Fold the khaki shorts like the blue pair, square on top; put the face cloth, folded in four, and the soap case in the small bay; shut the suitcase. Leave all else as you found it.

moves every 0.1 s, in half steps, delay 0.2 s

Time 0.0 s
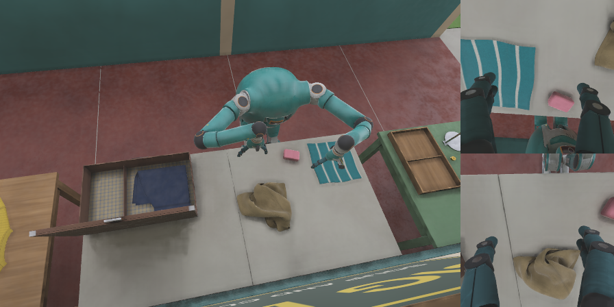C562 R548809414500600500598500522126t500425646i512574647m488574647e482785417 L647808399500600500402500478126t500575645i512426647m488426647e696782445

hold
R500496500 L500494500
R500482500e499484503 L500482500e497482502
R501466502e498466505 L500466500e498466505
R501456502497500499500e499456507 L499452503497500499500e497456506
R498452501e502460503 L499452503e493460504
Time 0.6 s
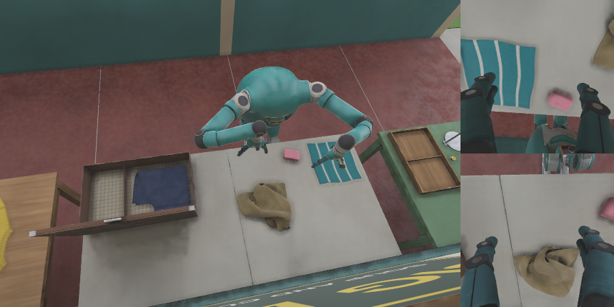C562 R548806414500600499598500522126t500425646i512574647m488574647e482784417 L647805399500600500402500479126t500575645i512426647m488426647e695781446

R500450500e503458505 L500450500e494454506
R500454500e501454506 L500452500e493450508
R500454500e500454509 L500454500e493450508
R500454500e500452512 L500452500498500501500e495450512
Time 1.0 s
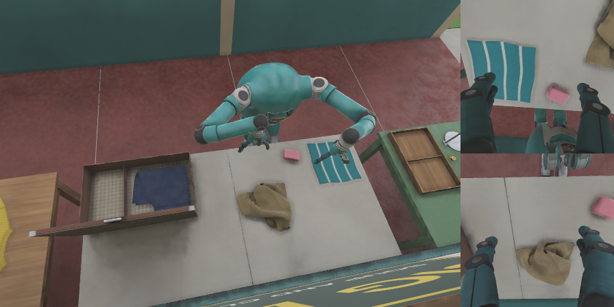C562 R548795414501600498598500521126t500425646i512574647m488574647e482774418 L647794399500600499402500478126t500575645i512426647m488426647e694771447

R499456503498500501500e500454512 L500456500e496448514
R499460503e500460512 L498460501e493452513
R500464500500500500500e499462514 L499464503e491456512
R501464497e498460517 L500464500e491452517
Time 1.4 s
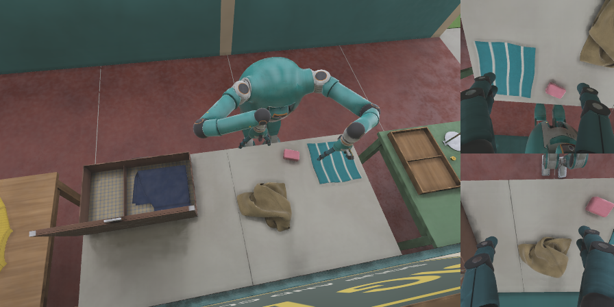C562 R548785414500600498598500521126t500425646i512574647m488574647e482763421 L647783399500600498402500478126t500575645i512426647m488426647e693759449

R501474497e497462520 L501476497502500499500e490452519
R501490497503500501500e497478515 L501496497e492472514
R501504497e500498504 L503508496503500501500
L501508497
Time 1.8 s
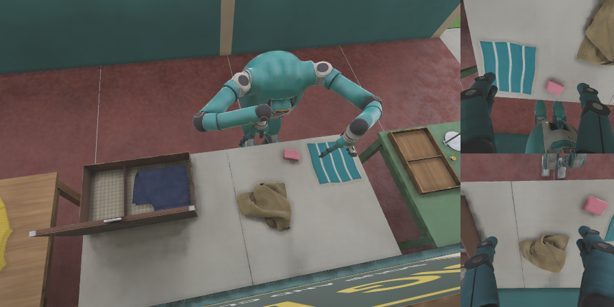C562 R548778414500600498598500522126t500425646i512574647m488574647e482754424 L647777399500600499402500478126t500575645i512426647m488426647e690749453

R500500500500500500500
hold
hold
L500498500
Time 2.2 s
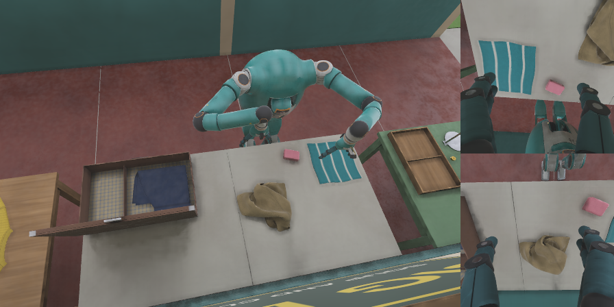C562 R548779414500600500598500522126t500425646i512574647m488574647e482755425 L647778399500600500402500479126t500575645i512426647m488426647e690749453

B500496500
B500491500
B500487500
B499482500
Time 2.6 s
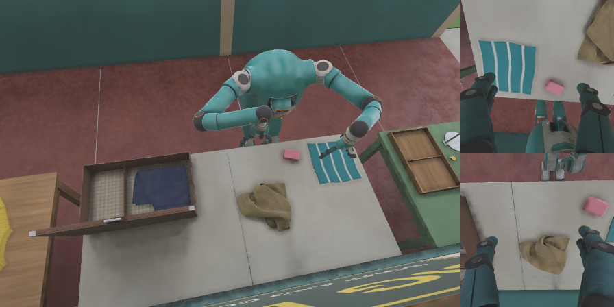C562 R547779414500600499598500521126t500425646i512574647m488574647e482754425 L646778399500600500402500479126t500575645i512426647m488426647e690748453

B499477500
B499474500
B500471500
B500468500
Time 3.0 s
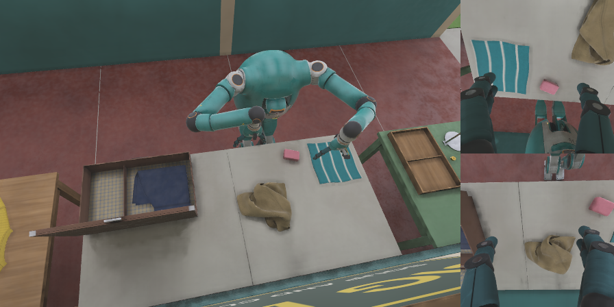C562 R538779412500600499598500521126t500425646i512574647m488574647e474754423 L638778397500600500402500479126t500575645i512426647m488426647e682748452

B499466501
B499465501
B499464500
B499463500
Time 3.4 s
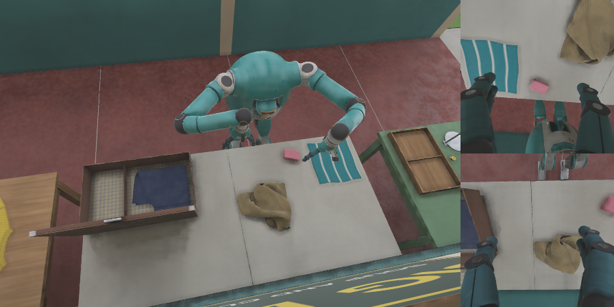C562 R524779409500600499598500522126t500425646i512574647m488574647e461754420 L624778394500600500402500478126t500575645i512426647m488426647e669748449

B499464500
B499465500
B499467500
B499470500
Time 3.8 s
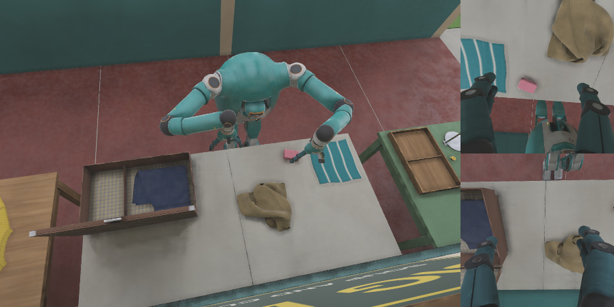C562 R508779406500600499598500522126t500425646i512574647m488574647e445754417 L608778391500600500402500478126t500575645i512426647m488426647e653748446

B499473500
B500476500
B500480501
B500485500
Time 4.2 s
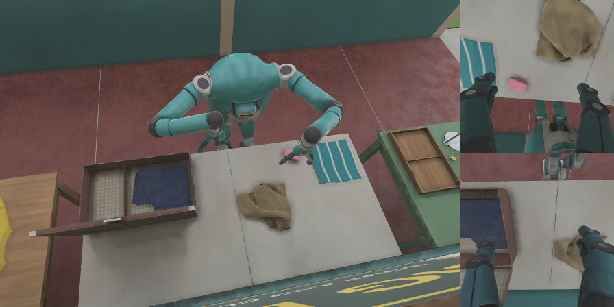C562 R496779404500600499598500522126t500425646i512574647m488574647e431754415 L595778389500600500402500478126t500575645i512426647m488426647e639748443

B500489500
B500494500
hold
hold
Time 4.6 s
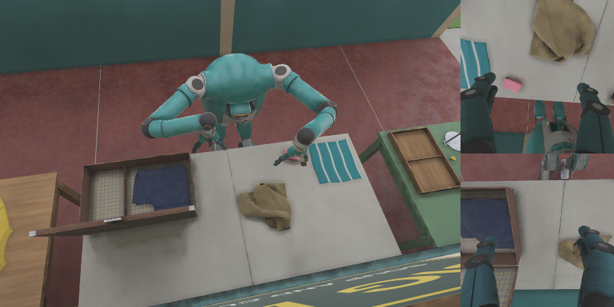C562 R490779402500600499598500522126t500425646i512574647m488574647e424754413 L589778388500600500402500478126t500575645i512426647m488426647e632748442

hold
hold
hold
hold
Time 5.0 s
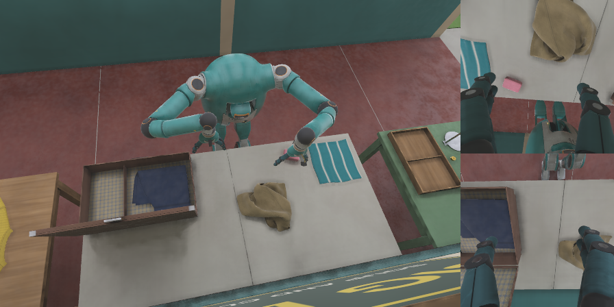C562 R490779402500600499598500522126t500425646i512574647m488574647e424754413 L589778388500600500402500478126t500575645i512426647m488426647e632748442

hold
L496508477495500498500e495488498
L493518451487500498500e489474497
L488526429482500496500e478480489
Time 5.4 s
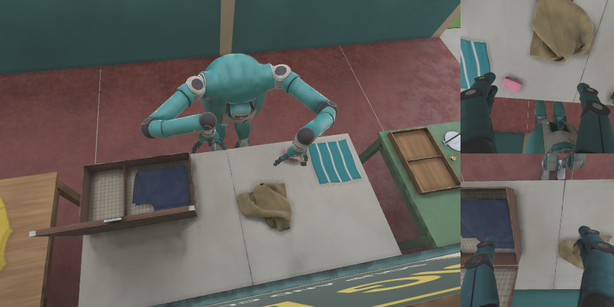C562 R490779402500600499598500522126t500425646i512574647m488574647e424754413 L589778387500600500402500478126t500575645i512426647m488426647e632748442

L485530417476500495500
L483534409474500494500
L484536406474500494500
L487534407475500496500
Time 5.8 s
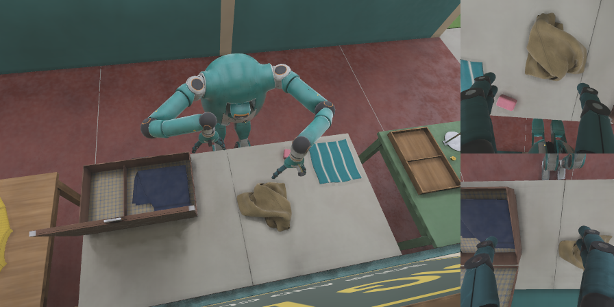C562 R490779402500600499598500522126t500425646i512574647m488574647e424754413 L586784371503599485402500478126t500575645i512426647m488426647e627745439

L490534409475500496500
L490536409474500494500
L491536411474500494500
L489536415475502496500
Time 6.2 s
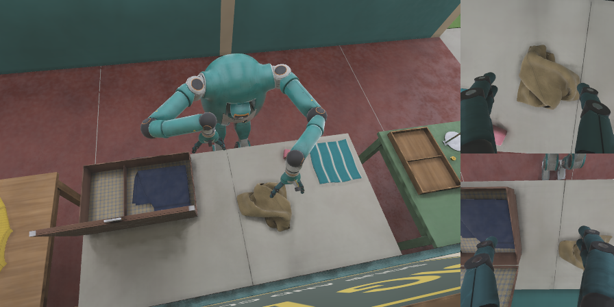C562 R490779402500600499598500522126t500425646i512574647m488574647e424754413 L584791350507594468402500478126t500575645i512426647m488426647e618749433

L488534422476502495500
L491528439482500496500
L494520457486500499500
L498512476490500499500
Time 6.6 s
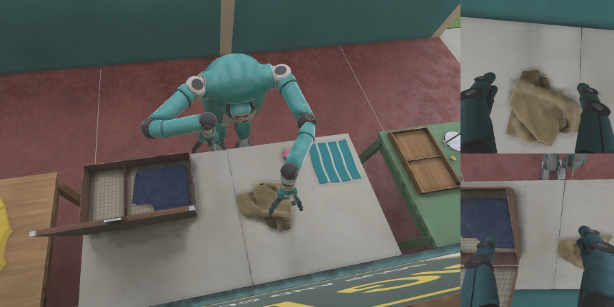C562 R490779402500600499598500522126t500425646i512574647m488574647e424754413 L582799332510588453402500479126t500575645i512426647m488426647e607754428

hold
L500500500
hold
L503504501t500496500i500504500m500504500
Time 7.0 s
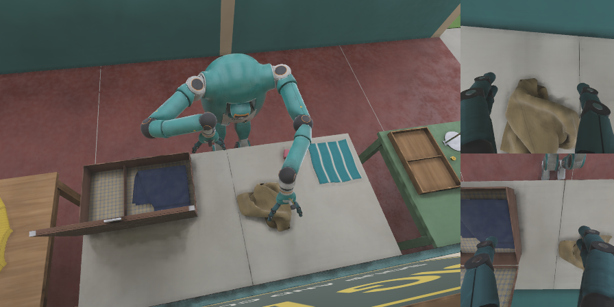C562 R490779402500600499598500522126t500425646i512574647m488574647e424754413 L582800327511585448402500479126t500575645i512426647m488426647e602756427

L513518507t500488500i500512500m500512500
L528534514t500488500i500512500m500512500
L539552517t500490500i500511500m500511500
L546566518t500493500i500511500m500511500
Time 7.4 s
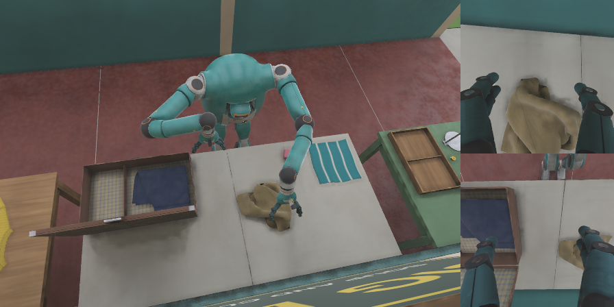C562 R490779402500600499598500522126t500425646i512574647m488574647e424754413 L584803328511585448402500479117t500568646i512434647m488434647e605757427

L543572515t500494500i500511500m500511500
L535570510t500494500i500511500m500511500
L523572508t500494500i500511500m500511500
L509574504t500493500i500511500m500511500
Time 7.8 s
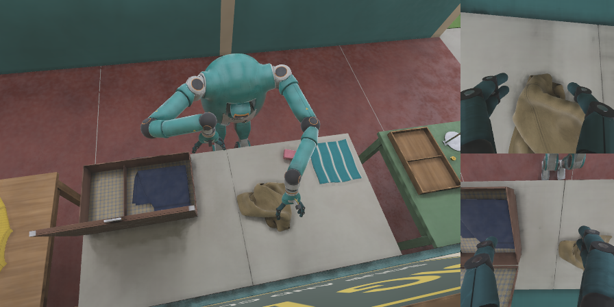C562 R490779402500600499598500522126t500425646i512574647m488574647e424754413 L593817332511585448402500479094t500558646i512447647m488447647e615764431

L502574495t500492500i500510500m500510500
L500570488t500491500i500505500m500505500
L499558489t500491500i500504500m500504500
L499542489t500491500
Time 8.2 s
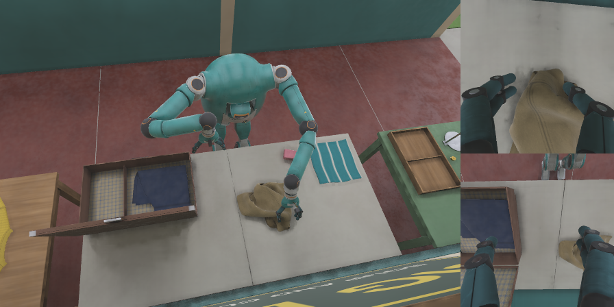C562 R490779402500600499598500522126t500425646i512574647m488574647e424754413 L595834332511585448402500479074t500550646i512459647m488459647e615772432

L499522494t500500499i500504500m500504500
L499508498t500491498i500512498m500512498
Lt500498500i500502500m500502500
Lt500488499i500506499m500506499
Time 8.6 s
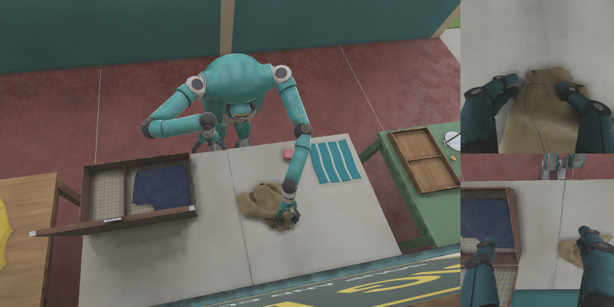C562 R490779402500600499598500522126t500425646i512574647m488574647e424754413 L595841330511585448402500479063t500543646i512462647m488462647e610778431

Lt500501501i500494501m500494501
hold
hold
Lt500504500
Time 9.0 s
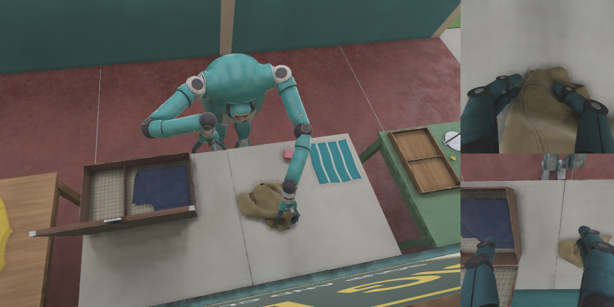C562 R490779402500600499598500522126t500425646i512574647m488574647e424754413 L595841330511585448402500479053t500536645i512466647m488466647e610778431

hold
L500502500t500496500i500505500m500505500
L500508500
L500512500i500505500m500505500
Lt500495500i500505500m500505500
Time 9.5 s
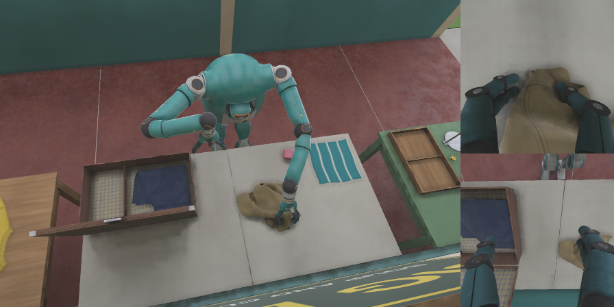C562 R490779402500600499598500522126t500425646i512574647m488574647e424754413 L595842330511585448402500479058t500539646i512464647m488464647e610778431

Lt500495500i500506500m500506500
Lt500495500i500506500m500506500
Lt500494500i500506500m500506500
Lt500494500i500506500m500506500
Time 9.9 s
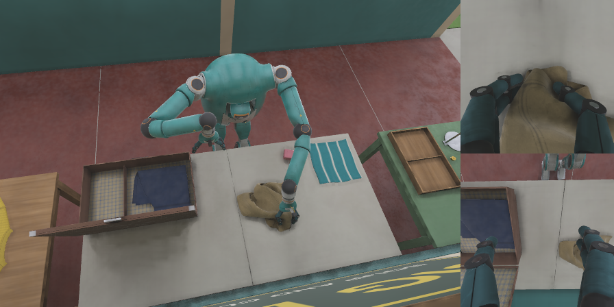C562 R490779402500600499598500522126t500425646i512574647m488574647e424754413 L595843330511585448402500479046t500534646i512470647m488470647e609778431

Lt500494500i500506500m500506500
Lt500494500i500506500m500506500
Lt500494500i500506500m500506500
Lt500494499i500506499m500506499
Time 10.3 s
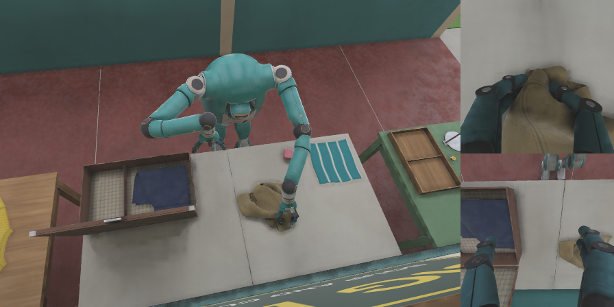C562 R490779402500600499598500522126t500425646i512574647m488574647e424754413 L595843330511585448402500479034t500528646i512477647m488476647e609778431

Lt500494499i500506499m500507499
Lt500494500i500506500m500506500
Lt500495500i500505500m500505500
L498490501t500495500i500505500m500505500
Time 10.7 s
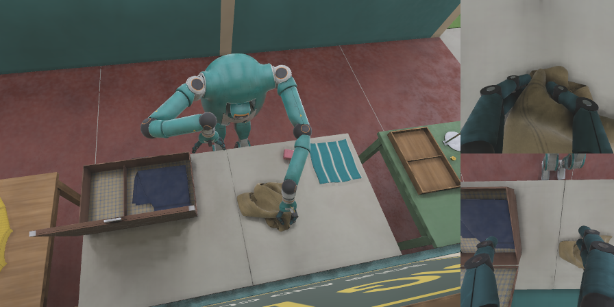C562 R490779402500600499598500522126t500425646i512574647m488574647e424754413 L595843330511585448402500479022t500522646i512483646m488482647e609778431

L496470505497500499500t500494500i500506500m500506500
L491448509493500499500t500494500i500505500m500506500
L488430516490500499500t500494500i500505500m500506500
L483420523486500496500t500494499i500506499m500507499
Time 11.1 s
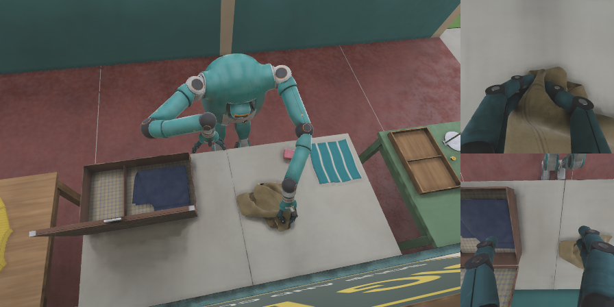C562 R490779402500600499598500522126t500425646i512574647m488574647e424754413 L594838331512584447402500479011t500516646i512489647m488487647e611777431

L480416525482500496500t500494499m500507499
L479418528480500497500t500494499i500506500m500507499
L481420531479500496500t500498499m500507499
L478426535479500496500i500506500m500507499
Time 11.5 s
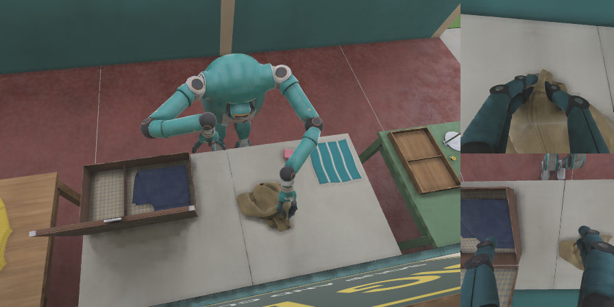C562 R490779402500600499598500522126t500425646i512574647m488574647e424754413 L590821335514577437402500479002t500512646i512493647m488492648e621769434

L477434536482500496500t500493497i500505497m500506497
L476442532485500497500t500481492i500512494m500513493
L479456523487500498500t500472485i500518489m500520488
L484474516492500498500t500470483i500521488m500523487
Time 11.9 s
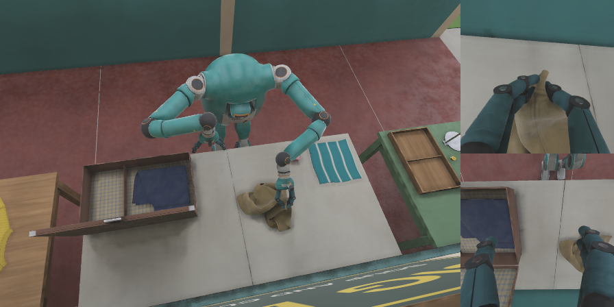C562 R490779402500600499598500522126t500425646i512574647m488574647e424754413 L586805343516566426402500479001t500513646i512496647m488495648e629762438

L493488508
hold
hold
hold
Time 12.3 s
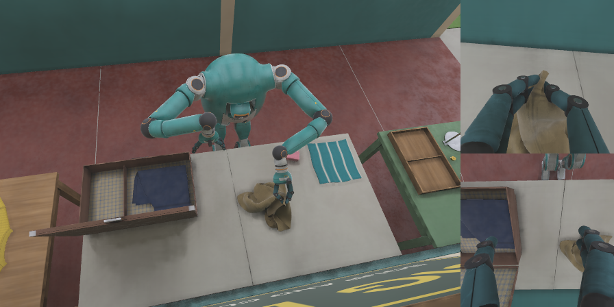C562 R490779402500600499598500522126t500425646i512574647m488574647e424754413 L583800346517561423402500479000t500511646i512496647m488495647e630760439

hold
L491482505496500500500
L484460512490500499500
L476438518486500496500
L473426522484500495500
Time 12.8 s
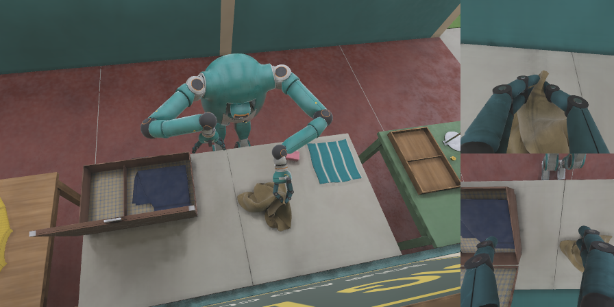C562 R490779402500600499598500522126t500425646i512574647m488574647e424754413 L582797346517560421402500479000t500511646i512496647m488495647e630760439

L472422525482500496500
L473424522482500496500
L477424520482498496500
L477424520482498496500
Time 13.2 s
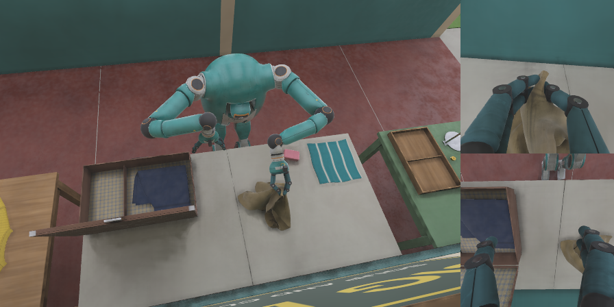C562 R490779402500600499598500522126t500425646i512574647m488574647e424754413 L576781351518549415402500479000t500511646i512496647m488495647e630754439

L478420517482500496500
L478416517482500496500
L479412521485500497500
L481412520485500497500
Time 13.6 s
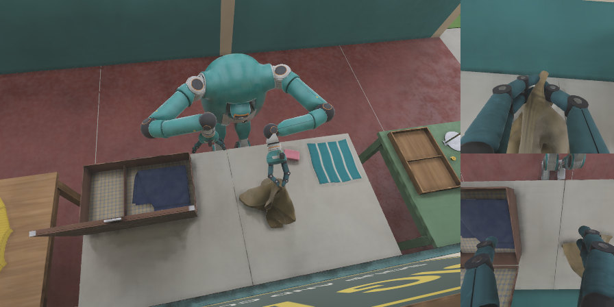C562 R490779402500600499598500522126t500425646i512574647m488574647e424754413 L571763355520536409402500479000t500511646i512496647m488495647e628748439

L485414518485500497500e490456506
L486416517485500497500
L489416518485500497500
L489418518486500496500
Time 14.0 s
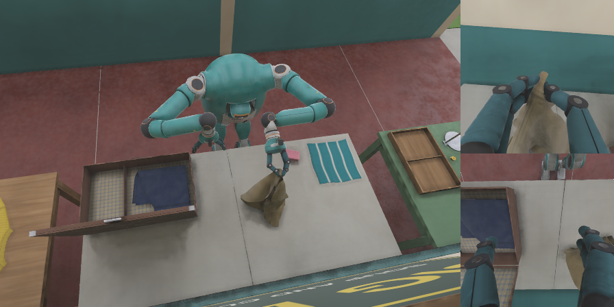C562 R490779402500600499598500522126t500425646i512574647m488574647e424754413 L567744359521524405402499479000t500510646i512496647m488495647e625740439

L490420515486500496500
L490428510486500496500
L492444507489500497500
L497458504493500499500
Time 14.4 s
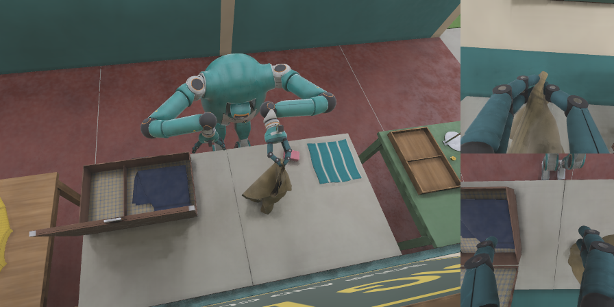C562 R490779402500600499598500522126t500425646i512574647m488574647e424754413 L565726362521514403402500479000t500510646i512496647m488495647e623732441

L501478502496500500500
L500494500
hold
hold
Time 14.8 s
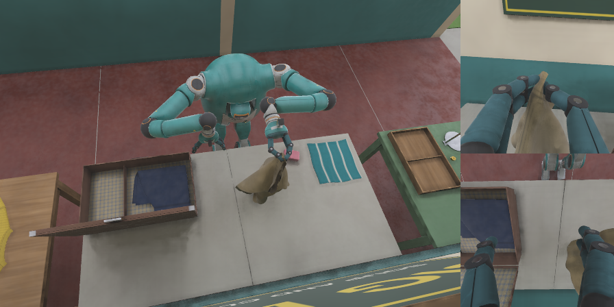C562 R490779402500600499598500522126t500425646i512574647m488574647e424754413 L564719363521509403402500479000t500510646i512496647m488495647e622728442

hold
hold
hold
hold
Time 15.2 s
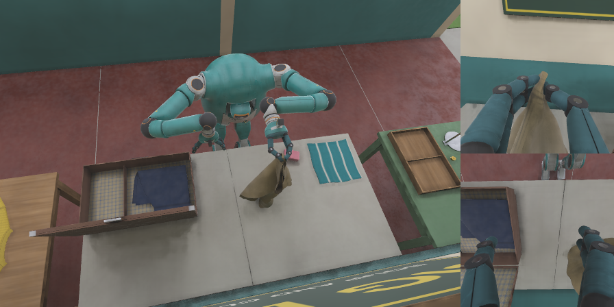C562 R490779402500600499598500522126t500425646i512574647m488574647e424754413 L564719363521509403402500479000t500510646i512496647m488495647e622728441

hold
hold
hold
hold
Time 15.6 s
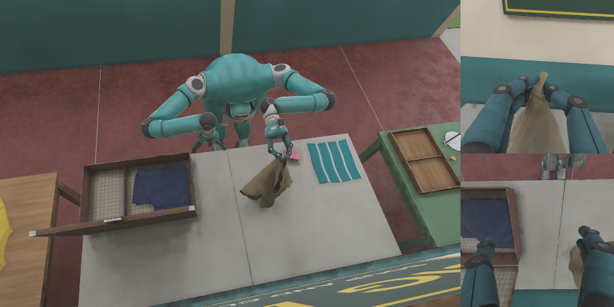C562 R490779402500600499598500522126t500425646i512574647m488574647e424754413 L564719363521509403402500479000t500510646i512496647m488495647e622728441

hold
hold
hold
hold
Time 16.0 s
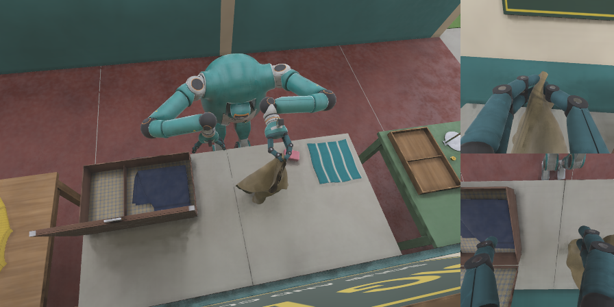C562 R490779402500600499598500522126t500425646i512574647m488574647e424754413 L564719363521509403402500479000t500510646i512496647m488495647e622728441

hold
hold
hold
hold
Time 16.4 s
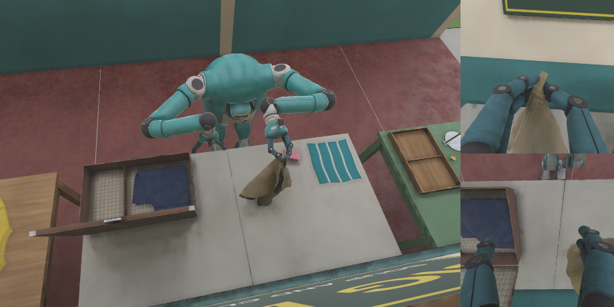C562 R490779402500600499598500522126t500425646i512574647m488574647e424754413 L564719363521509403402500479000t500510646i512496647m488495647e622728441

hold
hold
hold
hold
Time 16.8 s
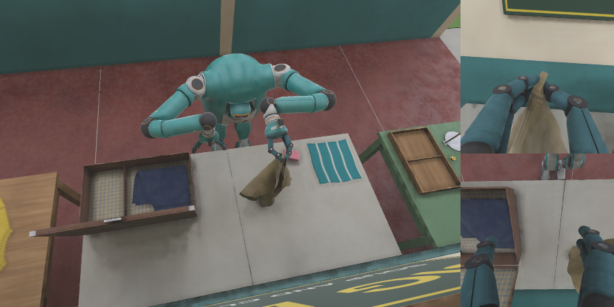C562 R490779402500600499598500522126t500425646i512574647m488574647e424754413 L564719363521509403402500479000t500510646i512496647m488495647e622728441

hold
hold
hold
hold
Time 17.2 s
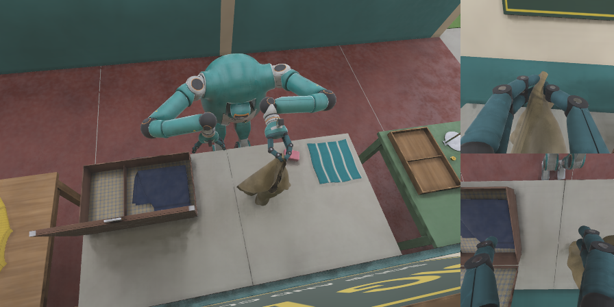C562 R490779402500600499598500522126t500425646i512574647m488574647e424754413 L564719363521509403402500479000t500510646i512496647m488495647e622728441

hold
hold
hold
hold
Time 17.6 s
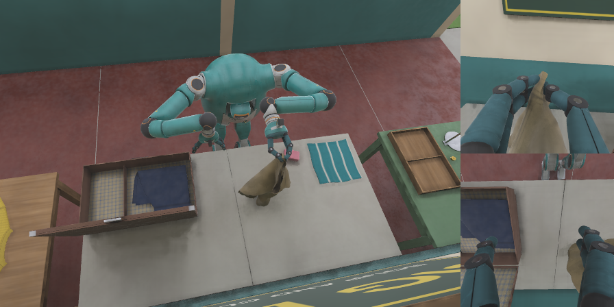C562 R490779402500600499598500522126t500425646i512574647m488574647e424754413 L564719363521509403402500479000t500510646i512496647m488495647e622728441

hold
hold
hold
hold
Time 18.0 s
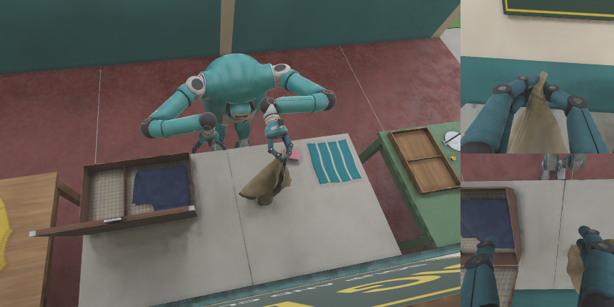C562 R490779402500600499598500522126t500425646i512574647m488574647e424754413 L564719363521509403402500479000t500510646i512496647m488495647e622728441

hold
hold
hold
hold
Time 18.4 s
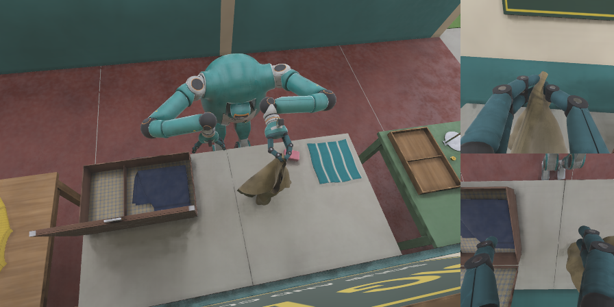C562 R490779402500600499598500522126t500425646i512574647m488574647e424754413 L564719363521509403402500479000t500510646i512496647m488495647e622728441

hold
hold
hold
hold
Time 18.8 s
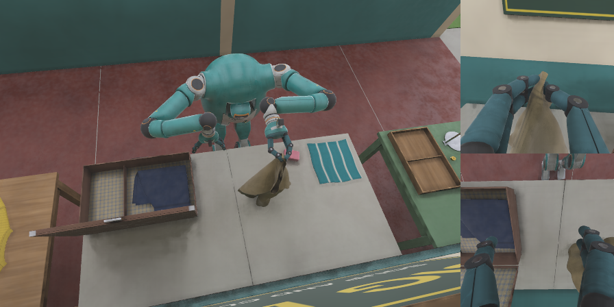C562 R490779402500600499598500522126t500425646i512574647m488574647e424754413 L564719363521509403402500479000t500510646i512496647m488495647e622728441

hold
hold
hold
hold
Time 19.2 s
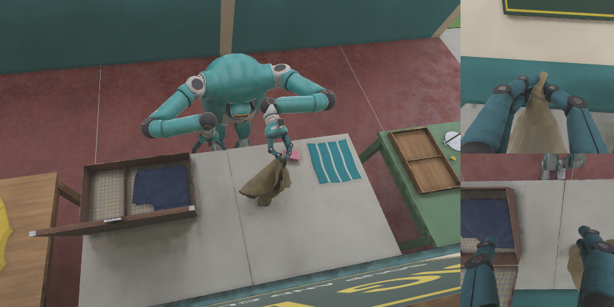C562 R490779402500600499598500522126t500425646i512574647m488574647e424754413 L564719363521509403402500479000t500510646i512496647m488495647e622728441

hold
hold
hold
hold
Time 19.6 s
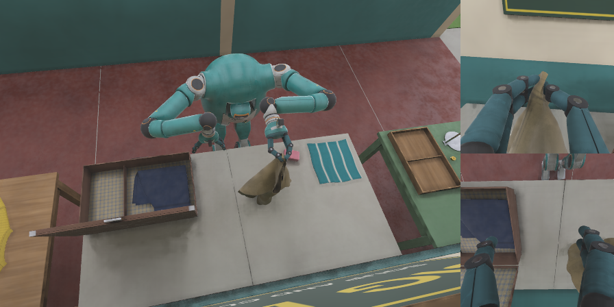C562 R490779402500600499598500522126t500425646i512574647m488574647e424754413 L564719363521509403402500479000t500510646i512496647m488495647e622728441

hold
hold
hold
hold
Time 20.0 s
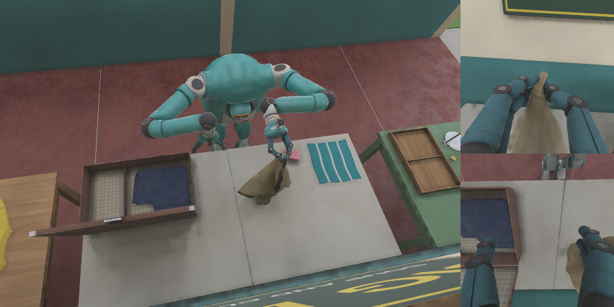C562 R490779402500600499598500522126t500425646i512574647m488574647e424754413 L564719363521509403402500479000t500510646i512496647m488495647e622728441

hold
hold
hold
hold
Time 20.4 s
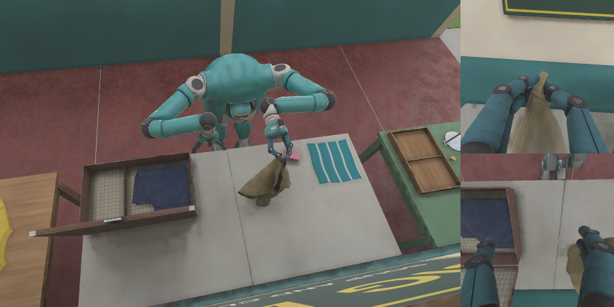C562 R490779402500600499598500522126t500425646i512574647m488574647e424754413 L564719363521509403402500479000t500510646i512496647m488495647e622728441

hold
hold
hold
hold
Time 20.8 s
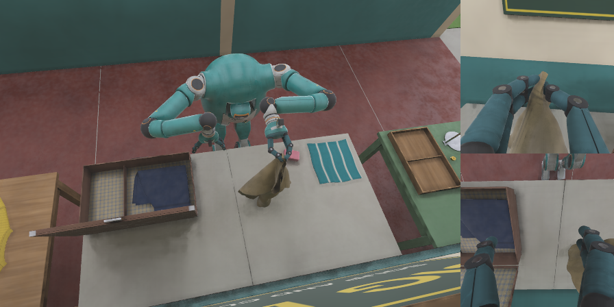C562 R490779402500600499598500522126t500425646i512574647m488574647e424754413 L564719363521509403402500479000t500510646i512496647m488495647e622728441

hold
hold
hold
hold
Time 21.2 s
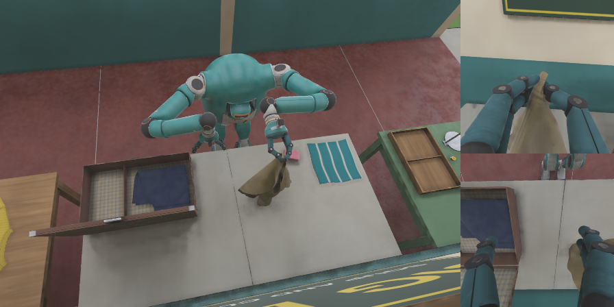C562 R490779402500600499598500522126t500425646i512574647m488574647e424754413 L564719363521509403402500479000t500510646i512496647m488495647e622728441

hold
hold
hold
hold
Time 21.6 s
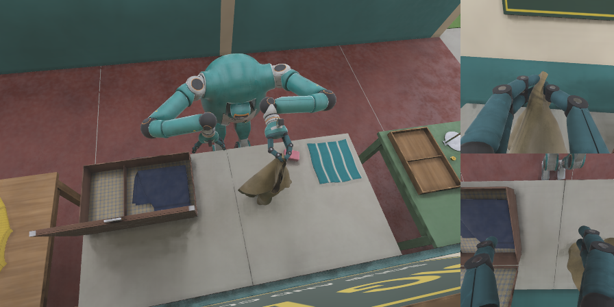C562 R490779402500600499598500522126t500425646i512574647m488574647e424754413 L564719363521509403402500479000t500510646i512496647m488495647e622728441

hold
hold
hold
hold
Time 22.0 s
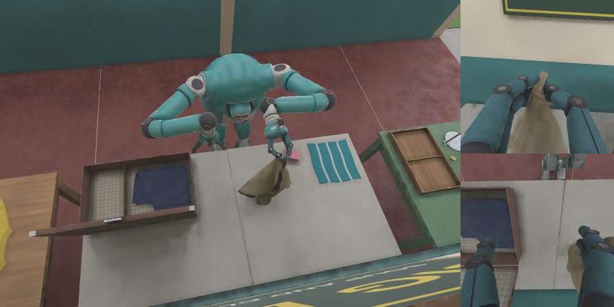C562 R490779402500600499598500522126t500425646i512574647m488574647e424754413 L564719363521509403402500479000t500510646i512496647m488495647e622728441

hold
hold
hold
hold
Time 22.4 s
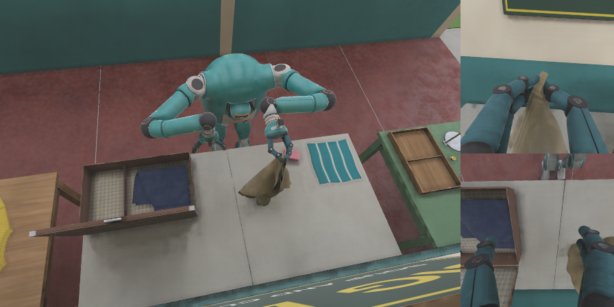C562 R490779402500600499598500522126t500425646i512574647m488574647e424754413 L564719363521509403402500479000t500510646i512496647m488495647e622728441

hold
hold
hold
hold
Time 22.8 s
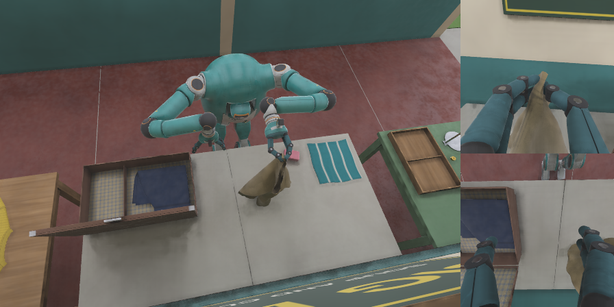C562 R490779402500600499598500522126t500425646i512574647m488574647e424754413 L564719363521509403402500479000t500510646i512496647m488495647e622728441

hold
hold
hold
hold
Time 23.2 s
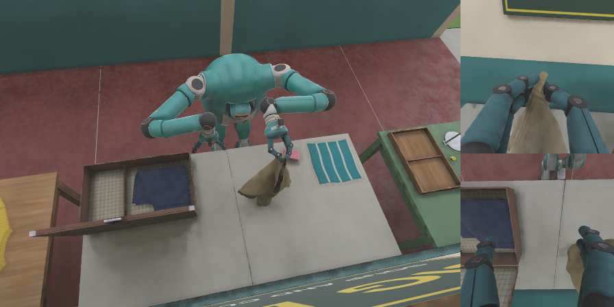C562 R490779402500600499598500522126t500425646i512574647m488574647e424754413 L564719363521509403402500479000t500510646i512496647m488495647e622728441

hold
hold
hold
hold
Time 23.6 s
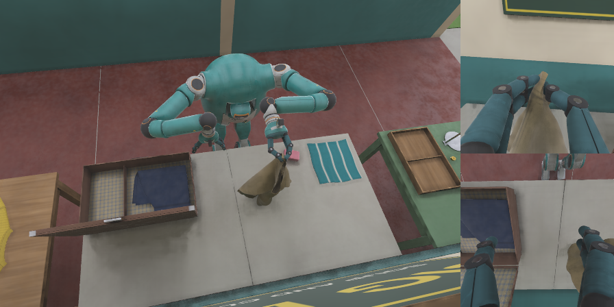C562 R490779402500600499598500522126t500425646i512574647m488574647e424754413 L564719363521509403402500479000t500510646i512496647m488495647e622728441

hold
hold
hold
hold
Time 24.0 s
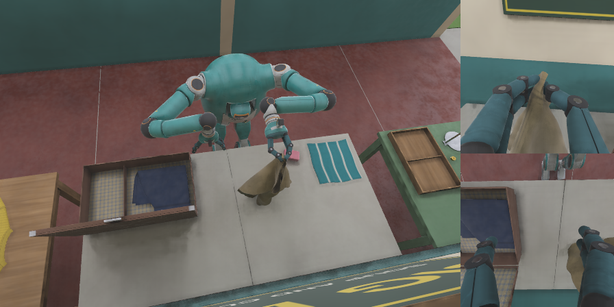C562 R490779402500600499598500522126t500425646i512574647m488574647e424754413 L564719363521509403402500479000t500510646i512496647m488495647e622728441

hold
hold
hold
hold
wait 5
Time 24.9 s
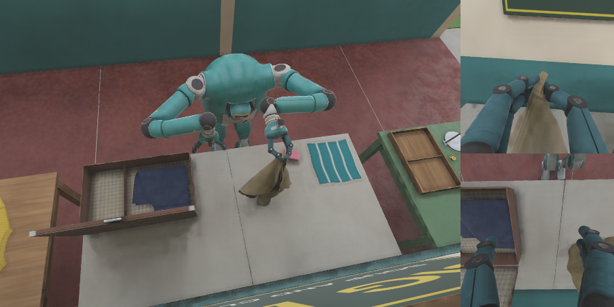C562 R490779402500600499598500522126t500425646i512574647m488574647e424754413 L564719363521509403402500479000t500510646i512496647m488495647e622728441

hold
hold
hold
hold
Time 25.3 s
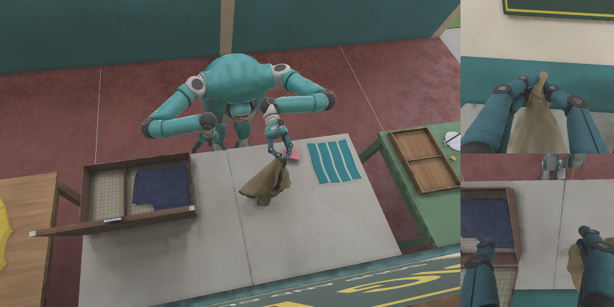C562 R490779402500600499598500522126t500425646i512574647m488574647e424754413 L564719363521509403402500479000t500510646i512496647m488495647e622728441

hold
hold
hold
hold
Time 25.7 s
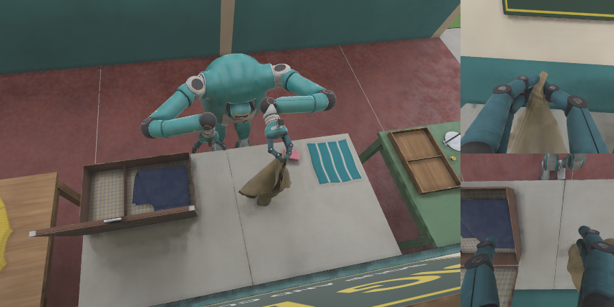C562 R490779402500600499598500522126t500425646i512574647m488574647e424754413 L564719363521509403402500479000t500510646i512496647m488495647e622728441

hold
hold
hold
hold
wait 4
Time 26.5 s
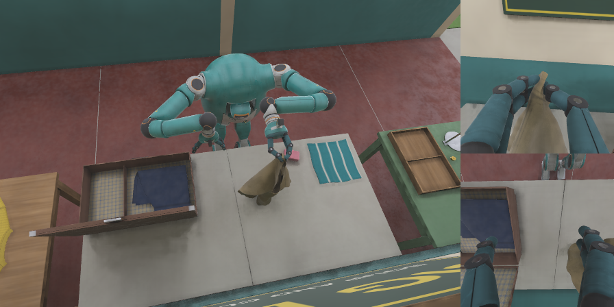C562 R490779402500600499598500522126t500425646i512574647m488574647e424754413 L564719363521509403402500479000t500510646i512496647m488495647e622728441

hold
hold
hold
hold
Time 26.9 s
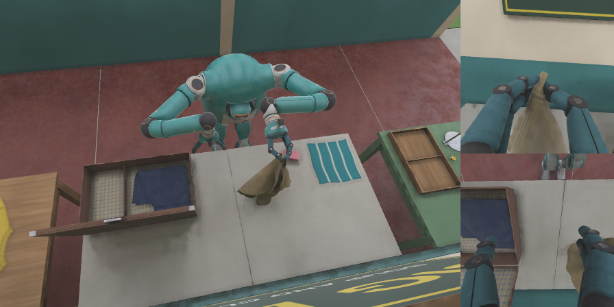C562 R490779402500600499598500522126t500425646i512574647m488574647e424754413 L564719363521509403402500479000t500510646i512496647m488495647e622728441

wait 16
R499498498503506496500t500506500i500494500m500494500 L501496502500504500500
R497496495506512494500t500512500i500488500m500488500e487490510 L503494505500510500500
R496494493509516491500 L505494509500516500500
R499492494511520487500t500510499i500490499m500490499 L506494510500518500500
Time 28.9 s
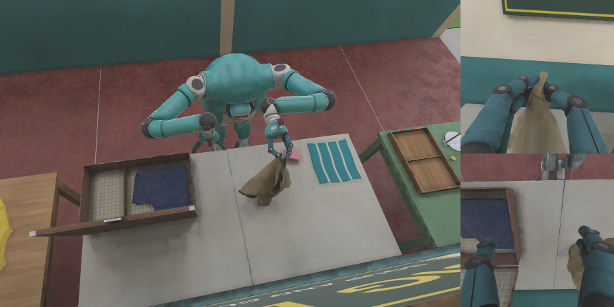C562 R490779402501600500598499520126t500426646i512572647m488572647e424754413 L564719363520509402402500480000t500510646i512496647m488495647e622728442

R500492491511522487500t500507500i500491500m500491500 L508492509500520500500
R499494489511522487500t500506500i500496500m500496500 L508494509500520500500
R499492489511522487500t500502500 L509494509500520500500
R499492489511524487500t500502501i500494500m500494500 L508496509500520500500
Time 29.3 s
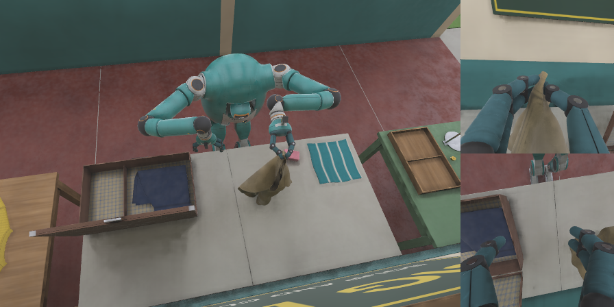C562 R490777401510599507599490505101t500440646i512558647m488558647e420753416 L565717365507509401400500493000t500510646i512496647m488495647e630730446

R499492489512522489500t500498500i500498500m500498500 L508496509500520500500
R499492489511522487500t500501500i500499500m500499500 L506498510500520500500
R500492491511522487500t500513500i500492500m500492500 L506496510500520500500
R500492491511522487500t500503500i500501500m500501500 L507496512500520500500
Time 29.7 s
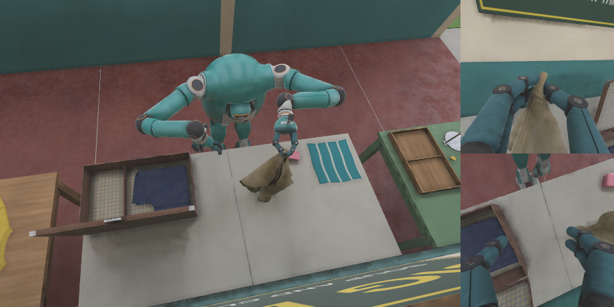C562 R490776398521597513597481487094t500442646i512553647m488553647e418754418 L566717367492509401400500508000t500510646i512496646m488495647e637732452

R500490488511522487500t500505500i500496500m500496500 L507498512500520500500e527502533
R499492489512522489500t500495499i500504500m500504500 L508500509500518500500
R499492489511522487500 L507498508500520500500
R500494488511522487500 L504500507503520501500
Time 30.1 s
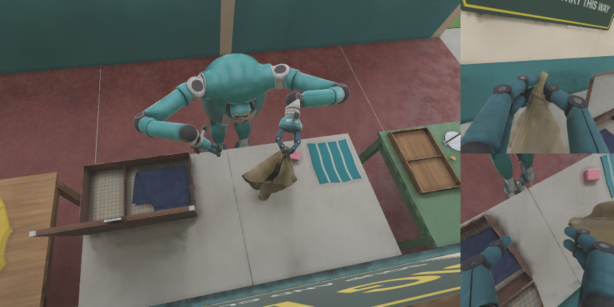C562 R490774396533593517591473469087t500448646i512552647m488552647e414754421 L567716369477508403403500523000t500510646i512496646m488495647e644734458

R501490490511522487500 L503498510500520500500
R501490490511522487500 L504498511500520500500
R501492490511522487500 L506500510500520500500
R503494489511522487500 L506498510500520500500
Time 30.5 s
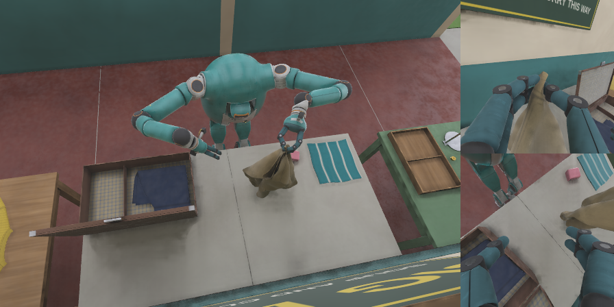C562 R490772394545588518581468451092t500445645i512554647m488554647e412755423 L568716371463509407407500537000t500510646i512496646m488495647e649735464

R502492487511522487500 L505498509500520500500
R500490488511522487500 L503498510500520500500
R500490488511522487500 L503498510500520500500
R500492488512520489500 L503498510500518500500
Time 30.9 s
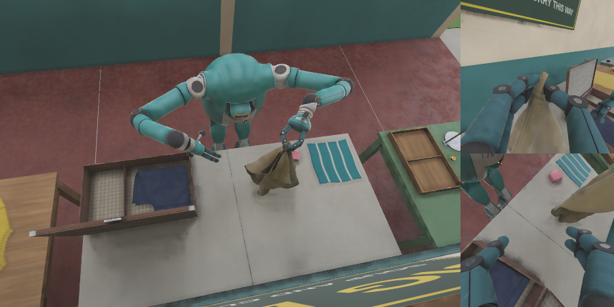C562 R491770391556581517569466436092t500444645i512554647m488554647e409755426 L569716374450509414414500550000t500510646i512496646m488495647e652736469

R502492487516518487500 L503502510500516500500
R504492486518516488500 L503506510502514499500
R505492488520514487500 L503508510502512499500
R506492490521514488500 L503510510500512500500
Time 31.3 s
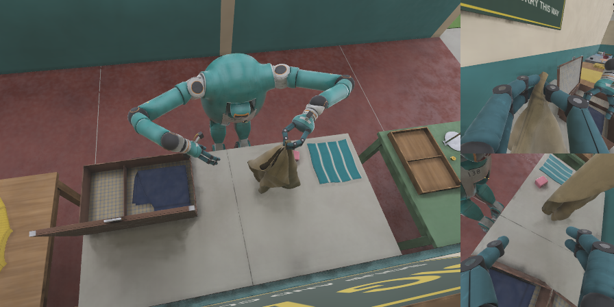C562 R492767388566574515554467423092t500444645i512554647m488554647e407756429 L569716376439508421421500561000t500510646i512496646m488495647e654736473

R509492491521514488500 L501516511500512500500e506516503
R512490489520514487500e501504497 L501518511500512500500e507516505
R514490488520514487500e503504496 L501524511500512500500
R515488489520514487500e503506496 L501526511498512501500
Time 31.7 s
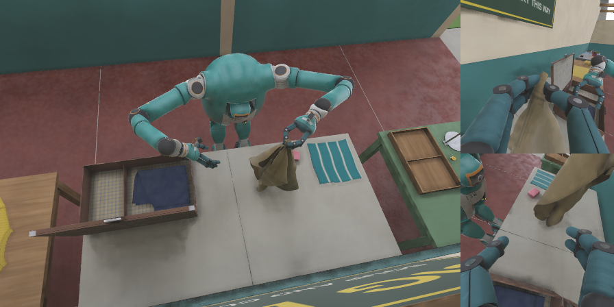C562 R493765386574564519543476413092t500444645i512554647m488554647e407758428 L570719378432509427427500568000t500510646i512497646m488495647e655739474

R516492488521512488500e504508495 L500526512500512500500
R516492488521512488500 L499528510502512499500
R515488489520512487500 L499524510500510500500
R513492490518512488500 L499528510500510500500
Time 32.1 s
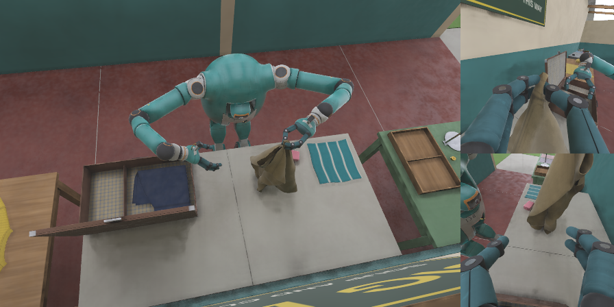C562 R497763383582554520532487406092t500444645i512554647m488554647e407759427 L570725381426509433433500574000t500510646i512497646m488495647e657745475

R511492491514510492500 L499520510500508500500
R508496493510506494500 L501514506500506500500
R505498497
L500502500
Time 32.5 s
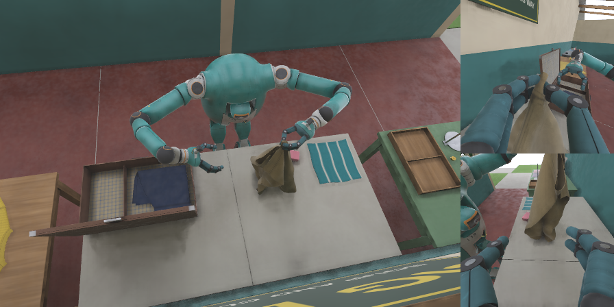C562 R500761381587545520523498403092t500444645i512554647m488554647e408761427 L570730383421509439438500579000t500510646i512497646m488495647e658751474

hold
hold
hold
R500500500
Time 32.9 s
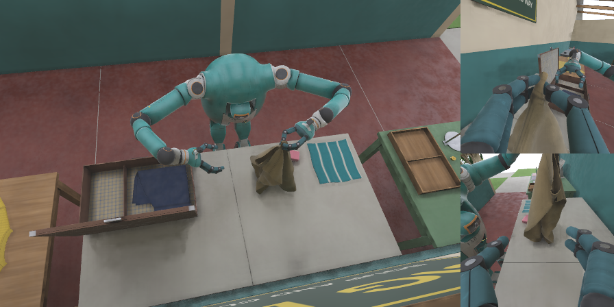C562 R501760381588543520522500402092t500444645i512554647m488554647e408762426 L570731383421509440440500580000t500510646i512497646m488495647e658752474

hold
hold
hold
hold
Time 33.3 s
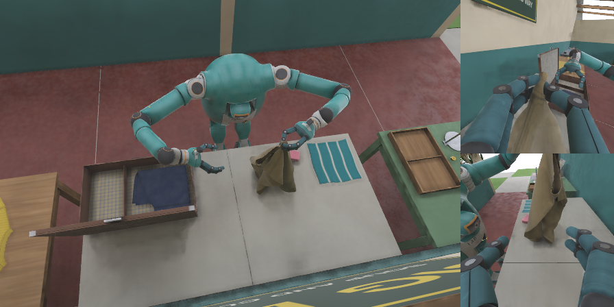C562 R501760381588543520522500402092t500444645i512554647m488554647e408762426 L570731383421509440440500580000t500510646i512497646m488495647e658752474

hold
hold
hold
hold
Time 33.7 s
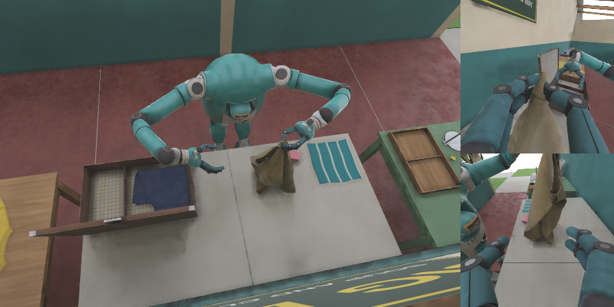C562 R501760381588543520522500402092t500444645i512554647m488554647e408762426 L570731383421509440440500580000t500510646i512497646m488495647e658752474

hold
hold
hold
hold
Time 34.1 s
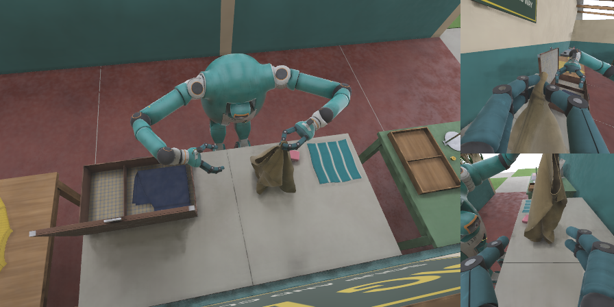C562 R501760381588543520522500402092t500444645i512554647m488554647e408762426 L570731383421509440440500580000t500510646i512497646m488495647e658752474

hold
hold
hold
hold
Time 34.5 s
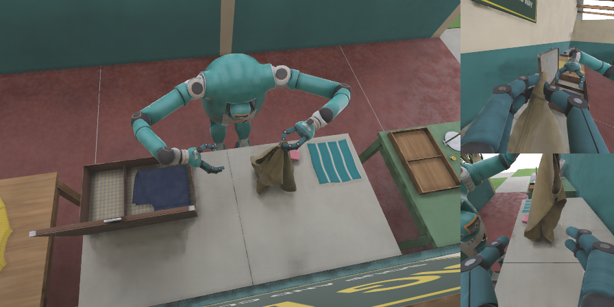C562 R501760381588543520522500402092t500444645i512554647m488554647e408762426 L570731383421509440440500580000t500510646i512497646m488495647e658752474

R521492493t500508500i500497500m500497500
R543484483t500515500i500489500m500489500
R559480478500502500500
R566478479t500508500i500489500m500489500
R569478480i500496500m500496500
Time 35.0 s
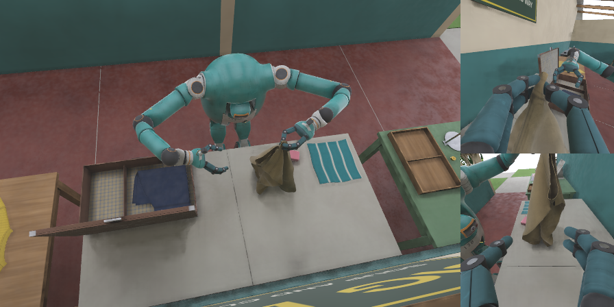C562 R507758378588543520522500402077t500454645i512548647m488548647e412762423 L570731383421509440440500580000t500510646i512497646m488495647e658752474

R570484482t500502500i500495500m500495500
R568494490t500503500i500495500m500495500
R566498500i500491499m500491499e538494474
R567502506t500502500i500497500m500497500e536494478
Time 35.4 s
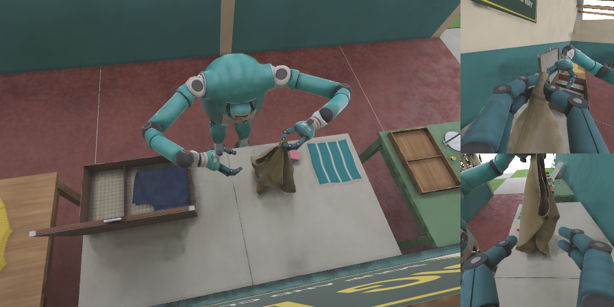C562 R522754374588543519522500402065t500459645i512541647m488541647e423762413 L570731383421509440440500580000t500510646i512497646m488495647e658752474

R570506511t500508499i500495499m500495499e537500480
R566512511t500501500i500502500m500502500e536504482
R559520511e531508485
R546520509e524508489
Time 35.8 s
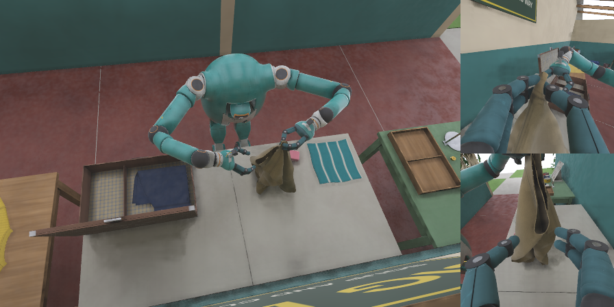C562 R537755376588543519521500402054t500464645i512535646m488535646e432761408 L570731383421509440440500580000t500510646i512497646m488495647e658752474

R533518507e518508492
R518508504e509504495
R505504502e502502499
hold
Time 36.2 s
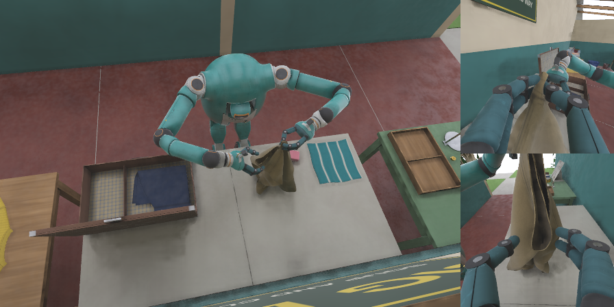C562 R547759378588543519521500402057t500462645i512537646m488537646e438763406 L570731383421509440440500580000t500510646i512497646m488495647e658752474

hold
hold
hold
hold
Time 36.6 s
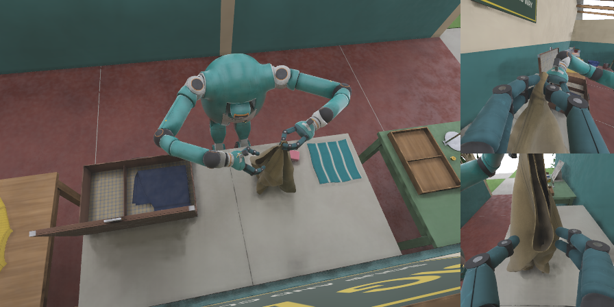C562 R547759378588543519521500402058t500462645i512537646m488537646e438763405 L570731383421509440440500580000t500510646i512497646m488495647e658752474

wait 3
Rt500505500i500495500m500495500
hold
Rt500505500i500495500m500495500
Rt500505500i500495500m500495500
Rt500505500i500495500m500495500
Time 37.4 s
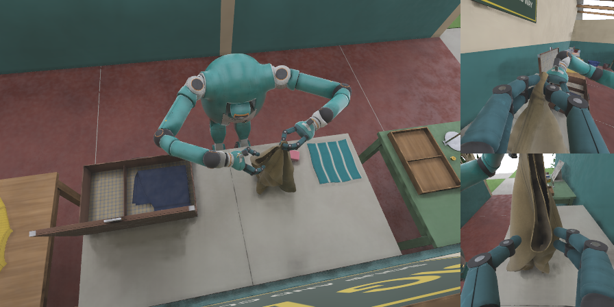C562 R547759378588543519521500402050t500466646i512533646m488533646e438763405 L570731383421509440440500580000t500510646i512497646m488495647e658752474

Rt500505500i500495500m500495500
Rt500505500i500495500m500495500
Rt500505500i500495500m500495500
Rt500505500i500495500m500495500
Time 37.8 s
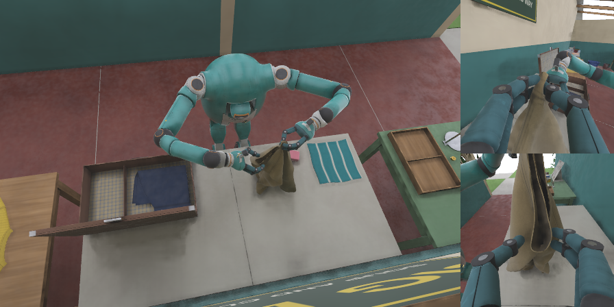C562 R547759378588543519521500402040t500471646i512528647m488528647e438763405 L570731383421509440440500580000t500510646i512497646m488495647e658752474

Rt500505500i500495500m500495500
Rt500505500i500495500m500495500
Rt500505500i500495500m500495500
Rt500505500i500495500m500495500
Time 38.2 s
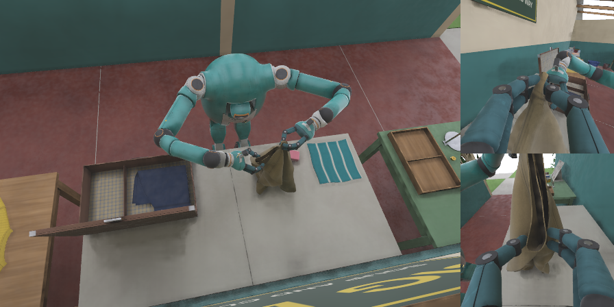C562 R547759378588543519521500402028t500477646i512523646m488523646e438763405 L570731383421509440440500580000t500510646i512497646m488495647e658752474

Rt500505500i500495500m500495500
Rt500505500i500495500m500495500
Rt500505500i500495500m500495500
Rt500505500i500495500m500495500
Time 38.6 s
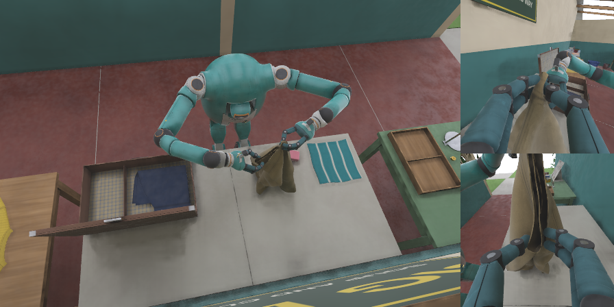C562 R547759378588543519521500402017t500483645i512517647m488517647e438763405 L570731383421509440440500580000t500510646i512497646m488495647e658752474

Rt500505500i500495500m500495500
Rt500505500i500495500m500495500
Rt500505500i500495500m500495500
Rt500505500i500495500m500495500
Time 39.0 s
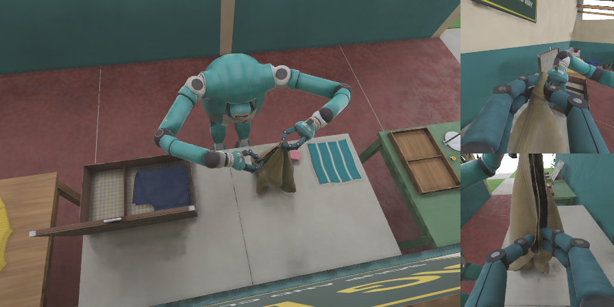C562 R547759378588543519521500402006t500489646i512512647m488512647e438763405 L570731383421509440440500580000t500510646i512497646m488495647e658752474

R493494499t500505500i500495500m500494500
R481484495500500504500t500506500i500494500m500494500
R468470493498500508500t500507499i500493499m500493499
R463456491499500510500t500502499i500492499m500492499
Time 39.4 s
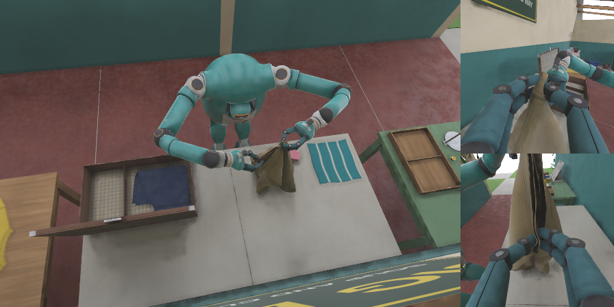C562 R546759377588543519521500402000t500492647i512508648m488508648e438763406 L570731383421509440440500580000t500510646i512497646m488495647e658752474

R464446493497500511500t500513494i500489495m500489495
R471442493497500511500t500524487i500481491m500481491
R479442496498500513500t500533480i500475486m500475486
R485444497500500512500t500532480i500476486m500475486
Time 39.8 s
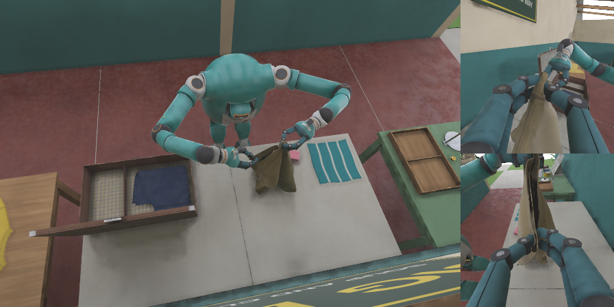C562 R538749376585550518521499402000t500492647i512506648m488506648e436756406 L570731383421509440440500580000t500510646i512497646m488495647e658752474

R488450500498500508500
R493460499498500505500
R496474500500500504500
R498488501
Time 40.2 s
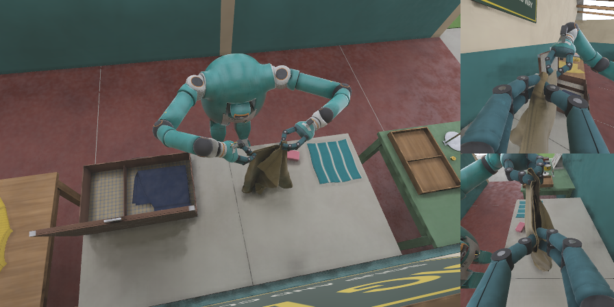C562 R535737375581556517521500402000t500493647i512505648m488506648e440747406 L570731383421509440440500580000t500510646i512497646m488495647e658752474

hold
hold
hold
hold
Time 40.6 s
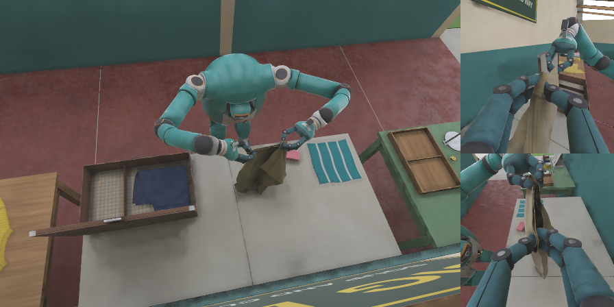C562 R535735375580558517521500402000t500493647i512505648m488506648e442744406 L570731383421509440440500580000t500510646i512497646m488496647e658752474

hold
hold
hold
hold
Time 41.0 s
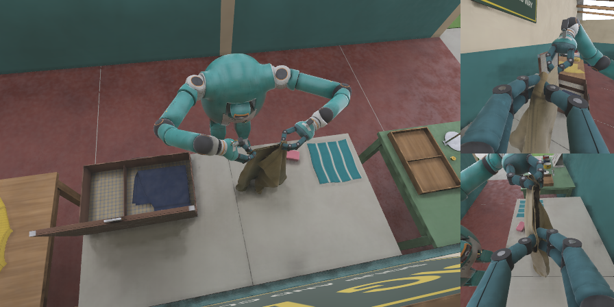C562 R535735375580557517521500402000t500493647i512505648m488506648e442744406 L570731383421509440440500580000t500510646i512497646m488496647e658752474

hold
hold
hold
hold
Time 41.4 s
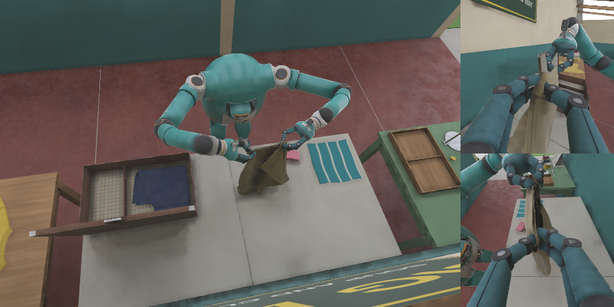C562 R535735375580557517521500402000t500493647i512505648m488506648e442744406 L570731383421509440440500580000t500510646i512497646m488495647e658752474

hold
hold
hold
hold
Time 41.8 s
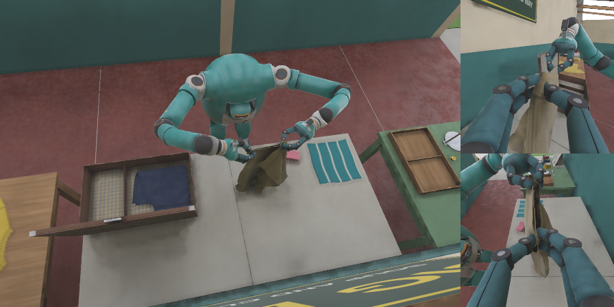C562 R535735375580557517521500402000t500493647i512505648m488506648e442744406 L570731383421509440440500580000t500510646i512497646m488496647e658752474

hold
hold
hold
hold
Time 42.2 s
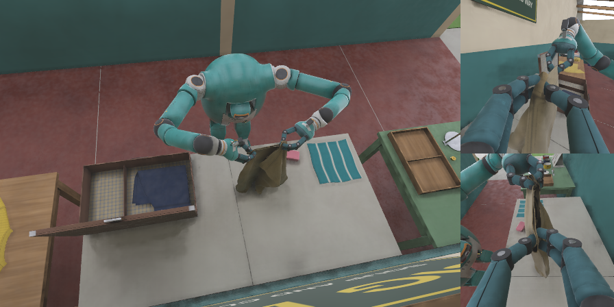C562 R535735375580557517521500402000t500493647i512505648m488506648e442744406 L570731383421509440440500580000t500510646i512497646m488496647e658752474

hold
hold
hold
hold
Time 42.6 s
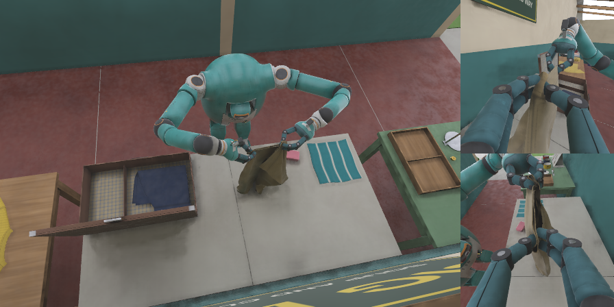C562 R535735375580557517521500402000t500493647i512505648m488506648e442744406 L570731383421509440440500580000t500510646i512497646m488496647e658752474

hold
hold
hold
hold
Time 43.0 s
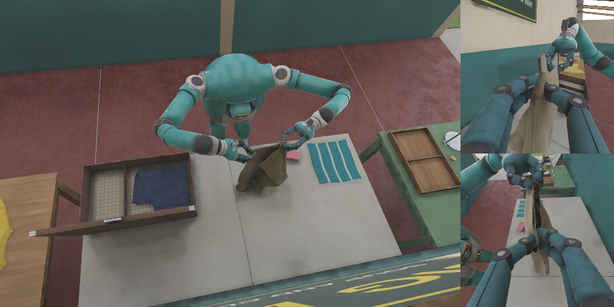C562 R535735375580557517521500402000t500493647i512505648m488506648e442744406 L570731383421509440440500580000t500510646i512497646m488496647e658752474

hold
hold
hold
hold
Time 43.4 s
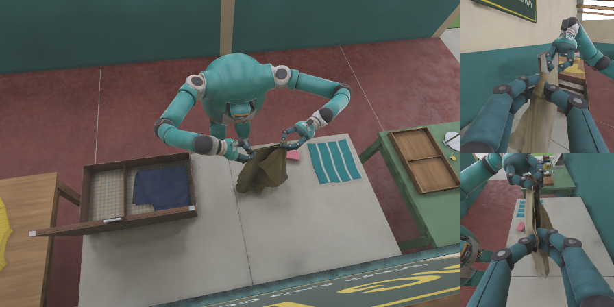C562 R535735375580557517521500402000t500493647i512505648m488506648e442744406 L570731383421509440440500580000t500510646i512497646m488496647e658752474

hold
hold
hold
hold
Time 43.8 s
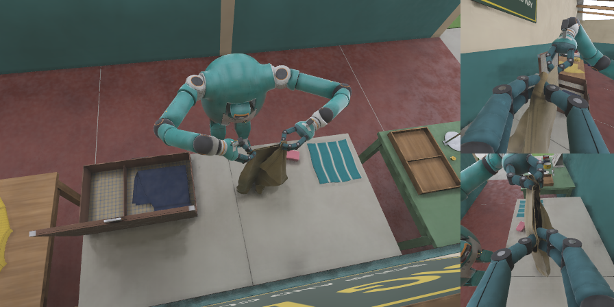C562 R535735375580557517521500402000t500493647i512505648m488506648e442744406 L570731383421509440440500580000t500510646i512497646m488496647e658752474

hold
hold
hold
hold
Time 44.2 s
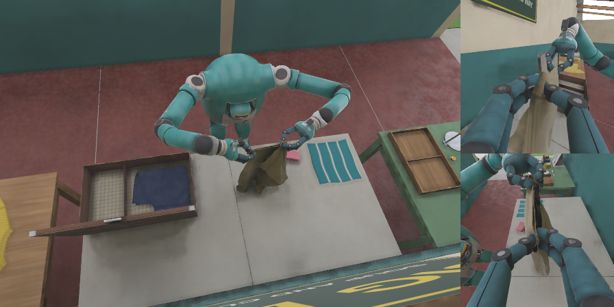C562 R535735375580557517521500402000t500493647i512505648m488506648e442744406 L570731383421509440440500580000t500510646i512497646m488496647e658752474

hold
hold
hold
hold
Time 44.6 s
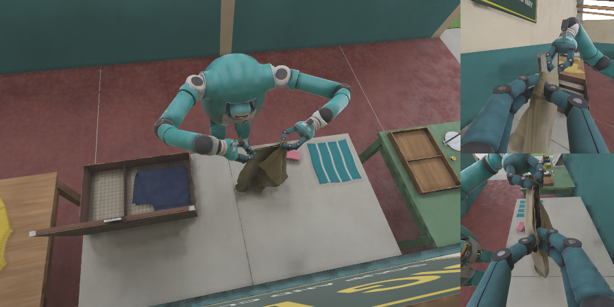C562 R535735375580557517521500402000t500493647i512505648m488506648e442744406 L570731383421509440440500580000t500510646i512497646m488496647e658752474

hold
hold
hold
hold
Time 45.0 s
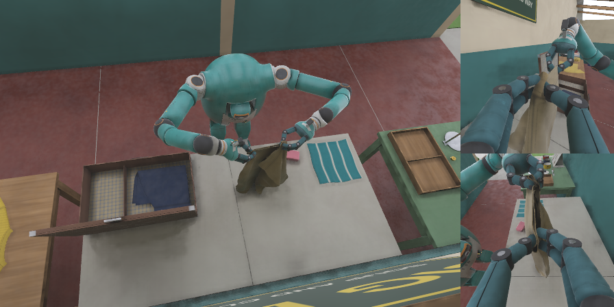C562 R535735375580557517521500402000t500493647i512505648m488506648e442744406 L570731383421509440440500580000t500510646i512497646m488496647e658752474

hold
hold
hold
hold
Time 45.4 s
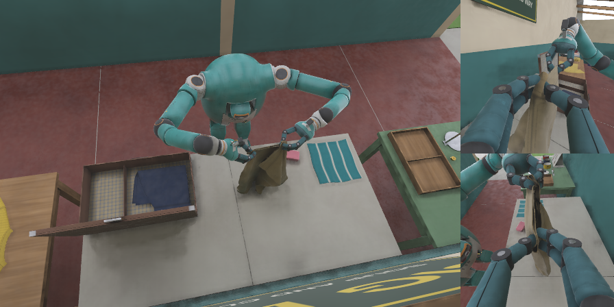C562 R535735375580557517521500402000t500493647i512505648m488506648e442744406 L570731383421509440440500580000t500510646i512497646m488496647e658752474

R503482494498506497500e497486504 L503486494500498500500
R508464486499512494500 L508470486500494500500
R509450479500520488500 L513458479500490500500
R512444473499524487500 L517454470500490500500
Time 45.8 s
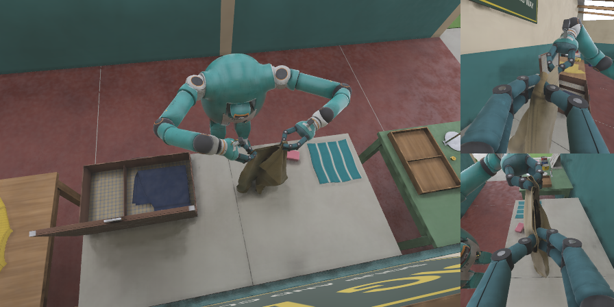C562 R535732374581556514518499402000t500493647i512505648m488506648e442743406 L570728382421508439439500579000t500510646i512497646m488495647e658752474

R512444468499524487500 L517456465500490500500
R514452464499524487500 L517462461500488500500
R513466461499526487500 L516472459500488500500
R510478456499526487500 L515482457500488500500
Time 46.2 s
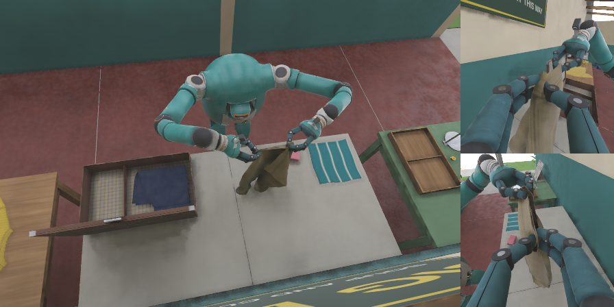C562 R538721367587549500501498400000t500493647i512505648m488506648e443738407 L574719375426508433433500574000t500510646i512497646m488496647e655746471

R511490446499524489500 L514492447500486500500
R515496437497524490500 L514496435500486500500
R520502425497524490500e520496495 L519498423502486499500
R520506418498524492500 L522500417501486497500
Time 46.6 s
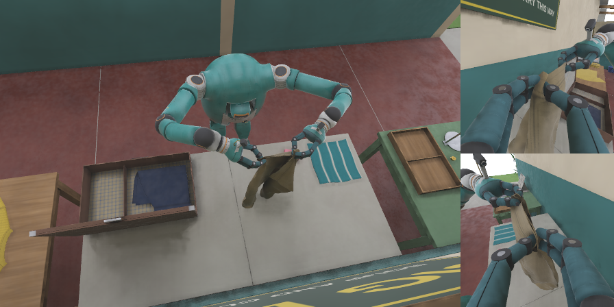C562 R542716356590541484483498401000t500494647i512505648m488506648e444737407 L577716364433508426426499567000t500510646i512497646m488496647e652743466

R517504415498522492500 L521498415499486498500
R516508413498522492500 L520504413500486500500
R514504419497524490500 L518502421500486500500
R513502429497524490500 L513502433502484499500
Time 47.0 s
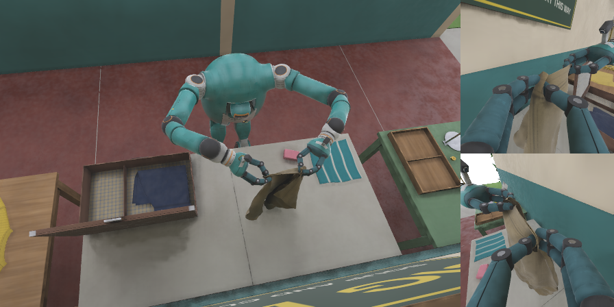C562 R546717338588536469467499406000t500494647i512505648m488506648e452737405 L581716346440509420420500560000t500510646i512497646m488496647e644743455

R511500446497524490500 L511500450499484498500
R507500464496522493500 L510502465499486498500
R504510482497514499500 L506510483502492495500e493486499
R499522498496506505500 L502522499502496492500
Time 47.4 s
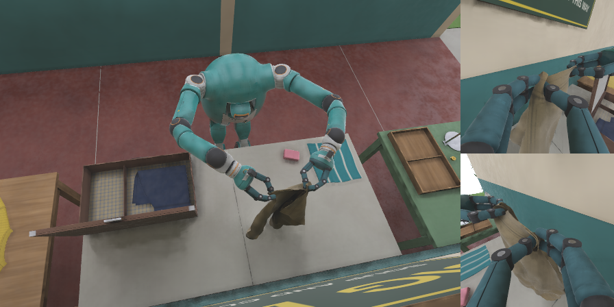C562 R549718324583529453451500413000t500494647i512505648m488506648e460737403 L584716332449510415414500551000t500510646i512497646m488496647e636741447

R497548511496500509500e467514502 L497548511503500489500
R496566518495496512500 L494570517504504486500
R494578522497494511500 L495578519503504485500
R492578523497492511500 L497570523504504486500
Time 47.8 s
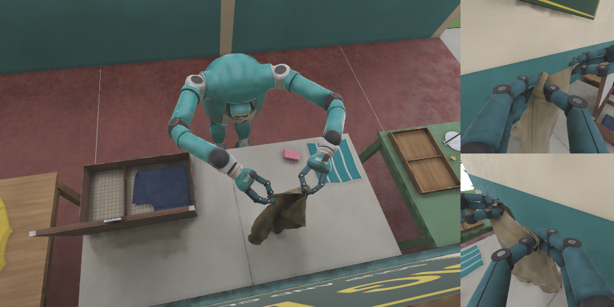C562 R549725324580531450448495414000t500494647i512505648m488506648e457738403 L584724332451515414413505550000t500510646i512497646m488496647e636740448

R490564526495490512500 L494558526504508486500
R488552532495488512500 L494550531501510486500
R487546539495486512500 L492546539501512486500
R488544544495486512500 L491546546503512485500
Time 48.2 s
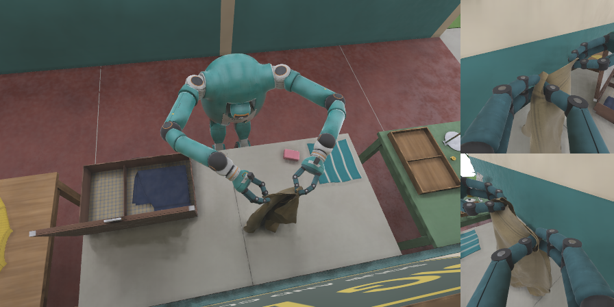C562 R548741330580537453455487412000t500494647i512505648m488506648e449745403 L582739337449522417417513554000t500510646i512497646m488496647e641745451

R486540549495486512500e461506513 L491542553503512485500
R484538553495486512500 L491538558500512484500
R485536554495486512500 L492536559500512484500
R486538556496486514500 L492538559503512485500
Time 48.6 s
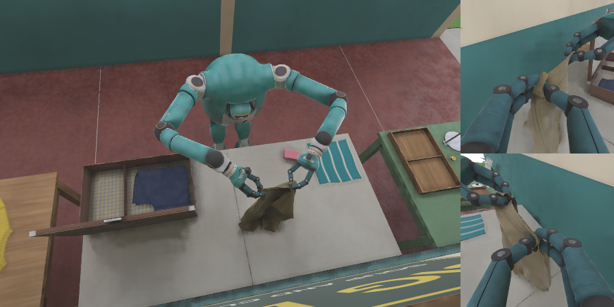C562 R545750340581542460465480408000t500494647i512505648m488506648e441748405 L580748347445528421424521561000t500510646i512497646m488496647e647747457

R487536558496486514500 L493538561503512485500e522494536
R485538559495486512500 L493538561503512485500
R484538557495486512500 L492538559501512486500
R482538554495486512500 L490542556502512483500
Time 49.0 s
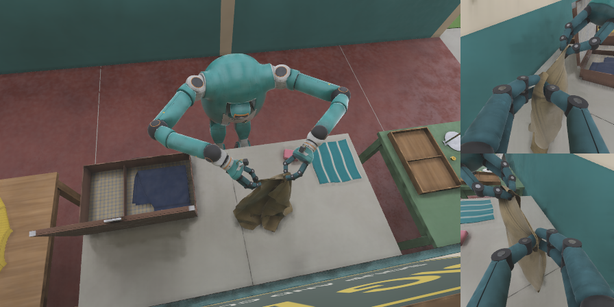C562 R543758353581548466477474406000t500494647i512505648m488506648e434750408 L577757360442535426432529567000t500510646i512497646m488496647e652747464

R484540550494486510500 L492544551500512484500
R485544547493486508500e470506517 L495544549500512484500
R487544546493488508500e473502517 L494544547500514484500
R487544546493488508500 L492546548499514487500
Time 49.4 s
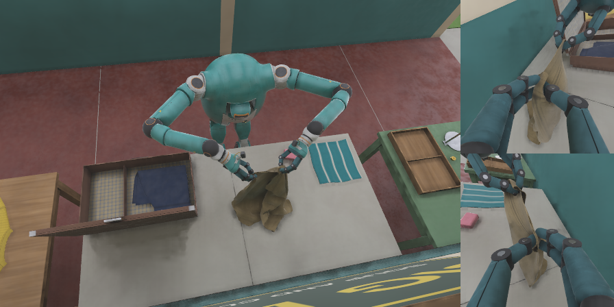C562 R540768365580553472489468406000t500494647i512505648m488506648e427751411 L574766372440541432441535573000t500510646i512497646m488496647e655747470

R485542543493488508500 L492546548499514487500
R484548541493488508500 L492552548500514484500
R486546540493488508500 L494548547498512485500
R487548542493488508500 L498550549498512485500
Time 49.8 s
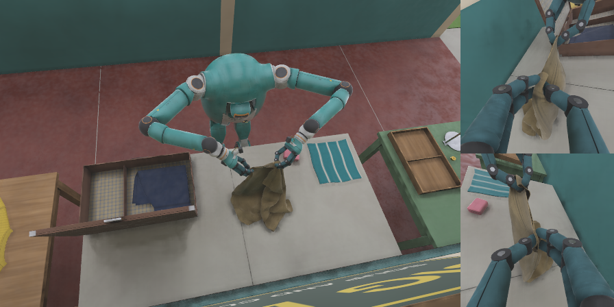C562 R538778375579557476499462407000t500494647i512505648m488506648e422753415 L572776383438547437453541578000t500510646i512497646m488496647e658749475

R485548543493488508500 L498550549500514484500
R485550543493488508500 L495550549500514484500e506498515
R485552543493488508500e484506512 L495552544500512484500e505500513
R485552543493488508500 L496554541498512485500e506508510
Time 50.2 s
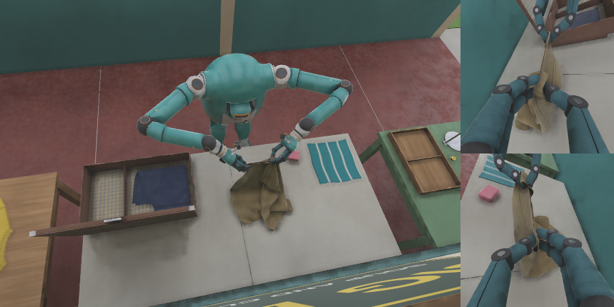C562 R536788385578560480510458410000t500494647i512505648m488506648e419755417 L569787393437552443465547581000t500510646i512497646m488496647e659750478

R485546538493488508500 L498552538498512485500e505508509
R486546536495488507500 L499550535501512486500e502508503
R488534527495492507500 L499538528500510488500e502504503
R490526519496494505500 L503530521501506490500
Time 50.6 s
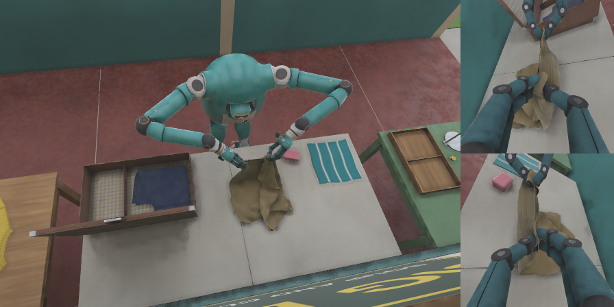C562 R533799394576563484520454414000t500494647i512505648m488506648e416757419 L567798402437557448477551583000t500510646i512497646m488496647e660751480

R492516511 L505518513
hold
L507504501501500497500
hold
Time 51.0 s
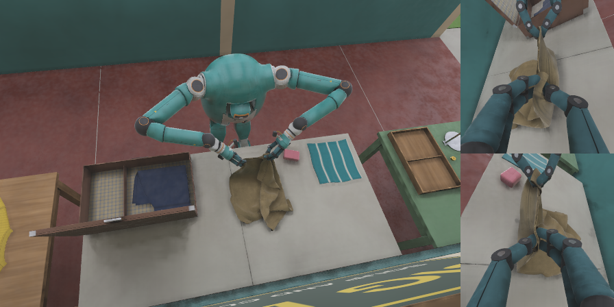C562 R533804398575564485524452416000t500494647i512505648m488506648e415759419 L566803406437560450483552584000t500510646i512497646m488496647e660753480

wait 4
R492512511499498503500 L504514511502502495500
R490528526498496505500 L503528526502504492500
R487542539497494506500 L501542538503508489500
R487552546497492506500 L499552547505510488500
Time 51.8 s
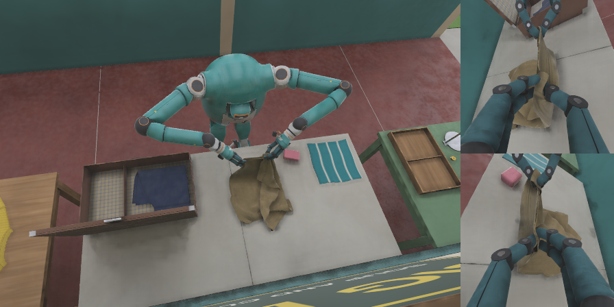C562 R533805399575565486525452416000t500494647i512505648m488506648e415760419 L566804407437561451484552584000t500510646i512497646m488496647e661753480

R488556548496492509500 L495560549505510488500
R489556545496492509500 L491562546505510488500
R487558542498492508500 L494562542504510486500
R486560540498492508500 L495560540504508486500
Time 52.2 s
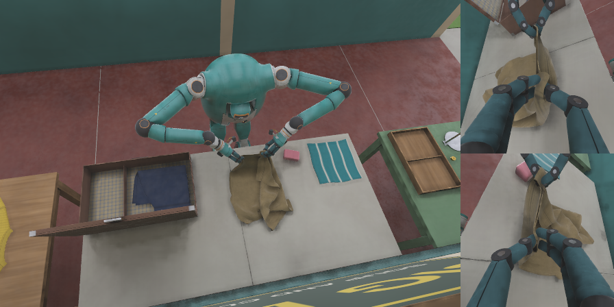C562 R531815409572568488532451419000t500494647i512506648m488506648e415765420 L564814416438565456493551586000t500510646i512497646m488496647e661757481

R487560539497494511500 L494560538505508488500
R488562536498494513500e506532499 L493562533505508488500
R490560531499492510500 L494562531504506486500
R490556526499494510500 L498560529504506486500
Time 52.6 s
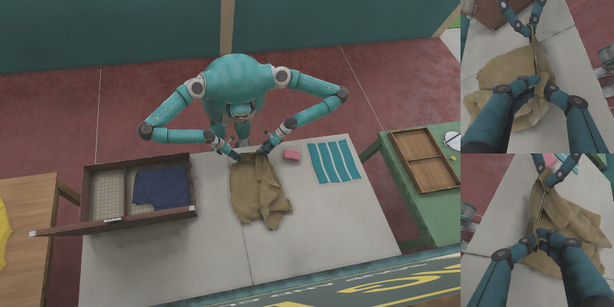C562 R529828418569572490539452422000t500494647i512506648m488506648e415773420 L562827425441571462503549587000t500510646i512497646m488496647e661764479

R490546519499496510500 L501550522e493526492
R492534511499496507500 L503536514502502492500
R495518503 L506522506
R496508500
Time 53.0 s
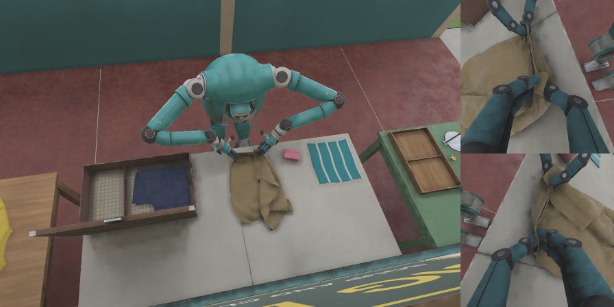C562 R527840424564576492546454424000t500494647i512506648m488506648e417781420 L560839431444576466510546588000t500510645i512497646m488496647e659772477

L506504499501500497500
hold
hold
L504504500t500473484i500519490m500521488
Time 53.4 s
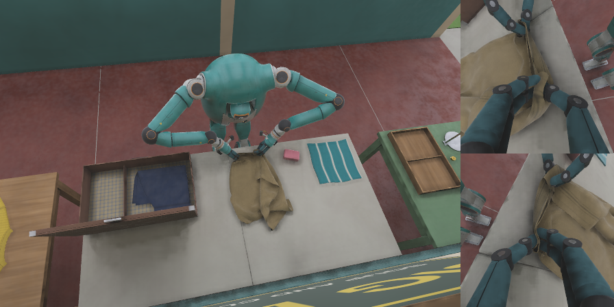C562 R527842425564577493547454425000t500494647i512506648m488506648e417782420 L560841432445577467511546588000t500510645i512497646m488496647e659774476

Lt500484490i500508494m500510493
Lt500505498i500488500m500490499
Lt500520500i500479501m500481499
Lt500524501i500475502m500477500
Lt500523501i500473501m500476500
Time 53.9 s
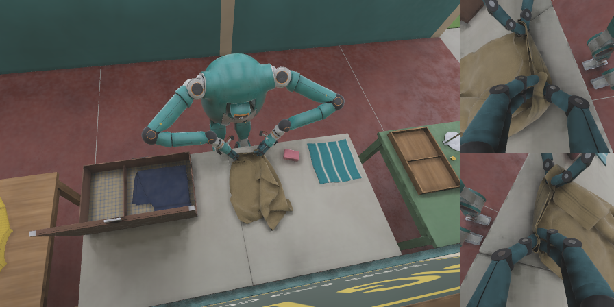C562 R527842425563577493547454425000t500494647i512506648m488506648e417782420 L560842432445577467511546588003t500512644i512493645m488490646e659774476

Lt500510500i500486500m500487500
Lt500502500i500495500m500495500
Lt500498500i500502500m500501500
hold
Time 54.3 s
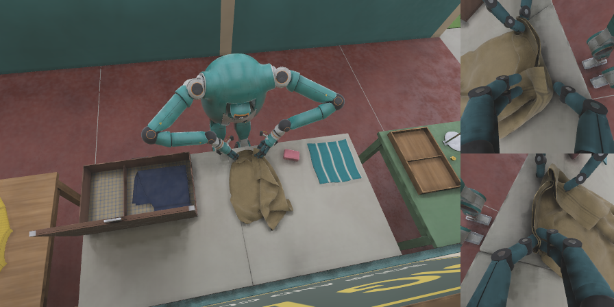C562 R527842425563577493547454425000t500494647i512506648m488506648e417782421 L561842432446577467512545588051t500535645i512467647m488468646e659773476

Lt500498500
Lt500499500
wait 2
L513482502504496500500t500505500i500495500m500495500
L524466505511492499500t500510500i500490500m500490500
L521468504510492497500t500509500
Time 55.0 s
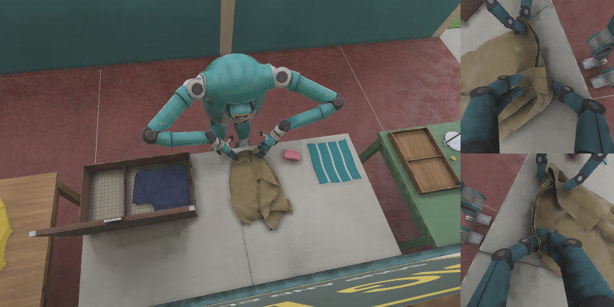C562 R527842425563577493547455425000t500494647i512506648m488506648e417782421 L561841432446578468511545589046t500533645i512469647m488469647e659773476

L513480502506494499500
L507486501504496500500e504500511
L502486499503496498500e506542522
L507486501505496497500e504576537
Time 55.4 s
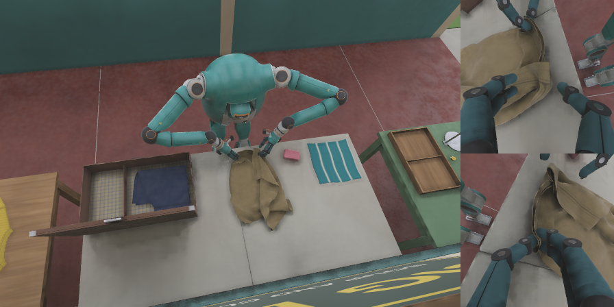C562 R527842425563577493547455425000t500494647i512506648m488506648e417782421 L565835433448580469507540592065t500542645i512460647m488460647e661766479

L514484504506496499500e501578543
R500500500 L513486502504496500500e498566533
L512484500503494498500e493556524
L510480501510490497500e484568512
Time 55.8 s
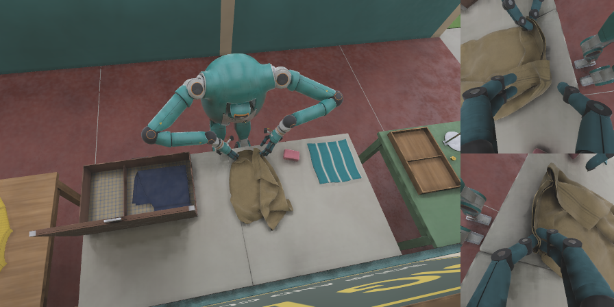C562 R527842425563577493547455425000t500494647i512506648m488506648e417782421 L567832433450582471505535593065t500542645i512459647m488459647e661779486

L508470502516486496500e475568496
L505472497517486493500e475542468
L502476487514488488500e479508445
L498484476516488487500
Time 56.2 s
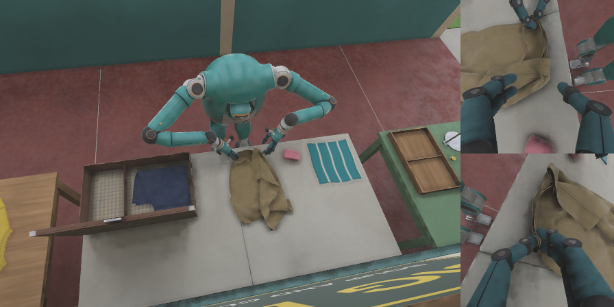C562 R527842425563577493547454425000t500494647i512506648m488506648e417782421 L569827434454585475498527596065t500542645i512459647m488459647e658792488

L495482462516488487500
L489484451516488487500
L483484441515490485500
L479488429515490485500
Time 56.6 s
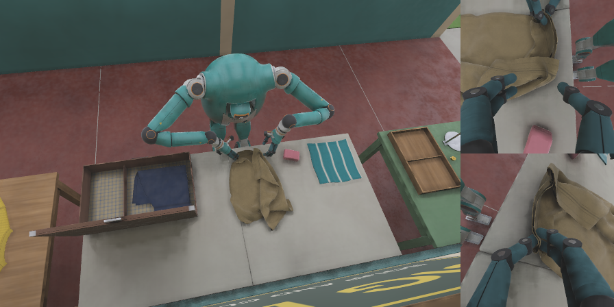C562 R527842425563577493547454425000t500494647i512506648m488506648e417782420 L569823427465592482491516598065t500542645i512459647m488459647e653793475

L476492420514490488500
L474494416514490488500
L473494414512490489500
L471496424509492491500
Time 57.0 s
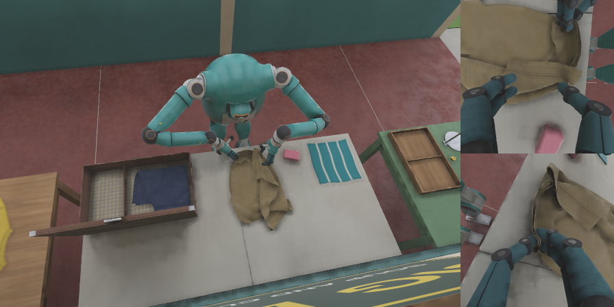C562 R527842425563577493547455425000t500494647i512506648m488506648e417782420 L565821411475596490485506599065t500542645i512459647m488459647e641790455

L476498440507494492500
L484498463503496494500
hold
hold
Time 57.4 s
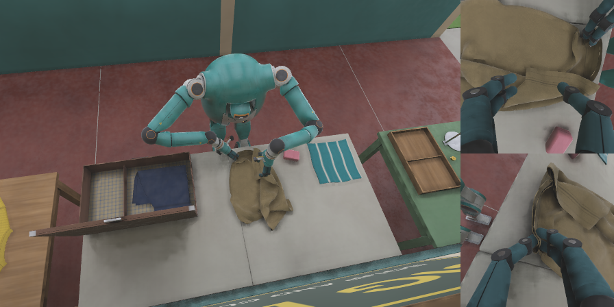C562 R527842425563577493547455425000t500494647i512506648m488506648e417782420 L559820396483598497479500598065t500542645i512459647m488459647e628785442

hold
L500500500
L501504497t500494500i500506500m500506500
L502516492504504500500t500488500i500512500m500512500
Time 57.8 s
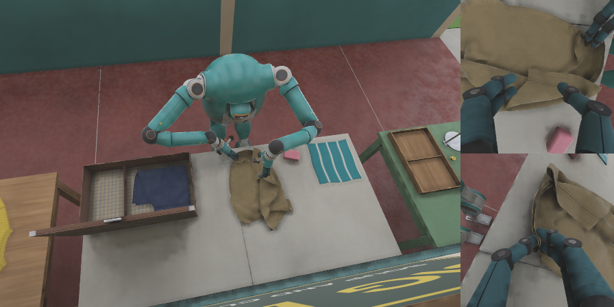C562 R527842425563577493547455425000t500494647i512506648m488506648e417782420 L559820396484599496479500598065t500542645i512459647m488459647e626784440

L506530485511510499500t500488500i500512500m500512500
L506542483517514497500t500498500i500502500m500502500
L507550484519516496500t500490498i500508499m500508499
L507554487518518495500t500499500i500501500m500501500
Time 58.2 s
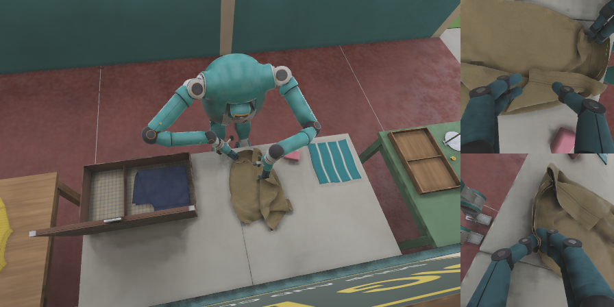C562 R527842425563577493547455425000t500494647i512506648m488506648e417782420 L560825394484599503484495599045t500531646i512469647m488469647e625785440

L505554493516516496500t500490498i500509499m500508499
L503550501508508498500t500501501i500501500m500500501
L501544506502502499500m500501500
L499534507t500503501
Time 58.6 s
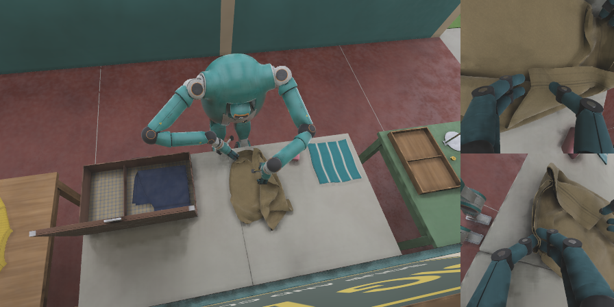C562 R527842425563577493547455425000t500494647i512506648m488506648e417782420 L561836392488598517495482598035t500526645i512474646m488473646e618787437

L497522506
L497512504
hold
hold
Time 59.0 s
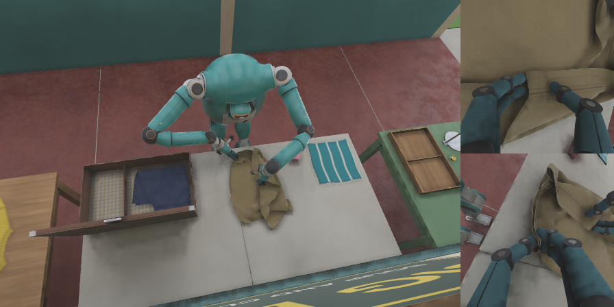C562 R527842425563577493547455425000t500494647i512506648m488506648e417782420 L561843393488598517495482598038t500528645i512473646m488473646e618791438

L499504503t500498500i500501500m500501500
L498506505t500495500i500505500m500505500
L499504507
L500502509t500495500
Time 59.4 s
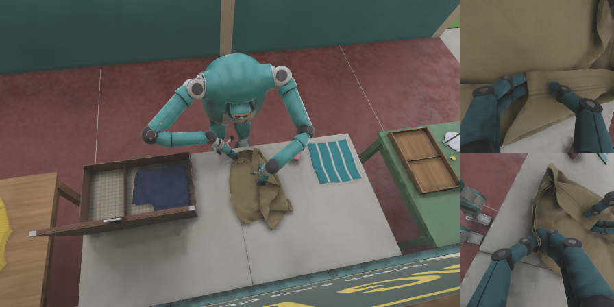C562 R527842425563577493547455425000t500494647i512506648m488506648e417782420 L561844394488598517495482598037t500527645i512473646m488473646e618791438

L500502509t500495500i500505500m500505500
L499502507t500495500m500505500
Lt500495500i500505500m500505500
Lt500495500i500505500m500505500
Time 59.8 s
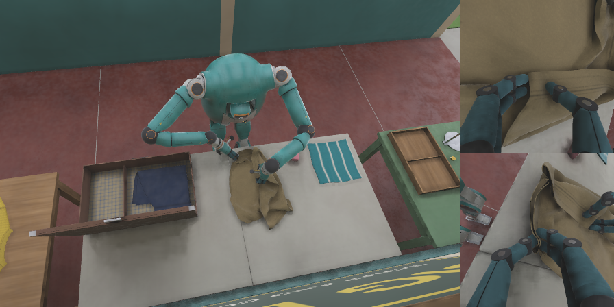C562 R527842425563577493547455425000t500494647i512506648m488506648e417782420 L561844395488598517495482598026t500521645i512479646m488476647e619792439

Lt500495500i500505500m500506500
Lt500495500i500505500
Lt500495500i500505500m500506499
Lt500495500i500505500m500507499
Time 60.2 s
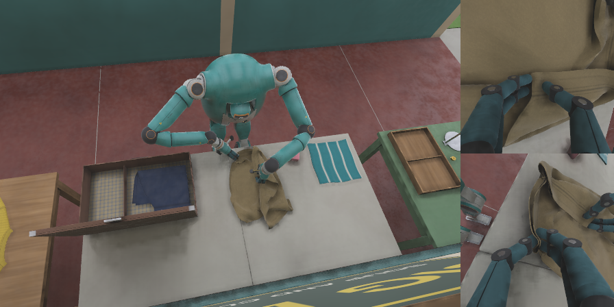C562 R527842425563577493547455425000t500494647i512506648m488506648e417782420 L561844395488598517495482598016t500516645i512484647m488480647e619792439

Lt500495500i500505500
Lt500495500i500505500m500506500
Lt500494500i500506500m500505500
Lt500494500i500506500m500506500
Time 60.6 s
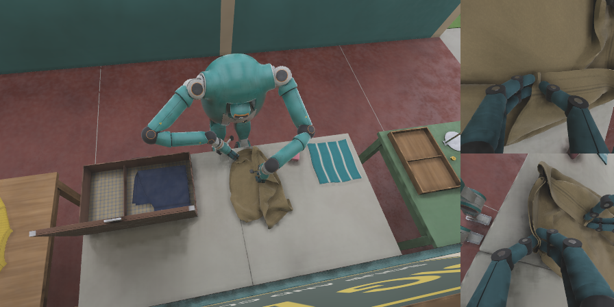C562 R527842425563577493547455425000t500494647i512506648m488506648e417782420 L561844395488598517495482598006t500511646i512489647m488485647e619792439

Lt500494500i500506500m500506500
Lt500494499i500507499m500507499
L501498502t500497499i500508499m500508499e500508504
L506482506496498505500t500490496i500508497m500508497
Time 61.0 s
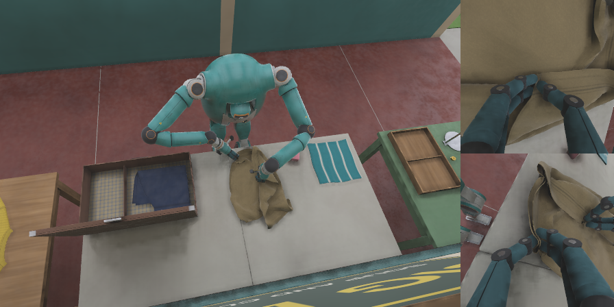C562 R527842425563577493547455425000t500494647i512506648m488506648e417782420 L561844395488598517495482598000t500507647i512493648m488487648e619792439

L510464510489494509500t500479489i500516492m500516493
L519444514484490513500t500470482i500523487m500523488
L524434519483488519500t500469480i500524486m500523488
L529436523484488525500
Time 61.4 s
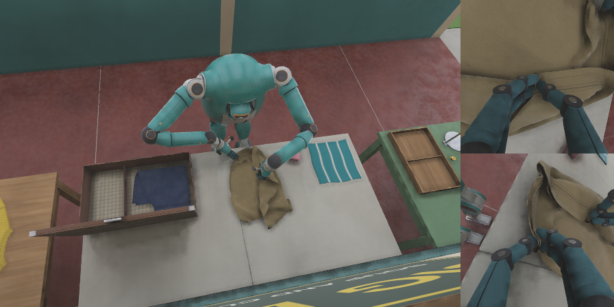C562 R527842425563577493547455425000t500494647i512506648m488506648e417782420 L562838397484598511493488599000t500506647i512494648m488492647e623792442

L533442527487488530500
L536450528490488531500
L534458529491488528500
L531468526491490521500
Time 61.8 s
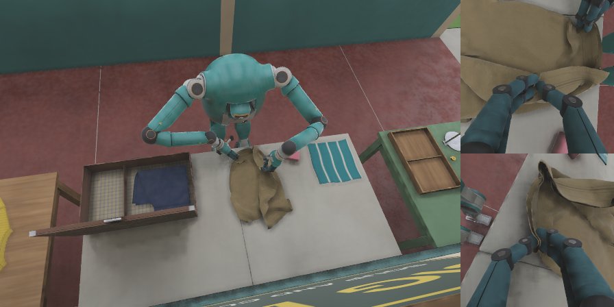C562 R527842425563577493547455425000t500494647i512506648m488506648e417782421 L568825402465593497485497599000t500505647i512494648m488493647e638791453

L525476520494494515500
L513488511498498508500
hold
L499500498501500502500
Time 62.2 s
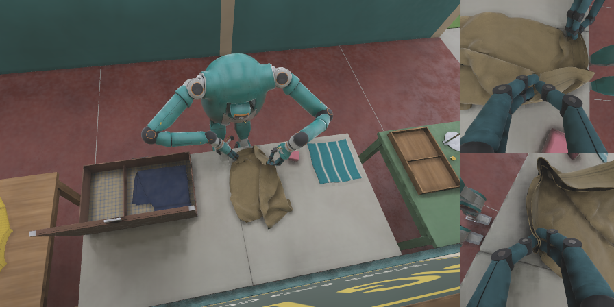C562 R527842425563577493547454425000t500494647i512506648m488506648e417782421 L574818407452587489479501598000t500505646i512494648m488493647e649791466

hold
hold
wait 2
R493484492502502499500 L508496502498500501500
R486468483506504499500 L515492503495500503500
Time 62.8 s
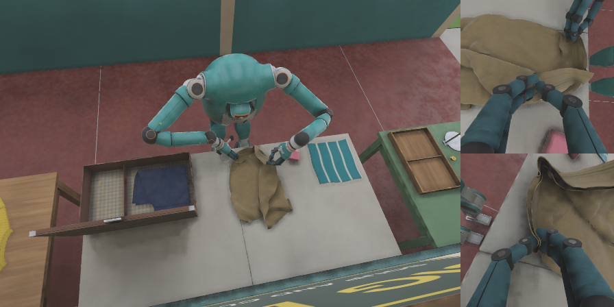C562 R527842425563577493547455425000t500494647i512506648m488506648e417782420 L574818407451586489479500598000t500505646i512494648m488493647e649792467

R478454473510508497500 L522488506493500504500
R473448467510510497500 L524484507492502507500
R472444463511508496500 L526480506492502507500
R474442462512508498500 L525480504491500505500
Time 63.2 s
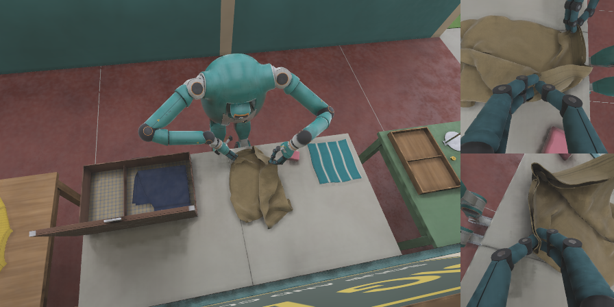C562 R524836421564577494544457421000t500494647i512506648m488506648e414774422 L577816408449585487479503598000t500505646i512494648m488493647e651791470

R476442461512510498500 L524476505490500506500
R478444460511510496500 L520472507491502508500
R480444461511510496500 L520470507492502507500
R483444461511508496500 L521468504492500507500
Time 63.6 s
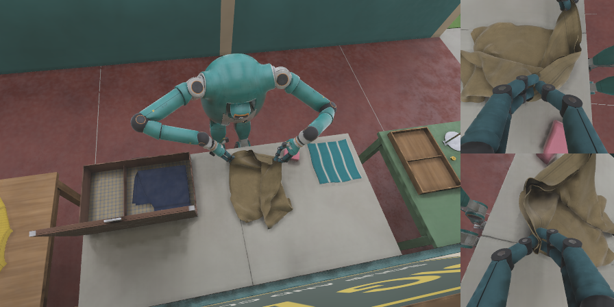C562 R518823413565576496537464415000t500494647i512506648m488506648e409760426 L583811409446582481479509597000t500505646i512494648m488493647e655790477

R486444462511508496500 L517466502492500507500
R490444462511510496500e498474508 L514466501491502505500
R493444463513510495500 L512466500491502505500e505500513
R496442463512510498500 L508466502492500507500
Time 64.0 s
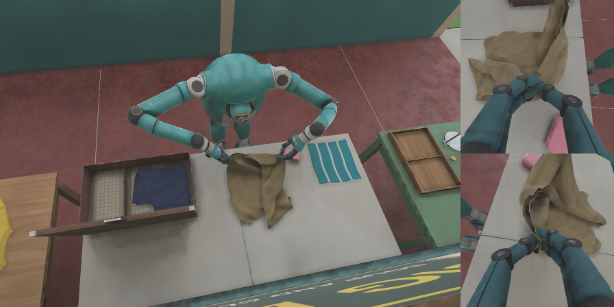C562 R515811404567574498530470410000t500494647i512505648m488506648e406753430 L587804410441577476479514597000t500505646i512494648m488493647e658788482

R502440462511510496500 L504468503493498508500
R505438460509510495500 L504464500492496507500
R508442461506512494500 L504462495495494507500
R508444461505514493500 L503458489499490507500
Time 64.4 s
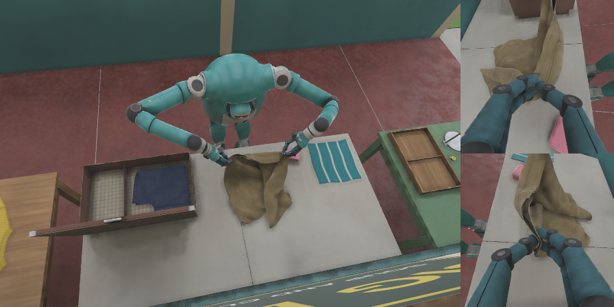C562 R514798396569572499522478405000t500494647i512505648m488506648e407750430 L588797410438573472478519596000t500505646i512494648m488493647e659787485

R504442459504514491500 L503452480500486509500
R504440459502512492500 L503448473500486509500
R507440459502512492500e511484491 L507444464500486509500
R508444461504514491500 L511442457499486510500
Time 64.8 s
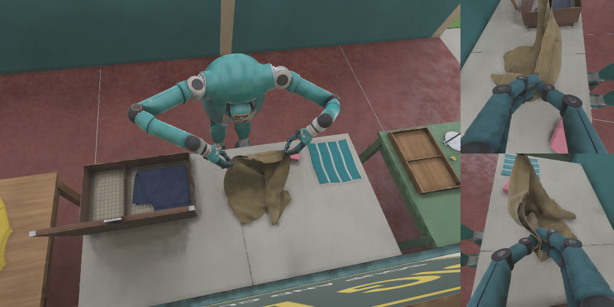C562 R516785387572569495512481403000t500494647i512505648m488506648e409748428 L589787407436569465470519594000t500505646i512494648m488493647e659784484

R507444459502514492500 L510440453498486508500
R506444458502514492500 L508438449499486507500
R507444455502514492500 L510438448500486509500
R509446454502514492500 L512440448500486509500
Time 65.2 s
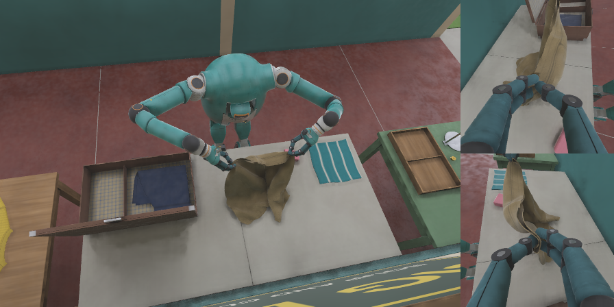C562 R517772378576564490501483402000t500494647i512505648m488506648e412745425 L591775398435564458459517590000t500505646i512494648m488493647e658779477

R510446453502514492500 L512442448498486508500
R509446454504514491500 L510444448498486508500
R508446457504514491500 L512444448499486507500
R510446456502514492500 L512444448499486507500
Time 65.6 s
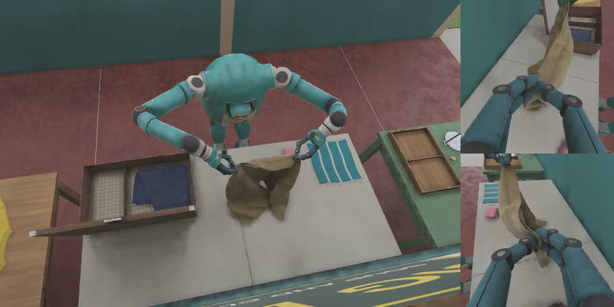C562 R519760368578560483490485402000t500494647i512505648m488506648e416743421 L594761386436560452450514585000t500505646i512494648m488493647e655773468

R509448454502514492500e526478485 L512446448499486510500
R509452451501516490500e524482486 L511448446497486511500
R508450449500516488500 L510448448495484512500
R508450449500516488500 L510448448494484510500
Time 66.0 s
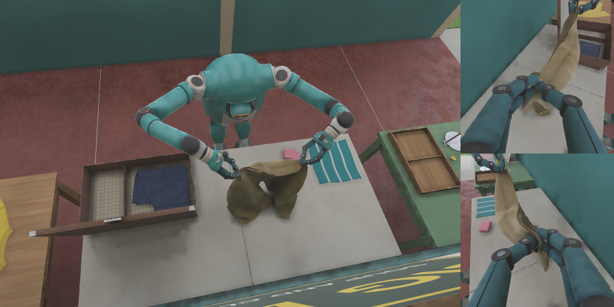C562 R522748357580556477479489403000t500494646i512505648m488506648e422740418 L596749375437556446440511580000t500504646i512494648m488493647e650766459

R509454451500516488500 L512452448494484510500
R512456452499516487500 L514452447495484512500
R511456450499516487500 L514454447495484512500
R511456450502516487500 L511456446495484512500
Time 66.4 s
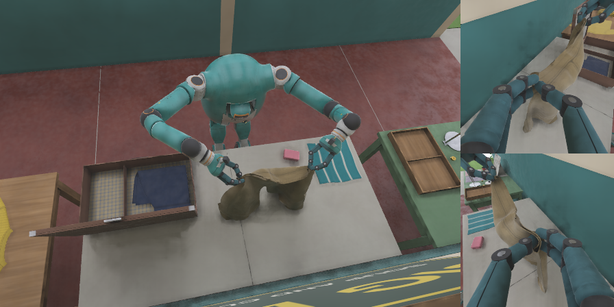C562 R524737346581549468467492406000t500494646i512505648m488506648e428738414 L599738363440549437431508572000t500504646i512495648m488493647e645761453

R509462451500516488500 L508460449497484511500
R509466454499514489500 L508464452496486509500
R509472463500512491500 L506472462497488506500
R509478472502508495500e527486494 L506480474498490505500
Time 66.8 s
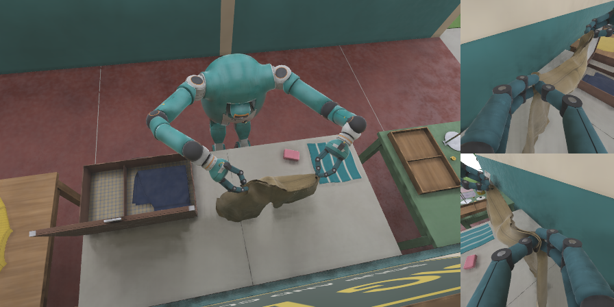C562 R526728335581542459456496410000t500494646i512505648m488506648e436736410 L601728351443542429423503563000t500504646i512495648m488493647e639754447

R506488485501504497500 L505490488
L501496497498498501500
hold
hold
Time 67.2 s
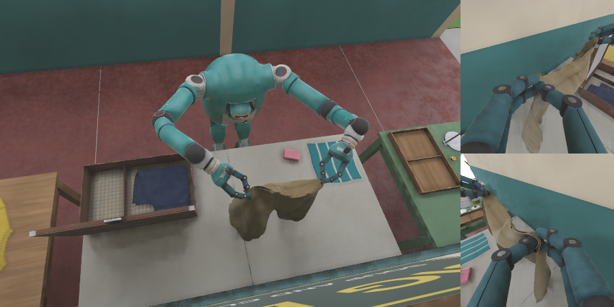C562 R528723328580539454451499413000t500494646i512505648m488506648e441734409 L603723344446538425419501558000t500504646i512495648m488493647e636750444

hold
hold
R498498501 L501498502
L501498502
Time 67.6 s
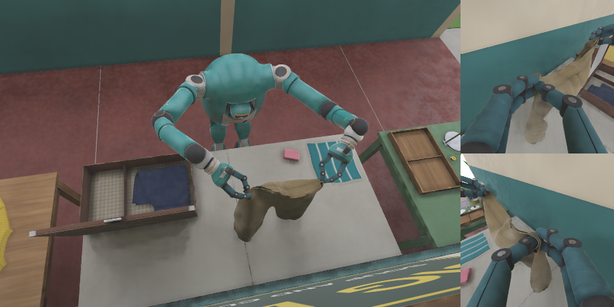C562 R528724328580539454451499413000t500494646i512505648m488506648e441734409 L603723344447538425419501558000t500504646i512495648m488493647e636751444

R500498500
hold
hold
hold
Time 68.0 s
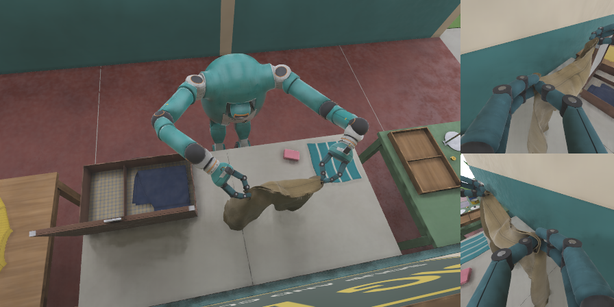C562 R528723328580539454451499413000t500494646i512505648m488506648e441734409 L603723344447538425419501558000t500504646i512495648m488493647e636751444

hold
hold
hold
hold
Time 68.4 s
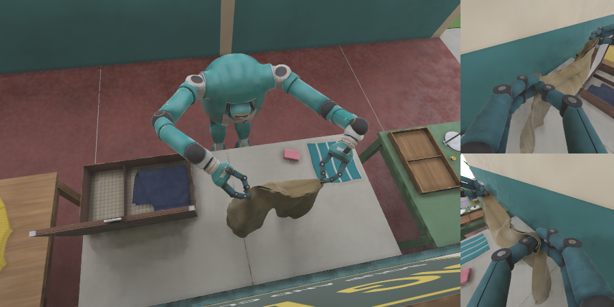C562 R528723328580539454451499413000t500494646i512505648m488506648e441734409 L603723344447538425419501558000t500504646i512495648m488493647e636751444

hold
hold
hold
hold
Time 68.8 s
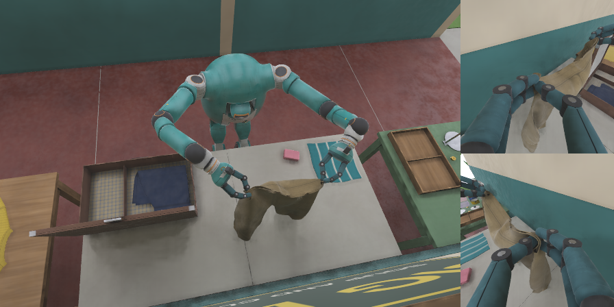C562 R528723328580539454451499413000t500494646i512505648m488506648e441734409 L603723344447538425419501558000t500504646i512495648m488493647e636751444

hold
hold
hold
hold
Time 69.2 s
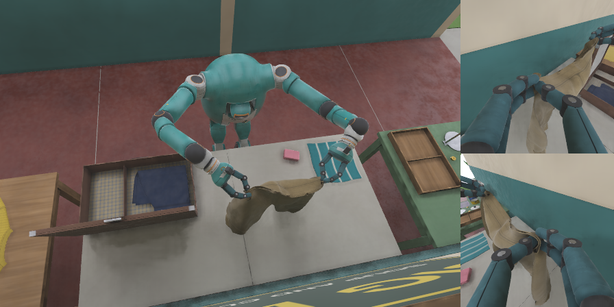C562 R528723328580539454451499413000t500494646i512505648m488506648e441734409 L603723344447538425419501558000t500504646i512495648m488493647e636751444

hold
hold
hold
hold
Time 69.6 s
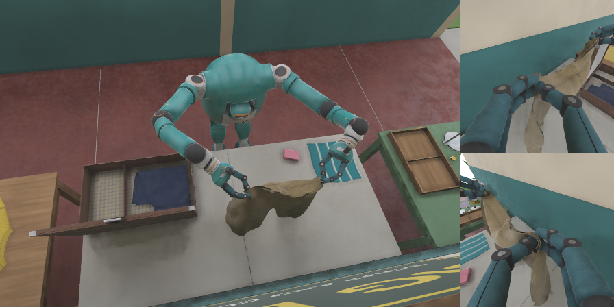C562 R528723328580539454451499413000t500494646i512505648m488506648e441734409 L603723344447538425419501558000t500504646i512495648m488493647e636751444

hold
hold
hold
hold
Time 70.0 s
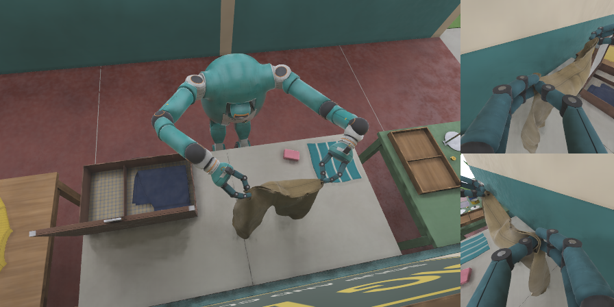C562 R528723328580539454451499413000t500494646i512505648m488506648e441734409 L603723344447538425419501558000t500504646i512495648m488493647e636751444

hold
hold
hold
hold
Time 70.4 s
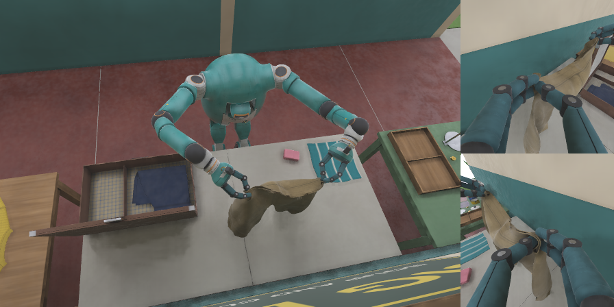C562 R528723328580539454451499413000t500494646i512505648m488506648e441734409 L603723344447538425419501558000t500504646i512495648m488493647e636751444

hold
hold
hold
hold
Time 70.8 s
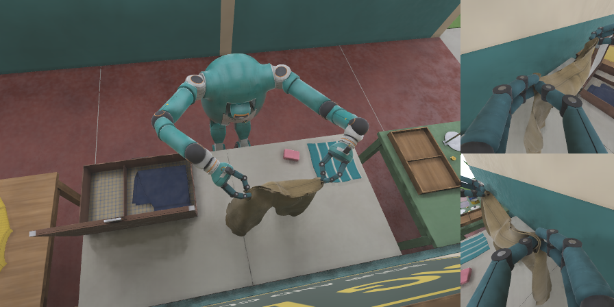C562 R528723328580539454451499413000t500494646i512505648m488506648e441734409 L603723344447538425419501558000t500504646i512495648m488493647e636751444

hold
hold
hold
hold
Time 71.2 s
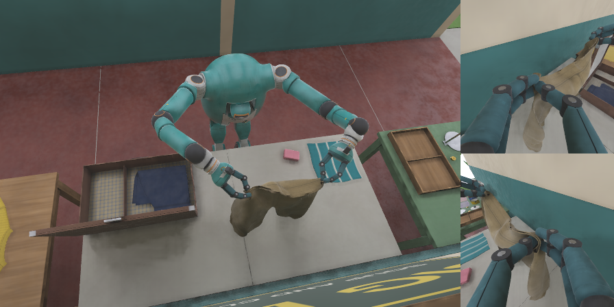C562 R528723328580539454451499413000t500494646i512505648m488506648e441734409 L603723344447538425419501558000t500504646i512495648m488493647e636751444

hold
hold
hold
hold
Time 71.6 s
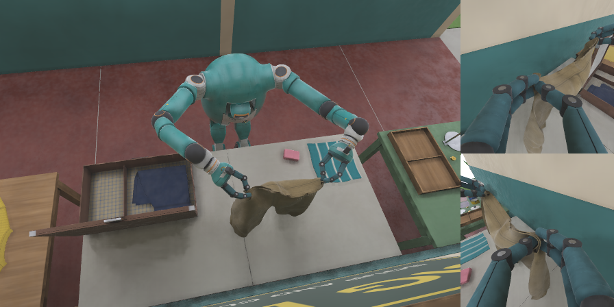C562 R528723328580539454451499413000t500494646i512505648m488506648e441734409 L603723344447538425419501558000t500504646i512495648m488493647e636751444

hold
hold
hold
hold
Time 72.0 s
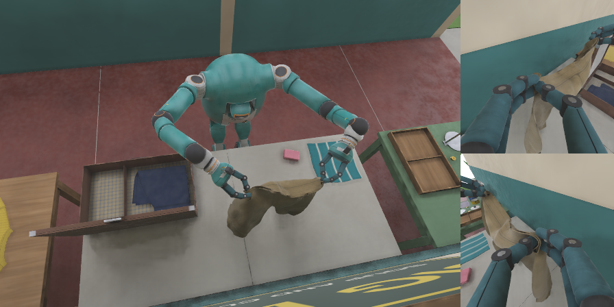C562 R528723328580539454451499413000t500494646i512505648m488506648e441734409 L603723344447538425419501558000t500504646i512495648m488493647e636751444

hold
hold
hold
hold
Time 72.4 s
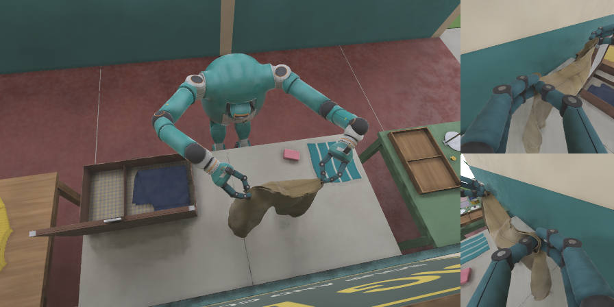C562 R528723328580539454451499413000t500494646i512505648m488506648e441734409 L603723344447538425419501558000t500504646i512495648m488493647e636751444

hold
hold
hold
hold
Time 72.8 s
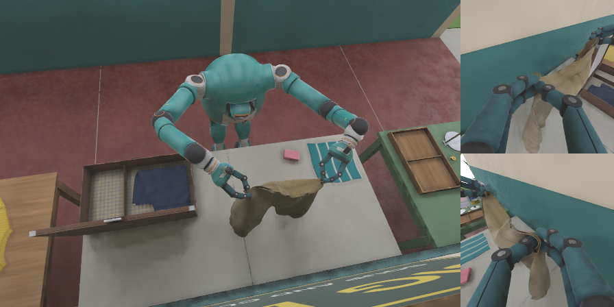C562 R528723328580539454451499413000t500494646i512505648m488506648e441734409 L603723344447538425419501558000t500504646i512495648m488493647e636751444

hold
hold
hold
hold
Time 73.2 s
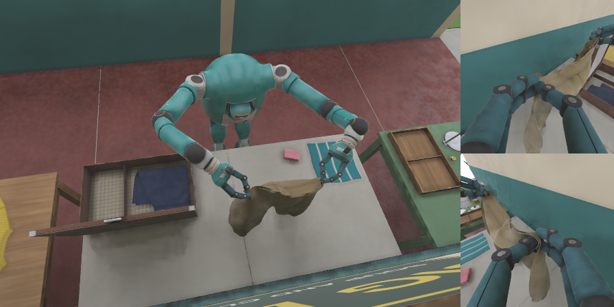C562 R528723328580539454451499413000t500494646i512505648m488506648e441734409 L603723344447538425419501558000t500504646i512495648m488493647e636751444

hold
hold
hold
hold
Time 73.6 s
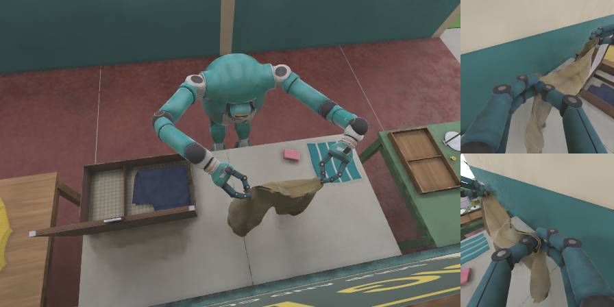C562 R528723328580539454451499413000t500494646i512505648m488506648e441734409 L603723344447538425419501558000t500504646i512495648m488493647e636751444

hold
hold
hold
hold
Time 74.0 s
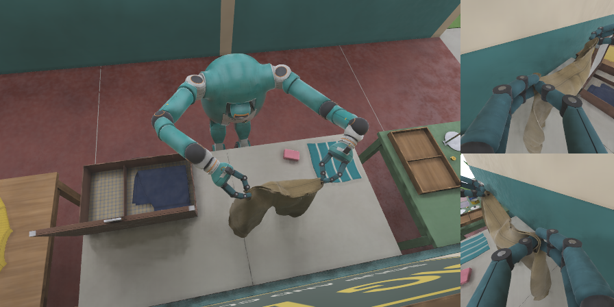C562 R528723328580539454451499413000t500494646i512505648m488506648e441734409 L603723344447538425419501558000t500504646i512495648m488493647e636751444

hold
hold
hold
hold
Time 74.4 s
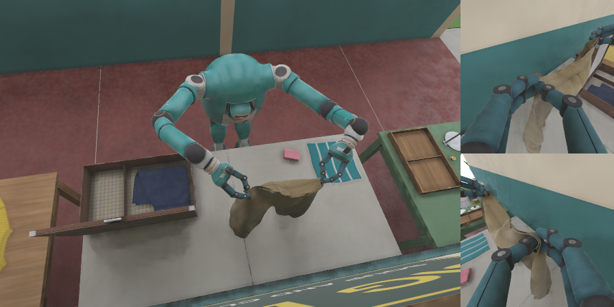C562 R528723328580539454451499413000t500494646i512505648m488506648e441734409 L603723344447538425419501558000t500504646i512495648m488493647e636751444

hold
hold
hold
hold
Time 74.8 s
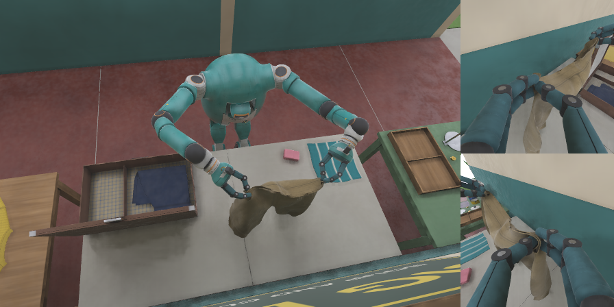C562 R528723328580539454451499413000t500494646i512505648m488506648e441734409 L603723344447538425419501558000t500504646i512495648m488493647e636751444

hold
hold
hold
hold
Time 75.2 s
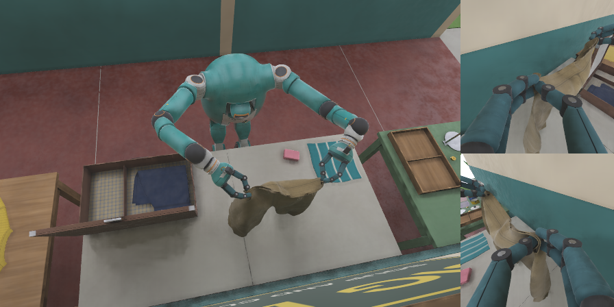C562 R528723328580539454451499413000t500494646i512505648m488506648e441734409 L603723344447538425419501558000t500504646i512495648m488493647e636751444

hold
hold
hold
hold
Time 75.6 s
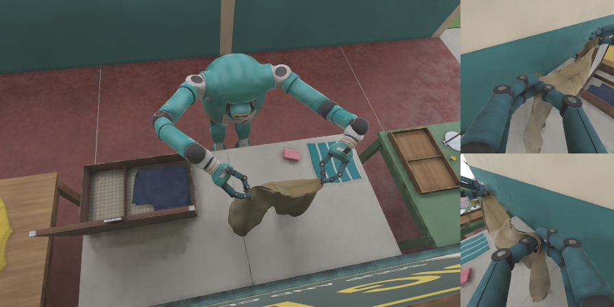C562 R528723328580539454451499413000t500494646i512505648m488506648e441734409 L603723344447538425419501558000t500504646i512495648m488493647e636751444

hold
hold
hold
hold
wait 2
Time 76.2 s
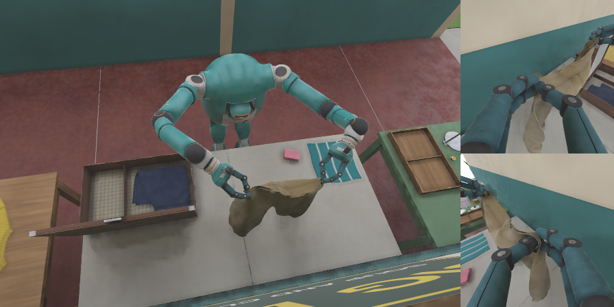C562 R528723328580539454451499413000t500494646i512505648m488506648e441734409 L603723344447538425419501558000t500504646i512495648m488493647e636751444

hold
hold
hold
hold
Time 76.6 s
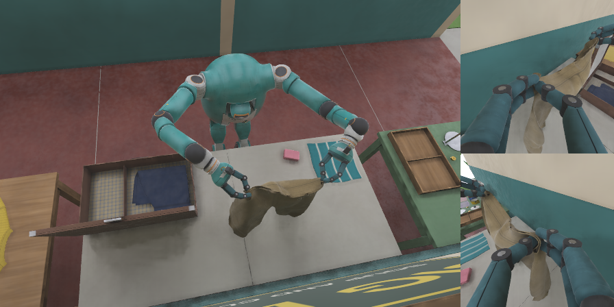C562 R528723328580539454451499413000t500494646i512505648m488506648e441734409 L603723344447538425419501558000t500504646i512495648m488493647e636751444

hold
hold
hold
hold
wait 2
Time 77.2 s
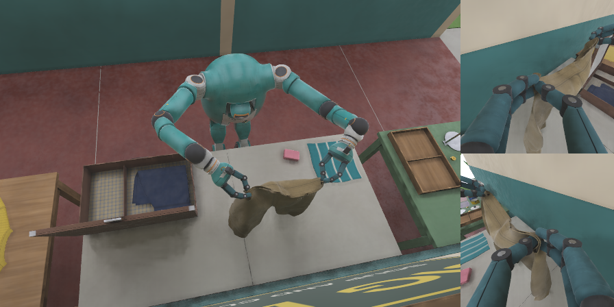C562 R528723328580539454451499413000t500494646i512505648m488506648e441734409 L603723344447538425419501558000t500504646i512495648m488493647e636751444

hold
hold
hold
hold
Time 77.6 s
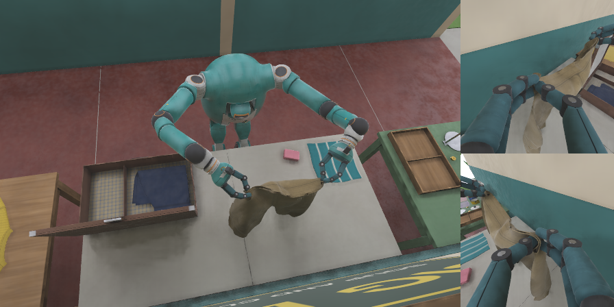C562 R528723328580539454451499413000t500494646i512505648m488506648e441734409 L603723344447538425419501558000t500504646i512495648m488493647e636751444

hold
hold
hold
hold
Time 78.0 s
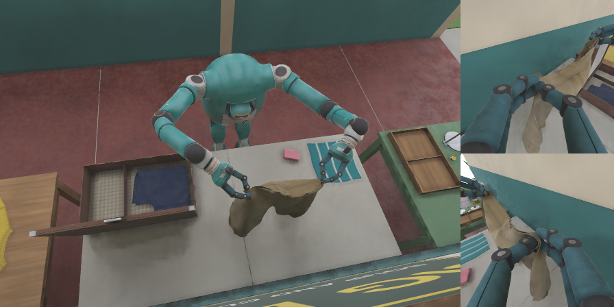C562 R528723328580539454451499413000t500494646i512505648m488506648e441734409 L603723344447538425419501558000t500504646i512495648m488493647e636751444

hold
hold
hold
hold
hold
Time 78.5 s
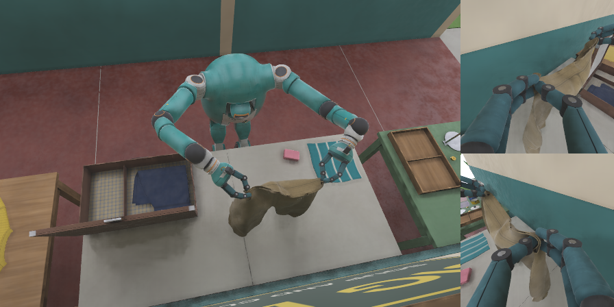C562 R528723328580539454451499413000t500494646i512505648m488506648e441734409 L603723344447538425419501558000t500504646i512495648m488493647e636751444

hold
hold
hold
hold
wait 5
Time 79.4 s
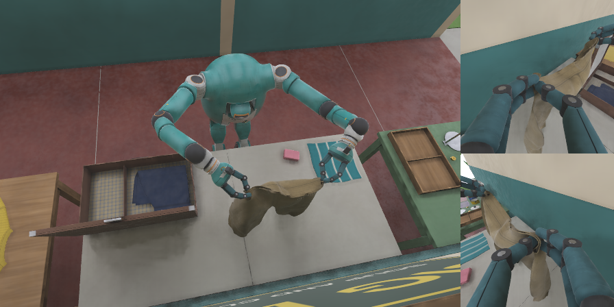C562 R528723328580539454451499413000t500494646i512505648m488506648e441734409 L603723344447538425419501558000t500504646i512495648m488493647e636751444

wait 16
R501500486495498503500 L504498486496502493500
R504500470488496507500 L509496472492504486500
R504500459482494512500 L513498463488506482500
R502498455478494514500 L515500462486508478500
R504496461477492515500 L513502465486508476500
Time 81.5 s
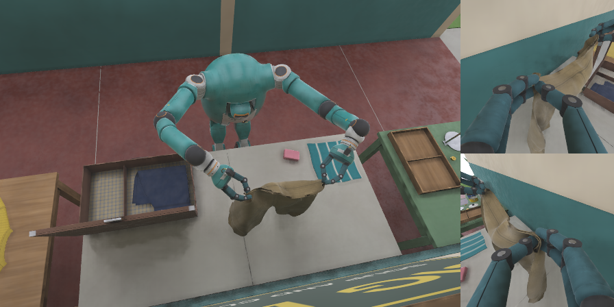C562 R529723325580539454452494412000t500494646i512505648m488506648e444734408 L604723341447539424420506559000t500504646i512495648m488493647e633749443

R505496468477492515500 L510500469485506474500
R502500471478494517500 L509500475484506475500
R502502476478494517500 L509502479485508477500
R501500481475492516500 L509502483486508476500
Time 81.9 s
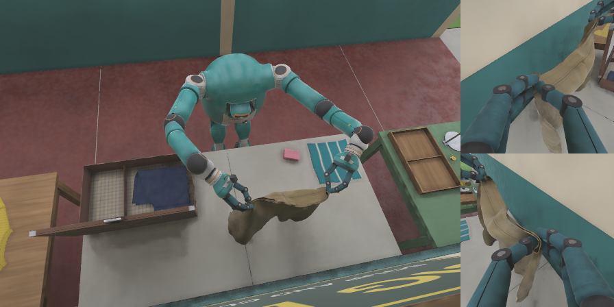C562 R529723317578540452459474412000t500494646i512505648m488506648e455734405 L607723333450540423426527562000t500504646i512495648m488493647e626743439

R501500486475492516500 L507502487486508476500
R499502489477494515500 L506502490485506477500
R501504493477494515500 L505502493485506477500
R500504496477492515500 L504502495486508476500
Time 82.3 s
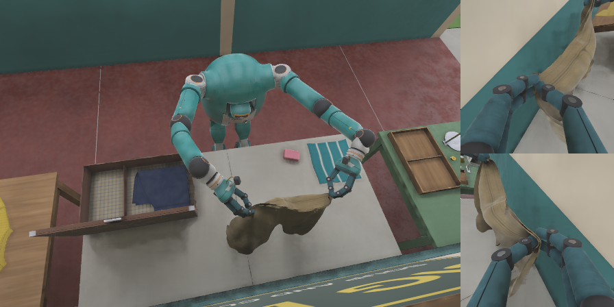C562 R530724312576541449469453417000t500494646i512505648m488506648e461733404 L609724329452541422437546563000t500504646i512495648m488493647e622739438

R499504498478492517500 L503502496485508474500
R500504500478492517500 L502504499484508475500
R499504503478492514500 L502508503487508477500
R498510508491492509500 L500512512495506487500
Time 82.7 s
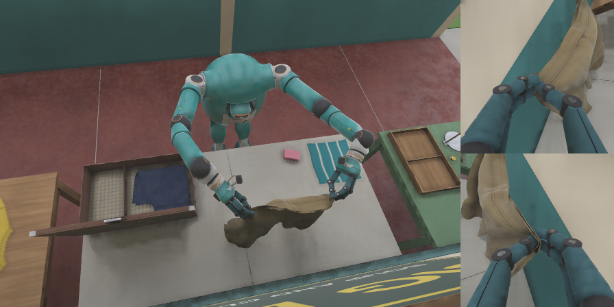C562 R530725311574541446481436426000t500494646i512505648m488506648e461734404 L609725328455540420451564560000t500504646i512496647m488493647e622739437

R495518519503494505500 L494518522503506498500
R493530536508496502500e446508510 L493534536510506501500
R487540555510496501500 L490546552510504501500
R483550567510494501500 L486556570510504501500
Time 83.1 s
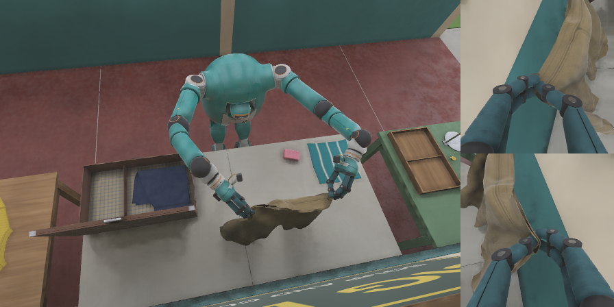C562 R529727313573542447490429430000t500494646i512505648m488506648e457735404 L609728330455542421461571559000t500504646i512496647m488493647e627744439

R483556572510494501500 L487558579510506501500e562566545
R484560573511494503500 L487558579511506503500
R485560572511494503500 L485556572511506503500
R486558565508494502500 L486554565509508500500
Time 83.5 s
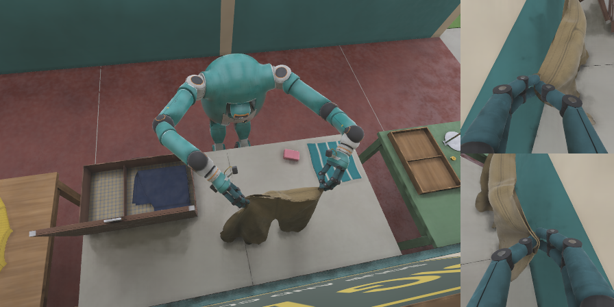C562 R526738326574547452493434425000t500494646i512505648m488506648e439739408 L606739344453547425463566565000t500504646i512496647m488493647e640757447

R486558556506492503500 L488554560508508498500
R487558551506492506500e459510525 L490556556506508499500
R488556552504492507500e462506526 L491556553506508499500
R488552557503490505500e464508525 L491552553507510496500
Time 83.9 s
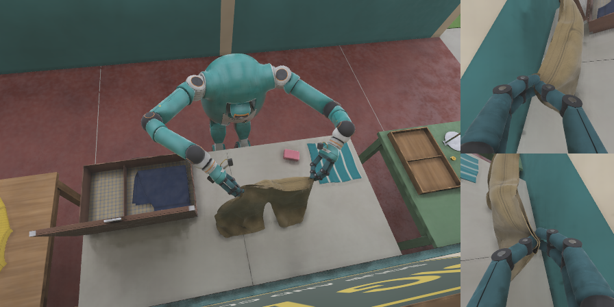C562 R523751341575551458498439421000t500494646i512505648m488506648e426743414 L603752359450551431465562571000t500504646i512496647m488493647e649766457

R487552558505490504500 L489552554507510496500
R486550556506492506500 L488552552505508497500
R487548555505492504500 L488552552505508497500
R487554555505492504500 L488554552507508496500
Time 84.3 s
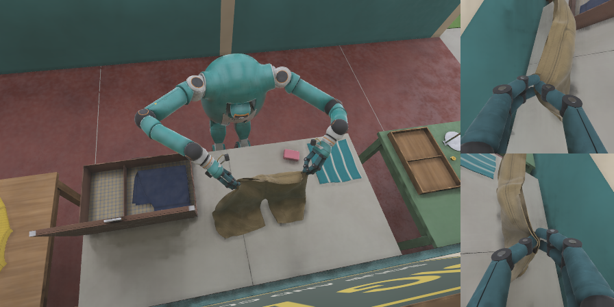C562 R520764353575555464505441420000t500494646i512505648m488506648e418745419 L601764371447556436471559575000t500504646i512496647m488493647e654773467

R487556555504492507500 L488552552507508496500
R488556552504492507500 L488552552505508497500
R487556551505490504500 L489556554505508497500
R486558549503490505500 L489558554505508497500
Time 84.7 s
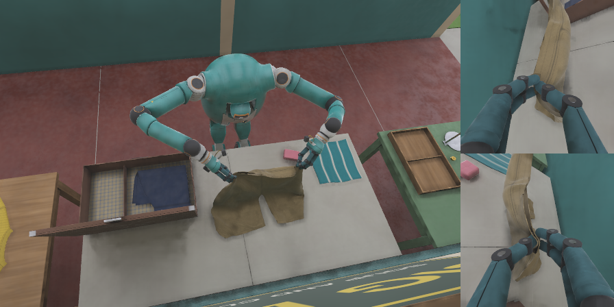C562 R517775365575559470512444418000t500494646i512505648m488506648e412747425 L598776383445559442477556579000t500504646i512496647m488493647e658777476

R489558550503492505500 L491556553505510497500
R490558552503492505500e486502517 L492554551504510495500
R490556552503492505500e487496518 L491554549504508495500
R492554551503492505500e488502516 L490556552504508495500e503516542
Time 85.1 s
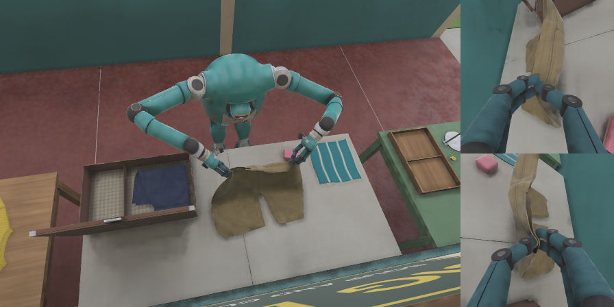C562 R514788376574563476519446418000t500494646i512505648m488506648e407749429 L595788395443563447483554582000t500504646i512496647m488493647e661781487

R492552551500492504500 L488554552503510496500e503518542
R491564553503490505500 L486568553507510496500
R492550551500490504500 L489552550504508495500t500474483i500515492
R490556552501492506500 L489556550504508495500i500512493
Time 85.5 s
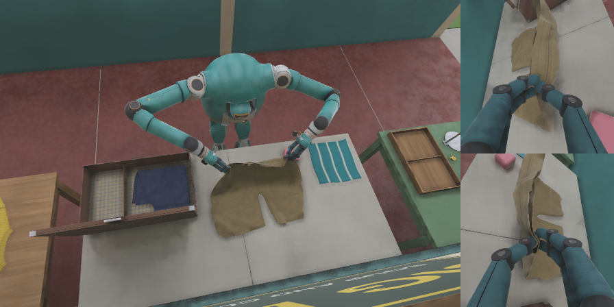C562 R512802388573566481526448419000t500494646i512505648m488506648e404749433 L593802406441566453490552585000t500502645i512502644m488492647e662785496

R490558552503492505500 L489560550503508496500
R489556550503492505500 L489558550503508496500
R489556550501492506500 L487556551504508495500
R490556552502492508500 L487556551505508493500
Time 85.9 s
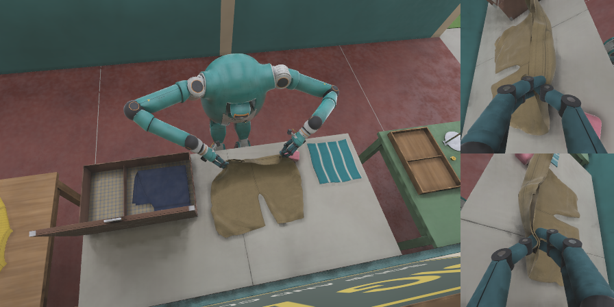C562 R510813399571569487533450420000t500494646i512505648m488506648e402751435 L590814417441569458497550587000t500501645i512505643m488492647e662788505

R491556553502492508500 L490558552505508493500
R490556552502492508500 L490556552505508493500
R489558550502492508500 L488552552505508493500
R488556548502492508500 L489550550505508493500
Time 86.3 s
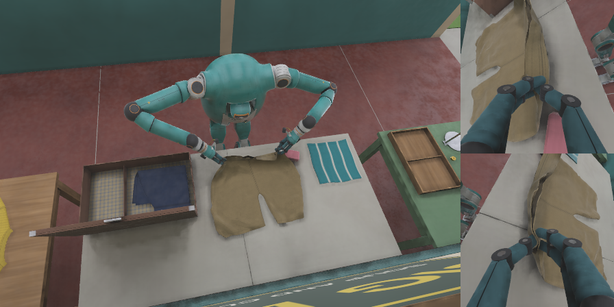C562 R507826411568573491541453422000t500494646i512506648m488506648e401755436 L587827429442573464504547588000t500501645i512505643m488492647e662790513

R490548547502492508500 L493548545506508494500
R494538538501494506500 L495540537504506495500
R494528526500496504500 L497528527503504496500
R496514514 L496516514
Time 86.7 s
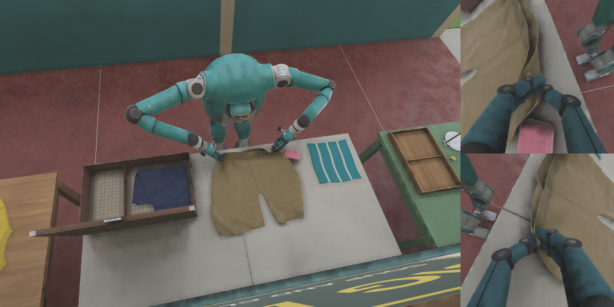C562 R505838421564576496548456424000t500494646i512506648m488506648e401761435 L585838440443577470512543589000t500501645i512505643m488492647e661791518

R498502505501498502500
L500500500
R502500499
hold
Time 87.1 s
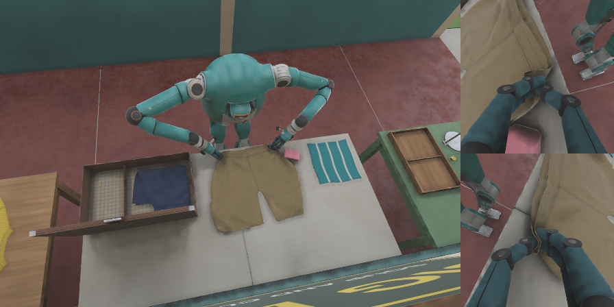C562 R504842425563578498550458425000t500494646i512506648m488506648e401763436 L584842443444578472514542589000t500501645i512505643m488492647e660792520

hold
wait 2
R499500498 L502500499
hold
hold
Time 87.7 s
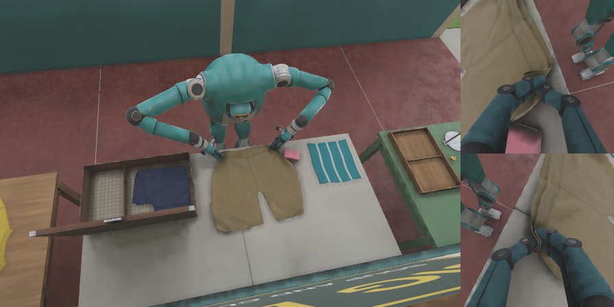C562 R504842425563578498550458425000t500494646i512506648m488506648e401763435 L584842443444578472514542590000t500501645i512505643m488492647e661792520

hold
Rt500525484i500480489m500480489
Rt500507493i500497495m500496495
Rt500485499i500515499m500515499
Rt500478499i500519499m500519499
Rt500474501i500523500m500524500
Rt500485500i500514500m500515500
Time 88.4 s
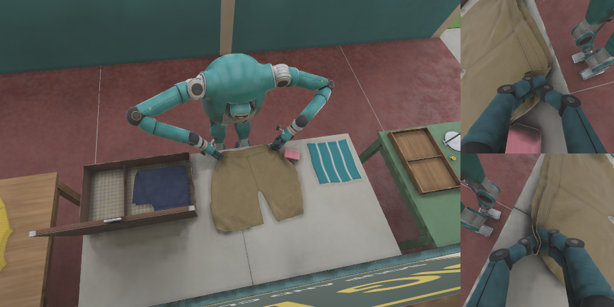C562 R504842425563578498550458425000t500493644i512508646m488508646e401763435 L585842443444578472514542590000t500501645i512505643m488492647e661791520

Rt500495500i500506500m500506500
hold
hold
hold
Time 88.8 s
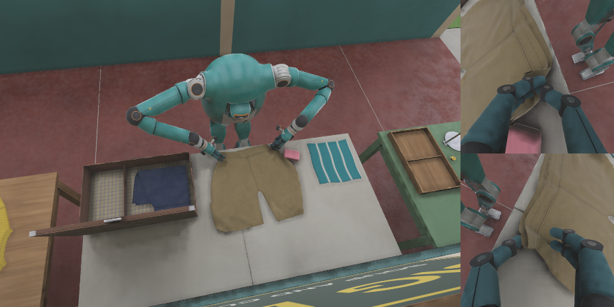C562 R504842425563578498551458425041t500470645i512528646m488528646e401763435 L585842443444578472514542590000t500501645i512505643m488492647e661791520

hold
R491488496507504505500t500491500i500509500m500509500
R483476491515510510500t500487500i500513500m500513500
R479470487519514514500 L500500500
R477466483523514517500e505460497
R482460480526516518500t500498500
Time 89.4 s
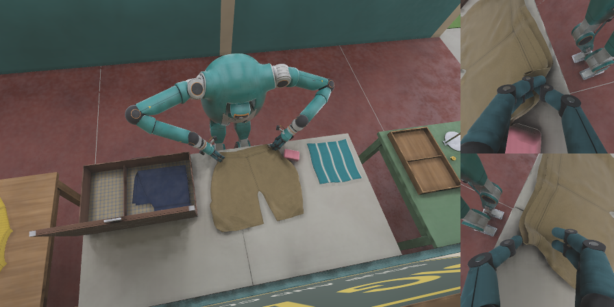C562 R502839424560580500549464421053t500464645i512534646m488534646e401760436 L585842443444578472514542590000t500501645i512505643m488492647e661791520

R491458480525518516500
R501462481518524511500
R505464481508532507500
R508464477505536504500
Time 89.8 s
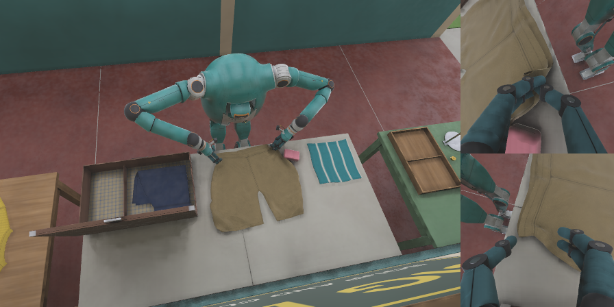C562 R498831420550586509542485410065t500458645i512540646m488541646e402753434 L585842443444578472514542590000t500501645i512505643m488492647e661792520

R509464475505536504500
R514464472503534505500
R518464471503534505500
R519464469503536505500
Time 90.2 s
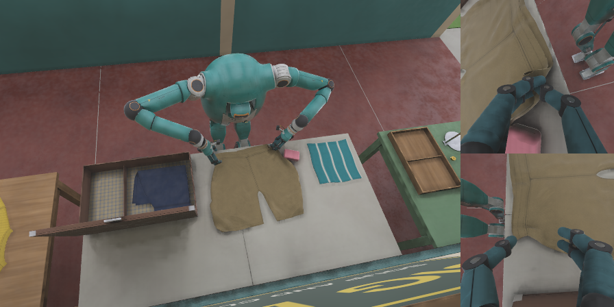C562 R500823415547588501518491402066t500458645i512540646m488541646e403750434 L585842443444578472514542590000t500501645i512505643m488492647e661792520

R520464466505536504500
R521466463505536504500
R522470465503534505500
R521472463503534505500
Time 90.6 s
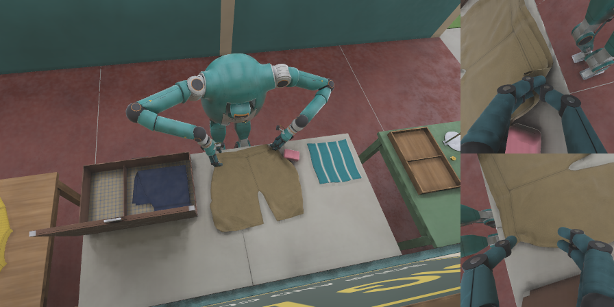C562 R504815408542590491491494401066t500458645i512540646m488541646e407749429 L585842443444578472514542590000t500501645i512505643m488492647e661792520

R521470463503536505500e533488468
R521470463502536503500e532486471
R522470465501536502500e533488473
R523474467496534497500
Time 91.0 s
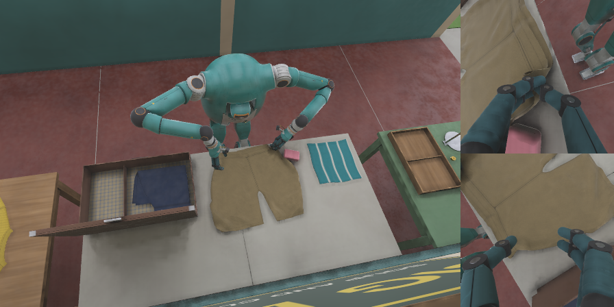C562 R508809399535592483465496406066t500458645i512541646m488541646e414747422 L585842443444578472514542590000t500501645i512505643m488492647e661792520

R523478467493534495500
R525478467492534493500
R530476467491534491500
R534476470491534491500
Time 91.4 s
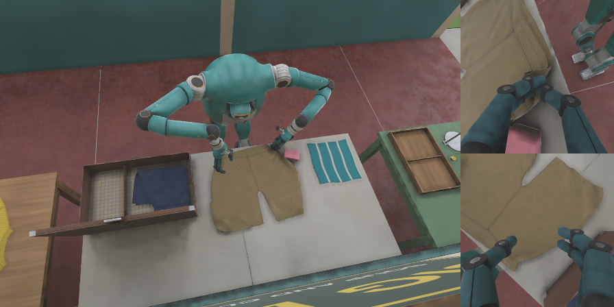C562 R513803392531591473442495419066t500458645i512541646m488541646e421745417 L585842443444578472514542590000t500501645i512505643m488492647e661792520

R534478472491534491500
R540480469491534491500
R542482465491534491500
R542482465492534493500
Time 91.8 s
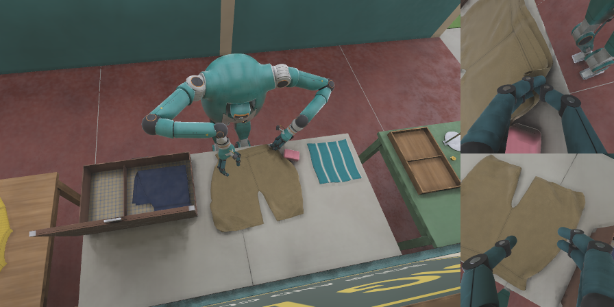C562 R520797384527587459423495437066t500458645i512541646m488541646e429745411 L585842443444578472514542590000t500501645i512505643m488492647e661792520

R541482468492532493500e562490477
R542482469490530494500e563496478
R541486470490528494500e564528476
R535490476493522495500e555562476
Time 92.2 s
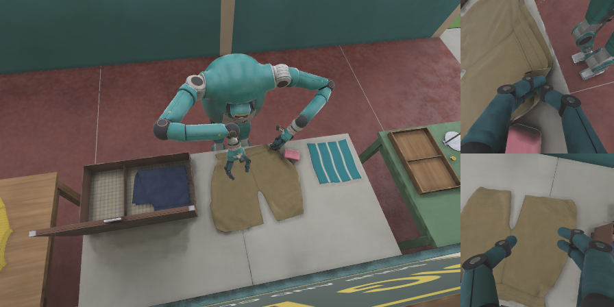C562 R529793377520583448409497459066t500458645i512541646m488541646e442744405 L585842443444578472514542590000t500501645i512505643m488492647e661792520

R523496485495518496500e542572481
R509498492e523546492
Re505518497
hold
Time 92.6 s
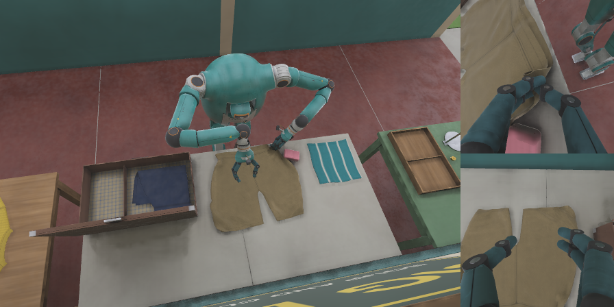C562 R537791371514579441403499476066t500458645i512541646m488541646e455754401 L585842443444578472514542590000t500501645i512505643m488492647e661792520

R500502500500500500500
hold
R500500500
hold
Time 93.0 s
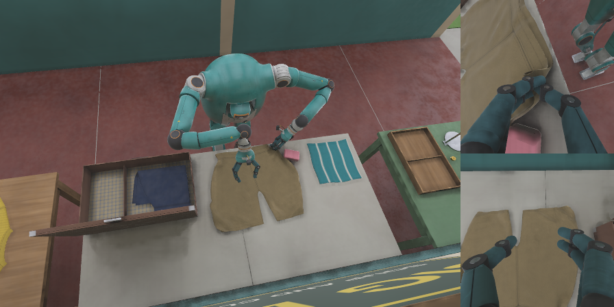C562 R537791371513579440403499477066t500458645i512541646m488541646e455757400 L585842443444578472514542590000t500501645i512505643m488492647e661792520

L497500499 B500501500
L493500499 B500503500
L490500499 B500505500
L489500497 B500506500
L485500497 B500508500
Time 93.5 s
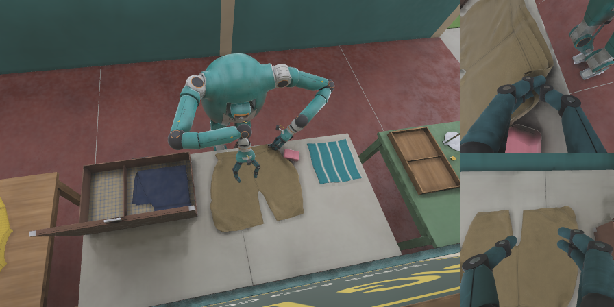C562 R537791371513579440403499477066t500458645i512541646m488541646e456757401 L584842443444578472514542590000t500501645i512505643m488492647e661792520

L480500497 B501510500
L477500497 B501511500
L477502497 B500512500
L475500496 B500513500
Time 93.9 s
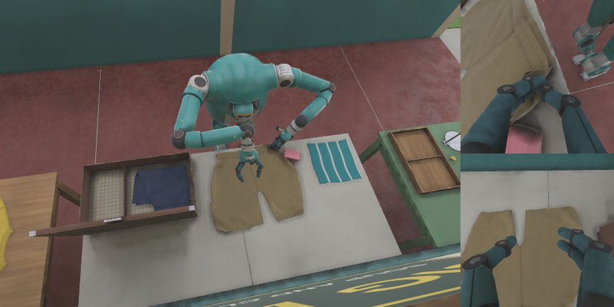C562 R541791372513579440403499477066t500458645i512541646m488541646e459757401 L584842443444578472514542589000t500501645i512505643m488492647e663795518

L473498497 B500514500
L469500494 B501515500
L469500494 B501516500
L469500494 B501516500
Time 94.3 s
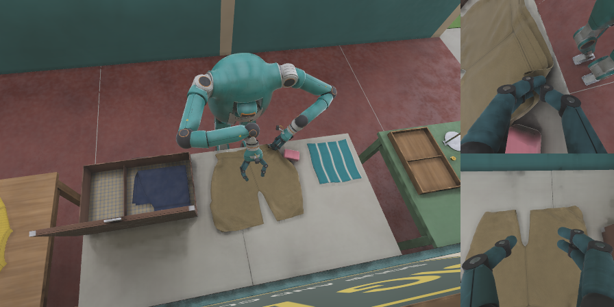C562 R547791373513579440403499477066t500458645i512541646m488541646e465757402 L584842443444578472514542590000t500501645i512505643m488492647e667800515

L469500494 B500516500
L469500494 B500516500
L470500496 B500515500
L472500495 B501515500
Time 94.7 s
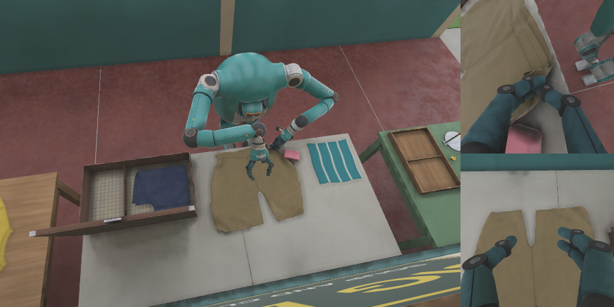C562 R554791374513579440403499477066t500458645i512541646m488541646e472757404 L584842443444578472514542590000t500501645i512505643m488492647e671807511

L472500495 B501514500
L474498494 B500513500
L476500498 B500512500
L478498498 B500511500
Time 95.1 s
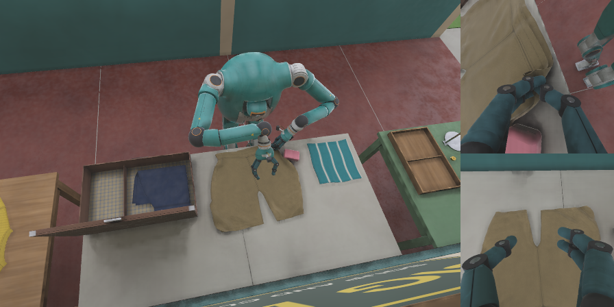C562 R561791375513579440403499477066t500458645i512541646m488541646e478757405 L585842443444578472514542590000t500501645i512505643m488492647e673812506

L482500496 B501509500
L485500497 B501507500
L489500497 B500506500
L493500499 B500504500
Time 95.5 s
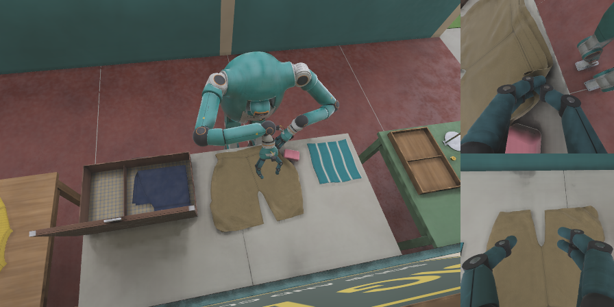C562 R565791376513579440403499477066t500458645i512541646m488541646e483757406 L585842443444578472514542589000t500501645i512505643m488492647e675815503

L496500500
hold
hold
hold
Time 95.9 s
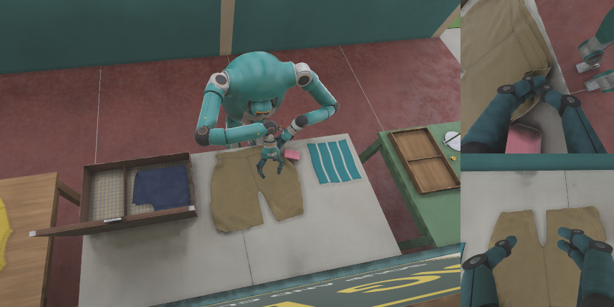C562 R566791377513579440403499477066t500458645i512541646m488541646e485757406 L584842443444578472514542590000t500501645i512505643m488492647e675817502

hold
R520514491500496500500t500503500i500497500m500497500
R540530478500492500500t500505500
R557544471499488498500t500503500
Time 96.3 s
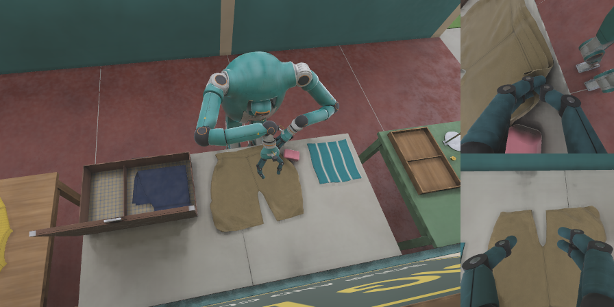C562 R567791376513579440403499477066t500458645i512541646m488541646e485757406 L584842443444578472514542590000t500501645i512505643m488492647e675817502

R567548467497484499500t500506500i500496500m500496500 L500500500
R570550465497484499500t500499500i500499500m500499500
R572550464498484497500t500499500e547524499
R571552463499482498500
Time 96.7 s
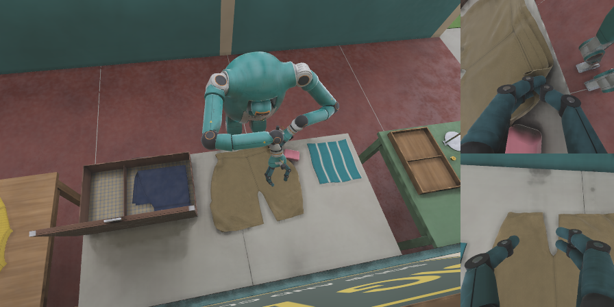C562 R580801370519579441406499467057t500463645i512537646m488537646e493762405 L584842443444578472514542590000t500501645i512505643m488492647e675817502

R572552460497482499500
R575558462496484497500
R576558464498484497500
R572554464498484497500
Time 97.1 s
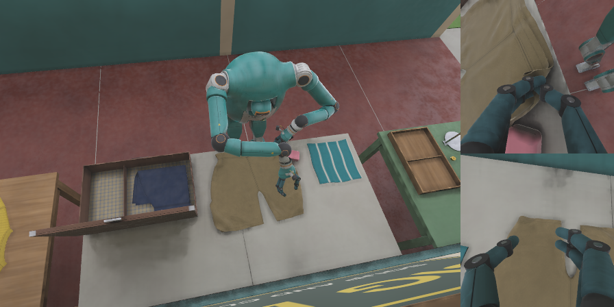C562 R596812361527578444410499456059t500461645i512537646m488537646e504768405 L584842443444578472514542590000t500501645i512505643m488492647e675817502

R567546467496486497500
R554534474497488499500e554510515
R538522481499490498500
R519510489
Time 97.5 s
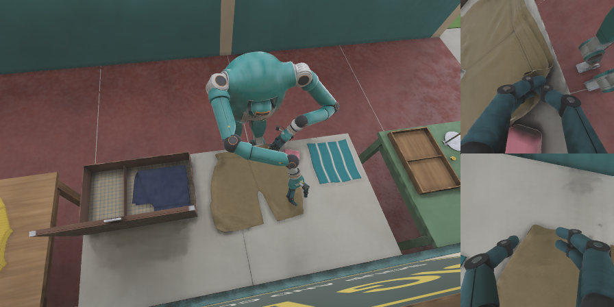C562 R611824354534577446416499446059t500461645i512537646m488537646e519775408 L584842443444578472514542590000t500501645i512505643m488492647e675817502

R505504497
hold
hold
R502514492
R505532484
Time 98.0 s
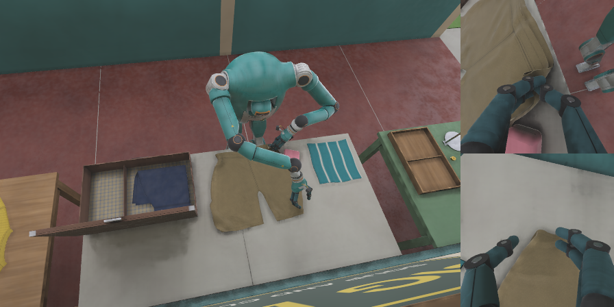C562 R615826352536577447417500444059t500461645i512537646m488537646e524776410 L584842443444578472514542590000t500501645i512505643m488492647e675817502

R505548481
R505554481
R503556489
R499552498
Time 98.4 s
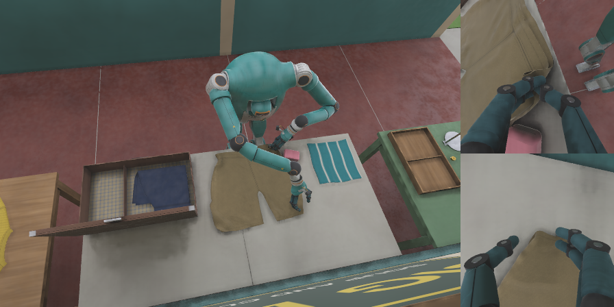C562 R616832350536577447417500444059t500461645i512537646m488537646e527779412 L584842443444578472514542590000t500501645i512505643m488492647e675817502

R497542502
R497530499
R499516498
hold
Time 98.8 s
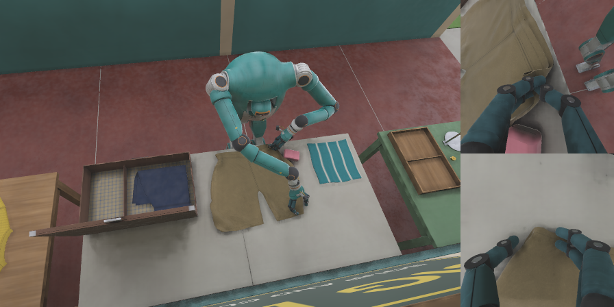C562 R616843348536577447417500444059t500461645i512537646m488537646e530785415 L584842443444578472514542590000t500501645i512505643m488492647e675817502

R498502501
hold
hold
Rt500504500i500496500m500496500
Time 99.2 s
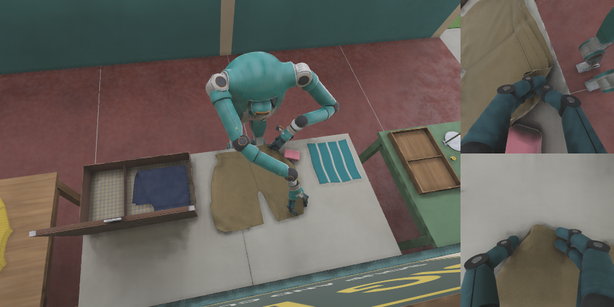C562 R616845348536577447417500444059t500461645i512537646m488537646e530786415 L584842443444578472514542590000t500501645i512505643m488492647e675817502

Rt500505500i500495500m500495500
hold
Rt500505500i500495500m500495500
Rt500505500i500496500
Rt500505500i500495500m500495500
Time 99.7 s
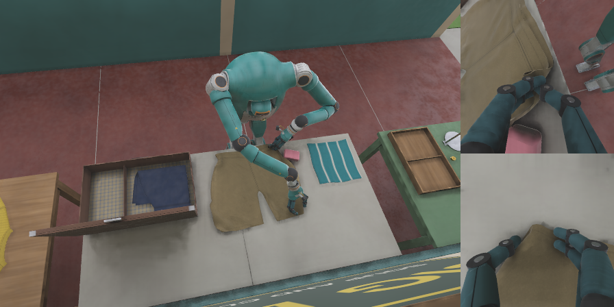C562 R615845348536577447417500444052t500465645i512533646m488535646e530786415 L584842443444578472514542590000t500501645i512505643m488492647e675817502

Rt500505500i500496500
Rt500505500i500496500m500495500
Rt500505500i500496500
Rt500505500i500496500m500495500
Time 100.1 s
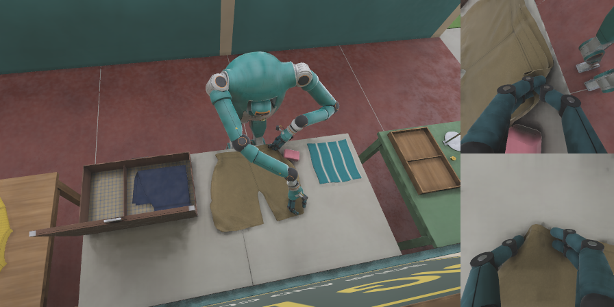C562 R615845348536577447417500444043t500471645i512528646m488532646e530786415 L584842443444578472514542590000t500501645i512505643m488492647e675817502

Rt500505500i500496500
Rt500505500i500496500m500495500
Rt500505500i500496500
Rt500505500i500496500m500495500
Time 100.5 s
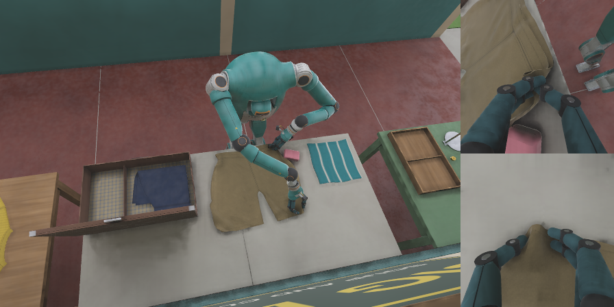C562 R615845348536577447417500444033t500476645i512524646m488529646e530786415 L584842443444578472514542590000t500501645i512505643m488492647e675817502

Rt500505500i500496500
Rt500505500i500496500m500495500
Rt500505500i500496500m500495500
Rt500505500i500496500m500495500
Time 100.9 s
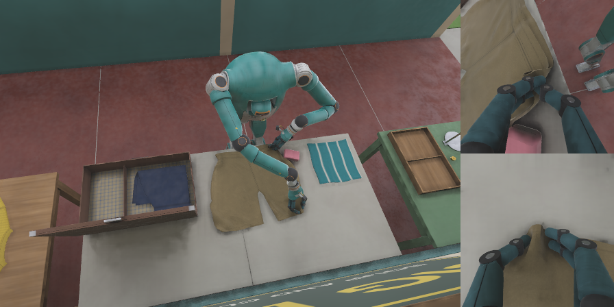C562 R615845348536577447417500444024t500482645i512520646m488526646e530786415 L584842443444578472514542590000t500501645i512505643m488492647e675817502

Rt500505500i500496500m500495500
Rt500505500i500496500m500495500
Rt500505500i500496500m500495500
Rt500505500i500496500m500495500
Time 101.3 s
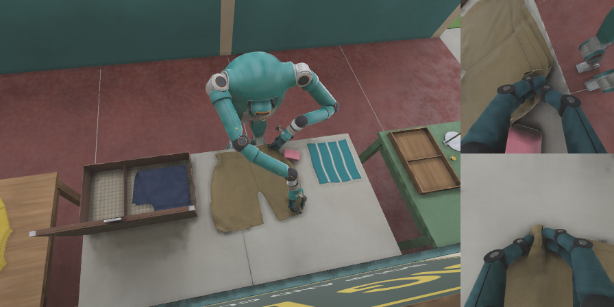C562 R615845348536577447417500444014t500488646i512515646m488522647e530786415 L584842443444578472514542590000t500501645i512505643m488492647e675817502

Rt500506500i500495500m500494500
Rt500506500i500495500m500494500
Rt500507499i500494500m500494500
Rt500506499i500494500m500493500
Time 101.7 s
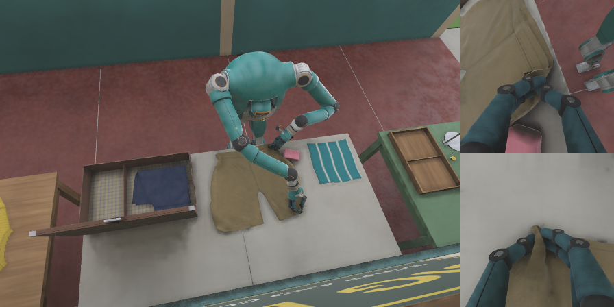C562 R615845348536577447417500444007t500491647i512513647m488519647e530786415 L584842443444578472514542590000t500501645i512505643m488492647e675817502

Ri500493499m500493499
Rt500503498i500492499m500492499
Rt500507497i500494498m500495498
Rt500518491i500487494m500488495
Rt500527484i500480489m500481491
Rt500531480i500476487m500477489
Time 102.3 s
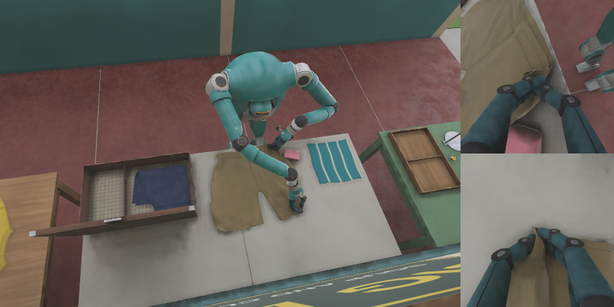C562 R615845348536577447417500444001t500493647i512509648m488514647e530786415 L584842443444578472514542590000t500501645i512505643m488492647e675817502

hold
Rm500479490
hold
hold
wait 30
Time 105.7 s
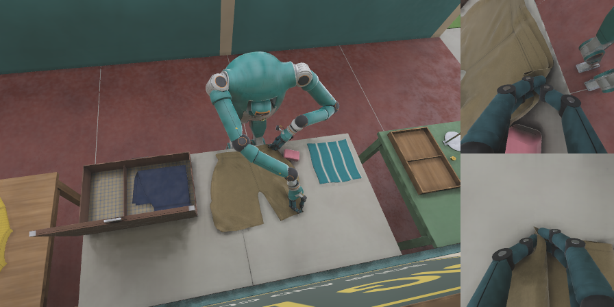C562 R616845348536576447417500444000t500496646i512509647m488512646e530786415 L584842443444578472514542590000t500501645i512505643m488492647e675817502

hold
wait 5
R502484499e500484496
R502464499
R498444501
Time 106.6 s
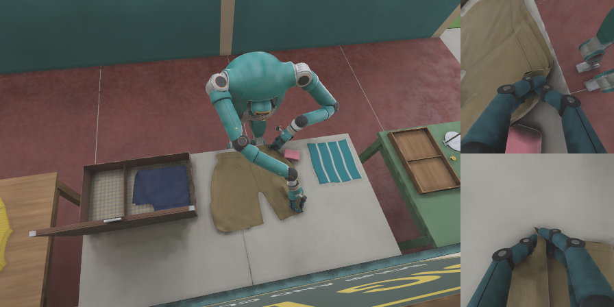C562 R616845348536577447417500444000t500496646i512509648m488511646e530786415 L584842443444578472514542590000t500501645i512505643m488492647e675817502

R497432502
R495424503
R493426504
R489434504e478460485
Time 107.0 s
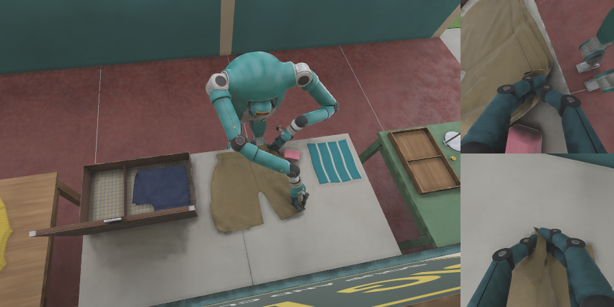C562 R615832349536576447417500444000t500496646i512509648m488512646e527780412 L584842443444578472514542590000t500501645i512505643m488492647e675817502

R487440505
R486452503
R490470506t500528482
R496482500
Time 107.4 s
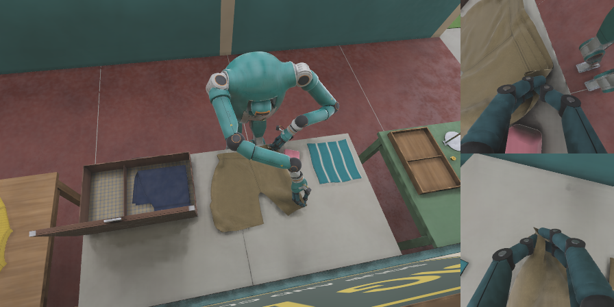C562 R612818350536576447417500444000t500496646i512510648m488512646e522772409 L584842443444578472514542589000t500501645i512505643m488491647e675817502

hold
hold
R500500500
hold
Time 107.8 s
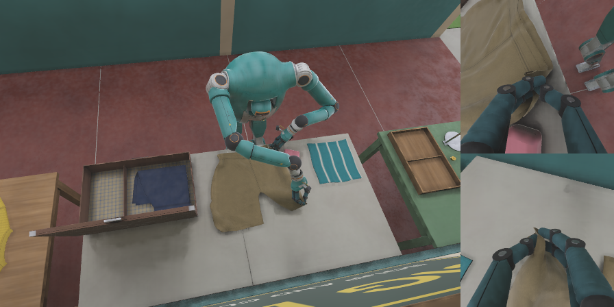C562 R611815350536577447417500444000t500496646i512509648m488512646e520770408 L584842443444578472514542590000t500501645i512505643m488491647e675817502

hold
hold
hold
hold
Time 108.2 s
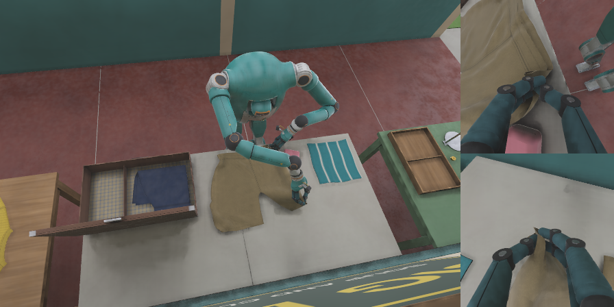C562 R611815350536577447417500444000t500497646i512510648m488512646e520770408 L584842443444578472514542589000t500501645i512505643m488491647e675817502

hold
hold
hold
hold
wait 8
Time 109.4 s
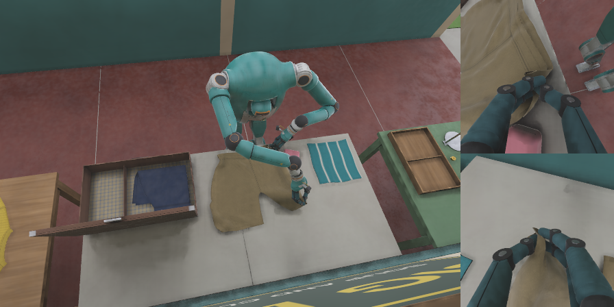C562 R611815350536577447417500444000t500497646i512509648m488512646e520770408 L584842443444578472514542589000t500501645i512505643m488491647e675817502

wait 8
R488496495499502503500 L495482496506498499500
R475494489 L488462491512496500500
R462492485499502503500 L478444485516494500500
R453492485499504503500 L472438483521492500500
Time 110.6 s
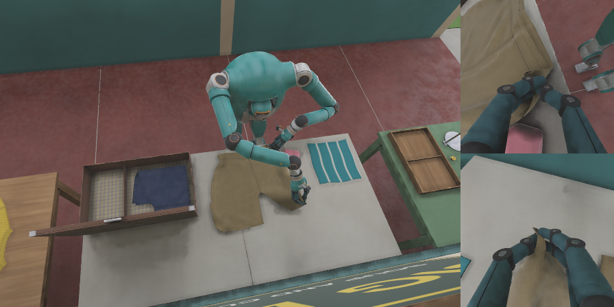C562 R610815350535577446417499444000t500497646i512509648m488512646e520770408 L584840442444579474513540591000t500501645i512505643m488491647e675816500

R451490482497506504500 L470438483522490499500
R453490481497504504500e467488493 L465444483522490499500
R451490482497504504500e464486493 L462452485521494500500
R446490482498504505500 L458458487518496499500
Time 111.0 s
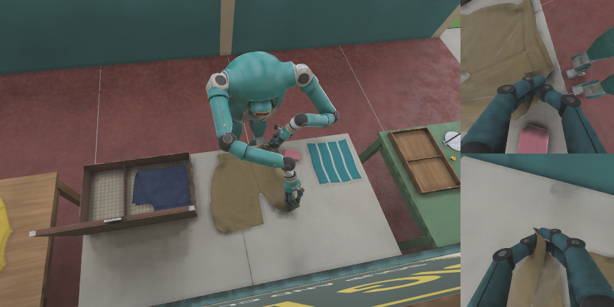C562 R600813346531577444415496447000t500497646i512509648m488512646e513769406 L578827439446582482507525596000t500501645i512505643m488491647e670814481

R442494482501504506500 L452462488512498498500
R441492480502504503500 L448464488508500498500
R439498481502504503500 L439468486508502498500
R439498481500504504500 L434470480508502498500e429482439
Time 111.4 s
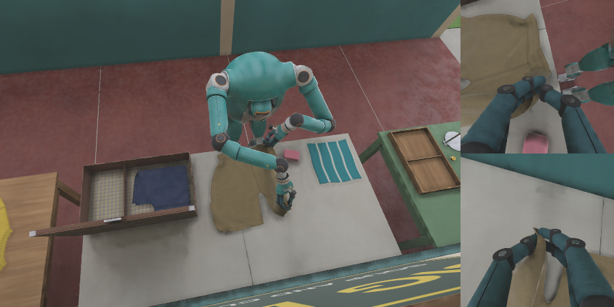C562 R588811342527577443414493450000t500497646i512509648m488512646e504767405 L568817436447584491505514599000t500501645i512505643m488492647e660809464

R439496481500504504500 L431476479506502499500
R438498484500504504500e460490502 L430482482506504499500
R438502484502504503500e460490502 L434488484505504497500
R439502481502504503500 L435494486503506496500
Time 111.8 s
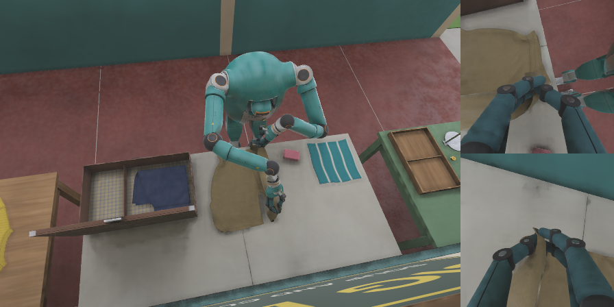C562 R574810337523578442413490452000t500497646i512509648m488512646e495767405 L553812432448585497507508599000t500501645i512505643m488492647e645805450

R438514480502504503500 L433506483500510496500
R441518480502504503500 L430514482497512495500
R440528483502504503500 L429522484497514495500
R442534482501504502500 L433526487497514495500
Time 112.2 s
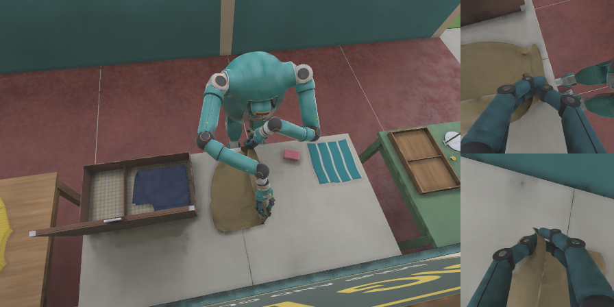C562 R561812333519579442412489455000t500497646i512509648m488512646e486766406 L538812428451587502513506599000t500501645i512505643m488492647e631800442

R443538484501504502500 L439528489497514495500e441494492
R447536486503504501500 L441528489497514495500
R450536489502504503500e476508506 L447532491497512495500
R455538489e481506506 L451536491496510493500
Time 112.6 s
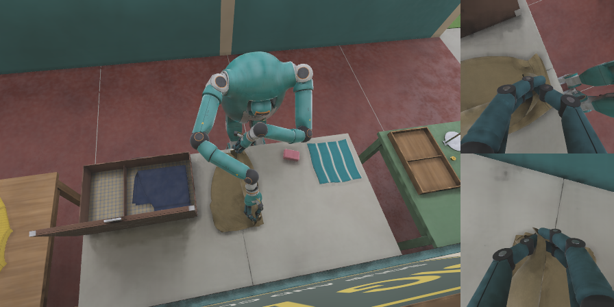C562 R548820329516580443411488457000t500497646i512509648m488512646e479769407 L524818425456590506525506597000t500501645i512505643m488491647e617797439

R459542488501502502500 L454542491496510493500
R464544488501502502500 L458544494496510493500
R468548493502500503500 L463550495498510492500
R475542496 L466548496498508492500
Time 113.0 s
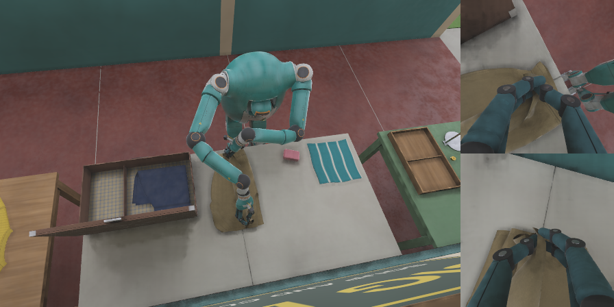C562 R538828327514581443410487459000t500497646i512509648m488512646e474771409 L513826423462592507533506594000t500501645i512505643m488491647e606795438

R482534496501502502500 L474540499497506495500
R488524495499502503500 L482532501498506497500
R496514497 L491518500
hold
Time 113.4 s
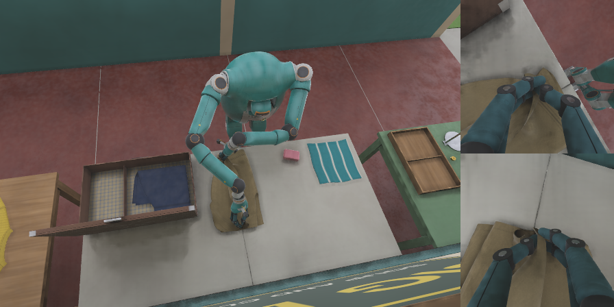C562 R533837326512582444410485459000t500497646i512509648m488512646e473776410 L507836423467594508539506592000t500501645i512505643m488491647e597795439

R500500500
hold
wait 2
R500508500
R498516501
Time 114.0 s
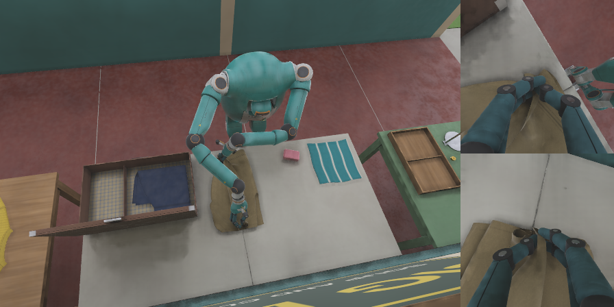C562 R532838325512582444410485459000t500497646i512509648m488512646e473777410 L506838423467594508540506591000t500501645i512505643m488491647e596795440

hold
R500504500
hold
hold
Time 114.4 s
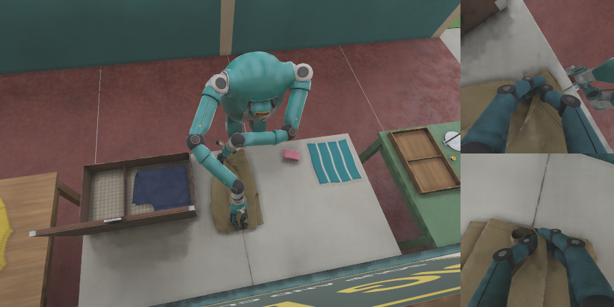C562 R532840325512582444410485459000t500497646i512509648m488512646e473778410 L506838423467594508540506591000t500501645i512505643m488491647e596795440

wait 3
Rt500522486i500480490m500483493
Rt500502495i500496496m500497497
Rt500481499i500513498m500512500
Rt500478500i500518499m500516501
Rt500474500i500521500m500518501
Rt500486501i500512501m500510501
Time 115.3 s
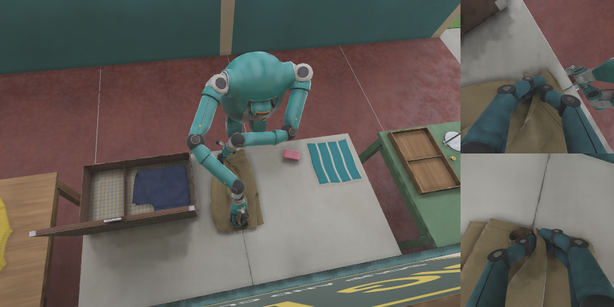C562 R532841326512582444410485459009t500489644i512513646m488515645e473778410 L506838423467594508540506592000t500501645i512505643m488491647e596795440

Rt500494500i500504500m500503500
hold
Rt500502500i500498500m500498500
Rt500506499i500496499m500495499
Rt500508498i500494499m500494499
Rt500506499
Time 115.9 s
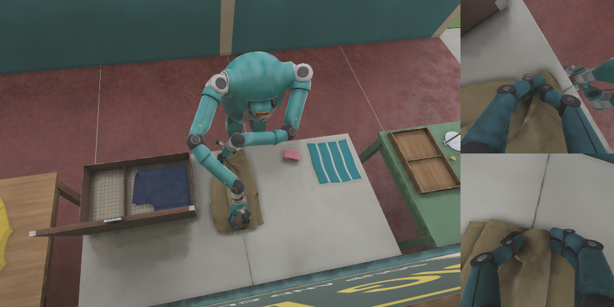C562 R532841325512582444410485459039t500471645i512528646m488527646e473778410 L506838423467594508540506591000t500501645i512505643m488491647e596795440

Rt500502500i500498500m500498500
hold
R500498500t500499501i500500501
R503480505t500497501i500502501m500502501
R507456512t500492501i500507501m500507501
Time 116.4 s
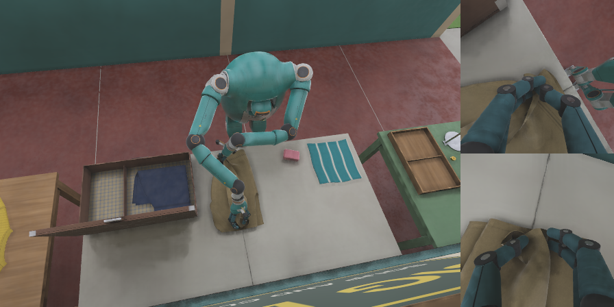C562 R532841326512582444410485459029t500477644i512523646m488523646e473778410 L506838423467594508540506591000t500501645i512505643m488491647e596795440

R510444517502502499500t500488501i500511501m500512501e487466498
R510446522505506497500t500489500i500511500m500511500e490466499
R514450524506508494500i500507500e495472498
R520450523506510494500
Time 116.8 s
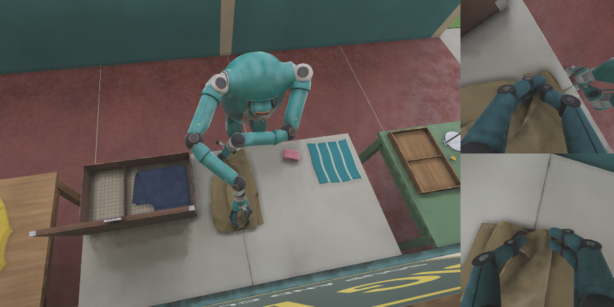C562 R534833328512582444410485460041t500471645i512529647m488528647e471774410 L506838423467594508540506591000t500501645i512505643m488491647e596795440

R513470516505508497500
R507490508
hold
hold
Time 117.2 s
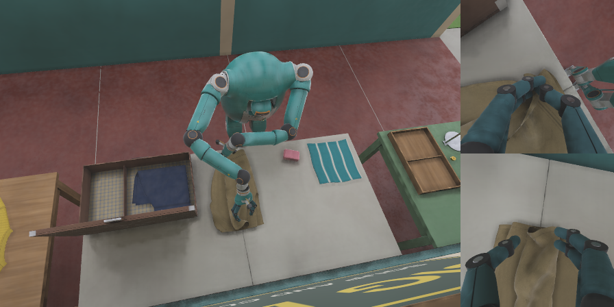C562 R537823333511584446407490465055t500464645i512535647m488535647e471769410 L506838423467594508540506591000t500501645i512505643m488491647e596795440

hold
R509514500499500498500t500502500i500497500m500497500
R515532498501502497500t500505500i500495500m500495500
R517548497501504497500
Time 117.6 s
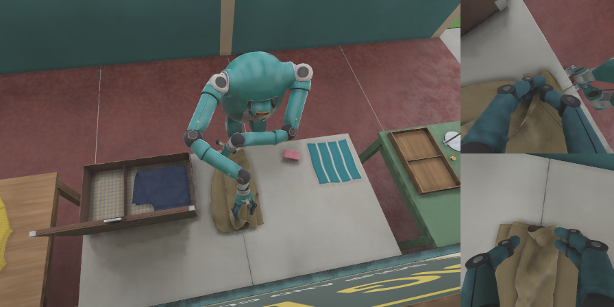C562 R537823333511584447407490465055t500464645i512535647m488536647e471769410 L506838423467594508540506591000t500501645i512505643m488491647e596795440

R517554497501504497500t500506499i500495499m500495499
R511556499t500501500i500499500m500498500
R503552498t500506499i500495499m500495499
R501544497t500499501i500501501m500500501
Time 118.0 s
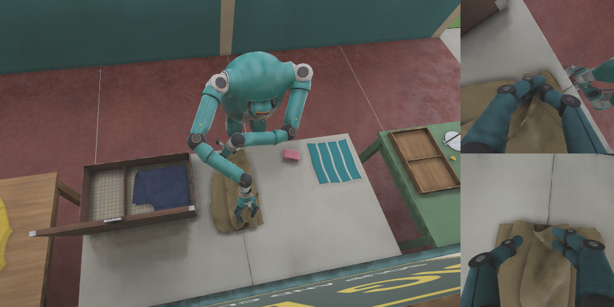C562 R541834332512584447406492467044t500469645i512530646m488530646e475774409 L506838423467594508540506592000t500501645i512505643m488491647e596795440

R499532498i500501500m500501500e507510501
R499516498
hold
R501502502
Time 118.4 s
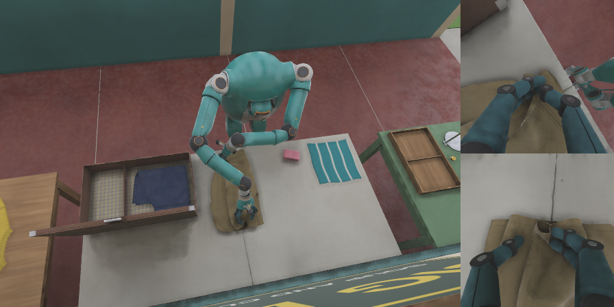C562 R541842332511584447406492467043t500469645i512530647m488530647e477779409 L506838423467594508540506591000t500501645i512505643m488491647e596795440

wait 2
Rt500505500i500495500m500496500
hold
Rt500505500m500496500
Rt500505500i500495500m500496500
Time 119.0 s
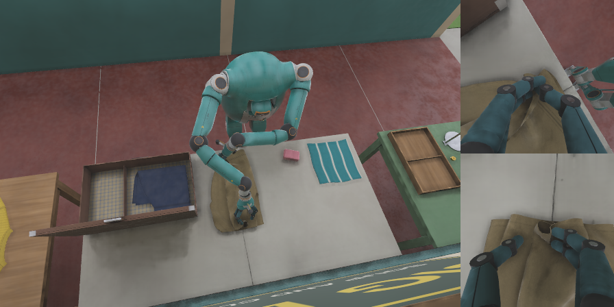C562 R541843332511584447406492467044t500469646i512530646m488530646e477779409 L506838423467594508540506591000t500501645i512505643m488491647e596795440

Rt500505500i500495500m500496500
Rt500505500m500496500
Rt500505500i500495500m500496500
Rt500505500i500495500m500496500
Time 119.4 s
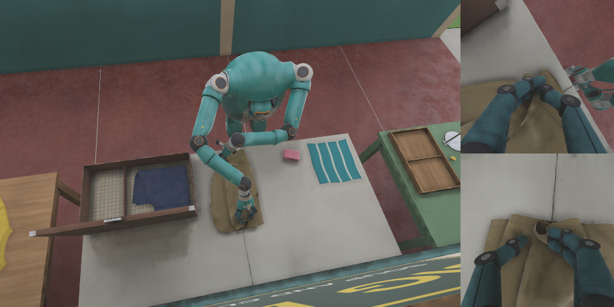C562 R541843332511584447406492467032t500476646i512524646m488525646e477779409 L506838423467594508540506591000t500501645i512505643m488491647e596795440

Rt500505500m500496500
Rt500505500i500495500m500496500
Rt500505500i500495500m500496500
Rt500505500i500495500m500496500
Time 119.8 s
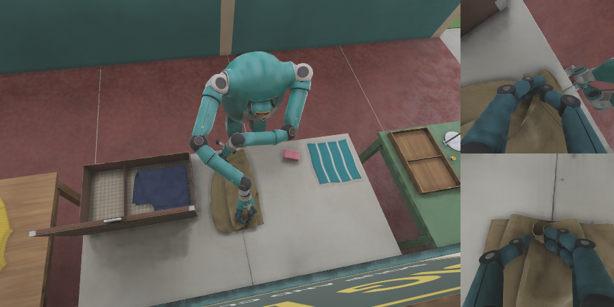C562 R541843332511584447406492467021t500482646i512519646m488521646e477779409 L506838423467594508540506591000t500501645i512505643m488491647e596795440

Rt500505500i500495500m500496500
Rt500505500i500495500m500496500
Rt500505500i500495500m500496500
Rt500506500i500494500m500496500
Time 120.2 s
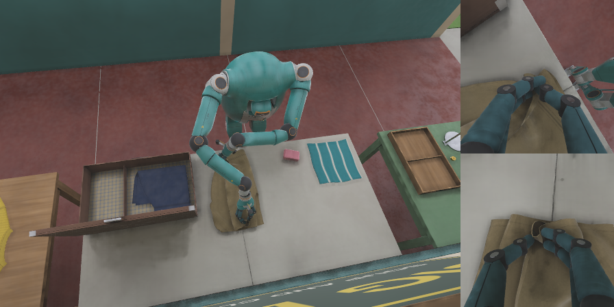C562 R541842332511584447406492467011t500487646i512514647m488517646e477779409 L506838423467594508540506591000t500501645i512505643m488491647e596795440

Rt500506499i500494499m500495500
Rt500506499i500493499m500495500
Rt500506499i500493499m500495500
Rm500495500
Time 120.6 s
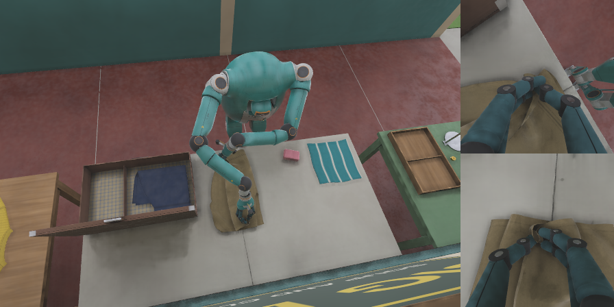C562 R541843332511584447406492467002t500492646i512510647m488513647e477779409 L506838423467594508540506591000t500501645i512505643m488491647e596795440

Ri500493499m500495500
Rt500502499i500497499m500494500
Rm500494500
Rm500493499
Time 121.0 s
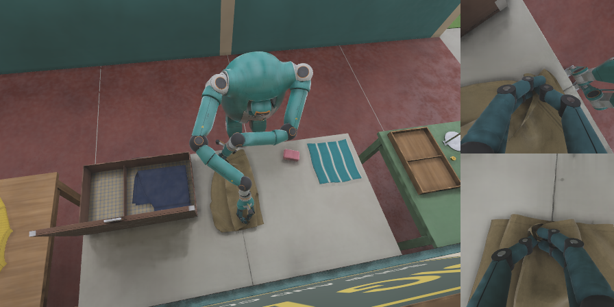C562 R541842332511584447406492467000t500494647i512508648m488509647e477779409 L506838423467594508540506591000t500501645i512505643m488491647e596795440

Rt500509496i500492497m500494497
Rt500519490i500484493m500486493
Rt500528483i500477488m500480488
Rt500529481i500476486m500478487
Ri500476487m500480488
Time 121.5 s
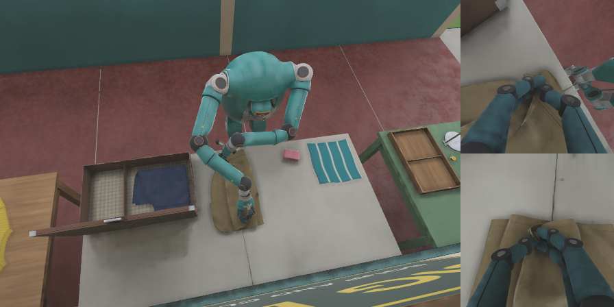C562 R541842332511584447406492467000t500495646i512506648m488504647e477779409 L506838423467594508540506591000t500501645i512505643m488491647e596795440

hold
R497494499
R494478497
R488462495
R483450494
R477452492
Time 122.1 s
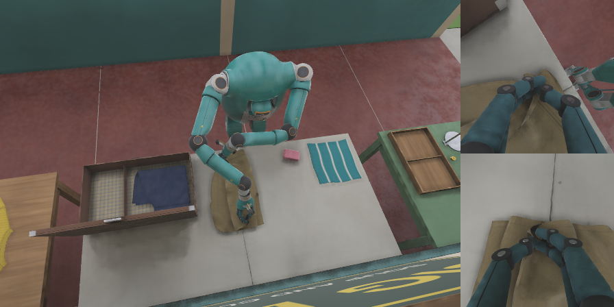C562 R540839331512584447406492467000t500495646i512506647m488503646e476778409 L506838423467594508540506592000t500501645i512505643m488491647e596795440

R470464487499502503500
R462476485
R454484484500502504500
R447490484499502507500e481484504
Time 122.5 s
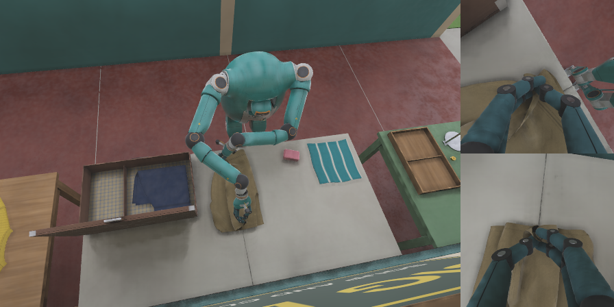C562 R534830329510584447406491468000t500496646i512506647m488503646e473773410 L506838423467594508540506591000t500501645i512505643m488491647e596795440

R444496481499502507500e480486505
R443498479499502507500e481492506
R446500482499502507500e485496506
R450506484498502505500e490500506
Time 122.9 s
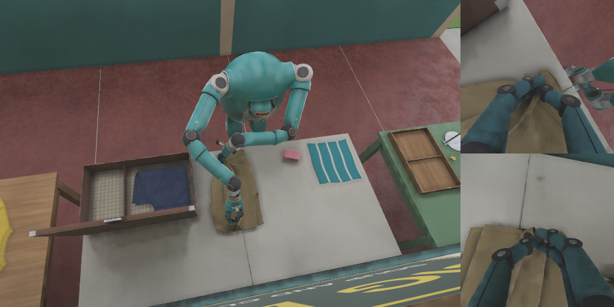C562 R523829325506584446406487469000t500496646i512506647m488503646e469771411 L506838423467594508540506592000t500501645i512505643m488491647e596795440

R452520483498502505500e491506505
R454532484499502507500
R458540487499502507500
R467532486498502505500 L500498500
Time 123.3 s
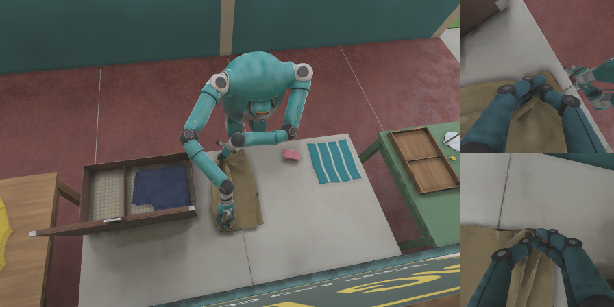C562 R512831321501584446406482471000t500496646i512506647m488503646e466770412 L506838423467594508540506591000t500501645i512505643m488491647e596795440

R476530490
R485524494
R494512497
hold
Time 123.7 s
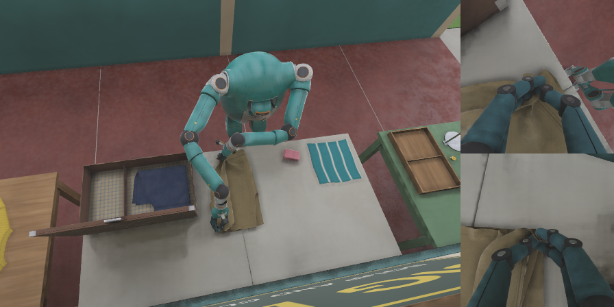C562 R505839319498584446406479472000t500496646i512506647m488503646e466774412 L506838423467594508540506591000t500501645i512505643m488491647e596795440

hold
hold
R494506497500502504500
R487512493500504509500
R483514491500502509500
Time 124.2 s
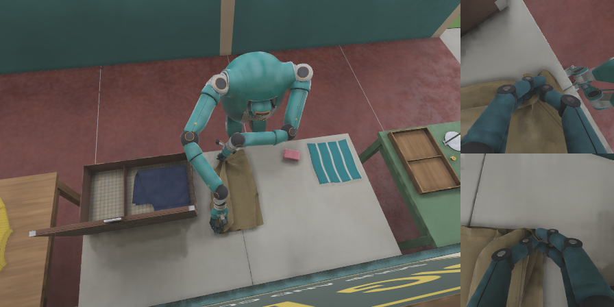C562 R504840319497584445406479472000t500496646i512506647m488503646e466775412 L506838423467594508540506591000t500501645i512505643m488491647e596795440

R484512493500502509500
R491508496
hold
hold
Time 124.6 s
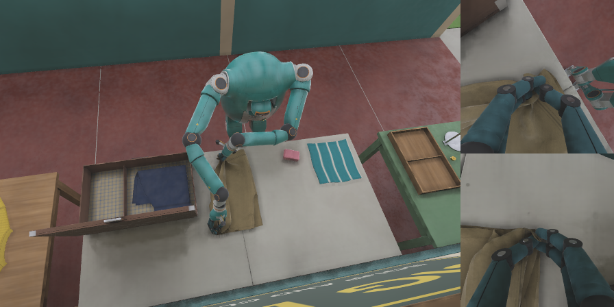C562 R501842317491584446408473473000t500496646i512506647m488503646e469776411 L506838423467594508540506591000t500501645i512505643m488491647e596795440

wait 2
Rt500524485i500480489m500484491
Rt500508493i500494495m500497497
Rt500489499i500510499m500512500
Rt500483500i500515500m500518501
Rt500481501i500517500m500520502
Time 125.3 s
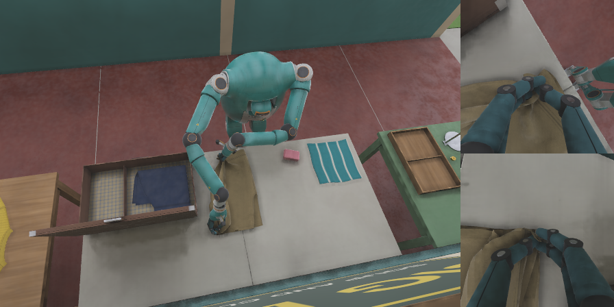C562 R501842317491584446408473473000t500495645i512506647m488504645e469776411 L506838423467594508540506591000t500501645i512505643m488491647e596795440

Ri500511500m500512501
Rt500496500i500504500m500504500
hold
Rm500499500
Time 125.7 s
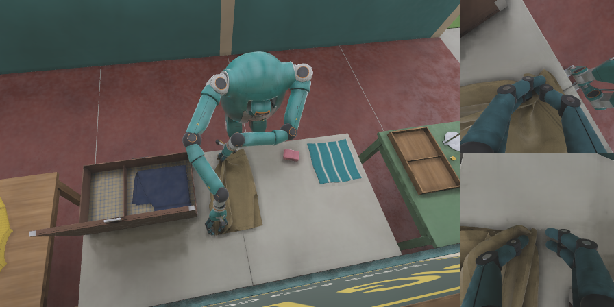C562 R501842317491584446408472474028t500476645i512522646m488522647e469776411 L506838423467594508540506591000t500501645i512505643m488491647e596795440

hold
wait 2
R503496501t500499500i500501500m500502500
R506482503t500490500i500510500m500510500
R510466510
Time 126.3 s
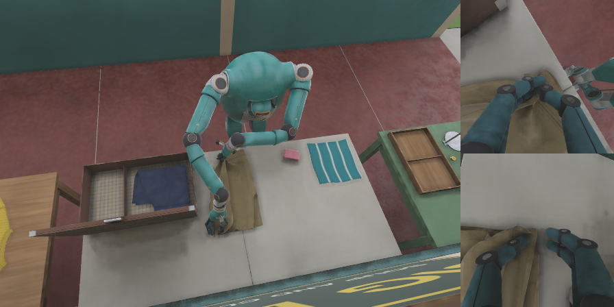C562 R501842317491584446408472474027t500477645i512522646m488521646e469776411 L506838423467594508540506591000t500501645i512505643m488491647e596795440

R514454517m500508500
R517448522502500499500e485466502
R517452530503500498500
R518458536504498495500
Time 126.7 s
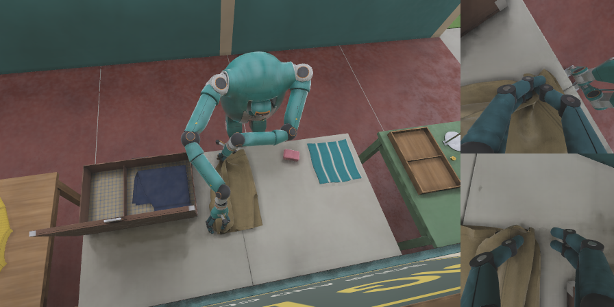C562 R503836319491583446408472474045t500468645i512530647m488530646e467773412 L506838423467594508540506591000t500501645i512505643m488491647e596795440

R520462539505498493500
R518460540504498491500
R520464548505498493500
R520468556505498493500
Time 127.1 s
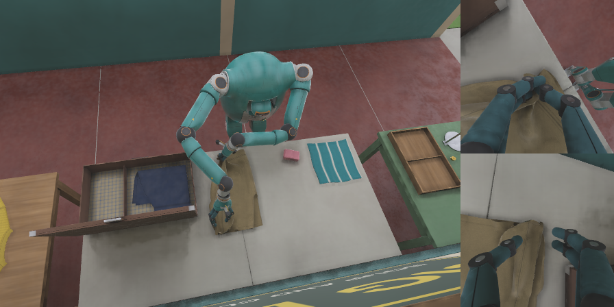C562 R507826327494585448407476472047t500467645i512532647m488531646e462767413 L506838423467594508540506591000t500501645i512505643m488491647e596795440

R522472559505498493500
R523478561505498493500
R524482560505498493500e480482513
R525484557505498493500e484482512
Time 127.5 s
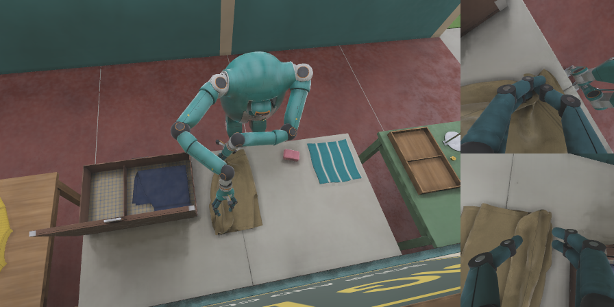C562 R512819339500587450406483470047t500467645i512532647m488531646e455763417 L506838423467594508540506591000t500501645i512505643m488491647e596795440

R522490547503498494500
R515496535
R506498519502500499500
R501500506502500499500
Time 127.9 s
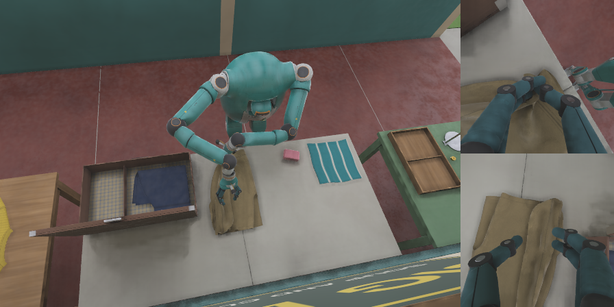C562 R517815351505588452406488468047t500467645i512532647m488531646e451760420 L506838423467594508540506591000t500501645i512505643m488491647e596795440

hold
hold
R497508483499502498500t500504500i500496500m500496500
R494518464t500505499i500496499
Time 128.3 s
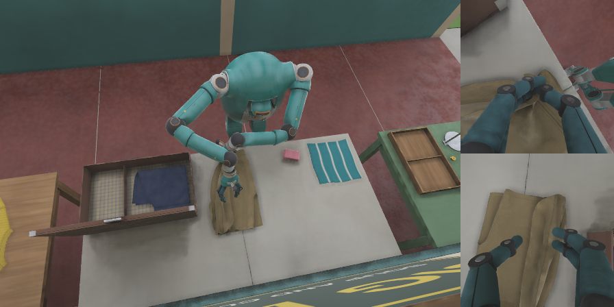C562 R518815354506588453406489468047t500467645i512532647m488531646e451760420 L506838423467594508540506591000t500501645i512505643m488491647e596795440

R491530448499504498500t500503500i500497500m500497500
R491536434498506497500t500506499i500495499m500495499
R490536428498506497500t500513497i500490498m500490498
R488532429498506497500t500499500i500500501m500500501
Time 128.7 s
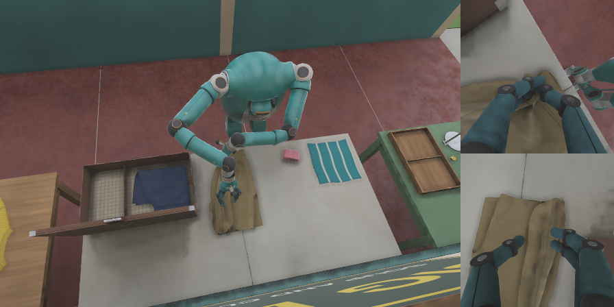C562 R517819347506588453405490470040t500471645i512528646m488528646e453763418 L506838423467594508540506591000t500501645i512505643m488491647e596795440

R487532436496506497500t500496501i500503501m500503501e529518486
R487530443496506497500e529516486
R491522455496504497500e524514489
R494516469498502497500
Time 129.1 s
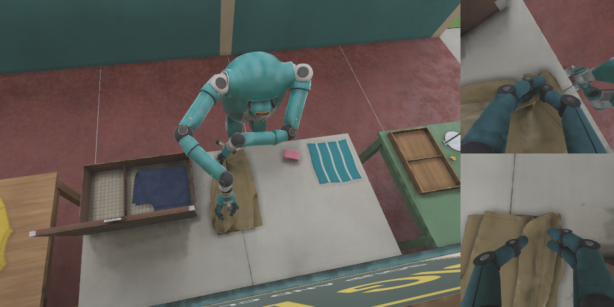C562 R514827331506587452404492475034t500475644i512525646m488525647e460768414 L506838423467594508540506591000t500501645i512505643m488491647e596795440

R498508485499502498500
R500502496
hold
hold
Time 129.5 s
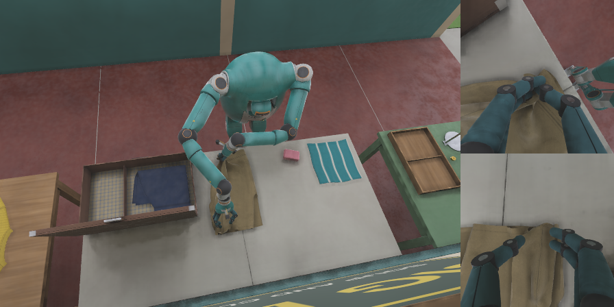C562 R513831324506587451403494477039t500472645i512528647m488528647e464771412 L506838423467594508540506591000t500501645i512505643m488491647e596795440

R500516500
R498534501
R497542504
R496538505
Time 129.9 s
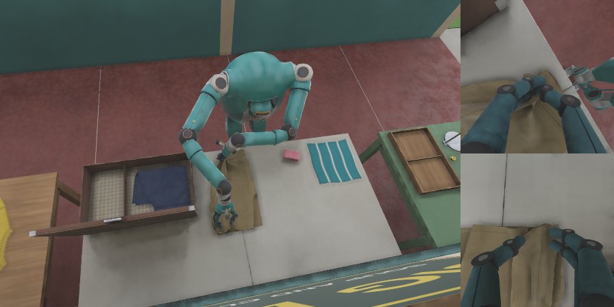C562 R513832324506587450403494477039t500472645i512528647m488528647e465771412 L506838423467594508540506591000t500501645i512505643m488491647e596795440

R495538503
R495538503
R498522501
R498508501
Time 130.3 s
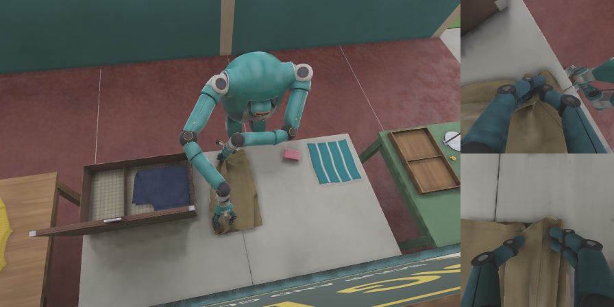C562 R512841325506587451403494477039t500472645i512528647m488528647e465776413 L506838423467594508540506591000t500501645i512505643m488491647e596795440

hold
Rt500499501
hold
Rt500504500i500495500m500495500
Rt500506500
Ri500495500m500495500
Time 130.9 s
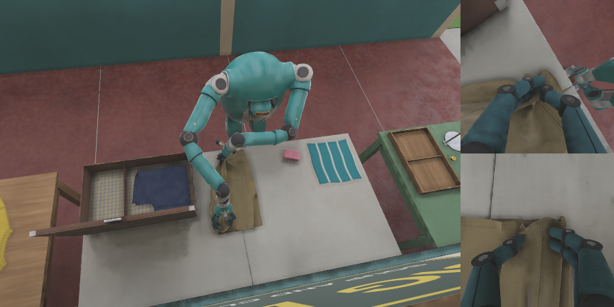C562 R512844325506587451403494477040t500471646i512528647m488528647e465777413 L506838423467594508540506591000t500501645i512505643m488491647e596795440

Rt500505500i500495500m500495500
Rt500505500i500495500m500495500
Rt500506500i500495500m500495500
Rt500506500i500495500m500494500
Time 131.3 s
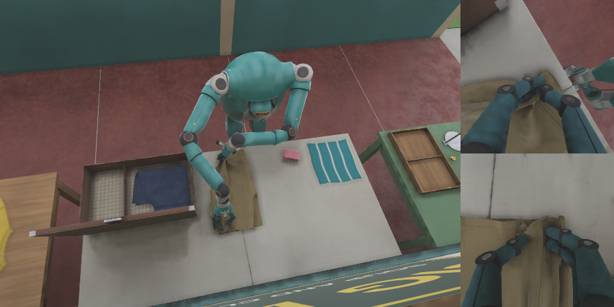C562 R512844325506587451403494477029t500476646i512522647m488523647e465777413 L506838423467594508540506591000t500501645i512505643m488491647e596795440

Rt500506500i500495500m500494500
Rt500506500i500495500m500494500
Rt500506500i500495500m500494500
Rt500505500i500495500m500494500
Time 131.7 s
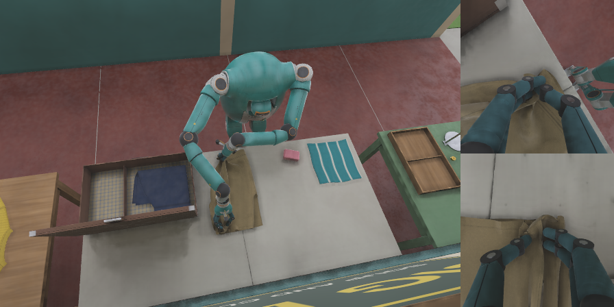C562 R512844325506587451403494477016t500483646i512517647m488517647e465777413 L506838423467594508540506591000t500501645i512505643m488491647e596795440

Rt500506500i500495500m500494500
Rt500506500i500495500m500494500
Rt500506500i500495500m500494500
Rt500506500i500495500m500494500
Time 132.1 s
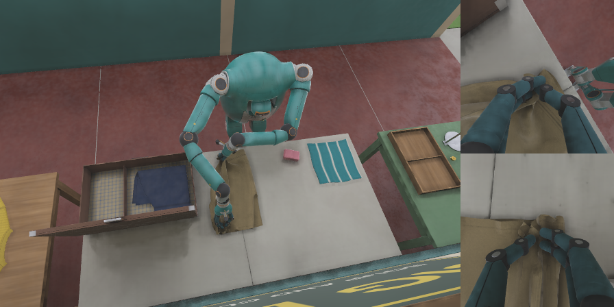C562 R512844325506587451403494477004t500490646i512511647m488510647e465777413 L506838423467594508540506591000t500501645i512505643m488491647e596795440

Rt500506500i500494500m500493499
Ri500494499m500492498
Rt500503499i500494500m500495498
Rt500512494i500493497m500488495
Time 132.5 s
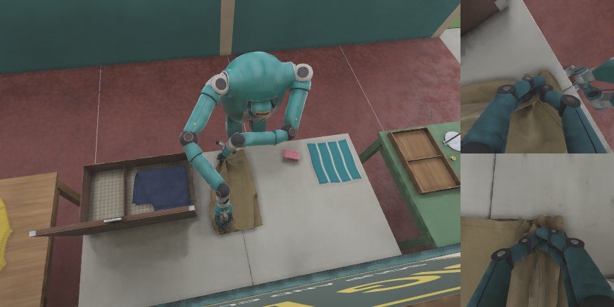C562 R512844325506587451403494477000t500494647i512506647m488508649e465777413 L506838423467594508540506591000t500501645i512505643m488491647e596795440

R502492499t500522487i500486492m500480490
R504478500t500531480i500480487m500473485
R507464501
R507460501i500482490
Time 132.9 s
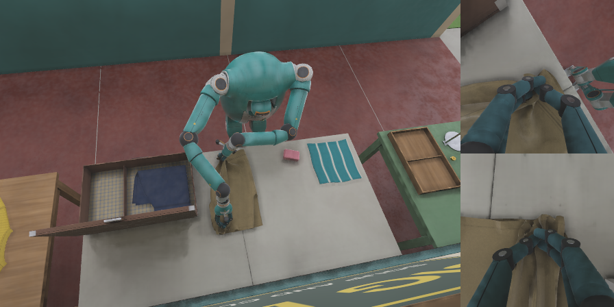C562 R512843325506587451403494477000t500495647i512502646m488507649e465777413 L506838423467594508540506591000t500501645i512505643m488491647e596795440

R507460501t500522485m500479488e499474498
R508458502
R508466502
R504486503t500495502i500504502m500503501
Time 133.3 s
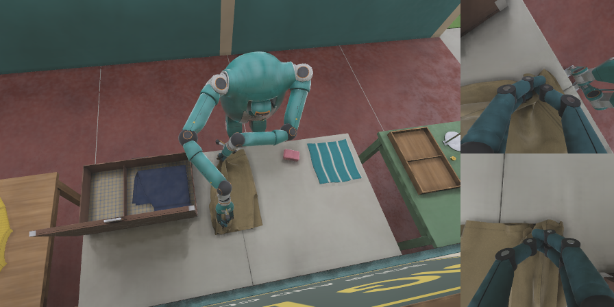C562 R513835325506587450403494477000t500502643i512500645m488501646e464773413 L506838423467594508540506591000t500501645i512505643m488491647e596795440

R500496500t500493502
Rm500503500
hold
hold
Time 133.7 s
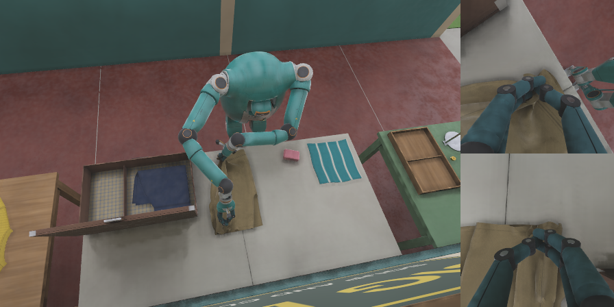C562 R514830325506587451403494477000t500499645i512502646m488503647e464770413 L506838423467594508540506591000t500501645i512505643m488491647e596795440

Rt500499500i500500499m500498499
Rt500502499i500498499m500497498
Rt500504498i500497499m500495498
Rt500508496i500494497m500492496
Rt500506497i500495498m500493497
Rt500504498i500497499m500495498
Ri500497499
Rt500502499i500498499m500496498
Rt500501499i500498499m500497498
Rt500502499
Rt500504498i500496499m500495498
Rt500508496i500494497m500492496
Rt500507496m500493496
Rt500503499i500498499m500496498
Rt500505498i500497499m500495498
Rt500506497i500495498m500493497
Rt500503498i500498499m500496498
Rt500499500i500500499m500499499
Rt500498500i500501500m500500499
R495504498505500502500t500488502i500511502m500510501
R488508500510500501500t500477502i500521502m500523501
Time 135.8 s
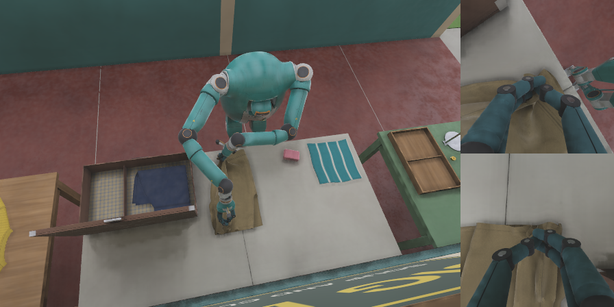C562 R514830325506587451403494477000t500499644i512501645m488502646e464770413 L506838423467594508540506591000t500501645i512505643m488491647e596795440

R486512499514500501500t500466502i500534502m500529501
R484516500517500502500t500473501
R487520501517500502500m500516500
R493524499514500501500
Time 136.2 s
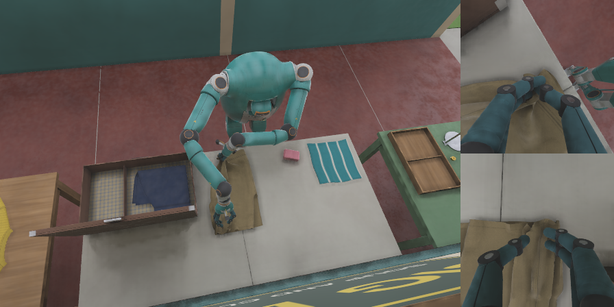C562 R512832325505591458403495477033t500474646i512524647m488524647e466771412 L506838423467594508540506591000t500501645i512505643m488491647e596795440

R495528498
R497532499503500501500
R497534499
R499532498
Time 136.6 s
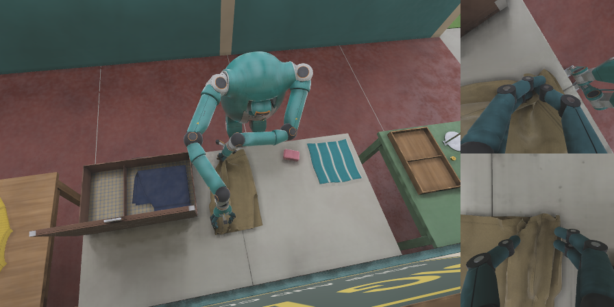C562 R510838325504594466403496476055t500463646i512535647m488535647e471773410 L506838423467594508540506591000t500501645i512505643m488491647e596795440

R497528499
R498520501
hold
R500506500m500501500
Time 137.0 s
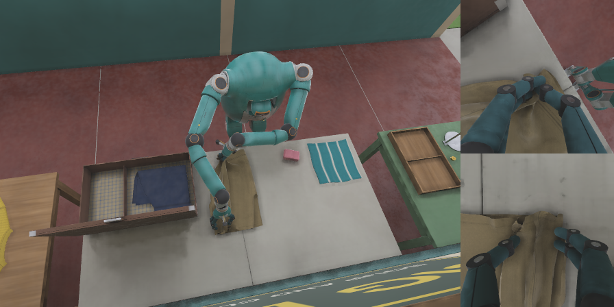C562 R509844325504594466403496476055t500463646i512536647m488535647e472777410 L506838423467594508540506591000t500501645i512505643m488491647e596795440

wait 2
Rm500502500
Rt500505500i500495500m500495500
hold
Rt500505500i500495500
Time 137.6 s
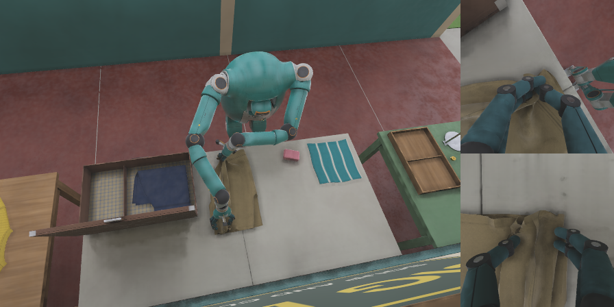C562 R510845325504594466403496476055t500463646i512536647m488535647e473777410 L506838423467594508540506591000t500501645i512505643m488491647e596795440

Rt500505500i500494500m500495500
Rt500505500i500494500m500495500
Rt500505500i500494500m500495500
Rt500505500i500494500m500495500
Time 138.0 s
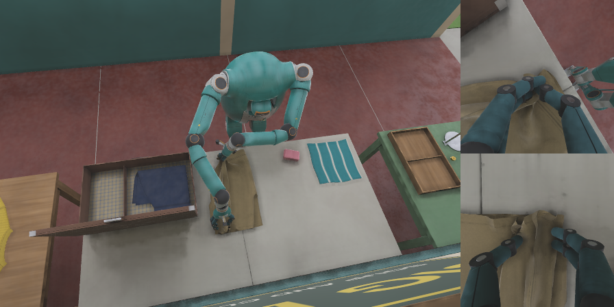C562 R510845325504594466403496476044t500468646i512529647m488530647e473777410 L506838423467594508540506591000t500501645i512505643m488491647e596795440

Rt500506500i500494500m500495500
Ri500494500m500495500
Rt500506500i500494500m500495500
Rt500506500i500494500m500495500
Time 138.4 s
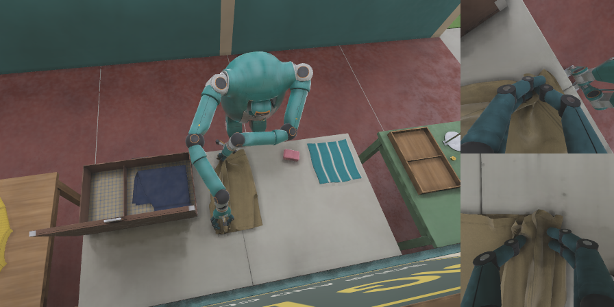C562 R510845325504594466403496476033t500474646i512523647m488526647e473777410 L506838423467594508540506591000t500501645i512505643m488491647e596795440

Rt500506500i500494500m500494500
Rt500506500i500494500m500494500
Rt500506500i500494500m500494500
Rt500506499i500493499m500494499
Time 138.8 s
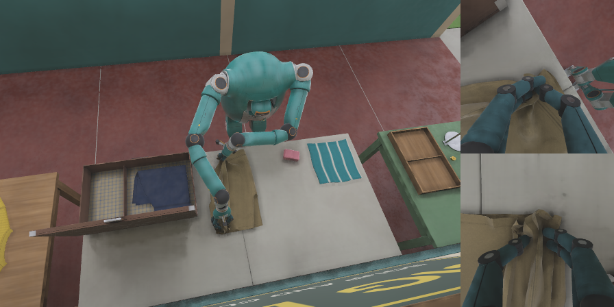C562 R509845325504594466403496476022t500480646i512516647m488521647e473777410 L506838423467594508540506591000t500501645i512505643m488491647e596795440

R501504502t500506499i500493499m500493499
Rt500505499i500493499m500493499
Rt500505500i500494500
Rt500504500i500494500m500494500
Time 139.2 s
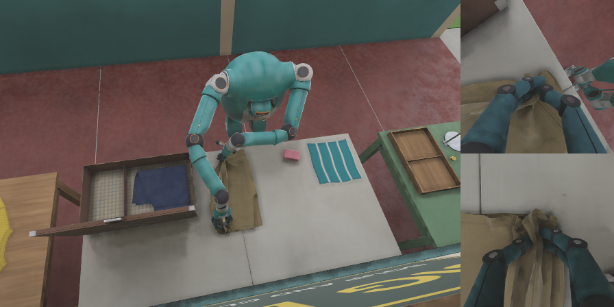C562 R509845325504594466403496476010t500486645i512510647m488517647e473777410 L506838423467594508540506591000t500501645i512505643m488491647e596795440

Rt500505500i500494499
Rt500505500i500493499m500494500
Rt500506500m500493499
Rt500503499i500496499m500496499
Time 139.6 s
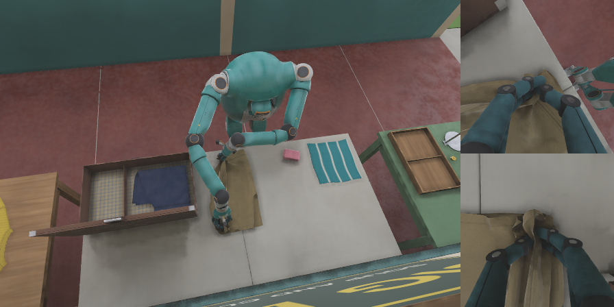C562 R509845325504594466403495476004t500489646i512506648m488514648e472777410 L506838423467594508540506591000t500501645i512505643m488491647e596795440

Rt500514493i500487494m500487495
Rt500524487i500479489m500480491
Rt500529483i500475486m500476489
Rm500480490
Rm500482491
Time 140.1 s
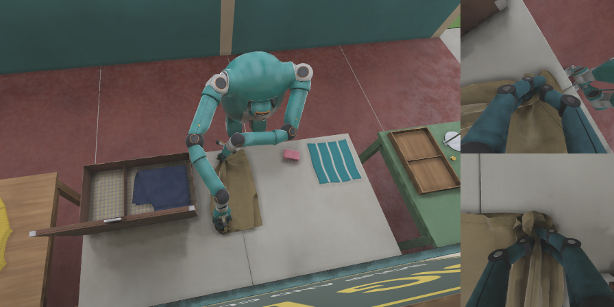C562 R509845325504594466403496476000t500492646i512505648m488508646e473777410 L506838423467594508540506591000t500501645i512505643m488491647e596795440

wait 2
R503486501
R504468500
R510452497
R513446499e498468497
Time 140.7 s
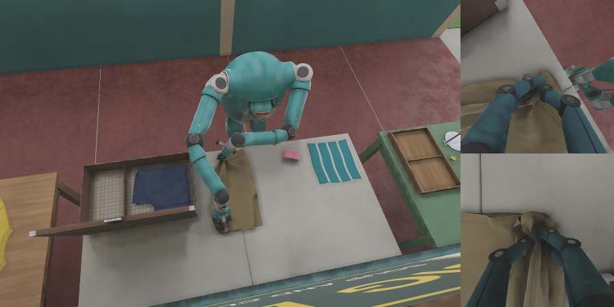C562 R510844326504594466403496476000t500493645i512505648m488506645e472777410 L506838423467594508540506591000t500501645i512505643m488491647e596795440

R518446504495500498500e488466500
R522450506490500499500
R524454507488500500500
R527460508490500499500
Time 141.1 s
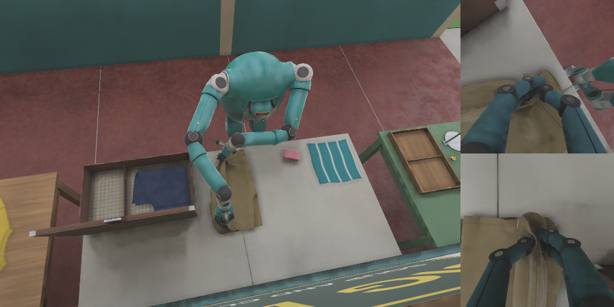C562 R513833326505593465403496476000t500493645i512505648m488506645e471771410 L506838423467594508540506591000t500501645i512505643m488491647e596795440

R526468506493500499500
R524478505496500500500
R514488504497500499500
hold
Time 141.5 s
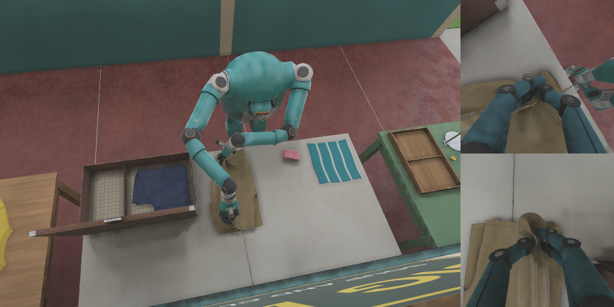C562 R518824327505590458403494477000t500493645i512505648m488506645e469767411 L506838423467594508540506591000t500501645i512505643m488491647e596795440

hold
hold
hold
hold
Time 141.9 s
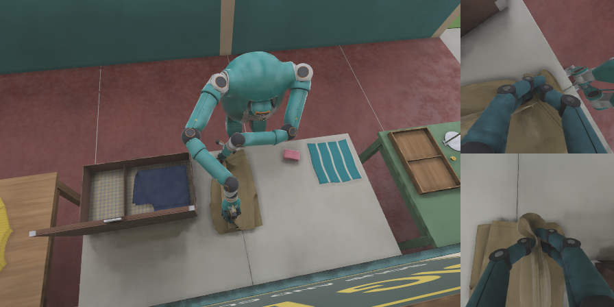C562 R520823328505590456403494477000t500493645i512505648m488506645e469766410 L506838423467594508540506591000t500501645i512505643m488491647e596795440

hold
R514486504 L510488501501498502500
R529470507497498499500 L520474503500494504500e523506496
R543458508495494498500 L527464503501492506500e532508496
R549454509495494498500 L533460502501492506500e538504495
R552452512495494498500 L536458503501492506500e543502494
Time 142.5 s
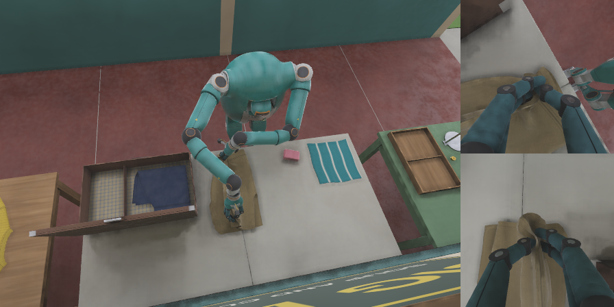C562 R524818328506589455403495476000t500493645i512505648m488506645e469765410 L509834423465593508537506593000t500501645i512505643m488491647e599796439

R553456514496494500500 L540460505504492507500
R554462515496494500500 L542464509504492507500
R554460515495496498500 L540464510501492506500
R555466517495494498500 L540468510500494504500
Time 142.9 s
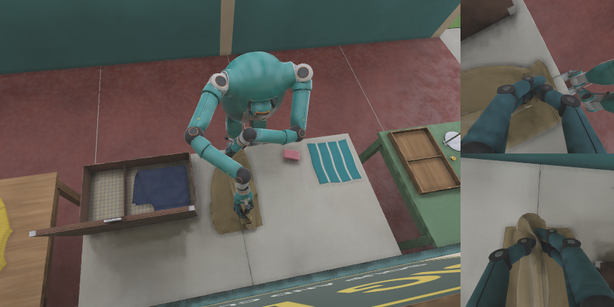C562 R536808331509587452404494471000t500493645i512504648m488506645e473761409 L517825424460591507531507595000t500501645i512505643m488491647e608797438

R555468517493492499500e524482494 L543468511500496504500
R561470519491492500500e527482494 L544470510499496503500
R562468520491494500500e531484494 L544472510499496503500
R558476518493494499500 L543476511499496503500
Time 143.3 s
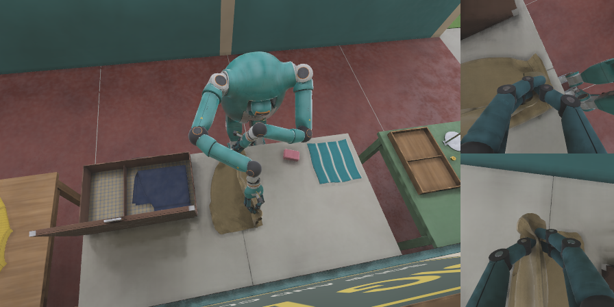C562 R548801335512585448406493467000t500493645i512504648m488506645e478758407 L526817426456589504526508596000t500501645i512505643m488491647e617797439

R552480515493494499500 L540478510501496502500e532506505
R544488512496494500500 L531484506501498502500
R533490509496496500500 L520490503
R516492505 L508494502500498500500
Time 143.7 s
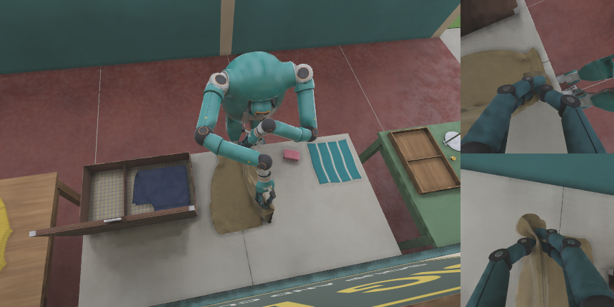C562 R560796339515582444408491463000t500493645i512504648m488506645e485756406 L535812428454589503523509597000t500501645i512505643m488491647e625797440

R504498503
hold
L500500500
hold
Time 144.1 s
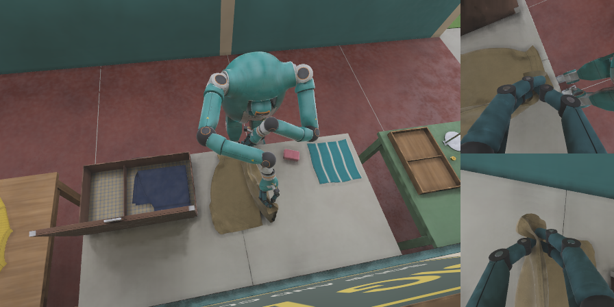C562 R564794340515581443408491462000t500493645i512504648m488506645e487756406 L537811429453588502522509597000t500501645i512505643m488491647e628798440

hold
hold
hold
hold
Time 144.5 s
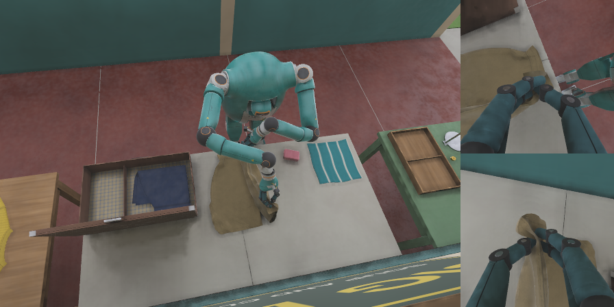C562 R564794340515581443408491462000t500493645i512504648m488506645e487756406 L537811429453588502522509597000t500501645i512505643m488491647e628798440

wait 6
R500500500
R497502499
R484510493502500499500 L493504499
R469518485 L483510498501502497500
R450526480503498498500 L469514494500504496500
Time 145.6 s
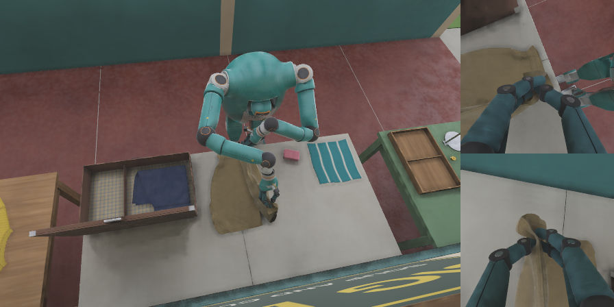C562 R563795340515581443408491462000t500493645i512504648m488506645e487756406 L537811429453588502522509597000t500501645i512505643m488491647e628798440

R438528480504498495500e451510511 L461516492499506494500
R431530479503500494500e446510514 L459520493497508495500
R429530480502500495500 L458520494498510497500
R429536480502500495500 L455524493500510496500
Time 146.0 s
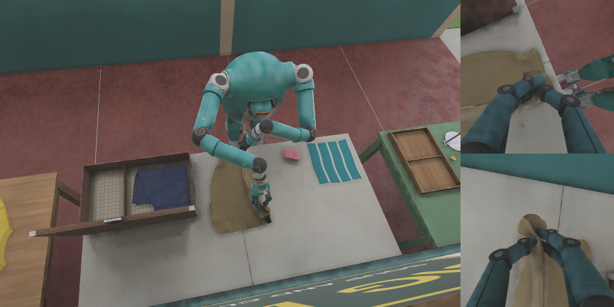C562 R553800336517582446408493461000t500493645i512504648m488506645e480758407 L531814428456590504525508596000t500501645i512505643m488491647e622796439

R432532481502500495500 L452524492498510497500
R436536483502502495500 L454526491498510497500
R440538488502502495500 L457528489497510495500e454498500
R446540489503500494500 L462528489497510495500
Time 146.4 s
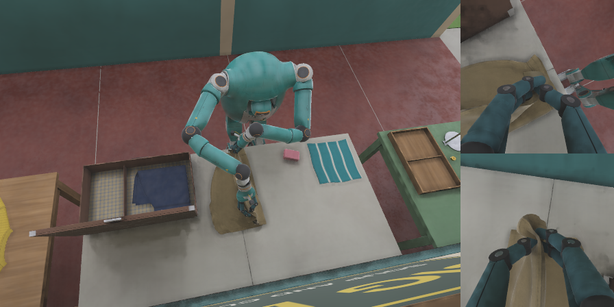C562 R538807331521582447408498461000t500493645i512504648m488506645e468762410 L521819426460591506533508594000t500501645i512505643m488491647e613794437

R450542489503500494500 L467530493499510494500
R452548488502500495500e476516514 L469532494499508494500
R456558490502500495500e480518513 L472536495498508492500
R458562491503500494500 L475540496498508492500
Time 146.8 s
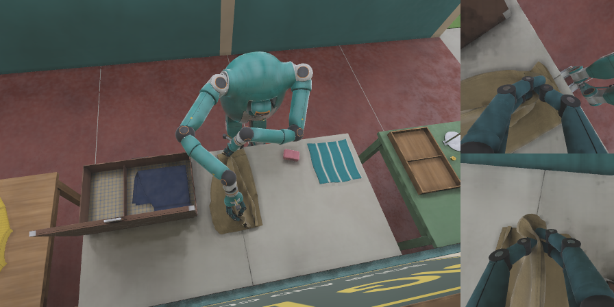C562 R526816329524582448408503462000t500493645i512504648m488506645e461767414 L513826424464593508541508591000t500501645i512505643m488491647e603793437

R461564492503500494500 L478542498498508492500
R467570491503500494500 L481542499499508494500
R475566491 L484536500499508494500
R483554494501502497500 L486530499499506494500
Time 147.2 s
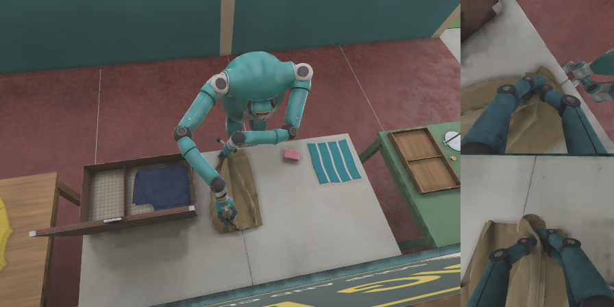C562 R517830327528582450408508462000t500493645i512504648m488506645e458772416 L508835423471595509547506588000t500501645i512505643m488491647e595792439

R487540498501502497500 L490522499498504497500
R493522499 L495512498
hold
hold
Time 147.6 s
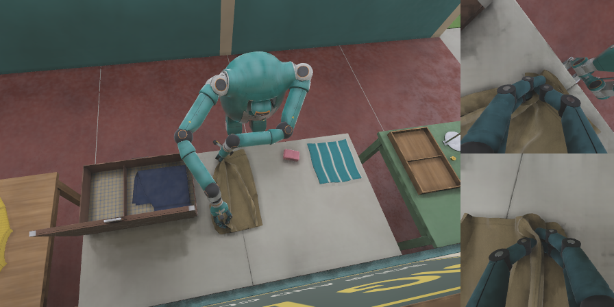C562 R512842325530582451408511462000t500493645i512504648m488506645e458779417 L504841423475596510551504586000t500501645i512505643m488491647e590792440

hold
hold
R488500495 L497500499
R479498491 L495502498
R474500490 L493504499
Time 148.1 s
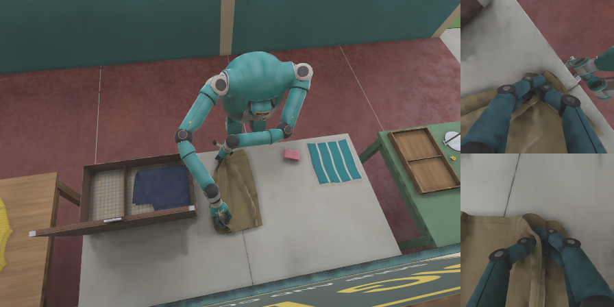C562 R512843325530582451408511463000t500493645i512504648m488506645e458779417 L504842423475596510551505586000t500501645i512505643m488491647e590793441

R474502490 L495504498
R483500494 L497502499
R494500497500500500500
hold
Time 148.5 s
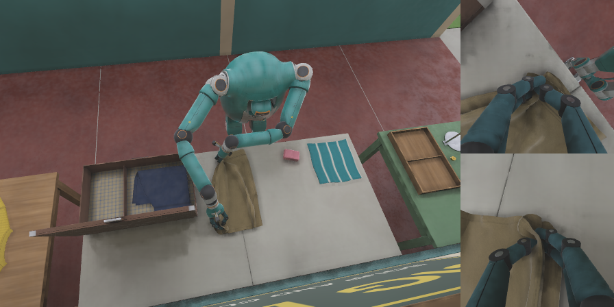C562 R507843323530582451408511462000t500493645i512504648m488505645e458780418 L503843422475596510551505586000t500501645i512505643m488491647e588792441

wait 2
Rt500524485i500478488m500485492 Lt500478485i500510494m500520490
Rt500509493i500493494m500498497 Lt500493493i500496499m500508495
Rt500488499i500515499m500515501 Lt500515499i500478503m500490499
Rt500477500i500521499m500523501 Lt500527501i500471503m500481500
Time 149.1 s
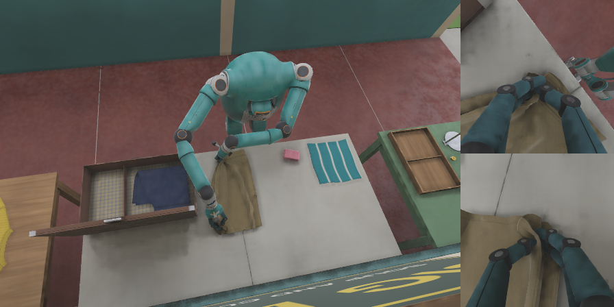C562 R506843323530582451408512462000t500493645i512504648m488506645e457780418 L503843422475596510551505586000t500501645i512505643m488491647e588792441

Rt500474501i500524500m500525502 Lt500529502i500474505m500480501
Rt500482501i500518500m500515501 Lt500522502i500478503
Rt500494500i500509500 Lt500508500m500495500
Rm500501500 Lt500501500i500494500
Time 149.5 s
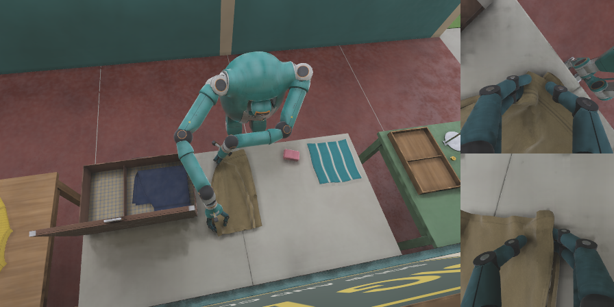C562 R506843323530582451408511462038t500471645i512524647m488527646e457780418 L503843422475596510551505586031t500526645i512480646m488474647e588792441

Lm500501500
Rt500501500
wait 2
R499482503501500502500t500493500i500508500m500507500 L502478499500496500500t500507500i500492500m500493500
R499462507501502506500m500508500 L503454498500492500500t500510500i500490500m500490500e505488493
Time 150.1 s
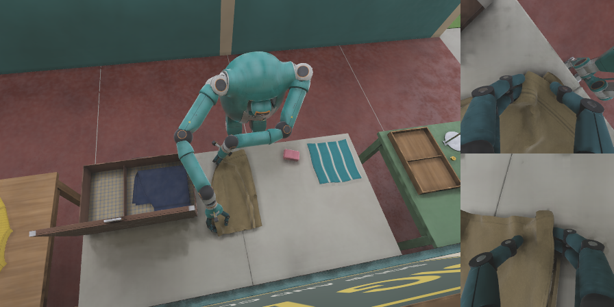C562 R506842323530582451408511462044t500469645i512530646m488530646e458780418 L503843422475596510551505586040t500529645i512472646m488472647e588792441

R500444512499502510500e484456500 L510438497500488500500m500491500
R499440519499502510500 L518434499501484502500t500505500
R500438521500502509500 L521446497499480503500
R504444523500502509500 L524464498501478502500
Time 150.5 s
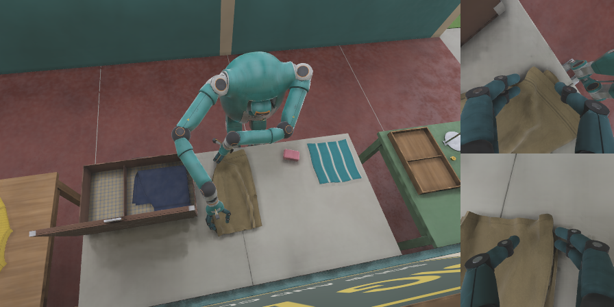C562 R506834325525583450407507463058t500462645i512537646m488537646e455775418 L505832422474596508545505589057t500538645i512464646m488464647e590790439

R507448528500502509500 L531474501504476503500
R512450537501500506500 L537476505504474503500
R517450543501500506500 L544478505504472503500
R519450547501500506500 L551480506502472503500
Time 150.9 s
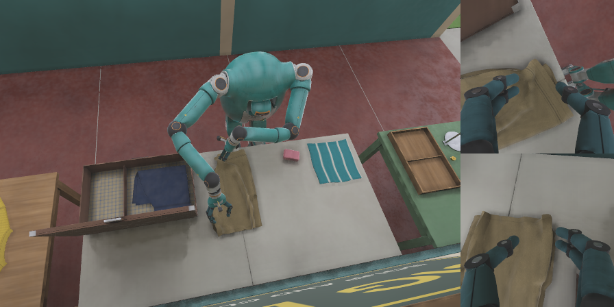C562 R507821331519584450406501465059t500462645i512537646m488538646e452767420 L511824422471596504528505596059t500539645i512463646m488463647e596789437

R522454552503500505500 L560484505504474503500e554522502
R522456556501500506500 L566486504504474503500e558524506
R524456560501500506500 L575490506504472503500e567524509
R526458563501500506500 L579492511504472503500e579508506
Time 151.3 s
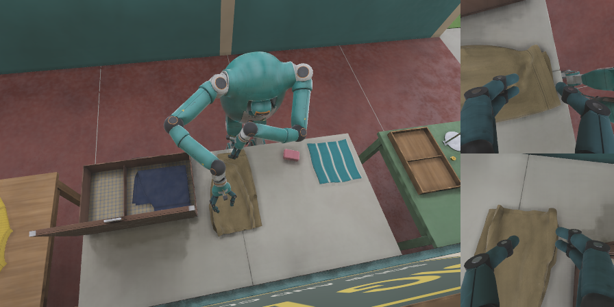C562 R511811342515586451406497465059t500462645i512537646m488538646e448760422 L523820423468595499507503600059t500539645i512463646m488463647e608792436

R528468562 L580494512503476501500e583496504
R528474558502498503500 L574492514503478501500e574498509
R523484549503498505500 L562496513503482501500
R520488535 L546498509503486501500
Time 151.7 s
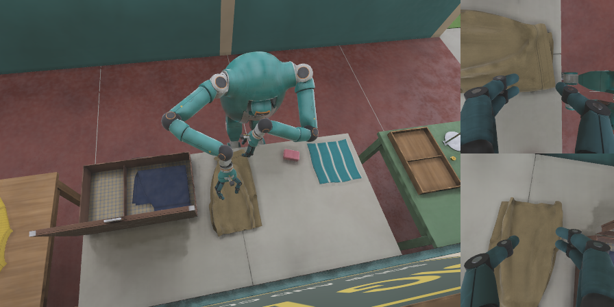C562 R517803356512586450407493465059t500462645i512537646m488538646e446755424 L540818425467594494487502599059t500539645i512463646m488462647e625794438

R512496518501500502500 L523500503
L506500499
R500500500 L500500500
R500500500
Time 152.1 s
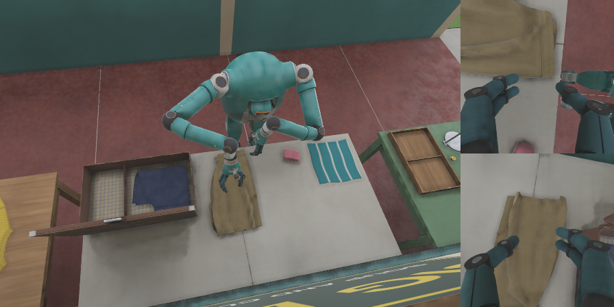C562 R520800362510586451407491464059t500462645i512537646m488538646e447754424 L548817427466594493479500598059t500539645i512463646m488462647e634796441

hold
R503500501 B500499500
R504500500 L502500499 B500498500
R506500499 L506500499 B499497500
R508502498 L509500500 B499496500
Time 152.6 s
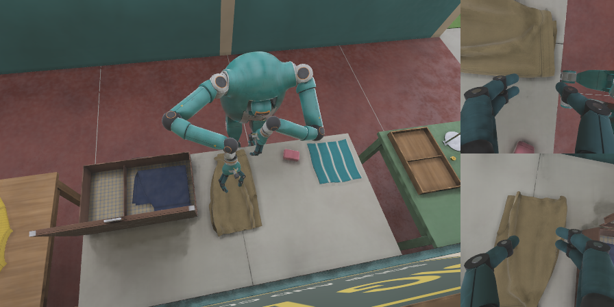C562 R520800362510587451407491464059t500462645i512537646m488538646e447754423 L548817427467594493479500598059t500539645i512463646m488462647e634796441

R510500501 L512500500 B499495500
R512500500 L513500499 B498494500
R515500498 L515500498 B498492500
R518500499e513496490 L516500500 B498491500
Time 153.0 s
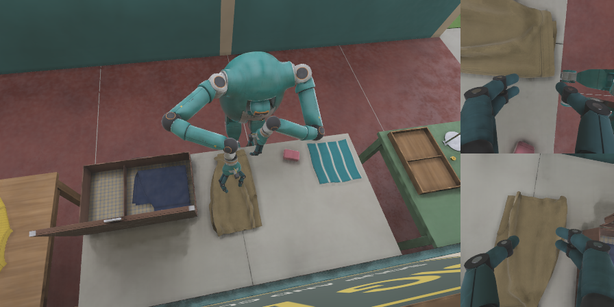C562 R520800362510587451407491464059t500462645i512537646m488538646e446754422 L548817427467594493479500598059t500539645i512463646m488462647e634796441

R520500498 L518500499 B497490500
R521500497 L521500497 B497490501
R523500501 L522500499 B497489501
R525500500 L525500500 B497488500
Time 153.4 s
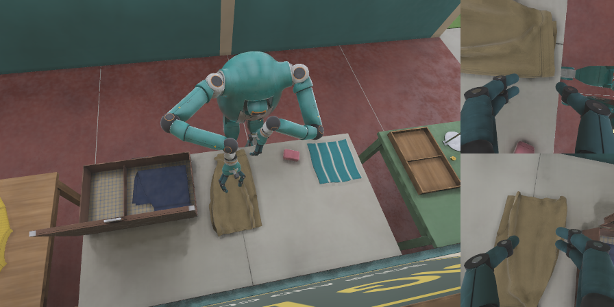C562 R520800362510587451407491464059t500462645i512537646m488538646e445754420 L548817427467594493479500598059t500539645i512463646m488462647e634796443

R524500498 L527500499 B497487500
R527500499 L527500499 B497486500
R530500500 L529500498 B496486500
R531500499 L530500497 B496485500
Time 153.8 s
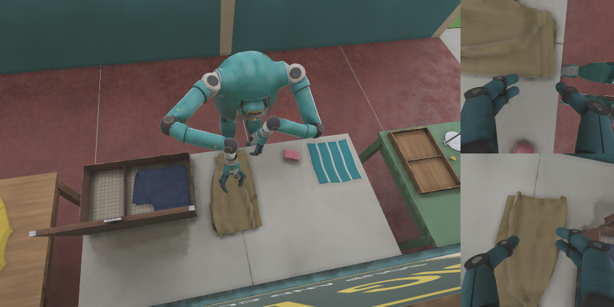C562 R521800362510587451407491464059t500462645i512537646m488538646e445755417 L548817427467594493479500598059t500539645i512463646m488462647e633796445

R531500499 L531500499 B496485501
R531500499 L531502499 B496484501
R531500499 L531500499e525506516 B496484500
R531500499 L533500498 B496484500
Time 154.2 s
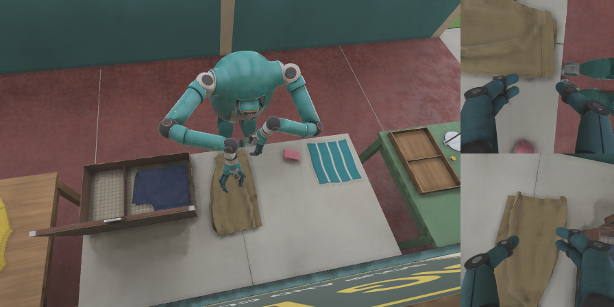C562 R521800362510587451407491464059t500462645i512537646m488538646e444756414 L548817427467594493479500598059t500539645i512463646m488462647e633796448

R533500498 L534500499 B496484500
R536498498e530496488 L534498499 B496484501
R534500499e528494489 L531500499 B496484501
R531500499 L531502499 B496484500
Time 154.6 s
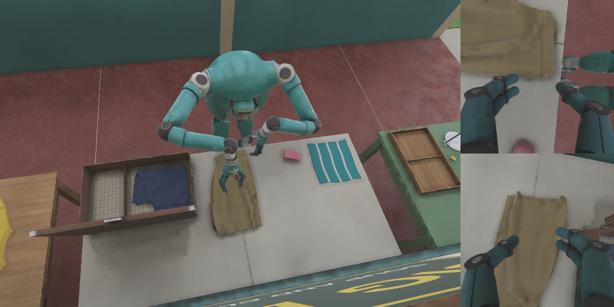C562 R521800362510587451407491464059t500462645i512537646m488538646e443757411 L548817427467594493479500598059t500539645i512463646m488462647e631796453

R531500499 L531502499 B496484500
R531500499 L531500499 B496485500
R530500500 L531500499 B496485501
R530500500 L531500499 B496485501
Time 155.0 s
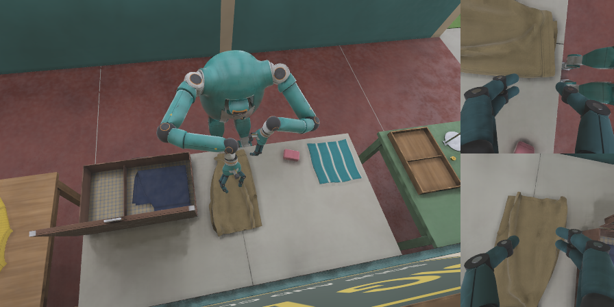C562 R521800362511587451407491464059t500462645i512537646m488538646e442756409 L548817426467594493479500598059t500539645i512463646m488462647e630796457

R529500498 L527500499 B496486500
R527500499 L525500500 B497487500
R525500500 L525500500 B497488500
R524500498 L524500498 B497489500
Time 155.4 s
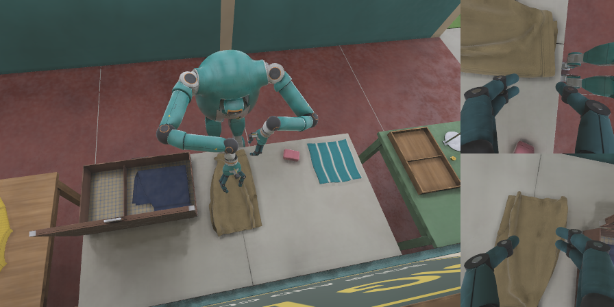C562 R521801362511587451407491464059t500462645i512537646m488538646e442757407 L548817427467594493478500598059t500539645i512463646m488462647e628795461

R522500499 L522500499 B497489500
R521500500 L521500500 B497490500
R518500499 L518500499 B498491500
R516500500 L515500498 B498492501
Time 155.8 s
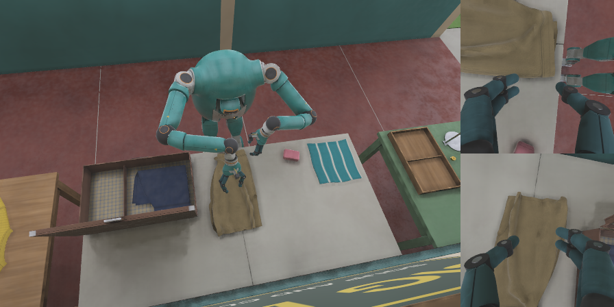C562 R521800362511587451407491464059t500462645i512537646m488538646e442757407 L548817427467594493478500598059t500539645i512463646m488462647e626794465

R513500499 L515500498 B498493501
R512500500 L512500500 B499495500
R509500500 L509500500 B499496500
R506502499 L506502499 B499497500
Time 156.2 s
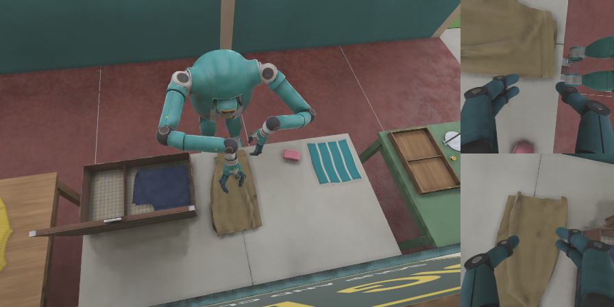C562 R521801362511587451407491464059t500462645i512537646m488538646e442757406 L548817427467594493478500598059t500539645i512463646m488462647e625794468

R504500500 L504500500 B499498500
hold
hold
hold
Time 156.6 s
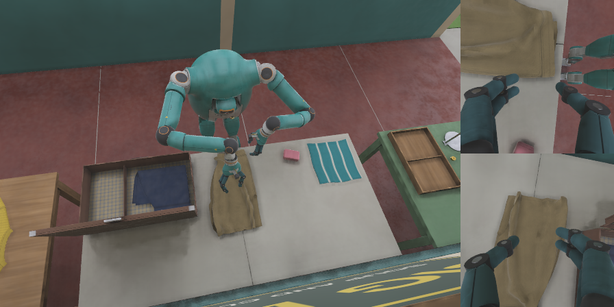C562 R521800362511587451407491464059t500462645i512537646m488538646e442757406 L548817427467594493478500598059t500539645i512463646m488462647e624794469

hold
hold
R492500511501490502500t500502500i500499500m500499500 L500500500t500498500i500501500m500501500
R483500523501480502500t500505500i500496500m500496500 L500502500498500501500t500494500i500504500m500504500
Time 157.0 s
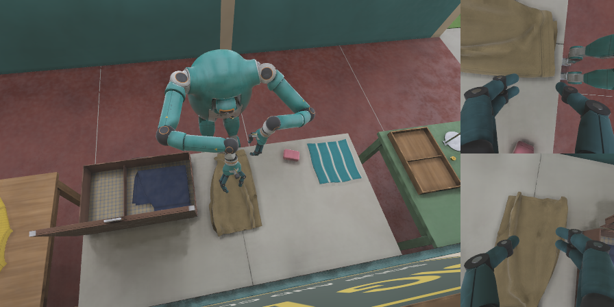C562 R521800362511587451407491464059t500462645i512537646m488538646e442757406 L548817427467594493478500598059t500539645i512463646m488462647e624794469

R476502534502472503500t500502500i500499500m500499500 L498502501497500499500t500498500i500502500m500502500
R474504544505468504500t500505500i500495500m500495500 L498500501496500500500t500494499i500505499m500505499
R475506546505466504500t500498500i500501500m500500501 L497502502496500500500t500502500i500499500m500499500
R478508547505464504500m500501500 L497504502t500502500m500499500
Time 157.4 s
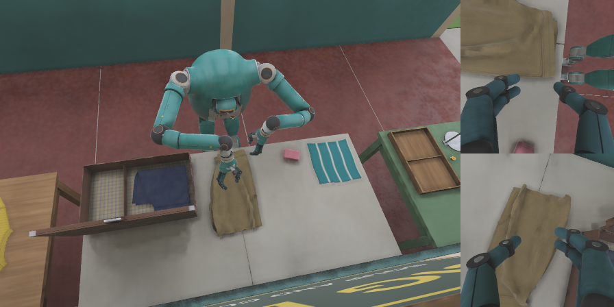C562 R517801368517587454415489449054t500465645i512535647m488536646e435758407 L548818427467594491478501598053t500535645i512465646m488465647e624794469

R479510548505462504500i500502500m500502500 L497506502497500499500
R479514548503464505500e453498515 L497508502496500500500
R480516550503464505500 L495508503
R484516553505464504500 L493508504496500500500
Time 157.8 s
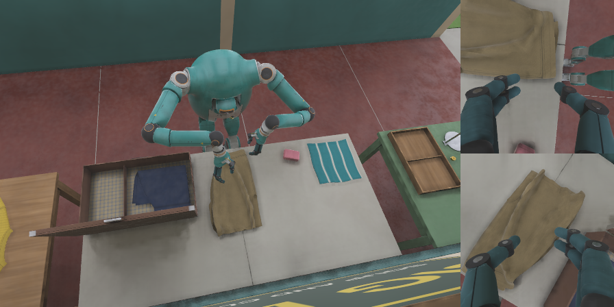C562 R512803379525589463432489427055t500463645i512536646m488536647e425758409 L547819427467594489478504598055t500537645i512465646m488465646e625794470

R485518552505464504500 L493510504
R485518552505464504500 L492510502497498499500
R485520554505464504500 L490510503496498500500
R486524556505464504500 L493510504
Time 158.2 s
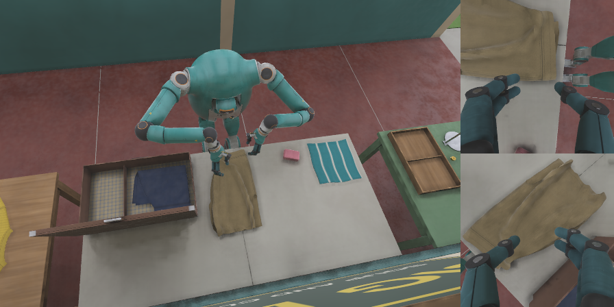C562 R509807390531591472455488411056t500463645i512536646m488536647e417759412 L546821428467593486478507597055t500537645i512464646m488464646e624796471

R487526558504464503500 L493510504497500499500
R488528557504464503500 L490512506
R489540559502464503500e484512509 L486518508498500501500
R493554561501464502500e486520508 L484524509
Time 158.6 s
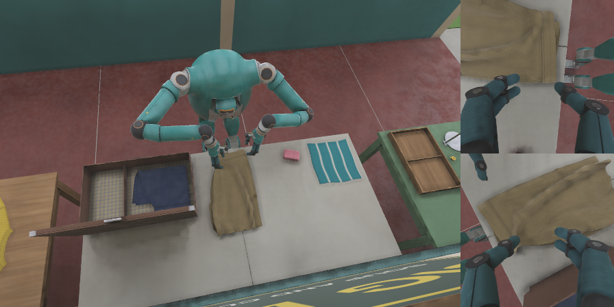C562 R505812403535592484482490402056t500463645i512536646m488536647e411761415 L544823428467593483477509597055t500537645i512464646m488464646e624798471

R496564559500466500500e490532506 L482528508
R498568554500470500500e494538506 L481528506
R499558547502476499500 L483524507
R498540538502482499500 L488518507
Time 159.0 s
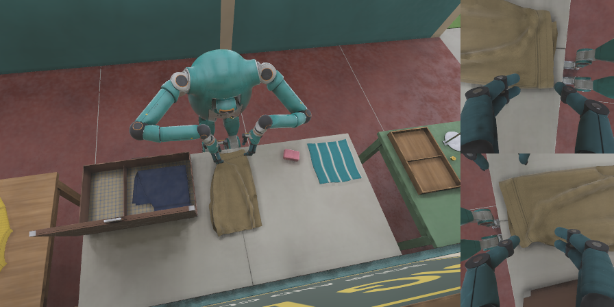C562 R504824417537593493508490401056t500463645i512536646m488536647e408766417 L540828430467593483477510597055t500537645i512464646m488464646e622801472

R498524522 L494512506
R501506506500498500500 L498502501
R500500500
hold
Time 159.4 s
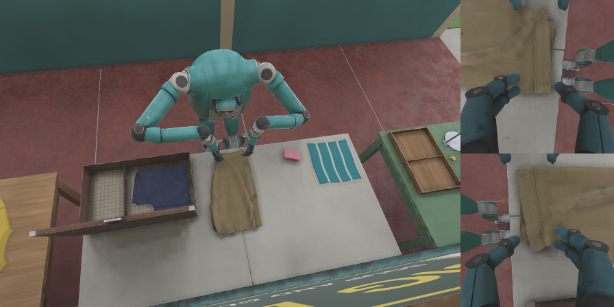C562 R504832423537593498518490402056t500463645i512536646m488536647e407772418 L538832431467593483477510597055t500537645i512464646m488464646e620804472

R500504500 L500504500
R505518504499500503500 L499520498501500497500
R510534506500500504500 L499538498
R512544505500502504500 L499546498503498496500
R511546503498502505500 L499544498502498495500
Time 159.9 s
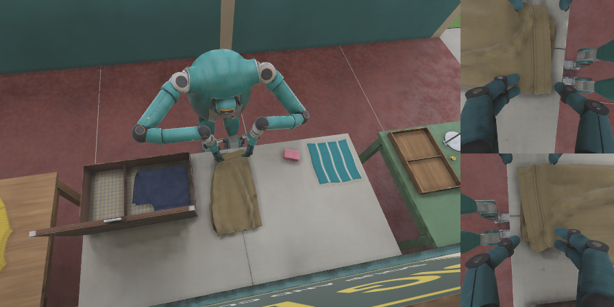C562 R504834424536593498519491402056t500463645i512536646m488536647e408773417 L538834431468593483478510597055t500537645i512464646m488464646e620804472

R509544504498502505500 L499542498500498496500
R507538505 L500540500500498496500
R505524504499502503500 L500524500
L500508500
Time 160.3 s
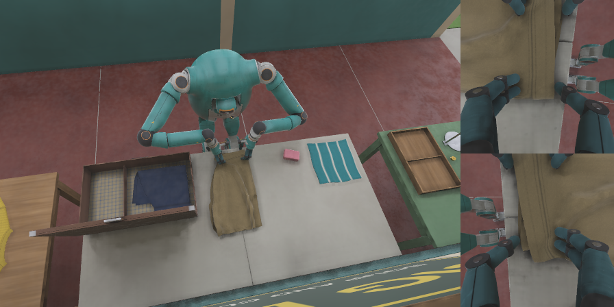C562 R507844425533594497518491402056t500463645i512536646m488536647e413780416 L538844431471594484476509597055t500537645i512464646m488464646e619808474

Rm500499500
hold
Lt500500501
Rt500500501
Rt500505500i500495500m500495500 Lt500496500i500505500m500505500
Lt500495500
Rt500505500
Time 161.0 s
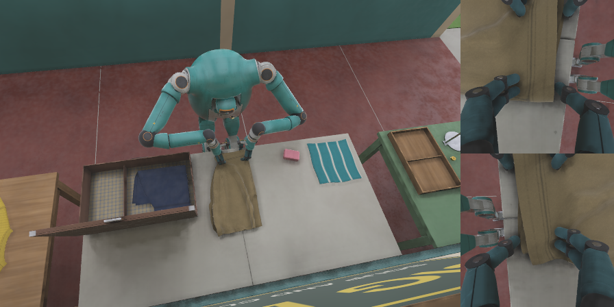C562 R507846425532595497517491402056t500463645i512536646m488536646e415782416 L538846431472595484476509597055t500536645i512464646m488464646e618809475

Rt500505500i500495500m500495500 Lt500495500i500505500m500505500
Rt500505500i500495500m500495500 Lt500495500i500505500
Rt500505500i500495500 Lt500495500m500505500
Rt500505500i500495500m500495500 Lt500495500i500505500m500505500
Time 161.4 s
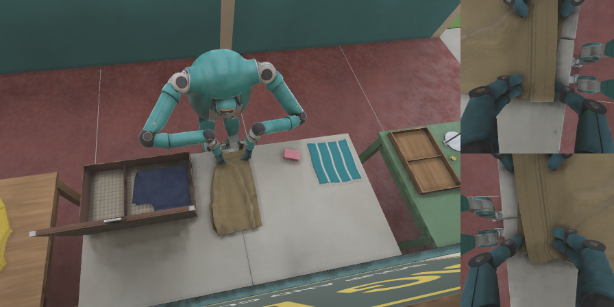C562 R507846425532595496517490402048t500468645i512531647m488534647e415782416 L538846431472595484476509597049t500534645i512469646m488466646e618809475

Rt500505500i500495500m500495500 Lt500495500i500505500
Rt500505500i500495500 Lt500495500m500505500
Rt500505500i500495500m500499500 Lt500495500i500504500m500501500
Rt500505500i500495500 Lt500495500i500504500
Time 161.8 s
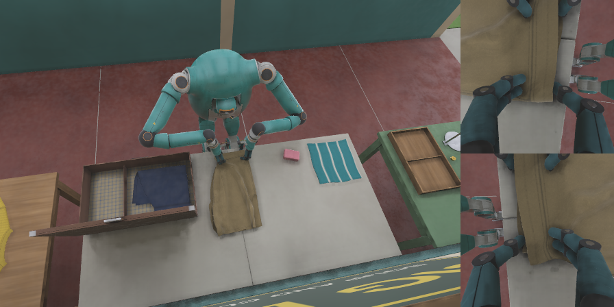C562 R507846425532595496517490402039t500473645i512525647m488533647e415782416 L538846431472594484476510597041t500529645i512475646m488468647e618809475

Rt500505500i500495500 Lt500495500i500504500
Rt500505500i500495500m500499500 Lt500495500i500504500m500501500
Rt500505500i500495500m500499500 Lt500495500i500504500
Rt500505500i500495500 Lt500495500i500504500
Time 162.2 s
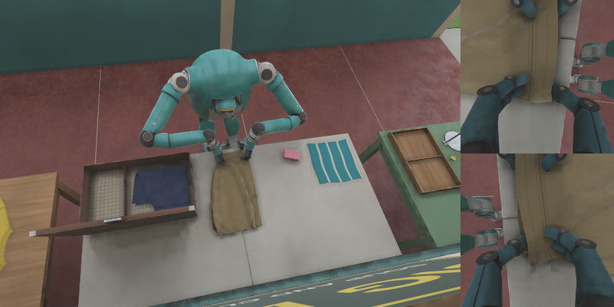C562 R507846425532595496517490402031t500478646i512520647m488533647e415782416 L538846431472594483476510597034t500524645i512479646m488467647e618809475

Rt500505500i500495500 Lt500495500i500504500
Rt500506500i500495500 Lt500495500i500505500
Rt500506500i500495500 Lt500495500i500505500
Rt500506500i500494500 Lt500495500i500505500
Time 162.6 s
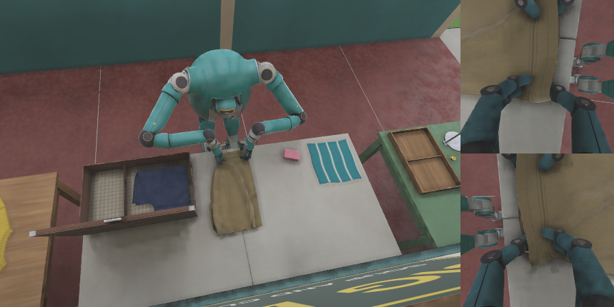C562 R507846425532595496517490402024t500483646i512515647m488534647e415782416 L538846431472594483476510597027t500519646i512483646m488467647e618809475

Rt500506500i500494500 Lt500494500i500505500
Rt500506499i500494499 Lt500494500i500506500
Rt500507499i500493499 Lt500494499i500507499
Rt500507499i500492499 Lt500494499i500508499
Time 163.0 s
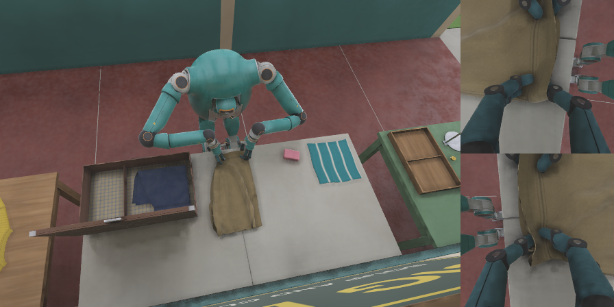C562 R507846425532595496517490402017t500488646i512510648m488534647e415782416 L538846431472594483476510597020t500514646i512486647m488468647e618809475

Rt500507499 Lt500494499i500504498
Rt500506497i500494497m500496499 Lt500495500i500503499
Rt500517492i500485493m500487498 Lt500495500
Rt500525485i500477488m500479495 Lt500494500
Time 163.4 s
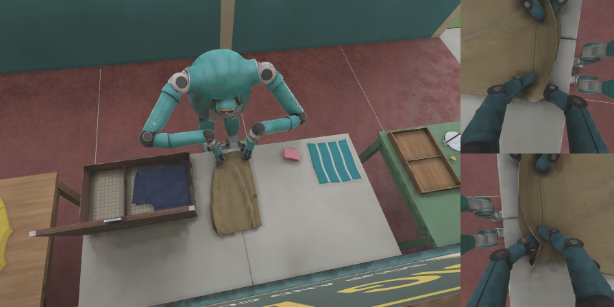C562 R507846425532595496517490402012t500492647i512509649m488534647e415782416 L538846431472594483476510597014t500509646i512488648m488468647e618809475

Rt500528482i500474486m500477494 Lt500497499
Ri500473486 Lt500489494i500512495m500509498
Rt500525484m500490497 Lt500480488i500520491m500517496
Ri500472486 Lt500473482i500526487m500524493
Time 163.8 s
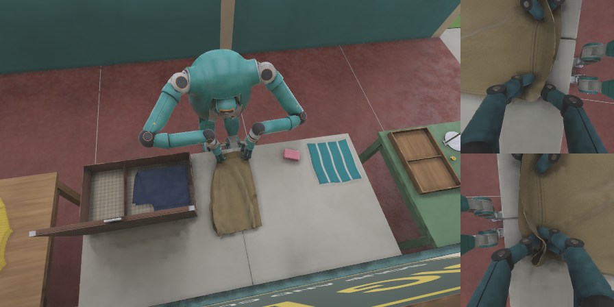C562 R507846425532595496517490402000t500497645i512509648m488519644e415782416 L538846431472594483476510597011t500506647i512487648m488468647e618809475

Lt500476484m500520495
Lm500515496
Rt500525484
Li500526488
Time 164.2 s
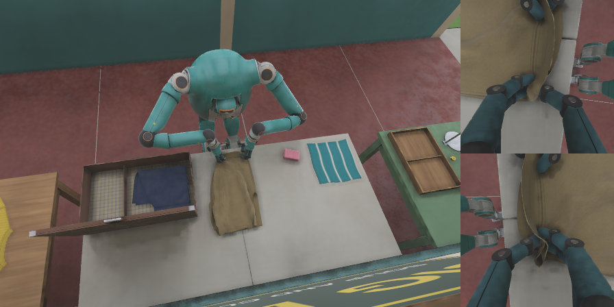C562 R507846425532595496517490402000t500497644i512509648m488516643e415782416 L538846431472594483476510597001t500501644i512488648m488479644e618809475

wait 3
R498500501 L501502502
R498496501 L499500503
R498496501 L499498503
hold
L499498503
R501498502
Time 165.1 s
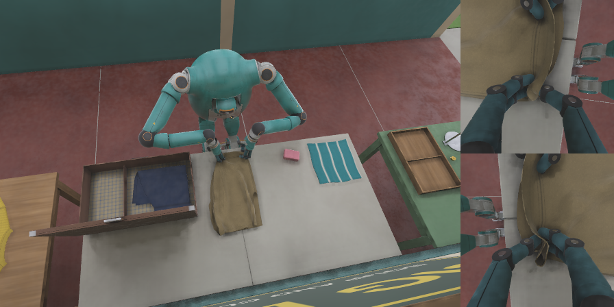C562 R507845425532595496517490402000t500498644i512509648m488516643e415782416 L538846431472594483476510597000t500501644i512488648m488480645e618809474

Lt500477486
R500498500
R500498500m500492497
R500498500 Lt500477485i500528487m500513496
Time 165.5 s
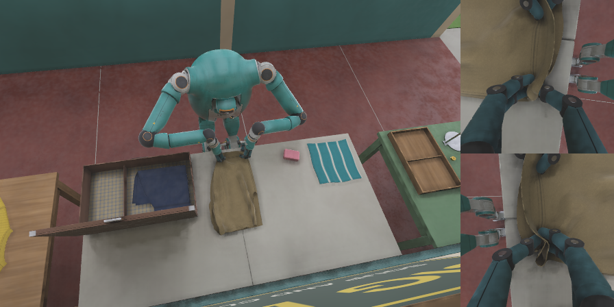C562 R507845425532595496517491402000t500498644i512509648m488516643e415781416 L538845431472595483476510597000t500501643i512488648m488480645e618809474

hold
hold
R498486501 L501486502
R499470503 L501470502e498494488
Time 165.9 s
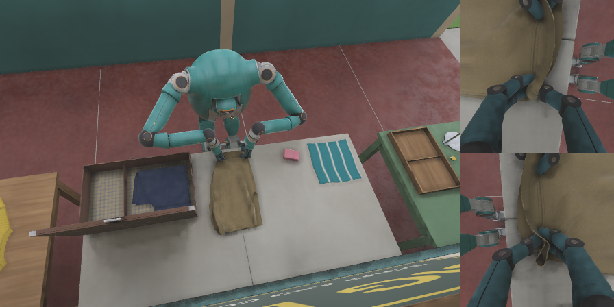C562 R507844425532595496517491402000t500498644i512509648m488516643e415781416 L538845431472595483476510597000t500500644i512487648m488480645e618809474

R499464503e501472493 L499462503
R499464503 L499462503m500513495
R499462503 L500460500
R498468501 L500464500
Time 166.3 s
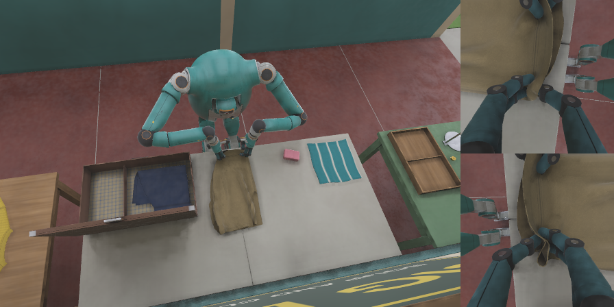C562 R507838426532595496517490402000t500498644i512509648m488516643e415778415 L537839431472594483476510597000t500500644i512487648m488480645e618808472

R500480500 L500476500
hold
hold
hold
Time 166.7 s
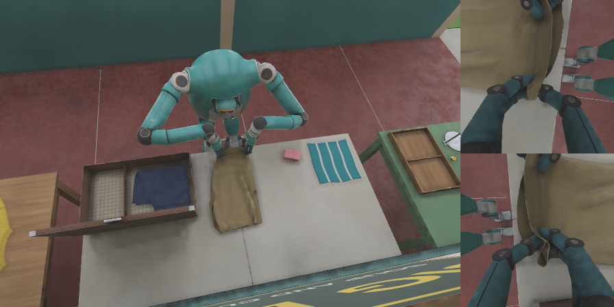C562 R507833426532595496517491402000t500498644i512509648m488516643e414773414 L538833431472595484476510597000t500500644i512487648m488480645e618804469

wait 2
R497484506503498498500 L500484504504502503500
R495466512508496498500 L501466511506502503500
R498448513510496497500 L501450513507502505500
R501438513511496496500 L500442512509504509500
R502436508510498497500 L498438505508504507500
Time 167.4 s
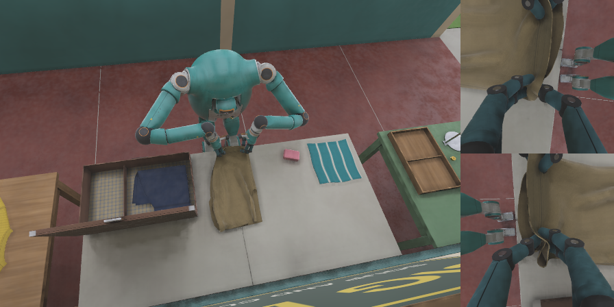C562 R506829427533594500519493402000t500498644i512509648m488516643e413771414 L538829432470594486477507597000t500500644i512487648m488480645e619802468

R504436500508498498500 L498438501507504505500
R502432492 L501434493e503448473
R501428486 L503432485501500502500e508436473
R503434480 L503436480
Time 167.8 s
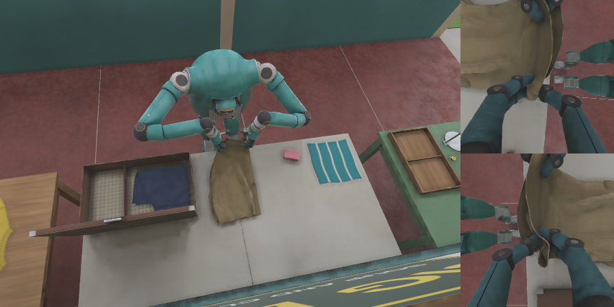C562 R507815429535593507520499402000t500498644i512509648m488516643e412764414 L537816434465593492479500598000t500500644i512488648m488480645e619796464

R504446475 L502446476
R505456468e504474500 L503456469e497458483
R505464460 L506464462e503452489
R507472450 L509474454e500464488
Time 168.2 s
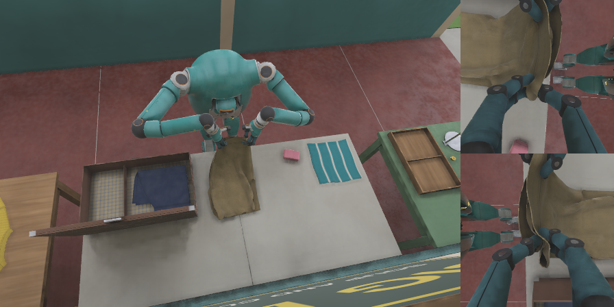C562 R507801425535593507521500402000t500498644i512509648m488516643e413757414 L538802430465593493479500598000t500500644i512488648m488480645e619784458

R509480447 L510484448
R510490453 L508490452
R507494464 L505492463
R503498480 L503496480
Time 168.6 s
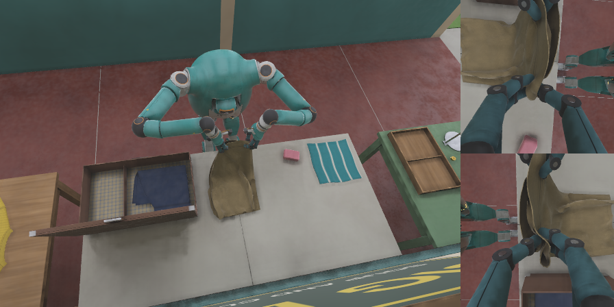C562 R509795415535593508521500402000t500498644i512509648m488516643e415754413 L540796420465593493479499598000t500500644i512488648m488481645e619777455

hold
hold
hold
hold
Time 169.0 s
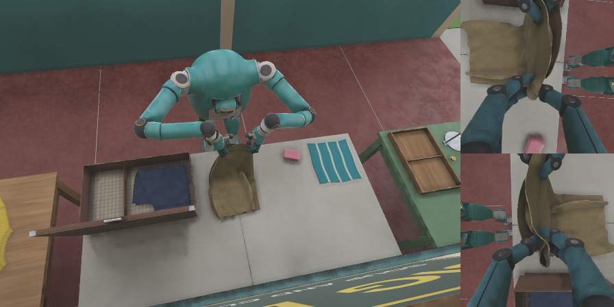C562 R510794410535593508521500402000t500498644i512509648m488516643e416754413 L540795415465593493479500598000t500500644i512488648m488481645e617776454

hold
R500500500
B505500499
B517500498
B531500497
B540500496
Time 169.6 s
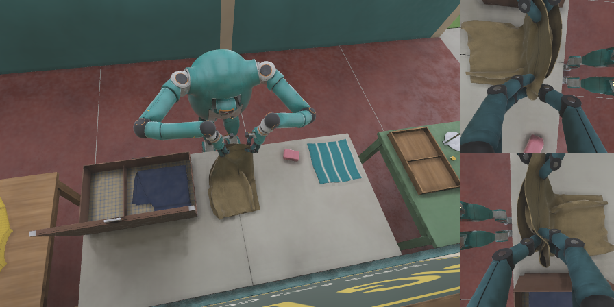C562 R510794409535593507521500402000t500498644i512509648m488516643e416754412 L540795415465593492479500598000t500500644i512488648m488481645e617776453

Ri500471485 B537500496
B524500497
hold
hold
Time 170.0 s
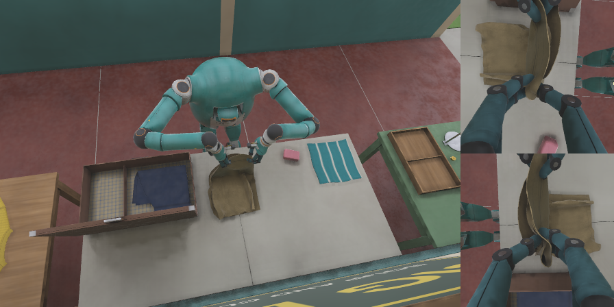C562 R512794393535593507519500402000t500498644i512509648m488516643e419754399 L543795398465593493480499598000t500500644i512488648m488481645e620776437

hold
hold
hold
hold
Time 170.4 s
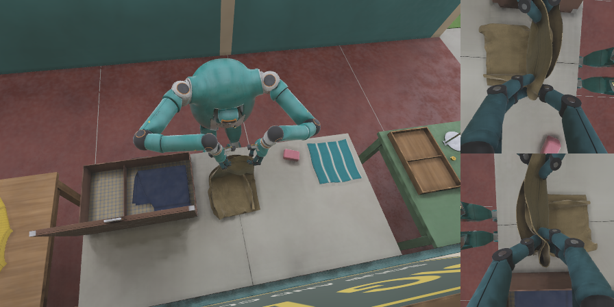C562 R512793393535593507519500402000t500498644i512509648m488516643e419754397 L543794398465593493481500598000t500500644i512488648m488481645e620776435

hold
hold
hold
hold
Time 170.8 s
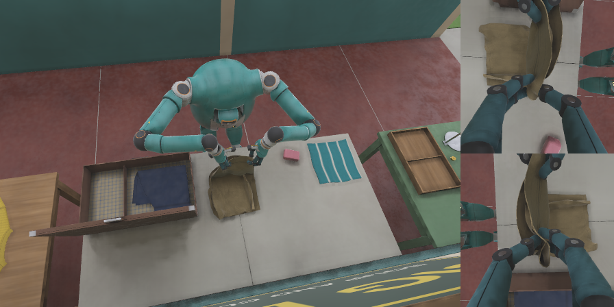C562 R512794393535593507519500402000t500498644i512509648m488516643e419754397 L543795398465593493481500598000t500500644i512488648m488481645e620776435

hold
hold
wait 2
R504500482498500501500 L505500484499500498500
R507500464497500502500 L511500466496498497500
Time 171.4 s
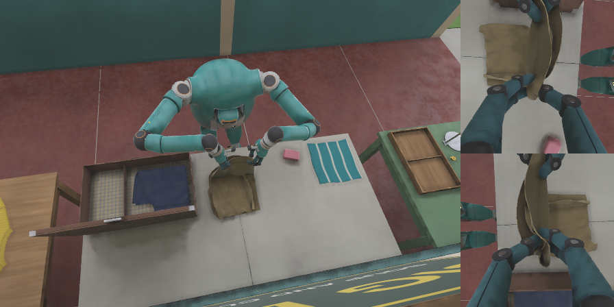C562 R512794392535593507519500402000t500498644i512509648m488516643e419754397 L543795397465593493481500598000t500500644i512488648m488481645e620776435

R510500448495500503500 L514502451496498497500
R514500439495502503500 L514502444495498496500
R516502438494502501500 L512502440494496494500
R514506439492500502500 L511502439494496494500
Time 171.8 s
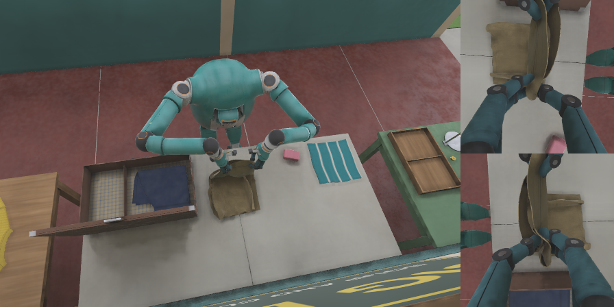C562 R514794385534594505519498402000t500498644i512509648m488516643e422754396 L545795391466594491480502598000t500500644i512488648m488481645e619775434

R512508443492500502500 L511502441494496497500
R513508445492502502500 L510502444494496497500
R510514444491504500500 L511506446494498497500
R510522444493502499500 L511514446492498498500
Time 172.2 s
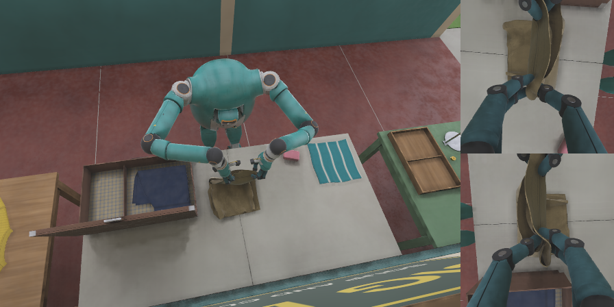C562 R517795372533595501519494402000t500498644i512509648m488516643e428755393 L548796378470594487477506597000t500500644i512488648m488481645e615773431

R508530445493502499500 L513524445492498498500
R511534446493502499500e518512495 L514532444492498498500
R512538448492502498500e518514495 L514538447493498499500
R509542451492502498500e518520495 L514544451493496499500
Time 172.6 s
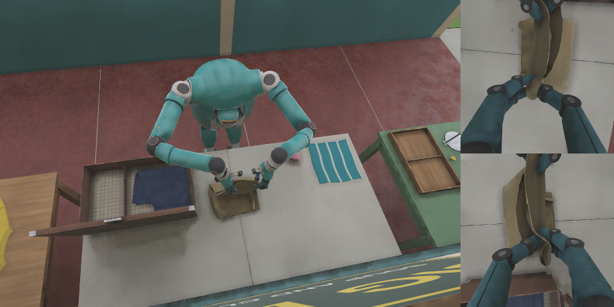C562 R519800360532595495517489402000t500498644i512509648m488516643e433758392 L550799365472594482476511596000t500500644i512488648m488481645e612772428

R508546457495502498500e519522496 L512548456492496498500
R509550458495504498500 L512550459492498498500
R511548462493502499500 L511548462
R508552466493502499500 L511548466496498500500
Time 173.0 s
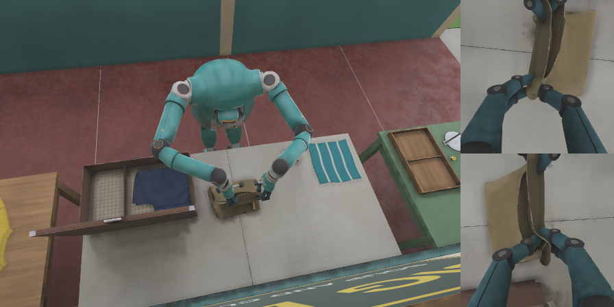C562 R522809349533594490516485402000t500498644i512509649m488516643e437762391 L553808354473594477474516595000t500500644i512488648m488481645e609776427

R507550467 L507548468495498498500
R506552469497502499500 L506552469495498498500
R506554469496502500500 L504556470
R507556471495502498500 L506556474496498500500
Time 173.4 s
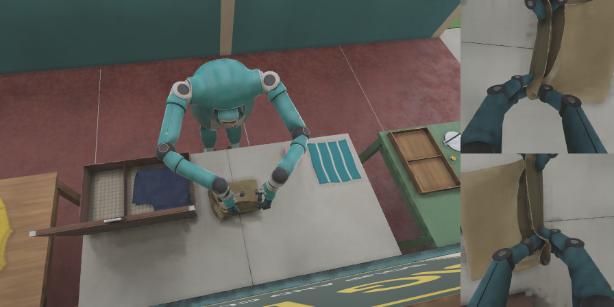C562 R524820341534593486514481403000t500498644i512509649m488516643e442768390 L555819346474593474473519594000t500500644i512488648m488481645e606780426

R505554476 L503554477495498498500
R505550484496500500500 L501550481
R503542489496500500500 L501542486497500499500
R502532492 L501532490
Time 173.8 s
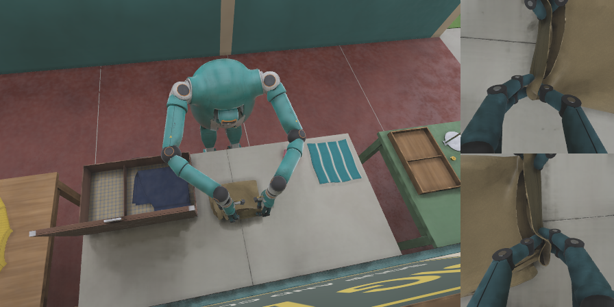C562 R525832334534593484513478403000t500498644i512509649m488516643e447775390 L556832340475592471472522593000t500500644i512488648m488481645e602784425

R503516496 L500518496497500499500
hold
R500500500499502498500
hold
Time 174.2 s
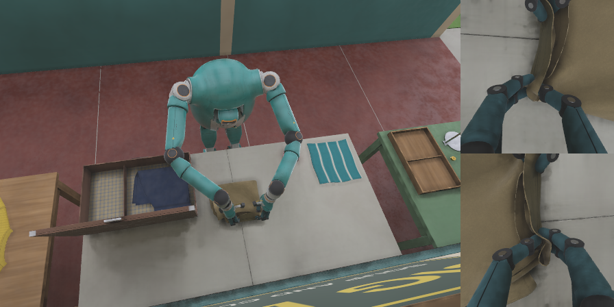C562 R526839333534592482513477404000t500498644i512509649m488516643e449778391 L556839338476592470472524593000t500500644i512488648m488481645e599787425

hold
Rt500524485i500471486m500492498
Rt500512492i500483491m500498500 Lt500489492i500517492m500506498
Rt500488500i500505497m500508502 Lt500513500i500497497m500496501
Rt500471501i500518498m500515503 Lt500526502i500483499m500488502
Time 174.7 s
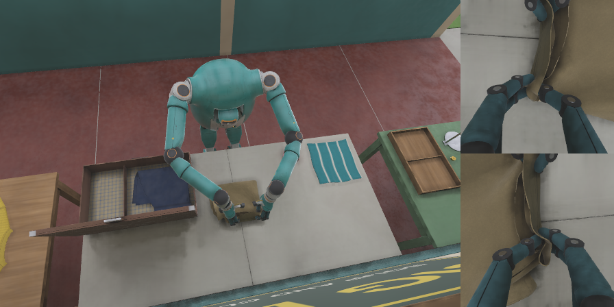C562 R526839333535592482512476404000t500499644i512510649m488516643e449779391 L556839338476592469472524593000t500500644i512487648m488481645e600787425

Rt500470502i500522499m500516503 Lt500532502i500479499m500486502
Rt500474501i500521500m500511502 Lt500526501i500481500m500490501
Rt500489500i500510500m500504501 Lt500512500i500491500
Rt500497500m500501500 Lt500503500i500498500
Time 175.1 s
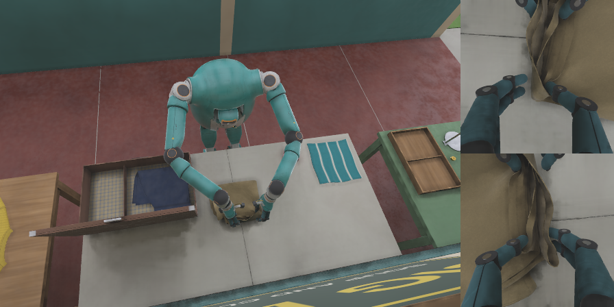C562 R526839333535592482512476404038t500473646i512526647m488530647e449779391 L557839338476592469472524593037t500526646i512473647m488471646e600787425

Rt500501500
hold
hold
hold
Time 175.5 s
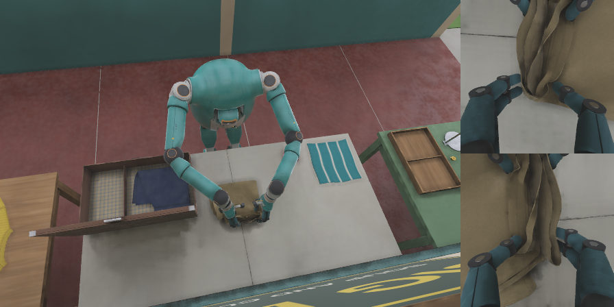C562 R526839333535592482512476404049t500466646i512532647m488532647e449779391 L556839338476592469472524593048t500533646i512468647m488468646e600787425

hold
R502500487498500501500 L504500486
R506498474 L509500475498498501500
R507494467497502499500 L506496469496498500500
R507492467495502498500 L504494470495498498500
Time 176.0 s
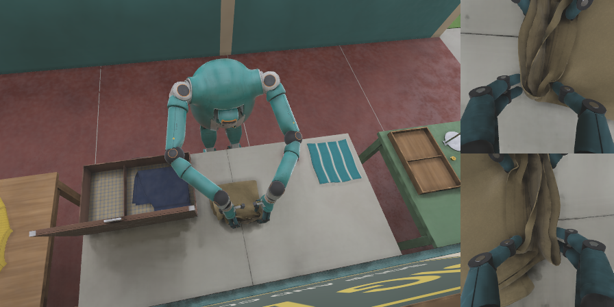C562 R526839331534592481512475404048t500467646i512532647m488532647e450779391 L557839336476592469472524593048t500533646i512468647m488468646e599787424

R507482471493502499500 L503484473495498498500
R504474479493502499500 L502476478495498498500
R503466485495502498500e498478497 L503468485492498498500
R502462487495502498500e494476497 L504464491492498498500
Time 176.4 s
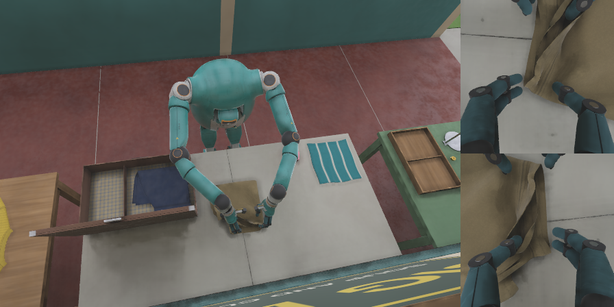C562 R528836324535591477511472405048t500467646i512532647m488532647e455777391 L558836330476591465471527592048t500533646i512468647m488468646e594784422

R501464493495502498500e492480498 L504466495
R501472497 L501472497497498499500
R500484500497500499500 L499484498
hold
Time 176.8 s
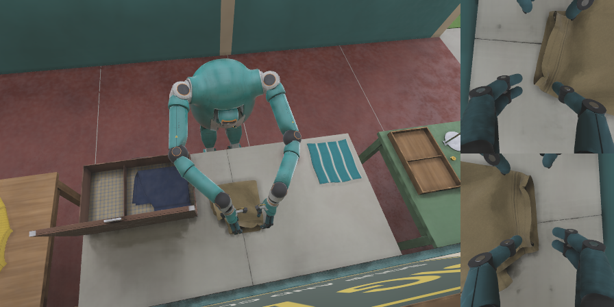C562 R528828322535590473509468406048t500467646i512532647m488532647e455773390 L559829328478589461470532590048t500533646i512468647m488468646e595781421

hold
hold
hold
R495486512503500501500t500495500i500505500m500505500 L499486514503502501500t500505500i500495500m500495500e511504503
R487470526506498503500t500488500i500512500m500513500 L496470530505502502500t500512500i500487500m500488500
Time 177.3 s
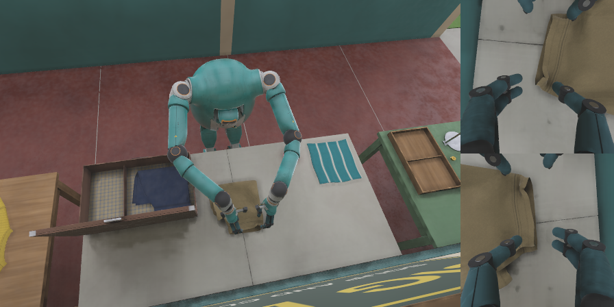C562 R528827322536589473509467406048t500467646i512532647m488532647e454772390 L559828328478589460470532590048t500533646i512468647m488468646e596780421

R481456540509496504500m500512500 L492456543508504502500i500488500
R477448549511496503500 L489450550511504503500
R475452553512496505500 L487454555513504502500m500496500
R475462553512496505500 L487460558513504502500
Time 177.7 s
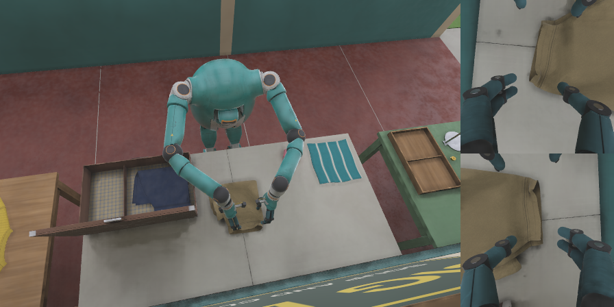C562 R525820328534591477511472405069t500457646i512542647m488542647e449769390 L557820335477591465471528592068t500543646i512458647m488458647e600779423

R473474554512496505500e462478505 L488472560513504502500t500501500
R469484556510498506500 L487486562512504500500
R469494559508498507500 L486496565511504499500
R470502560508498507500 L489504566510502497500
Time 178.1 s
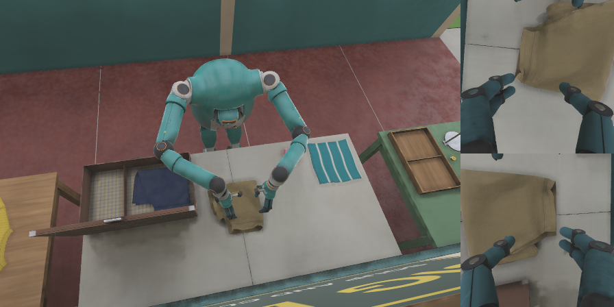C562 R519812340531594485515480403072t500455646i512544647m488544647e440764390 L554813348475593473473520594072t500545646i512456647m488456647e606777425

R468500561507498508500 L488504564510502497500
R466498562505498509500 L489500561510502497500e516512512
R467498560507498508500 L486498561507502496500
R469500556507498508500e469486510 L486498556507502496500
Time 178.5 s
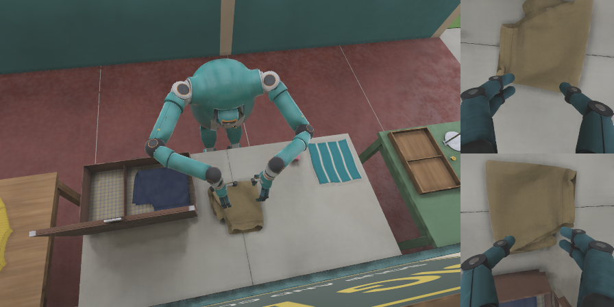C562 R512812354526596490517485403072t500455646i512544647m488544647e430762392 L552813362476595480475514596072t500545646i512456647m488456647e611778429

R476498543506498506500 L488498548
R483500530 L493500536504502500500
R491502517502500503500 L496500518
R496502505501500502500 L498498505502500499500
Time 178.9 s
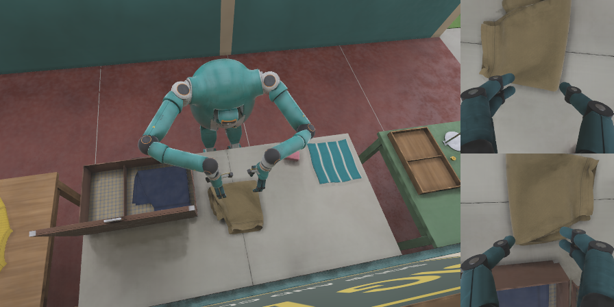C562 R505812365522597493518489402072t500455646i512544647m488544647e423760395 L549813374478596484477511597072t500545646i512456647m488456647e614780431

R500500500
hold
R499502503t500504500i500496500m500496500 L500504500t500496500i500504500m500504500
R497516515493500499500t500505500i500495500m500495500 L498518513494500497500t500495500i500505500m500505500
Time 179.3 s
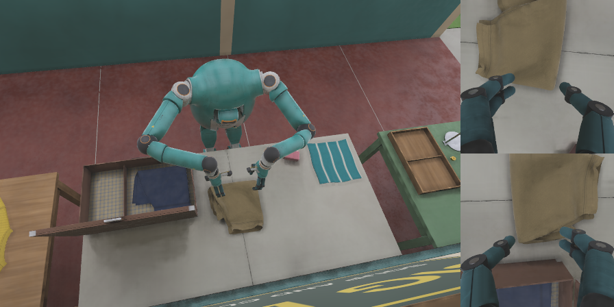C562 R504812366521598494519490402072t500455646i512544647m488544647e422760395 L549813376478596485477510597072t500545646i512456647m488456647e615780431

R494536531486500499500t500505500 L493536529487500493500t500495500m500505500
R491554542478500498500i500498500m500498500 L492550539481500490500i500502500m500502500
R492564543473498497500t500509499i500493499m500493499 L490560540475500489500t500490499i500507499m500507499
R493570536473498497500t500503500i500498500m500498500 L492566534474500487500t500497500i500503500m500502500
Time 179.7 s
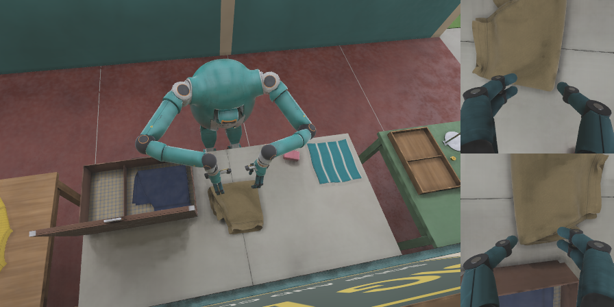C562 R504818371521597487519483403063t500459646i512540647m488540647e419761396 L548818380482596479477517596063t500541646i512460647m488460647e616782433

R494572526475498496500t500508499i500493499m500493499 L495568524475502489500t500492499i500507499m500507499
R495570512483498498500t500497500i500502500m500502500 L497568511484502493500t500504500i500498500m500498500
R497564502493500499500t500496500m500502500 L499564503494500497500
R499552498e502524503 L501552497m500497501
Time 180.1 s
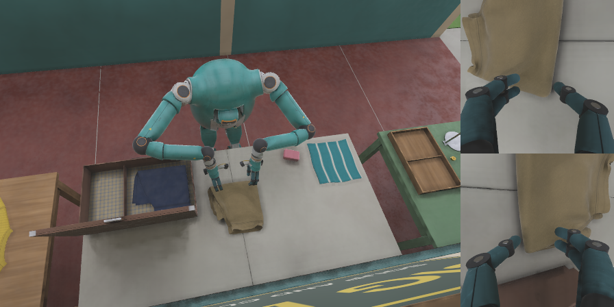C562 R502833377524592469519464409052t500466645i512535646m488535646e414769399 L546833386490592461481536591052t500534645i512465646m488465646e619790439

R502538499 L503538496e498524513
R502518499 L503520496
R498510501
hold
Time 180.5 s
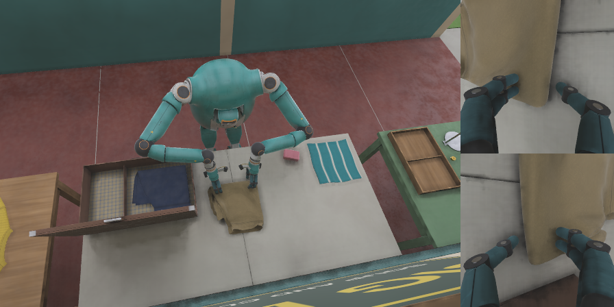C562 R502843377524591467519462409060t500461645i512538646m488538646e414775400 L547843385491591460481538591060t500539645i512462646m488462647e619796442

L498500501
R499502498t500504500i500496500m500496500 L500502500t500496500i500504500m500504499
R501502493t500512500i500488500m500488500 L502502495t500488500i500512500m500512499
R502504487 L503502489m500512500
R504504486t500511500i500488500m500488500 L501502490t500489500i500511500m500511500
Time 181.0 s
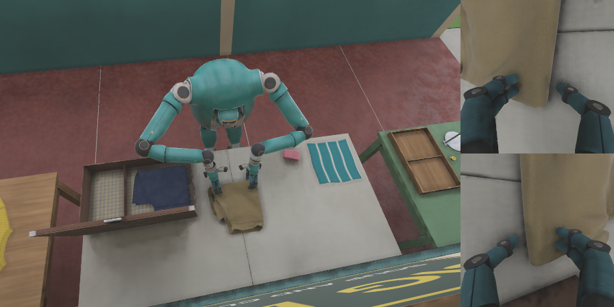C562 R502843377524591467519463409059t500462645i512537646m488538646e414776400 L547843385491591460481538591059t500539645i512463646m488463647e619797442

R503504489t500507499i500494499m500494499 L501504490t500493498i500505499m500505499
R504502491t500517495i500487497m500486497 L501504490t500482495i500513497m500513497
R502502492t500525490i500480494m500480494 L502504492t500474490i500520494m500520494
Rt500520492i500484495m500484495 Lt500480492i500517495m500517495
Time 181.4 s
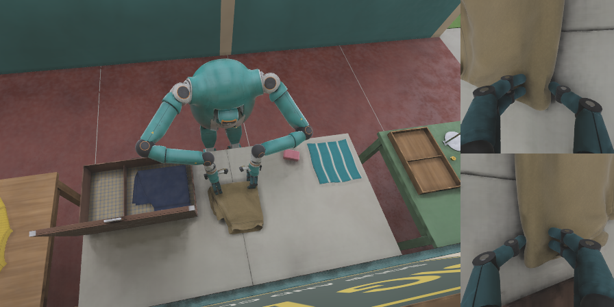C562 R502844375524591467519462409034t500474645i512525646m488525646e415776400 L547844383491591460481538591034t500526645i512475646m488475646e618797441

Rt500509498i500491498m500491498 Lt500489496i500511497m500511497
R499500498t500501501i500496500m500497500 L502500499t500498501i500505500m500504500
Rt500498503i500499501m500499501 Lt500501502i500502501m500501501
Rt500498502m500500501 Lt500502502i500501501m500500501
Rt500497502i500500501 Lt500502502m500500501
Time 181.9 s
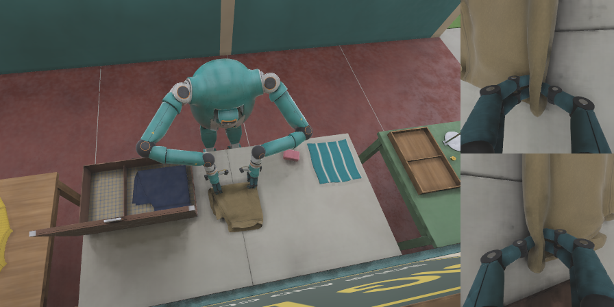C562 R503844373524591467519462409008t500489641i512514645m488514644e415777399 L547844382491591460481538591009t500512641i512485644m488486644e618797441

Rt500504499i500495499m500496499 Lt500496499i500505499m500504499
R501502497t500513494i500488496m500489496 L501502497t500486495i500512496m500512496
R500502496t500522489i500482492m500482493 L500504496t500478489i500518493m500518493
R500502496i500482492m500483493 L502506495t500479489i500518492m500517493
R499504494t500519490 L502504495t500480489m500517493
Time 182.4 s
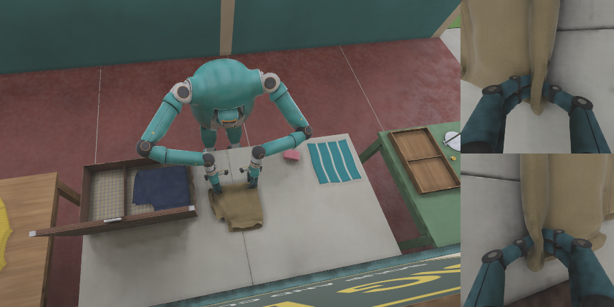C562 R503844373524591467519462409006t500489642i512513645m488513645e416777399 L547844381491591460481538591007t500511643i512487645m488487645e618796441

R501506493t500519490m500484493 L502504495
L501506493
R500506496 L501506493
R500508496 L502504495
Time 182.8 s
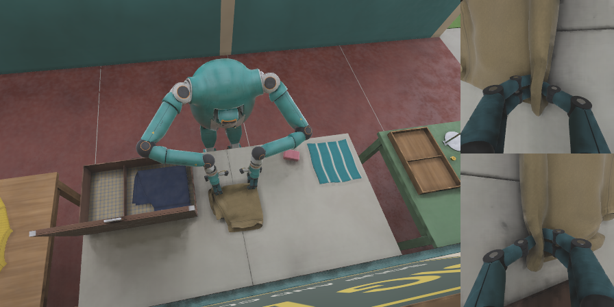C562 R503844372524591467519462409005t500490642i512512645m488512645e416777399 L547845380491591460481538591005t500511643i512488645m488488645e618797441

R500508496 L503504496i500518493
L503504496
hold
hold
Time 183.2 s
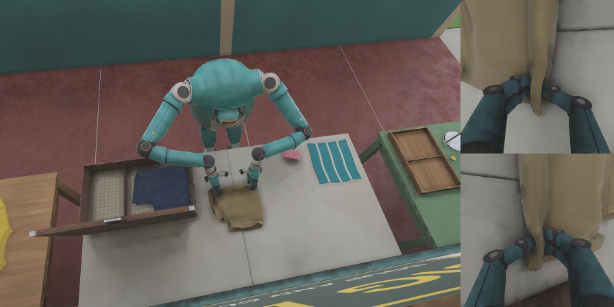C562 R503845371524591467519462409005t500490642i512512645m488512645e416777399 L547845380491591460481538591005t500510643i512488645m488488645e617797441

L503504498
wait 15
R499492498500500500500 L503490496
R499476498497500499500 L504472495497500499500
R498458497493500499500 L503458494493500499500
R498446497490500499500 L500450496492500498500
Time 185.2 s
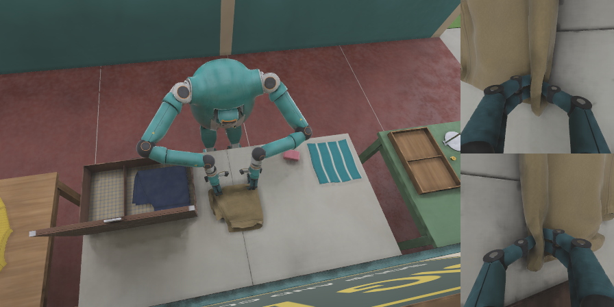C562 R503844371524591467519462409005t500490642i512512645m488512645e416777399 L547844379491591460481538591005t500510643i512488645m488488645e617796440

R500442496490500499500 L500446496489500497500
R502444495490500499500e496468500 L501442493489500497500i500518492
R502444492489500497500e496466500 L502442495490500499500m500517493
R502444492489498497500 L502442495490500499500
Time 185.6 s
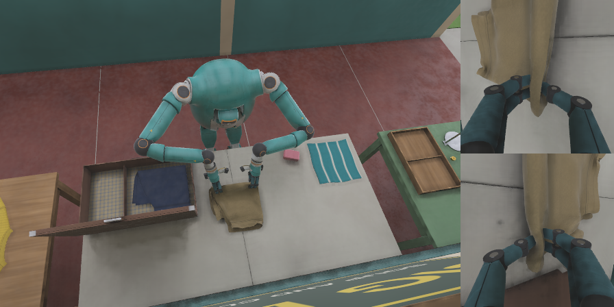C562 R503833370525589461518456412005t500490642i512512645m488512644e414772399 L548833378492588454481544588005t500510643i512488646m488488645e619791439

R501448493490498499500m500483493 L502446495489500497500
R501446493489500497500 L501440493487500498500t500479489
R501448493489500497500 L502446492490500499500
R502448495488500500500t500519490 L504448491490500499500
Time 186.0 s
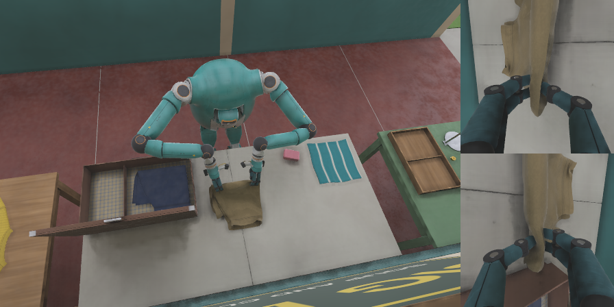C562 R504821368527585454518449416004t500491642i512512645m488512645e413765399 L548821376494584447482551584005t500510643i512488646m488489645e619785437

R503450494490500499500 L503450489489500497500e498482492
R503454494492500498500 L502452492489500497500
R503462496492500498500i500482492 L500462496
R503470496493500499500 L499472498495500498500i500519491m500518492
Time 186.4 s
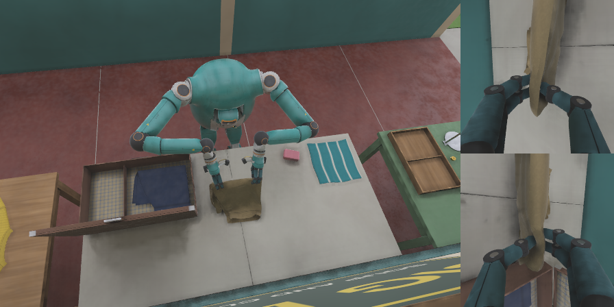C562 R504809367529580448517442420004t500491642i512513645m488512645e412761400 L549809374495580440483558579005t500510643i512488646m488488645e619780436

R501486497 L500488500
L500496500
R500500500 L500498500
hold
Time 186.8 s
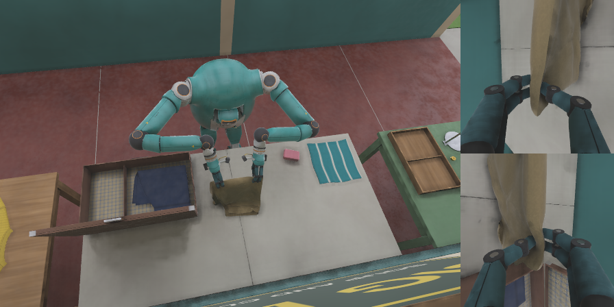C562 R505803366529578444517438423004t500491642i512512645m488512645e412758400 L549803374496577437484562577005t500510643i512488646m488488645e619777435

hold
hold
hold
hold
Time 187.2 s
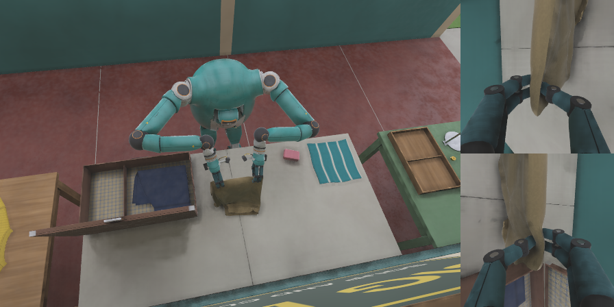C562 R505803366529578444517438423004t500491642i512512645m488512645e413758400 L549802374496577437484562577005t500510643i512488646m488488645e619777434

hold
hold
hold
hold
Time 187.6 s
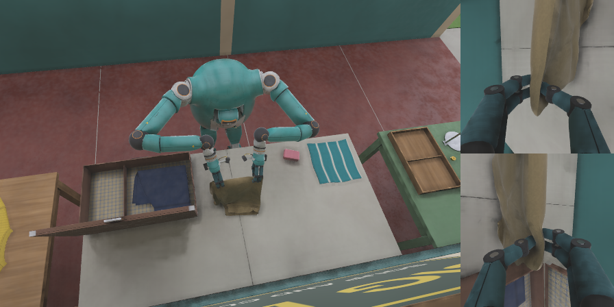C562 R505803366529578444517438423004t500491642i512512645m488512645e413758400 L549802374496577437484562577005t500510643i512488646m488488645e619777434

hold
hold
hold
hold
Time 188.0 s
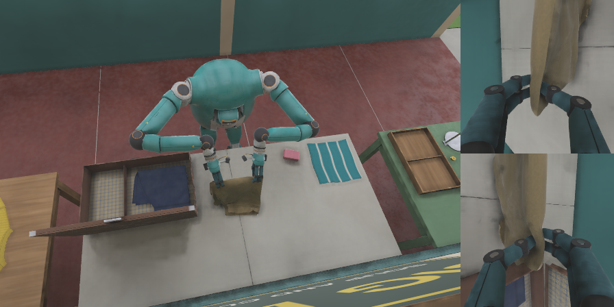C562 R505803366529578444517438423004t500491642i512512645m488512645e413758400 L549802374496578437484562577005t500510643i512488646m488488645e619777434

hold
hold
hold
hold
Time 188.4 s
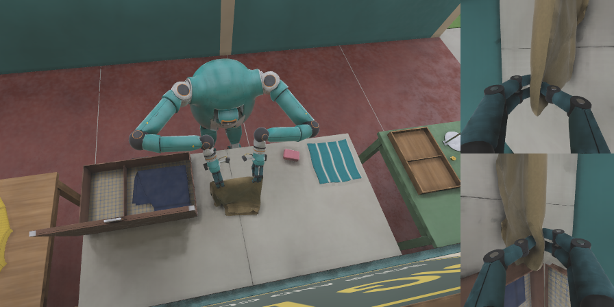C562 R505803366529578444517438423004t500491642i512512645m488512645e413758400 L549802374496578437484562577005t500510643i512488646m488488645e619777434

hold
hold
R500478496497500499500 L501482497497500499500
R501458490495500498500e499474503 L503460494495500498500
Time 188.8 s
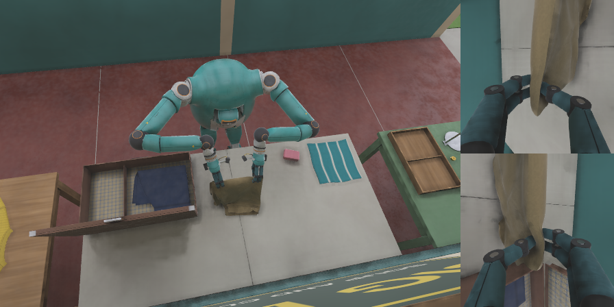C562 R505803366529578444517438423004t500491642i512512645m488512645e413758400 L549802374496578437484562577005t500510643i512488646m488488645e619777434

R501442486492500498500 L504440491493500499500
R502434483490500499500 L505432488491500500500
R502428487490500499500 L503430489490500499500
R501424493490500499500i500482492 L501430493489500497500
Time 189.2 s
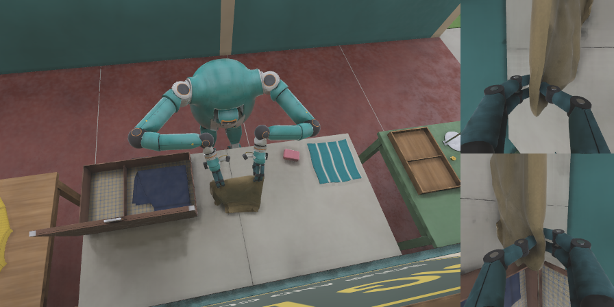C562 R505795364530575441516435425004t500491642i512512645m488512645e412754400 L549795372496575434484564575005t500510643i512488646m488488645e619773434

R501420497492500498500 L499428498492500498500
R501420502492500498500t500519490e504460507 L499428498493500499500e491466491
R499422503493500499500m500482492 L500426500493500499500e491466491
R499426503495500498500 L499424503495500498500e489460492
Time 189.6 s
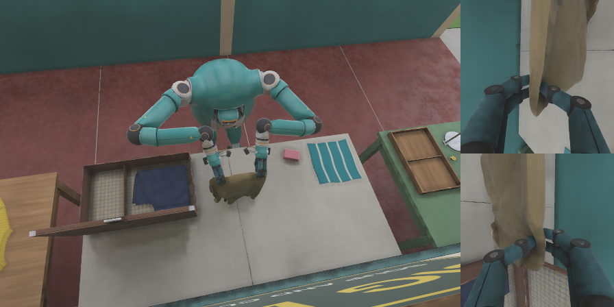C562 R505779362531571436515430430004t500491642i512512645m488512645e413747401 L549779370497571429485570570005t500510642i512488646m488488645e618764432

R500432500495500498500 L501426502495500498500
R499436498495500498500 L500436500495500498500
R501452502t500520490 L501452502495500498500
R502462503497500499500 L501462502
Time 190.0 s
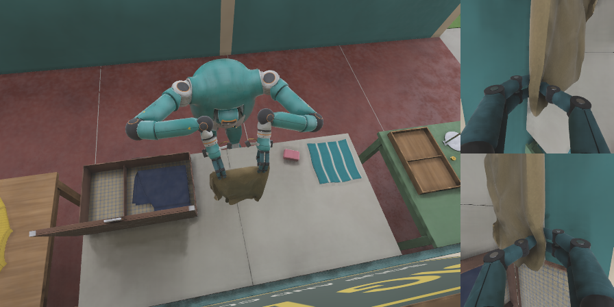C562 R505762362532567433514427433004t500491642i512512645m488512645e414739403 L549762370498567426485573567005t500510642i512488646m488488646e616756430

R501480502i500481492 L503480501
R500494500498500501500t500520489
Ri500480491m500481491
hold
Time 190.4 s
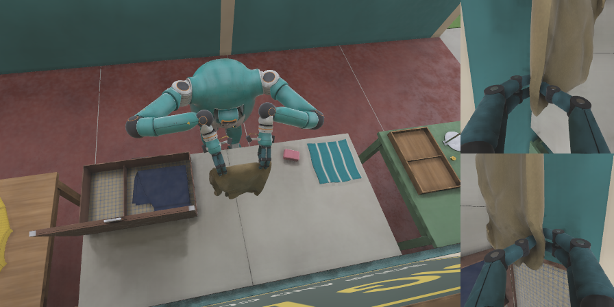C562 R505754362532566432514426434004t500491643i512513646m488512646e415736403 L550754371498566425486574565005t500510642i512488646m488488646e615751430

hold
hold
hold
hold
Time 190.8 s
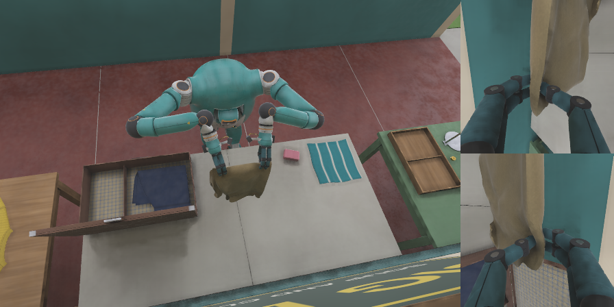C562 R506754362532566432514426435004t500491643i512512646m488512646e415736403 L550755370498566425486574565005t500510642i512488646m488488646e615751430

hold
hold
hold
hold
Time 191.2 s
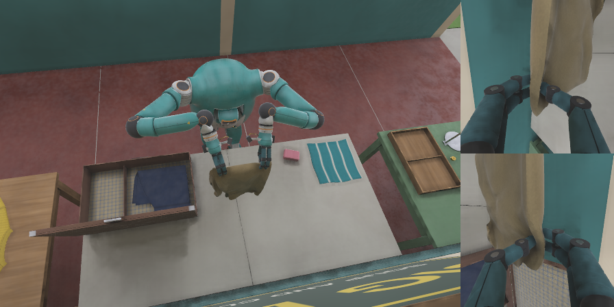C562 R506754362532566432514426435004t500491643i512512646m488512646e415736403 L550755371498566425486574565005t500510642i512488646m488488646e615751430

hold
hold
hold
hold
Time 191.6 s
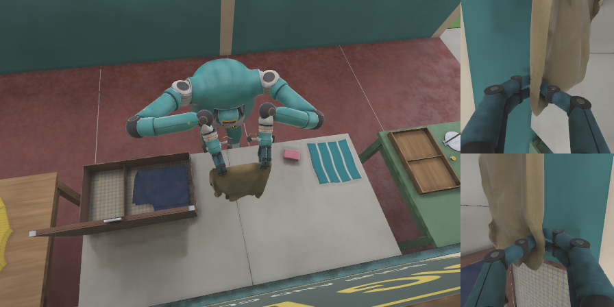C562 R505754362532566432514426435004t500491643i512512646m488512646e415736403 L550755371498566425486574565005t500510642i512488646m488488646e615751430

hold
hold
hold
B500499500
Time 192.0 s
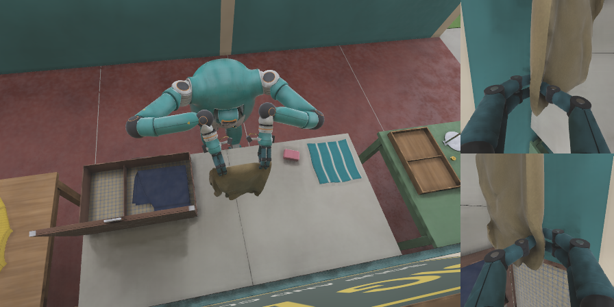C562 R505754362532566432514426435004t500491643i512512646m488512646e415736403 L550755371498566425486574565005t500510642i512488646m488488646e615751430

B500496500
B499493500
B499490500
B499486500
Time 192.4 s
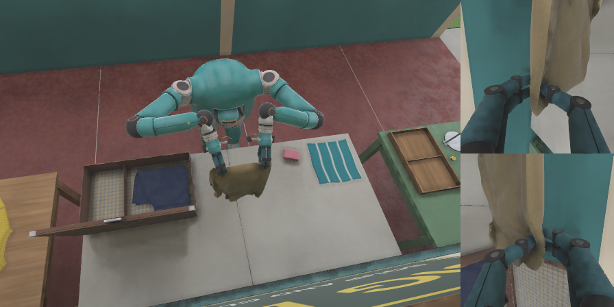C562 R505754362532566432514426435004t500491643i512512646m488512646e414736403 L549755370498566425486574565005t500510642i512488646m488488646e614751430

R498498501 B499483500
B499480500
B499478500
B499475501
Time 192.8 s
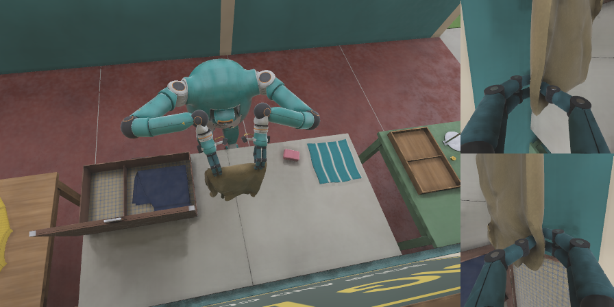C562 R499754361532566432514426435004t500491643i512512646m488512646e409736402 L544755370498566425486574565005t500510642i512488646m488488646e609751429

B498472501
B498470500
B498468500
B498467500
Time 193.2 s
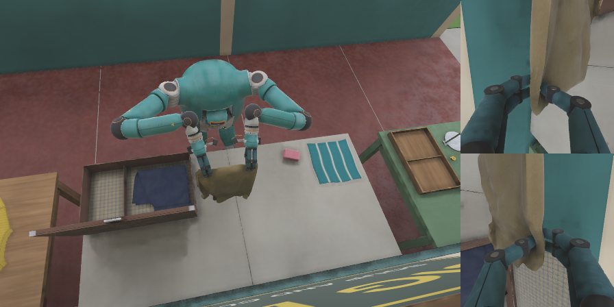C562 R489754360532566432514426435004t500491643i512512646m488512646e398736400 L533755368498566425486574565005t500510642i512488646m488488646e598751428

B498465501
B498464501
B498462500
B498462500
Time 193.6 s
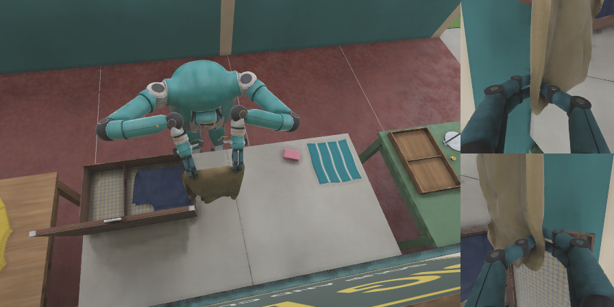C562 R474754357532566432514426435004t500491643i512512646m488512646e383736398 L518755366498566425486574565005t500510642i512488646m488488646e583751426

B498462500
B497461501
B497461501
B498462500
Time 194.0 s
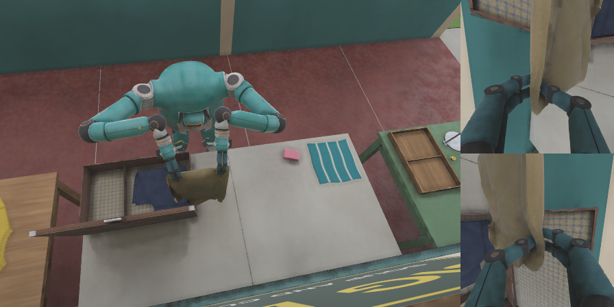C562 R457754355532566432514426435004t500491643i512512646m488512646e367736395 L502755363498566425486574565005t500510642i512488646m488488646e567751423

B498463500
B498464500
B498465501
B498467501
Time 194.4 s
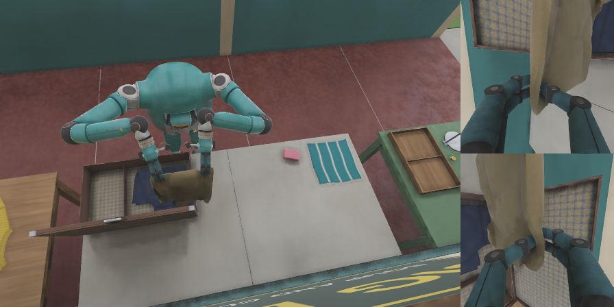C562 R441754352532566432514426435004t500491643i512512646m488512646e350736392 L485755361498566425486574565005t500510642i512488646m488488646e550751421

B498468500
B498470500
B498473500
B499476500
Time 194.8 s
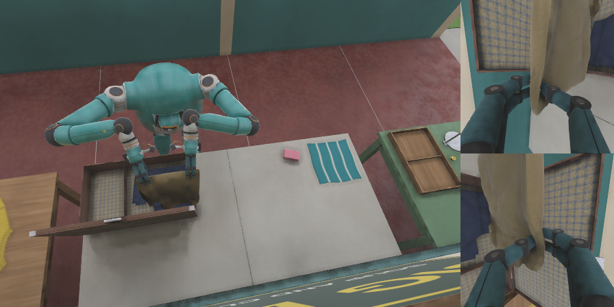C562 R426754350532566432514426435004t500491643i512512646m488512646e336736390 L471755358499566425486574565005t500510642i512488646m488488646e536751418

B499478500
B499481501
B499484501
B499487500
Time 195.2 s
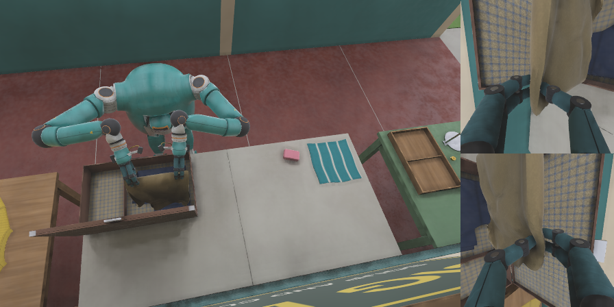C562 R415754348532566432514426435004t500491643i512512646m488512646e325736388 L460755357499566425486574565005t500510642i512488646m488488646e525751417

B499490500
B500493500
hold
hold
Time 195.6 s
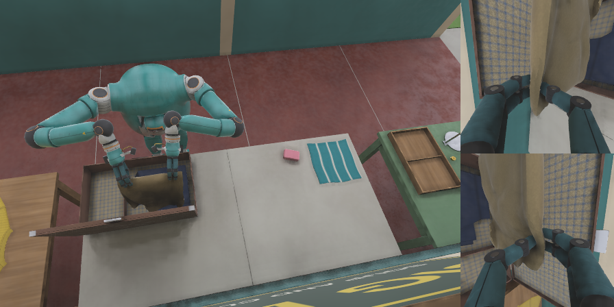C562 R410754347532566432514426435004t500491643i512512646m488512646e319736387 L454755356499566425485574565005t500510642i512488646m488488646e519751416

hold
hold
hold
hold
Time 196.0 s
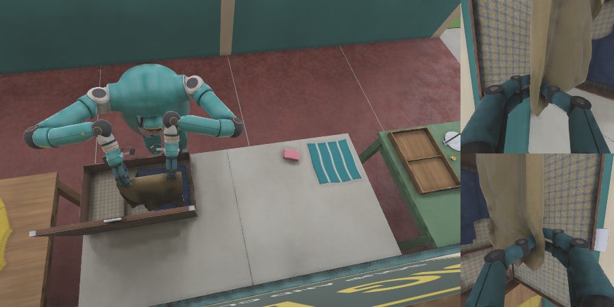C562 R409754347532566432515426435004t500491643i512512646m488512646e318736387 L453755355499566425485574565005t500510642i512488646m488488646e518751416

hold
hold
hold
hold
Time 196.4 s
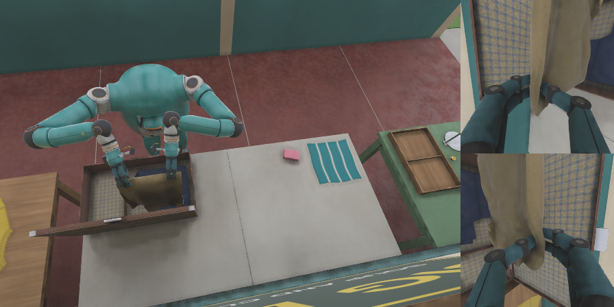C562 R409754347532566432515426435004t500491643i512512646m488512646e318736387 L453755355499566425485574565005t500510642i512488646m488488646e518751416

hold
hold
hold
hold
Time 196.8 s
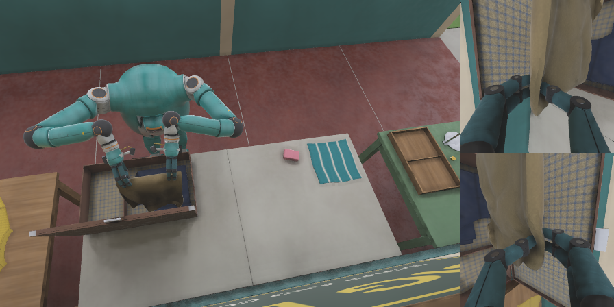C562 R409754347532566432515426435004t500491643i512512646m488512646e318736387 L453755355499566425485574565005t500510642i512488646m488488646e518751416

hold
hold
R502510499 L503510498
R505524497503500501500 L506520494503500501500
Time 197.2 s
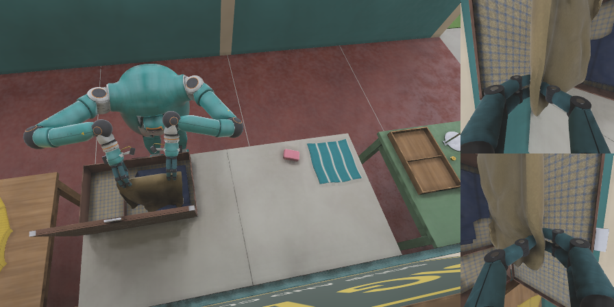C562 R409754347532566432515426435004t500491643i512512646m488512646e318736387 L453755355499566425485574565005t500510642i512488646m488488646e518751416

R509536495 L509532491
R509540495503502501500 L510536490503502501500
R508544498503502501500 L509542492504502500500
R507548496504500500500 L508542493504500500500
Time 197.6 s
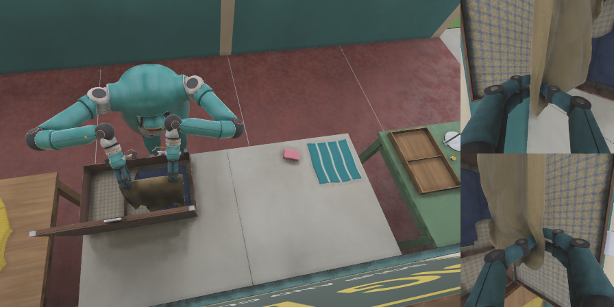C562 R410760346532567433515427434004t500491643i512512646m488512646e319738386 L455760354498567426485573566005t500510642i512488646m488488646e519754416

R505548493 L506544494504500500500
R502548492503500501500 L504544495503500501500
R503546494505500502500 L504544495504500503500
R504544495 L505546497505500502500
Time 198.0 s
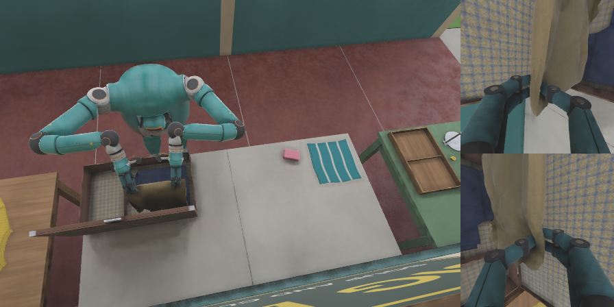C562 R412770345531569435514429432004t500491643i512512646m488512646e320743384 L456770352498569428485571569005t500510642i512488646m488488646e521759418

R503542496504500500500e501514497 L503544496
R501540497504500500500 L501544497503500501500
R498536508504500503500 L497540506505500502500
R496538518505500502500 L495538516505500502500
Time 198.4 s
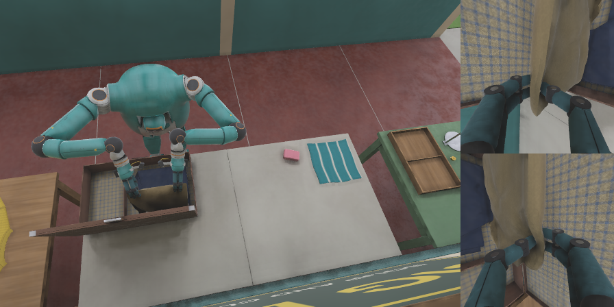C562 R413780344531571437515431429004t500491643i512512646m488512646e320748383 L457780352497571430485569571005t500510642i512488646m488488646e523764419

R494536522504500500500 L496536525505500502500
R492536523505500502500 L495540528505500502500
R494536517506500503500 L496538521505500502500e500526504
R497536511508500502500 L497536511507500501500
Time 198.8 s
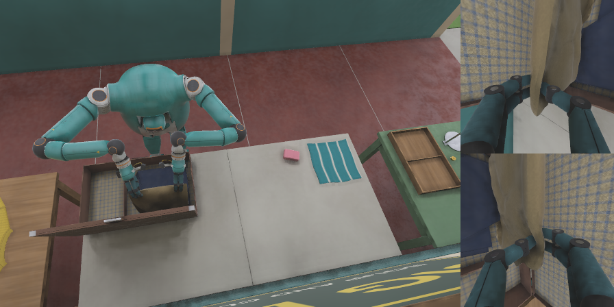C562 R412789348530574440515434426004t500491643i512512646m488512646e319751382 L456789355497574433484566574005t500510643i512488646m488488646e524769420

R498530505507500501500 L497528506507502501500
R497520504 L497520504
R499512503 L497510504503500501500
hold
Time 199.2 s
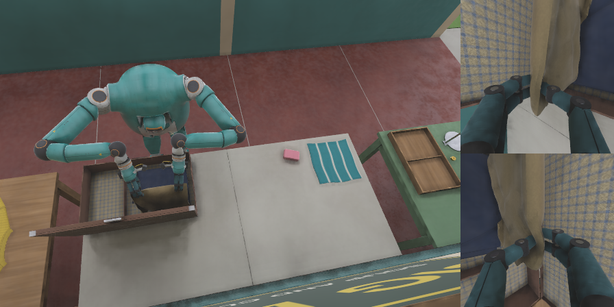C562 R411796350529577444516438423004t500491643i512512646m488512646e319754382 L455796358496577437484562577005t500510643i512488646m488488646e524773421

hold
hold
hold
hold
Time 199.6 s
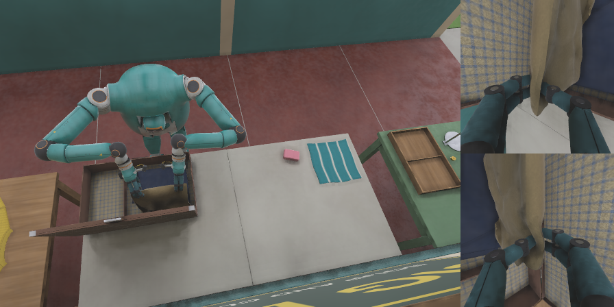C562 R411797350529577444516438423004t500491643i512512646m488512646e319755382 L455797358496578437483561577005t500510643i512488646m488488645e524774421

hold
hold
hold
hold
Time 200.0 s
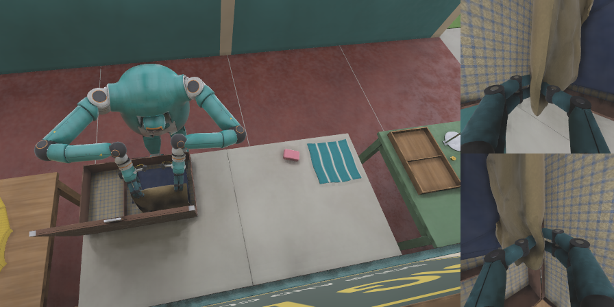C562 R411797350529577444516438423004t500491643i512512646m488512646e319755382 L455797358496578437483561577005t500510643i512488646m488488645e524774421

hold
hold
hold
hold
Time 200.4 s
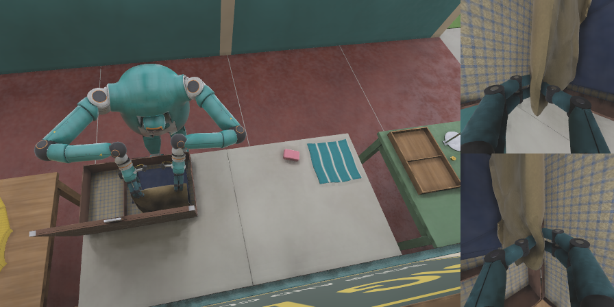C562 R411797350529577444516438423004t500491643i512512646m488512646e319755382 L455797358496578437483561577005t500510643i512488646m488488645e524774421

hold
hold
R497510504505500502500 L499510503503500501500
R495522507508500502500 L498522508505500502500
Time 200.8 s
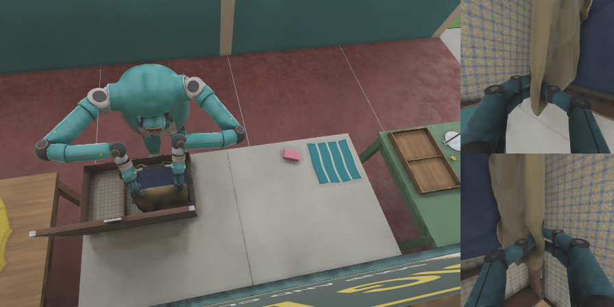C562 R411797350529577444516438423004t500491643i512512646m488512646e319755382 L455797358496578437483561577005t500510643i512488646m488488645e524774421

R494526515510500501500 L496528514511500503500
R495524524513500502500 L496526521514500504500
R494520531514500504500e498496501 L493520529515500503500
R493518536515500503500 L493518536514500501500
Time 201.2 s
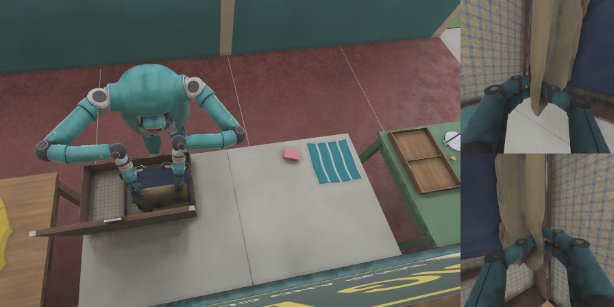C562 R410801352528581449517443419004t500491643i512512646m488512646e319757382 L454801361494581442482556581005t500510643i512488646m488488645e524776421

R490516540515500503500 L492516539514500501500
R487520542515500503500 L491518542515500503500
R489518538515500503500t500521488 L492516539516500505500
R492520534518500504500 L493518533518500504500
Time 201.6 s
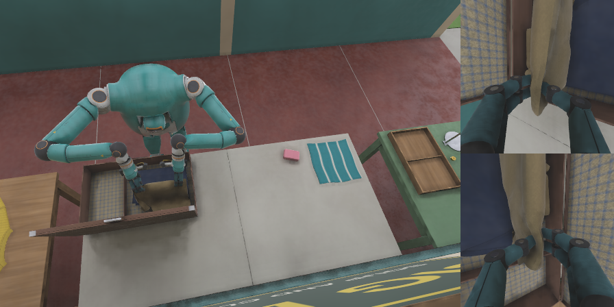C562 R408806361526587458518453414004t500491643i512512646m488512646e318757383 L452806369493587451482547586005t500510643i512488646m488488645e524777421

R493522532519498505500 L493522532518500504500
R493524532519498505500 L490524531518500504500
R493526532518500504500 L489524529519500505500
R493526529520500503500 L492524527521500504500
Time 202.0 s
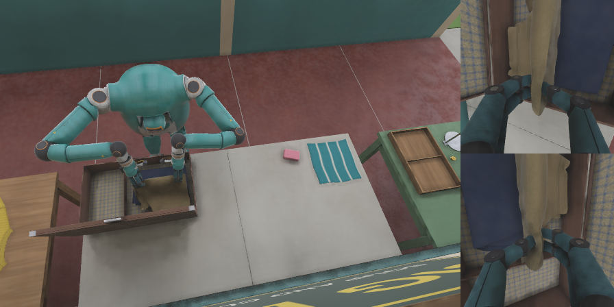C562 R406811369524592470520465408004t500490643i512512646m488512645e317758383 L450810377490592463480535592005t500510643i512488646m488489645e523779422

R495526528520500503500 L494524526520500503500
R494526526518500504500 L496526525518502504500
R494526526519500505500 L494526526519500505500
R493526524521500504500 L493526524519500505500
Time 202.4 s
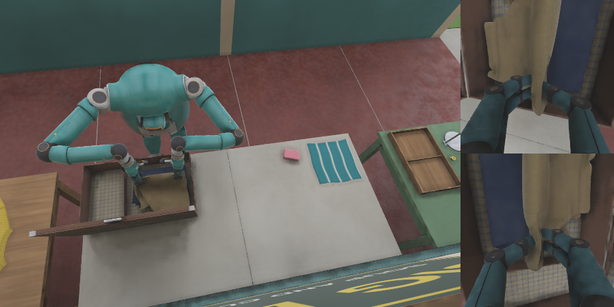C562 R404817376521596484520479404004t500490643i512511646m488511645e317760383 L448816383488596477479520596005t500510643i512488646m488489645e523782422

R492528523520500503500 L494528522518500504500
R494530522518500504500e502510499 L494528522520500503500
R497530523518500504500 L496528521520500503500
R497530523518500504500 L497530523518500504500
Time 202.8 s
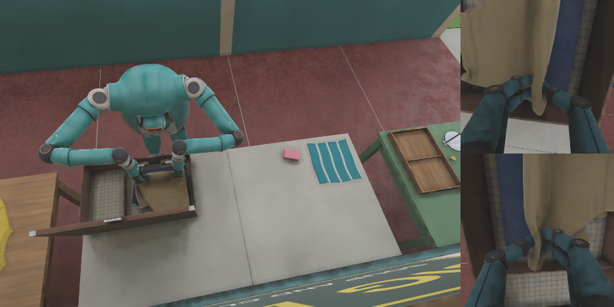C562 R403823381518598498521494402004t500490644i512511645m488511645e317764383 L447822388484598490479506598005t500511643i512488645m488489645e522786423

R494532522519500505500 L498532524519500505500e497528511
R494534522518500504500 L498534522519500505500
R497534520518500504500 L496534518518500504500
R498532517518500504500 L497534515515500503500
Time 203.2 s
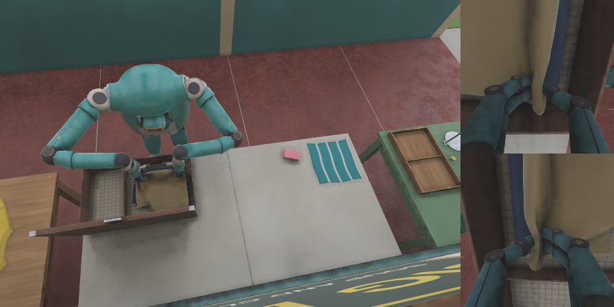C562 R402830386515598511521508403004t500490644i512511645m488511645e318767382 L446829394481598505479491597005t500511643i512488645m488489645e521790424

R497526511513500502500 L498528513513500502500
R498520508508500502500 L496520509508500502500t500478488
R497510504505500502500
L499504503503500501500
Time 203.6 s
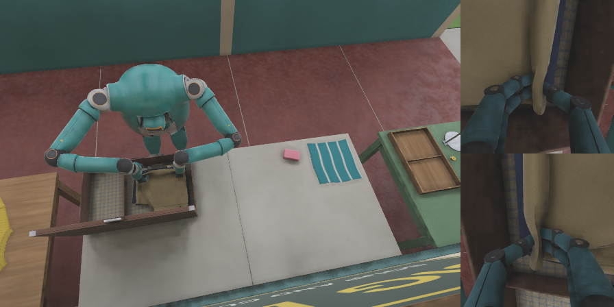C562 R401836390513597522520519404004t500490644i512510645m488511645e319772382 L445836397479597515479480596005t500511643i512489645m488489645e520795426

hold
hold
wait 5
R499504503502500499500 L499504503
R498508505503500501500 L500508504503500501500
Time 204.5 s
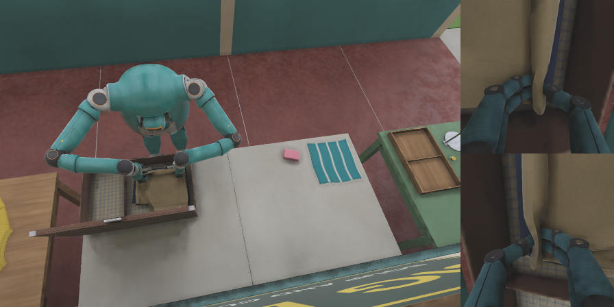C562 R401837390512596524520521404004t500490644i512510645m488511645e319773382 L445836398478596517479479596005t500511643i512489645m488489645e520796426

R498508505503500501500 L500508504
hold
hold
hold
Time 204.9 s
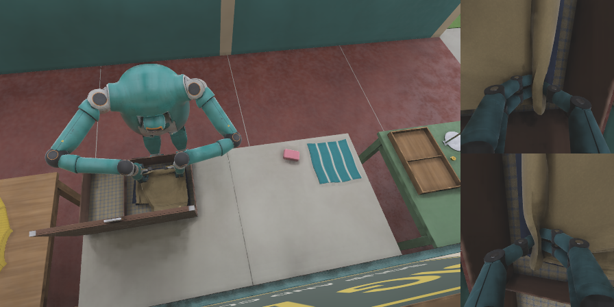C562 R401838391512596525521522405004t500489644i512510645m488511645e319774383 L445838398478596518479478595005t500511643i512489645m488489645e520796426

hold
Rt500519490i500486494m500485494 Lt500481490i500515493m500514493
Rt500505496i500498498m500497498 Lt500495497i500503498m500502498
Rt500488501i500512501m500512501 Lt500512501i500489501m500488501
Rt500482502i500517502m500517502 Lt500518502i500484502m500483502
Rt500481502i500519502m500518502 Lt500519502i500482502m500482502
Rt500487501i500511501m500516502 Lt500514501i500489501m500485501
Rt500496500m500513501 Lt500504500i500496500m500488501
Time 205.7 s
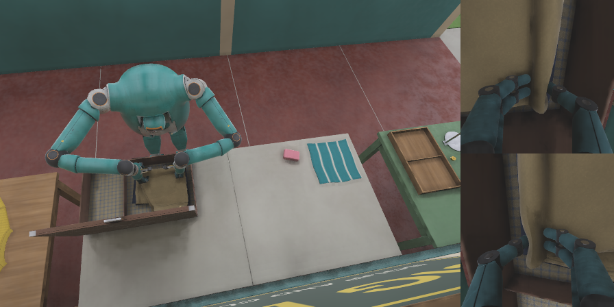C562 R401838391512596525520522405027t500477645i512521646m488520645e319774383 L445838398478596518479478595027t500523645i512478646m488479646e520797426

Ri500503500m500512501 Lm500490501
Rt500502500m500511501 Lt500497500
Rm500510502
hold
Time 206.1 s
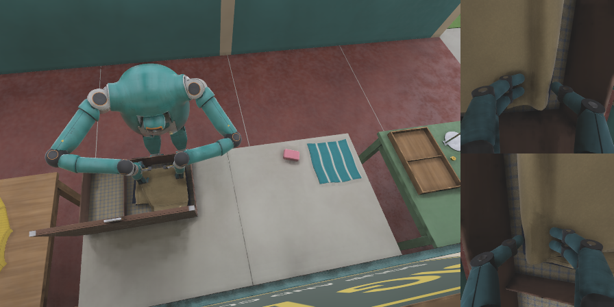C562 R401838391512596525520522405041t500470646i512528647m488528645e319774383 L445837399478596518479478595042t500531645i512472647m488471646e520796426

Ri500501500 Lm500494501
hold
Rm500508502 Lm500495502
Rm500508503
R500494496i500500501 L501494497
R501476497 L501478497m500495502
R503458496i500499500 L501458497m500496501
R503444494 L500442500m500501500
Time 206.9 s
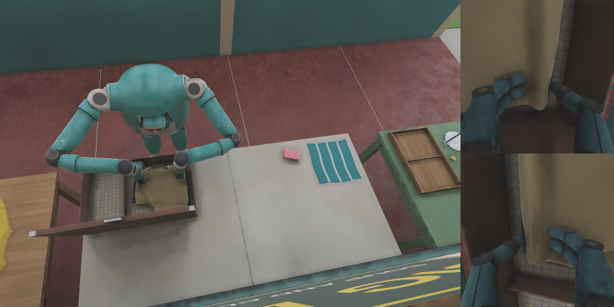C562 R401837391512596525520522405042t500471646i512529647m488530647e319773383 L445837398478596518479478595041t500529645i512472647m488470647e520796426

R502438492496500500500m500495499 L501436497497500499500m500504499e507446480
R500436488492500498500m500493498 L502436492492500498500m500505499e510438481
R501436486492500498500m500493498 L504436486490500499500m500504499
R505438484490500499500m500496499 L505438484490502499500
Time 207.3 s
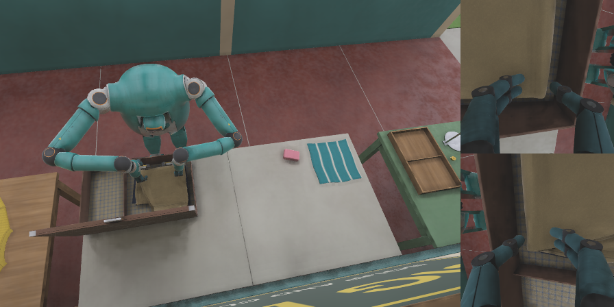C562 R401826390512596524520521404044t500471646i512528647m488535648e319767382 L445825398478596517479479595042t500529645i512472647m488468648e521789423

R505442481487500498500 L505442481489500497500e505438488
R503444477487500498500 L503444477486500496500e506434490
R504442475485500497500 L504446475485500497500
R507444471485500497500 L505450472485500497500
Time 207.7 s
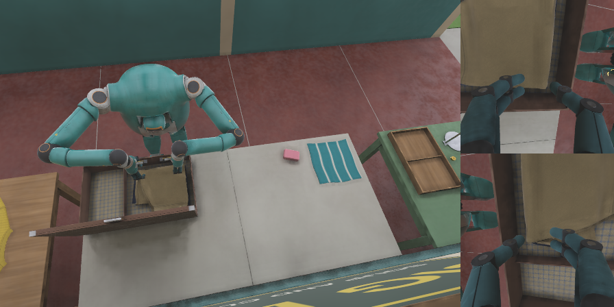C562 R402812386514598516521512403041t500471646i512528647m488529647e319760382 L446812394480598509479487597040t500529645i512472647m488472647e522777420

R507446468485500497500 L507450468485500497500
R509452467485500497500e505468502 L509452467486500496500
R508462473487500498500 L507458471487500498500
R506472478492500498500 L502468476490500499500
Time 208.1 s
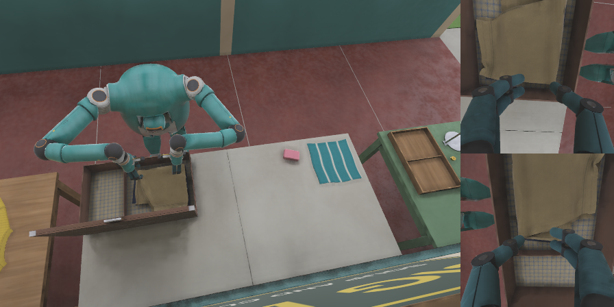C562 R403800379517599504521501402040t500471646i512528647m488528647e320753382 L448800388483598497479499598040t500529645i512472647m488472647e522768418

R503482485495500498500 L503482485495500498500
L501492493
hold
hold
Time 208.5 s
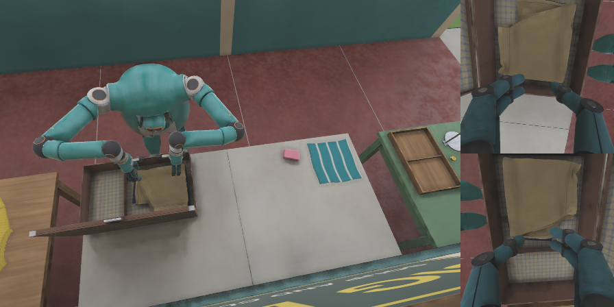C562 R405793374518598497521494402040t500471646i512528647m488528647e320749382 L449793382484598490479506598040t500529645i512472647m488472647e521763418

hold
B500501500
B500502500
B500504500
B500505500
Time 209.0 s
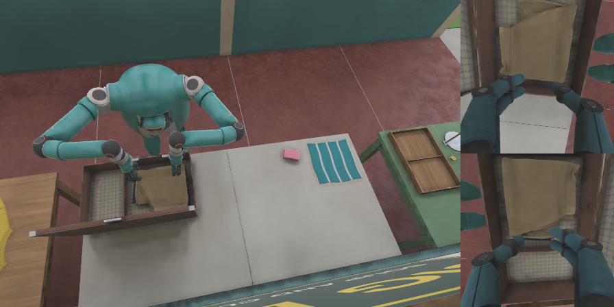C562 R405793374518598497521493402040t500471646i512528647m488528647e321749382 L449793382484598490479507598040t500529645i512472647m488472647e521763417

B500507500
B500508500
B501510500
B501511500
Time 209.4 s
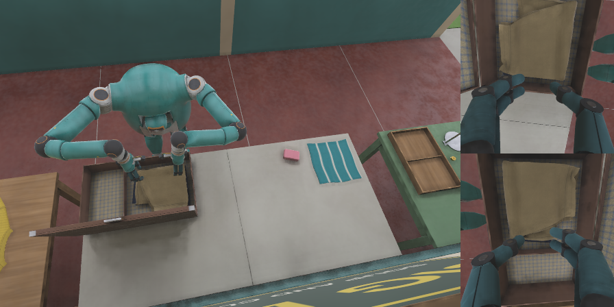C562 R407793375518598497521493402040t500471646i512528647m488528647e323749383 L451793383484598490479507598040t500529645i512472647m488472647e523763418

R502500499 L502500499 B500512500
B500514500
B501516500
B501517500
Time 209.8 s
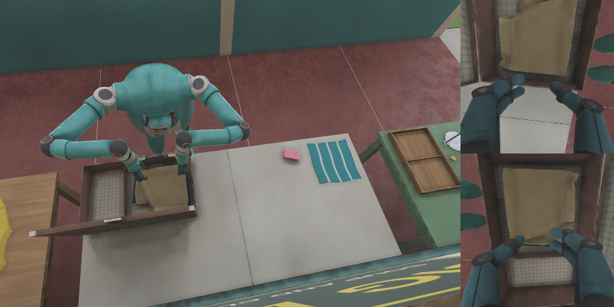C562 R412793376518598497521493402040t500471646i512528647m488528647e327749384 L456793384484598490479506598040t500529645i512472647m488472647e528763419

B501518500
B501519500
B500521500
B500522500
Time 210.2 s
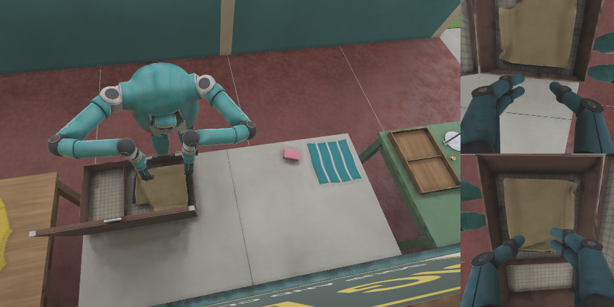C562 R420793377518598497521493402040t500471646i512528647m488528647e335749385 L464793385484598490479507598040t500529645i512472647m488472647e535763420

B501523500
B501525500
B501526500
B501527500
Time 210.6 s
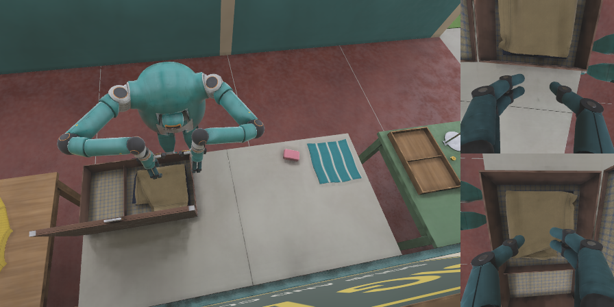C562 R430793379518598497521493402040t500471646i512528647m488528647e344749387 L474793387484598490479507598040t500529645i512472647m488472647e545763422

B501528500
B501529500
B501530500
B501531500
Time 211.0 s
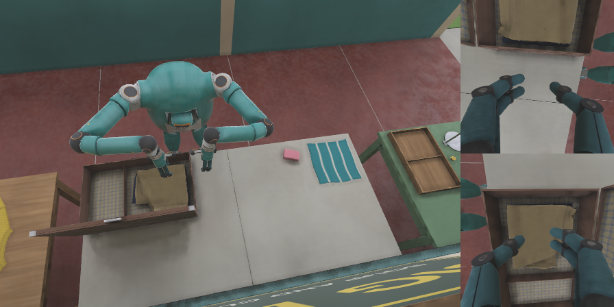C562 R442793381518598497521493402040t500471646i512528647m488528647e356749389 L486793389484598490479507598040t500529645i512472647m488472647e557763424

B501532500
B501533500
B501534500
B501535500
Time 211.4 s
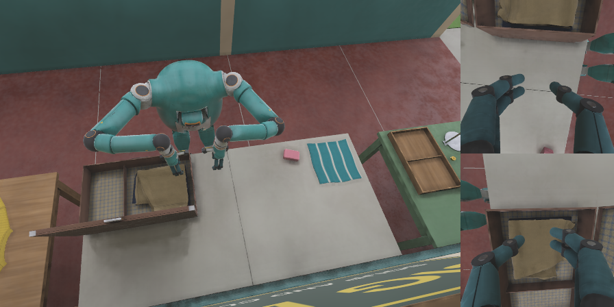C562 R455793384518598497521493402040t500471646i512528647m488528647e369749392 L499793392484598490479507598040t500529645i512472647m488472647e570763427

B502536500
B502536500
B501537500
B501538500
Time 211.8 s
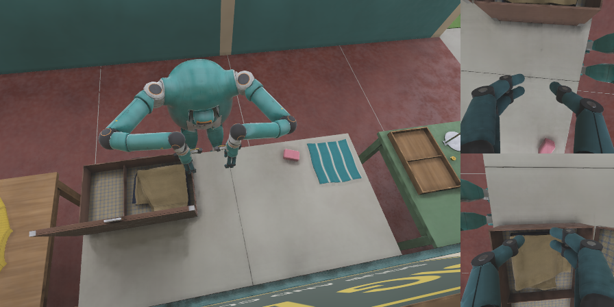C562 R471793387518598497521493402040t500471646i512528647m488528647e385749394 L515793395484598490479507598040t500529645i512472647m488472647e585763429

B501538500
B501538500
B502539500
B502540500
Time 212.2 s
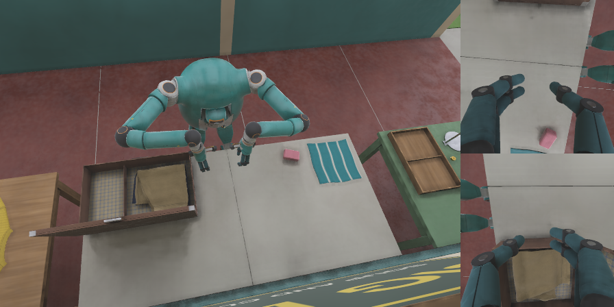C562 R487793390518598497521493402040t500471646i512528647m488528647e401749397 L531793398484598490479507598040t500529645i512472647m488472647e601763433

B501540500
B501540500
B501540500
B502540500
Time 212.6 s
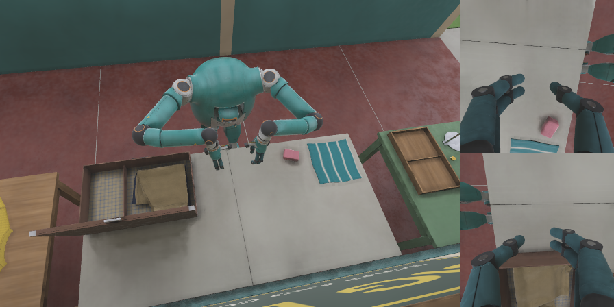C562 R504793393518598497521493402040t500471646i512528647m488528647e418749401 L549793401484598490479506598040t500529645i512472647m488472647e619763436

B502540500
B501541500
B501541500
B501541500
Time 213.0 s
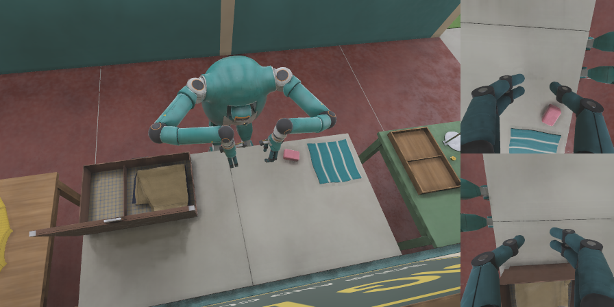C562 R522793396518598497521493402040t500471646i512528647m488528647e435749404 L566793404484598490479507598040t500529645i512472647m488472647e636763439

B502541500
B502540500
B501540500
B501540500
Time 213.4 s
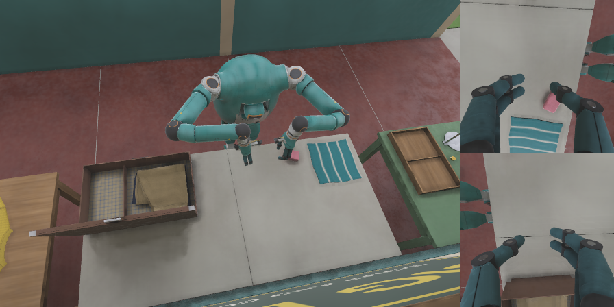C562 R540793399518598497521493402040t500471646i512528647m488528647e453749407 L584793407484598490479507598040t500529645i512472647m488472647e654763442

B501540500
B502539500
B502539500
B501538500
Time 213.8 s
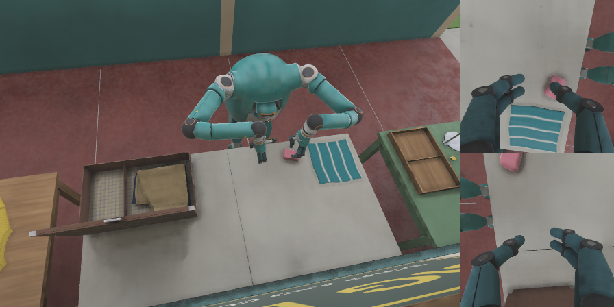C562 R557793403518598497521493402040t500471646i512528647m488528647e471749411 L601793411484598490479507598040t500529645i512472647m488472647e671763446

B501538500
B501537500
B501536500
B501536500
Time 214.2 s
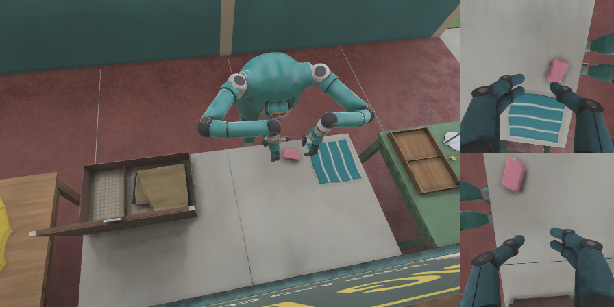C562 R574793406518598497521493402040t500471646i512528647m488528647e487749414 L618793414484598490479507598040t500529645i512472647m488472647e688763449

B502535500
B502534500
B501534500
B501533500
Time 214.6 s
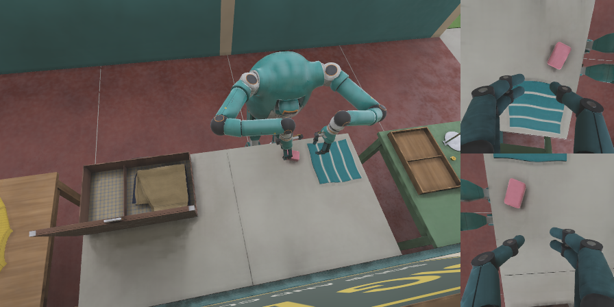C562 R589793409518598497521493402040t500471646i512528647m488528647e503749417 L633793417484598490479507598040t500529645i512472647m488472647e704763452

B501532500
B501530500
B501529500
B501529500
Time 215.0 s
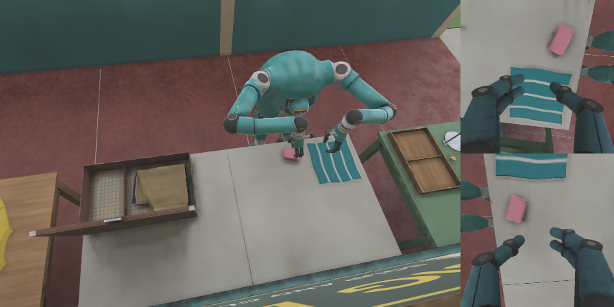C562 R603793411518598497521493402040t500471646i512528647m488528647e517749419 L648793419484598490479507598040t500529645i512472647m488472647e718763454

B501528500
B501526500
B501525500
B501524500
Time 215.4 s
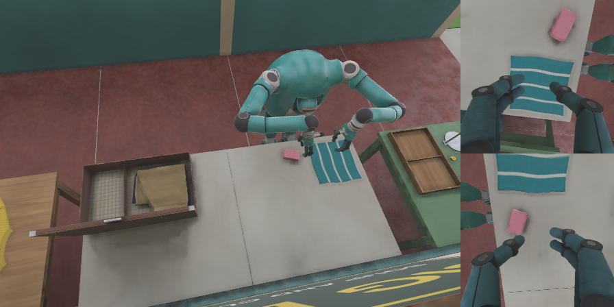C562 R616793414518598497521493402040t500471646i512528647m488528647e530749422 L660793422484598490479507598040t500529645i512472647m488472647e731763457

B501523500
B500521500
B500520500
B501519500
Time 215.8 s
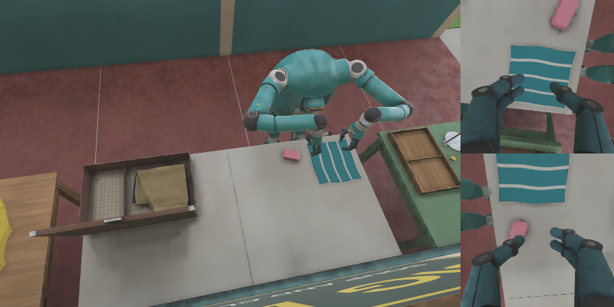C562 R626793415518598497521493402040t500471646i512528647m488528647e540749423 L670793423484598490479507598040t500529645i512472647m488472647e741763459

B501518500
B501516500
B500514500
B500513500
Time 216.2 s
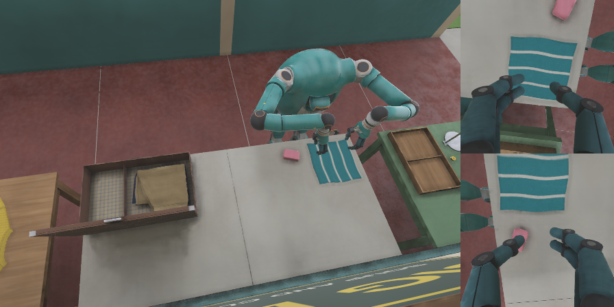C562 R634793417518598497521493402040t500471646i512528647m488528647e549749425 L678793425484598490479507598040t500529645i512472647m488472647e749763460

B500512500
B501511500
B501509500
B500507500
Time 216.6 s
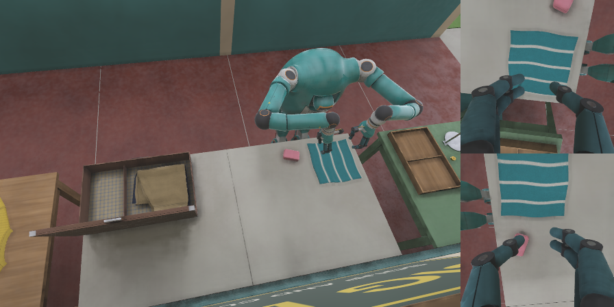C562 R639793418518598497521493402040t500471646i512528647m488528647e555749426 L683793426484598490479507598040t500529645i512472647m488472647e755763461

B500506500
B500504500
B500503500
hold
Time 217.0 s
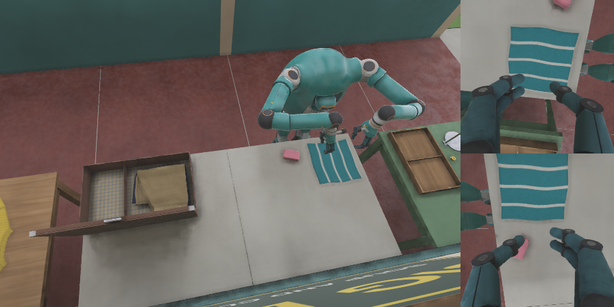C562 R642793419518598497521493402040t500471646i512528647m488528647e558749427 L686793427484598490479507598040t500529645i512472647m488472647e759763462

hold
hold
R502510520499500503500t500502500i500499500m500499500 L511510519499500498500t500499500i500501500m500501500e517490514
R508522539497502504500t500505499i500497499m500496499 L526522538500500496500t500496499i500504499m500504499e534484529
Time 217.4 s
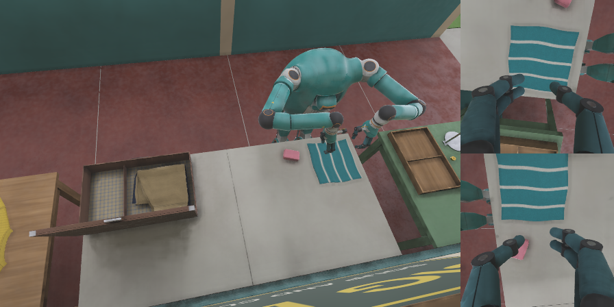C562 R643793419518598497521493402040t500471646i512528647m488528647e559749427 L687793427484598490479507598040t500529645i512472647m488472647e759763462

R516536553498502505500t500502500i500498500m500498500 L537534550501502493500t500498500i500502500m500502500e542494538
R517546559498502508500t500504499i500497499m500497499 L539544558501502493500t500496499i500503499m500503499
R516550557498504508500t500499500i500500501m500500501 L539550561501502493500t500501500i500500501m500500501
R516552553497504506500 L535552558501502493500
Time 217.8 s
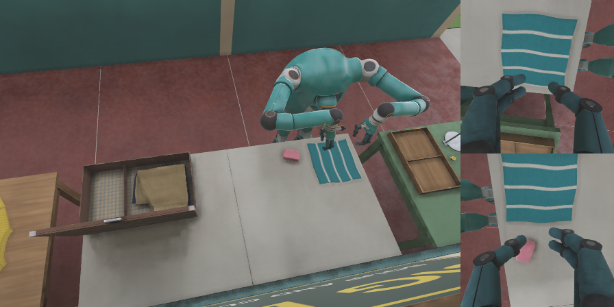C562 R645799428515599495520493402035t500474645i512526646m488526646e561750426 L693799436488599490480508598035t500526645i512474646m488474646e765761467

R513556548497504506500 L529554552500502491500t500502501
R510560547498502508500 L523556545500502491500
R510560543498502508500 L519558538501502493500
R509560536497504506500m500500499 L513562532501500493500i500500499m500500499
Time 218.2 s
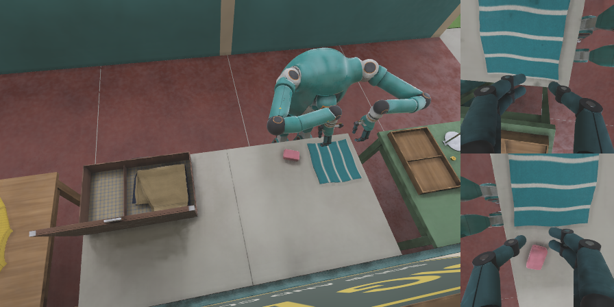C562 R648811439509599493517491402036t500473645i512526647m488526647e569754422 L700810448494599489482509598036t500527645i512474647m488474647e773765476

R506560531497504506500 L506564531500500491500
R502562529498502508500 L500566530500502491500
R499566523 L499570526
R496570518 L498572522
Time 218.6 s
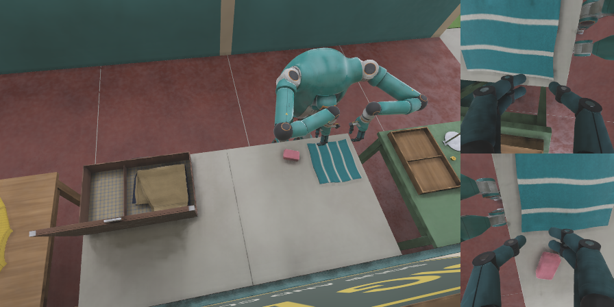C562 R649824447503599490516490402036t500473645i512526647m488526646e579762419 L702824455500599489483511598036t500527646i512474646m488474646e775772480

R494570510e500544504 L497568515
R493566504e496538505 L499564510
R497552502 L500552504
R499538503 L501538502
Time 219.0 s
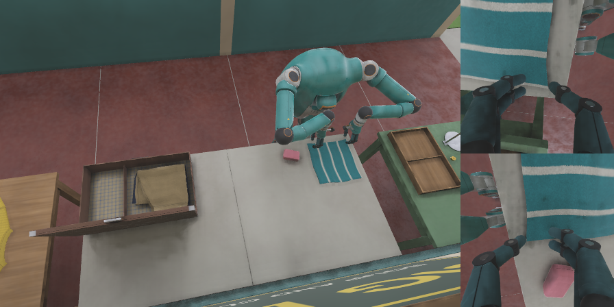C562 R648840450501599490516490402036t500473645i512526647m488526646e582772420 L702840459501599490484511598036t500527646i512474646m488474646e774782482

R501520502 L503520501
hold
hold
R500506500 L501508497
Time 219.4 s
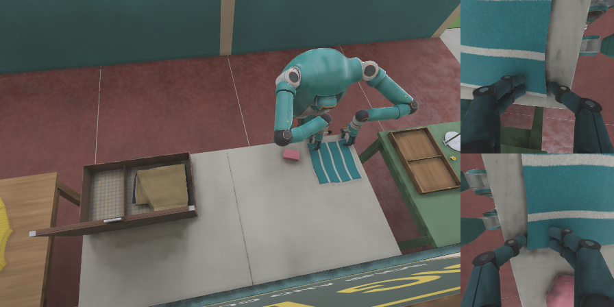C562 R648846451502599490516490402035t500474645i512526647m488526646e582778420 L702846460501599489484511598036t500527645i512474646m488474646e774787484

R500508500t500498501 L501512497
L499512498499500498500
hold
R501508497t500496502
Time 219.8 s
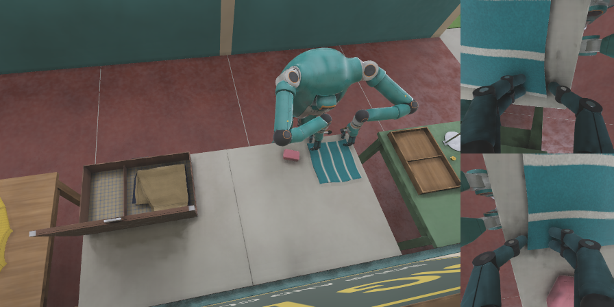C562 R648846451502599490516490402034t500475644i512526647m488526646e582778421 L702846460501599490484510598035t500526645i512474646m488474646e774787484

Rt500495502 Lt500502502
Ri500499499
R501506497503502501500t500494502 L500508496503498501500t500503502
R502504495507502501500t500493503 L499508494507498501500
hold
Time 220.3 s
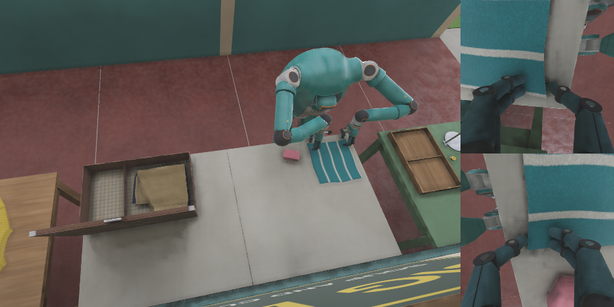C562 R648846451502600490516490402034t500475644i512526647m488526646e582778421 L702846460502600491485510598035t500526645i512474646m488474646e774787483

Lt500503502
R501504502500500500500t500494502m500500501 L499506498498500501500t500503502i500500501m500500501
hold
hold
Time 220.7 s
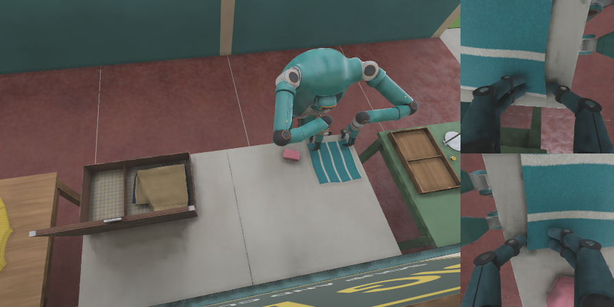C562 R648846451501600494516494401035t500474646i512525646m488526646e581778421 L702846460502600495484506599035t500527645i512474646m488474646e773787483

Rt500502501i500497500m500496500 Lt500496500i500504500m500504500
Rt500505500i500496501m500494500 Lt500494500i500505500m500506500
Rt500506500 Li500505500
Rt500507499i500496500m500494500 Lt500493500i500505500m500506500
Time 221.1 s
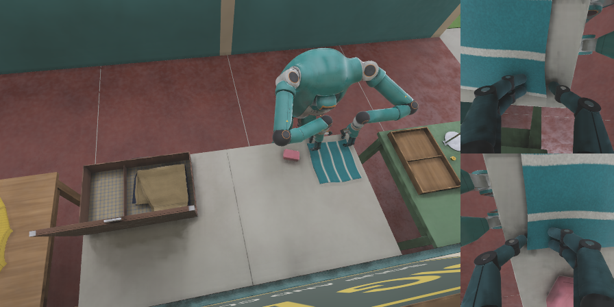C562 R648846451501600494516494401033t500475646i512524646m488525647e581778421 L702846460501600495484505599034t500527646i512476647m488476647e773787483

Ri500494500m500494500 Lt500493500i500505500m500506500
Rt500506500i500494500m500494500 Lt500493499i500505500m500506500
Rt500505500i500495500m500494500 L501508497t500493499i500505500m500506500
Rt500505500i500494500m500494500 Lt500494500i500505500m500506500
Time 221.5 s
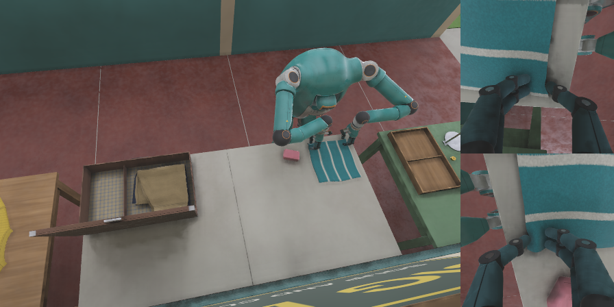C562 R648846451501600494516494401021t500481645i512519647m488519647e581778421 L702846460501600495484506599023t500521646i512481647m488482647e773787483

Rt500505500i500494500m500494500 Lt500495500i500505500m500506500
Rt500505500m500494500 Lt500495500i500505500m500506500
Rt500505500i500494500m500494500 Lt500494500i500505500m500506500
Rt500505500i500494500m500494500 Li500505500m500506500
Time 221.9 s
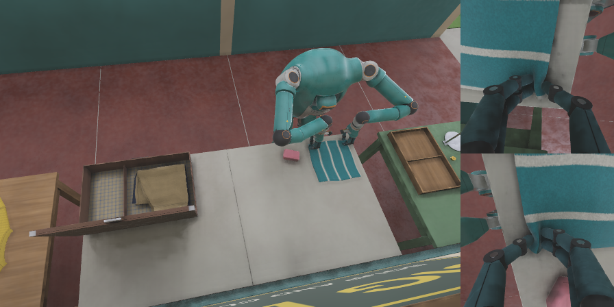C562 R648846450501600494516493401010t500487646i512514647m488514647e581778421 L702846459501600494484507599011t500515646i512486647m488487647e773787483

Rt500505500i500494500m500494500 Lt500494500i500506500m500501500
Rt500506500i500494500m500497500 Lt500493499i500506499
Rt500507499i500493499m500499499 Lt500493499i500507499
Rt500507497i500494498m500494498 Lt500497499i500503499m500503499
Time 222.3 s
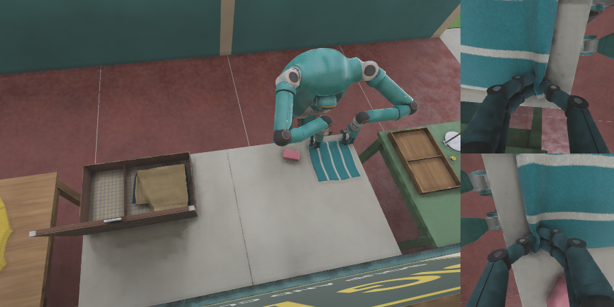C562 R648846450501600493516493401003t500490647i512510648m488510647e581778421 L702846459501600493484507598005t500511647i512489648m488490647e773787483

Rt500518491i500485493m500485494 Lt500488494i500511496m500511496
Rt500526484i500478489m500477490 Lt500478488i500518491m500518492
Rt500529481i500476487m500476488 Lt500472483i500523488m500523489
Lt500474484
R498500501t500528482i500477488 L501502502
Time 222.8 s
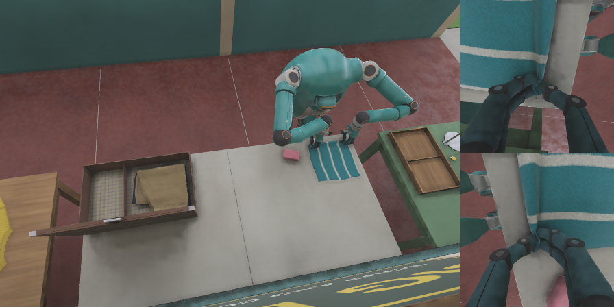C562 R648846450501600494516493401000t500492646i512508647m488508647e581778421 L702847459501600493484507598000t500508645i512492647m488491646e773787483

R499486498 L502488499
R502470495503500501500 L502472495503500501500
R502456487 L503458489503500501500
R503450480504500503500 L503452485504500500500
R502450476505500502500 L504450475507500501500e498460485
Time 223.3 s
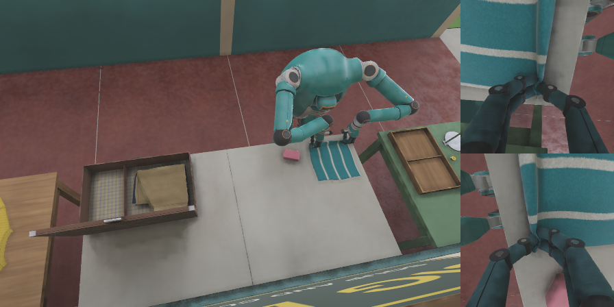C562 R648843450501600494516494401000t500493646i512508647m488508647e581776420 L702844459501600494484506599000t500507645i512492646m488492646e774785482

R503452469507500501500 L507454467507500501500e498460485
R505458463507500501500 L505460460507500501500
R505466460510500501500 L506468458510500501500
R506472453513500502500 L506472453511500503500
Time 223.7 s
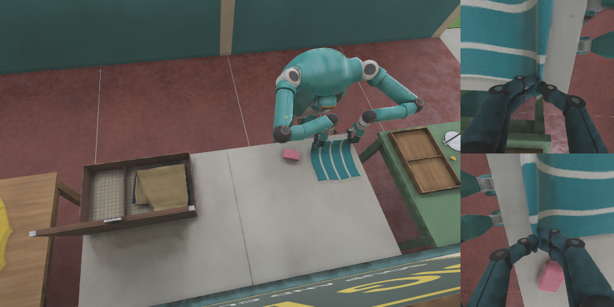C562 R649832445500600498516498401000t500493646i512508647m488508647e579767420 L703833453501600498484502599000t500507645i512492646m488492646e773777479

R508480445513500502500 L506478449513500502500
R510488440513500502500 L508486445513500502500
R511494439513500502500 L510494444513500502500
R511504441513500502500 L510502444513500502500
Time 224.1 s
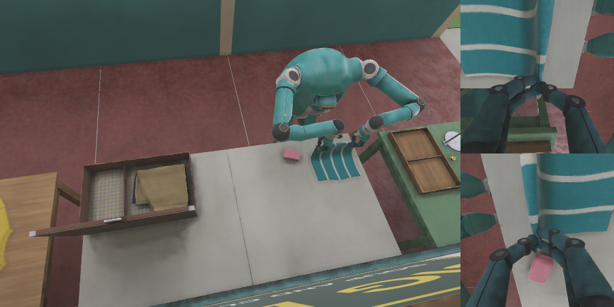C562 R651826435499600506516506401000t500493646i512508647m488507646e577764420 L704826443499600506484494599000t500507645i512492646m488492646e771773475

R510512444514500501500 L508508445514500501500
R507518448515500503500e523508496 L508516445514500501500
R506522449514500504500 L509522447514500501500
R508526452513500502500 L511528450513500502500
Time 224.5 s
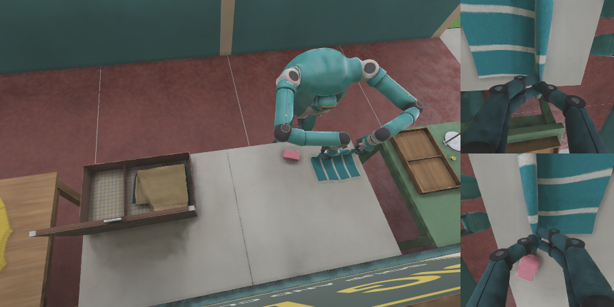C562 R653826422498599517515517403000t500492646i512508647m488507646e580765419 L706826431497599517484483597000t500507645i512493646m488492646e766774469

R506532458512500500500 L509532454512500500500
R502536462510500501500 L507536459512500500500
R500536470510500501500 L504536466510500501500
R502530478508500502500 L502530476507500501500i500520490
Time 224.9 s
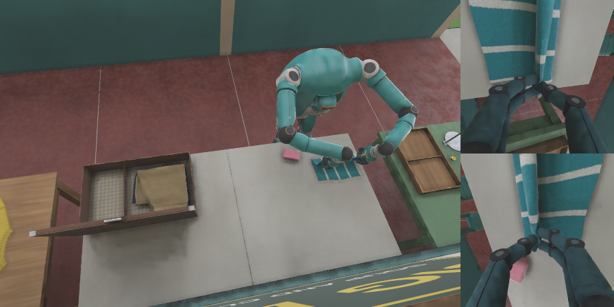C562 R655831412496596527515528405000t500492646i512507647m488507646e586769419 L708832421496596528485472595000t500507645i512493646m488492646e758776463

R503524485505500502500 L500522484504500500500
L500510491
R499504498
L500500500
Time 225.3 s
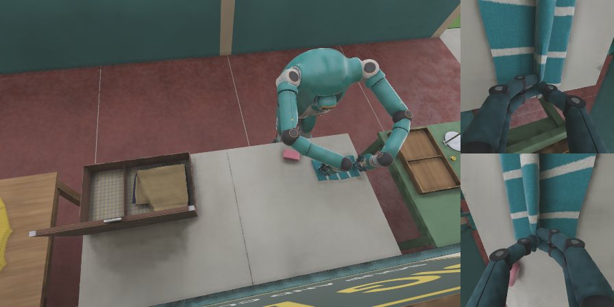C562 R655838406495594534514534407000t500492646i512507647m488507646e591773419 L709838415495594534485466593000t500507645i512493646m488493646e751779458

hold
hold
R501506490508500502500 L501506490508500502500
R501512481515500503500 L502510478515500503500
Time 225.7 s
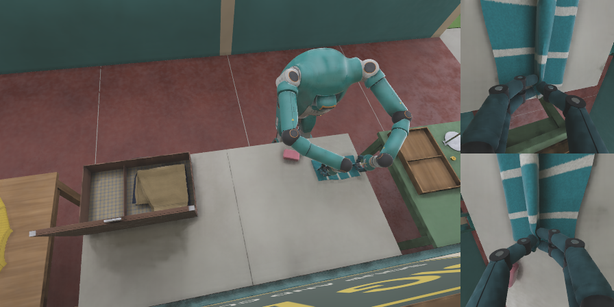C562 R655838406495594534514534407000t500492646i512507647m488507646e591773419 L709838414495594534485466593000t500507645i512493646m488493646e751779458

R500516479517500502500 L502514476517500502500
R500514479517500502500 L501514477517500502500
R500514479518500504500 L499516478517500502500
R499512482517498502500 L501512481517500502500
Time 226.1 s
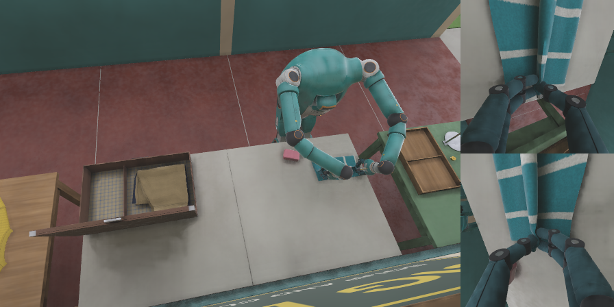C562 R655841403493590544514544411000t500492646i512507647m488507646e597776420 L709841410493590544486456589000t500507645i512493646m488493646e743780454

R500508491510498501500 L501506490
R499502498
hold
hold
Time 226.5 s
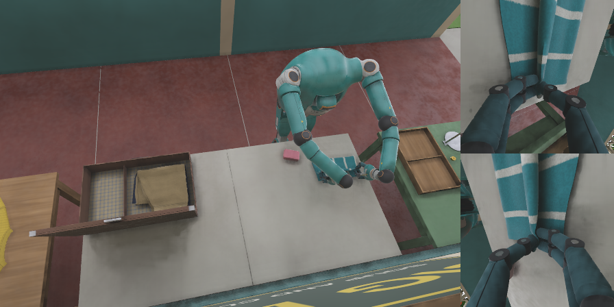C562 R655843400492585552514553416000t500492646i512507646m488507646e608778421 L709842407492585552486447584000t500507645i512493646m488493646e730780449

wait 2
Rt500525484i500481490m500482491 Lt500478486i500517491m500517491
Rt500511492i500493495m500494496 L500500500t500492494i500505497m500505497
Rt500493498i500508499m500508500 Lt500508499i500492500m500492500
Rt500487500i500513501m500513501 Lt500513501i500487501m500487501
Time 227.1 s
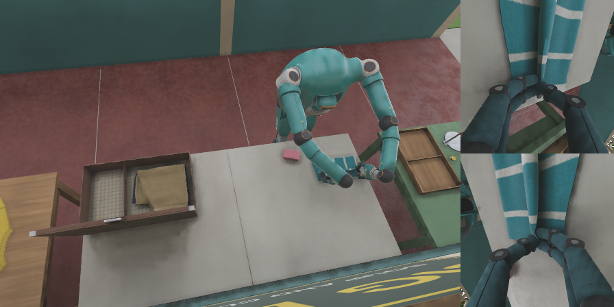C562 R655842400491585552514553416000t500492646i512507646m488507646e608778421 L709842407492585552486448584000t500507645i512493646m488493646e730780449

Rt500486500i500514501m500515501 Lt500515501i500485501m500486501
Rt500490501 Li500490501
Rt500497500i500504500m500504500 Lt500504500i500496500m500497500
Lt500499500
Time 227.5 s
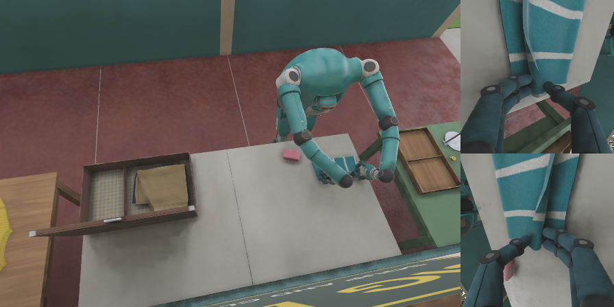C562 R655842400491585552514553416022t500480645i512519647m488519646e608778421 L709842407492585552486448584022t500520645i512481646m488481646e730780449

Rt500503500i500498500m500498500 Li500501500
Rt500506498i500495499m500496499
Rt500508497i500493498m500494498
Rt500506498m500495499
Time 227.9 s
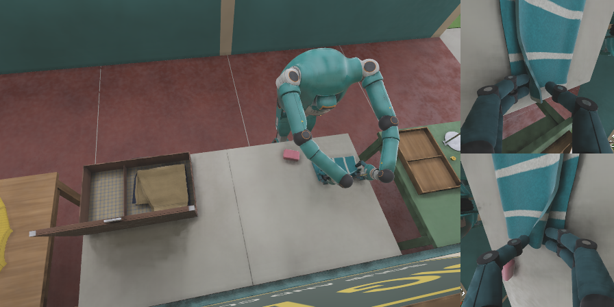C562 R655842400491585552514553416024t500479645i512520646m488520646e608778421 L709842407492585552486448584025t500521645i512479646m488479646e730780449

Rt500502500i500498500m500498500
Rt500499501m500500501
Rt500498501m500501501
R501496497497500499500t500497501i500501501m500502501 L501496497498500501500t500506500i500494500m500494500
R501488490492500498500t500494501i500505501m500505501 L501488493493500499500
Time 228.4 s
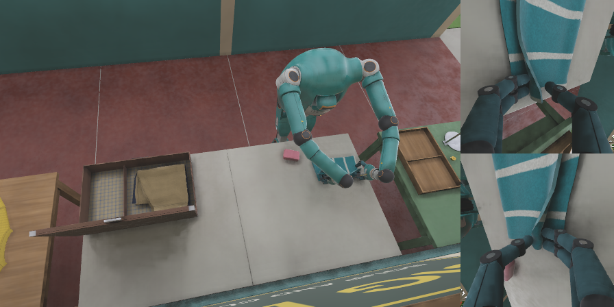C562 R655842400491585552514553416014t500485644i512515646m488516646e608778421 L709842407492585552486448584024t500521645i512480646m488480646e730780449

R503476485485502497500t500491502i500509501m500508501 L502476487485500497500i500495500
R504466482478502498500t500491501i500509500m500508500 L503464485479500496500
R504460482477500497500i500507500m500506500 L503458485477500497500t500501500
R502460487477500497500e463462491 L503460489476500498500
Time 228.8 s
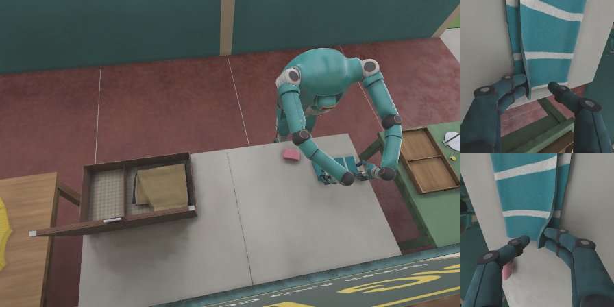C562 R656839398493589545514545412026t500478645i512521647m488521647e605776420 L709839405493589545486455588035t500526645i512474647m488474646e734779450

R502460495476500498500e459460493 L503460494476500498500
R501458502476500498500t500499500 L502458499476500498500
R499458507476500495500 L499458507477500497500
R498462513479500496500 L498462513480500497500
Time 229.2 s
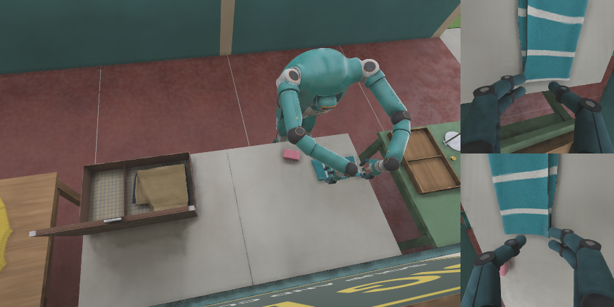C562 R656830395495596528515528405035t500473646i512526647m488526646e597768418 L710830403496596528485472595036t500527645i512474647m488474646e744774453

R496466514483500498500 L498468513483500498500
R498472513487500498500 L498474513486500499500
R497484511492500498500 L499484510492500498500
L500492504497500499500
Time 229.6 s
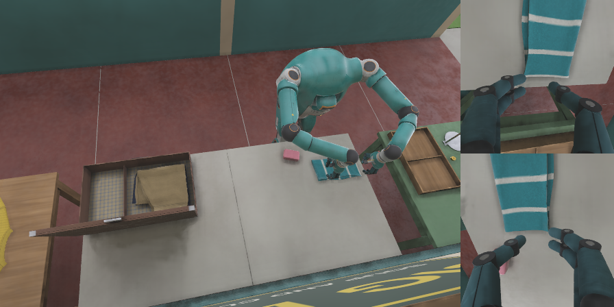C562 R656822397498599513515513402036t500473646i512526647m488526646e589762418 L710822405498599513484487598036t500527645i512474647m488474646e753769458

hold
hold
hold
R481496504500502500500t500492500i500508500m500509500 L487502501499490498500t500501500i500499500m500499500
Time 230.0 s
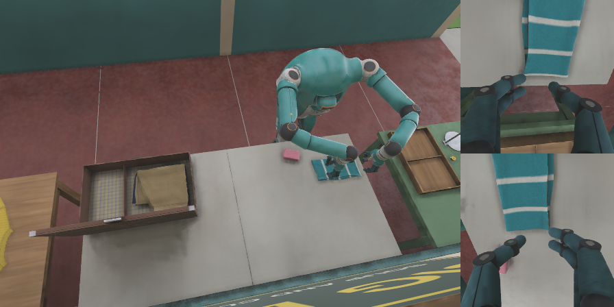C562 R655821398498599510515510402036t500473646i512526647m488526646e586760418 L709820406499599510484490598036t500527645i512474647m488474646e755768459

R460494506498504501500t500483500i500517500m500517500 L472502499498480497500
R443494509496506500500t500476500i500524500m500524500 L459500500496472497500
R436494513496506500500t500477500i500523500m500523500 L454500503495466496500
R436490517497506499500e432482517 L450502505495462496500
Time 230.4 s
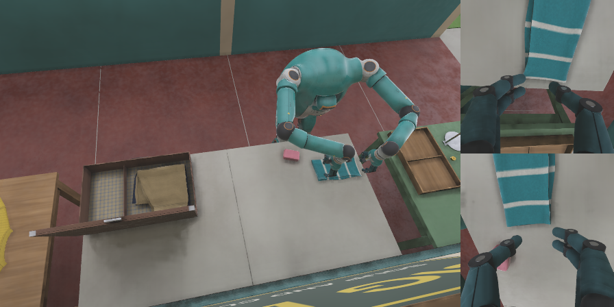C562 R650820399498600509513509401056t500463646i512536647m488536647e582760419 L706821406499600509474491596037t500528645i512473647m488473646e754769458

R437488519497506499500 L450504505495462496500
R440488520496506500500 L452506504497462495500
R443490521496508500500 L453504501497462495500
R446494519498508501500i500501500 L453504501495464496500
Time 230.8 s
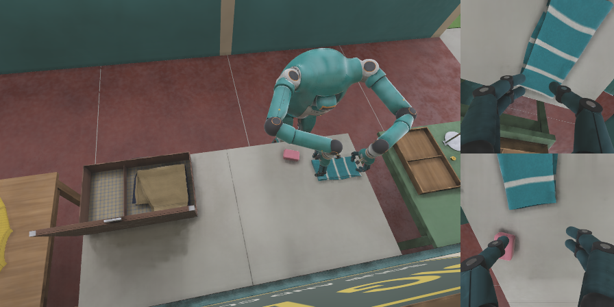C562 R636818403499600505509506401093t500444646i512554647m488555647e567757423 L695821406500600505448496585037t500528645i512473647m488473646e749769455

R448496518498506501500 L452506504495464496500
R451494518496506500500 L451506507495462496500
R453494522496506500500 L452504504495462496500
R458494523497508499500 L453504501495462496500
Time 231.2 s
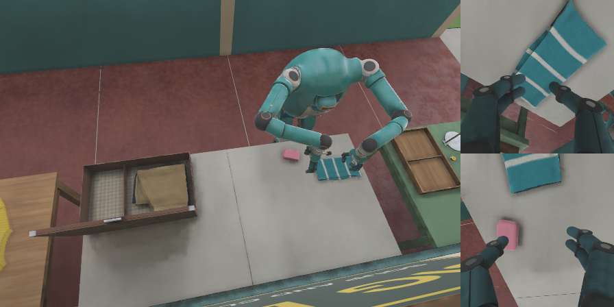C562 R624816407499600503503503400094t500444646i512555647m488555647e555755428 L684823407503600503426500567038t500528645i512473647m488473646e742770452

R464496525497508499500 L454506500495462496500
R467496523500508500500 L455510502497464495500
R469496522501508502500 L454514503497464495500
R472494523500508500500 L451522502496462493500
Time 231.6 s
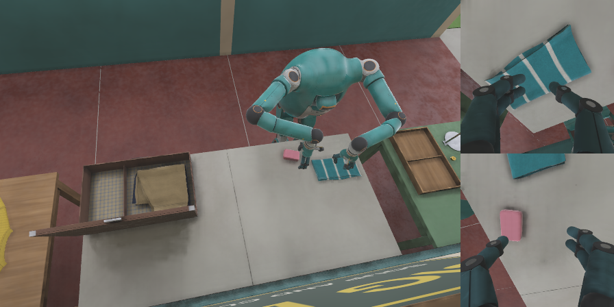C562 R615815412500600500498500400094t500444646i512555647m488555647e545752435 L674824407506600501410505543038t500528645i512473647m488473646e734771448

R472492523500508500500 L452528504496462493500
R472494525500508500500 L450532505496464493500
R476496527500508500500 L450534505497464495500
R481496527502506499500 L456534504497466495500
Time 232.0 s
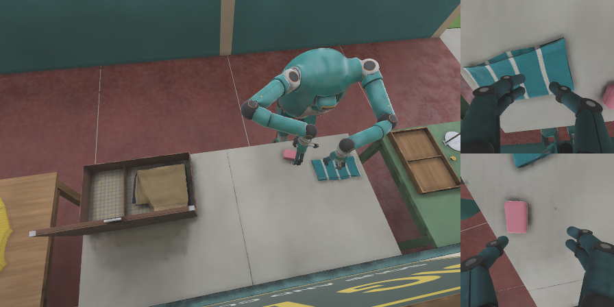C562 R608814417500600499491499400094t500444646i512555647m488555647e538750441 L663829408511599501402511516038t500528645i512473647m488473646e723773446

R484496525503506501500 L463532503497468495500
R489498518501506502500 L469526501495474496500
R493498513 L476520502496482497500
R497498506500502500500 L487512501
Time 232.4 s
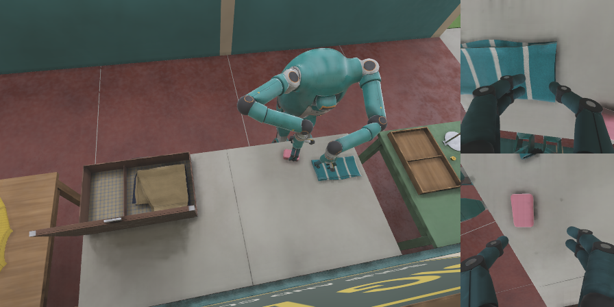C562 R604813422500600500486500401094t500444646i512555647m488555647e534748446 L654836409515599503402515491038t500528645i512473647m488473646e711776445

R499500503 L496504500500498500500
hold
hold
L500510500
L500522500
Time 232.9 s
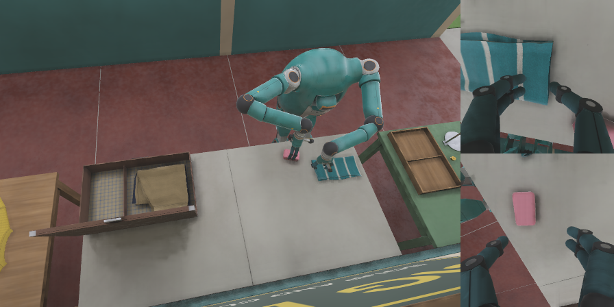C562 R604813423500600500485500401094t500444646i512555647m488555647e533747447 L652838409516599502402516485038t500528645i512473647m488473646e707778445

L497526499501500502500
L496526500499500503500
L497528502
L498526501
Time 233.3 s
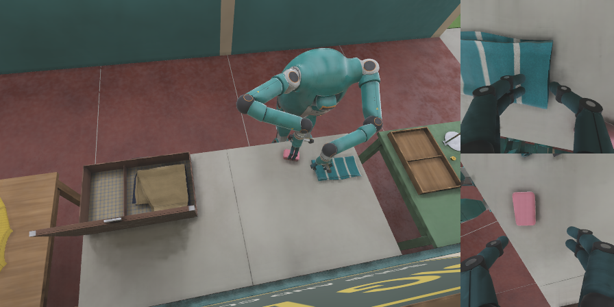C562 R604813423500600500485500401094t500444646i512555647m488555647e533747447 L651842409515599503402515485038t500528645i512473647m488473646e707780446

L498514501
L500508500
Lt500502501
hold
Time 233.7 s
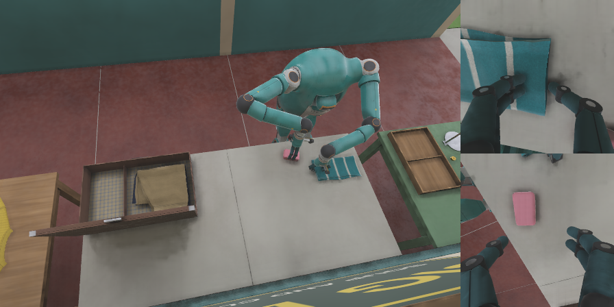C562 R604813424500600500485500401094t500444646i512555647m488555647e533747447 L651846409514599502402514485037t500527645i512473647m488473646e706782446

L503506501t500498501i500504500m500504500
Lt500497501i500505500
Li500505500m500504500
Lt500496500i500505500m500505500
Lt500495500i500505500
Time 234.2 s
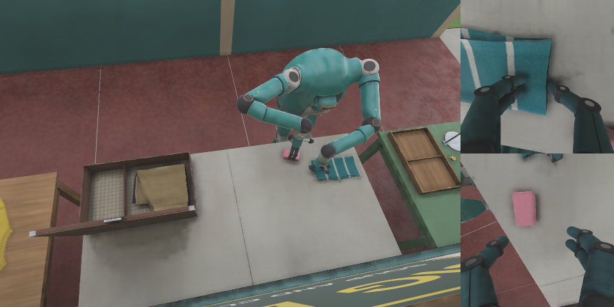C562 R604813424500600500485500401094t500444646i512555647m488555647e533747447 L650846409513599502402514485033t500525645i512476647m488475646e706782446

Li500505500m500504500
Lt500496500i500506500m500505500
Lt500496500i500506500
Lt500496500i500506499m500505500
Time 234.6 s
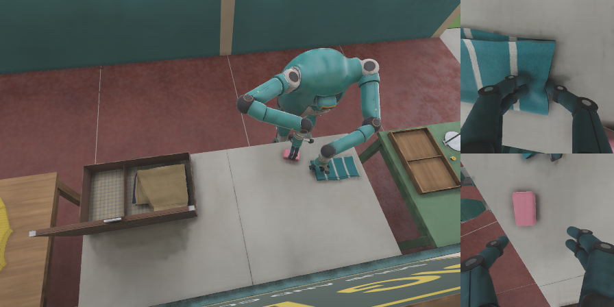C562 R604813424500600500485500401094t500444646i512555647m488555647e533747447 L651846409514599502402514485025t500521645i512480647m488479646e706782446

Lt500496500i500506499m500505500
Lt500496500i500506499m500505500
Lt500496500m500505500
Lt500496500i500505500m500505500
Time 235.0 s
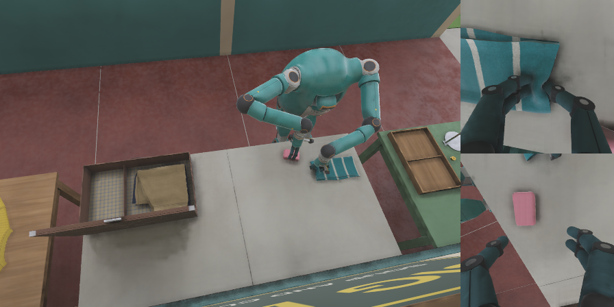C562 R604813424500600500485500401094t500444646i512555647m488555647e533747447 L651846409514599502402514485016t500517645i512484647m488483647e706782446

Lt500496500i500505500m500505500
Lt500495500i500505500m500505500
Lt500495500i500506500m500506500
Lt500495500i500506500m500506500
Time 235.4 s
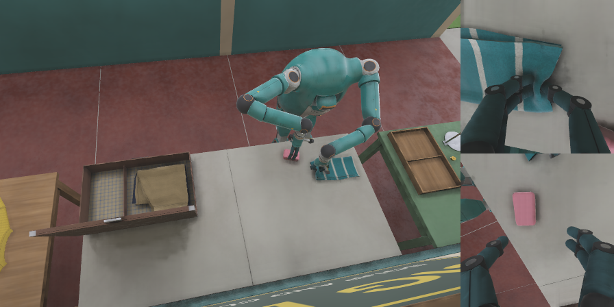C562 R604813424500600500485500401094t500444646i512555647m488555647e533747447 L651846409515599502402515485009t500513645i512488647m488487647e706782446

Lt500495500i500506500m500506500
Lt500494500i500501499m500502499
Lt500494500
L498504501499500503500t500491496i500509496m500509496
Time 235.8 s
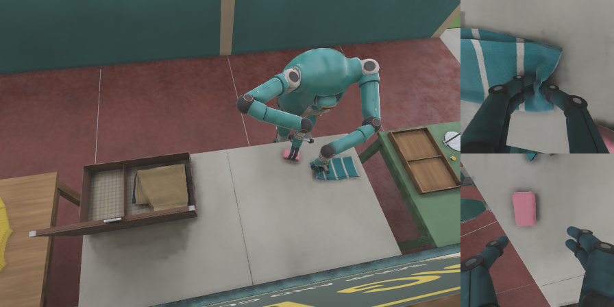C562 R604813424500600500485500401094t500444646i512555647m488555647e533747447 L651846409515599502402515485003t500510646i512490648m488489648e706782446

L501490502500500504500t500482490i500518493m500518493
L505472502501500506500t500475483i500525488m500525488
L512456500499500510500t500475483i500524488m500524488
L519448501497500511500
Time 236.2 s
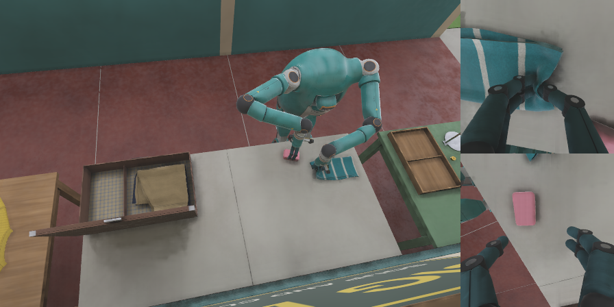C562 R604813423500600500485500401094t500444646i512555647m488555647e533748447 L651844409513599502402513485000t500507646i512492647m488491647e707781446

L529446502500500512500i500522489
L536450503501500513500
L541458504499500514500
L543466508497500515500e569504517
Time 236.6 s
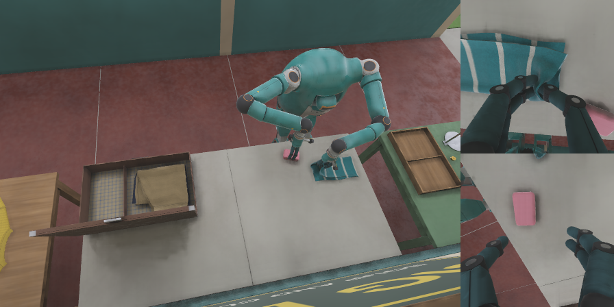C562 R604813423500600500485500401094t500444646i512555647m488555647e533747447 L656833410504600501401504485000t500507645i512493646m488492646e717777446

L549472509498500517500
L555478508499500519500
L558488509499500519500
L556496510497500520500
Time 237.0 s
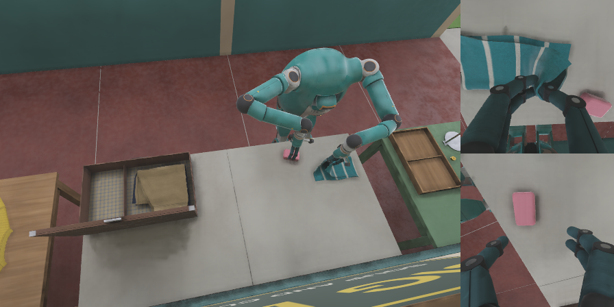C562 R604813423500600500485500401094t500444646i512555647m488555647e533747447 L666826411492600498402492485000t500507645i512494646m488493646e732777449

L552502507497500520500
L549504505498500517500
L539504504499500514500
L527506503499500510500
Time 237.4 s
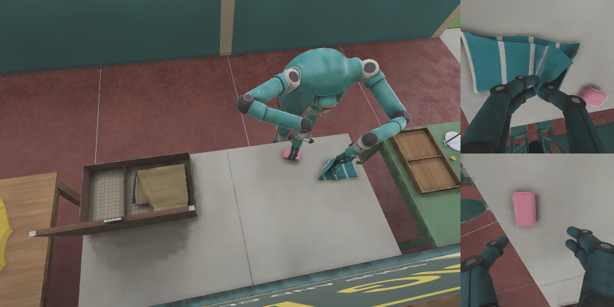C562 R604813423500600500485500401094t500444646i512555647m488555647e533747447 L678825413477597496404477485000t500507645i512494646m488493646e749780457

L513504502500500504500
hold
hold
hold
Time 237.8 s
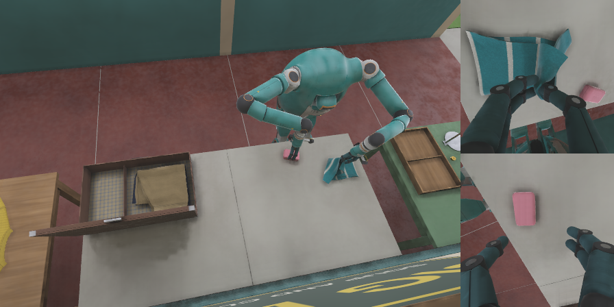C562 R604813423500600500485500401094t500444646i512555647m488555647e533747447 L682825414471596495405471485000t500507645i512494646m488493646e756783463

hold
hold
hold
hold
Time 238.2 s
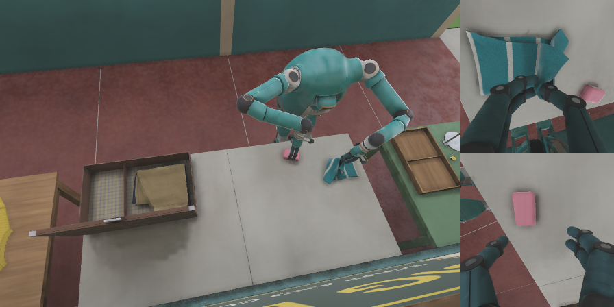C562 R604813423500600500485500401094t500444646i512555647m488555647e533747447 L682825414472596496405471485000t500507645i512494646m488493646e756782463

hold
hold
L507504501499500503500
L515508503499500507500
L524510505499500510500
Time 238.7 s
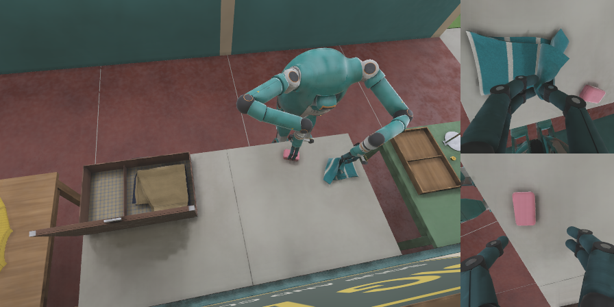C562 R604813423500600500485500401094t500444646i512555647m488555647e533747447 L682825414472596496405471485000t500507645i512494646m488493646e756782463

L528510505498500513500
L528510505498500513500
L528510505498500513500
L527512503497500511500
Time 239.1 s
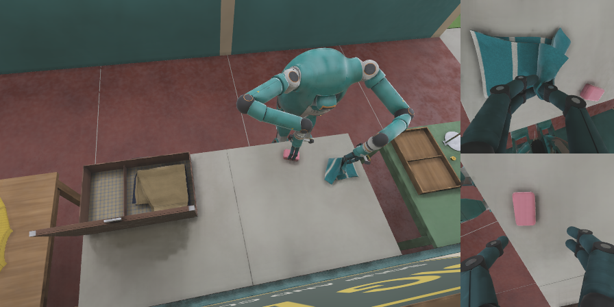C562 R604813423500600500485500401094t500444646i512555647m488555647e533747447 L687827414465594494408465485000t500507645i512494646m488493646e761785468

L527514503499500510500
L524518502500500512500
L523518503498500513500
L521520504498500513500
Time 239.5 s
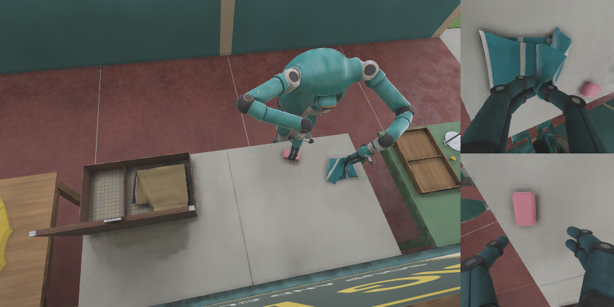C562 R604813423500600500485500401094t500444646i512555647m488555647e533747447 L692830415457590493411457486000t500508645i512494646m488493646e767788475

L520520503498500513500
L520518503500500512500
L518518504499500510500
L513514502498500508500
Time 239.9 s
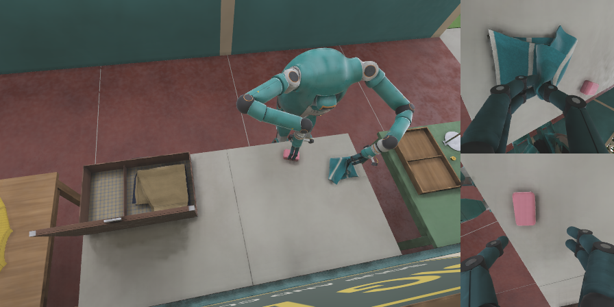C562 R604813423500600500485500401094t500444646i512555647m488555647e533747447 L697834416449586492416448487000t500508645i512494646m488493646e770791481

L508510502498500505500
hold
hold
L500500500
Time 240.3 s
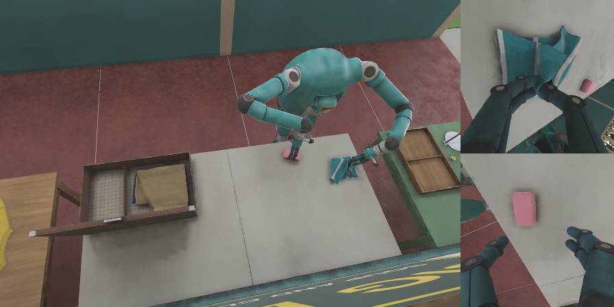C562 R604813423500600500485500401094t500444646i512555647m488555647e533747447 L700837417444582491419443487000t500508645i512494646m488493646e772794485

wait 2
L504506500500500504500
L509510500499500510500
L513512502498500513500
L513510502497500511500
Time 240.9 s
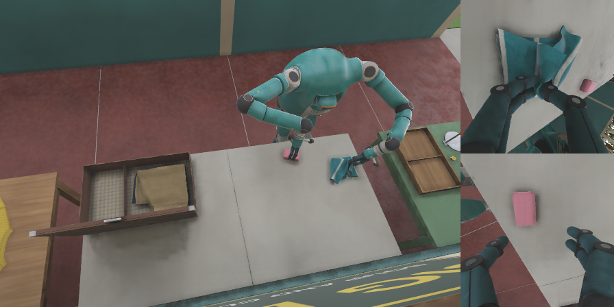C562 R604813423500600500485500401094t500444646i512555647m488555647e533747447 L700837417443581491420442487000t500508645i512494646m488493646e772794486

L513512502499500510500
L512510500499500510500
L506506499
hold
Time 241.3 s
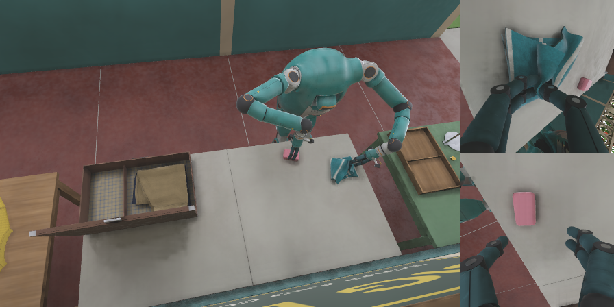C562 R604813423500600500485500401094t500444646i512555647m488555647e533747447 L703840417436576490425435488000t500508645i512495646m488493646e773797490

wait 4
Lt500478487i500516492m500517492
Lt500494495i500502497m500503497
Lt500510499i500488500m500489500
Lt500515500i500484501m500485501
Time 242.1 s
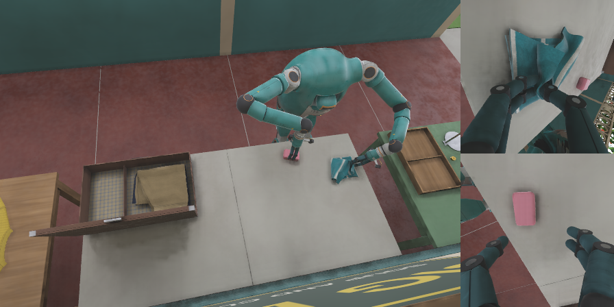C562 R604813423500600500485500401094t500444646i512555647m488555647e533747447 L703840417434575489426433489000t500508645i512495646m488493646e773798491

Lt500517501i500482501m500484501
Lt500510501i500490501m500490501
Lt500503500i500496500m500497500
Lt500499500
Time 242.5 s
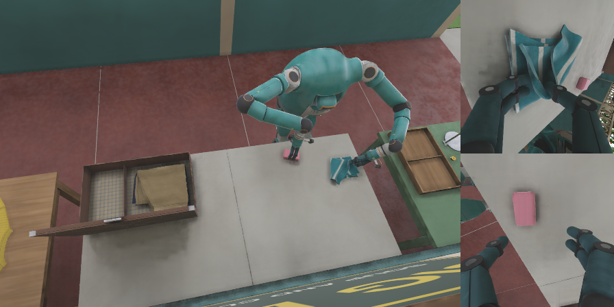C562 R604813423500600500485500401094t500444646i512555647m488555647e533747447 L703840417434575489426433489026t500523645i512479646m488479646e773798491

Lt500497500i500502500m500502500
Lt500494499i500504499m500505499
Lt500492497i500507498m500507498
Lt500494498i500505499
Lt500498500m500503500
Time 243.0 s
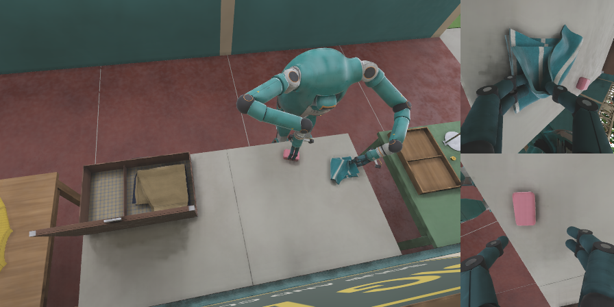C562 R604813423500600500485500401094t500444646i512555647m488555647e533747447 L703840417434575489426433489023t500520645i512479646m488480646e773798491

Lt500501501i500500501m500500501
Lt500502501
L506498503501500497500t500503501i500498501m500498501
L515492506502500492500t500505501i500496500m500495500
L524482507503500485500t500508501i500493500m500492500
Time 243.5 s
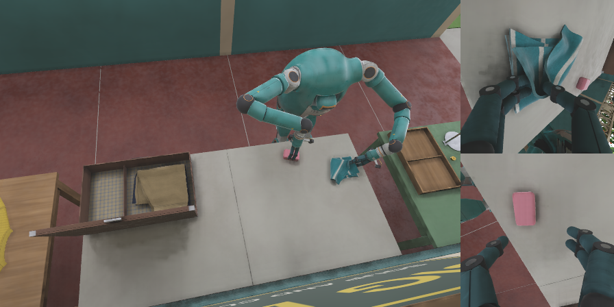C562 R604813423500600500485500401094t500444646i512555647m488555647e533747447 L704840417434575489426434489017t500518644i512482646m488483646e773798491

L532474505503500480500t500508501i500493501m500492501
L530468504503500477500m500494501
L521464504503500477500
L512464500503500477500m500499500
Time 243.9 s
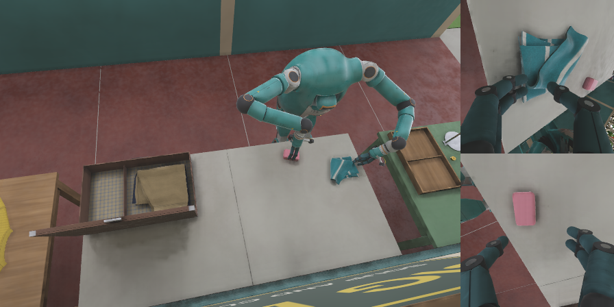C562 R604813423500600500485500401094t500444646i512555647m488555647e533747447 L710836418444582491419443487032t500525645i512476646m488476647e776793491

L501466497505500476500i500499500
L493466492505500476500
L486464487503500477500
L481466483503500477500
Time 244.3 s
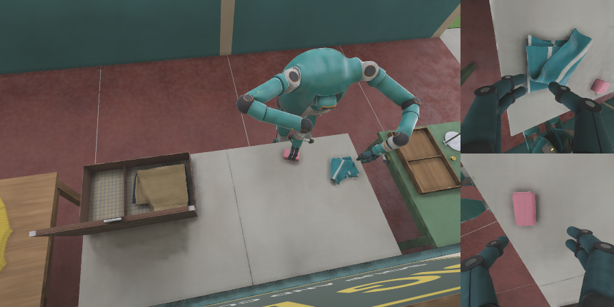C562 R604813423500600500485500401094t500444646i512555647m488555647e533747447 L712829418459591493410459485035t500527646i512474647m488474647e776785486

L477470483503500477500
L477478483504500482500
L480486484502500487500
L487492489501500493500
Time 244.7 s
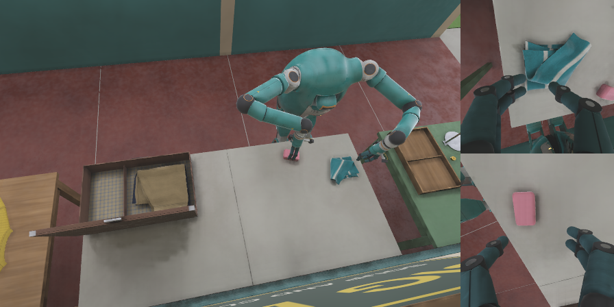C562 R604813423500600500485500401094t500444646i512555647m488555647e533747447 L708822415475597496405475485036t500527646i512474647m488474647e770779475

hold
hold
hold
hold
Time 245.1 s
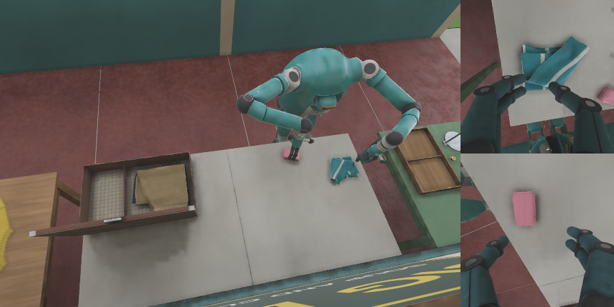C562 R604813423500600500485500401094t500444646i512555647m488555647e533747447 L706820413479598497403479484036t500527646i512474647m488474647e766777470

L494500497501492497500t500499500i500501500m500501500
L488500491503482496500
L485502485504472495500
L484502484505466493500
L481502483505464493500
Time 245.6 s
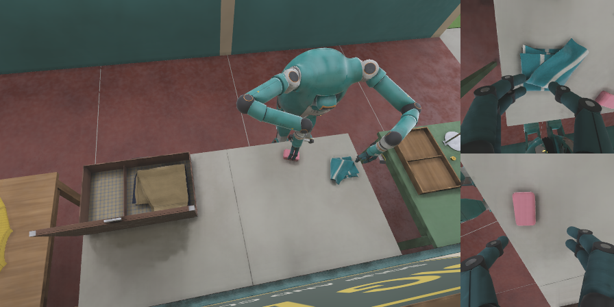C562 R604813423500600500485500401094t500444646i512555647m488555647e533747447 L704820412481598496404481478035t500527645i512474647m488475647e765776469

L480502484505464493500
L480502484505464493500
L481502483503464494500
L480504481503466494500
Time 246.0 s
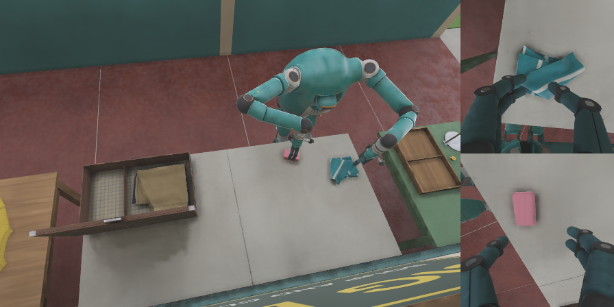C562 R604813423500600500485500401094t500444646i512555647m488555647e533747447 L701821408487599496413487453034t500526645i512475647m488475647e759776464

L482504480505466493500
L481506483505464493500
L481506483505464493500
L481506483505464493500
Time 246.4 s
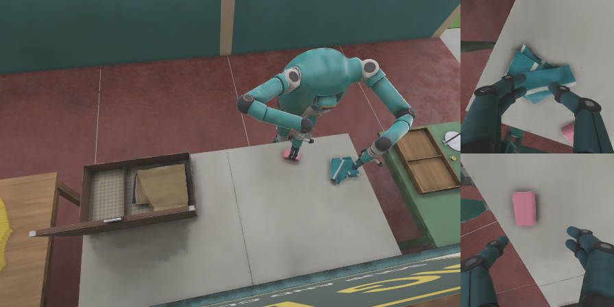C562 R604813423500600500485500401094t500444646i512555647m488555647e533747447 L697822404494600497428493431034t500526645i512475647m488475647e753775459

L481504483503464494500
L482508485504464495500
L482508485505464497500
L483510482506464499500
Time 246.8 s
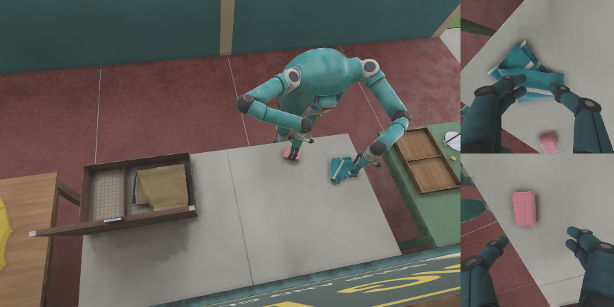C562 R604813423500600500485500401094t500444646i512555647m488555647e533747447 L693823401499600500450499413034t500526645i512475647m488475647e745775454

L483514482504464500500
L482516485504464500500
L482518485504464500500
L484520484504464500500
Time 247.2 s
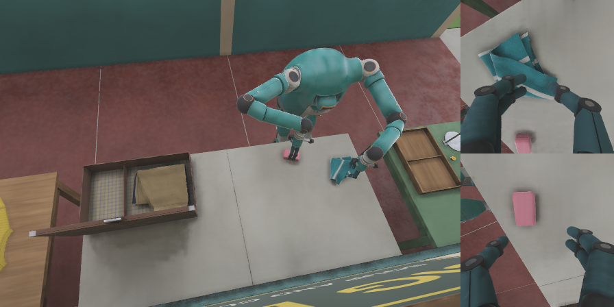C562 R604813423500600500485500401094t500444646i512555647m488555647e533747447 L689825397500600504476504403034t500526645i512475647m488475647e738775451

L484522484506464499500
L485524485506464499500
L483524486504466500500
L484526488504468500500
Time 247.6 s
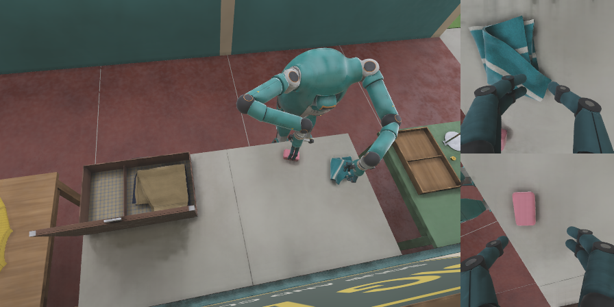C562 R604813423500600500485500401094t500444646i512555647m488555647e533747447 L685830394499600509504509400034t500526645i512475647m488475647e730777449

L487524489504470500500
L489518492503474501500
L490512494503482501500
hold
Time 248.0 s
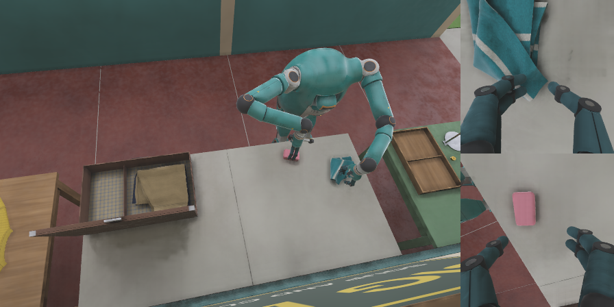C562 R604813423500600500485500401094t500444646i512555647m488555647e533747447 L682835391496599512528513405034t500526645i512475647m488475647e724779447

L499502498500498500500
L500500500
hold
L500502500
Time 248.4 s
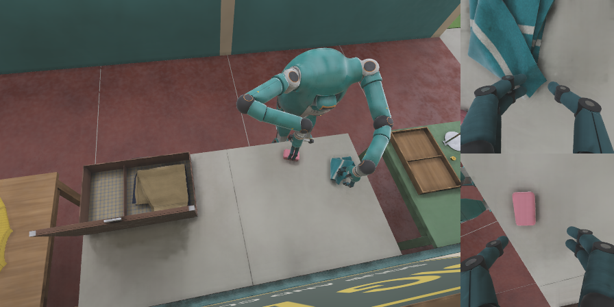C562 R604813423500600500485500401094t500444646i512555647m488555647e533747447 L681837390495599513536514408034t500526645i512475647m488475647e721779447

L499512498
L497522499
L495528498497500499500
L495530498
L493530499
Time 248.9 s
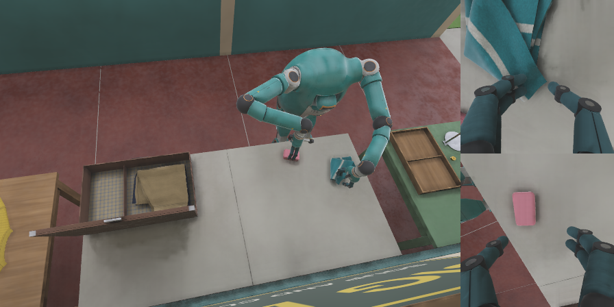C562 R604813423500600500485500401094t500444646i512555647m488555647e533747447 L681839390495599513536514408034t500526645i512475647m488475647e721780447

L495528498
L497518499
hold
hold
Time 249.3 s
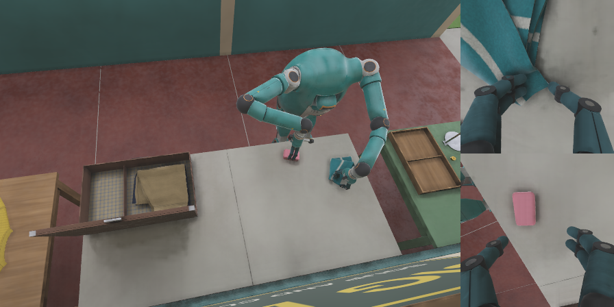C562 R604813423500600500485500401094t500444646i512555647m488555647e533747447 L679846390495599512536513408034t500526645i512475647m488475647e719783448

L500506500t500495500i500505500m500505500
hold
Lm500506500
Lt500495500i500506500m500506500
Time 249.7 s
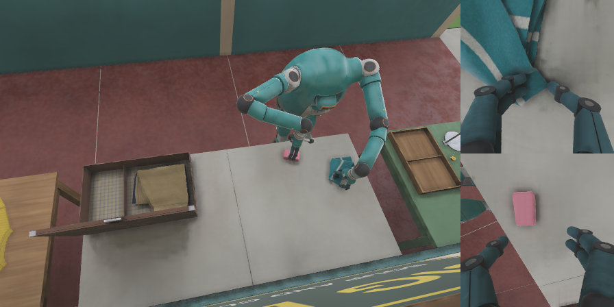C562 R604813424500600500485500401094t500444646i512555647m488555647e533747447 L679846390495599512536513408031t500524645i512475647m488477647e718783448

L500506500497498499500t500495500m500506500
Lm500506500
Lt500495500i500506500m500506500
L503506496500500500500t500495500m500506499
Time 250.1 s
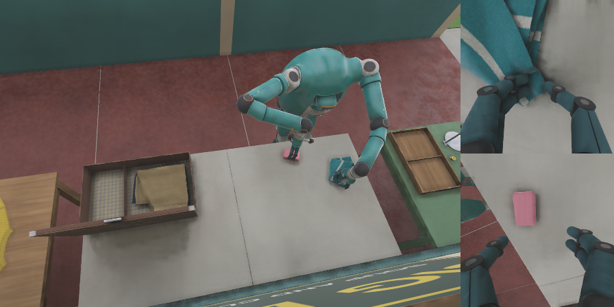C562 R604813424500600500485500401094t500444646i512555647m488555647e533747447 L679846390495599512537512408021t500518645i512479647m488482647e719783448

Li500505500m500507499
Lt500495500i500506500m500507499
Lt500495500
Lt500495500i500505500m500506500
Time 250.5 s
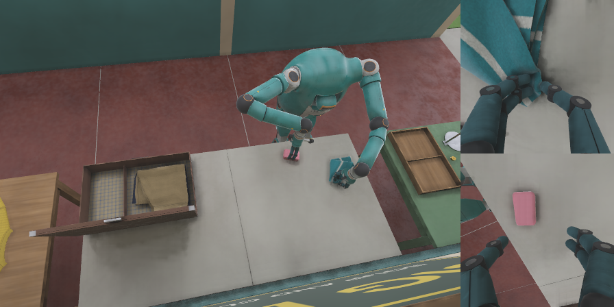C562 R604813424500600500485500401094t500444646i512555647m488555647e533747447 L679846390495599512537513408012t500513645i512482647m488487647e718783448

Lt500495500i500501500m500506500
Lt500495500
Lt500495500m500502499
Lt500494500
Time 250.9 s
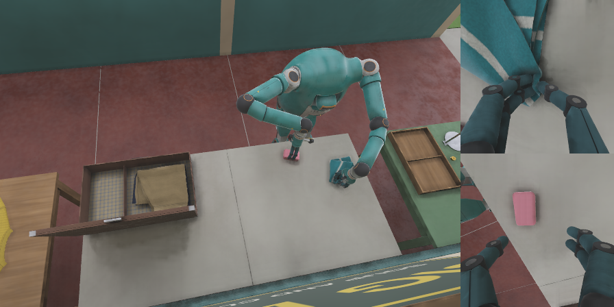C562 R604813424500600500485500401094t500444646i512555647m488555647e533747447 L679846390495599512537513408004t500508646i512484647m488490648e718783448

Lt500494497i500504499m500507497
L503500501t500485492i500512496m500516494
L504490500499498498500t500477484i500520492m500524489
L506478503497494499500t500474483i500520491m500526488
L509468509498490501500m500525488
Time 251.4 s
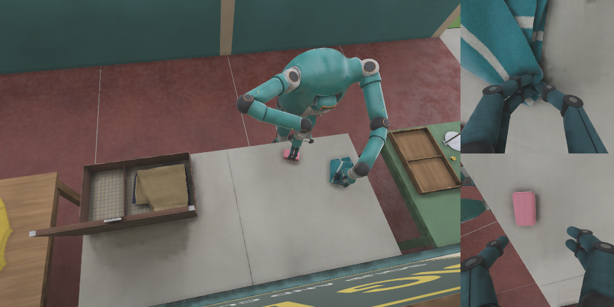C562 R604813423500600500485500401094t500444646i512555647m488555647e533747447 L679845390495599512537513408000t500505646i512487646m488490647e719783448

L512468516500488500500
L513470520499486498500e537504509
L515474523497484499500e541508512
L517478527497484499500
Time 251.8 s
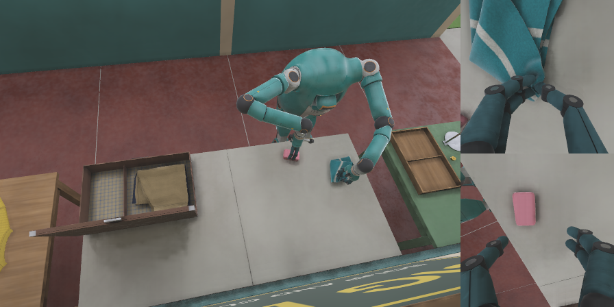C562 R604813423500600500485500401094t500444646i512555647m488555647e533747447 L681839392495599510544511411000t500504645i512489645m488491647e725782448

L515482526499486498500
L512490521499490498500
L507494512500494500500
hold
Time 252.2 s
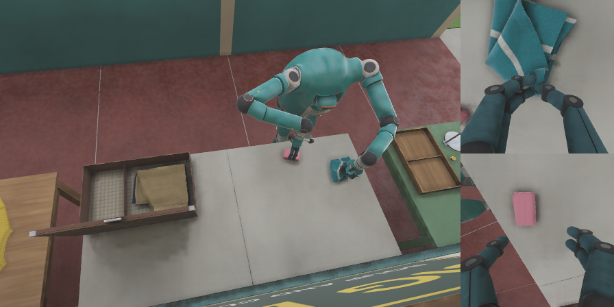C562 R604813423500600500485500401094t500444646i512555647m488555647e533747447 L684834398495600507554509416000t500504645i512489645m488491647e733783451

hold
hold
hold
L505494509499496498500
L511488519499490498500
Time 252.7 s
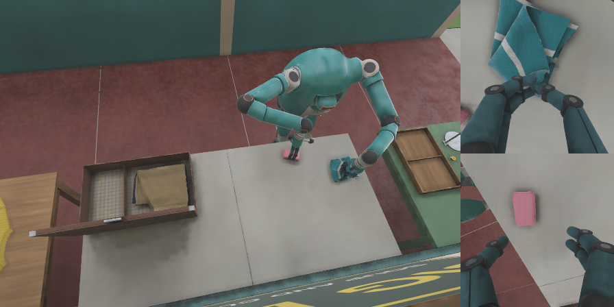C562 R604813423500600500485500401094t500444646i512555647m488555647e533747447 L685834399495600507555509417000t500504645i512490645m488491647e735783452

L515482526497486499500
L518478529497484499500
L521480529498482497500e537488513
L521484529498482497500e537478513
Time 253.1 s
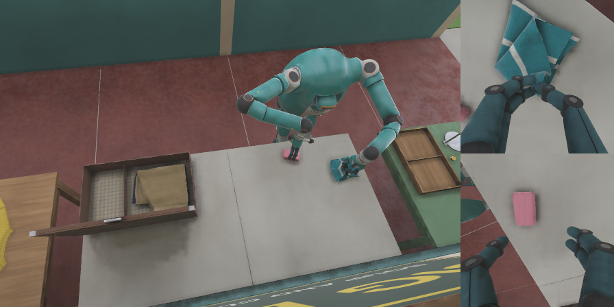C562 R604813423500600500485500401094t500444646i512555647m488555647e533747447 L687831403495600505562507421000t500504645i512490645m488491647e740783453

L518486529498482497500e535482513
L518488529498482497500
L518492529498484497500
L516488525496486497500e527486515
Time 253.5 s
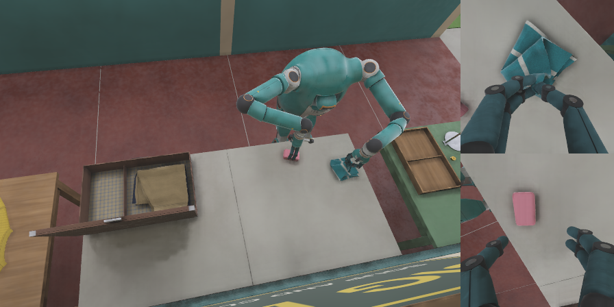C562 R604813423500600500485500401094t500444646i512555647m488555647e533747447 L692827410498600502572503431000t500504645i512490645m488491647e748780457

L514494522498488497500e523480512
L511498515499492498500e516482507
L505502509
L502500503500498500500
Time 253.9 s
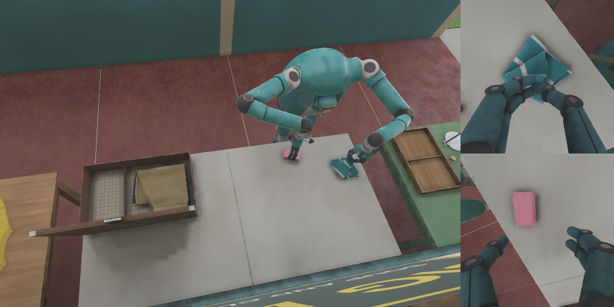C562 R604813423500600500485500401094t500444646i512555647m488555647e533747447 L695825415500600500579500438000t500504645i512490645m488491647e754777460

hold
hold
L494504490504504503500
L488506479506510506500
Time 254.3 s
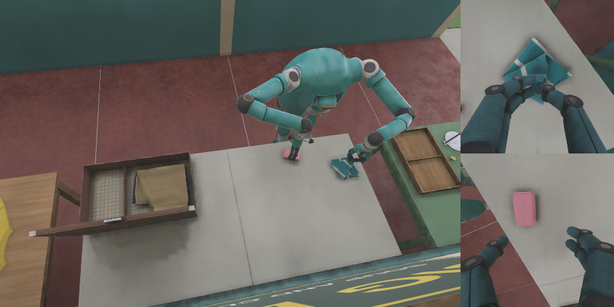C562 R604813423500600500485500401094t500444646i512555647m488555647e533747447 L696825416500600500579500439000t500504645i512490645m488491647e755776460

L481512470507514508500
L476514465508516509500
L472516463509518509500
L472516463510516510500
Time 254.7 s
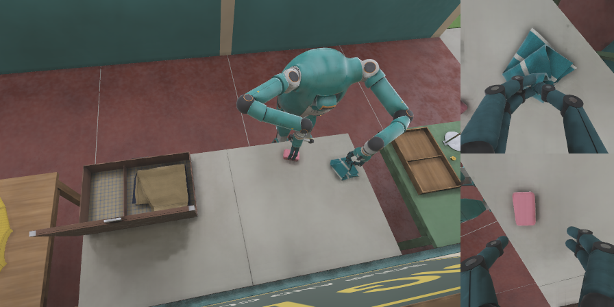C562 R604813423500600500485500401094t500444646i512555647m488555647e533747447 L692827411495600505574507433000t500504645i512490645m488491647e751777458

L475520464510514510500
L478524464510514510500
L477528463510514510500
L476532461510512510500
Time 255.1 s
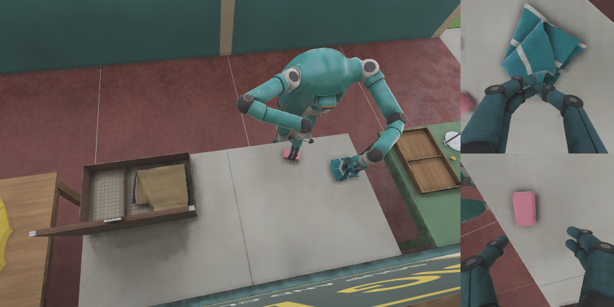C562 R604813423500600500485500401094t500444646i512555647m488555647e533747447 L687831403489598514565518426000t500504645i512490645m488491647e742779453

L480532463512510509500
L484528468511510508500
L489522476507508505500
L494516485505506504500
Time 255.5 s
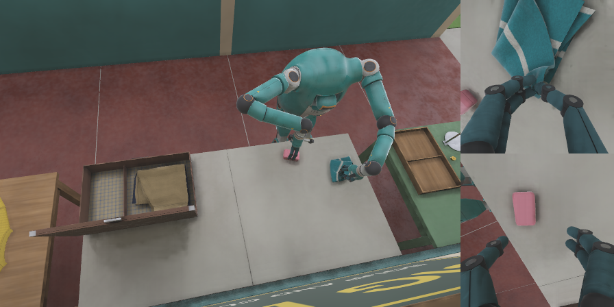C562 R604813423500600500485500401094t500444646i512555647m488555647e533747447 L682838395483595525556530423000t500504645i512490645m488491647e727780448

L499510494
hold
L502502499500500500500
hold
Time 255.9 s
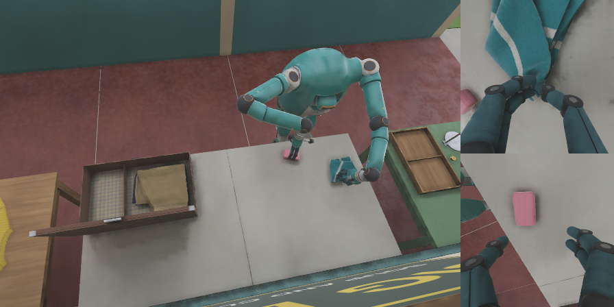C562 R604813423500600500485500401094t500444646i512555647m488555647e533747447 L681841392481594528552534422000t500504645i512489645m488491647e715779446

hold
L505500504500496500500
L514500508501492502500
L520500512504490503500
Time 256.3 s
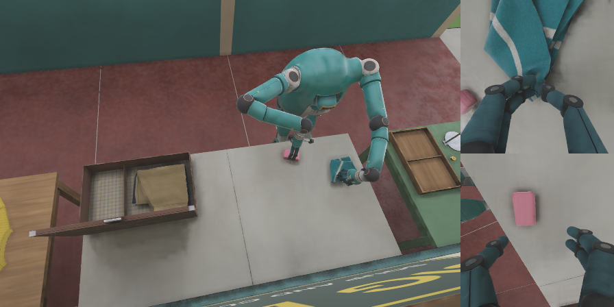C562 R604813423500600500485500401094t500444646i512555647m488555647e533747447 L681841392481594529552534422000t500504645i512489645m488491647e715779446

L521502513505488504500
L522504515505486504500
L525504516505486504500
L525502516505486504500
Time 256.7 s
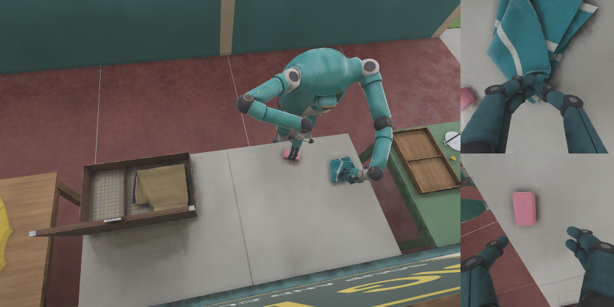C562 R604813423500600500485500401094t500444646i512555647m488555647e533747447 L685841395476593529558537427000t500504645i512490645m488491647e723781448

L525502516504486503500
L527500515504486503500
L528498517504486503500
L526496518502486503500
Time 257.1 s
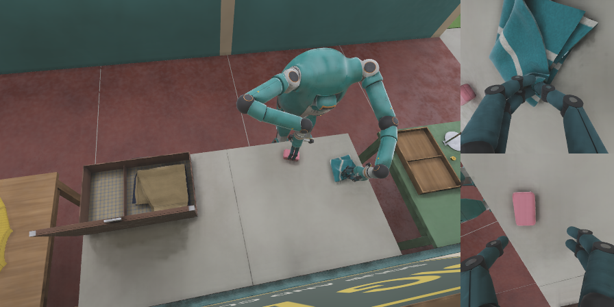C562 R604813423500600500485500401094t500444646i512555647m488555647e533747447 L690842399471591529564540435000t500504645i512490645m488491647e732784451

L527496519501486502500
L528496517503488501500
L528498514503490501500
L520498512501490502500
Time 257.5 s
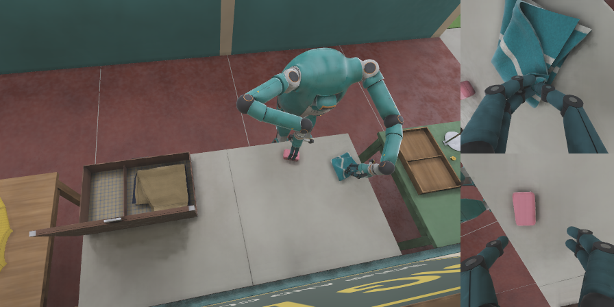C562 R604813423500600500485500401094t500444646i512555647m488555647e533747447 L696841402467591526570542443000t500504645i512490645m488491647e742786456

L514500508501492502500
L506500503
hold
hold
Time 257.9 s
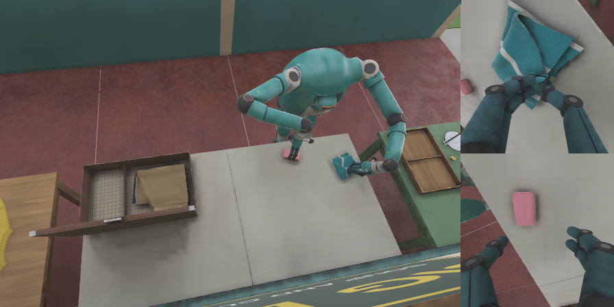C562 R604813423500600500485500401094t500444646i512555647m488555647e533747447 L700840405464590525573543448000t500504645i512490645m488491647e748787459

L500492504499498498500
L500484509497494495500
L500480512496492493500
L500478512495492491500
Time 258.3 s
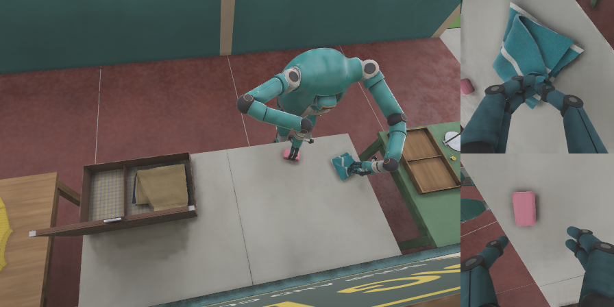C562 R604813423500600500485500401094t500444646i512555647m488555647e533747447 L700839405465591524574542448000t500504645i512490645m488491647e749786459

L500478512495492491500
L501480513493490492500
L502484512495490491500
L504486511495490491500
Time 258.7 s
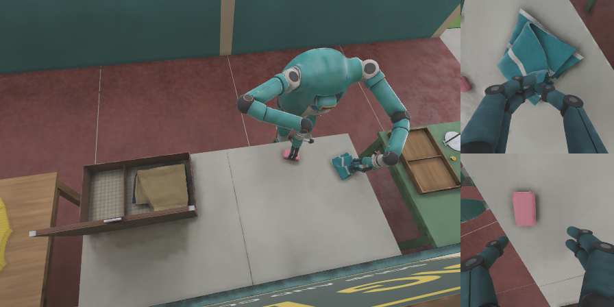C562 R604813423500600500485500401094t500444646i512555647m488555647e533747447 L700835408470594518580535452000t500504645i512490645m488491647e753784462

L504486511495490491500
L509488511495492491500i500516493
L509490511497492490500
L510492510498492492500
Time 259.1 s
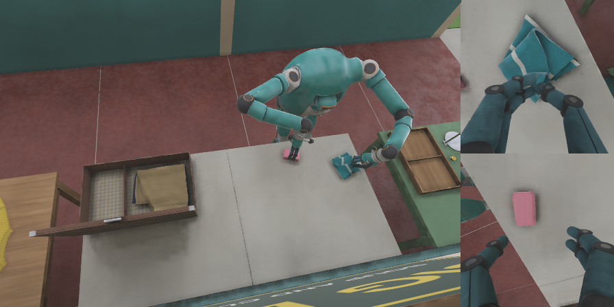C562 R604813423500600500485500401094t500444646i512555647m488555647e533747447 L701832410475596512586528457000t500504645i512490645m488491647e757782464

L508494507496494493500
L506496506497496495500
hold
hold
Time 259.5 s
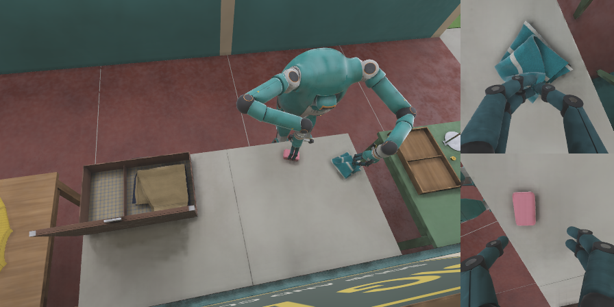C562 R604813423500600500485500401094t500444646i512555647m488555647e533747447 L703830412480598508589521460000t500504645i512490645m488491647e760780466

L500500500
hold
L502500499500498500500
L506504494501498502500
L511506487502496503500
L515510485503496505500
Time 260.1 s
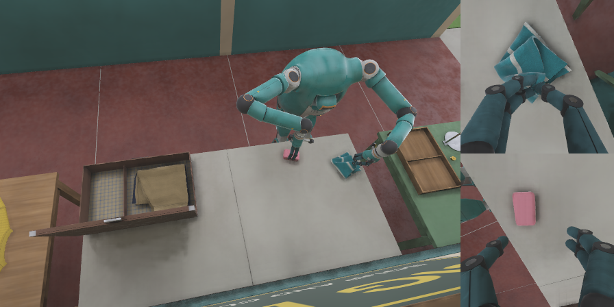C562 R604813423500600500485500401094t500444646i512555647m488555647e533747447 L704830412481598508590521461000t500504645i512490645m488491647e761780466

L517514486501496506500
L517516490501494506500
L517516493503494505500
L513518499503496505500
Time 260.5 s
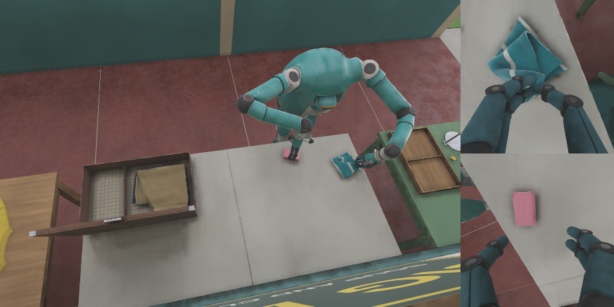C562 R604813423500600500485500401094t500444646i512555647m488555647e533747447 L707833409476597509590525464000t500504645i512490645m488491647e761781466

L511522503502496508500
L512522505502496508500
L512520505501496506500
L508518507500496504500
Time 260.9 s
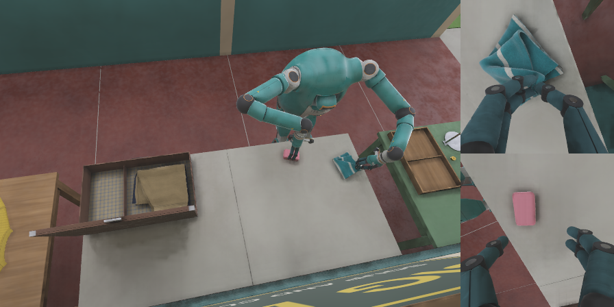C562 R604813423500600500485500401094t500444646i512555647m488555647e533747447 L710837409471595510590531468000t500504645i512490645m488491647e762784468

L505514509502498503500
L504506507
hold
L500500500
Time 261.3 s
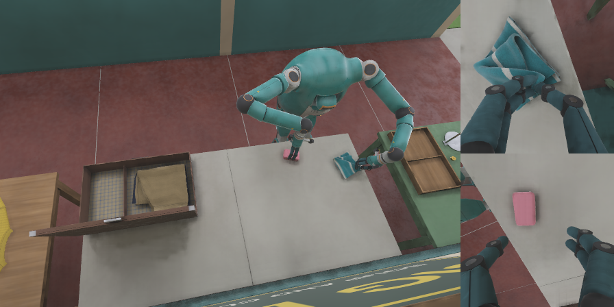C562 R604813423500600500485500401094t500444646i512555647m488555647e533747447 L711840411468594511589534470000t500504645i512490645m488491647e764786471

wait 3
Lt500479486i500513494m500521489
Lt500494494i500503498m500508495
Lt500512499i500492501m500493498
Lt500519501i500488502m500487500
Lt500520502i500486503m500485501
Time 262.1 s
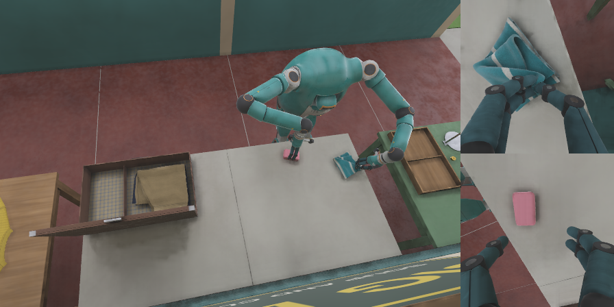C562 R604813423500600500485500401094t500444646i512555647m488555647e533747447 L711840411468594511589534470000t500505644i512490644m488491647e764786471

Lt500513502i500491502m500489501
Lt500504500i500497500m500496500
hold
Lm500501500
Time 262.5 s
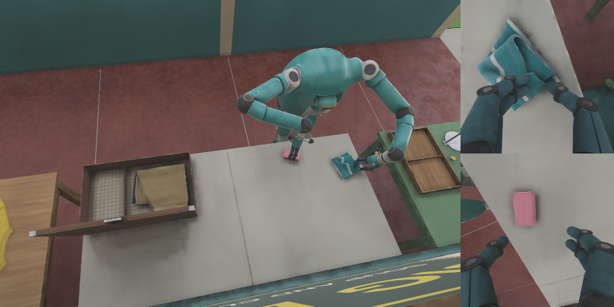C562 R604813423500600500485500401094t500444646i512555647m488555647e533747447 L711840411468594511589534470030t500524646i512477647m488477647e764786471

Lt500499500
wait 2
L503486498499500498500t500505500i500495500m500495500
L507472496498500497500
L506460494496506493500
L501458497495514491500
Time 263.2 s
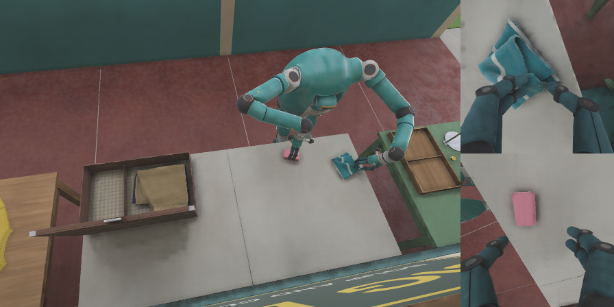C562 R604813423500600500485500401094t500444646i512555647m488555647e533747447 L712838411468594510589533470032t500525645i512476646m488476647e764786471

L496460497494522490500
L491464500496528489500
L482464501496530489500
L475466500494530490500
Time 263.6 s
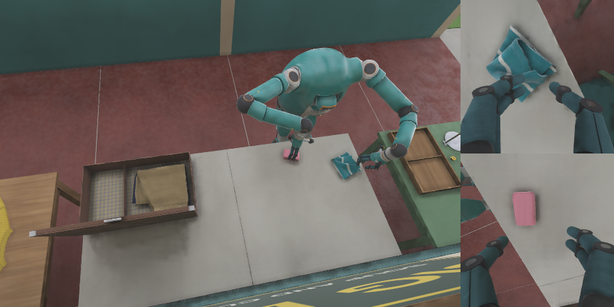C562 R604813423500600500485500401094t500444646i512555647m488555647e533747447 L712829410476597510587526458038t500528645i512473646m488473647e764780469

L470472500493528492500
L470476500495524491500
L475482500496520493500
L479488500497514495500
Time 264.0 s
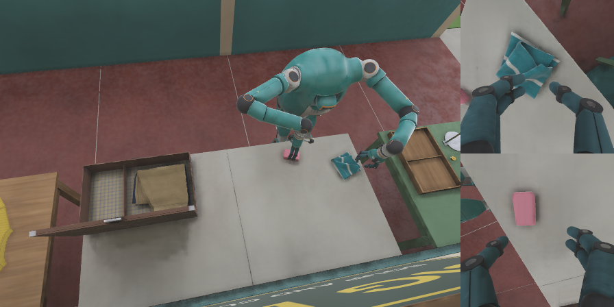C562 R604813423500600500485500401094t500444646i512555647m488555647e533747447 L707823410486598510577517439038t500528645i512473646m488473647e760776464

L489496501499508498500
L497498502
L500500500500500500500
L500500500
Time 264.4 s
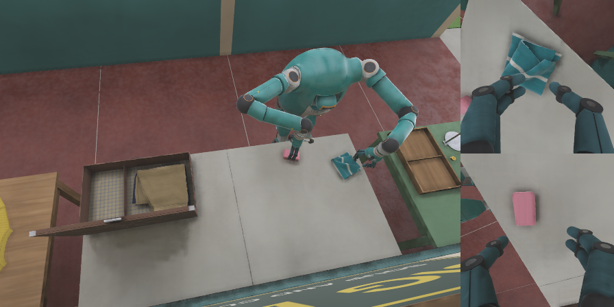C562 R604813423500600500485500401094t500444646i512555647m488555647e533747447 L703820410490599509572514432038t500528645i512473646m488473647e757774461

Rt500502500i500498500m500498500 Lt500504500i500495500m500496500
R501502502t500504500m500497500 L496500500500508500500t500506500i500494500m500494500
R504504503t500502500m500498500 L493502499500520500500
R506506503t500504500i500497500m500497500 L489502497500528500500
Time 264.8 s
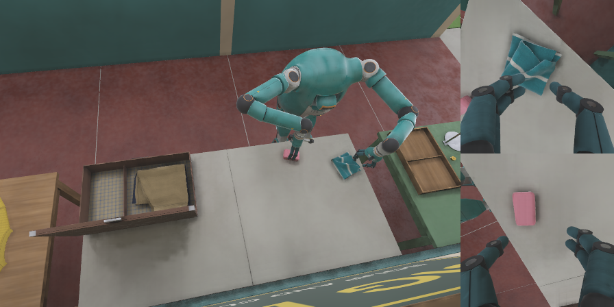C562 R604813423500600500485500401093t500444646i512555647m488554647e533747447 L703820410490599509571514431041t500530645i512471646m488471647e757774461

R507508505t500498500i500501500m500499500 L488502495500534500500
R507510508t500503500i500497500m500496500 L486502496500538500500
R506510506t500499500i500501500m500501500 L485504497500538500500
R506508506500502500500 L486504496500536500500
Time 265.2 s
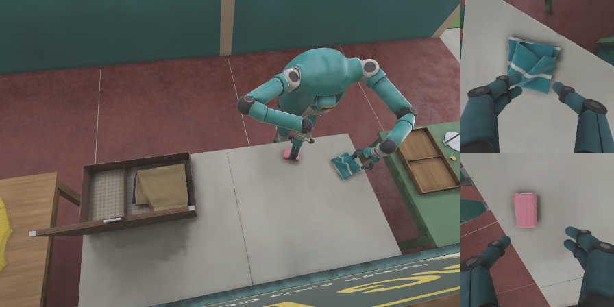C562 R605814424500600500485500401089t500447646i512553647m488552647e534748446 L701821410492599512554514417049t500534645i512467646m488467647e754773459

R506508506i500501500 L489506497500536500500
R507510505 L489506497500536500500e488488491
R507512505 L487506498500536500500e487482489
R505512504 L487506498500536500500
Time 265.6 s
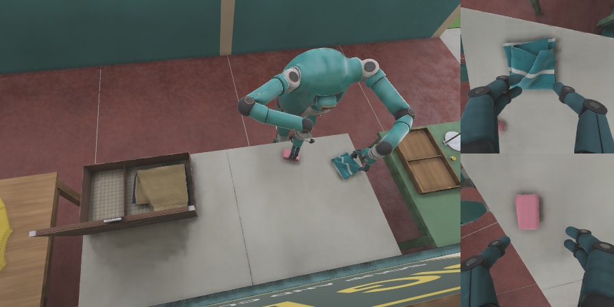C562 R606816426499600500484500401089t500446646i512553647m488552647e534749445 L698822409496599513528514405049t500534645i512467646m488467647e750773457

R505510504 L487508498500536500500
R505510504500502500500 L487508498500538500500
R505510504 L486508499500538500500
R505512504 L487508498500536500500
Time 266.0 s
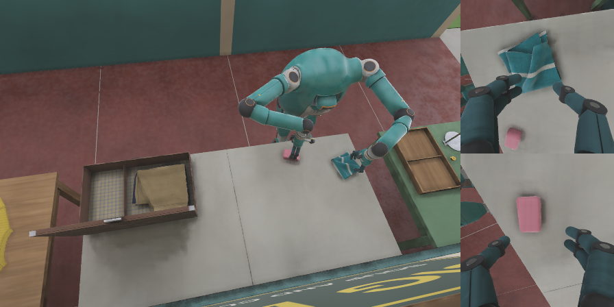C562 R608819427500600500484500401090t500446646i512553647m488553647e535750444 L695823408500599514501514401049t500534645i512467646m488467647e747771454

R506514506 L490506499500536500500
R507512505 L490508499500536500500
R507510505 L488510500500536500500
R505512504e504500495 L487510501502536499500
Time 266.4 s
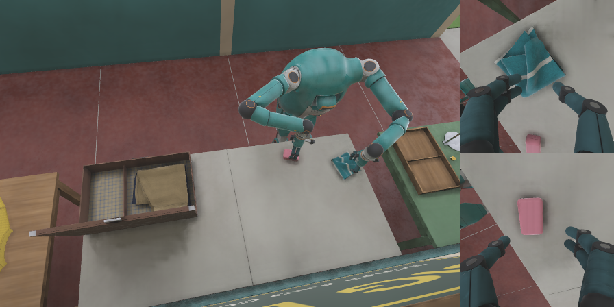C562 R609822428499600500483500401090t500446646i512553647m488553647e536752443 L693825408504599514473514405049t500534645i512467646m488467647e744771453

R505514504500502500500 L485510502501536497500
R506512503 L488514502499538498500
R505512504 L489514501500538500500
R505512504 L488514502502536499500
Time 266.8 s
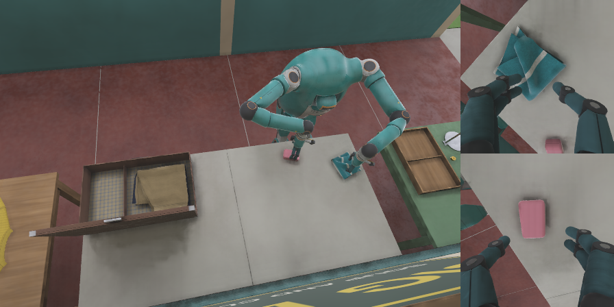C562 R610824429499600500482500402090t500446646i512553647m488553647e537753441 L690827408509599513448515416049t500534645i512467646m488467647e740771451

R506512503 L486514503502536499500
R506514503 L488518502502536499500
R505514504 L492520502500536500500
R506514506500502500500 L492518502500534500500
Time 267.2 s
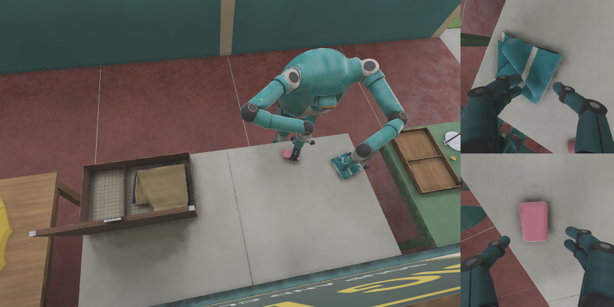C562 R611827430499600500482500402090t500446646i512553647m488553647e538754440 L687831409513599511426517434049t500534645i512467646m488467647e738772450

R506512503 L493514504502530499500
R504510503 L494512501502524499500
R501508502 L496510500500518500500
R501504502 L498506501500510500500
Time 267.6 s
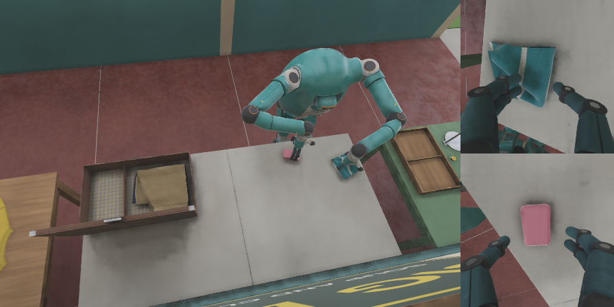C562 R612830431499600500482500402090t500446646i512553647m488553647e539757439 L686834409516598508413518454049t500534645i512467646m488467647e736773450

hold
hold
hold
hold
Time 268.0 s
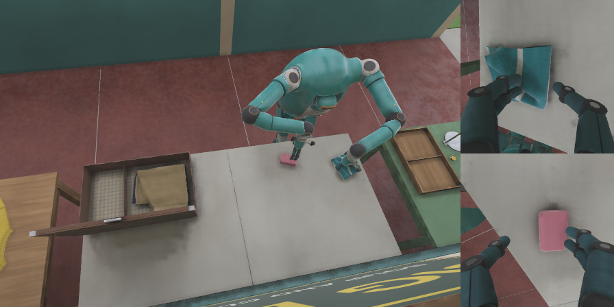C562 R612831431499600500482500402090t500446646i512553647m488553647e540757438 L685835409516598507410518460049t500534645i512467646m488467647e736773450

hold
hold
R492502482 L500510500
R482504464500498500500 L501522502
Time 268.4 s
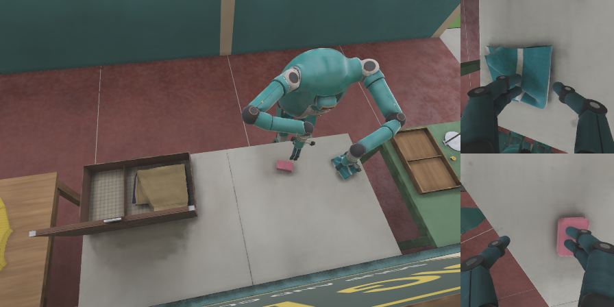C562 R613830431499600500482500402090t500446646i512553647m488553647e540757438 L685835409516598507410518460049t500534645i512467646m488467647e736773450

R478508460 L500528500
R478512464500498500500 L501530497
R478516469 L502534499
R480518472 L503536501
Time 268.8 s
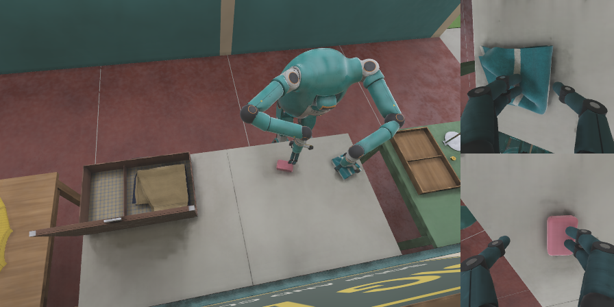C562 R609832424499600500483500402090t500446646i512553647m488553647e538757440 L686840409516598507410518460049t500534645i512467646m488467647e735775450

R488512482 L501524502
R494506494
hold
hold
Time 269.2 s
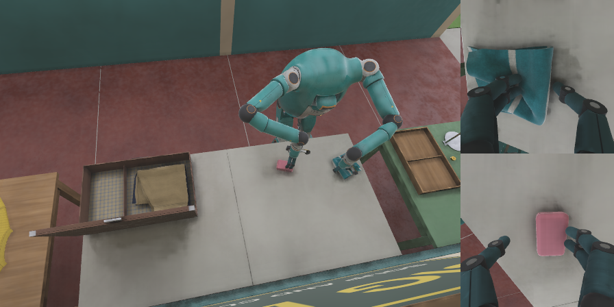C562 R605835419499600500483500401090t500446646i512553647m488553647e537758441 L686845409517598507410518460050t500534645i512467646m488466646e735778450

hold
hold
R496498489 L504506503502500499500t500499500i500501500m500502500
R488500479 L507506505502500495500t500490500i500510500m500510500
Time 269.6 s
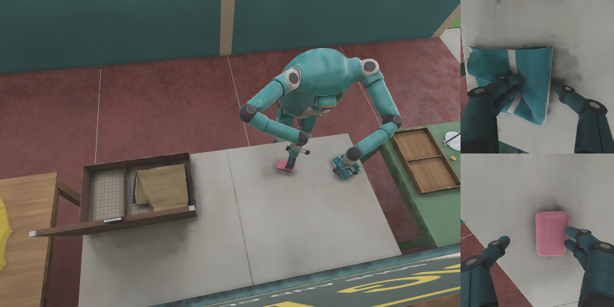C562 R605835419499600500483500401090t500446646i512553647m488553647e537758441 L686845409517598507410518460050t500534645i512467646m488466646e735778450

R484504475 L510506506502500492500t500488500i500511500m500511500
R485510477 L511506508504500491500t500498500i500501500m500501500
R491516484 L507506505505500493500t500488497i500510498m500510498
R496522493 L502506503502500495500t500479492i500517495m500518496
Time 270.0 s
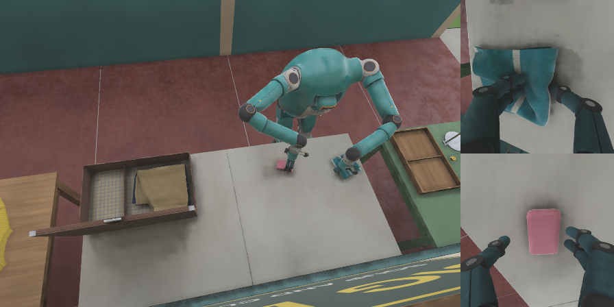C562 R603836415499600500483500401090t500446646i512553647m488553647e536758442 L687845410521597509411523460034t500525645i512474646m488474646e734778450

R499526498 L502506503501500497500t500473489i500522493m500522494
R499528498 L498504501502500499500i500518494
R500528500 Lt500491497i500511497m500513497
R500524500 L498504501t500497500i500506499m500507499
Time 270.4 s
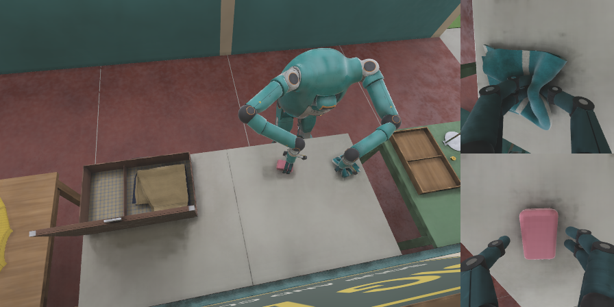C562 R602841413499600500483500401090t500446646i512553647m488553647e536760441 L688846410525596511412527461007t500509640i512486643m488484644e732778449

R500514500 Lt500501502i500503500m500504500
Re502494499 Lt500502502i500502500m500502500
Lt500503503i500501501m500501501
Lt500504502i500500501m500500501
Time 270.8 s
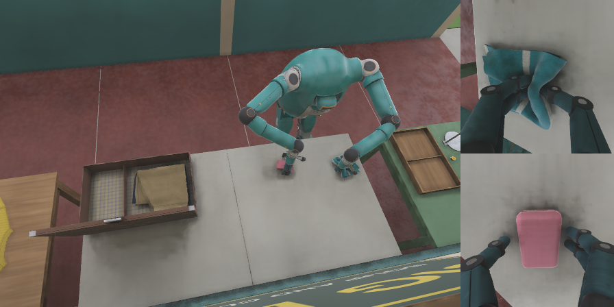C562 R602845413499600500483500401090t500446646i512553647m488553647e537763441 L688845410525596511412528461009t500511642i512486645m488485644e732778449

L500506500500500500500
Lt500503501
Li500499500m500500501
Lt500502501
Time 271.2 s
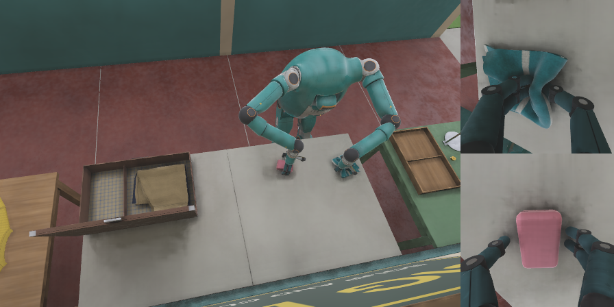C562 R602845413499600500483500401090t500446646i512553647m488553647e537762441 L688845410525596511412528461013t500515644i512485646m488484645e731777449

Rt500506500i500496500m500495500 L501506502500500500500t500497499i500503499m500504500
R500502500 L501506502501500497500t500488495i500510497m500511497
Ri500495500m500495500 L503506501502500495500t500479490i500517494m500517494
Ri500495500m500495500 L501506502503500494500t500478489i500518493m500518493
Ri500495500m500495500 L501506502503500494500i500517493m500518493
R500502500i500495500m500495500 L503506501504500491500t500481490i500517493
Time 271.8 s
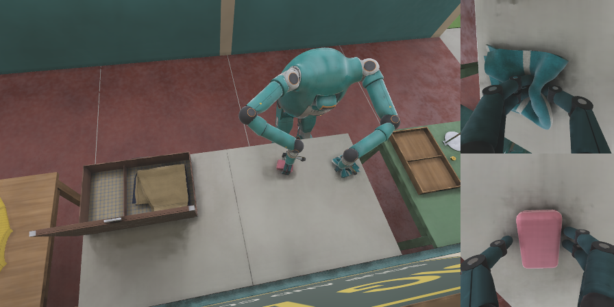C562 R602845413499600500483500401081t500451646i512550647m488548647e537762441 L688845410528595512413530461007t500511642i512488645m488487645e730777449

Rt500502500i500495500m500495500 L503506501504500491500
Rt500503500i500495500m500495500 L504506503502500492500
Rt500503500i500495500m500495500 L504504503503500494500t500481490e490492494
Rt500503500i500495500m500495500 L503504501502500495500i500517492m500517493e490486494
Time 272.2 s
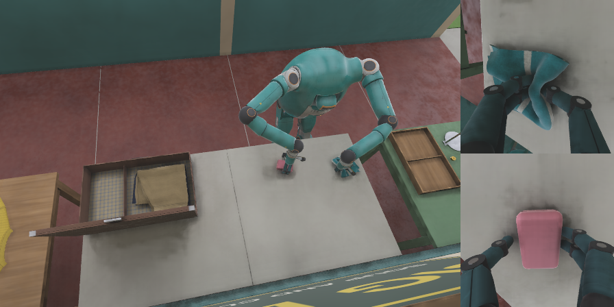C562 R602845413499600500483500401074t500452646i512544647m488543647e537762441 L688845410533593515415537462004t500510642i512488645m488488645e726777448

Rt500503500i500495500m500495500 L503504501501500497500e494490497
Rt500504500i500495500m500495500
Rt500505500i500495500m500495500
Rt500505500i500495500m500495500
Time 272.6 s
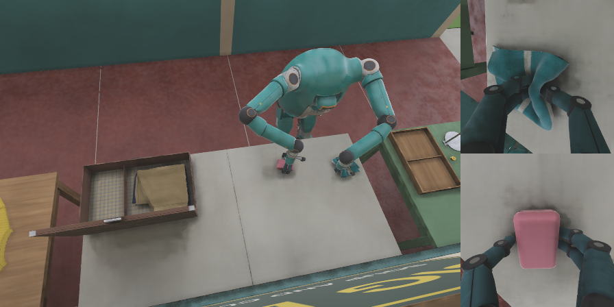C562 R602845413499600500483500401066t500456646i512539647m488538647e537762441 L689845411537592516416540463004t500510642i512488645m488488645e724775447

Rt500505500i500495500m500499500
Rt500510499i500493499m500493499
Rt500521496i500485497m500484497
Rt500530492i500478494m500477494
Ri500478494
Rt500530492i500476494m500476494
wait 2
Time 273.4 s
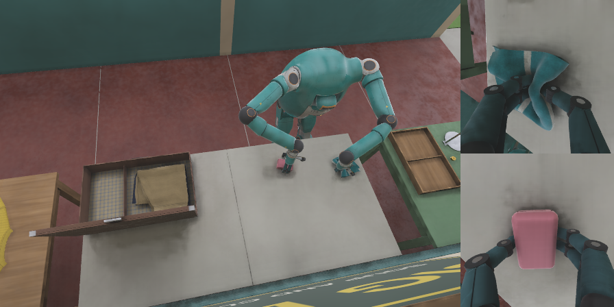C562 R602845413499600500483500401056t500461645i512534646m488534646e537762441 L689845411537592516416540463004t500510642i512488645m488489645e724775447

R500486500 L504490503
R500470500 L505472504
R500456500500498500500 L505456502502502499500i500518492e507458496
R498448501500496500500 L504448500501504497500e502444495
R499442503500494500500 L502442499501508497500t500480489e500438496
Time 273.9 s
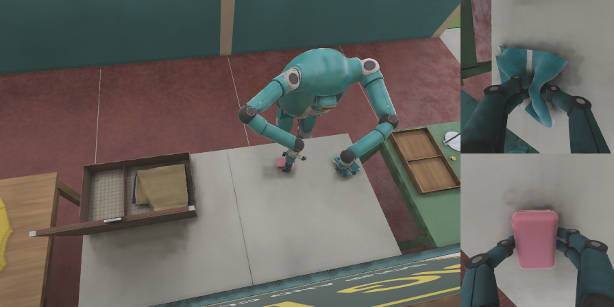C562 R602841413499600500483500401056t500461645i512534646m488534646e536760441 L689841411537591516416540463004t500510642i512488645m488489645e725773447

R503440505500494500500 L501440502501512497500e499440498
R504442507500492500500 L503442501501514497500e500442500
R503444505500492500500 L504446503503514496500e499444503
R503454505502492499500 L504454503503516496500e500458504
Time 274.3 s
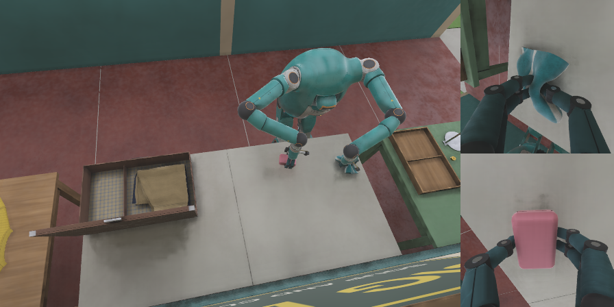C562 R602828414500600499488499401056t500461645i512534646m488534646e535755443 L690828411540591514415542469004t500510642i512489645m488489645e726760446

R504458503502494499500 L501458502501518497500e503466505
R504466503500496500500 L497464504502522499500e501462506
R505470502500496500500 L497468506502526499500e499456507
R505466502500494500500 L494464506499528498500e499458507
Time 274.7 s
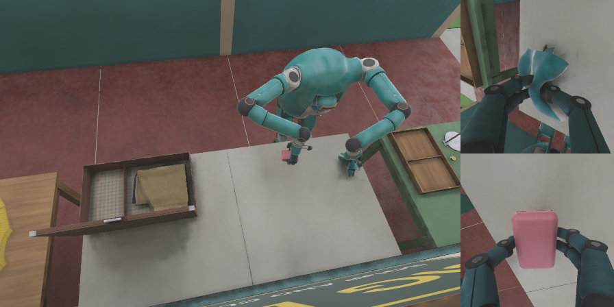C562 R603818415500600500493500400056t500461645i512534646m488534646e534750445 L690819412543590509412544481004t500510642i512489645m488489645e726750447

R502468503501494502500 L492470507501526497500
R503472505 L487472505502526499500
R505474504500496500500 L483474503500526500500
R503480505500494500500 L481478504499528498500
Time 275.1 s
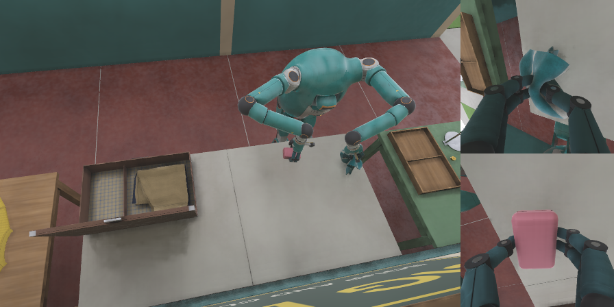C562 R603811416500600500497500400056t500461645i512534646m488534646e535748445 L689812413546589501411546499003t500510642i512489645m488489645e726742448

R502482503 L480482505501528497500
R502484503500496500500 L480486505502524499500
R504490503502496499500 L481490504500522500500
R504494503 L486494503500518500500
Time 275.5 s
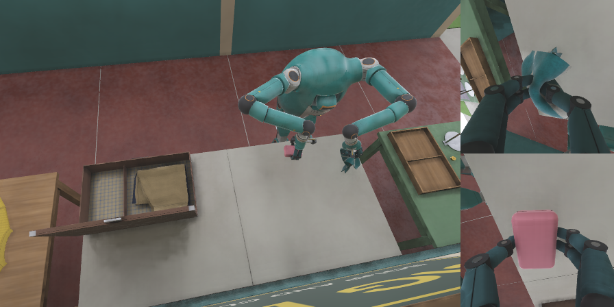C562 R604807417500600500500500400056t500461645i512534646m488534646e535746445 L685807413546588491413547517003t500509642i512489645m488490645e725738449

R501498502500498500500 L489498504500514500500m500516493
hold
R500500500
hold
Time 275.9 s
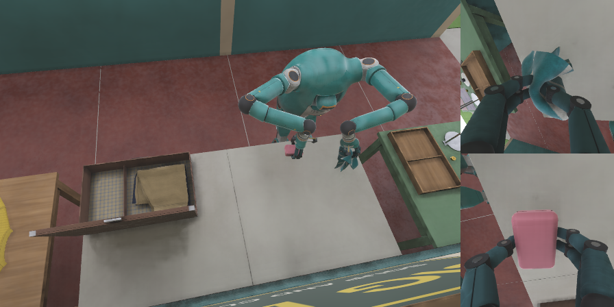C562 R605806417500600500502500400056t500461645i512534646m488534646e535745445 L682806414544588485416547528003t500509642i512489645m488490645e724737449

hold
hold
hold
hold
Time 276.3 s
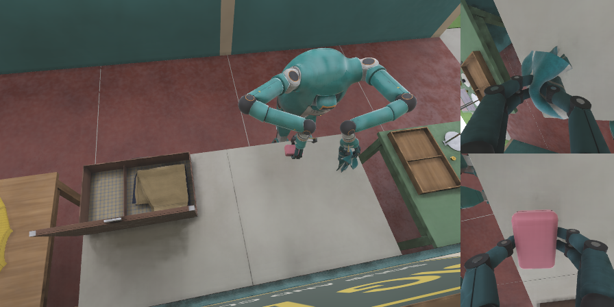C562 R605806417500600500502500400056t500461645i512534646m488534646e535746445 L682806414544588485416547528003t500509642i512489645m488490645e724737449

hold
hold
hold
hold
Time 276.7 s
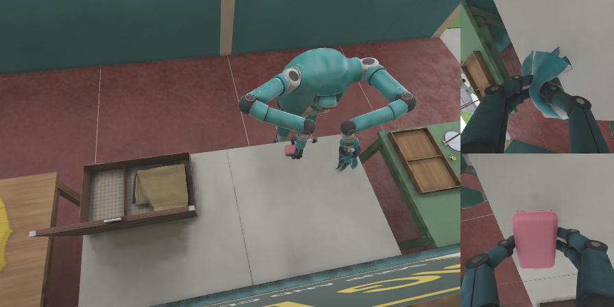C562 R605806417500600500502500400056t500461645i512534646m488534646e535746445 L682806414544588485416547527003t500509642i512489645m488490645e724737449

hold
hold
hold
hold
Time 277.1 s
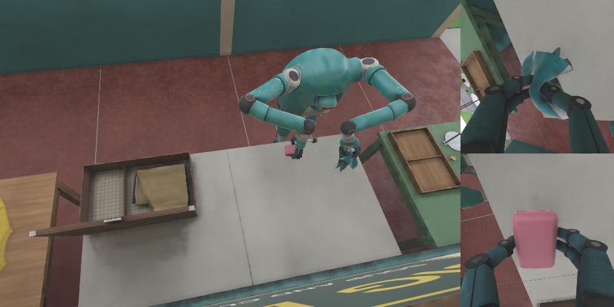C562 R605806417500600500502500400056t500461645i512534646m488534646e535746445 L682806414544588485416547527003t500509642i512489645m488490645e724737449

hold
hold
hold
hold
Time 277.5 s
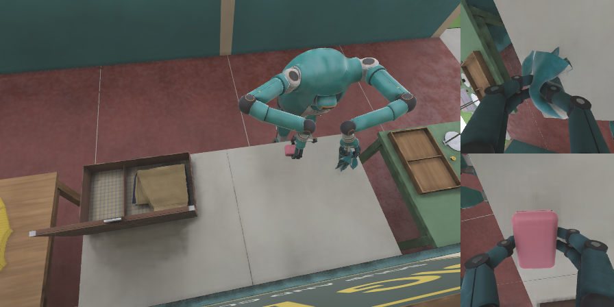C562 R605806417500600500502500400056t500461645i512534646m488534646e535746445 L682806414544588485416547527003t500509642i512489645m488490645e724737449

hold
hold
hold
hold
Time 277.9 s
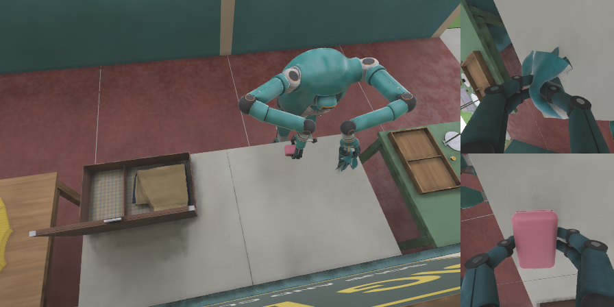C562 R605806417500600500502500400056t500461645i512534646m488534646e535746445 L682806414544588485416547527003t500509642i512489645m488490645e724737449

hold
hold
R498496501500498500500 L496492497500510500500
R499492503 L494482497500520500500
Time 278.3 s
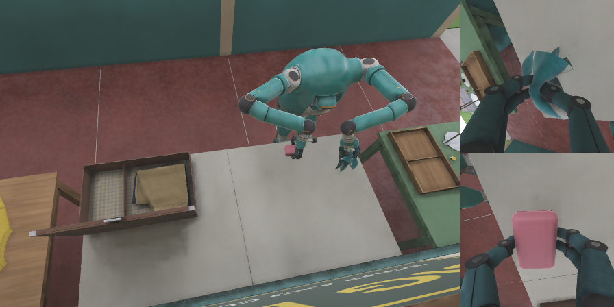C562 R605806417500600500502500400056t500461645i512534646m488534646e535746445 L682806414544588485416547527003t500509642i512489645m488490645e724737449

R499488503500496500500 L490476499500528500500
R497488504500496500500 L486474499500534500500
R497488502500496500500 L486472499501536502500
R497488502500494500500 L487472498503536501500
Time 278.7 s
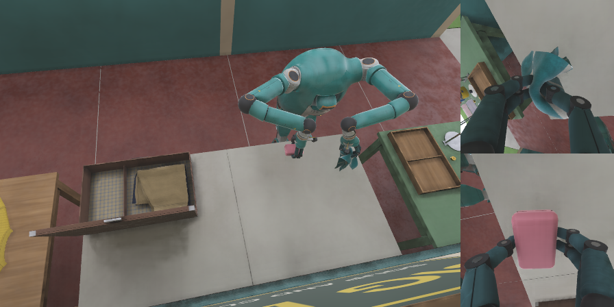C562 R604804418500600500505500400056t500461645i512534646m488534646e535745445 L680802413541588478422547541003t500509642i512489645m488490645e725735450

R497486502500494500500 L487476498503536501500
R497486504500496500500 L486478499501536502500
R497486504500496500500 L487478501500534500500
R497488502500494500500 L488476500500534500500
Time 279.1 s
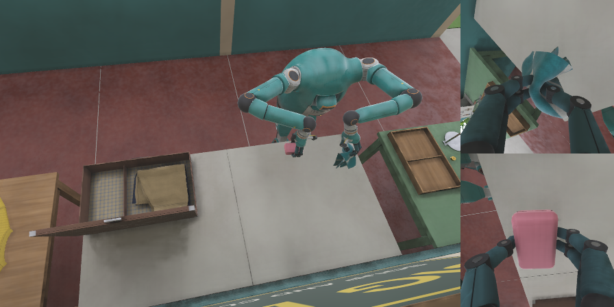C562 R603801418500600500508500400056t500461645i512534646m488534646e534744446 L677796412533589469435545561003t500509642i512489645m488490645e727732451

R497488502500494500500 L490476499503536501500
R497488502500494500500 L490476499504536503500
R497488502500496500500 L491480500503536501500
R497488502500496500500 L493482499503534501500m500516493
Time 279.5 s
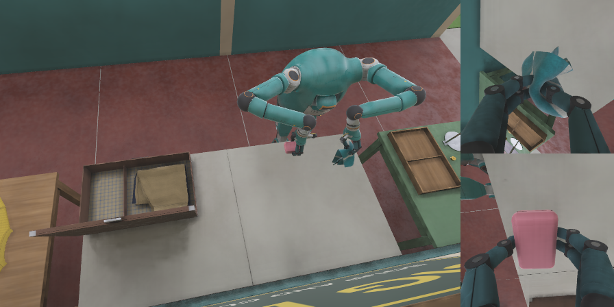C562 R603799419500600500512500401056t500461645i512534646m488534646e534743447 L674791412524590462453545576003t500509642i512489645m488490645e731729453

R497488502500494500500 L493484499503532501500e522494511
R497488502500494500500 L493484499501530502500e520492512
R498490501 L495488498501524502500
R498494501500498500500 L496492497501518502500
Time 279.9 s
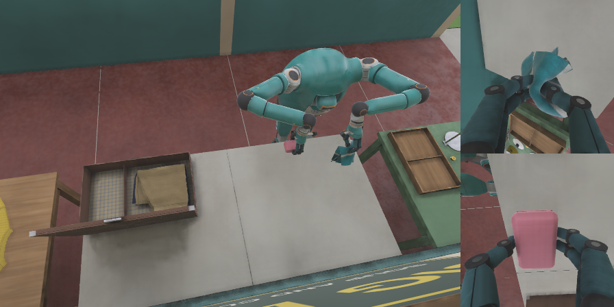C562 R602796419500600500516500401056t500461645i512534646m488534646e533742448 L672787412513590459474543586002t500510642i512489645m488491645e736728456

R500498500 L497496499500510500500
hold
hold
hold
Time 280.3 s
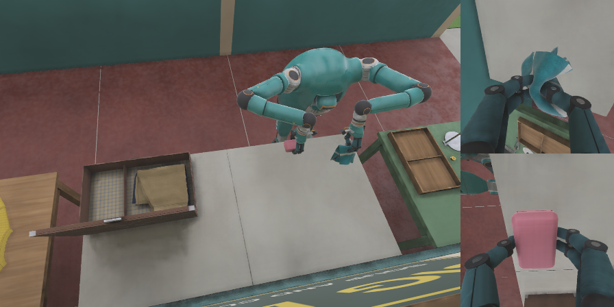C562 R602795419500600500518500402056t500461645i512534646m488534646e533742449 L671785412508590458483543589002t500510642i512489645m488491645e738728457

hold
hold
B500499500
B500497500
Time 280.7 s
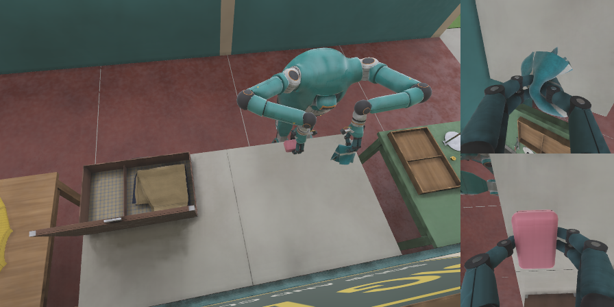C562 R602795419500600500518500402056t500461645i512534646m488534646e533742449 L671785412508590458483543589002t500510642i512489645m488491645e738728457

B500495500
B500494500
B500493500
B499492500
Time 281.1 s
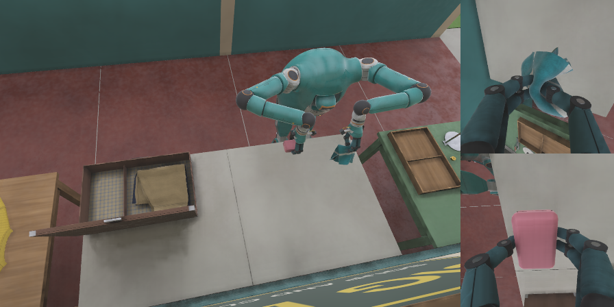C562 R600795419500600500518500402056t500461645i512534646m488534646e532742448 L669785411508590458483543589002t500510642i512489645m488491645e737728457

B499491500
B500490500
B500488500
B499486500
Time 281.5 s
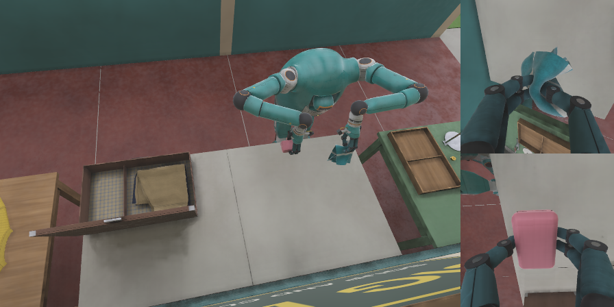C562 R597795419500600500518500402056t500461645i512534646m488534646e528742448 L666785411508590458483543589002t500510642i512489645m488491645e734728456

B499485500
B499484500
B499483500
B500482500
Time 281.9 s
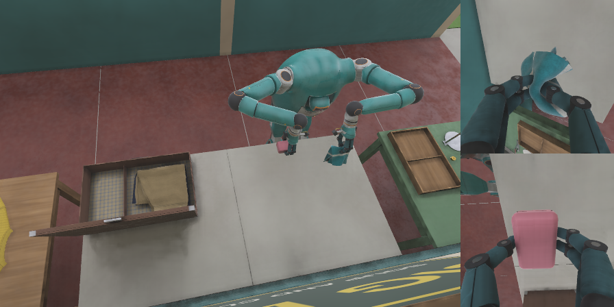C562 R591795417500600500518500402056t500461645i512534646m488534646e523742447 L660785410508590458483543589002t500510642i512489645m488491645e728728455

B500481500
B499480500
B499478500
B499477500
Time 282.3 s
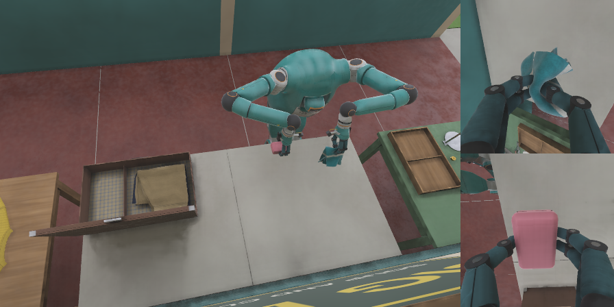C562 R583795416500600500518500402056t500461645i512534646m488534646e515742445 L652786408508590458483543589002t500510642i512489645m488491645e720728454

B499476500
B499475500
B499474500
B499473500
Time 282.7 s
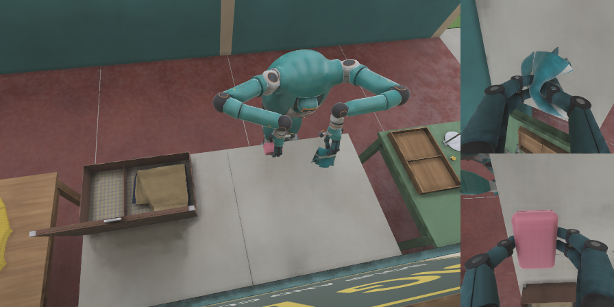C562 R572795414500600500518500402056t500461645i512534646m488534646e505742444 L642786406508590458483543589002t500510642i512489645m488491645e710728452

B499472500
B499471501
B498470501
B498469500
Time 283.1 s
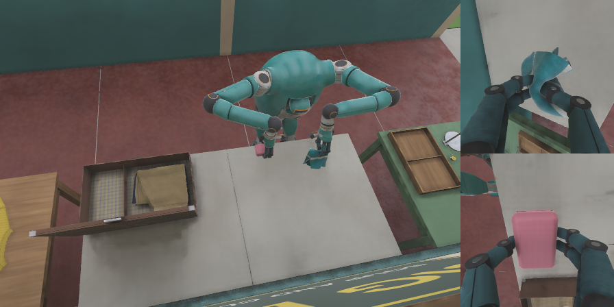C562 R561795412500600500518500402056t500461645i512534646m488534646e493742441 L630785404508590458483543589002t500510642i512489645m488491645e698728450

B499468500
B499467500
B499466500
B498466500
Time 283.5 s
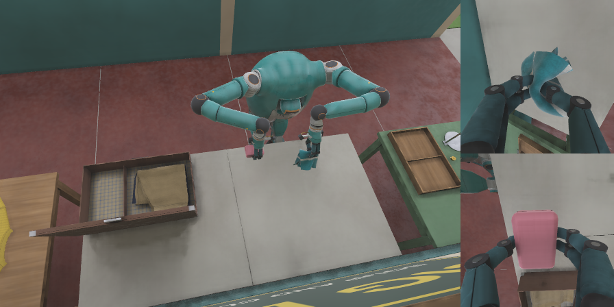C562 R547795409500600500518500402056t500461645i512534646m488534646e480742439 L616785402508590458483543589002t500510642i512489645m488491645e685728447

B498466500
B498465500
B499464500
B499463500
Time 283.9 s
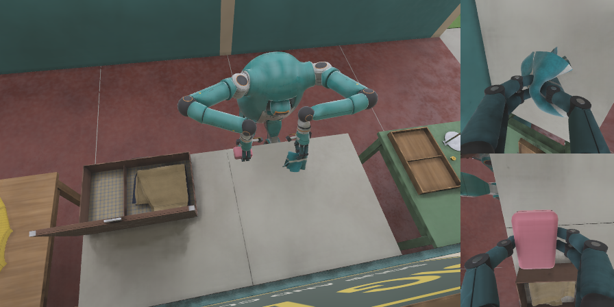C562 R532795407500600500518500402056t500461645i512534646m488534646e465742436 L601785399508590458483543589002t500510642i512489645m488491645e670728445

B499462500
B498462500
B498462500
B498461500
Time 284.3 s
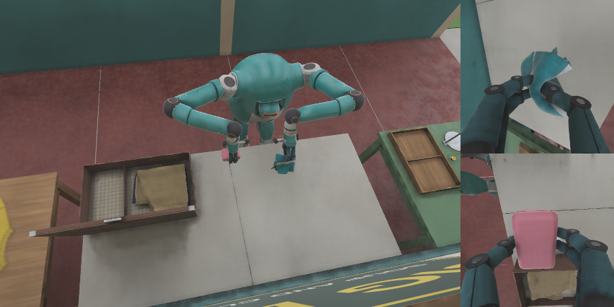C562 R516795404500600500518500402056t500461645i512534646m488534646e449742433 L585786396508590458483543589002t500510642i512489645m488491645e654728442

B499461500
B499460500
B498460500
B498460501
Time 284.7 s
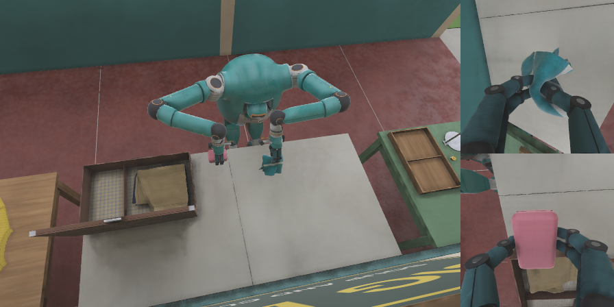C562 R499795401500600500518500402056t500461645i512534646m488534646e432742430 L568785393508590458483543589002t500510642i512489645m488491645e637728439

B498460501
B498459500
B498459500
B499459500
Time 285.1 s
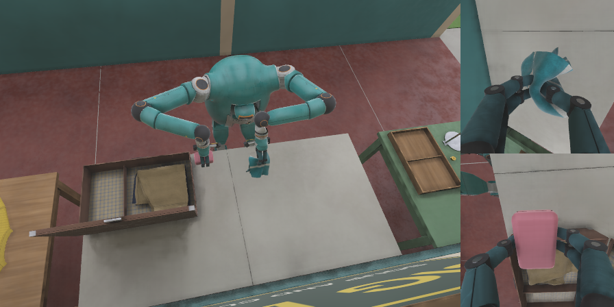C562 R482795397500600500518500402056t500461645i512534646m488534646e415742427 L551785390508590458483543589002t500510642i512489645m488491645e620728436

B499459500
B498459500
B498460500
B498460500
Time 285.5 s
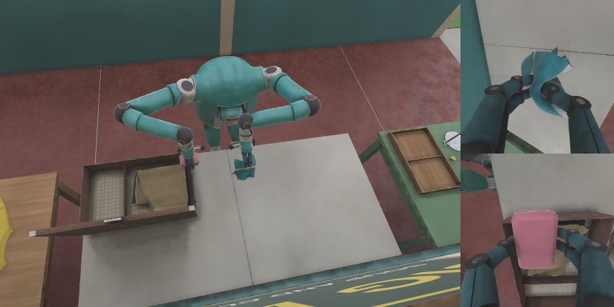C562 R464795394500600500518500402056t500461645i512534646m488534646e397742424 L533786386508590458483543589002t500510642i512489645m488491645e602728432

B498459500
B498459500
B499460500
B499460500
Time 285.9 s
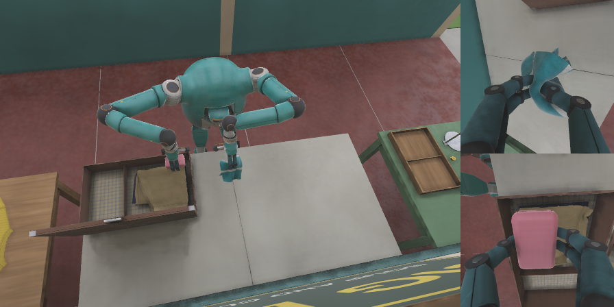C562 R446795391500600500518500402056t500461645i512534646m488534646e379742421 L515785384508590458483543589002t500510642i512489645m488491645e584728429

B498460500
B498461500
B498461500
B499461501
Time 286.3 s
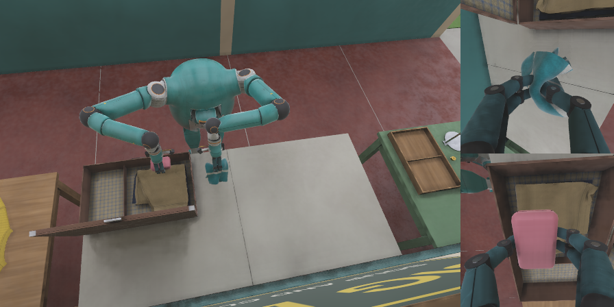C562 R429795388500600500518500402056t500461645i512534646m488534646e362742417 L498786380508590458483543589002t500510642i512489645m488491645e567728426

B499462501
B498463500
B498463500
B499463500
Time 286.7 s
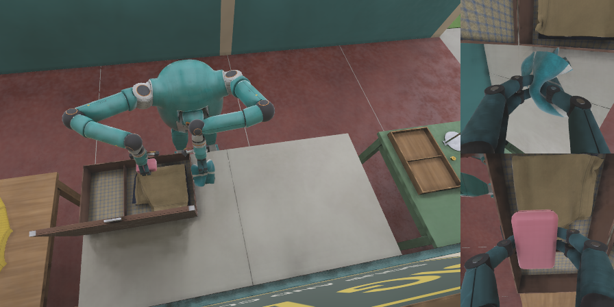C562 R412795384500600500518500402056t500461645i512534646m488534646e345742414 L481786377508590458483543589002t500510642i512489645m488491645e550728423

B499464500
B498465500
B498465500
B499466500
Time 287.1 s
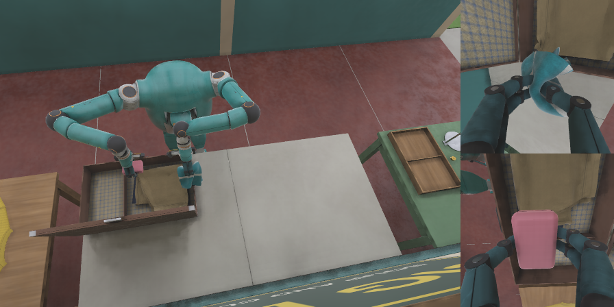C562 R396795381500600500518500402056t500461645i512534646m488534646e329742411 L465786374508590458483543589002t500510642i512489645m488491645e534728420

B499467500
B499468500
B498469500
B498470500
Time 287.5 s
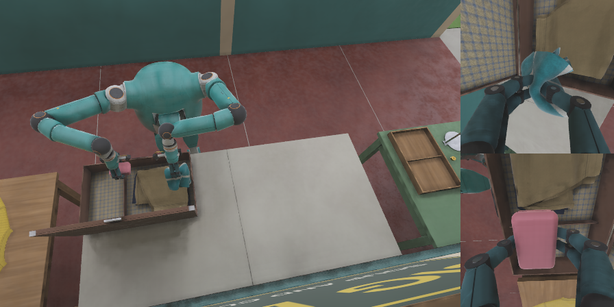C562 R381795379500600500518500402056t500461645i512534646m488534646e314742408 L450786371508590458483543589002t500510642i512489645m488491645e519728417

B499470500
B499471500
B499472500
B499473500
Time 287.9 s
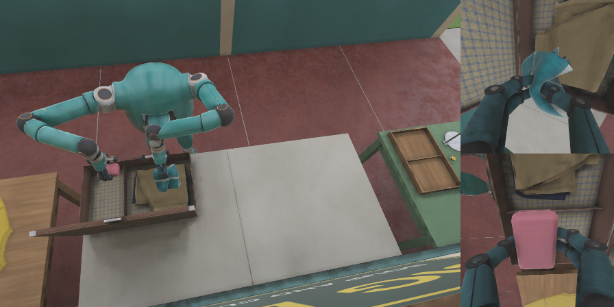C562 R368795377500600500518500402056t500461645i512534646m488534646e301742406 L437785369508590458483543589002t500510642i512489645m488491645e506728415

B499474500
B499476500
B499477500
B499478501
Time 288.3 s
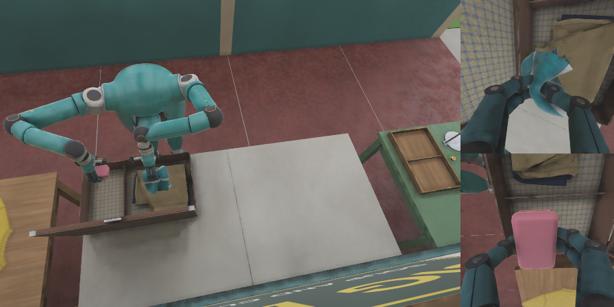C562 R357795374500600500518500402056t500461645i512534646m488534646e289742404 L426785367508590458483543589002t500510642i512489645m488491645e494728413

B499479501
B499480500
B499481499
B499482500
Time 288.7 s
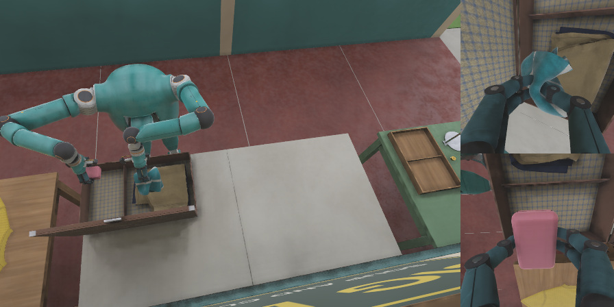C562 R347795372500600500518500402056t500461645i512534646m488534646e280742402 L417785365508590458483543589002t500510642i512489645m488491645e485728411

B500483500
B500484500
B499486500
B499488500
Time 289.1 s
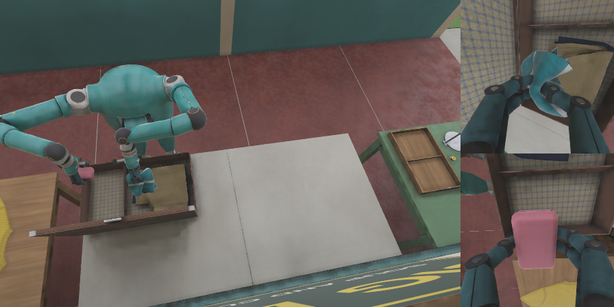C562 R340795371500600500518500402056t500461645i512534646m488534646e272742400 L409785364508590458483543589002t500510642i512489645m488491645e477728409

B499489500
B500490500
B500491500
B500492500
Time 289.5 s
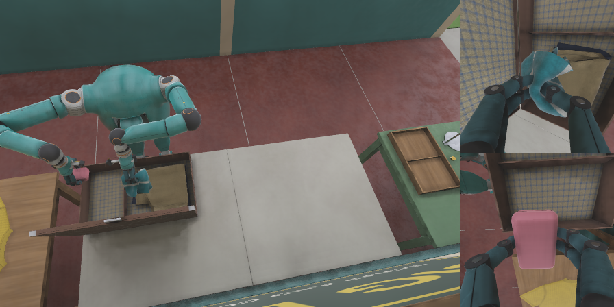C562 R334795370500600500518500402056t500461645i512534646m488534646e266742399 L404785363508590458483543589002t500510642i512489645m488491645e471728409

B500493500
B500495500
B500497500
B500498500
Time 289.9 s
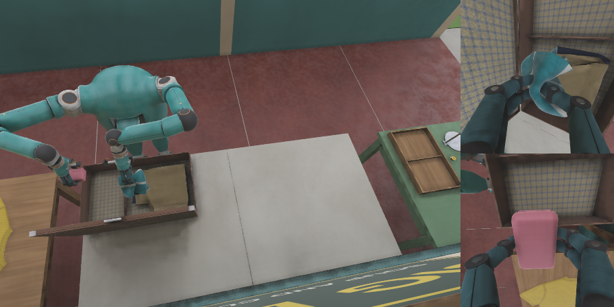C562 R331795369500600500518500402056t500461645i512534646m488534646e262742398 L400785362508590458483543589002t500510642i512489645m488491645e468728408

hold
hold
B499499500
B499497500
B500496500
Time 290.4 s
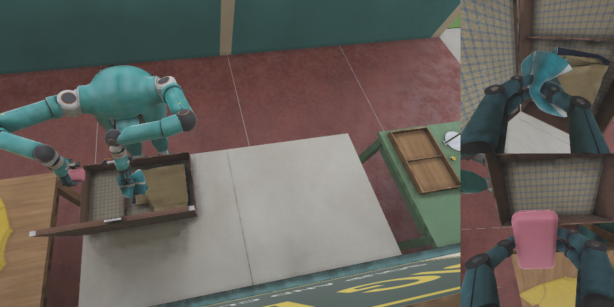C562 R330795369500600500518500402056t500461645i512534646m488534646e261742398 L400785362508590458483543589002t500510642i512489645m488491645e467728408

B500496500
B500495500
B500495500
B500494500
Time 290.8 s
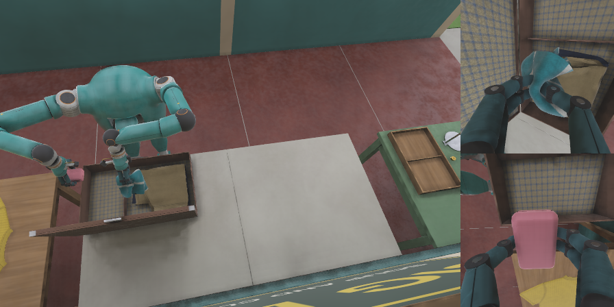C562 R329795369500600500518500402056t500461645i512534646m488534646e260742398 L398785362508590458483543589002t500510642i512489645m488491645e465728407

B500493500
B500492500
B499491500
B499491500
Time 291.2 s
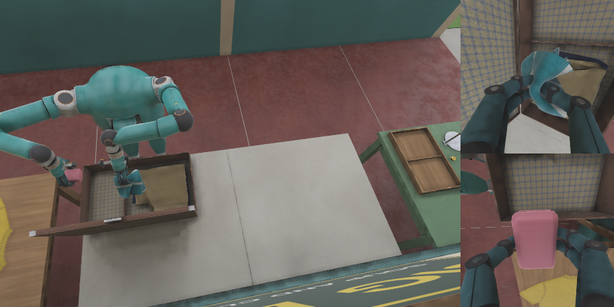C562 R326795369500600500518500402056t500461645i512534646m488534646e257742398 L396785361508590458483543589002t500510642i512489645m488491645e463728407

B500491500
B500490500
B500490500
B499490500
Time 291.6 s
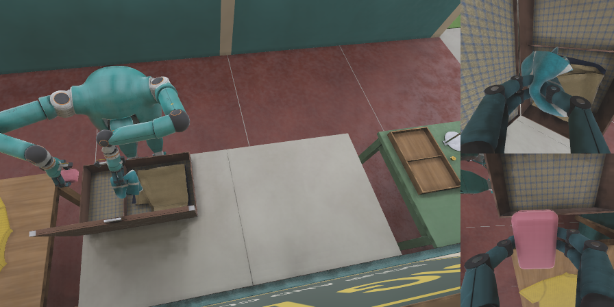C562 R322795368500600500518500402056t500461645i512534646m488534646e254742397 L392785361508590458483543589002t500510642i512489645m488491645e459728406

B499489500
B499489501
B500490500
B500490500
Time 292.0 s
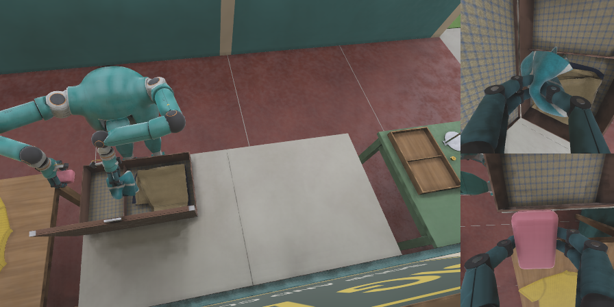C562 R318795367500600500518500402056t500461645i512534646m488534646e249742396 L387785360508590458483543589002t500510642i512489645m488491645e454728405

B500489500
B499490500
B499490500
B500491500
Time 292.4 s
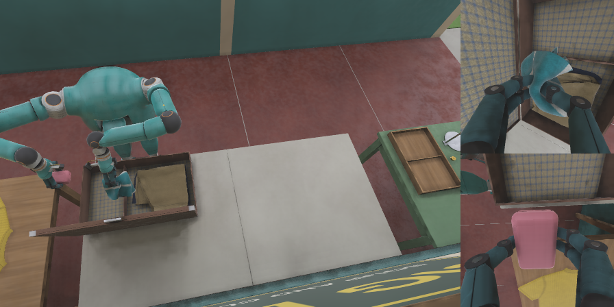C562 R314795366500600500518500402056t500461645i512534646m488534646e244742395 L383786359508590458483543589002t500510642i512489645m488491645e450728404

B500491500
B500492500
B500492500
B500493500
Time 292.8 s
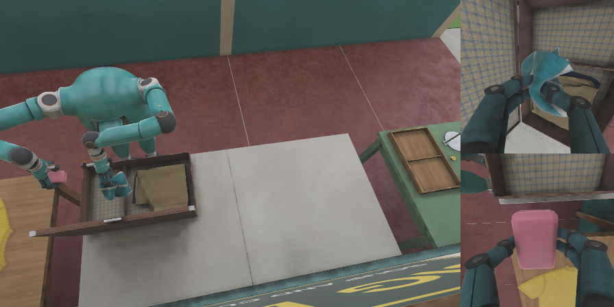C562 R309795365500600500518500402056t500461645i512534646m488534646e240742394 L379785358508590458483543589002t500510642i512489645m488491645e445728404

B499493500
B499494500
B500495500
B500496500
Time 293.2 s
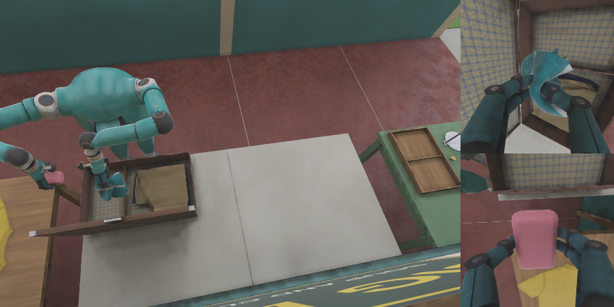C562 R306795365500600500518500402056t500461645i512534646m488534646e237742394 L375786357508590458483543589002t500510642i512489645m488491645e442728403

hold
B500498500
hold
hold
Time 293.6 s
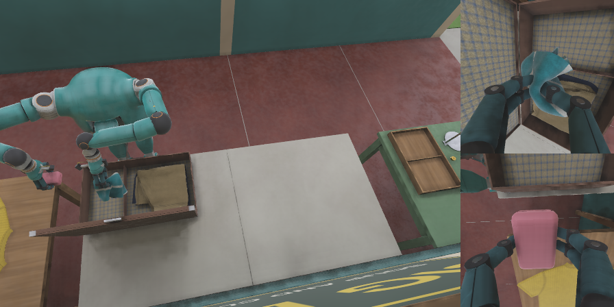C562 R304795364500600500518500402056t500461645i512534646m488534646e235742393 L374786357508590458483543589002t500510642i512489645m488491645e441728403

hold
hold
hold
hold
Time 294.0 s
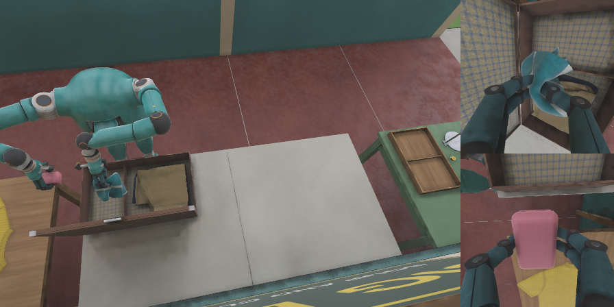C562 R304795364500600500518500402056t500461645i512534646m488534646e235742393 L373786357508590458483543589002t500510642i512489645m488491645e440728403

hold
hold
hold
hold
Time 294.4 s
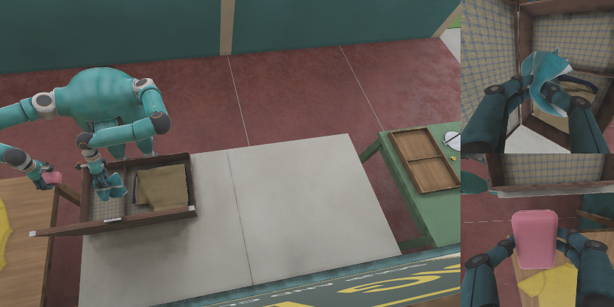C562 R304795364500600500518500402056t500461645i512534646m488534646e235742393 L373785357508590458483543589002t500510642i512489645m488491645e440728403

hold
hold
hold
hold
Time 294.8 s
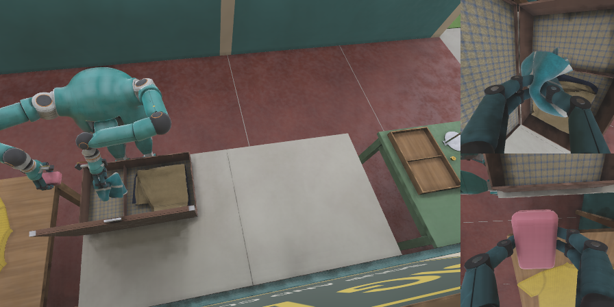C562 R304795364500600500518500402056t500461645i512534646m488534646e235742393 L373785357508590458483543589002t500510642i512489645m488491645e440728403

hold
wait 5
R493500499 L488502491498502501500
R486500499 L476504481496502500500
R480500497 L468508472493502499500
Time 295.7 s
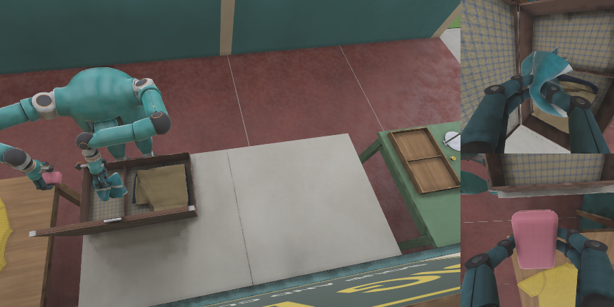C562 R304795364500600500518500402056t500461645i512534646m488534646e235742393 L373785357508590458483543589002t500510642i512489645m488491645e440728403

R475500496 L464512465491502500500
R474500494 L465516462492502502500
R475500496 L470518462492502502500
R476500498501498502500 L475518464491502500500i500518492
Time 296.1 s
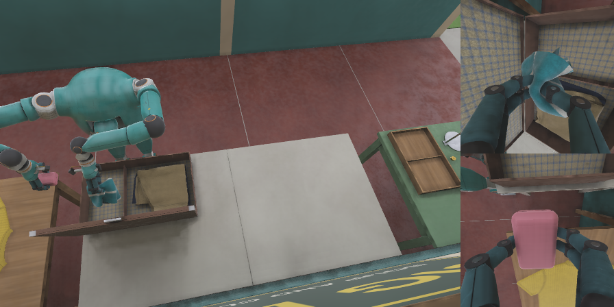C562 R299796364500600500518500402056t500461645i512534646m488534646e233741396 L366788350507588453483547586002t500509642i512489645m488491645e434729400

R474500499 L480520463491502500500
R474500499 L483524461491502500500
R476500498 L485530460489504501500
R477500499 L485534460490504503500
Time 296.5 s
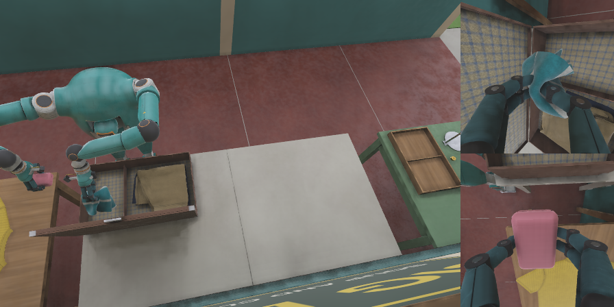C562 R294796363500600500519500402056t500461645i512534646m488534646e230741400 L361792342507585448484552584002t500509642i512489645m488491645e428733396

R477498499 L487536461490502503500
R483496498 L490540466489504501500
R487496498 L493542474489504501500
L497546483491502500500
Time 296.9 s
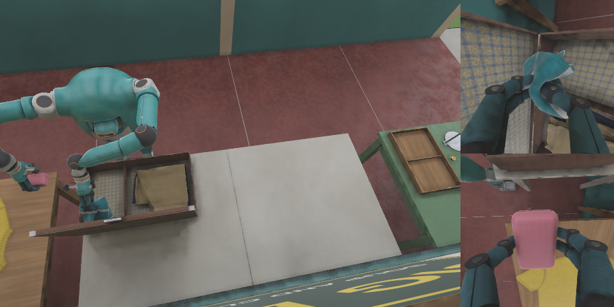C562 R289796362500600500519500402056t500461645i512534646m488534646e228740405 L358800333504581442485558580002t500509642i512489645m488491645e424739394

L499546489493500499500
R500500500 L502548495496500500500
L501546497496502500500
L503540498
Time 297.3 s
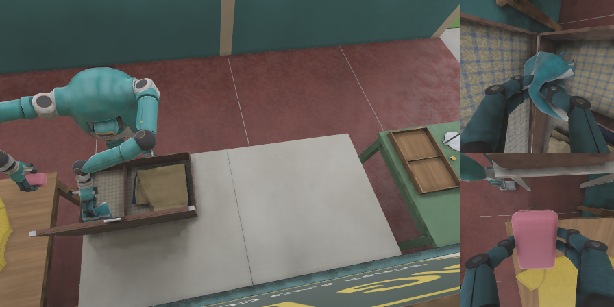C562 R287795362500600500519500402056t500461645i512534646m488534646e227740406 L357810329504578437485562577002t500509642i512489646m488490645e423745392

L502528499497500499500
L502514499
hold
hold
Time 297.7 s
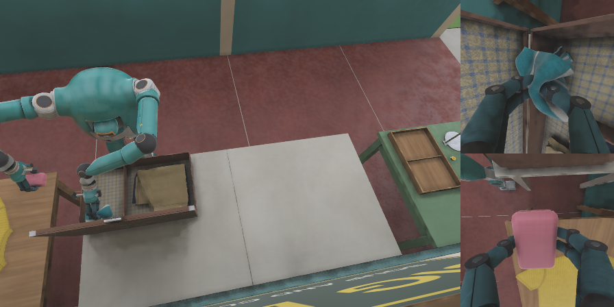C562 R287795362500600500519500402056t500461645i512534646m488534646e227740406 L357817329504576436485564575002t500509642i512489646m488490645e422750391

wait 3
L500502509503500501500
L499504519
L499510526505500502500
L497514531507500501500
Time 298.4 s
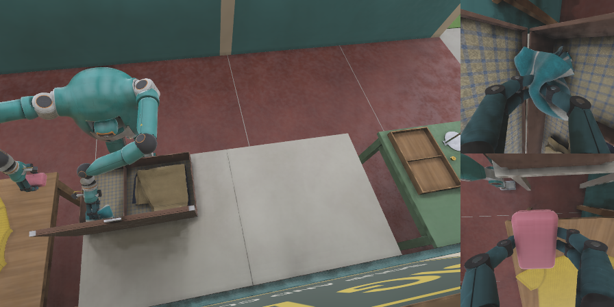C562 R287796362500600500519500402056t500461645i512534646m488534646e227740406 L358818329504577436485564576002t500509642i512489646m488490645e423751391

L495516532507500501500
L495516532507502501500
L497516531508502502500
L498518529510500501500t500480489
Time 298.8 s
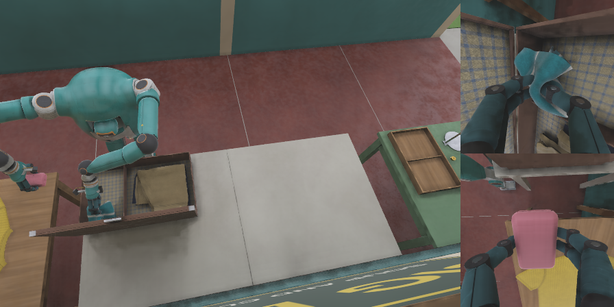C562 R287795362500600500519500402056t500461645i512534646m488534646e227740406 L357820336503580440485560578002t500509642i512489646m488490645e423751391

L497520527510500501500
L495522528510500501500
L497524527510500501500
L496526525513500502500
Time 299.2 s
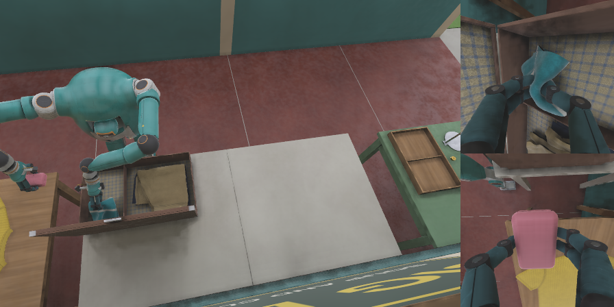C562 R287795362500600500519500402056t500461645i512534646m488534646e227740406 L356825342502583445484555582002t500509642i512489645m488491645e424753391

L497528523513500502500
L496528521513500502500
L496528518513502502500
L497528515513502502500
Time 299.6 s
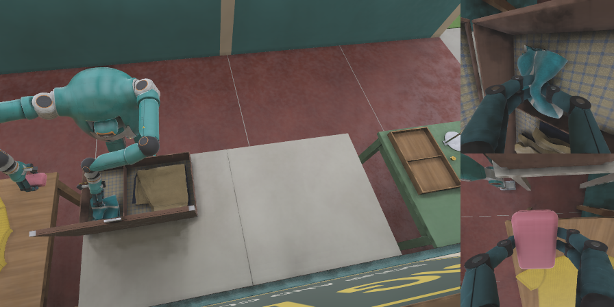C562 R287795362500600500519500402056t500461645i512534646m488534646e227740406 L355830348501588452483547586002t500510643i512489645m488491645e424756391

L499528514513500502500
L500526512510500501500
L499522510508500502500
L498516508507500501500
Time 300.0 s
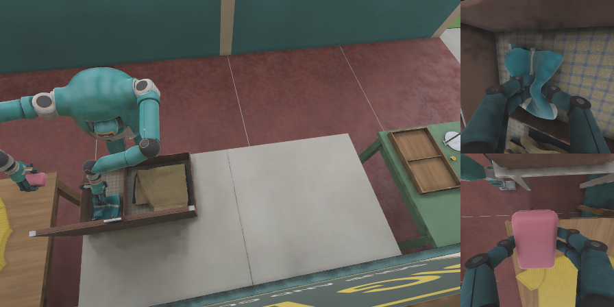C562 R287795362500600500519500402056t500461645i512534646m488534646e227740406 L354837352499592461483539591002t500510643i512490645m488491645e424760391

L499508503
hold
hold
hold
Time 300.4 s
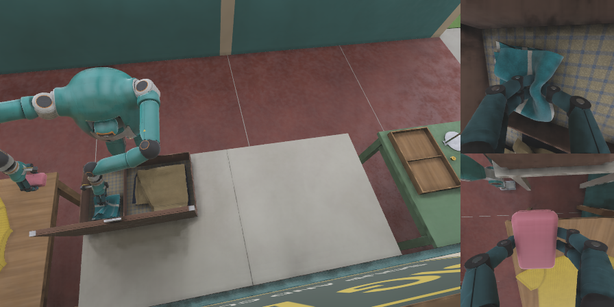C562 R287795362500600500519500402056t500461645i512534646m488534646e227740406 L354840353499594465482534592002t500510643i512490645m488491645e424762391

L500504500503500501500
L498508501504500503500
L498508501
hold
hold
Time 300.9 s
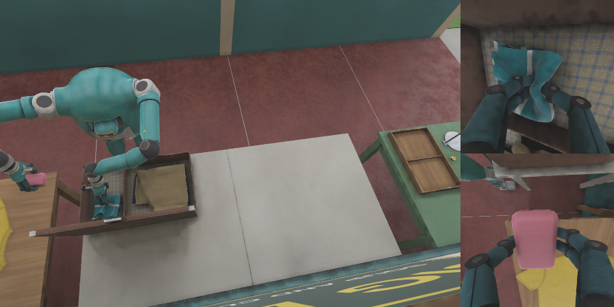C562 R287795362500600500519500402056t500461645i512534646m488534646e227740406 L354841354498594466482533593002t500510643i512490645m488491645e424763391

hold
Lt500482491i500515493m500513494
Lt500497498i500502498m500500499
Lt500514502i500487501m500486502
Lt500520502i500482501m500481501
Lt500521502i500481501m500481501
Lt500512501i500488500m500488500
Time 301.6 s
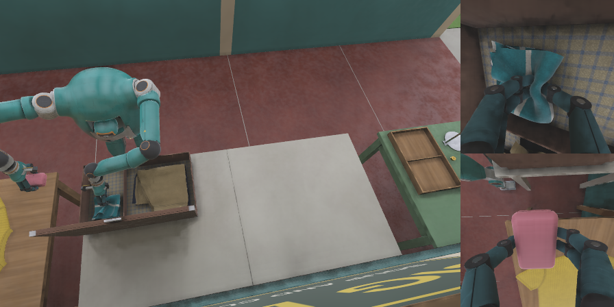C562 R287795362500600500519500402056t500461645i512534646m488534646e227740406 L354842354497594466482533593008t500513643i512487645m488487645e424763391

Lt500504500i500496500m500496500
Lt500499500
Lt500497500i500502500m500502500
Lt500494499i500505500m500504500
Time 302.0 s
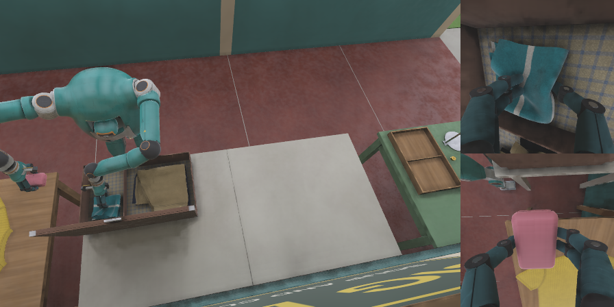C562 R287795362500600500519500402056t500461645i512534646m488534646e227740406 L354842354497594467482532593044t500531645i512470646m488470646e424763391

Lt500491498i500507499m500507499
Lt500493498
Lt500497500
Li500501500m500502500
Lt500501501m500500501
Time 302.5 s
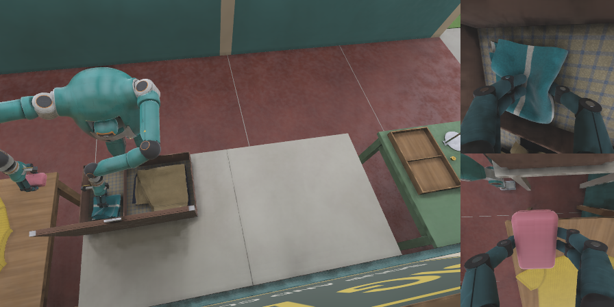C562 R287795362500600500519500402056t500461645i512534646m488534646e227740406 L354842354497594467482532593030t500523644i512476646m488476646e424763391

L501490502t500501501i500500501
L501474502502500499500
L500456500504500500500
L500442500505500502500t500506500i500494500m500494500
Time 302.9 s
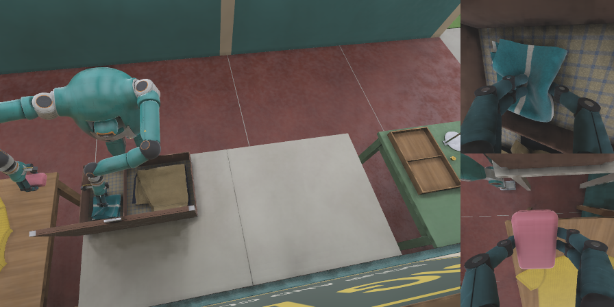C562 R287796362500600500519500402056t500461645i512534646m488534646e227740406 L354840354498594467482532593030t500524645i512477646m488477646e424763391

L506436499507500501500i500494500
L511436499511500499500t500505500
L516438496513500499500
L519440494513500499500
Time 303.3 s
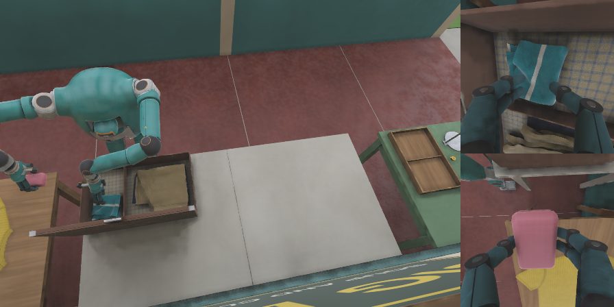C562 R287795362500600500519500402056t500461645i512534646m488534646e227740406 L355828354497596471482528594039t500529645i512472646m488472646e426756391

L525442491512498500500
L525444488512498500500
L524454489511500499500
L517466490509500500500
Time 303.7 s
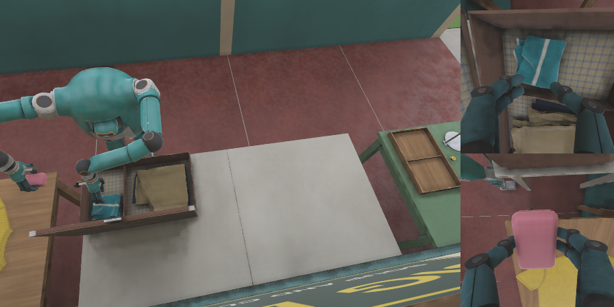C562 R287796362500600500519500402056t500461645i512534646m488534646e227740406 L360814352497598480481519596042t500530645i512471646m488471646e429749393

L512478493
hold
hold
hold
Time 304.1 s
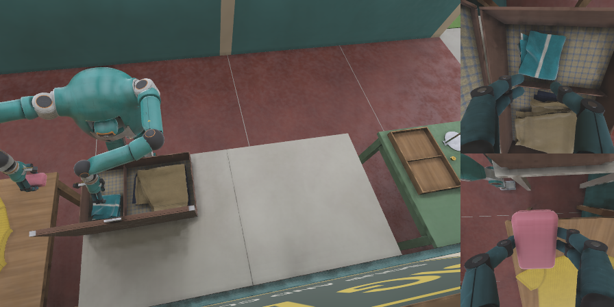C562 R287796362500600500519500402056t500461645i512534646m488534646e227740406 L363808351497599485481514597042t500530645i512471646m488471646e431746394

L500500500
L504498500t500497500i500503500m500503500
R508498502 L521486500497502502500t500496500e524486510
R515498503 L537472500492502507500t500498500
R524500505 L554458502488502511500t500495499i500504499m500504499
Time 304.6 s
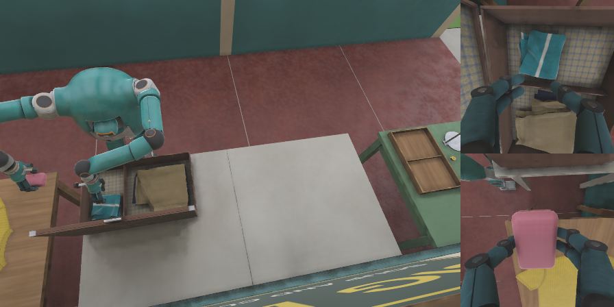C562 R287796362500600500519500402056t500461645i512534646m488534646e227740406 L364807351497599485481514597039t500529645i512472646m488472646e431746394

R529502507 L561450503486504512500t500500501i500501500m500501500
R534502508 L566446500484504513500
R535502510 L564444496484504513500t500502501i500499501
R538504511 L562440495486504512500t500501500
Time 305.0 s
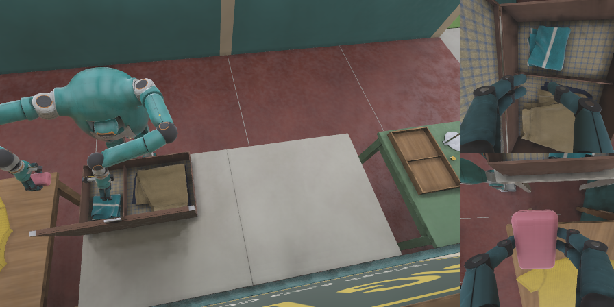C562 R293796364500600500519500402056t500461645i512534646m488534646e229741403 L375797351489596476482522596033t500525645i512475646m488475646e445742400

R540504510 L560438496486504512500
R543502511 L556438494487502514500
R548500512 L551438490488498516500
R557504512e534504458 L549434489493492516500
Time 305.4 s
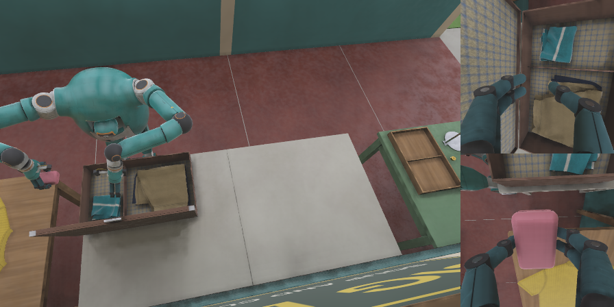C562 R302797366499600500519500402056t500461645i512534646m488534646e233742396 L389784350479591465482531593036t500527646i512474647m488474646e461739411

R564508512e544504452 L548430487495488516500e529482539
R571512516e551508448 L549426484496488518500
R575514520e558510447 L546424484496488518500
R578514521 L544426480496486518500
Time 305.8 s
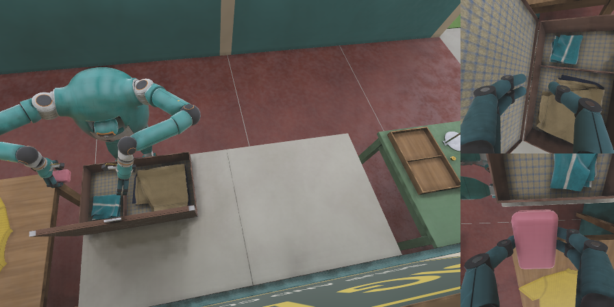C562 R314798369499600500519500402056t500461645i512534646m488534646e241743387 L399769347470586458472534590036t500527646i512474647m488474646e469737421

R577516519 L540428478496486518500
R573518516499500498500 L533428477495486519500
R567522517 L526432476495488519500
R556524514 L520434470498490517500
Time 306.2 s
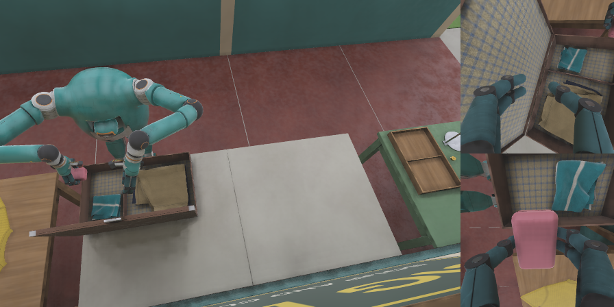C562 R331802373499600500519500402056t500461645i512534646m488534646e255746375 L409752343463580453459531585036t500527646i512474647m488474646e472734426

R549526509 L513440461500494516500
R541532507 L510442448502498515500
R533540507 L511446439503502514500
R527546508 L511452434503504514500
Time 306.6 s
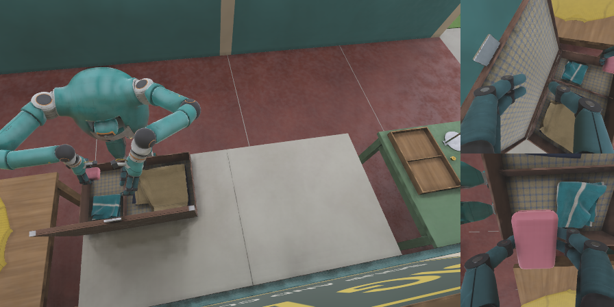C562 R344807376500600500519500402056t500461645i512534646m488534646e268750369 L413738335456574449450526582036t500527646i512474647m488474646e469732424

R521546509 L514460435504502511500
R514540504 L511470446502502508500
R507530501e508512498 L508480461501500506500
R503516501 L506490478
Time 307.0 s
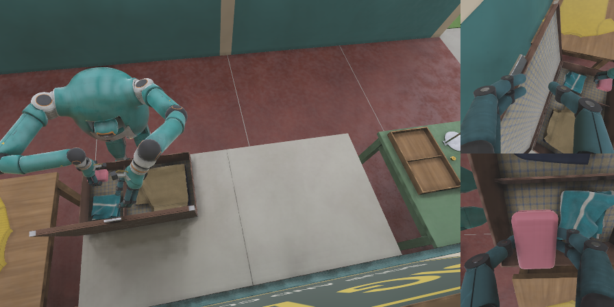C562 R349817378500600500519500402056t500461645i512534646m488534646e275756366 L415728321447571453450518585036t500527646i512474647m488474646e456728412

hold
L502500499
R500500500
R500502500 L500500500500500500500
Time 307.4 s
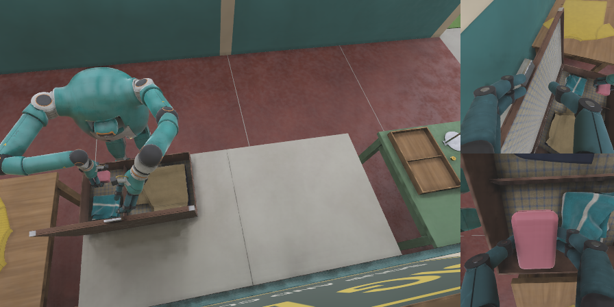C562 R350820378500600500519500402056t500461645i512534646m488534646e276757366 L416726318445570454450517585036t500527646i512474647m488474646e448725408

R500510500
R500522500
R498532501
R498536501
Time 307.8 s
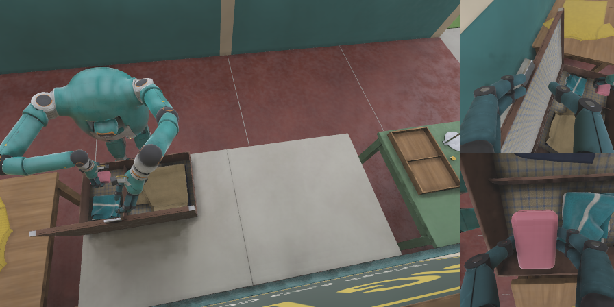C562 R350822378500600500519500402056t500461645i512534646m488534646e276758366 L416726318446570454450517585036t500527646i512474647m488474646e448725408

R499540503
R499542503
R500542500
R501540497
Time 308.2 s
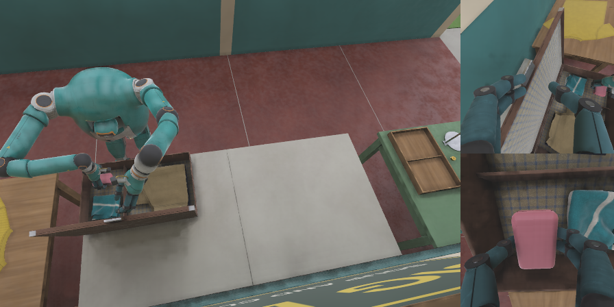C562 R350831378500600500519500402056t500461645i512534646m488534646e276763366 L416726318446570454450517585036t500527646i512474647m488474646e448725408

R501538497
R500536500
R501528502
R502520503
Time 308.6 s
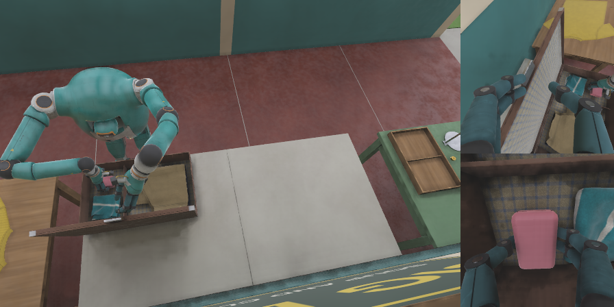C562 R350840378500600500519500402056t500461645i512534646m488534646e277769366 L416726318446570454450517585036t500527646i512474647m488474646e448725408

R501510502
hold
hold
R500504500
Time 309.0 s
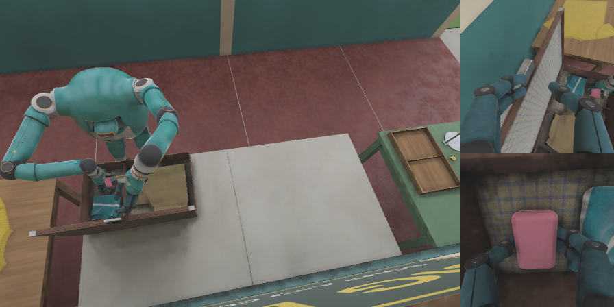C562 R350844378500600500519500402056t500461645i512534646m488534646e277772366 L416726318446570454450517585036t500527646i512474647m488474646e448725408

R500508500
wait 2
R500508500t500523495i500482497m500481496
Rt500508499i500494499m500494499
Rt500499500i500501500m500501500
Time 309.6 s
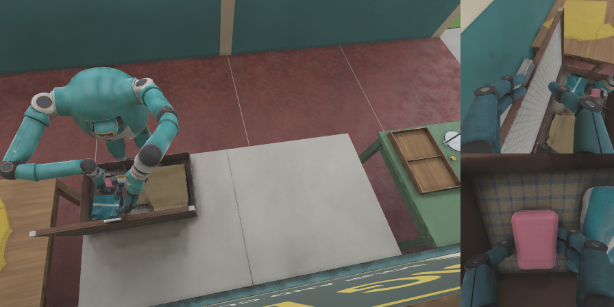C562 R350844378500600500519500402056t500461645i512534646m488534646e277772366 L416726318446570454450517585036t500527646i512474647m488474646e448726408

Rt500498500i500502500m500502500
Rt500497500i500503500m500503500
Rt500496500i500504500m500504500
R498500501t500493500i500509500m500509500
Rt500495500
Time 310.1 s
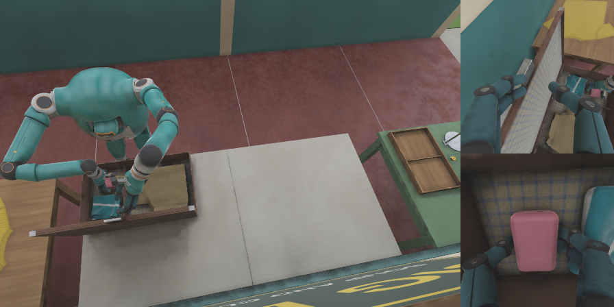C562 R350845378500600500519500402062t500458645i512537646m488537646e277773366 L416726317446570454450517585036t500527646i512474647m488474646e448726408

Rt500498500
Ri500502500
Rt500501500
hold
hold
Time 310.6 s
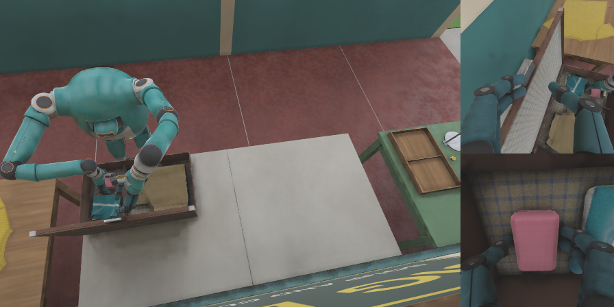C562 R350845378500600500519500402074t500453645i512545646m488545646e277773366 L416726318446570454450517585036t500527646i512474647m488474646e448725408

hold
R502482499e503482496
R502462499
R502442499
R500432500
R500428500
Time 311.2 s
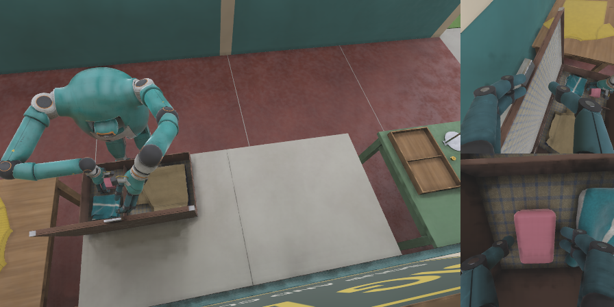C562 R350839378500600500519500402074t500453645i512545646m488545646e277769366 L416726317446570454450517585036t500527646i512474647m488474646e448726408

R499428503
R497430504
R493432504
R483438503
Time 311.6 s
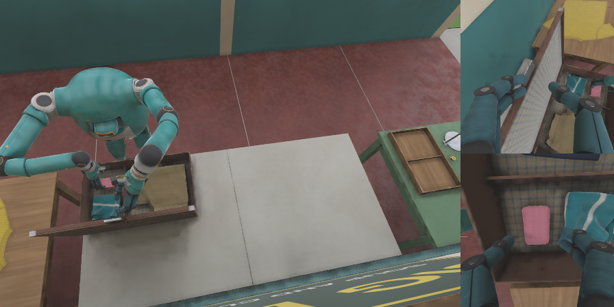C562 R350823378500600500519500402074t500454645i512545647m488545646e276761365 L416726318446570454450517585036t500527646i512474647m488474646e448726408

R475446500
R471460498
R475474496e475476512
R485488497
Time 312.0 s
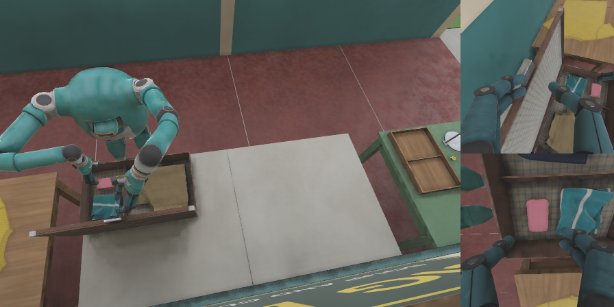C562 R346810379500600500519500402074t500454645i512545647m488545646e272753367 L416726318445570454450517585036t500527646i512474647m488474646e448726408

hold
hold
hold
R477496499 L502500495498498501500t500497500i500503500m500503501
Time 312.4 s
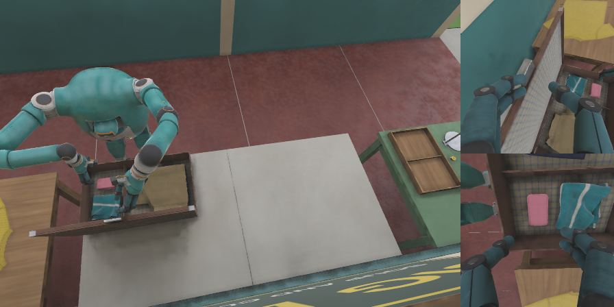C562 R343808378500600500519500402074t500454645i512545647m488545646e268750369 L416726318446570454450517585036t500527646i512474647m488474646e448726408

R451490498 L502502492t500495499i500504499m500503500
R426490498 L502506487497496502500t500497500i500503500
R410492495 L502508483495494503500t500495499i500504499m500504499
R405490498 L504508482495494503500t500501500i500500501m500501500
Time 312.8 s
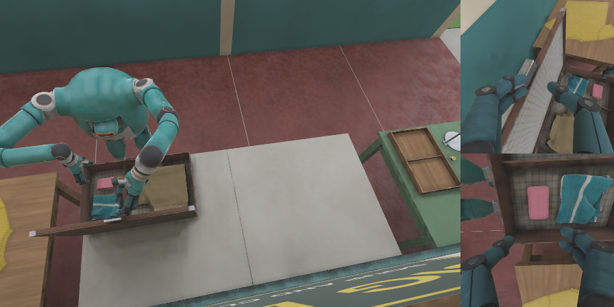C562 R336807378500600500519500402074t500454645i512545647m488545646e263749371 L416726316446569452449518584030t500524645i512477646m488476647e448726408

R402488502 L504506482495494503500i500499500
R402488502 L505504484495494503500i500499500m500499500
R403490499 L505504484495494503500
R404488496 L504506482495494503500m500499500
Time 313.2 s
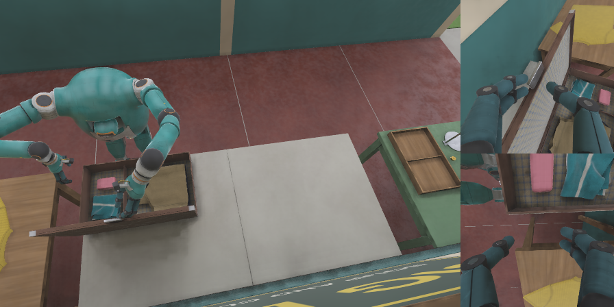C562 R315804377500600500519500402074t500454645i512545647m488545646e242746385 L417728312447566447444520581029t500524645i512477647m488478646e449728407

R406486495 L502508483497494502500
R409488498 L502506483497494502500
R417492498 L501506486495494503500
R433496499 L503506489
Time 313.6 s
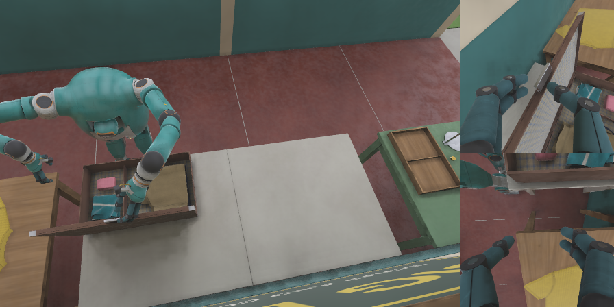C562 R294802376500600500519500402074t500454645i512545647m488545646e227740406 L418729308448563443440521577030t500524645i512477646m488477646e449730407

R451496498 L502504492498498501500
R475498496 L500502496
R492500498
hold
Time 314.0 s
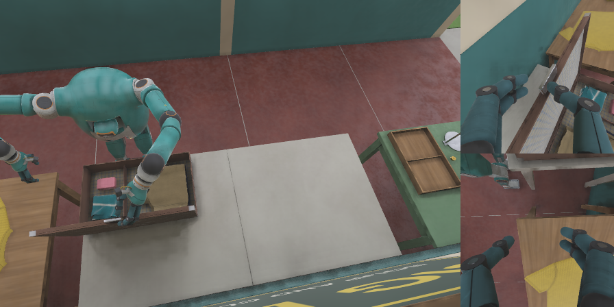C562 R280800376500600500519500402074t500454645i512545647m488545646e222735422 L418730306448561440438522575030t500524645i512477646m488477646e450731407

hold
L493508499502502499500
L483516498503504498500
L477520497505506497500
L476520498505506497500
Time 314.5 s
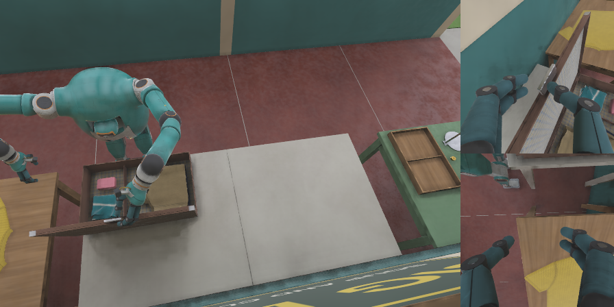C562 R280800376500600500519500402074t500454645i512545647m488545646e222735422 L417731306448562441439522576030t500524645i512477646m488477646e450731406

L477518499503504498500
L481518499503504498500
L490510499
hold
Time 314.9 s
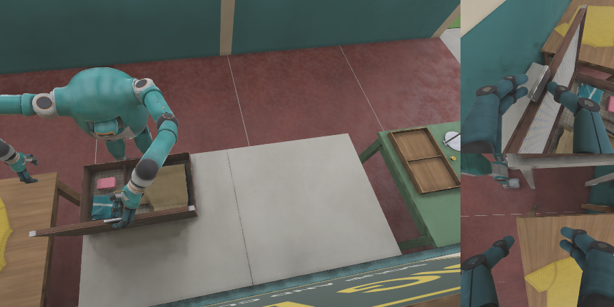C562 R280801376500600500519500402074t500454645i512545647m488545646e222735422 L412736306447565445442520579030t500524645i512477646m488477646e447732404

L500500500
hold
Lt500501500i500504500m500503500
Lm500504500
Li500505500m500504500
Li500505500m500504500
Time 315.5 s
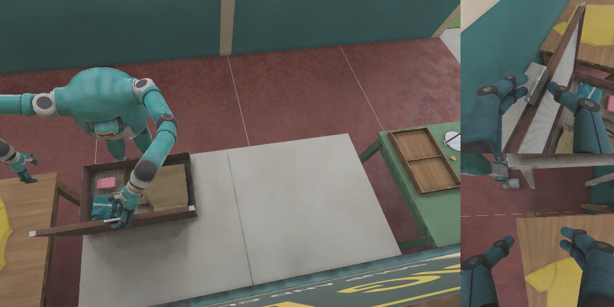C562 R280801376500600500519500402074t500454645i512545647m488545646e222735422 L411737305447565446443520580029t500525645i512479646m488478646e446733404

Li500505500m500504500
Lm500504500
Lt500493499i500504499m500504499
Lt500497500i500501500m500502500
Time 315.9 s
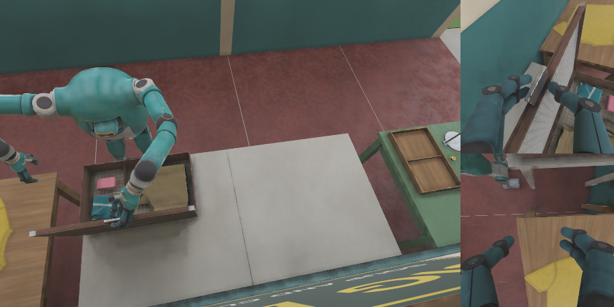C562 R280801376500600500519500402074t500454645i512545647m488545646e222735422 L411737305447565446443520580025t500525645i512484646m488483646e446733404

Lt500496500m500500501
Lt500497499i500503499m500503499
Lt500495499i500504499m500504499
Li500505499
hold
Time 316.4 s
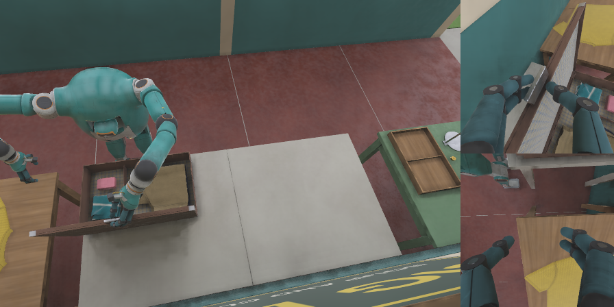C562 R280801376500600500519500402074t500454645i512545647m488545646e222735422 L411737306447565446443520580019t500523645i512487646m488486646e446732404

hold
Lt500496499m500503500
Lm500503499
hold
Lt500495499i500503499m500503499
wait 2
L502500499502502499500
L502498499503504501500
L500496500503504501500t500495499i500504499m500504499
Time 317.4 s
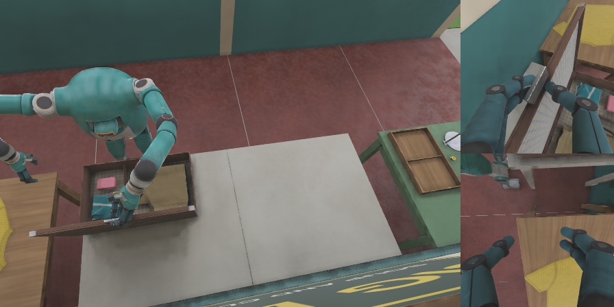C562 R280801376500600500519500402074t500454645i512545647m488545646e222735422 L411736306447565446443520580015t500521645i512490646m488487646e446732404

Lt500495499m500505499
L500496500500502500500t500494498i500505498m500506498
L500498500t500494498i500506498m500506498
Li500507498
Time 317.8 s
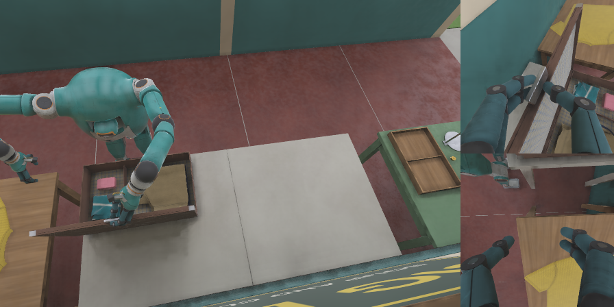C562 R280801376500600500519500402074t500454645i512545647m488545646e222735422 L411736306445566449445518582011t500518645i512490646m488489646e443731403

Lt500495498i500506498
L499498503t500497499i500505499m500504499
L496496514497502499500i500504498m500503499
L494496526496504500500t500498500i500503499
L494494538493506499500m500502500
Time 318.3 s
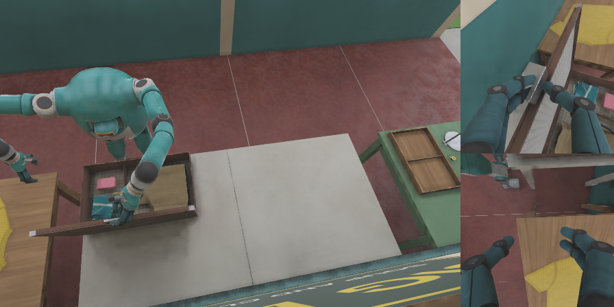C562 R280801376500600500519500402074t500454645i512545647m488545646e222735422 L411736306445566449446518582010t500517644i512491646m488490646e443731402

L491494546492506498500t500499500i500502499
L491496549492506498500m500501500e557508537
L491498549491508500500i500503499m500502499e553508537
L492500548493508499500i500502500e545510535
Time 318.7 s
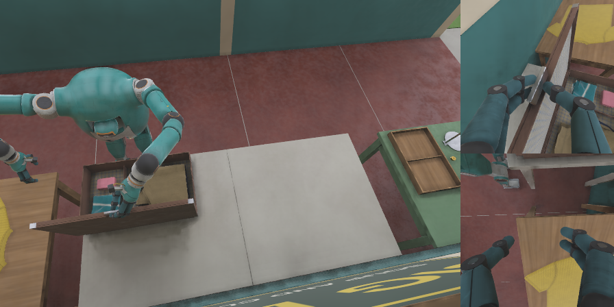C562 R280800376500600500519500402074t500454645i512545647m488545646e222735422 L410734313444564448449523583009t500517645i512491646m488490646e454734408

L492502548492508498500m500501500e540508535
L492502548492508498500t500501500i500501500
L492504551492508498500
L492504548494508497500
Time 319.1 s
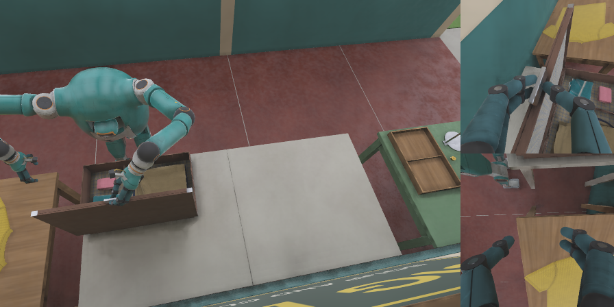C562 R280800376500600500519500402074t500454645i512545647m488545646e222735422 L408734324442561446453529584008t500517645i512492646m488491646e465735416

L494504542494508497500
L493506533495506498500t500497501i500494501m500494501
L495504524497504499500m500493501
L497502511i500494500m500493500
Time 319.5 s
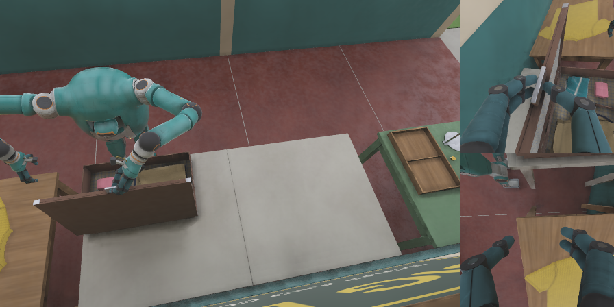C562 R280801376500600500519500402074t500454645i512545647m488545646e222735422 L406734335440559446459535584009t500518645i512492646m488491646e471737424

L498502501500502500500t500499500m500495500
hold
Lm500501500
L499498503
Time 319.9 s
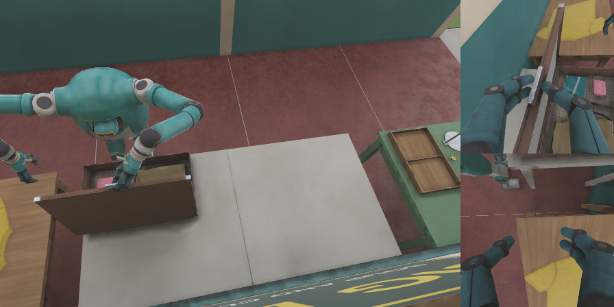C562 R280801376500600500519500402074t500454645i512545647m488545646e222735422 L405735338440559446461537584013t500515646i512486647m488484646e473737426

L498502513497502499500m500503500
L494506526495504498500
L493510541494506497500
L492512548493506495500
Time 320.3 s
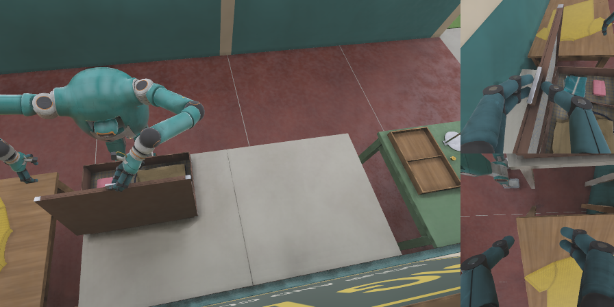C562 R280801376500600500519500402074t500454645i512545647m488545646e222735422 L405735339439558446462538584013t500515646i512486646m488485647e474737427

L492514551491506496500
L492516548491508496500
L492518551493508495500e521500541
L490518552493508495500e521498546
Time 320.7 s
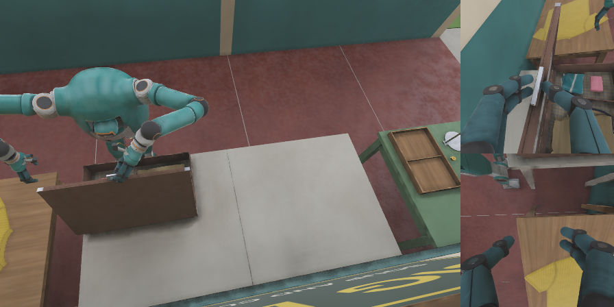C562 R280801376500600500519500402074t500454645i512545647m488545646e222735422 L403738349439557445466544583012t500515646i512486646m488486647e479739434

L489520550493508495500
L491522546492508493500
L491524542493506495500t500499500
L494522538493506495500
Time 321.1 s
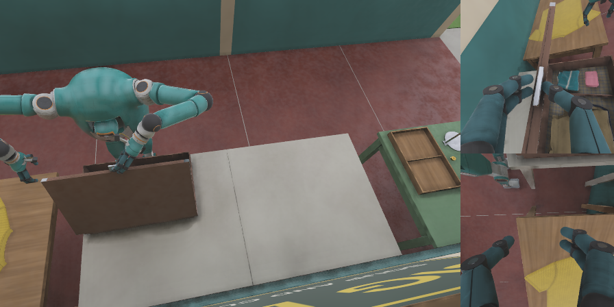C562 R280801376500600500519500402074t500454645i512545647m488545646e222735422 L401742360438556445473550582013t500516646i512486646m488486647e483739443

L494516531494506497500
L496512521496504497500
L499508510
L499502503
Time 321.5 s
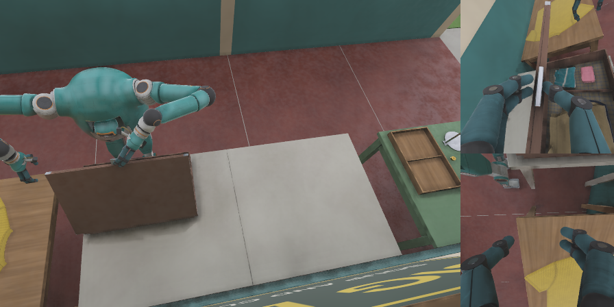C562 R280800376500600500519500402074t500454645i512545647m488545646e222735422 L399746368438555444478556580013t500516646i512486646m488486647e485739451

Lt500498499
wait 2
L501500497
L502500495 B498500500
L502500492 B496500500
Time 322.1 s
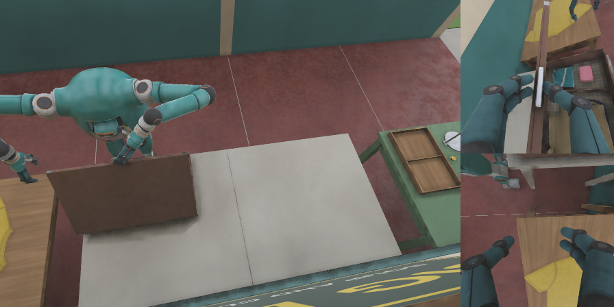C562 R280801376500600500519500402074t500454645i512545647m488545646e222735422 L399747370438555445479557580013t500516646i512486646m488486647e486739452

L502500492 B495500500
L503500489t500498499 B494500500
L503500485 B493500500
L504500482 B492500500
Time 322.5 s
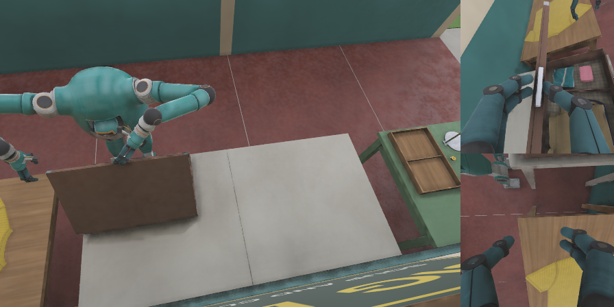C562 R280801378500600500519500402074t500454645i512545647m488545646e221735424 L399747369438555445479557580012t500515646i512486646m488486647e485740452

L504500482 B491500500
L504500479 B489500500
L505500476 B488500500
L505500476 B487500500
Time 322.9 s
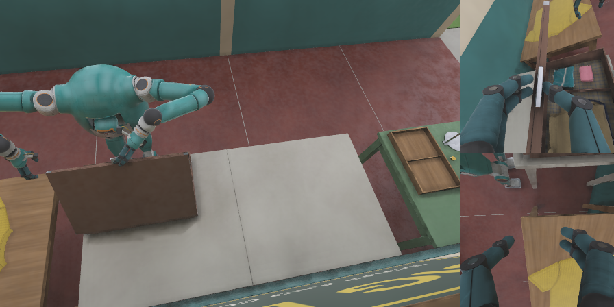C562 R279801381500600500519500402074t500454645i512545647m488545646e221735427 L399747369438555445479557580012t500515645i512486646m488486647e484741453

L506500474 B487500500
L507500471t500498500 B486500500
L507500471e493498483 B485500500
L507500471 B485500500
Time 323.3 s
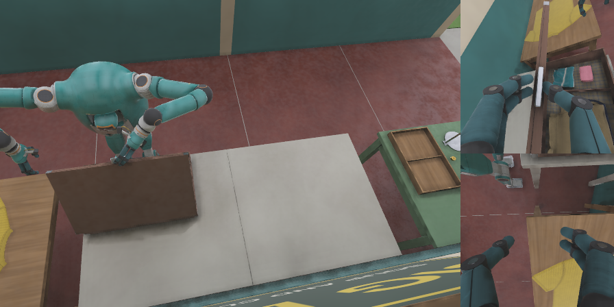C562 R277801387500600500519500402074t500454645i512545647m488545646e219735432 L399747369438555445480557580012t500515645i512486646m488486647e482742454

L506498469 B484500500
L507500467 B484500500
L507500468 B484500500
L507500468 B483500500
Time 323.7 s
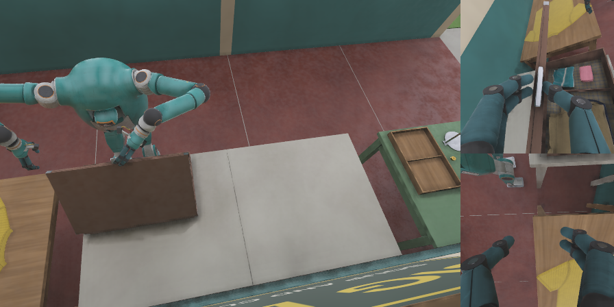C562 R276801394500600500519500402074t500454645i512545647m488545646e218735439 L399747369438555445480556580012t500515646i512486646m488486647e478742456

L507500467 B483500500
L507500468 B484500500
L507500468 B484500500
L507500468t500499499 B484500500
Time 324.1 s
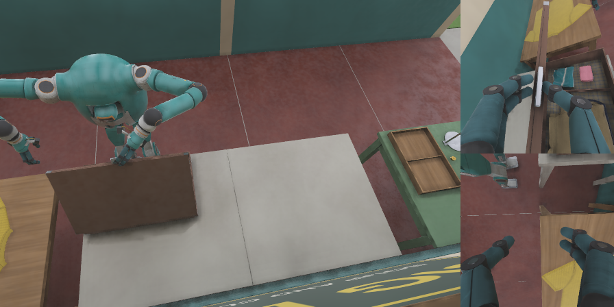C562 R274800401500600500519500402074t500454645i512545647m488545646e216735446 L399747369437555445480557580012t500515646i512486646m488486647e475744458

L506500469 B484500500
L506500469m500501499 B485500500
L507500471 B485500500
L508500473 B486500500
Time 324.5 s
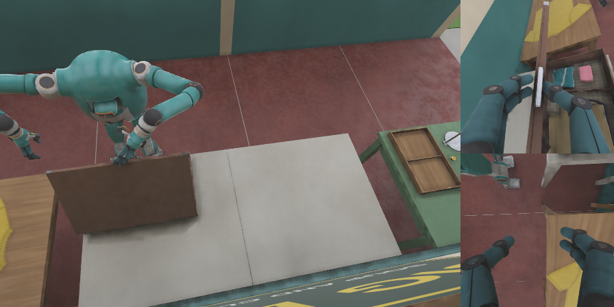C562 R273800408500600500519500402074t500454645i512545647m488545646e215735453 L399747369437555445480556580012t500515645i512486646m488486647e471745460

L506498474m500500501 B487500500
L505498476 B488500500
L503500477 B489500500
L504500479 B490500500
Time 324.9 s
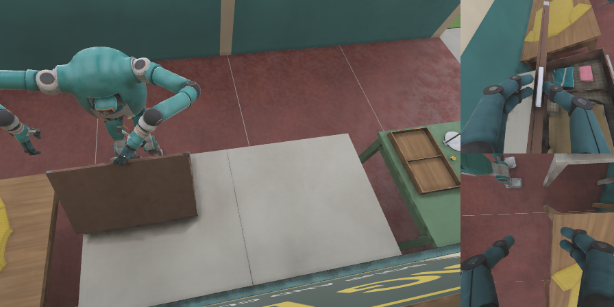C562 R271801414500600500519500402074t500454645i512545647m488545646e213735459 L399747369437555445480556580013t500516645i512486646m488486647e467746462

L504500482m500500499 B491500500
L503500485 B492500500
L504500486t500498499 B493500500
L503500489t500498500 B495500500
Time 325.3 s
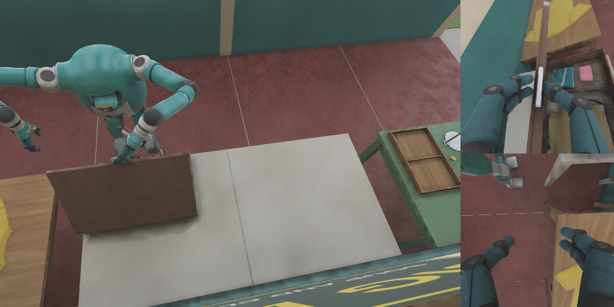C562 R270801418500600500519500402074t500454645i512545647m488545646e212735464 L399747370438555445480557580012t500515645i512486646m488486647e464746464

L502500492 B496500500
Lt500498500
L501500497 B499500500
hold
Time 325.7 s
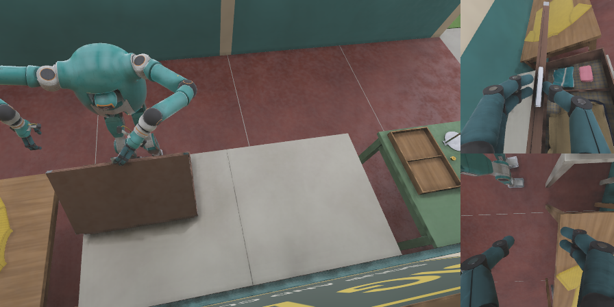C562 R270801420500600500519500402074t500454645i512545647m488545646e212735466 L399747370438555445479557580012t500515646i512486646m488486646e462746464

hold
L499500503t500499499i500499500m500499500
L497506511497502499500t500501499i500498500m500498500
L496512521495504498500t500502499
L494520531493504495500t500502500
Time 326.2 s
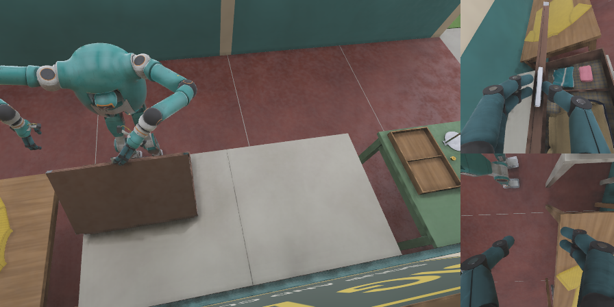C562 R270801420500600500519500402074t500454645i512545647m488545646e212735466 L399747370438555445480557580012t500515645i512485646m488485646e462746465

L492526539492504493500t500501500
L490530540491506496500
L491530537491506496500
L493532536492506493500
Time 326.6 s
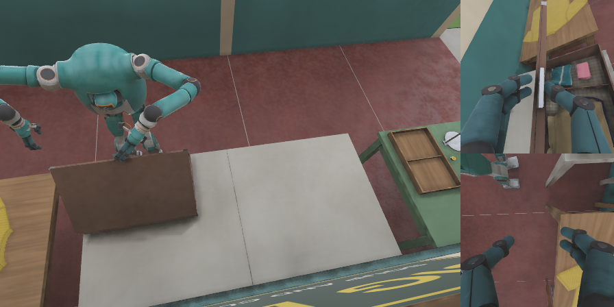C562 R270801420500600500519500402074t500454645i512545647m488545646e212735466 L397752377438554443484562577017t500518645i512484646m488484646e466748470

L493534536492506493500
L492538534493506495500
L490540535493506495500t500499500
L493538532492506493500
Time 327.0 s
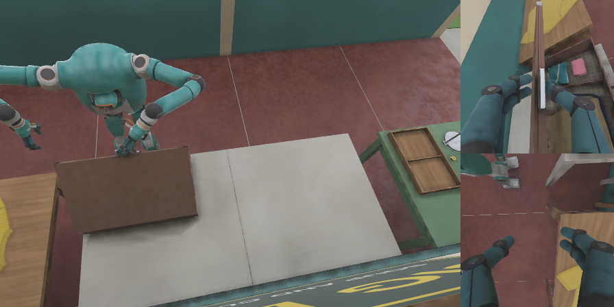C562 R270801420500600500519500402074t500454645i512545647m488545646e212735466 L396760385438553442490568573017t500518645i512484646m488484646e471751477

L496538530490506494500
L496540530492504493500
L494542531492504493500t500498500e512500530
L494542531492504493500e508496527
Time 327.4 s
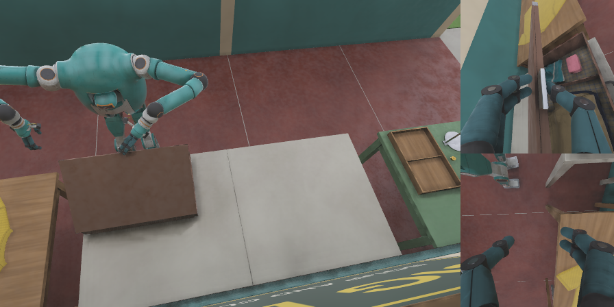C562 R270801420500600500519500402074t500454645i512545647m488545646e211735466 L394768393438552441496573568018t500519646i512484646m488484646e475753484

L494542531492504493500t500497499
L497542527492504493500t500497499
L498546524492504493500
L498544524490504494500t500497499
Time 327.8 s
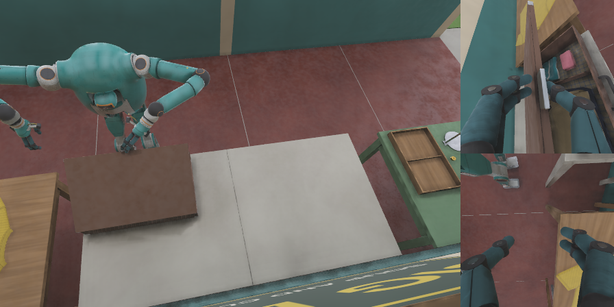C562 R270800420500600500519500402074t500454645i512545647m488545646e211735466 L393778399439551440502577563018t500519646i512484646m488484646e477753490

L499544523490504494500
L498544522489502492500
L496544521489502492500t500496499
L496544521490502494500
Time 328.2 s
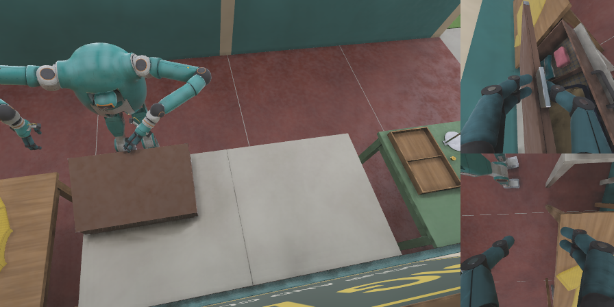C562 R270801420500600500519500402074t500454645i512545647m488545646e211735466 L392788404440550437508582557017t500518646i512484646m488484646e478755495

L495544519492502493500
L495542516492502493500
L495538512490502494500
L496532509493502495500
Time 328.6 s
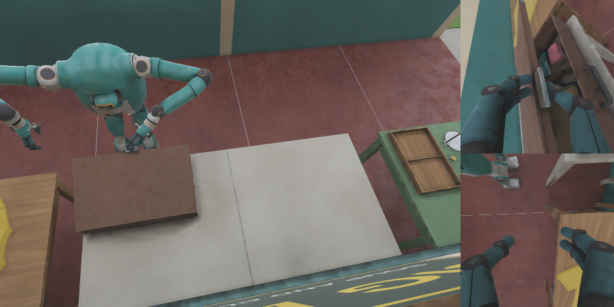C562 R270801420500600500519500402074t500454645i512545647m488545646e211735466 L391797409442548434513585550016t500517646i512484646m488484646e479760498

L497524506495502496500
hold
L498502501
L500500500t500498498
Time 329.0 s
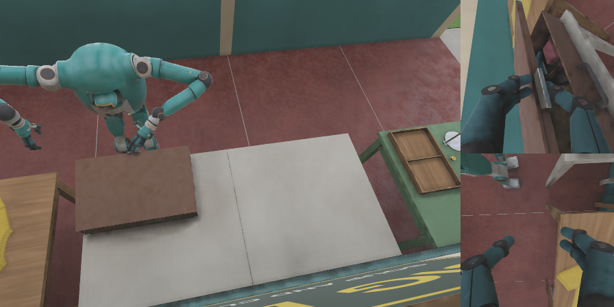C562 R270801420500600500519500402074t500454645i512545647m488545646e211735466 L391804410442546433517587546016t500517646i512484646m488484646e480766499

hold
Lt500500498i500498500m500498500
L501506502t500500499
L502512503497500499500
L500518504494500497500
L500522504495500496500t500498500
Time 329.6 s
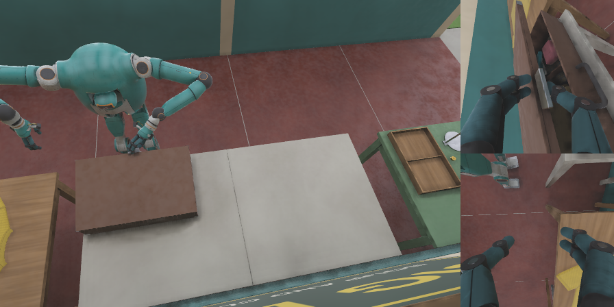C562 R270801420500600500519500402074t500454645i512545647m488545646e211735466 L391805410442546433517587546020t500519645i512482646m488482646e480767499

L499526503495500496500
L499526503495500496500
L502526503494500497500
L501524502494500497500
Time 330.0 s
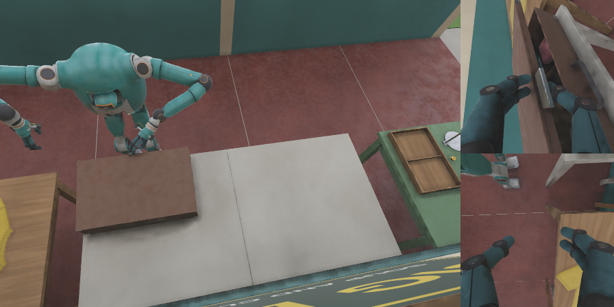C562 R270801420500600500519500402074t500454645i512545647m488545646e211735466 L390810411443545431520589542021t500520645i512482646m488482646e479772500

L499526503495502496500t500497500
L499526503495502496500
L497526504495500496500
L498524505494500497500e495538512
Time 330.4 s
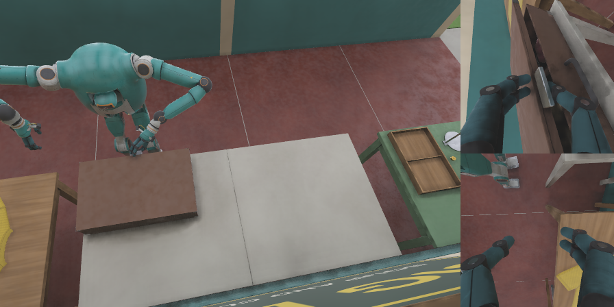C562 R270801420500600500519500402074t500454645i512545647m488545646e211735466 L390816412444544430523590538020t500520646i512482646m488482646e479778501

L499522503494500497500e494540515
L498522501496500497500e493536513
L500514500496500497500e494526510
L500514500t500498499e496522509
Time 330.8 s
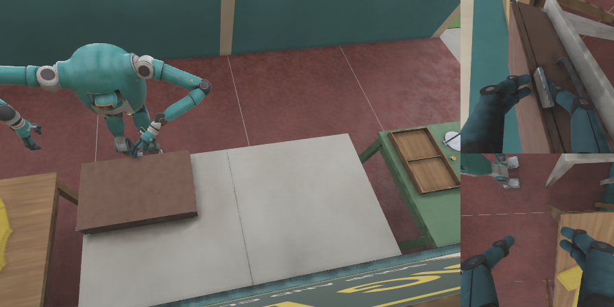C562 R270801420500600500519500402074t500454645i512545647m488545646e212736466 L390821412445542428525591534020t500519646i512482646m488482646e478786504

L500508500t500501500e498512505
L500504500500500500500m500502500e499504503
L500504500t500502500e500502500
Lm500503500
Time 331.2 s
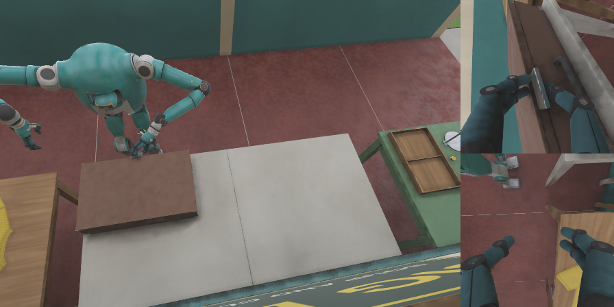C562 R270800420500600500519500402074t500454645i512545647m488545646e211735466 L390823412445542427526591533019t500517645i512482646m488480647e477790505

Lt500505500i500496500m500499500
Lt500508500i500492500m500495499
Lm500494499
Lt500505500m500494499
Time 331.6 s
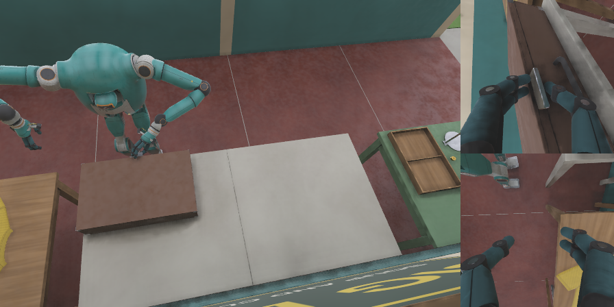C562 R270801420500600500519500402074t500454645i512545647m488545646e212735466 L390823412445541427525591532024t500521645i512480646m488479647e477790505

Lm500497500
Lm500500501
hold
Lm500501500
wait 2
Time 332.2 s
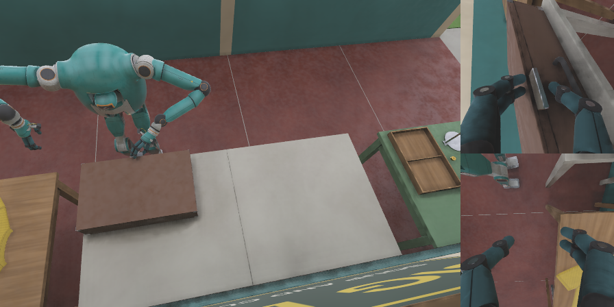C562 R270801420500600500519500402074t500454645i512545647m488545646e212735466 L390824412445542427525591533036t500527645i512474647m488474647e477790505

L502500515
L504500532
L507498544e504504548
L508498548
L514500545503500496500
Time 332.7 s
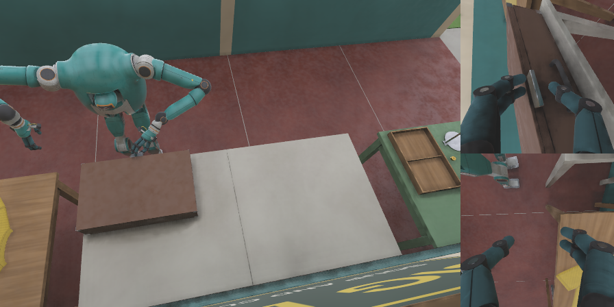C562 R270801420500600500519500402074t500454645i512545647m488545646e212735466 L391823417445542427526591533036t500527645i512474647m488474646e477790508

L517502539508502493500
L517498530509502492500
L513494520509502492500e509456504
L511492512509500492500e496516521
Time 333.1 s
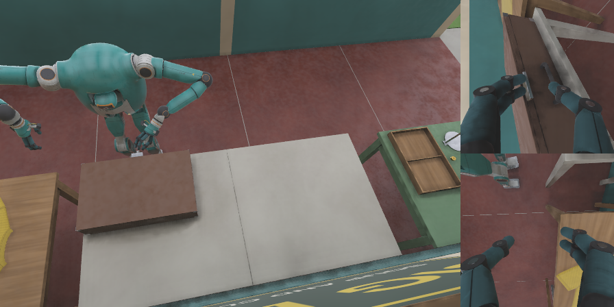C562 R270801420500600500519500402074t500454645i512545647m488545646e212735466 L394823426446546429529589536036t500527645i512474647m488474646e479785517

L513490516509502492500e477582549
L516492521509504495500e467598555
L512496514505504497500e476560532
Le491522508
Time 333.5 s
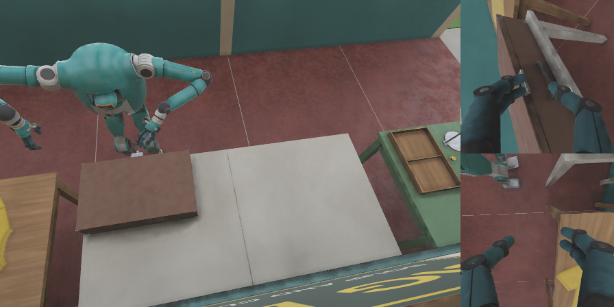C562 R270801420500600500519500402074t500454645i512545647m488545646e211735466 L397822430448554434534584542036t500527645i512474647m488474646e478788523

hold
hold
hold
Lt500504500i500496500m500496500
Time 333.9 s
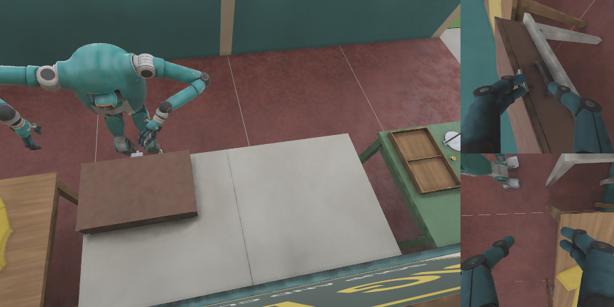C562 R270801420500600500519500402074t500454645i512545647m488545646e212735466 L398821431448555435535583543036t500527645i512474647m488474646e475796527

Lt500512500i500488500m500488500
Lt500520500i500480500m500480500
Lt500524500i500475500m500475500
Lt500518500
hold
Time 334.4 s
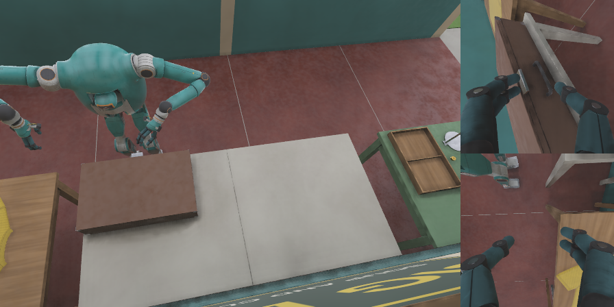C562 R270801420500600500519500402074t500454645i512545647m488545646e212735466 L398821431448555435535583543063t500541646i512461647m488461647e475796527

hold
hold
hold
hold
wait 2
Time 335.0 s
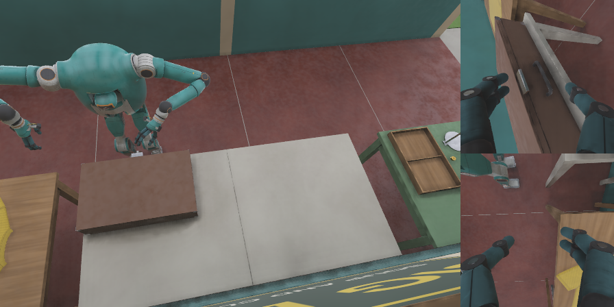C562 R270801420500600500519500402074t500454645i512545647m488545646e212735466 L398821431448555435535583542092t500555646i512446647m488446646e475796527

B497500500
B486500500
B471500500
B457500500
B448500500
B446500499
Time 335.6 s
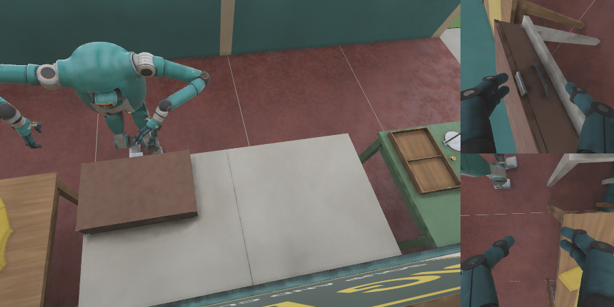C562 R269801424500600501519501402074t500454645i512545647m488545646e210736472 L397822436448555435535583543092t500555646i512446647m488446646e474796533

B450500499
L501500497 B460500500
B474500500
B490500500
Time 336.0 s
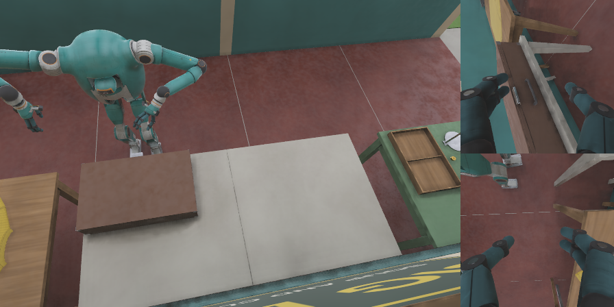C562 R263800449500600500519500402074t500454645i512545647m488545646e205735495 L391821460448555435535583542092t500555646i512446647m488446646e469796555

hold
hold
hold
hold
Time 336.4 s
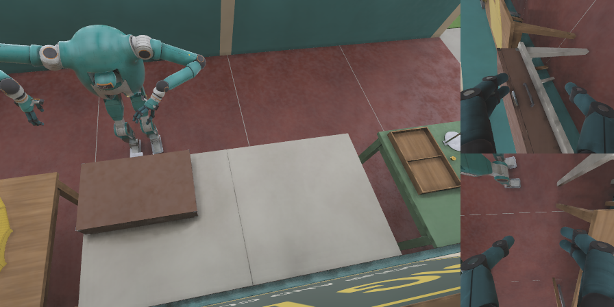C562 R262800455500600500519500402074t500454645i512545647m488545646e203735501 L390821466448555435535583542092t500555646i512446647m488446646e467796562

hold
hold
hold
hold
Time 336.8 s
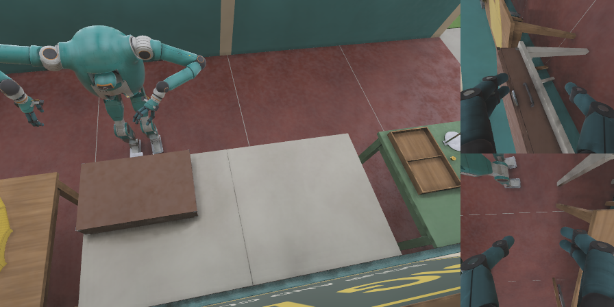C562 R262800455500600500519500402074t500454645i512545647m488545646e204735501 L390821466448555435535583542092t500555646i512446647m488446646e467796562

hold
hold
hold
hold
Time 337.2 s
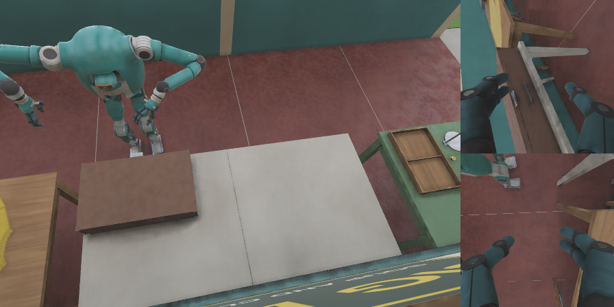C562 R262801455500600500519500402074t500454645i512545647m488545646e204735501 L390821466448555435535583542092t500555646i512446647m488446646e467796562

hold
hold
hold
hold
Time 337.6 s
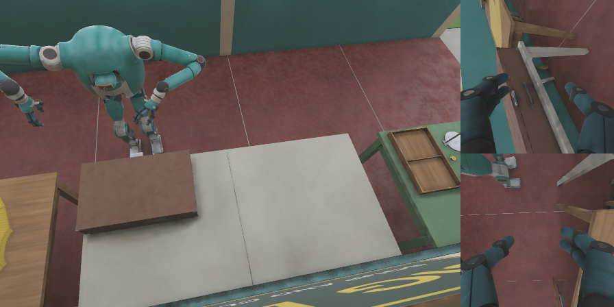C562 R262801455500600500519500402074t500454645i512545647m488545646e204735501 L390821466448555435535583542092t500555646i512446647m488446646e467796562

hold
hold
hold
hold
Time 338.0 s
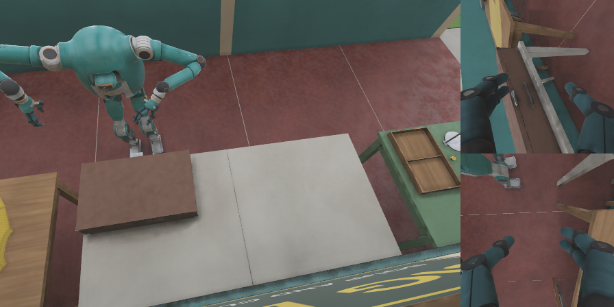C562 R262801455500600500519500402074t500454645i512545647m488545646e204735501 L390821466448555435535583542092t500555646i512446647m488446646e467796562

done
